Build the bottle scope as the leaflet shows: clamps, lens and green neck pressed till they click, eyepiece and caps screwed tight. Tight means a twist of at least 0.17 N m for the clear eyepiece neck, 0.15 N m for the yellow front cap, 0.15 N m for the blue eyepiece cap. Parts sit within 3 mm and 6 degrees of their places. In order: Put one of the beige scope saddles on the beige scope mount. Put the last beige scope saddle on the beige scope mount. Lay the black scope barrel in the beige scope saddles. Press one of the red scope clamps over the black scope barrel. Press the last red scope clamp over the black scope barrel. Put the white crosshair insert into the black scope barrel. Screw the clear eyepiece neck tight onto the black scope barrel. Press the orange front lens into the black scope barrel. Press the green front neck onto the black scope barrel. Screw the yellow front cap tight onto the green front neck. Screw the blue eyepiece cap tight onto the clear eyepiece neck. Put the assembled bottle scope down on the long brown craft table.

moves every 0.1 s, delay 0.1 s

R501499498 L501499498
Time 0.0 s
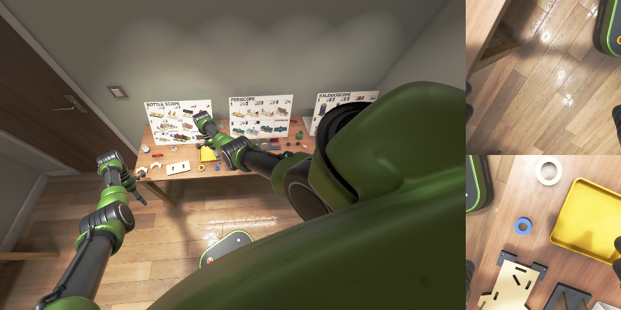C559 R472717381500600500446500584126t500425646i512574647m488574647e506630327 L379717321500600500554500416126t500575645i512426647m488426647e413630267

R502500502501498503500 L500503496501498501500
R503501508501494507500 L498509492502496503500
R507502516503488515500 L493518483504489505500
R511501523504480524500 L487527473507482507500
R517497522506474530500 L479525462512474508500
R522490514508469534500 L473515453517469507500
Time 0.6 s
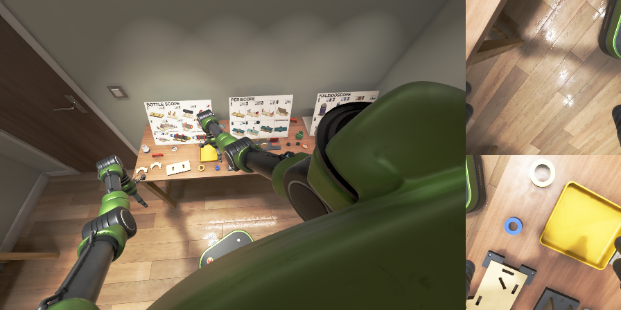C559 R473718385488599501439491578126t500425646i512574647m488574647e510632326 L377721318496600503561505421126t500575645i512426647m488426647e414635262

R527482498511470532500 L471497447522469505500
R530475480514475529500 L472479443527473503500
R534469465517487524500 L477469439530478503500
R537465455519500519500 L483465435531482504500
R542459452519515516500 L490470431529483504500
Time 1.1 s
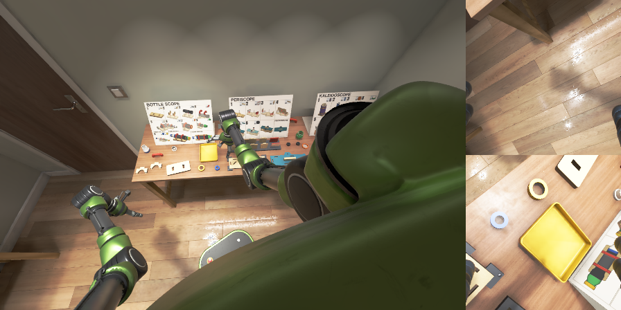C559 R480712386451587502426457552126t500425646i512574647m488574647e527647310 L367722301486596524583525450126t500575645i512426647m488426647e423651234

R546455455518527514500 L496478428525483505500
R548451462515535514500 L501487427520482503500
R549449469512538514500 L505495429515481502500
R543454477509534513500 L506500439511482500500
R535463484506527510500 L507502453508485499500
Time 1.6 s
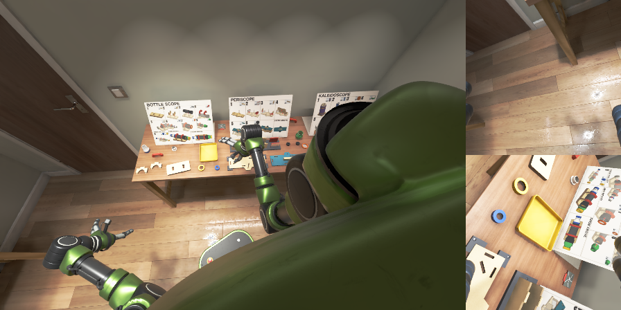C559 R498694371440570540454430555126t500425646i512574647m488574647e540657275 L363713274471581551590541486126t500575645i512426647m488426647e443657215

R523475490504518507500 L505502469505490498500
L503502483502494499500
R505494498501505502500
hold
hold
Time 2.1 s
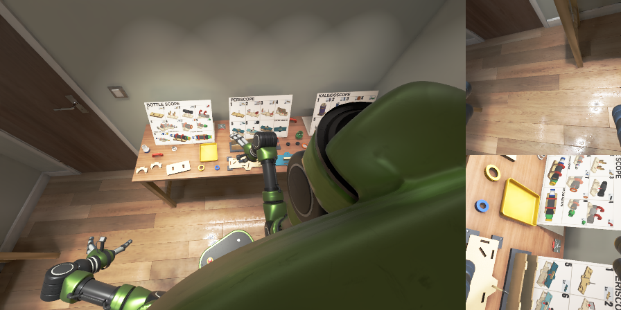C559 R507684367446562558475423559126t500425646i512574647m488574647e542657262 L364713261465578552592540501126t500575645i512426647m488426647e451657212

hold
hold
hold
L501499499
R502499498 L501498499
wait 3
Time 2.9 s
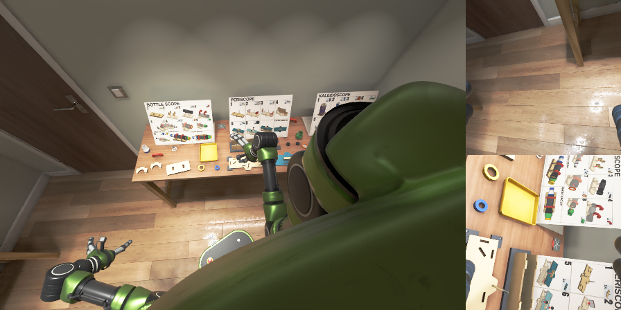C559 R507684367447562558476423559126t500425646i512574647m488574647e542657262 L364713261465578552591540502126t500575645i512426647m488426647e452657212

hold
B503501497
B511502488
R500500500 B521504476
B532505465
B542507455
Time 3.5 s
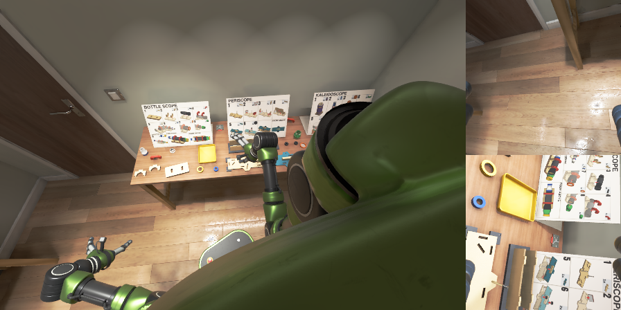C559 R507683368446561558476423559126t500425646i512574647m488574647e541657264 L364713262464578552591541502126t500575645i512426647m488426647e450658214

B550508446
B556509440
B560508436
B561508434
B559508435
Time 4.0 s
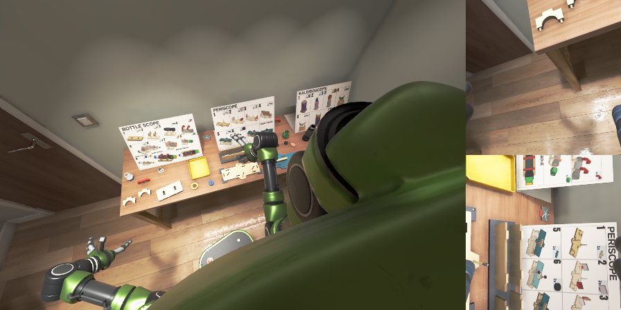C559 R508684367447562558476423559126t500425646i512574647m488574647e543657262 L365713261465578552592540502126t500575645i512426647m488426647e452657212

B556508438
B552508444
B545507451
L502499498 B536506461
B525504472
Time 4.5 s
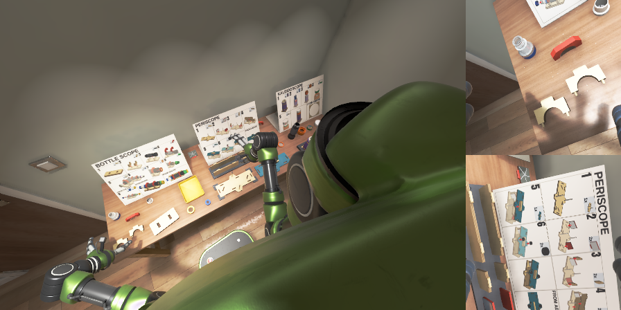C559 R508684366447562558476423559126t500425646i512574647m488574647e543657261 L365713260465578552592540502126t500575645i512426647m488426647e453657211

B514503484
hold
hold
hold
hold
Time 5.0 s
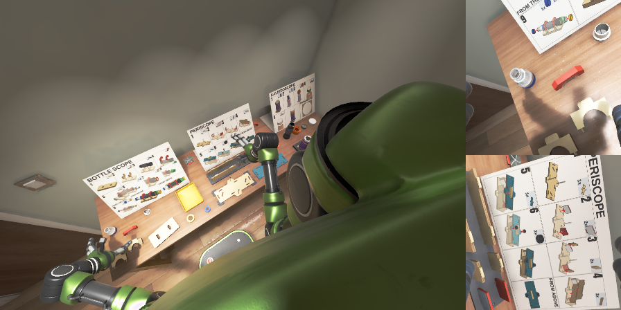C559 R508684366447561558476423559126t500425646i512574647m488574647e543657261 L365713260465578552591540502126t500575645i512426647m488426647e453657211

hold
hold
hold
hold
hold
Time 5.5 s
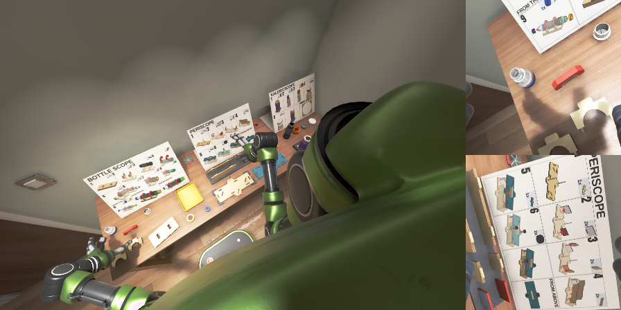C559 R508684367447562558476423559126t500425646i512574647m488574647e543657261 L365713261465578552592540502126t500575645i512426647m488426647e452657211

L501500490503497498500t500497500i500503500m500503500
L500502480506493494500t500488500i500512500m500512500
R500500500 L500510463512487490500t500488500i500512500m500512500
L501518449518481487500t500489500i500511500m500511500
L503529441522477486500t500489500i500511500m500511500
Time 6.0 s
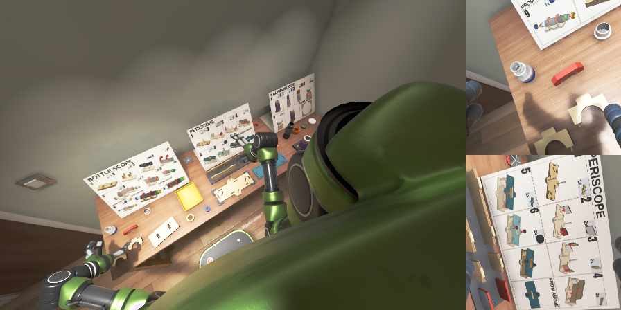C559 R507684367447561558476423559126t500425646i512574647m488574647e542657262 L364714258465577553593537506116t500567646i512434647m488434647e452657212

L504536442524476487500t500497500i500500499m500500499
L505535453520479491500t500492501i500506501m500506501
L504530466515484494500t500498500i500503500m500503500
L503519480509490497500t500497499i500504500m500504500
Lt500498499i500503499m500503499
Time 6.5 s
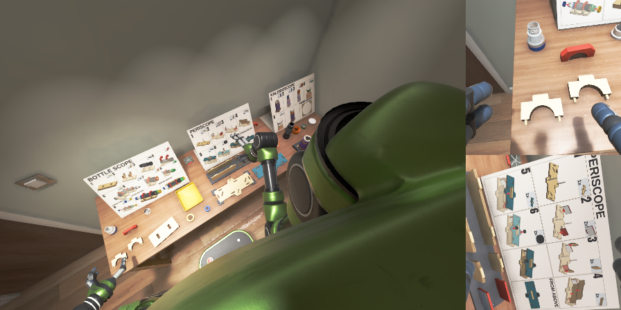C559 R507684367447561558476423559126t500425646i512574647m488574647e542657262 L365726237460566564590514542092t500554646i512446647m488446647e450657213

Lt500492500i500506500m500506500
Lt500480499i500515500m500515500
L501500499t500501500i500499500m500499500
Li500496500m500496500
hold
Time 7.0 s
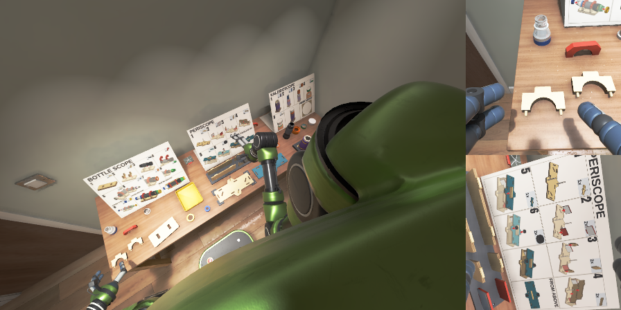C559 R507684367447562558476423559126t500425646i512574647m488574647e542657262 L365728235458564564588511546069t500542646i512456647m488456647e450657213

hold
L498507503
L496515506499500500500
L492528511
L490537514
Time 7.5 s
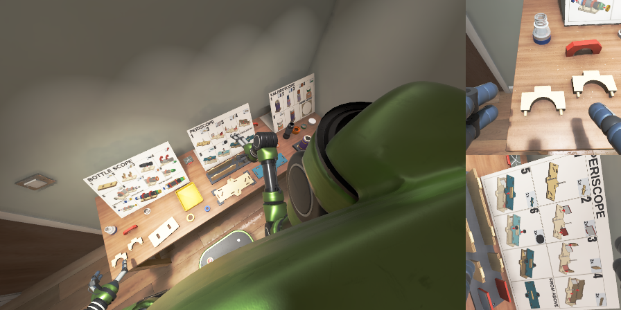C559 R507684367447562558476423559126t500425646i512574647m488574647e542657262 L365730235458564564588511546085t500552646i512450647m488450647e449658213

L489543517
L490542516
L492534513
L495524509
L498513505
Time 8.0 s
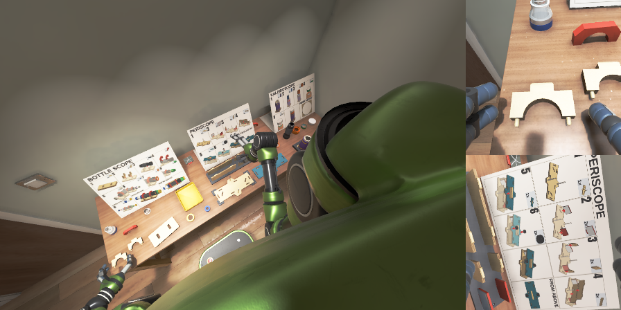C559 R507684367447562558476423559126t500425646i512574647m488574647e542657262 L361745241458564564588511546086t500552646i512450647m488450647e438657211

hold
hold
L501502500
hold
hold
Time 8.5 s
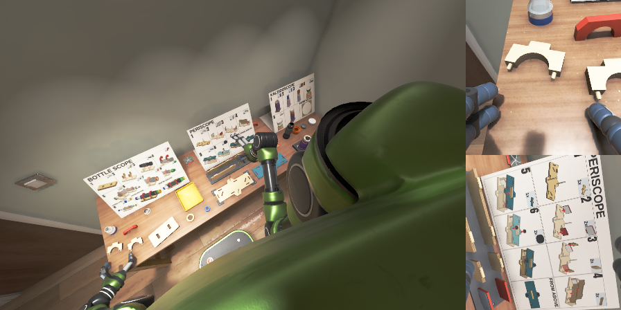C559 R507684367447561558476423559126t500425646i512574647m488574647e542657262 L360748243458564564588511546085t500552645i512450647m488450647e434656210

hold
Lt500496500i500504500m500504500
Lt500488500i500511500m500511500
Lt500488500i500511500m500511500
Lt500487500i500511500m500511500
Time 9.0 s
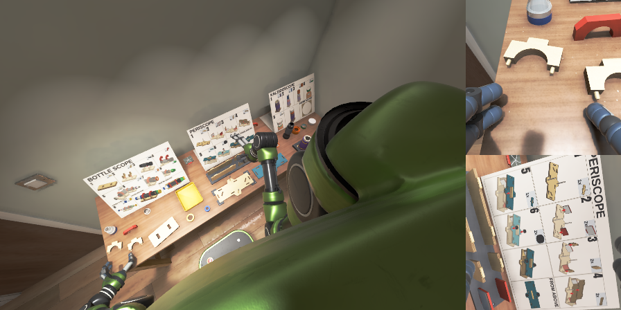C559 R507684367447561558476423559126t500425646i512574647m488574647e542657262 L360748243459565564588510546074t500547645i512456647m488456647e434656210

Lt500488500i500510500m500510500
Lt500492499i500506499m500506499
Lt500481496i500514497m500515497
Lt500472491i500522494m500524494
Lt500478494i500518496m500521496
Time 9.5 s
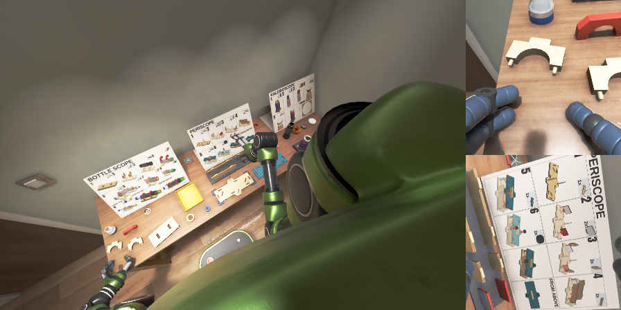C559 R507684367447562558476423559126t500425646i512574647m488574647e542657262 L360748243458565564588512546039t500527643i512472645m488469645e434656210

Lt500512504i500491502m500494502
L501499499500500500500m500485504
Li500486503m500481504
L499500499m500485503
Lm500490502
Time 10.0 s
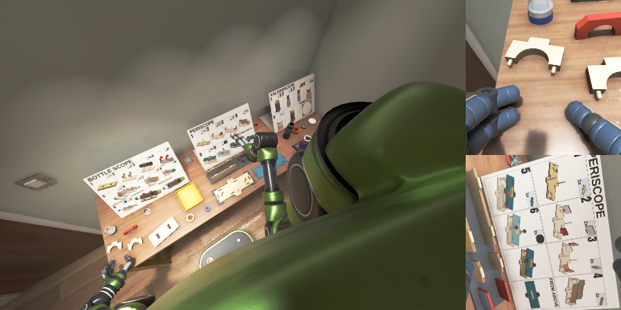C559 R507684367447561558476423559126t500425646i512574647m488574647e542657262 L360748242458565564588512546047t500532645i512469646m488467647e434657210

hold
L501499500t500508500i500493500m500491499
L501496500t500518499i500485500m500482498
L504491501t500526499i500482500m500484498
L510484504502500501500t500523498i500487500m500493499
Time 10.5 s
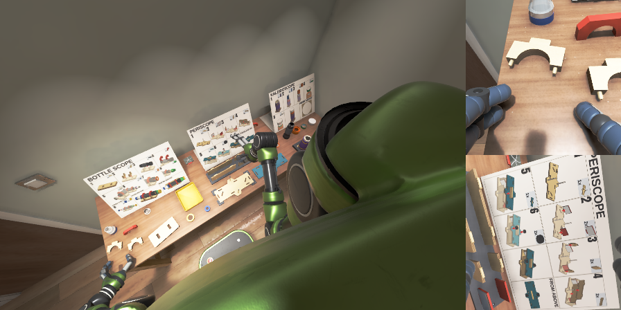C559 R507684367447562558476423559126t500425646i512574647m488574647e542657262 L360748242458565564588512546064t500539645i512462646m488454647e435656210

L519476507503500502500t500506500m500501500
L530469511505501503500t500496501
L539464515506501503500
L544463517507501504500
L543465517507501504500
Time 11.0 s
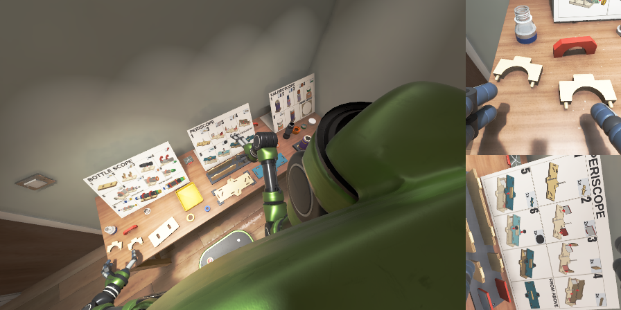C559 R507684367447562558476423559126t500425646i512574647m488574647e542657262 L369738246457561567588512546088t500553645i512449646m488448646e448658213

L536471514506501503500
L526479510505501502500
L516488505
L508494502
L503498500501500501500
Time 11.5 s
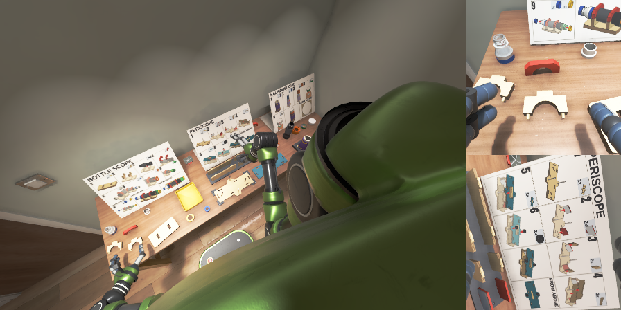C559 R507684367447561558476423559126t500425646i512574647m488574647e542657262 L380729251456555571588512546087t500553646i512449646m488449646e464656215

hold
hold
hold
L499506503
L497515506
L493527512
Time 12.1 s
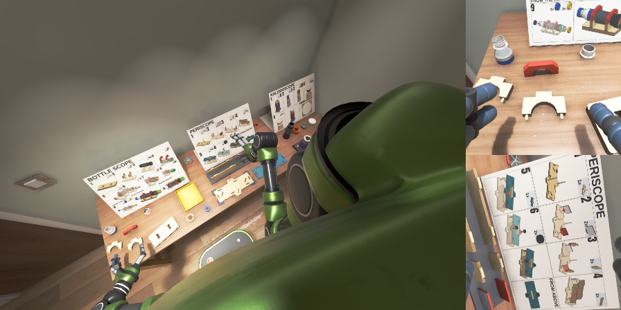C559 R507684367447562558476423559126t500425646i512574647m488574647e542657262 L380729251455554571588512546087t500553646i512449646m488449646e465656215

L490538516
L488542519
L488542519
L491534515
L494524510
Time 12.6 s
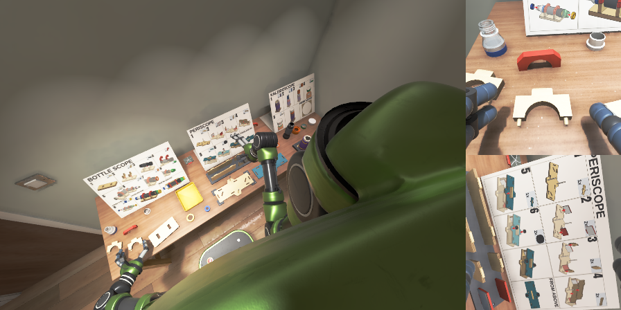C559 R507684367447562558476423559126t500425646i512574647m488574647e542657262 L377742257455554571588512546087t500553646i512449646m488449646e455657213

L497513505
L499506502
hold
hold
hold
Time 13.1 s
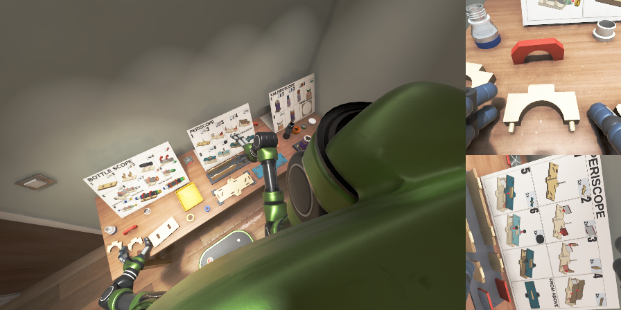C559 R507684367447561558476423559126t500425646i512574647m488574647e542657262 L375748260455554571588512546087t500553646i512449646m488449646e448658213

hold
Lt500492500i500509500m500509500
Lt500488500i500512500m500512500
Lt500488500i500512500m500512500
Lt500488500i500512500m500512500
Lt500498500i500501500m500502500
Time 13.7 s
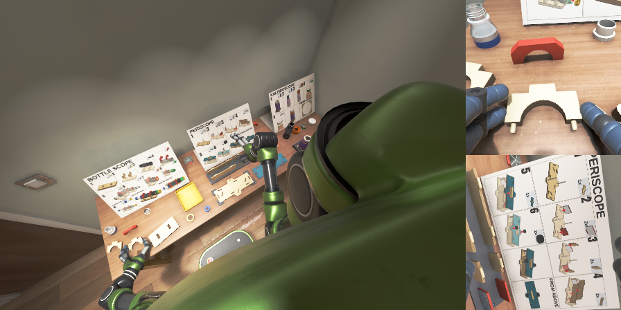C559 R507684367447562558476423559126t500425646i512574647m488574647e542657262 L375748260455554571588512546066t500542646i512461646m488459647e448658213

Lt500492499i500504500m500507500
Lt500485498i500507499m500513499
Lt500483497i500510498m500515498
Lt500482497i500511498m500520497
Li500508499m500523497
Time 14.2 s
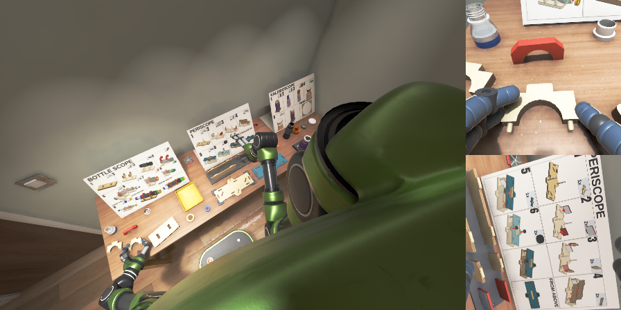C559 R507684367447562558476423559126t500425646i512574647m488574647e542657262 L375748260455554571588512546057t500537645i512471645m488457647e448658213

Lt500484497m500525496
hold
hold
L501497499
L501493499
L501484499
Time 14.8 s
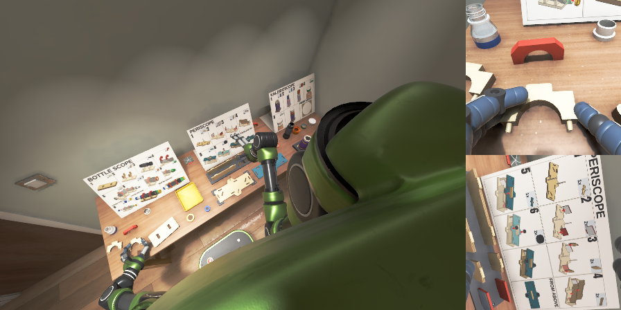C559 R507684367447562558476423559126t500425646i512574647m488574647e542657262 L375748260455554571588512546053t500537645i512478645m488457647e448657213

L500473500
L500461500
L501452500500500499500
L501447498499498496500
L500447497497494492500
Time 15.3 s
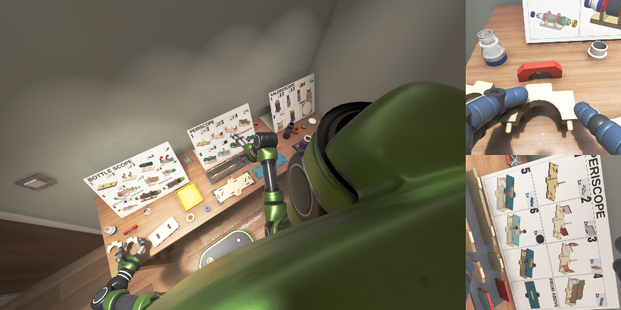C559 R507684367447562558476423559126t500425646i512574647m488574647e542657262 L375736260455555571588512546053t500537645i512478645m488457647e456657213

L500453495494488485500
L501459493491482478500
L503466492489477472500
L505472491488473468500
L509477491488470465500
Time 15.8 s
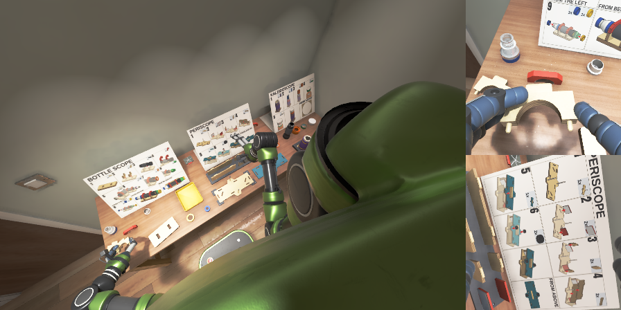C559 R507684367447561558476423559126t500425646i512574647m488574647e542657262 L375720258459572555578497562053t500537645i512478645m488457647e466656212

L512481492489468464500
L516484495490466463500
L519488498491465463500
L522493501493465463500
L524497505494464463500
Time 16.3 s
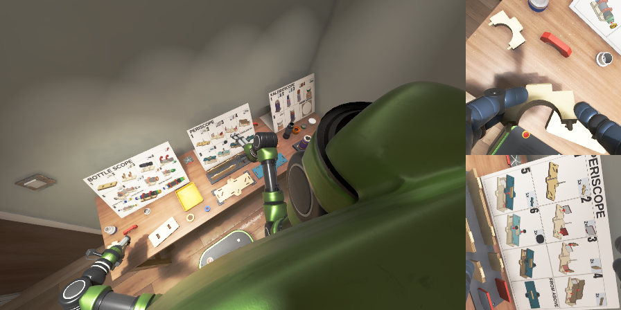C559 R507684367447562558476423559126t500425646i512574647m488574647e542657262 L380714255482594529538479590053t500537645i512478645m488457647e469655210

L526502510496464463500
L527506514497463463500
L527511519498463463500
L526516523499463464500
L523522526501465466500
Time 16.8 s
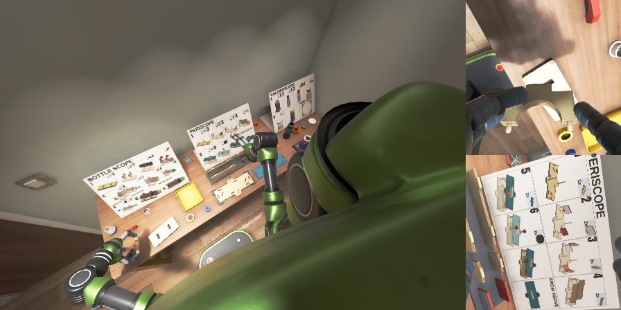C559 R507684367447562558476423559126t500425646i512574647m488574647e542657262 L391716260517596523481480596053t500537645i512478645m488457647e468655208

L521529525502468469500
L516535521502475476500
L511538515502483483500
L506534508501490491500
L503526503
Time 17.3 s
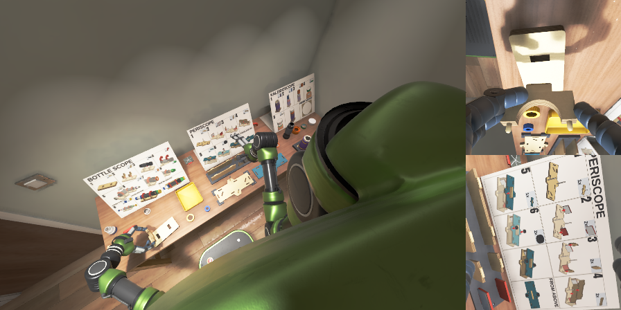C559 R507684367447562558476423559126t500425646i512574647m488574647e542657262 L398726268539586534444492583053t500537645i512478645m488457647e464656207

L502516500
hold
hold
hold
hold
L500505500499500501500
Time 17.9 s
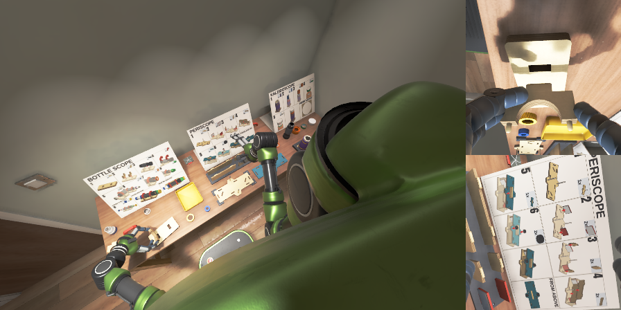C559 R507684367447562558476423559126t500425646i512574647m488574647e542657262 L399733269540584536441494580053t500537645i512478645m488457647e462656207

L500511500498501502500
L500517501497501503500
L501518500497501503500
L501513500
hold
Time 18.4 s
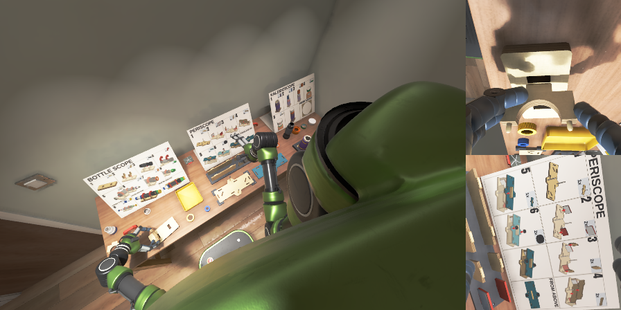C559 R507684367447562558476423559126t500425646i512574647m488574647e542657262 L399737269538586534441494581053t500537645i512478645m488457647e461656207

hold
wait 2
L500501499
L500503499
L500505499
L501506499
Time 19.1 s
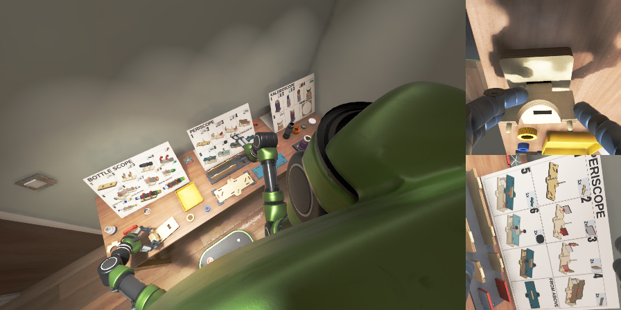C559 R507684367447562558476423559126t500425646i512574647m488574647e542657262 L399739269538587533442494581053t500537645i512478645m488457647e461656207

L501507499
L501508499
L501509499
L500498500
L500495500
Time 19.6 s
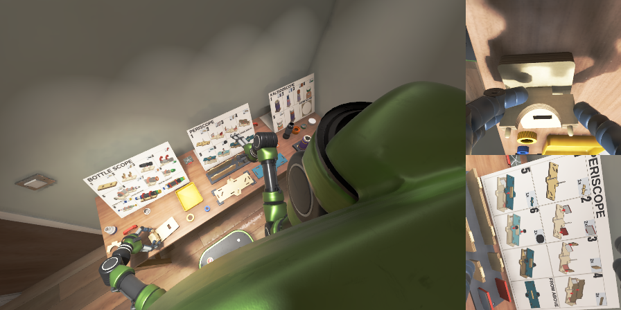C559 R507684367447561558476423559126t500425646i512574647m488574647e542657262 L398742269538586533442494581053t500537645i512478645m488456647e459657208

hold
L501497499
hold
hold
L500496499
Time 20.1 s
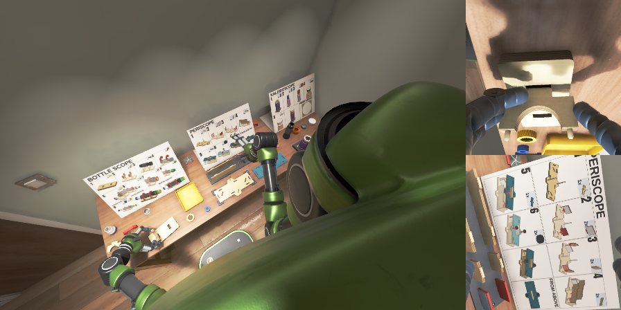C559 R507684367447562558476423559126t500425646i512574647m488574647e542657262 L399741269538587533442494581053t500536645i512478645m488456647e460657208

L500491499
L499479499502500499500
L497466500504501497500
L494452500507500494500
L492443500509501492500
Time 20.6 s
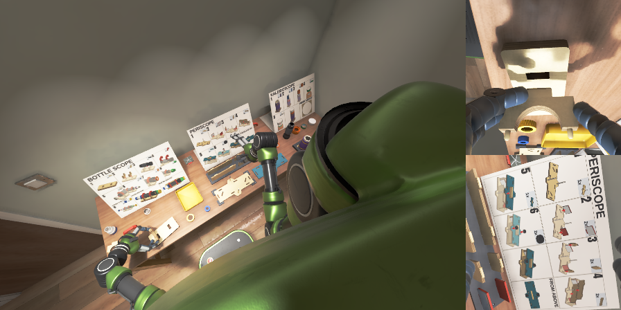C559 R507684367447562558476423559126t500425646i512574647m488574647e542657262 L398734269539585535442493581053t500536645i512478645m488456647e462656207

L492446500509500492500
L494456500507501493500
L496472499
L498485499502500497500
hold
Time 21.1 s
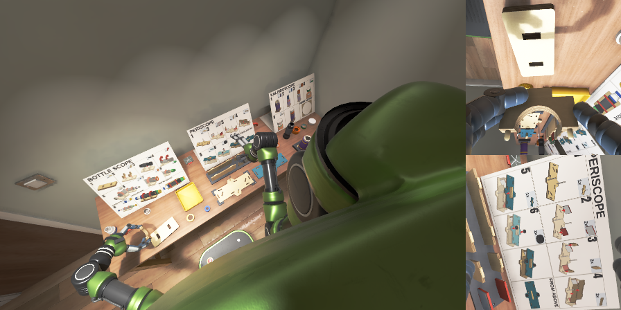C559 R507684367447562558476423559126t500425646i512574647m488574647e542657262 L396717270546578542442491581053t500536645i512478645m488456647e461656209

L501498499501500499500
L501499499
hold
hold
R501494499e500495500 L501495500e500495500
R501488499e500488500 L501488500t500486498m500524496e500488500
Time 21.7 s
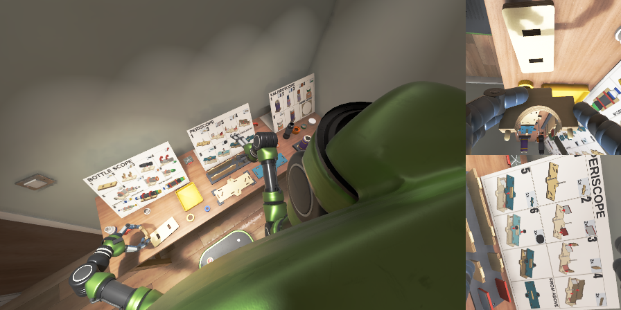C559 R507684367447562558476423559126t500425646i512574647m488574647e542657262 L395716270547577543441491581053t500536645i512478645m488456647e461657209

R501482499e500482500 L501482499e500482500
R500482499e500482500 L501482499e500482500
hold
hold
R501498499 L500498499
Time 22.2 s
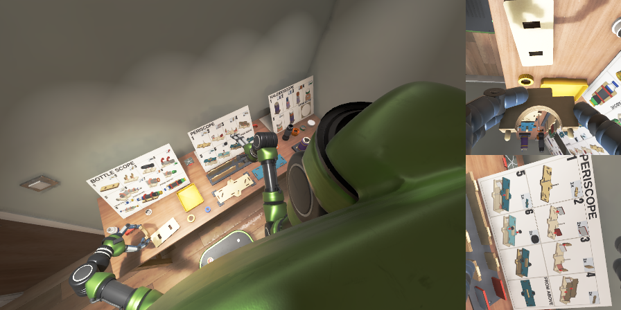C559 R507684367447561558476423559126t500425646i512574647m488574647e542657262 L396716270547577543441491581053t500537645i512478645m488456647e461657209

hold
hold
L503508499498500503500
L505518498495500505500
L509534498492500508500
L510546498490500510500
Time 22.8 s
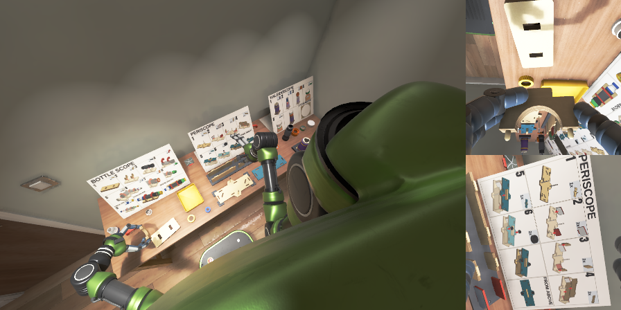C559 R507684367447562558476423559126t500425646i512574647m488574647e542657262 L396718270546579542442491581053t500537645i512478645m488456647e462656209

L509553498492500509500
L506553498494500506500
L503544498
L501532499
L500519499
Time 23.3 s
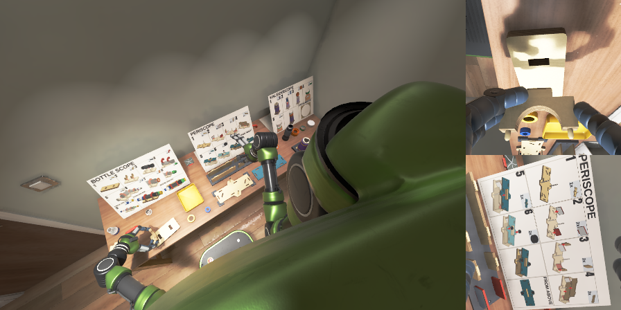C559 R507684367447562558476423559126t500425646i512574647m488574647e542657262 L398737269538586533443494582053t500537645i512478645m488456647e461656207

hold
L500503499500499501500
hold
L501500499
hold
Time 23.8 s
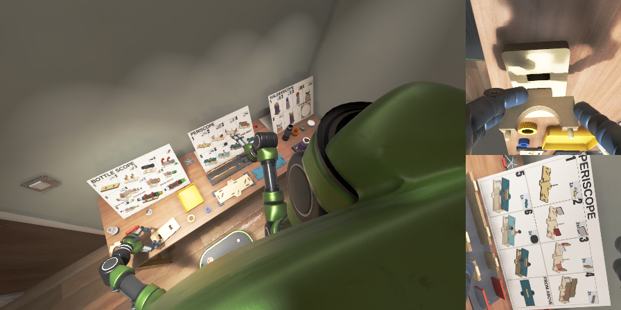C559 R507684367447562558476423559126t500425646i512574647m488574647e542657262 L398741269537587533442494581053t500537645i512478645m488456647e460657208

L501501499
L501509499501501498500
L501517499502501497500
L501516499502501497500
hold
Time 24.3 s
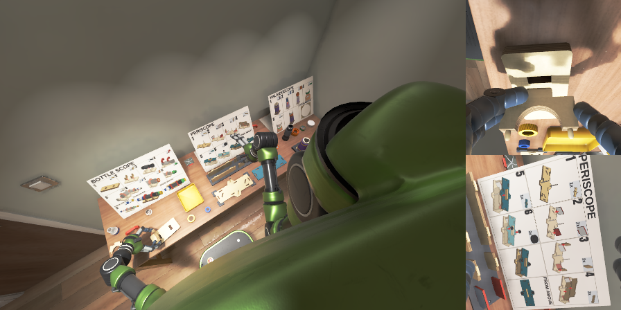C559 R507684367447562558476423559126t500425646i512574647m488574647e542657262 L399744269538586534442494581053t500537645i512478645m488456647e459657208

L501504499
hold
hold
hold
L500501499
L500503499
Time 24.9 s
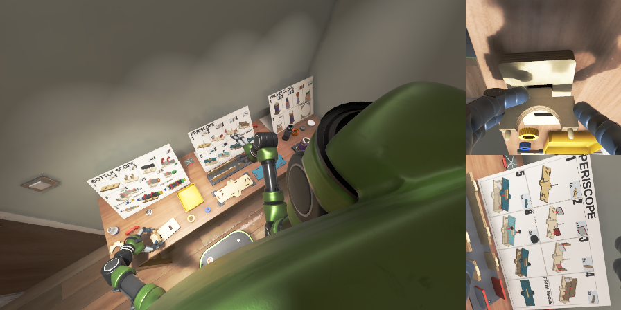C559 R507684367447562558476423559126t500425646i512574647m488574647e542657262 L399746269540585534443494582053t500537645i512478645m488456647e457657209

L500505499
L500506500
L500507499
L501508499
L501509499
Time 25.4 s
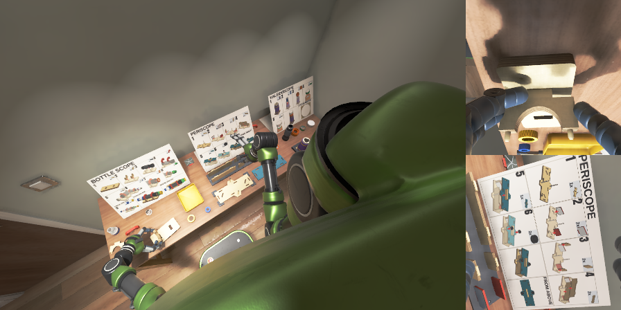C559 R507684367447561558476423559126t500425646i512574647m488574647e542657262 L399748269540585535443494582053t500537645i512478645m488456646e456657210

L500498500
hold
hold
L501497499
hold
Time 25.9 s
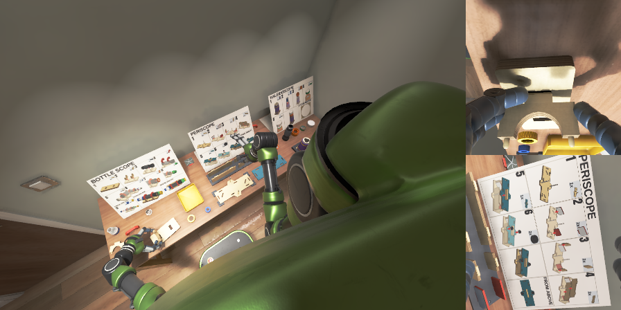C559 R507684367447562558476423559126t500425646i512574647m488574647e542657262 L399748269540585534443494582053t500537645i512478645m488457646e456657210

hold
L501499499
L501500499
L501501499
L501502499
L501502499
L500502499
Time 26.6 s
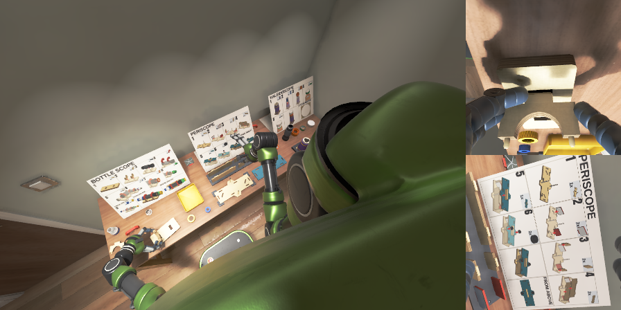C559 R507684367447562558476423559126t500425646i512574647m488574647e542657262 L399748269540585534443494582053t500537645i512478645m488457646e456657210

L500502499
L500502499
L501502499
L501502499
L501502499
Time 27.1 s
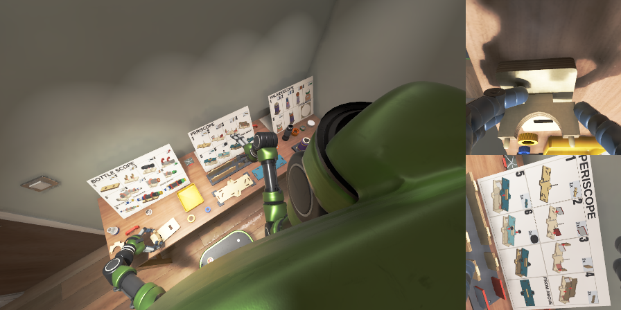C559 R507684367447562558476423559126t500425646i512574647m488574647e542657262 L399749269540585534443494582053t500537645i512478645m488457646e455657210

hold
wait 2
L501500500
hold
L501499499
L502498498
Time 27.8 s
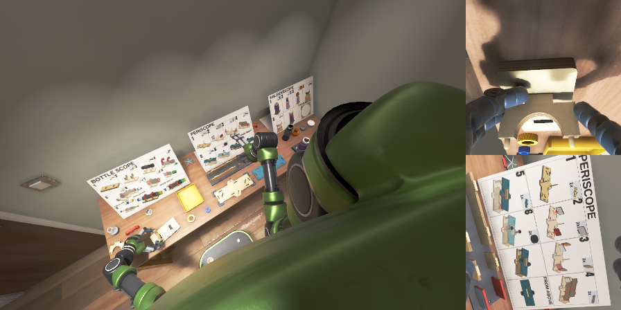C559 R507684367447562558476423559126t500425646i512574647m488574647e542657262 L399749269540585534443494582053t500537645i512478645m488457646e455657210

hold
L501498498
L499498499
L498498499
L498500499
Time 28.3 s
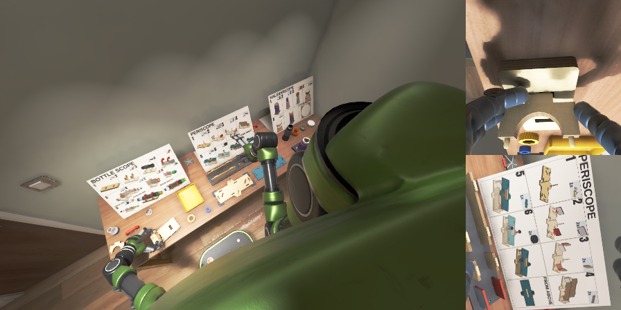C559 R507684367447562558476423559126t500425646i512574647m488574647e542657262 L399749269540585534443494582053t500537645i512478645m488457646e456657210

hold
L500502499
hold
L501502500
L501502500
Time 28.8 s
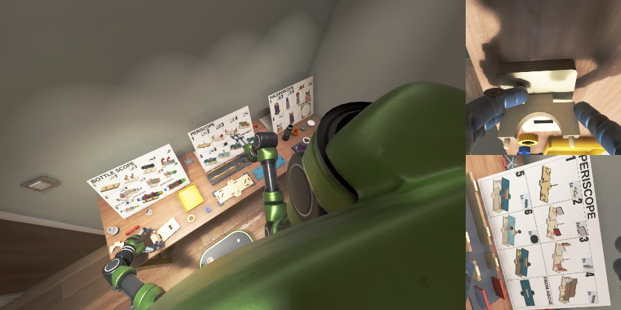C559 R507684367447562558476423559126t500425646i512574647m488574647e542657262 L398749269540585534443494582053t500537645i512478645m488457646e455657210

hold
L501502499
L501500499
L500499500
L500500501
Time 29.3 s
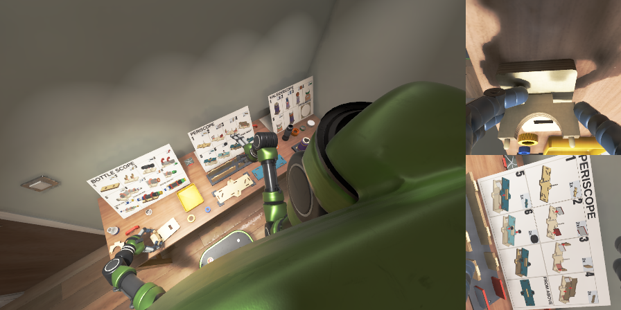C559 R507684367447561558476423559126t500425646i512574647m488574647e542657262 L398749269540585534443494582053t500537645i512478645m488457646e455657210

L500499501
L501498502
L502499501500500500500
L502498500
L502498499
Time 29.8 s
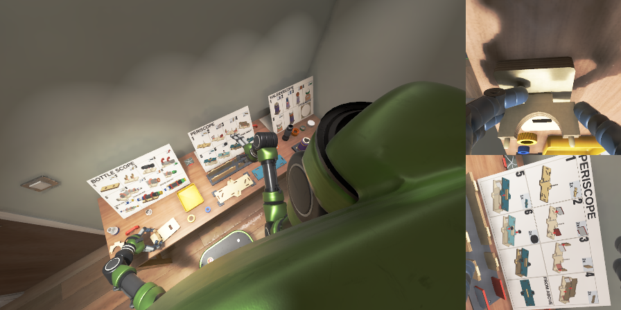C559 R507684367447562558476423559126t500425646i512574647m488574647e542657262 L399749270540585534443494582053t500537645i512478645m488457646e455657210

L502498499
L502500499
L501501500
L501502500
L500502500
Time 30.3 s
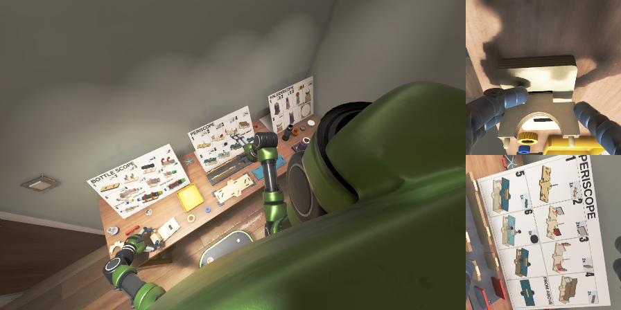C559 R507684367447562558476423559126t500425646i512574647m488574647e542657262 L399749270540585534443494582053t500537645i512478645m488457646e455657210

L500502499
L500502499
L501502499
hold
L501502500t500485498i500501500m500525496
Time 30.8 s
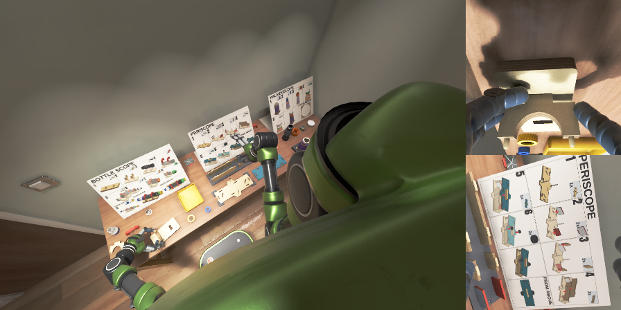C559 R507684367447561558476423559126t500425646i512574647m488574647e542657262 L399750270540585534443494582053t500537645i512478644m488457646e455657210

L501503500
hold
L500502499499500500500
L500501500498500500500
L500501500497500499500
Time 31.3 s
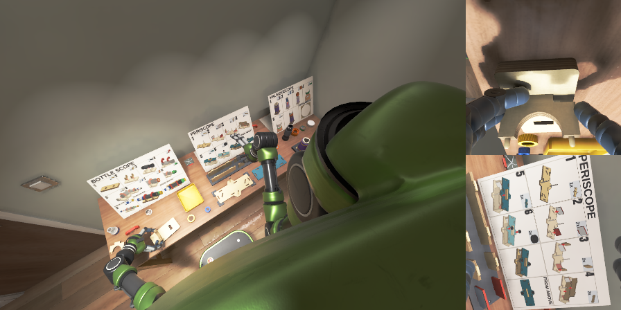C559 R507684367447561558476423559126t500425646i512574647m488574647e542657262 L399750270540585534442495582053t500537645i512479644m488457646e454657210

L500501500497500499500
L501501499497500499500
L501501499497499499500
hold
L501500499498499499500
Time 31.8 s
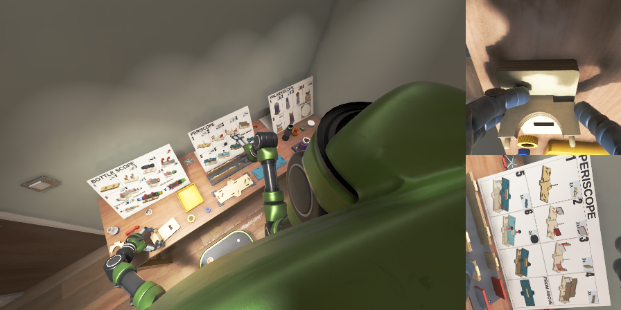C559 R507684367447562558476423559126t500425646i512574647m488574647e542657262 L399750270541586530442499581052t500537645i512479644m488457646e454657210

L501499499
L501498500
hold
L501498499
L501498498
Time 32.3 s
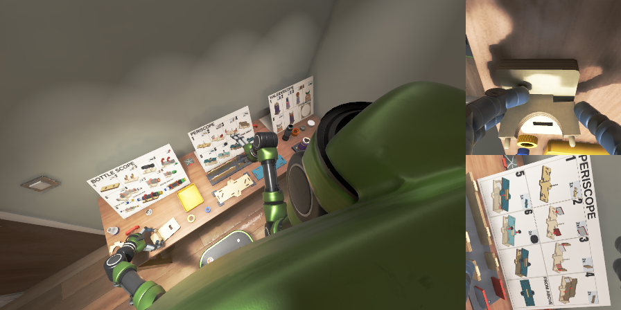C559 R507684367447562558476423559126t500425646i512574647m488574647e542657262 L399750270542586529441501581053t500537645i512479644m488457646e454657210

L501499498
L501500498
L501501499
L500502499
L500502499
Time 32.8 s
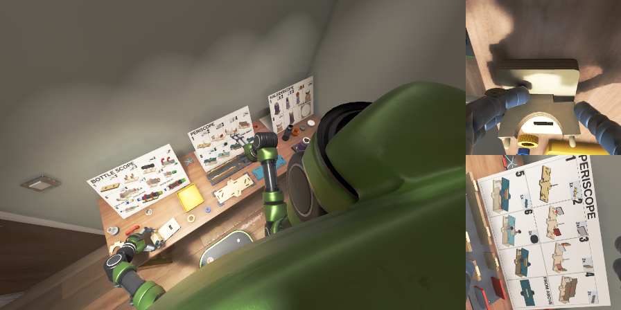C559 R507684367447562558476423559126t500425646i512574647m488574647e542657262 L399750269542586529441501581053t500537645i512479644m488457646e455657210

L500502499
hold
L500502500
L499501500
L498500499
L499499499
L500500498
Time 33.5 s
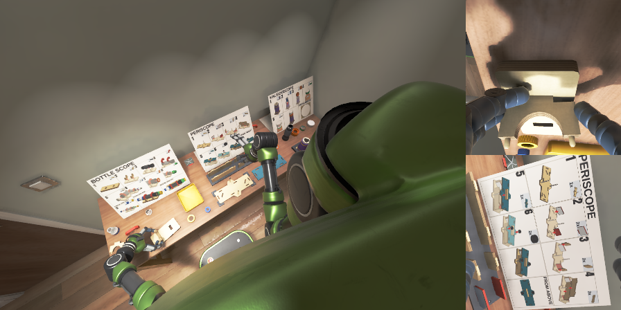C559 R507684367447561558476423559126t500425646i512574647m488574647e542657262 L399750269542586529441501581053t500537645i512479644m488457646e454657210

hold
L501501499
L501502499
L500502499
hold
L500501500
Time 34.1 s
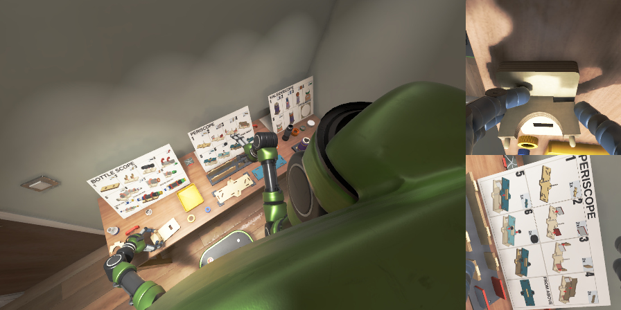C559 R507684367447561558476423559126t500425646i512574647m488574647e542657262 L399750269542586529441501581052t500537645i512479644m488457646e454657210

hold
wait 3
L498499501
L499499501
L500500500
L501501500
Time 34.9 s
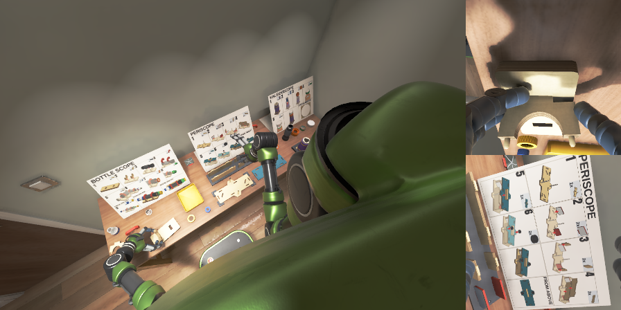C559 R507684367447562558476423559126t500425646i512574647m488574647e542657262 L399750270542586529441501581052t500537645i512479644m488457646e454657210

hold
L501502499
L501502500
L500500501
L501500501
L501500500
hold
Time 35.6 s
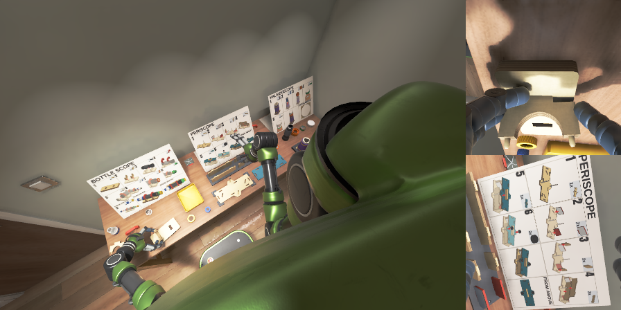C559 R507684367447562558476423559126t500425646i512574647m488574647e542657262 L399750270542586529442501581052t500537645i512479644m488457646e454657210

L502501499
L502502499
L501501500
L502500500
L502500500
hold
L502501499
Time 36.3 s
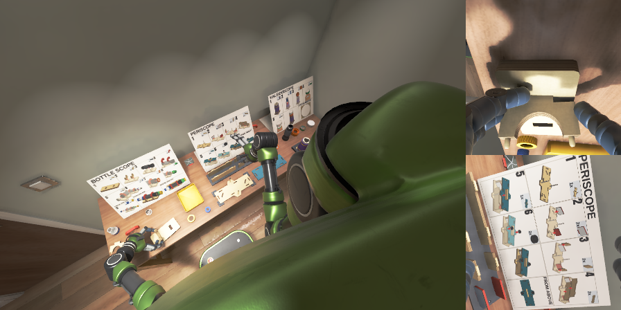C559 R507684367447562558476423559126t500425646i512574647m488574647e542657262 L399750270542586529441501581052t500537645i512480644m488457646e454657210

hold
L501502499
L502501499
L503500499t500484497i500498501
hold
L502501499
hold
L501502499
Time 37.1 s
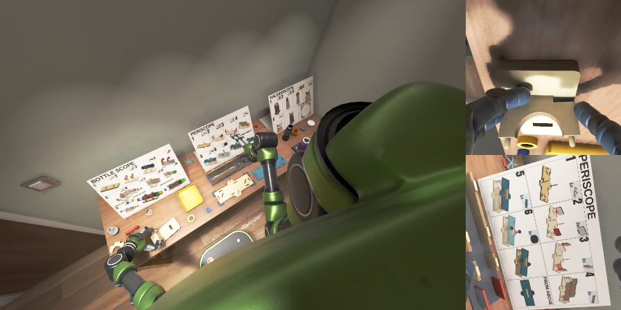C559 R507684367447562558476423559126t500425646i512574647m488574647e542657262 L400750270542586529441501581052t500537645i512480644m488457646e454657210

hold
L502501498
L501500499
hold
L500501499
hold
L501502499
L501502498
L500501497
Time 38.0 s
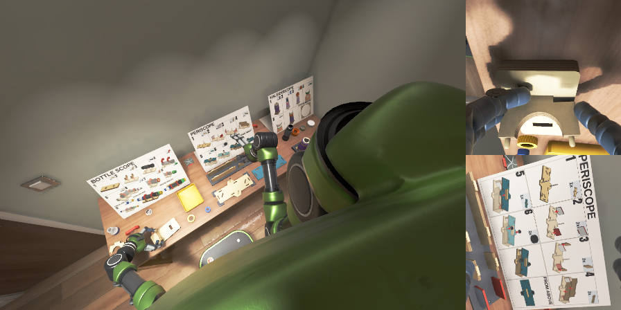C559 R507684367447561558476423559126t500425646i512574647m488574647e542657262 L399750270542586529441501581052t500537645i512480644m488457646e454657210

L499500497
L499499497
L499498497
hold
L499498499
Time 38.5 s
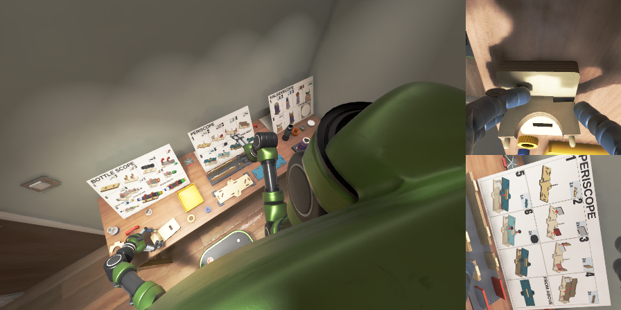C559 R507684367447562558476423559126t500425646i512574647m488574647e542657262 L399750269542586529441501581052t500537645i512480644m488457646e454657210

L498498500
hold
L499500500
L500501500
L500502500
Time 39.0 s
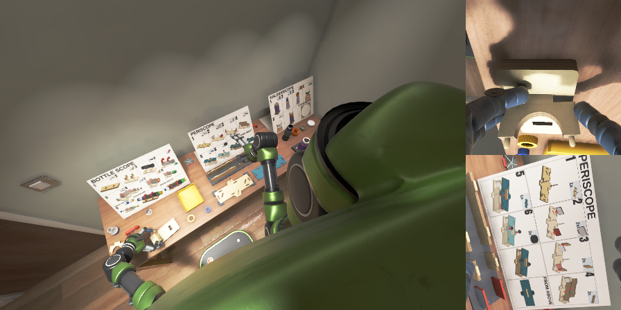C559 R507684367447562558476423559126t500425646i512574647m488574647e542657262 L399750269542586529441501581053t500537645i512478645m488457646e454657210

hold
L500502499
L501502500
L501501500
L500500501
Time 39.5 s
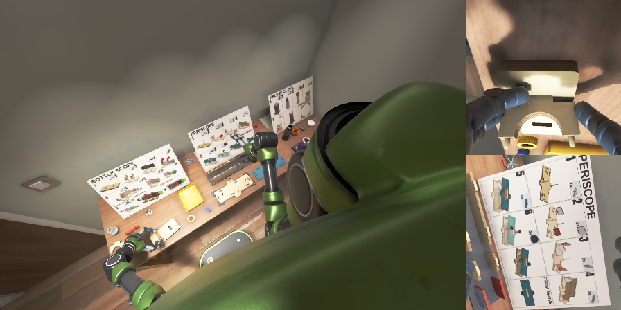C559 R507684367447561558476423559126t500425646i512574647m488574647e542657262 L398750269542586529441501581053t500537645i512478644m488457646e453657210

L500499501
L500499502
L501498502
hold
L501500501
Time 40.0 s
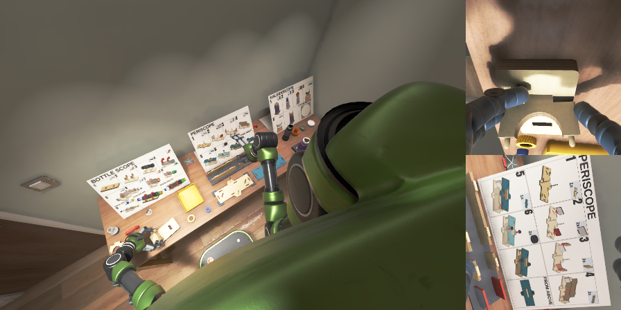C559 R507684367447562558476423559126t500425646i512574647m488574647e542657262 L399750270542586529442501581053t500537645i512478645m488457646e454657210

L501501500
L501502500
L501502499
hold
L500501498
L501500499
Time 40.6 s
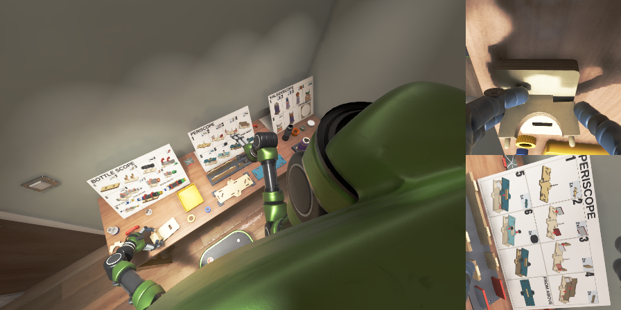C559 R507684367447561558476423559126t500425646i512574647m488574647e542657262 L398750270542586529441501581053t500537645i512478644m488457646e453657210

L502499499
hold
L503498499
L503498499
L503499499
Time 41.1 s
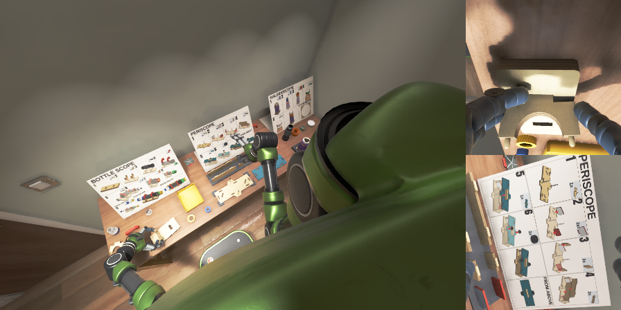C559 R507684367447562558476423559126t500425646i512574647m488574647e542657262 L399750270542586529441501581053t500537645i512478644m488457646e454657210

L502501499
L501502499
hold
L500502499
hold
L499501500
L500500498
hold
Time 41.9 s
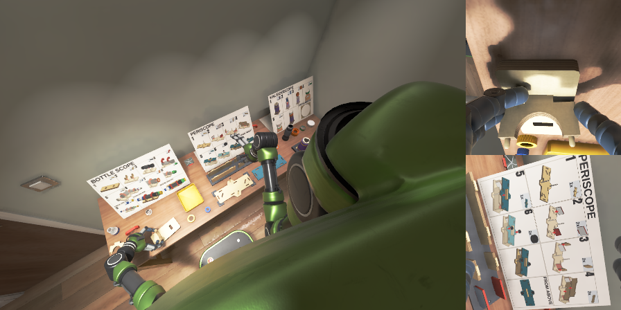C559 R507684367447561558476423559126t500425646i512574647m488574647e542657262 L399750270542586529441501581053t500537645i512478644m488457646e454657210

L500499498
L500498497
hold
L501498497
L500498498
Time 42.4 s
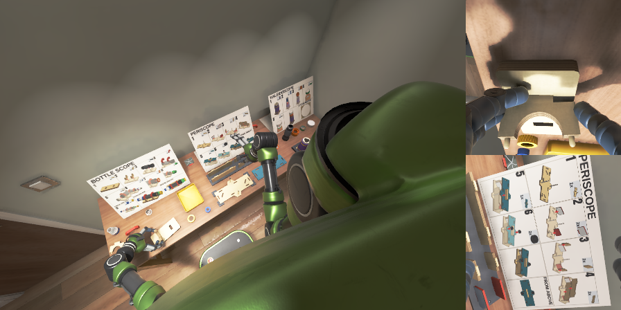C559 R507684367447562558476423559126t500425646i512574647m488574647e542657262 L399750269542586529441501581053t500537645i512478645m488457646e455657210

hold
L500500499
L500501499
L500502499
hold
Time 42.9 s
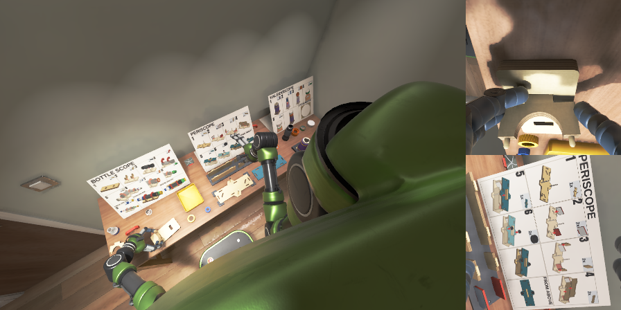C559 R507684367447562558476423559126t500425646i512574647m488574647e542657262 L399750269542586529441501581053t500537645i512478645m488457646e455657210

L501502499
L501502499
L500502499
L500501500
L499500500
L499499500
hold
L499499500
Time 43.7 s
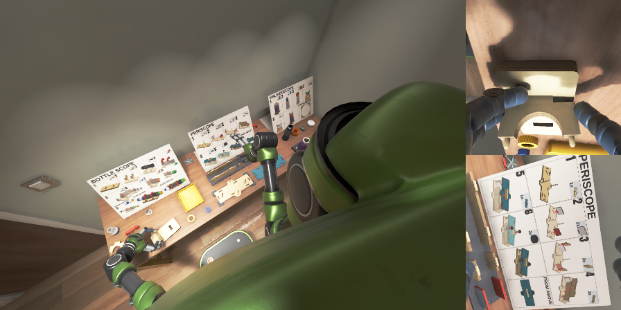C559 R507684367447561558476423559126t500425646i512574647m488574647e542657262 L399750269542586529441501581053t500537645i512478644m488457646e454657210

hold
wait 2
Lt500488498m500520497
Lt500495500m500508500
Lt500501500i500499500m500499500
Lt500502500i500498500m500498500
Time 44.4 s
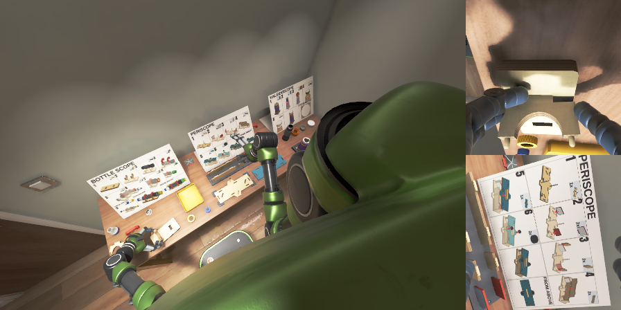C559 R507684367447562558476423559126t500425646i512574647m488574647e542657262 L399750269542586529441501581054t500537645i512478645m488456646e454657210

Lt500503500i500496500m500497500
Lt500504500i500495500m500497500
Lt500511500i500480501m500490500
Li500478502
Li500480501m500495500
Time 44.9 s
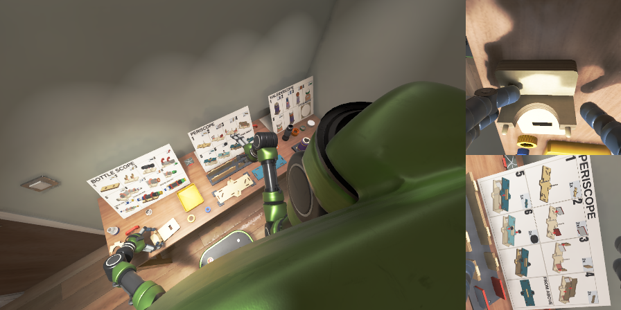C559 R507684367447562558476423559126t500425646i512574647m488574647e542657262 L399750269542586529441501581072t500546646i512466645m488448647e454657210

Lt500502500i500484501m500501500
Li500489500m500504500
Li500498500m500506500
Li500502500m500504500
Li500503500
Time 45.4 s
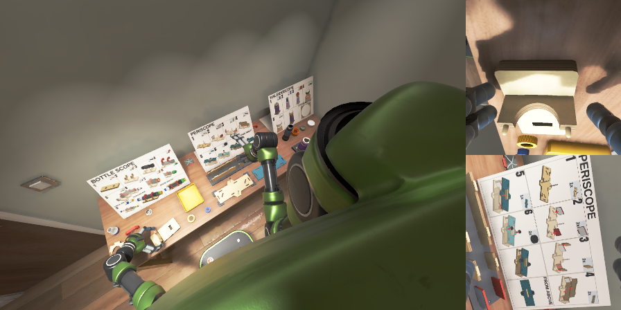C559 R507684367447562558476423559126t500425646i512574647m488574647e542657262 L399750269542586529441501581084t500550646i512448647m488450646e454657210

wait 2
R500493501501500500500 L499494498t500501500m500499500
R499486503502500500500 L498486497
R498475505504501500500 L495474495
R497468507505501500500 L493463493
R497468507 L493454488503500501500
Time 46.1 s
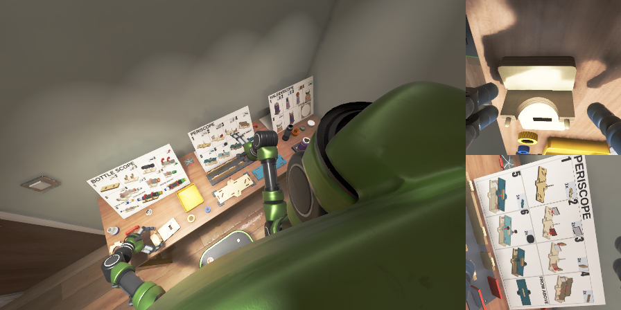C559 R507682368447561559476423558126t500425646i512574647m488574647e542657263 L398748269542586529441501581084t500551646i512450647m488450647e455657209

R497472506504500501500 L495448482508500502500
R498481504 L501445472516501506500
L509446462523501511500
L522456452524500518500
L533468447520497523500
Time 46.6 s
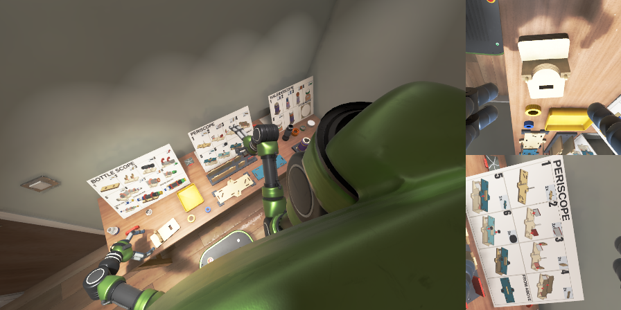C559 R506671370447558562477420555126t500425646i512574647m488574647e542657266 L397728262537584540442488581084t500551646i512450647m488450646e466656209

L543485445507493523500
L546500445492489519500
L542514447481484509500
L533523449476480499500
L521527457479480492500
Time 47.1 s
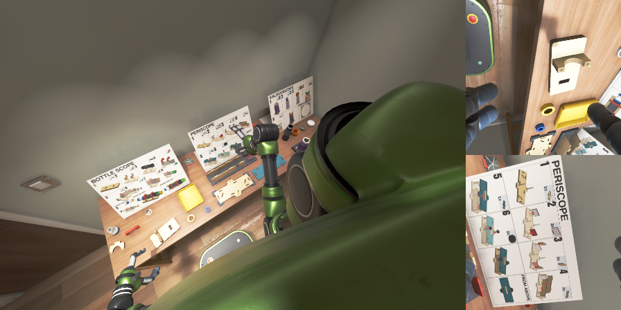C559 R506671371447557562477419554126t500425646i512574647m488574647e541657267 L410722241511587548441466574084t500551646i512450647m488450646e489647227

L511525467485483490500
L504518479
L502510488496494496500
hold
hold
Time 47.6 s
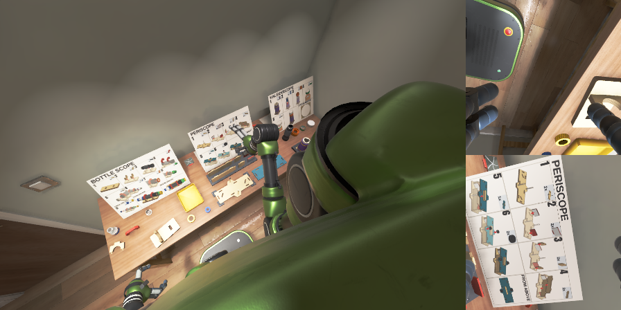C559 R506671371447557562477419554126t500425646i512574647m488574647e542657266 L415730229510594533425485565084t500551646i512450647m488450646e491644236

hold
L500500500
hold
hold
hold
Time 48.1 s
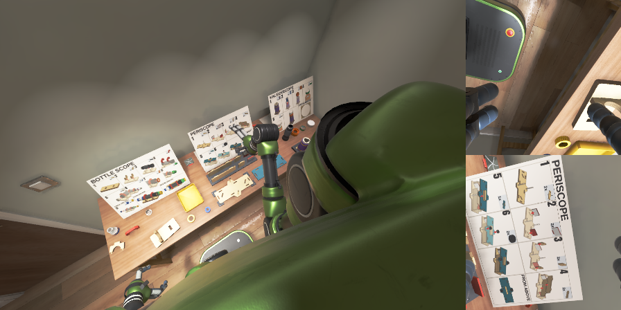C559 R506671371447557562477419554126t500425646i512574647m488574647e541657266 L415730228510594533424486564084t500551646i512450647m488450646e491644236

hold
L500501499
R499499498
L499501499
hold
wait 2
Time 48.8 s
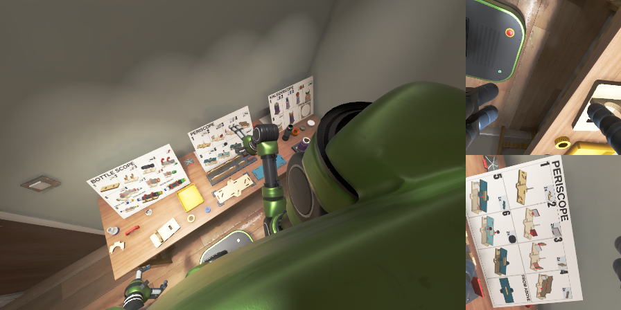C559 R505671370447557562477419555126t500425646i512574647m488574647e542657266 L415731228510594533424486564084t500551646i512450647m488450646e491644236

R500500499
R500503499e500503500 L500503499e500503500
R500509499e500509500 L500509499e500509500
R500516499e500517500 L500516499e500517500
R500523499e500524500 L500524499e500524500
R500530499e500528499 L500531499e499529499
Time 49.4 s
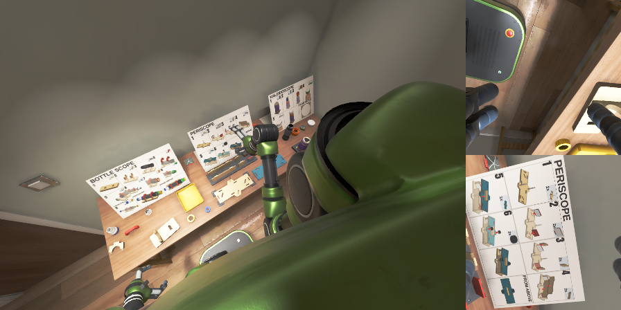C559 R505671370447557562477419555126t500425646i512574647m488574647e542657266 L415731228510594533424486564084t500551646i512450647m488450646e491644236

R500535499e500529498 L500536499e498531499
R500535499e500529498 L500535499e498531499
R500532499e500529499 L500533499e499530499
R500528499e500529500 L500529499e500529500
R500528499e500529501 L500528499e501529500
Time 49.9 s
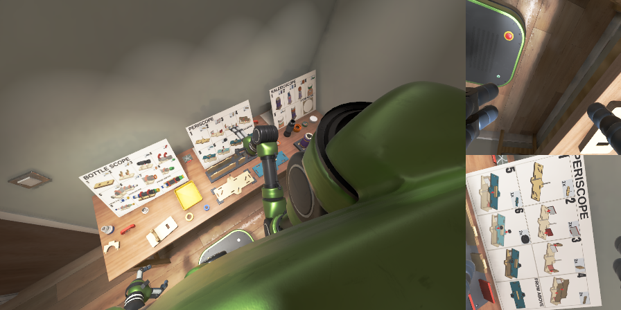C559 R505673370447557562477419554126t500425646i512574647m488574647e542657265 L415733228511594533424486564084t500551646i512450647m488450646e490644236

R500528499e500529501 L500528499e501529500
R500529499e500529500 L500528499e500529500
R500528499e500529500 L500529499e500529500
R500527499e500529501 L500528499e500529500
R500527499e500529501 L500528499e501529500
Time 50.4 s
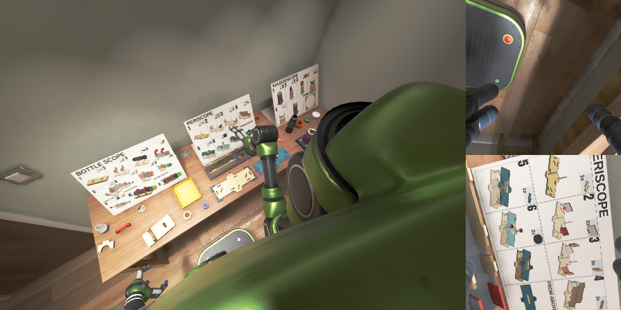C559 R505673370447557562477419554126t500425646i512574647m488574647e542657265 L415732228510594533424486564084t500551646i512450647m488450646e490644236

R501528499e500529500 L500529499e501529500
R501529499e500529500 L500529499e500529499
R500528499e500529500 L500528499e501529500
R500524499e500529502 L500524499e502528500
R500517499e500525503 L500517499e503523501
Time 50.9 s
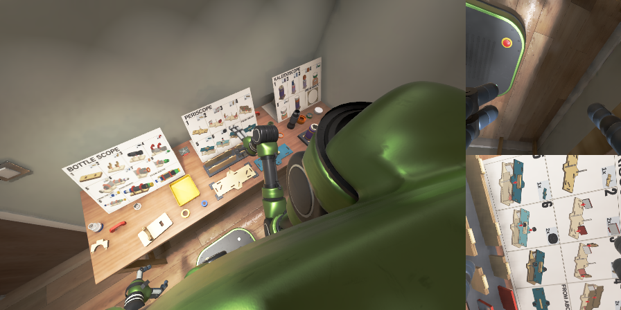C559 R506673370447557562477419554126t500425646i512574647m488574647e542657265 L415732228510594533424486564084t500551646i512450647m488450646e490644236

hold
hold
hold
hold
L500498496498504502500t500501500i500499500
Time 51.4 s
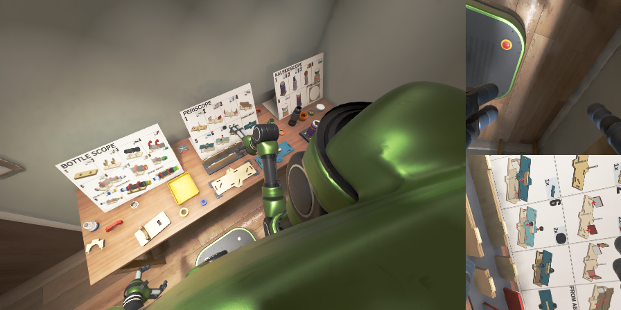C559 R506671370447557562477419554126t500425646i512574647m488574647e542657266 L415730228510594532424486564084t500551646i512450647m488450646e491644236

L499493491494510505500
L497486483489519510500
L495480477485527515500t500501500i500499500
L493475472481534518500
L491472470479538519500
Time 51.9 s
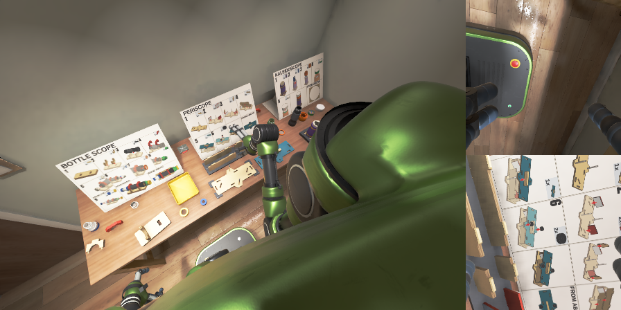C559 R506671370447557562477419554126t500425646i512574647m488574647e542657266 L414726223505598520440487579085t500552646i512449647m488450646e491643237

L488470471479541519500
L486469473479542519500
L483469477479543519500
L480470480480543519500
L476470484481543520500
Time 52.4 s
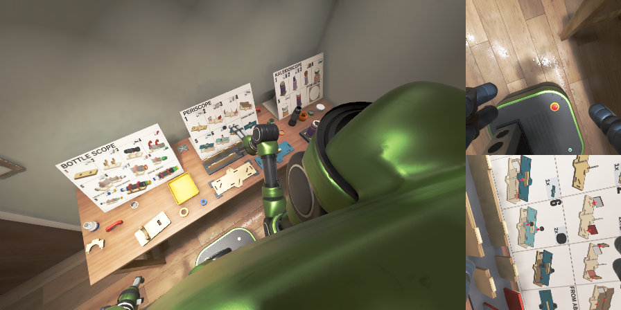C559 R506671370447557562477419554126t500425646i512574647m488574647e542657266 L408715212482598495492504600086t500552646i512449647m488450646e494642238

L473471488481543520500
L470471493482543520500
L468472497482544521500
L465472502483544522500
L463472505483543523500
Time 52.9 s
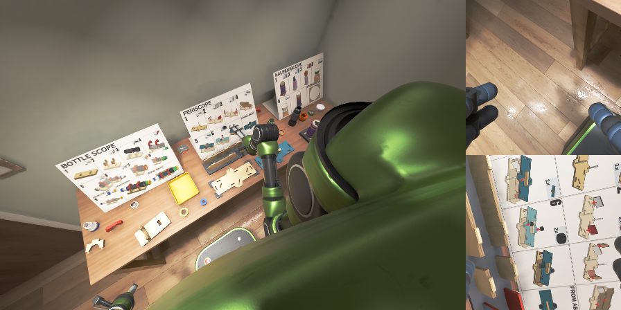C559 R506671370447557562477419554126t500425646i512574647m488574647e542657266 L397703209451587491543533584086t500552646i512449647m488450646e495642234

L461472510484543523500
L461471513484542524500
L461471517484542525500
L462472519484542526500
L463472521484542526500
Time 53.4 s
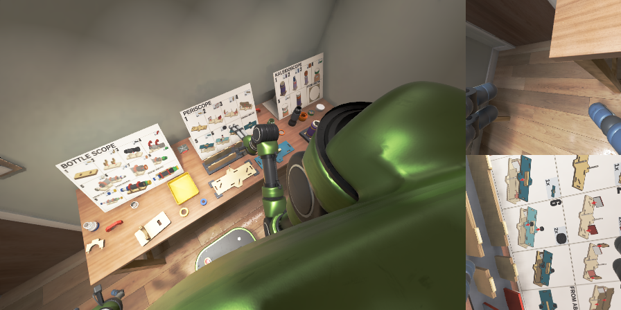C559 R506671370447557562477419554126t500425646i512574647m488574647e542657266 L383693213428569507564562546086t500552646i512449647m488450646e493644228

L465473523484541527500
L468473525483541527500
L470475526483540528500
L472476526482539528500
L475478525481539528500
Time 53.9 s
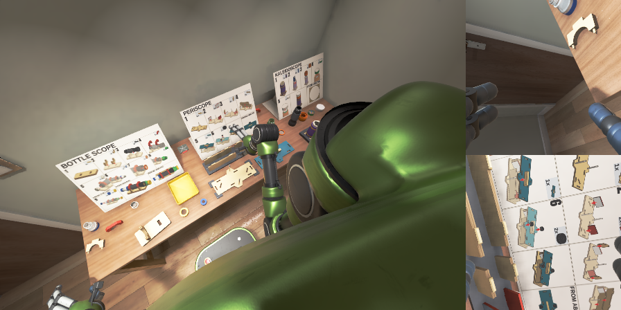C559 R506671370447557562477419554126t500425646i512574647m488574647e542657266 L368681224420544541545589492086t500552646i512449647m488450646e488648223

L477481524480538529500
L479484523479537529500
L480488522478536529500
L482492521477536529500
L483497519475535528500
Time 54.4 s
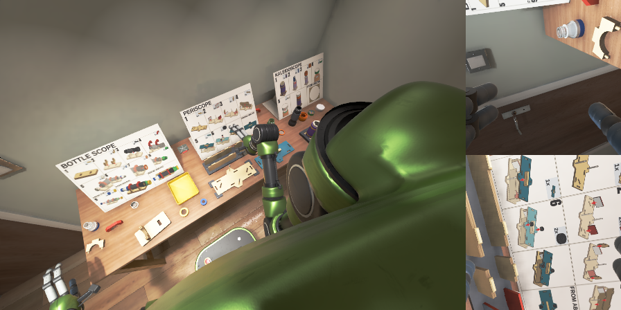C559 R506671370447557562477419554126t500425646i512574647m488574647e542657266 L359674234434531569496590456086t500552646i512449647m488450646e482651219

L485502517474534528500
L485508515472534528500
L486513514472533527500
L486520513470533526500
L487527512469532525500
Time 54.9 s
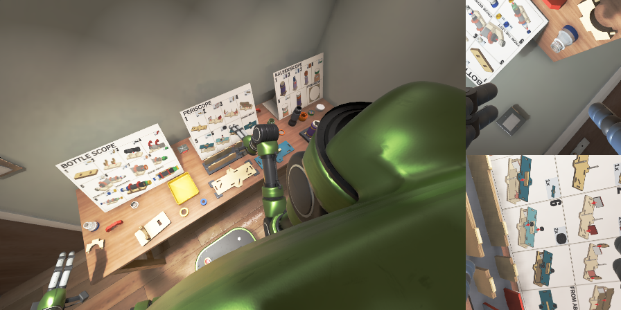C559 R506671370447557562477419554126t500425646i512574647m488574647e542657266 L354676241458538582443559443086t500552646i512449647m488450646e473654216

L489533512469532524500
L491537511471530521500
L494534509475525517500
L497528507481518512500
L499518504488511507500
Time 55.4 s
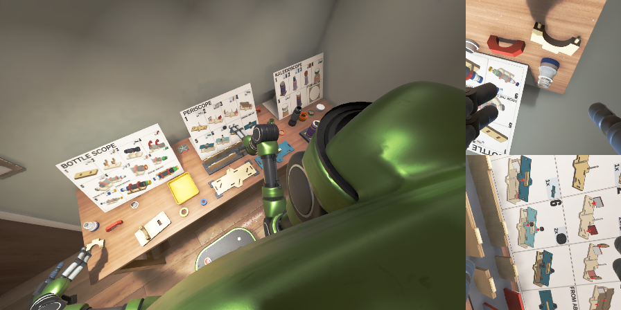C559 R506671370447557562477419554126t500425646i512574647m488574647e542657266 L350689246476559577411518458086t500552646i512449647m488450646e466656213

hold
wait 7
L501499500
hold
hold
L501499499
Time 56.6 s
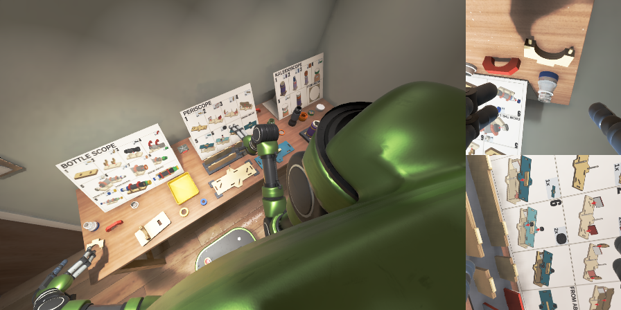C559 R506671370447557562477419554126t500425646i512574647m488574647e542657266 L350693247479564574408512463086t500552646i512449647m488450646e464656213

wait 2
L499506503
L498514507
L496527513
L495536516500500501500
L494542518
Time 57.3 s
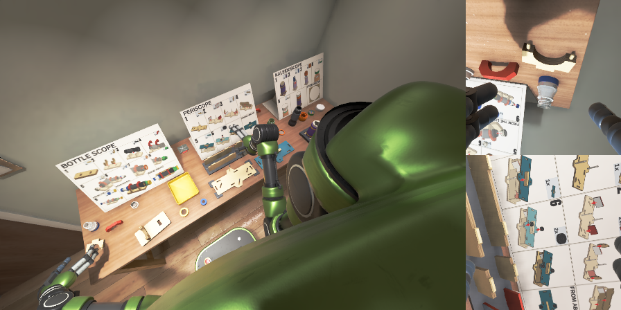C559 R506671370447557562477419554126t500425646i512574647m488574647e542657266 L349698249479564574408512464086t500552646i512449647m488450646e464656212

L495541518
L496533514
L498524510
hold
L500506502
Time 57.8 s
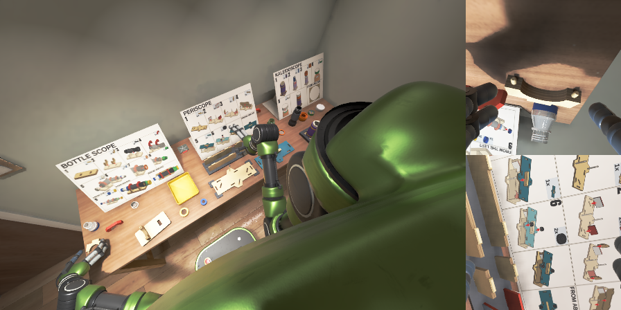C559 R506671370447557562477419554126t500425646i512574647m488574647e542657266 L348711255479564574408511464086t500552646i512449647m488450646e460657211

hold
hold
hold
Lt500496500i500504500m500504500
Lt500488500i500512500m500512500
Li500512500m500512500
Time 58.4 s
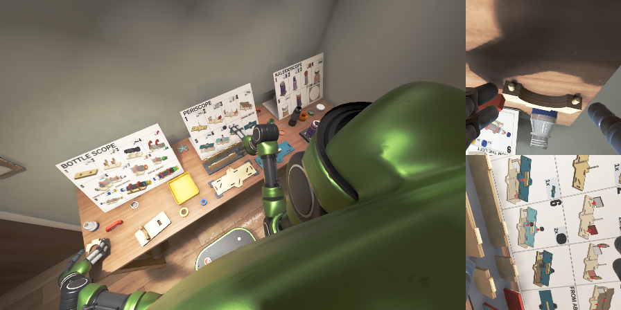C559 R506671370447557562477419554126t500425646i512574647m488574647e542657266 L347712256479564574408511463082t500550646i512451647m488452646e459657211

Lt500489500i500512500m500512500
Lt500499500i500501500m500501500
Lt500492499i500504500m500503500
Lt500485498i500510499m500507499
Lt500481496i500514498m500511498
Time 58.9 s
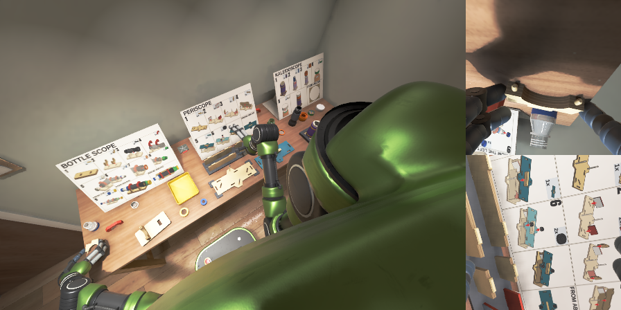C559 R506671370447557562477419554126t500425646i512574647m488574647e542657266 L347712256479564574408511463064t500542646i512459647m488463647e460657211

Lt500482497
Lt500479497i500517498m500508499
Lt500480497
Lt500480496i500520497m500504499
Lt500484497i500524496
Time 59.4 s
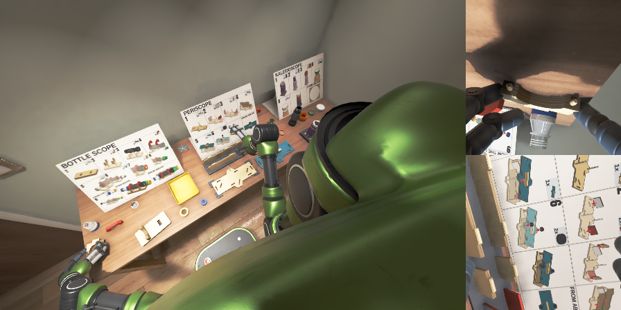C559 R506671370447557562477419554126t500425646i512574647m488574647e542657266 L348712256479564574408511463054t500536645i512456647m488476645e460657211

Li500526496
hold
R500499499
hold
L501498499
L500495499
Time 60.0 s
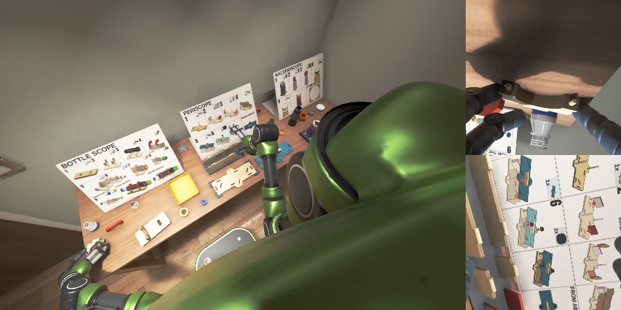C559 R506671370447557562477419554126t500425646i512574647m488574647e542657266 L348712256479564574408511464053t500536645i512455647m488477644e460657211

L500487499
L500476500
L501463500500501500500
L502450501499501500500
L507443503496505499500
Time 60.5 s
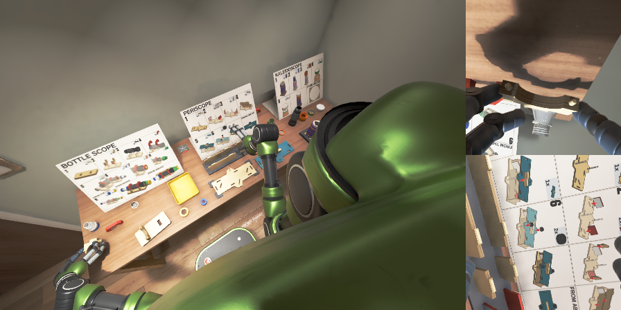C559 R506671370447557562477419554126t500425646i512574647m488574647e542657266 L347707256479564574408511464053t500536645i512455647m488477644e460657211

L515442507490511497500
L526447512482519496500
L536454517473526496500
L544462521467531496500
L550469524462533498500
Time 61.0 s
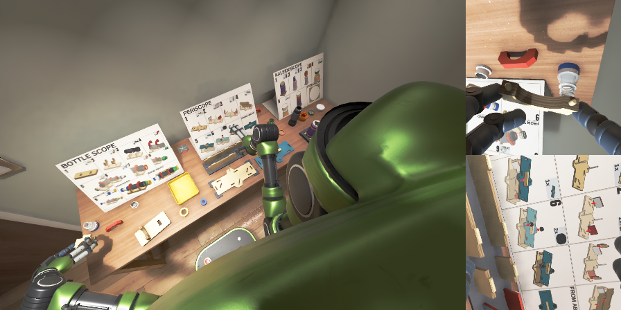C559 R506671370447557562477419554126t500425646i512574647m488574647e542657266 L354687259492576565403509477053t500536645i512455647m488477644e459657210

L554474526460534500500
L558479528459533503500
L561484529459533506500
L564491530459531510500
L566498531460530514500
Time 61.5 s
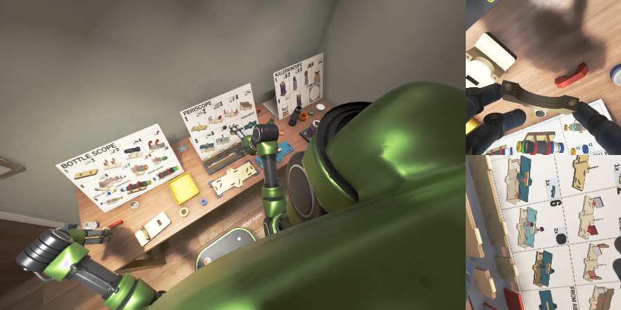C559 R506671370447557562477419554126t500425646i512574647m488574647e542657266 L375678268509598517401506516053t500536645i512455647m488477644e451657210

L569505531461529519500
L571512531464527522500
L572520531467525526500
L567528528473522526500
L558536523479518523500
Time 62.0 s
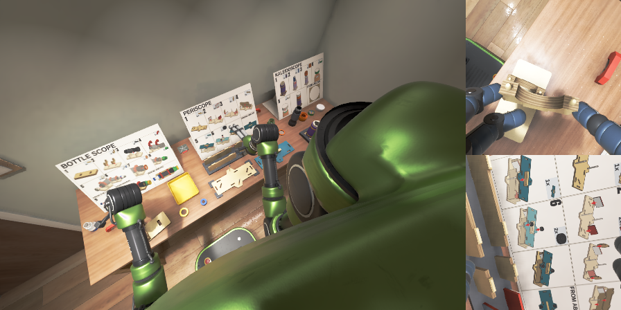C559 R506671370447557562477419554126t500425646i512574647m488574647e542657266 L397679277486594470412502547053t500536645i512455647m488477644e448657211

L543542516487513517500
L526546509493507511500
L513543504
L505536501499501502500
L502525500
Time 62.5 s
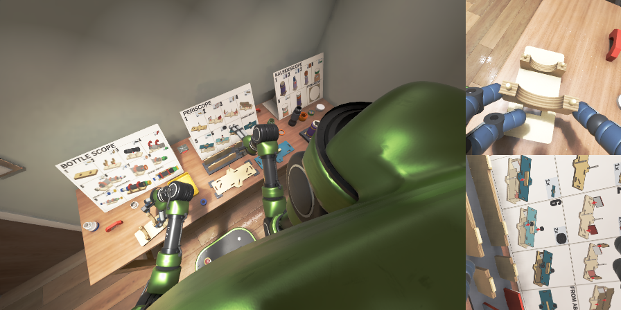C559 R505671370447557562477419555126t500425646i512574647m488574647e542657266 L415694285455577455424492564053t500536645i512455647m488477644e448658213

Lt500486498m500500501
hold
hold
hold
hold
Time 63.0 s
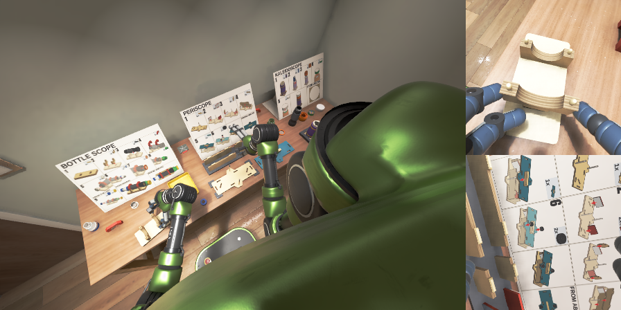C559 R506671370447557562477419554126t500425646i512574647m488574647e542657266 L415701285454577455424492564053t500536645i512456647m488477645e448657213

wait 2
L500501499
L500503498
L500505498500499500500
L500506498
L500506499499499500500
L500506499499499500500
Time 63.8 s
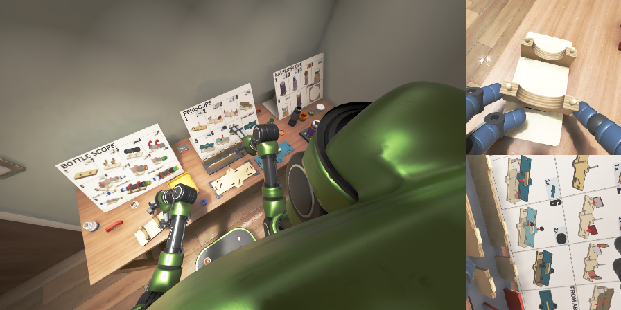C559 R506671370447557562477419554126t500425646i512574647m488574647e542657266 L415702285455577455423492564053t500536645i512456647m488477645e448657213

L500507499
L500507498
L500507499
L500507499
L500507499
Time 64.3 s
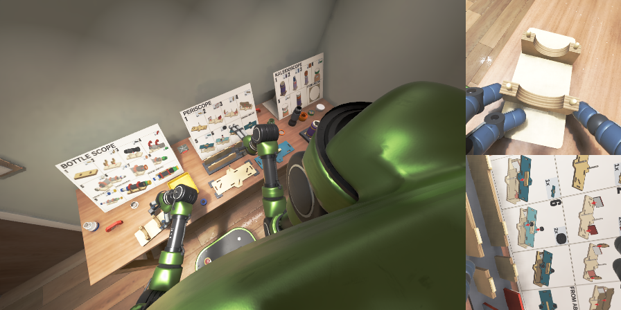C559 R506671370447557562477419554126t500425646i512574647m488574647e542657266 L415705285455576453423493563053t500536645i512456647m488477645e448657214

L500507499
L500506499
hold
hold
hold
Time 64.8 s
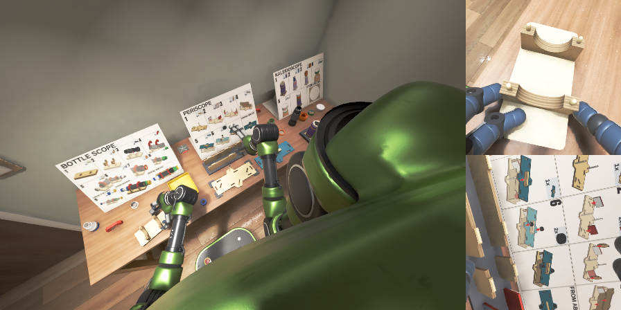C559 R506671370447557562477419554126t500425646i512574647m488574647e542657266 L415707285455576454423493563053t500536645i512456647m488477645e448657214

hold
hold
hold
L499500499
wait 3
R507500503500500496500t500508500i500492500m500492500 Lt500493499i500513499
R515502509501501492500t500512500i500488500m500488500 Lt500501500i500501500
R530504518502501486500t500511500i500489500m500489500 Lt500502500i500499500m500498500
R543506526503500480500t500510499i500490499m500490499 Lt500503500i500498500m500497500
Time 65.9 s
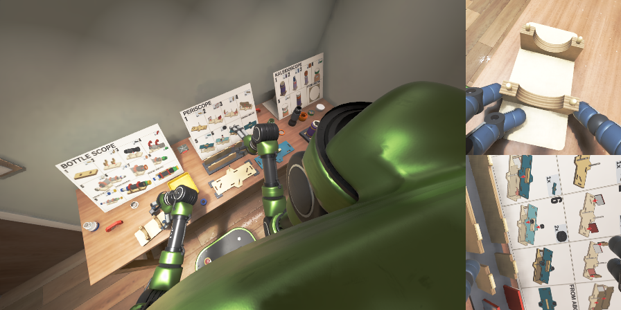C559 R507671371448559562475420554117t500432646i512566647m488566647e541657267 L415707285455576454423493563054t500537645i512455647m488477645e448657214

R554507533503500475500t500511500i500489500m500489500 L501499499t500503500i500497500m500495500
R560508537504500472500t500511500i500489500m500489500 L502495500t500507500i500492500m500487501
R563509538504501470500i500496500m500496500 L504486502t500511501i500488500m500478502
R564509539504501470500t500507500i500494500m500494500 L506475505t500510500i500493499m500480501
R564509539504501469500t500502500i500497500m500497500 L509464508t500506500i500499499
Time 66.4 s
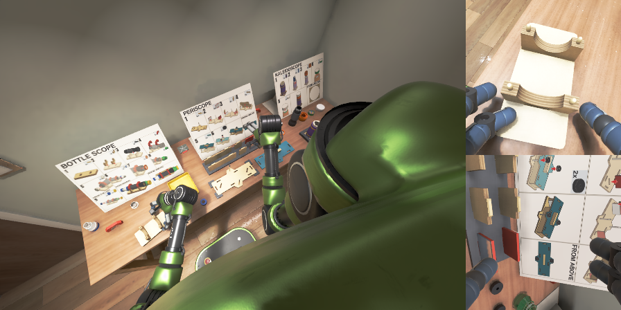C559 R527675384468569565451429551086t500448646i512551647m488551647e541657277 L415706285455576454423493563073t500545645i512446647m488464646e448657214

R564509539504501469500t500503500i500496500m500496500 L511458510i500504500m500494500
R564510539504501469500t500509500i500494500m500494500 L510460510i500506500
R564510540504501469500t500520498i500486499m500486499 L508468507
R565510540504501469500t500503500i500497500m500497500 L505480504
R564510539505500469500t500493500i500503500m500503500
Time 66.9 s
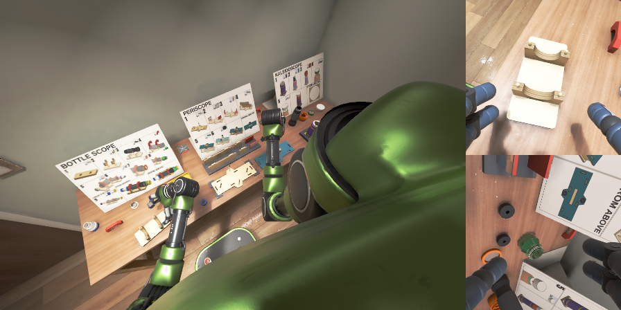C559 R552679399497573569428451548065t500460646i512542647m488542647e541656287 L419693288455577454423493563084t500551645i512449646m488450647e448657217

R564510539505500468500
R563510539505500469500
R561510538504501470500
R558510536504501472500i500501500m500501500
R547508529504500476500
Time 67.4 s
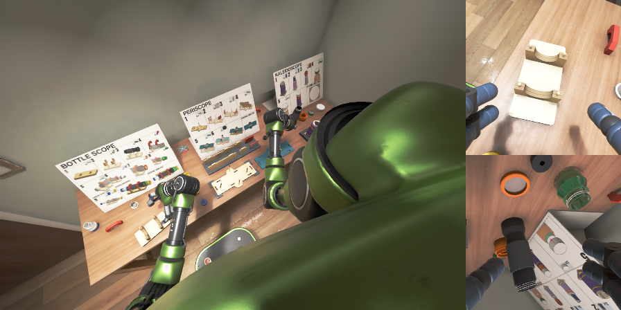C559 R578683415525564572414481547074t500454646i512545647m488545647e543654297 L420690289455576454423493563084t500551645i512450646m488450647e449657218

R536506521503500482500
R521503512502500489500
hold
hold
hold
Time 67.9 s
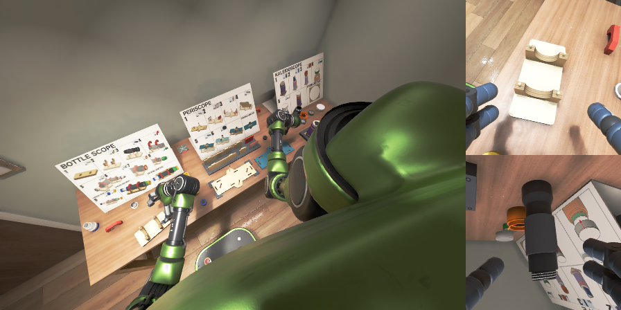C559 R591685423539555574412499547074t500454646i512545647m488545647e544651304 L419690289455576454423493563084t500551645i512450646m488450647e448657218

hold
R504501504
R508504509
R513510518500499499500
R516515524
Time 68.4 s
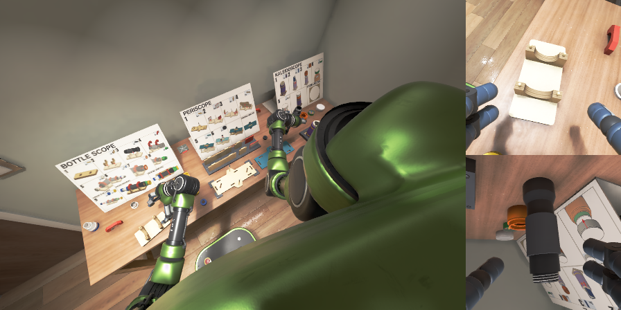C559 R593686425539554574412500547074t500454646i512545647m488545647e545651306 L420690289455576454423493563084t500551645i512450646m488450647e448657218

R517519528
R516520528
R513516522
R509511515
hold
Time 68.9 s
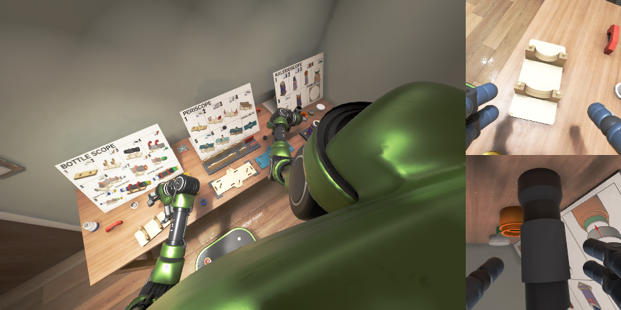C559 R599694436539554574411501546075t500454646i512545647m488545647e548645318 L419690289455576454423493563084t500551645i512450646m488450647e448657218

hold
R500499500
hold
hold
hold
Rt500504500i500496500m500496500
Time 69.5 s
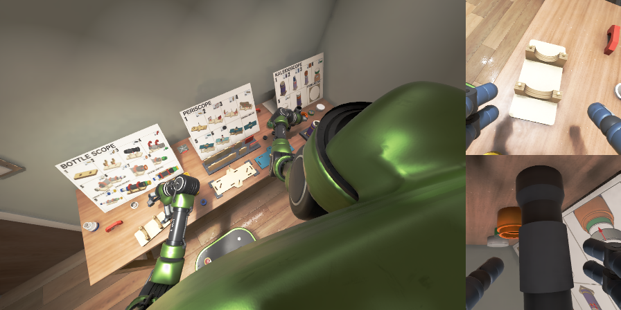C559 R600695437539554574411501546075t500454646i512545647m488545647e549643321 L419690289455576454423493563084t500551645i512450646m488450647e448657218

Rt500505500i500495500m500495500
Rt500505500i500495500m500495500
Rt500505500i500495500m500495500
Rt500505500i500495500m500495500
Rt500505500i500495500m500495500
Rt500505500i500495500m500495500
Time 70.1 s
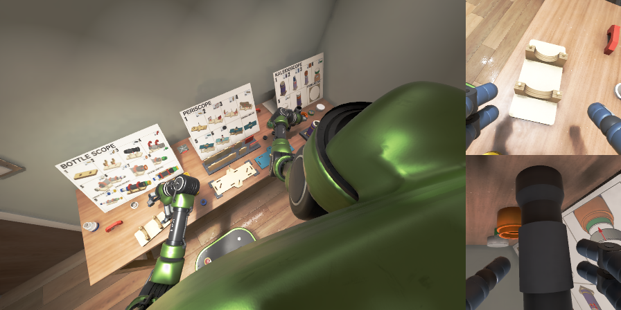C559 R600695437539554574411501546061t500461646i512538647m488538647e549643321 L419690289455576454423493563084t500551645i512450646m488450647e448657218

Rt500505500i500495500m500495500
Rt500505500i500495500m500495500
Rt500505500i500495500m500495500
Rt500505500i500495500m500495500
Rt500505500i500495500m500495500
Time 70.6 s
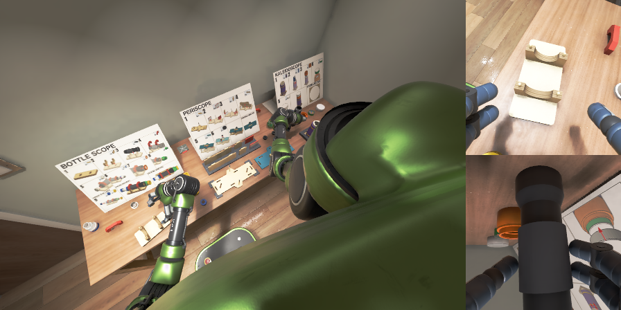C559 R600695437539554574411501546046t500468646i512531647m488531647e549643321 L419690289455576454423493563084t500551645i512450646m488450647e448657218

Rt500500499i500500499m500495500
Rt500505499i500496499m500497499
Rt500514496i500489497m500491497
Rt500523493i500483496m500485496
Rt500524492i500482495m500483495
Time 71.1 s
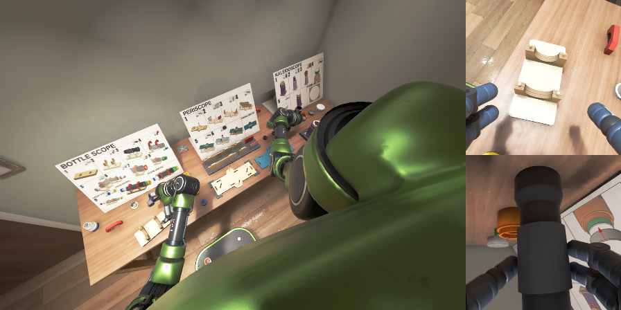C559 R600695437539554574411501546041t500471645i512529646m488528646e549643321 L419690289455576454423493563084t500551645i512450646m488450647e448657218

Rm500482495
Rt500522493i500481495
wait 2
R500497499 L498494494502499500500
R500493499 L495487487503499500500
R500484499 L491477475506497501500
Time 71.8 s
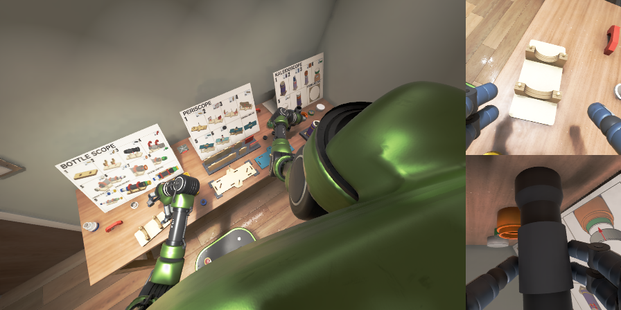C559 R600695437539554574411501546040t500472645i512529646m488528646e549643321 L419689288455577454423493563084t500551645i512450646m488450647e448657218

R500474498 L487469463508495502500
R500462498 L485467450508493504500
R499453497 L484470440507491505500
R494449494500499499500 L486478434504490507500
R487450489498497497500 L489487430500490509500
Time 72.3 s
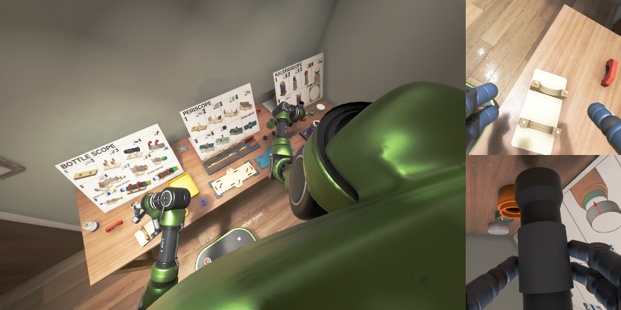C559 R600683437539554574411501546040t500472645i512529646m488528646e549644319 L414679273456579458419484556084t500551645i512450646m488450647e447657204

R475456479496493494500 L493498429493491510500
R464463469494489491500 L496508429487493509500
R454471459492486489500 L500519431480496507500
R448476454491484487500 L503529433475498504500
R445479451490483486500 L505538438469500500500
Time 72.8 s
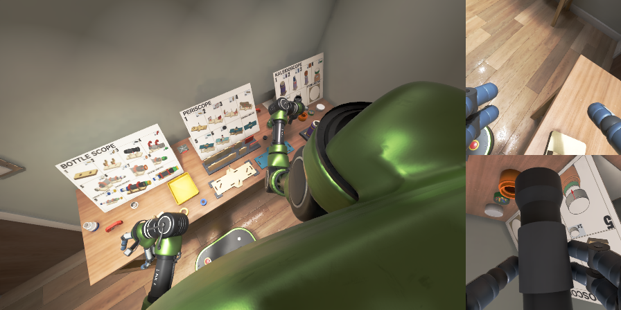C559 R588668428535556575407512535040t500472645i512529646m488528646e545650309 L412680246452568445416481550084t500551645i512450646m488450647e445653184

R443482450490483486500 L507546444466502495500
R443484450489482485500 L509553451465502490500
R442487450489482485500 L511559457466502486500
R442488450489482485500 L512561465469501483500
R442489450489482486500 L512559472474499481500
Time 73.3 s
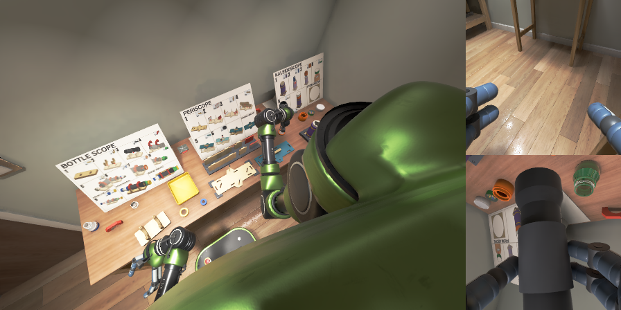C559 R566662409529561574406533510040t500472645i512529646m488528646e540656289 L416698226455541421417512554084t500551645i512450646m488450647e442651178

R442490450489482486500 L510549480480498483500
R442491450489482486500 L508537486487497486500
R442492450489482486500 L505523492
R442493450489482486500
R441495450489481486500
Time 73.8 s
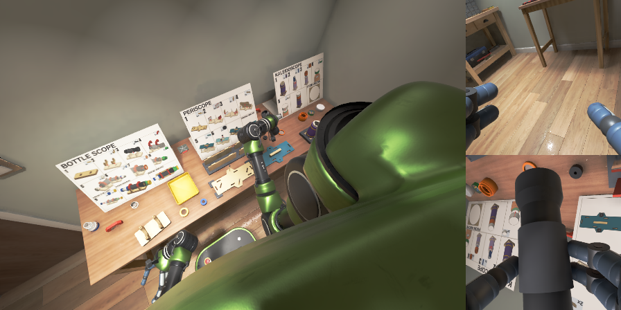C559 R544658390524566571415550482040t500472645i512529646m488528646e541657272 L419714219463529412421540546084t500551645i512450646m488450647e444653183

R441496449489481485500 L501501499500500499500
R441498450489481485500
R441499450489482486500
R441500450489482486500
R440501450489482486500
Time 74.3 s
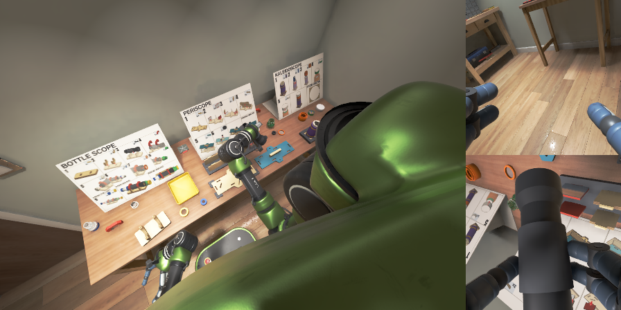C559 R521657371521572566434560456040t500472645i512529646m488528646e547657263 L419715219463529412421541546084t500551645i512450646m488450647e444653184

R440503450488481486500
R440504450488481486500
R440505450488482486500
R440507450489482486500
R440508450489482486500
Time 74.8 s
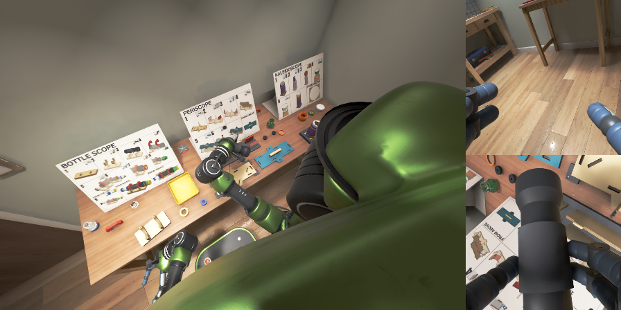C559 R498658352520577560459563433040t500472645i512529646m488528646e550657267 L419715219463529412421541546084t500551645i512450646m488450647e444653184

R440509450488482486500
R440510450488482486500
R440512450488482486500
R440513450488482486500
R440514450488482486500
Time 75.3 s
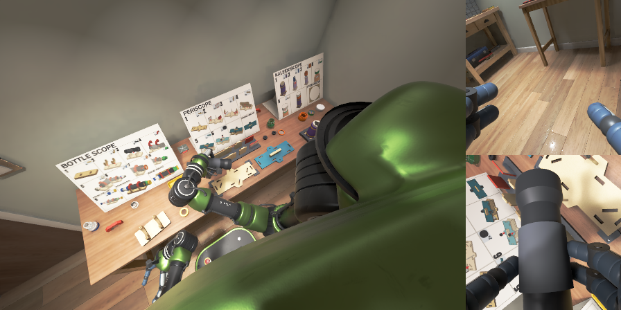C559 R475662333522581553488557418040t500472645i512529646m488528646e541657272 L419715219463530412421541546084t500551645i512450646m488450647e444653184

R440515450488482486500
R440516450489482486500
R441517450489482486500
R441517451489482486500
R442518451488482486500
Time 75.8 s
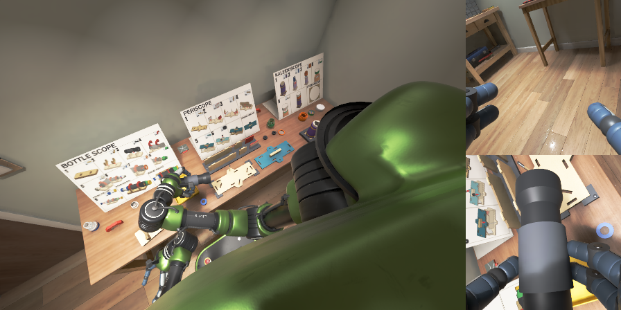C559 R453668314527584547519544412040t500472645i512529646m488528646e525656272 L419715219463530412421541546084t500551645i512450646m488450647e445653184

R442520451488482487500
R442521451488482487500
R442522451488483487500
R443523452489483487500
R443524453489483487500
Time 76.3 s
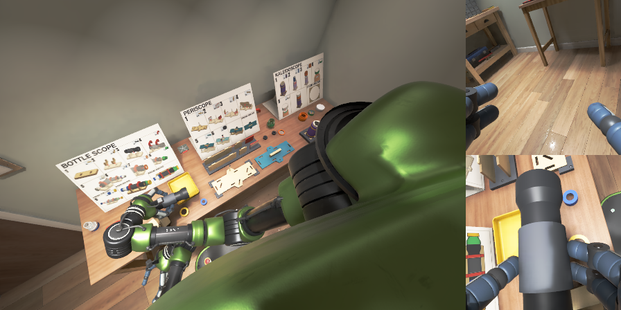C559 R431676296533585542546524414039t500472645i512529646m488528646e506651268 L419715219463530412421541546084t500551645i512450646m488450647e445653184

R445526453489483488500
R447528455489484488500
R456531461490486490500
R465532469492489492500
R478530480t500521493i500482495m500481494
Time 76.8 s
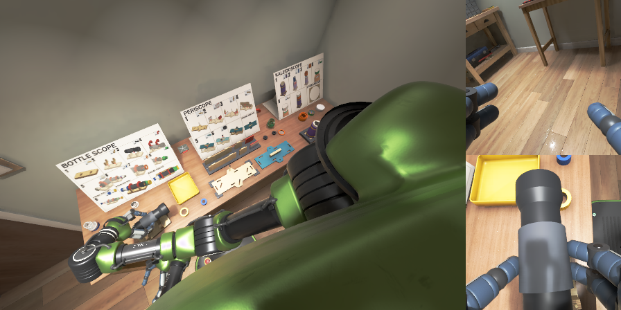C559 R411687279539584538565504424039t500472645i512529646m488528646e487639261 L420715219463530412421541546084t500551645i512450646m488450647e445653184

R488524489
R496515495498498500500
hold
hold
R501500500
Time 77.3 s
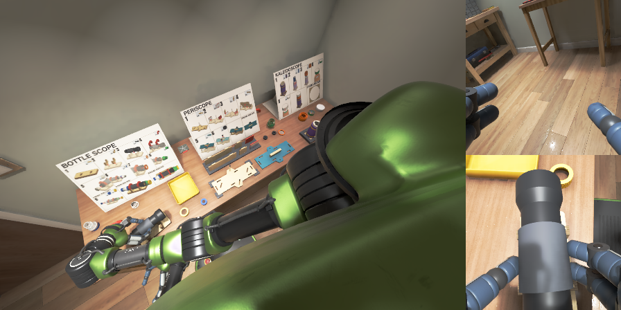C559 R406695275540584537569499427039t500472645i512529646m488528646e479633259 L420715219463530412421541546084t500551645i512450646m488450647e445653184

R501500500
hold
hold
hold
R502499501 L502499501
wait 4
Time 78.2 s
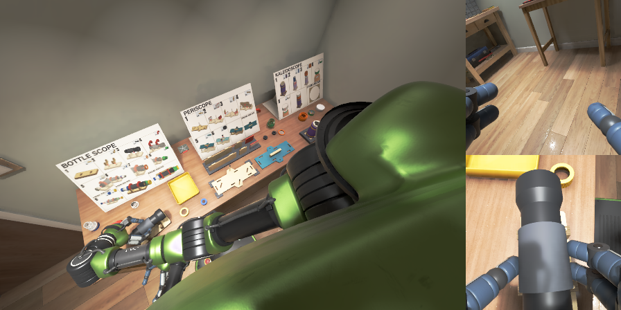C559 R406695275540584537569499428039t500472645i512529646m488528646e480633259 L420715220463530412421541546084t500551645i512450646m488450647e445653184

R502508500501500499500
R503516501502500498500
R503516501
hold
hold
hold
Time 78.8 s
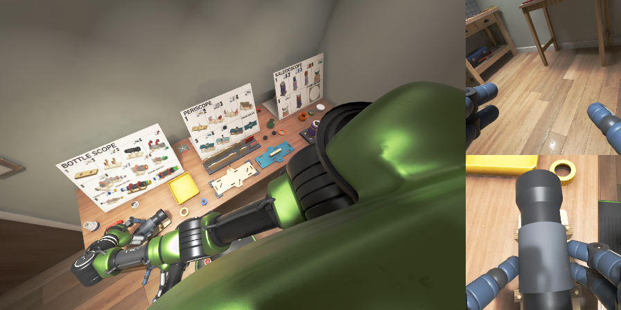C559 R407699276541582538569499427039t500472645i512529646m488528646e478631259 L420715220463530412421541546084t500551645i512450646m488450647e445653184

hold
hold
R501501500
R501503500
R501505500
R501506499
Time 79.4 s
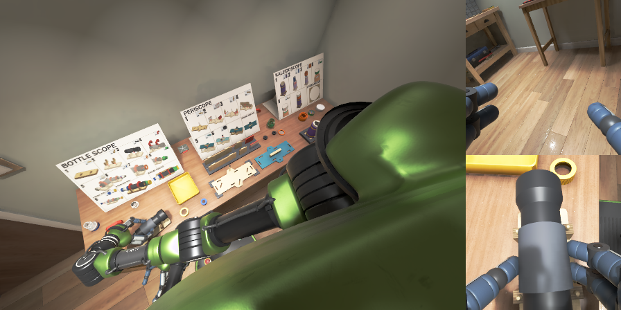C559 R407700276541583538569499428039t500472645i512529646m488528646e478631259 L420715220463530412421541546084t500551645i512450646m488450647e445653184

R501506499
R501506499
R501506500
R502506500
R502507500
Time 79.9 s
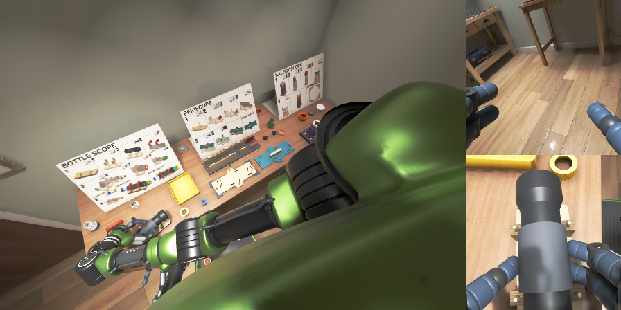C559 R407703275541583538569499428039t500472645i512529646m488528646e476630258 L420715220463530412421541546084t500551645i512450646m488450647e445653184

R502506500
R501504500
hold
hold
hold
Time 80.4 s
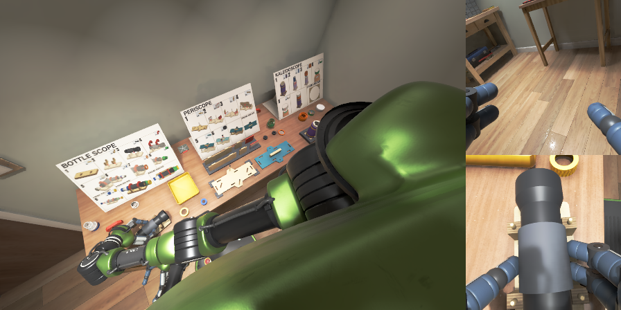C559 R407705276542582538569499427039t500472645i512529646m488528646e475629258 L420715220463530412421541546084t500551645i512450646m488450647e445653184

hold
R501500500t500511497i500491498m500490497 Lt500491500i500509500m500508500
Rt500499500i500499500m500499500 Lt500488500i500513500m500512500
Rt500499500i500501500m500501500 Lt500488500i500512500m500512500
Rt500498500i500502500m500502500 Lt500488500i500512500m500512500
Rt500497500i500504500m500503500 Lt500488500i500512500m500512500
Rt500492500i500508500m500508500 Lt500489500i500512500m500512500
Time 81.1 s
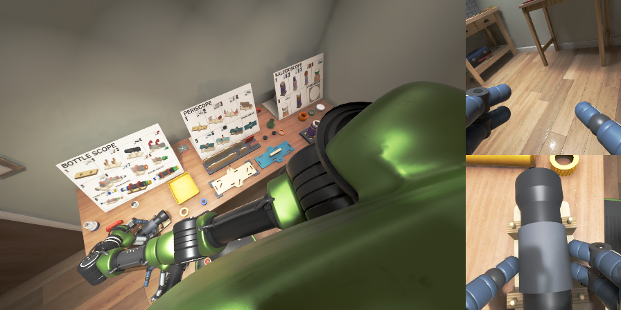C559 R407705276541583538569499427044t500470645i512531646m488530647e475628258 L420715220463530412421541546057t500537646i512463646m488463647e445653184

Rt500491500i500509500m500508500 Lt500495499i500504500m500504499
Ri500505500 Lt500497500i500502500m500503500
Lt500496499i500502499m500503499
Lt500491498i500507499m500508499
Rt500499501 Lt500499500i500501500m500501500
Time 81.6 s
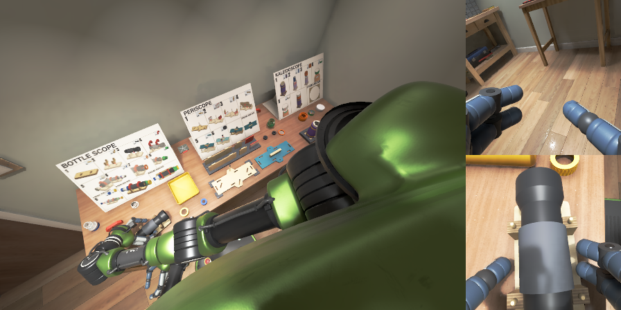C559 R407705276541583538569499428061t500461645i512539646m488538647e475628258 L420715220463530412421541546036t500526645i512473646m488473646e445653184

Lt500495499i500505499m500504499
Lt500504502i500499501m500498501
Lt500504501
hold
R501498499 Li500499500
R501494499
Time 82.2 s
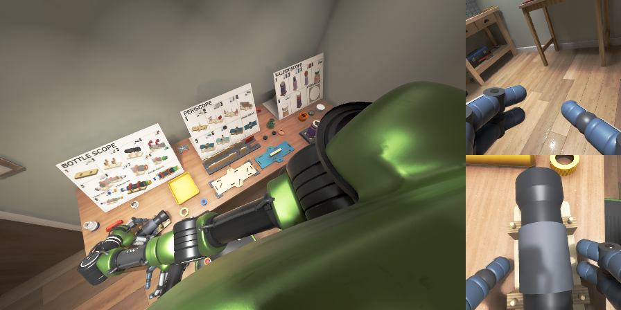C559 R407705276541583538569499428062t500459646i512539646m488539647e475628258 L420715220463530412421541546033t500526645i512476647m488476647e445653184

R500486498
R499476498500501501500
R498465499500502502500
R498460506499507506500
R499458517498514512500
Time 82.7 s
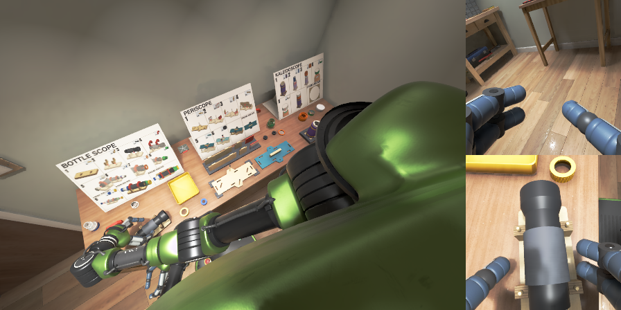C559 R406698275541583538568500427062t500459646i512539646m488539647e477630258 L420715220463530412421541546034t500526645i512475646m488476647e445653184

R501462529497523518500 L502498501501500501500
R505467540496531525500 L501496502503499502500
R508473547495536529500 L500491505509497505500
R510477550494539531500 L499483510517494509500
R511481550494540532500 L499476516527490513500
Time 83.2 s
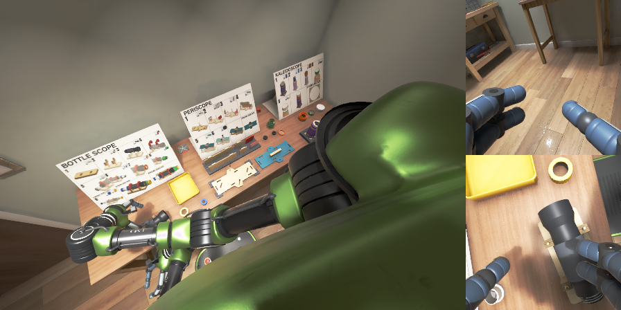C559 R406685287525594521538511408062t500459646i512539646m488539647e484637266 L420714220464533413420536547034t500526645i512475646m488476647e445653184

R511483550494541532500 L498469521535486516500
R512486549494541532500 L499467524540483517500
R512487550494541531500 L499467527543480516500
R513488550495541531500 L500469530545478513500
R513487551495541531500 L501471533545477511500
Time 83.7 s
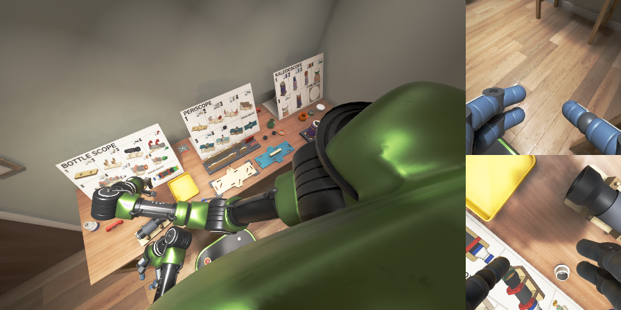C559 R409680304494599508485507401062t500459646i512539646m488539647e494644276 L419704228470562427408502540034t500526645i512475646m488476647e445651178

R515487551496542531500 L502473536545476508500
R516487553496542530500 L502474538545475507500
R519487554496542530500 L501475541545475504500
R520487555496543530500 L501475544545474502500
R523487555496543530500 L500474547545473500500
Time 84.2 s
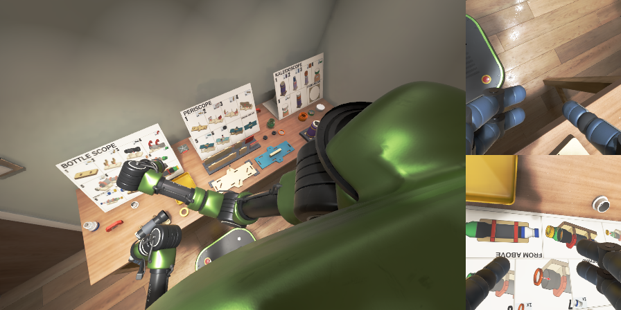C559 R413675324460590515437485424062t500459646i512539646m488539647e503649282 L419695243479592467403478501034t500526645i512475646m488476647e448650175

R526487555496543529500 L500472549545472499500
R530487555496544529500 L498471550544472497500
R534488555496544528500 L497469550544471496500
R537489555496544528500 L495467550543471494500
R541490554496544527500 L493465549543470493500
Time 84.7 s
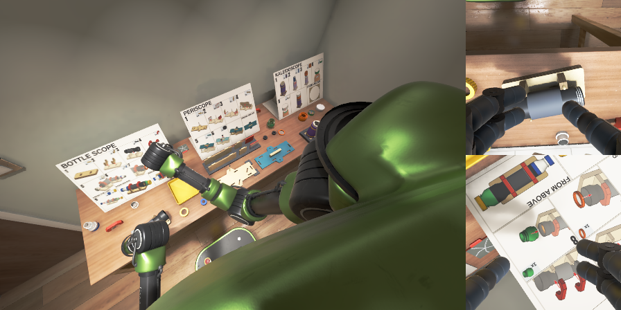C559 R423669348443570543418449475062t500459646i512539646m488539647e512652285 L419684265483596523412496452034t500526645i512475646m488476647e451650177

R545490552496545527500 L490464548542470492500
R549491551496545527500 L487462545542469491500
R552492548496545527500 L483462542541468489500
R555494546496545526500 L480461539540467488500
R559496543496546526500 L478461535539467487500
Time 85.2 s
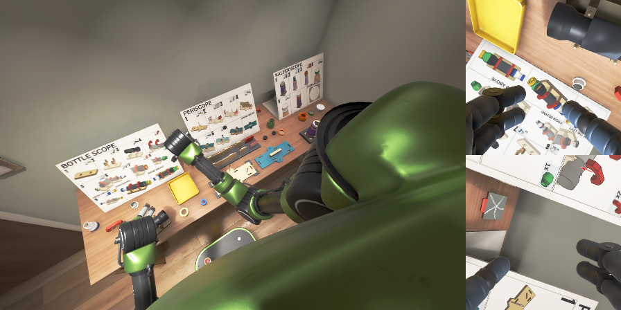C559 R441666369455555570442422523062t500459646i512539646m488539647e520654287 L414669284475573563440539430034t500526645i512475646m488476647e454652182

R561498540495546526500 L475461532538467486500
R564500537495546526500 L472463527538466485500
R565501533495545526500 L469465523537465484500
R567502530495545525500 L467468518536465483500
R568504526494545525500 L465471514535465482500
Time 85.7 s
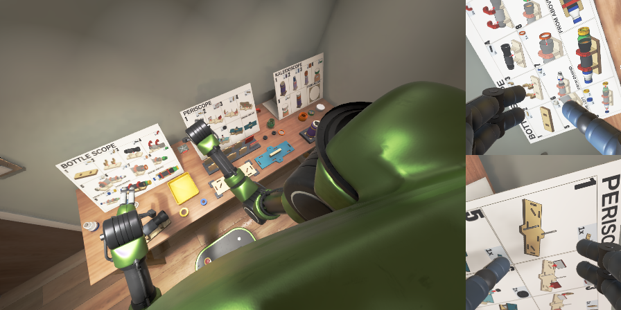C559 R465665385486549586494413549062t500459646i512539646m488539647e526655287 L403654296453544577482580443034t500526645i512475646m488476647e455654189

R568506522494546525500 L463475509534464481500
R568508518494546525500 L462479505533464481500
R568509515494546525500 L462483500532463480500
R568510512494546525500 L461488497531463479500
R567510509494546526500 L461494493530463478500
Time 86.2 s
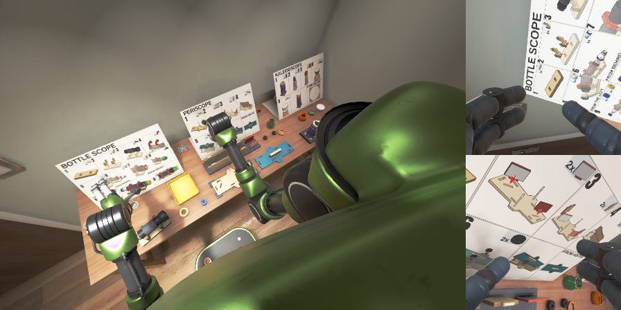C559 R492668393519557580551425542062t500459646i512539646m488539647e531656288 L387645299427527563523596486034t500526645i512475646m488476647e454656198

R565511506495545526500 L462499491529463477500
R564512503495545526500 L463504488528462477500
R562512500495545526500 L465509486527462476500
R560512499495545526500 L467514484527462476500
R558512497495545526500 L470520482526462475500
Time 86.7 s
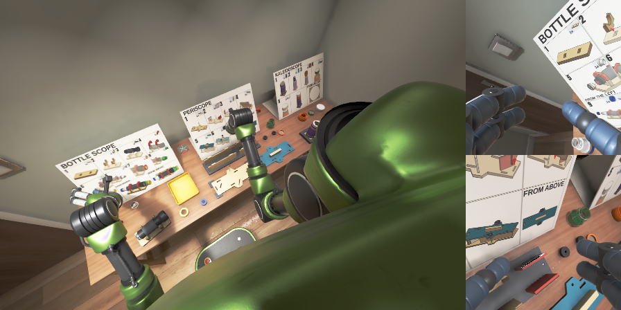C559 R517673395538573556588452503062t500459646i512539646m488539647e535656288 L372646295412534533545580539034t500526645i512475646m488476647e452657206

R557512496495545526500 L472524482525461474500
R555511495495545527500 L475529481524461473500
R554510495496544527500 L479532481524461473500
R552510494497544528500 L482536481523461473500
R552509494498544528500 L486538482522461473500
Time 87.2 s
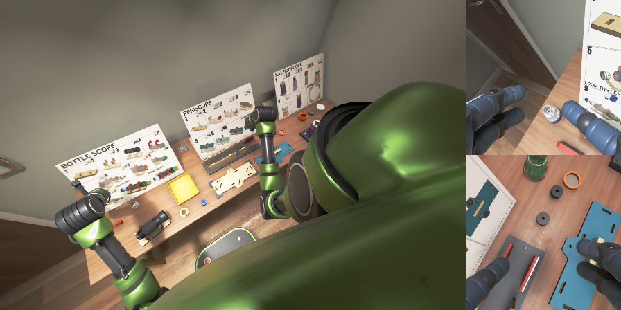C559 R539678393534590527585483451062t500459646i512539646m488539647e540656288 L362657287419559502535545582034t500526645i512475646m488476647e448657212

R551507494498544528500 L489540483522461472500
R550505495499543527500 L492542484521461472500
R548504495499541527500 L495543486521461471500
R543503495500536524500 L498544487520461471500
R534501496500529519500 L501544489519461470500
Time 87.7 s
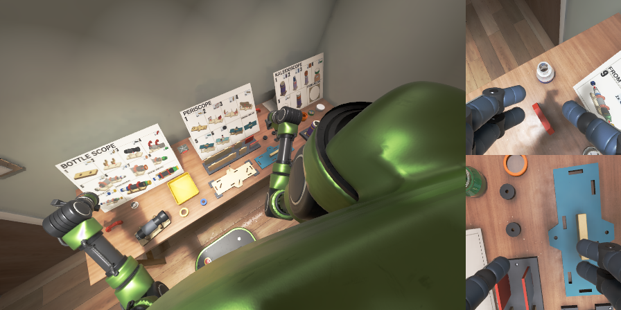C559 R555681391511599513551505414062t500459646i512539646m488539647e544656288 L359672282446583489501515599034t500526645i512475646m488476647e445657215

R524500497501520512500 L504543490519461471500
L505540492518462471500
R506500499500505503500 L505535494515467475500
L504527496512474480500
L504518497508482486500
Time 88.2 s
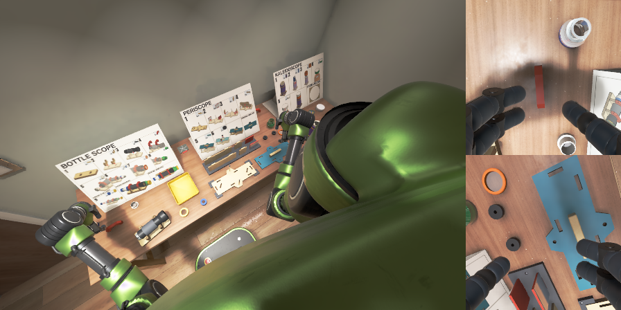C559 R564682390497599512524512404062t500459646i512539646m488539647e546656288 L361690278490599495451499587034t500526645i512475646m488476647e442657216

R500499499 L503510498
hold
hold
hold
hold
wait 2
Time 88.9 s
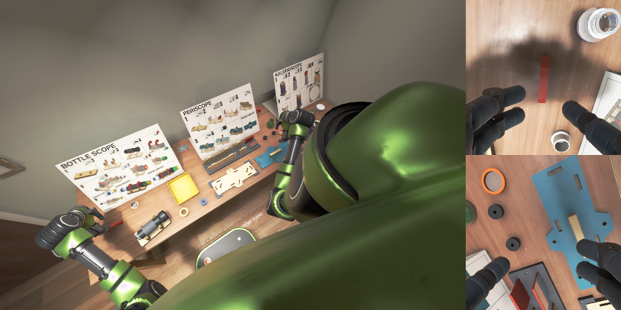C559 R564682390496599512524512404062t500459646i512539646m488539647e546656288 L362694278500600500441500581034t500526645i512475646m488476647e442657216

R500499498 L499500498
hold
hold
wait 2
L500507499
L501517499
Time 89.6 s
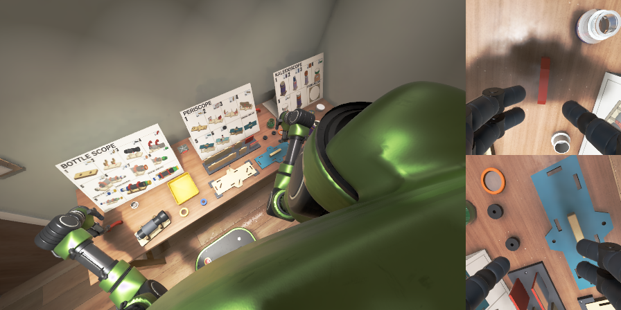C559 R564682390496599512524512404062t500459646i512539646m488539647e546656288 L362694278500600500441500581034t500526645i512475646m488476647e442657216

L501530499
L501538499
L501536499
L501529499
L500517499
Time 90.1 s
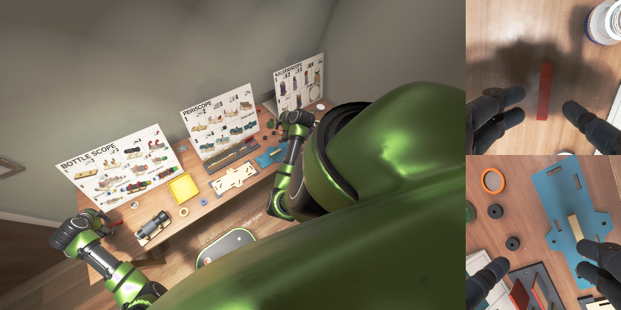C559 R564682390496599512524512404062t500459646i512539646m488539647e546656288 L362705278500600500441500581034t500526645i512475646m488476647e443657215

hold
hold
hold
hold
Lt500496500i500504500m500505500
Lt500495500i500505500
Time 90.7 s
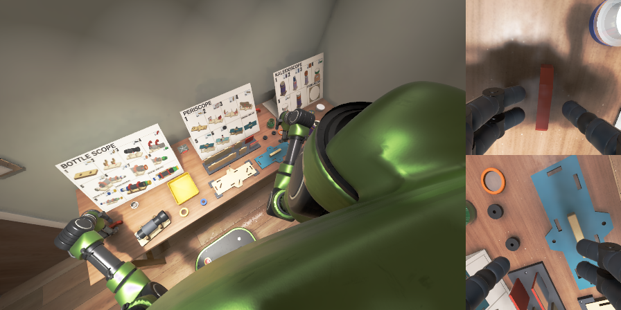C559 R564682390496599512524512404062t500459646i512539646m488539647e546656288 L362708278500600500441500581034t500526645i512475646m488476647e444657215

Lt500495500m500505500
Lt500495500i500505500m500505500
Lt500495500i500505500m500505500
Lt500495500i500505500m500505500
Lt500495500i500505500m500506500
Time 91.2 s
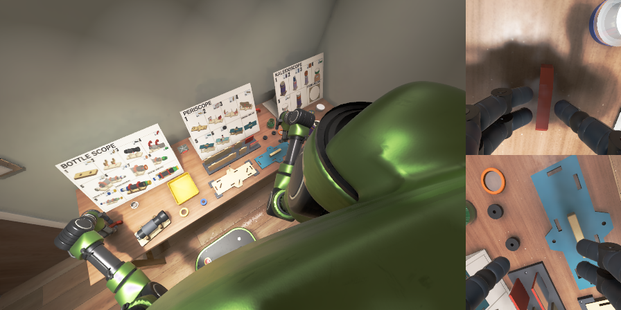C559 R564682390496599512524512404062t500459646i512539646m488539647e546656288 L362708278500600500441500581018t500518645i512483646m488484647e444657215

Lt500495500i500505500m500506500
Lt500495500i500505500m500506500
Lt500499500i500505500m500503500
Lt500496498i500503499m500504498
Lt500488494i500508496m500510495
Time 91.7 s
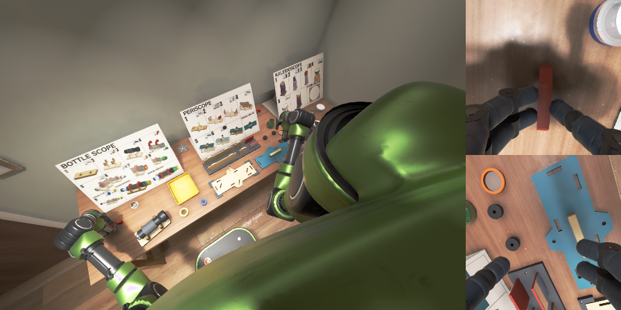C559 R564682390496599512524512404062t500459646i512539646m488539647e546656288 L362708278500600500441500581010t500515646i512488647m488488648e444657215

Lt500480490i500513494m500515493
Lt500480490i500515493m500516493
hold
Lm500517492
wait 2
L500497499
L500494499
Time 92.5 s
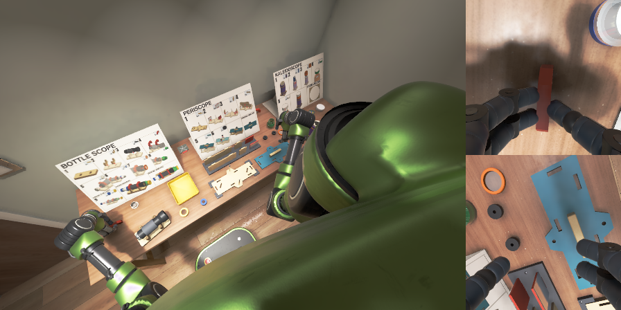C559 R564682390496599512524512404062t500459646i512539646m488539647e546656288 L362708278500600500441500581006t500512644i512488646m488489647e444657215

L500484499
L500474499
L501461499501501500500
L503452499500503500500
L511449500500509500500
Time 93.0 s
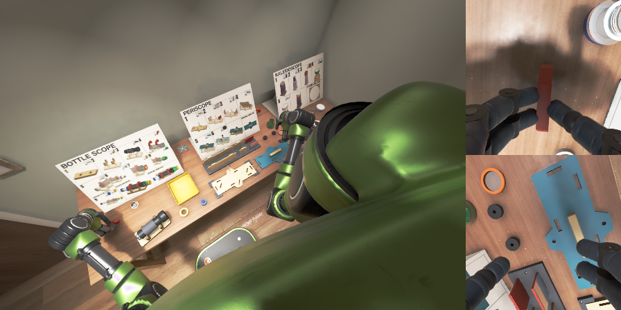C559 R564682390496599512524512404062t500459646i512539646m488539647e546656288 L362702278500600500441500581006t500512644i512488646m488489647e443657215

L522452501500517500500
L537461502500528499500
L549471502500538499500
L557480503500546499500
L562487503500550499500
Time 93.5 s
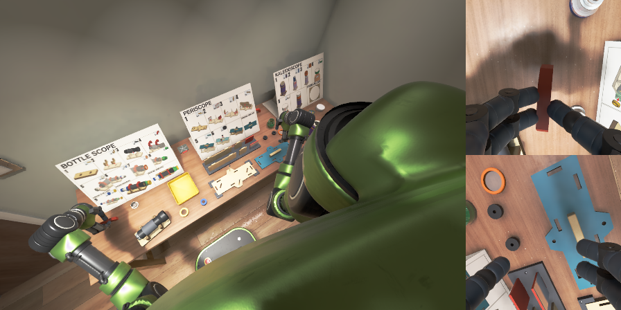C559 R564682390496599512524512404062t500459646i512539646m488539647e546656288 L371685279500600500462500593006t500512644i512488646m488489647e444657215

L564494504500552499500
L564499504500552499500t500482492i500516493
L564506504501552499500
L563511504501551499500
L558516503501546499500
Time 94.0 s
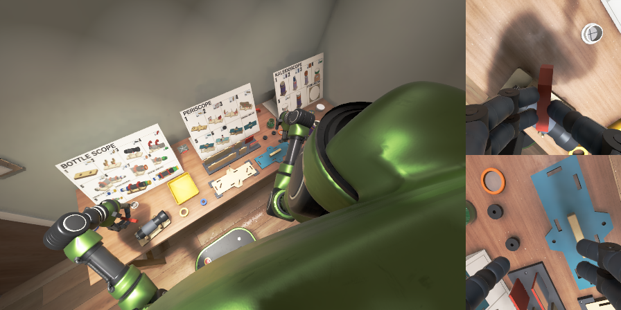C559 R564682390496599512524512404062t500459646i512539646m488539647e546656288 L395682280500600500528500596006t500512644i512488646m488489647e450657210

L550519503500540499500
L536518501500529499500
L522515501500518499500
R499499499 L511509499500509499500
L505505499
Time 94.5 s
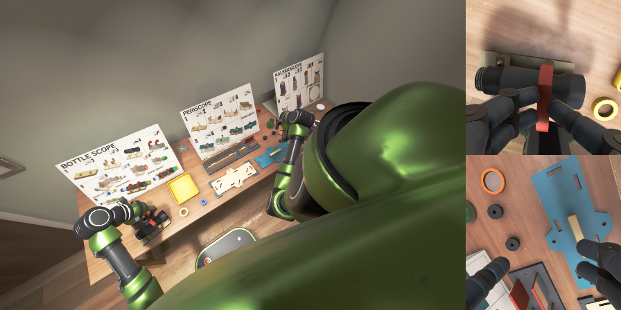C559 R564682390496599512524512404062t500459646i512539646m488539647e546656288 L412688282500600500570500571006t500512644i512488646m488489647e453657206

hold
hold
L500500499500500499500
hold
hold
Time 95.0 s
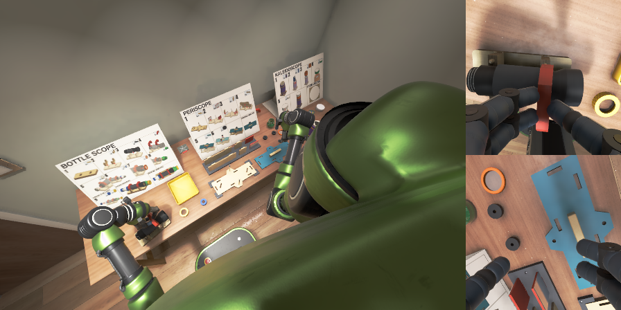C559 R564682390496599512524512404062t500459646i512539646m488539647e546656288 L414690282501600500573500569006t500512644i512488646m488489647e453657205

L501505500496502503500
L501509500493503506500
L502509500492503507500
L501506500
L500502499498501502500
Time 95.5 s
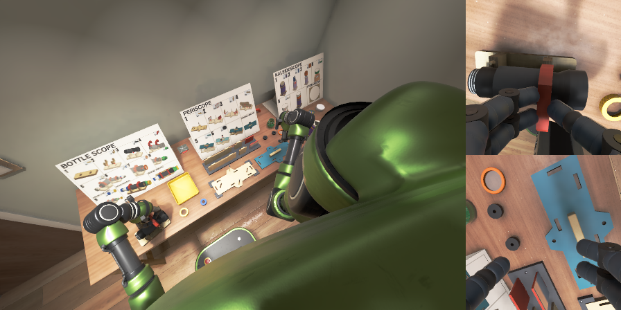C559 R564682390496599512524512404062t500459646i512539646m488539647e546656288 L414692282496600494574508567006t500512644i512488646m488489647e452657206

hold
L500500499
Lt500483493i500517492
hold
hold
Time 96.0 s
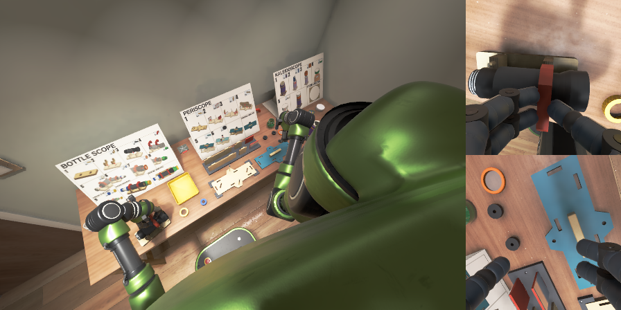C559 R564682390496599512524512404062t500459646i512539646m488539647e546656288 L414692282495600493575509566006t500512645i512489646m488489647e452657206

L501501498
L501503498
L501505498
L500506499499500501500
L500507499
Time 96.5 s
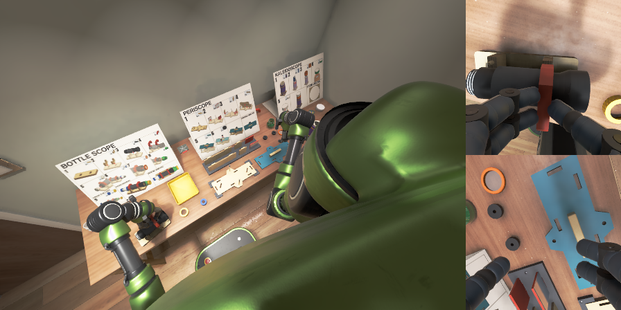C559 R564682390496599512524512404062t500459646i512539646m488539647e546656288 L414693282495600493575509566006t500512645i512489646m488490647e452657206

L500507499
L500507499500500500500
L500507499
L500506499
L500505499
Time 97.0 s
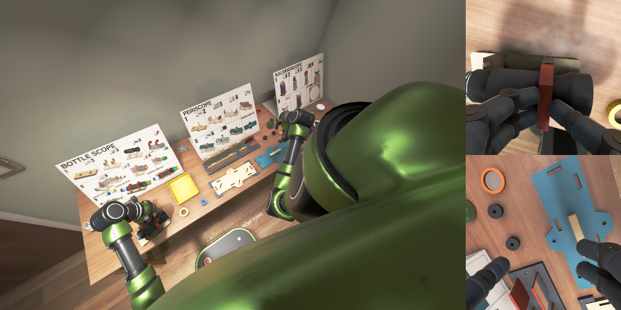C559 R564682390496599512524512404062t500459646i512539646m488539647e546656288 L414696282494599492575510566006t500513645i512489646m488490646e452657206

hold
L500500499
hold
hold
hold
hold
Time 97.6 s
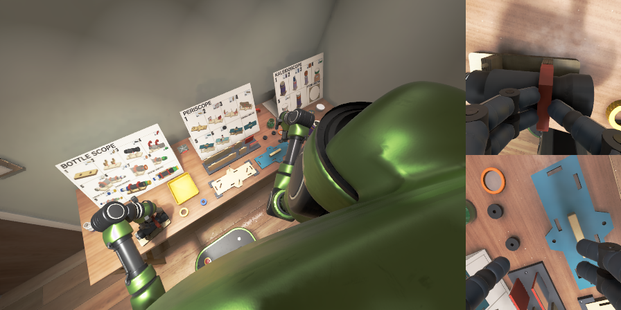C559 R564682390496599512524512404062t500459646i512539646m488539647e546656288 L414697282494600492575510566006t500512645i512489646m488490646e452657206

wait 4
L500500498t500491496i500508496m500509496
Lt500501500i500501500m500501500
Lt500502500i500499500m500499500
Lt500502500i500497500m500497500
Lt500503500i500496500m500496500
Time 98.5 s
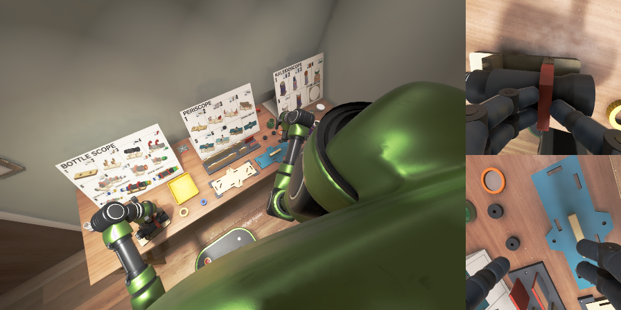C559 R564682390496599512524512404062t500459646i512539646m488539647e546656288 L414697282494599492575510566009t500514645i512488646m488489647e453657205

Lt500504500i500496500m500496500
hold
Lt500504500m500498500
hold
Lt500503501
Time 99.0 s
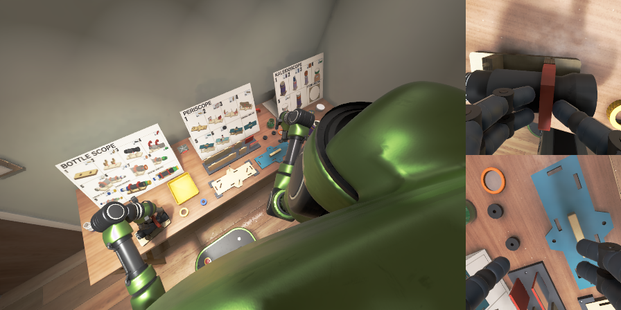C559 R564682390496599512524512404062t500459646i512539646m488539647e546656288 L414697282494599492575510566016t500517644i512484646m488484647e453657205

L500496499
L500491499
L500487500
L501486501501499499500
L504489503504499497500t500499500m500498500
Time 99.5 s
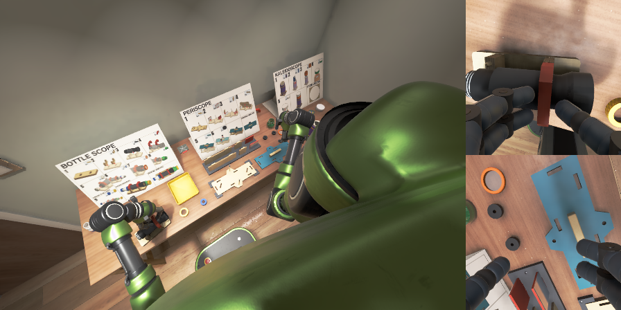C559 R564682390496599512524512404062t500459646i512539646m488539647e546656288 L414695282494599492575510566019t500520645i512483646m488484647e452657206

L508493506507497495500i500499500
L509497507508497495500
L507501505506497496500
L503504502
L501506500
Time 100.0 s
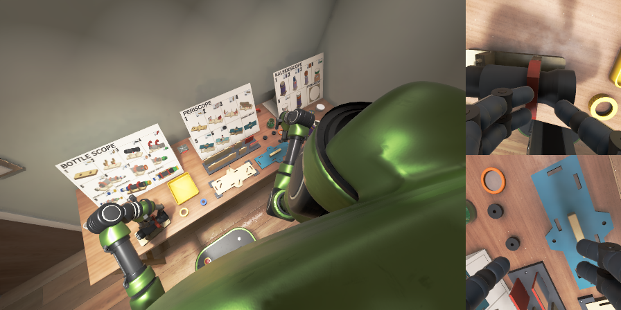C559 R564682390496599512524512404062t500459646i512539646m488539647e546656288 L417692284499600499573502568020t500519645i512482646m488482647e453657205

L500507499
L500507499
L500505499
hold
hold
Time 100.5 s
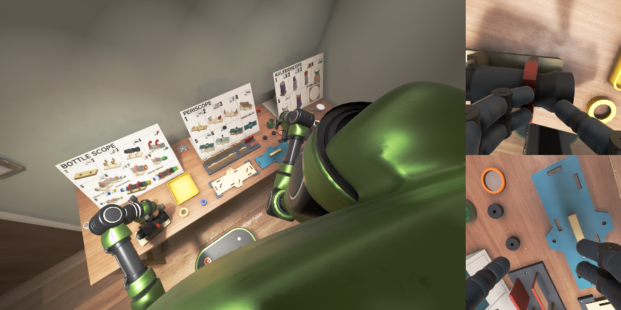C559 R564682390496599512524512404062t500459646i512539646m488539647e546656288 L417694285500600500572500569019t500519645i512483646m488483646e454657204

Li500499501
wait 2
R496494492504498501500 L500498499i500498501m500498501
R492490484507496501500 L501493498501500500500
R489486478510494502500 L506484494504500502500m500498501
R488485476511493502500 L513476488508500504500m500500501
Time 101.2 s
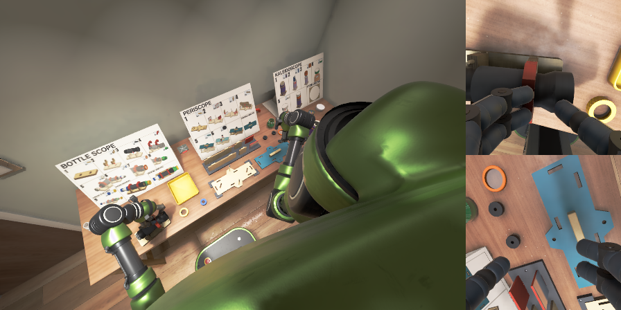C559 R563681389496599514525515404062t500459646i512539646m488539647e545656286 L417694285500600500572500569020t500519645i512482647m488482647e454657204

R491488481509495502500 L524472480514499508500i500501500m500501500
L532473474518499512500
L533477473518499512500
L527482478515499510500
L517489486510499507500
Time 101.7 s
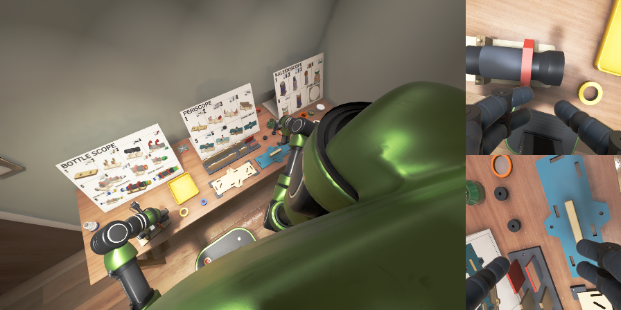C559 R560677383493597524530525408062t500459646i512539646m488539647e543657277 L425685279489598516572496569020t500519645i512482647m488482647e464653187

L508494492
hold
L500499499501500500500
L500500499
hold
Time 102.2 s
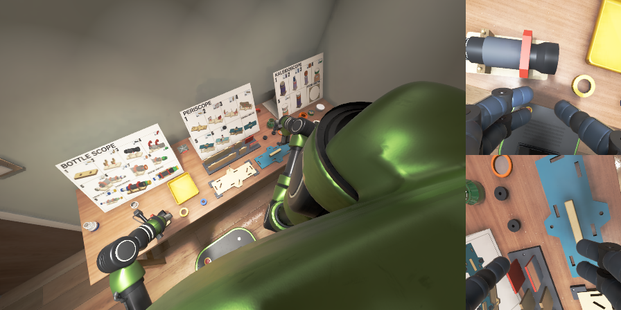C559 R560677383492597524530525408062t500459646i512539646m488539647e543657277 L429682275483595525572495570020t500519645i512482647m488482647e469648177

B501499500
B507494500
B519484500
B531474499
B537469499
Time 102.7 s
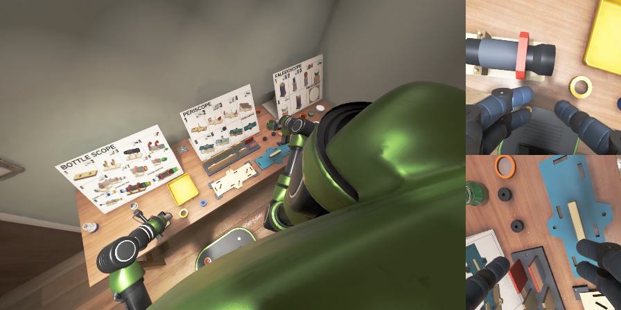C559 R560676384493597525530526408062t500459646i512539646m488539647e543658280 L429682277483595526572494569020t500519645i512482647m488482647e470648180

B536470499
B529476499
B516487500
hold
hold
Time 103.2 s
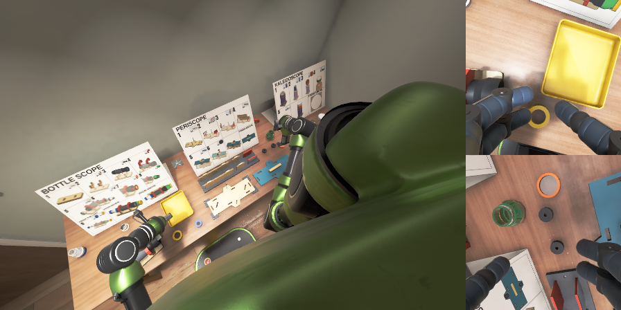C560 R560678381492597523530524408062t500459646i512539646m488539647e542657273 L429682273483596524572495570020t500519645i512482647m488482647e469647173

hold
hold
hold
hold
hold
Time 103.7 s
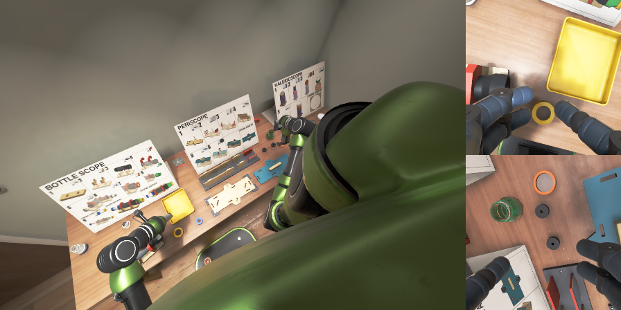C559 R560677383492597524530525408062t500459646i512539646m488539647e543657278 L429682276483595525572494570020t500519645i512482647m488482647e469648178

hold
hold
hold
hold
hold
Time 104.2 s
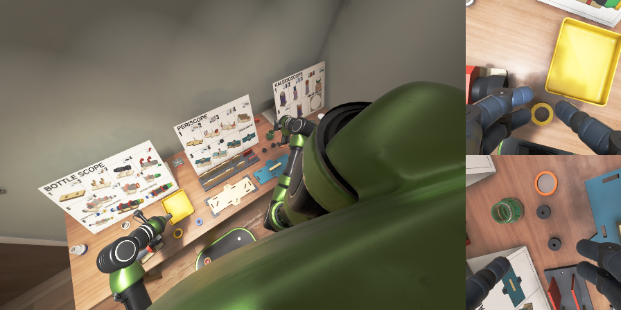C559 R560677383492597524530525408062t500459646i512539646m488539647e543657277 L429682275483595525572494570020t500519645i512482647m488482647e469648177

R498502508499500500500t500506500i500494500m500494500
R495504516499501500500t500512500i500488500m500488500
R490507532497502499500t500512500i500488500m500488500
R485511546496503499500t500502499i500499500m500499500
R482513560495503498500t500507498i500495499m500494499
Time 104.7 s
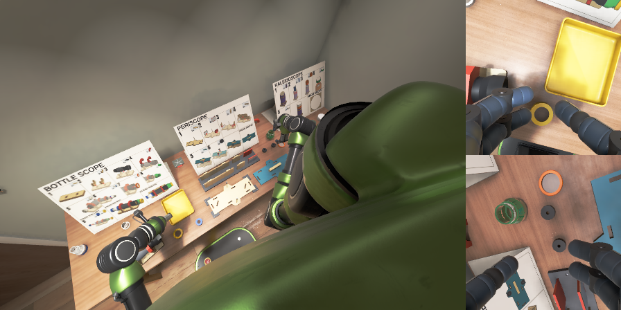C559 R559678387493597523530524408043t500469646i512530647m488529647e544657281 L429682275483595525572494570020t500519645i512482647m488482647e469648177

R480516567494503498500t500504500i500497500m500496500
R479516570494503498500i500496500m500495500
R478516569495503499500t500502500m500498500
R478515564496503499500t500511497i500491498m500492498
R478514557497503499500t500502500i500499500m500498500
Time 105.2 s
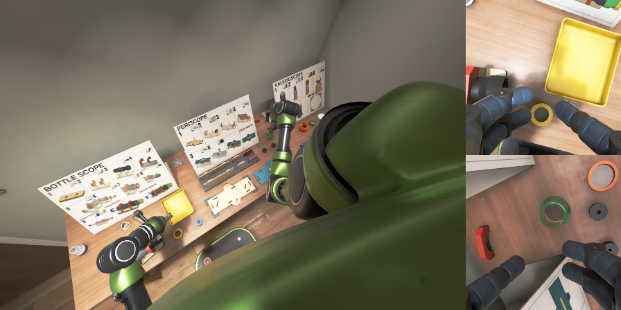C559 R552685411496599515526515405034t500474645i512526646m488524646e546652303 L429682275483595525572494570020t500519645i512482647m488482647e469648177

R478513549498502499500t500498501i500500501m500501501
R478512542
R479512536
R481511531m500501500
R484508524
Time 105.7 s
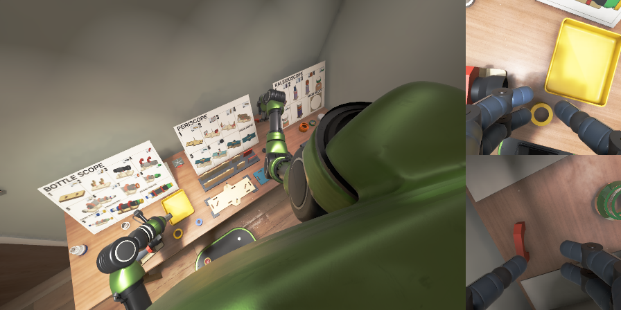C559 R543690431497599511524511404031t500476645i512524647m488523647e544643322 L429682275483595525572494570020t500519645i512482647m488482647e469648176

R488505517
R493503510
R496501504
hold
hold
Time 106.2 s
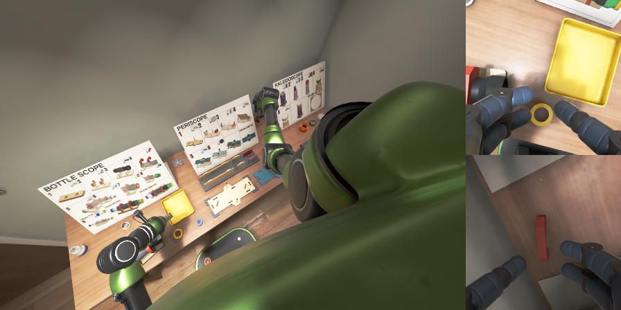C559 R539693438497599511524512404032t500475645i512524647m488524647e543638328 L429682275483595525572494570020t500519645i512482647m488482647e469648176

hold
R497508501
R495518503
R494531504
R496539504
R498537502
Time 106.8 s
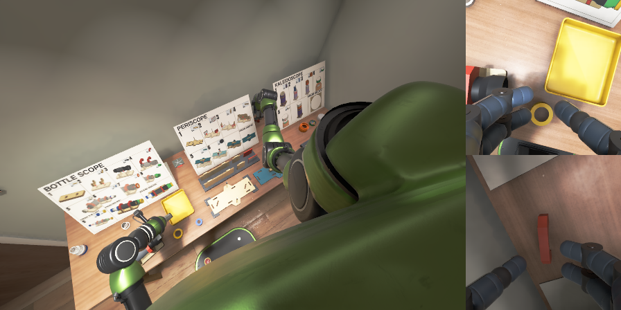C559 R538698440497599512524512404032t500475646i512524647m488524647e542637330 L429682275483595525572494570020t500519645i512482647m488482647e469648176

R499528501
R499516499
hold
hold
hold
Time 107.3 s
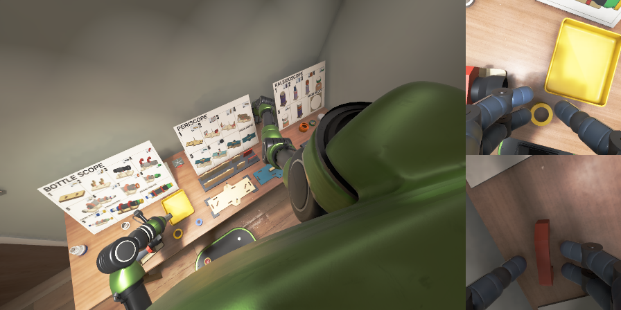C559 R537708440497599512524512404032t500475646i512524647m488524647e542635332 L429682275483595525572494570020t500519645i512482647m488482647e469648176

hold
Rt500504500i500495500m500495500
Rt500505500i500494500
Rt500505500i500494500m500495500
Rt500505500i500494500m500494500
Rt500505500i500494500m500495500
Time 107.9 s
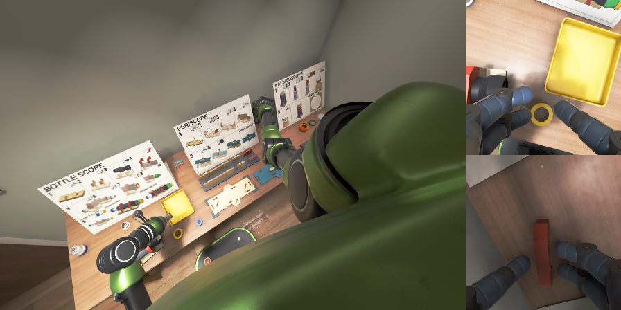C559 R537709440497599512524512404022t500480646i512519647m488519647e542635332 L429682275483595525572494570020t500519645i512482647m488482647e469648176

Rt500505500i500494500m500494500
Rt500505500i500494500m500494500
Rt500505500i500494500m500494500
Rt500501499i500498499m500499499
Rt500508496i500493497m500494497
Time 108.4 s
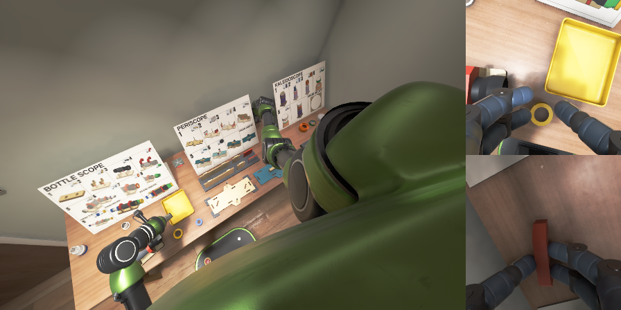C559 R537709440497599512524512404010t500486646i512512648m488512647e542635332 L429682275483595525572494570020t500519645i512482647m488482647e469648176

Rt500516492i500488494m500488494
Rt500521490i500483492m500484493
Rm500484493
R500498499t500518491
hold
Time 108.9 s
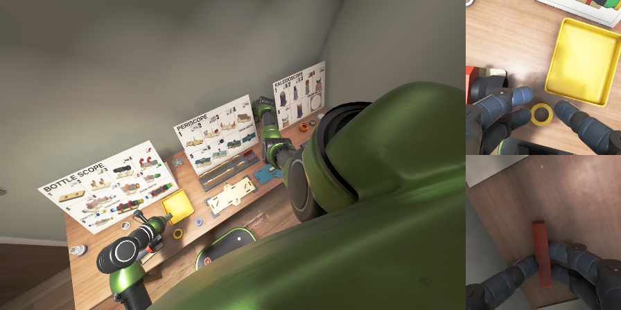C559 R537709440497599512524512404006t500488644i512511647m488512646e542635332 L429682275483595525572494570020t500519645i512482647m488482647e469648176

hold
hold
hold
R499498499
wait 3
R500496499
R501493498
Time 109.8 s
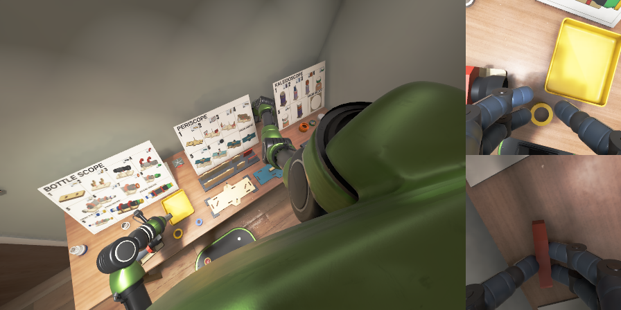C559 R537708440497599512524512404006t500488644i512511647m488512646e542635332 L429682275483595525572494570020t500519645i512482647m488482647e469648176

R503485496
R505477494
R508468490
R510462486
R514460478t500517492i500482491
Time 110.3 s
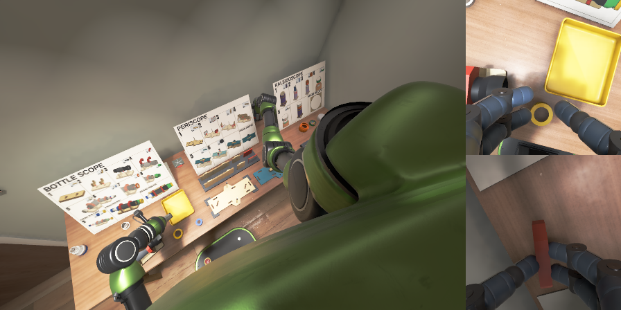C559 R539701439497599512524512404006t500488644i512511647m488512646e542637330 L429682275483595525572494570020t500519645i512482647m488482647e469648176

R518461471
R522464462
R526467455
R528471449502499499500
R530474445505497498500
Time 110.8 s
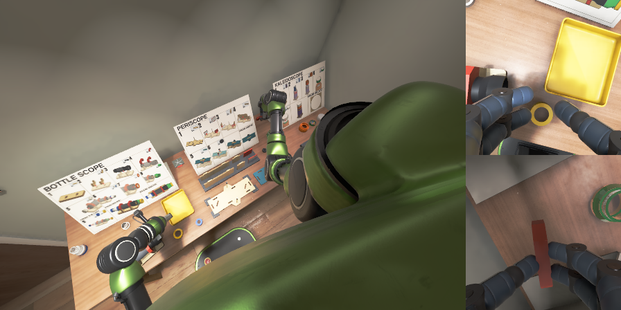C559 R546687427497599512524513404006t500488644i512511647m488512646e545645319 L429682275483595525572494570020t500519645i512482647m488482647e469648176

R531479443510494498500
R531483443513491497500
R526488450514490497500
R520491461512492497500
R512494476508495498500
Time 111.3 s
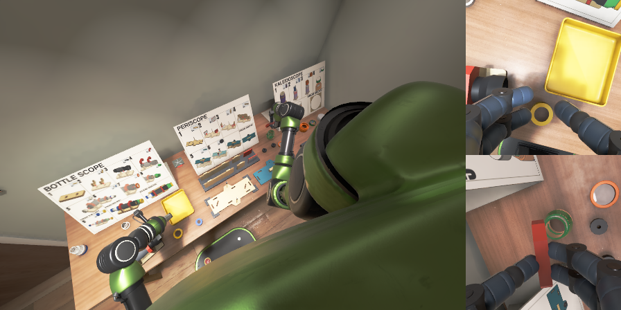C559 R558680407498597526533525409006t500488644i512511647m488512646e546654297 L429682275483595525572494570020t500519645i512482647m488482647e469648177

R506497488
hold
hold
hold
Rm500483492
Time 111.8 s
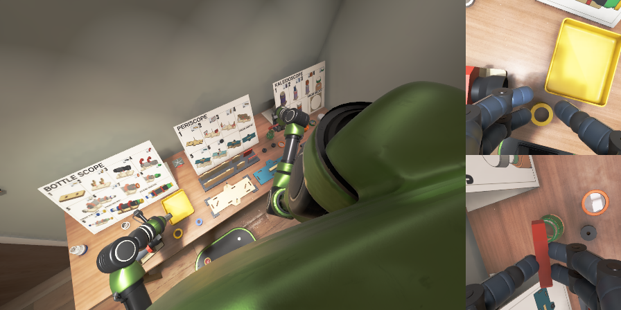C559 R560679403499595531536529411006t500488644i512511647m488512646e546656290 L429682275483595525572494570020t500519645i512482647m488482647e469648177

hold
hold
hold
R500500498
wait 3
R500499499 L500499499
R500494499e500495500 L500495499e500495500
R500486499t500516493i500482491e500487501 L500486499e500487500
R500476499e500478501 L500476499e500479500
R500468499e501473501 L500469499e500474501
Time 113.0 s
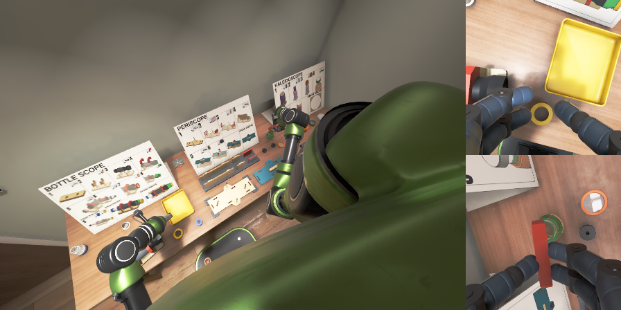C559 R560680403499595531536529411006t500488644i512511647m488512646e546655290 L429682275483595525572494570020t500519645i512482647m488482647e469647177

R500465499e501471502 L500466499e499472501
R500467499e500471501 L500468499e500471501
R500473499e500471499 L500474499e501470499
Re500478499 L500484499e501477499
hold
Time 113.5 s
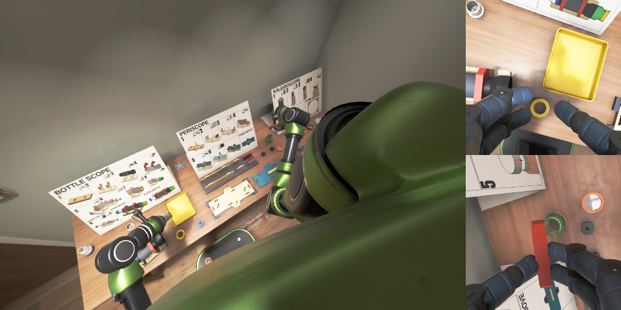C559 R560678403499595531536529411006t500488644i512511646m488511646e546656290 L429681275483595525572494570020t500519645i512482647m488482647e469648177

hold
hold
hold
B499500500
B491500500
B476500500
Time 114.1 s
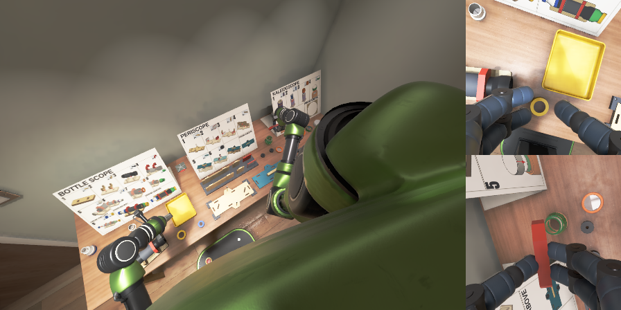C559 R560680403499595531536529411006t500488644i512511646m488511646e546656290 L429682275483595525572494570020t500519645i512482647m488482647e469648177

B460500499
L503497493 B450500499
B446500499
B449500499
B460501499
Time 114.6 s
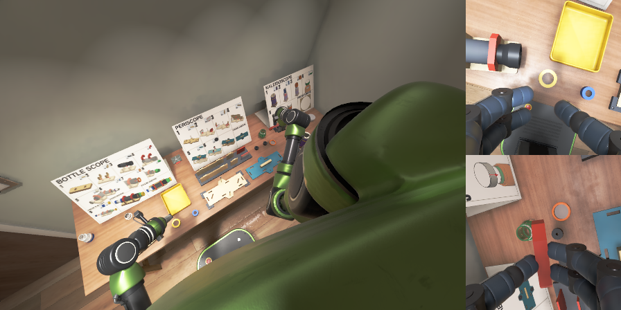C559 R560679402498595531536530411006t500488644i512511646m488511646e546656289 L430682274483595525572494570020t500519645i512482647m488482647e470647176

B476501499
B492502500
B500507500
B501515500
B499525500
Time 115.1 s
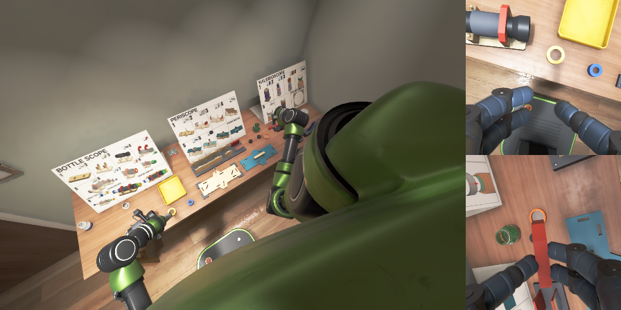C559 R559680403498595531536529411006t500488644i512511646m488511646e544656290 L428682276483595525572495570020t500519645i512482647m488482647e468648178

B498534500
B497543500
B497550501
B497557501
B497562501
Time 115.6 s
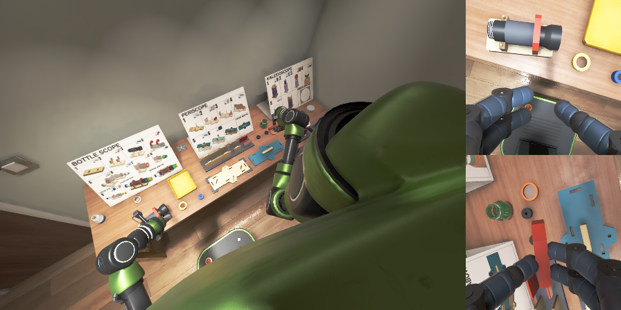C559 R559679402498595531536530411006t500488644i512511646m488511646e544656290 L428682275483595525572494570020t500519645i512482647m488482647e469648177

B497566500
B497569500
B496572501
B496574501
B496574501
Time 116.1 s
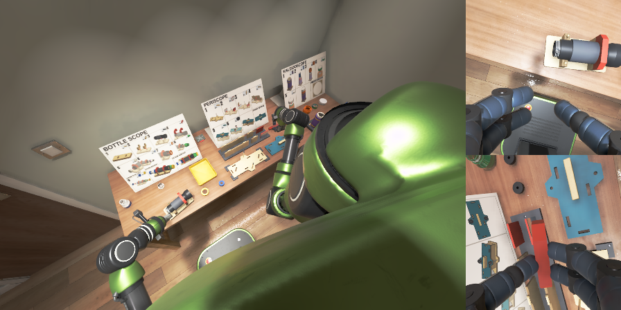C559 R560680402499595531536529411006t500488644i512511646m488511646e545656289 L429682275483595525572495570020t500519645i512482647m488482647e469648176

B496573500
B496570501
B497567501
B497562501
B497556500
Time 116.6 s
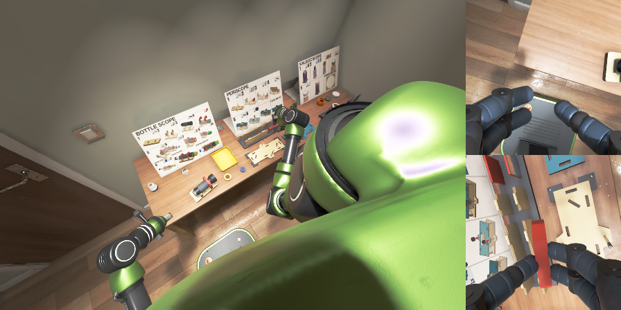C559 R560680403499595531536529411006t500488644i512511646m488511646e546656290 L429682275484595525572494570020t500519645i512482647m488482647e470648177

B497549500
B498543500
B498535500
B499526500
B499516501
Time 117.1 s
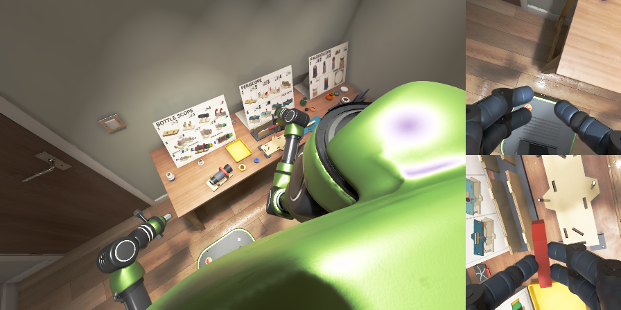C559 R560679403499595531536529411006t500488644i512511646m488511646e546656290 L429682276484595525572494570020t500519645i512482647m488482647e470648178

B500507501
hold
hold
hold
hold
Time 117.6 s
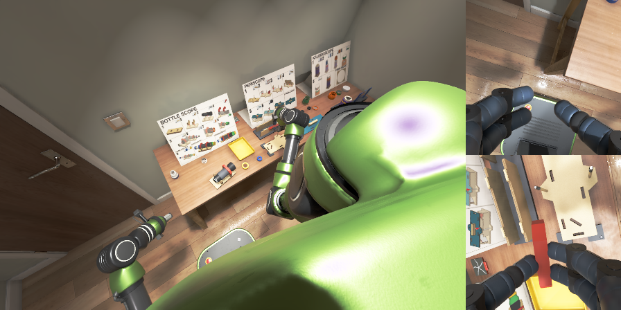C559 R560680403499595531536529411006t500488644i512511646m488511646e545656290 L429682275483595525572494570020t500519645i512482647m488482647e469648177

hold
R492498493500496499500
R486498488499490498500
R473500478498481497500
R461501469497473496500
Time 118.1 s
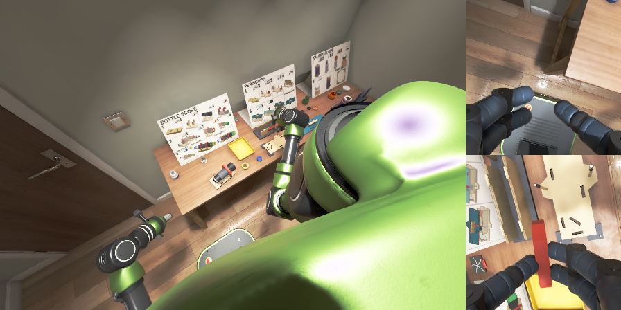C559 R559680402498595531539529413006t500488644i512511646m488511646e546656289 L429682275483595525572494570020t500519645i512482647m488482647e469648177

R451502462496466494500
R445503457496462493500
R442505455496460493500
R441508454496459494500
R441510454495459494500
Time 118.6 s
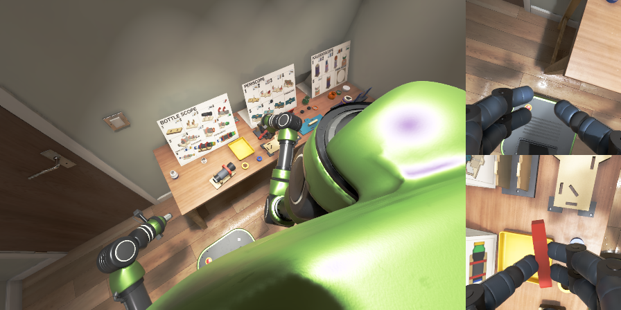C559 R541681388495597525574521435006t500488644i512511646m488511646e543657282 L429682275483595525572494570020t500519645i512482647m488482647e469648177

R441513454495459494500
R441514454495459493500
R441516454495459493500
R441518454495459493500
R441520455495460494500
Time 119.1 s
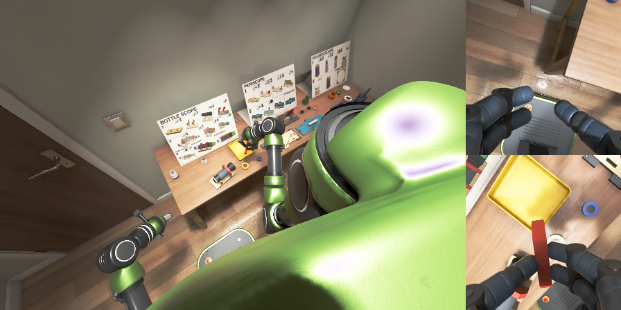C559 R518686371493599515598509482006t500488644i512511646m488511646e541657276 L429682275483595525572494570020t500519645i512482647m488482647e469648177

R442522455495460494500
R443524456495461494500
R443525456495461494500
R445527457495462494500
R450527461495466494500
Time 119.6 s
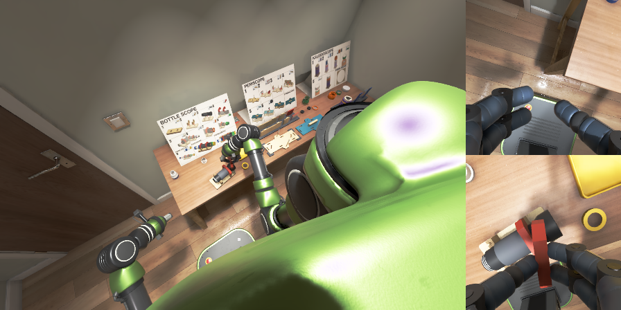C559 R496694354497600507594501534006t500488644i512510646m488511646e540657276 L429682275483595525572494570020t500519645i512482647m488482647e469648177

R458526467496471495500t500516493i500481490
R470522477497480497500
R482516485498487499500
R491509492
R497504496
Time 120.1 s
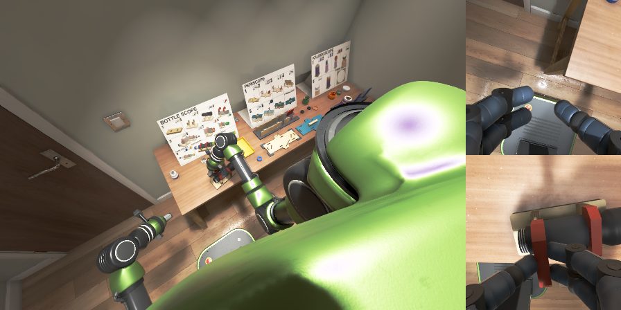C559 R481704342502600502576497565006t500487645i512510646m488511646e537657279 L429682275483595525572494570020t500519645i512482647m488482647e470648177

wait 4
R501500500
Ri500483492
hold
hold
R501500500
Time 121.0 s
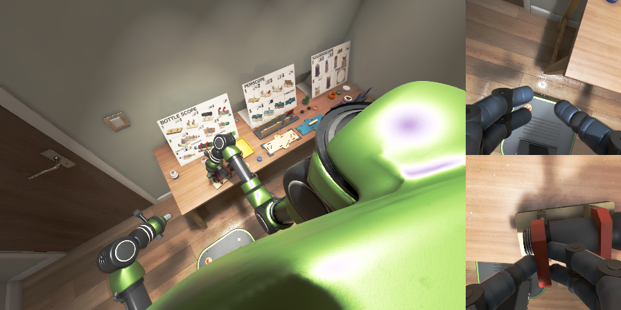C559 R480705341501600501574498567006t500487645i512510646m488511646e537657279 L429682275483595525572494570020t500519645i512482647m488482647e469648177

R501502500500500499500
R502504501499500499500
R502505502498500499500
R502506502498500499500
R502507501
R501508500
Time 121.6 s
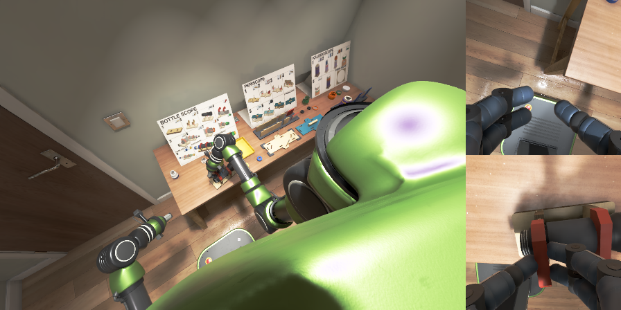C559 R480707342503600500574498567006t500487645i512510646m488511646e536657280 L429682275483595525572494570020t500519645i512482647m488482647e469648177

R501508500
R500507500
R500507499
R500508499
R501508499
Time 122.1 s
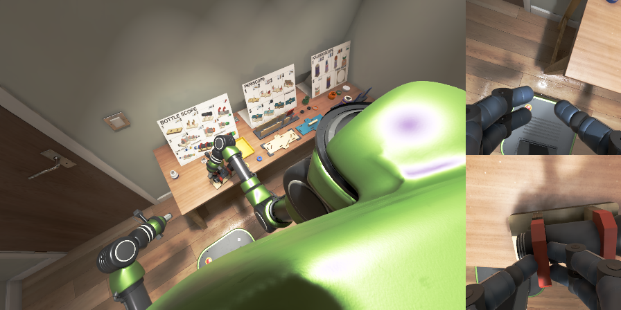C559 R481710342503600499574498567006t500487645i512510646m488511646e536657281 L429682275483595525572494570020t500519645i512482647m488482647e469648177

R501507499
R501505499
R501499499
R501499499
hold
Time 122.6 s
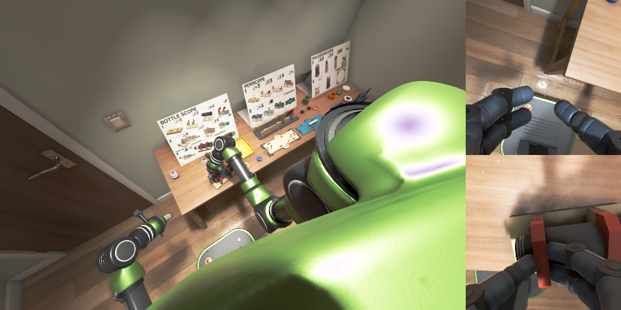C559 R480712343503600499575498567006t500487645i512510646m488511646e536657281 L429682275483595525572494570020t500519645i512482647m488482647e469648177

hold
hold
hold
R501497499
R501495499
R500490499
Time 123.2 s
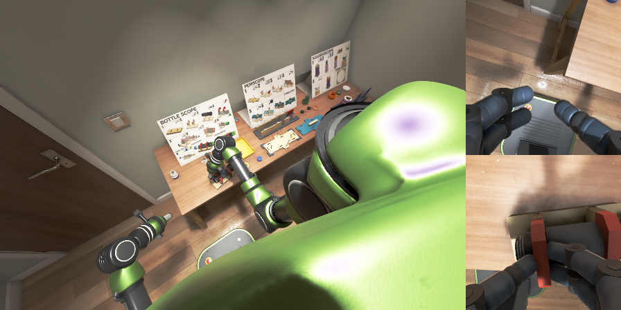C559 R481712342503600499574498567006t500487645i512510646m488511646e536657280 L429682275483595525572494570020t500519645i512482647m488482647e469648177

R500486499
R500484499500501500500
R500485499
hold
hold
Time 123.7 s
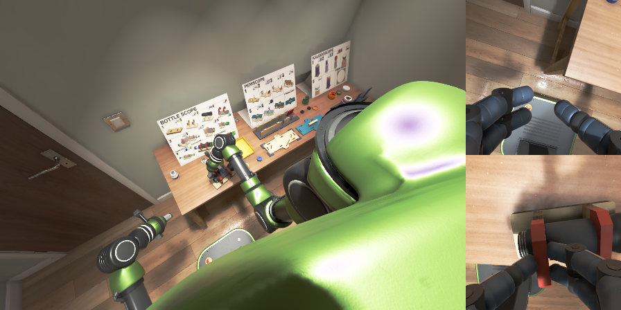C559 R481707342503600499575498566006t500487645i512510646m488511646e536657280 L429682275483595525572494570020t500519645i512482647m488482647e469648177

hold
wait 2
R501500499
R501502499
R501505499500499501500
R501506499
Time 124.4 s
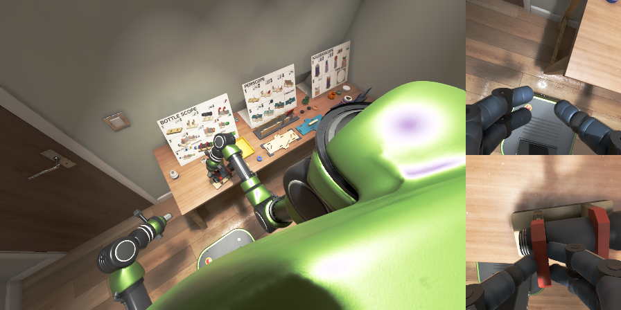C559 R481706342503600499575498566006t500487645i512510646m488511646e536657280 L429682275483595525572494570020t500519645i512482647m488482647e469648177

R501507499
R501507499
R501507499
R501507499
R500507499
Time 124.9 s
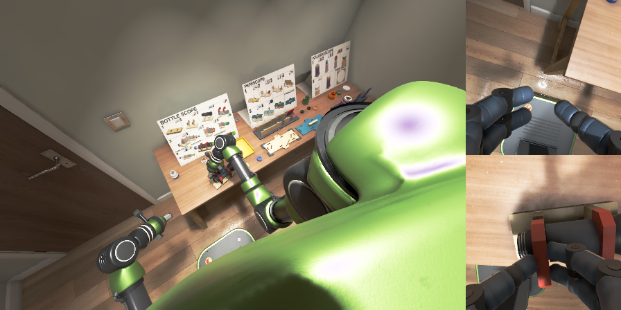C559 R481709342502600499574499567006t500487645i512510646m488511646e536657280 L429682275483595525572494570020t500519645i512482647m488482647e469648177

R500507499
R500507499
R500507499t500518492
R501506499
hold
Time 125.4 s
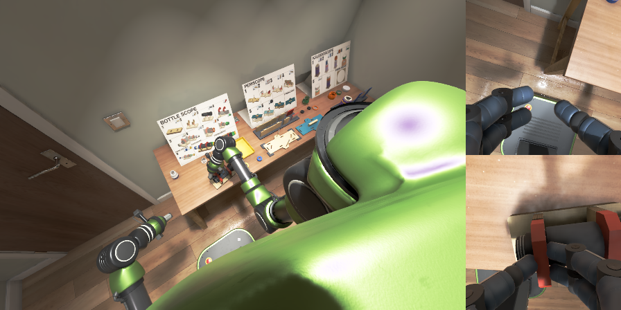C559 R481712342502600499574499567006t500487645i512510646m488511646e536657280 L429682275483595525572494570020t500519645i512482647m488482647e469648177

R501499499
hold
hold
hold
hold
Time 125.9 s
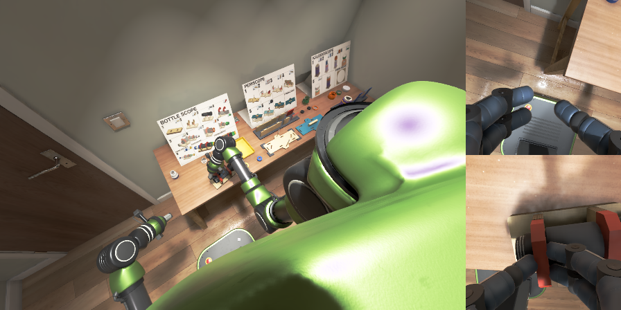C559 R481712342502600499574499567006t500487645i512510646m488511646e536657280 L429682275483595525572494570020t500519645i512482647m488482647e470648177

hold
hold
R501500499
R501501499
R501502499
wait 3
R501500499
R501499499
R501499500
R501498499
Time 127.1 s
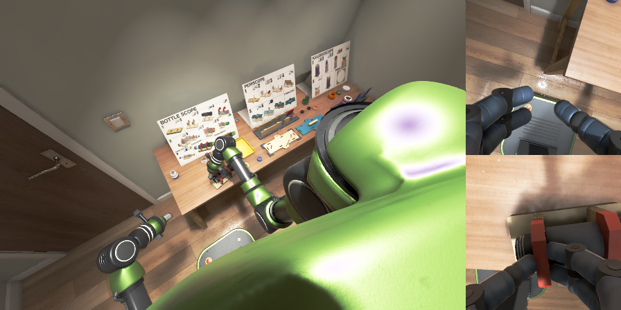C559 R481712342502600499574499567006t500487645i512510646m488511646e536657280 L429682275483595525572494570020t500519645i512482647m488482647e469648177

R501498498
R501499498
R501500499
R501501499
R501502500
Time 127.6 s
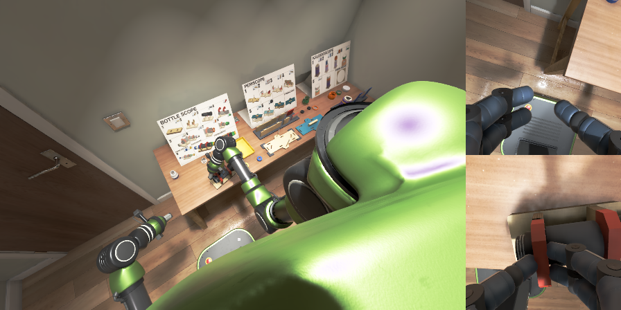C559 R481711342502600499574499567006t500487645i512510646m488511646e536657280 L429682275483595525572494570020t500519645i512482647m488482647e469648177

hold
R501502499
R500501499
R500500498
R499499499
hold
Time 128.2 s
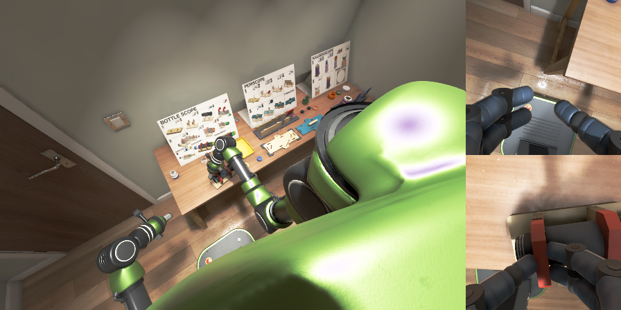C559 R481712342502600499574499567006t500487645i512510646m488511646e536657280 L429682275483595525572494570020t500519645i512482647m488482647e469648177

R499498500
R499498500
R499499500
R499501500
hold
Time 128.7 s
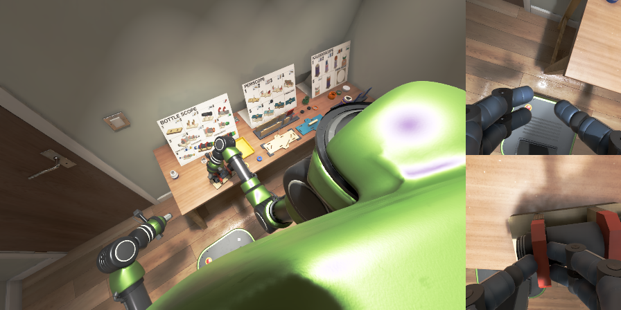C559 R480711342502600499574499567006t500487645i512510646m488511646e536657280 L429682275483595525572494570020t500519645i512482647m488482647e469648177

R500502500
hold
R500502499t500519491i500484492m500485493
R501502500
hold
hold
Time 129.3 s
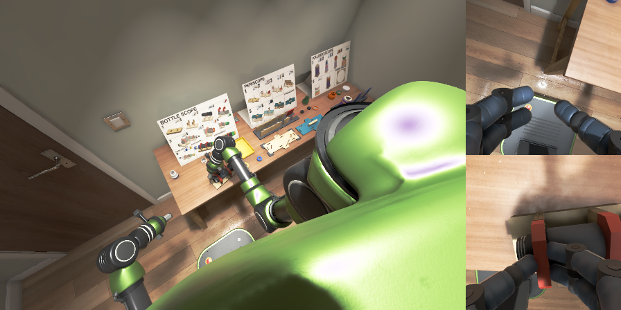C559 R480712343502600499574499567006t500487645i512510646m488510645e536657281 L429682275483595525572494570020t500519645i512482647m488482647e469648177

hold
hold
R501501499
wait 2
R501500500
R501499500
hold
R501500500
R501501499
R501502499
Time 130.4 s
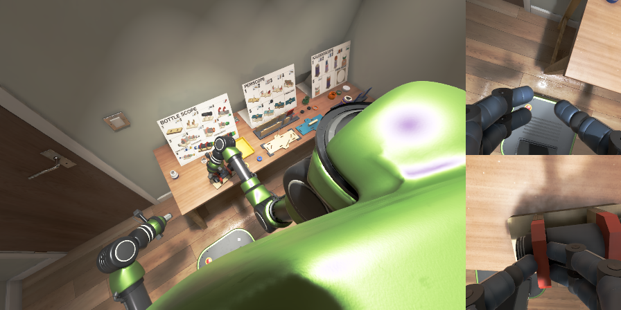C559 R480712343502600499574499567006t500487645i512510646m488510645e536657281 L429682275483595525572494570020t500519645i512482647m488482647e469648177

hold
R500502500
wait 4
R502500499
R502499500
R501500500
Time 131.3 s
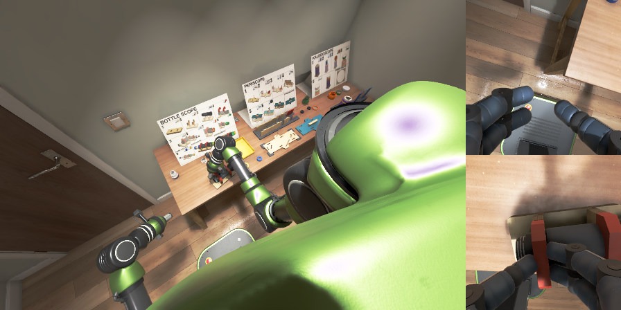C559 R480712343502600499574499567006t500487645i512510646m488510645e536657281 L429682275483595525572494570020t500519645i512482647m488482647e469648177

hold
R500501500
R500502500
hold
R502501499i500485493m500486494
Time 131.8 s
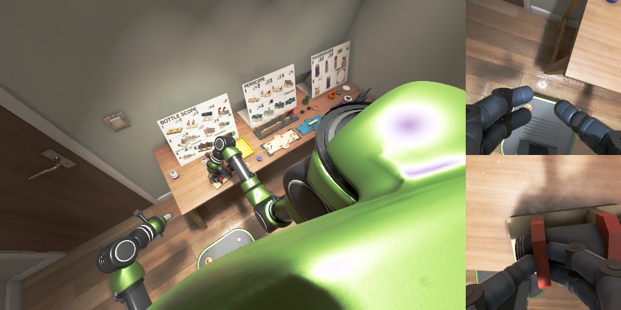C559 R480712343502600499574499567006t500487645i512510646m488510645e536657281 L429682275483595525572494570020t500519645i512482647m488482647e469648177

R502500499
hold
hold
R501501499
R501502499
hold
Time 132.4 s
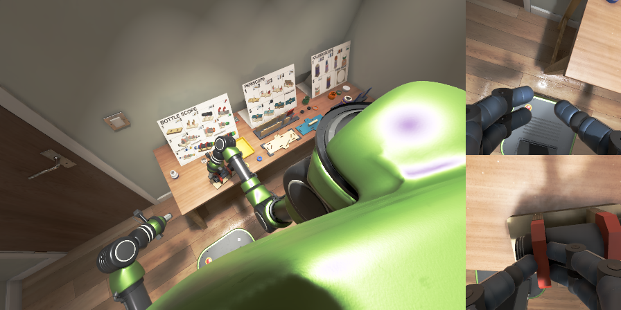C559 R481712343502600499574499567006t500487645i512510646m488510646e536657281 L429682275483595525572494570020t500519645i512482647m488482647e470648177

R502500497
R503500497
R504499497
R502498497
R501499497
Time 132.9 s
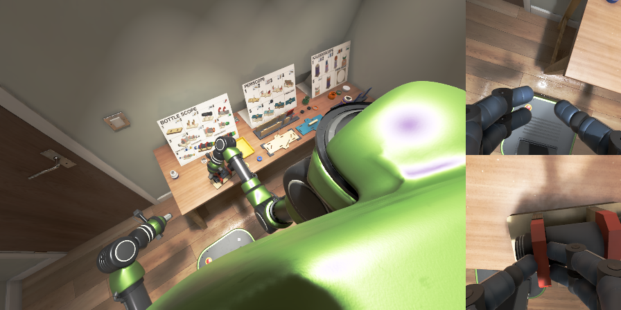C559 R481712342502600499574499567006t500487645i512510646m488511646e536657280 L429682275483595525572494570020t500519645i512482647m488482647e470648177

R499499497
R498498498
hold
R499499499
R500500499
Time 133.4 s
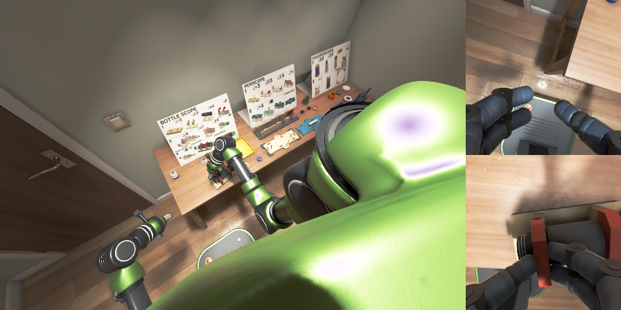C559 R481711342502600499574499567006t500487645i512510646m488511646e536657280 L429682275483595525572494570020t500519645i512482647m488482647e469648177

R500501499
R500502499
hold
R500502499
hold
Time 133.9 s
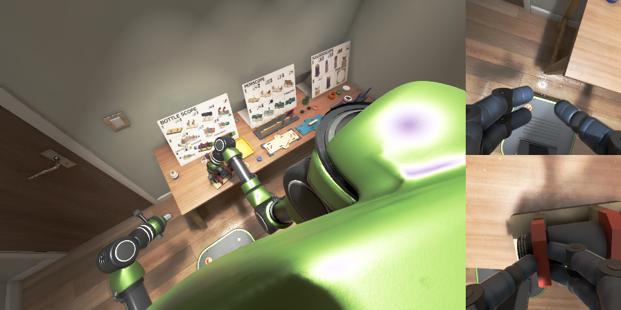C559 R480712342502600499574499567006t500487645i512510646m488511646e536657280 L429682275483595525572494570020t500519645i512482647m488482647e469648177

R501501500
R500500500
R499499500
R499499500
R499498501
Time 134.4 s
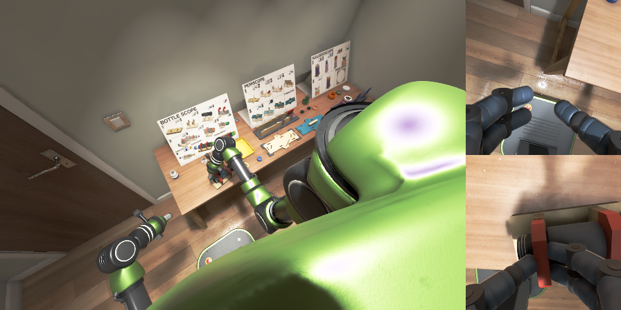C559 R480712342502600499574499567006t500487645i512510646m488511646e536657280 L429682275483595525572494570020t500519645i512482647m488482647e469648177

R499498502
R500499501
R500500501
R500501500
R500502500
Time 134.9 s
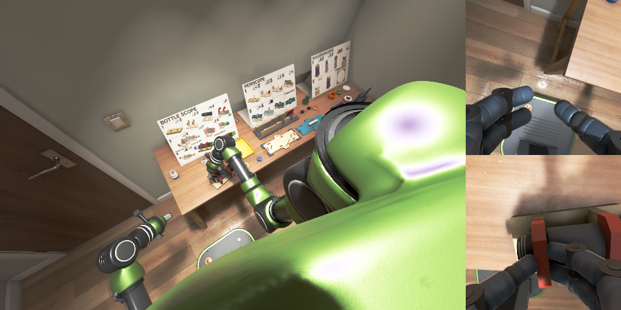C559 R480712342502600499574499567006t500487645i512510646m488511646e536657281 L429682275483595525572494570020t500519645i512482647m488482647e469648177

hold
R500502499
R501502499
R501501499
R501499500
hold
R500500500
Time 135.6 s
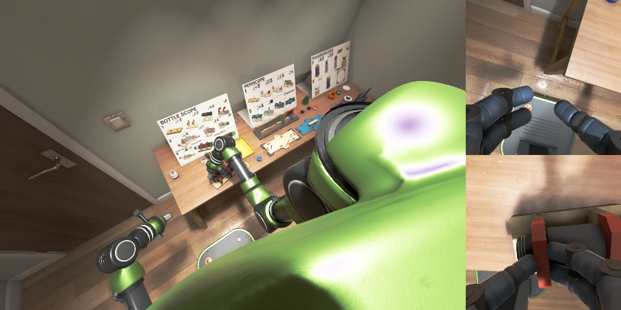C559 R480712343502600499574499567006t500487645i512510646m488511646e536657281 L429682275483595525572494570020t500519645i512482647m488482647e469648177

R500501500
R500502500
hold
R501502499
R502501500t500520490i500485494
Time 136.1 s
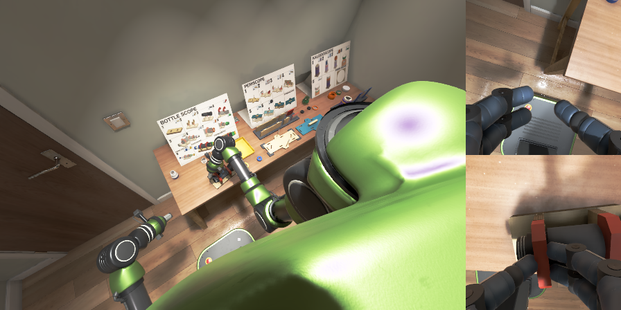C559 R480712343502600499574499567006t500487645i512510646m488511646e536657281 L429682275483595525572494570020t500519645i512482647m488482647e469648177

R503500501
R502500501
R503499500
R503498499
hold
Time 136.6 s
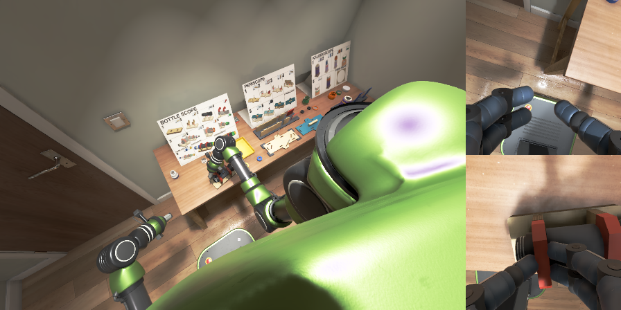C559 R481712343502600499574499567006t500488644i512511646m488511646e536657281 L429682275483595525572494570020t500519645i512482647m488482647e470648177

R503498498
R503498497
R502499498
R501501498
hold
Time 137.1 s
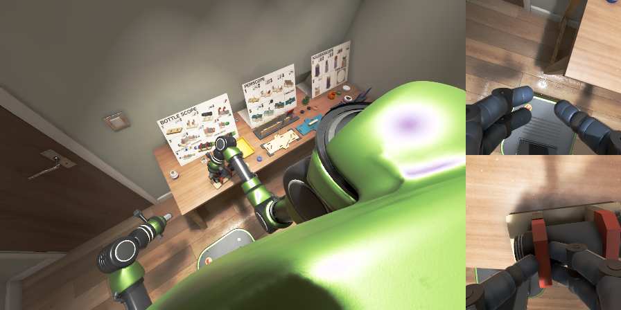C559 R481711342502600499574499567006t500488644i512511646m488511646e536657280 L429682275483595525572494570020t500519645i512482647m488482647e469648177

R501502499
hold
R500501499
hold
R501500498
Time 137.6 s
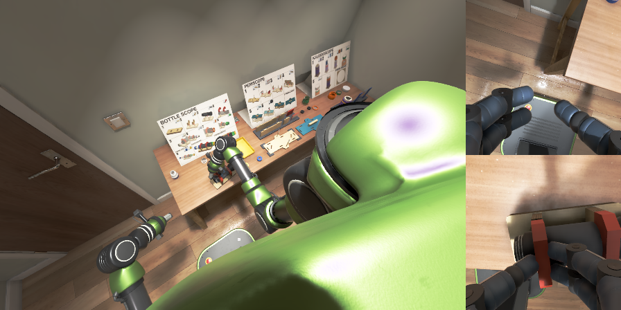C559 R481712343502600499574499567006t500488644i512511646m488511646e536657280 L429682275483595525572494570020t500519645i512482647m488482647e470648177

R501499498t500518491i500484493m500484493
hold
R501500499
R500501500
R500502500
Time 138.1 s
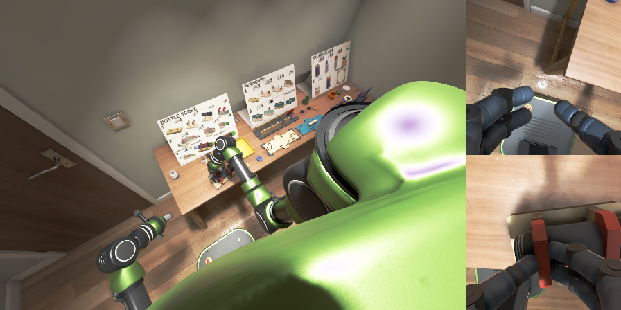C559 R481711342502600499574499567006t500488644i512511646m488511646e536657280 L429682275483595525572494570020t500519645i512482647m488482647e469648177

hold
R501501498
R501500498
R499499498
hold
R499498498
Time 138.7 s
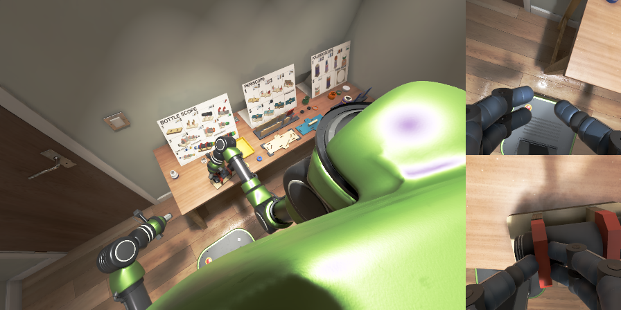C559 R481712342502600499574499567006t500488644i512511646m488511646e536657280 L429682275483595525572494570020t500519645i512482647m488482647e469648177

R498498499
hold
R499500500
R500501499
R500502499
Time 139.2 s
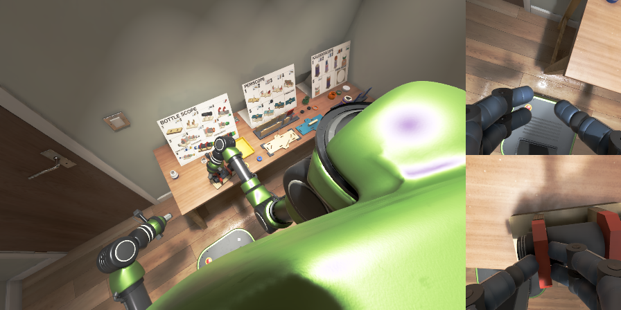C559 R480711342502600499574499567006t500488644i512511646m488511646e536657280 L429682275483595525572494570020t500519645i512482647m488482647e469648177

R500502499
hold
R501502499
R501501499
R501500500
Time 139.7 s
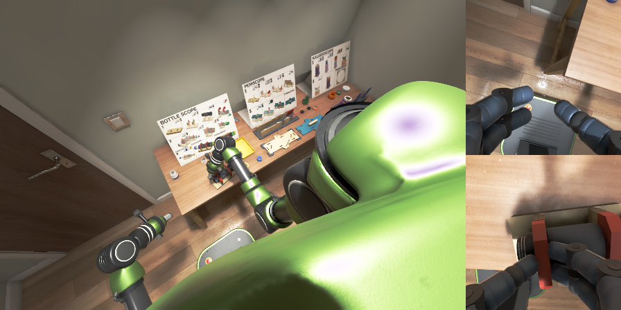C559 R480712342502600499574499567006t500488644i512511646m488511646e536657280 L429682275483595525572494570020t500519645i512482647m488482647e469648177

hold
R502499500
R502498500
R501498500
R500498499
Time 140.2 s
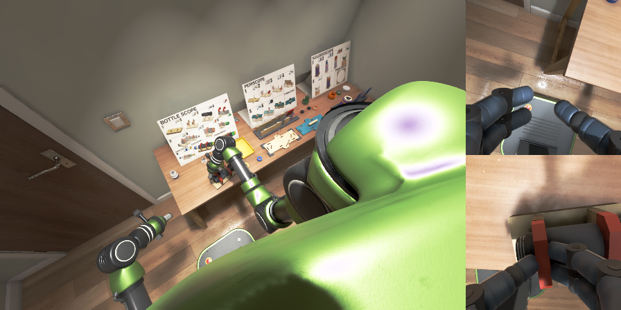C559 R481712342502600499574499567006t500488644i512511646m488511646e536657280 L429682275483595525572494570020t500519645i512482647m488482647e469648177

R499497499
R500498499t500517492i500483492
R500499500
R500501500
hold
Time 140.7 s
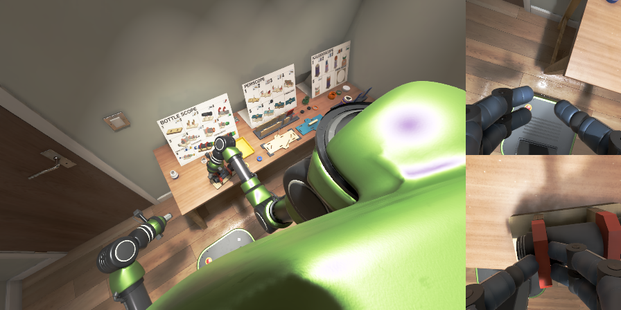C559 R481711342502600499574499567006t500488644i512511646m488511646e536657280 L429682275483595525572494570020t500519645i512482647m488482647e469648177

R500502499
R501502499
hold
hold
hold
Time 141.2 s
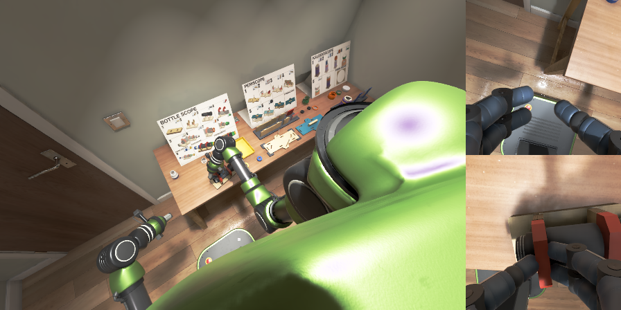C559 R481712342502600499574499567006t500488644i512511646m488511646e536657280 L429682275483595525572494570020t500519645i512482647m488482647e469648177

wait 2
R501499499
hold
R501498500
R501497500
R500498499
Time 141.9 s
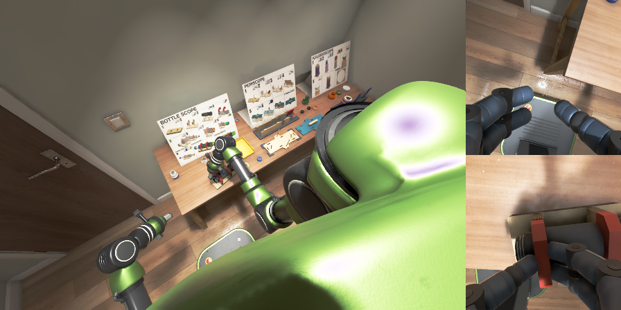C559 R481712342502600499574499567006t500488644i512511646m488511646e536657280 L429682275483595525572494570020t500519645i512482647m488482647e469648177

R500499499
R500501499
Rm500483492
R501502499
hold
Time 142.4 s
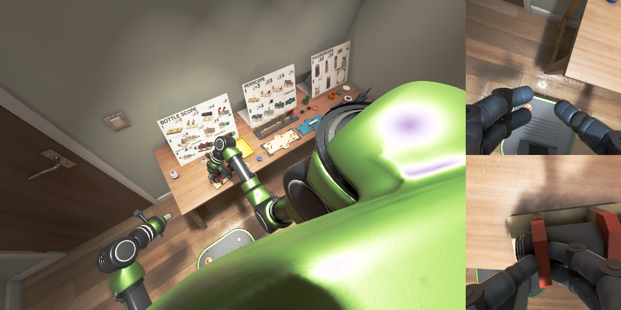C559 R481711342502600499574499567006t500488644i512511646m488511646e536657280 L429682275483595525572494570020t500519645i512482647m488482647e469648177

R501502499
hold
R500502499
hold
hold
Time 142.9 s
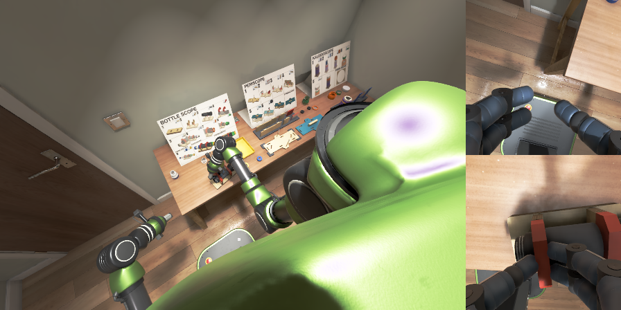C559 R481712342502600499574499567006t500488644i512510646m488511646e536657280 L429682275483595525572494570020t500519645i512482647m488482647e469648177

R501498499
R501496499
R501491499
R500486499
R500483499
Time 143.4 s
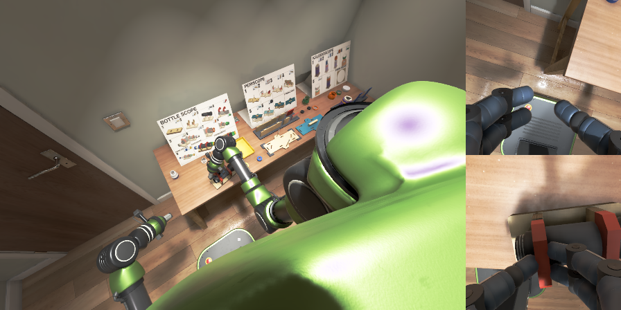C559 R481710342502600499574499567006t500488644i512510646m488511646e536657280 L429682275483595525572494570020t500519645i512482647m488482647e469648177

R500485499501499500500
R500490499
hold
R500499499
hold
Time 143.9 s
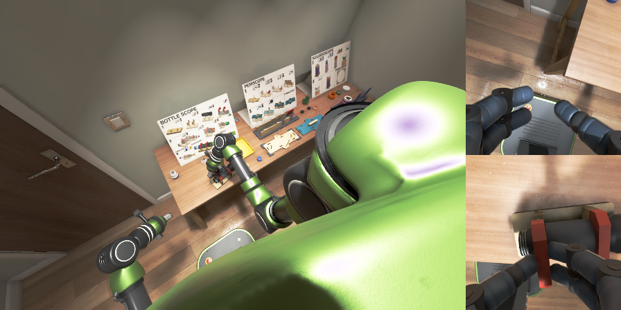C559 R481706342502600500574498567006t500488644i512510646m488511646e536657280 L429682275483595525572494570020t500519645i512482647m488482647e469648177

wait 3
R500501499502501499500
R500504498504501498500
R501506497504501497500
R501507498503501498500
R501507499
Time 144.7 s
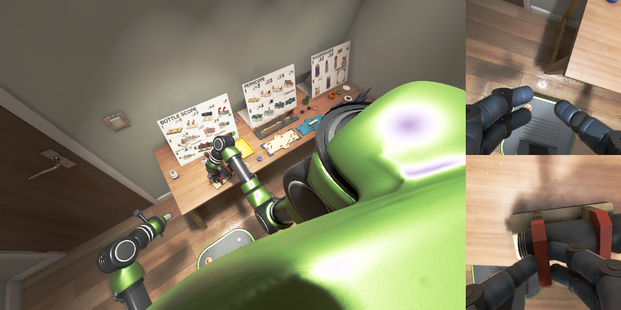C559 R481708342504600503574495567006t500488644i512510646m488511646e537657279 L429682275483595525572494570020t500519645i512482647m488482647e469648177

R500507499
R500508499
R500508499
R501508499
R501507499
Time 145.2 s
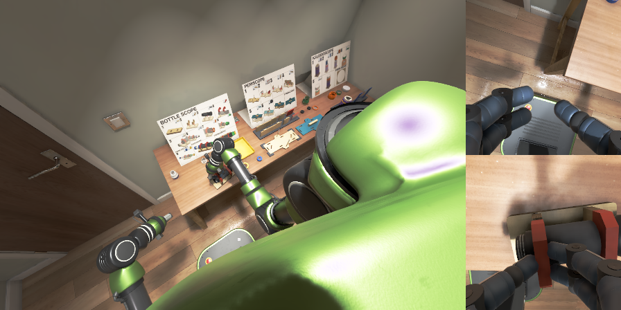C559 R481710342505600504575494566006t500488644i512510646m488511646e537657278 L429682275483595525572494570020t500519645i512482647m488482647e469648177

R501505499
hold
R501499499
hold
hold
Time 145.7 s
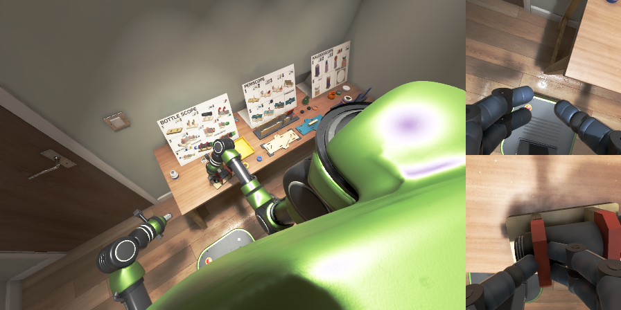C559 R481712342505600504575494566006t500488644i512510646m488511646e537657279 L429682275483595525572494570020t500519645i512482647m488482647e469648177

hold
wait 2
R500500499
hold
R500501500t500517493m500483492
hold
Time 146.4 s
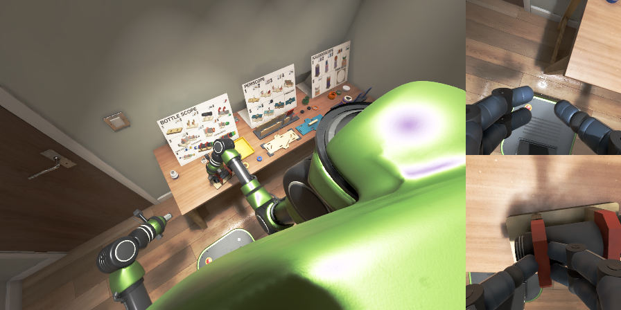C559 R481712342505600504575494566006t500488644i512510646m488511646e537657278 L429682275483595525572494570020t500519645i512482647m488482647e469648177

hold
R501501499
hold
R500500500
R500499500
R501499500
R502498499
hold
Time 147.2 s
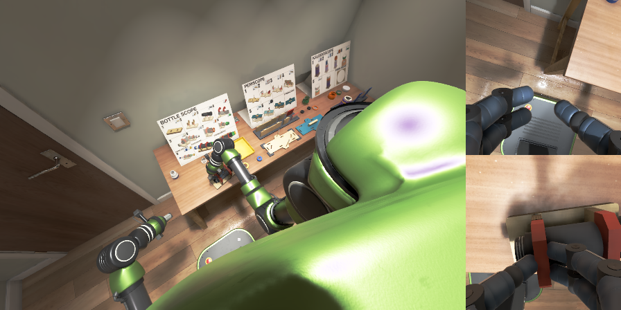C559 R481712342505600504575494566006t500487645i512510646m488511646e537657279 L429682275483595525572494570020t500519645i512482647m488482647e469648177

R501499498
R500500498
R500501499
R500502499
hold
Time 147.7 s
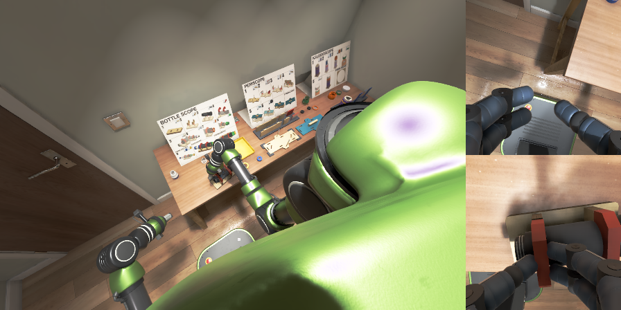C559 R481712342505600504575494566006t500487645i512510646m488511646e537657278 L429682275483595525572494570020t500519645i512482647m488482647e469648177

R500502499
R501502499
R501501499
R500500499
R499500499
R499499499
R499498500
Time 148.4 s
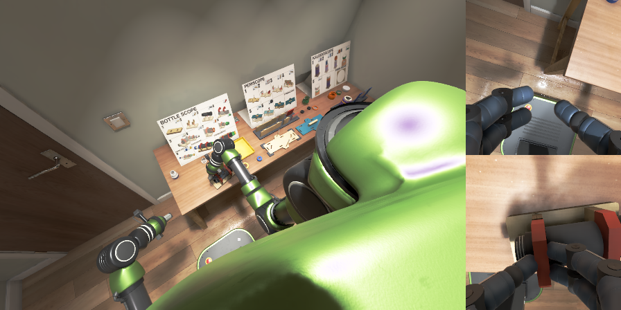C559 R481712342505600504575494566006t500487645i512510646m488511646e537657278 L429682275483595525572494570020t500519645i512482647m488482647e469648177

hold
R500497502
hold
hold
R501500500
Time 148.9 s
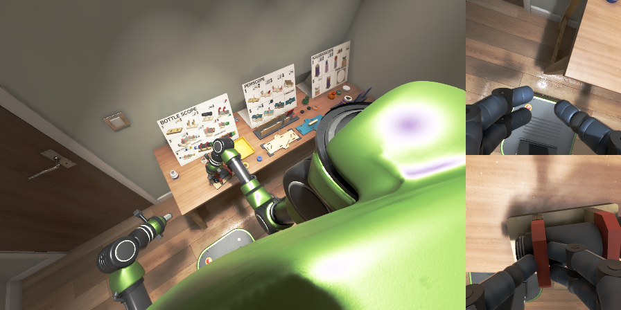C559 R480711342505600504575494566006t500487645i512510646m488511646e537657279 L429682275483595525572494570020t500519645i512482647m488482647e469648177

R501501500
R501502500
hold
R500502500
R500502500
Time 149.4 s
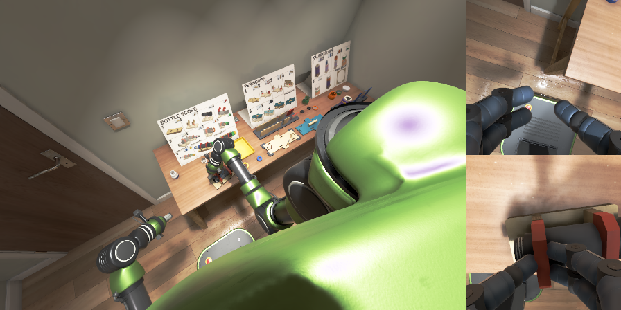C559 R480712342505600504575494566006t500487645i512510646m488511646e537657279 L429682275483595525572494570020t500519645i512482647m488482647e469648177

hold
R500501499
R501501499
R502499499
R503499500
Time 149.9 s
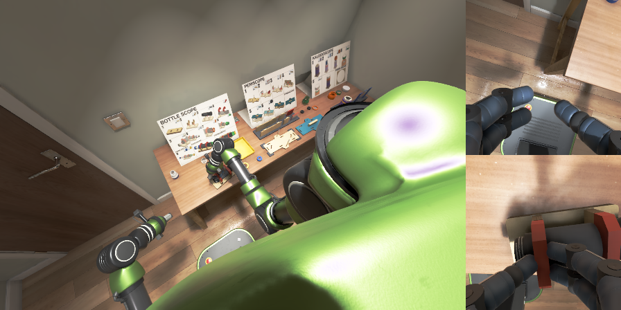C559 R480712343505600504575494566006t500487645i512510646m488511646e537657279 L429682275483595525572494570020t500519645i512482647m488482647e469648177

R502499499
R503498498
R502499497
R501500498
R500501499
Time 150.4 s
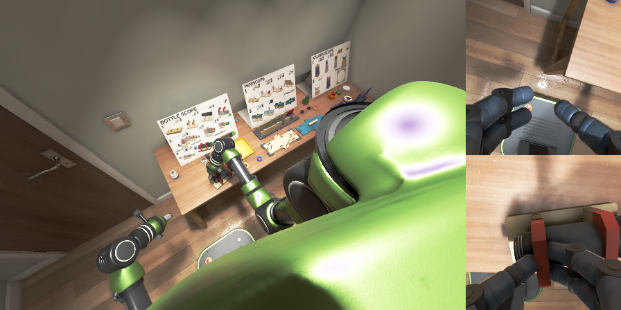C559 R481711342505600504575494566006t500487645i512510646m488511646e537657278 L429682275483595525572494570020t500519645i512482647m488482647e469648177

R500502499
hold
R501502500
R501501500
R502500499
R502499497
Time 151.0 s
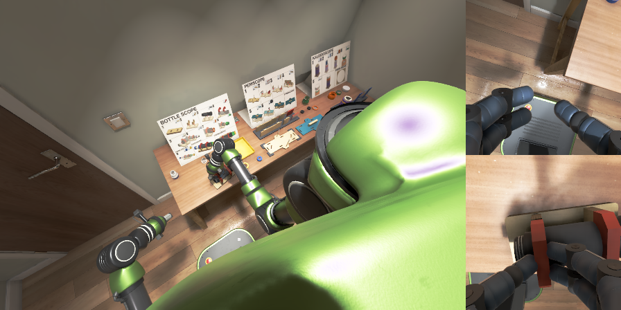C559 R481712342505600504575494566006t500487645i512510646m488511646e537657279 L429682275483595525572494570020t500519645i512482647m488482647e469648177

R501499498
R501498498
R500498498
R499499498
R499501498
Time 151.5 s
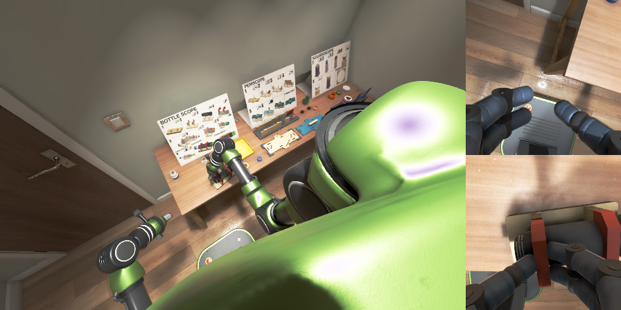C559 R481711342505600504575494566006t500487645i512510646m488511646e537657278 L429682275483595525572494570020t500519645i512482647m488482647e469648177

hold
R500502499
hold
R501502499
hold
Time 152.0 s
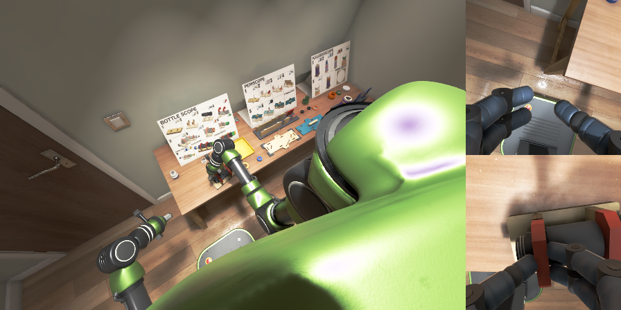C559 R481712341505600504575494566006t500487645i512510646m488511646e537657278 L429682275483595525572494570020t500519645i512482647m488482647e469648177

R501500499
R500499499
R499499499
R499498499
R498498500
R499499500
R499501500t500519491i500485493
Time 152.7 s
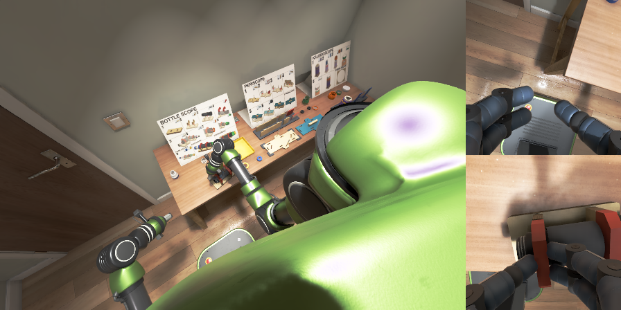C559 R480711341505600504575494566006t500487645i512510646m488511646e537657278 L429682275483595525572494570020t500519645i512482647m488482647e469648177

hold
R500502500
hold
R501501499
hold
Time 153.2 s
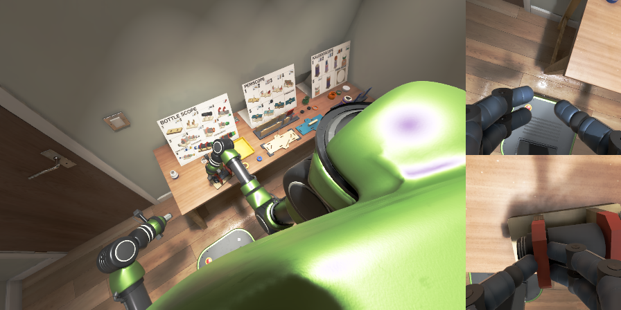C559 R480712342505600504575494566006t500487645i512510646m488511646e537657279 L429682275483595525572494570020t500519645i512482647m488482647e469648177

R501500500
R500499501
hold
R500498501
R501498502
R501499501
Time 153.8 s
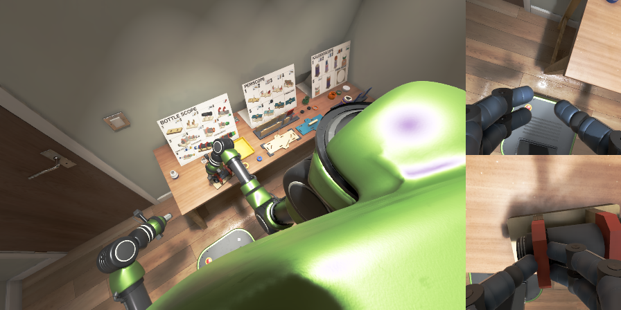C559 R480712342505600504575494566006t500487645i512510646m488511646e537657279 L429682275483595525572494570020t500519645i512482647m488482647e469648177

R501500501
R500501500
R500502500
hold
R501502499
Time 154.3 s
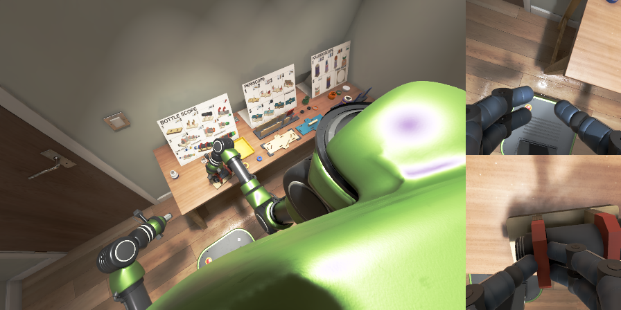C559 R480712343505600504575494566006t500487645i512510646m488511646e537657279 L429682275483595525572494570020t500519645i512482647m488482647e469648177

R500502499
R501501499
R502500499
hold
R502499500
R503498499
R503499499
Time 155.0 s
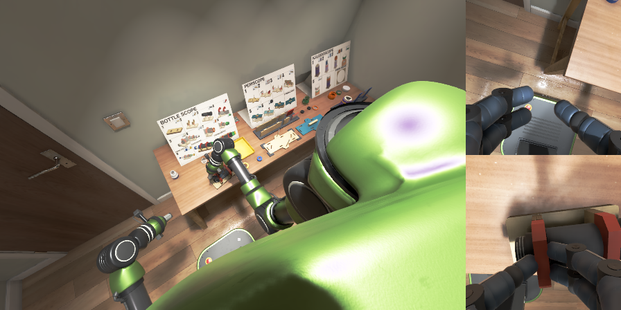C559 R480712342505600504575494566006t500487644i512510646m488511646e537657279 L429682275483595525572494570020t500519645i512482647m488482647e469648177

R503498498
R502498498
hold
hold
R501500499
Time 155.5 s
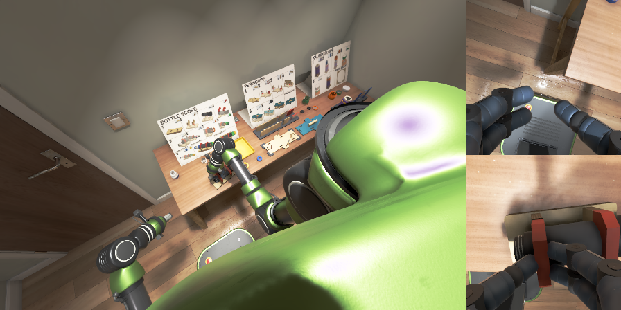C559 R481711342505600504575494566006t500487644i512510646m488511646e537657278 L429682275483595525572494570020t500519645i512482647m488482647e469648177

R501501499
R501502499
R501502499
R500502499
hold
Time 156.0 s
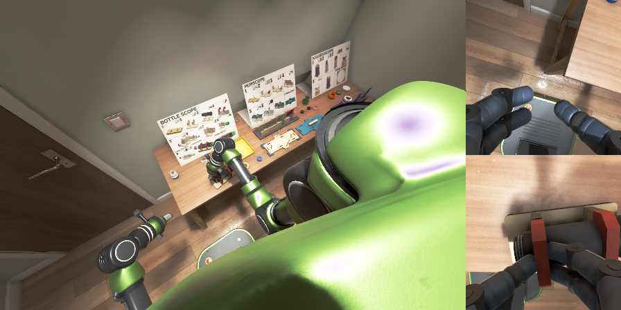C559 R481712342505600504575494566006t500487644i512510646m488511646e537657278 L429682275483595525572494570020t500519645i512482647m488482647e470648177

R501501499
R502499498
R501499498
R501500498
R500501499
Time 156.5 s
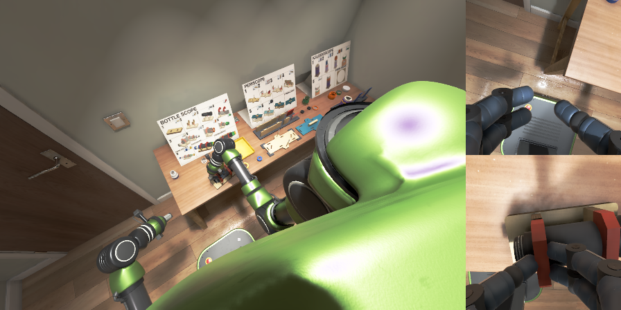C559 R481712342505600504575494566006t500487644i512510646m488511646e537657278 L429682275483595525572494570020t500519645i512482647m488482647e470648177

hold
R500502499
hold
R501501499
R500499498
hold
R499499498
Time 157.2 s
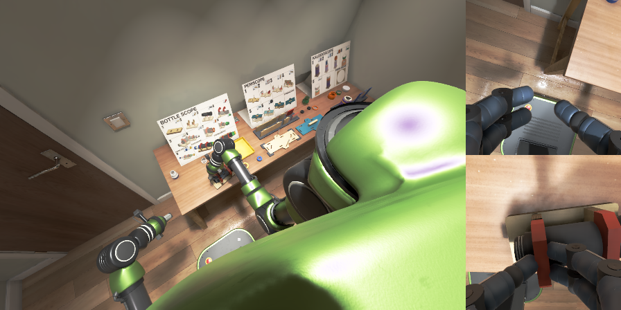C559 R481712342505600504575494566006t500487644i512510646m488511646e537657278 L429682275483595525572494570020t500519645i512482647m488482647e469648177

R498498499
hold
R499500499
R500501499
hold
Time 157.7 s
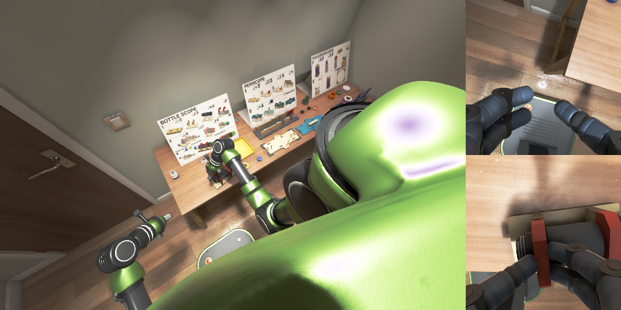C559 R480712342505600504575494566006t500487644i512510646m488511646e537657278 L429682275483595525572494570020t500519645i512482647m488482647e469648177

R501502499
hold
R501502500
R501501500
R500500501
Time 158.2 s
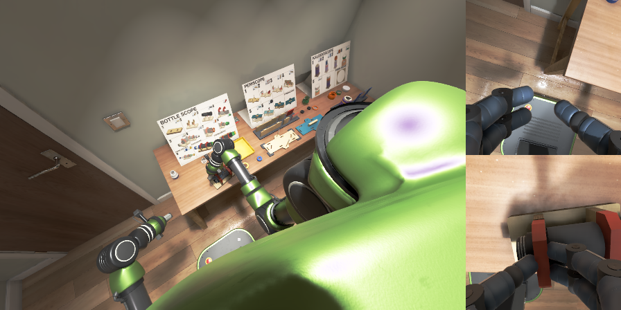C559 R480712342505600504575494566006t500487644i512510646m488511646e537657278 L429682275483595525572494570020t500519645i512482647m488482647e469648177

R501499501
R501499500
R501498500
R501498500
R501499500
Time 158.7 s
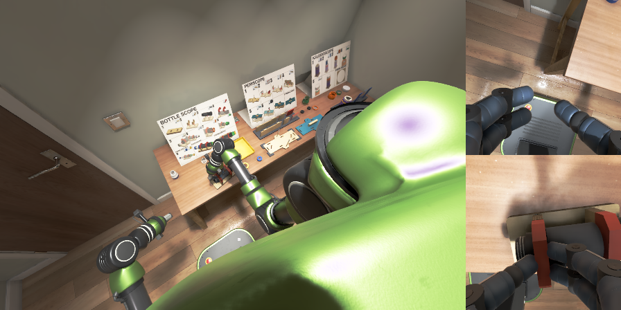C559 R481712342505600504575494566006t500487644i512510646m488511646e537657278 L429682275483595525572494570020t500519645i512482647m488482647e469648177

R501500500
R500501499
R500502499
R500502499
hold
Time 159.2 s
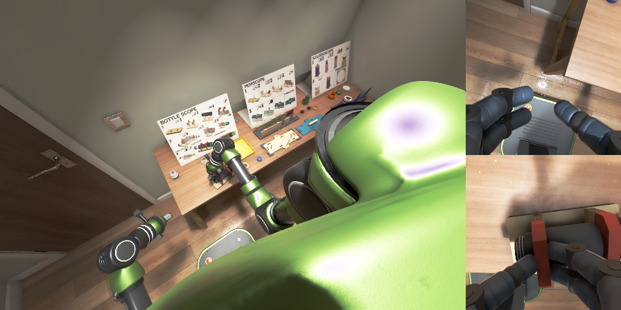C559 R481712342505600504575494566006t500487644i512510646m488511646e537657279 L429682275483595525572494570020t500519645i512482647m488482647e469648177

R501502499
R501501499
R500500499
hold
R501499499
R501498499
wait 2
R500498500
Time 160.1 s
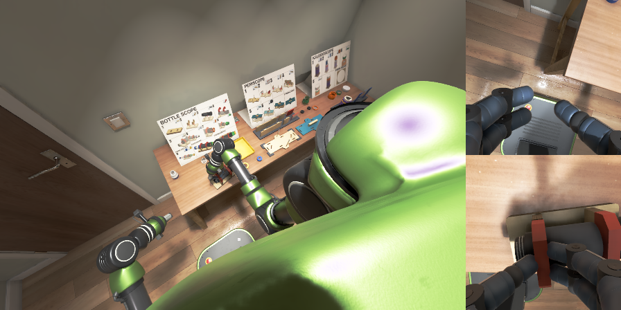C559 R481712342505600504575494566006t500487644i512510646m488511646e537657278 L429682275483595525572494570020t500519645i512482647m488482647e469648177

hold
R500499500
R500501499
hold
R501502499
R501502499
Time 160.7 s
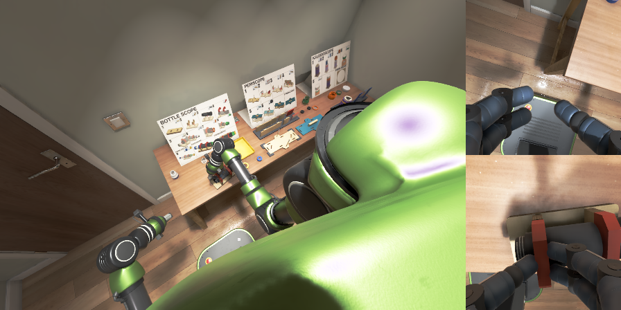C559 R481712342505600504575494566006t500487644i512510646m488511646e537657278 L429682275483595525572494570020t500519645i512482647m488482647e469648177

hold
R501502499
hold
R501501499
R501500499
hold
R501499499
R501498499
R501498498
R500498499
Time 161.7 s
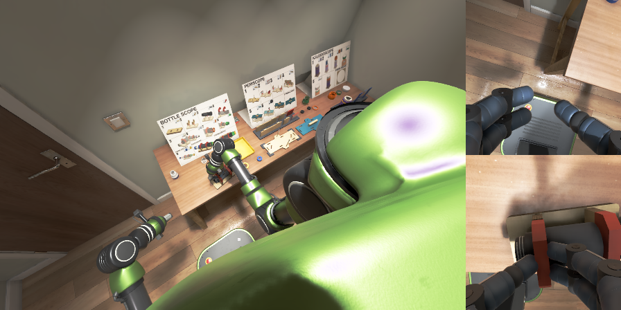C559 R481712342505600504575494566006t500487644i512510646m488511646e537657278 L429682275483595525572494570020t500519645i512482647m488482647e469648177

R499498499
hold
hold
R500501500
hold
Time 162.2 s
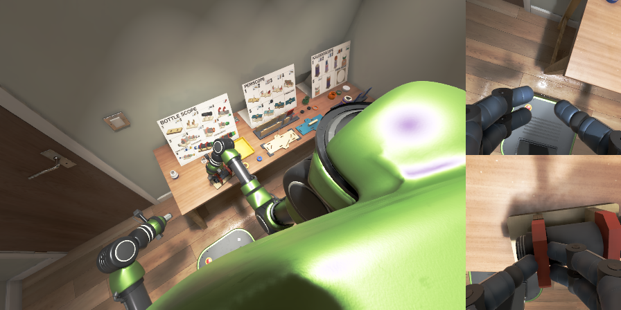C559 R481711342505600504575494566006t500487644i512510646m488511646e537657278 L429682275483595525572494570020t500519645i512482647m488482647e469648177

R501502499
R501502499
hold
R501502499
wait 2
R501498499
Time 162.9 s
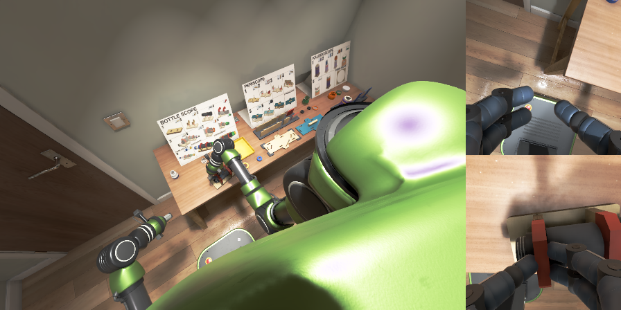C559 R480712342505600504575494566006t500487644i512510646m488511646e537657279 L429682275483595525572494570020t500519645i512482647m488482647e469648177

R501496499
R501491499
R500486500
R500483500500500499500
R500485500
hold
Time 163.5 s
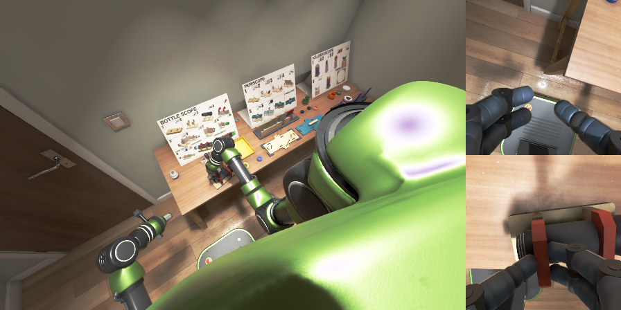C559 R481709342505600504575494566006t500487644i512510646m488511646e537657278 L429682275483595525572494570020t500519645i512482647m488482647e469648177

hold
hold
hold
R501500499
R502502499499500502500
R502504500498500503500
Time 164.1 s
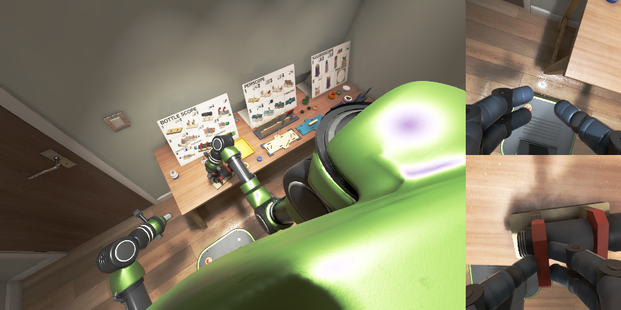C559 R481706342506600504575493566006t500487644i512510646m488511646e537657279 L429682275483595525572494570020t500519645i512482647m488482647e469648177

R502506500498500503500
R502507500498500503500
R501507500
R501508499
R500508499
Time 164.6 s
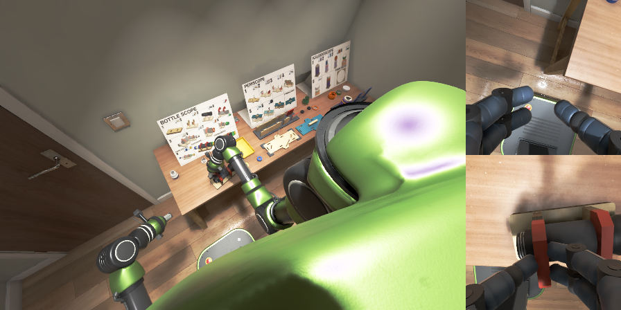C559 R481709342502600501575497566006t500487644i512510646m488511646e537657279 L429682275483595525572494570020t500519645i512482647m488482647e469648177

R501508499
R501507499
R501507499
R500505499
hold
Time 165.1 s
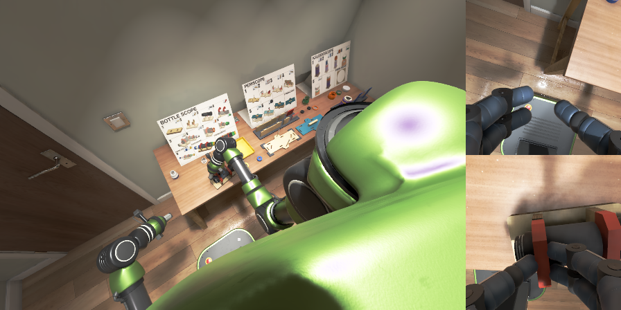C559 R481712342502600501575498566006t500487644i512510646m488511646e537657279 L429682275483595525572494570020t500519645i512482647m488482647e469648177

R500499499i500486494
hold
hold
hold
hold
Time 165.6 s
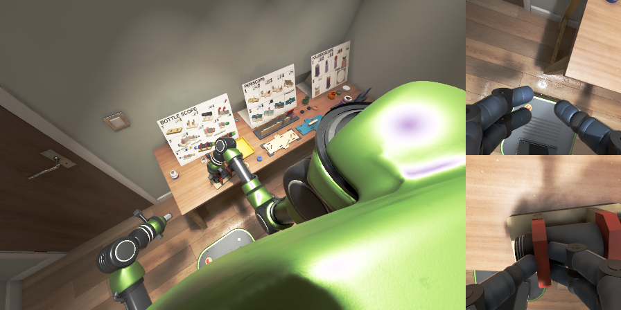C559 R481712342502600501575498566006t500487644i512510646m488511646e537657279 L429682275483595525572494570020t500519645i512482647m488482647e469648177

hold
R501500499
hold
R501501499
hold
R500502499
hold
R501501499
R501500499
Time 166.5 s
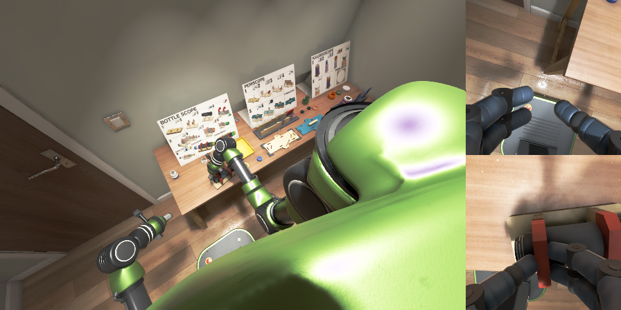C559 R481712342502600501575498566006t500487644i512510646m488511646e537657279 L429682275483595525572494570020t500519645i512482647m488482647e469648177

R501499500
hold
R501498499
R501498498
R501499498
R501500498
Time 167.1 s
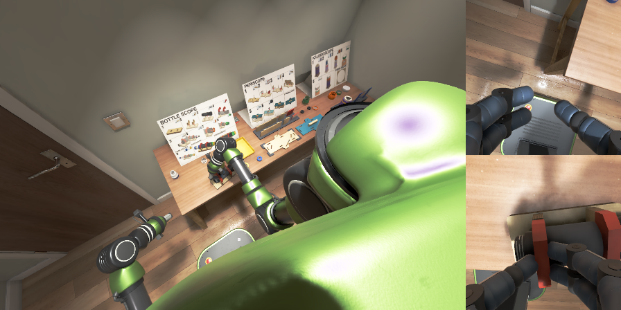C559 R481711342502600501575498566006t500487644i512511646m488511646e537657279 L429682275483595525572494570020t500519645i512482647m488482647e469648177

R501501499
R501502499
hold
R500502499
R501502499
R500501499
R499499499
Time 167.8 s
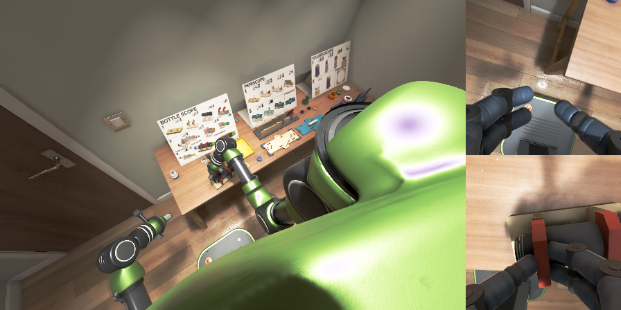C559 R481712342502600501575498566006t500487644i512510646m488511646e537657279 L429682275483595525572494570020t500519645i512482647m488482647e469648177

hold
hold
R499498500
R499499501
R499500501
R500501500
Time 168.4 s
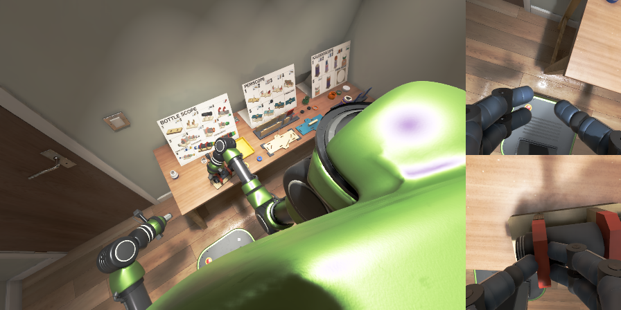C559 R481712342502600501575498566006t500487644i512511646m488511646e537657279 L429682275483595525572494570020t500519645i512482647m488482647e469648177

R500502500
hold
R500502499
R501502499
R501501500
R501500500
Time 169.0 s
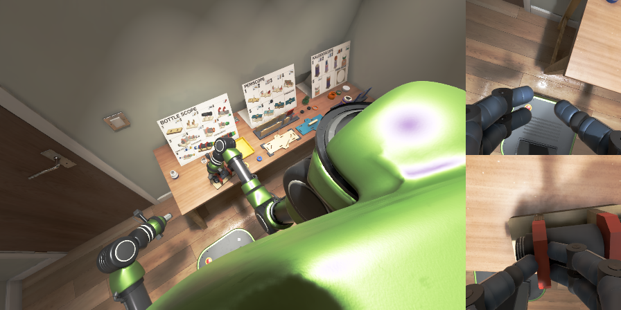C559 R480712342502600501575498566006t500487644i512511646m488511646e537657279 L429682275483595525572494570020t500519645i512482647m488482647e469648177

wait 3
R501501499
hold
R502500500
R503500501
hold
R503498499
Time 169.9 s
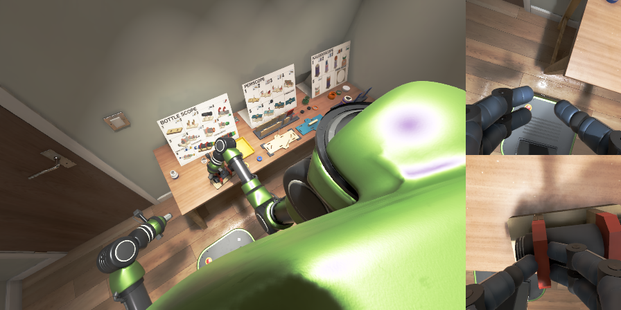C559 R481712342502600501575498566006t500487644i512511646m488511646e537657279 L429682275483595525572494570020t500519645i512482647m488482647e469648177

R503498498
hold
R501498497
hold
R500499497
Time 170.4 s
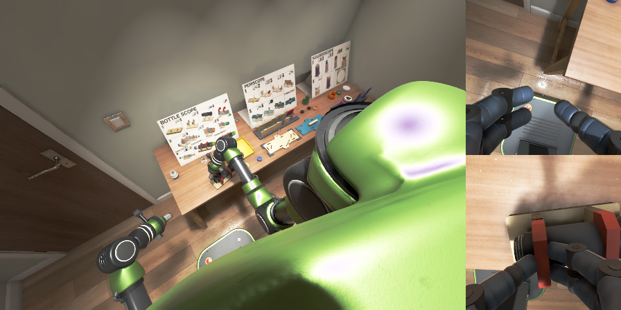C559 R482711342502600501575498566006t500487644i512511646m488511646e537657279 L429682275483595525572494570020t500519645i512482647m488482647e469648177

R500500498
R500501499
R501502499
hold
R501502499
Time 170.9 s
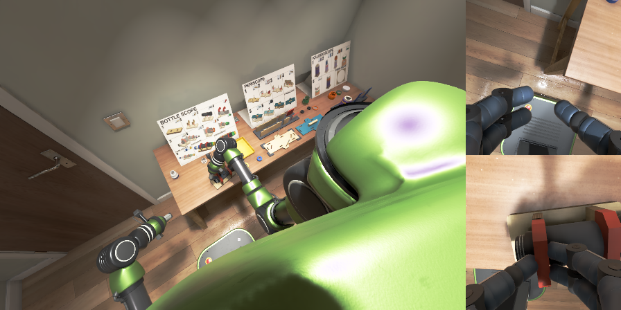C559 R482712342502600501575498566006t500487644i512511646m488511646e537657278 L429682275483595525572494570020t500519645i512482647m488482647e469648177

hold
R501501500
R501500499
R501499498
R500499498
R500500498
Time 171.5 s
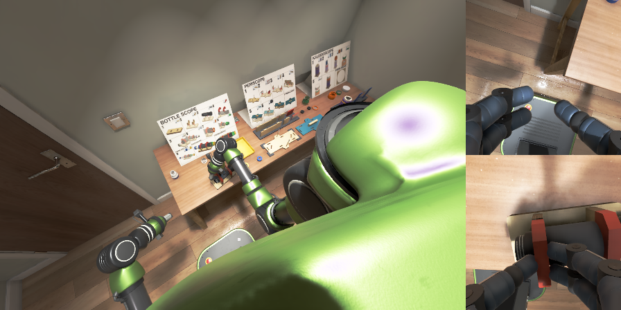C559 R482712342502600501575498566006t500487644i512510646m488511646e537657278 L429682275483595525572494570020t500519645i512482647m488482647e470648177

R500501499
hold
R500502499
hold
R500500499
R499499499
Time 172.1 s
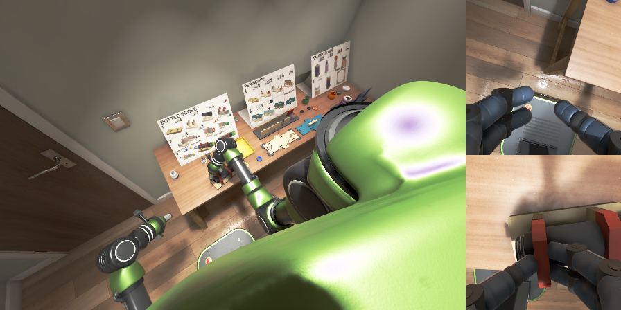C559 R481712342502600501575498566006t500487644i512510646m488511646e537657278 L429682275483595525572494570020t500519645i512482647m488482647e469648177

hold
R498498499
R497498500
R498499500
R500500500
R501501500
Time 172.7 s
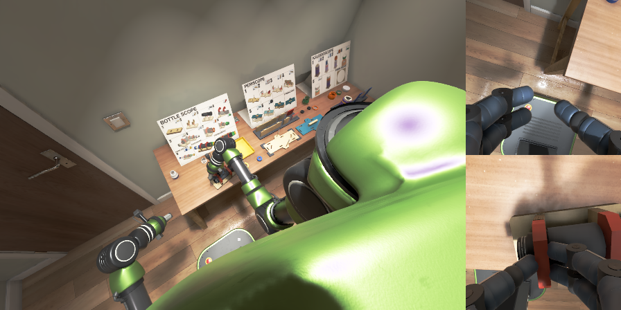C559 R480711341502600501575498566006t500487644i512511646m488511646e537657279 L429682275483595525572494570020t500519645i512482647m488482647e469648177

R501502500
hold
R500502500
R501502499
R500501499
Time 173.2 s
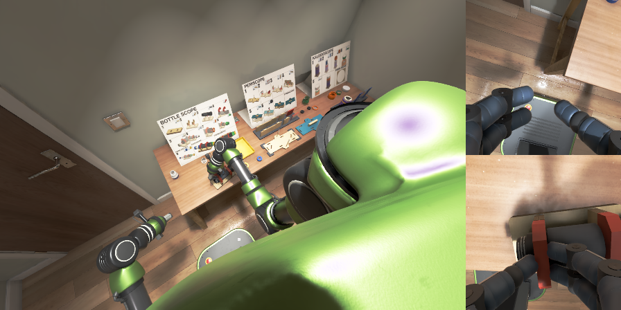C559 R481712342502600501575498566006t500487644i512510646m488511646e537657279 L429682275483595525572494570020t500519645i512482647m488482647e469648177

R500499500
hold
R500500501
R500501500
R501502500
hold
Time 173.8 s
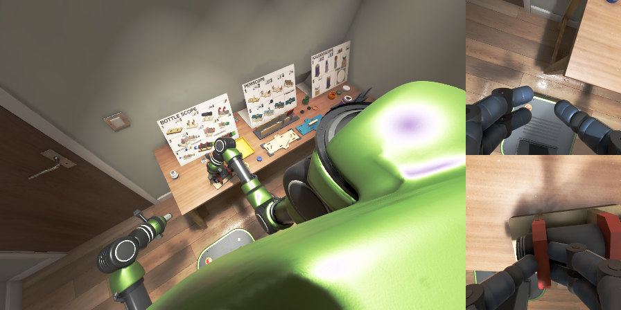C559 R481712342502600501575498566006t500487644i512511646m488510646e537657279 L429682275483595525572494570020t500519645i512482647m488482647e469648177

R500502499
R500500500
R501500501
hold
R501498502
R502498501
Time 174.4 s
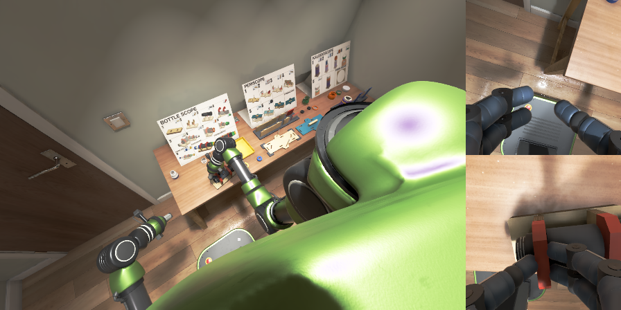C559 R481712342502600501575498566006t500487644i512510646m488510646e537657279 L429682275483595525572494570020t500519645i512482647m488482647e469648177

hold
R502498499
hold
hold
R501500499
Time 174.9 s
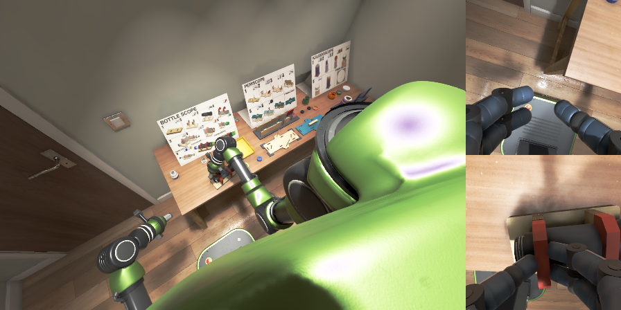C559 R481711343502600501575498566006t500487644i512511646m488510646e537657279 L429682275483595525572494570020t500519645i512482647m488482647e469648177

R501501499
R501502499
R501502499
R501502499
hold
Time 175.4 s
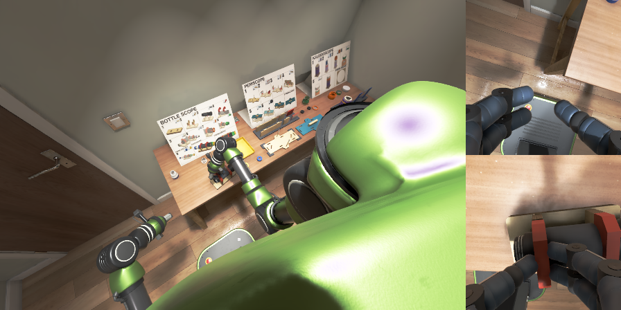C559 R481712342502600501575498566006t500487644i512511646m488511646e537657279 L429682275483595525572494570020t500519645i512482647m488482647e469648177

hold
R501500499
R502499498
hold
R502499497
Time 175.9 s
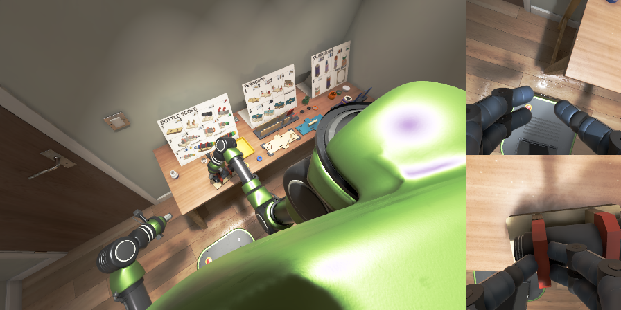C559 R481712342502600501575498566006t500487644i512510646m488510646e537657279 L429682275483595525572494570020t500519645i512482647m488482647e469648177

R501498497
R501499498
R501500498
R501501499
R500502499
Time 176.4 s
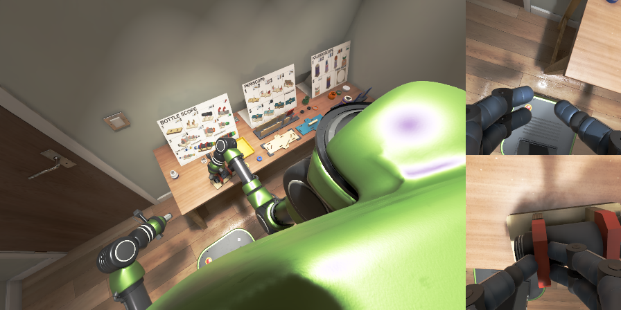C559 R482712342502600501575498566006t500487644i512511646m488510646e537657278 L429682275483595525572494570020t500519645i512482647m488482647e469648177

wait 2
R501501500
R501500499
R500499498
hold
R498498499
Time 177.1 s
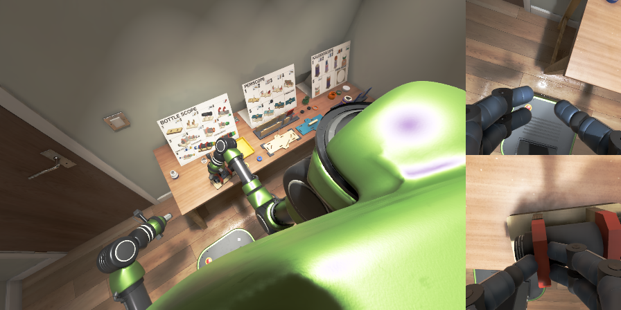C559 R482712342502600501575498566006t500487644i512510646m488511646e537657278 L429682275483595525572494570020t500519645i512482647m488482647e469648177

hold
R498499500
R499500500
R500501500
R500502500
R501502499
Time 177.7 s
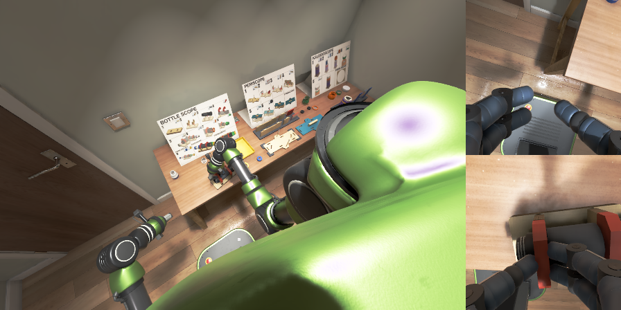C559 R481712342502600501575498566006t500487644i512511646m488510646e537657279 L429682275483595525572494570020t500519645i512482647m488482647e469648177

R501502499
hold
R500501500
R501500500
R501500499
hold
R501501499
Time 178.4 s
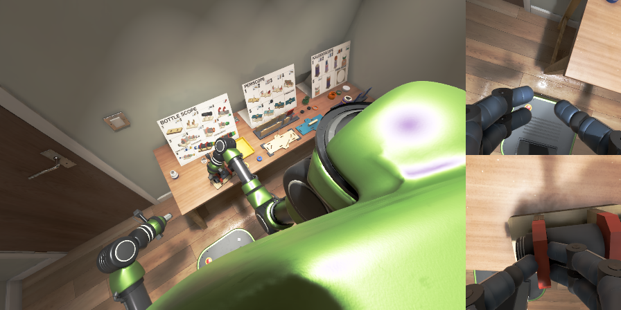C559 R481712342502600501575498566006t500487644i512511646m488510646e537657279 L429682275483595525572494570020t500519645i512482647m488482647e469648177

hold
R501502499
R501501500
R501500500
hold
R501498500
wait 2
R501498500
hold
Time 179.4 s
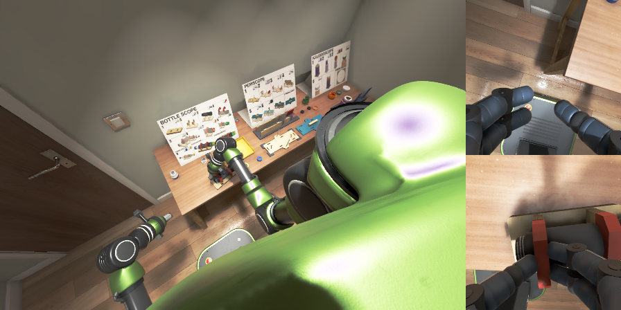C559 R481712342502600501575498566006t500487644i512511646m488510646e537657279 L429682275483595525572494570020t500519645i512482647m488482647e469648177

hold
R500500500
hold
R500501499
R500502499
hold
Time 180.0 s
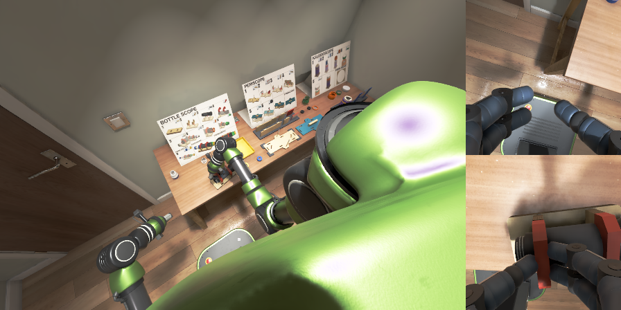C559 R481711342502600501575498566006t500487644i512511646m488510646e537657279 L429682275483595525572494570020t500519645i512482647m488482647e469648177

R500502499
R501502499
hold
R500501499
R500500499
R501499498
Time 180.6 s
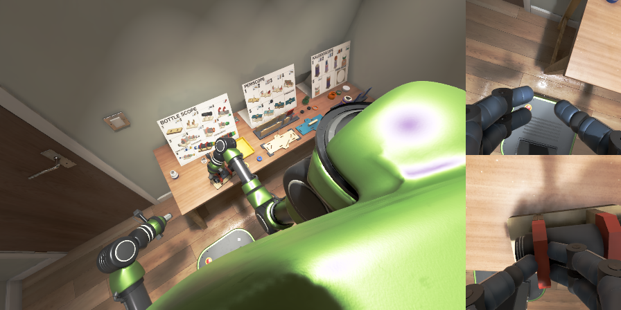C559 R481712342502600501575498566006t500487644i512511646m488510646e537657279 L429682275483595525572494570020t500519645i512482647m488482647e469648177

R501498499
hold
R500499499
R500498498
R500498498
hold
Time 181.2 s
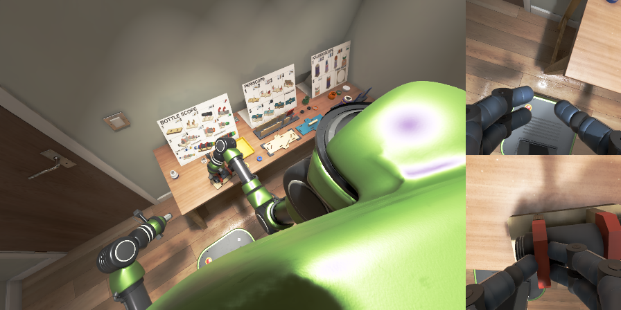C559 R481712342502600501575498566006t500487644i512511646m488510646e537657279 L429682275483595525572494570020t500519645i512482647m488482647e469648177

R500500499
hold
R500502500
hold
R501502499
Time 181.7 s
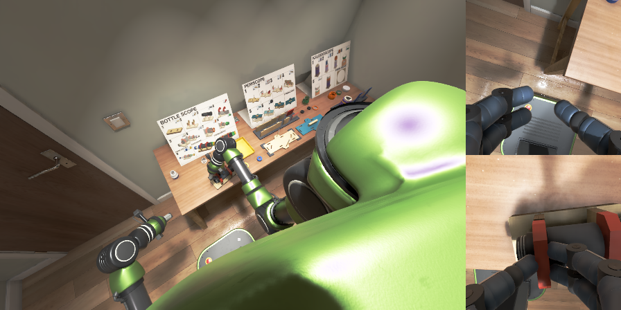C559 R481712342502600501575498566006t500487644i512511646m488510646e537657279 L429682275483595525572494570020t500519645i512482647m488482647e469648177

R501502499
hold
hold
R501500500
R501499499
hold
R500500499
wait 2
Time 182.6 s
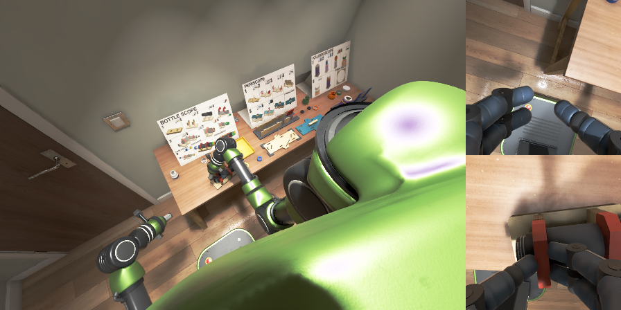C559 R481712342502600501575498566006t500487644i512511646m488510646e537657279 L429682275483595525572494570020t500519645i512482647m488482647e469648177

R501499499t500515493i500489496m500488495
Rt500505498i500496499m500496499
Rt500499500i500501500m500501500
Rt500498500i500502500m500502500
Rt500497500i500503500m500503500
Rt500497500i500503500m500503500
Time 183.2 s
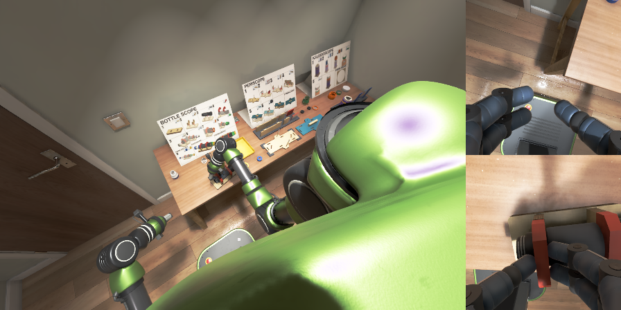C559 R481712342502600501575498566010t500485645i512512646m488512646e537657279 L429682275483595525572494570020t500519645i512482647m488482647e469648177

Ri500503500
Rt500500499i500503500
Rt500501500
Ri500501500
R500498499
R500493499
R500487499t500499500i500501500m500501500
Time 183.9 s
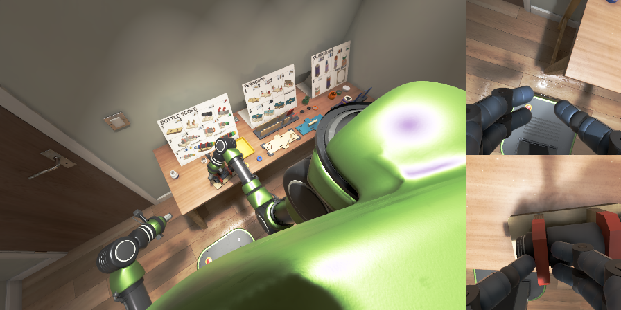C559 R481712342502600501575498566015t500483645i512516646m488515646e537657279 L429682275483595525572494570020t500519645i512482647m488482647e469648177

R499485499i500502500m500502500
R497487497500499500500t500498500
R493492493499499501500
R489496491499498502500m500501500
R490499492
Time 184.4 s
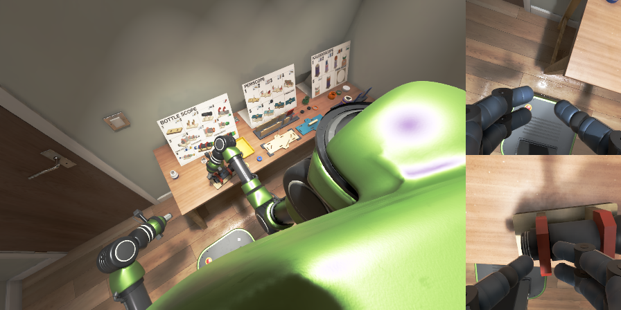C559 R480707341502600501574498567019t500482645i512517646m488517646e537657279 L429682275483595525572494570020t500519645i512482647m488482647e469648177

R493502494
R497504497
R499506498
R500507499
R501506499
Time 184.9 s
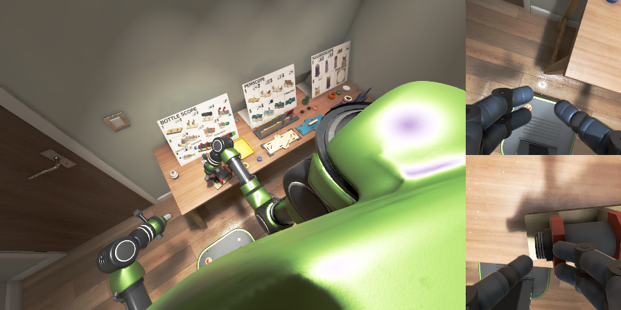C559 R477708339500600500574500568019t500481645i512518646m488518646e537657279 L429682275483595525572494570020t500519645i512482647m488482647e469648177

R501504499
Rt500499501i500501501
R501502499m500501501
hold
hold
hold
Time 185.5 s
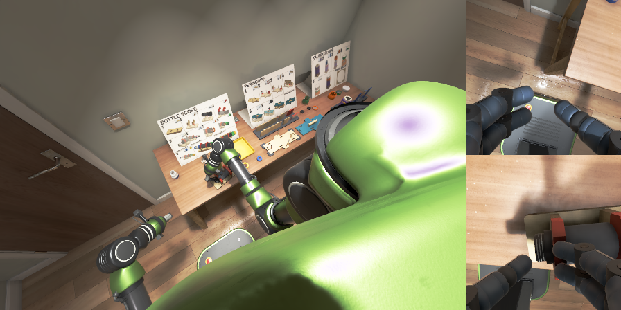C559 R477709339500600500573500568020t500480646i512517646m488517646e537657279 L429682275483595525572494570020t500519645i512482647m488482647e469648177

R501497499t500492500i500511501m500511501
R500492500t500489500i500517501m500517501
R496484507500504500500i500518500m500518500
R490478517500510499500i500507500m500507500
R481479532500518499500i500499499m500499499
R473484545500526499500
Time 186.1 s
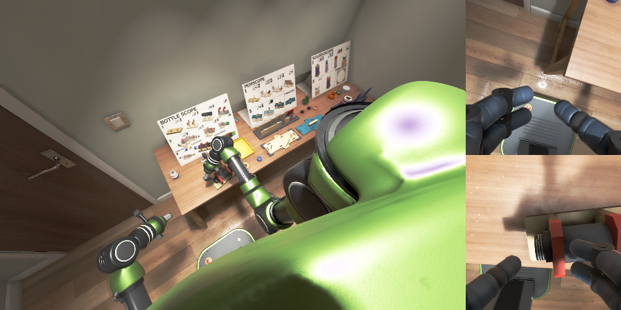C559 R476706341501600500576499565047t500470646i512534647m488534647e536657280 L429682275483595525572494570020t500519645i512482647m488482647e469648177

R466493556500532499500i500497500m500497500
R463501561500535500500
R463510561501535501500
R466516557501533502500
R472517547501528502500
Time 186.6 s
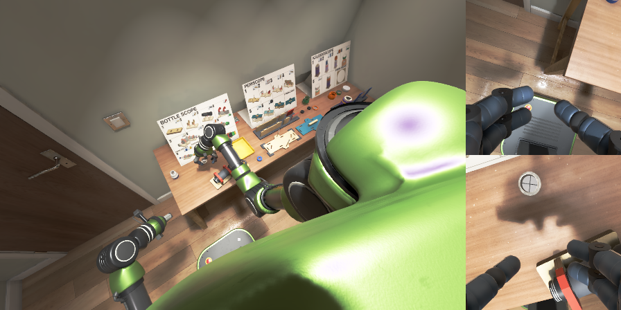C559 R464704361502600499595498531044t500469646i512530647m488530647e527654294 L429682275483595525572494570020t500519645i512482647m488482647e470648177

R480515535501521502500
R488510520
hold
R498502503
R500500500501501500500
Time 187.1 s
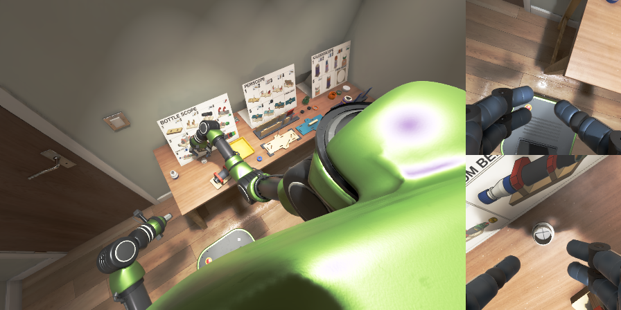C559 R456709374500600499600500505044t500469646i512530647m488530647e521650303 L429682275483595525572494570020t500519645i512482647m488482647e470648176

hold
hold
hold
R500506500
R500513500
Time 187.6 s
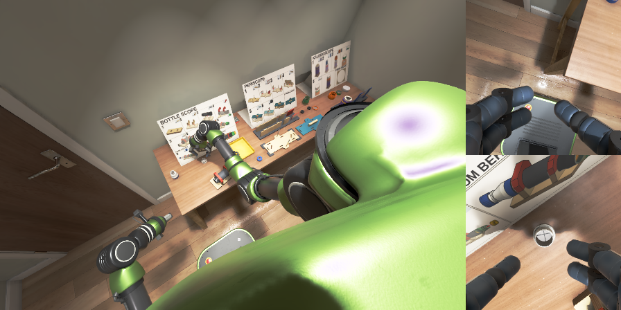C559 R456709374500600500600500504044t500469646i512530647m488530647e521650303 L429682275483595525572494570020t500519645i512482647m488482647e470648177

R500524500
R500532499501500500500
R501537499
R501536499
R501528499
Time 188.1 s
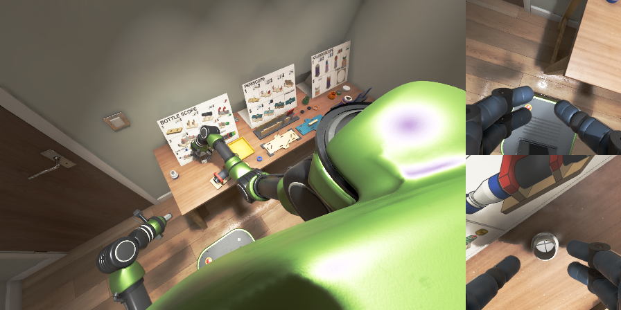C559 R456720375500600500600500504044t500469646i512530647m488530647e520649304 L429682275483595525572494570020t500519645i512482647m488482647e470648177

R501519499
R500510499
R500505499
hold
hold
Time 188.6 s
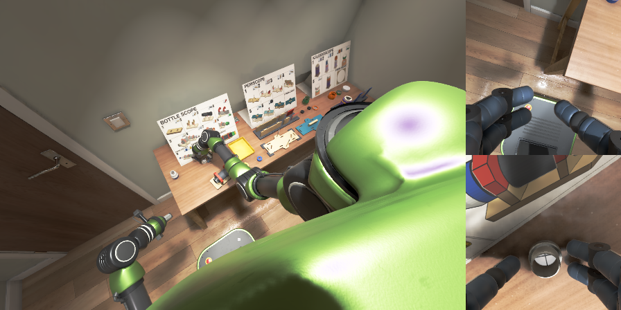C559 R456726375500600500600500504044t500469646i512530647m488530647e519649305 L429682275483595525572494570020t500519645i512482647m488482647e470648177

hold
Rt500505500i500495500m500495500
Rt500506500
Rt500506500i500495500m500495500
Rt500506500i500495500m500495500
Rt500506500i500495500m500495500
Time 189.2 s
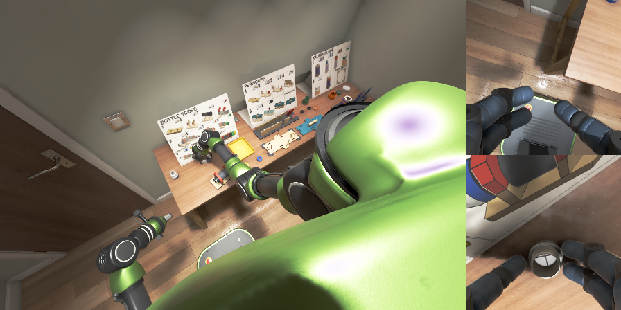C559 R456726375500600500600500504033t500476646i512525647m488525647e519649305 L429682275483595525572494570020t500519645i512482647m488482647e470648177

Rt500506500i500495500m500495500
Rt500506500i500495500m500495500
Rt500506500i500495500m500495500
Rt500501500i500498500m500499500
Rt500505498i500497499m500496499
Rt500509496i500494498m500493498
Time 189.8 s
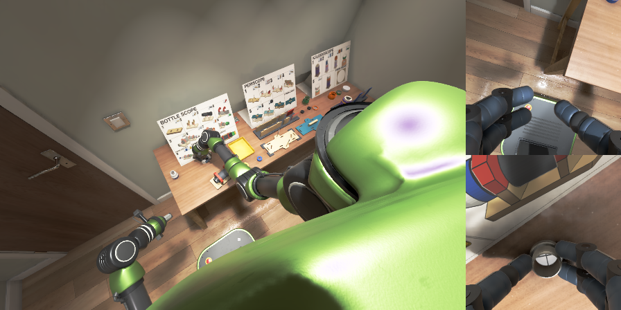C559 R456726375500600500600500504021t500482647i512520647m488520647e519649305 L429682275483595525572494570020t500519645i512482647m488482647e470648177

Rt500512495i500491497m500491497
hold
Rt500511496i500490497m500490497
Rm500489496
L500500499500501501500t500504501i500496500m500496500
L499500501502504503500t500513501i500487500m500488500
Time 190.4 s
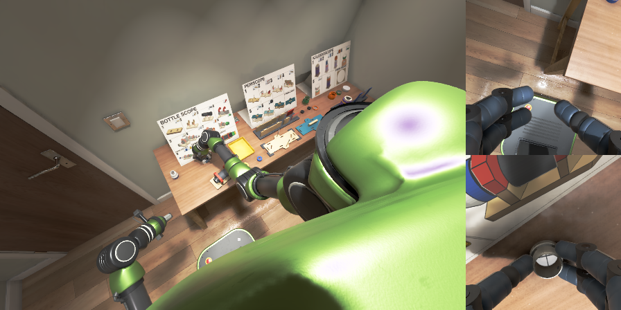C559 R456726375500600500600500504019t500484645i512519647m488520647e519649305 L429682275483595525572494570020t500519645i512482647m488482647e470648177

L496501504504509507500t500516500i500483500m500484500
R501497500 L493502510507518513500
R501493500 L489503516510526519500
R501483500 L487503523513533524500
R500472499 L486502528515537526500t500501500
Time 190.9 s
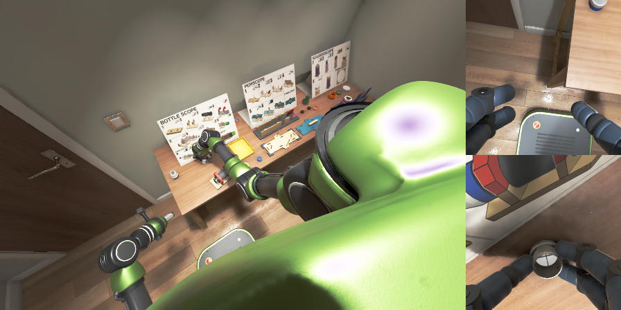C559 R456725375500600500600500504019t500484645i512519647m488520647e519649305 L427683279476590536584501554053t500535645i512465647m488466647e470648177

R500460499 L488500532517539527500
R500452498501499501500 L490498535518540527500
R499450493503496503500 L493497536519540527500
R497453487508491507500 L496495536520541526500
R494460477514484513500 L499493536520541526500
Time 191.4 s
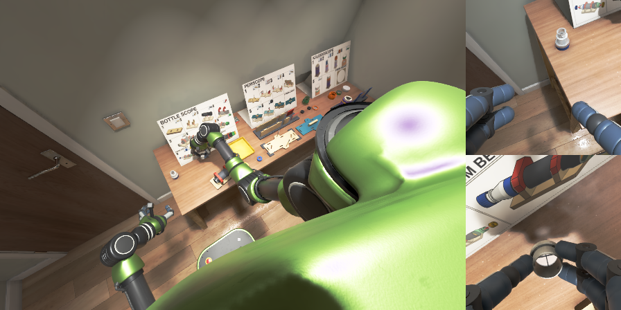C559 R456710374498600502600502506019t500484645i512519647m488519647e521650302 L422682292474569568596527509054t500536645i512465647m488465647e469650182

R491468468520477518500 L501492535521540525500
R489474461525471522500 L503490533522540525500
R487478458528468524500 L504490531523540524500
R487480457530466526500 L505489528525540524500
R486481457530466527500 L506489526525539523500
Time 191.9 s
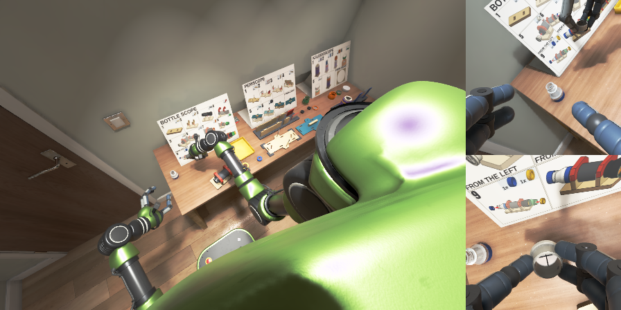C559 R451698362470592525590519541019t500484645i512519647m488519647e531656286 L423679307500541591576559474054t500536645i512465647m488465647e464654192

R486481457530466527500 L506490522526539522500
R486482457530466527500 L505490520527539522500
R486482458531466527500 L504491516528538522500
R486482459530466528500 L501492513528538522500
R486482459530465528500 L499494509529537521500
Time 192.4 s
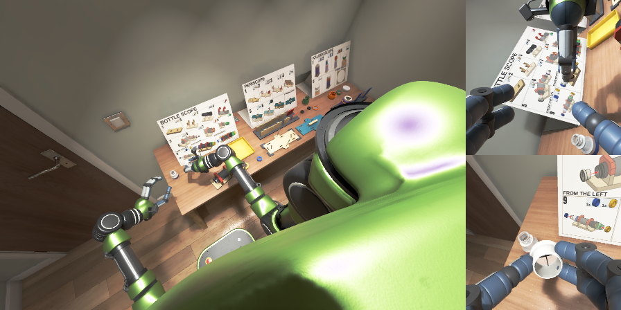C559 R445691346428561533554518582019t500484645i512519647m488519647e541658272 L426675315540513591538588470054t500536645i512465647m488465647e455657205

R486481460530465527500 L497496507530537521500
R486482460530466527500 L493498504531536520500
R485482461530466527500 L489500502532536520500
R485482462529467526500 L485502500532535520500
R486482464528468525500 L481505500533534520500
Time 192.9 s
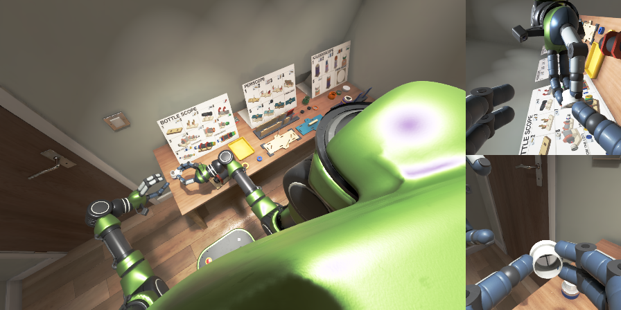C559 R439684332404525513513496599019t500484645i512519647m488519647e542657271 L425673317575498566507600495054t500536645i512465647m488465647e442657219

R488485470523473520500t500510497i500490496 L477507500533533519500
R491489477517480516500 L474509501532531518500
R495493486510488509500 L476509501526525515500
R498496492505494505500 L481508502520519511500
L489505501512511507500
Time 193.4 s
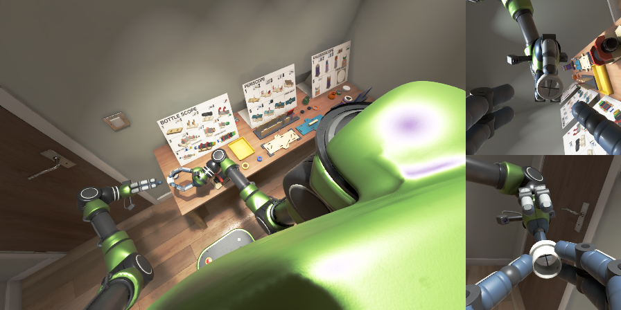C559 R434678321401500484485467593019t500483646i512519647m488519647e537657277 L417676317596499528490592538054t500536645i512465647m488465647e426652234

L495502500
hold
hold
hold
hold
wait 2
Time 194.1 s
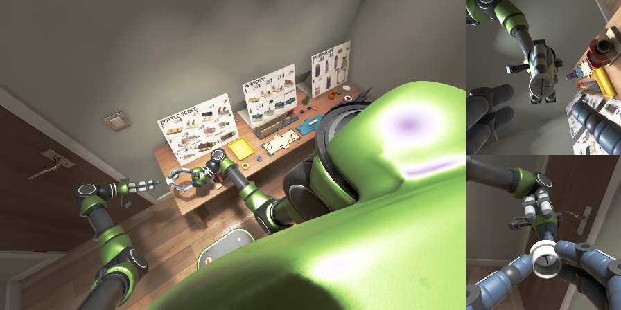C559 R434678320402498482484465592019t500483646i512519647m488519647e537657278 L414678317598502518489587549054t500536645i512465647m488465647e422650238

hold
L502499500
hold
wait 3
L509500500501499499500
L519500501501497498500
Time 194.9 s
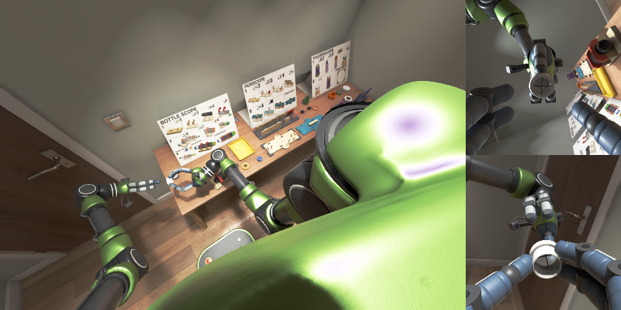C559 R434678320402498482484465592019t500483646i512519647m488519647e537657278 L414678317598502519489587549054t500536645i512465647m488465647e422650238

L531500503
L537500505500498498500
L534499505
L526500504500499499500
L516500502
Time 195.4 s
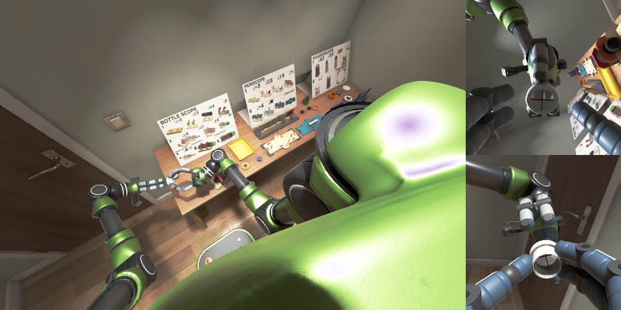C559 R434678320402498482484465592019t500483646i512519647m488519647e537657278 L425678319598500521490587549054t500536645i512465647m488465647e428653234

hold
hold
hold
hold
Lt500495500i500505500m500505500
hold
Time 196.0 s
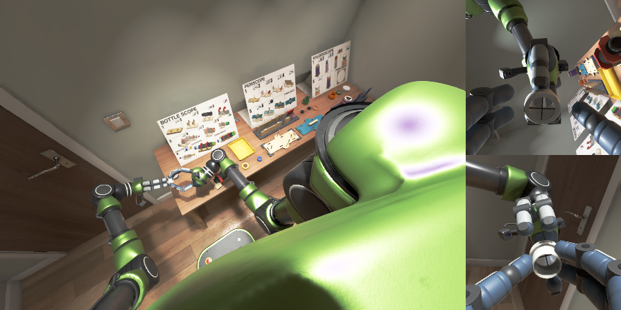C559 R434678320402498482484465592019t500483646i512519647m488519647e537657278 L428678319598499522490587549054t500536645i512465647m488466647e431653233

Lt500495500i500506500m500506500
Lt500495500i500506500m500506500
Lt500495500i500506500m500506500
Lt500495500i500506500m500506500
Lt500495500i500506500m500506500
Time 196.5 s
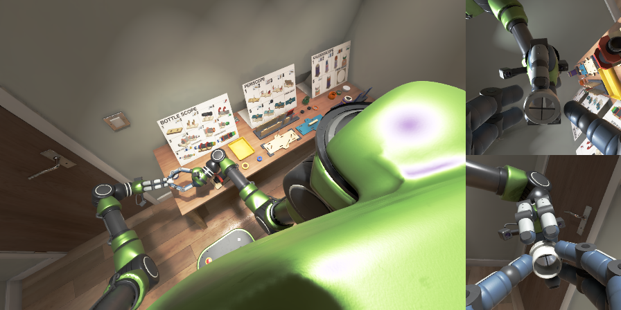C559 R434678320402498482484465592019t500483646i512519647m488519647e537657278 L428678319598499522490587549036t500527646i512474647m488474647e431653233

Lt500495500i500506500m500506500
Lt500495500i500506500m500506500
Lt500499500i500501500m500502500
Lt500496498i500504498m500504498
Lt500491497i500507497m500507497
Lt500488496i500509497m500510497
Lm500509497
Lm500509497
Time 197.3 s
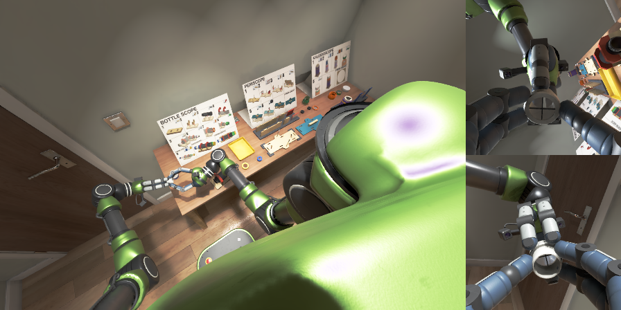C559 R434678320402498482484465592019t500483646i512519647m488519647e537657278 L428678319598499522490587549026t500522645i512479647m488480647e431653233

Lt500490497
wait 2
Rt500505498i500495498m500495498
Rt500501500i500499500m500499500
Rt500498500i500502500m500502500
Rt500497500i500503500m500503500
Rt500496500i500504500m500504500
Rt500491500i500508500m500507500
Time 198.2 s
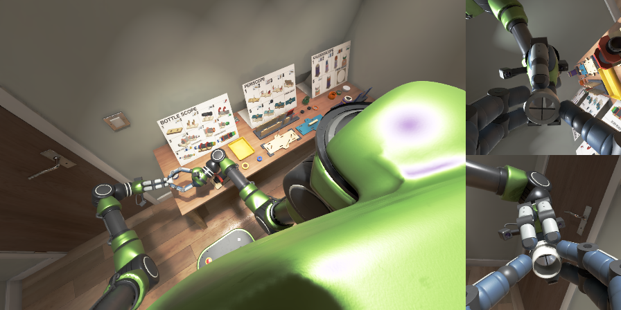C559 R434678320402498482484465592024t500480646i512521647m488522647e537657278 L428678319598499522490587549026t500522645i512479647m488480647e431653233

Rt500484500i500515500m500514500
Rt500478500i500521500m500521500
Rt500475499i500525499m500525499
Ri500517499m500517499
hold
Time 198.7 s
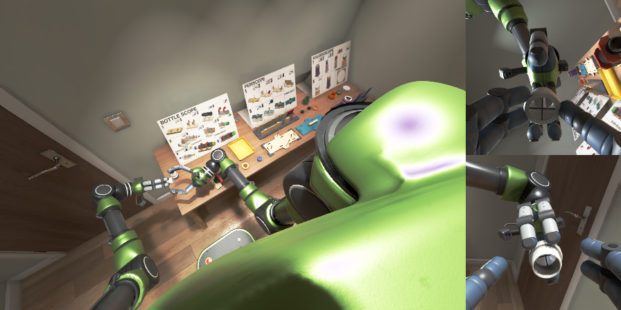C559 R434678320402498482484465592077t500453646i512546647m488546647e537657278 L428678319598499522490587549026t500522645i512479647m488480647e431653233

Ri500503500
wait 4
R503499500
R507500501
R515500502
R525500504500500499500
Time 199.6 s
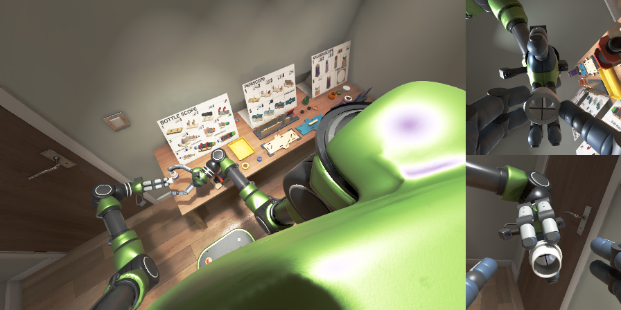C559 R435678320402498482484465592088t500447645i512552647m488551646e537657278 L428678319598499522490587549026t500522645i512479647m488480647e431653233

R534499506498503494500
R538499509495507487500
R537499511492512479500
R533499512488517470500
R529500514485523465500
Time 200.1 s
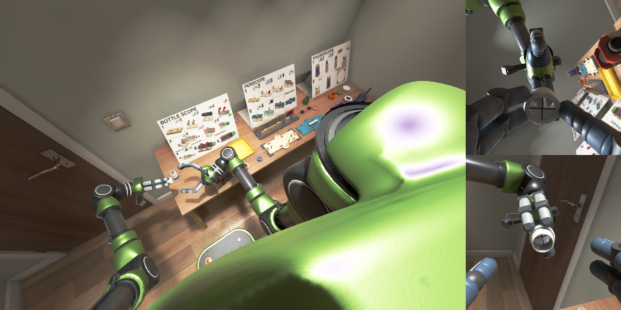C559 R446678323401508487485470594088t500447645i512552647m488551646e541657272 L428678319598499522490587549026t500522645i512479647m488480647e431653233

R527500514483527462500
R526502515482530462500
R526503515481533464500
R526505516481535466500
R526506516481537468500
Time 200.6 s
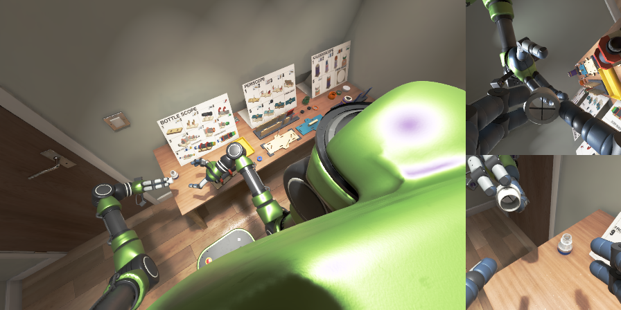C559 R457680330417554512510493599088t500447645i512552647m488551646e545657264 L428678319598499522490587549026t500522645i512479647m488480647e430653233

R526507516482539470500
R526509516482541472500
R526510517483543475500
R525512518483544477500
R526513518484546480500
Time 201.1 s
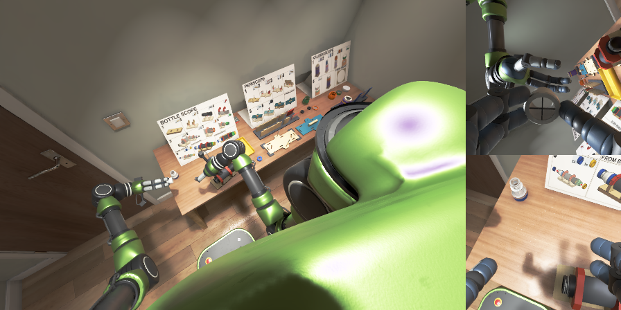C559 R468684337457586528558503581088t500447645i512552647m488551646e546657264 L428678319598499522490587549026t500522645i512479647m488480647e430653233

R526515518484547483500
R527516519485549486500
R527517519487550489500
R528519519488550492500
R528521519489551495500
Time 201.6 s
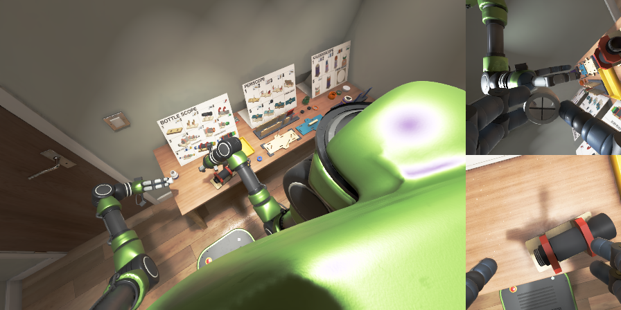C559 R479690344495597522595497531088t500447645i512552647m488551646e544657268 L428678319598499522490587549026t500522645i512479647m488480647e431653233

R529522520490551498500
R529523520491552501500
R530524520493551504500
R529525519495549507500
R527524517497543508500
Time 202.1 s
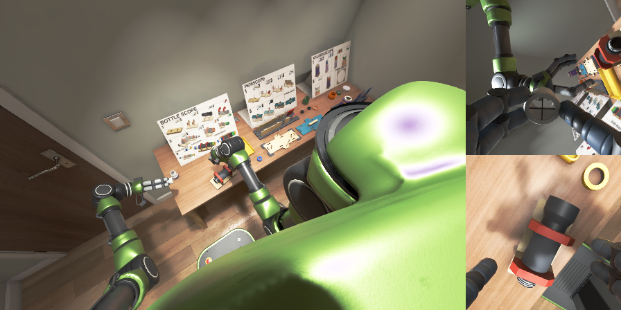C559 R490699352508600506593494465088t500447645i512552647m488551646e543657268 L428678319598499522490587549026t500522645i512479647m488480647e431653233

R522520513499534508500
R515514508500523506500
R508507504500513503500
hold
hold
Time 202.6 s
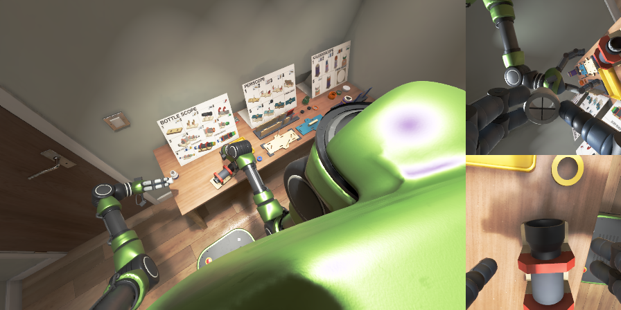C559 R497706357500600500570500428088t500447645i512552647m488551646e544657265 L428678319598499522490587549026t500522645i512479647m488480647e430653233

hold
hold
R501507498
R502517498500501500500
R502531497
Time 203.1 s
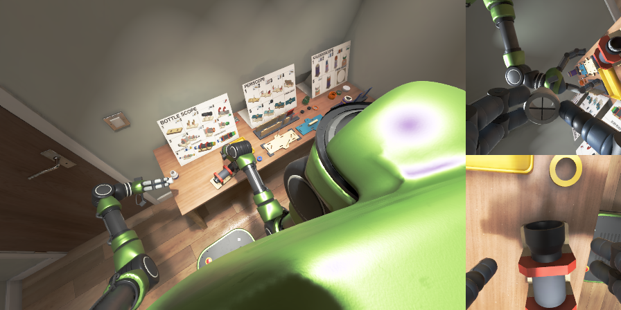C559 R498707357500600500568500427088t500447645i512552647m488551646e544657265 L428678319598499522490587549026t500522645i512479647m488480647e430653233

R502541498
R501546498
R501545498
R501535499
R501525499
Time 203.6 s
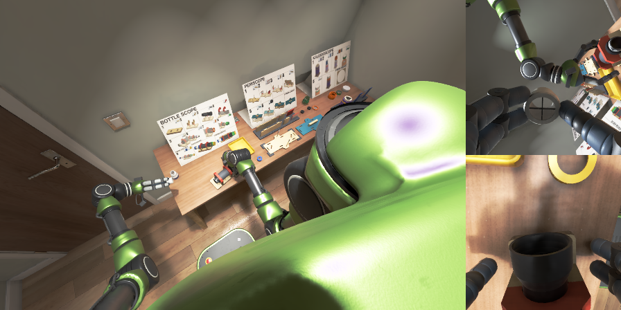C559 R498723357500600500568500426088t500447645i512552647m488551646e544657265 L428678319598499522490587549026t500522645i512479647m488480647e430653233

hold
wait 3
R500500499
hold
hold
hold
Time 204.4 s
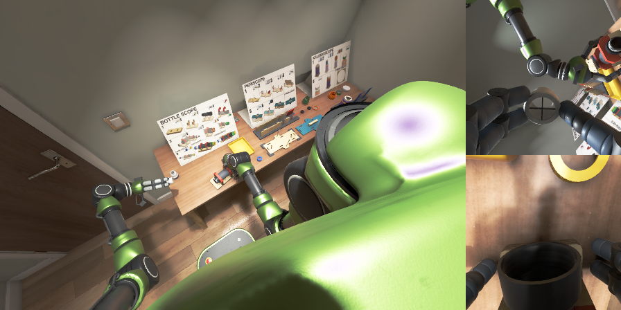C559 R498728357500600500568500426088t500447645i512552647m488551646e544657265 L428678319598499522490587549026t500522645i512479647m488480647e430653233

Rt500506500i500495500m500494500
hold
Rt500506500i500495500m500494500
Rt500506500i500495500m500494500
Rt500506500i500495500m500495500
Rt500506500i500495500m500495500
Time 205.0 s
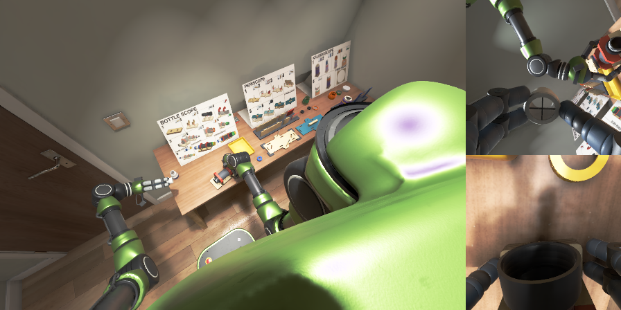C559 R498728357500600500568500426073t500455645i512547646m488544646e544657266 L428678319598499522490587549026t500522645i512479647m488480647e430653233

Rt500499500i500495500m500499500
Rt500499500i500495500
Ri500495500
Rt500506500i500497500m500496500
Rt500518498i500488499m500487499
Rt500529494i500480497m500479497
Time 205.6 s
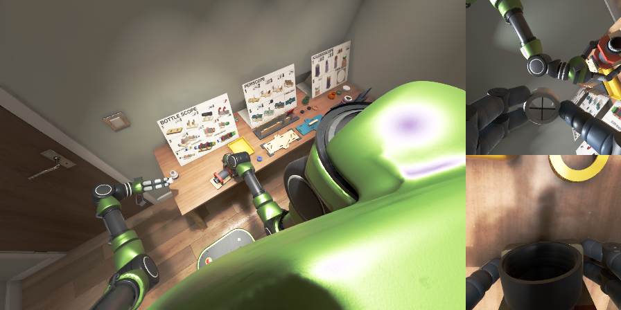C559 R498728357500600500568500426069t500457645i512543646m488543646e544657266 L428678319598499522490587549026t500522645i512479647m488480647e430653233

Rt500531492i500476496m500475496
Rt500531492i500474495m500473495
Rt500530493i500473496
R501498499
R500496499
R500490499
R500482499
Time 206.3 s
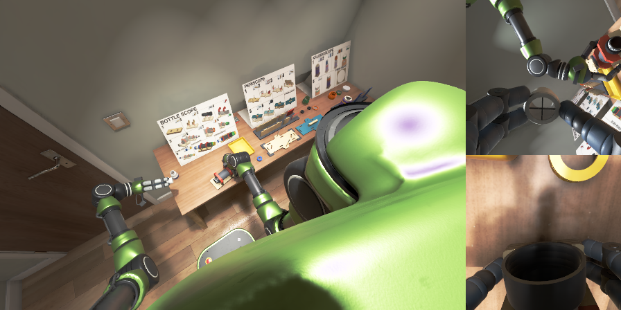C559 R498728357500600500568500426066t500460645i512542646m488542646e544657265 L428678319598499522490587549026t500522645i512479647m488480647e430653233

R501471500
R501460500
R501452500
R500449499
R500454499
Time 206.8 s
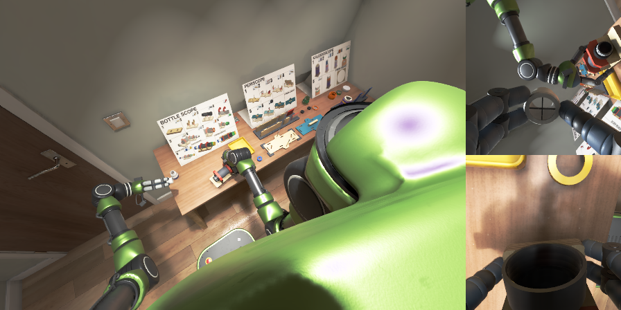C559 R498717357500600501568500426066t500460645i512542646m488542646e544657264 L428678319598499522490587549026t500522645i512479647m488480647e430653233

R500463499
R501475499
R501486499
hold
hold
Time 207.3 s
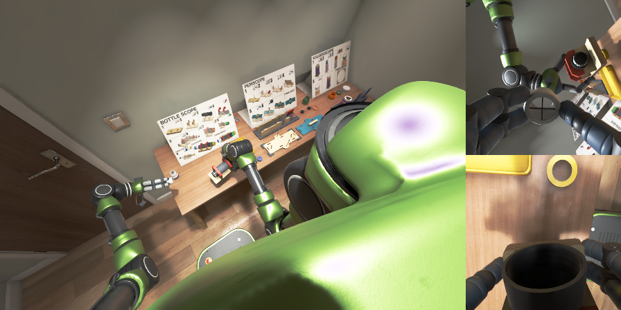C559 R498704357500600501568500426066t500460645i512542646m488542646e544657265 L428678319598499522490587549026t500522645i512479647m488480647e430653233

hold
hold
R494495503497498500500 L502499500496499497500
R487490507495495500500 L504498502490496494500
R474482515490491499500 L507496504481493487500
R463476521485487498500 L510495506473490482500
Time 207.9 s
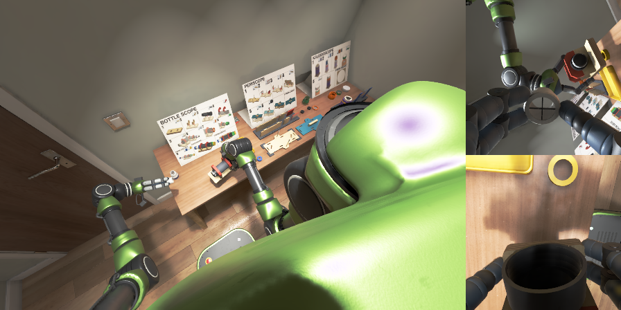C559 R497703357501600499568499427066t500460645i512542646m488542646e543657267 L428678320598499522491588547026t500522645i512479647m488480647e430653233

R453469527481484497500 L512494508466487477500
R448465530479482497500 L513493508462486475500
R447463531479482497500 L514492509460485474500
R450464529480483497500 L515492508459485473500
R459470523483486498500 L516491508459484473500
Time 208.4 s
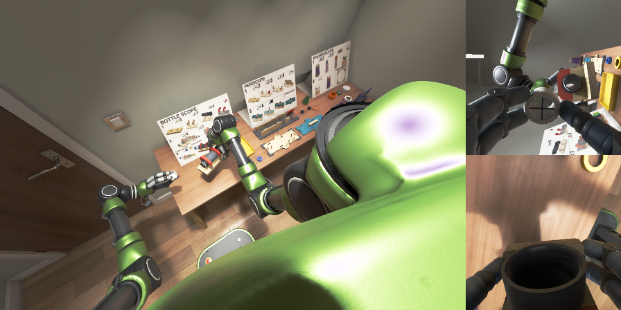C559 R480692367507597476581481445066t500460645i512542646m488542646e529654295 L432675323589485542514599505026t500522645i512479647m488480647e433654231

R469477516487489499500 L516491508459484472500
R482485509 L515491508459484472500
R491491504496497500500 L515491508459485472500
L516490508459485472500
L515490509459485473500
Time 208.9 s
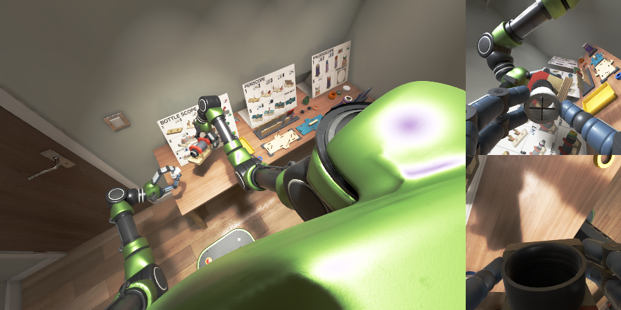C559 R468684373514592462587471461066t500460645i512542646m488542646e518644313 L438672327572486568551577462026t500522645i512479647m488480647e439656225

L516490509459485472500
L515490510459485472500
L515491511460485473500
L515491512462486475500
L516494515469489479500
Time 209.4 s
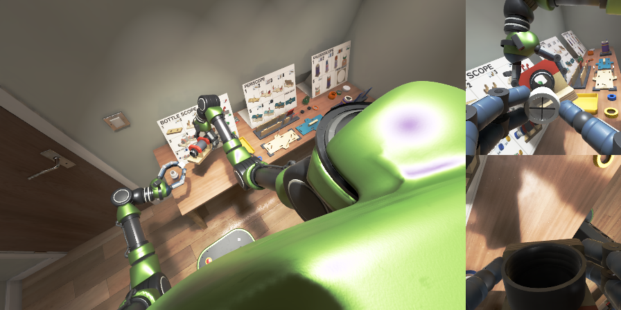C559 R468684373514591462587470461066t500460645i512542646m488542646e518644314 L443668332554506584581526447026t500522645i512479647m488480647e443657220

L516497517476491484500
L514500518486495490500
L511501515
L507502510
hold
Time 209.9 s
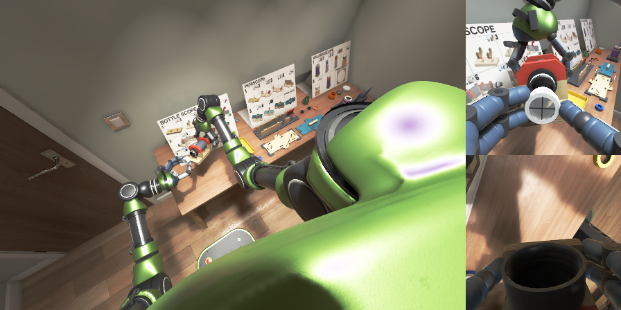C559 R468684373514591462587471461066t500460645i512542646m488542646e517644314 L448668339547522586588493454026t500522645i512479647m488480647e444657221

hold
hold
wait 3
L500499498
L499499498
hold
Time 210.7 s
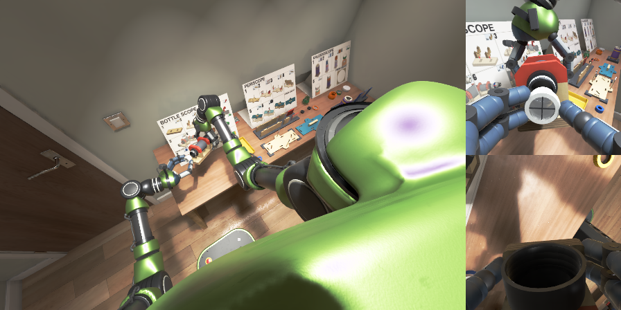C559 R468684373514591462587471461066t500460645i512542646m488542646e518644313 L449668340547522586588492454026t500522645i512479647m488480647e444657222

hold
hold
hold
L505501506499499500500
L508503512499498501500
L508503512
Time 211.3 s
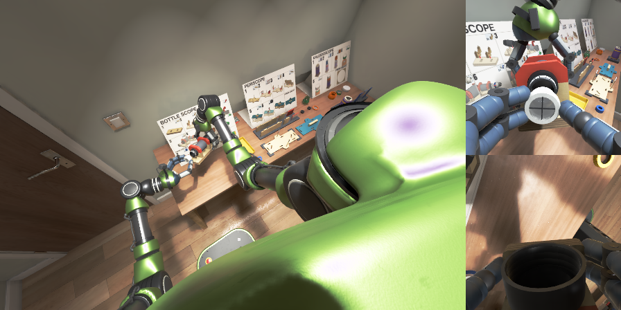C559 R468684373514591462587471461066t500460645i512542646m488542646e518644313 L449668341546523586588492454026t500522645i512479647m488480647e444657222

hold
hold
L501500500
hold
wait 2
L501500500
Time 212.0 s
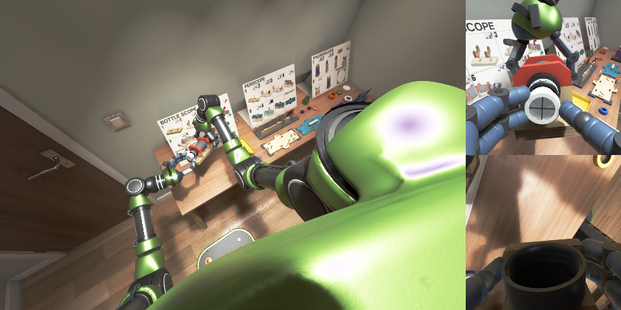C559 R468684373514591462587471461066t500460645i512542646m488542646e518644313 L451669344545523586589492455026t500522645i512479647m488480647e443657224

L502500501
L503500503
L504500504
L504501505
L504501505
L504501506
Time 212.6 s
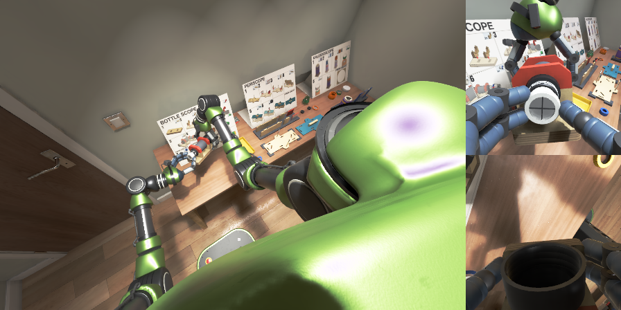C559 R468684373514591462587471461066t500460645i512542646m488542646e518644313 L451670345545523586589492455026t500522645i512479647m488480647e443656225

L503501505
hold
L501500501
hold
hold
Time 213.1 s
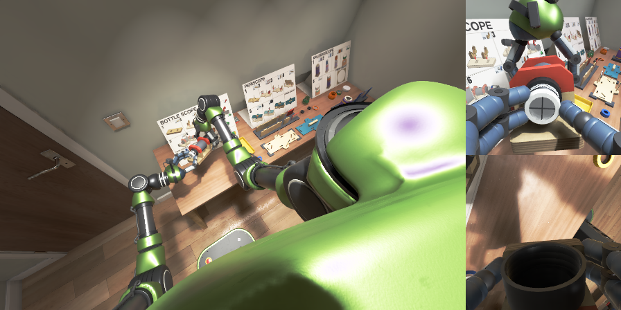C559 R468684373514591462587471461066t500460645i512542646m488542646e518644313 L452670347545523586589492455026t500522645i512479647m488480647e443656226

Lt500495499i500505499m500504499
Lt500499500i500501500m500501500
Lt500501500i500498500m500498500
Lt500503500i500497500m500497500
Lt500504500i500496500m500496500
Lt500508500i500492500m500491500
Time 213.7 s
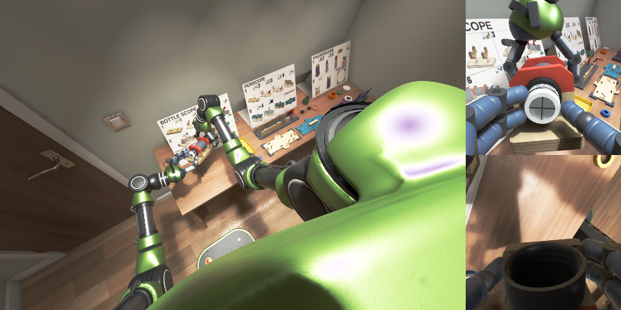C559 R468684373514591462587471461066t500460645i512542646m488542646e518644313 L452670347545523586589492455031t500525645i512477647m488477647e443656226

Lt500515500i500485500m500484500
Lt500521500i500478500m500478500
Lt500523500i500476500m500477500
hold
hold
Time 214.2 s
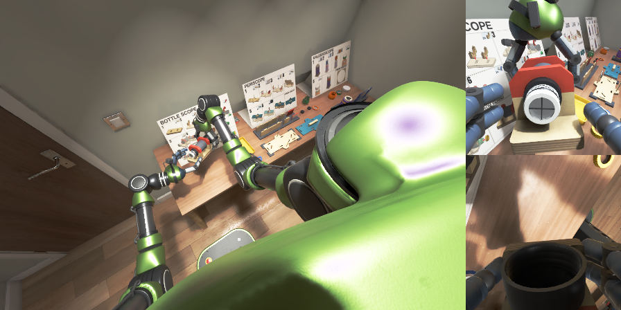C559 R468684373514591462587471461066t500460645i512542646m488542646e518644313 L452670347545523586589492455082t500550646i512451647m488451647e443656226

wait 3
L500499498
L499498496
L496497490501500500500
L492495483502500500500
L486493477507498501500
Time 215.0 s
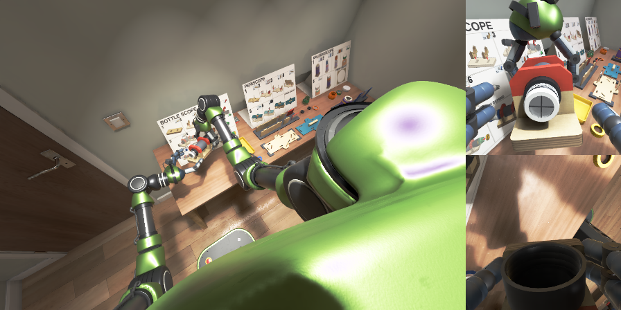C559 R468684373514591462587471461066t500460645i512542646m488542646e518644313 L452670346545523586589492455092t500555646i512446647m488447647e443656225

L482490474515497503500
L478489473524494505500
L475488475534492507500
R499498499500499501500 L473488477541490509500
R497498499 L473488479546490510500
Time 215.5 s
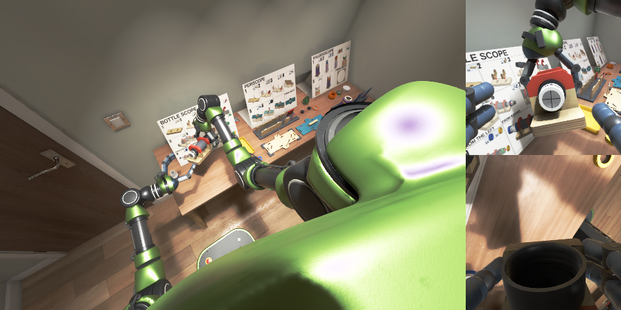C559 R468684373514591462587471461066t500460645i512542646m488542646e518644314 L444666337539502592592508461092t500555646i512446647m488447647e446657217

R489494499500497504500 L473488480548489510500
R477489498501493507500 L472487481548489510500
R463481494501487510500 L471487481548489510500
R453472487501480512500 L471486482548489510500
R450462478500474513500 L471487482548488510500
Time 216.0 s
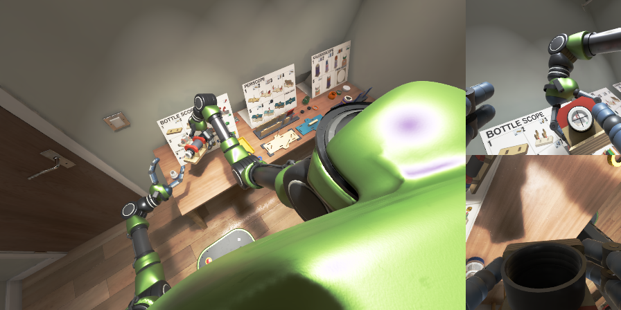C559 R462682373511592463591476467066t500460645i512542646m488542646e516643314 L434661331531455584592535485092t500555646i512446647m488447647e446657216

R455453471500470511500 L471486482549488510500
R463444468501470511500 L474485484546489510500
R471437468502471510500 L478482487541490509500
R475433469503474513500 L485482491531493507500
R475432470504476516500 L492483495521495504500
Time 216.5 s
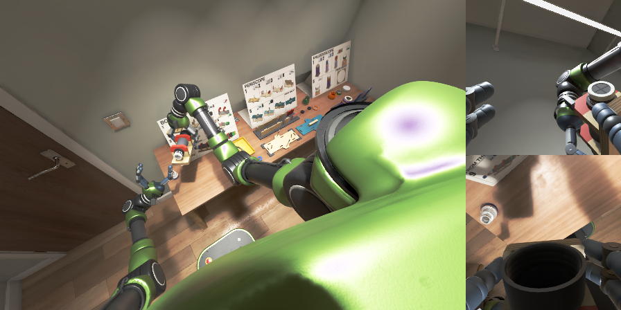C559 R445662362510595470600492505066t500460645i512542646m488542646e508639316 L423654323530415543586544527092t500555646i512446647m488447647e437655229

R470437469503479520500 L497487498512497502500
R464446466501481524500
R458459462498483526500
R454473460495486527500
R457485462493490524500
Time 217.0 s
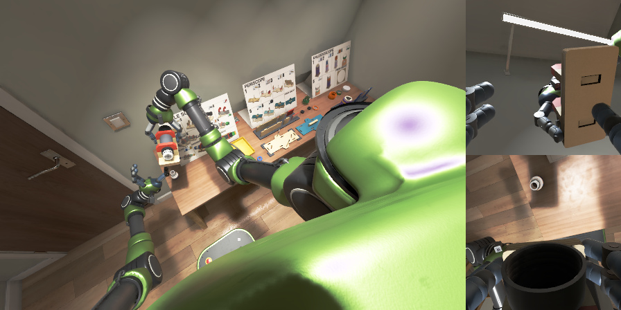C559 R433642352493596474594515530066t500460645i512542646m488542646e502636316 L421650322531410532584541536092t500555646i512446647m488447647e433653234

R465494469493493519500
R477499478494496512500
R488501487496498507500
L502499499
hold
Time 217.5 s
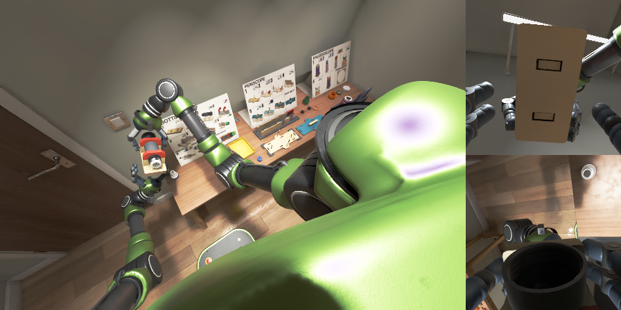C559 R419639340473590465584540538066t500460645i512542646m488542646e502638312 L421650323531410532584541536092t500555646i512446647m488447647e433653234

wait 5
L502499499
hold
hold
hold
L503491503501501501500
L507481507502501502500
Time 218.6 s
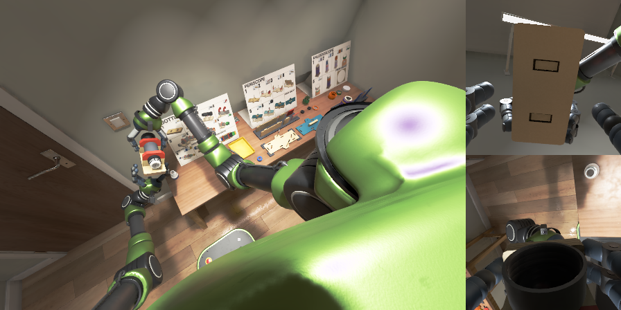C559 R419639340472589465583541537066t500460645i512542646m488542646e502638312 L422650322531410532584541536092t500555646i512446647m488447647e433654234

L511468512
L515458514
L518453515
L518453514
L515461511
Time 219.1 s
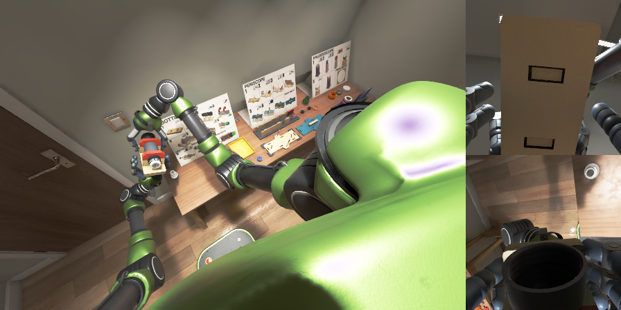C559 R419639340472589464583541537066t500460645i512542646m488542646e502638312 L425639327533410530583542536092t500555646i512446647m488447647e436654233

L511472508
L506483504
hold
hold
hold
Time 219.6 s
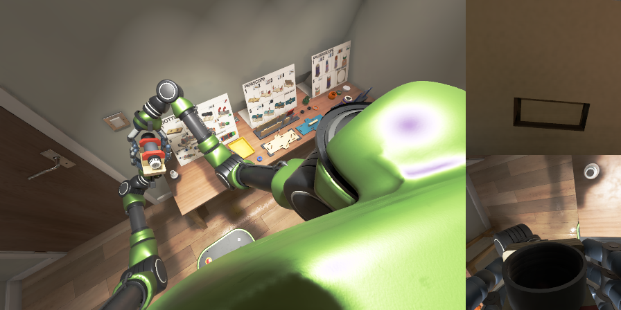C559 R419639340472589464583541537066t500460645i512542646m488542646e502638312 L429628330532410530583542536092t500555646i512446647m488447647e437655232

hold
Lt500496500i500503500m500503500
Lt500495500i500504500m500504500
Lt500495500
Lt500495500i500504500m500504500
Lt500495500i500504500m500504500
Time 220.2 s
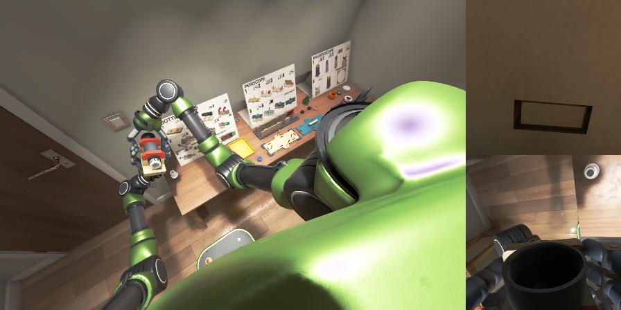C559 R419639340472589465583541537066t500460645i512542646m488542646e502638312 L429628330532410530583542536084t500550646i512449647m488450647e437655232

Lt500495500i500504500m500504500
Lt500495500i500504500m500504500
Lt500495500i500504500m500504500
Lt500495500i500504500m500504500
Lt500495500i500505500m500504500
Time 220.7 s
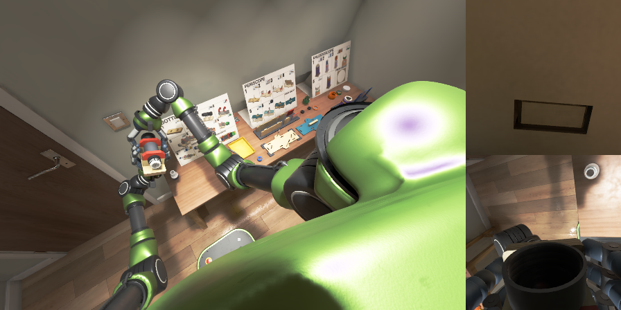C559 R419639340472589465583541537066t500460645i512542646m488542646e502638312 L429628330532410530583542536070t500543646i512455647m488456647e437655232

Lt500495500i500505500m500504500
Lt500495500i500505500m500505500
Lt500495500i500505500m500505500
Lt500495500i500505500m500505500
Lt500501500i500505500m500505500
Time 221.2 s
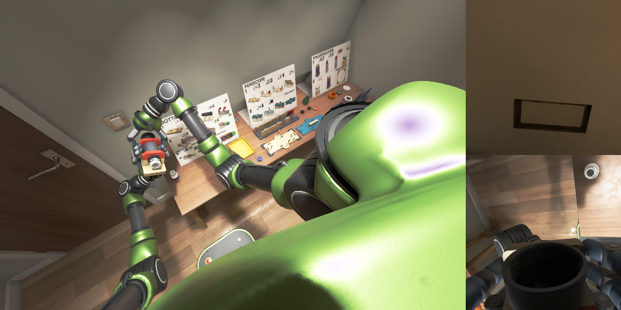C559 R419639340472589464583541537066t500460645i512542646m488542646e502638312 L429628330532410530583542536056t500536646i512462647m488462647e437655232

Lt500502500i500505500m500501500
Lt500495499i500503499m500503499
Lt500491498m500503499
Lt500492499
Lt500495500i500503500m500504500
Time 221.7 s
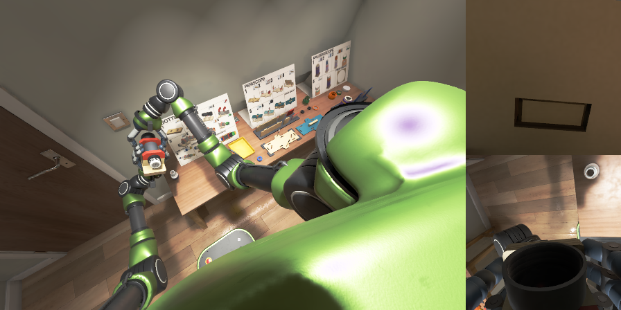C559 R419639340472589464583541537066t500460645i512542646m488542646e502638312 L429628330532410530583542536046t500530644i512467646m488466646e437655232

Li500505500m500505500
Lt500497500m500505500
Lt500496500i500504500m500504500
hold
hold
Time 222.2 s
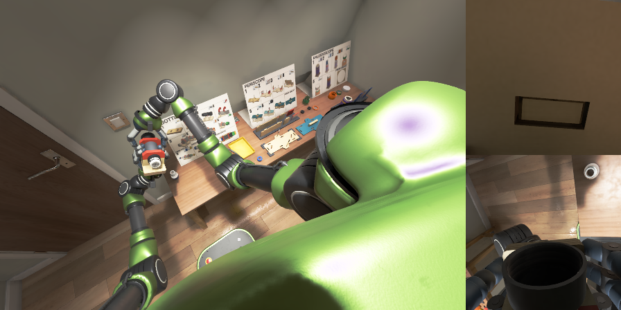C559 R419639340472589464583541537066t500460645i512542646m488542646e502638312 L429628330532410530583542536039t500526645i512471646m488471646e437655232

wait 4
Rt500515498i500486498m500486498
Rt500499500i500500501m500500501
Rt500499500i500501500m500501500
Rt500498500i500503500m500503500
Rt500497500i500503500m500503500
Rt500491500i500507500m500507500
Rt500489500i500508500m500508500
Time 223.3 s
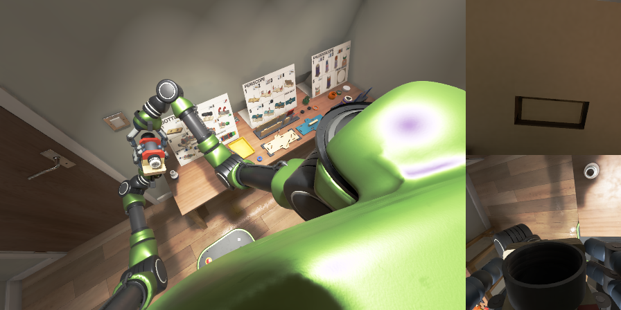C559 R419639340473589464584540537074t500456645i512546647m488546647e502638312 L429628330532410530583542536038t500526645i512471646m488471646e437655232

Ri500506500m500506500
Rt500496501
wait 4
R501499499
R502495501
R504488503
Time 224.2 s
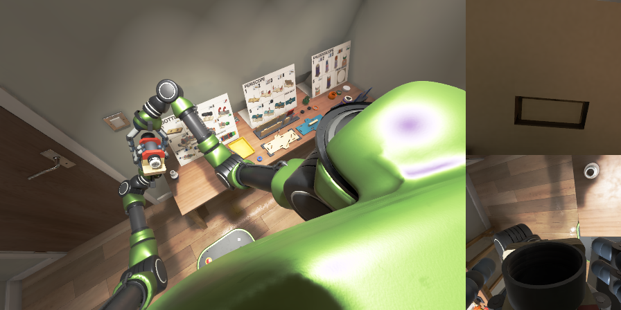C559 R419639340473589464584540537091t500446646i512553647m488553647e502638312 L429628330532410530583542536038t500526645i512471646m488471646e437655232

R507478507
R511468511
R513462514
R514458515
R513462514
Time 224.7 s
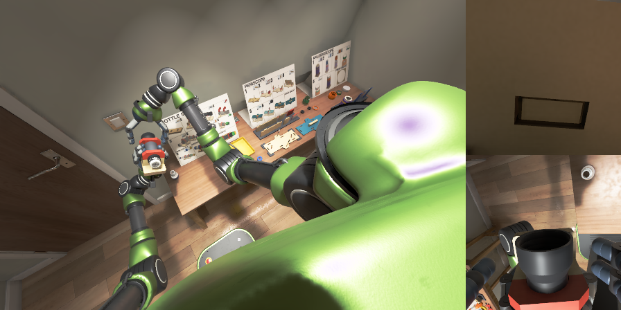C559 R422629343472589464584541537091t500446646i512553647m488553647e501635316 L429628330532410530583542536038t500526645i512471646m488471646e437655232

R511468511
R508479507
hold
R502494501
hold
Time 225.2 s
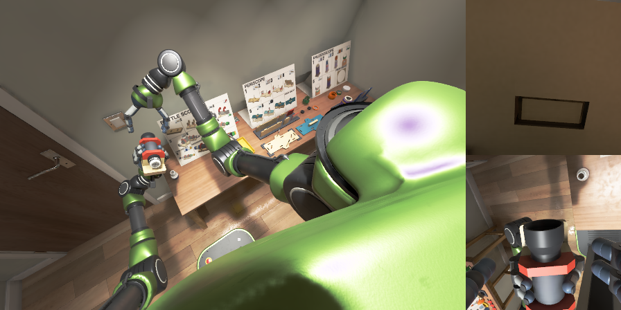C559 R425620347473589464584541537091t500446646i512553647m488553647e499630322 L429628330532410530583542536038t500526645i512471646m488471646e437655232

hold
R501499499
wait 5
Rt500507500i500492500m500492500 L495498493500499501500
R501501499t500511500i500489500m500488500 L488496486499498502500
R500507499501501499500t500511500i500489500m500489500 L477494475498497503500
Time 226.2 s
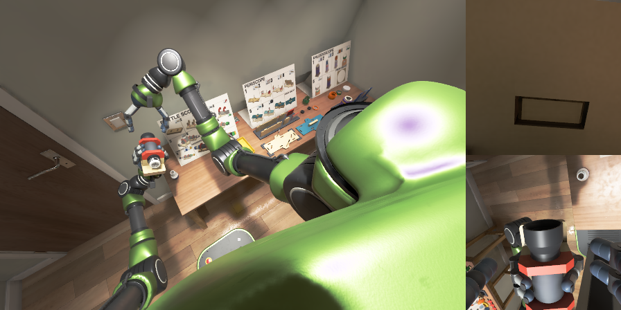C559 R425619347473589464584541537083t500449646i512549647m488549647e499630322 L428628330533410530583542536038t500526645i512471646m488471646e437655232

R499516499502502498500t500511500i500488500m500488500 L469492467498496504500
R497532498504505496500t500511500i500488500m500488500 L469492467498496504500
R495548499505507494500t500507500i500493500m500494500 L474493472498496503500
R494562499506509492500t500508498i500494499m500494499 L484495482
R493569500507509492500t500503500i500497500m500497500
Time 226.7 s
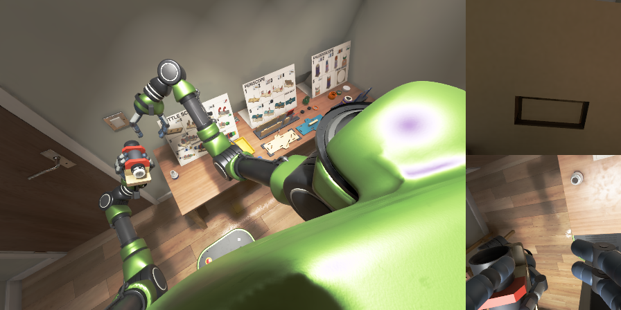C559 R424630348475592469587535534052t500465646i512534647m488534647e500633319 L418626319535413535579547539038t500526645i512471646m488471646e438656226

R493573500508510491500t500507499i500494499m500494499
R493575500508510491500t500515497i500488498m500488498
R493576499508511491500t500503500i500497500m500497500
R493575499509511491500t500496501i500503501m500503501
R493575499509511491500t500492502
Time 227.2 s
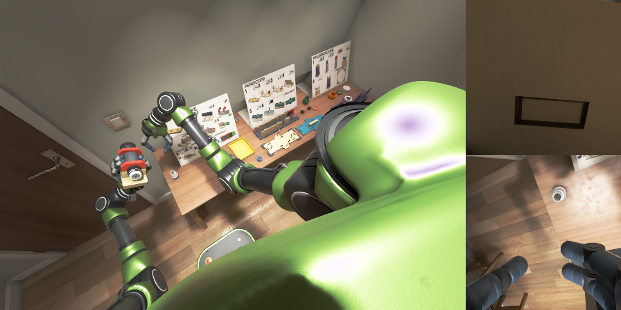C559 R421655348482596479594523526031t500477644i512525645m488524645e504641309 L416625318535413535579548539038t500526645i512471646m488471646e438656225

R493575499509510491500
R493576499508510492500 L501499499
R492575500508510492500
R493573500508510492500
R493568499508510492500
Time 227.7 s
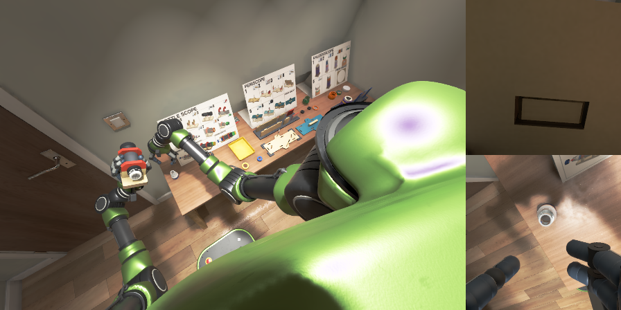C559 R417688349493599492599508513044t500469646i512530647m488530647e505645302 L416625318535413535579548540038t500526645i512471646m488471646e438656225

R495556499507508494500
R496541499506506496500
R498524500
R499511500502502499500
hold
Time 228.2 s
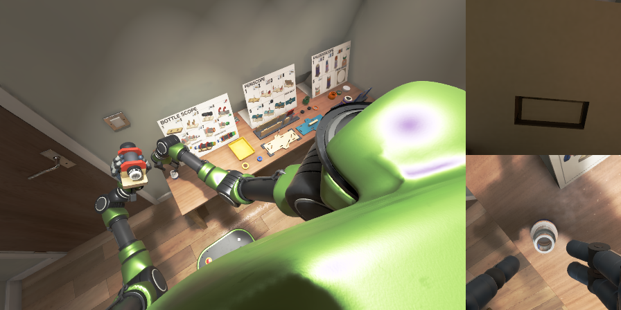C559 R416706349500600500600500504044t500469646i512530647m488530647e503645299 L416625318535413535579548540038t500526645i512471646m488471646e438656225

hold
hold
hold
R501505499
R501512499500500501500
R502521499
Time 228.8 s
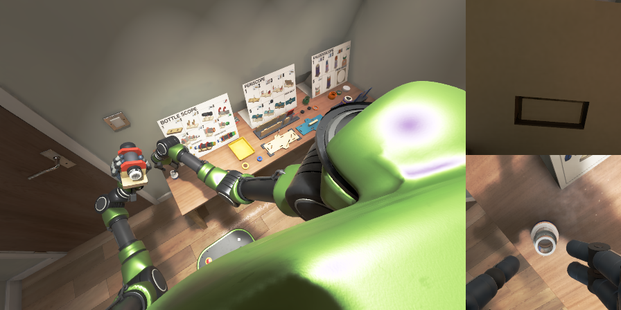C559 R415708349501600500600499504044t500469646i512530647m488530647e503645299 L416625318535413535579548540038t500526645i512471646m488471646e438656225

R502526500
R502525500
R501519500
R501511499
R501505499
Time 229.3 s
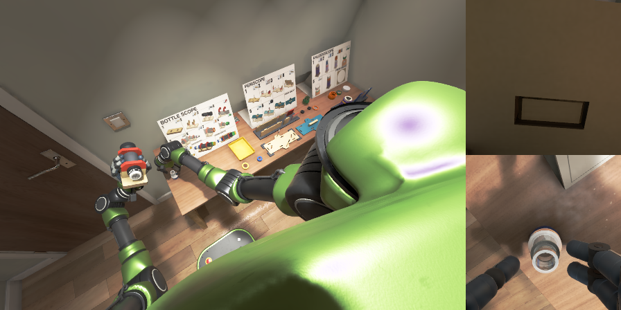C559 R416716349500600500600500504044t500469646i512530647m488530647e502644300 L416625318535413535579548540038t500526645i512471646m488471646e438656225

hold
R501500499
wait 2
Rt500505500i500495500m500495500
hold
Rt500505500i500495500m500495500
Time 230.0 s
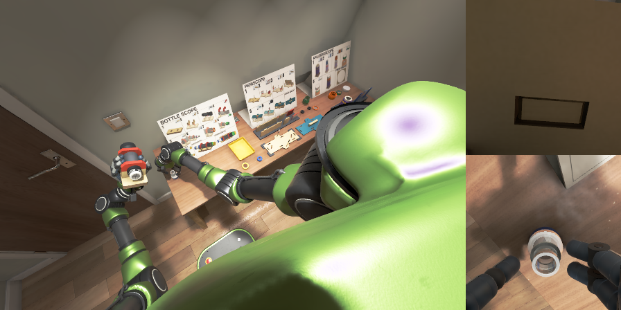C559 R416718349500600500600500504042t500470646i512529647m488529647e502644300 L416625318535413535579548540038t500526645i512471646m488471646e438656225

Rt500505500i500495500m500495500
Rt500505500i500495500m500495500
Rt500505500i500495500m500495500
Rt500505500i500495500m500495500
Rt500505500i500495500m500495500
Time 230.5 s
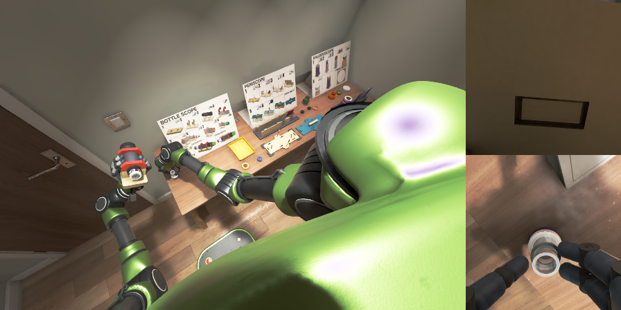C559 R416717349500600500600500504026t500478646i512521647m488521647e502644300 L416625318535413535579548540038t500526645i512471646m488471646e438656225

Rt500505500i500495500m500495500
Rt500503500i500495500m500495500
Rt500502499i500499499m500499499
Rt500506497i500496498m500496498
Rt500510496i500493497m500494497
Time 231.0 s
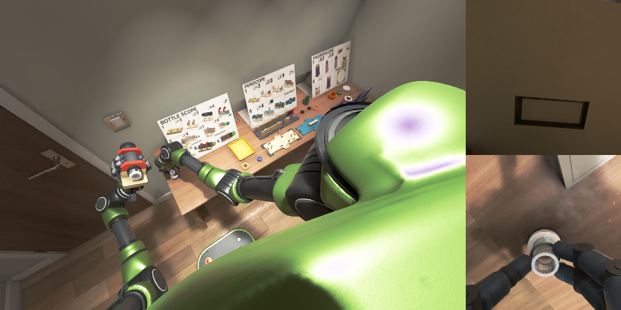C559 R416717349500600500600500504018t500482646i512517647m488517647e502644300 L416625318535413535579548540038t500526645i512471646m488471646e438656225

Rt500511496i500491497m500492497
hold
hold
R501497500m500492497
R501493500
R501483499
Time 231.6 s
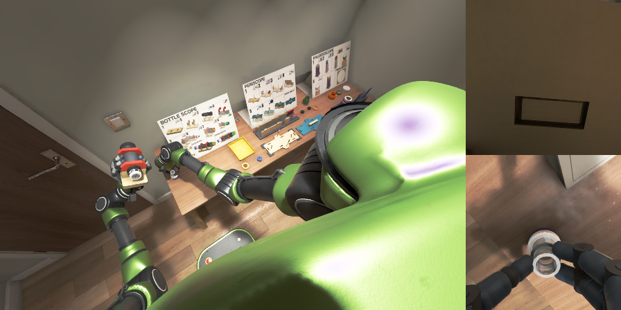C559 R416717349500600500600500504016t500484645i512517646m488516646e502644300 L416625318535413535579548540038t500526645i512471646m488471646e438656225

R501472499
R501460499
R502450500501500500500
R506446503504496498500 L502506501497499502500
R511447507509491496500 L504516502492498503500
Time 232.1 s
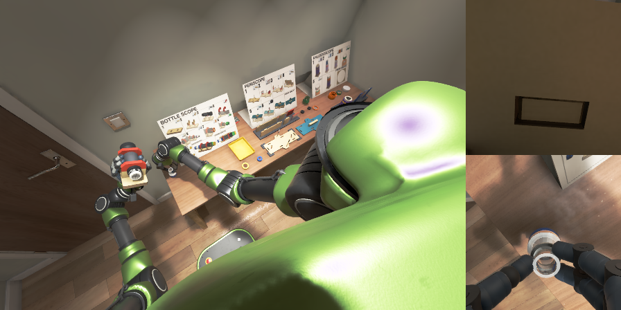C559 R416707349500600500600500504016t500484645i512516646m488516646e504645299 L416625318535413535579548540038t500526645i512471646m488471646e438656225

R520453514516483493500 L506532505484496505500
R528458520523475490500 L509546508477494506500
R534461524527469487500 L511557510472492507500
R538463526530465485500 L512564512469491509500
R538463525531463483500 L513567512467491509500
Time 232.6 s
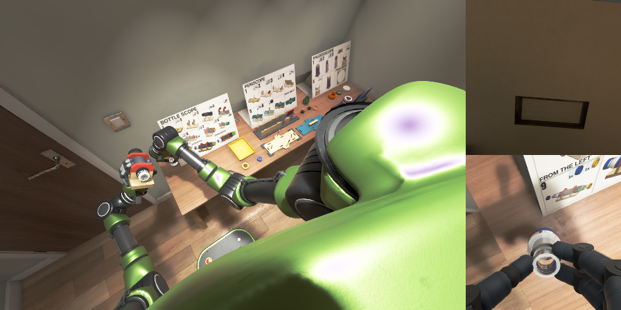C559 R422690354505598518597491521016t500484645i512516646m488516646e506647297 L418636320537422550575557534038t500526645i512471646m488471646e441657220

R538464522531462482500 L513569513466491510500
R535463519530462481500 L513569513466490509500
R534464515529461480500 L513569513466490510500
R531466511528461480500 L512567513467490509500
R530467507527460479500 L512562512468491509500
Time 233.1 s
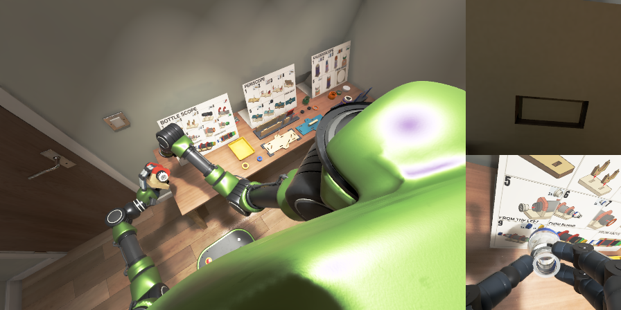C559 R437675365504578562568452556016t500484645i512516646m488516646e513651292 L423666327536460584563577511038t500526645i512472646m488471646e447657214

R527469504526460479500 L510551510474493507500
R525471501526460479500 L507538507480494506500
R522473497526461479500 L504522504
R520475494527461479500 L503511502493498502500t500495499i500502500m500503500
R517476491528461479500
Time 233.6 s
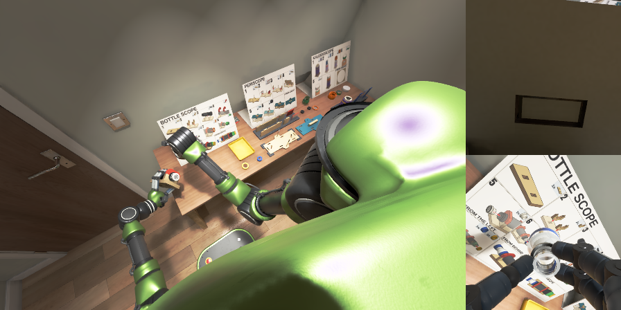C559 R446662368482554583519419556016t500484645i512516646m488516646e523655285 L426686331529492595555583490038t500526645i512472646m488471646e449657211

R516477490528462478500 Lt500494498i500504499m500504499
R514477488529463478500
R514478486530464478500 Lt500493498i500504499m500504499
R513479484532465477500
R512479482533466477500 Lt500492498i500504499m500504499
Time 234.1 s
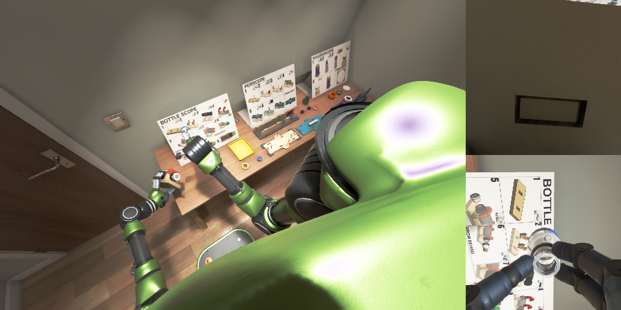C559 R451653364451532581472406520016t500484645i512516646m488516646e535657276 L426687332529495596555583488034t500525644i512474645m488474645e449657211

R511480481534468476500
R511482479534470475500 Lt500490497i500505499m500505499
R510485477535471474500
R509487476535472473500 Lt500489497i500507499m500506500
R509490474536473472500
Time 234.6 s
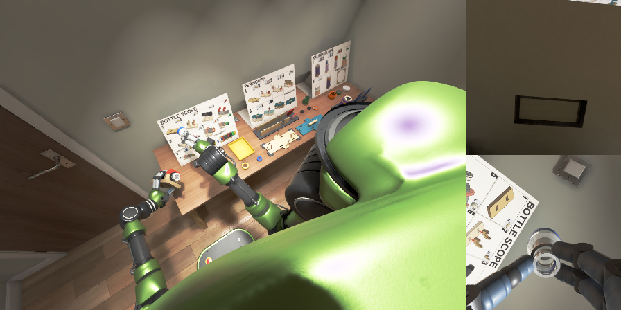C559 R455645357427519565447423463015t500484645i512516646m488516646e549657266 L426687332529495596555583488032t500524644i512474645m488475645e449657211

R508492473536475472500 Lt500487496i500507499m500507499
R507497471536476471500
R506500469536476471500 Lt500486495i500508498m500507498
R505505468536476471500 Lt500485495i500509498m500508498
R504509467536476471500
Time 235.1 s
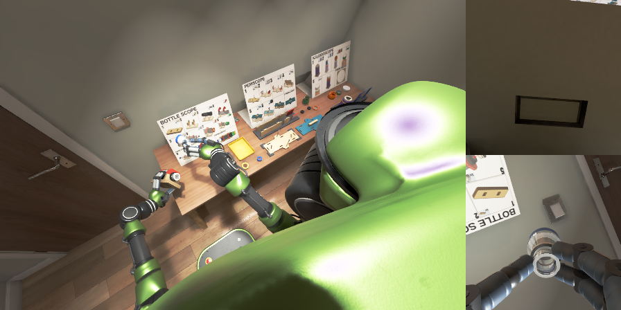C559 R457643346415523547448474419015t500484645i512516646m488516646e560654257 L426687332529495596555583488031t500524644i512475645m488476645e449657211

R503514465536476470500 Lt500483494i500510497m500509498
R502519463535476470500
R501524461535476470500 Lt500482493i500511497m500510497
R501529459534475471500
R500534459532476473500 Lt500480492i500512497m500511497
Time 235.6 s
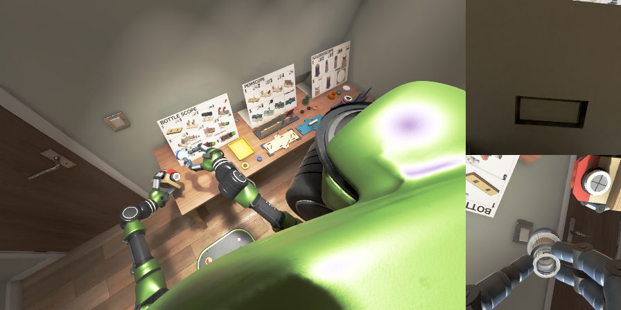C559 R458649333414540533479532408015t500484645i512516646m488516646e572650251 L426687332529495596555583488030t500523644i512476645m488476645e449657212

R497537462529477476500
R492535471522481481500 Lt500479491i500513496m500512497
R487531482515486487500
R486523492 Lt500478491i500514496m500513497
R487516498
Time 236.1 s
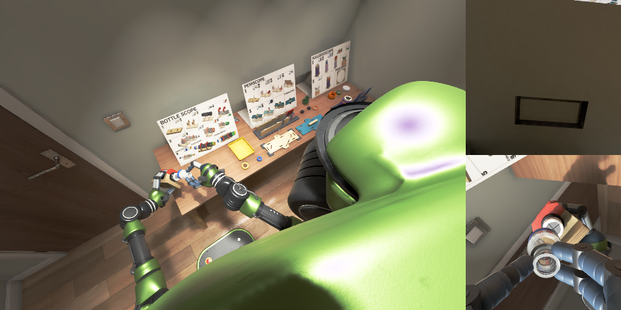C559 R456662320421554527518564425015t500484645i512516646m488516646e579647252 L426687332529495596555583488030t500523643i512476645m488477645e448657212

R491509499
hold
R499501499500500500500
hold
hold
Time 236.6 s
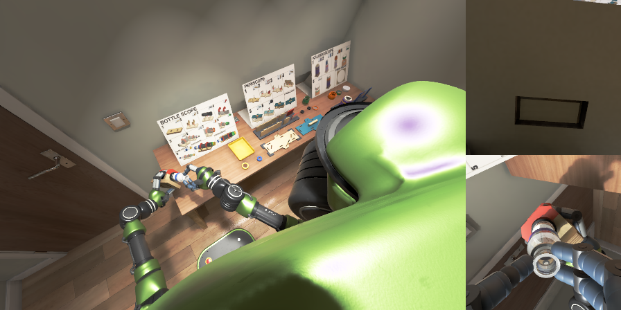C559 R452666320421556526522565427015t500484645i512516646m488516646e577648254 L426687332529495596555583488030t500523643i512476645m488477645e449657212

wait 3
R499500500
R498502502499499499500
R496503503499498499500
R496503504498498499500
R496504503498498499500
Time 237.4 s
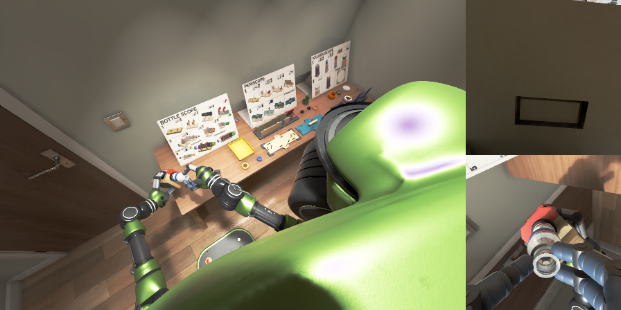C559 R452667321422557525523565427015t500484645i512516646m488516646e576649254 L426687332529495596555583488030t500523643i512476645m488477645e449657212

R496503504498498499500
R495504503
R495503502
R494504501
R494504501
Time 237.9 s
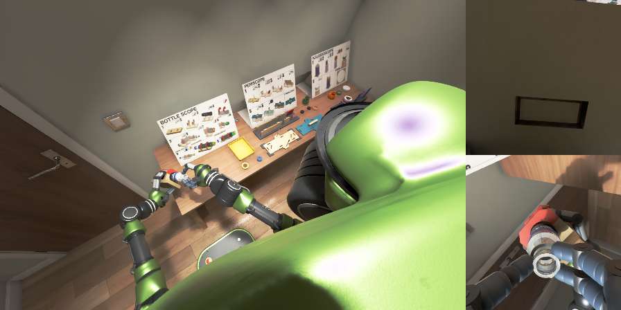C559 R450669322422558522525563426015t500484645i512516646m488516646e573650254 L426687332529495596555583488030t500523643i512476645m488477645e449657212

R494504501
R494504501
R495504501
R495504501
R495503501
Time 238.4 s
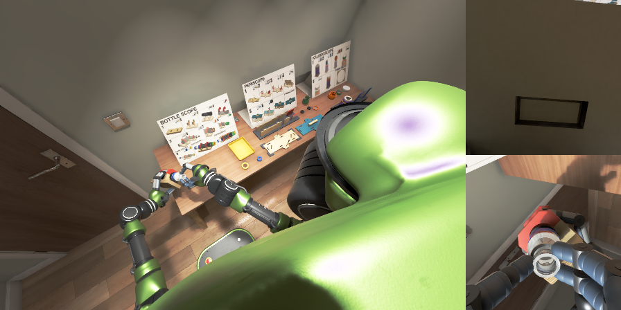C559 R447671323422558522525563426015t500484645i512516646m488516646e571651255 L426687332529495596555583488030t500523643i512476645m488477645e449657212

hold
hold
hold
R500500499490507503500
R500501499479515506500t500515494i500487495m500487495
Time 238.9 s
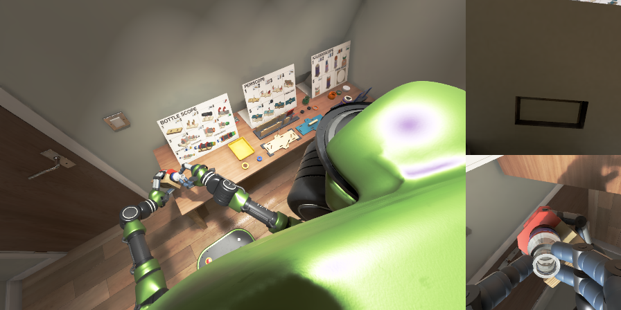C559 R446671323422558522525563426015t500484645i512516646m488516646e570652256 L426687332529495596555583488029t500523643i512476645m488477645e449657212

R500501500464526511500t500520491i500483493m500483493
R500501500452534514500t500521490m500482493
R501501500445540517500
R501501499441542517500t500520491
R501501498440543517500
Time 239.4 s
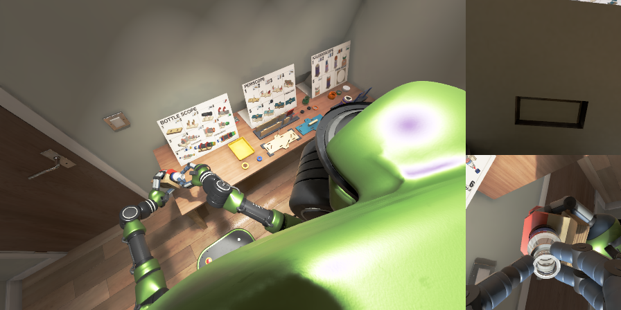C559 R446672324420557521486517402014t500485644i512515646m488516646e568653260 L426687332529495596555583488029t500523643i512476645m488477645e449657212

R500501498439543517500
R500501497439543517500
R500501497439543517500
R500501497438543517500
R500501497438543517500
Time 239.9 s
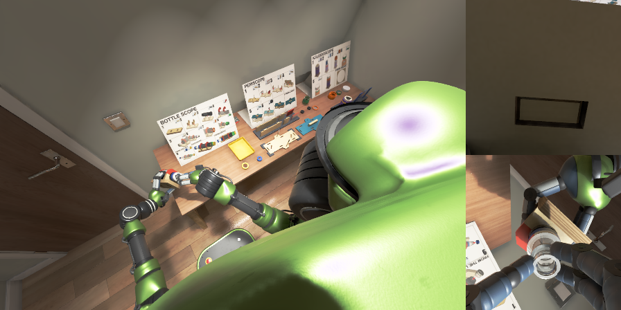C559 R446672323419554522444440443014t500485644i512515646m488516646e557656264 L426687332529495596555583488029t500523643i512476645m488477645e449657212

R500500497438543517500
R499500497439543517500
R499499498439542517500
R499499498439542518500
R499499499438542518500
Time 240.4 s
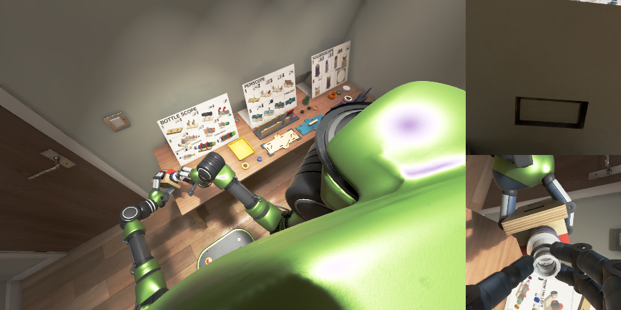C559 R446672322419554525457418537014t500485644i512515646m488516646e549657266 L426687332529495596555583488029t500523643i512476645m488477645e449657212

R499499499438543518500
R499499499438543518500
R500499499438543519500
R500499499438543519500
R500499499438543519500
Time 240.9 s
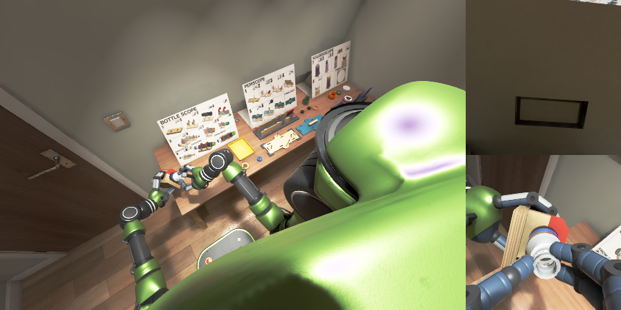C559 R446672322421555527512472595014t500485644i512514646m488516646e549657264 L426687332529495596555583488029t500523643i512476645m488477645e449657211

R500499500438543519500
R500499500439543519500
R500499501439544519500
R500499501439544519500
R500500501439544519500
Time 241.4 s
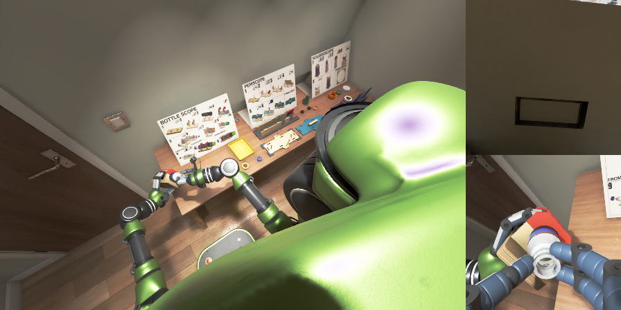C559 R445671322423558526559551563014t500485644i512514646m488516646e555655256 L426687332529495596555583488029t500523643i512476645m488477645e449657212

R501500501440543519500
R501501501448538517500
R501501501458531514500
R501500500472521510500
hold
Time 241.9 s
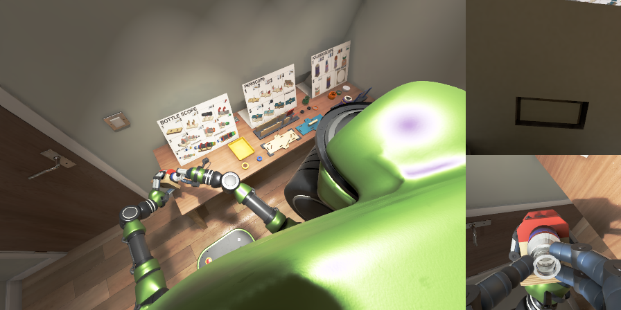C559 R445672323423559523558581488014t500485644i512514646m488516646e564652252 L426687332529495596555583488029t500523643i512477645m488477645e449658212

hold
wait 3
Rt500515494i500488495m500486495
Rt500505498i500496498m500495498
Rt500499500i500501500m500501500
Rt500498500i500502500m500502500
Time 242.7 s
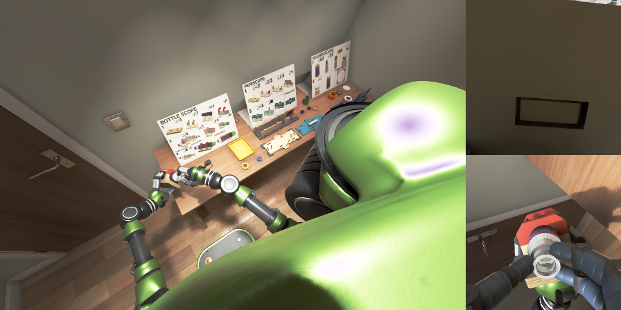C559 R445672323422558523552581471015t500484645i512515646m488516646e566652252 L426687332529495596555583488029t500523643i512476645m488477645e449657212

Rt500497500i500503500m500503500
Rt500496500i500504500m500504500
Rt500490501i500512501m500511501
Ri500511501
Ri500507500m500506500
Rt500497500i500503500m500502500
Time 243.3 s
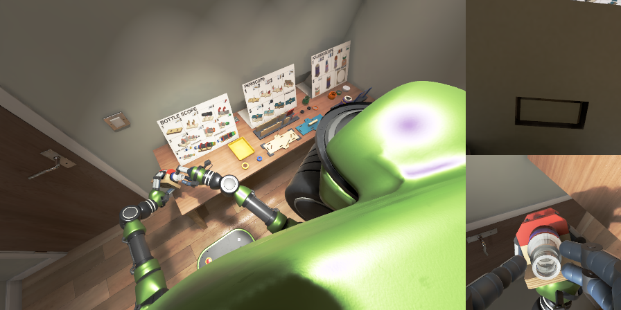C559 R445672323422558523552581471031t500476645i512523646m488524646e566652253 L426687332529495596555583488029t500523643i512477645m488477645e449657212

hold
hold
R501500499503498499500
R501501498516488496500
R501501498533477493500
R501500497547467489500
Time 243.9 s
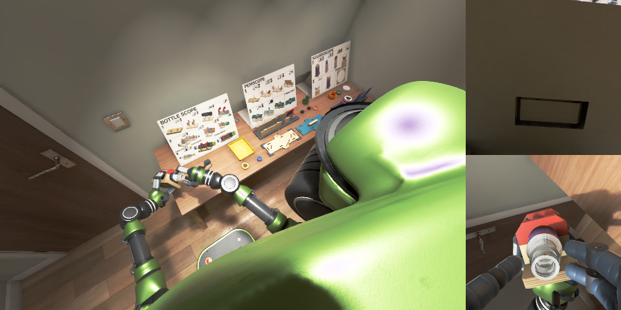C559 R445672323422558523555581480040t500471645i512528646m488528646e566652252 L426687332529495596555583488029t500523643i512477645m488477645e449657212

R501499498555461486500
R501499498558458484500
R501500498559457482500
R502501499559456482500
R502501499560456481500
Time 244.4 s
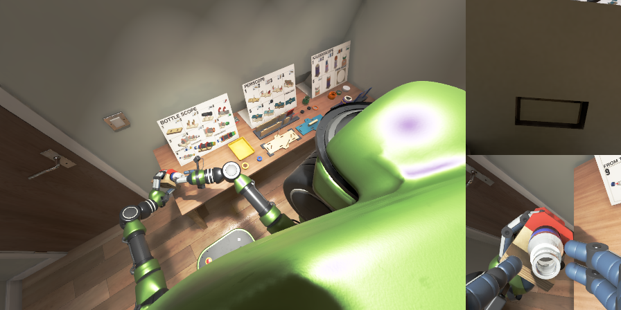C559 R445672322421555525557553563040t500471645i512528646m488528646e557654254 L426687332529495596555583488029t500523643i512477645m488477645e449657212

R502501499560457481500
R502501499560457481500
R502501499559457481500
R502500500559457480500
R502500500560458480500
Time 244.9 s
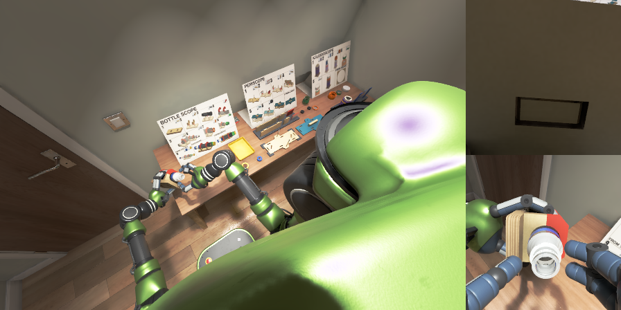C559 R445672322420555524516481597040t500471645i512528646m488528646e549657263 L426687332529495596555583488029t500523643i512477645m488477645e449657211

R501499500560458481500
R501499500560458481500
R501499500560457481500
R501499500560458481500
R502499500560458481500
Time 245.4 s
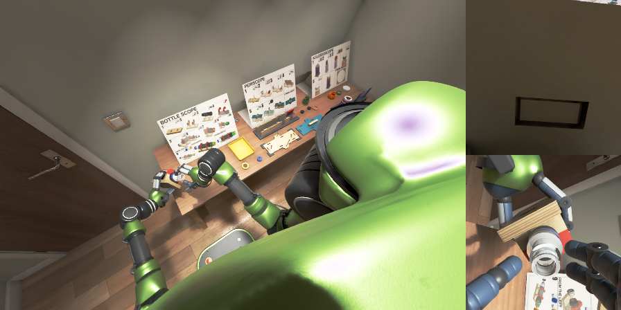C559 R446673323420555523455419537040t500471645i512528646m488528646e547657267 L426687332529495596555583488029t500523643i512477645m488477645e449657211

R502499500560458481500
R502499500560458481500
R501498500561458481500
R501499500561458482500
R501498500561457482500
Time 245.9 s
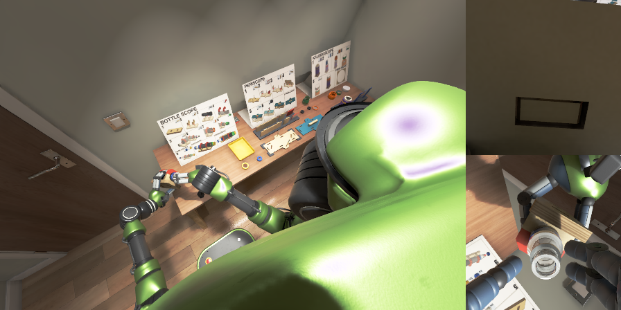C559 R446673323421556523440435453040t500471645i512528646m488528646e553657266 L426687332529495596555583488029t500523643i512477645m488477645e449657211

R501499499561457482500
R501499499561457482500
R501499498561457482500
R501499498561457483500
R501499498559458483500
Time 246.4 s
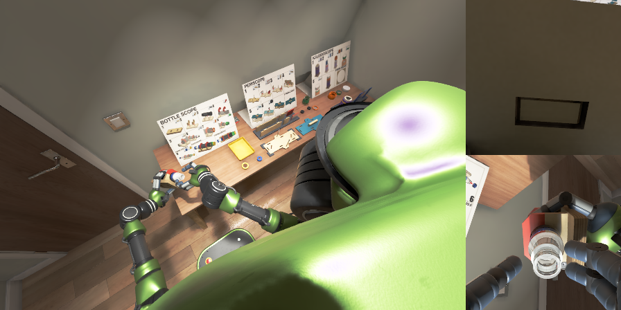C559 R445672324421557523485519403040t500471645i512528646m488528646e565654262 L426687332529495596555583488029t500523643i512477645m488477645e449657211

R501500497546468487500
R501500497528480493500
hold
hold
hold
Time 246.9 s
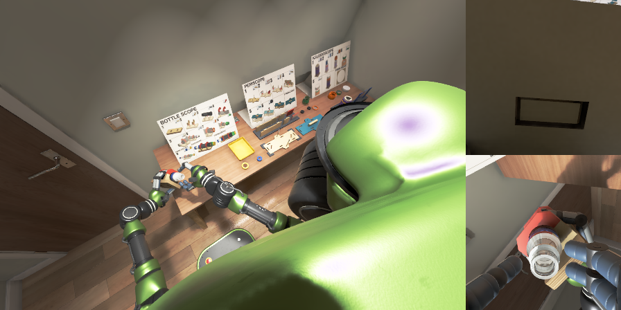C559 R446672323421557524521561424040t500471645i512528646m488528646e570652257 L426687332529495596555583488029t500523643i512477645m488477645e449657212

hold
Rt500502500i500498500m500498500
Rt500505500i500496500m500495500
Ri500496500
Rt500505500i500496500m500496500
R500500499501500500500t500505500i500496500m500496500
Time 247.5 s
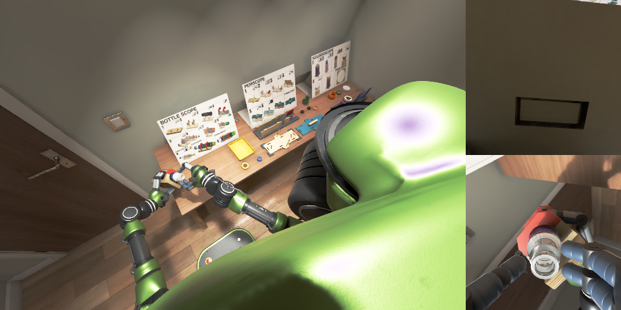C559 R446672323421556524521562424032t500476645i512525646m488524646e570652257 L426687332529495596555583488029t500523643i512477645m488477645e449657212

Rt500505500i500496500m500496500
Rt500505500i500496500m500496500
R501499499t500505500i500496500m500496500
Rt500505500i500496500m500496500
Rt500499500i500496500m500496500
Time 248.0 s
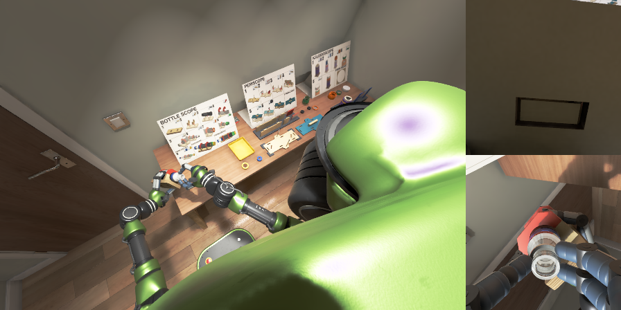C559 R445672323421556524521562425019t500482646i512519646m488518646e570652257 L426687332529495596555583488029t500523643i512477645m488477645e449657211

Ri500496500m500501500
Rt500504499i500499500m500498500
Rt500515495i500494498m500492497
Rt500520492i500489496m500487495
R500499499499501500500t500517492i500489495m500487495
R500499499492506502500i500488495m500486495
R500499500482513506500t500516493
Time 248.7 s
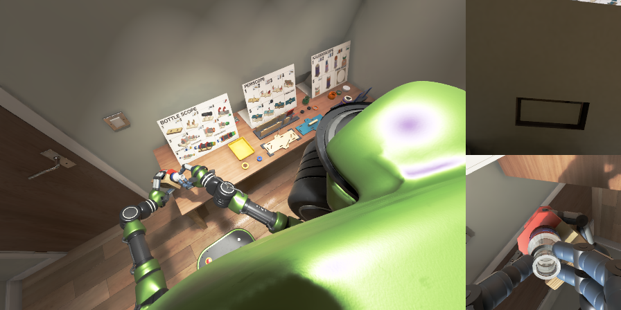C559 R446672323421556524521562424016t500485645i512517647m488518647e570652257 L426687332529495596555583488029t500523643i512477645m488477645e449657212

R501499500467523510500
R501500500455532514500
R501500499446539516500
R501501499442542517500t500516493i500486495m500484494
R501501498441543517500t500519492i500484494m500482493
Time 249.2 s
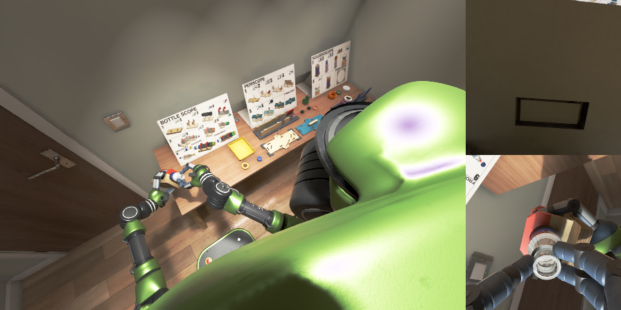C559 R445672324421556523490525404016t500485645i512517646m488518647e567653261 L426687332529495596555583488029t500523643i512477645m488477645e448658212

R501501498440543517500t500521490i500483493m500481492
R501500498440543517500t500522490i500482493m500480492
R501500498439543517500
R501500498439543517500t500521490i500482492
R501500498439542517500
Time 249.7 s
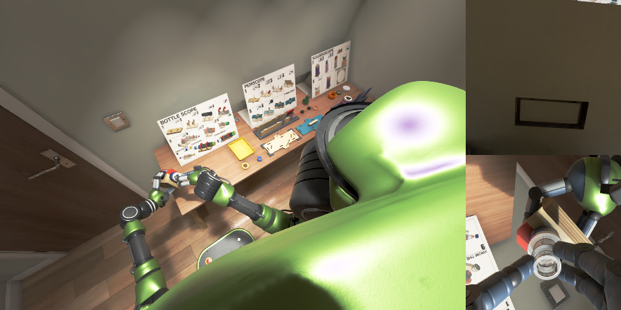C559 R446673323420555524444446437015t500485645i512517646m488518647e556656265 L426687332529495596555582488029t500523643i512477645m488477645e449658212

R500500498439542517500
R500499498439542517500
R500499499439542517500
R501499499439542517500
R501499499439542517500
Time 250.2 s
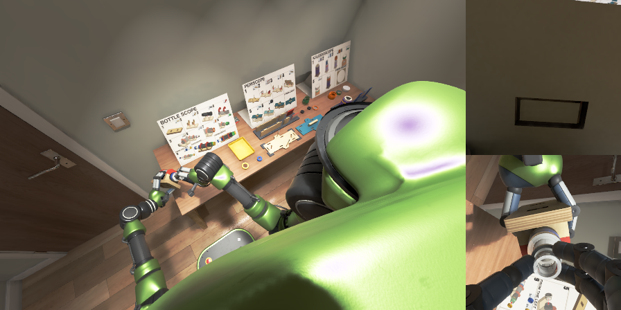C559 R445673322420555524452417529015t500485645i512517646m488518647e548657267 L426687332529495596555582488029t500523643i512477645m488477645e449657211

R501499499439542517500
R500499499439542518500
R501499499438542518500
R501499500438543518500
R501499500438543519500
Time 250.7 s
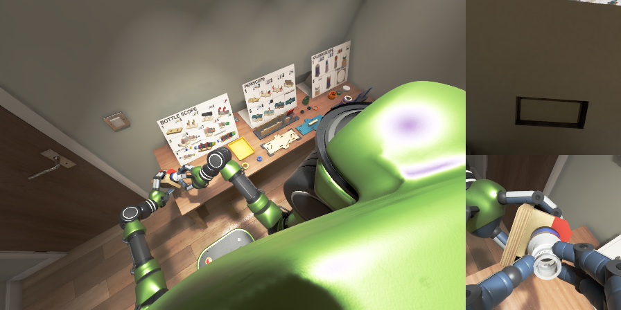C559 R445673322421556524505466594015t500485645i512517646m488518647e548657265 L426687332528495596555583488029t500523643i512477645m488477645e449657211

R500499500439543519500
R500499500439543519500t500520491i500481492m500479491
R501499500439543519500
R501500501439543519500
R501500501440543519500
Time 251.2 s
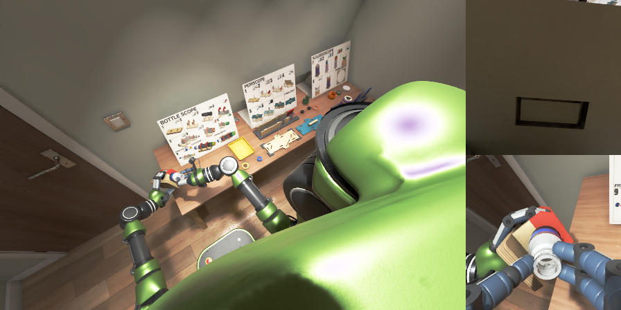C559 R445672322421557524554546570015t500485645i512517646m488518647e554655256 L426687332529495596555583488029t500523643i512477645m488477645e449657211

R502500501441543519500
R502501501448538516500
R502501500458531513500
R502501500473521509500 L501499500500500500500
hold
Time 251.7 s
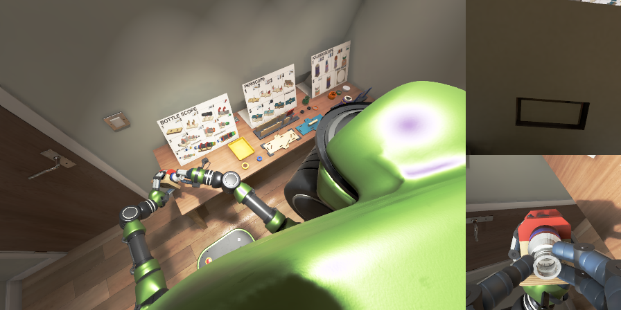C559 R445672323421557523557582493015t500485645i512517646m488518647e564652252 L426687332529495596555583488029t500523643i512477645m488477645e449657212

hold
hold
hold
hold
Rt500517492i500484493m500482492
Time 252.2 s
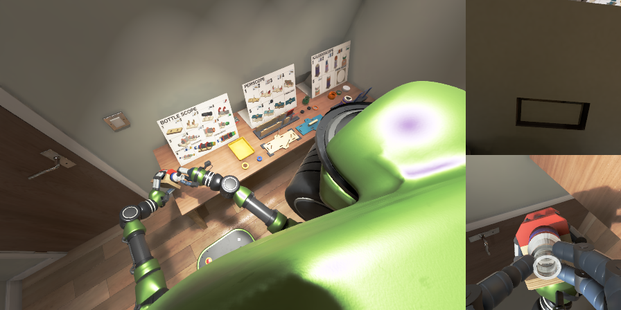C559 R445672323421556524550582471015t500485645i512517646m488518647e567652253 L426687332529495595554583488029t500523643i512477645m488477645e449657212

Rt500507497i500493497m500492497
Rt500499500i500501500m500501500
Rt500499500i500502500m500502500
Rt500498500i500504500m500504500
Rt500497500i500505500m500505500
Rt500489500i500510500m500509500
Rt500487500i500508500
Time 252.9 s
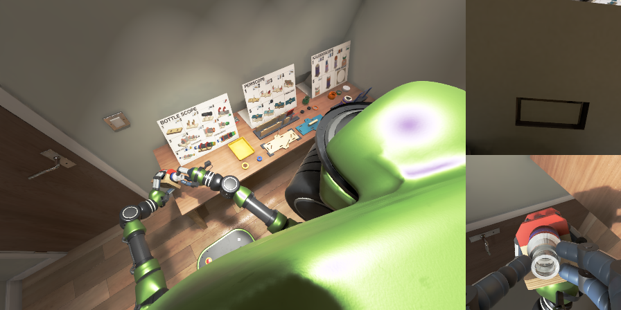C559 R445672323421556524550582472024t500480645i512521646m488522647e567652253 L426687332529495596555583488029t500523643i512477645m488477645e449657212

Rt500492500
hold
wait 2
R501499499501499500500
R501498499514490496500
R501498499531478491500
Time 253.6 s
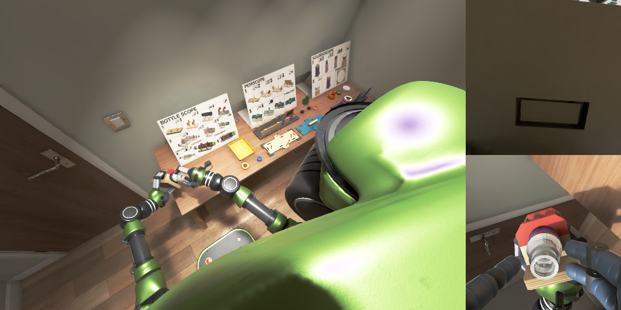C559 R445672323421556524550582472041t500470645i512528646m488528647e567652253 L426687332529495596555583488029t500523643i512477645m488477645e449657212

R500498499546468487500
R500499498553462484500
R501500498556460483500
R502501498557459482500
R502501499557458482500
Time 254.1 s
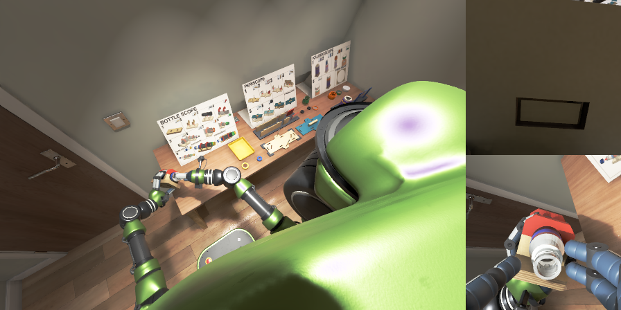C559 R445672323421556525561571536041t500470645i512528646m488528647e559654253 L426687332529495596555583488029t500523643i512477645m488477645e449657212

R502501499557458482500
R502501499557458482500
R502501499557458482500
R502500499557459481500
R501500499556460482500
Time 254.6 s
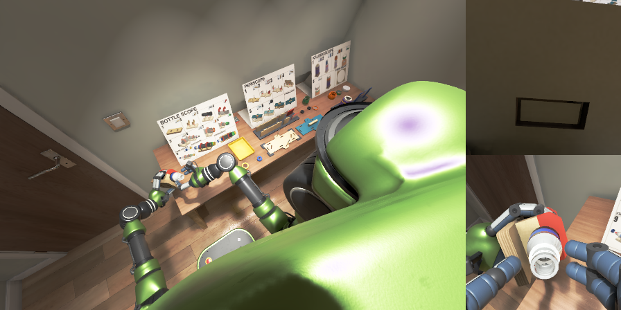C559 R445672323420555524531504595041t500470645i512528646m488528647e550656261 L426687332529495596555583488029t500523643i512477645m488477645e449657211

R501499499543469486500
R501499499526480491500
hold
R501499499504497498500
hold
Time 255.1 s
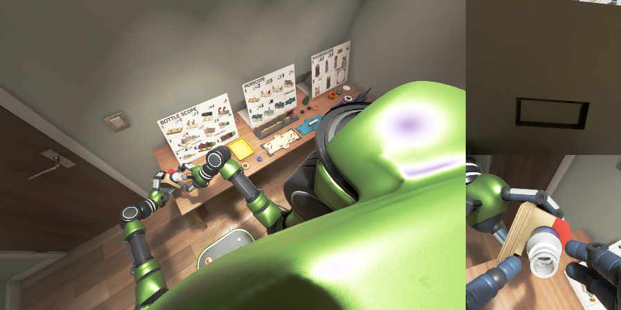C559 R445672323420556523492452587041t500470645i512528646m488528647e547657266 L426687332529495596555583488029t500523643i512477645m488477645e449657211

hold
Rt500502500i500498500m500497500
Rt500505500i500496500m500495500
Ri500496500m500495500
Rt500504500i500496500m500495500
Rt500504500i500496500m500495500
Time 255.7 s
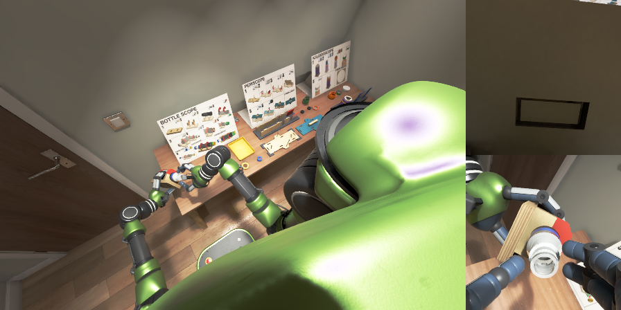C559 R445672323421556523491451587034t500474645i512525646m488524647e547657266 L426687332529495596555583488029t500523643i512477645m488477645e449657211

Rt500504500i500496500m500495500
Rt500504500i500496500m500495500
Rt500504500i500496500m500495500
Rt500504500i500496500m500495500
Rt500504500i500496500m500495500
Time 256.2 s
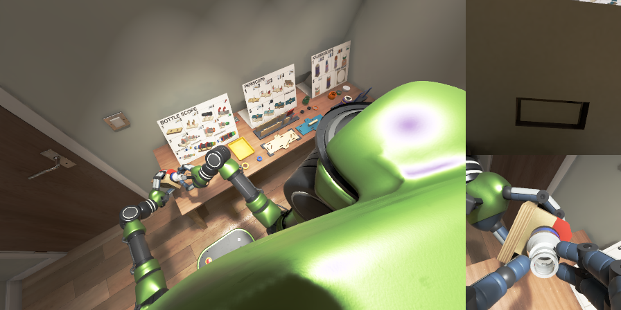C559 R445672323421556523491451587021t500480645i512519646m488517647e547657266 L426687332529495596555583488029t500523643i512477645m488477645e449657211

Rt500499500i500496500m500499499
Ri500496500m500500499
Rt500507498i500496499m500493498
Rt500517494i500491497m500487496
Rt500519492i500490495m500486495
R500500499492506502500t500517493i500489495m500485494
R500500499482513505500i500488495
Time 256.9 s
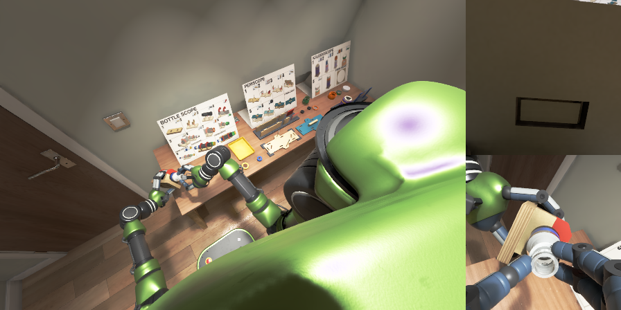C559 R445672323421556523491451587016t500483645i512516647m488516647e547657266 L426687332529495596555583488029t500523643i512477645m488477645e449657211

R500500499467523510500m500484494
R500499499455531514500
R500499499452533515500t500518492i500486494m500482493
R501499499455531514500t500520491i500485493m500480492
R501499499460527512500t500522490i500483493m500479491 L501499499
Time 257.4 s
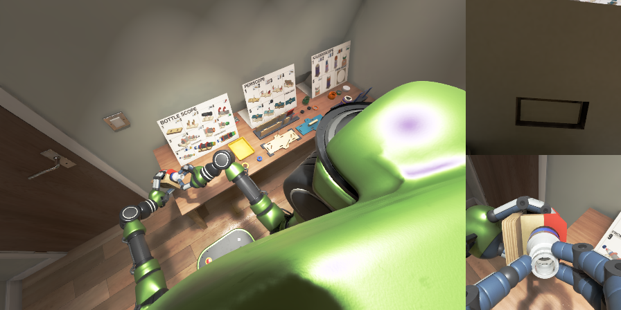C559 R445672323421556524526496596016t500483645i512516646m488516647e549657263 L426687332529495596555583488029t500523643i512477645m488477645e449657211

R500499500464525511500
R500499500465524511500
R500499500466524511500
R501499499466524511500
R501499499467523511500
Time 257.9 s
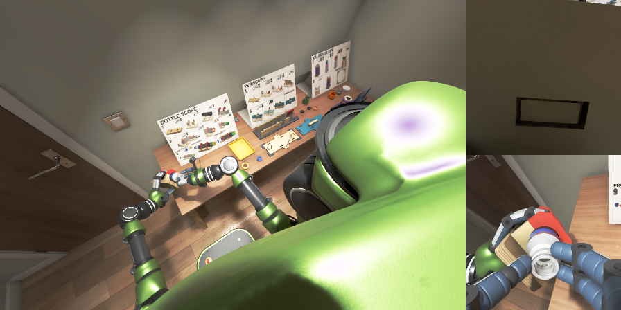C559 R445672323421557524553544573016t500483645i512515646m488517647e553656257 L426687332529495596555583487029t500523643i512477645m488477645e449657211

R501500499474518509500
R501500499483512506500i500485493m500477490
hold
hold
R500499499
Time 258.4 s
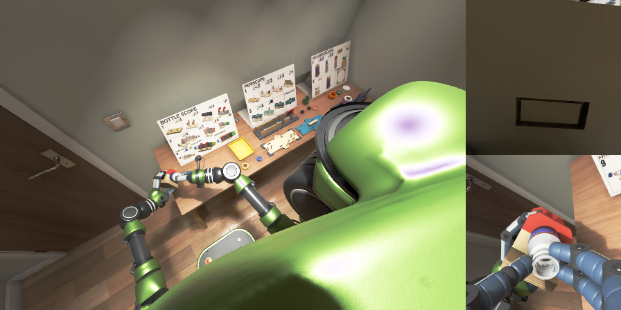C559 R445672323421556524560565547014t500484645i512514645m488517647e557654254 L426687332529496596554583487029t500523643i512477645m488477645e449657212

L500499499501499499500t500478491i500515495m500512497
hold
R501499499
hold
Rt500518492i500488495m500480492
Rt500508497i500495498m500491497
Rt500499500i500501500m500501500
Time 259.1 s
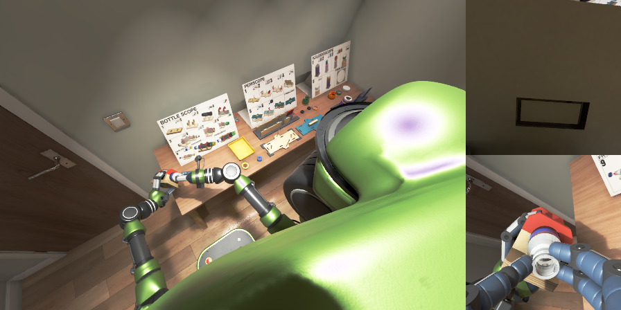C559 R445672323421556524560565546015t500484645i512514645m488517647e558654254 L426687332529495596555583488029t500523643i512477645m488477645e449657211

Rt500498500i500502500m500502500
Rt500497500i500503500m500503500
Rt500497500i500504500m500504500
Rt500489500i500512500m500511499
Rt500489500i500512500m500511499
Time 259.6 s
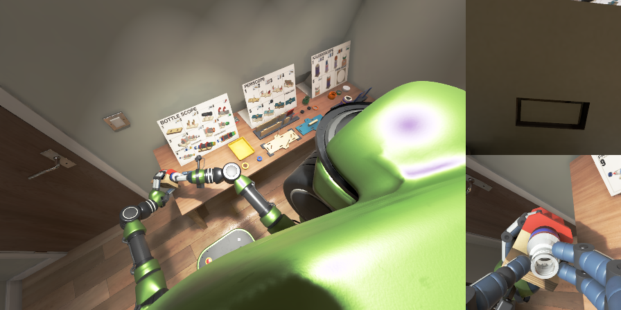C559 R445672323421556524560565546022t500480645i512517646m488520647e558654254 L426687332528495596555583488029t500523643i512477645m488477645e449657211

Ri500510501
Rm500503500
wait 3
R502498499
R504497498 L501498499
R509493496 L499495494499501501500
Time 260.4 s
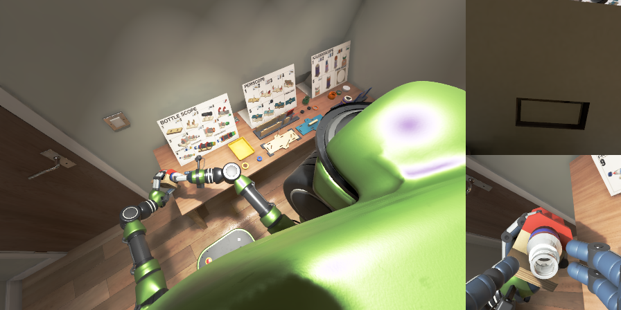C559 R445672323421556524560566546044t500469645i512530647m488530647e558654253 L426687332528495596555583488029t500523643i512477645m488477645e449657211

R515490495 L497491486
R517488494 L492484472497502503500
R517488494 L488477459496503504500
R512491495 L485470448496504505500
L483465441495504505500
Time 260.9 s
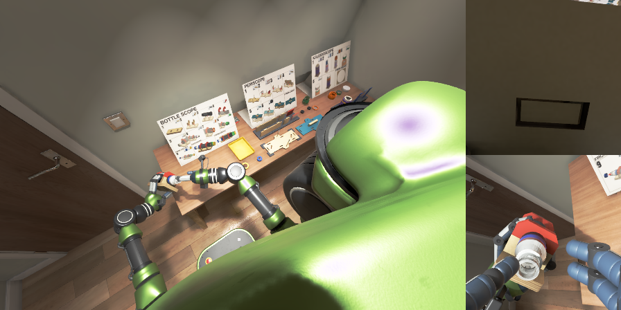C559 R450669322421556524560566546044t500469645i512530647m488530647e559653250 L424684325530497595553584486029t500523643i512477645m488477645e451657208

L482464439495504505500
L482465440495504505500
L485470449496504504500
L489477461497503503500
L494485475
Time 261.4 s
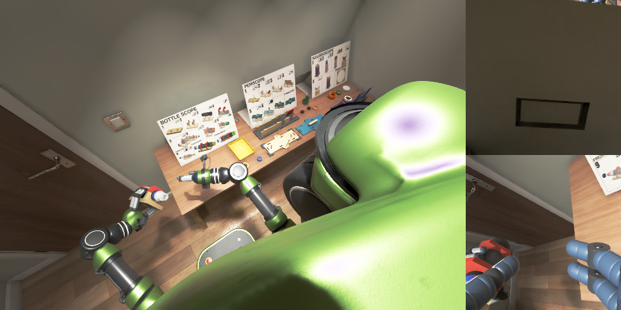C559 R451668321421556524560566546044t500469645i512530647m488530647e560653249 L417671303535506594547586478029t500523643i512477645m488477645e459657205

hold
hold
L500498498
hold
hold
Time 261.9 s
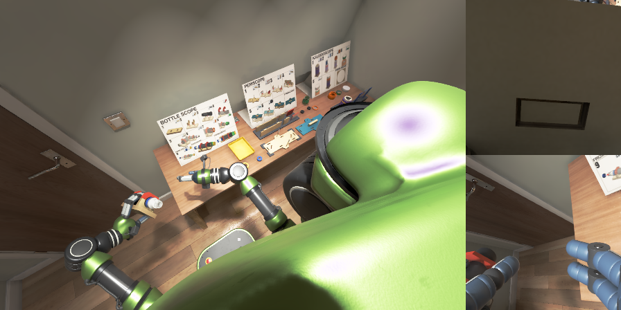C559 R451668321421556524560566546044t500469645i512530647m488530647e560653248 L415668297536507593545586476029t500523643i512477645m488477645e460656205

hold
hold
hold
B500498500
B501497500
B501496500
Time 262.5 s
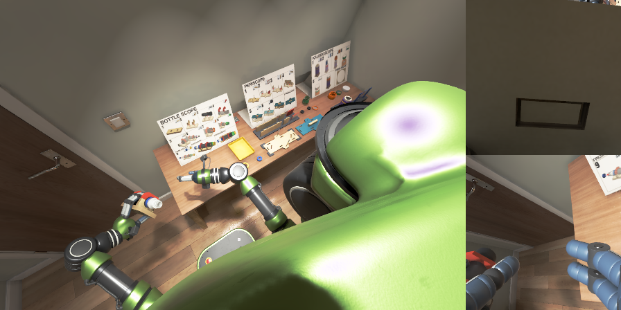C559 R451668321421556524560566546044t500469645i512530647m488530647e560653249 L415668297536507593545586476029t500523643i512477645m488477645e461656205

B501495500
R501499500 B501494500
B501494500
B501493500
B501492500
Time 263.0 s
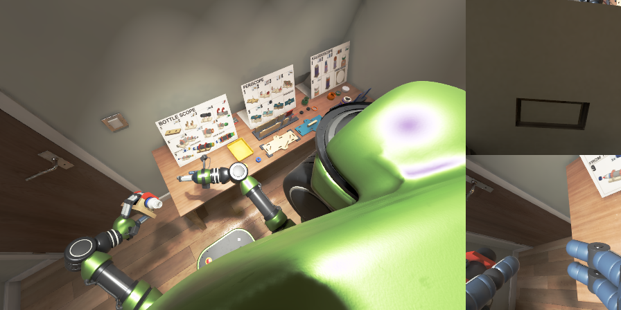C559 R451668321421556524560566546044t500469645i512530647m488530647e560653248 L415668297536507593545586476029t500523643i512477645m488477645e460656205

B502491500
B502491500
B502490500
B502490500
B502489500
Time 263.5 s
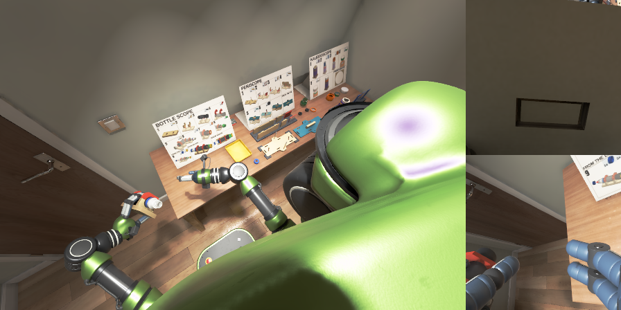C559 R451668321421556524560566546044t500469645i512530647m488530647e560653248 L415668297536507593545586476029t500523643i512477645m488477645e460656205

B502489500
B502489499
B502489499
B502489500
B502489500
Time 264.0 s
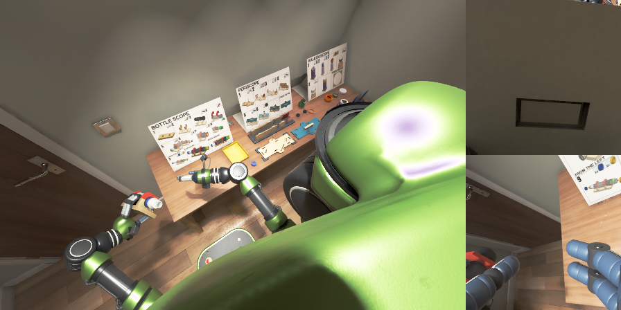C559 R451668321421556524560566546044t500469645i512530647m488530647e560653249 L415668297536507593545586476029t500523643i512477645m488477645e460656205

B502489500
B502489500
B502490500
B502491500
B502491500
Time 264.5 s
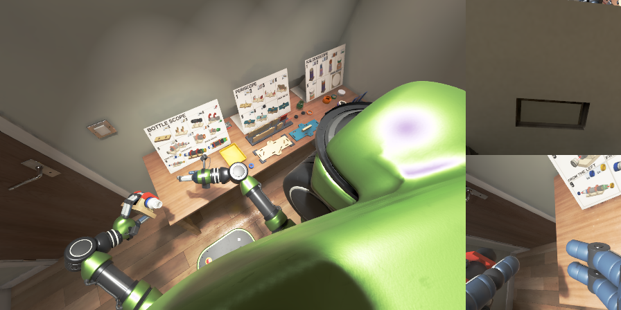C559 R451668321421556524560566546044t500469645i512530647m488530647e560653248 L415667297536507593545586476029t500523643i512477645m488477645e460656205

B502491500
B502492500
B501493500
B501494500
B501495500
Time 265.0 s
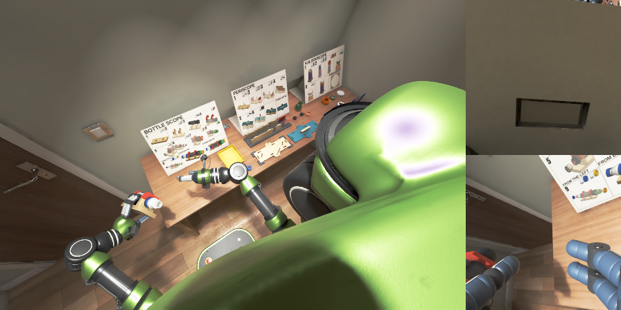C559 R451668321421556524560566546044t500469645i512530647m488530647e560653248 L415668297536507593545586476029t500523643i512477645m488477645e460656205

B501496500
B500497500
B500498500
hold
B501499500
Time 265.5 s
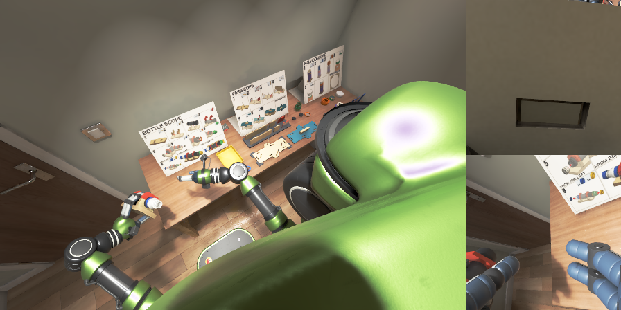C559 R451668321421556524560566546044t500469645i512530647m488530647e560653248 L415668297536507593545586476029t500523643i512477645m488477645e460656205

hold
B500498500
B500497500
B501496500
B501495500
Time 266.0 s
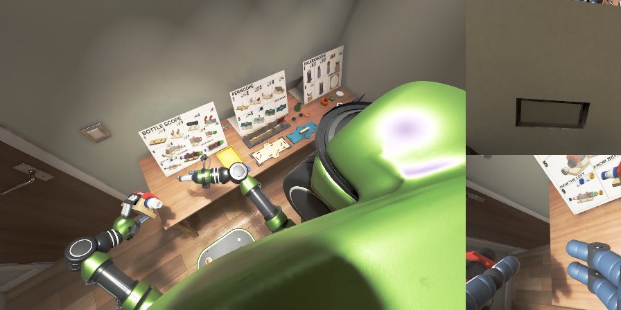C559 R451668321421556524560566546044t500469645i512530647m488530647e560653249 L415668297536507593545586476029t500523643i512477645m488477645e461656205

B501494500
B501493500
B502493500
B502492500
B502491500
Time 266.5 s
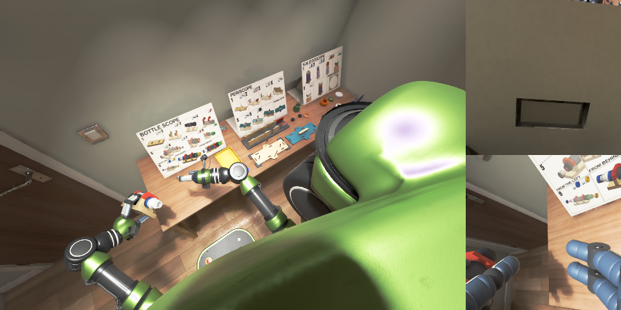C559 R451668321421556524560566546044t500469645i512530647m488530647e560653249 L415668297536507593545586476029t500523643i512477645m488477645e460656205

B501490500
B502490499
B502490499
Lt500479492m500513496 B502489500
B502489500
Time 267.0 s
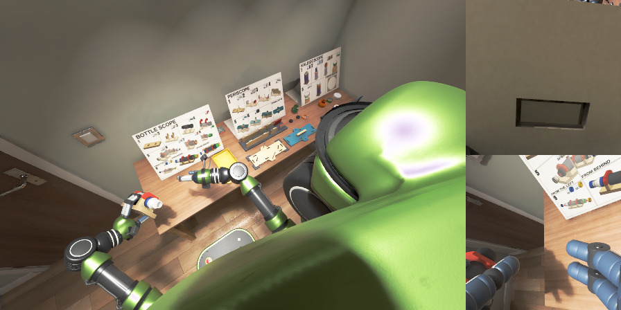C559 R451667321421556524560566546044t500469645i512530647m488530647e560653249 L415667297536507593545586476029t500523643i512477645m488477645e460656205

B502489500
B502489500
B502489500
B502489500
B502489500
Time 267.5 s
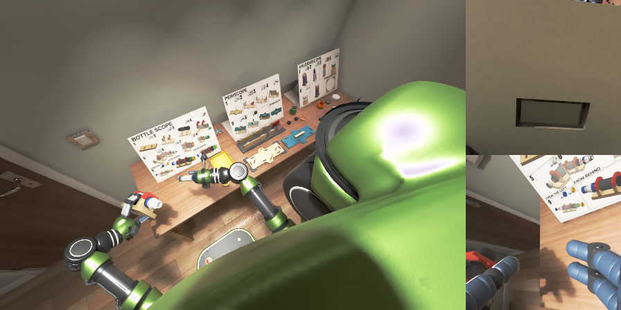C559 R451668321421556524560566546044t500469645i512530647m488530647e560653249 L415668297536507593545586476029t500523643i512477645m488477645e460656205

B502490500
B502490500
B502491500
B502491500
B502492500
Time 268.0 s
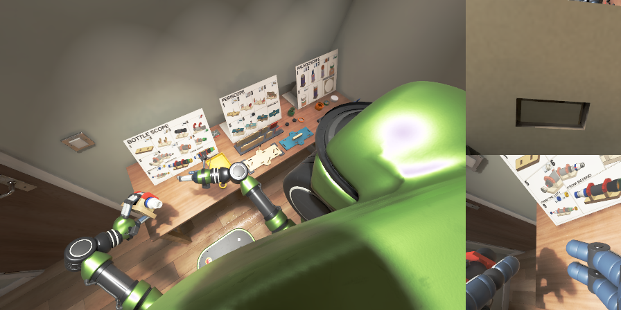C559 R451668321421556524560566546044t500469645i512530647m488530647e560653248 L415668297536507593545586476029t500523643i512477645m488477645e460656205

B501493500
B501494500
B501495500
B501495500
hold
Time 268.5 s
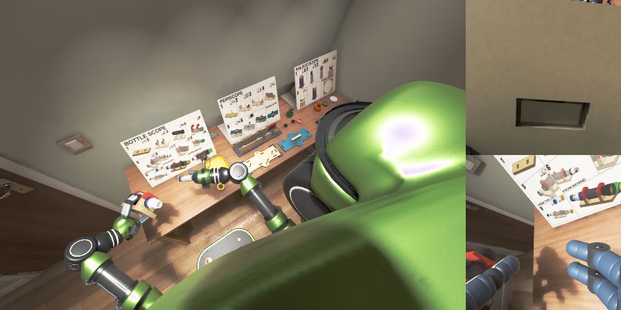C559 R451668321421556524560566546044t500469645i512530647m488530647e560653249 L415668297536507593545586476029t500523643i512477645m488477645e460656205

B500498500
hold
B500499500
B500499500
B501498500
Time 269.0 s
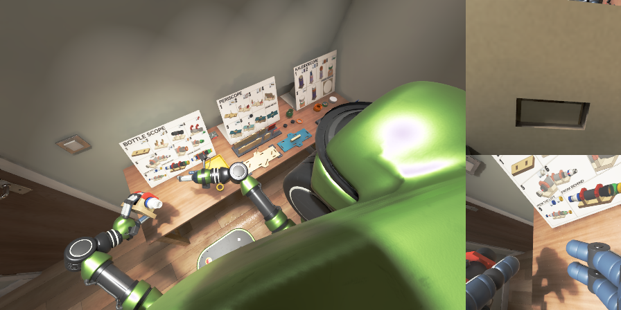C559 R451668321421556524560566546044t500469645i512530647m488530647e560653249 L415668297536507593545586476029t500523643i512477645m488477645e460656205

B501497500
B501496500
B501495500
B501494500
B501493500
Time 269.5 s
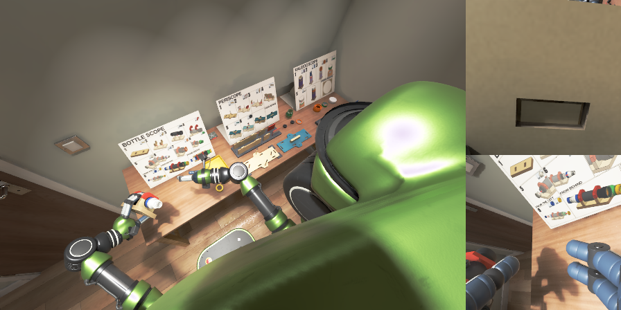C559 R451668321421556524560566546044t500469645i512530647m488530647e560653249 L415668297536507593545586476029t500523643i512477645m488477645e460656205

B501493500
B502492500
B502491499
B502490499
B502490500
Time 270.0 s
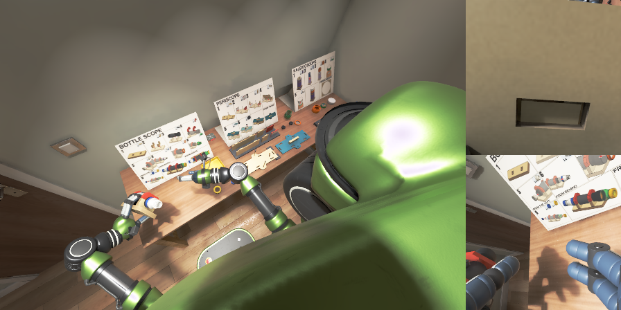C559 R451667321421556524560566546044t500469645i512530647m488530647e560653249 L415668297536507593545586476029t500523643i512477645m488477645e461656205

B502490500
B502490500
B502489500
B502489500
B502489500
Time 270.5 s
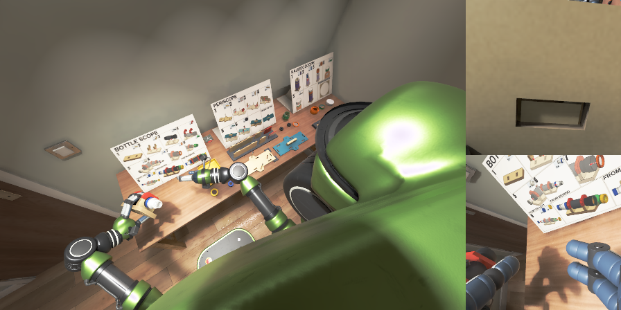C559 R451668321421556524560566546044t500469645i512530647m488530647e560653249 L415668297536507593545586476029t500523643i512477645m488477645e460656205

B502489500
B502489500
B502489500
B502490500
B502490500
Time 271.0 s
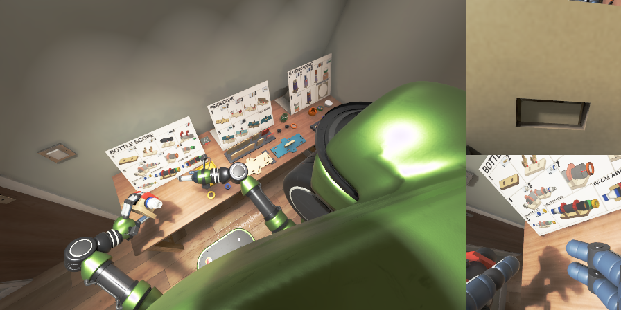C559 R451668321421556524560566546044t500469645i512530647m488530647e560653248 L415668297536507593545586476029t500523643i512477645m488477645e460656205

B502491500
B502491500
B501492500
B501492500
B501493500
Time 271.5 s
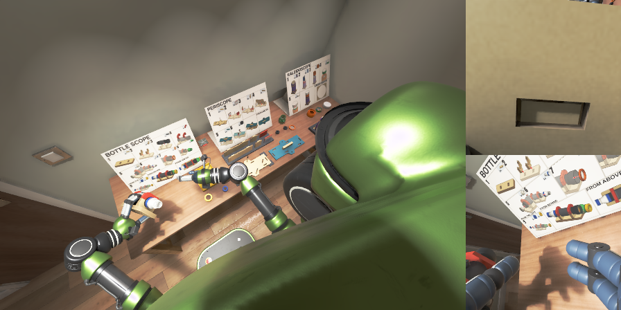C559 R451668321421556524560566546044t500469645i512530647m488530647e560653248 L415668297536507593545586476029t500523643i512477645m488477645e460656205

B501494500
B501496500
B501497500
B501497500
hold
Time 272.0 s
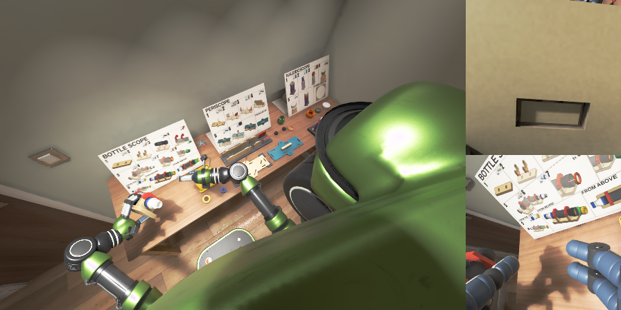C559 R451668321421556524560566546044t500469645i512530647m488530647e559653248 L415667297536507593545586476029t500523643i512477645m488477645e460656205

hold
hold
B500499499
B500497499
B501496500
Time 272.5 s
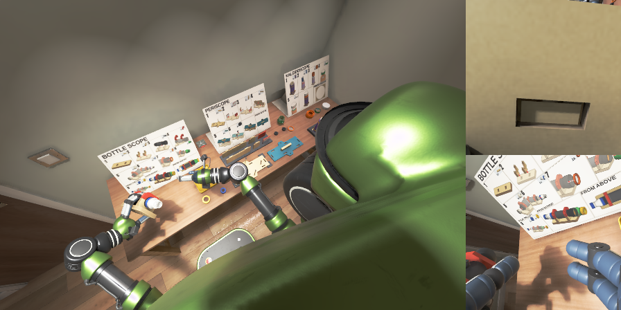C559 R451668321421556524560566546044t500469645i512530647m488530647e560653248 L415667297536507593545586476029t500523643i512477645m488477645e460656205

B501495501
B501495500
B501494500
B501493500
B502492500
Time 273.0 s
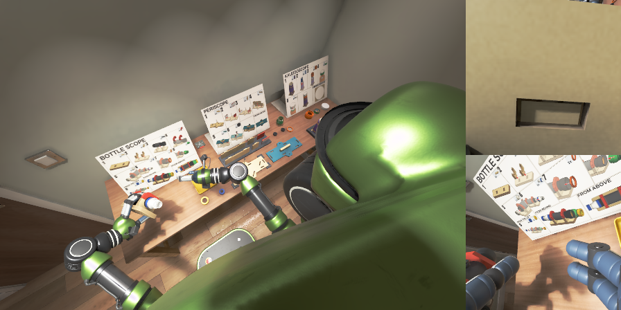C559 R451668321421556524560566546044t500469645i512530647m488530647e560653248 L415668297536507593545586476029t500523643i512477645m488477645e460656205

B502491500
B502490500
B502490500
B502490499
B502490500
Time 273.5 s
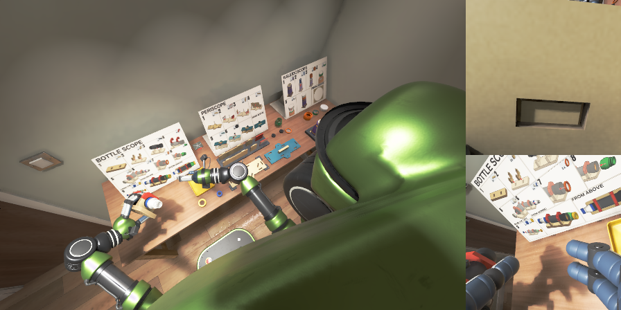C559 R451668321421556524560566546044t500469645i512530647m488530647e560653248 L415668297536507593545586476029t500523643i512477645m488477645e460656205

B502489500
B502489500
B502489500
B502489500
B502489500
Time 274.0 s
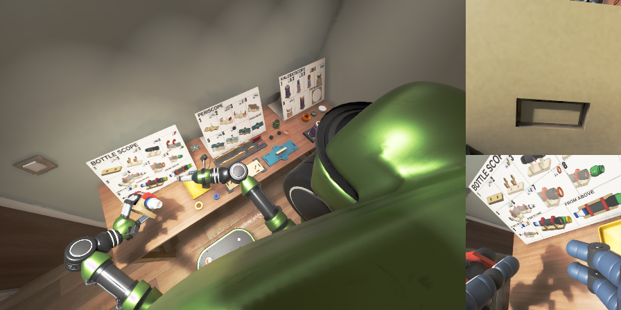C559 R451668321421556524560566546044t500469645i512530647m488530647e560653249 L415668297536507593545586476029t500523643i512477645m488477645e461656206

B502489500
B502489500
B502490500
B502491499
B502492499
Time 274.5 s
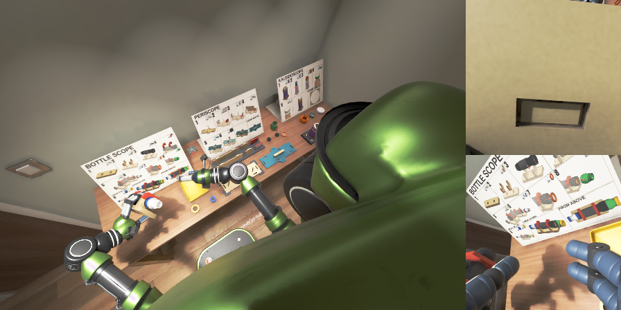C559 R451668321421556524560566546044t500469645i512530647m488530647e560653248 L415668297536507593545586476029t500523643i512477645m488477645e460656205

B501492500
B501493501
B501493500
B501494500
B501495500
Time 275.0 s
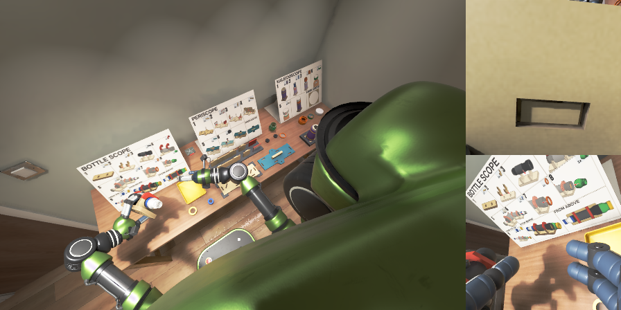C559 R451668321421556524560566546044t500469645i512530647m488530647e560653249 L415668297536507593545586476029t500523643i512477645m488477645e461656205

B501497500
B501498500
hold
hold
B500499500
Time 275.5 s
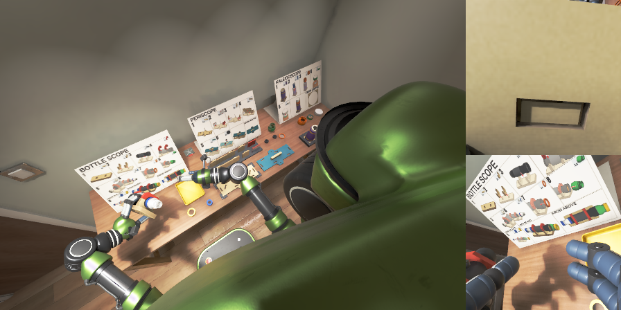C559 R451668321421556524560566546044t500469645i512530647m488530647e560653248 L415668297536507593545586476029t500523643i512477645m488477645e460656205

B500497500
B500496500
B501494500
B502493499
B502492499
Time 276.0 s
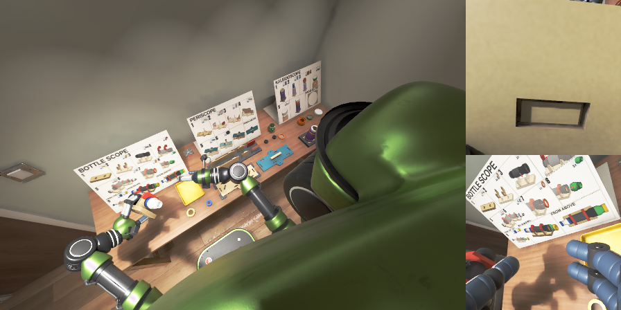C559 R451668321421556524560566546044t500469645i512530647m488530647e560653249 L415668297536507593545586476029t500523643i512477645m488477645e460656205

B501492500
B501490500
B502490500
B502489500
B502489500
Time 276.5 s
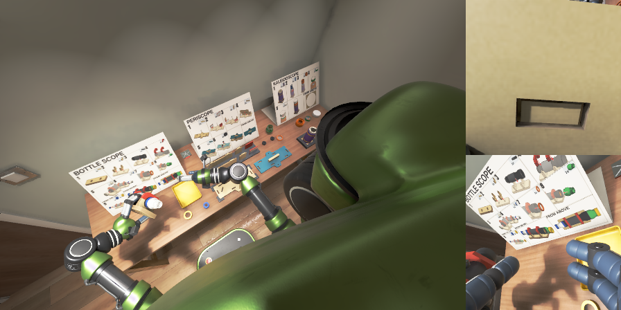C559 R451668321421556524560566546044t500469645i512530647m488530647e560653249 L415668297536507593545586476029t500523643i512477645m488477645e461656205

B502489500
B503490500
B502490500
B502491500
B501492500
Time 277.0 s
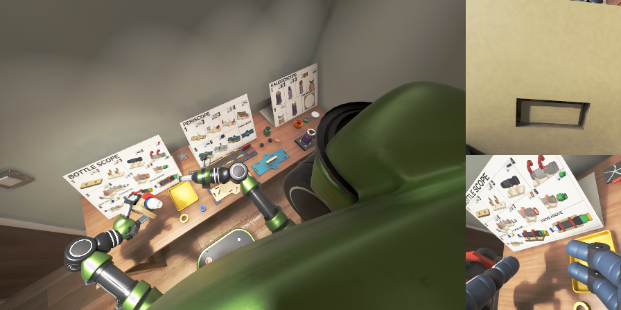C559 R451668321421556524560566546044t500469645i512530647m488530647e560653248 L415668297536507593545586476029t500523643i512477645m488477645e460656205

B501493500
B501494500
B501495500
hold
B500498500
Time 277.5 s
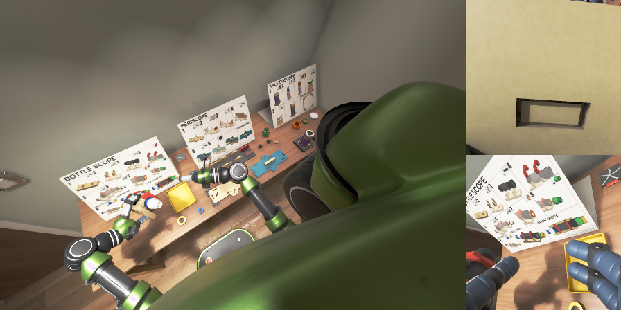C559 R451667321421556524560566546044t500469645i512530647m488530647e560653249 L415667297536507593545586476029t500523643i512477645m488477645e460656205

hold
hold
hold
hold
R506503502499500495500t500498501i500502500m500502500
R513507506499501489500
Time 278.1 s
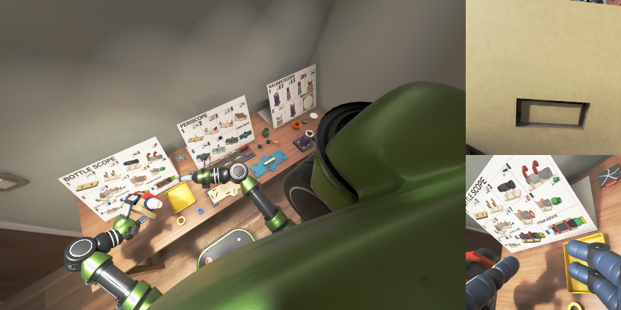C559 R451668321421556524560566546044t500469645i512530647m488530647e560653249 L415668297536507593545586476029t500523643i512477645m488477645e460656205

R524514515497503480500i500502500
R534520523495506474500
R543525531493511470500
R550527537492514469500
R553526541491518471500
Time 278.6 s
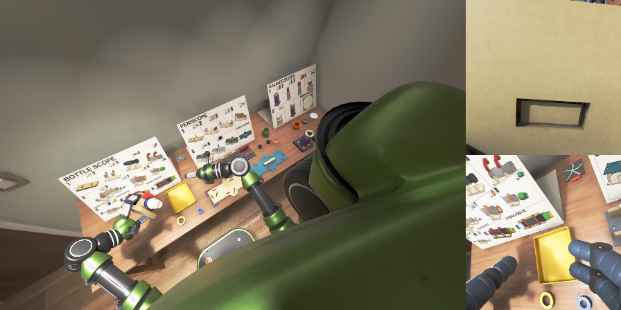C559 R460674327437574524576551540048t500467646i512532647m488532647e556654250 L415667297536507593545586476029t500523643i512477645m488477645e460656205

R555525544491520473500
R556523545491522476500
R557521545491523478500
R557520545491525480500
R557518546492526482500
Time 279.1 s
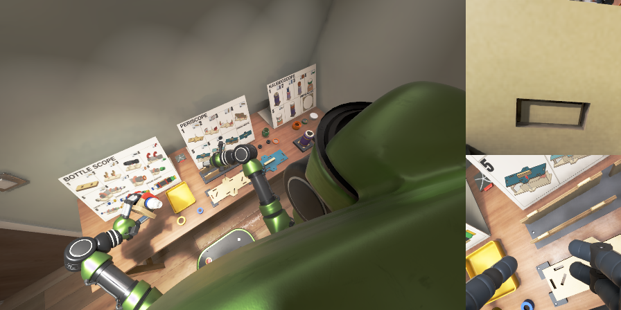C559 R482684344473593525596524513048t500467646i512532647m488532647e549656256 L415668297536507593545586476029t500523643i512477645m488477645e460656205

R558516546492527485500
R559514547492528487500
R559512547493529489500
R560511547493530490500
R560510547494530491500
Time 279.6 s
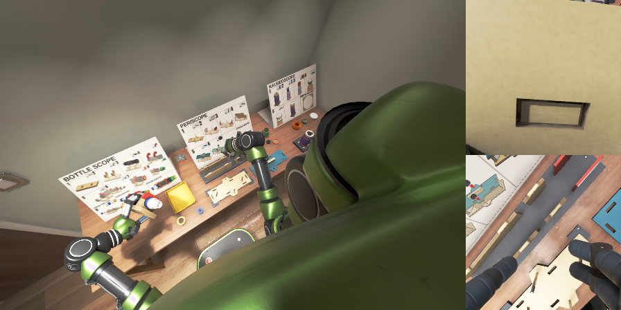C559 R504691362500598518597504477048t500467646i512532647m488532647e543657266 L415668297536507593545586476029t500523643i512477645m488477645e460656205

R561508546495531493500
R561507546496532494500
R562507546497532496500
R562507546498533497500
R563507546499533499500
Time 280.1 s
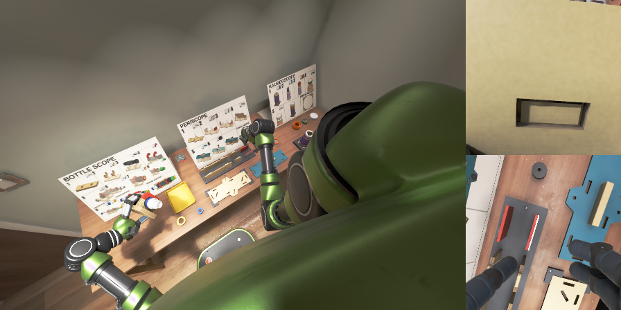C559 R528694379514599507579493439048t500467646i512532647m488532647e540657281 L415668297536507593545586476029t500523643i512477645m488477645e460656205

R563508546500533500500
R563510545501533502500
R562513544502533504500
R561517543503533506500 Li500516494
R558522541504533508500
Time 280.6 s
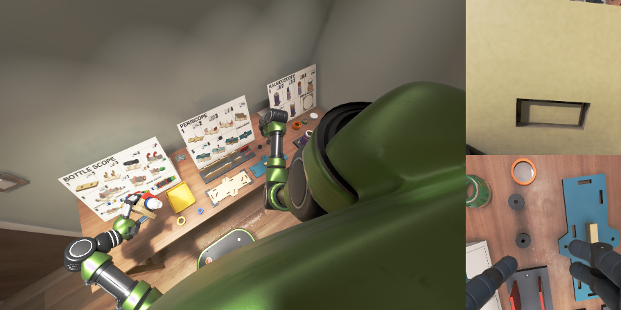C559 R552698397514599498546492411048t500467646i512532647m488532647e544654297 L415667297536507593545586476029t500523643i512477645m488477645e460656205

R553525537504531509500
R543524529504525509500
R531519521504519508500
R518512512
hold
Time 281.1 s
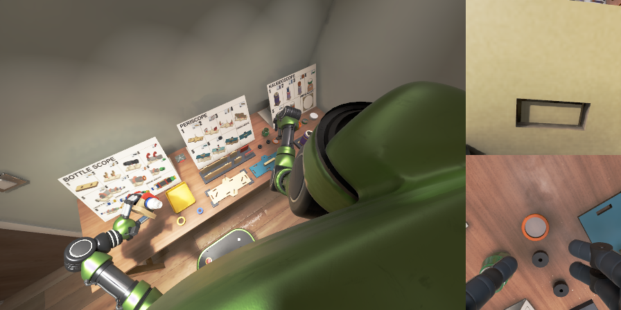C559 R571707410502600498510498400048t500467646i512532647m488532647e550649309 L415667297536507593545586475029t500523643i512477645m488477645e460656204

hold
R500500500501501500500
hold
hold
hold
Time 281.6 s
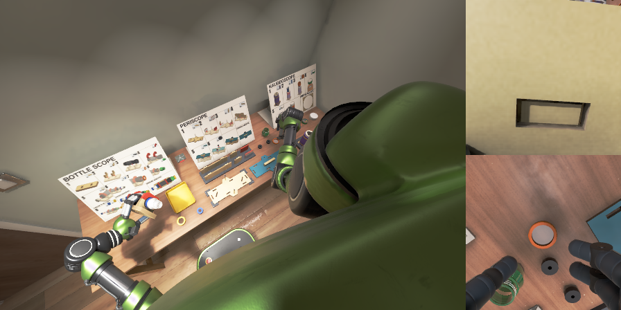C559 R573709412500600500504500400048t500467646i512532647m488532647e552648311 L415667297536507593545586476029t500523643i512477644m488477645e460656205

hold
Rt500497501i500504501m500504501
Rt500485503i500515503m500515503
Rt500474503i500525503m500525503
Rt500468499i500534499m500534499
Rt500473497i500524498m500524498
Ri500517497m500517497
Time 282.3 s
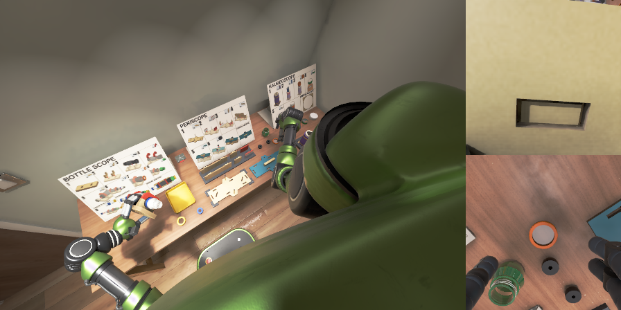C559 R573709412500600500504500400098t500442649i512557650m488557650e552648311 L415667297536507593545586476029t500523643i512477644m488477645e460656205

Rt500492498i500508498m500508498
hold
hold
R500503498t500502500i500499500m500499500
R499508498t500510500i500490500m500490500
R499517498t500512500i500489500m500489500
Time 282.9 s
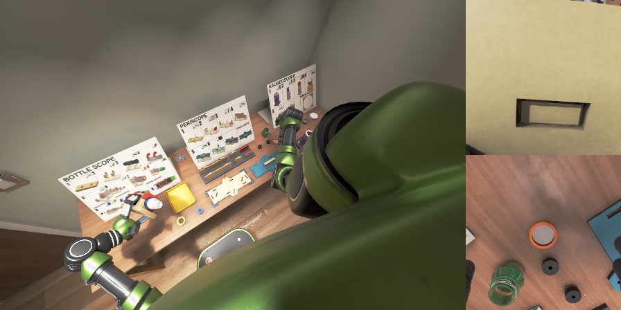C559 R573709412500600500504500400126t500425646i512573647m488573647e552648311 L415667297536507593545586476029t500523643i512477644m488477645e460656205

R499524499t500510499i500490499m500490499
R500529499t500510499i500490499m500490499
R500532499t500511500i500489500m500489500
R500533499500500499500t500512500i500488500m500488500
R500532499t500512499i500488499m500488499
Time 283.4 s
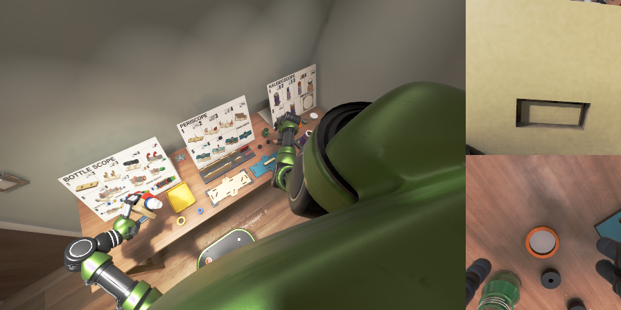C559 R573718412500600500505500400095t500443646i512555647m488555647e552648312 L415667297536507593545586476029t500523643i512477644m488477645e460656205

R500529499t500511495i500489495m500489495
R500525498t500512489i500488489m500488489
R500518499t500511490i500491492m500491492
R500512499t500507499i500496500m500496500
Rt500502496i500498496m500498496
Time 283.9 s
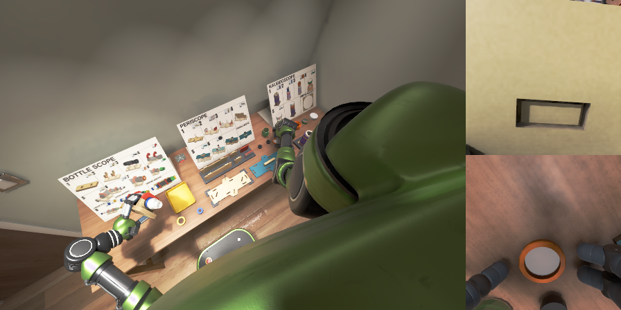C559 R573729412501600500504500400057t500463636i512536638m488536638e552646315 L415667297536507593545586476029t500523643i512477644m488477645e460656204

Rt500502499i500498499m500498499
Rt500510496i500492498m500492498
Rt500517494i500488497m500488497
Rt500516493i500488496m500488496
Rt500513490i500487490m500487490
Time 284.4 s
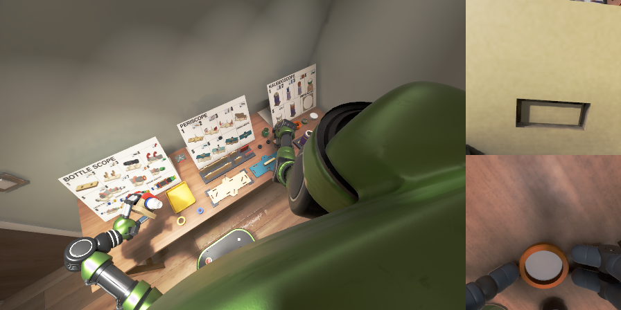C559 R573731412501600500504500400038t500474632i512529636m488529635e553646316 L415668297536507593545586476029t500523643i512477644m488477645e460656205

Rt500507494i500492493m500491493
Rt500507497i500491496m500490496
Rt500506499i500495500m500494500
Rt500508498i500494500m500494500
Rt500508497
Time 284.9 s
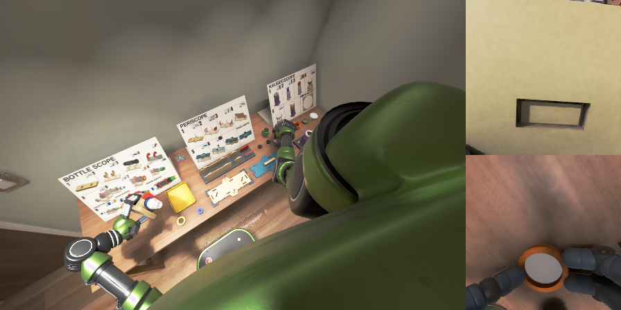C559 R573731412501600500504500400030t500477629i512524631m488524631e553646316 L415667297536507593545586476029t500523643i512477644m488477645e460656205

Ri500494498
hold
hold
L499500499499498495500
R499499499 L498501500497495489500
R499497499 L496503501495491478500
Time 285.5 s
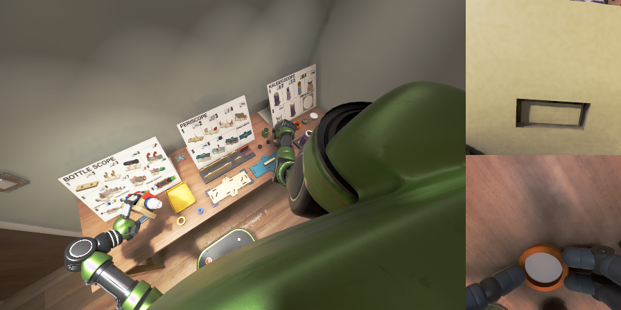C559 R573731412501600500504500400030t500477629i512524631m488524631e553646316 L415668297536507593547585476029t500523643i512477644m488477645e460656205

R499493499 L494505501492488469500
R500485499t500509495 L491506501490486461500
R500475499 L489507500489486456500
R500463499 L488507500488486453500
R499453498 L487507500487487452500
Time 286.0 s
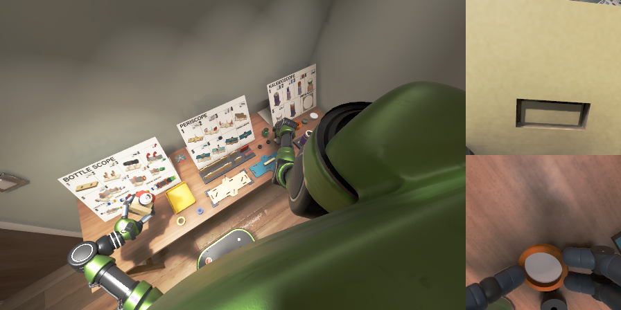C559 R573726412501600500505500400030t500477629i512524631m488524631e552646314 L412670298522505597582553478029t500523643i512477644m488477645e460656205

R496448496500499500500 L487506500486489452500
R491447493500497500500 L486505500486490451500
R479452486501492501500 L485503500486492451500
R466458478501488501500 L484501500486493451500
R453465470501484501500 L483500500486494451500
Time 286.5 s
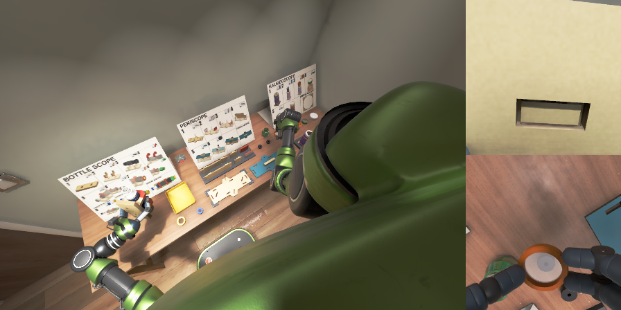C559 R569708410500600501509501400030t500477629i512524631m488524631e550649309 L406672299513512598599488488029t500523643i512477644m488477645e458657207

R445470464502481500500 L483499500485496450500
R440473460502479500500 L482498500485497450500
R438475459502477500500 L483498500485498450500
R437475459502477501500t500510495i500495499 L483498498485499450500
R436476459502477501500 L484498497485500451500
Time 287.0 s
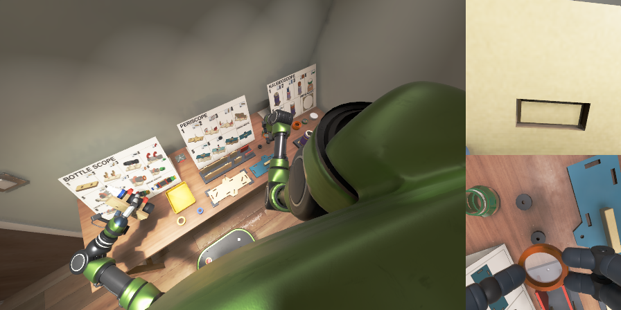C559 R548696397500600504534503406030t500477629i512524631m488524631e544655295 L400672299520522596570429502029t500523643i512477644m488477645e454657209

R436477459502477501500 L485499496485501451500
R436477458502477501500 L485500495485501451500
R436477458501477501500 L485501493486502450500
R436477458501477501500 L484501492486502450500
R436478459502477501500 L483502491486502450500
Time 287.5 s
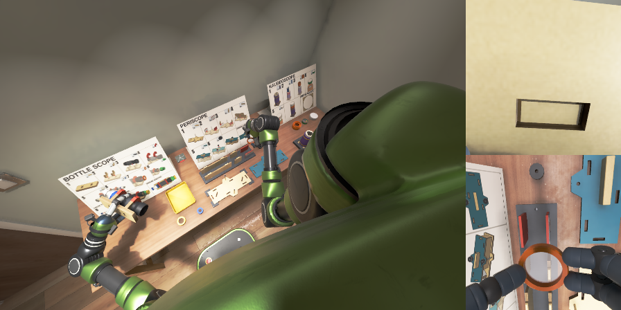C559 R523687381498600507561506421030t500477629i512524632m488524632e541657282 L394672298536522591512403519028t500523643i512477644m488477645e450657212

R436479459502477501500 L482502491486502450500
R436479459502477501500 L479504491485501451500
R436480459502477501500 L477505491485500451500
R436480459502477501500 L472508491484498451500
R436480459502477501500 L467511491483496452500
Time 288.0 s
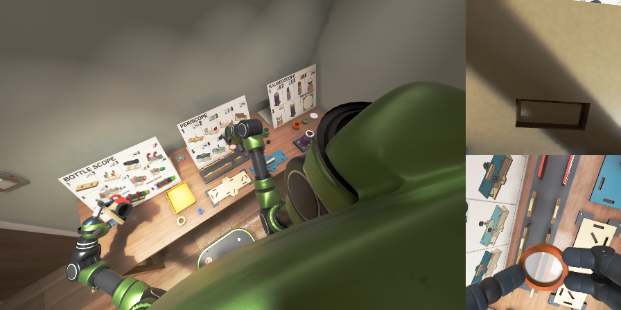C559 R499679366496600509582508443030t500477629i512524632m488524632e540657275 L386674295549510586451421537028t500523643i512477644m488477645e446657213

R436480459502477501500 L461515492481494455500
R435481458501476501500 L458518493479492460500
R435481458501476502500 L461517495481492469500
R435482458501476502500 L469514496484493478500
R435481459502477502500 L481509497490495487500
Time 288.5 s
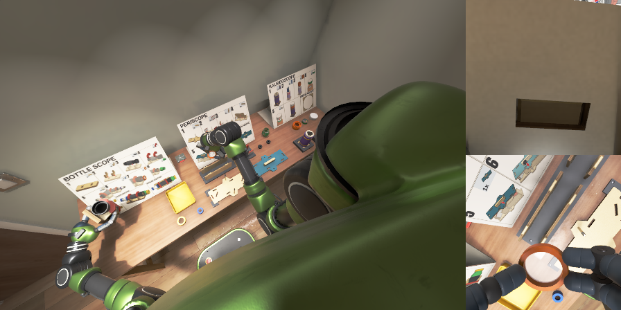C559 R474672350493599510595510470030t500477629i512524632m488524632e539657276 L372680292546505589416469545029t500523643i512477644m488477645e441657214

R435482459502477501500 L490504499494497494500
R435482459502477501500
R435482459502477501500m500495500 L500499500
R435483458502476501500
R435483458502476501500
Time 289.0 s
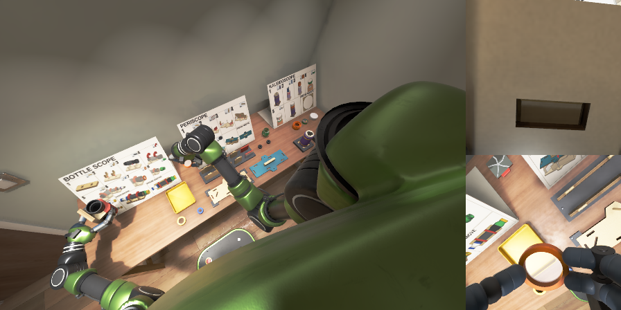C559 R449665335490599510599510501030t500477629i512524632m488525632e531656281 L368682292544507590413479544029t500523643i512477645m488477645e439657215

R435484458502476501500
R435484458502477501500m500493498
R435484458502477501500
R436484458502477501500
R436484458502477501500
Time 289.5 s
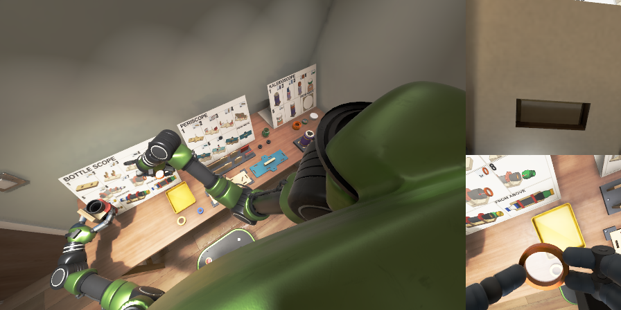C559 R424659319486599510594510532030t500477629i512524632m488525633e515653286 L368682292544507590413479544029t500523643i512477645m488477645e440657215

R437485459502477501500
R436485459502476501500
R436485459501476501500
R436486458501476501500
R437487459502477502500
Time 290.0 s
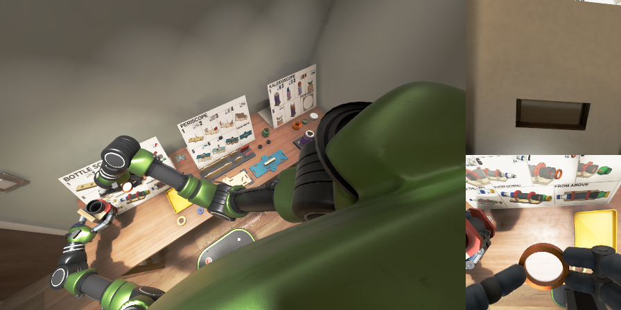C559 R398654303484598508580509560030t500477629i512524632m488525633e496644287 L368682292544507590413479544029t500523643i512477645m488477645e440657215

R440490461502478502500
R446495466502481502500
R457504474501485501500
R470512482501490501500
R483516491
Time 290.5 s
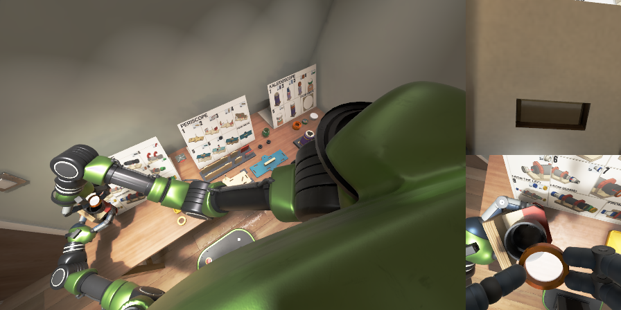C559 R377652290481598505561507579030t500477629i512524632m488525633e478631285 L368682292544507590413479544029t500523643i512477645m488477645e440657215

R491515496
R497510499500499501500
hold
hold
hold
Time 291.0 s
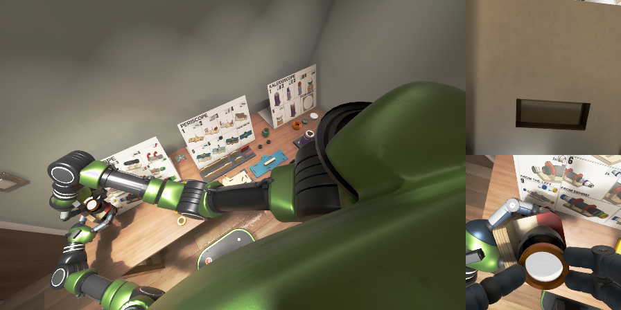C559 R373657288480598505559508581030t500477629i512524632m488525633e475629284 L368682292544507590413479544029t500523643i512477645m488477645e440657215

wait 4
R503498500 L502498500
hold
hold
R502499500
L502499500
hold
hold
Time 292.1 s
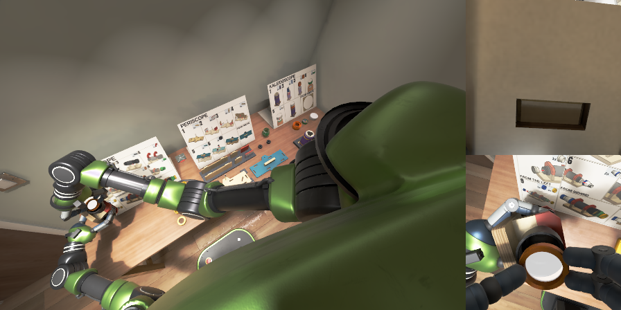C559 R373657289480598505559508581030t500477629i512524632m488525633e476629284 L369682292544507590413479544028t500523643i512477644m488477645e440657215

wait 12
R501502499
R500504499499500501500
R499506499499500502500
R499506499
R500507499
R500507499500500501500
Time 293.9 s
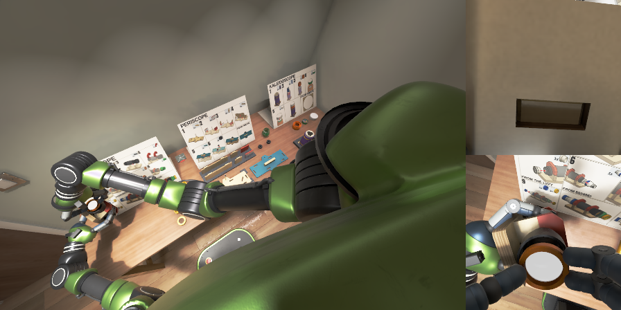C559 R372658288479598504558509581030t500477629i512524632m488525633e476629284 L369682292544507590413479544028t500523643i512477644m488477645e440657215

R500507499
R500506499
hold
hold
R502499500
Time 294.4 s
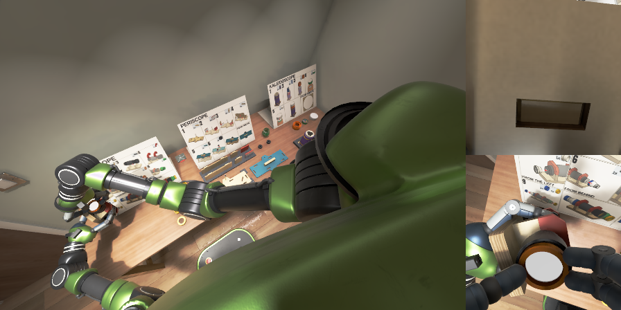C559 R372661288478598504558509581030t500477629i512524632m488525632e477630284 L369682292544507590413479544028t500523643i512477644m488477645e440657215

hold
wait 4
Rt500508496i500495499m500495499
Rt500503498i500498499m500498499
Rt500499500i500501500m500501500
Rt500498500i500502500m500502500
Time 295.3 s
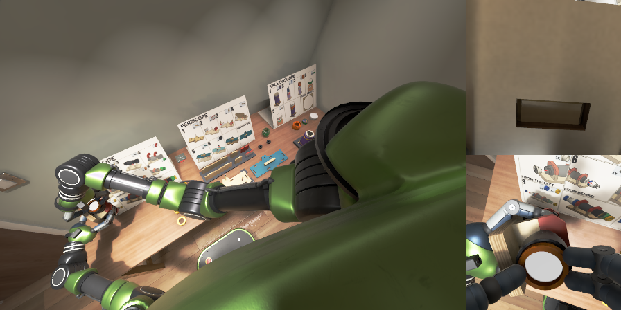C559 R372661288478598504558509581030t500477629i512524632m488525632e477630284 L369682292544507590413479544028t500523643i512477644m488477645e440657215

Rt500497500i500503500m500503500
Rt500496500i500505500m500505500
Rt500492500i500508499m500508499
hold
Ri500504498
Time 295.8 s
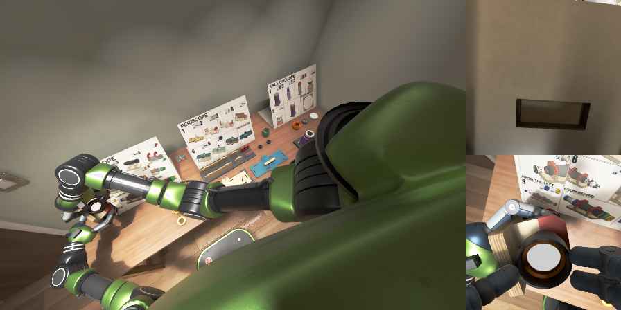C559 R372661288478598504558509581041t500472629i512530632m488530632e477630284 L369682292544507590413479544028t500523643i512477644m488477645e440657215

Ri500500499m500500499
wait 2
R505495502t500496505i500503505m500503505
R508492506
R514493514t500497504
R517497520
R517501520
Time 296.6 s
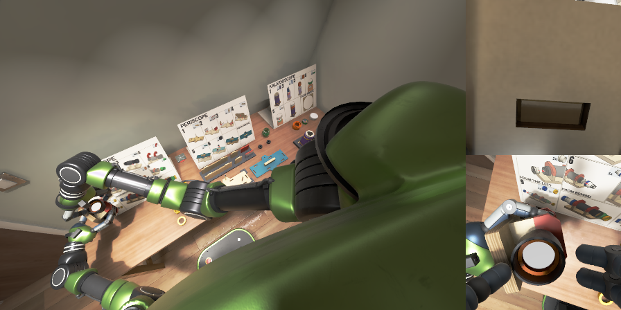C559 R373660290478598504558509581055t500463634i512536635m488536635e478631285 L369682292544507590413479544028t500523643i512477645m488477645e441657215

R512505516500500501500
R507508509
R502511505
R500510502 L501499499
R500508500
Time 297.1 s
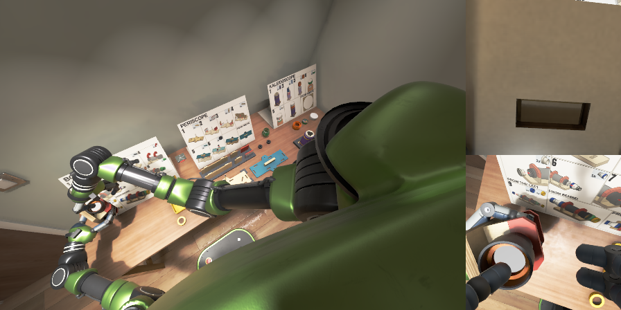C559 R377662296477597504558510581056t500463634i512536636m488536636e481633287 L368682292544507590413479544028t500523643i512477645m488477645e440657214

Li500515495
hold
hold
hold
Rt500499501
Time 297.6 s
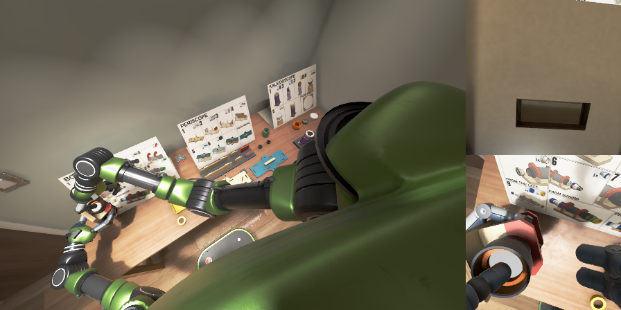C559 R377664296477597504558510581056t500463634i512536636m488536636e481633287 L369682292544507590413479544028t500523643i512477645m488477645e440657215

hold
R501501499
hold
hold
hold
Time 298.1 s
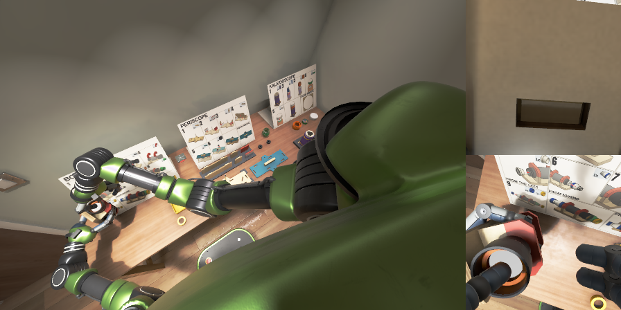C559 R376664296477597504558510581056t500463635i512536636m488536636e481633287 L368682292544507590413479544028t500523643i512477645m488477645e440657215

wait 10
Rt500498500
hold
hold
hold
Rt500499501
hold
hold
hold
hold
R503496499
R505491500
R509484501500501499500
R515478505500503500500
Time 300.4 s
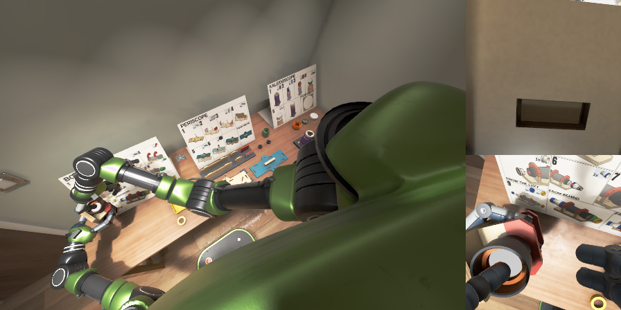C559 R377664296477597504558510581057t500462635i512536636m488536636e481633287 L368682292544507590413479544028t500523643i512477645m488477645e440657215

R527481514499507500500t500501499
R538487523499511500500
R549496533498516499500
R557503540498519499500
R561508543498521499500
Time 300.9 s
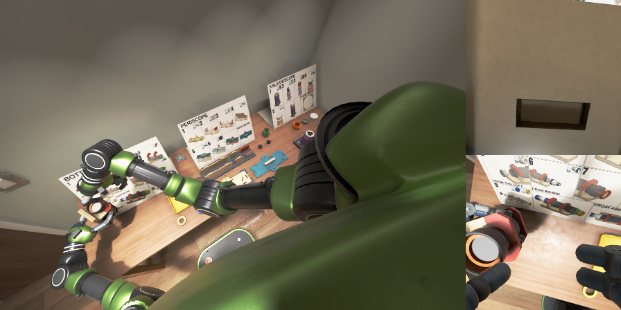C559 R387658302478597505566511574056t500463634i512536636m488536636e487638289 L369682292544507590413479544028t500523643i512477645m488477645e440657215

R563510544498521499500
R563511544497521499500
R563512544497521498500
R562512544497522498500
R562513544498522498500
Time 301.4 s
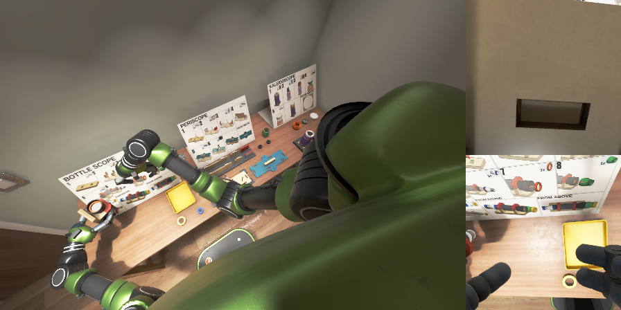C559 R410662319481598507584513553056t500463634i512536636m488536636e505648290 L368682292544507590413479544028t500523643i512477645m488477645e440657214

R562513544498522499500
R563514544498521499500
R563514544498521499500
R562514544498521499500
R562514545498522499500
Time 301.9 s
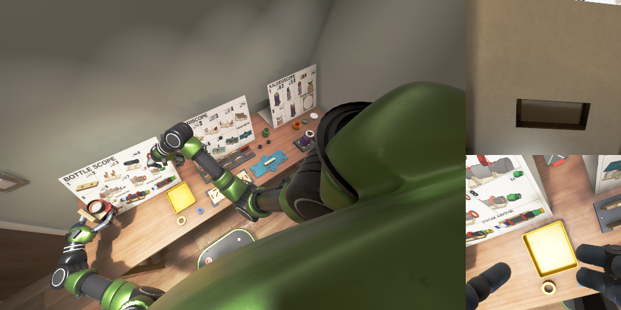C559 R433667336484598508596513526056t500463634i512536636m488536636e520653289 L368682292544507590413479544028t500523643i512477645m488477645e440657214

R562515544498522499500
R562516544497522498500
R562516544498521498500
R562517544498521499500
R562517544498521499500
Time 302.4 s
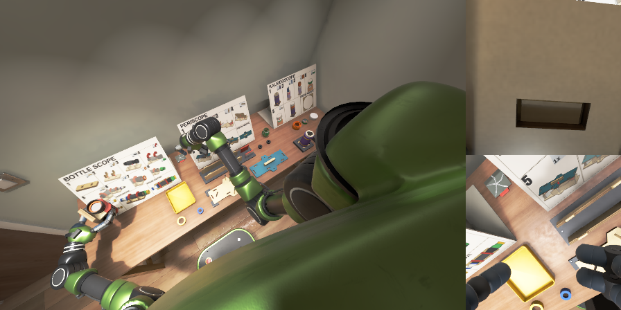C559 R456673353488599509599512497056t500463634i512536636m488536636e530656286 L368682292544507590413479544028t500523643i512477645m488477645e440657214

R562518544498521499500
R562517544498522498500
R561518544498522498500
R561518544498521498500
R561519544498521499500
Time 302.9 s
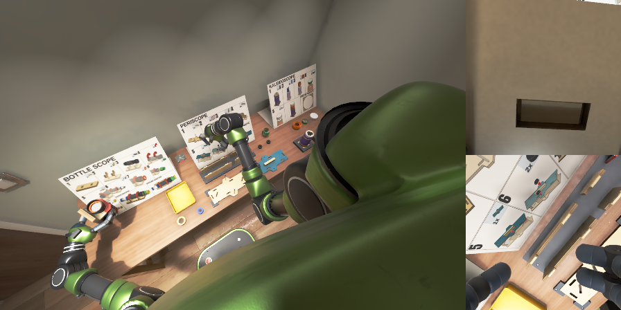C559 R478679369491599508595511472056t500463634i512536636m488536636e535656287 L368682292544507590413479544028t500523643i512477645m488477645e440657214

R561519544498521499500
R561520543498521499500
R561520543498521499500
R561520543498521498500
R561520543498521498500
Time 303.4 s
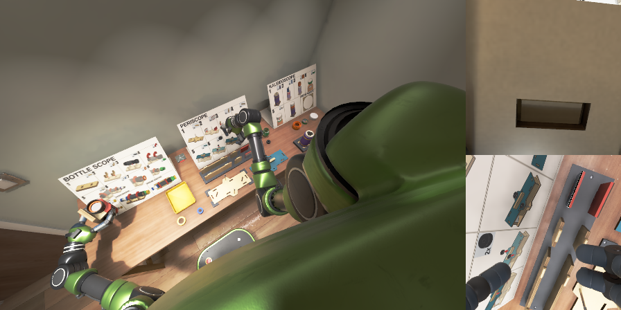C559 R503688388495600506582508444056t500463634i512536636m488536636e537655292 L368682292544507590413479544028t500523643i512477645m488477645e440657214

R560521543498521498500
R560521543498521499500
R560521543498521499500
R560521544498521499500
R560522543498521499500
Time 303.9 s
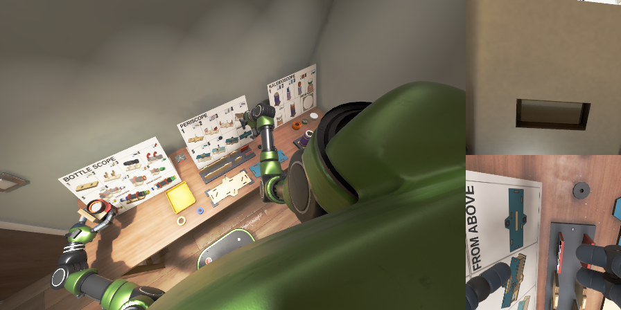C559 R526696405497600503564504423056t500463634i512536636m488536636e541652303 L368682292544507590413479544028t500523643i512477645m488477645e440657214

R560522543498521498500
R557522541499520498500
R554521538499519498500
R544517531499515499500
R533513523500511499500
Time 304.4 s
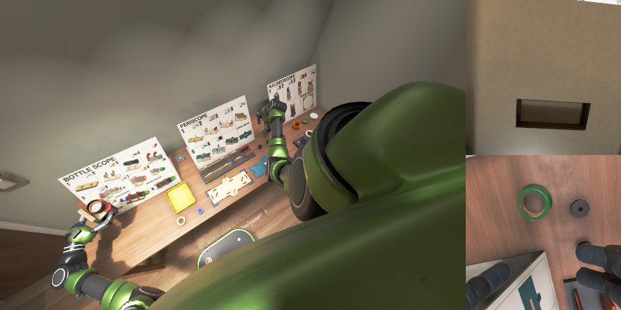C559 R549705421499600500540500409056t500463634i512536636m488536636e547644319 L368682292544507590413479544028t500523643i512477645m488477645e439657214

R519507514500507499500
hold
hold
hold
hold
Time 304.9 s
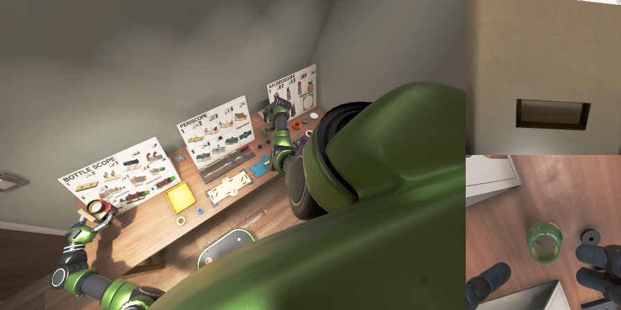C559 R557709427500600499531499405056t500463634i512536636m488536636e550639326 L368682292544508590413479544028t500523643i512477645m488477645e439657214

hold
hold
hold
R499499498
hold
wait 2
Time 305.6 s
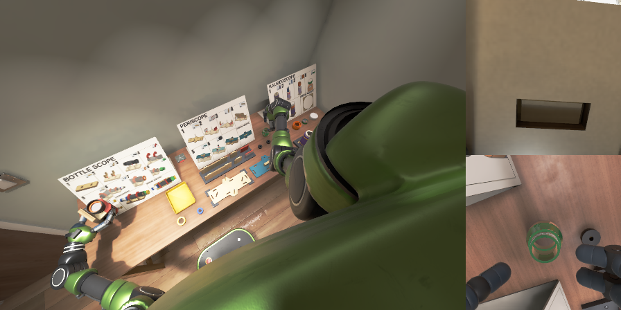C559 R557709427500600499531499405056t500463634i512536636m488536636e549640326 L368682292544507590413479544028t500523643i512477645m488477645e439657214

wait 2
Rt500499501i500501501m500501501
R500498499t500492506i500507506m500507506
Rt500480511i500520511m500520511
Rt500471510i500526510m500526510
R500499499t500472504i500529504m500529504
Rt500483500
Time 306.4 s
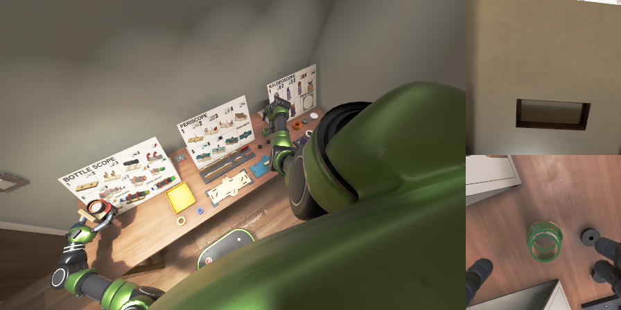C559 R557709427500600499531499405106t500438646i512560647m488560647e549640326 L368682292544507590413479544028t500523643i512477645m488477645e439657214

Rt500492499
Rt500497500
hold
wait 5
R500501499t500502500i500497500m500498500
R500503499t500510500i500489500m500489500
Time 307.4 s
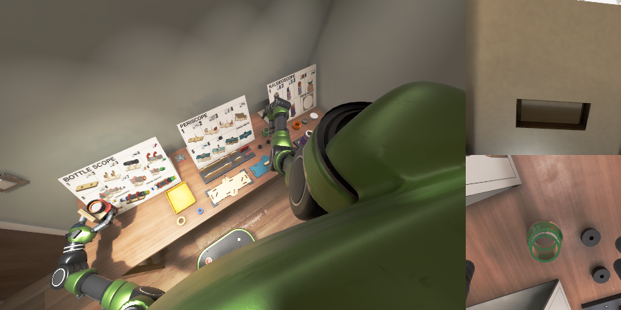C559 R557709427500600499531499405126t500425645i512574646m488574646e549640326 L368682292544507590413479544028t500523643i512477645m488477645e439657214

R500508498t500512500i500487500m500488500
R500511498501500501500t500511500i500488500m500489500
R500515498t500511500i500488500m500489500
R500516498t500511500i500488500m500488500
R500515499t500511500i500488500m500488500
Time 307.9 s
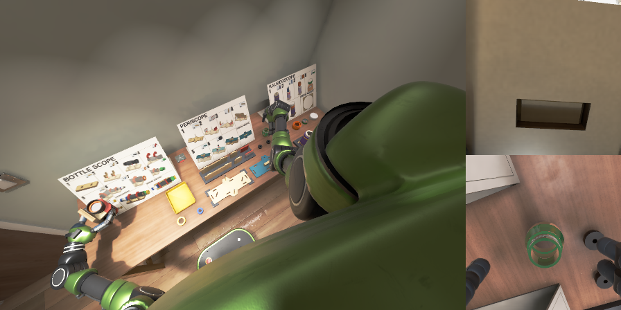C559 R557712427500600500531500405101t500440646i512557647m488559647e550639326 L368682292544507590413479544028t500523643i512477645m488477645e439657214

R500513499t500511500i500488500m500488500
R500511499t500511500i500488500m500488500
R500509499t500511500i500490500m500489500
R500506499t500505500i500495500m500495500
R500504499t500505500i500497500m500496500
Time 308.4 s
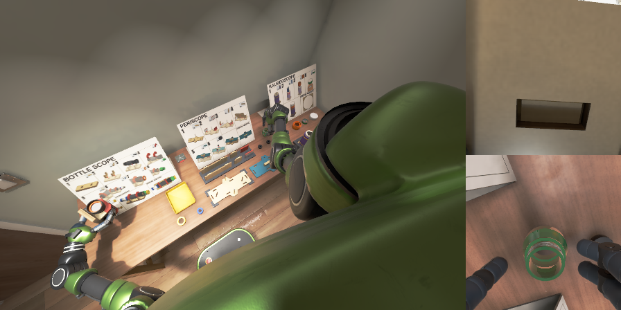C559 R557718427499600500531500405063t500459646i512538647m488539647e550638328 L368682292544507590413479544028t500523643i512477645m488477645e439657214

Rt500502500m500498500
Rt500506499i500495499m500495499
Rt500502500i500499500m500499500
Rt500501500
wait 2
Rt500505500i500495500m500495500
hold
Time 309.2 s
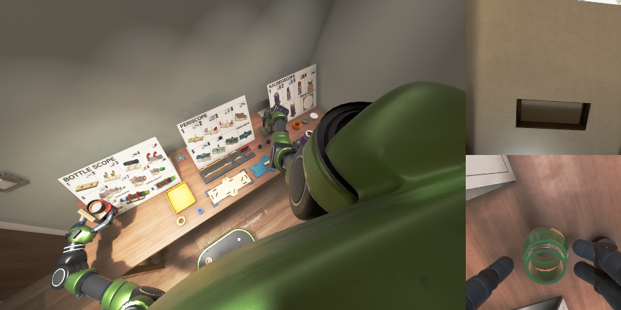C559 R556719427499600500531500405056t500463646i512536647m488536647e550638328 L368682292544507590413479544028t500523643i512477645m488477645e439657214

Rt500505500i500495500m500495500
Rt500505500i500495500m500495500
Rt500505500i500495500m500495500
Rt500506500i500495500m500495500
Rt500506500i500495500m500495500
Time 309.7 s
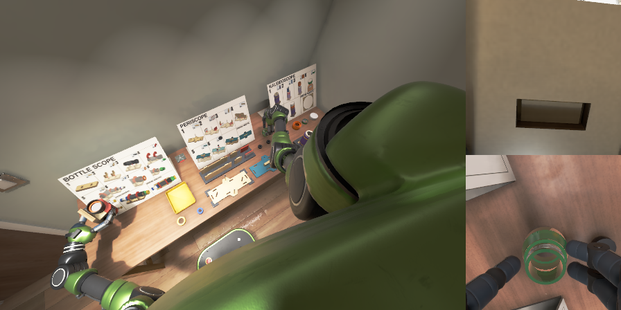C559 R556719427499600500531500405043t500470646i512529647m488530647e550638328 L368682292544507590413479544028t500523643i512477645m488477645e439657214

Rt500506500i500495500m500495500
Rt500506500i500495500m500495500
Rt500502500i500499500m500499500
Rt500506498i500496499m500496499
hold
Rt500507497i500494498m500494498
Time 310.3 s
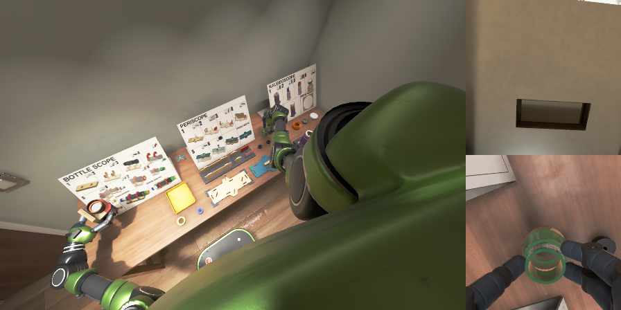C559 R556719427500600500531500405031t500476646i512524647m488524647e550638328 L368682292544507590413479544028t500523643i512477645m488477645e439657214

Rt500506498
hold
Rm500495499
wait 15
R500497499 L504497505499502503500
R500493499 L510494512497505506500
R500482499 L519489523495509512500
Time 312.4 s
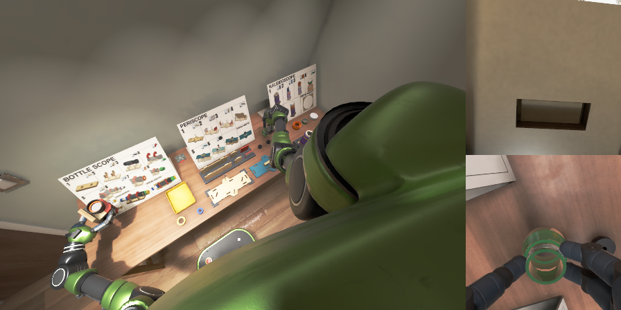C559 R556719427500600500531500405030t500477645i512524646m488524647e550638328 L368682292544507590413479544028t500523643i512477645m488477645e439657214

R500471499t500507498i500494498m500494498 L528484533493513517500
R500457499 L536482542491516523500
R499448497t500509498i500493499m500492498 L542481547491518526500
R495442494501500502500 L546482549492520529500
R487440489503499505500t500511497i500492498m500491498 L549482549493521531500
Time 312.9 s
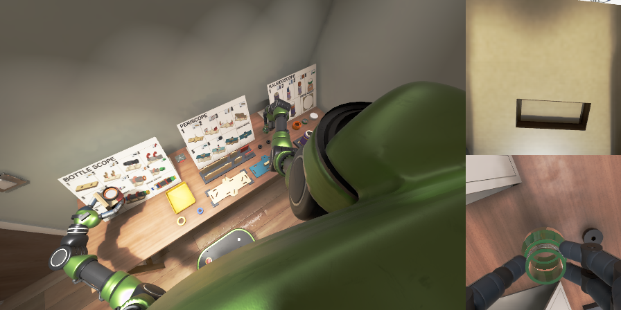C559 R556708427500600500531501405029t500477645i512523646m488523646e549640325 L379678305554527580428466560028t500522643i512477645m488477645e440657215

R474445480505497510500 L551484548495521533500
R462450473507495513500t500512496i500490497m500490497 L554486546496521534500
R450458467509491515500 L556487544499521534500
R443464464509487516500 L558488542500521534500
R438470462510484515500 L557490539502520533500
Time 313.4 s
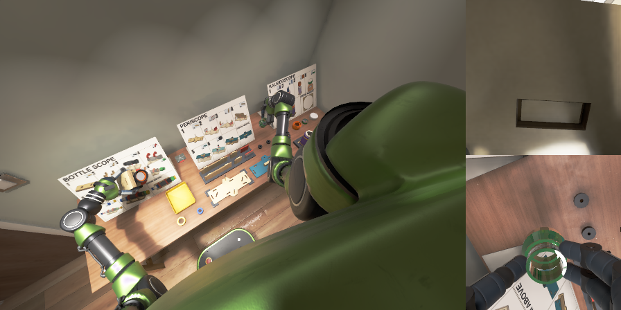C559 R546687420488599507534511407028t500478645i512523647m488523647e547647315 L399673323556557561466448579028t500522643i512477645m488477645e439657219

R435474461510481514500 L554492534504518531500
R434478459510479513500 L545494527504515525500
R433481458510478513500t500512496i500489497m500489497 L534496519504511519500
R434484456511477512500 L520497511
R434485455511477512500 L510498504502503506500
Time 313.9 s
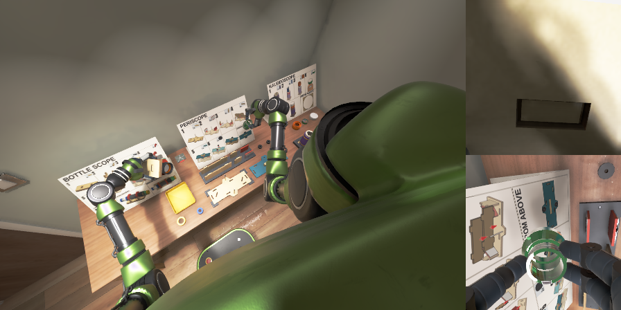C559 R521677406468594515551530420028t500478645i512523647m488523647e543653300 L417671336543574552507440580028t500522643i512477645m488477645e440656223

R436487452512477511500
R437489450513477511500
R439491448514477511500
R441492446514477511500
R444493444515478512500
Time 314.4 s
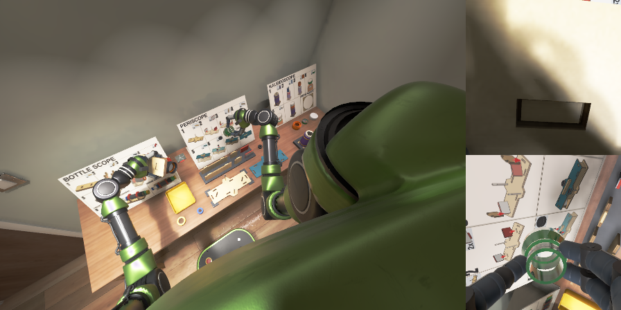C559 R499673391453586517566547441028t500478645i512523647m488523647e540656286 L420671338540575552512440579028t500522643i512477645m488477645e441657223

R446494441516479512500
R449495439517480513500
R451495437518481513500
R455495434518483514500
R459494432519486515500
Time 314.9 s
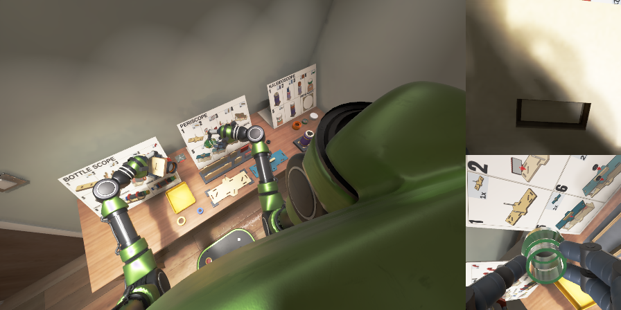C559 R475670367434573518569568477027t500478645i512523647m488523647e542657269 L420671338540575552512440579028t500522643i512477645m488477645e441657223

R464492429519489517500
R469489427518493519500
R477483427516497521500
R485478430512502523500
R493474439506507524500
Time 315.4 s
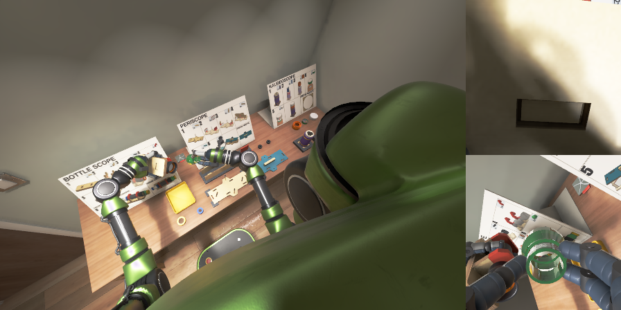C559 R460666340418552524554584505027t500478645i512523647m488523647e552654249 L420671338541575552512440579028t500522643i512477645m488477645e441656224

R497475450501510523500
R495483468497509518500 L501499500
R490492484496507512500
R487499496
R486502500498502503500
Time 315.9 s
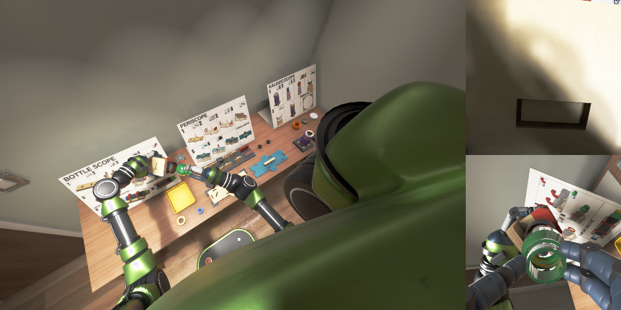C559 R456657323410527534530595504027t500478645i512523647m488523647e569648241 L420671338541575552512439579028t500522643i512477645m488477645e440657224

R490502501
hold
hold
hold
hold
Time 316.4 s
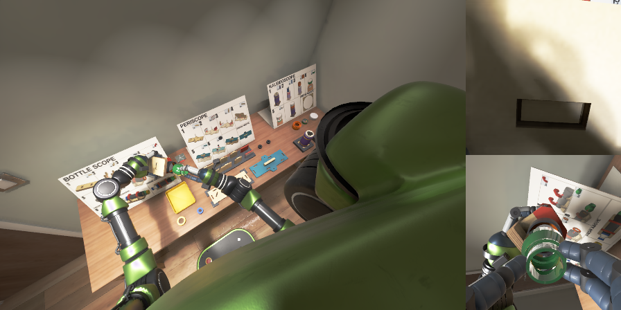C559 R453658323410526535528596502027t500478645i512523647m488523647e570649244 L420671338541575552512439579028t500522643i512477645m488477645e441656224

hold
hold
hold
L499499498
hold
hold
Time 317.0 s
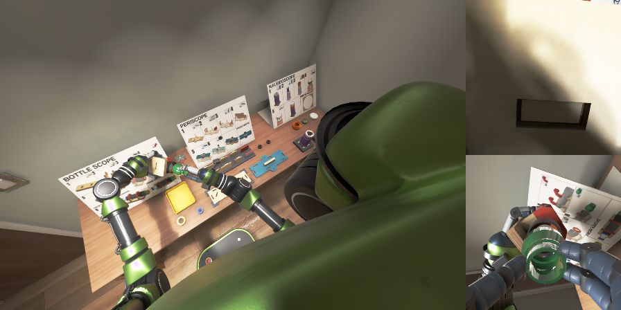C559 R453658323410526535528596502027t500478645i512523647m488523647e570649244 L420671338541575552512439579028t500522643i512477645m488477645e441656224

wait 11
R500499499
R498499500500500499500
R496500501500501498500
R494500501499501497500
R493501502
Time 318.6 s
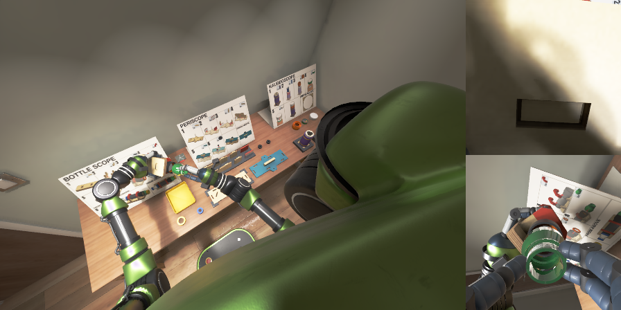C559 R452658323410526535529596502027t500478645i512523647m488523647e570649245 L420671338541575552512439579028t500522643i512477645m488477645e441656224

R493500502499500497500
R493501502
R493501502
R493502501
R493502501
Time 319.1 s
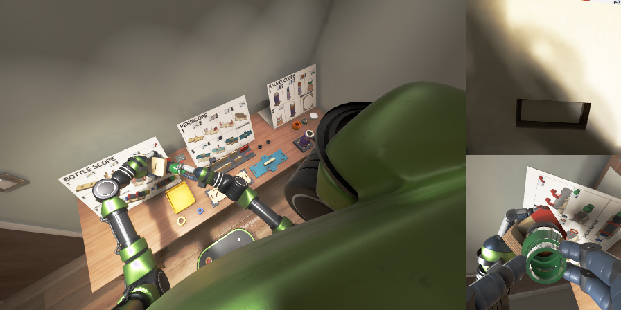C559 R449658324411530535532595500027t500478645i512523647m488523647e569650247 L420671338541575552512439579028t500522643i512477645m488477645e441656224

R493501501
R493501502
R494501502
hold
hold
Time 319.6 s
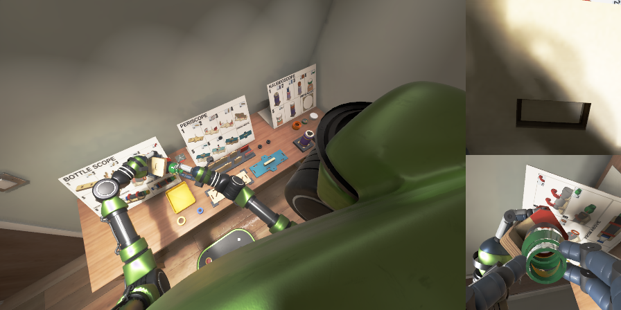C559 R446659325411530535532595500027t500478645i512523647m488523647e567651250 L420671338540575552512439579028t500522643i512477645m488477645e441656224

hold
hold
hold
R499500500
R498500500
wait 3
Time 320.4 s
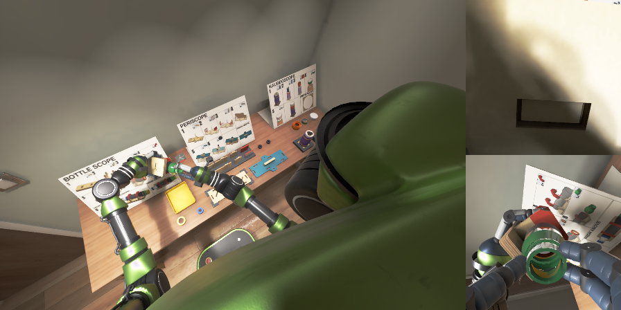C559 R446659325411530535532595500027t500479645i512523647m488523646e567651250 L419671338540575552512439579028t500522643i512477645m488477645e441656224

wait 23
Rt500511497i500488496m500489496
hold
hold
Rt500507498i500493498m500493498
Rt500501500i500499500m500499500
Rt500499500i500501500m500501500
Rt500498500i500503500m500503500
Rt500497500i500504500m500504500
Rt500493500i500506500m500506500
Rt500483500i500516500m500514500
Rt500483500i500515500
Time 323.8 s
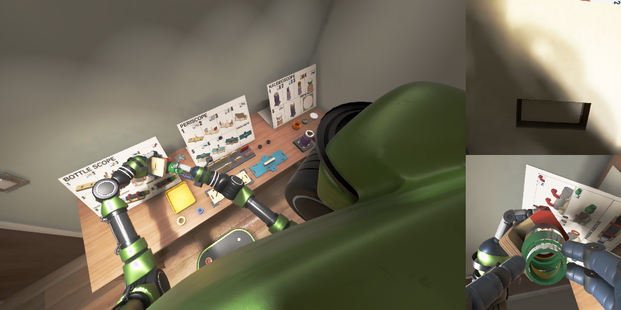C559 R446659326411530535532595500034t500475645i512526646m488526646e566652250 L420671338541575552512440579028t500522643i512477645m488477645e441656224

Rt500490500i500509500
Rt500498500i500502500
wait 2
R502499498
R506498497
R512497492500499499500
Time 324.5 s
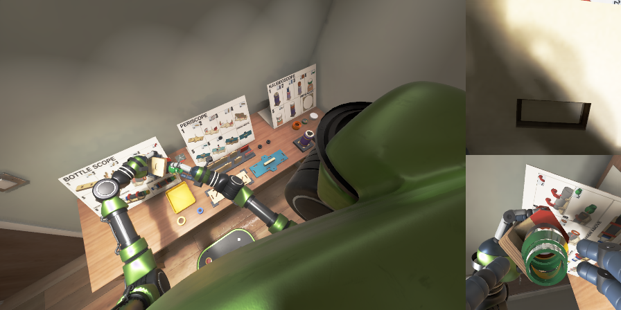C559 R445659326411530535532595500062t500460646i512539646m488539646e566652250 L420671338540575552512439579028t500522643i512477645m488477645e441657224

R520496484501496498500
R524499472502491496500
R524505458504482493500
R519515446506474488500
R512525438506466482500
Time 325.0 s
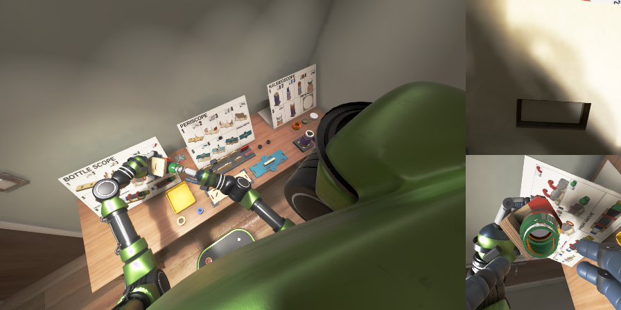C559 R452659319410532529535594505062t500460646i512539646m488539646e570648244 L420671338541575552512439579028t500522643i512477645m488477645e441657224

R504534437506463475500
R498542440505462468500
R492547447506464462500
R485552456506469458500
R478555465508475454500
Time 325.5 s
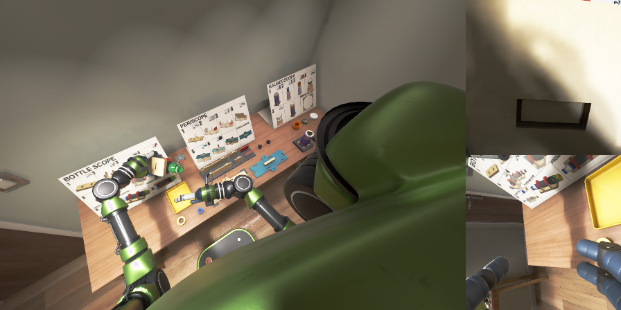C559 R453672295419559492554578532062t500460646i512539646m488539646e569649244 L420671338540575552512439579028t500522643i512477645m488477645e441656224

R470559475510482452500
R464560484512489452500
R460560492514496455500
R460554498514501461500
R467543502513504470500
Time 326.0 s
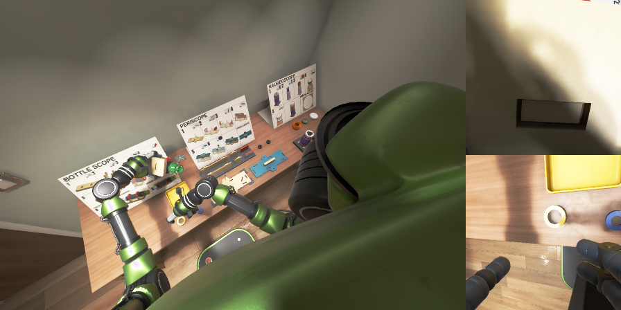C559 R444696285472595487578530555062t500460646i512539646m488539646e552657267 L420671338540575552512440579028t500522643i512477645m488477645e441656224

R476529503510504480500
R487516502
R495507501503501495500
hold
hold
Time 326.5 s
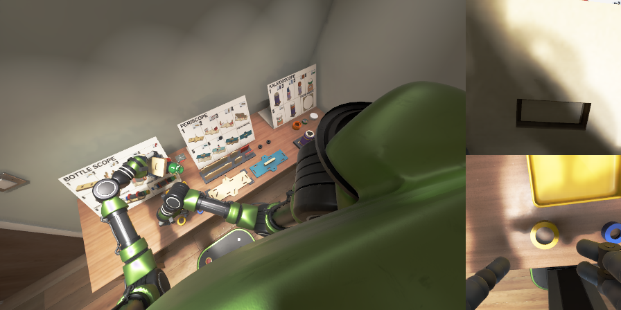C559 R436708286500600500584500554062t500460646i512539646m488539646e534657274 L420671338541575552512439579028t500522643i512477645m488477645e441656224

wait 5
R501500500
hold
hold
hold
hold
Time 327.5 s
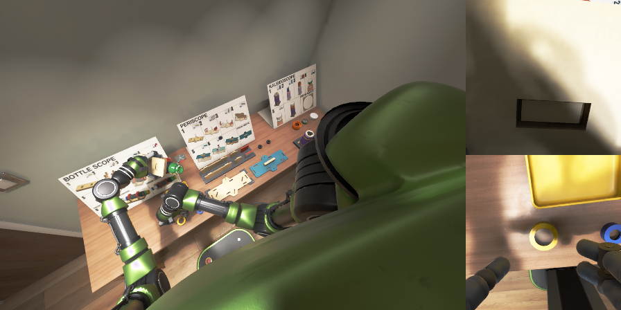C559 R435709286500600500584500554062t500460646i512539646m488539646e533657274 L420671338541575552512439579028t500522643i512477645m488477645e441656224

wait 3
R501500499
R501506499
R501514499
R502526498
R502535499
R501540499
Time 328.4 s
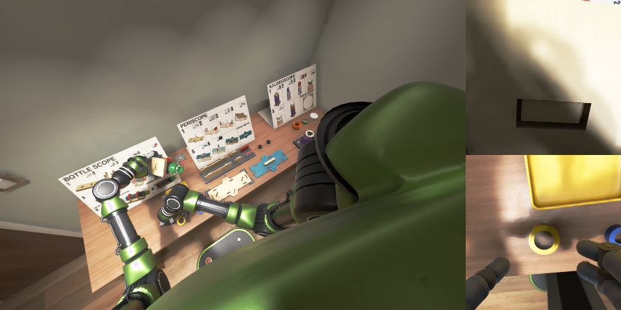C559 R435714286500600500584499554062t500460646i512539646m488539646e534657274 L420671338541575552512439579028t500522643i512477645m488477645e441656224

R501540499 Lt500480493m500513496
R501532499
R501523499
hold
R501506499
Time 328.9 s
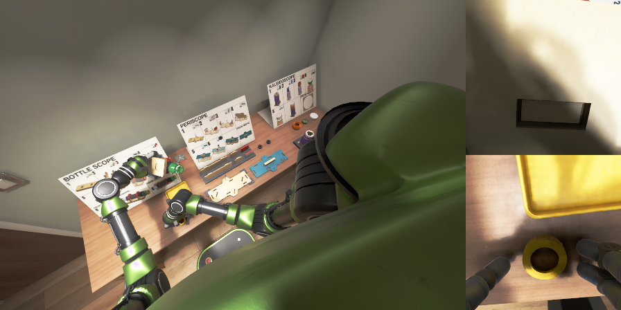C559 R435727286501600500584499554062t500460646i512539646m488539646e533657274 L420671338541575552512439579028t500522643i512477645m488477645e441656224

hold
hold
hold
R501499500
hold
hold
hold
R501499500
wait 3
Rt500504500i500496500m500496500
Rt500505500i500495500m500495500
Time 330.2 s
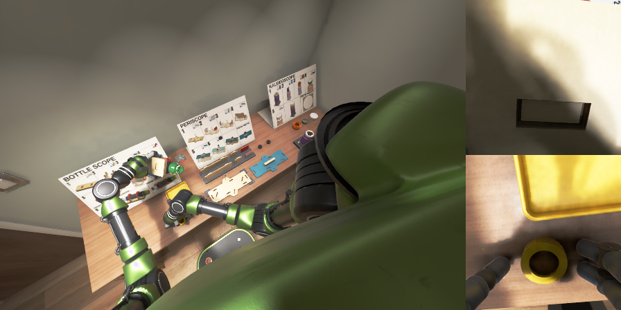C559 R435728286500600500584500554062t500460646i512539646m488539646e533657274 L420671338541575552512439579028t500522643i512477645m488477645e441656224

Rt500505500i500495500
Rt500505500i500495500m500495500
Rt500505500i500495500m500496500
Rt500505500i500495500m500495500
Rt500505500i500495500m500496500
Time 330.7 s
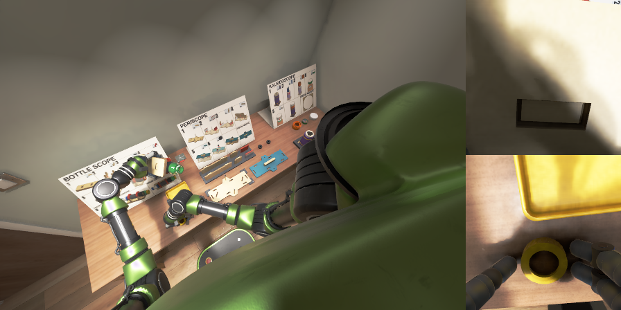C559 R435728286500600500584500554048t500467646i512532647m488532646e533657274 L420671338541575552512439579028t500522643i512477645m488477645e441656224

Rt500505500i500495500m500496500
Rt500505500i500495500m500496500
Rt500505500i500495500m500496500
Rt500501500i500499500m500501500
Rt500506498i500496499m500497499
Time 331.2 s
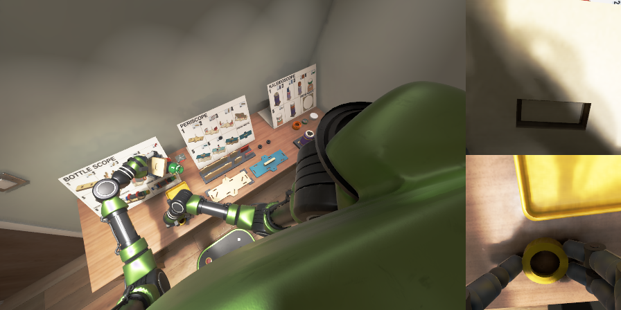C559 R435727286500600500584500554037t500473646i512526647m488528646e533657274 L420671338541575552512439579028t500522643i512477645m488477645e441656224

Rt500511497i500492498m500493499
Rt500514496i500489497m500490498
Rm500490498
Rt500513496i500488497m500489497
hold
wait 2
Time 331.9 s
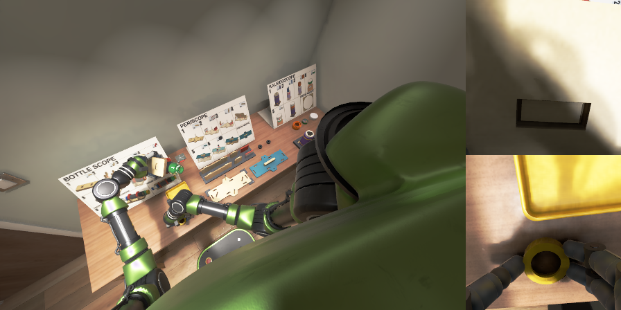C559 R435728286500600500584500554035t500475645i512526647m488527646e533657274 L420671338541575552512439579028t500522643i512477645m488477645e441656224

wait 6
R501497499
R501493499 L501498499501500500500
R501483499
R501473499 L502498499
R501460500 L502499499501500500500
R501449500500500501500
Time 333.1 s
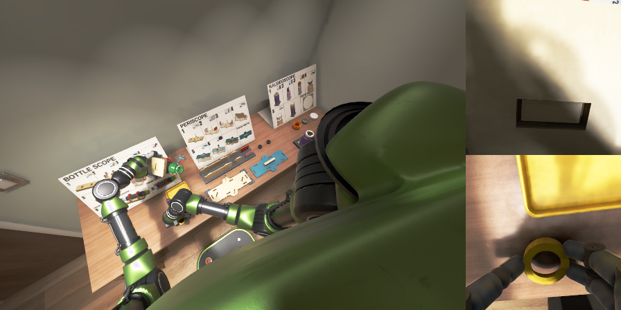C559 R435725286500600500584500554035t500475645i512526647m488527646e533657274 L420671338541575552512439578028t500522643i512477645m488477645e441657224

R504442499501497502500
R510438499504494504500
R522441501509487506500
R535447505515482508500
R547460513521478506500
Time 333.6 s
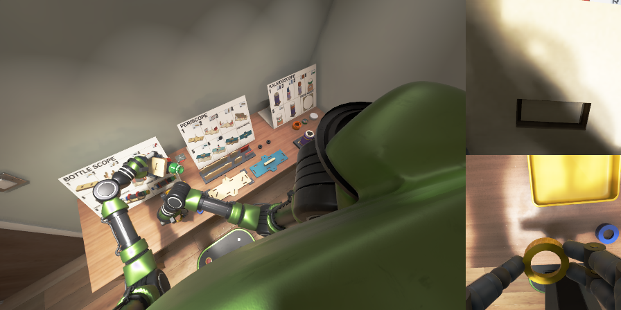C559 R438703286496600504581501558035t500475645i512526647m488527646e537657273 L420671338541574553512438578028t500522643i512477645m488477645e441657223

R555472523527478503500
R557484535532480498500
R555492544535483495500
R550495552537485493500
R546495558538487491500
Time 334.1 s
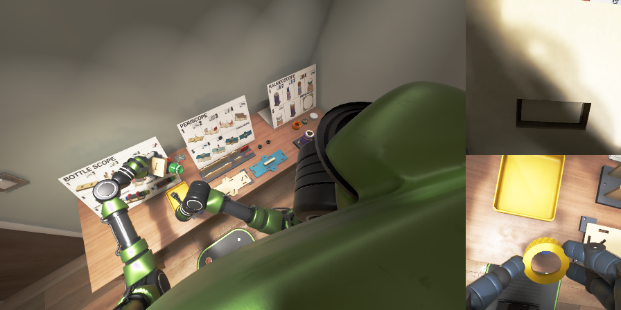C559 R456691297487593535563480575035t500475645i512526647m488527646e555656268 L420671338541574553512438578028t500522643i512477645m488477645e441657223

R541492561539489490500
R537488563540489489500
R533481563541489488500
R529475562542489486500
R525468559544488485500
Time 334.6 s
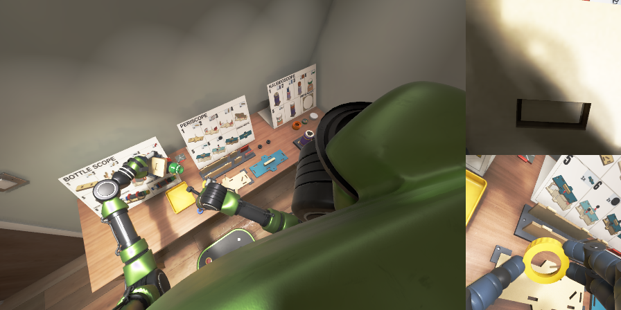C559 R472688321488566574546438563035t500475645i512526647m488527646e567653263 L420671338541574553512438578028t500522643i512477645m488477645e441657223

R521462556545487483500
R517456550545486481500
R513452544545485478500
R508450536544485476500
R504450528543485474500
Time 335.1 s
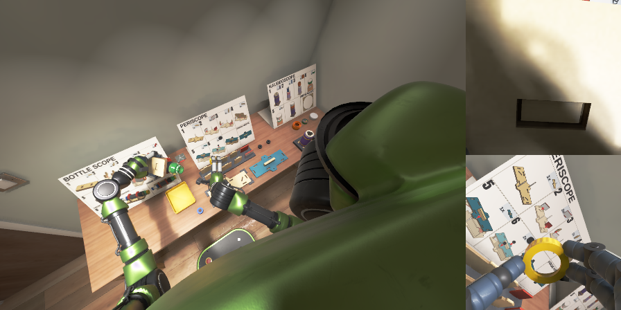C559 R480672343482519597521405523035t500475645i512526647m488527646e572651258 L420671338541574553512438578028t500522643i512477645m488477645e441657223

R499451520542485473500
R495453513541485471500
R491456506539485469500
R488460500538486468500
R486466495537487467500 L500498499
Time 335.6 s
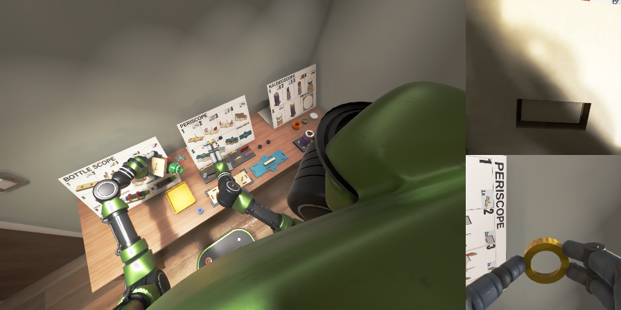C559 R479652352461477589486406469034t500475645i512526647m488527646e573650254 L420671338541574553512438578028t500522643i512477645m488477645e441657223

R484471490536487466500
R483477486535488464500
R482483483534489463500
R481490481533490462500
R482496479532491462500
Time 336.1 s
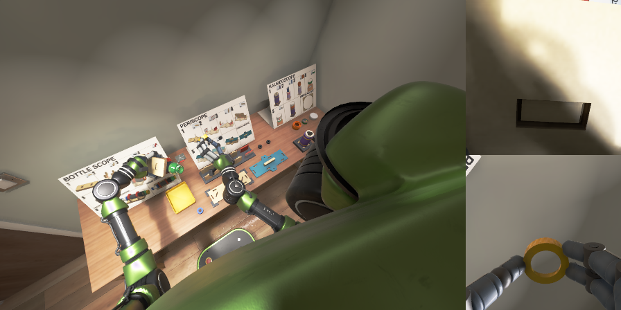C559 R472641348433464565459445427034t500475645i512526647m488527646e573649249 L420670338541574553512438578028t500522643i512477645m488477645e441657223

R483502477531491461500
R485508476531492461500
R487513475531492460500
R490517473531493460500
R494520471531494460500
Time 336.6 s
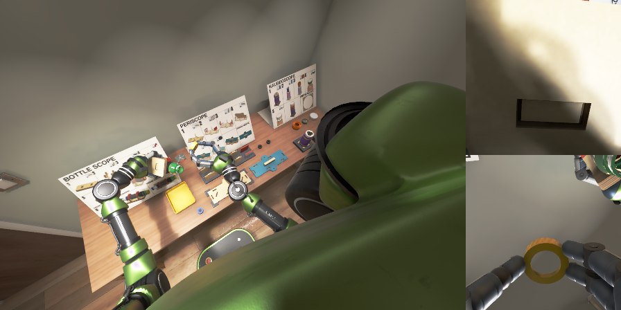C559 R465642339412483544455504411034t500475645i512526647m488527646e574648246 L420670338541574553512438578028t500522643i512477645m488477645e441657224

R498522468531494461500
R502521465532494462500
R504521462532493465500
R500518465529493471500
R494515472524494478500
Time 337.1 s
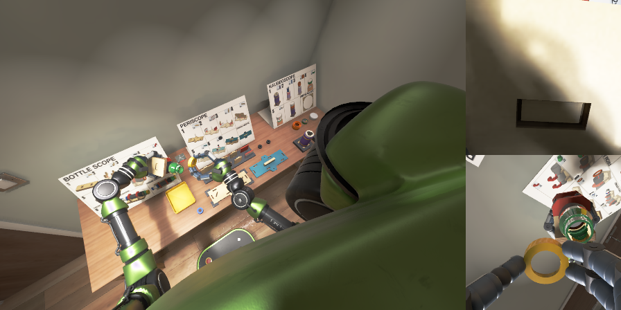C559 R464651327408515536479558421034t500475645i512525647m488527646e581644243 L420670338541574553512438578028t500522643i512477645m488477645e441657224

R483512485516496486500
R476510496
R475508503504498497500
R479506505
R487504503
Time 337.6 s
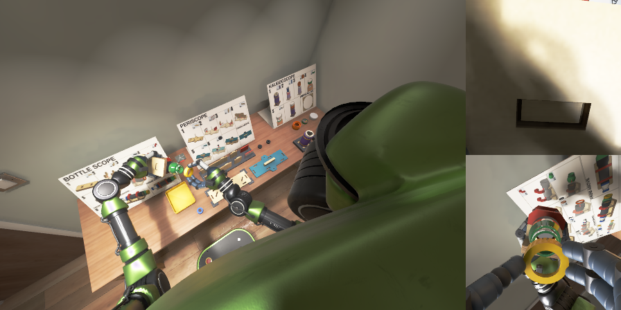C559 R458656321410526536496577436034t500475645i512525647m488527646e583645249 L420670338541574553512438578028t500522643i512477645m488477645e441657224

hold
hold
R500499499t500511497 L501499499
hold
hold
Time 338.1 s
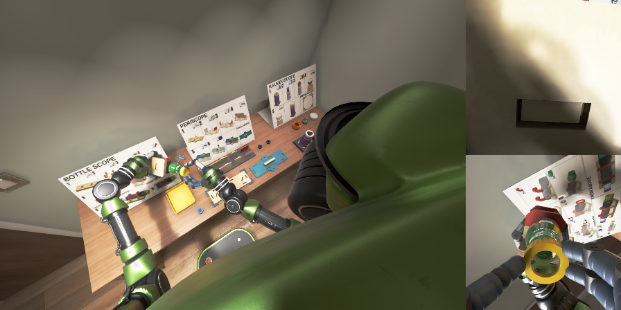C559 R454657322410526535497577436034t500475645i512525647m488527646e580647251 L420670338541574553512438578028t500522643i512477645m488477645e441657224

hold
hold
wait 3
R499500500
R497501502500500499500
R495501503
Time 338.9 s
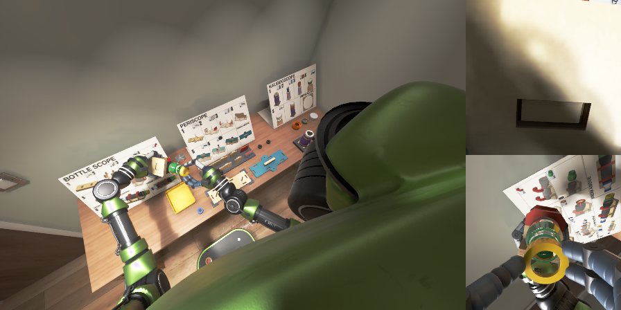C559 R454657322410526535497577436034t500475645i512525647m488527646e580647251 L420671338541574553512438578028t500522643i512477645m488477645e441657224

R494501503
R494502503499499499500
R494502502
R494502502
R494501502
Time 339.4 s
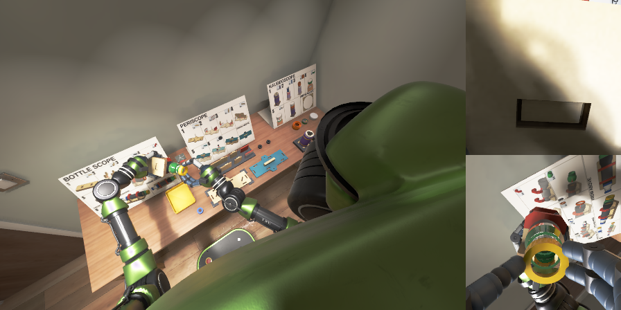C559 R452658324410527535498576436034t500475645i512525647m488527646e577648252 L420671338541574553512438578028t500522643i512477645m488477645e441657224

R493501502
R494501502
R495501501
hold
hold
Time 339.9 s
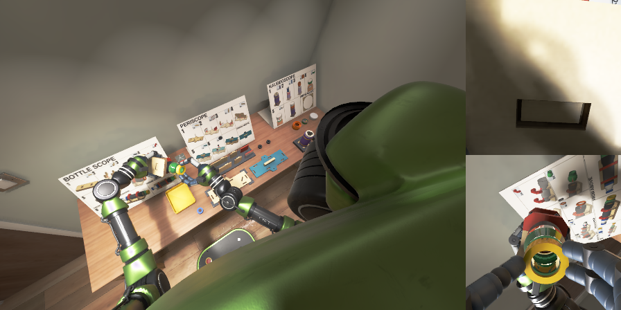C559 R450659325410528534499576435034t500475645i512525647m488527646e575649253 L420671338541574553512438578028t500522643i512477645m488477645e441657224

hold
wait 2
R500499500490503504500
R500499500480506508500t500518494i500484494m500484495
R500500500468510513500t500522492i500481493m500481494
R500501500459512515500
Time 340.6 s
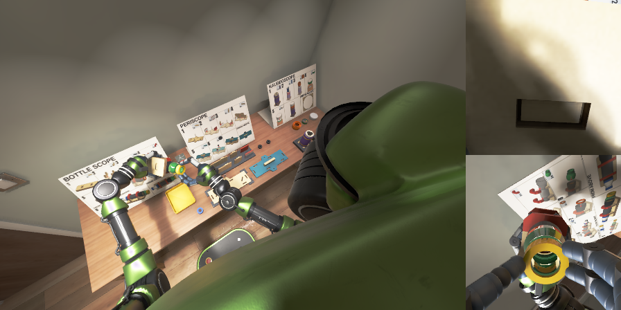C559 R449659325410528534495571430034t500475645i512525646m488527646e575649254 L420671338541574553512438578028t500522643i512477645m488477645e441657224

R500502499453514517500
R500502498445516520500
R500503497439518522500
R499503497434519524500
R499503496431519525500
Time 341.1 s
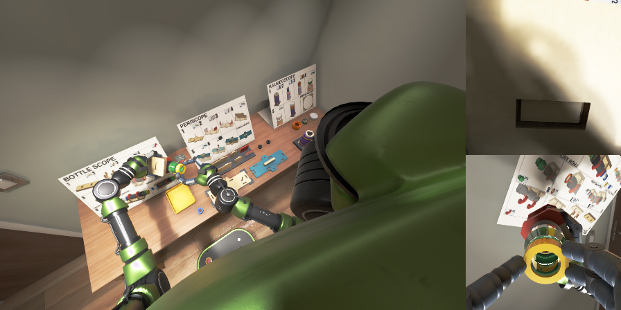C559 R450659326410526534469514406033t500476645i512525646m488526646e575650259 L420670338541575553511439578028t500522643i512477645m488477645e441657224

R499502496430519525500
R499501496430519526500
R498500496430519526500
R498500496430520526500
R498499497430519526500
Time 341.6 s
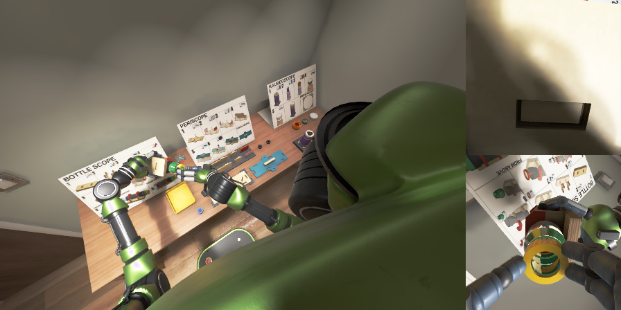C559 R450660325409525534459426446033t500476645i512524646m488526646e568653258 L420671338540575553512439578028t500522643i512477645m488477645e441657224

R499498497431519526500
R499498498431519526500
R499498498431519526500
R499498498430519526500
R499497499430519527500
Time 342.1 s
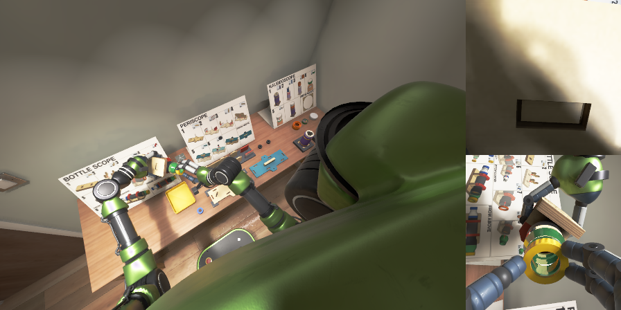C559 R449660324410525535484405527033t500476645i512524646m488526646e559654256 L420671338540575553512438578028t500522643i512477645m488477645e441657224

R499497499430520527500
R499497500431520527500
R500498500431520527500
R500498500431520527500
R500499501430520527500
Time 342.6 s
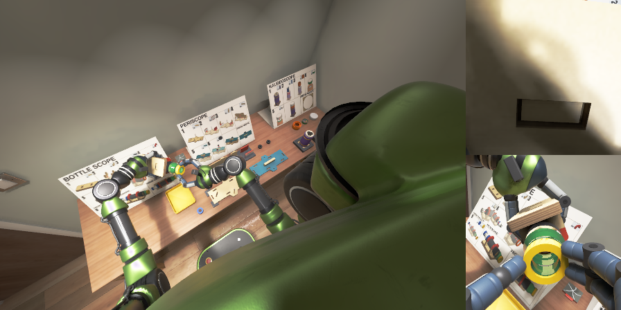C559 R449659324410526536530475592033t500476645i512524646m488526646e556654253 L420671338541574553512438578028t500522643i512477645m488477645e441657224

R500499501430520527500
R501500501430521528500
R501500501430521527500
R501500502431521527500
R501500502433520526500
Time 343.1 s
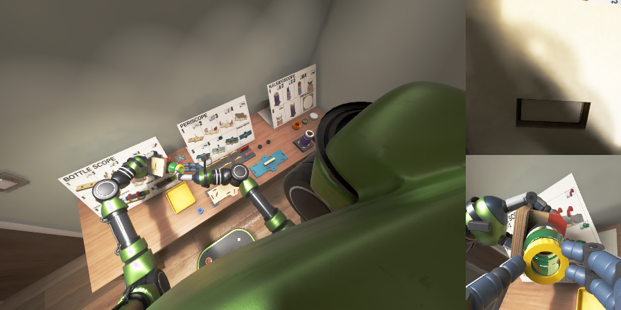C559 R448658324410527536544566561033t500476645i512524646m488526646e560652248 L420671338541574553512438578028t500522643i512477645m488477645e441656224

R501502501442517522500
R501503500454514517500
R501504499471509511500
hold
hold
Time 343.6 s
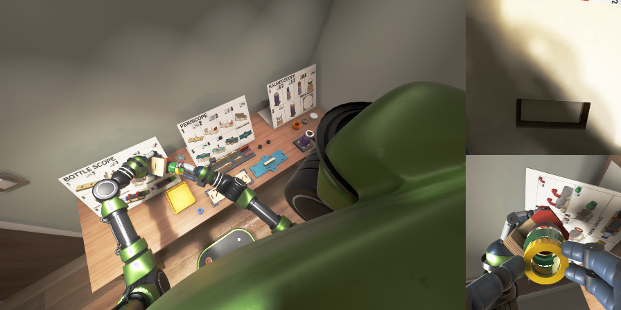C559 R449658325410527535526596491033t500476645i512524646m488526646e569650248 L420671338541574553511438578028t500522643i512477645m488477645e441657224

hold
R500500500499500500500
hold
hold
hold
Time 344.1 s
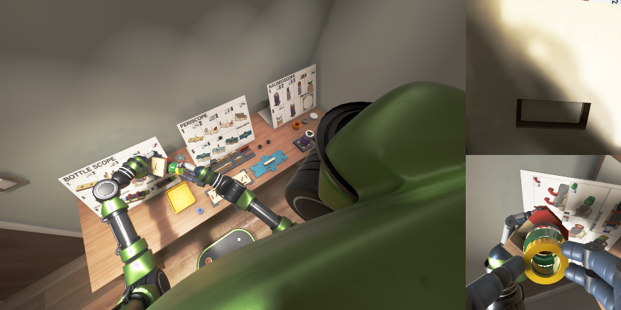C559 R449659325410528535524596485033t500476645i512524646m488526646e569650249 L420671338541575553512438578028t500522643i512477645m488477645e441657224

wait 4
Rt500512496i500490497m500489497
Rt500501500i500499500m500499500
Rt500499500i500501500m500501500
Rt500498500i500502500m500503500
Rt500497500i500503500m500503500
Rt500492500i500507500m500507500
Rt500488500i500510500m500510500
Rt500491500m500506500
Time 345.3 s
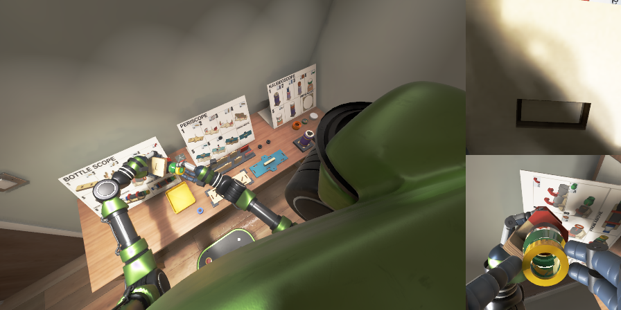C559 R449659325410528535524596485043t500470645i512529646m488531646e569650249 L420671338541574553512438578028t500522643i512477645m488477645e441657224

Rt500496500
hold
Rm500500501
hold
R501499498507498498500
R500499498522493493500
R500499498538489487500i500500501
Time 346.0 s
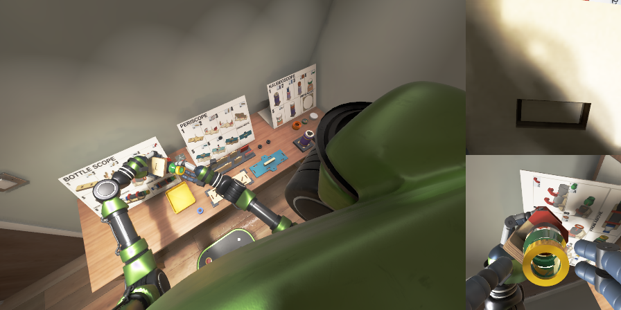C559 R449659325410528535524596486058t500462645i512537646m488537647e569650249 L420671338541574553512438578028t500522643i512477645m488477645e441657224

R500500497550485482500
R500502497557482478500
R500503497561481475500
R501503498562481474500
R501503499563481474500
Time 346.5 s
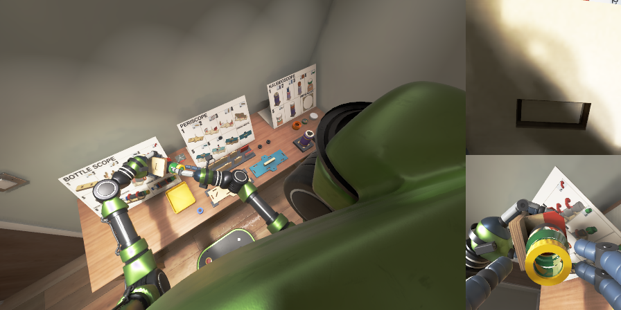C559 R448658325410525535541578548058t500462645i512537647m488537647e562652248 L420671338541574553512438578028t500522643i512477645m488477645e441657224

R502502499563481474500
R501502499563481475500
R501501500563481475500
R501501500563481475500
R501500500563481474500
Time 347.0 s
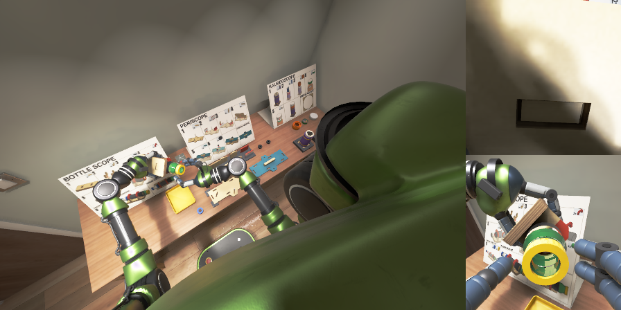C559 R448659324410525535536498593058t500462645i512537647m488537647e556654252 L420671338541574553512438578028t500522643i512477645m488477645e441657223

R502500500563481474500
R502500500563481474500
R502500500563482475500
R501499500564482475500
R501499500564482475500
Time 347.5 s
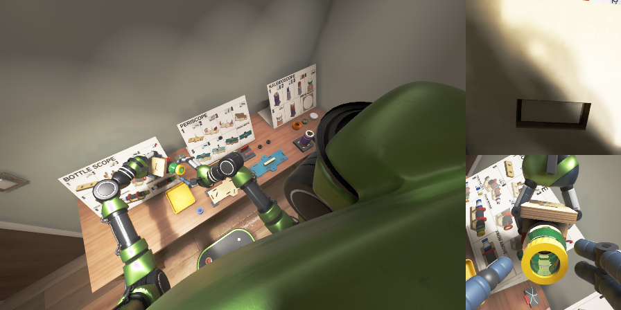C559 R449660324410526534500421561058t500462645i512537647m488537647e556655256 L420671338541574553512438578028t500522643i512477645m488477645e441657223

R501499500564482475500
R502499500564482475500
R502499500564482475500
R501498500564482476500
R501498499564482476500
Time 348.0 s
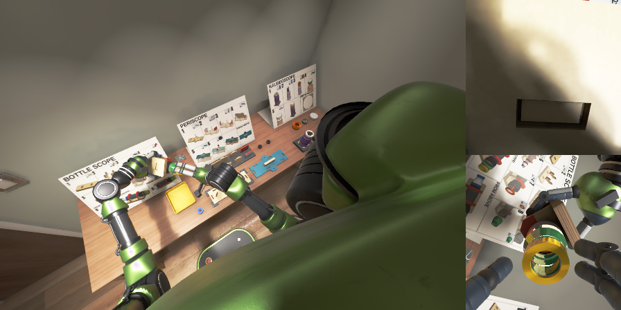C559 R449660325410527534465409478058t500462645i512537647m488537647e563654258 L420671338541574553512438578028t500522643i512477645m488477645e441657223

R501498499564482476500
R501498499564481476500
R501498499564481476500
R500499498561482477500
R500500497545487483500
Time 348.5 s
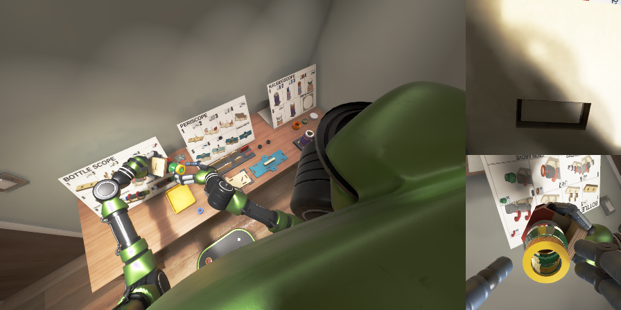C559 R449659325410527534459472413058t500462645i512537647m488537647e571652260 L420671338541574553512438578028t500522643i512477645m488477645e441657223

R500500497527492490500
hold
hold
hold
hold
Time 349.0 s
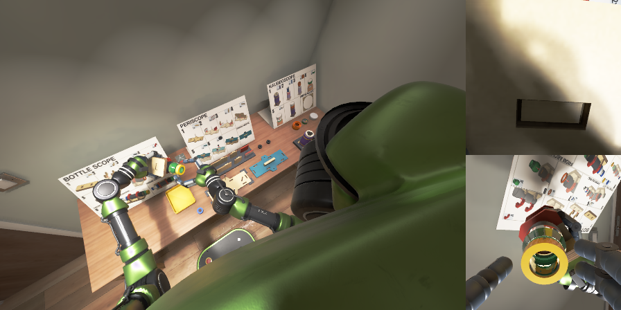C559 R449659325410527534469515406058t500462645i512537647m488537647e574651260 L420671338541574553512438578028t500522643i512477645m488477645e441657224

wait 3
Rt500505501i500495500m500495500
hold
Rt500505500i500495500m500495500
Rt500506500i500494500m500495500
Rt500506500i500494500m500495500
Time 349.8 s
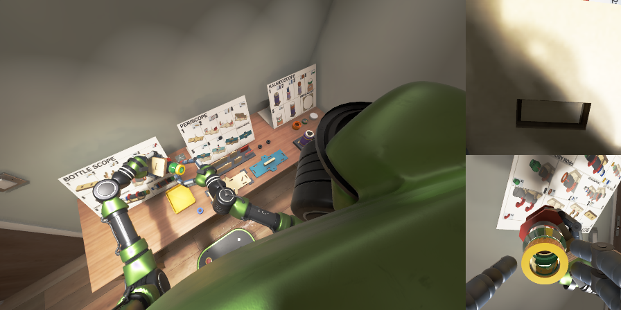C559 R449659325410527534469515406049t500467646i512533647m488533647e574651260 L420671338541574553512438578028t500522643i512477645m488477645e441657224

Rt500506500i500494500m500495500
Rt500506500i500494500m500494500
Rt500501500i500499500m500494500
Rt500504499i500497499m500498499
Rt500513496i500490497m500492498
Rt500522492i500483495m500485495
Rt500525490i500480494m500481494
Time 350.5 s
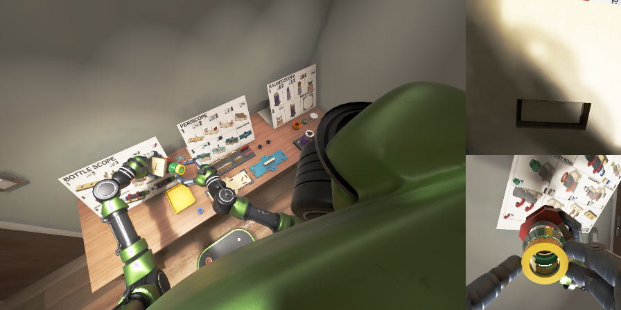C559 R449659325410527534469515406036t500474646i512526647m488526647e574651260 L420671338541574553512438578028t500522643i512477645m488477645e441657224

R501500499496502502500
R501500499485505506500i500479493
R501499499471509511500
R501499499455513517500
R501500499443517521500
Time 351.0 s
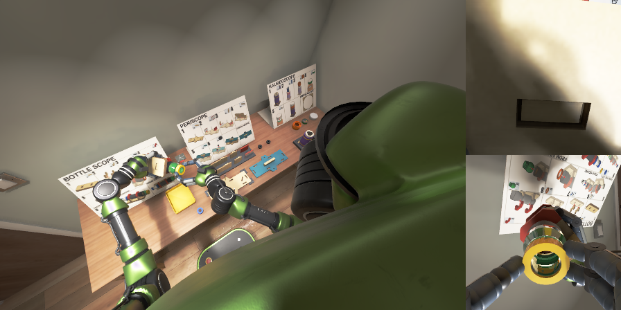C559 R449659325410526534463496407034t500475645i512526647m488526647e574651260 L420671338541574553512438578028t500522643i512477645m488477645e441657224

R500500498436519524500
R500500497433520525500
R500500497432519525500
R500500497431519526500
R500499497431519526500
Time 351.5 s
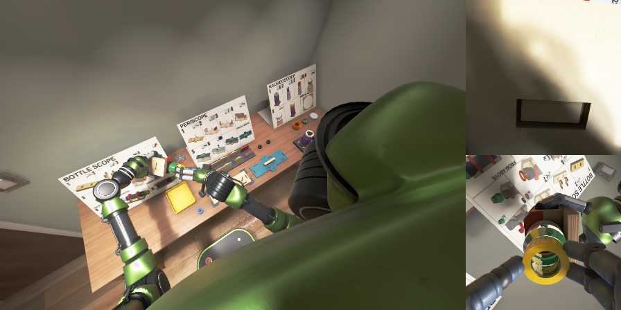C559 R449660325410526535460420456034t500475645i512526647m488526647e567653259 L420671338541575553512438578028t500522643i512477645m488477645e441657224

R500499498431519526500
R500499498431519526500
R500498499431519526500
R501498499431519526500
R501498499431519526500
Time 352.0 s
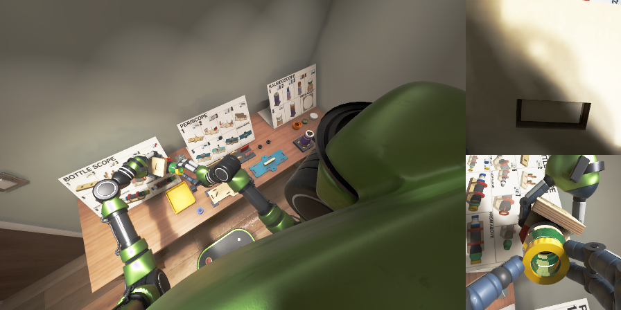C559 R448660325410526535493412547034t500475645i512526647m488526647e558655257 L420671338541574553512438578028t500522643i512477645m488477645e441657223

R501498499431520526500
R501498499435519525500
R501499499443516522500
R501499499452514519500
R501499499458512517500
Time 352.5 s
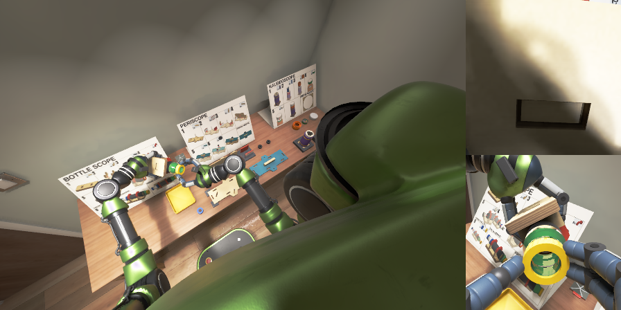C559 R448660324410527535528474592034t500475645i512526647m488526647e555655254 L420671338541575553512438578028t500522643i512477645m488477645e441657223

R501499500460511516500
R501499500461511515500
R501499500462511515500
R501499499462511515500
R501499499463511515500
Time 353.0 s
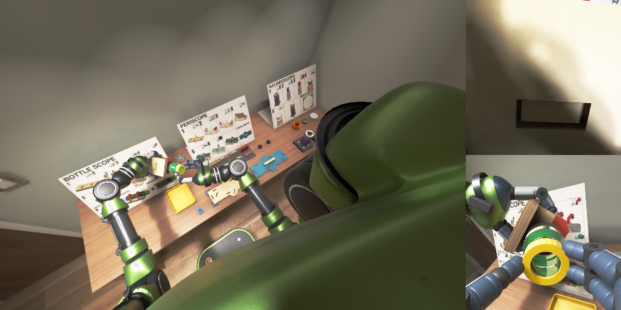C559 R448659325410527534542537583034t500475645i512525646m488526647e556654251 L420671338540575553512439578028t500522643i512477645m488477645e441657223

R501500499466510514500i500481494m500480493
R501500499472509511500
R501500499482506507500 L501499499501500500500
R501500499490503504500
hold
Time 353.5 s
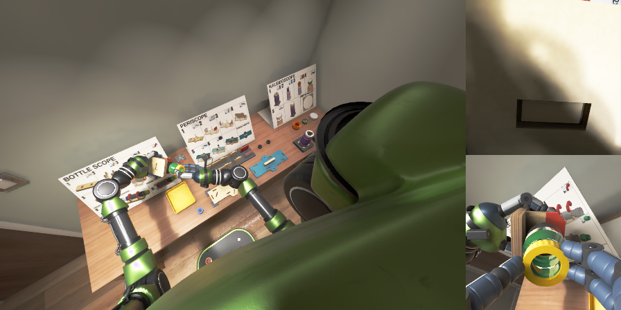C559 R448659325410527534543570557033t500475645i512524646m488527647e560653249 L420671338540575552513439578028t500522643i512477645m488477645e441657224

L500498499
hold
L500498499501500499500
hold
hold
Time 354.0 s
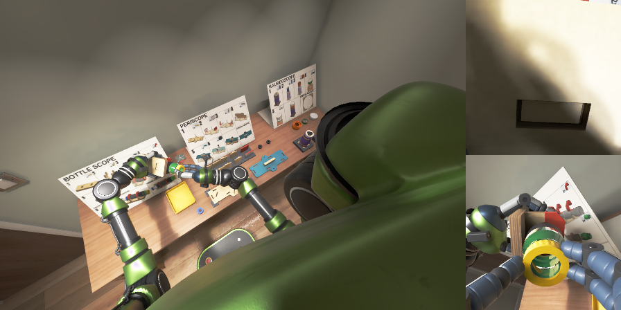C559 R448659325410526534542572555033t500475645i512524646m488527646e560653248 L420671338540575553513438578029t500522643i512477645m488477645e441657224

hold
hold
hold
R501500498t500522492i500483494m500479493
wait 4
R501499498489504504500
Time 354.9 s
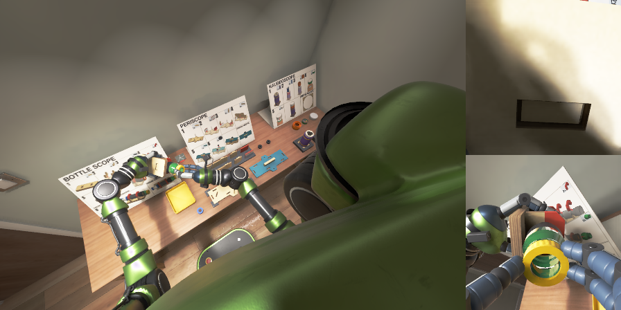C559 R448659325410526534542572555033t500475645i512524646m488527646e560653248 L420671338541574553513438577028t500522643i512477645m488477645e441657223

R501499498479506508500
R501500498478507509500
R502500499484505506500
hold
R501500499495501502500
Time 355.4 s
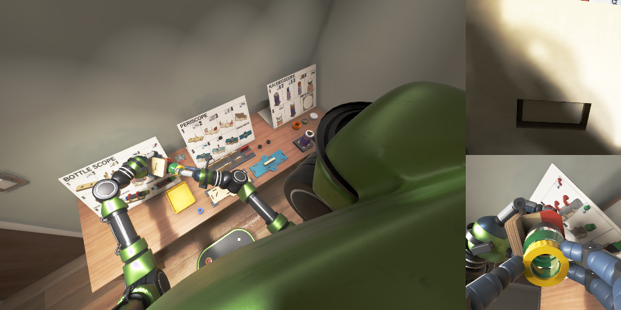C559 R448659325410526535539584537033t500475645i512524646m488527646e563652248 L420671338541575552513439578029t500522644i512477645m488477645e441657224

hold
hold
hold
hold
Rt500511497i500492498m500489497
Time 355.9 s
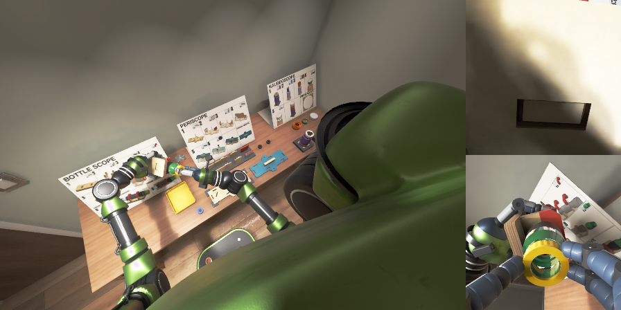C559 R448659325410526534538585535033t500475645i512524646m488527646e563652248 L420671338541575553513438578029t500522644i512477644m488477645e441656224

Rt500501500i500499500m500499500
Rt500499500i500501500m500501500
R501499499t500498500i500503500m500503500
Rt500497500i500504500m500504500
Rt500492500i500509500m500507500
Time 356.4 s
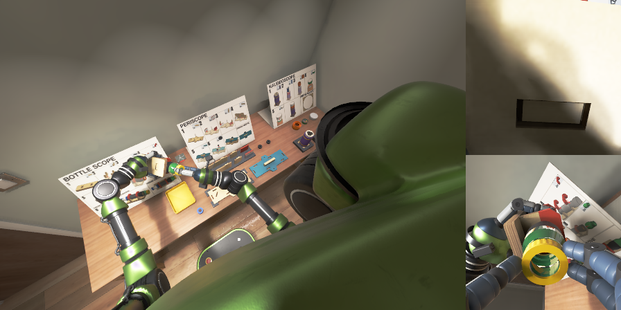C559 R448660325410526534538586535038t500472645i512526646m488529647e563652248 L420670338541574553513438577029t500522644i512477645m488477645e441657224

Rt500488500i500512500m500509500
hold
Rt500495500
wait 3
R502499498
R505498497
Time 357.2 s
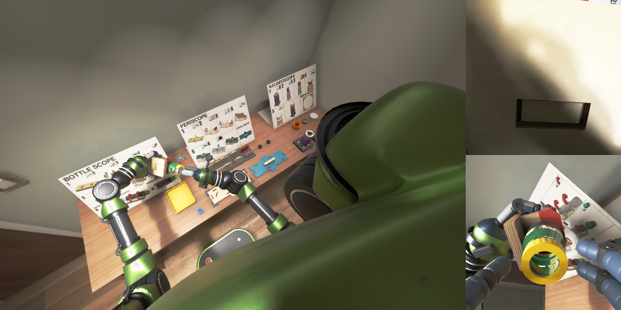C559 R448659325410526534538586534061t500460645i512539646m488539647e563652248 L420670338541574553512438577028t500522644i512477645m488477645e441657224

R511497494502500499500
R519496490505499498500
R524496484511498496500
R525499478520496492500
R523502474530494489500
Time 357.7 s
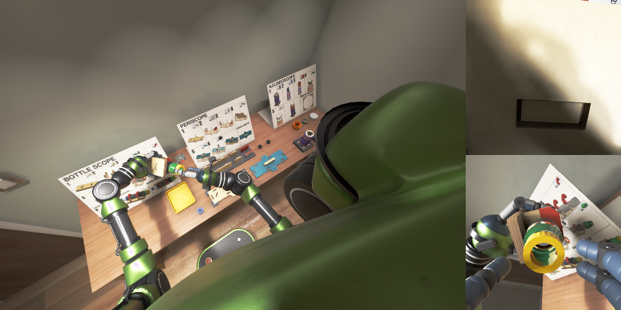C559 R452659322410526535539584538061t500460645i512539646m488539647e565650243 L420670338541574553512438577028t500522644i512477645m488477645e441657223

R519506472538492486500
R516510473543490485500
R513511474546488485500
R512513476547486486500
R511513477547484487500
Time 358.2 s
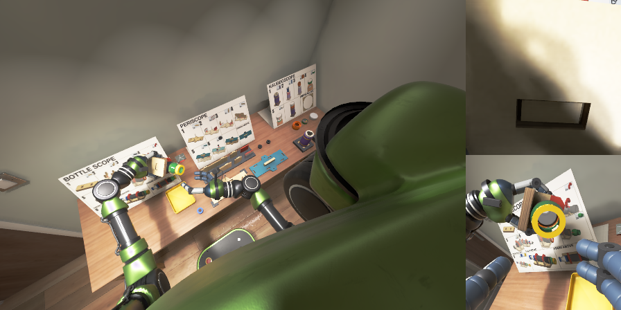C559 R459660314411525538545554571061t500460645i512539646m488539647e567646235 L420671338541574553512438577028t500522644i512477645m488477645e441657224

R511514478546482488500
R510515479546480489500
R509515481545479490500
R508515482545478490500
R507516484544476490500
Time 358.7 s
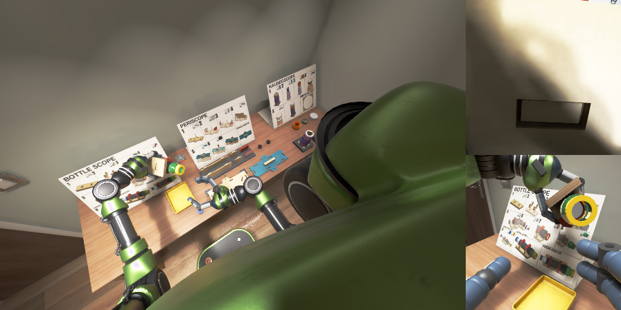C559 R463666305406516530528487595061t500460645i512539646m488539647e566645232 L420670338541574553512438577028t500522644i512477645m488477645e441657224

R507516485543475490500
R506516487542473491500
R505516488542472491500
R504517489541471490500
R503517490540470490500
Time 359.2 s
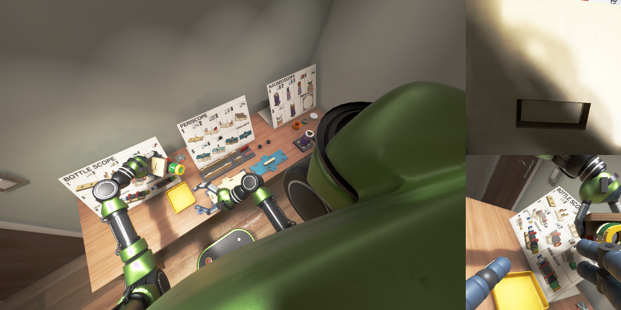C559 R466672299402517507494434575061t500460645i512539646m488539647e564647234 L420670338541574553512438577028t500522644i512477645m488477645e441657224

R502518492539469489500
R501518493538468489500
R500518495538467488500
R499519495537466487500
R497520497536466486500
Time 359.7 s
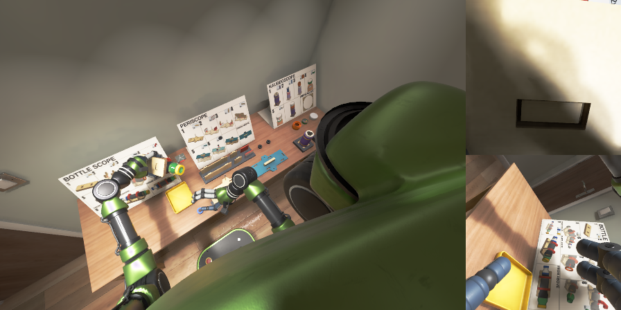C559 R466680295408534479462410522061t500460645i512539646m488539647e564650243 L420671338541574553512438577028t500522644i512477645m488477645e441657224

R496520498535466484500
R495521499534466483500
R494522500533466482500
R492523501533466480500
R491524502532467479500
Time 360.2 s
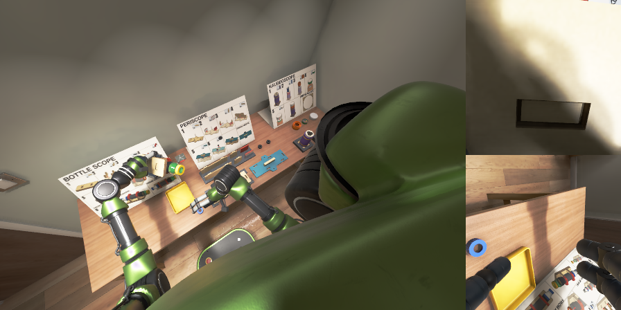C559 R465689294432564464449424460062t500460645i512539646m488539647e562654256 L420670338541574553512438577028t500522644i512477645m488477645e441657224

R489525503532467477500
R488526504531468475500
R487527505531470474500
R486528507530472473500
R486526508526477476500
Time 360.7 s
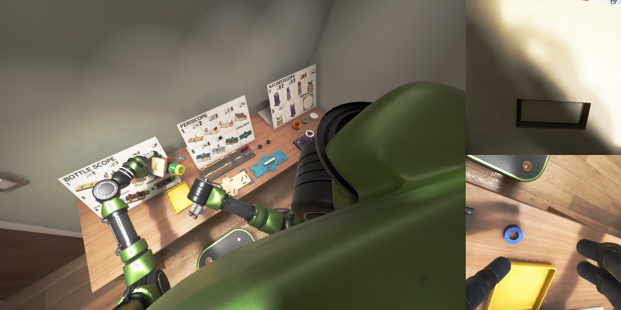C559 R462700296471593476460466415062t500460645i512539646m488539647e552657268 L420670338541574553512438577028t500522644i512477645m488477645e441657223

R488521508521482480500
R492514506514488486500
hold
R498503501
hold
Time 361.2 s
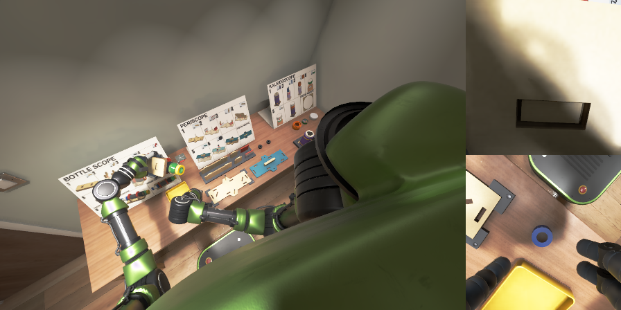C559 R459708299499600499477499403062t500460645i512539646m488539647e541657272 L420670338541574553512438577028t500522644i512477645m488477645e441657223

hold
L501499499
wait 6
R501501499t500501500i500499500m500499500
R501506500t500505500i500495500m500495500
R501514500501500500500
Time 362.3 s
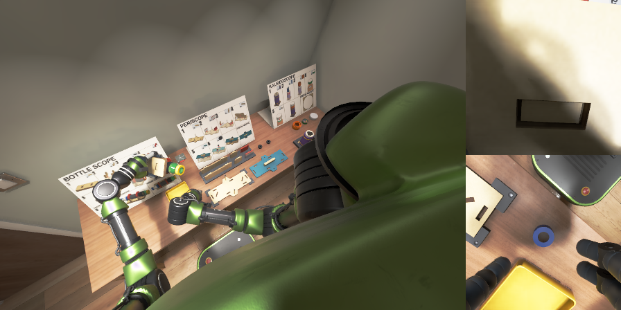C559 R458709299500600499478500402061t500461645i512539646m488538647e540657272 L420671338541574553512438577028t500522644i512477645m488477645e441657223

R501526500t500501500i500499500m500499500
R501536500t500506499i500496499m500496499
R501541500t500502500i500498500m500498500
R501541500t500505500i500496500m500496500
R501533500t500499501i500500501m500500501
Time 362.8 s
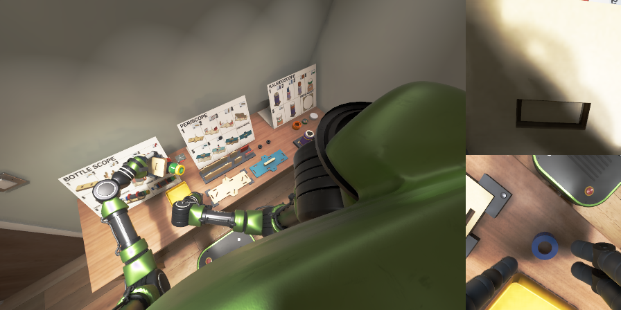C559 R458720300501600500478500402049t500467645i512533646m488533646e540657272 L420671338541574553512438577028t500522644i512477645m488477645e441657223

R501523499
R501512499m500501500 Lt500480492i500515496m500514496
R501506499t500499500
hold
hold
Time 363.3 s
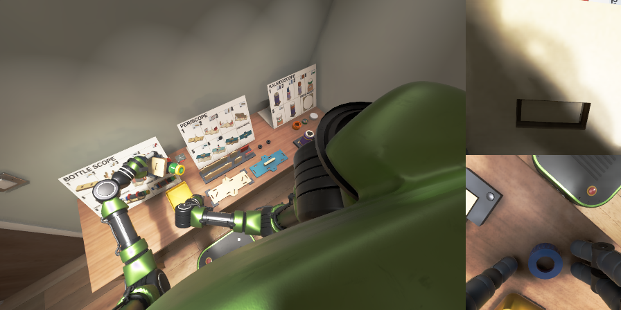C559 R458728300500600500478500402050t500466646i512533647m488533647e539657272 L420671338541574553512438577028t500522643i512476645m488477645e441657223

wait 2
Ri500499500
Rt500505500i500495500m500496500
Rm500495500
Rt500505500i500495500m500495500
Rt500506500i500494500m500495500
Rt500506500m500495500
Rt500506500i500494500m500495500
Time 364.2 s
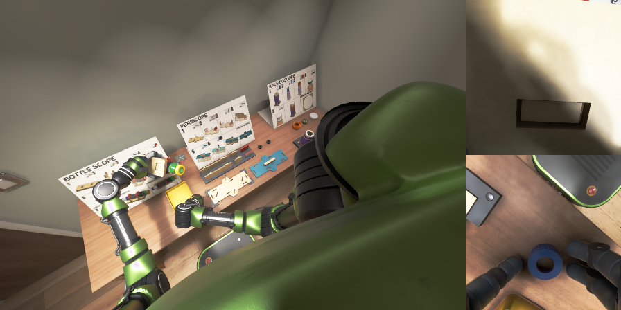C559 R458728300500600500478500402039t500472646i512529647m488528647e539657272 L420671338541574553512438577028t500522643i512476645m488477645e441657223

Rt500506500i500494500m500495500
Rt500506500i500494500m500495500
Rt500506500i500494500m500495500
Rt500501500i500494500m500499500
Rt500505498i500497499m500497499
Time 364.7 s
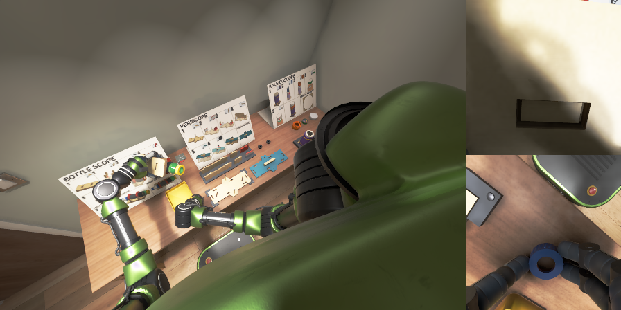C559 R458728300500600500478500402026t500479646i512522647m488522647e539657272 L420671338541574553512438577028t500522643i512476645m488477645e441657223

Rt500510496i500494497m500493497
Rt500514494i500491496m500490496
Rt500514495i500490497m500490497
R501499499 L501498499500500501500
R501497499t500512496m500489497 L501498498502502505500
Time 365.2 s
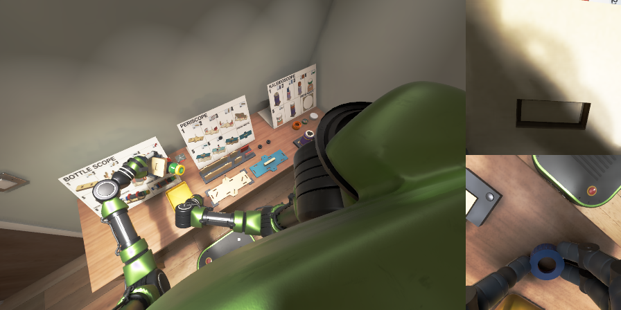C559 R459728300500600500478500402023t500481645i512521646m488521646e539657272 L420671338541574553512438577028t500522643i512476645m488477645e441657223

R501493499 L502497497505504510500
R500483500 L503495495510508519500
R500472500 L504494493515512526500
R500459500 L504494491519515533500
R501450501501499501500 L504495491522517537500
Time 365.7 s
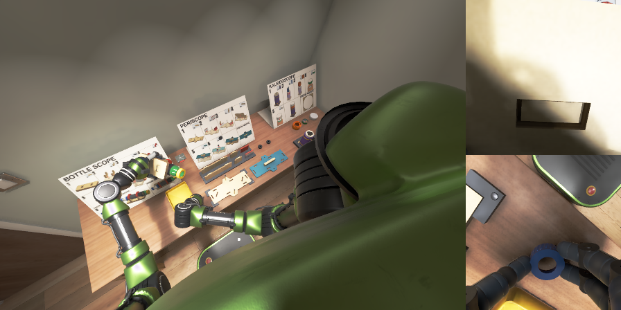C559 R458724300500600500478500402023t500481645i512521647m488522646e540657272 L420670337533575557527435571028t500522643i512476645m488477645e443657221

R500445507503497504500 L504497490523518539500
R499444515507493509500 L504498490524519540500
R497444527513486516500 L504499490524519540500
R496444536519480523500 L504501490524519540500
R497441538524475527500 L504502491524518540500
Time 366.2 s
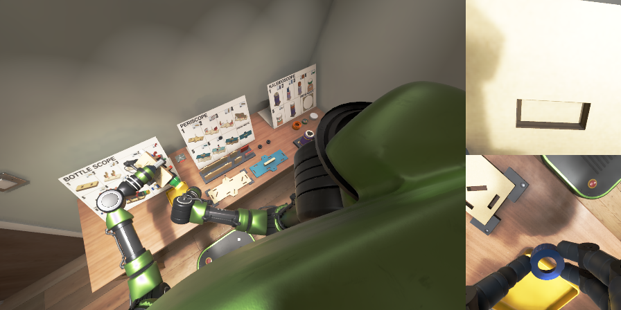C559 R458704304492600506484504401023t500481645i512521647m488522646e544657271 L421669334511567574573444540028t500522643i512476645m488477645e447657214

R498436535527471529500 L504504490524518540500
R500431524530468529500 L503506491524518541500
R503428513531467528500 L503508490523519541500
R506428499532466526500 L502509491523519541500
R507431488532466523500 L502511490523519540500
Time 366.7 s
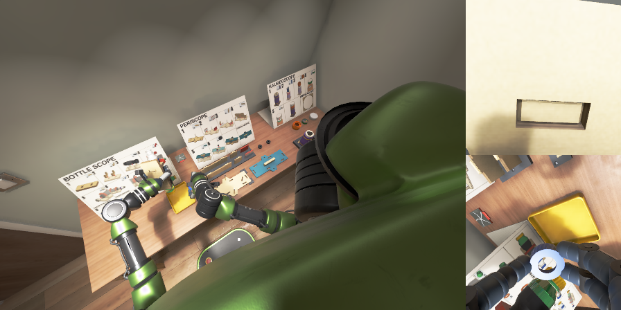C559 R455682316456586525510533406023t500481645i512521647m488521646e567654266 L421670331501546589597479509028t500522643i512476645m488477645e451657208

R504444481529469519500 L502512491524519540500
R498461480523474515500 L502513491524518540500
R488483487515481510500 L501515491523518541500
R480501495509488506500 L500516491523518541500
R478510501 L500517491522518540500
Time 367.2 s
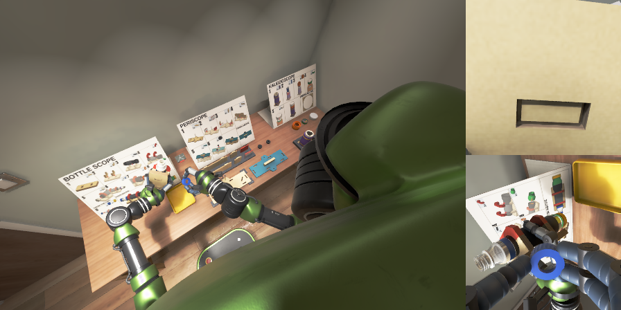C559 R455659313425560529530569434023t500481645i512521647m488521646e583646257 L422674329508517598593534487028t500522643i512476645m488477645e452657207

R481511503 L500517492521517537500
R488507503 L501515494517514530500
L501512495513511523500
hold
R500500499 L501503497504503508500
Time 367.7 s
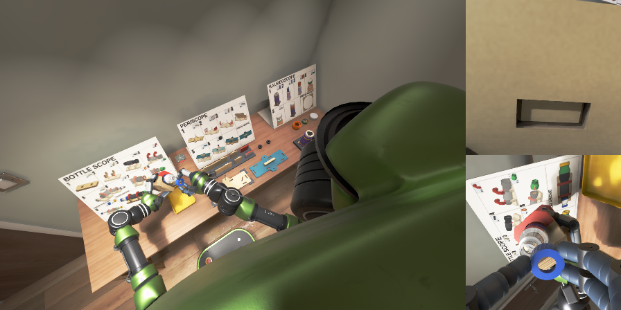C559 R449662313421556526532573440023t500481645i512521647m488521646e579648258 L422681326527496596560579486028t500522643i512476645m488477645e451657209

hold
hold
L501499499
Rt500511496i500489496
hold
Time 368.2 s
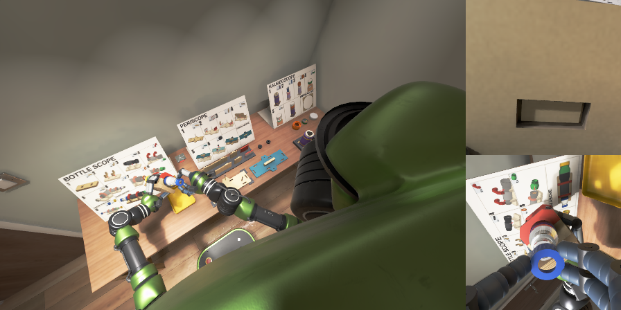C559 R448662313421556526532573440023t500481645i512521647m488521646e579649258 L422682325530495595554583487028t500522643i512476645m488477645e451657209

R499500500500500499500
R497501501499500498500
R495502501
R494502502499499497500
R493502502
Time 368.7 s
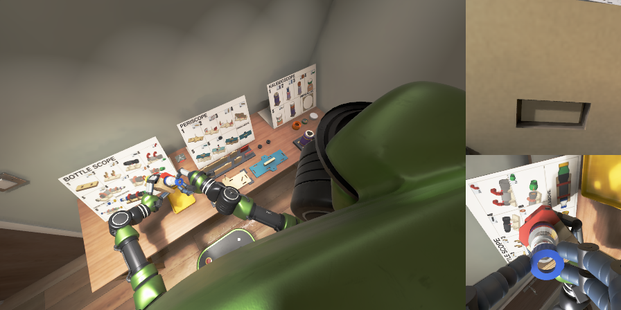C559 R447663314422557526533572439023t500481645i512520646m488521646e577649258 L422682325530495595554583487028t500522643i512476645m488477645e451657209

R493502502499499498500
R494503502
R494503501
R494504501
R494504501
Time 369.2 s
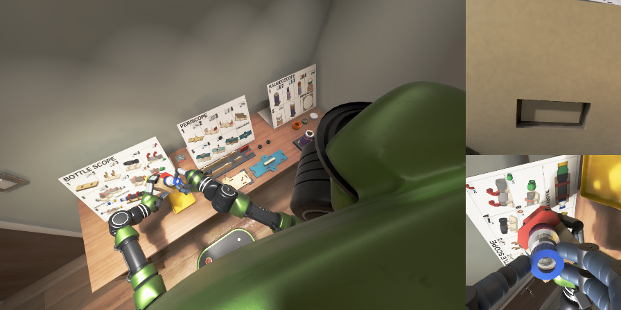C559 R444664315423559524535571439023t500481645i512520646m488521646e574651259 L422682325530495595554583487028t500522643i512476645m488477645e451657209

R496503501
hold
hold
R500500499
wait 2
R500501499490507503500t500514496i500488496m500487496
R500501500479515507500t500520492i500482494m500482494
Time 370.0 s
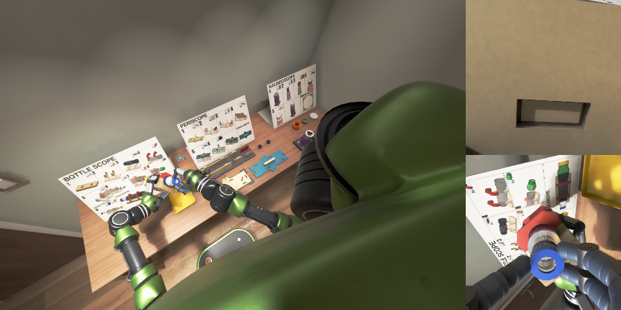C559 R443665315423559524535571439023t500481645i512520646m488521646e572651260 L422682325530495595554583487028t500522643i512476645m488477645e451657209

R500501500464526512500t500521491i500482493m500481493
R501501500453534516500
R501501500445540519500
R501502499442542520500
R501502499440543520500
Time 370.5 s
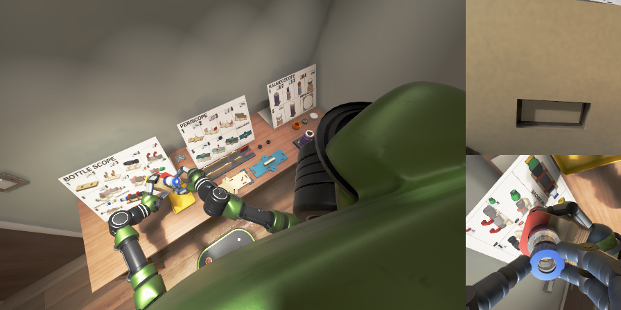C559 R443665316421557522496531405022t500482645i512520646m488521646e570653264 L422682325530495595554583487028t500522643i512477645m488477645e451657209

R501502498440543519500
R501502497439543519500
R500502497439543519500
R500502496439543520500
R500501496439542520500
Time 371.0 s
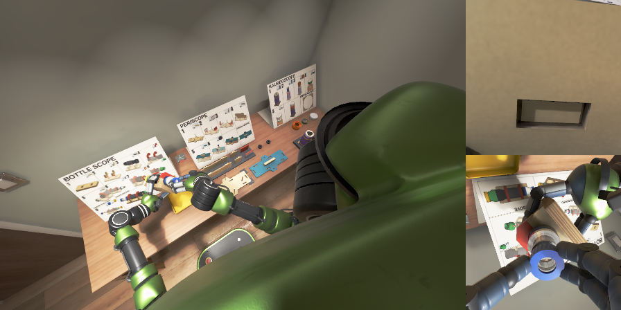C559 R444666315419553524448451430022t500482645i512520646m488521646e559656267 L422682325530495595554583487028t500522643i512477645m488477645e451657209

R500500496439542520500
R499500497439542519500
R499500497439542519500
R499499497439542520500
R499499497439542520500
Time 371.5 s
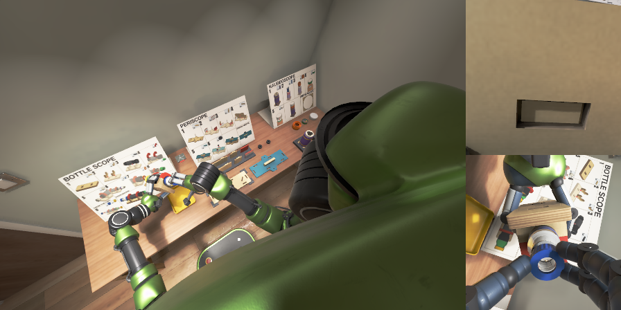C559 R443666314419552528452414520022t500482645i512520646m488521646e551657267 L422682325530495595554583487028t500522643i512477645m488477645e451657209

R499499498439542521500
R499498498439542521500
R499498499439543521500
R498498499439543521500
R498498500439543521500
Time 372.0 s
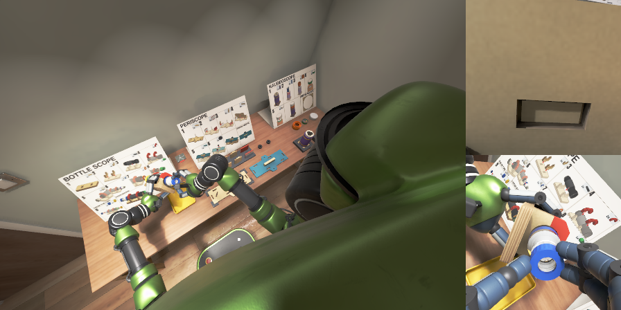C559 R443666314422554531505456589022t500482645i512520646m488521646e552657264 L422682325530495595554583487028t500522643i512477645m488477645e451657209

R499498500439543521500
R499498501439543522500
R500498501439543522500
R500499502439543522500
R500499502440543522500
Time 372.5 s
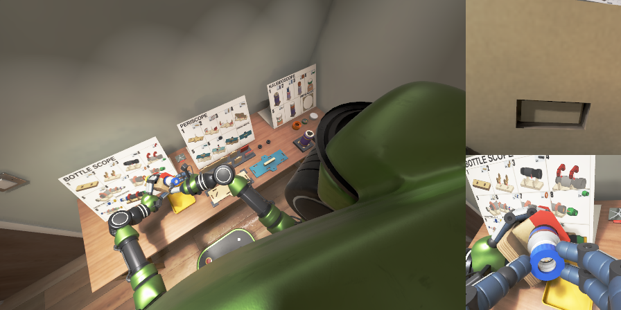C559 R442665314424558530557536573022t500482645i512520646m488521646e559655257 L422682325530495595554583487028t500522643i512477645m488477645e451657209

R501500502441543521500
R501500502450537518500
R501500501460529514500
R501500501475519510500
R500499500
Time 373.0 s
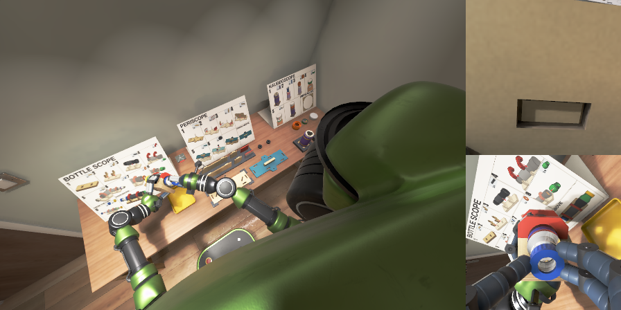C559 R442665315425560526563578500022t500482645i512520646m488521646e568652255 L422682325530495595554583487028t500522643i512477645m488477645e451657209

hold
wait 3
Rt500515494i500486495m500485494 Li500516494
Rt500505499i500495499m500495499
Rt500499500i500501500m500501500
Rt500498500i500502500m500502500
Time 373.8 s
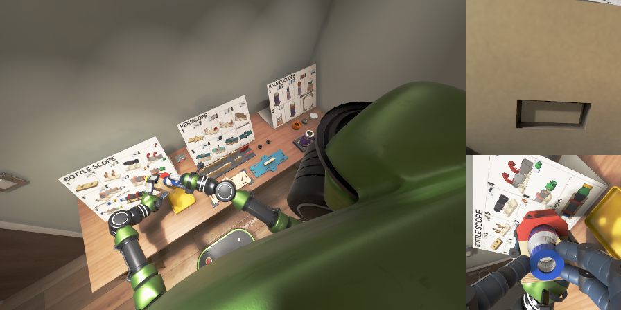C559 R442665315424560527559580491025t500480645i512521646m488522647e570652255 L422682325530495595554583487028t500522643i512477645m488477645e451657209

Rt500497500i500503500m500503500
Rt500496500i500504500m500504500
Rt500489500i500509500m500509500
Rt500491500i500507500m500507500
Rm500504500
hold
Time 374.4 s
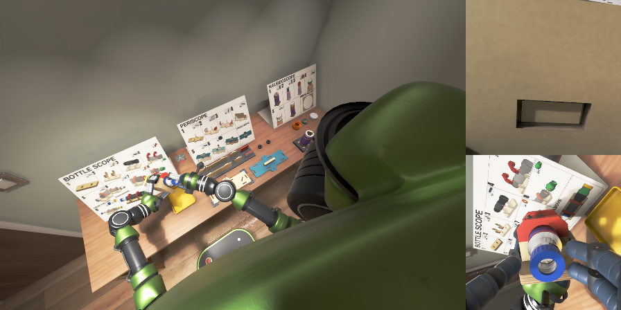C559 R442665315424560527559580491044t500470645i512530647m488531647e569652256 L422682325530495595554583487028t500522643i512477645m488477645e451657209

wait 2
R501500499502499500500
R502501499510492498500
R502501498520485496500
R502500498529479495500
R501499498537473492500
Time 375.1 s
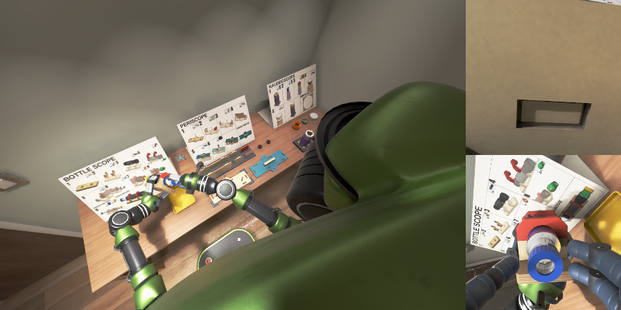C559 R442666315424559527561579500045t500469645i512531647m488531647e569652255 L422682325530495595554583487028t500522643i512477645m488477645e451657209

R501499498544467488500
R501499498550463484500
R501500499553461482500
R501501499555461481500
R502501500555460481500
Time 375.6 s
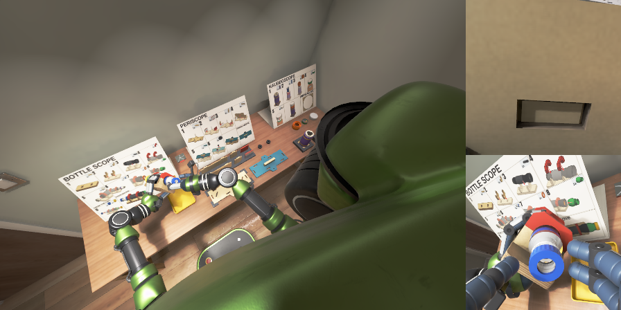C559 R442665315421555527557549565045t500469645i512531647m488531647e561654255 L422682325530495595554583487028t500522643i512477645m488477645e451657209

R502501499555460480500
R502501499555460480500
R502500499555461480500
R502500499555461480500
R502500500555461480500
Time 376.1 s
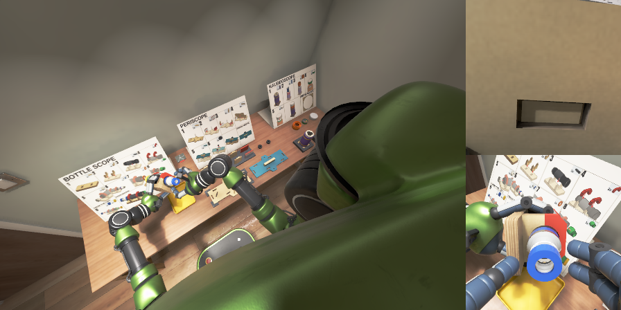C559 R442666314421555527515474595045t500469645i512531647m488531647e552656262 L422682325530495595554583487028t500522643i512477645m488477645e451657209

R501500500555461480500
R501500500555461480500
R501499500555461480500
R502499499555461480500
R502499500555461480500
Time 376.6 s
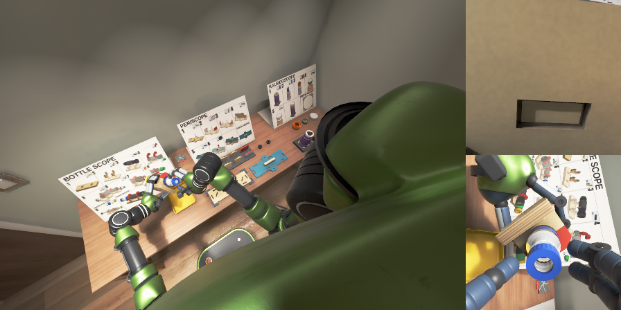C559 R443666315421555526461421546045t500469645i512531647m488531647e548657268 L423682325530495595554583487028t500522643i512477645m488477645e451657209

R502499500555461480500
R501499500556462480500
R501499500556461481500
R501499500556461481500
R502498500556461481500
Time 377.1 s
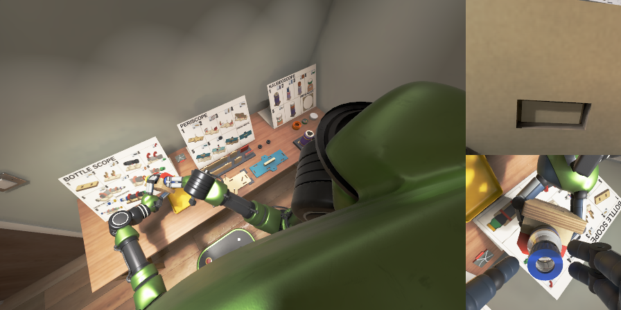C559 R443666315421556526439432460045t500469645i512531647m488531647e551657269 L423682325530495595554583487028t500522643i512477645m488477645e451657209

R502499499556461481500
R501499499557461481500
R501499499556461482500
R501499499544469486500
R501499498528480491500
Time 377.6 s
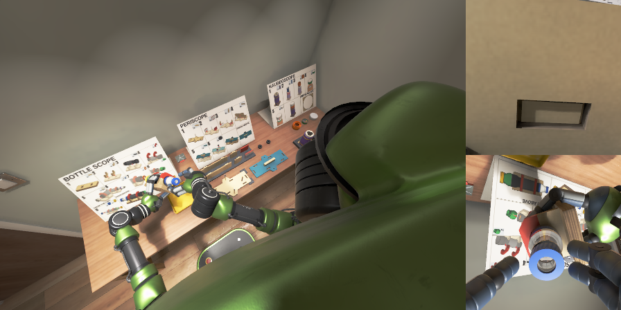C559 R443666316422557526468500405045t500469645i512531647m488531647e563655268 L422682325530495595554583487028t500522643i512477645m488477645e451657209

hold
R501500498505497499500
R501500499
hold
Rt500501500i500499500m500498500
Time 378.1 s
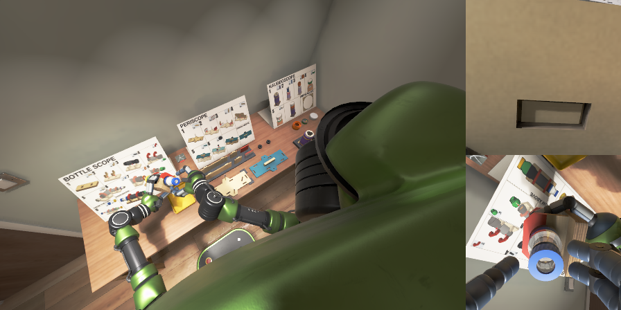C559 R443666315422557527486525404045t500469645i512531647m488531647e567654267 L422682325530495595554583487028t500522643i512477645m488477645e451657209

Rt500504500i500495500m500495500
hold
Rt500504500i500495500m500495500
Rt500504500i500495500m500495500
Rt500504500i500495500m500495500
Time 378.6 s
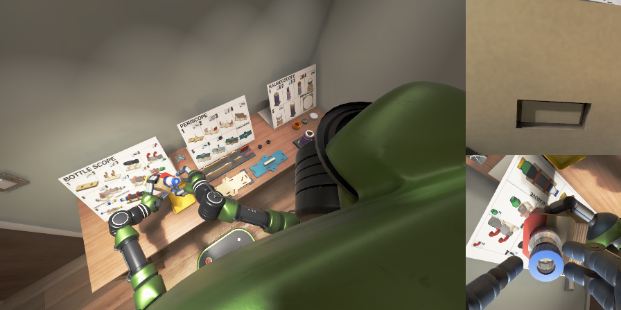C559 R443666315422556527485525404036t500473645i512525646m488525647e567654267 L422682325530495595554583487028t500522643i512477645m488477645e451657209

Rt500504500i500495500m500495500
Rt500504500i500495500m500495500
Rt500504500i500495500m500500499
Rt500500501i500499500m500499500 L501499499
Rt500508497i500493497m500492497
Rt500514495i500489496m500487496
Ri500489496
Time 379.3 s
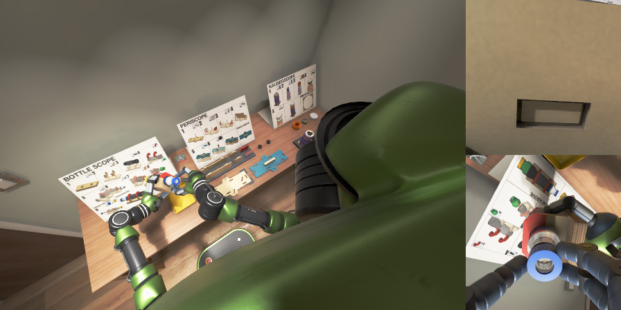C559 R443666315422556527485525404024t500479645i512519646m488520646e567654267 L422682325530495595554583487028t500522643i512477645m488477645e451657209

Rt500514494i500488496m500488496
hold
Rt500514495
Rt500513495
R501499499493505503500
R501499499483512506500
R501499499469522511500
R501499499457531515500
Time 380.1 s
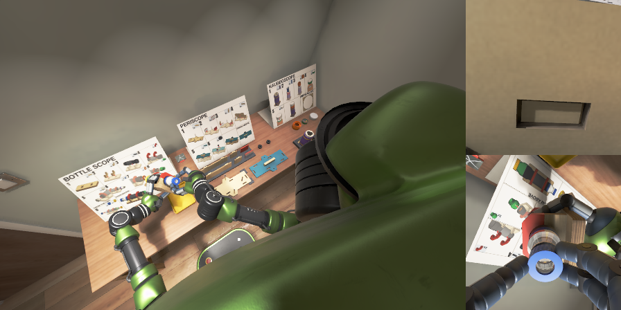C559 R443666315422556526478515404023t500480644i512519646m488520646e566654267 L422682325530495595554583487028t500522643i512477645m488477645e451657209

R501500499448538518500
R501500499443541519500t500514495i500487496m500487496
R501500498441542519500t500516494i500486495m500485495
R501500498440542519500t500518493i500484494m500484495
R501499498440542519500t500520492i500483494m500483494
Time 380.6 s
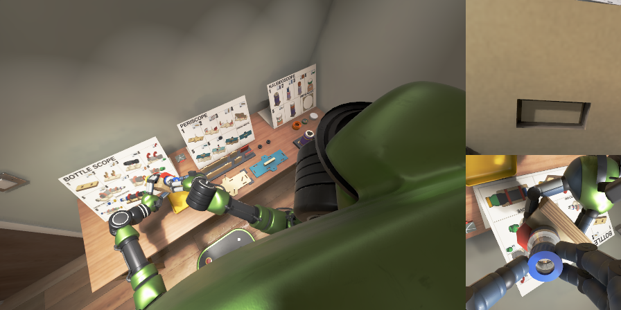C559 R443666315421555527442446440023t500480644i512519646m488520646e556656268 L423682325530495595554583487028t500522643i512477645m488477645e451657209

R501499498439542519500
R501499498440542520500
R501499499440542520500
R501499499440542520500
R501499499439542520500
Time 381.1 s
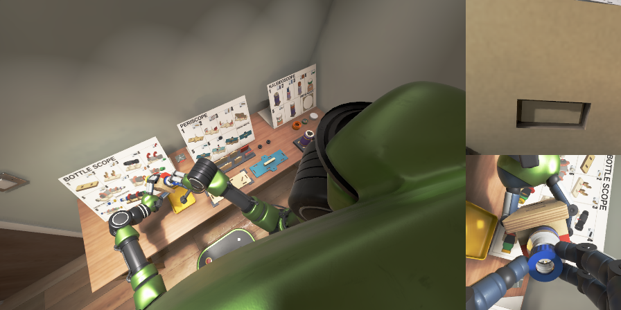C559 R443666315421555527449417522022t500480644i512519646m488519646e548657268 L423682325530495595554583487028t500522643i512477645m488477645e451657209

R501499499439542520500
R500499499439542521500
R501499499445538519500
R501499499453533517500
R501499499460528514500
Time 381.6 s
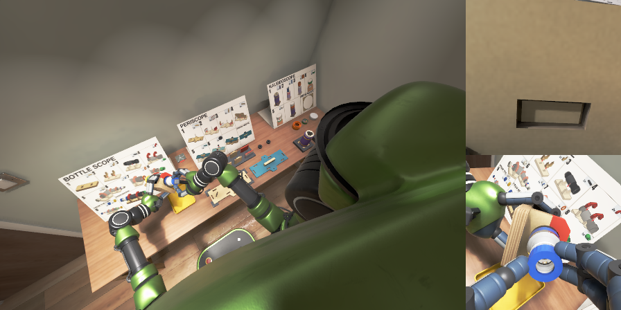C559 R442666315422556527507465593022t500480644i512519646m488519646e550657265 L423682325530495595554583487028t500522643i512477645m488477645e451657209

R501499499464526513500
R501499500466524512500
R501499500467524512500
R501499499467524512500
R501499499467524512500 L500499499501500500500
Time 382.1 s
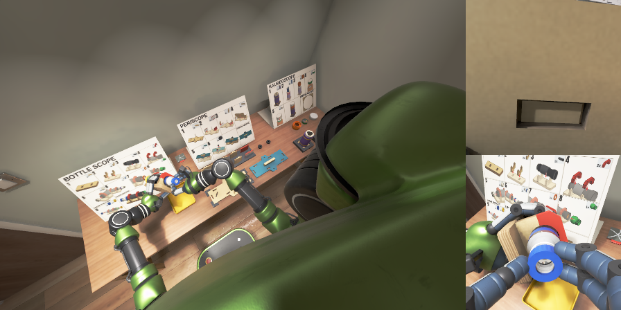C559 R442666315422556527541514590022t500480644i512518646m488519646e555656259 L423682325530495595554583487028t500522643i512477645m488477645e451657209

R501499499469522511500
R501499499472520510500
R501500499480514508500
R501500499488509505500
hold
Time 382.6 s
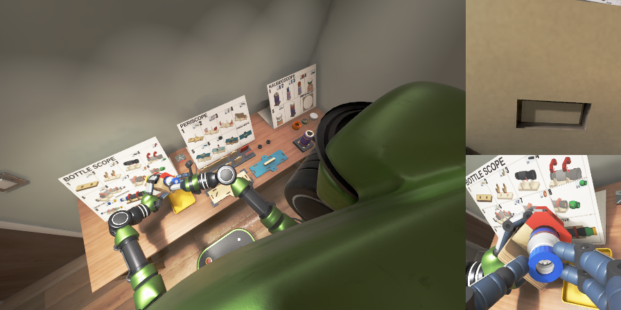C559 R442666315422556527557548567022t500480644i512517646m488520646e560654255 L422682325531495595554583487028t500522643i512477645m488477645e451657209

hold
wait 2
Rt500513495i500490496m500488496
Rt500503499i500498499m500497499
Rt500499500i500501500m500501500
Rt500498500i500502500m500502500
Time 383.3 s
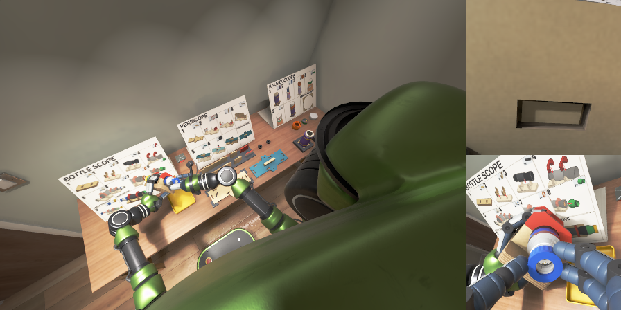C559 R442666315422556527558552563024t500479644i512518646m488521646e561654255 L422682325531495595554583487028t500522643i512477645m488477645e451657209

Rt500497500i500503500m500503500
Rt500495500i500507500m500505500
Rt500485500i500518500m500513500
Rt500478501i500523500m500520500
Rt500475501i500525500m500524500
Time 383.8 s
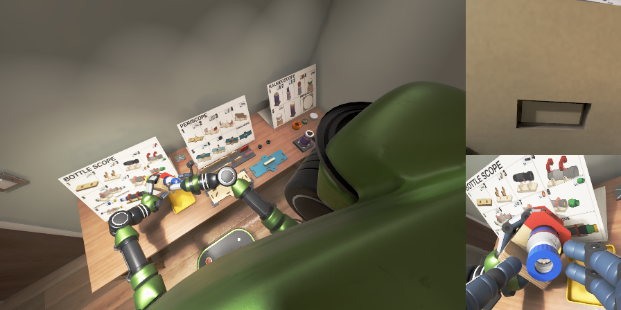C559 R442666315422556527558552562039t500471645i512527646m488528647e561654255 L422682325530494595554583488028t500522643i512477645m488477645e451657209

Rt500484500m500518500
Rt500492500
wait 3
R501499499
R503497498
R506494498
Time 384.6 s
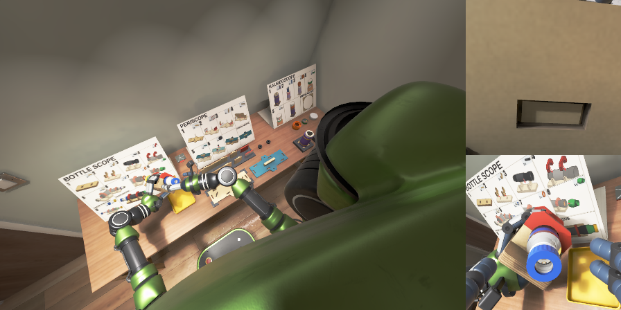C559 R442666315422556527558552562088t500447646i512551646m488552647e561654255 L422682325530494595554583488028t500522643i512477645m488477645e451657209

R511489497499499499500
R512481500496498499500 L502496500501500500500
R508470507491495497500 L502489500505502498500
R501461517486493494500 L503479501511504496500
R490453529480490490500 L505463503520506493500
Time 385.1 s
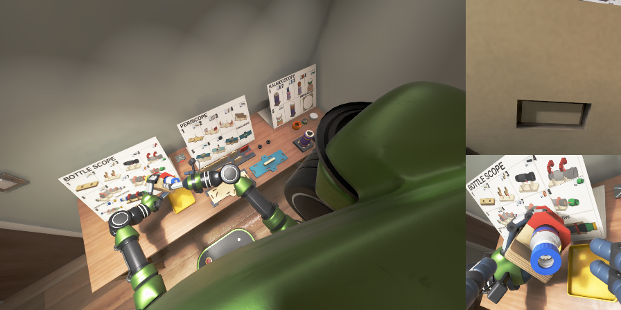C559 R445661315422557524558554561088t500447646i512551646m488552647e560654254 L423681325531493595555583489028t500522643i512477645m488477645e451657209

R482448538477490486500 L506449506528509491500
R476445543476490482500 L507437508535511489500
R475443545476492479500 L508432508539512487500
R474442544477494476500 L509428508541512487500
R474442543478496474500 L510427507541512486500
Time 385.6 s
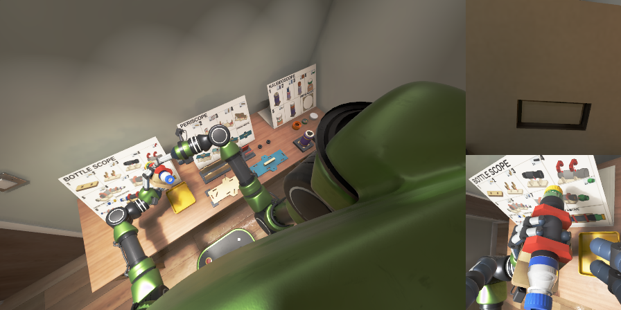C559 R439643328432573495560560553088t500447646i512551646m488552647e534657281 L425662327538457582564576510028t500522643i512477645m488477645e447657214

R474443541480499473500 L510428507540512487500
R475448537482501473500 L509434506536511488500
R477459530486503477500 L507446505529509490500
R481472521490503482500 L506461503521507493500
R487487510494502489500 L504476501513504496500
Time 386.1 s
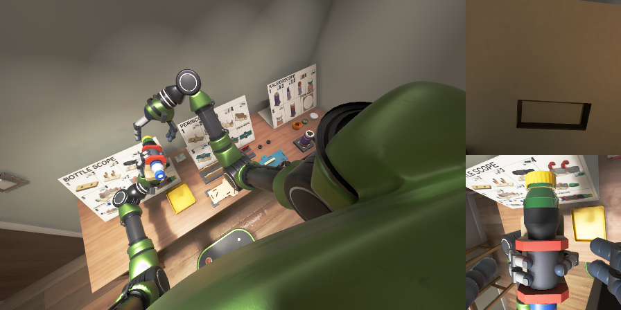C559 R429623343460587472578548539088t500447646i512551646m488552647e507639314 L429635329537418544579553532028t500522643i512477645m488477645e440656226

R492497502497501494500
L502494499
hold
hold
hold
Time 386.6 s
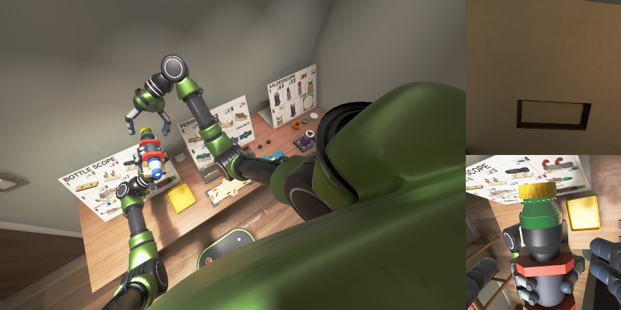C559 R426621345469589467584542535088t500447646i512551646m488552647e501634319 L430629329535412533582546535028t500522643i512477645m488477645e438655231

hold
hold
hold
R499505497501500499500
R496513495502500499500
R491526491
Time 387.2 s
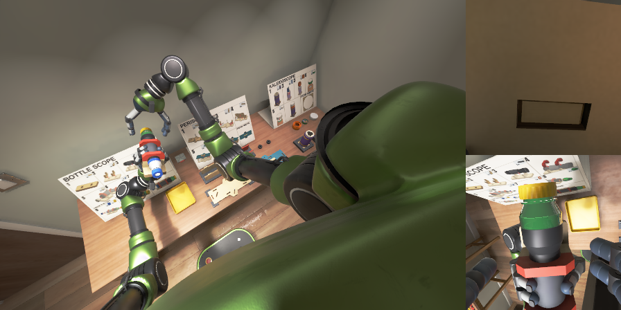C559 R425622345469590468584541535088t500447646i512551646m488552647e501634319 L430629329535412533582546535028t500522643i512477645m488477645e438655231

R488535487502500499500
R487540485
R488539485
R490531488
R494522491
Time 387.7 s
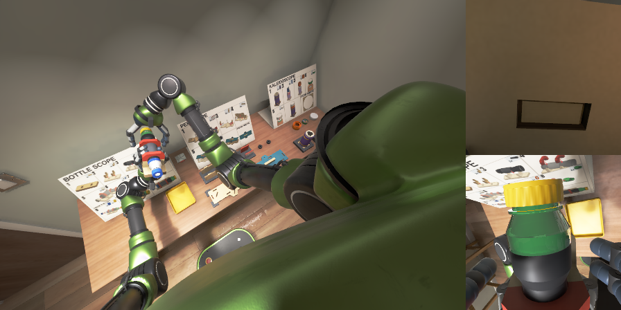C559 R421635341471591469584540536088t500447646i512551646m488552647e502638313 L430629329535412533582546535028t500522643i512477645m488477645e438655231

R497512495
hold
hold
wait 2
Rt500505500i500494500m500496500
hold
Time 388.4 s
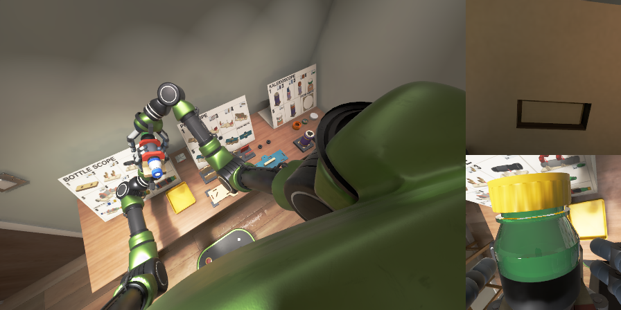C559 R419639339470591470584540536088t500447646i512551646m488552647e503640310 L430629329535412533582546535028t500522643i512477645m488477645e438655231

Rt500505500i500494500m500495500
Rt500505500i500494500m500495500
Rt500505500i500495500m500495500
Rt500505500i500495500m500495500
Rt500505500i500499500m500495500
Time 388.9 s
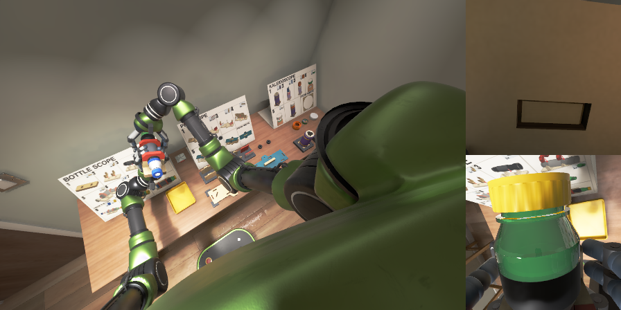C559 R419639339470591470584540536073t500454646i512543646m488545647e503640310 L430629329535412533582546535028t500522643i512477645m488477645e438655231

Rt500500499m500495500
Rt500505500i500496500m500496500
Rt500517498i500486499m500488499
Rt500528494i500478497m500479497
Rt500531493i500475496m500476496
Rt500531492i500474495m500474495
Ri500473495
hold
L501499499t500490497i500508498m500507499
Lt500499500i500501500m500501500
Lt500501500i500499500m500499500
Lt500502500i500498500m500497500
Lt500502500i500497500m500497500
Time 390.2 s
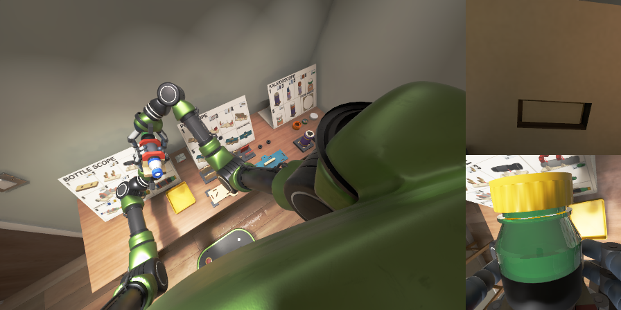C559 R419639339471591470584540536066t500459645i512541646m488542647e503640310 L430629329535412533582546535032t500524644i512475645m488475645e438655231

L501499499t500508500i500492500m500492500
Lt500520501i500480501m500481501
Lt500531500i500470500m500471500
Lt500533498i500478500m500478500
R501499499 Lt500517499i500489500m500489500
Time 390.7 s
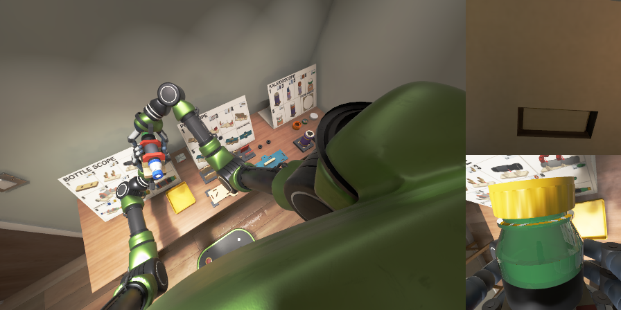C559 R419639339470591470584540536066t500459645i512542646m488542647e503640310 L430629329535412533582546535072t500545645i512455647m488456647e438655231

Lt500502500i500498500
Lt500494502
hold
hold
hold
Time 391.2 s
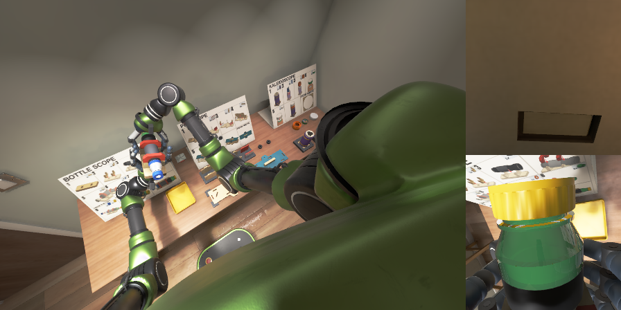C559 R419640339470591470584540536066t500459645i512542646m488542647e503640310 L430629329535412533582546535096t500557645i512445646m488445647e438655231

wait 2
L501500499
L499504497
L496512494
L491522490
L487534486
L484541484
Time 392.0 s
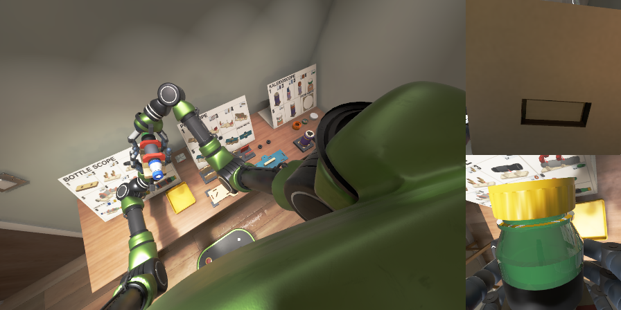C559 R419640339470591470584540536066t500459645i512542646m488542647e503640310 L428632328535412533582546535095t500556646i512445646m488445647e437655231

L483544482
L484540484
L487532486
L492522490
L496512494
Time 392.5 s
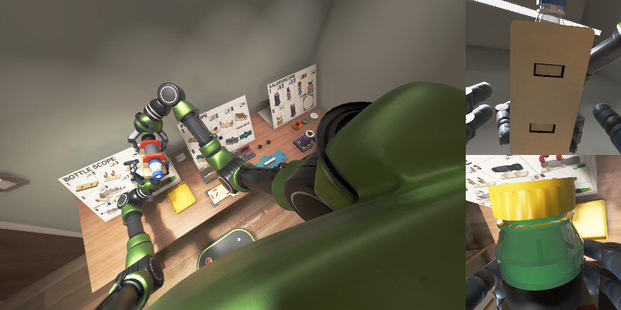C559 R419640339470591470584540536066t500459645i512542646m488542647e503640310 L422647323535412533582546535095t500556646i512445646m488445647e434654233

hold
hold
hold
hold
B496500500
B484500500
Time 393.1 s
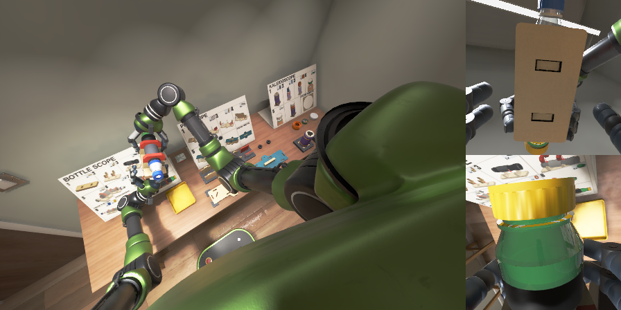C559 R419640339470591470584540536066t500459645i512542646m488542647e503640310 L421651321535412533582546535095t500556646i512445646m488445647e433654234

B469500500
B461500500
L505496493501500500500 B466500501
B481500501
B494502500
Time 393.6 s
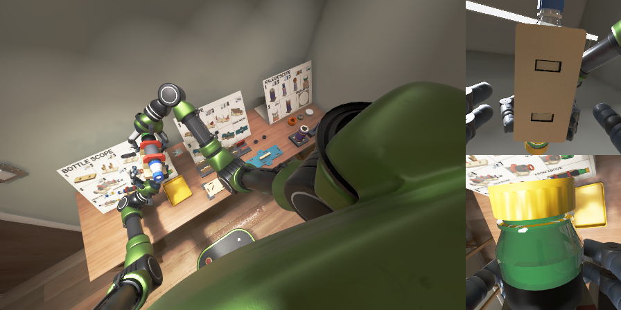C559 R420639338470591470584540536066t500459645i512542646m488542647e505641307 L421651320535412533582546535095t500556646i512445646m488445647e435654231

L494504510 B501504499
R494504510 B502505500
B502504500
hold
hold
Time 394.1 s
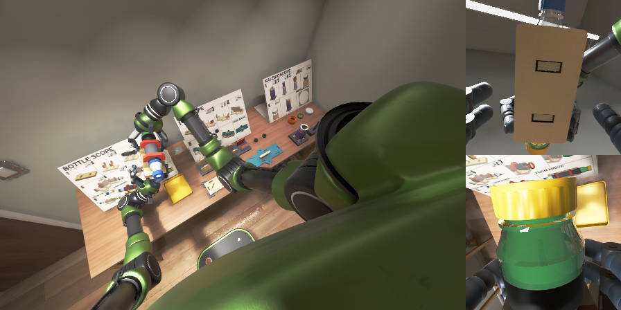C560 R420640339471591469584540536066t500459645i512542646m488542647e505640308 L421651321535412533582545535095t500556646i512445646m488445647e434653232

B498501500
hold
B500501500
B501502500
hold
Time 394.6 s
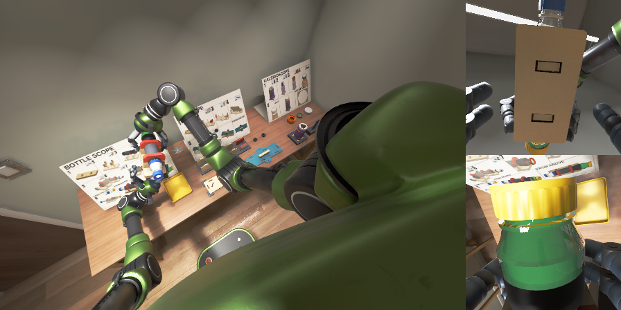C559 R419639340470591470584540536066t500459645i512542646m488542647e503640310 L420651322535412533582546535095t500556646i512445646m488445647e432653234

B500503500
B500503501
B500504500
B500504500
B499504500
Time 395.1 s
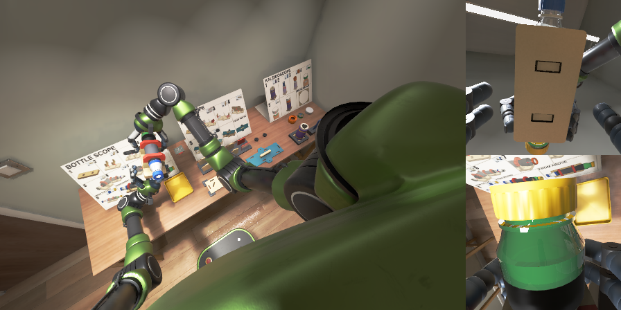C559 R419639339470591470584540536066t500459645i512542646m488542647e503640310 L421651321535412533582545535095t500556646i512445646m488445647e433654234

B499504500
B500504500
R502498498 B500505500
B500505500
B500505500
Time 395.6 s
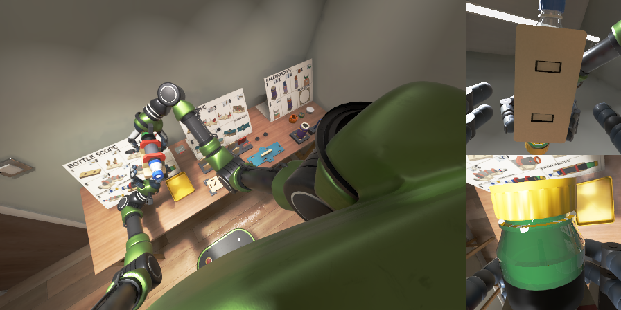C559 R419639339470591470584540536066t500459645i512542646m488542647e503640310 L421651321535412533582545535095t500556646i512445646m488445647e433654234

B500505500
B499505500
B499506500
B500506500
B500506500
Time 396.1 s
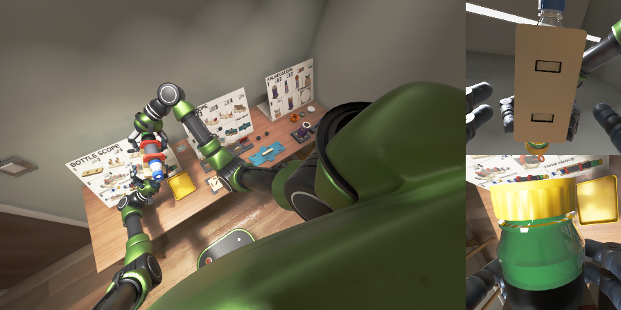C559 R419639339470591470584540536066t500459645i512542646m488542647e503640310 L421651321535412533582545535095t500556646i512445646m488445647e433654234

B500505500
B500506500
B500506500
B500506500
B499505500
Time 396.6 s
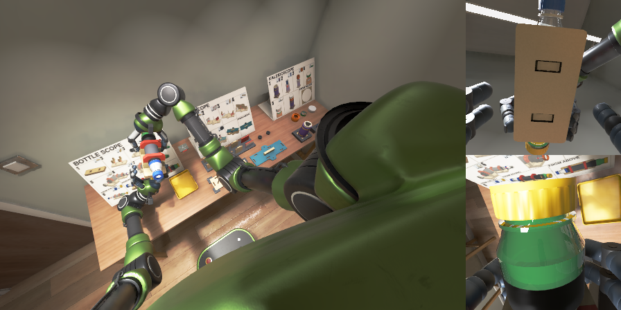C559 R419639339470591470584540536066t500459645i512542646m488542647e503640310 L421651321535412533582545535095t500556646i512445646m488445647e433654234

B499505500
B500505500
B500506500
B500506500
B500505500
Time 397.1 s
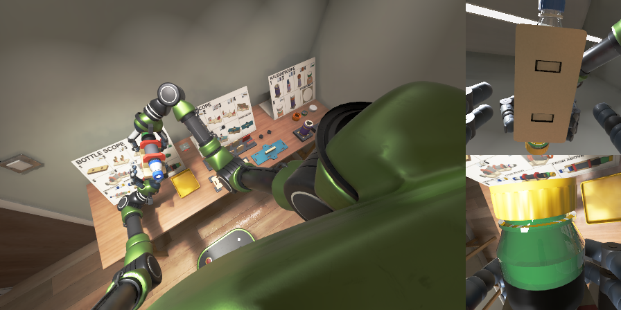C559 R419639339470591470584540536066t500459645i512542646m488542647e503640310 L421651321535412533582545535095t500556646i512445646m488445647e432654234

B500504500
B499504500
B499504500
B500504500
B500504500
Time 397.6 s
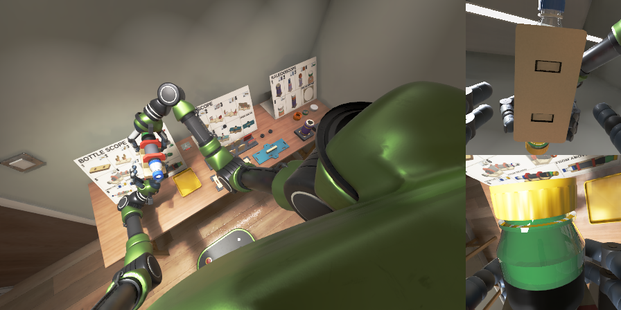C559 R419639339470591470584540536066t500459645i512542646m488542647e503640310 L421651321535412533582545535095t500556646i512445646m488445647e433654234

B500504500
B500503500
B500503500
hold
B500502500
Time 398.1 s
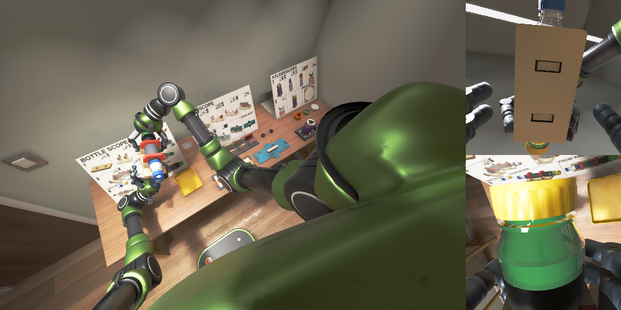C559 R419640339470591470584540536066t500459645i512542646m488542647e504640310 L421651321535412533582545535095t500556646i512445646m488445647e433654234

hold
B500501500
hold
hold
B500501500
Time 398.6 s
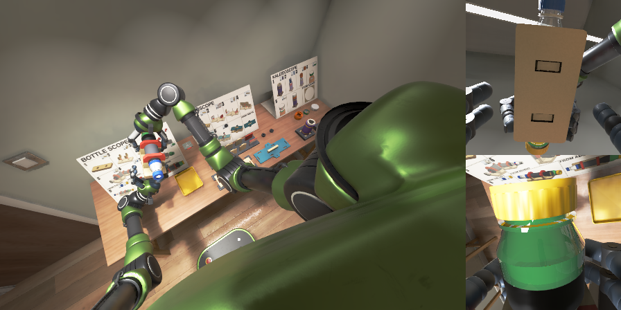C559 R419639339470591470584540536066t500459645i512542646m488542647e503640310 L421651321535412533582545535095t500556646i512445646m488445647e433654234

B500502500
Rt500530494
B500501500
hold
B500501500
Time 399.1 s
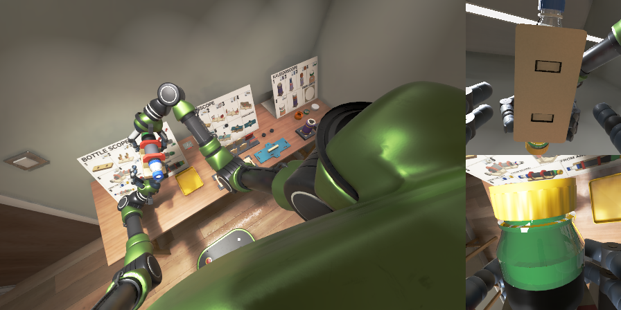C559 R419639339470591470584540536066t500459645i512541646m488542647e504640310 L421651321535412533582545535095t500556646i512445646m488445647e433654234

B500502500
hold
B500502500
B500502500
B500503500
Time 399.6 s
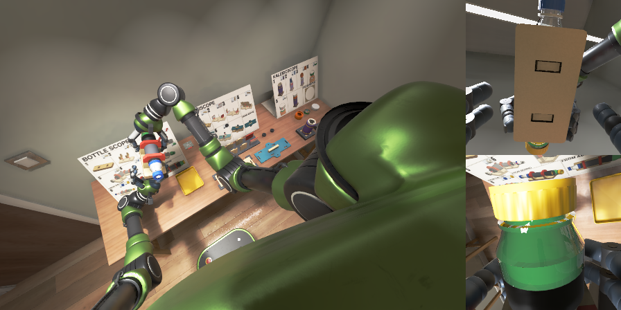C559 R419639339470591470584540536066t500459645i512541646m488542647e503640310 L421651321535412533582545535095t500556646i512445646m488445647e433654234

B499503500
B499504500
B500504500
B500504500
B500504500
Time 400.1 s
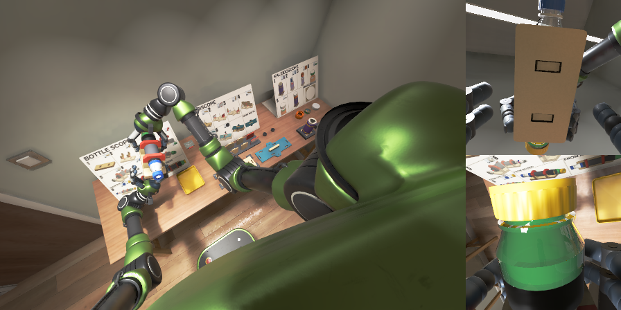C559 R419639339470591470584540536066t500459645i512541646m488542647e503640310 L421651321535412533582545535095t500556646i512445646m488445647e433654234

B500505500
B500505500
B500505500
B500505500
B499505500
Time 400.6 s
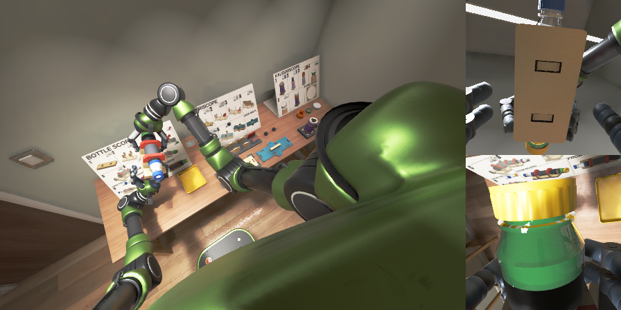C559 R419639339470591470584540536066t500459645i512541646m488542647e504640310 L421651321535412533582545535095t500556646i512445646m488445647e433654234

B499505500
B500506500
B500506500
B500506500
B500506500
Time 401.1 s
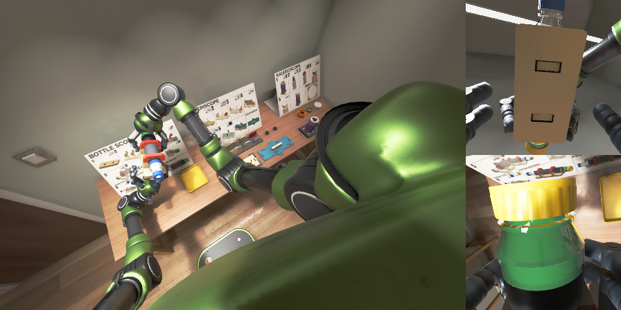C559 R419639339470591470584540536066t500459645i512541646m488542647e503640310 L421651321535412533582545535095t500556646i512445646m488445647e432654234

B500506500
B499505500
B499505500
B500506500
B500506500
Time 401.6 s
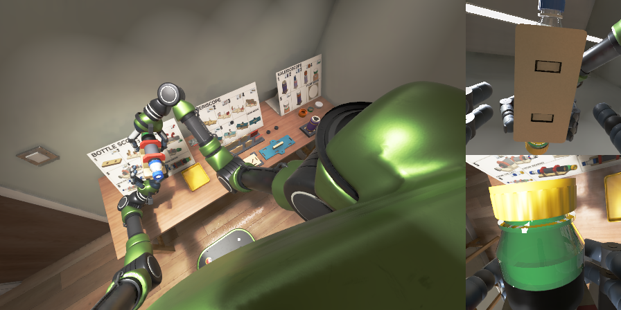C559 R419639339470591470584540536066t500459645i512541646m488542647e504640310 L421651321535412533582545535095t500556646i512445646m488445647e433654234

B500505500
B500505500
B500505500
B499505500
B499505500
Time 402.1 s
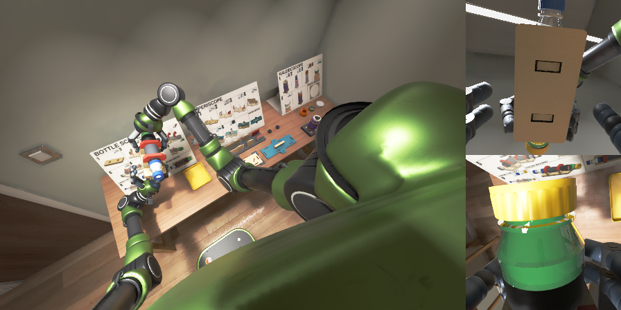C559 R419639339470591470584540536066t500459645i512541646m488542647e504640310 L421651321535412533582545535095t500556646i512445646m488445647e433654234

B500505500
B500504500
B500503500
B500503500
B500503500
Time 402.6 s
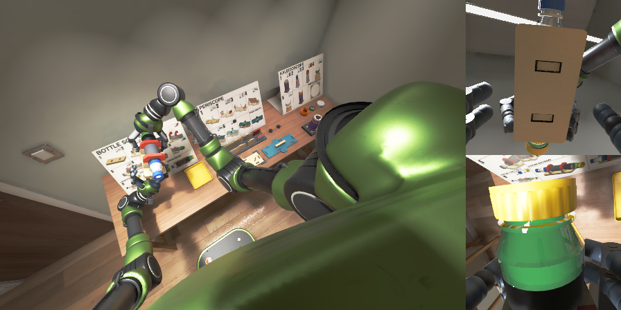C559 R419640339470591470584540536066t500459645i512541646m488542647e504640310 L421651321535412533582545535095t500556646i512445646m488445647e433654234

B500503500
B500503500
hold
B500502500
hold
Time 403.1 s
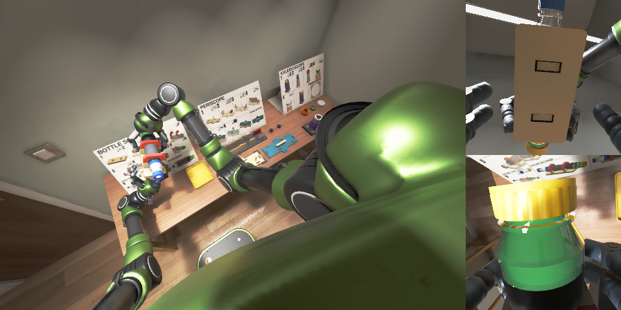C559 R419639339470591470584540536066t500459645i512541646m488542647e504640310 L421651321535412533582545535095t500556646i512445646m488445647e433654234

B500501500
hold
B500501500
B500502500
hold
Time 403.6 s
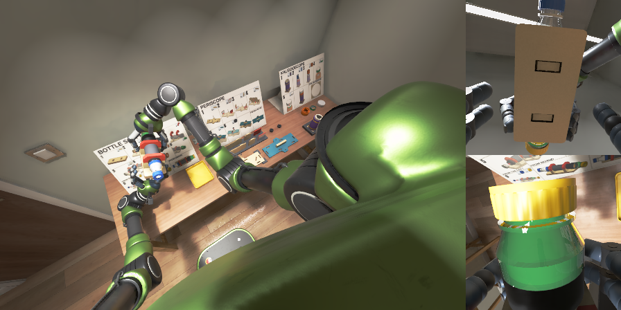C559 R419639339470591470584540536066t500459645i512541646m488542647e503640310 L421651321535412533582546535095t500556646i512445646m488445647e433654234

hold
B499501500
hold
hold
B500501500
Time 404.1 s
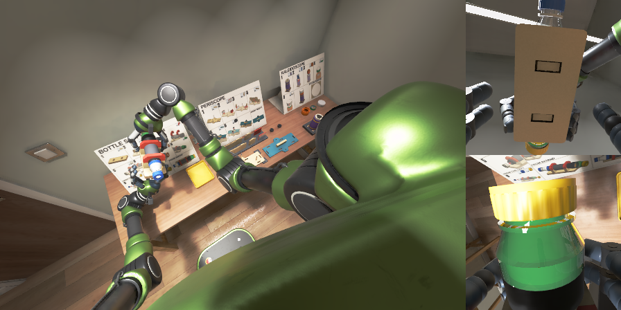C559 R419639339470591470584540536066t500459645i512541646m488542647e503640310 L421651321535412533582545535095t500556646i512445646m488445647e433654234

B500502500
B500503500
B500503500
B500503500
L501499499 B500503500
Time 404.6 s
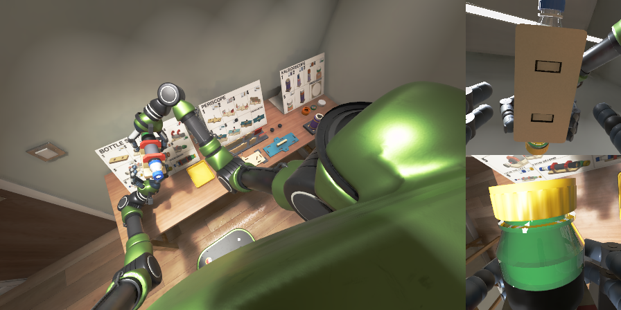C559 R419640339470591470584540536066t500459645i512541646m488542647e503640310 L421651321535412533582545535095t500556646i512445646m488445647e433654234

B500504500
B500504500
B500504500
B500504500
B500505500
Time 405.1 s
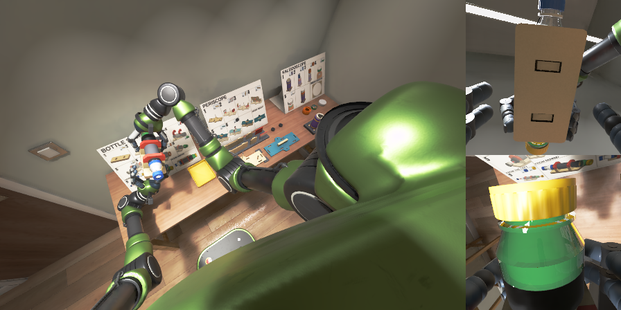C559 R419639339470591470584540536066t500459645i512541646m488542647e504640310 L421651321535412533582545535095t500556646i512445646m488445647e433653234

B500505500
B499505500
B499505500
B500505500
B500505500
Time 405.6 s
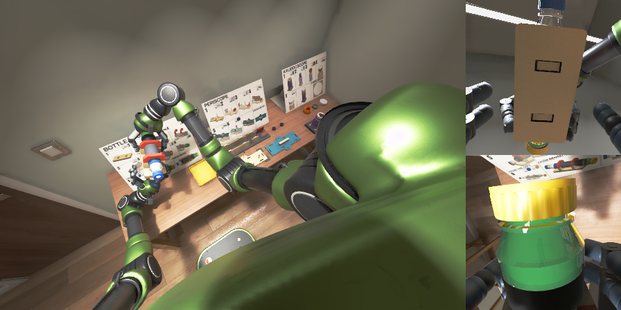C559 R419639339470591470584540536066t500459645i512541646m488542647e504640310 L421651321535412533582545535095t500556646i512445646m488445647e433653234

B500506500
B500506500
B500506500
B499506500
B499506500
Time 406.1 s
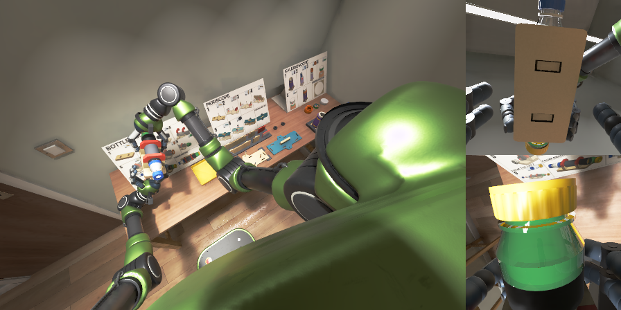C559 R419640339470591470584540536066t500459645i512541646m488542647e504640310 L421651321535412533582545535095t500556646i512445646m488445647e433653234

B500506500
B500505500
B500505500
B500505500
B500506500
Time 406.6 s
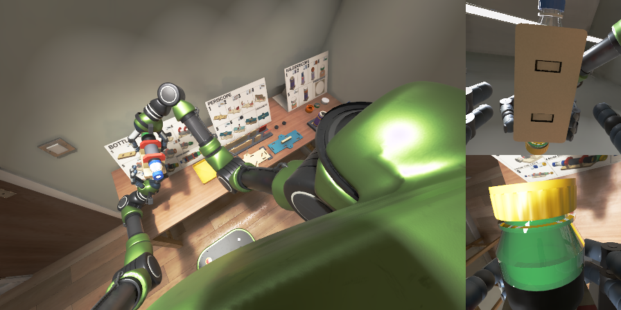C559 R419640339470591470584540536066t500459645i512541646m488542647e504640310 L421651321535412533582545535095t500556646i512445646m488445647e433653234

B499505500
B499505500
B500505500
B500505500
B500504500
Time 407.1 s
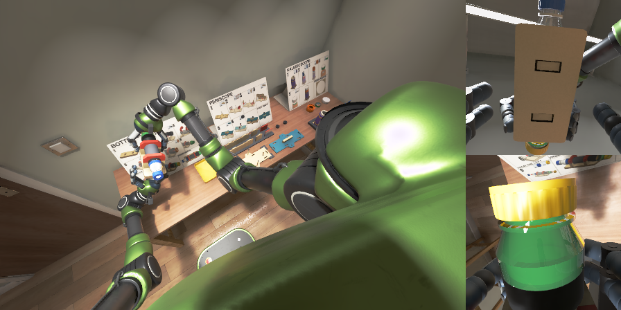C559 R419639339470591470584540536066t500459645i512541646m488542647e503640310 L421651321535412533582545535095t500556646i512445646m488445647e433654234

B500504500
B500504500
B500503500
B500503500
B500503500
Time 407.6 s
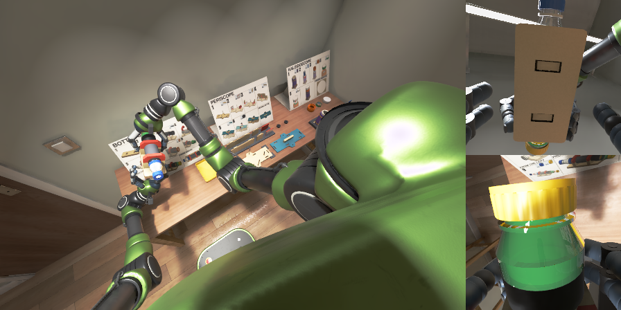C559 R419639339470591470584540536066t500459645i512541646m488542647e503640310 L421651321535412533582545535095t500556646i512445646m488445647e433653234

hold
B500502500
hold
B500502500
hold
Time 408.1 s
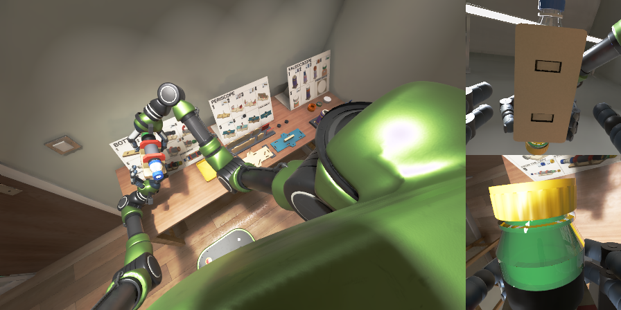C559 R419639339470591470584540536066t500459645i512541646m488542647e503640310 L421651321535412533582545535095t500556646i512445646m488445647e433653234

hold
hold
B499501500
B499502500
hold
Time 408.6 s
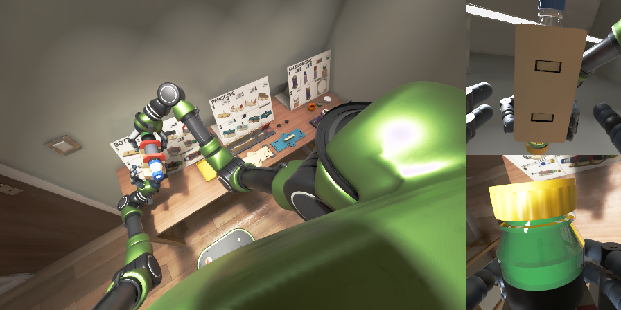C559 R419639339470591470584540536066t500459645i512541646m488542647e503640310 L421651321535412533582545535095t500556646i512445646m488445647e433653234

hold
hold
B500501500
B500502500
B500503500
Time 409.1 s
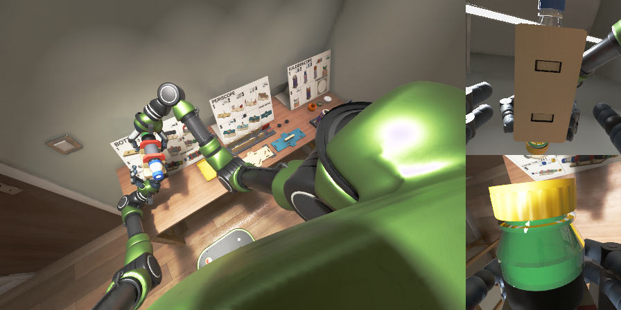C559 R419639339470591470584540536066t500459645i512541646m488542647e503640310 L421651321535412533582545535095t500556646i512445646m488445647e433653234

hold
B500503500
B500503500
B500504500
B500503500
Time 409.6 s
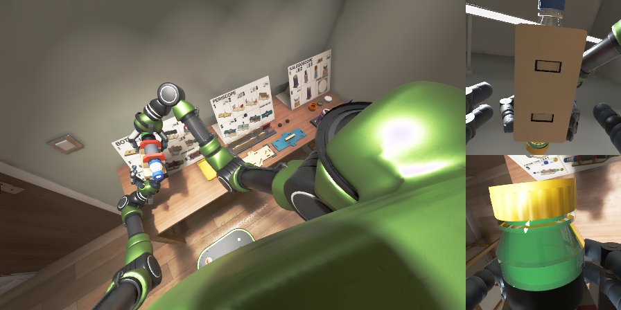C559 R419639339470591470584540536066t500459645i512541646m488542647e503640310 L421651321535412533582545535095t500556646i512445646m488445647e433653234

B500504500
B500504500
B500505500
B500505500
B500505500
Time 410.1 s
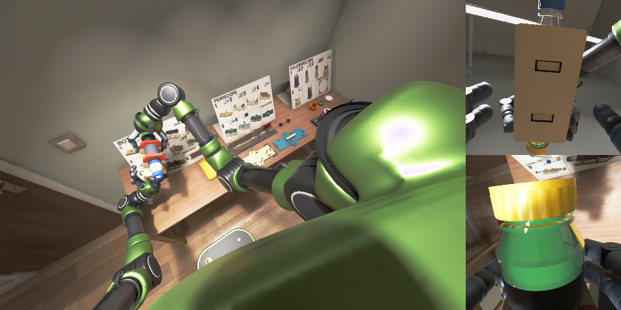C559 R419639339470591470584540536066t500459645i512541646m488542647e503640310 L421651321535412533582545535095t500556646i512445646m488445647e433653234

B499505500
B499505500
B500505500
B500505500
B500506500
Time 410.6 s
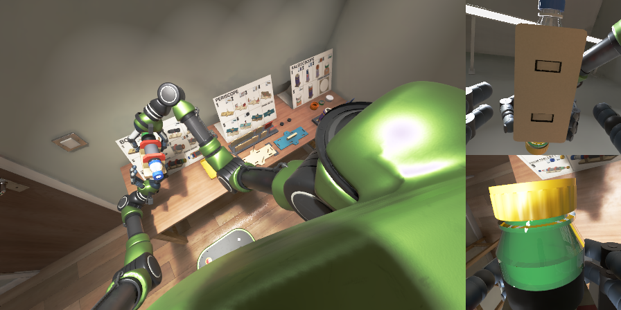C559 R419639339470591470584540536066t500459645i512541646m488542647e503640310 L421651321535412533582545535095t500556646i512445646m488445647e433654234

B500506500
B500506500
B499506500
B499506500
B500506500
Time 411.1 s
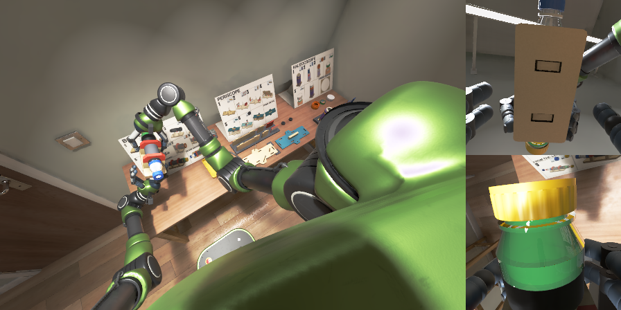C559 R419639339470591470584540536066t500459645i512541646m488542647e504640310 L421651321535412533582545535095t500556646i512445646m488445647e433653234

B500505500
B500505500
B500505500
B500506500
B499505500
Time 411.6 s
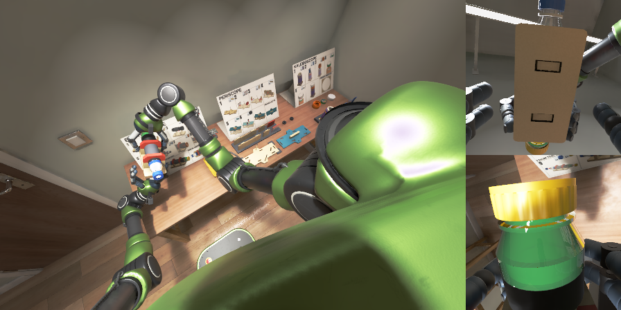C559 R419640339470591470584540536066t500459645i512541646m488542647e503640310 L421651321535412533582545535095t500556646i512445646m488445647e433653234

B499505500
B500505500
B500505500
B500504500
B500504500
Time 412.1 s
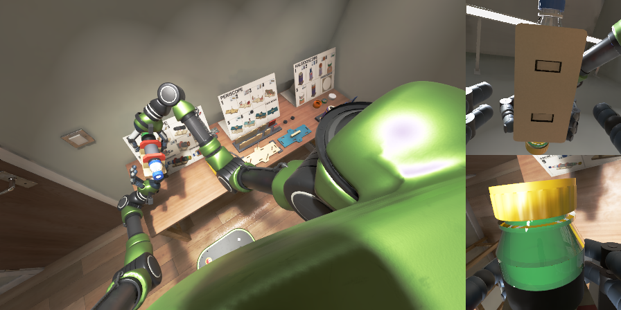C559 R419639339470591470584540536066t500459645i512541646m488542647e503640310 L421651321535412533582545535095t500556646i512445646m488445647e433654234

B500503500
B500503500
B500503501
B500503500
B499502500
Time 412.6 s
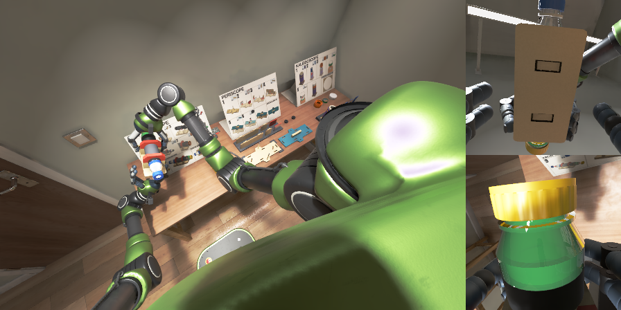C559 R419639339470591470584540536066t500459645i512541646m488542647e503640310 L421651321535412533582545535095t500556646i512445646m488445647e433653234

B500502500
hold
hold
B499501500
hold
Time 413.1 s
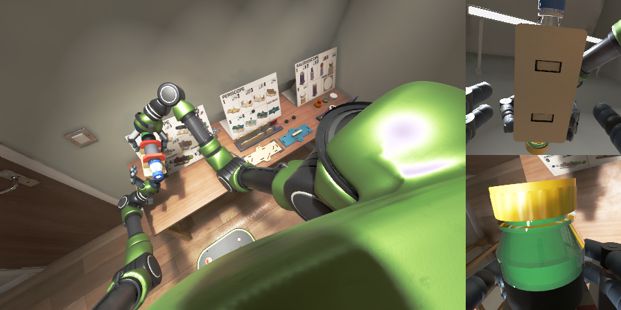C559 R419639339470591470584540536066t500459645i512541646m488542647e503640310 L421651321535412533582545535095t500556646i512445646m488445647e433654234

hold
B500501500
hold
hold
B500501500
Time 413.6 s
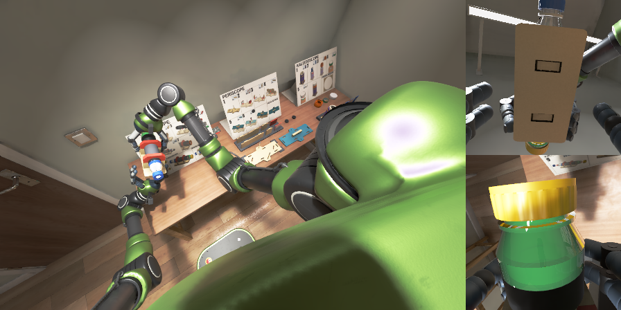C559 R419639339470591470584540536066t500459645i512541646m488542647e503640310 L421651321535412533582545535095t500556646i512445646m488445647e433654234

hold
B500502500
hold
B500502500
B500503500
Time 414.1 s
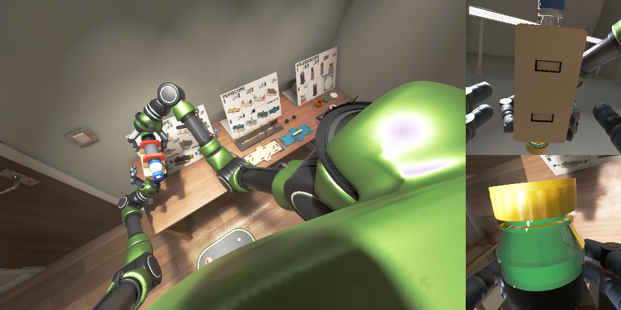C559 R419639339470591470584540536066t500459645i512541646m488542647e503640310 L421651321535412533582545535095t500556646i512445646m488445647e433654234

B500503500
B500503500
B500503500
B500504500
B500504500
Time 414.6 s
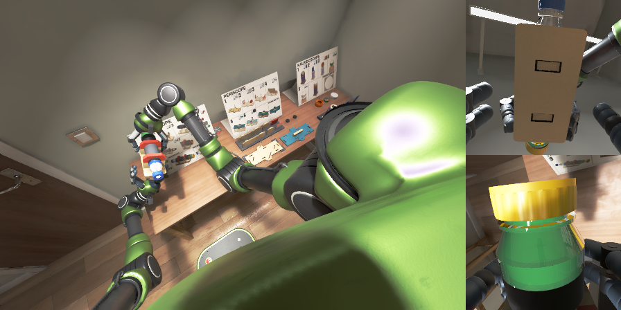C559 R419639339470591470584540536066t500459645i512541646m488542647e503640310 L421651321535412533582545535095t500556646i512445646m488445647e433653234

B500505500
B500505500
B500505500
B499505500
B499505500
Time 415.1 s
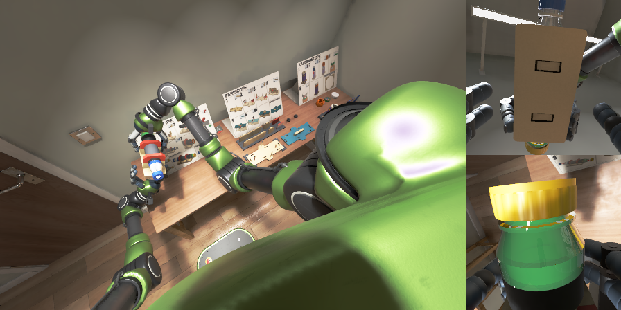C559 R419639339470591470584540536066t500459645i512541646m488542647e504640310 L421651321535412533582545535095t500556646i512445646m488445647e433653234

B500505500
B500505500
B500506500
B500506500
B500506500
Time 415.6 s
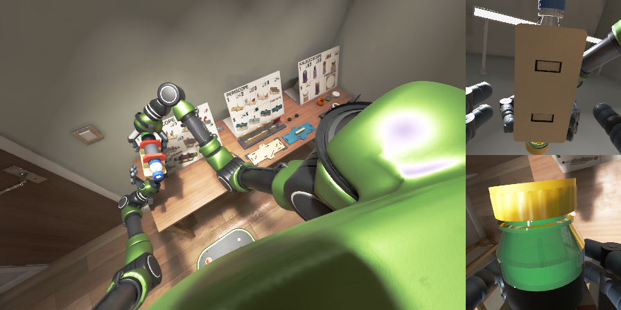C559 R419639339470591470584540536066t500459645i512541646m488542647e503640310 L421651321535412533582545535095t500556646i512445646m488445647e433653234

B499506500
B499506500
B500506500
B500505500
B500505500
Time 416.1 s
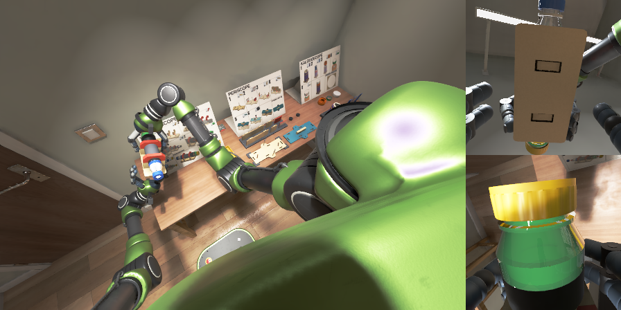C559 R419639339470591470584540536066t500459645i512541646m488542647e503640310 L421651321535412533582545535095t500556646i512445646m488445647e433654234

B500505500
B500506500
B499505500
B499505500
B500505500
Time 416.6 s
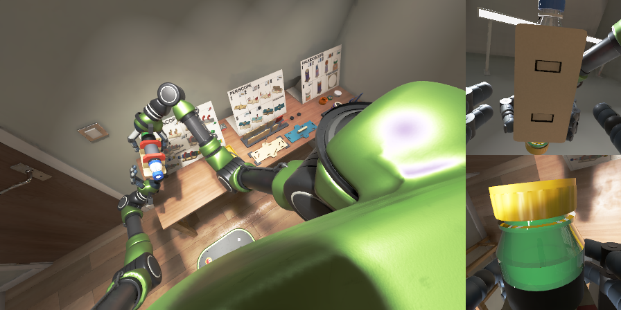C559 R419639339470591470584540536066t500459645i512541646m488542647e504640310 L421651321535412533582545535095t500556646i512445646m488445647e433653234

B500505500
B500504500
B500504500
B500504500
Ri500473494m500474494 B500504500
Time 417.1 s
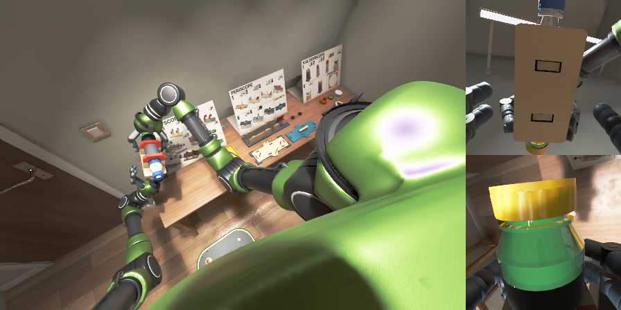C559 R419639339470591470584540536066t500459645i512541646m488542647e504640310 L421651321535412533582545535095t500556646i512445646m488445647e433653234

B500503500
B500503500
hold
B500502500
hold
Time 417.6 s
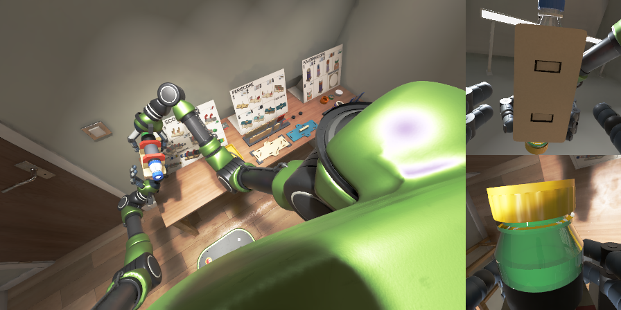C559 R419639339470591470584540536066t500458645i512541646m488541647e504640310 L421651321535412533582545535095t500556646i512445646m488445647e433654234

B500502500
hold
hold
hold
B499502500
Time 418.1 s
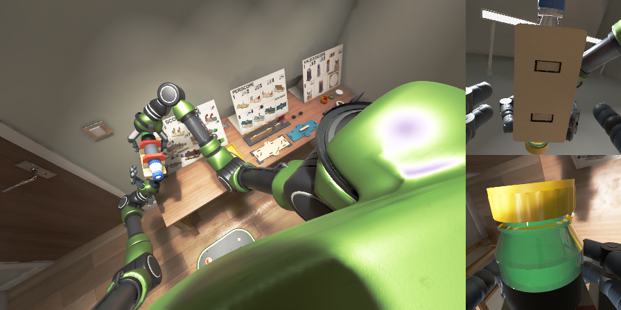C559 R419639339470591470584540536066t500458645i512541646m488541647e504640310 L421651321535412533582545535095t500556646i512445646m488445647e433653234

B499503500
hold
B500501500
hold
B500501500
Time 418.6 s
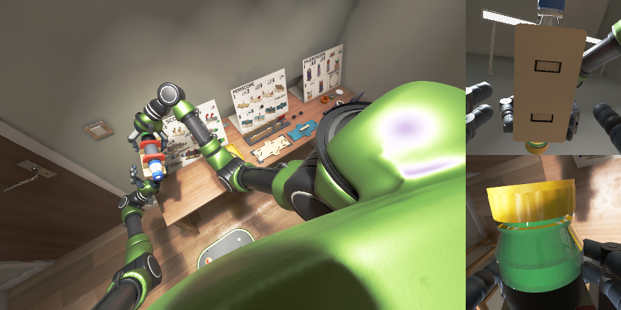C559 R419639339470591470584540536066t500458645i512541646m488541647e504640310 L421651321535412533582545535095t500556646i512445646m488445647e433654234

B500502500
hold
B500502500
B500502500
B500503500
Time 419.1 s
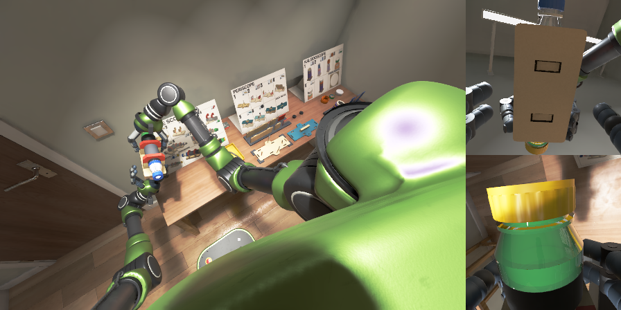C559 R419639339470591470584540536066t500458645i512541646m488541647e503640310 L421651321535412533582545535095t500556646i512445646m488445647e433653234

B500503500
B500504500
B500504500
B500504500
B500504500
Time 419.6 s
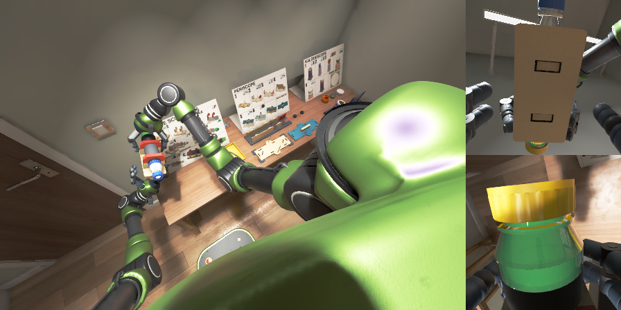C559 R419639339470591470584540536066t500458645i512541646m488541647e503640310 L421651321535412533582545535095t500556646i512445646m488445647e433653234

B500505500
B500505500
B499505500
B499505500
B500505500
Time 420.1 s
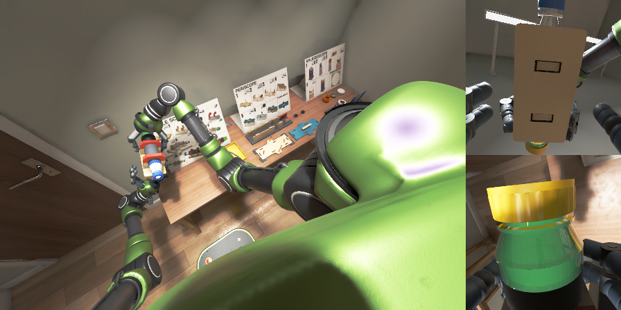C559 R419640339470591470584540536066t500458645i512541646m488541647e504640310 L421651321535412533582545535095t500556646i512445646m488445647e433653234

B500505500
B500506500
B500506500
B500506500
B499506500
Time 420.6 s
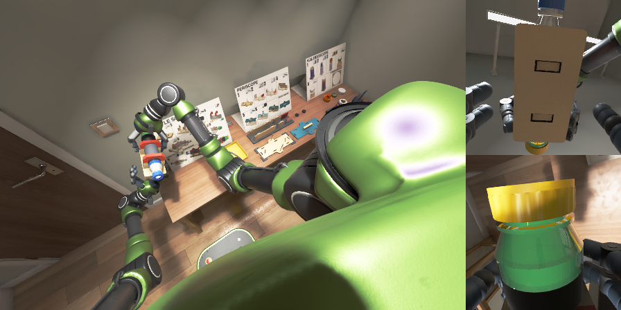C559 R419639339470591470584540536066t500458645i512541646m488541647e504640310 L421651321535412533582545535095t500556646i512445646m488445647e433653234

B499506500
B500505500
B500505500
B500506500
B500506500
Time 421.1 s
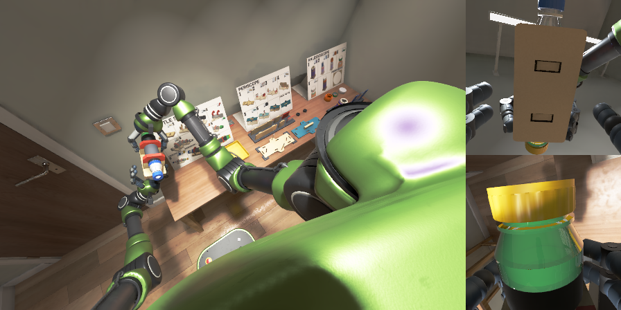C559 R419639339470591470584540536066t500458645i512541646m488541647e503640310 L421651321535412533582545535095t500556646i512445646m488445647e433654234

B500505500
B499505500
B499505500
B500505500
B500505500
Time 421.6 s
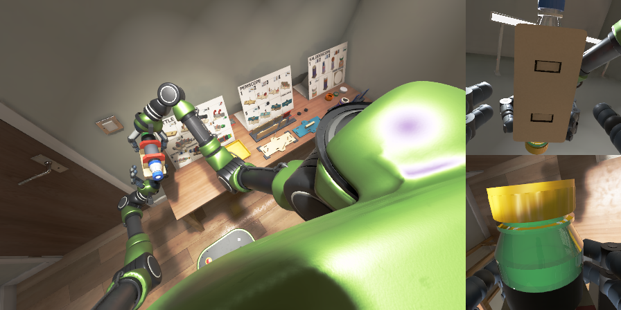C559 R419639339470591470584540536066t500458645i512541646m488541647e504640310 L421651321535412533582545535095t500556646i512445646m488445647e433653234

B500505500
B500504500
B500503500
B500503500
B500503500
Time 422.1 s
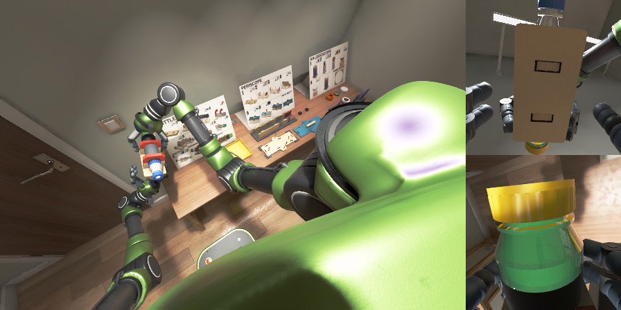C559 R419639339470591470584540536066t500458645i512541646m488541647e504640310 L421651321535412533582545535095t500556646i512445646m488445647e433653234

B500503500
B499503500
hold
B500502500
hold
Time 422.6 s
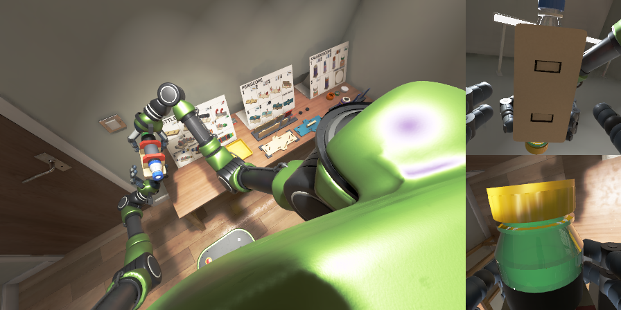C559 R419639339470591470584540536066t500458645i512541646m488541647e504640310 L421651321535412533582545535095t500556646i512445646m488445647e433653234

hold
B500501500
hold
B500502500
hold
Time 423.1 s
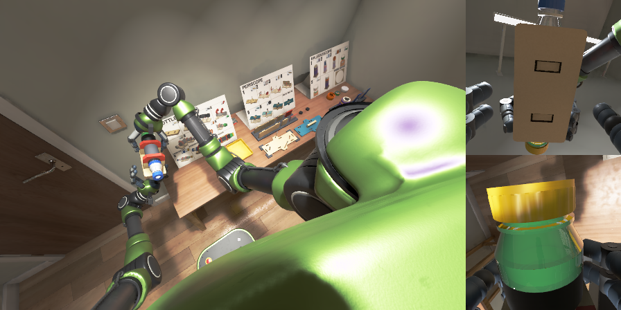C559 R419639339470591470584540536066t500458645i512541646m488541647e503640310 L421651321535412533582545535095t500556646i512445646m488445647e433653234

B500502500
hold
hold
B500501500
hold
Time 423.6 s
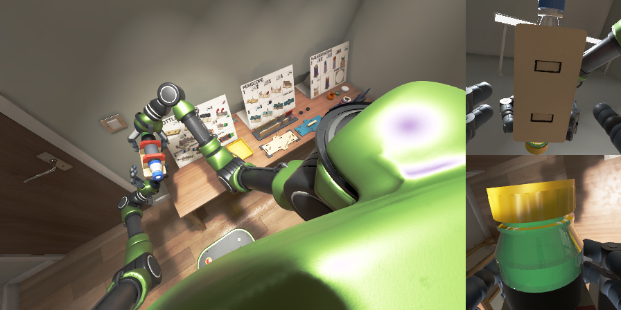C559 R419639339470591470584540536066t500458645i512541646m488541647e503640310 L421651321535412533582545535095t500556646i512445646m488445647e433653234

B500502500
B500502500
B499503500
B499503500
B500504500
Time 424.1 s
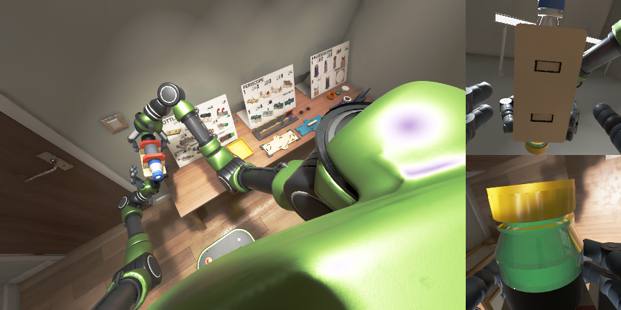C559 R419640339470591470584540536066t500458645i512541646m488541647e504640310 L421651321535412533582545535095t500556646i512445646m488445647e433653234

B500504500
B500504500
B500504500
B500505500
B500505500
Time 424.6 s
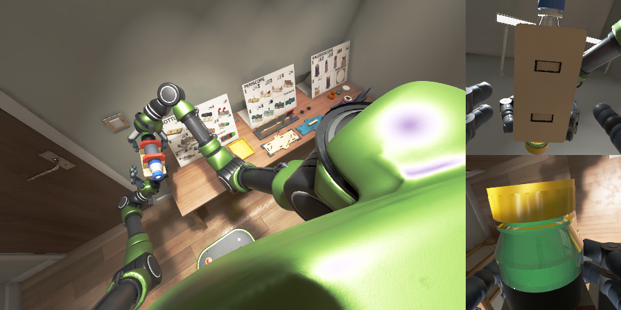C559 R419639339470591470584540536066t500458645i512541646m488541647e504640310 L421651321535412533582545535095t500556646i512445646m488445647e433653234

B500505500
B500505500
B499505500
B499505500
B500506500
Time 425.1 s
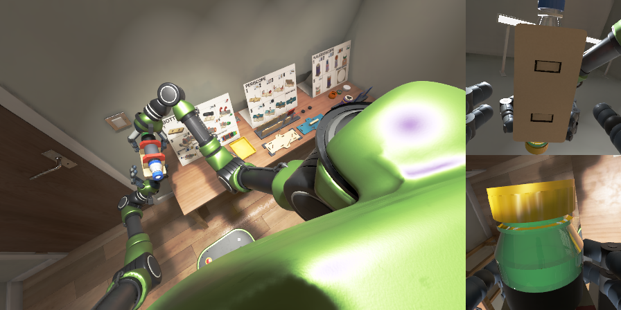C559 R419639339470591470584540536066t500458645i512541646m488541647e504640310 L421651321535412533582545535095t500556646i512445646m488445647e433653234

B500506500
B500506500
B499506500
B500506500
B500505500
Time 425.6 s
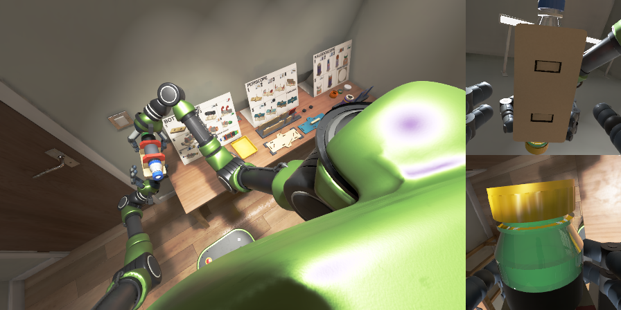C559 R419640339470591470584540536066t500458645i512541646m488541647e504640310 L421651321535412533582545535095t500556646i512445646m488445647e433653234

B500505500
B499506500
B500506500
B500505500
B500505500
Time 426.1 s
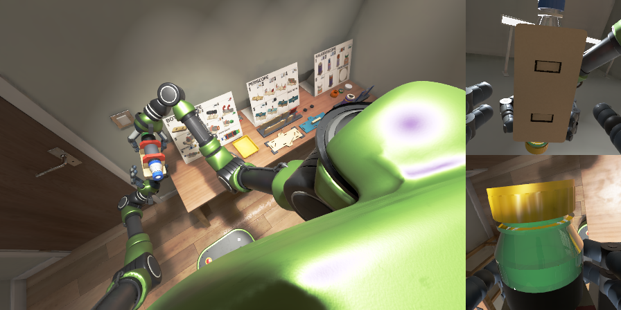C559 R419639339470591470584540536066t500458645i512541646m488541647e503640310 L421651321535412533582545535095t500556646i512445646m488445647e433654234

B499505500
B500504500
B500504500
B500504500
B499504500
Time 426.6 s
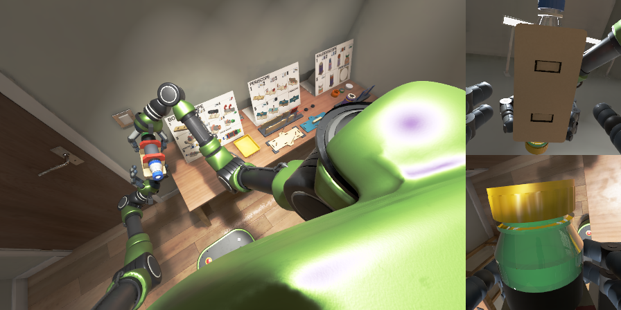C559 R419639339470591470584540536066t500458645i512541646m488541647e503640310 L421651321535412533582545535095t500556646i512445646m488445647e433654234

B500503500
B500503500
B500502500
B500502500
hold
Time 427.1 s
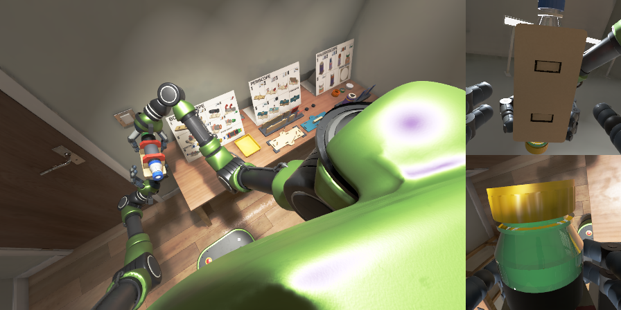C559 R419639339470591470584540536066t500458645i512541646m488541647e504640310 L421651321535412533582545535095t500556646i512445646m488445647e433653234

B500502500
hold
hold
hold
hold
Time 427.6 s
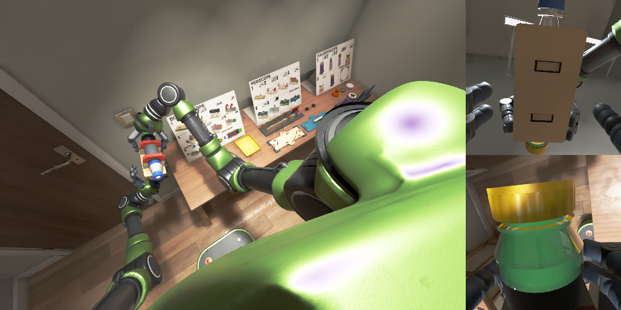C559 R419639339470591470584540536066t500458645i512541646m488541647e504640310 L421651321535412533582545535095t500556646i512445646m488445647e433654234

R503492504503500501500
R506485509507501501500
R515477514513502499500
R525477516517504495500
R538490512518506490500
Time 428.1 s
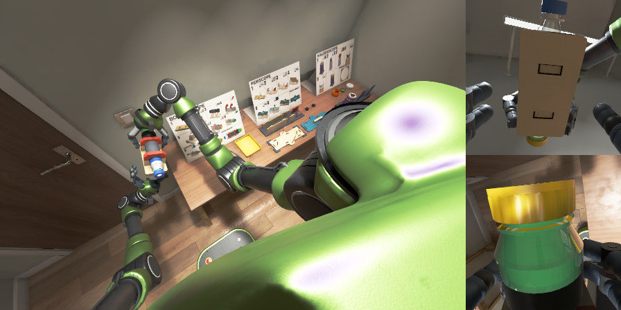C559 R421636342470593478585537539066t500458645i512541646m488541647e503640310 L421651321535412533582545535095t500556646i512445646m488445647e433653234

R549508506516509485500
R555527500511513481500
R558539497506516479500
R559547497502518480500
R559550500500520481500
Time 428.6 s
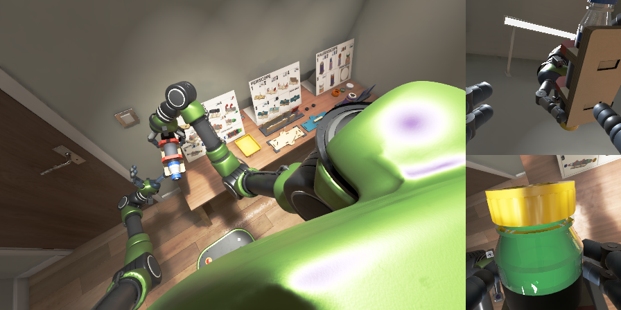C559 R440642345488599498595512530066t500458645i512541646m488541646e508644306 L421651321535412533582545535095t500556646i512445646m488445647e433653234

R560549504500523483500
R561547508501525484500
R562545513502526487500
R562543518503527489500
R562541523504528491500
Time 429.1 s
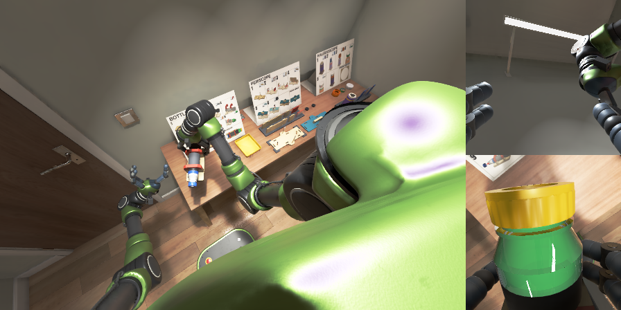C559 R463661348508600499600492499066t500458645i512541646m488541646e521652295 L421651321535412533582546535095t500556646i512445646m488445647e432653234

R562539527505528493500
R562538529506528495500
R562538530506528497500
R561541529506527500500
R559544526505527503500
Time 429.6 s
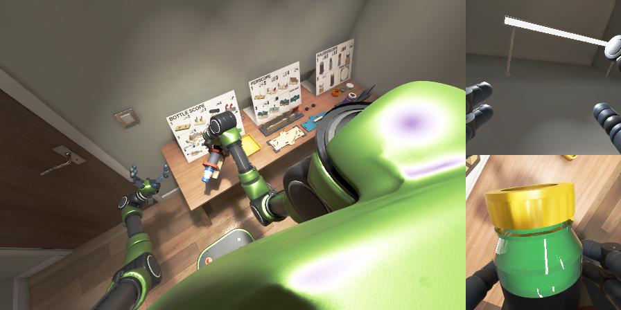C559 R487676359516599500591486462066t500458645i512541646m488541646e533656285 L421651321535412533582546535095t500556646i512445646m488445647e432653234

R554550520503526506500
R548555512501525509500
R538559504499523512500
R528561497498519512500
R517558494498514511500
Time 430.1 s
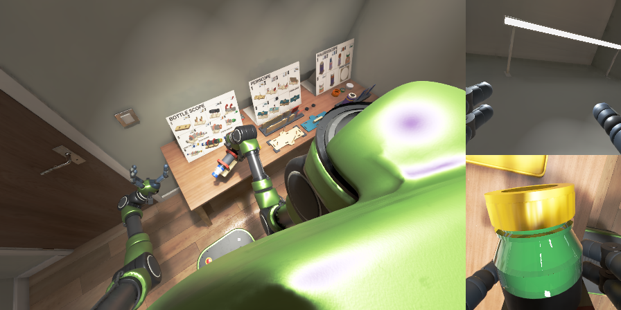C559 R506697365506600498574494434066t500458645i512540646m488541646e540657275 L421651321535412533582546535095t500556646i512445646m488445647e432653234

R509553494498509507500
R504548495
R502542497
R501534498
R501524499500500501500
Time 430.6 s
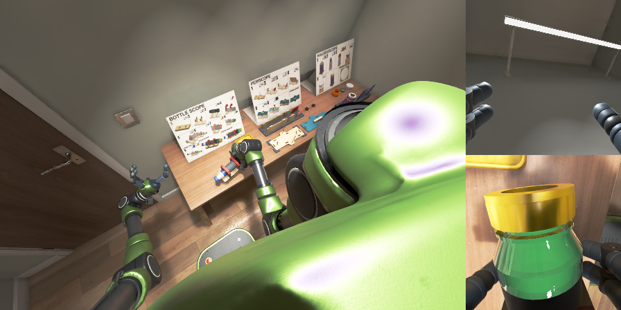C559 R509717364498600496568498426066t500458645i512540646m488541646e542657269 L420651322535412533582546535095t500556646i512445646m488445647e432653234

R501514499
hold
hold
hold
hold
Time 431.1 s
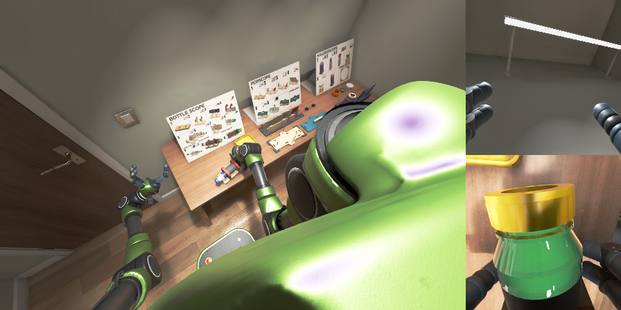C559 R509722364498600496568498426066t500458645i512541646m488541646e542657269 L421651322535412533582546535095t500556646i512445646m488445647e432653234

R500499499500500501500
hold
R500501499499500503500
R499505499497500506500
R499507499497500507500
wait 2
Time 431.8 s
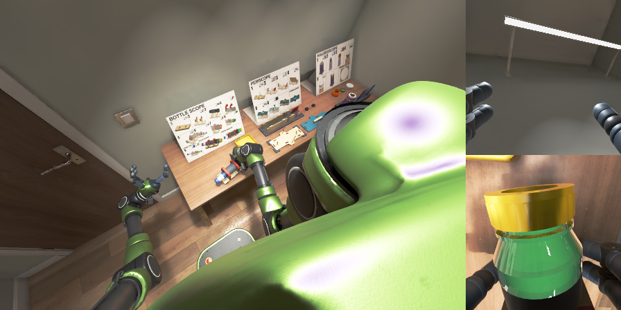C559 R509724364493600493568500426066t500458645i512541646m488541646e542657270 L421651322535412533582546535095t500556646i512445646m488445647e432653234

hold
R500499499499500501500
hold
hold
hold
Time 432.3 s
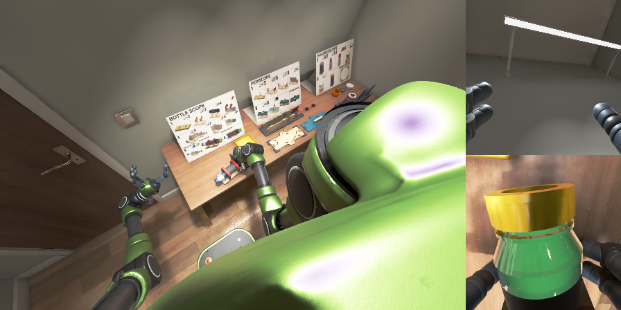C559 R508725364491599493568501426066t500458645i512541646m488541646e541657270 L421651322535412533582546535095t500556646i512445646m488445647e432653234

hold
R501501499
R501503499
R500505499
R500506499
R500506499
R500505500
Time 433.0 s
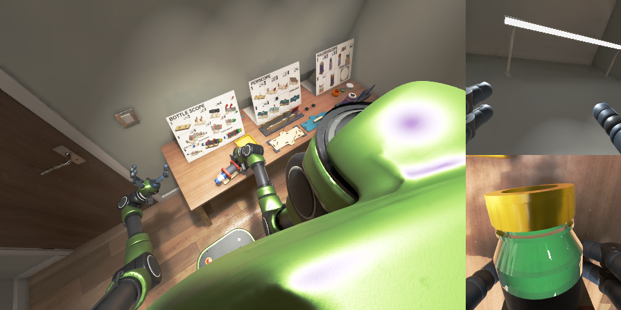C559 R509726363491599492568500426066t500458645i512541646m488541646e541657271 L421651322535412533582546535095t500556646i512445646m488445647e432653234

hold
hold
hold
Rt500524496i500481497m500481496
Rt500508499i500493499m500493499
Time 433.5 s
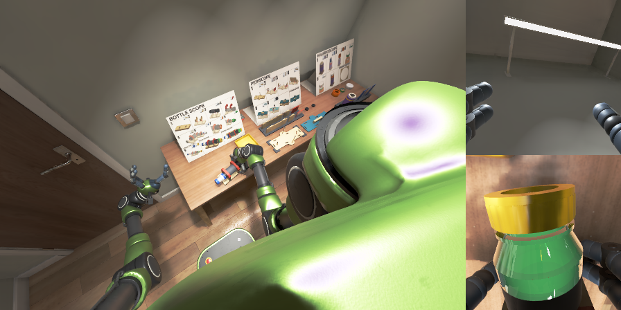C559 R508728364491599492568500426066t500458645i512541646m488541646e541657271 L421651322535412533582545535095t500556646i512445646m488445647e432653234

Rt500499500i500501500m500501500
R501500498t500498500i500502500m500502500
Rt500497500i500503500m500503500
Rt500497500i500504500m500504500
Rt500490500i500512501m500510500
Ri500513501
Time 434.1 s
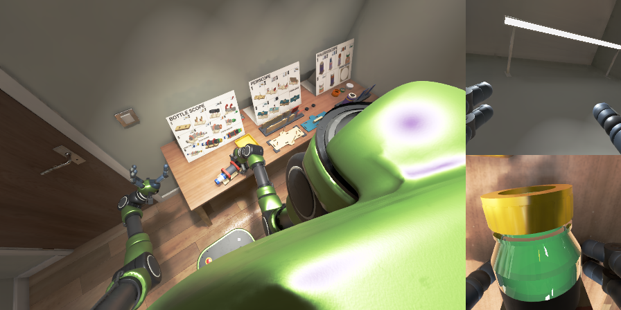C559 R509728364491599492568500426075t500453645i512544645m488546646e541657271 L420651322535412533582545535095t500556646i512445646m488445647e432653234

Rt500494500i500513501
Ri500509500m500502500
Ri500506500
hold
Ri500502500
R500499499501500500500i500500501
R500496499i500499500
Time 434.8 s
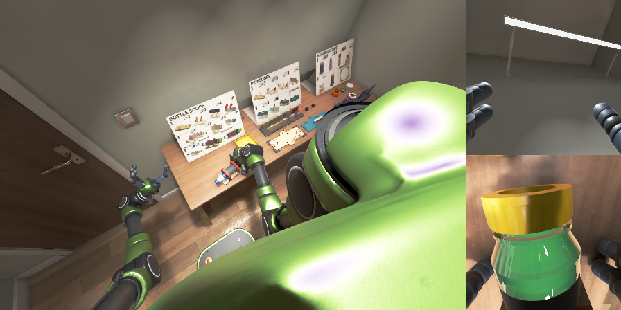C559 R509728364491599492568500426093t500446645i512558646m488553647e541657271 L421651322535412533582545535095t500556646i512445646m488445647e432653234

R500486499i500498500
R500474500i500497500
R500460500i500497500
R500451499
R501446499i500498500
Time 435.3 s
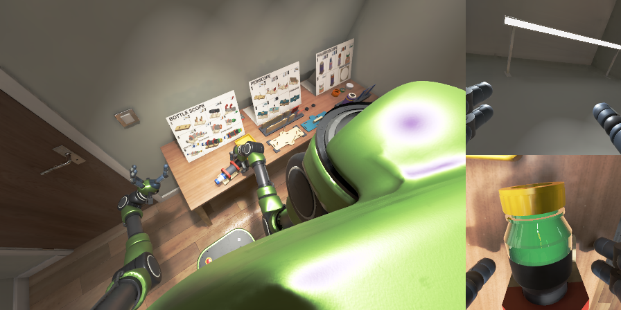C559 R508720364491599493568501426091t500446645i512555647m488553647e541657270 L420651322535412533582546535095t500556646i512445646m488445647e432653234

R501446499
R501455499
R500465499
R500479499
hold
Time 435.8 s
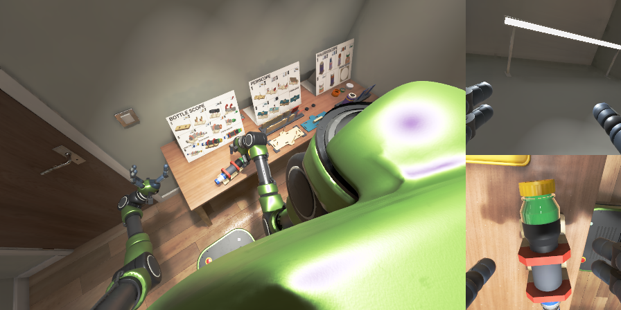C559 R509703364491599493568501426091t500446645i512553647m488553647e541657270 L420651322535412533582545535095t500556646i512445646m488445647e432653234

hold
hold
hold
hold
hold
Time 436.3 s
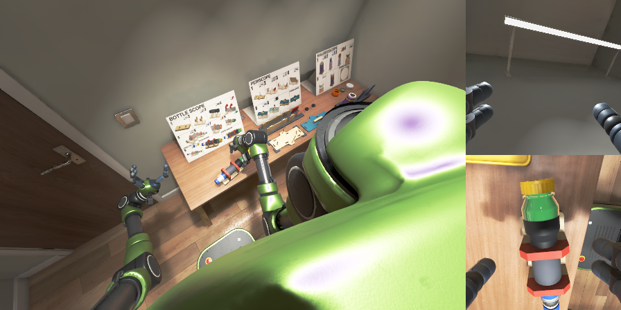C559 R508700364491599493568501426091t500446645i512553647m488553647e541657270 L420651322535412533582546535095t500556646i512445646m488445647e432653234

hold
hold
hold
hold
hold
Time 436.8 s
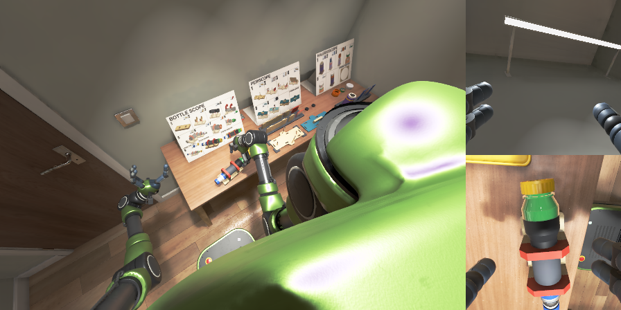C559 R508700364491599493568501426091t500446645i512553647m488553647e541657270 L420651322535412533582546535095t500556646i512445646m488445647e432653234

done
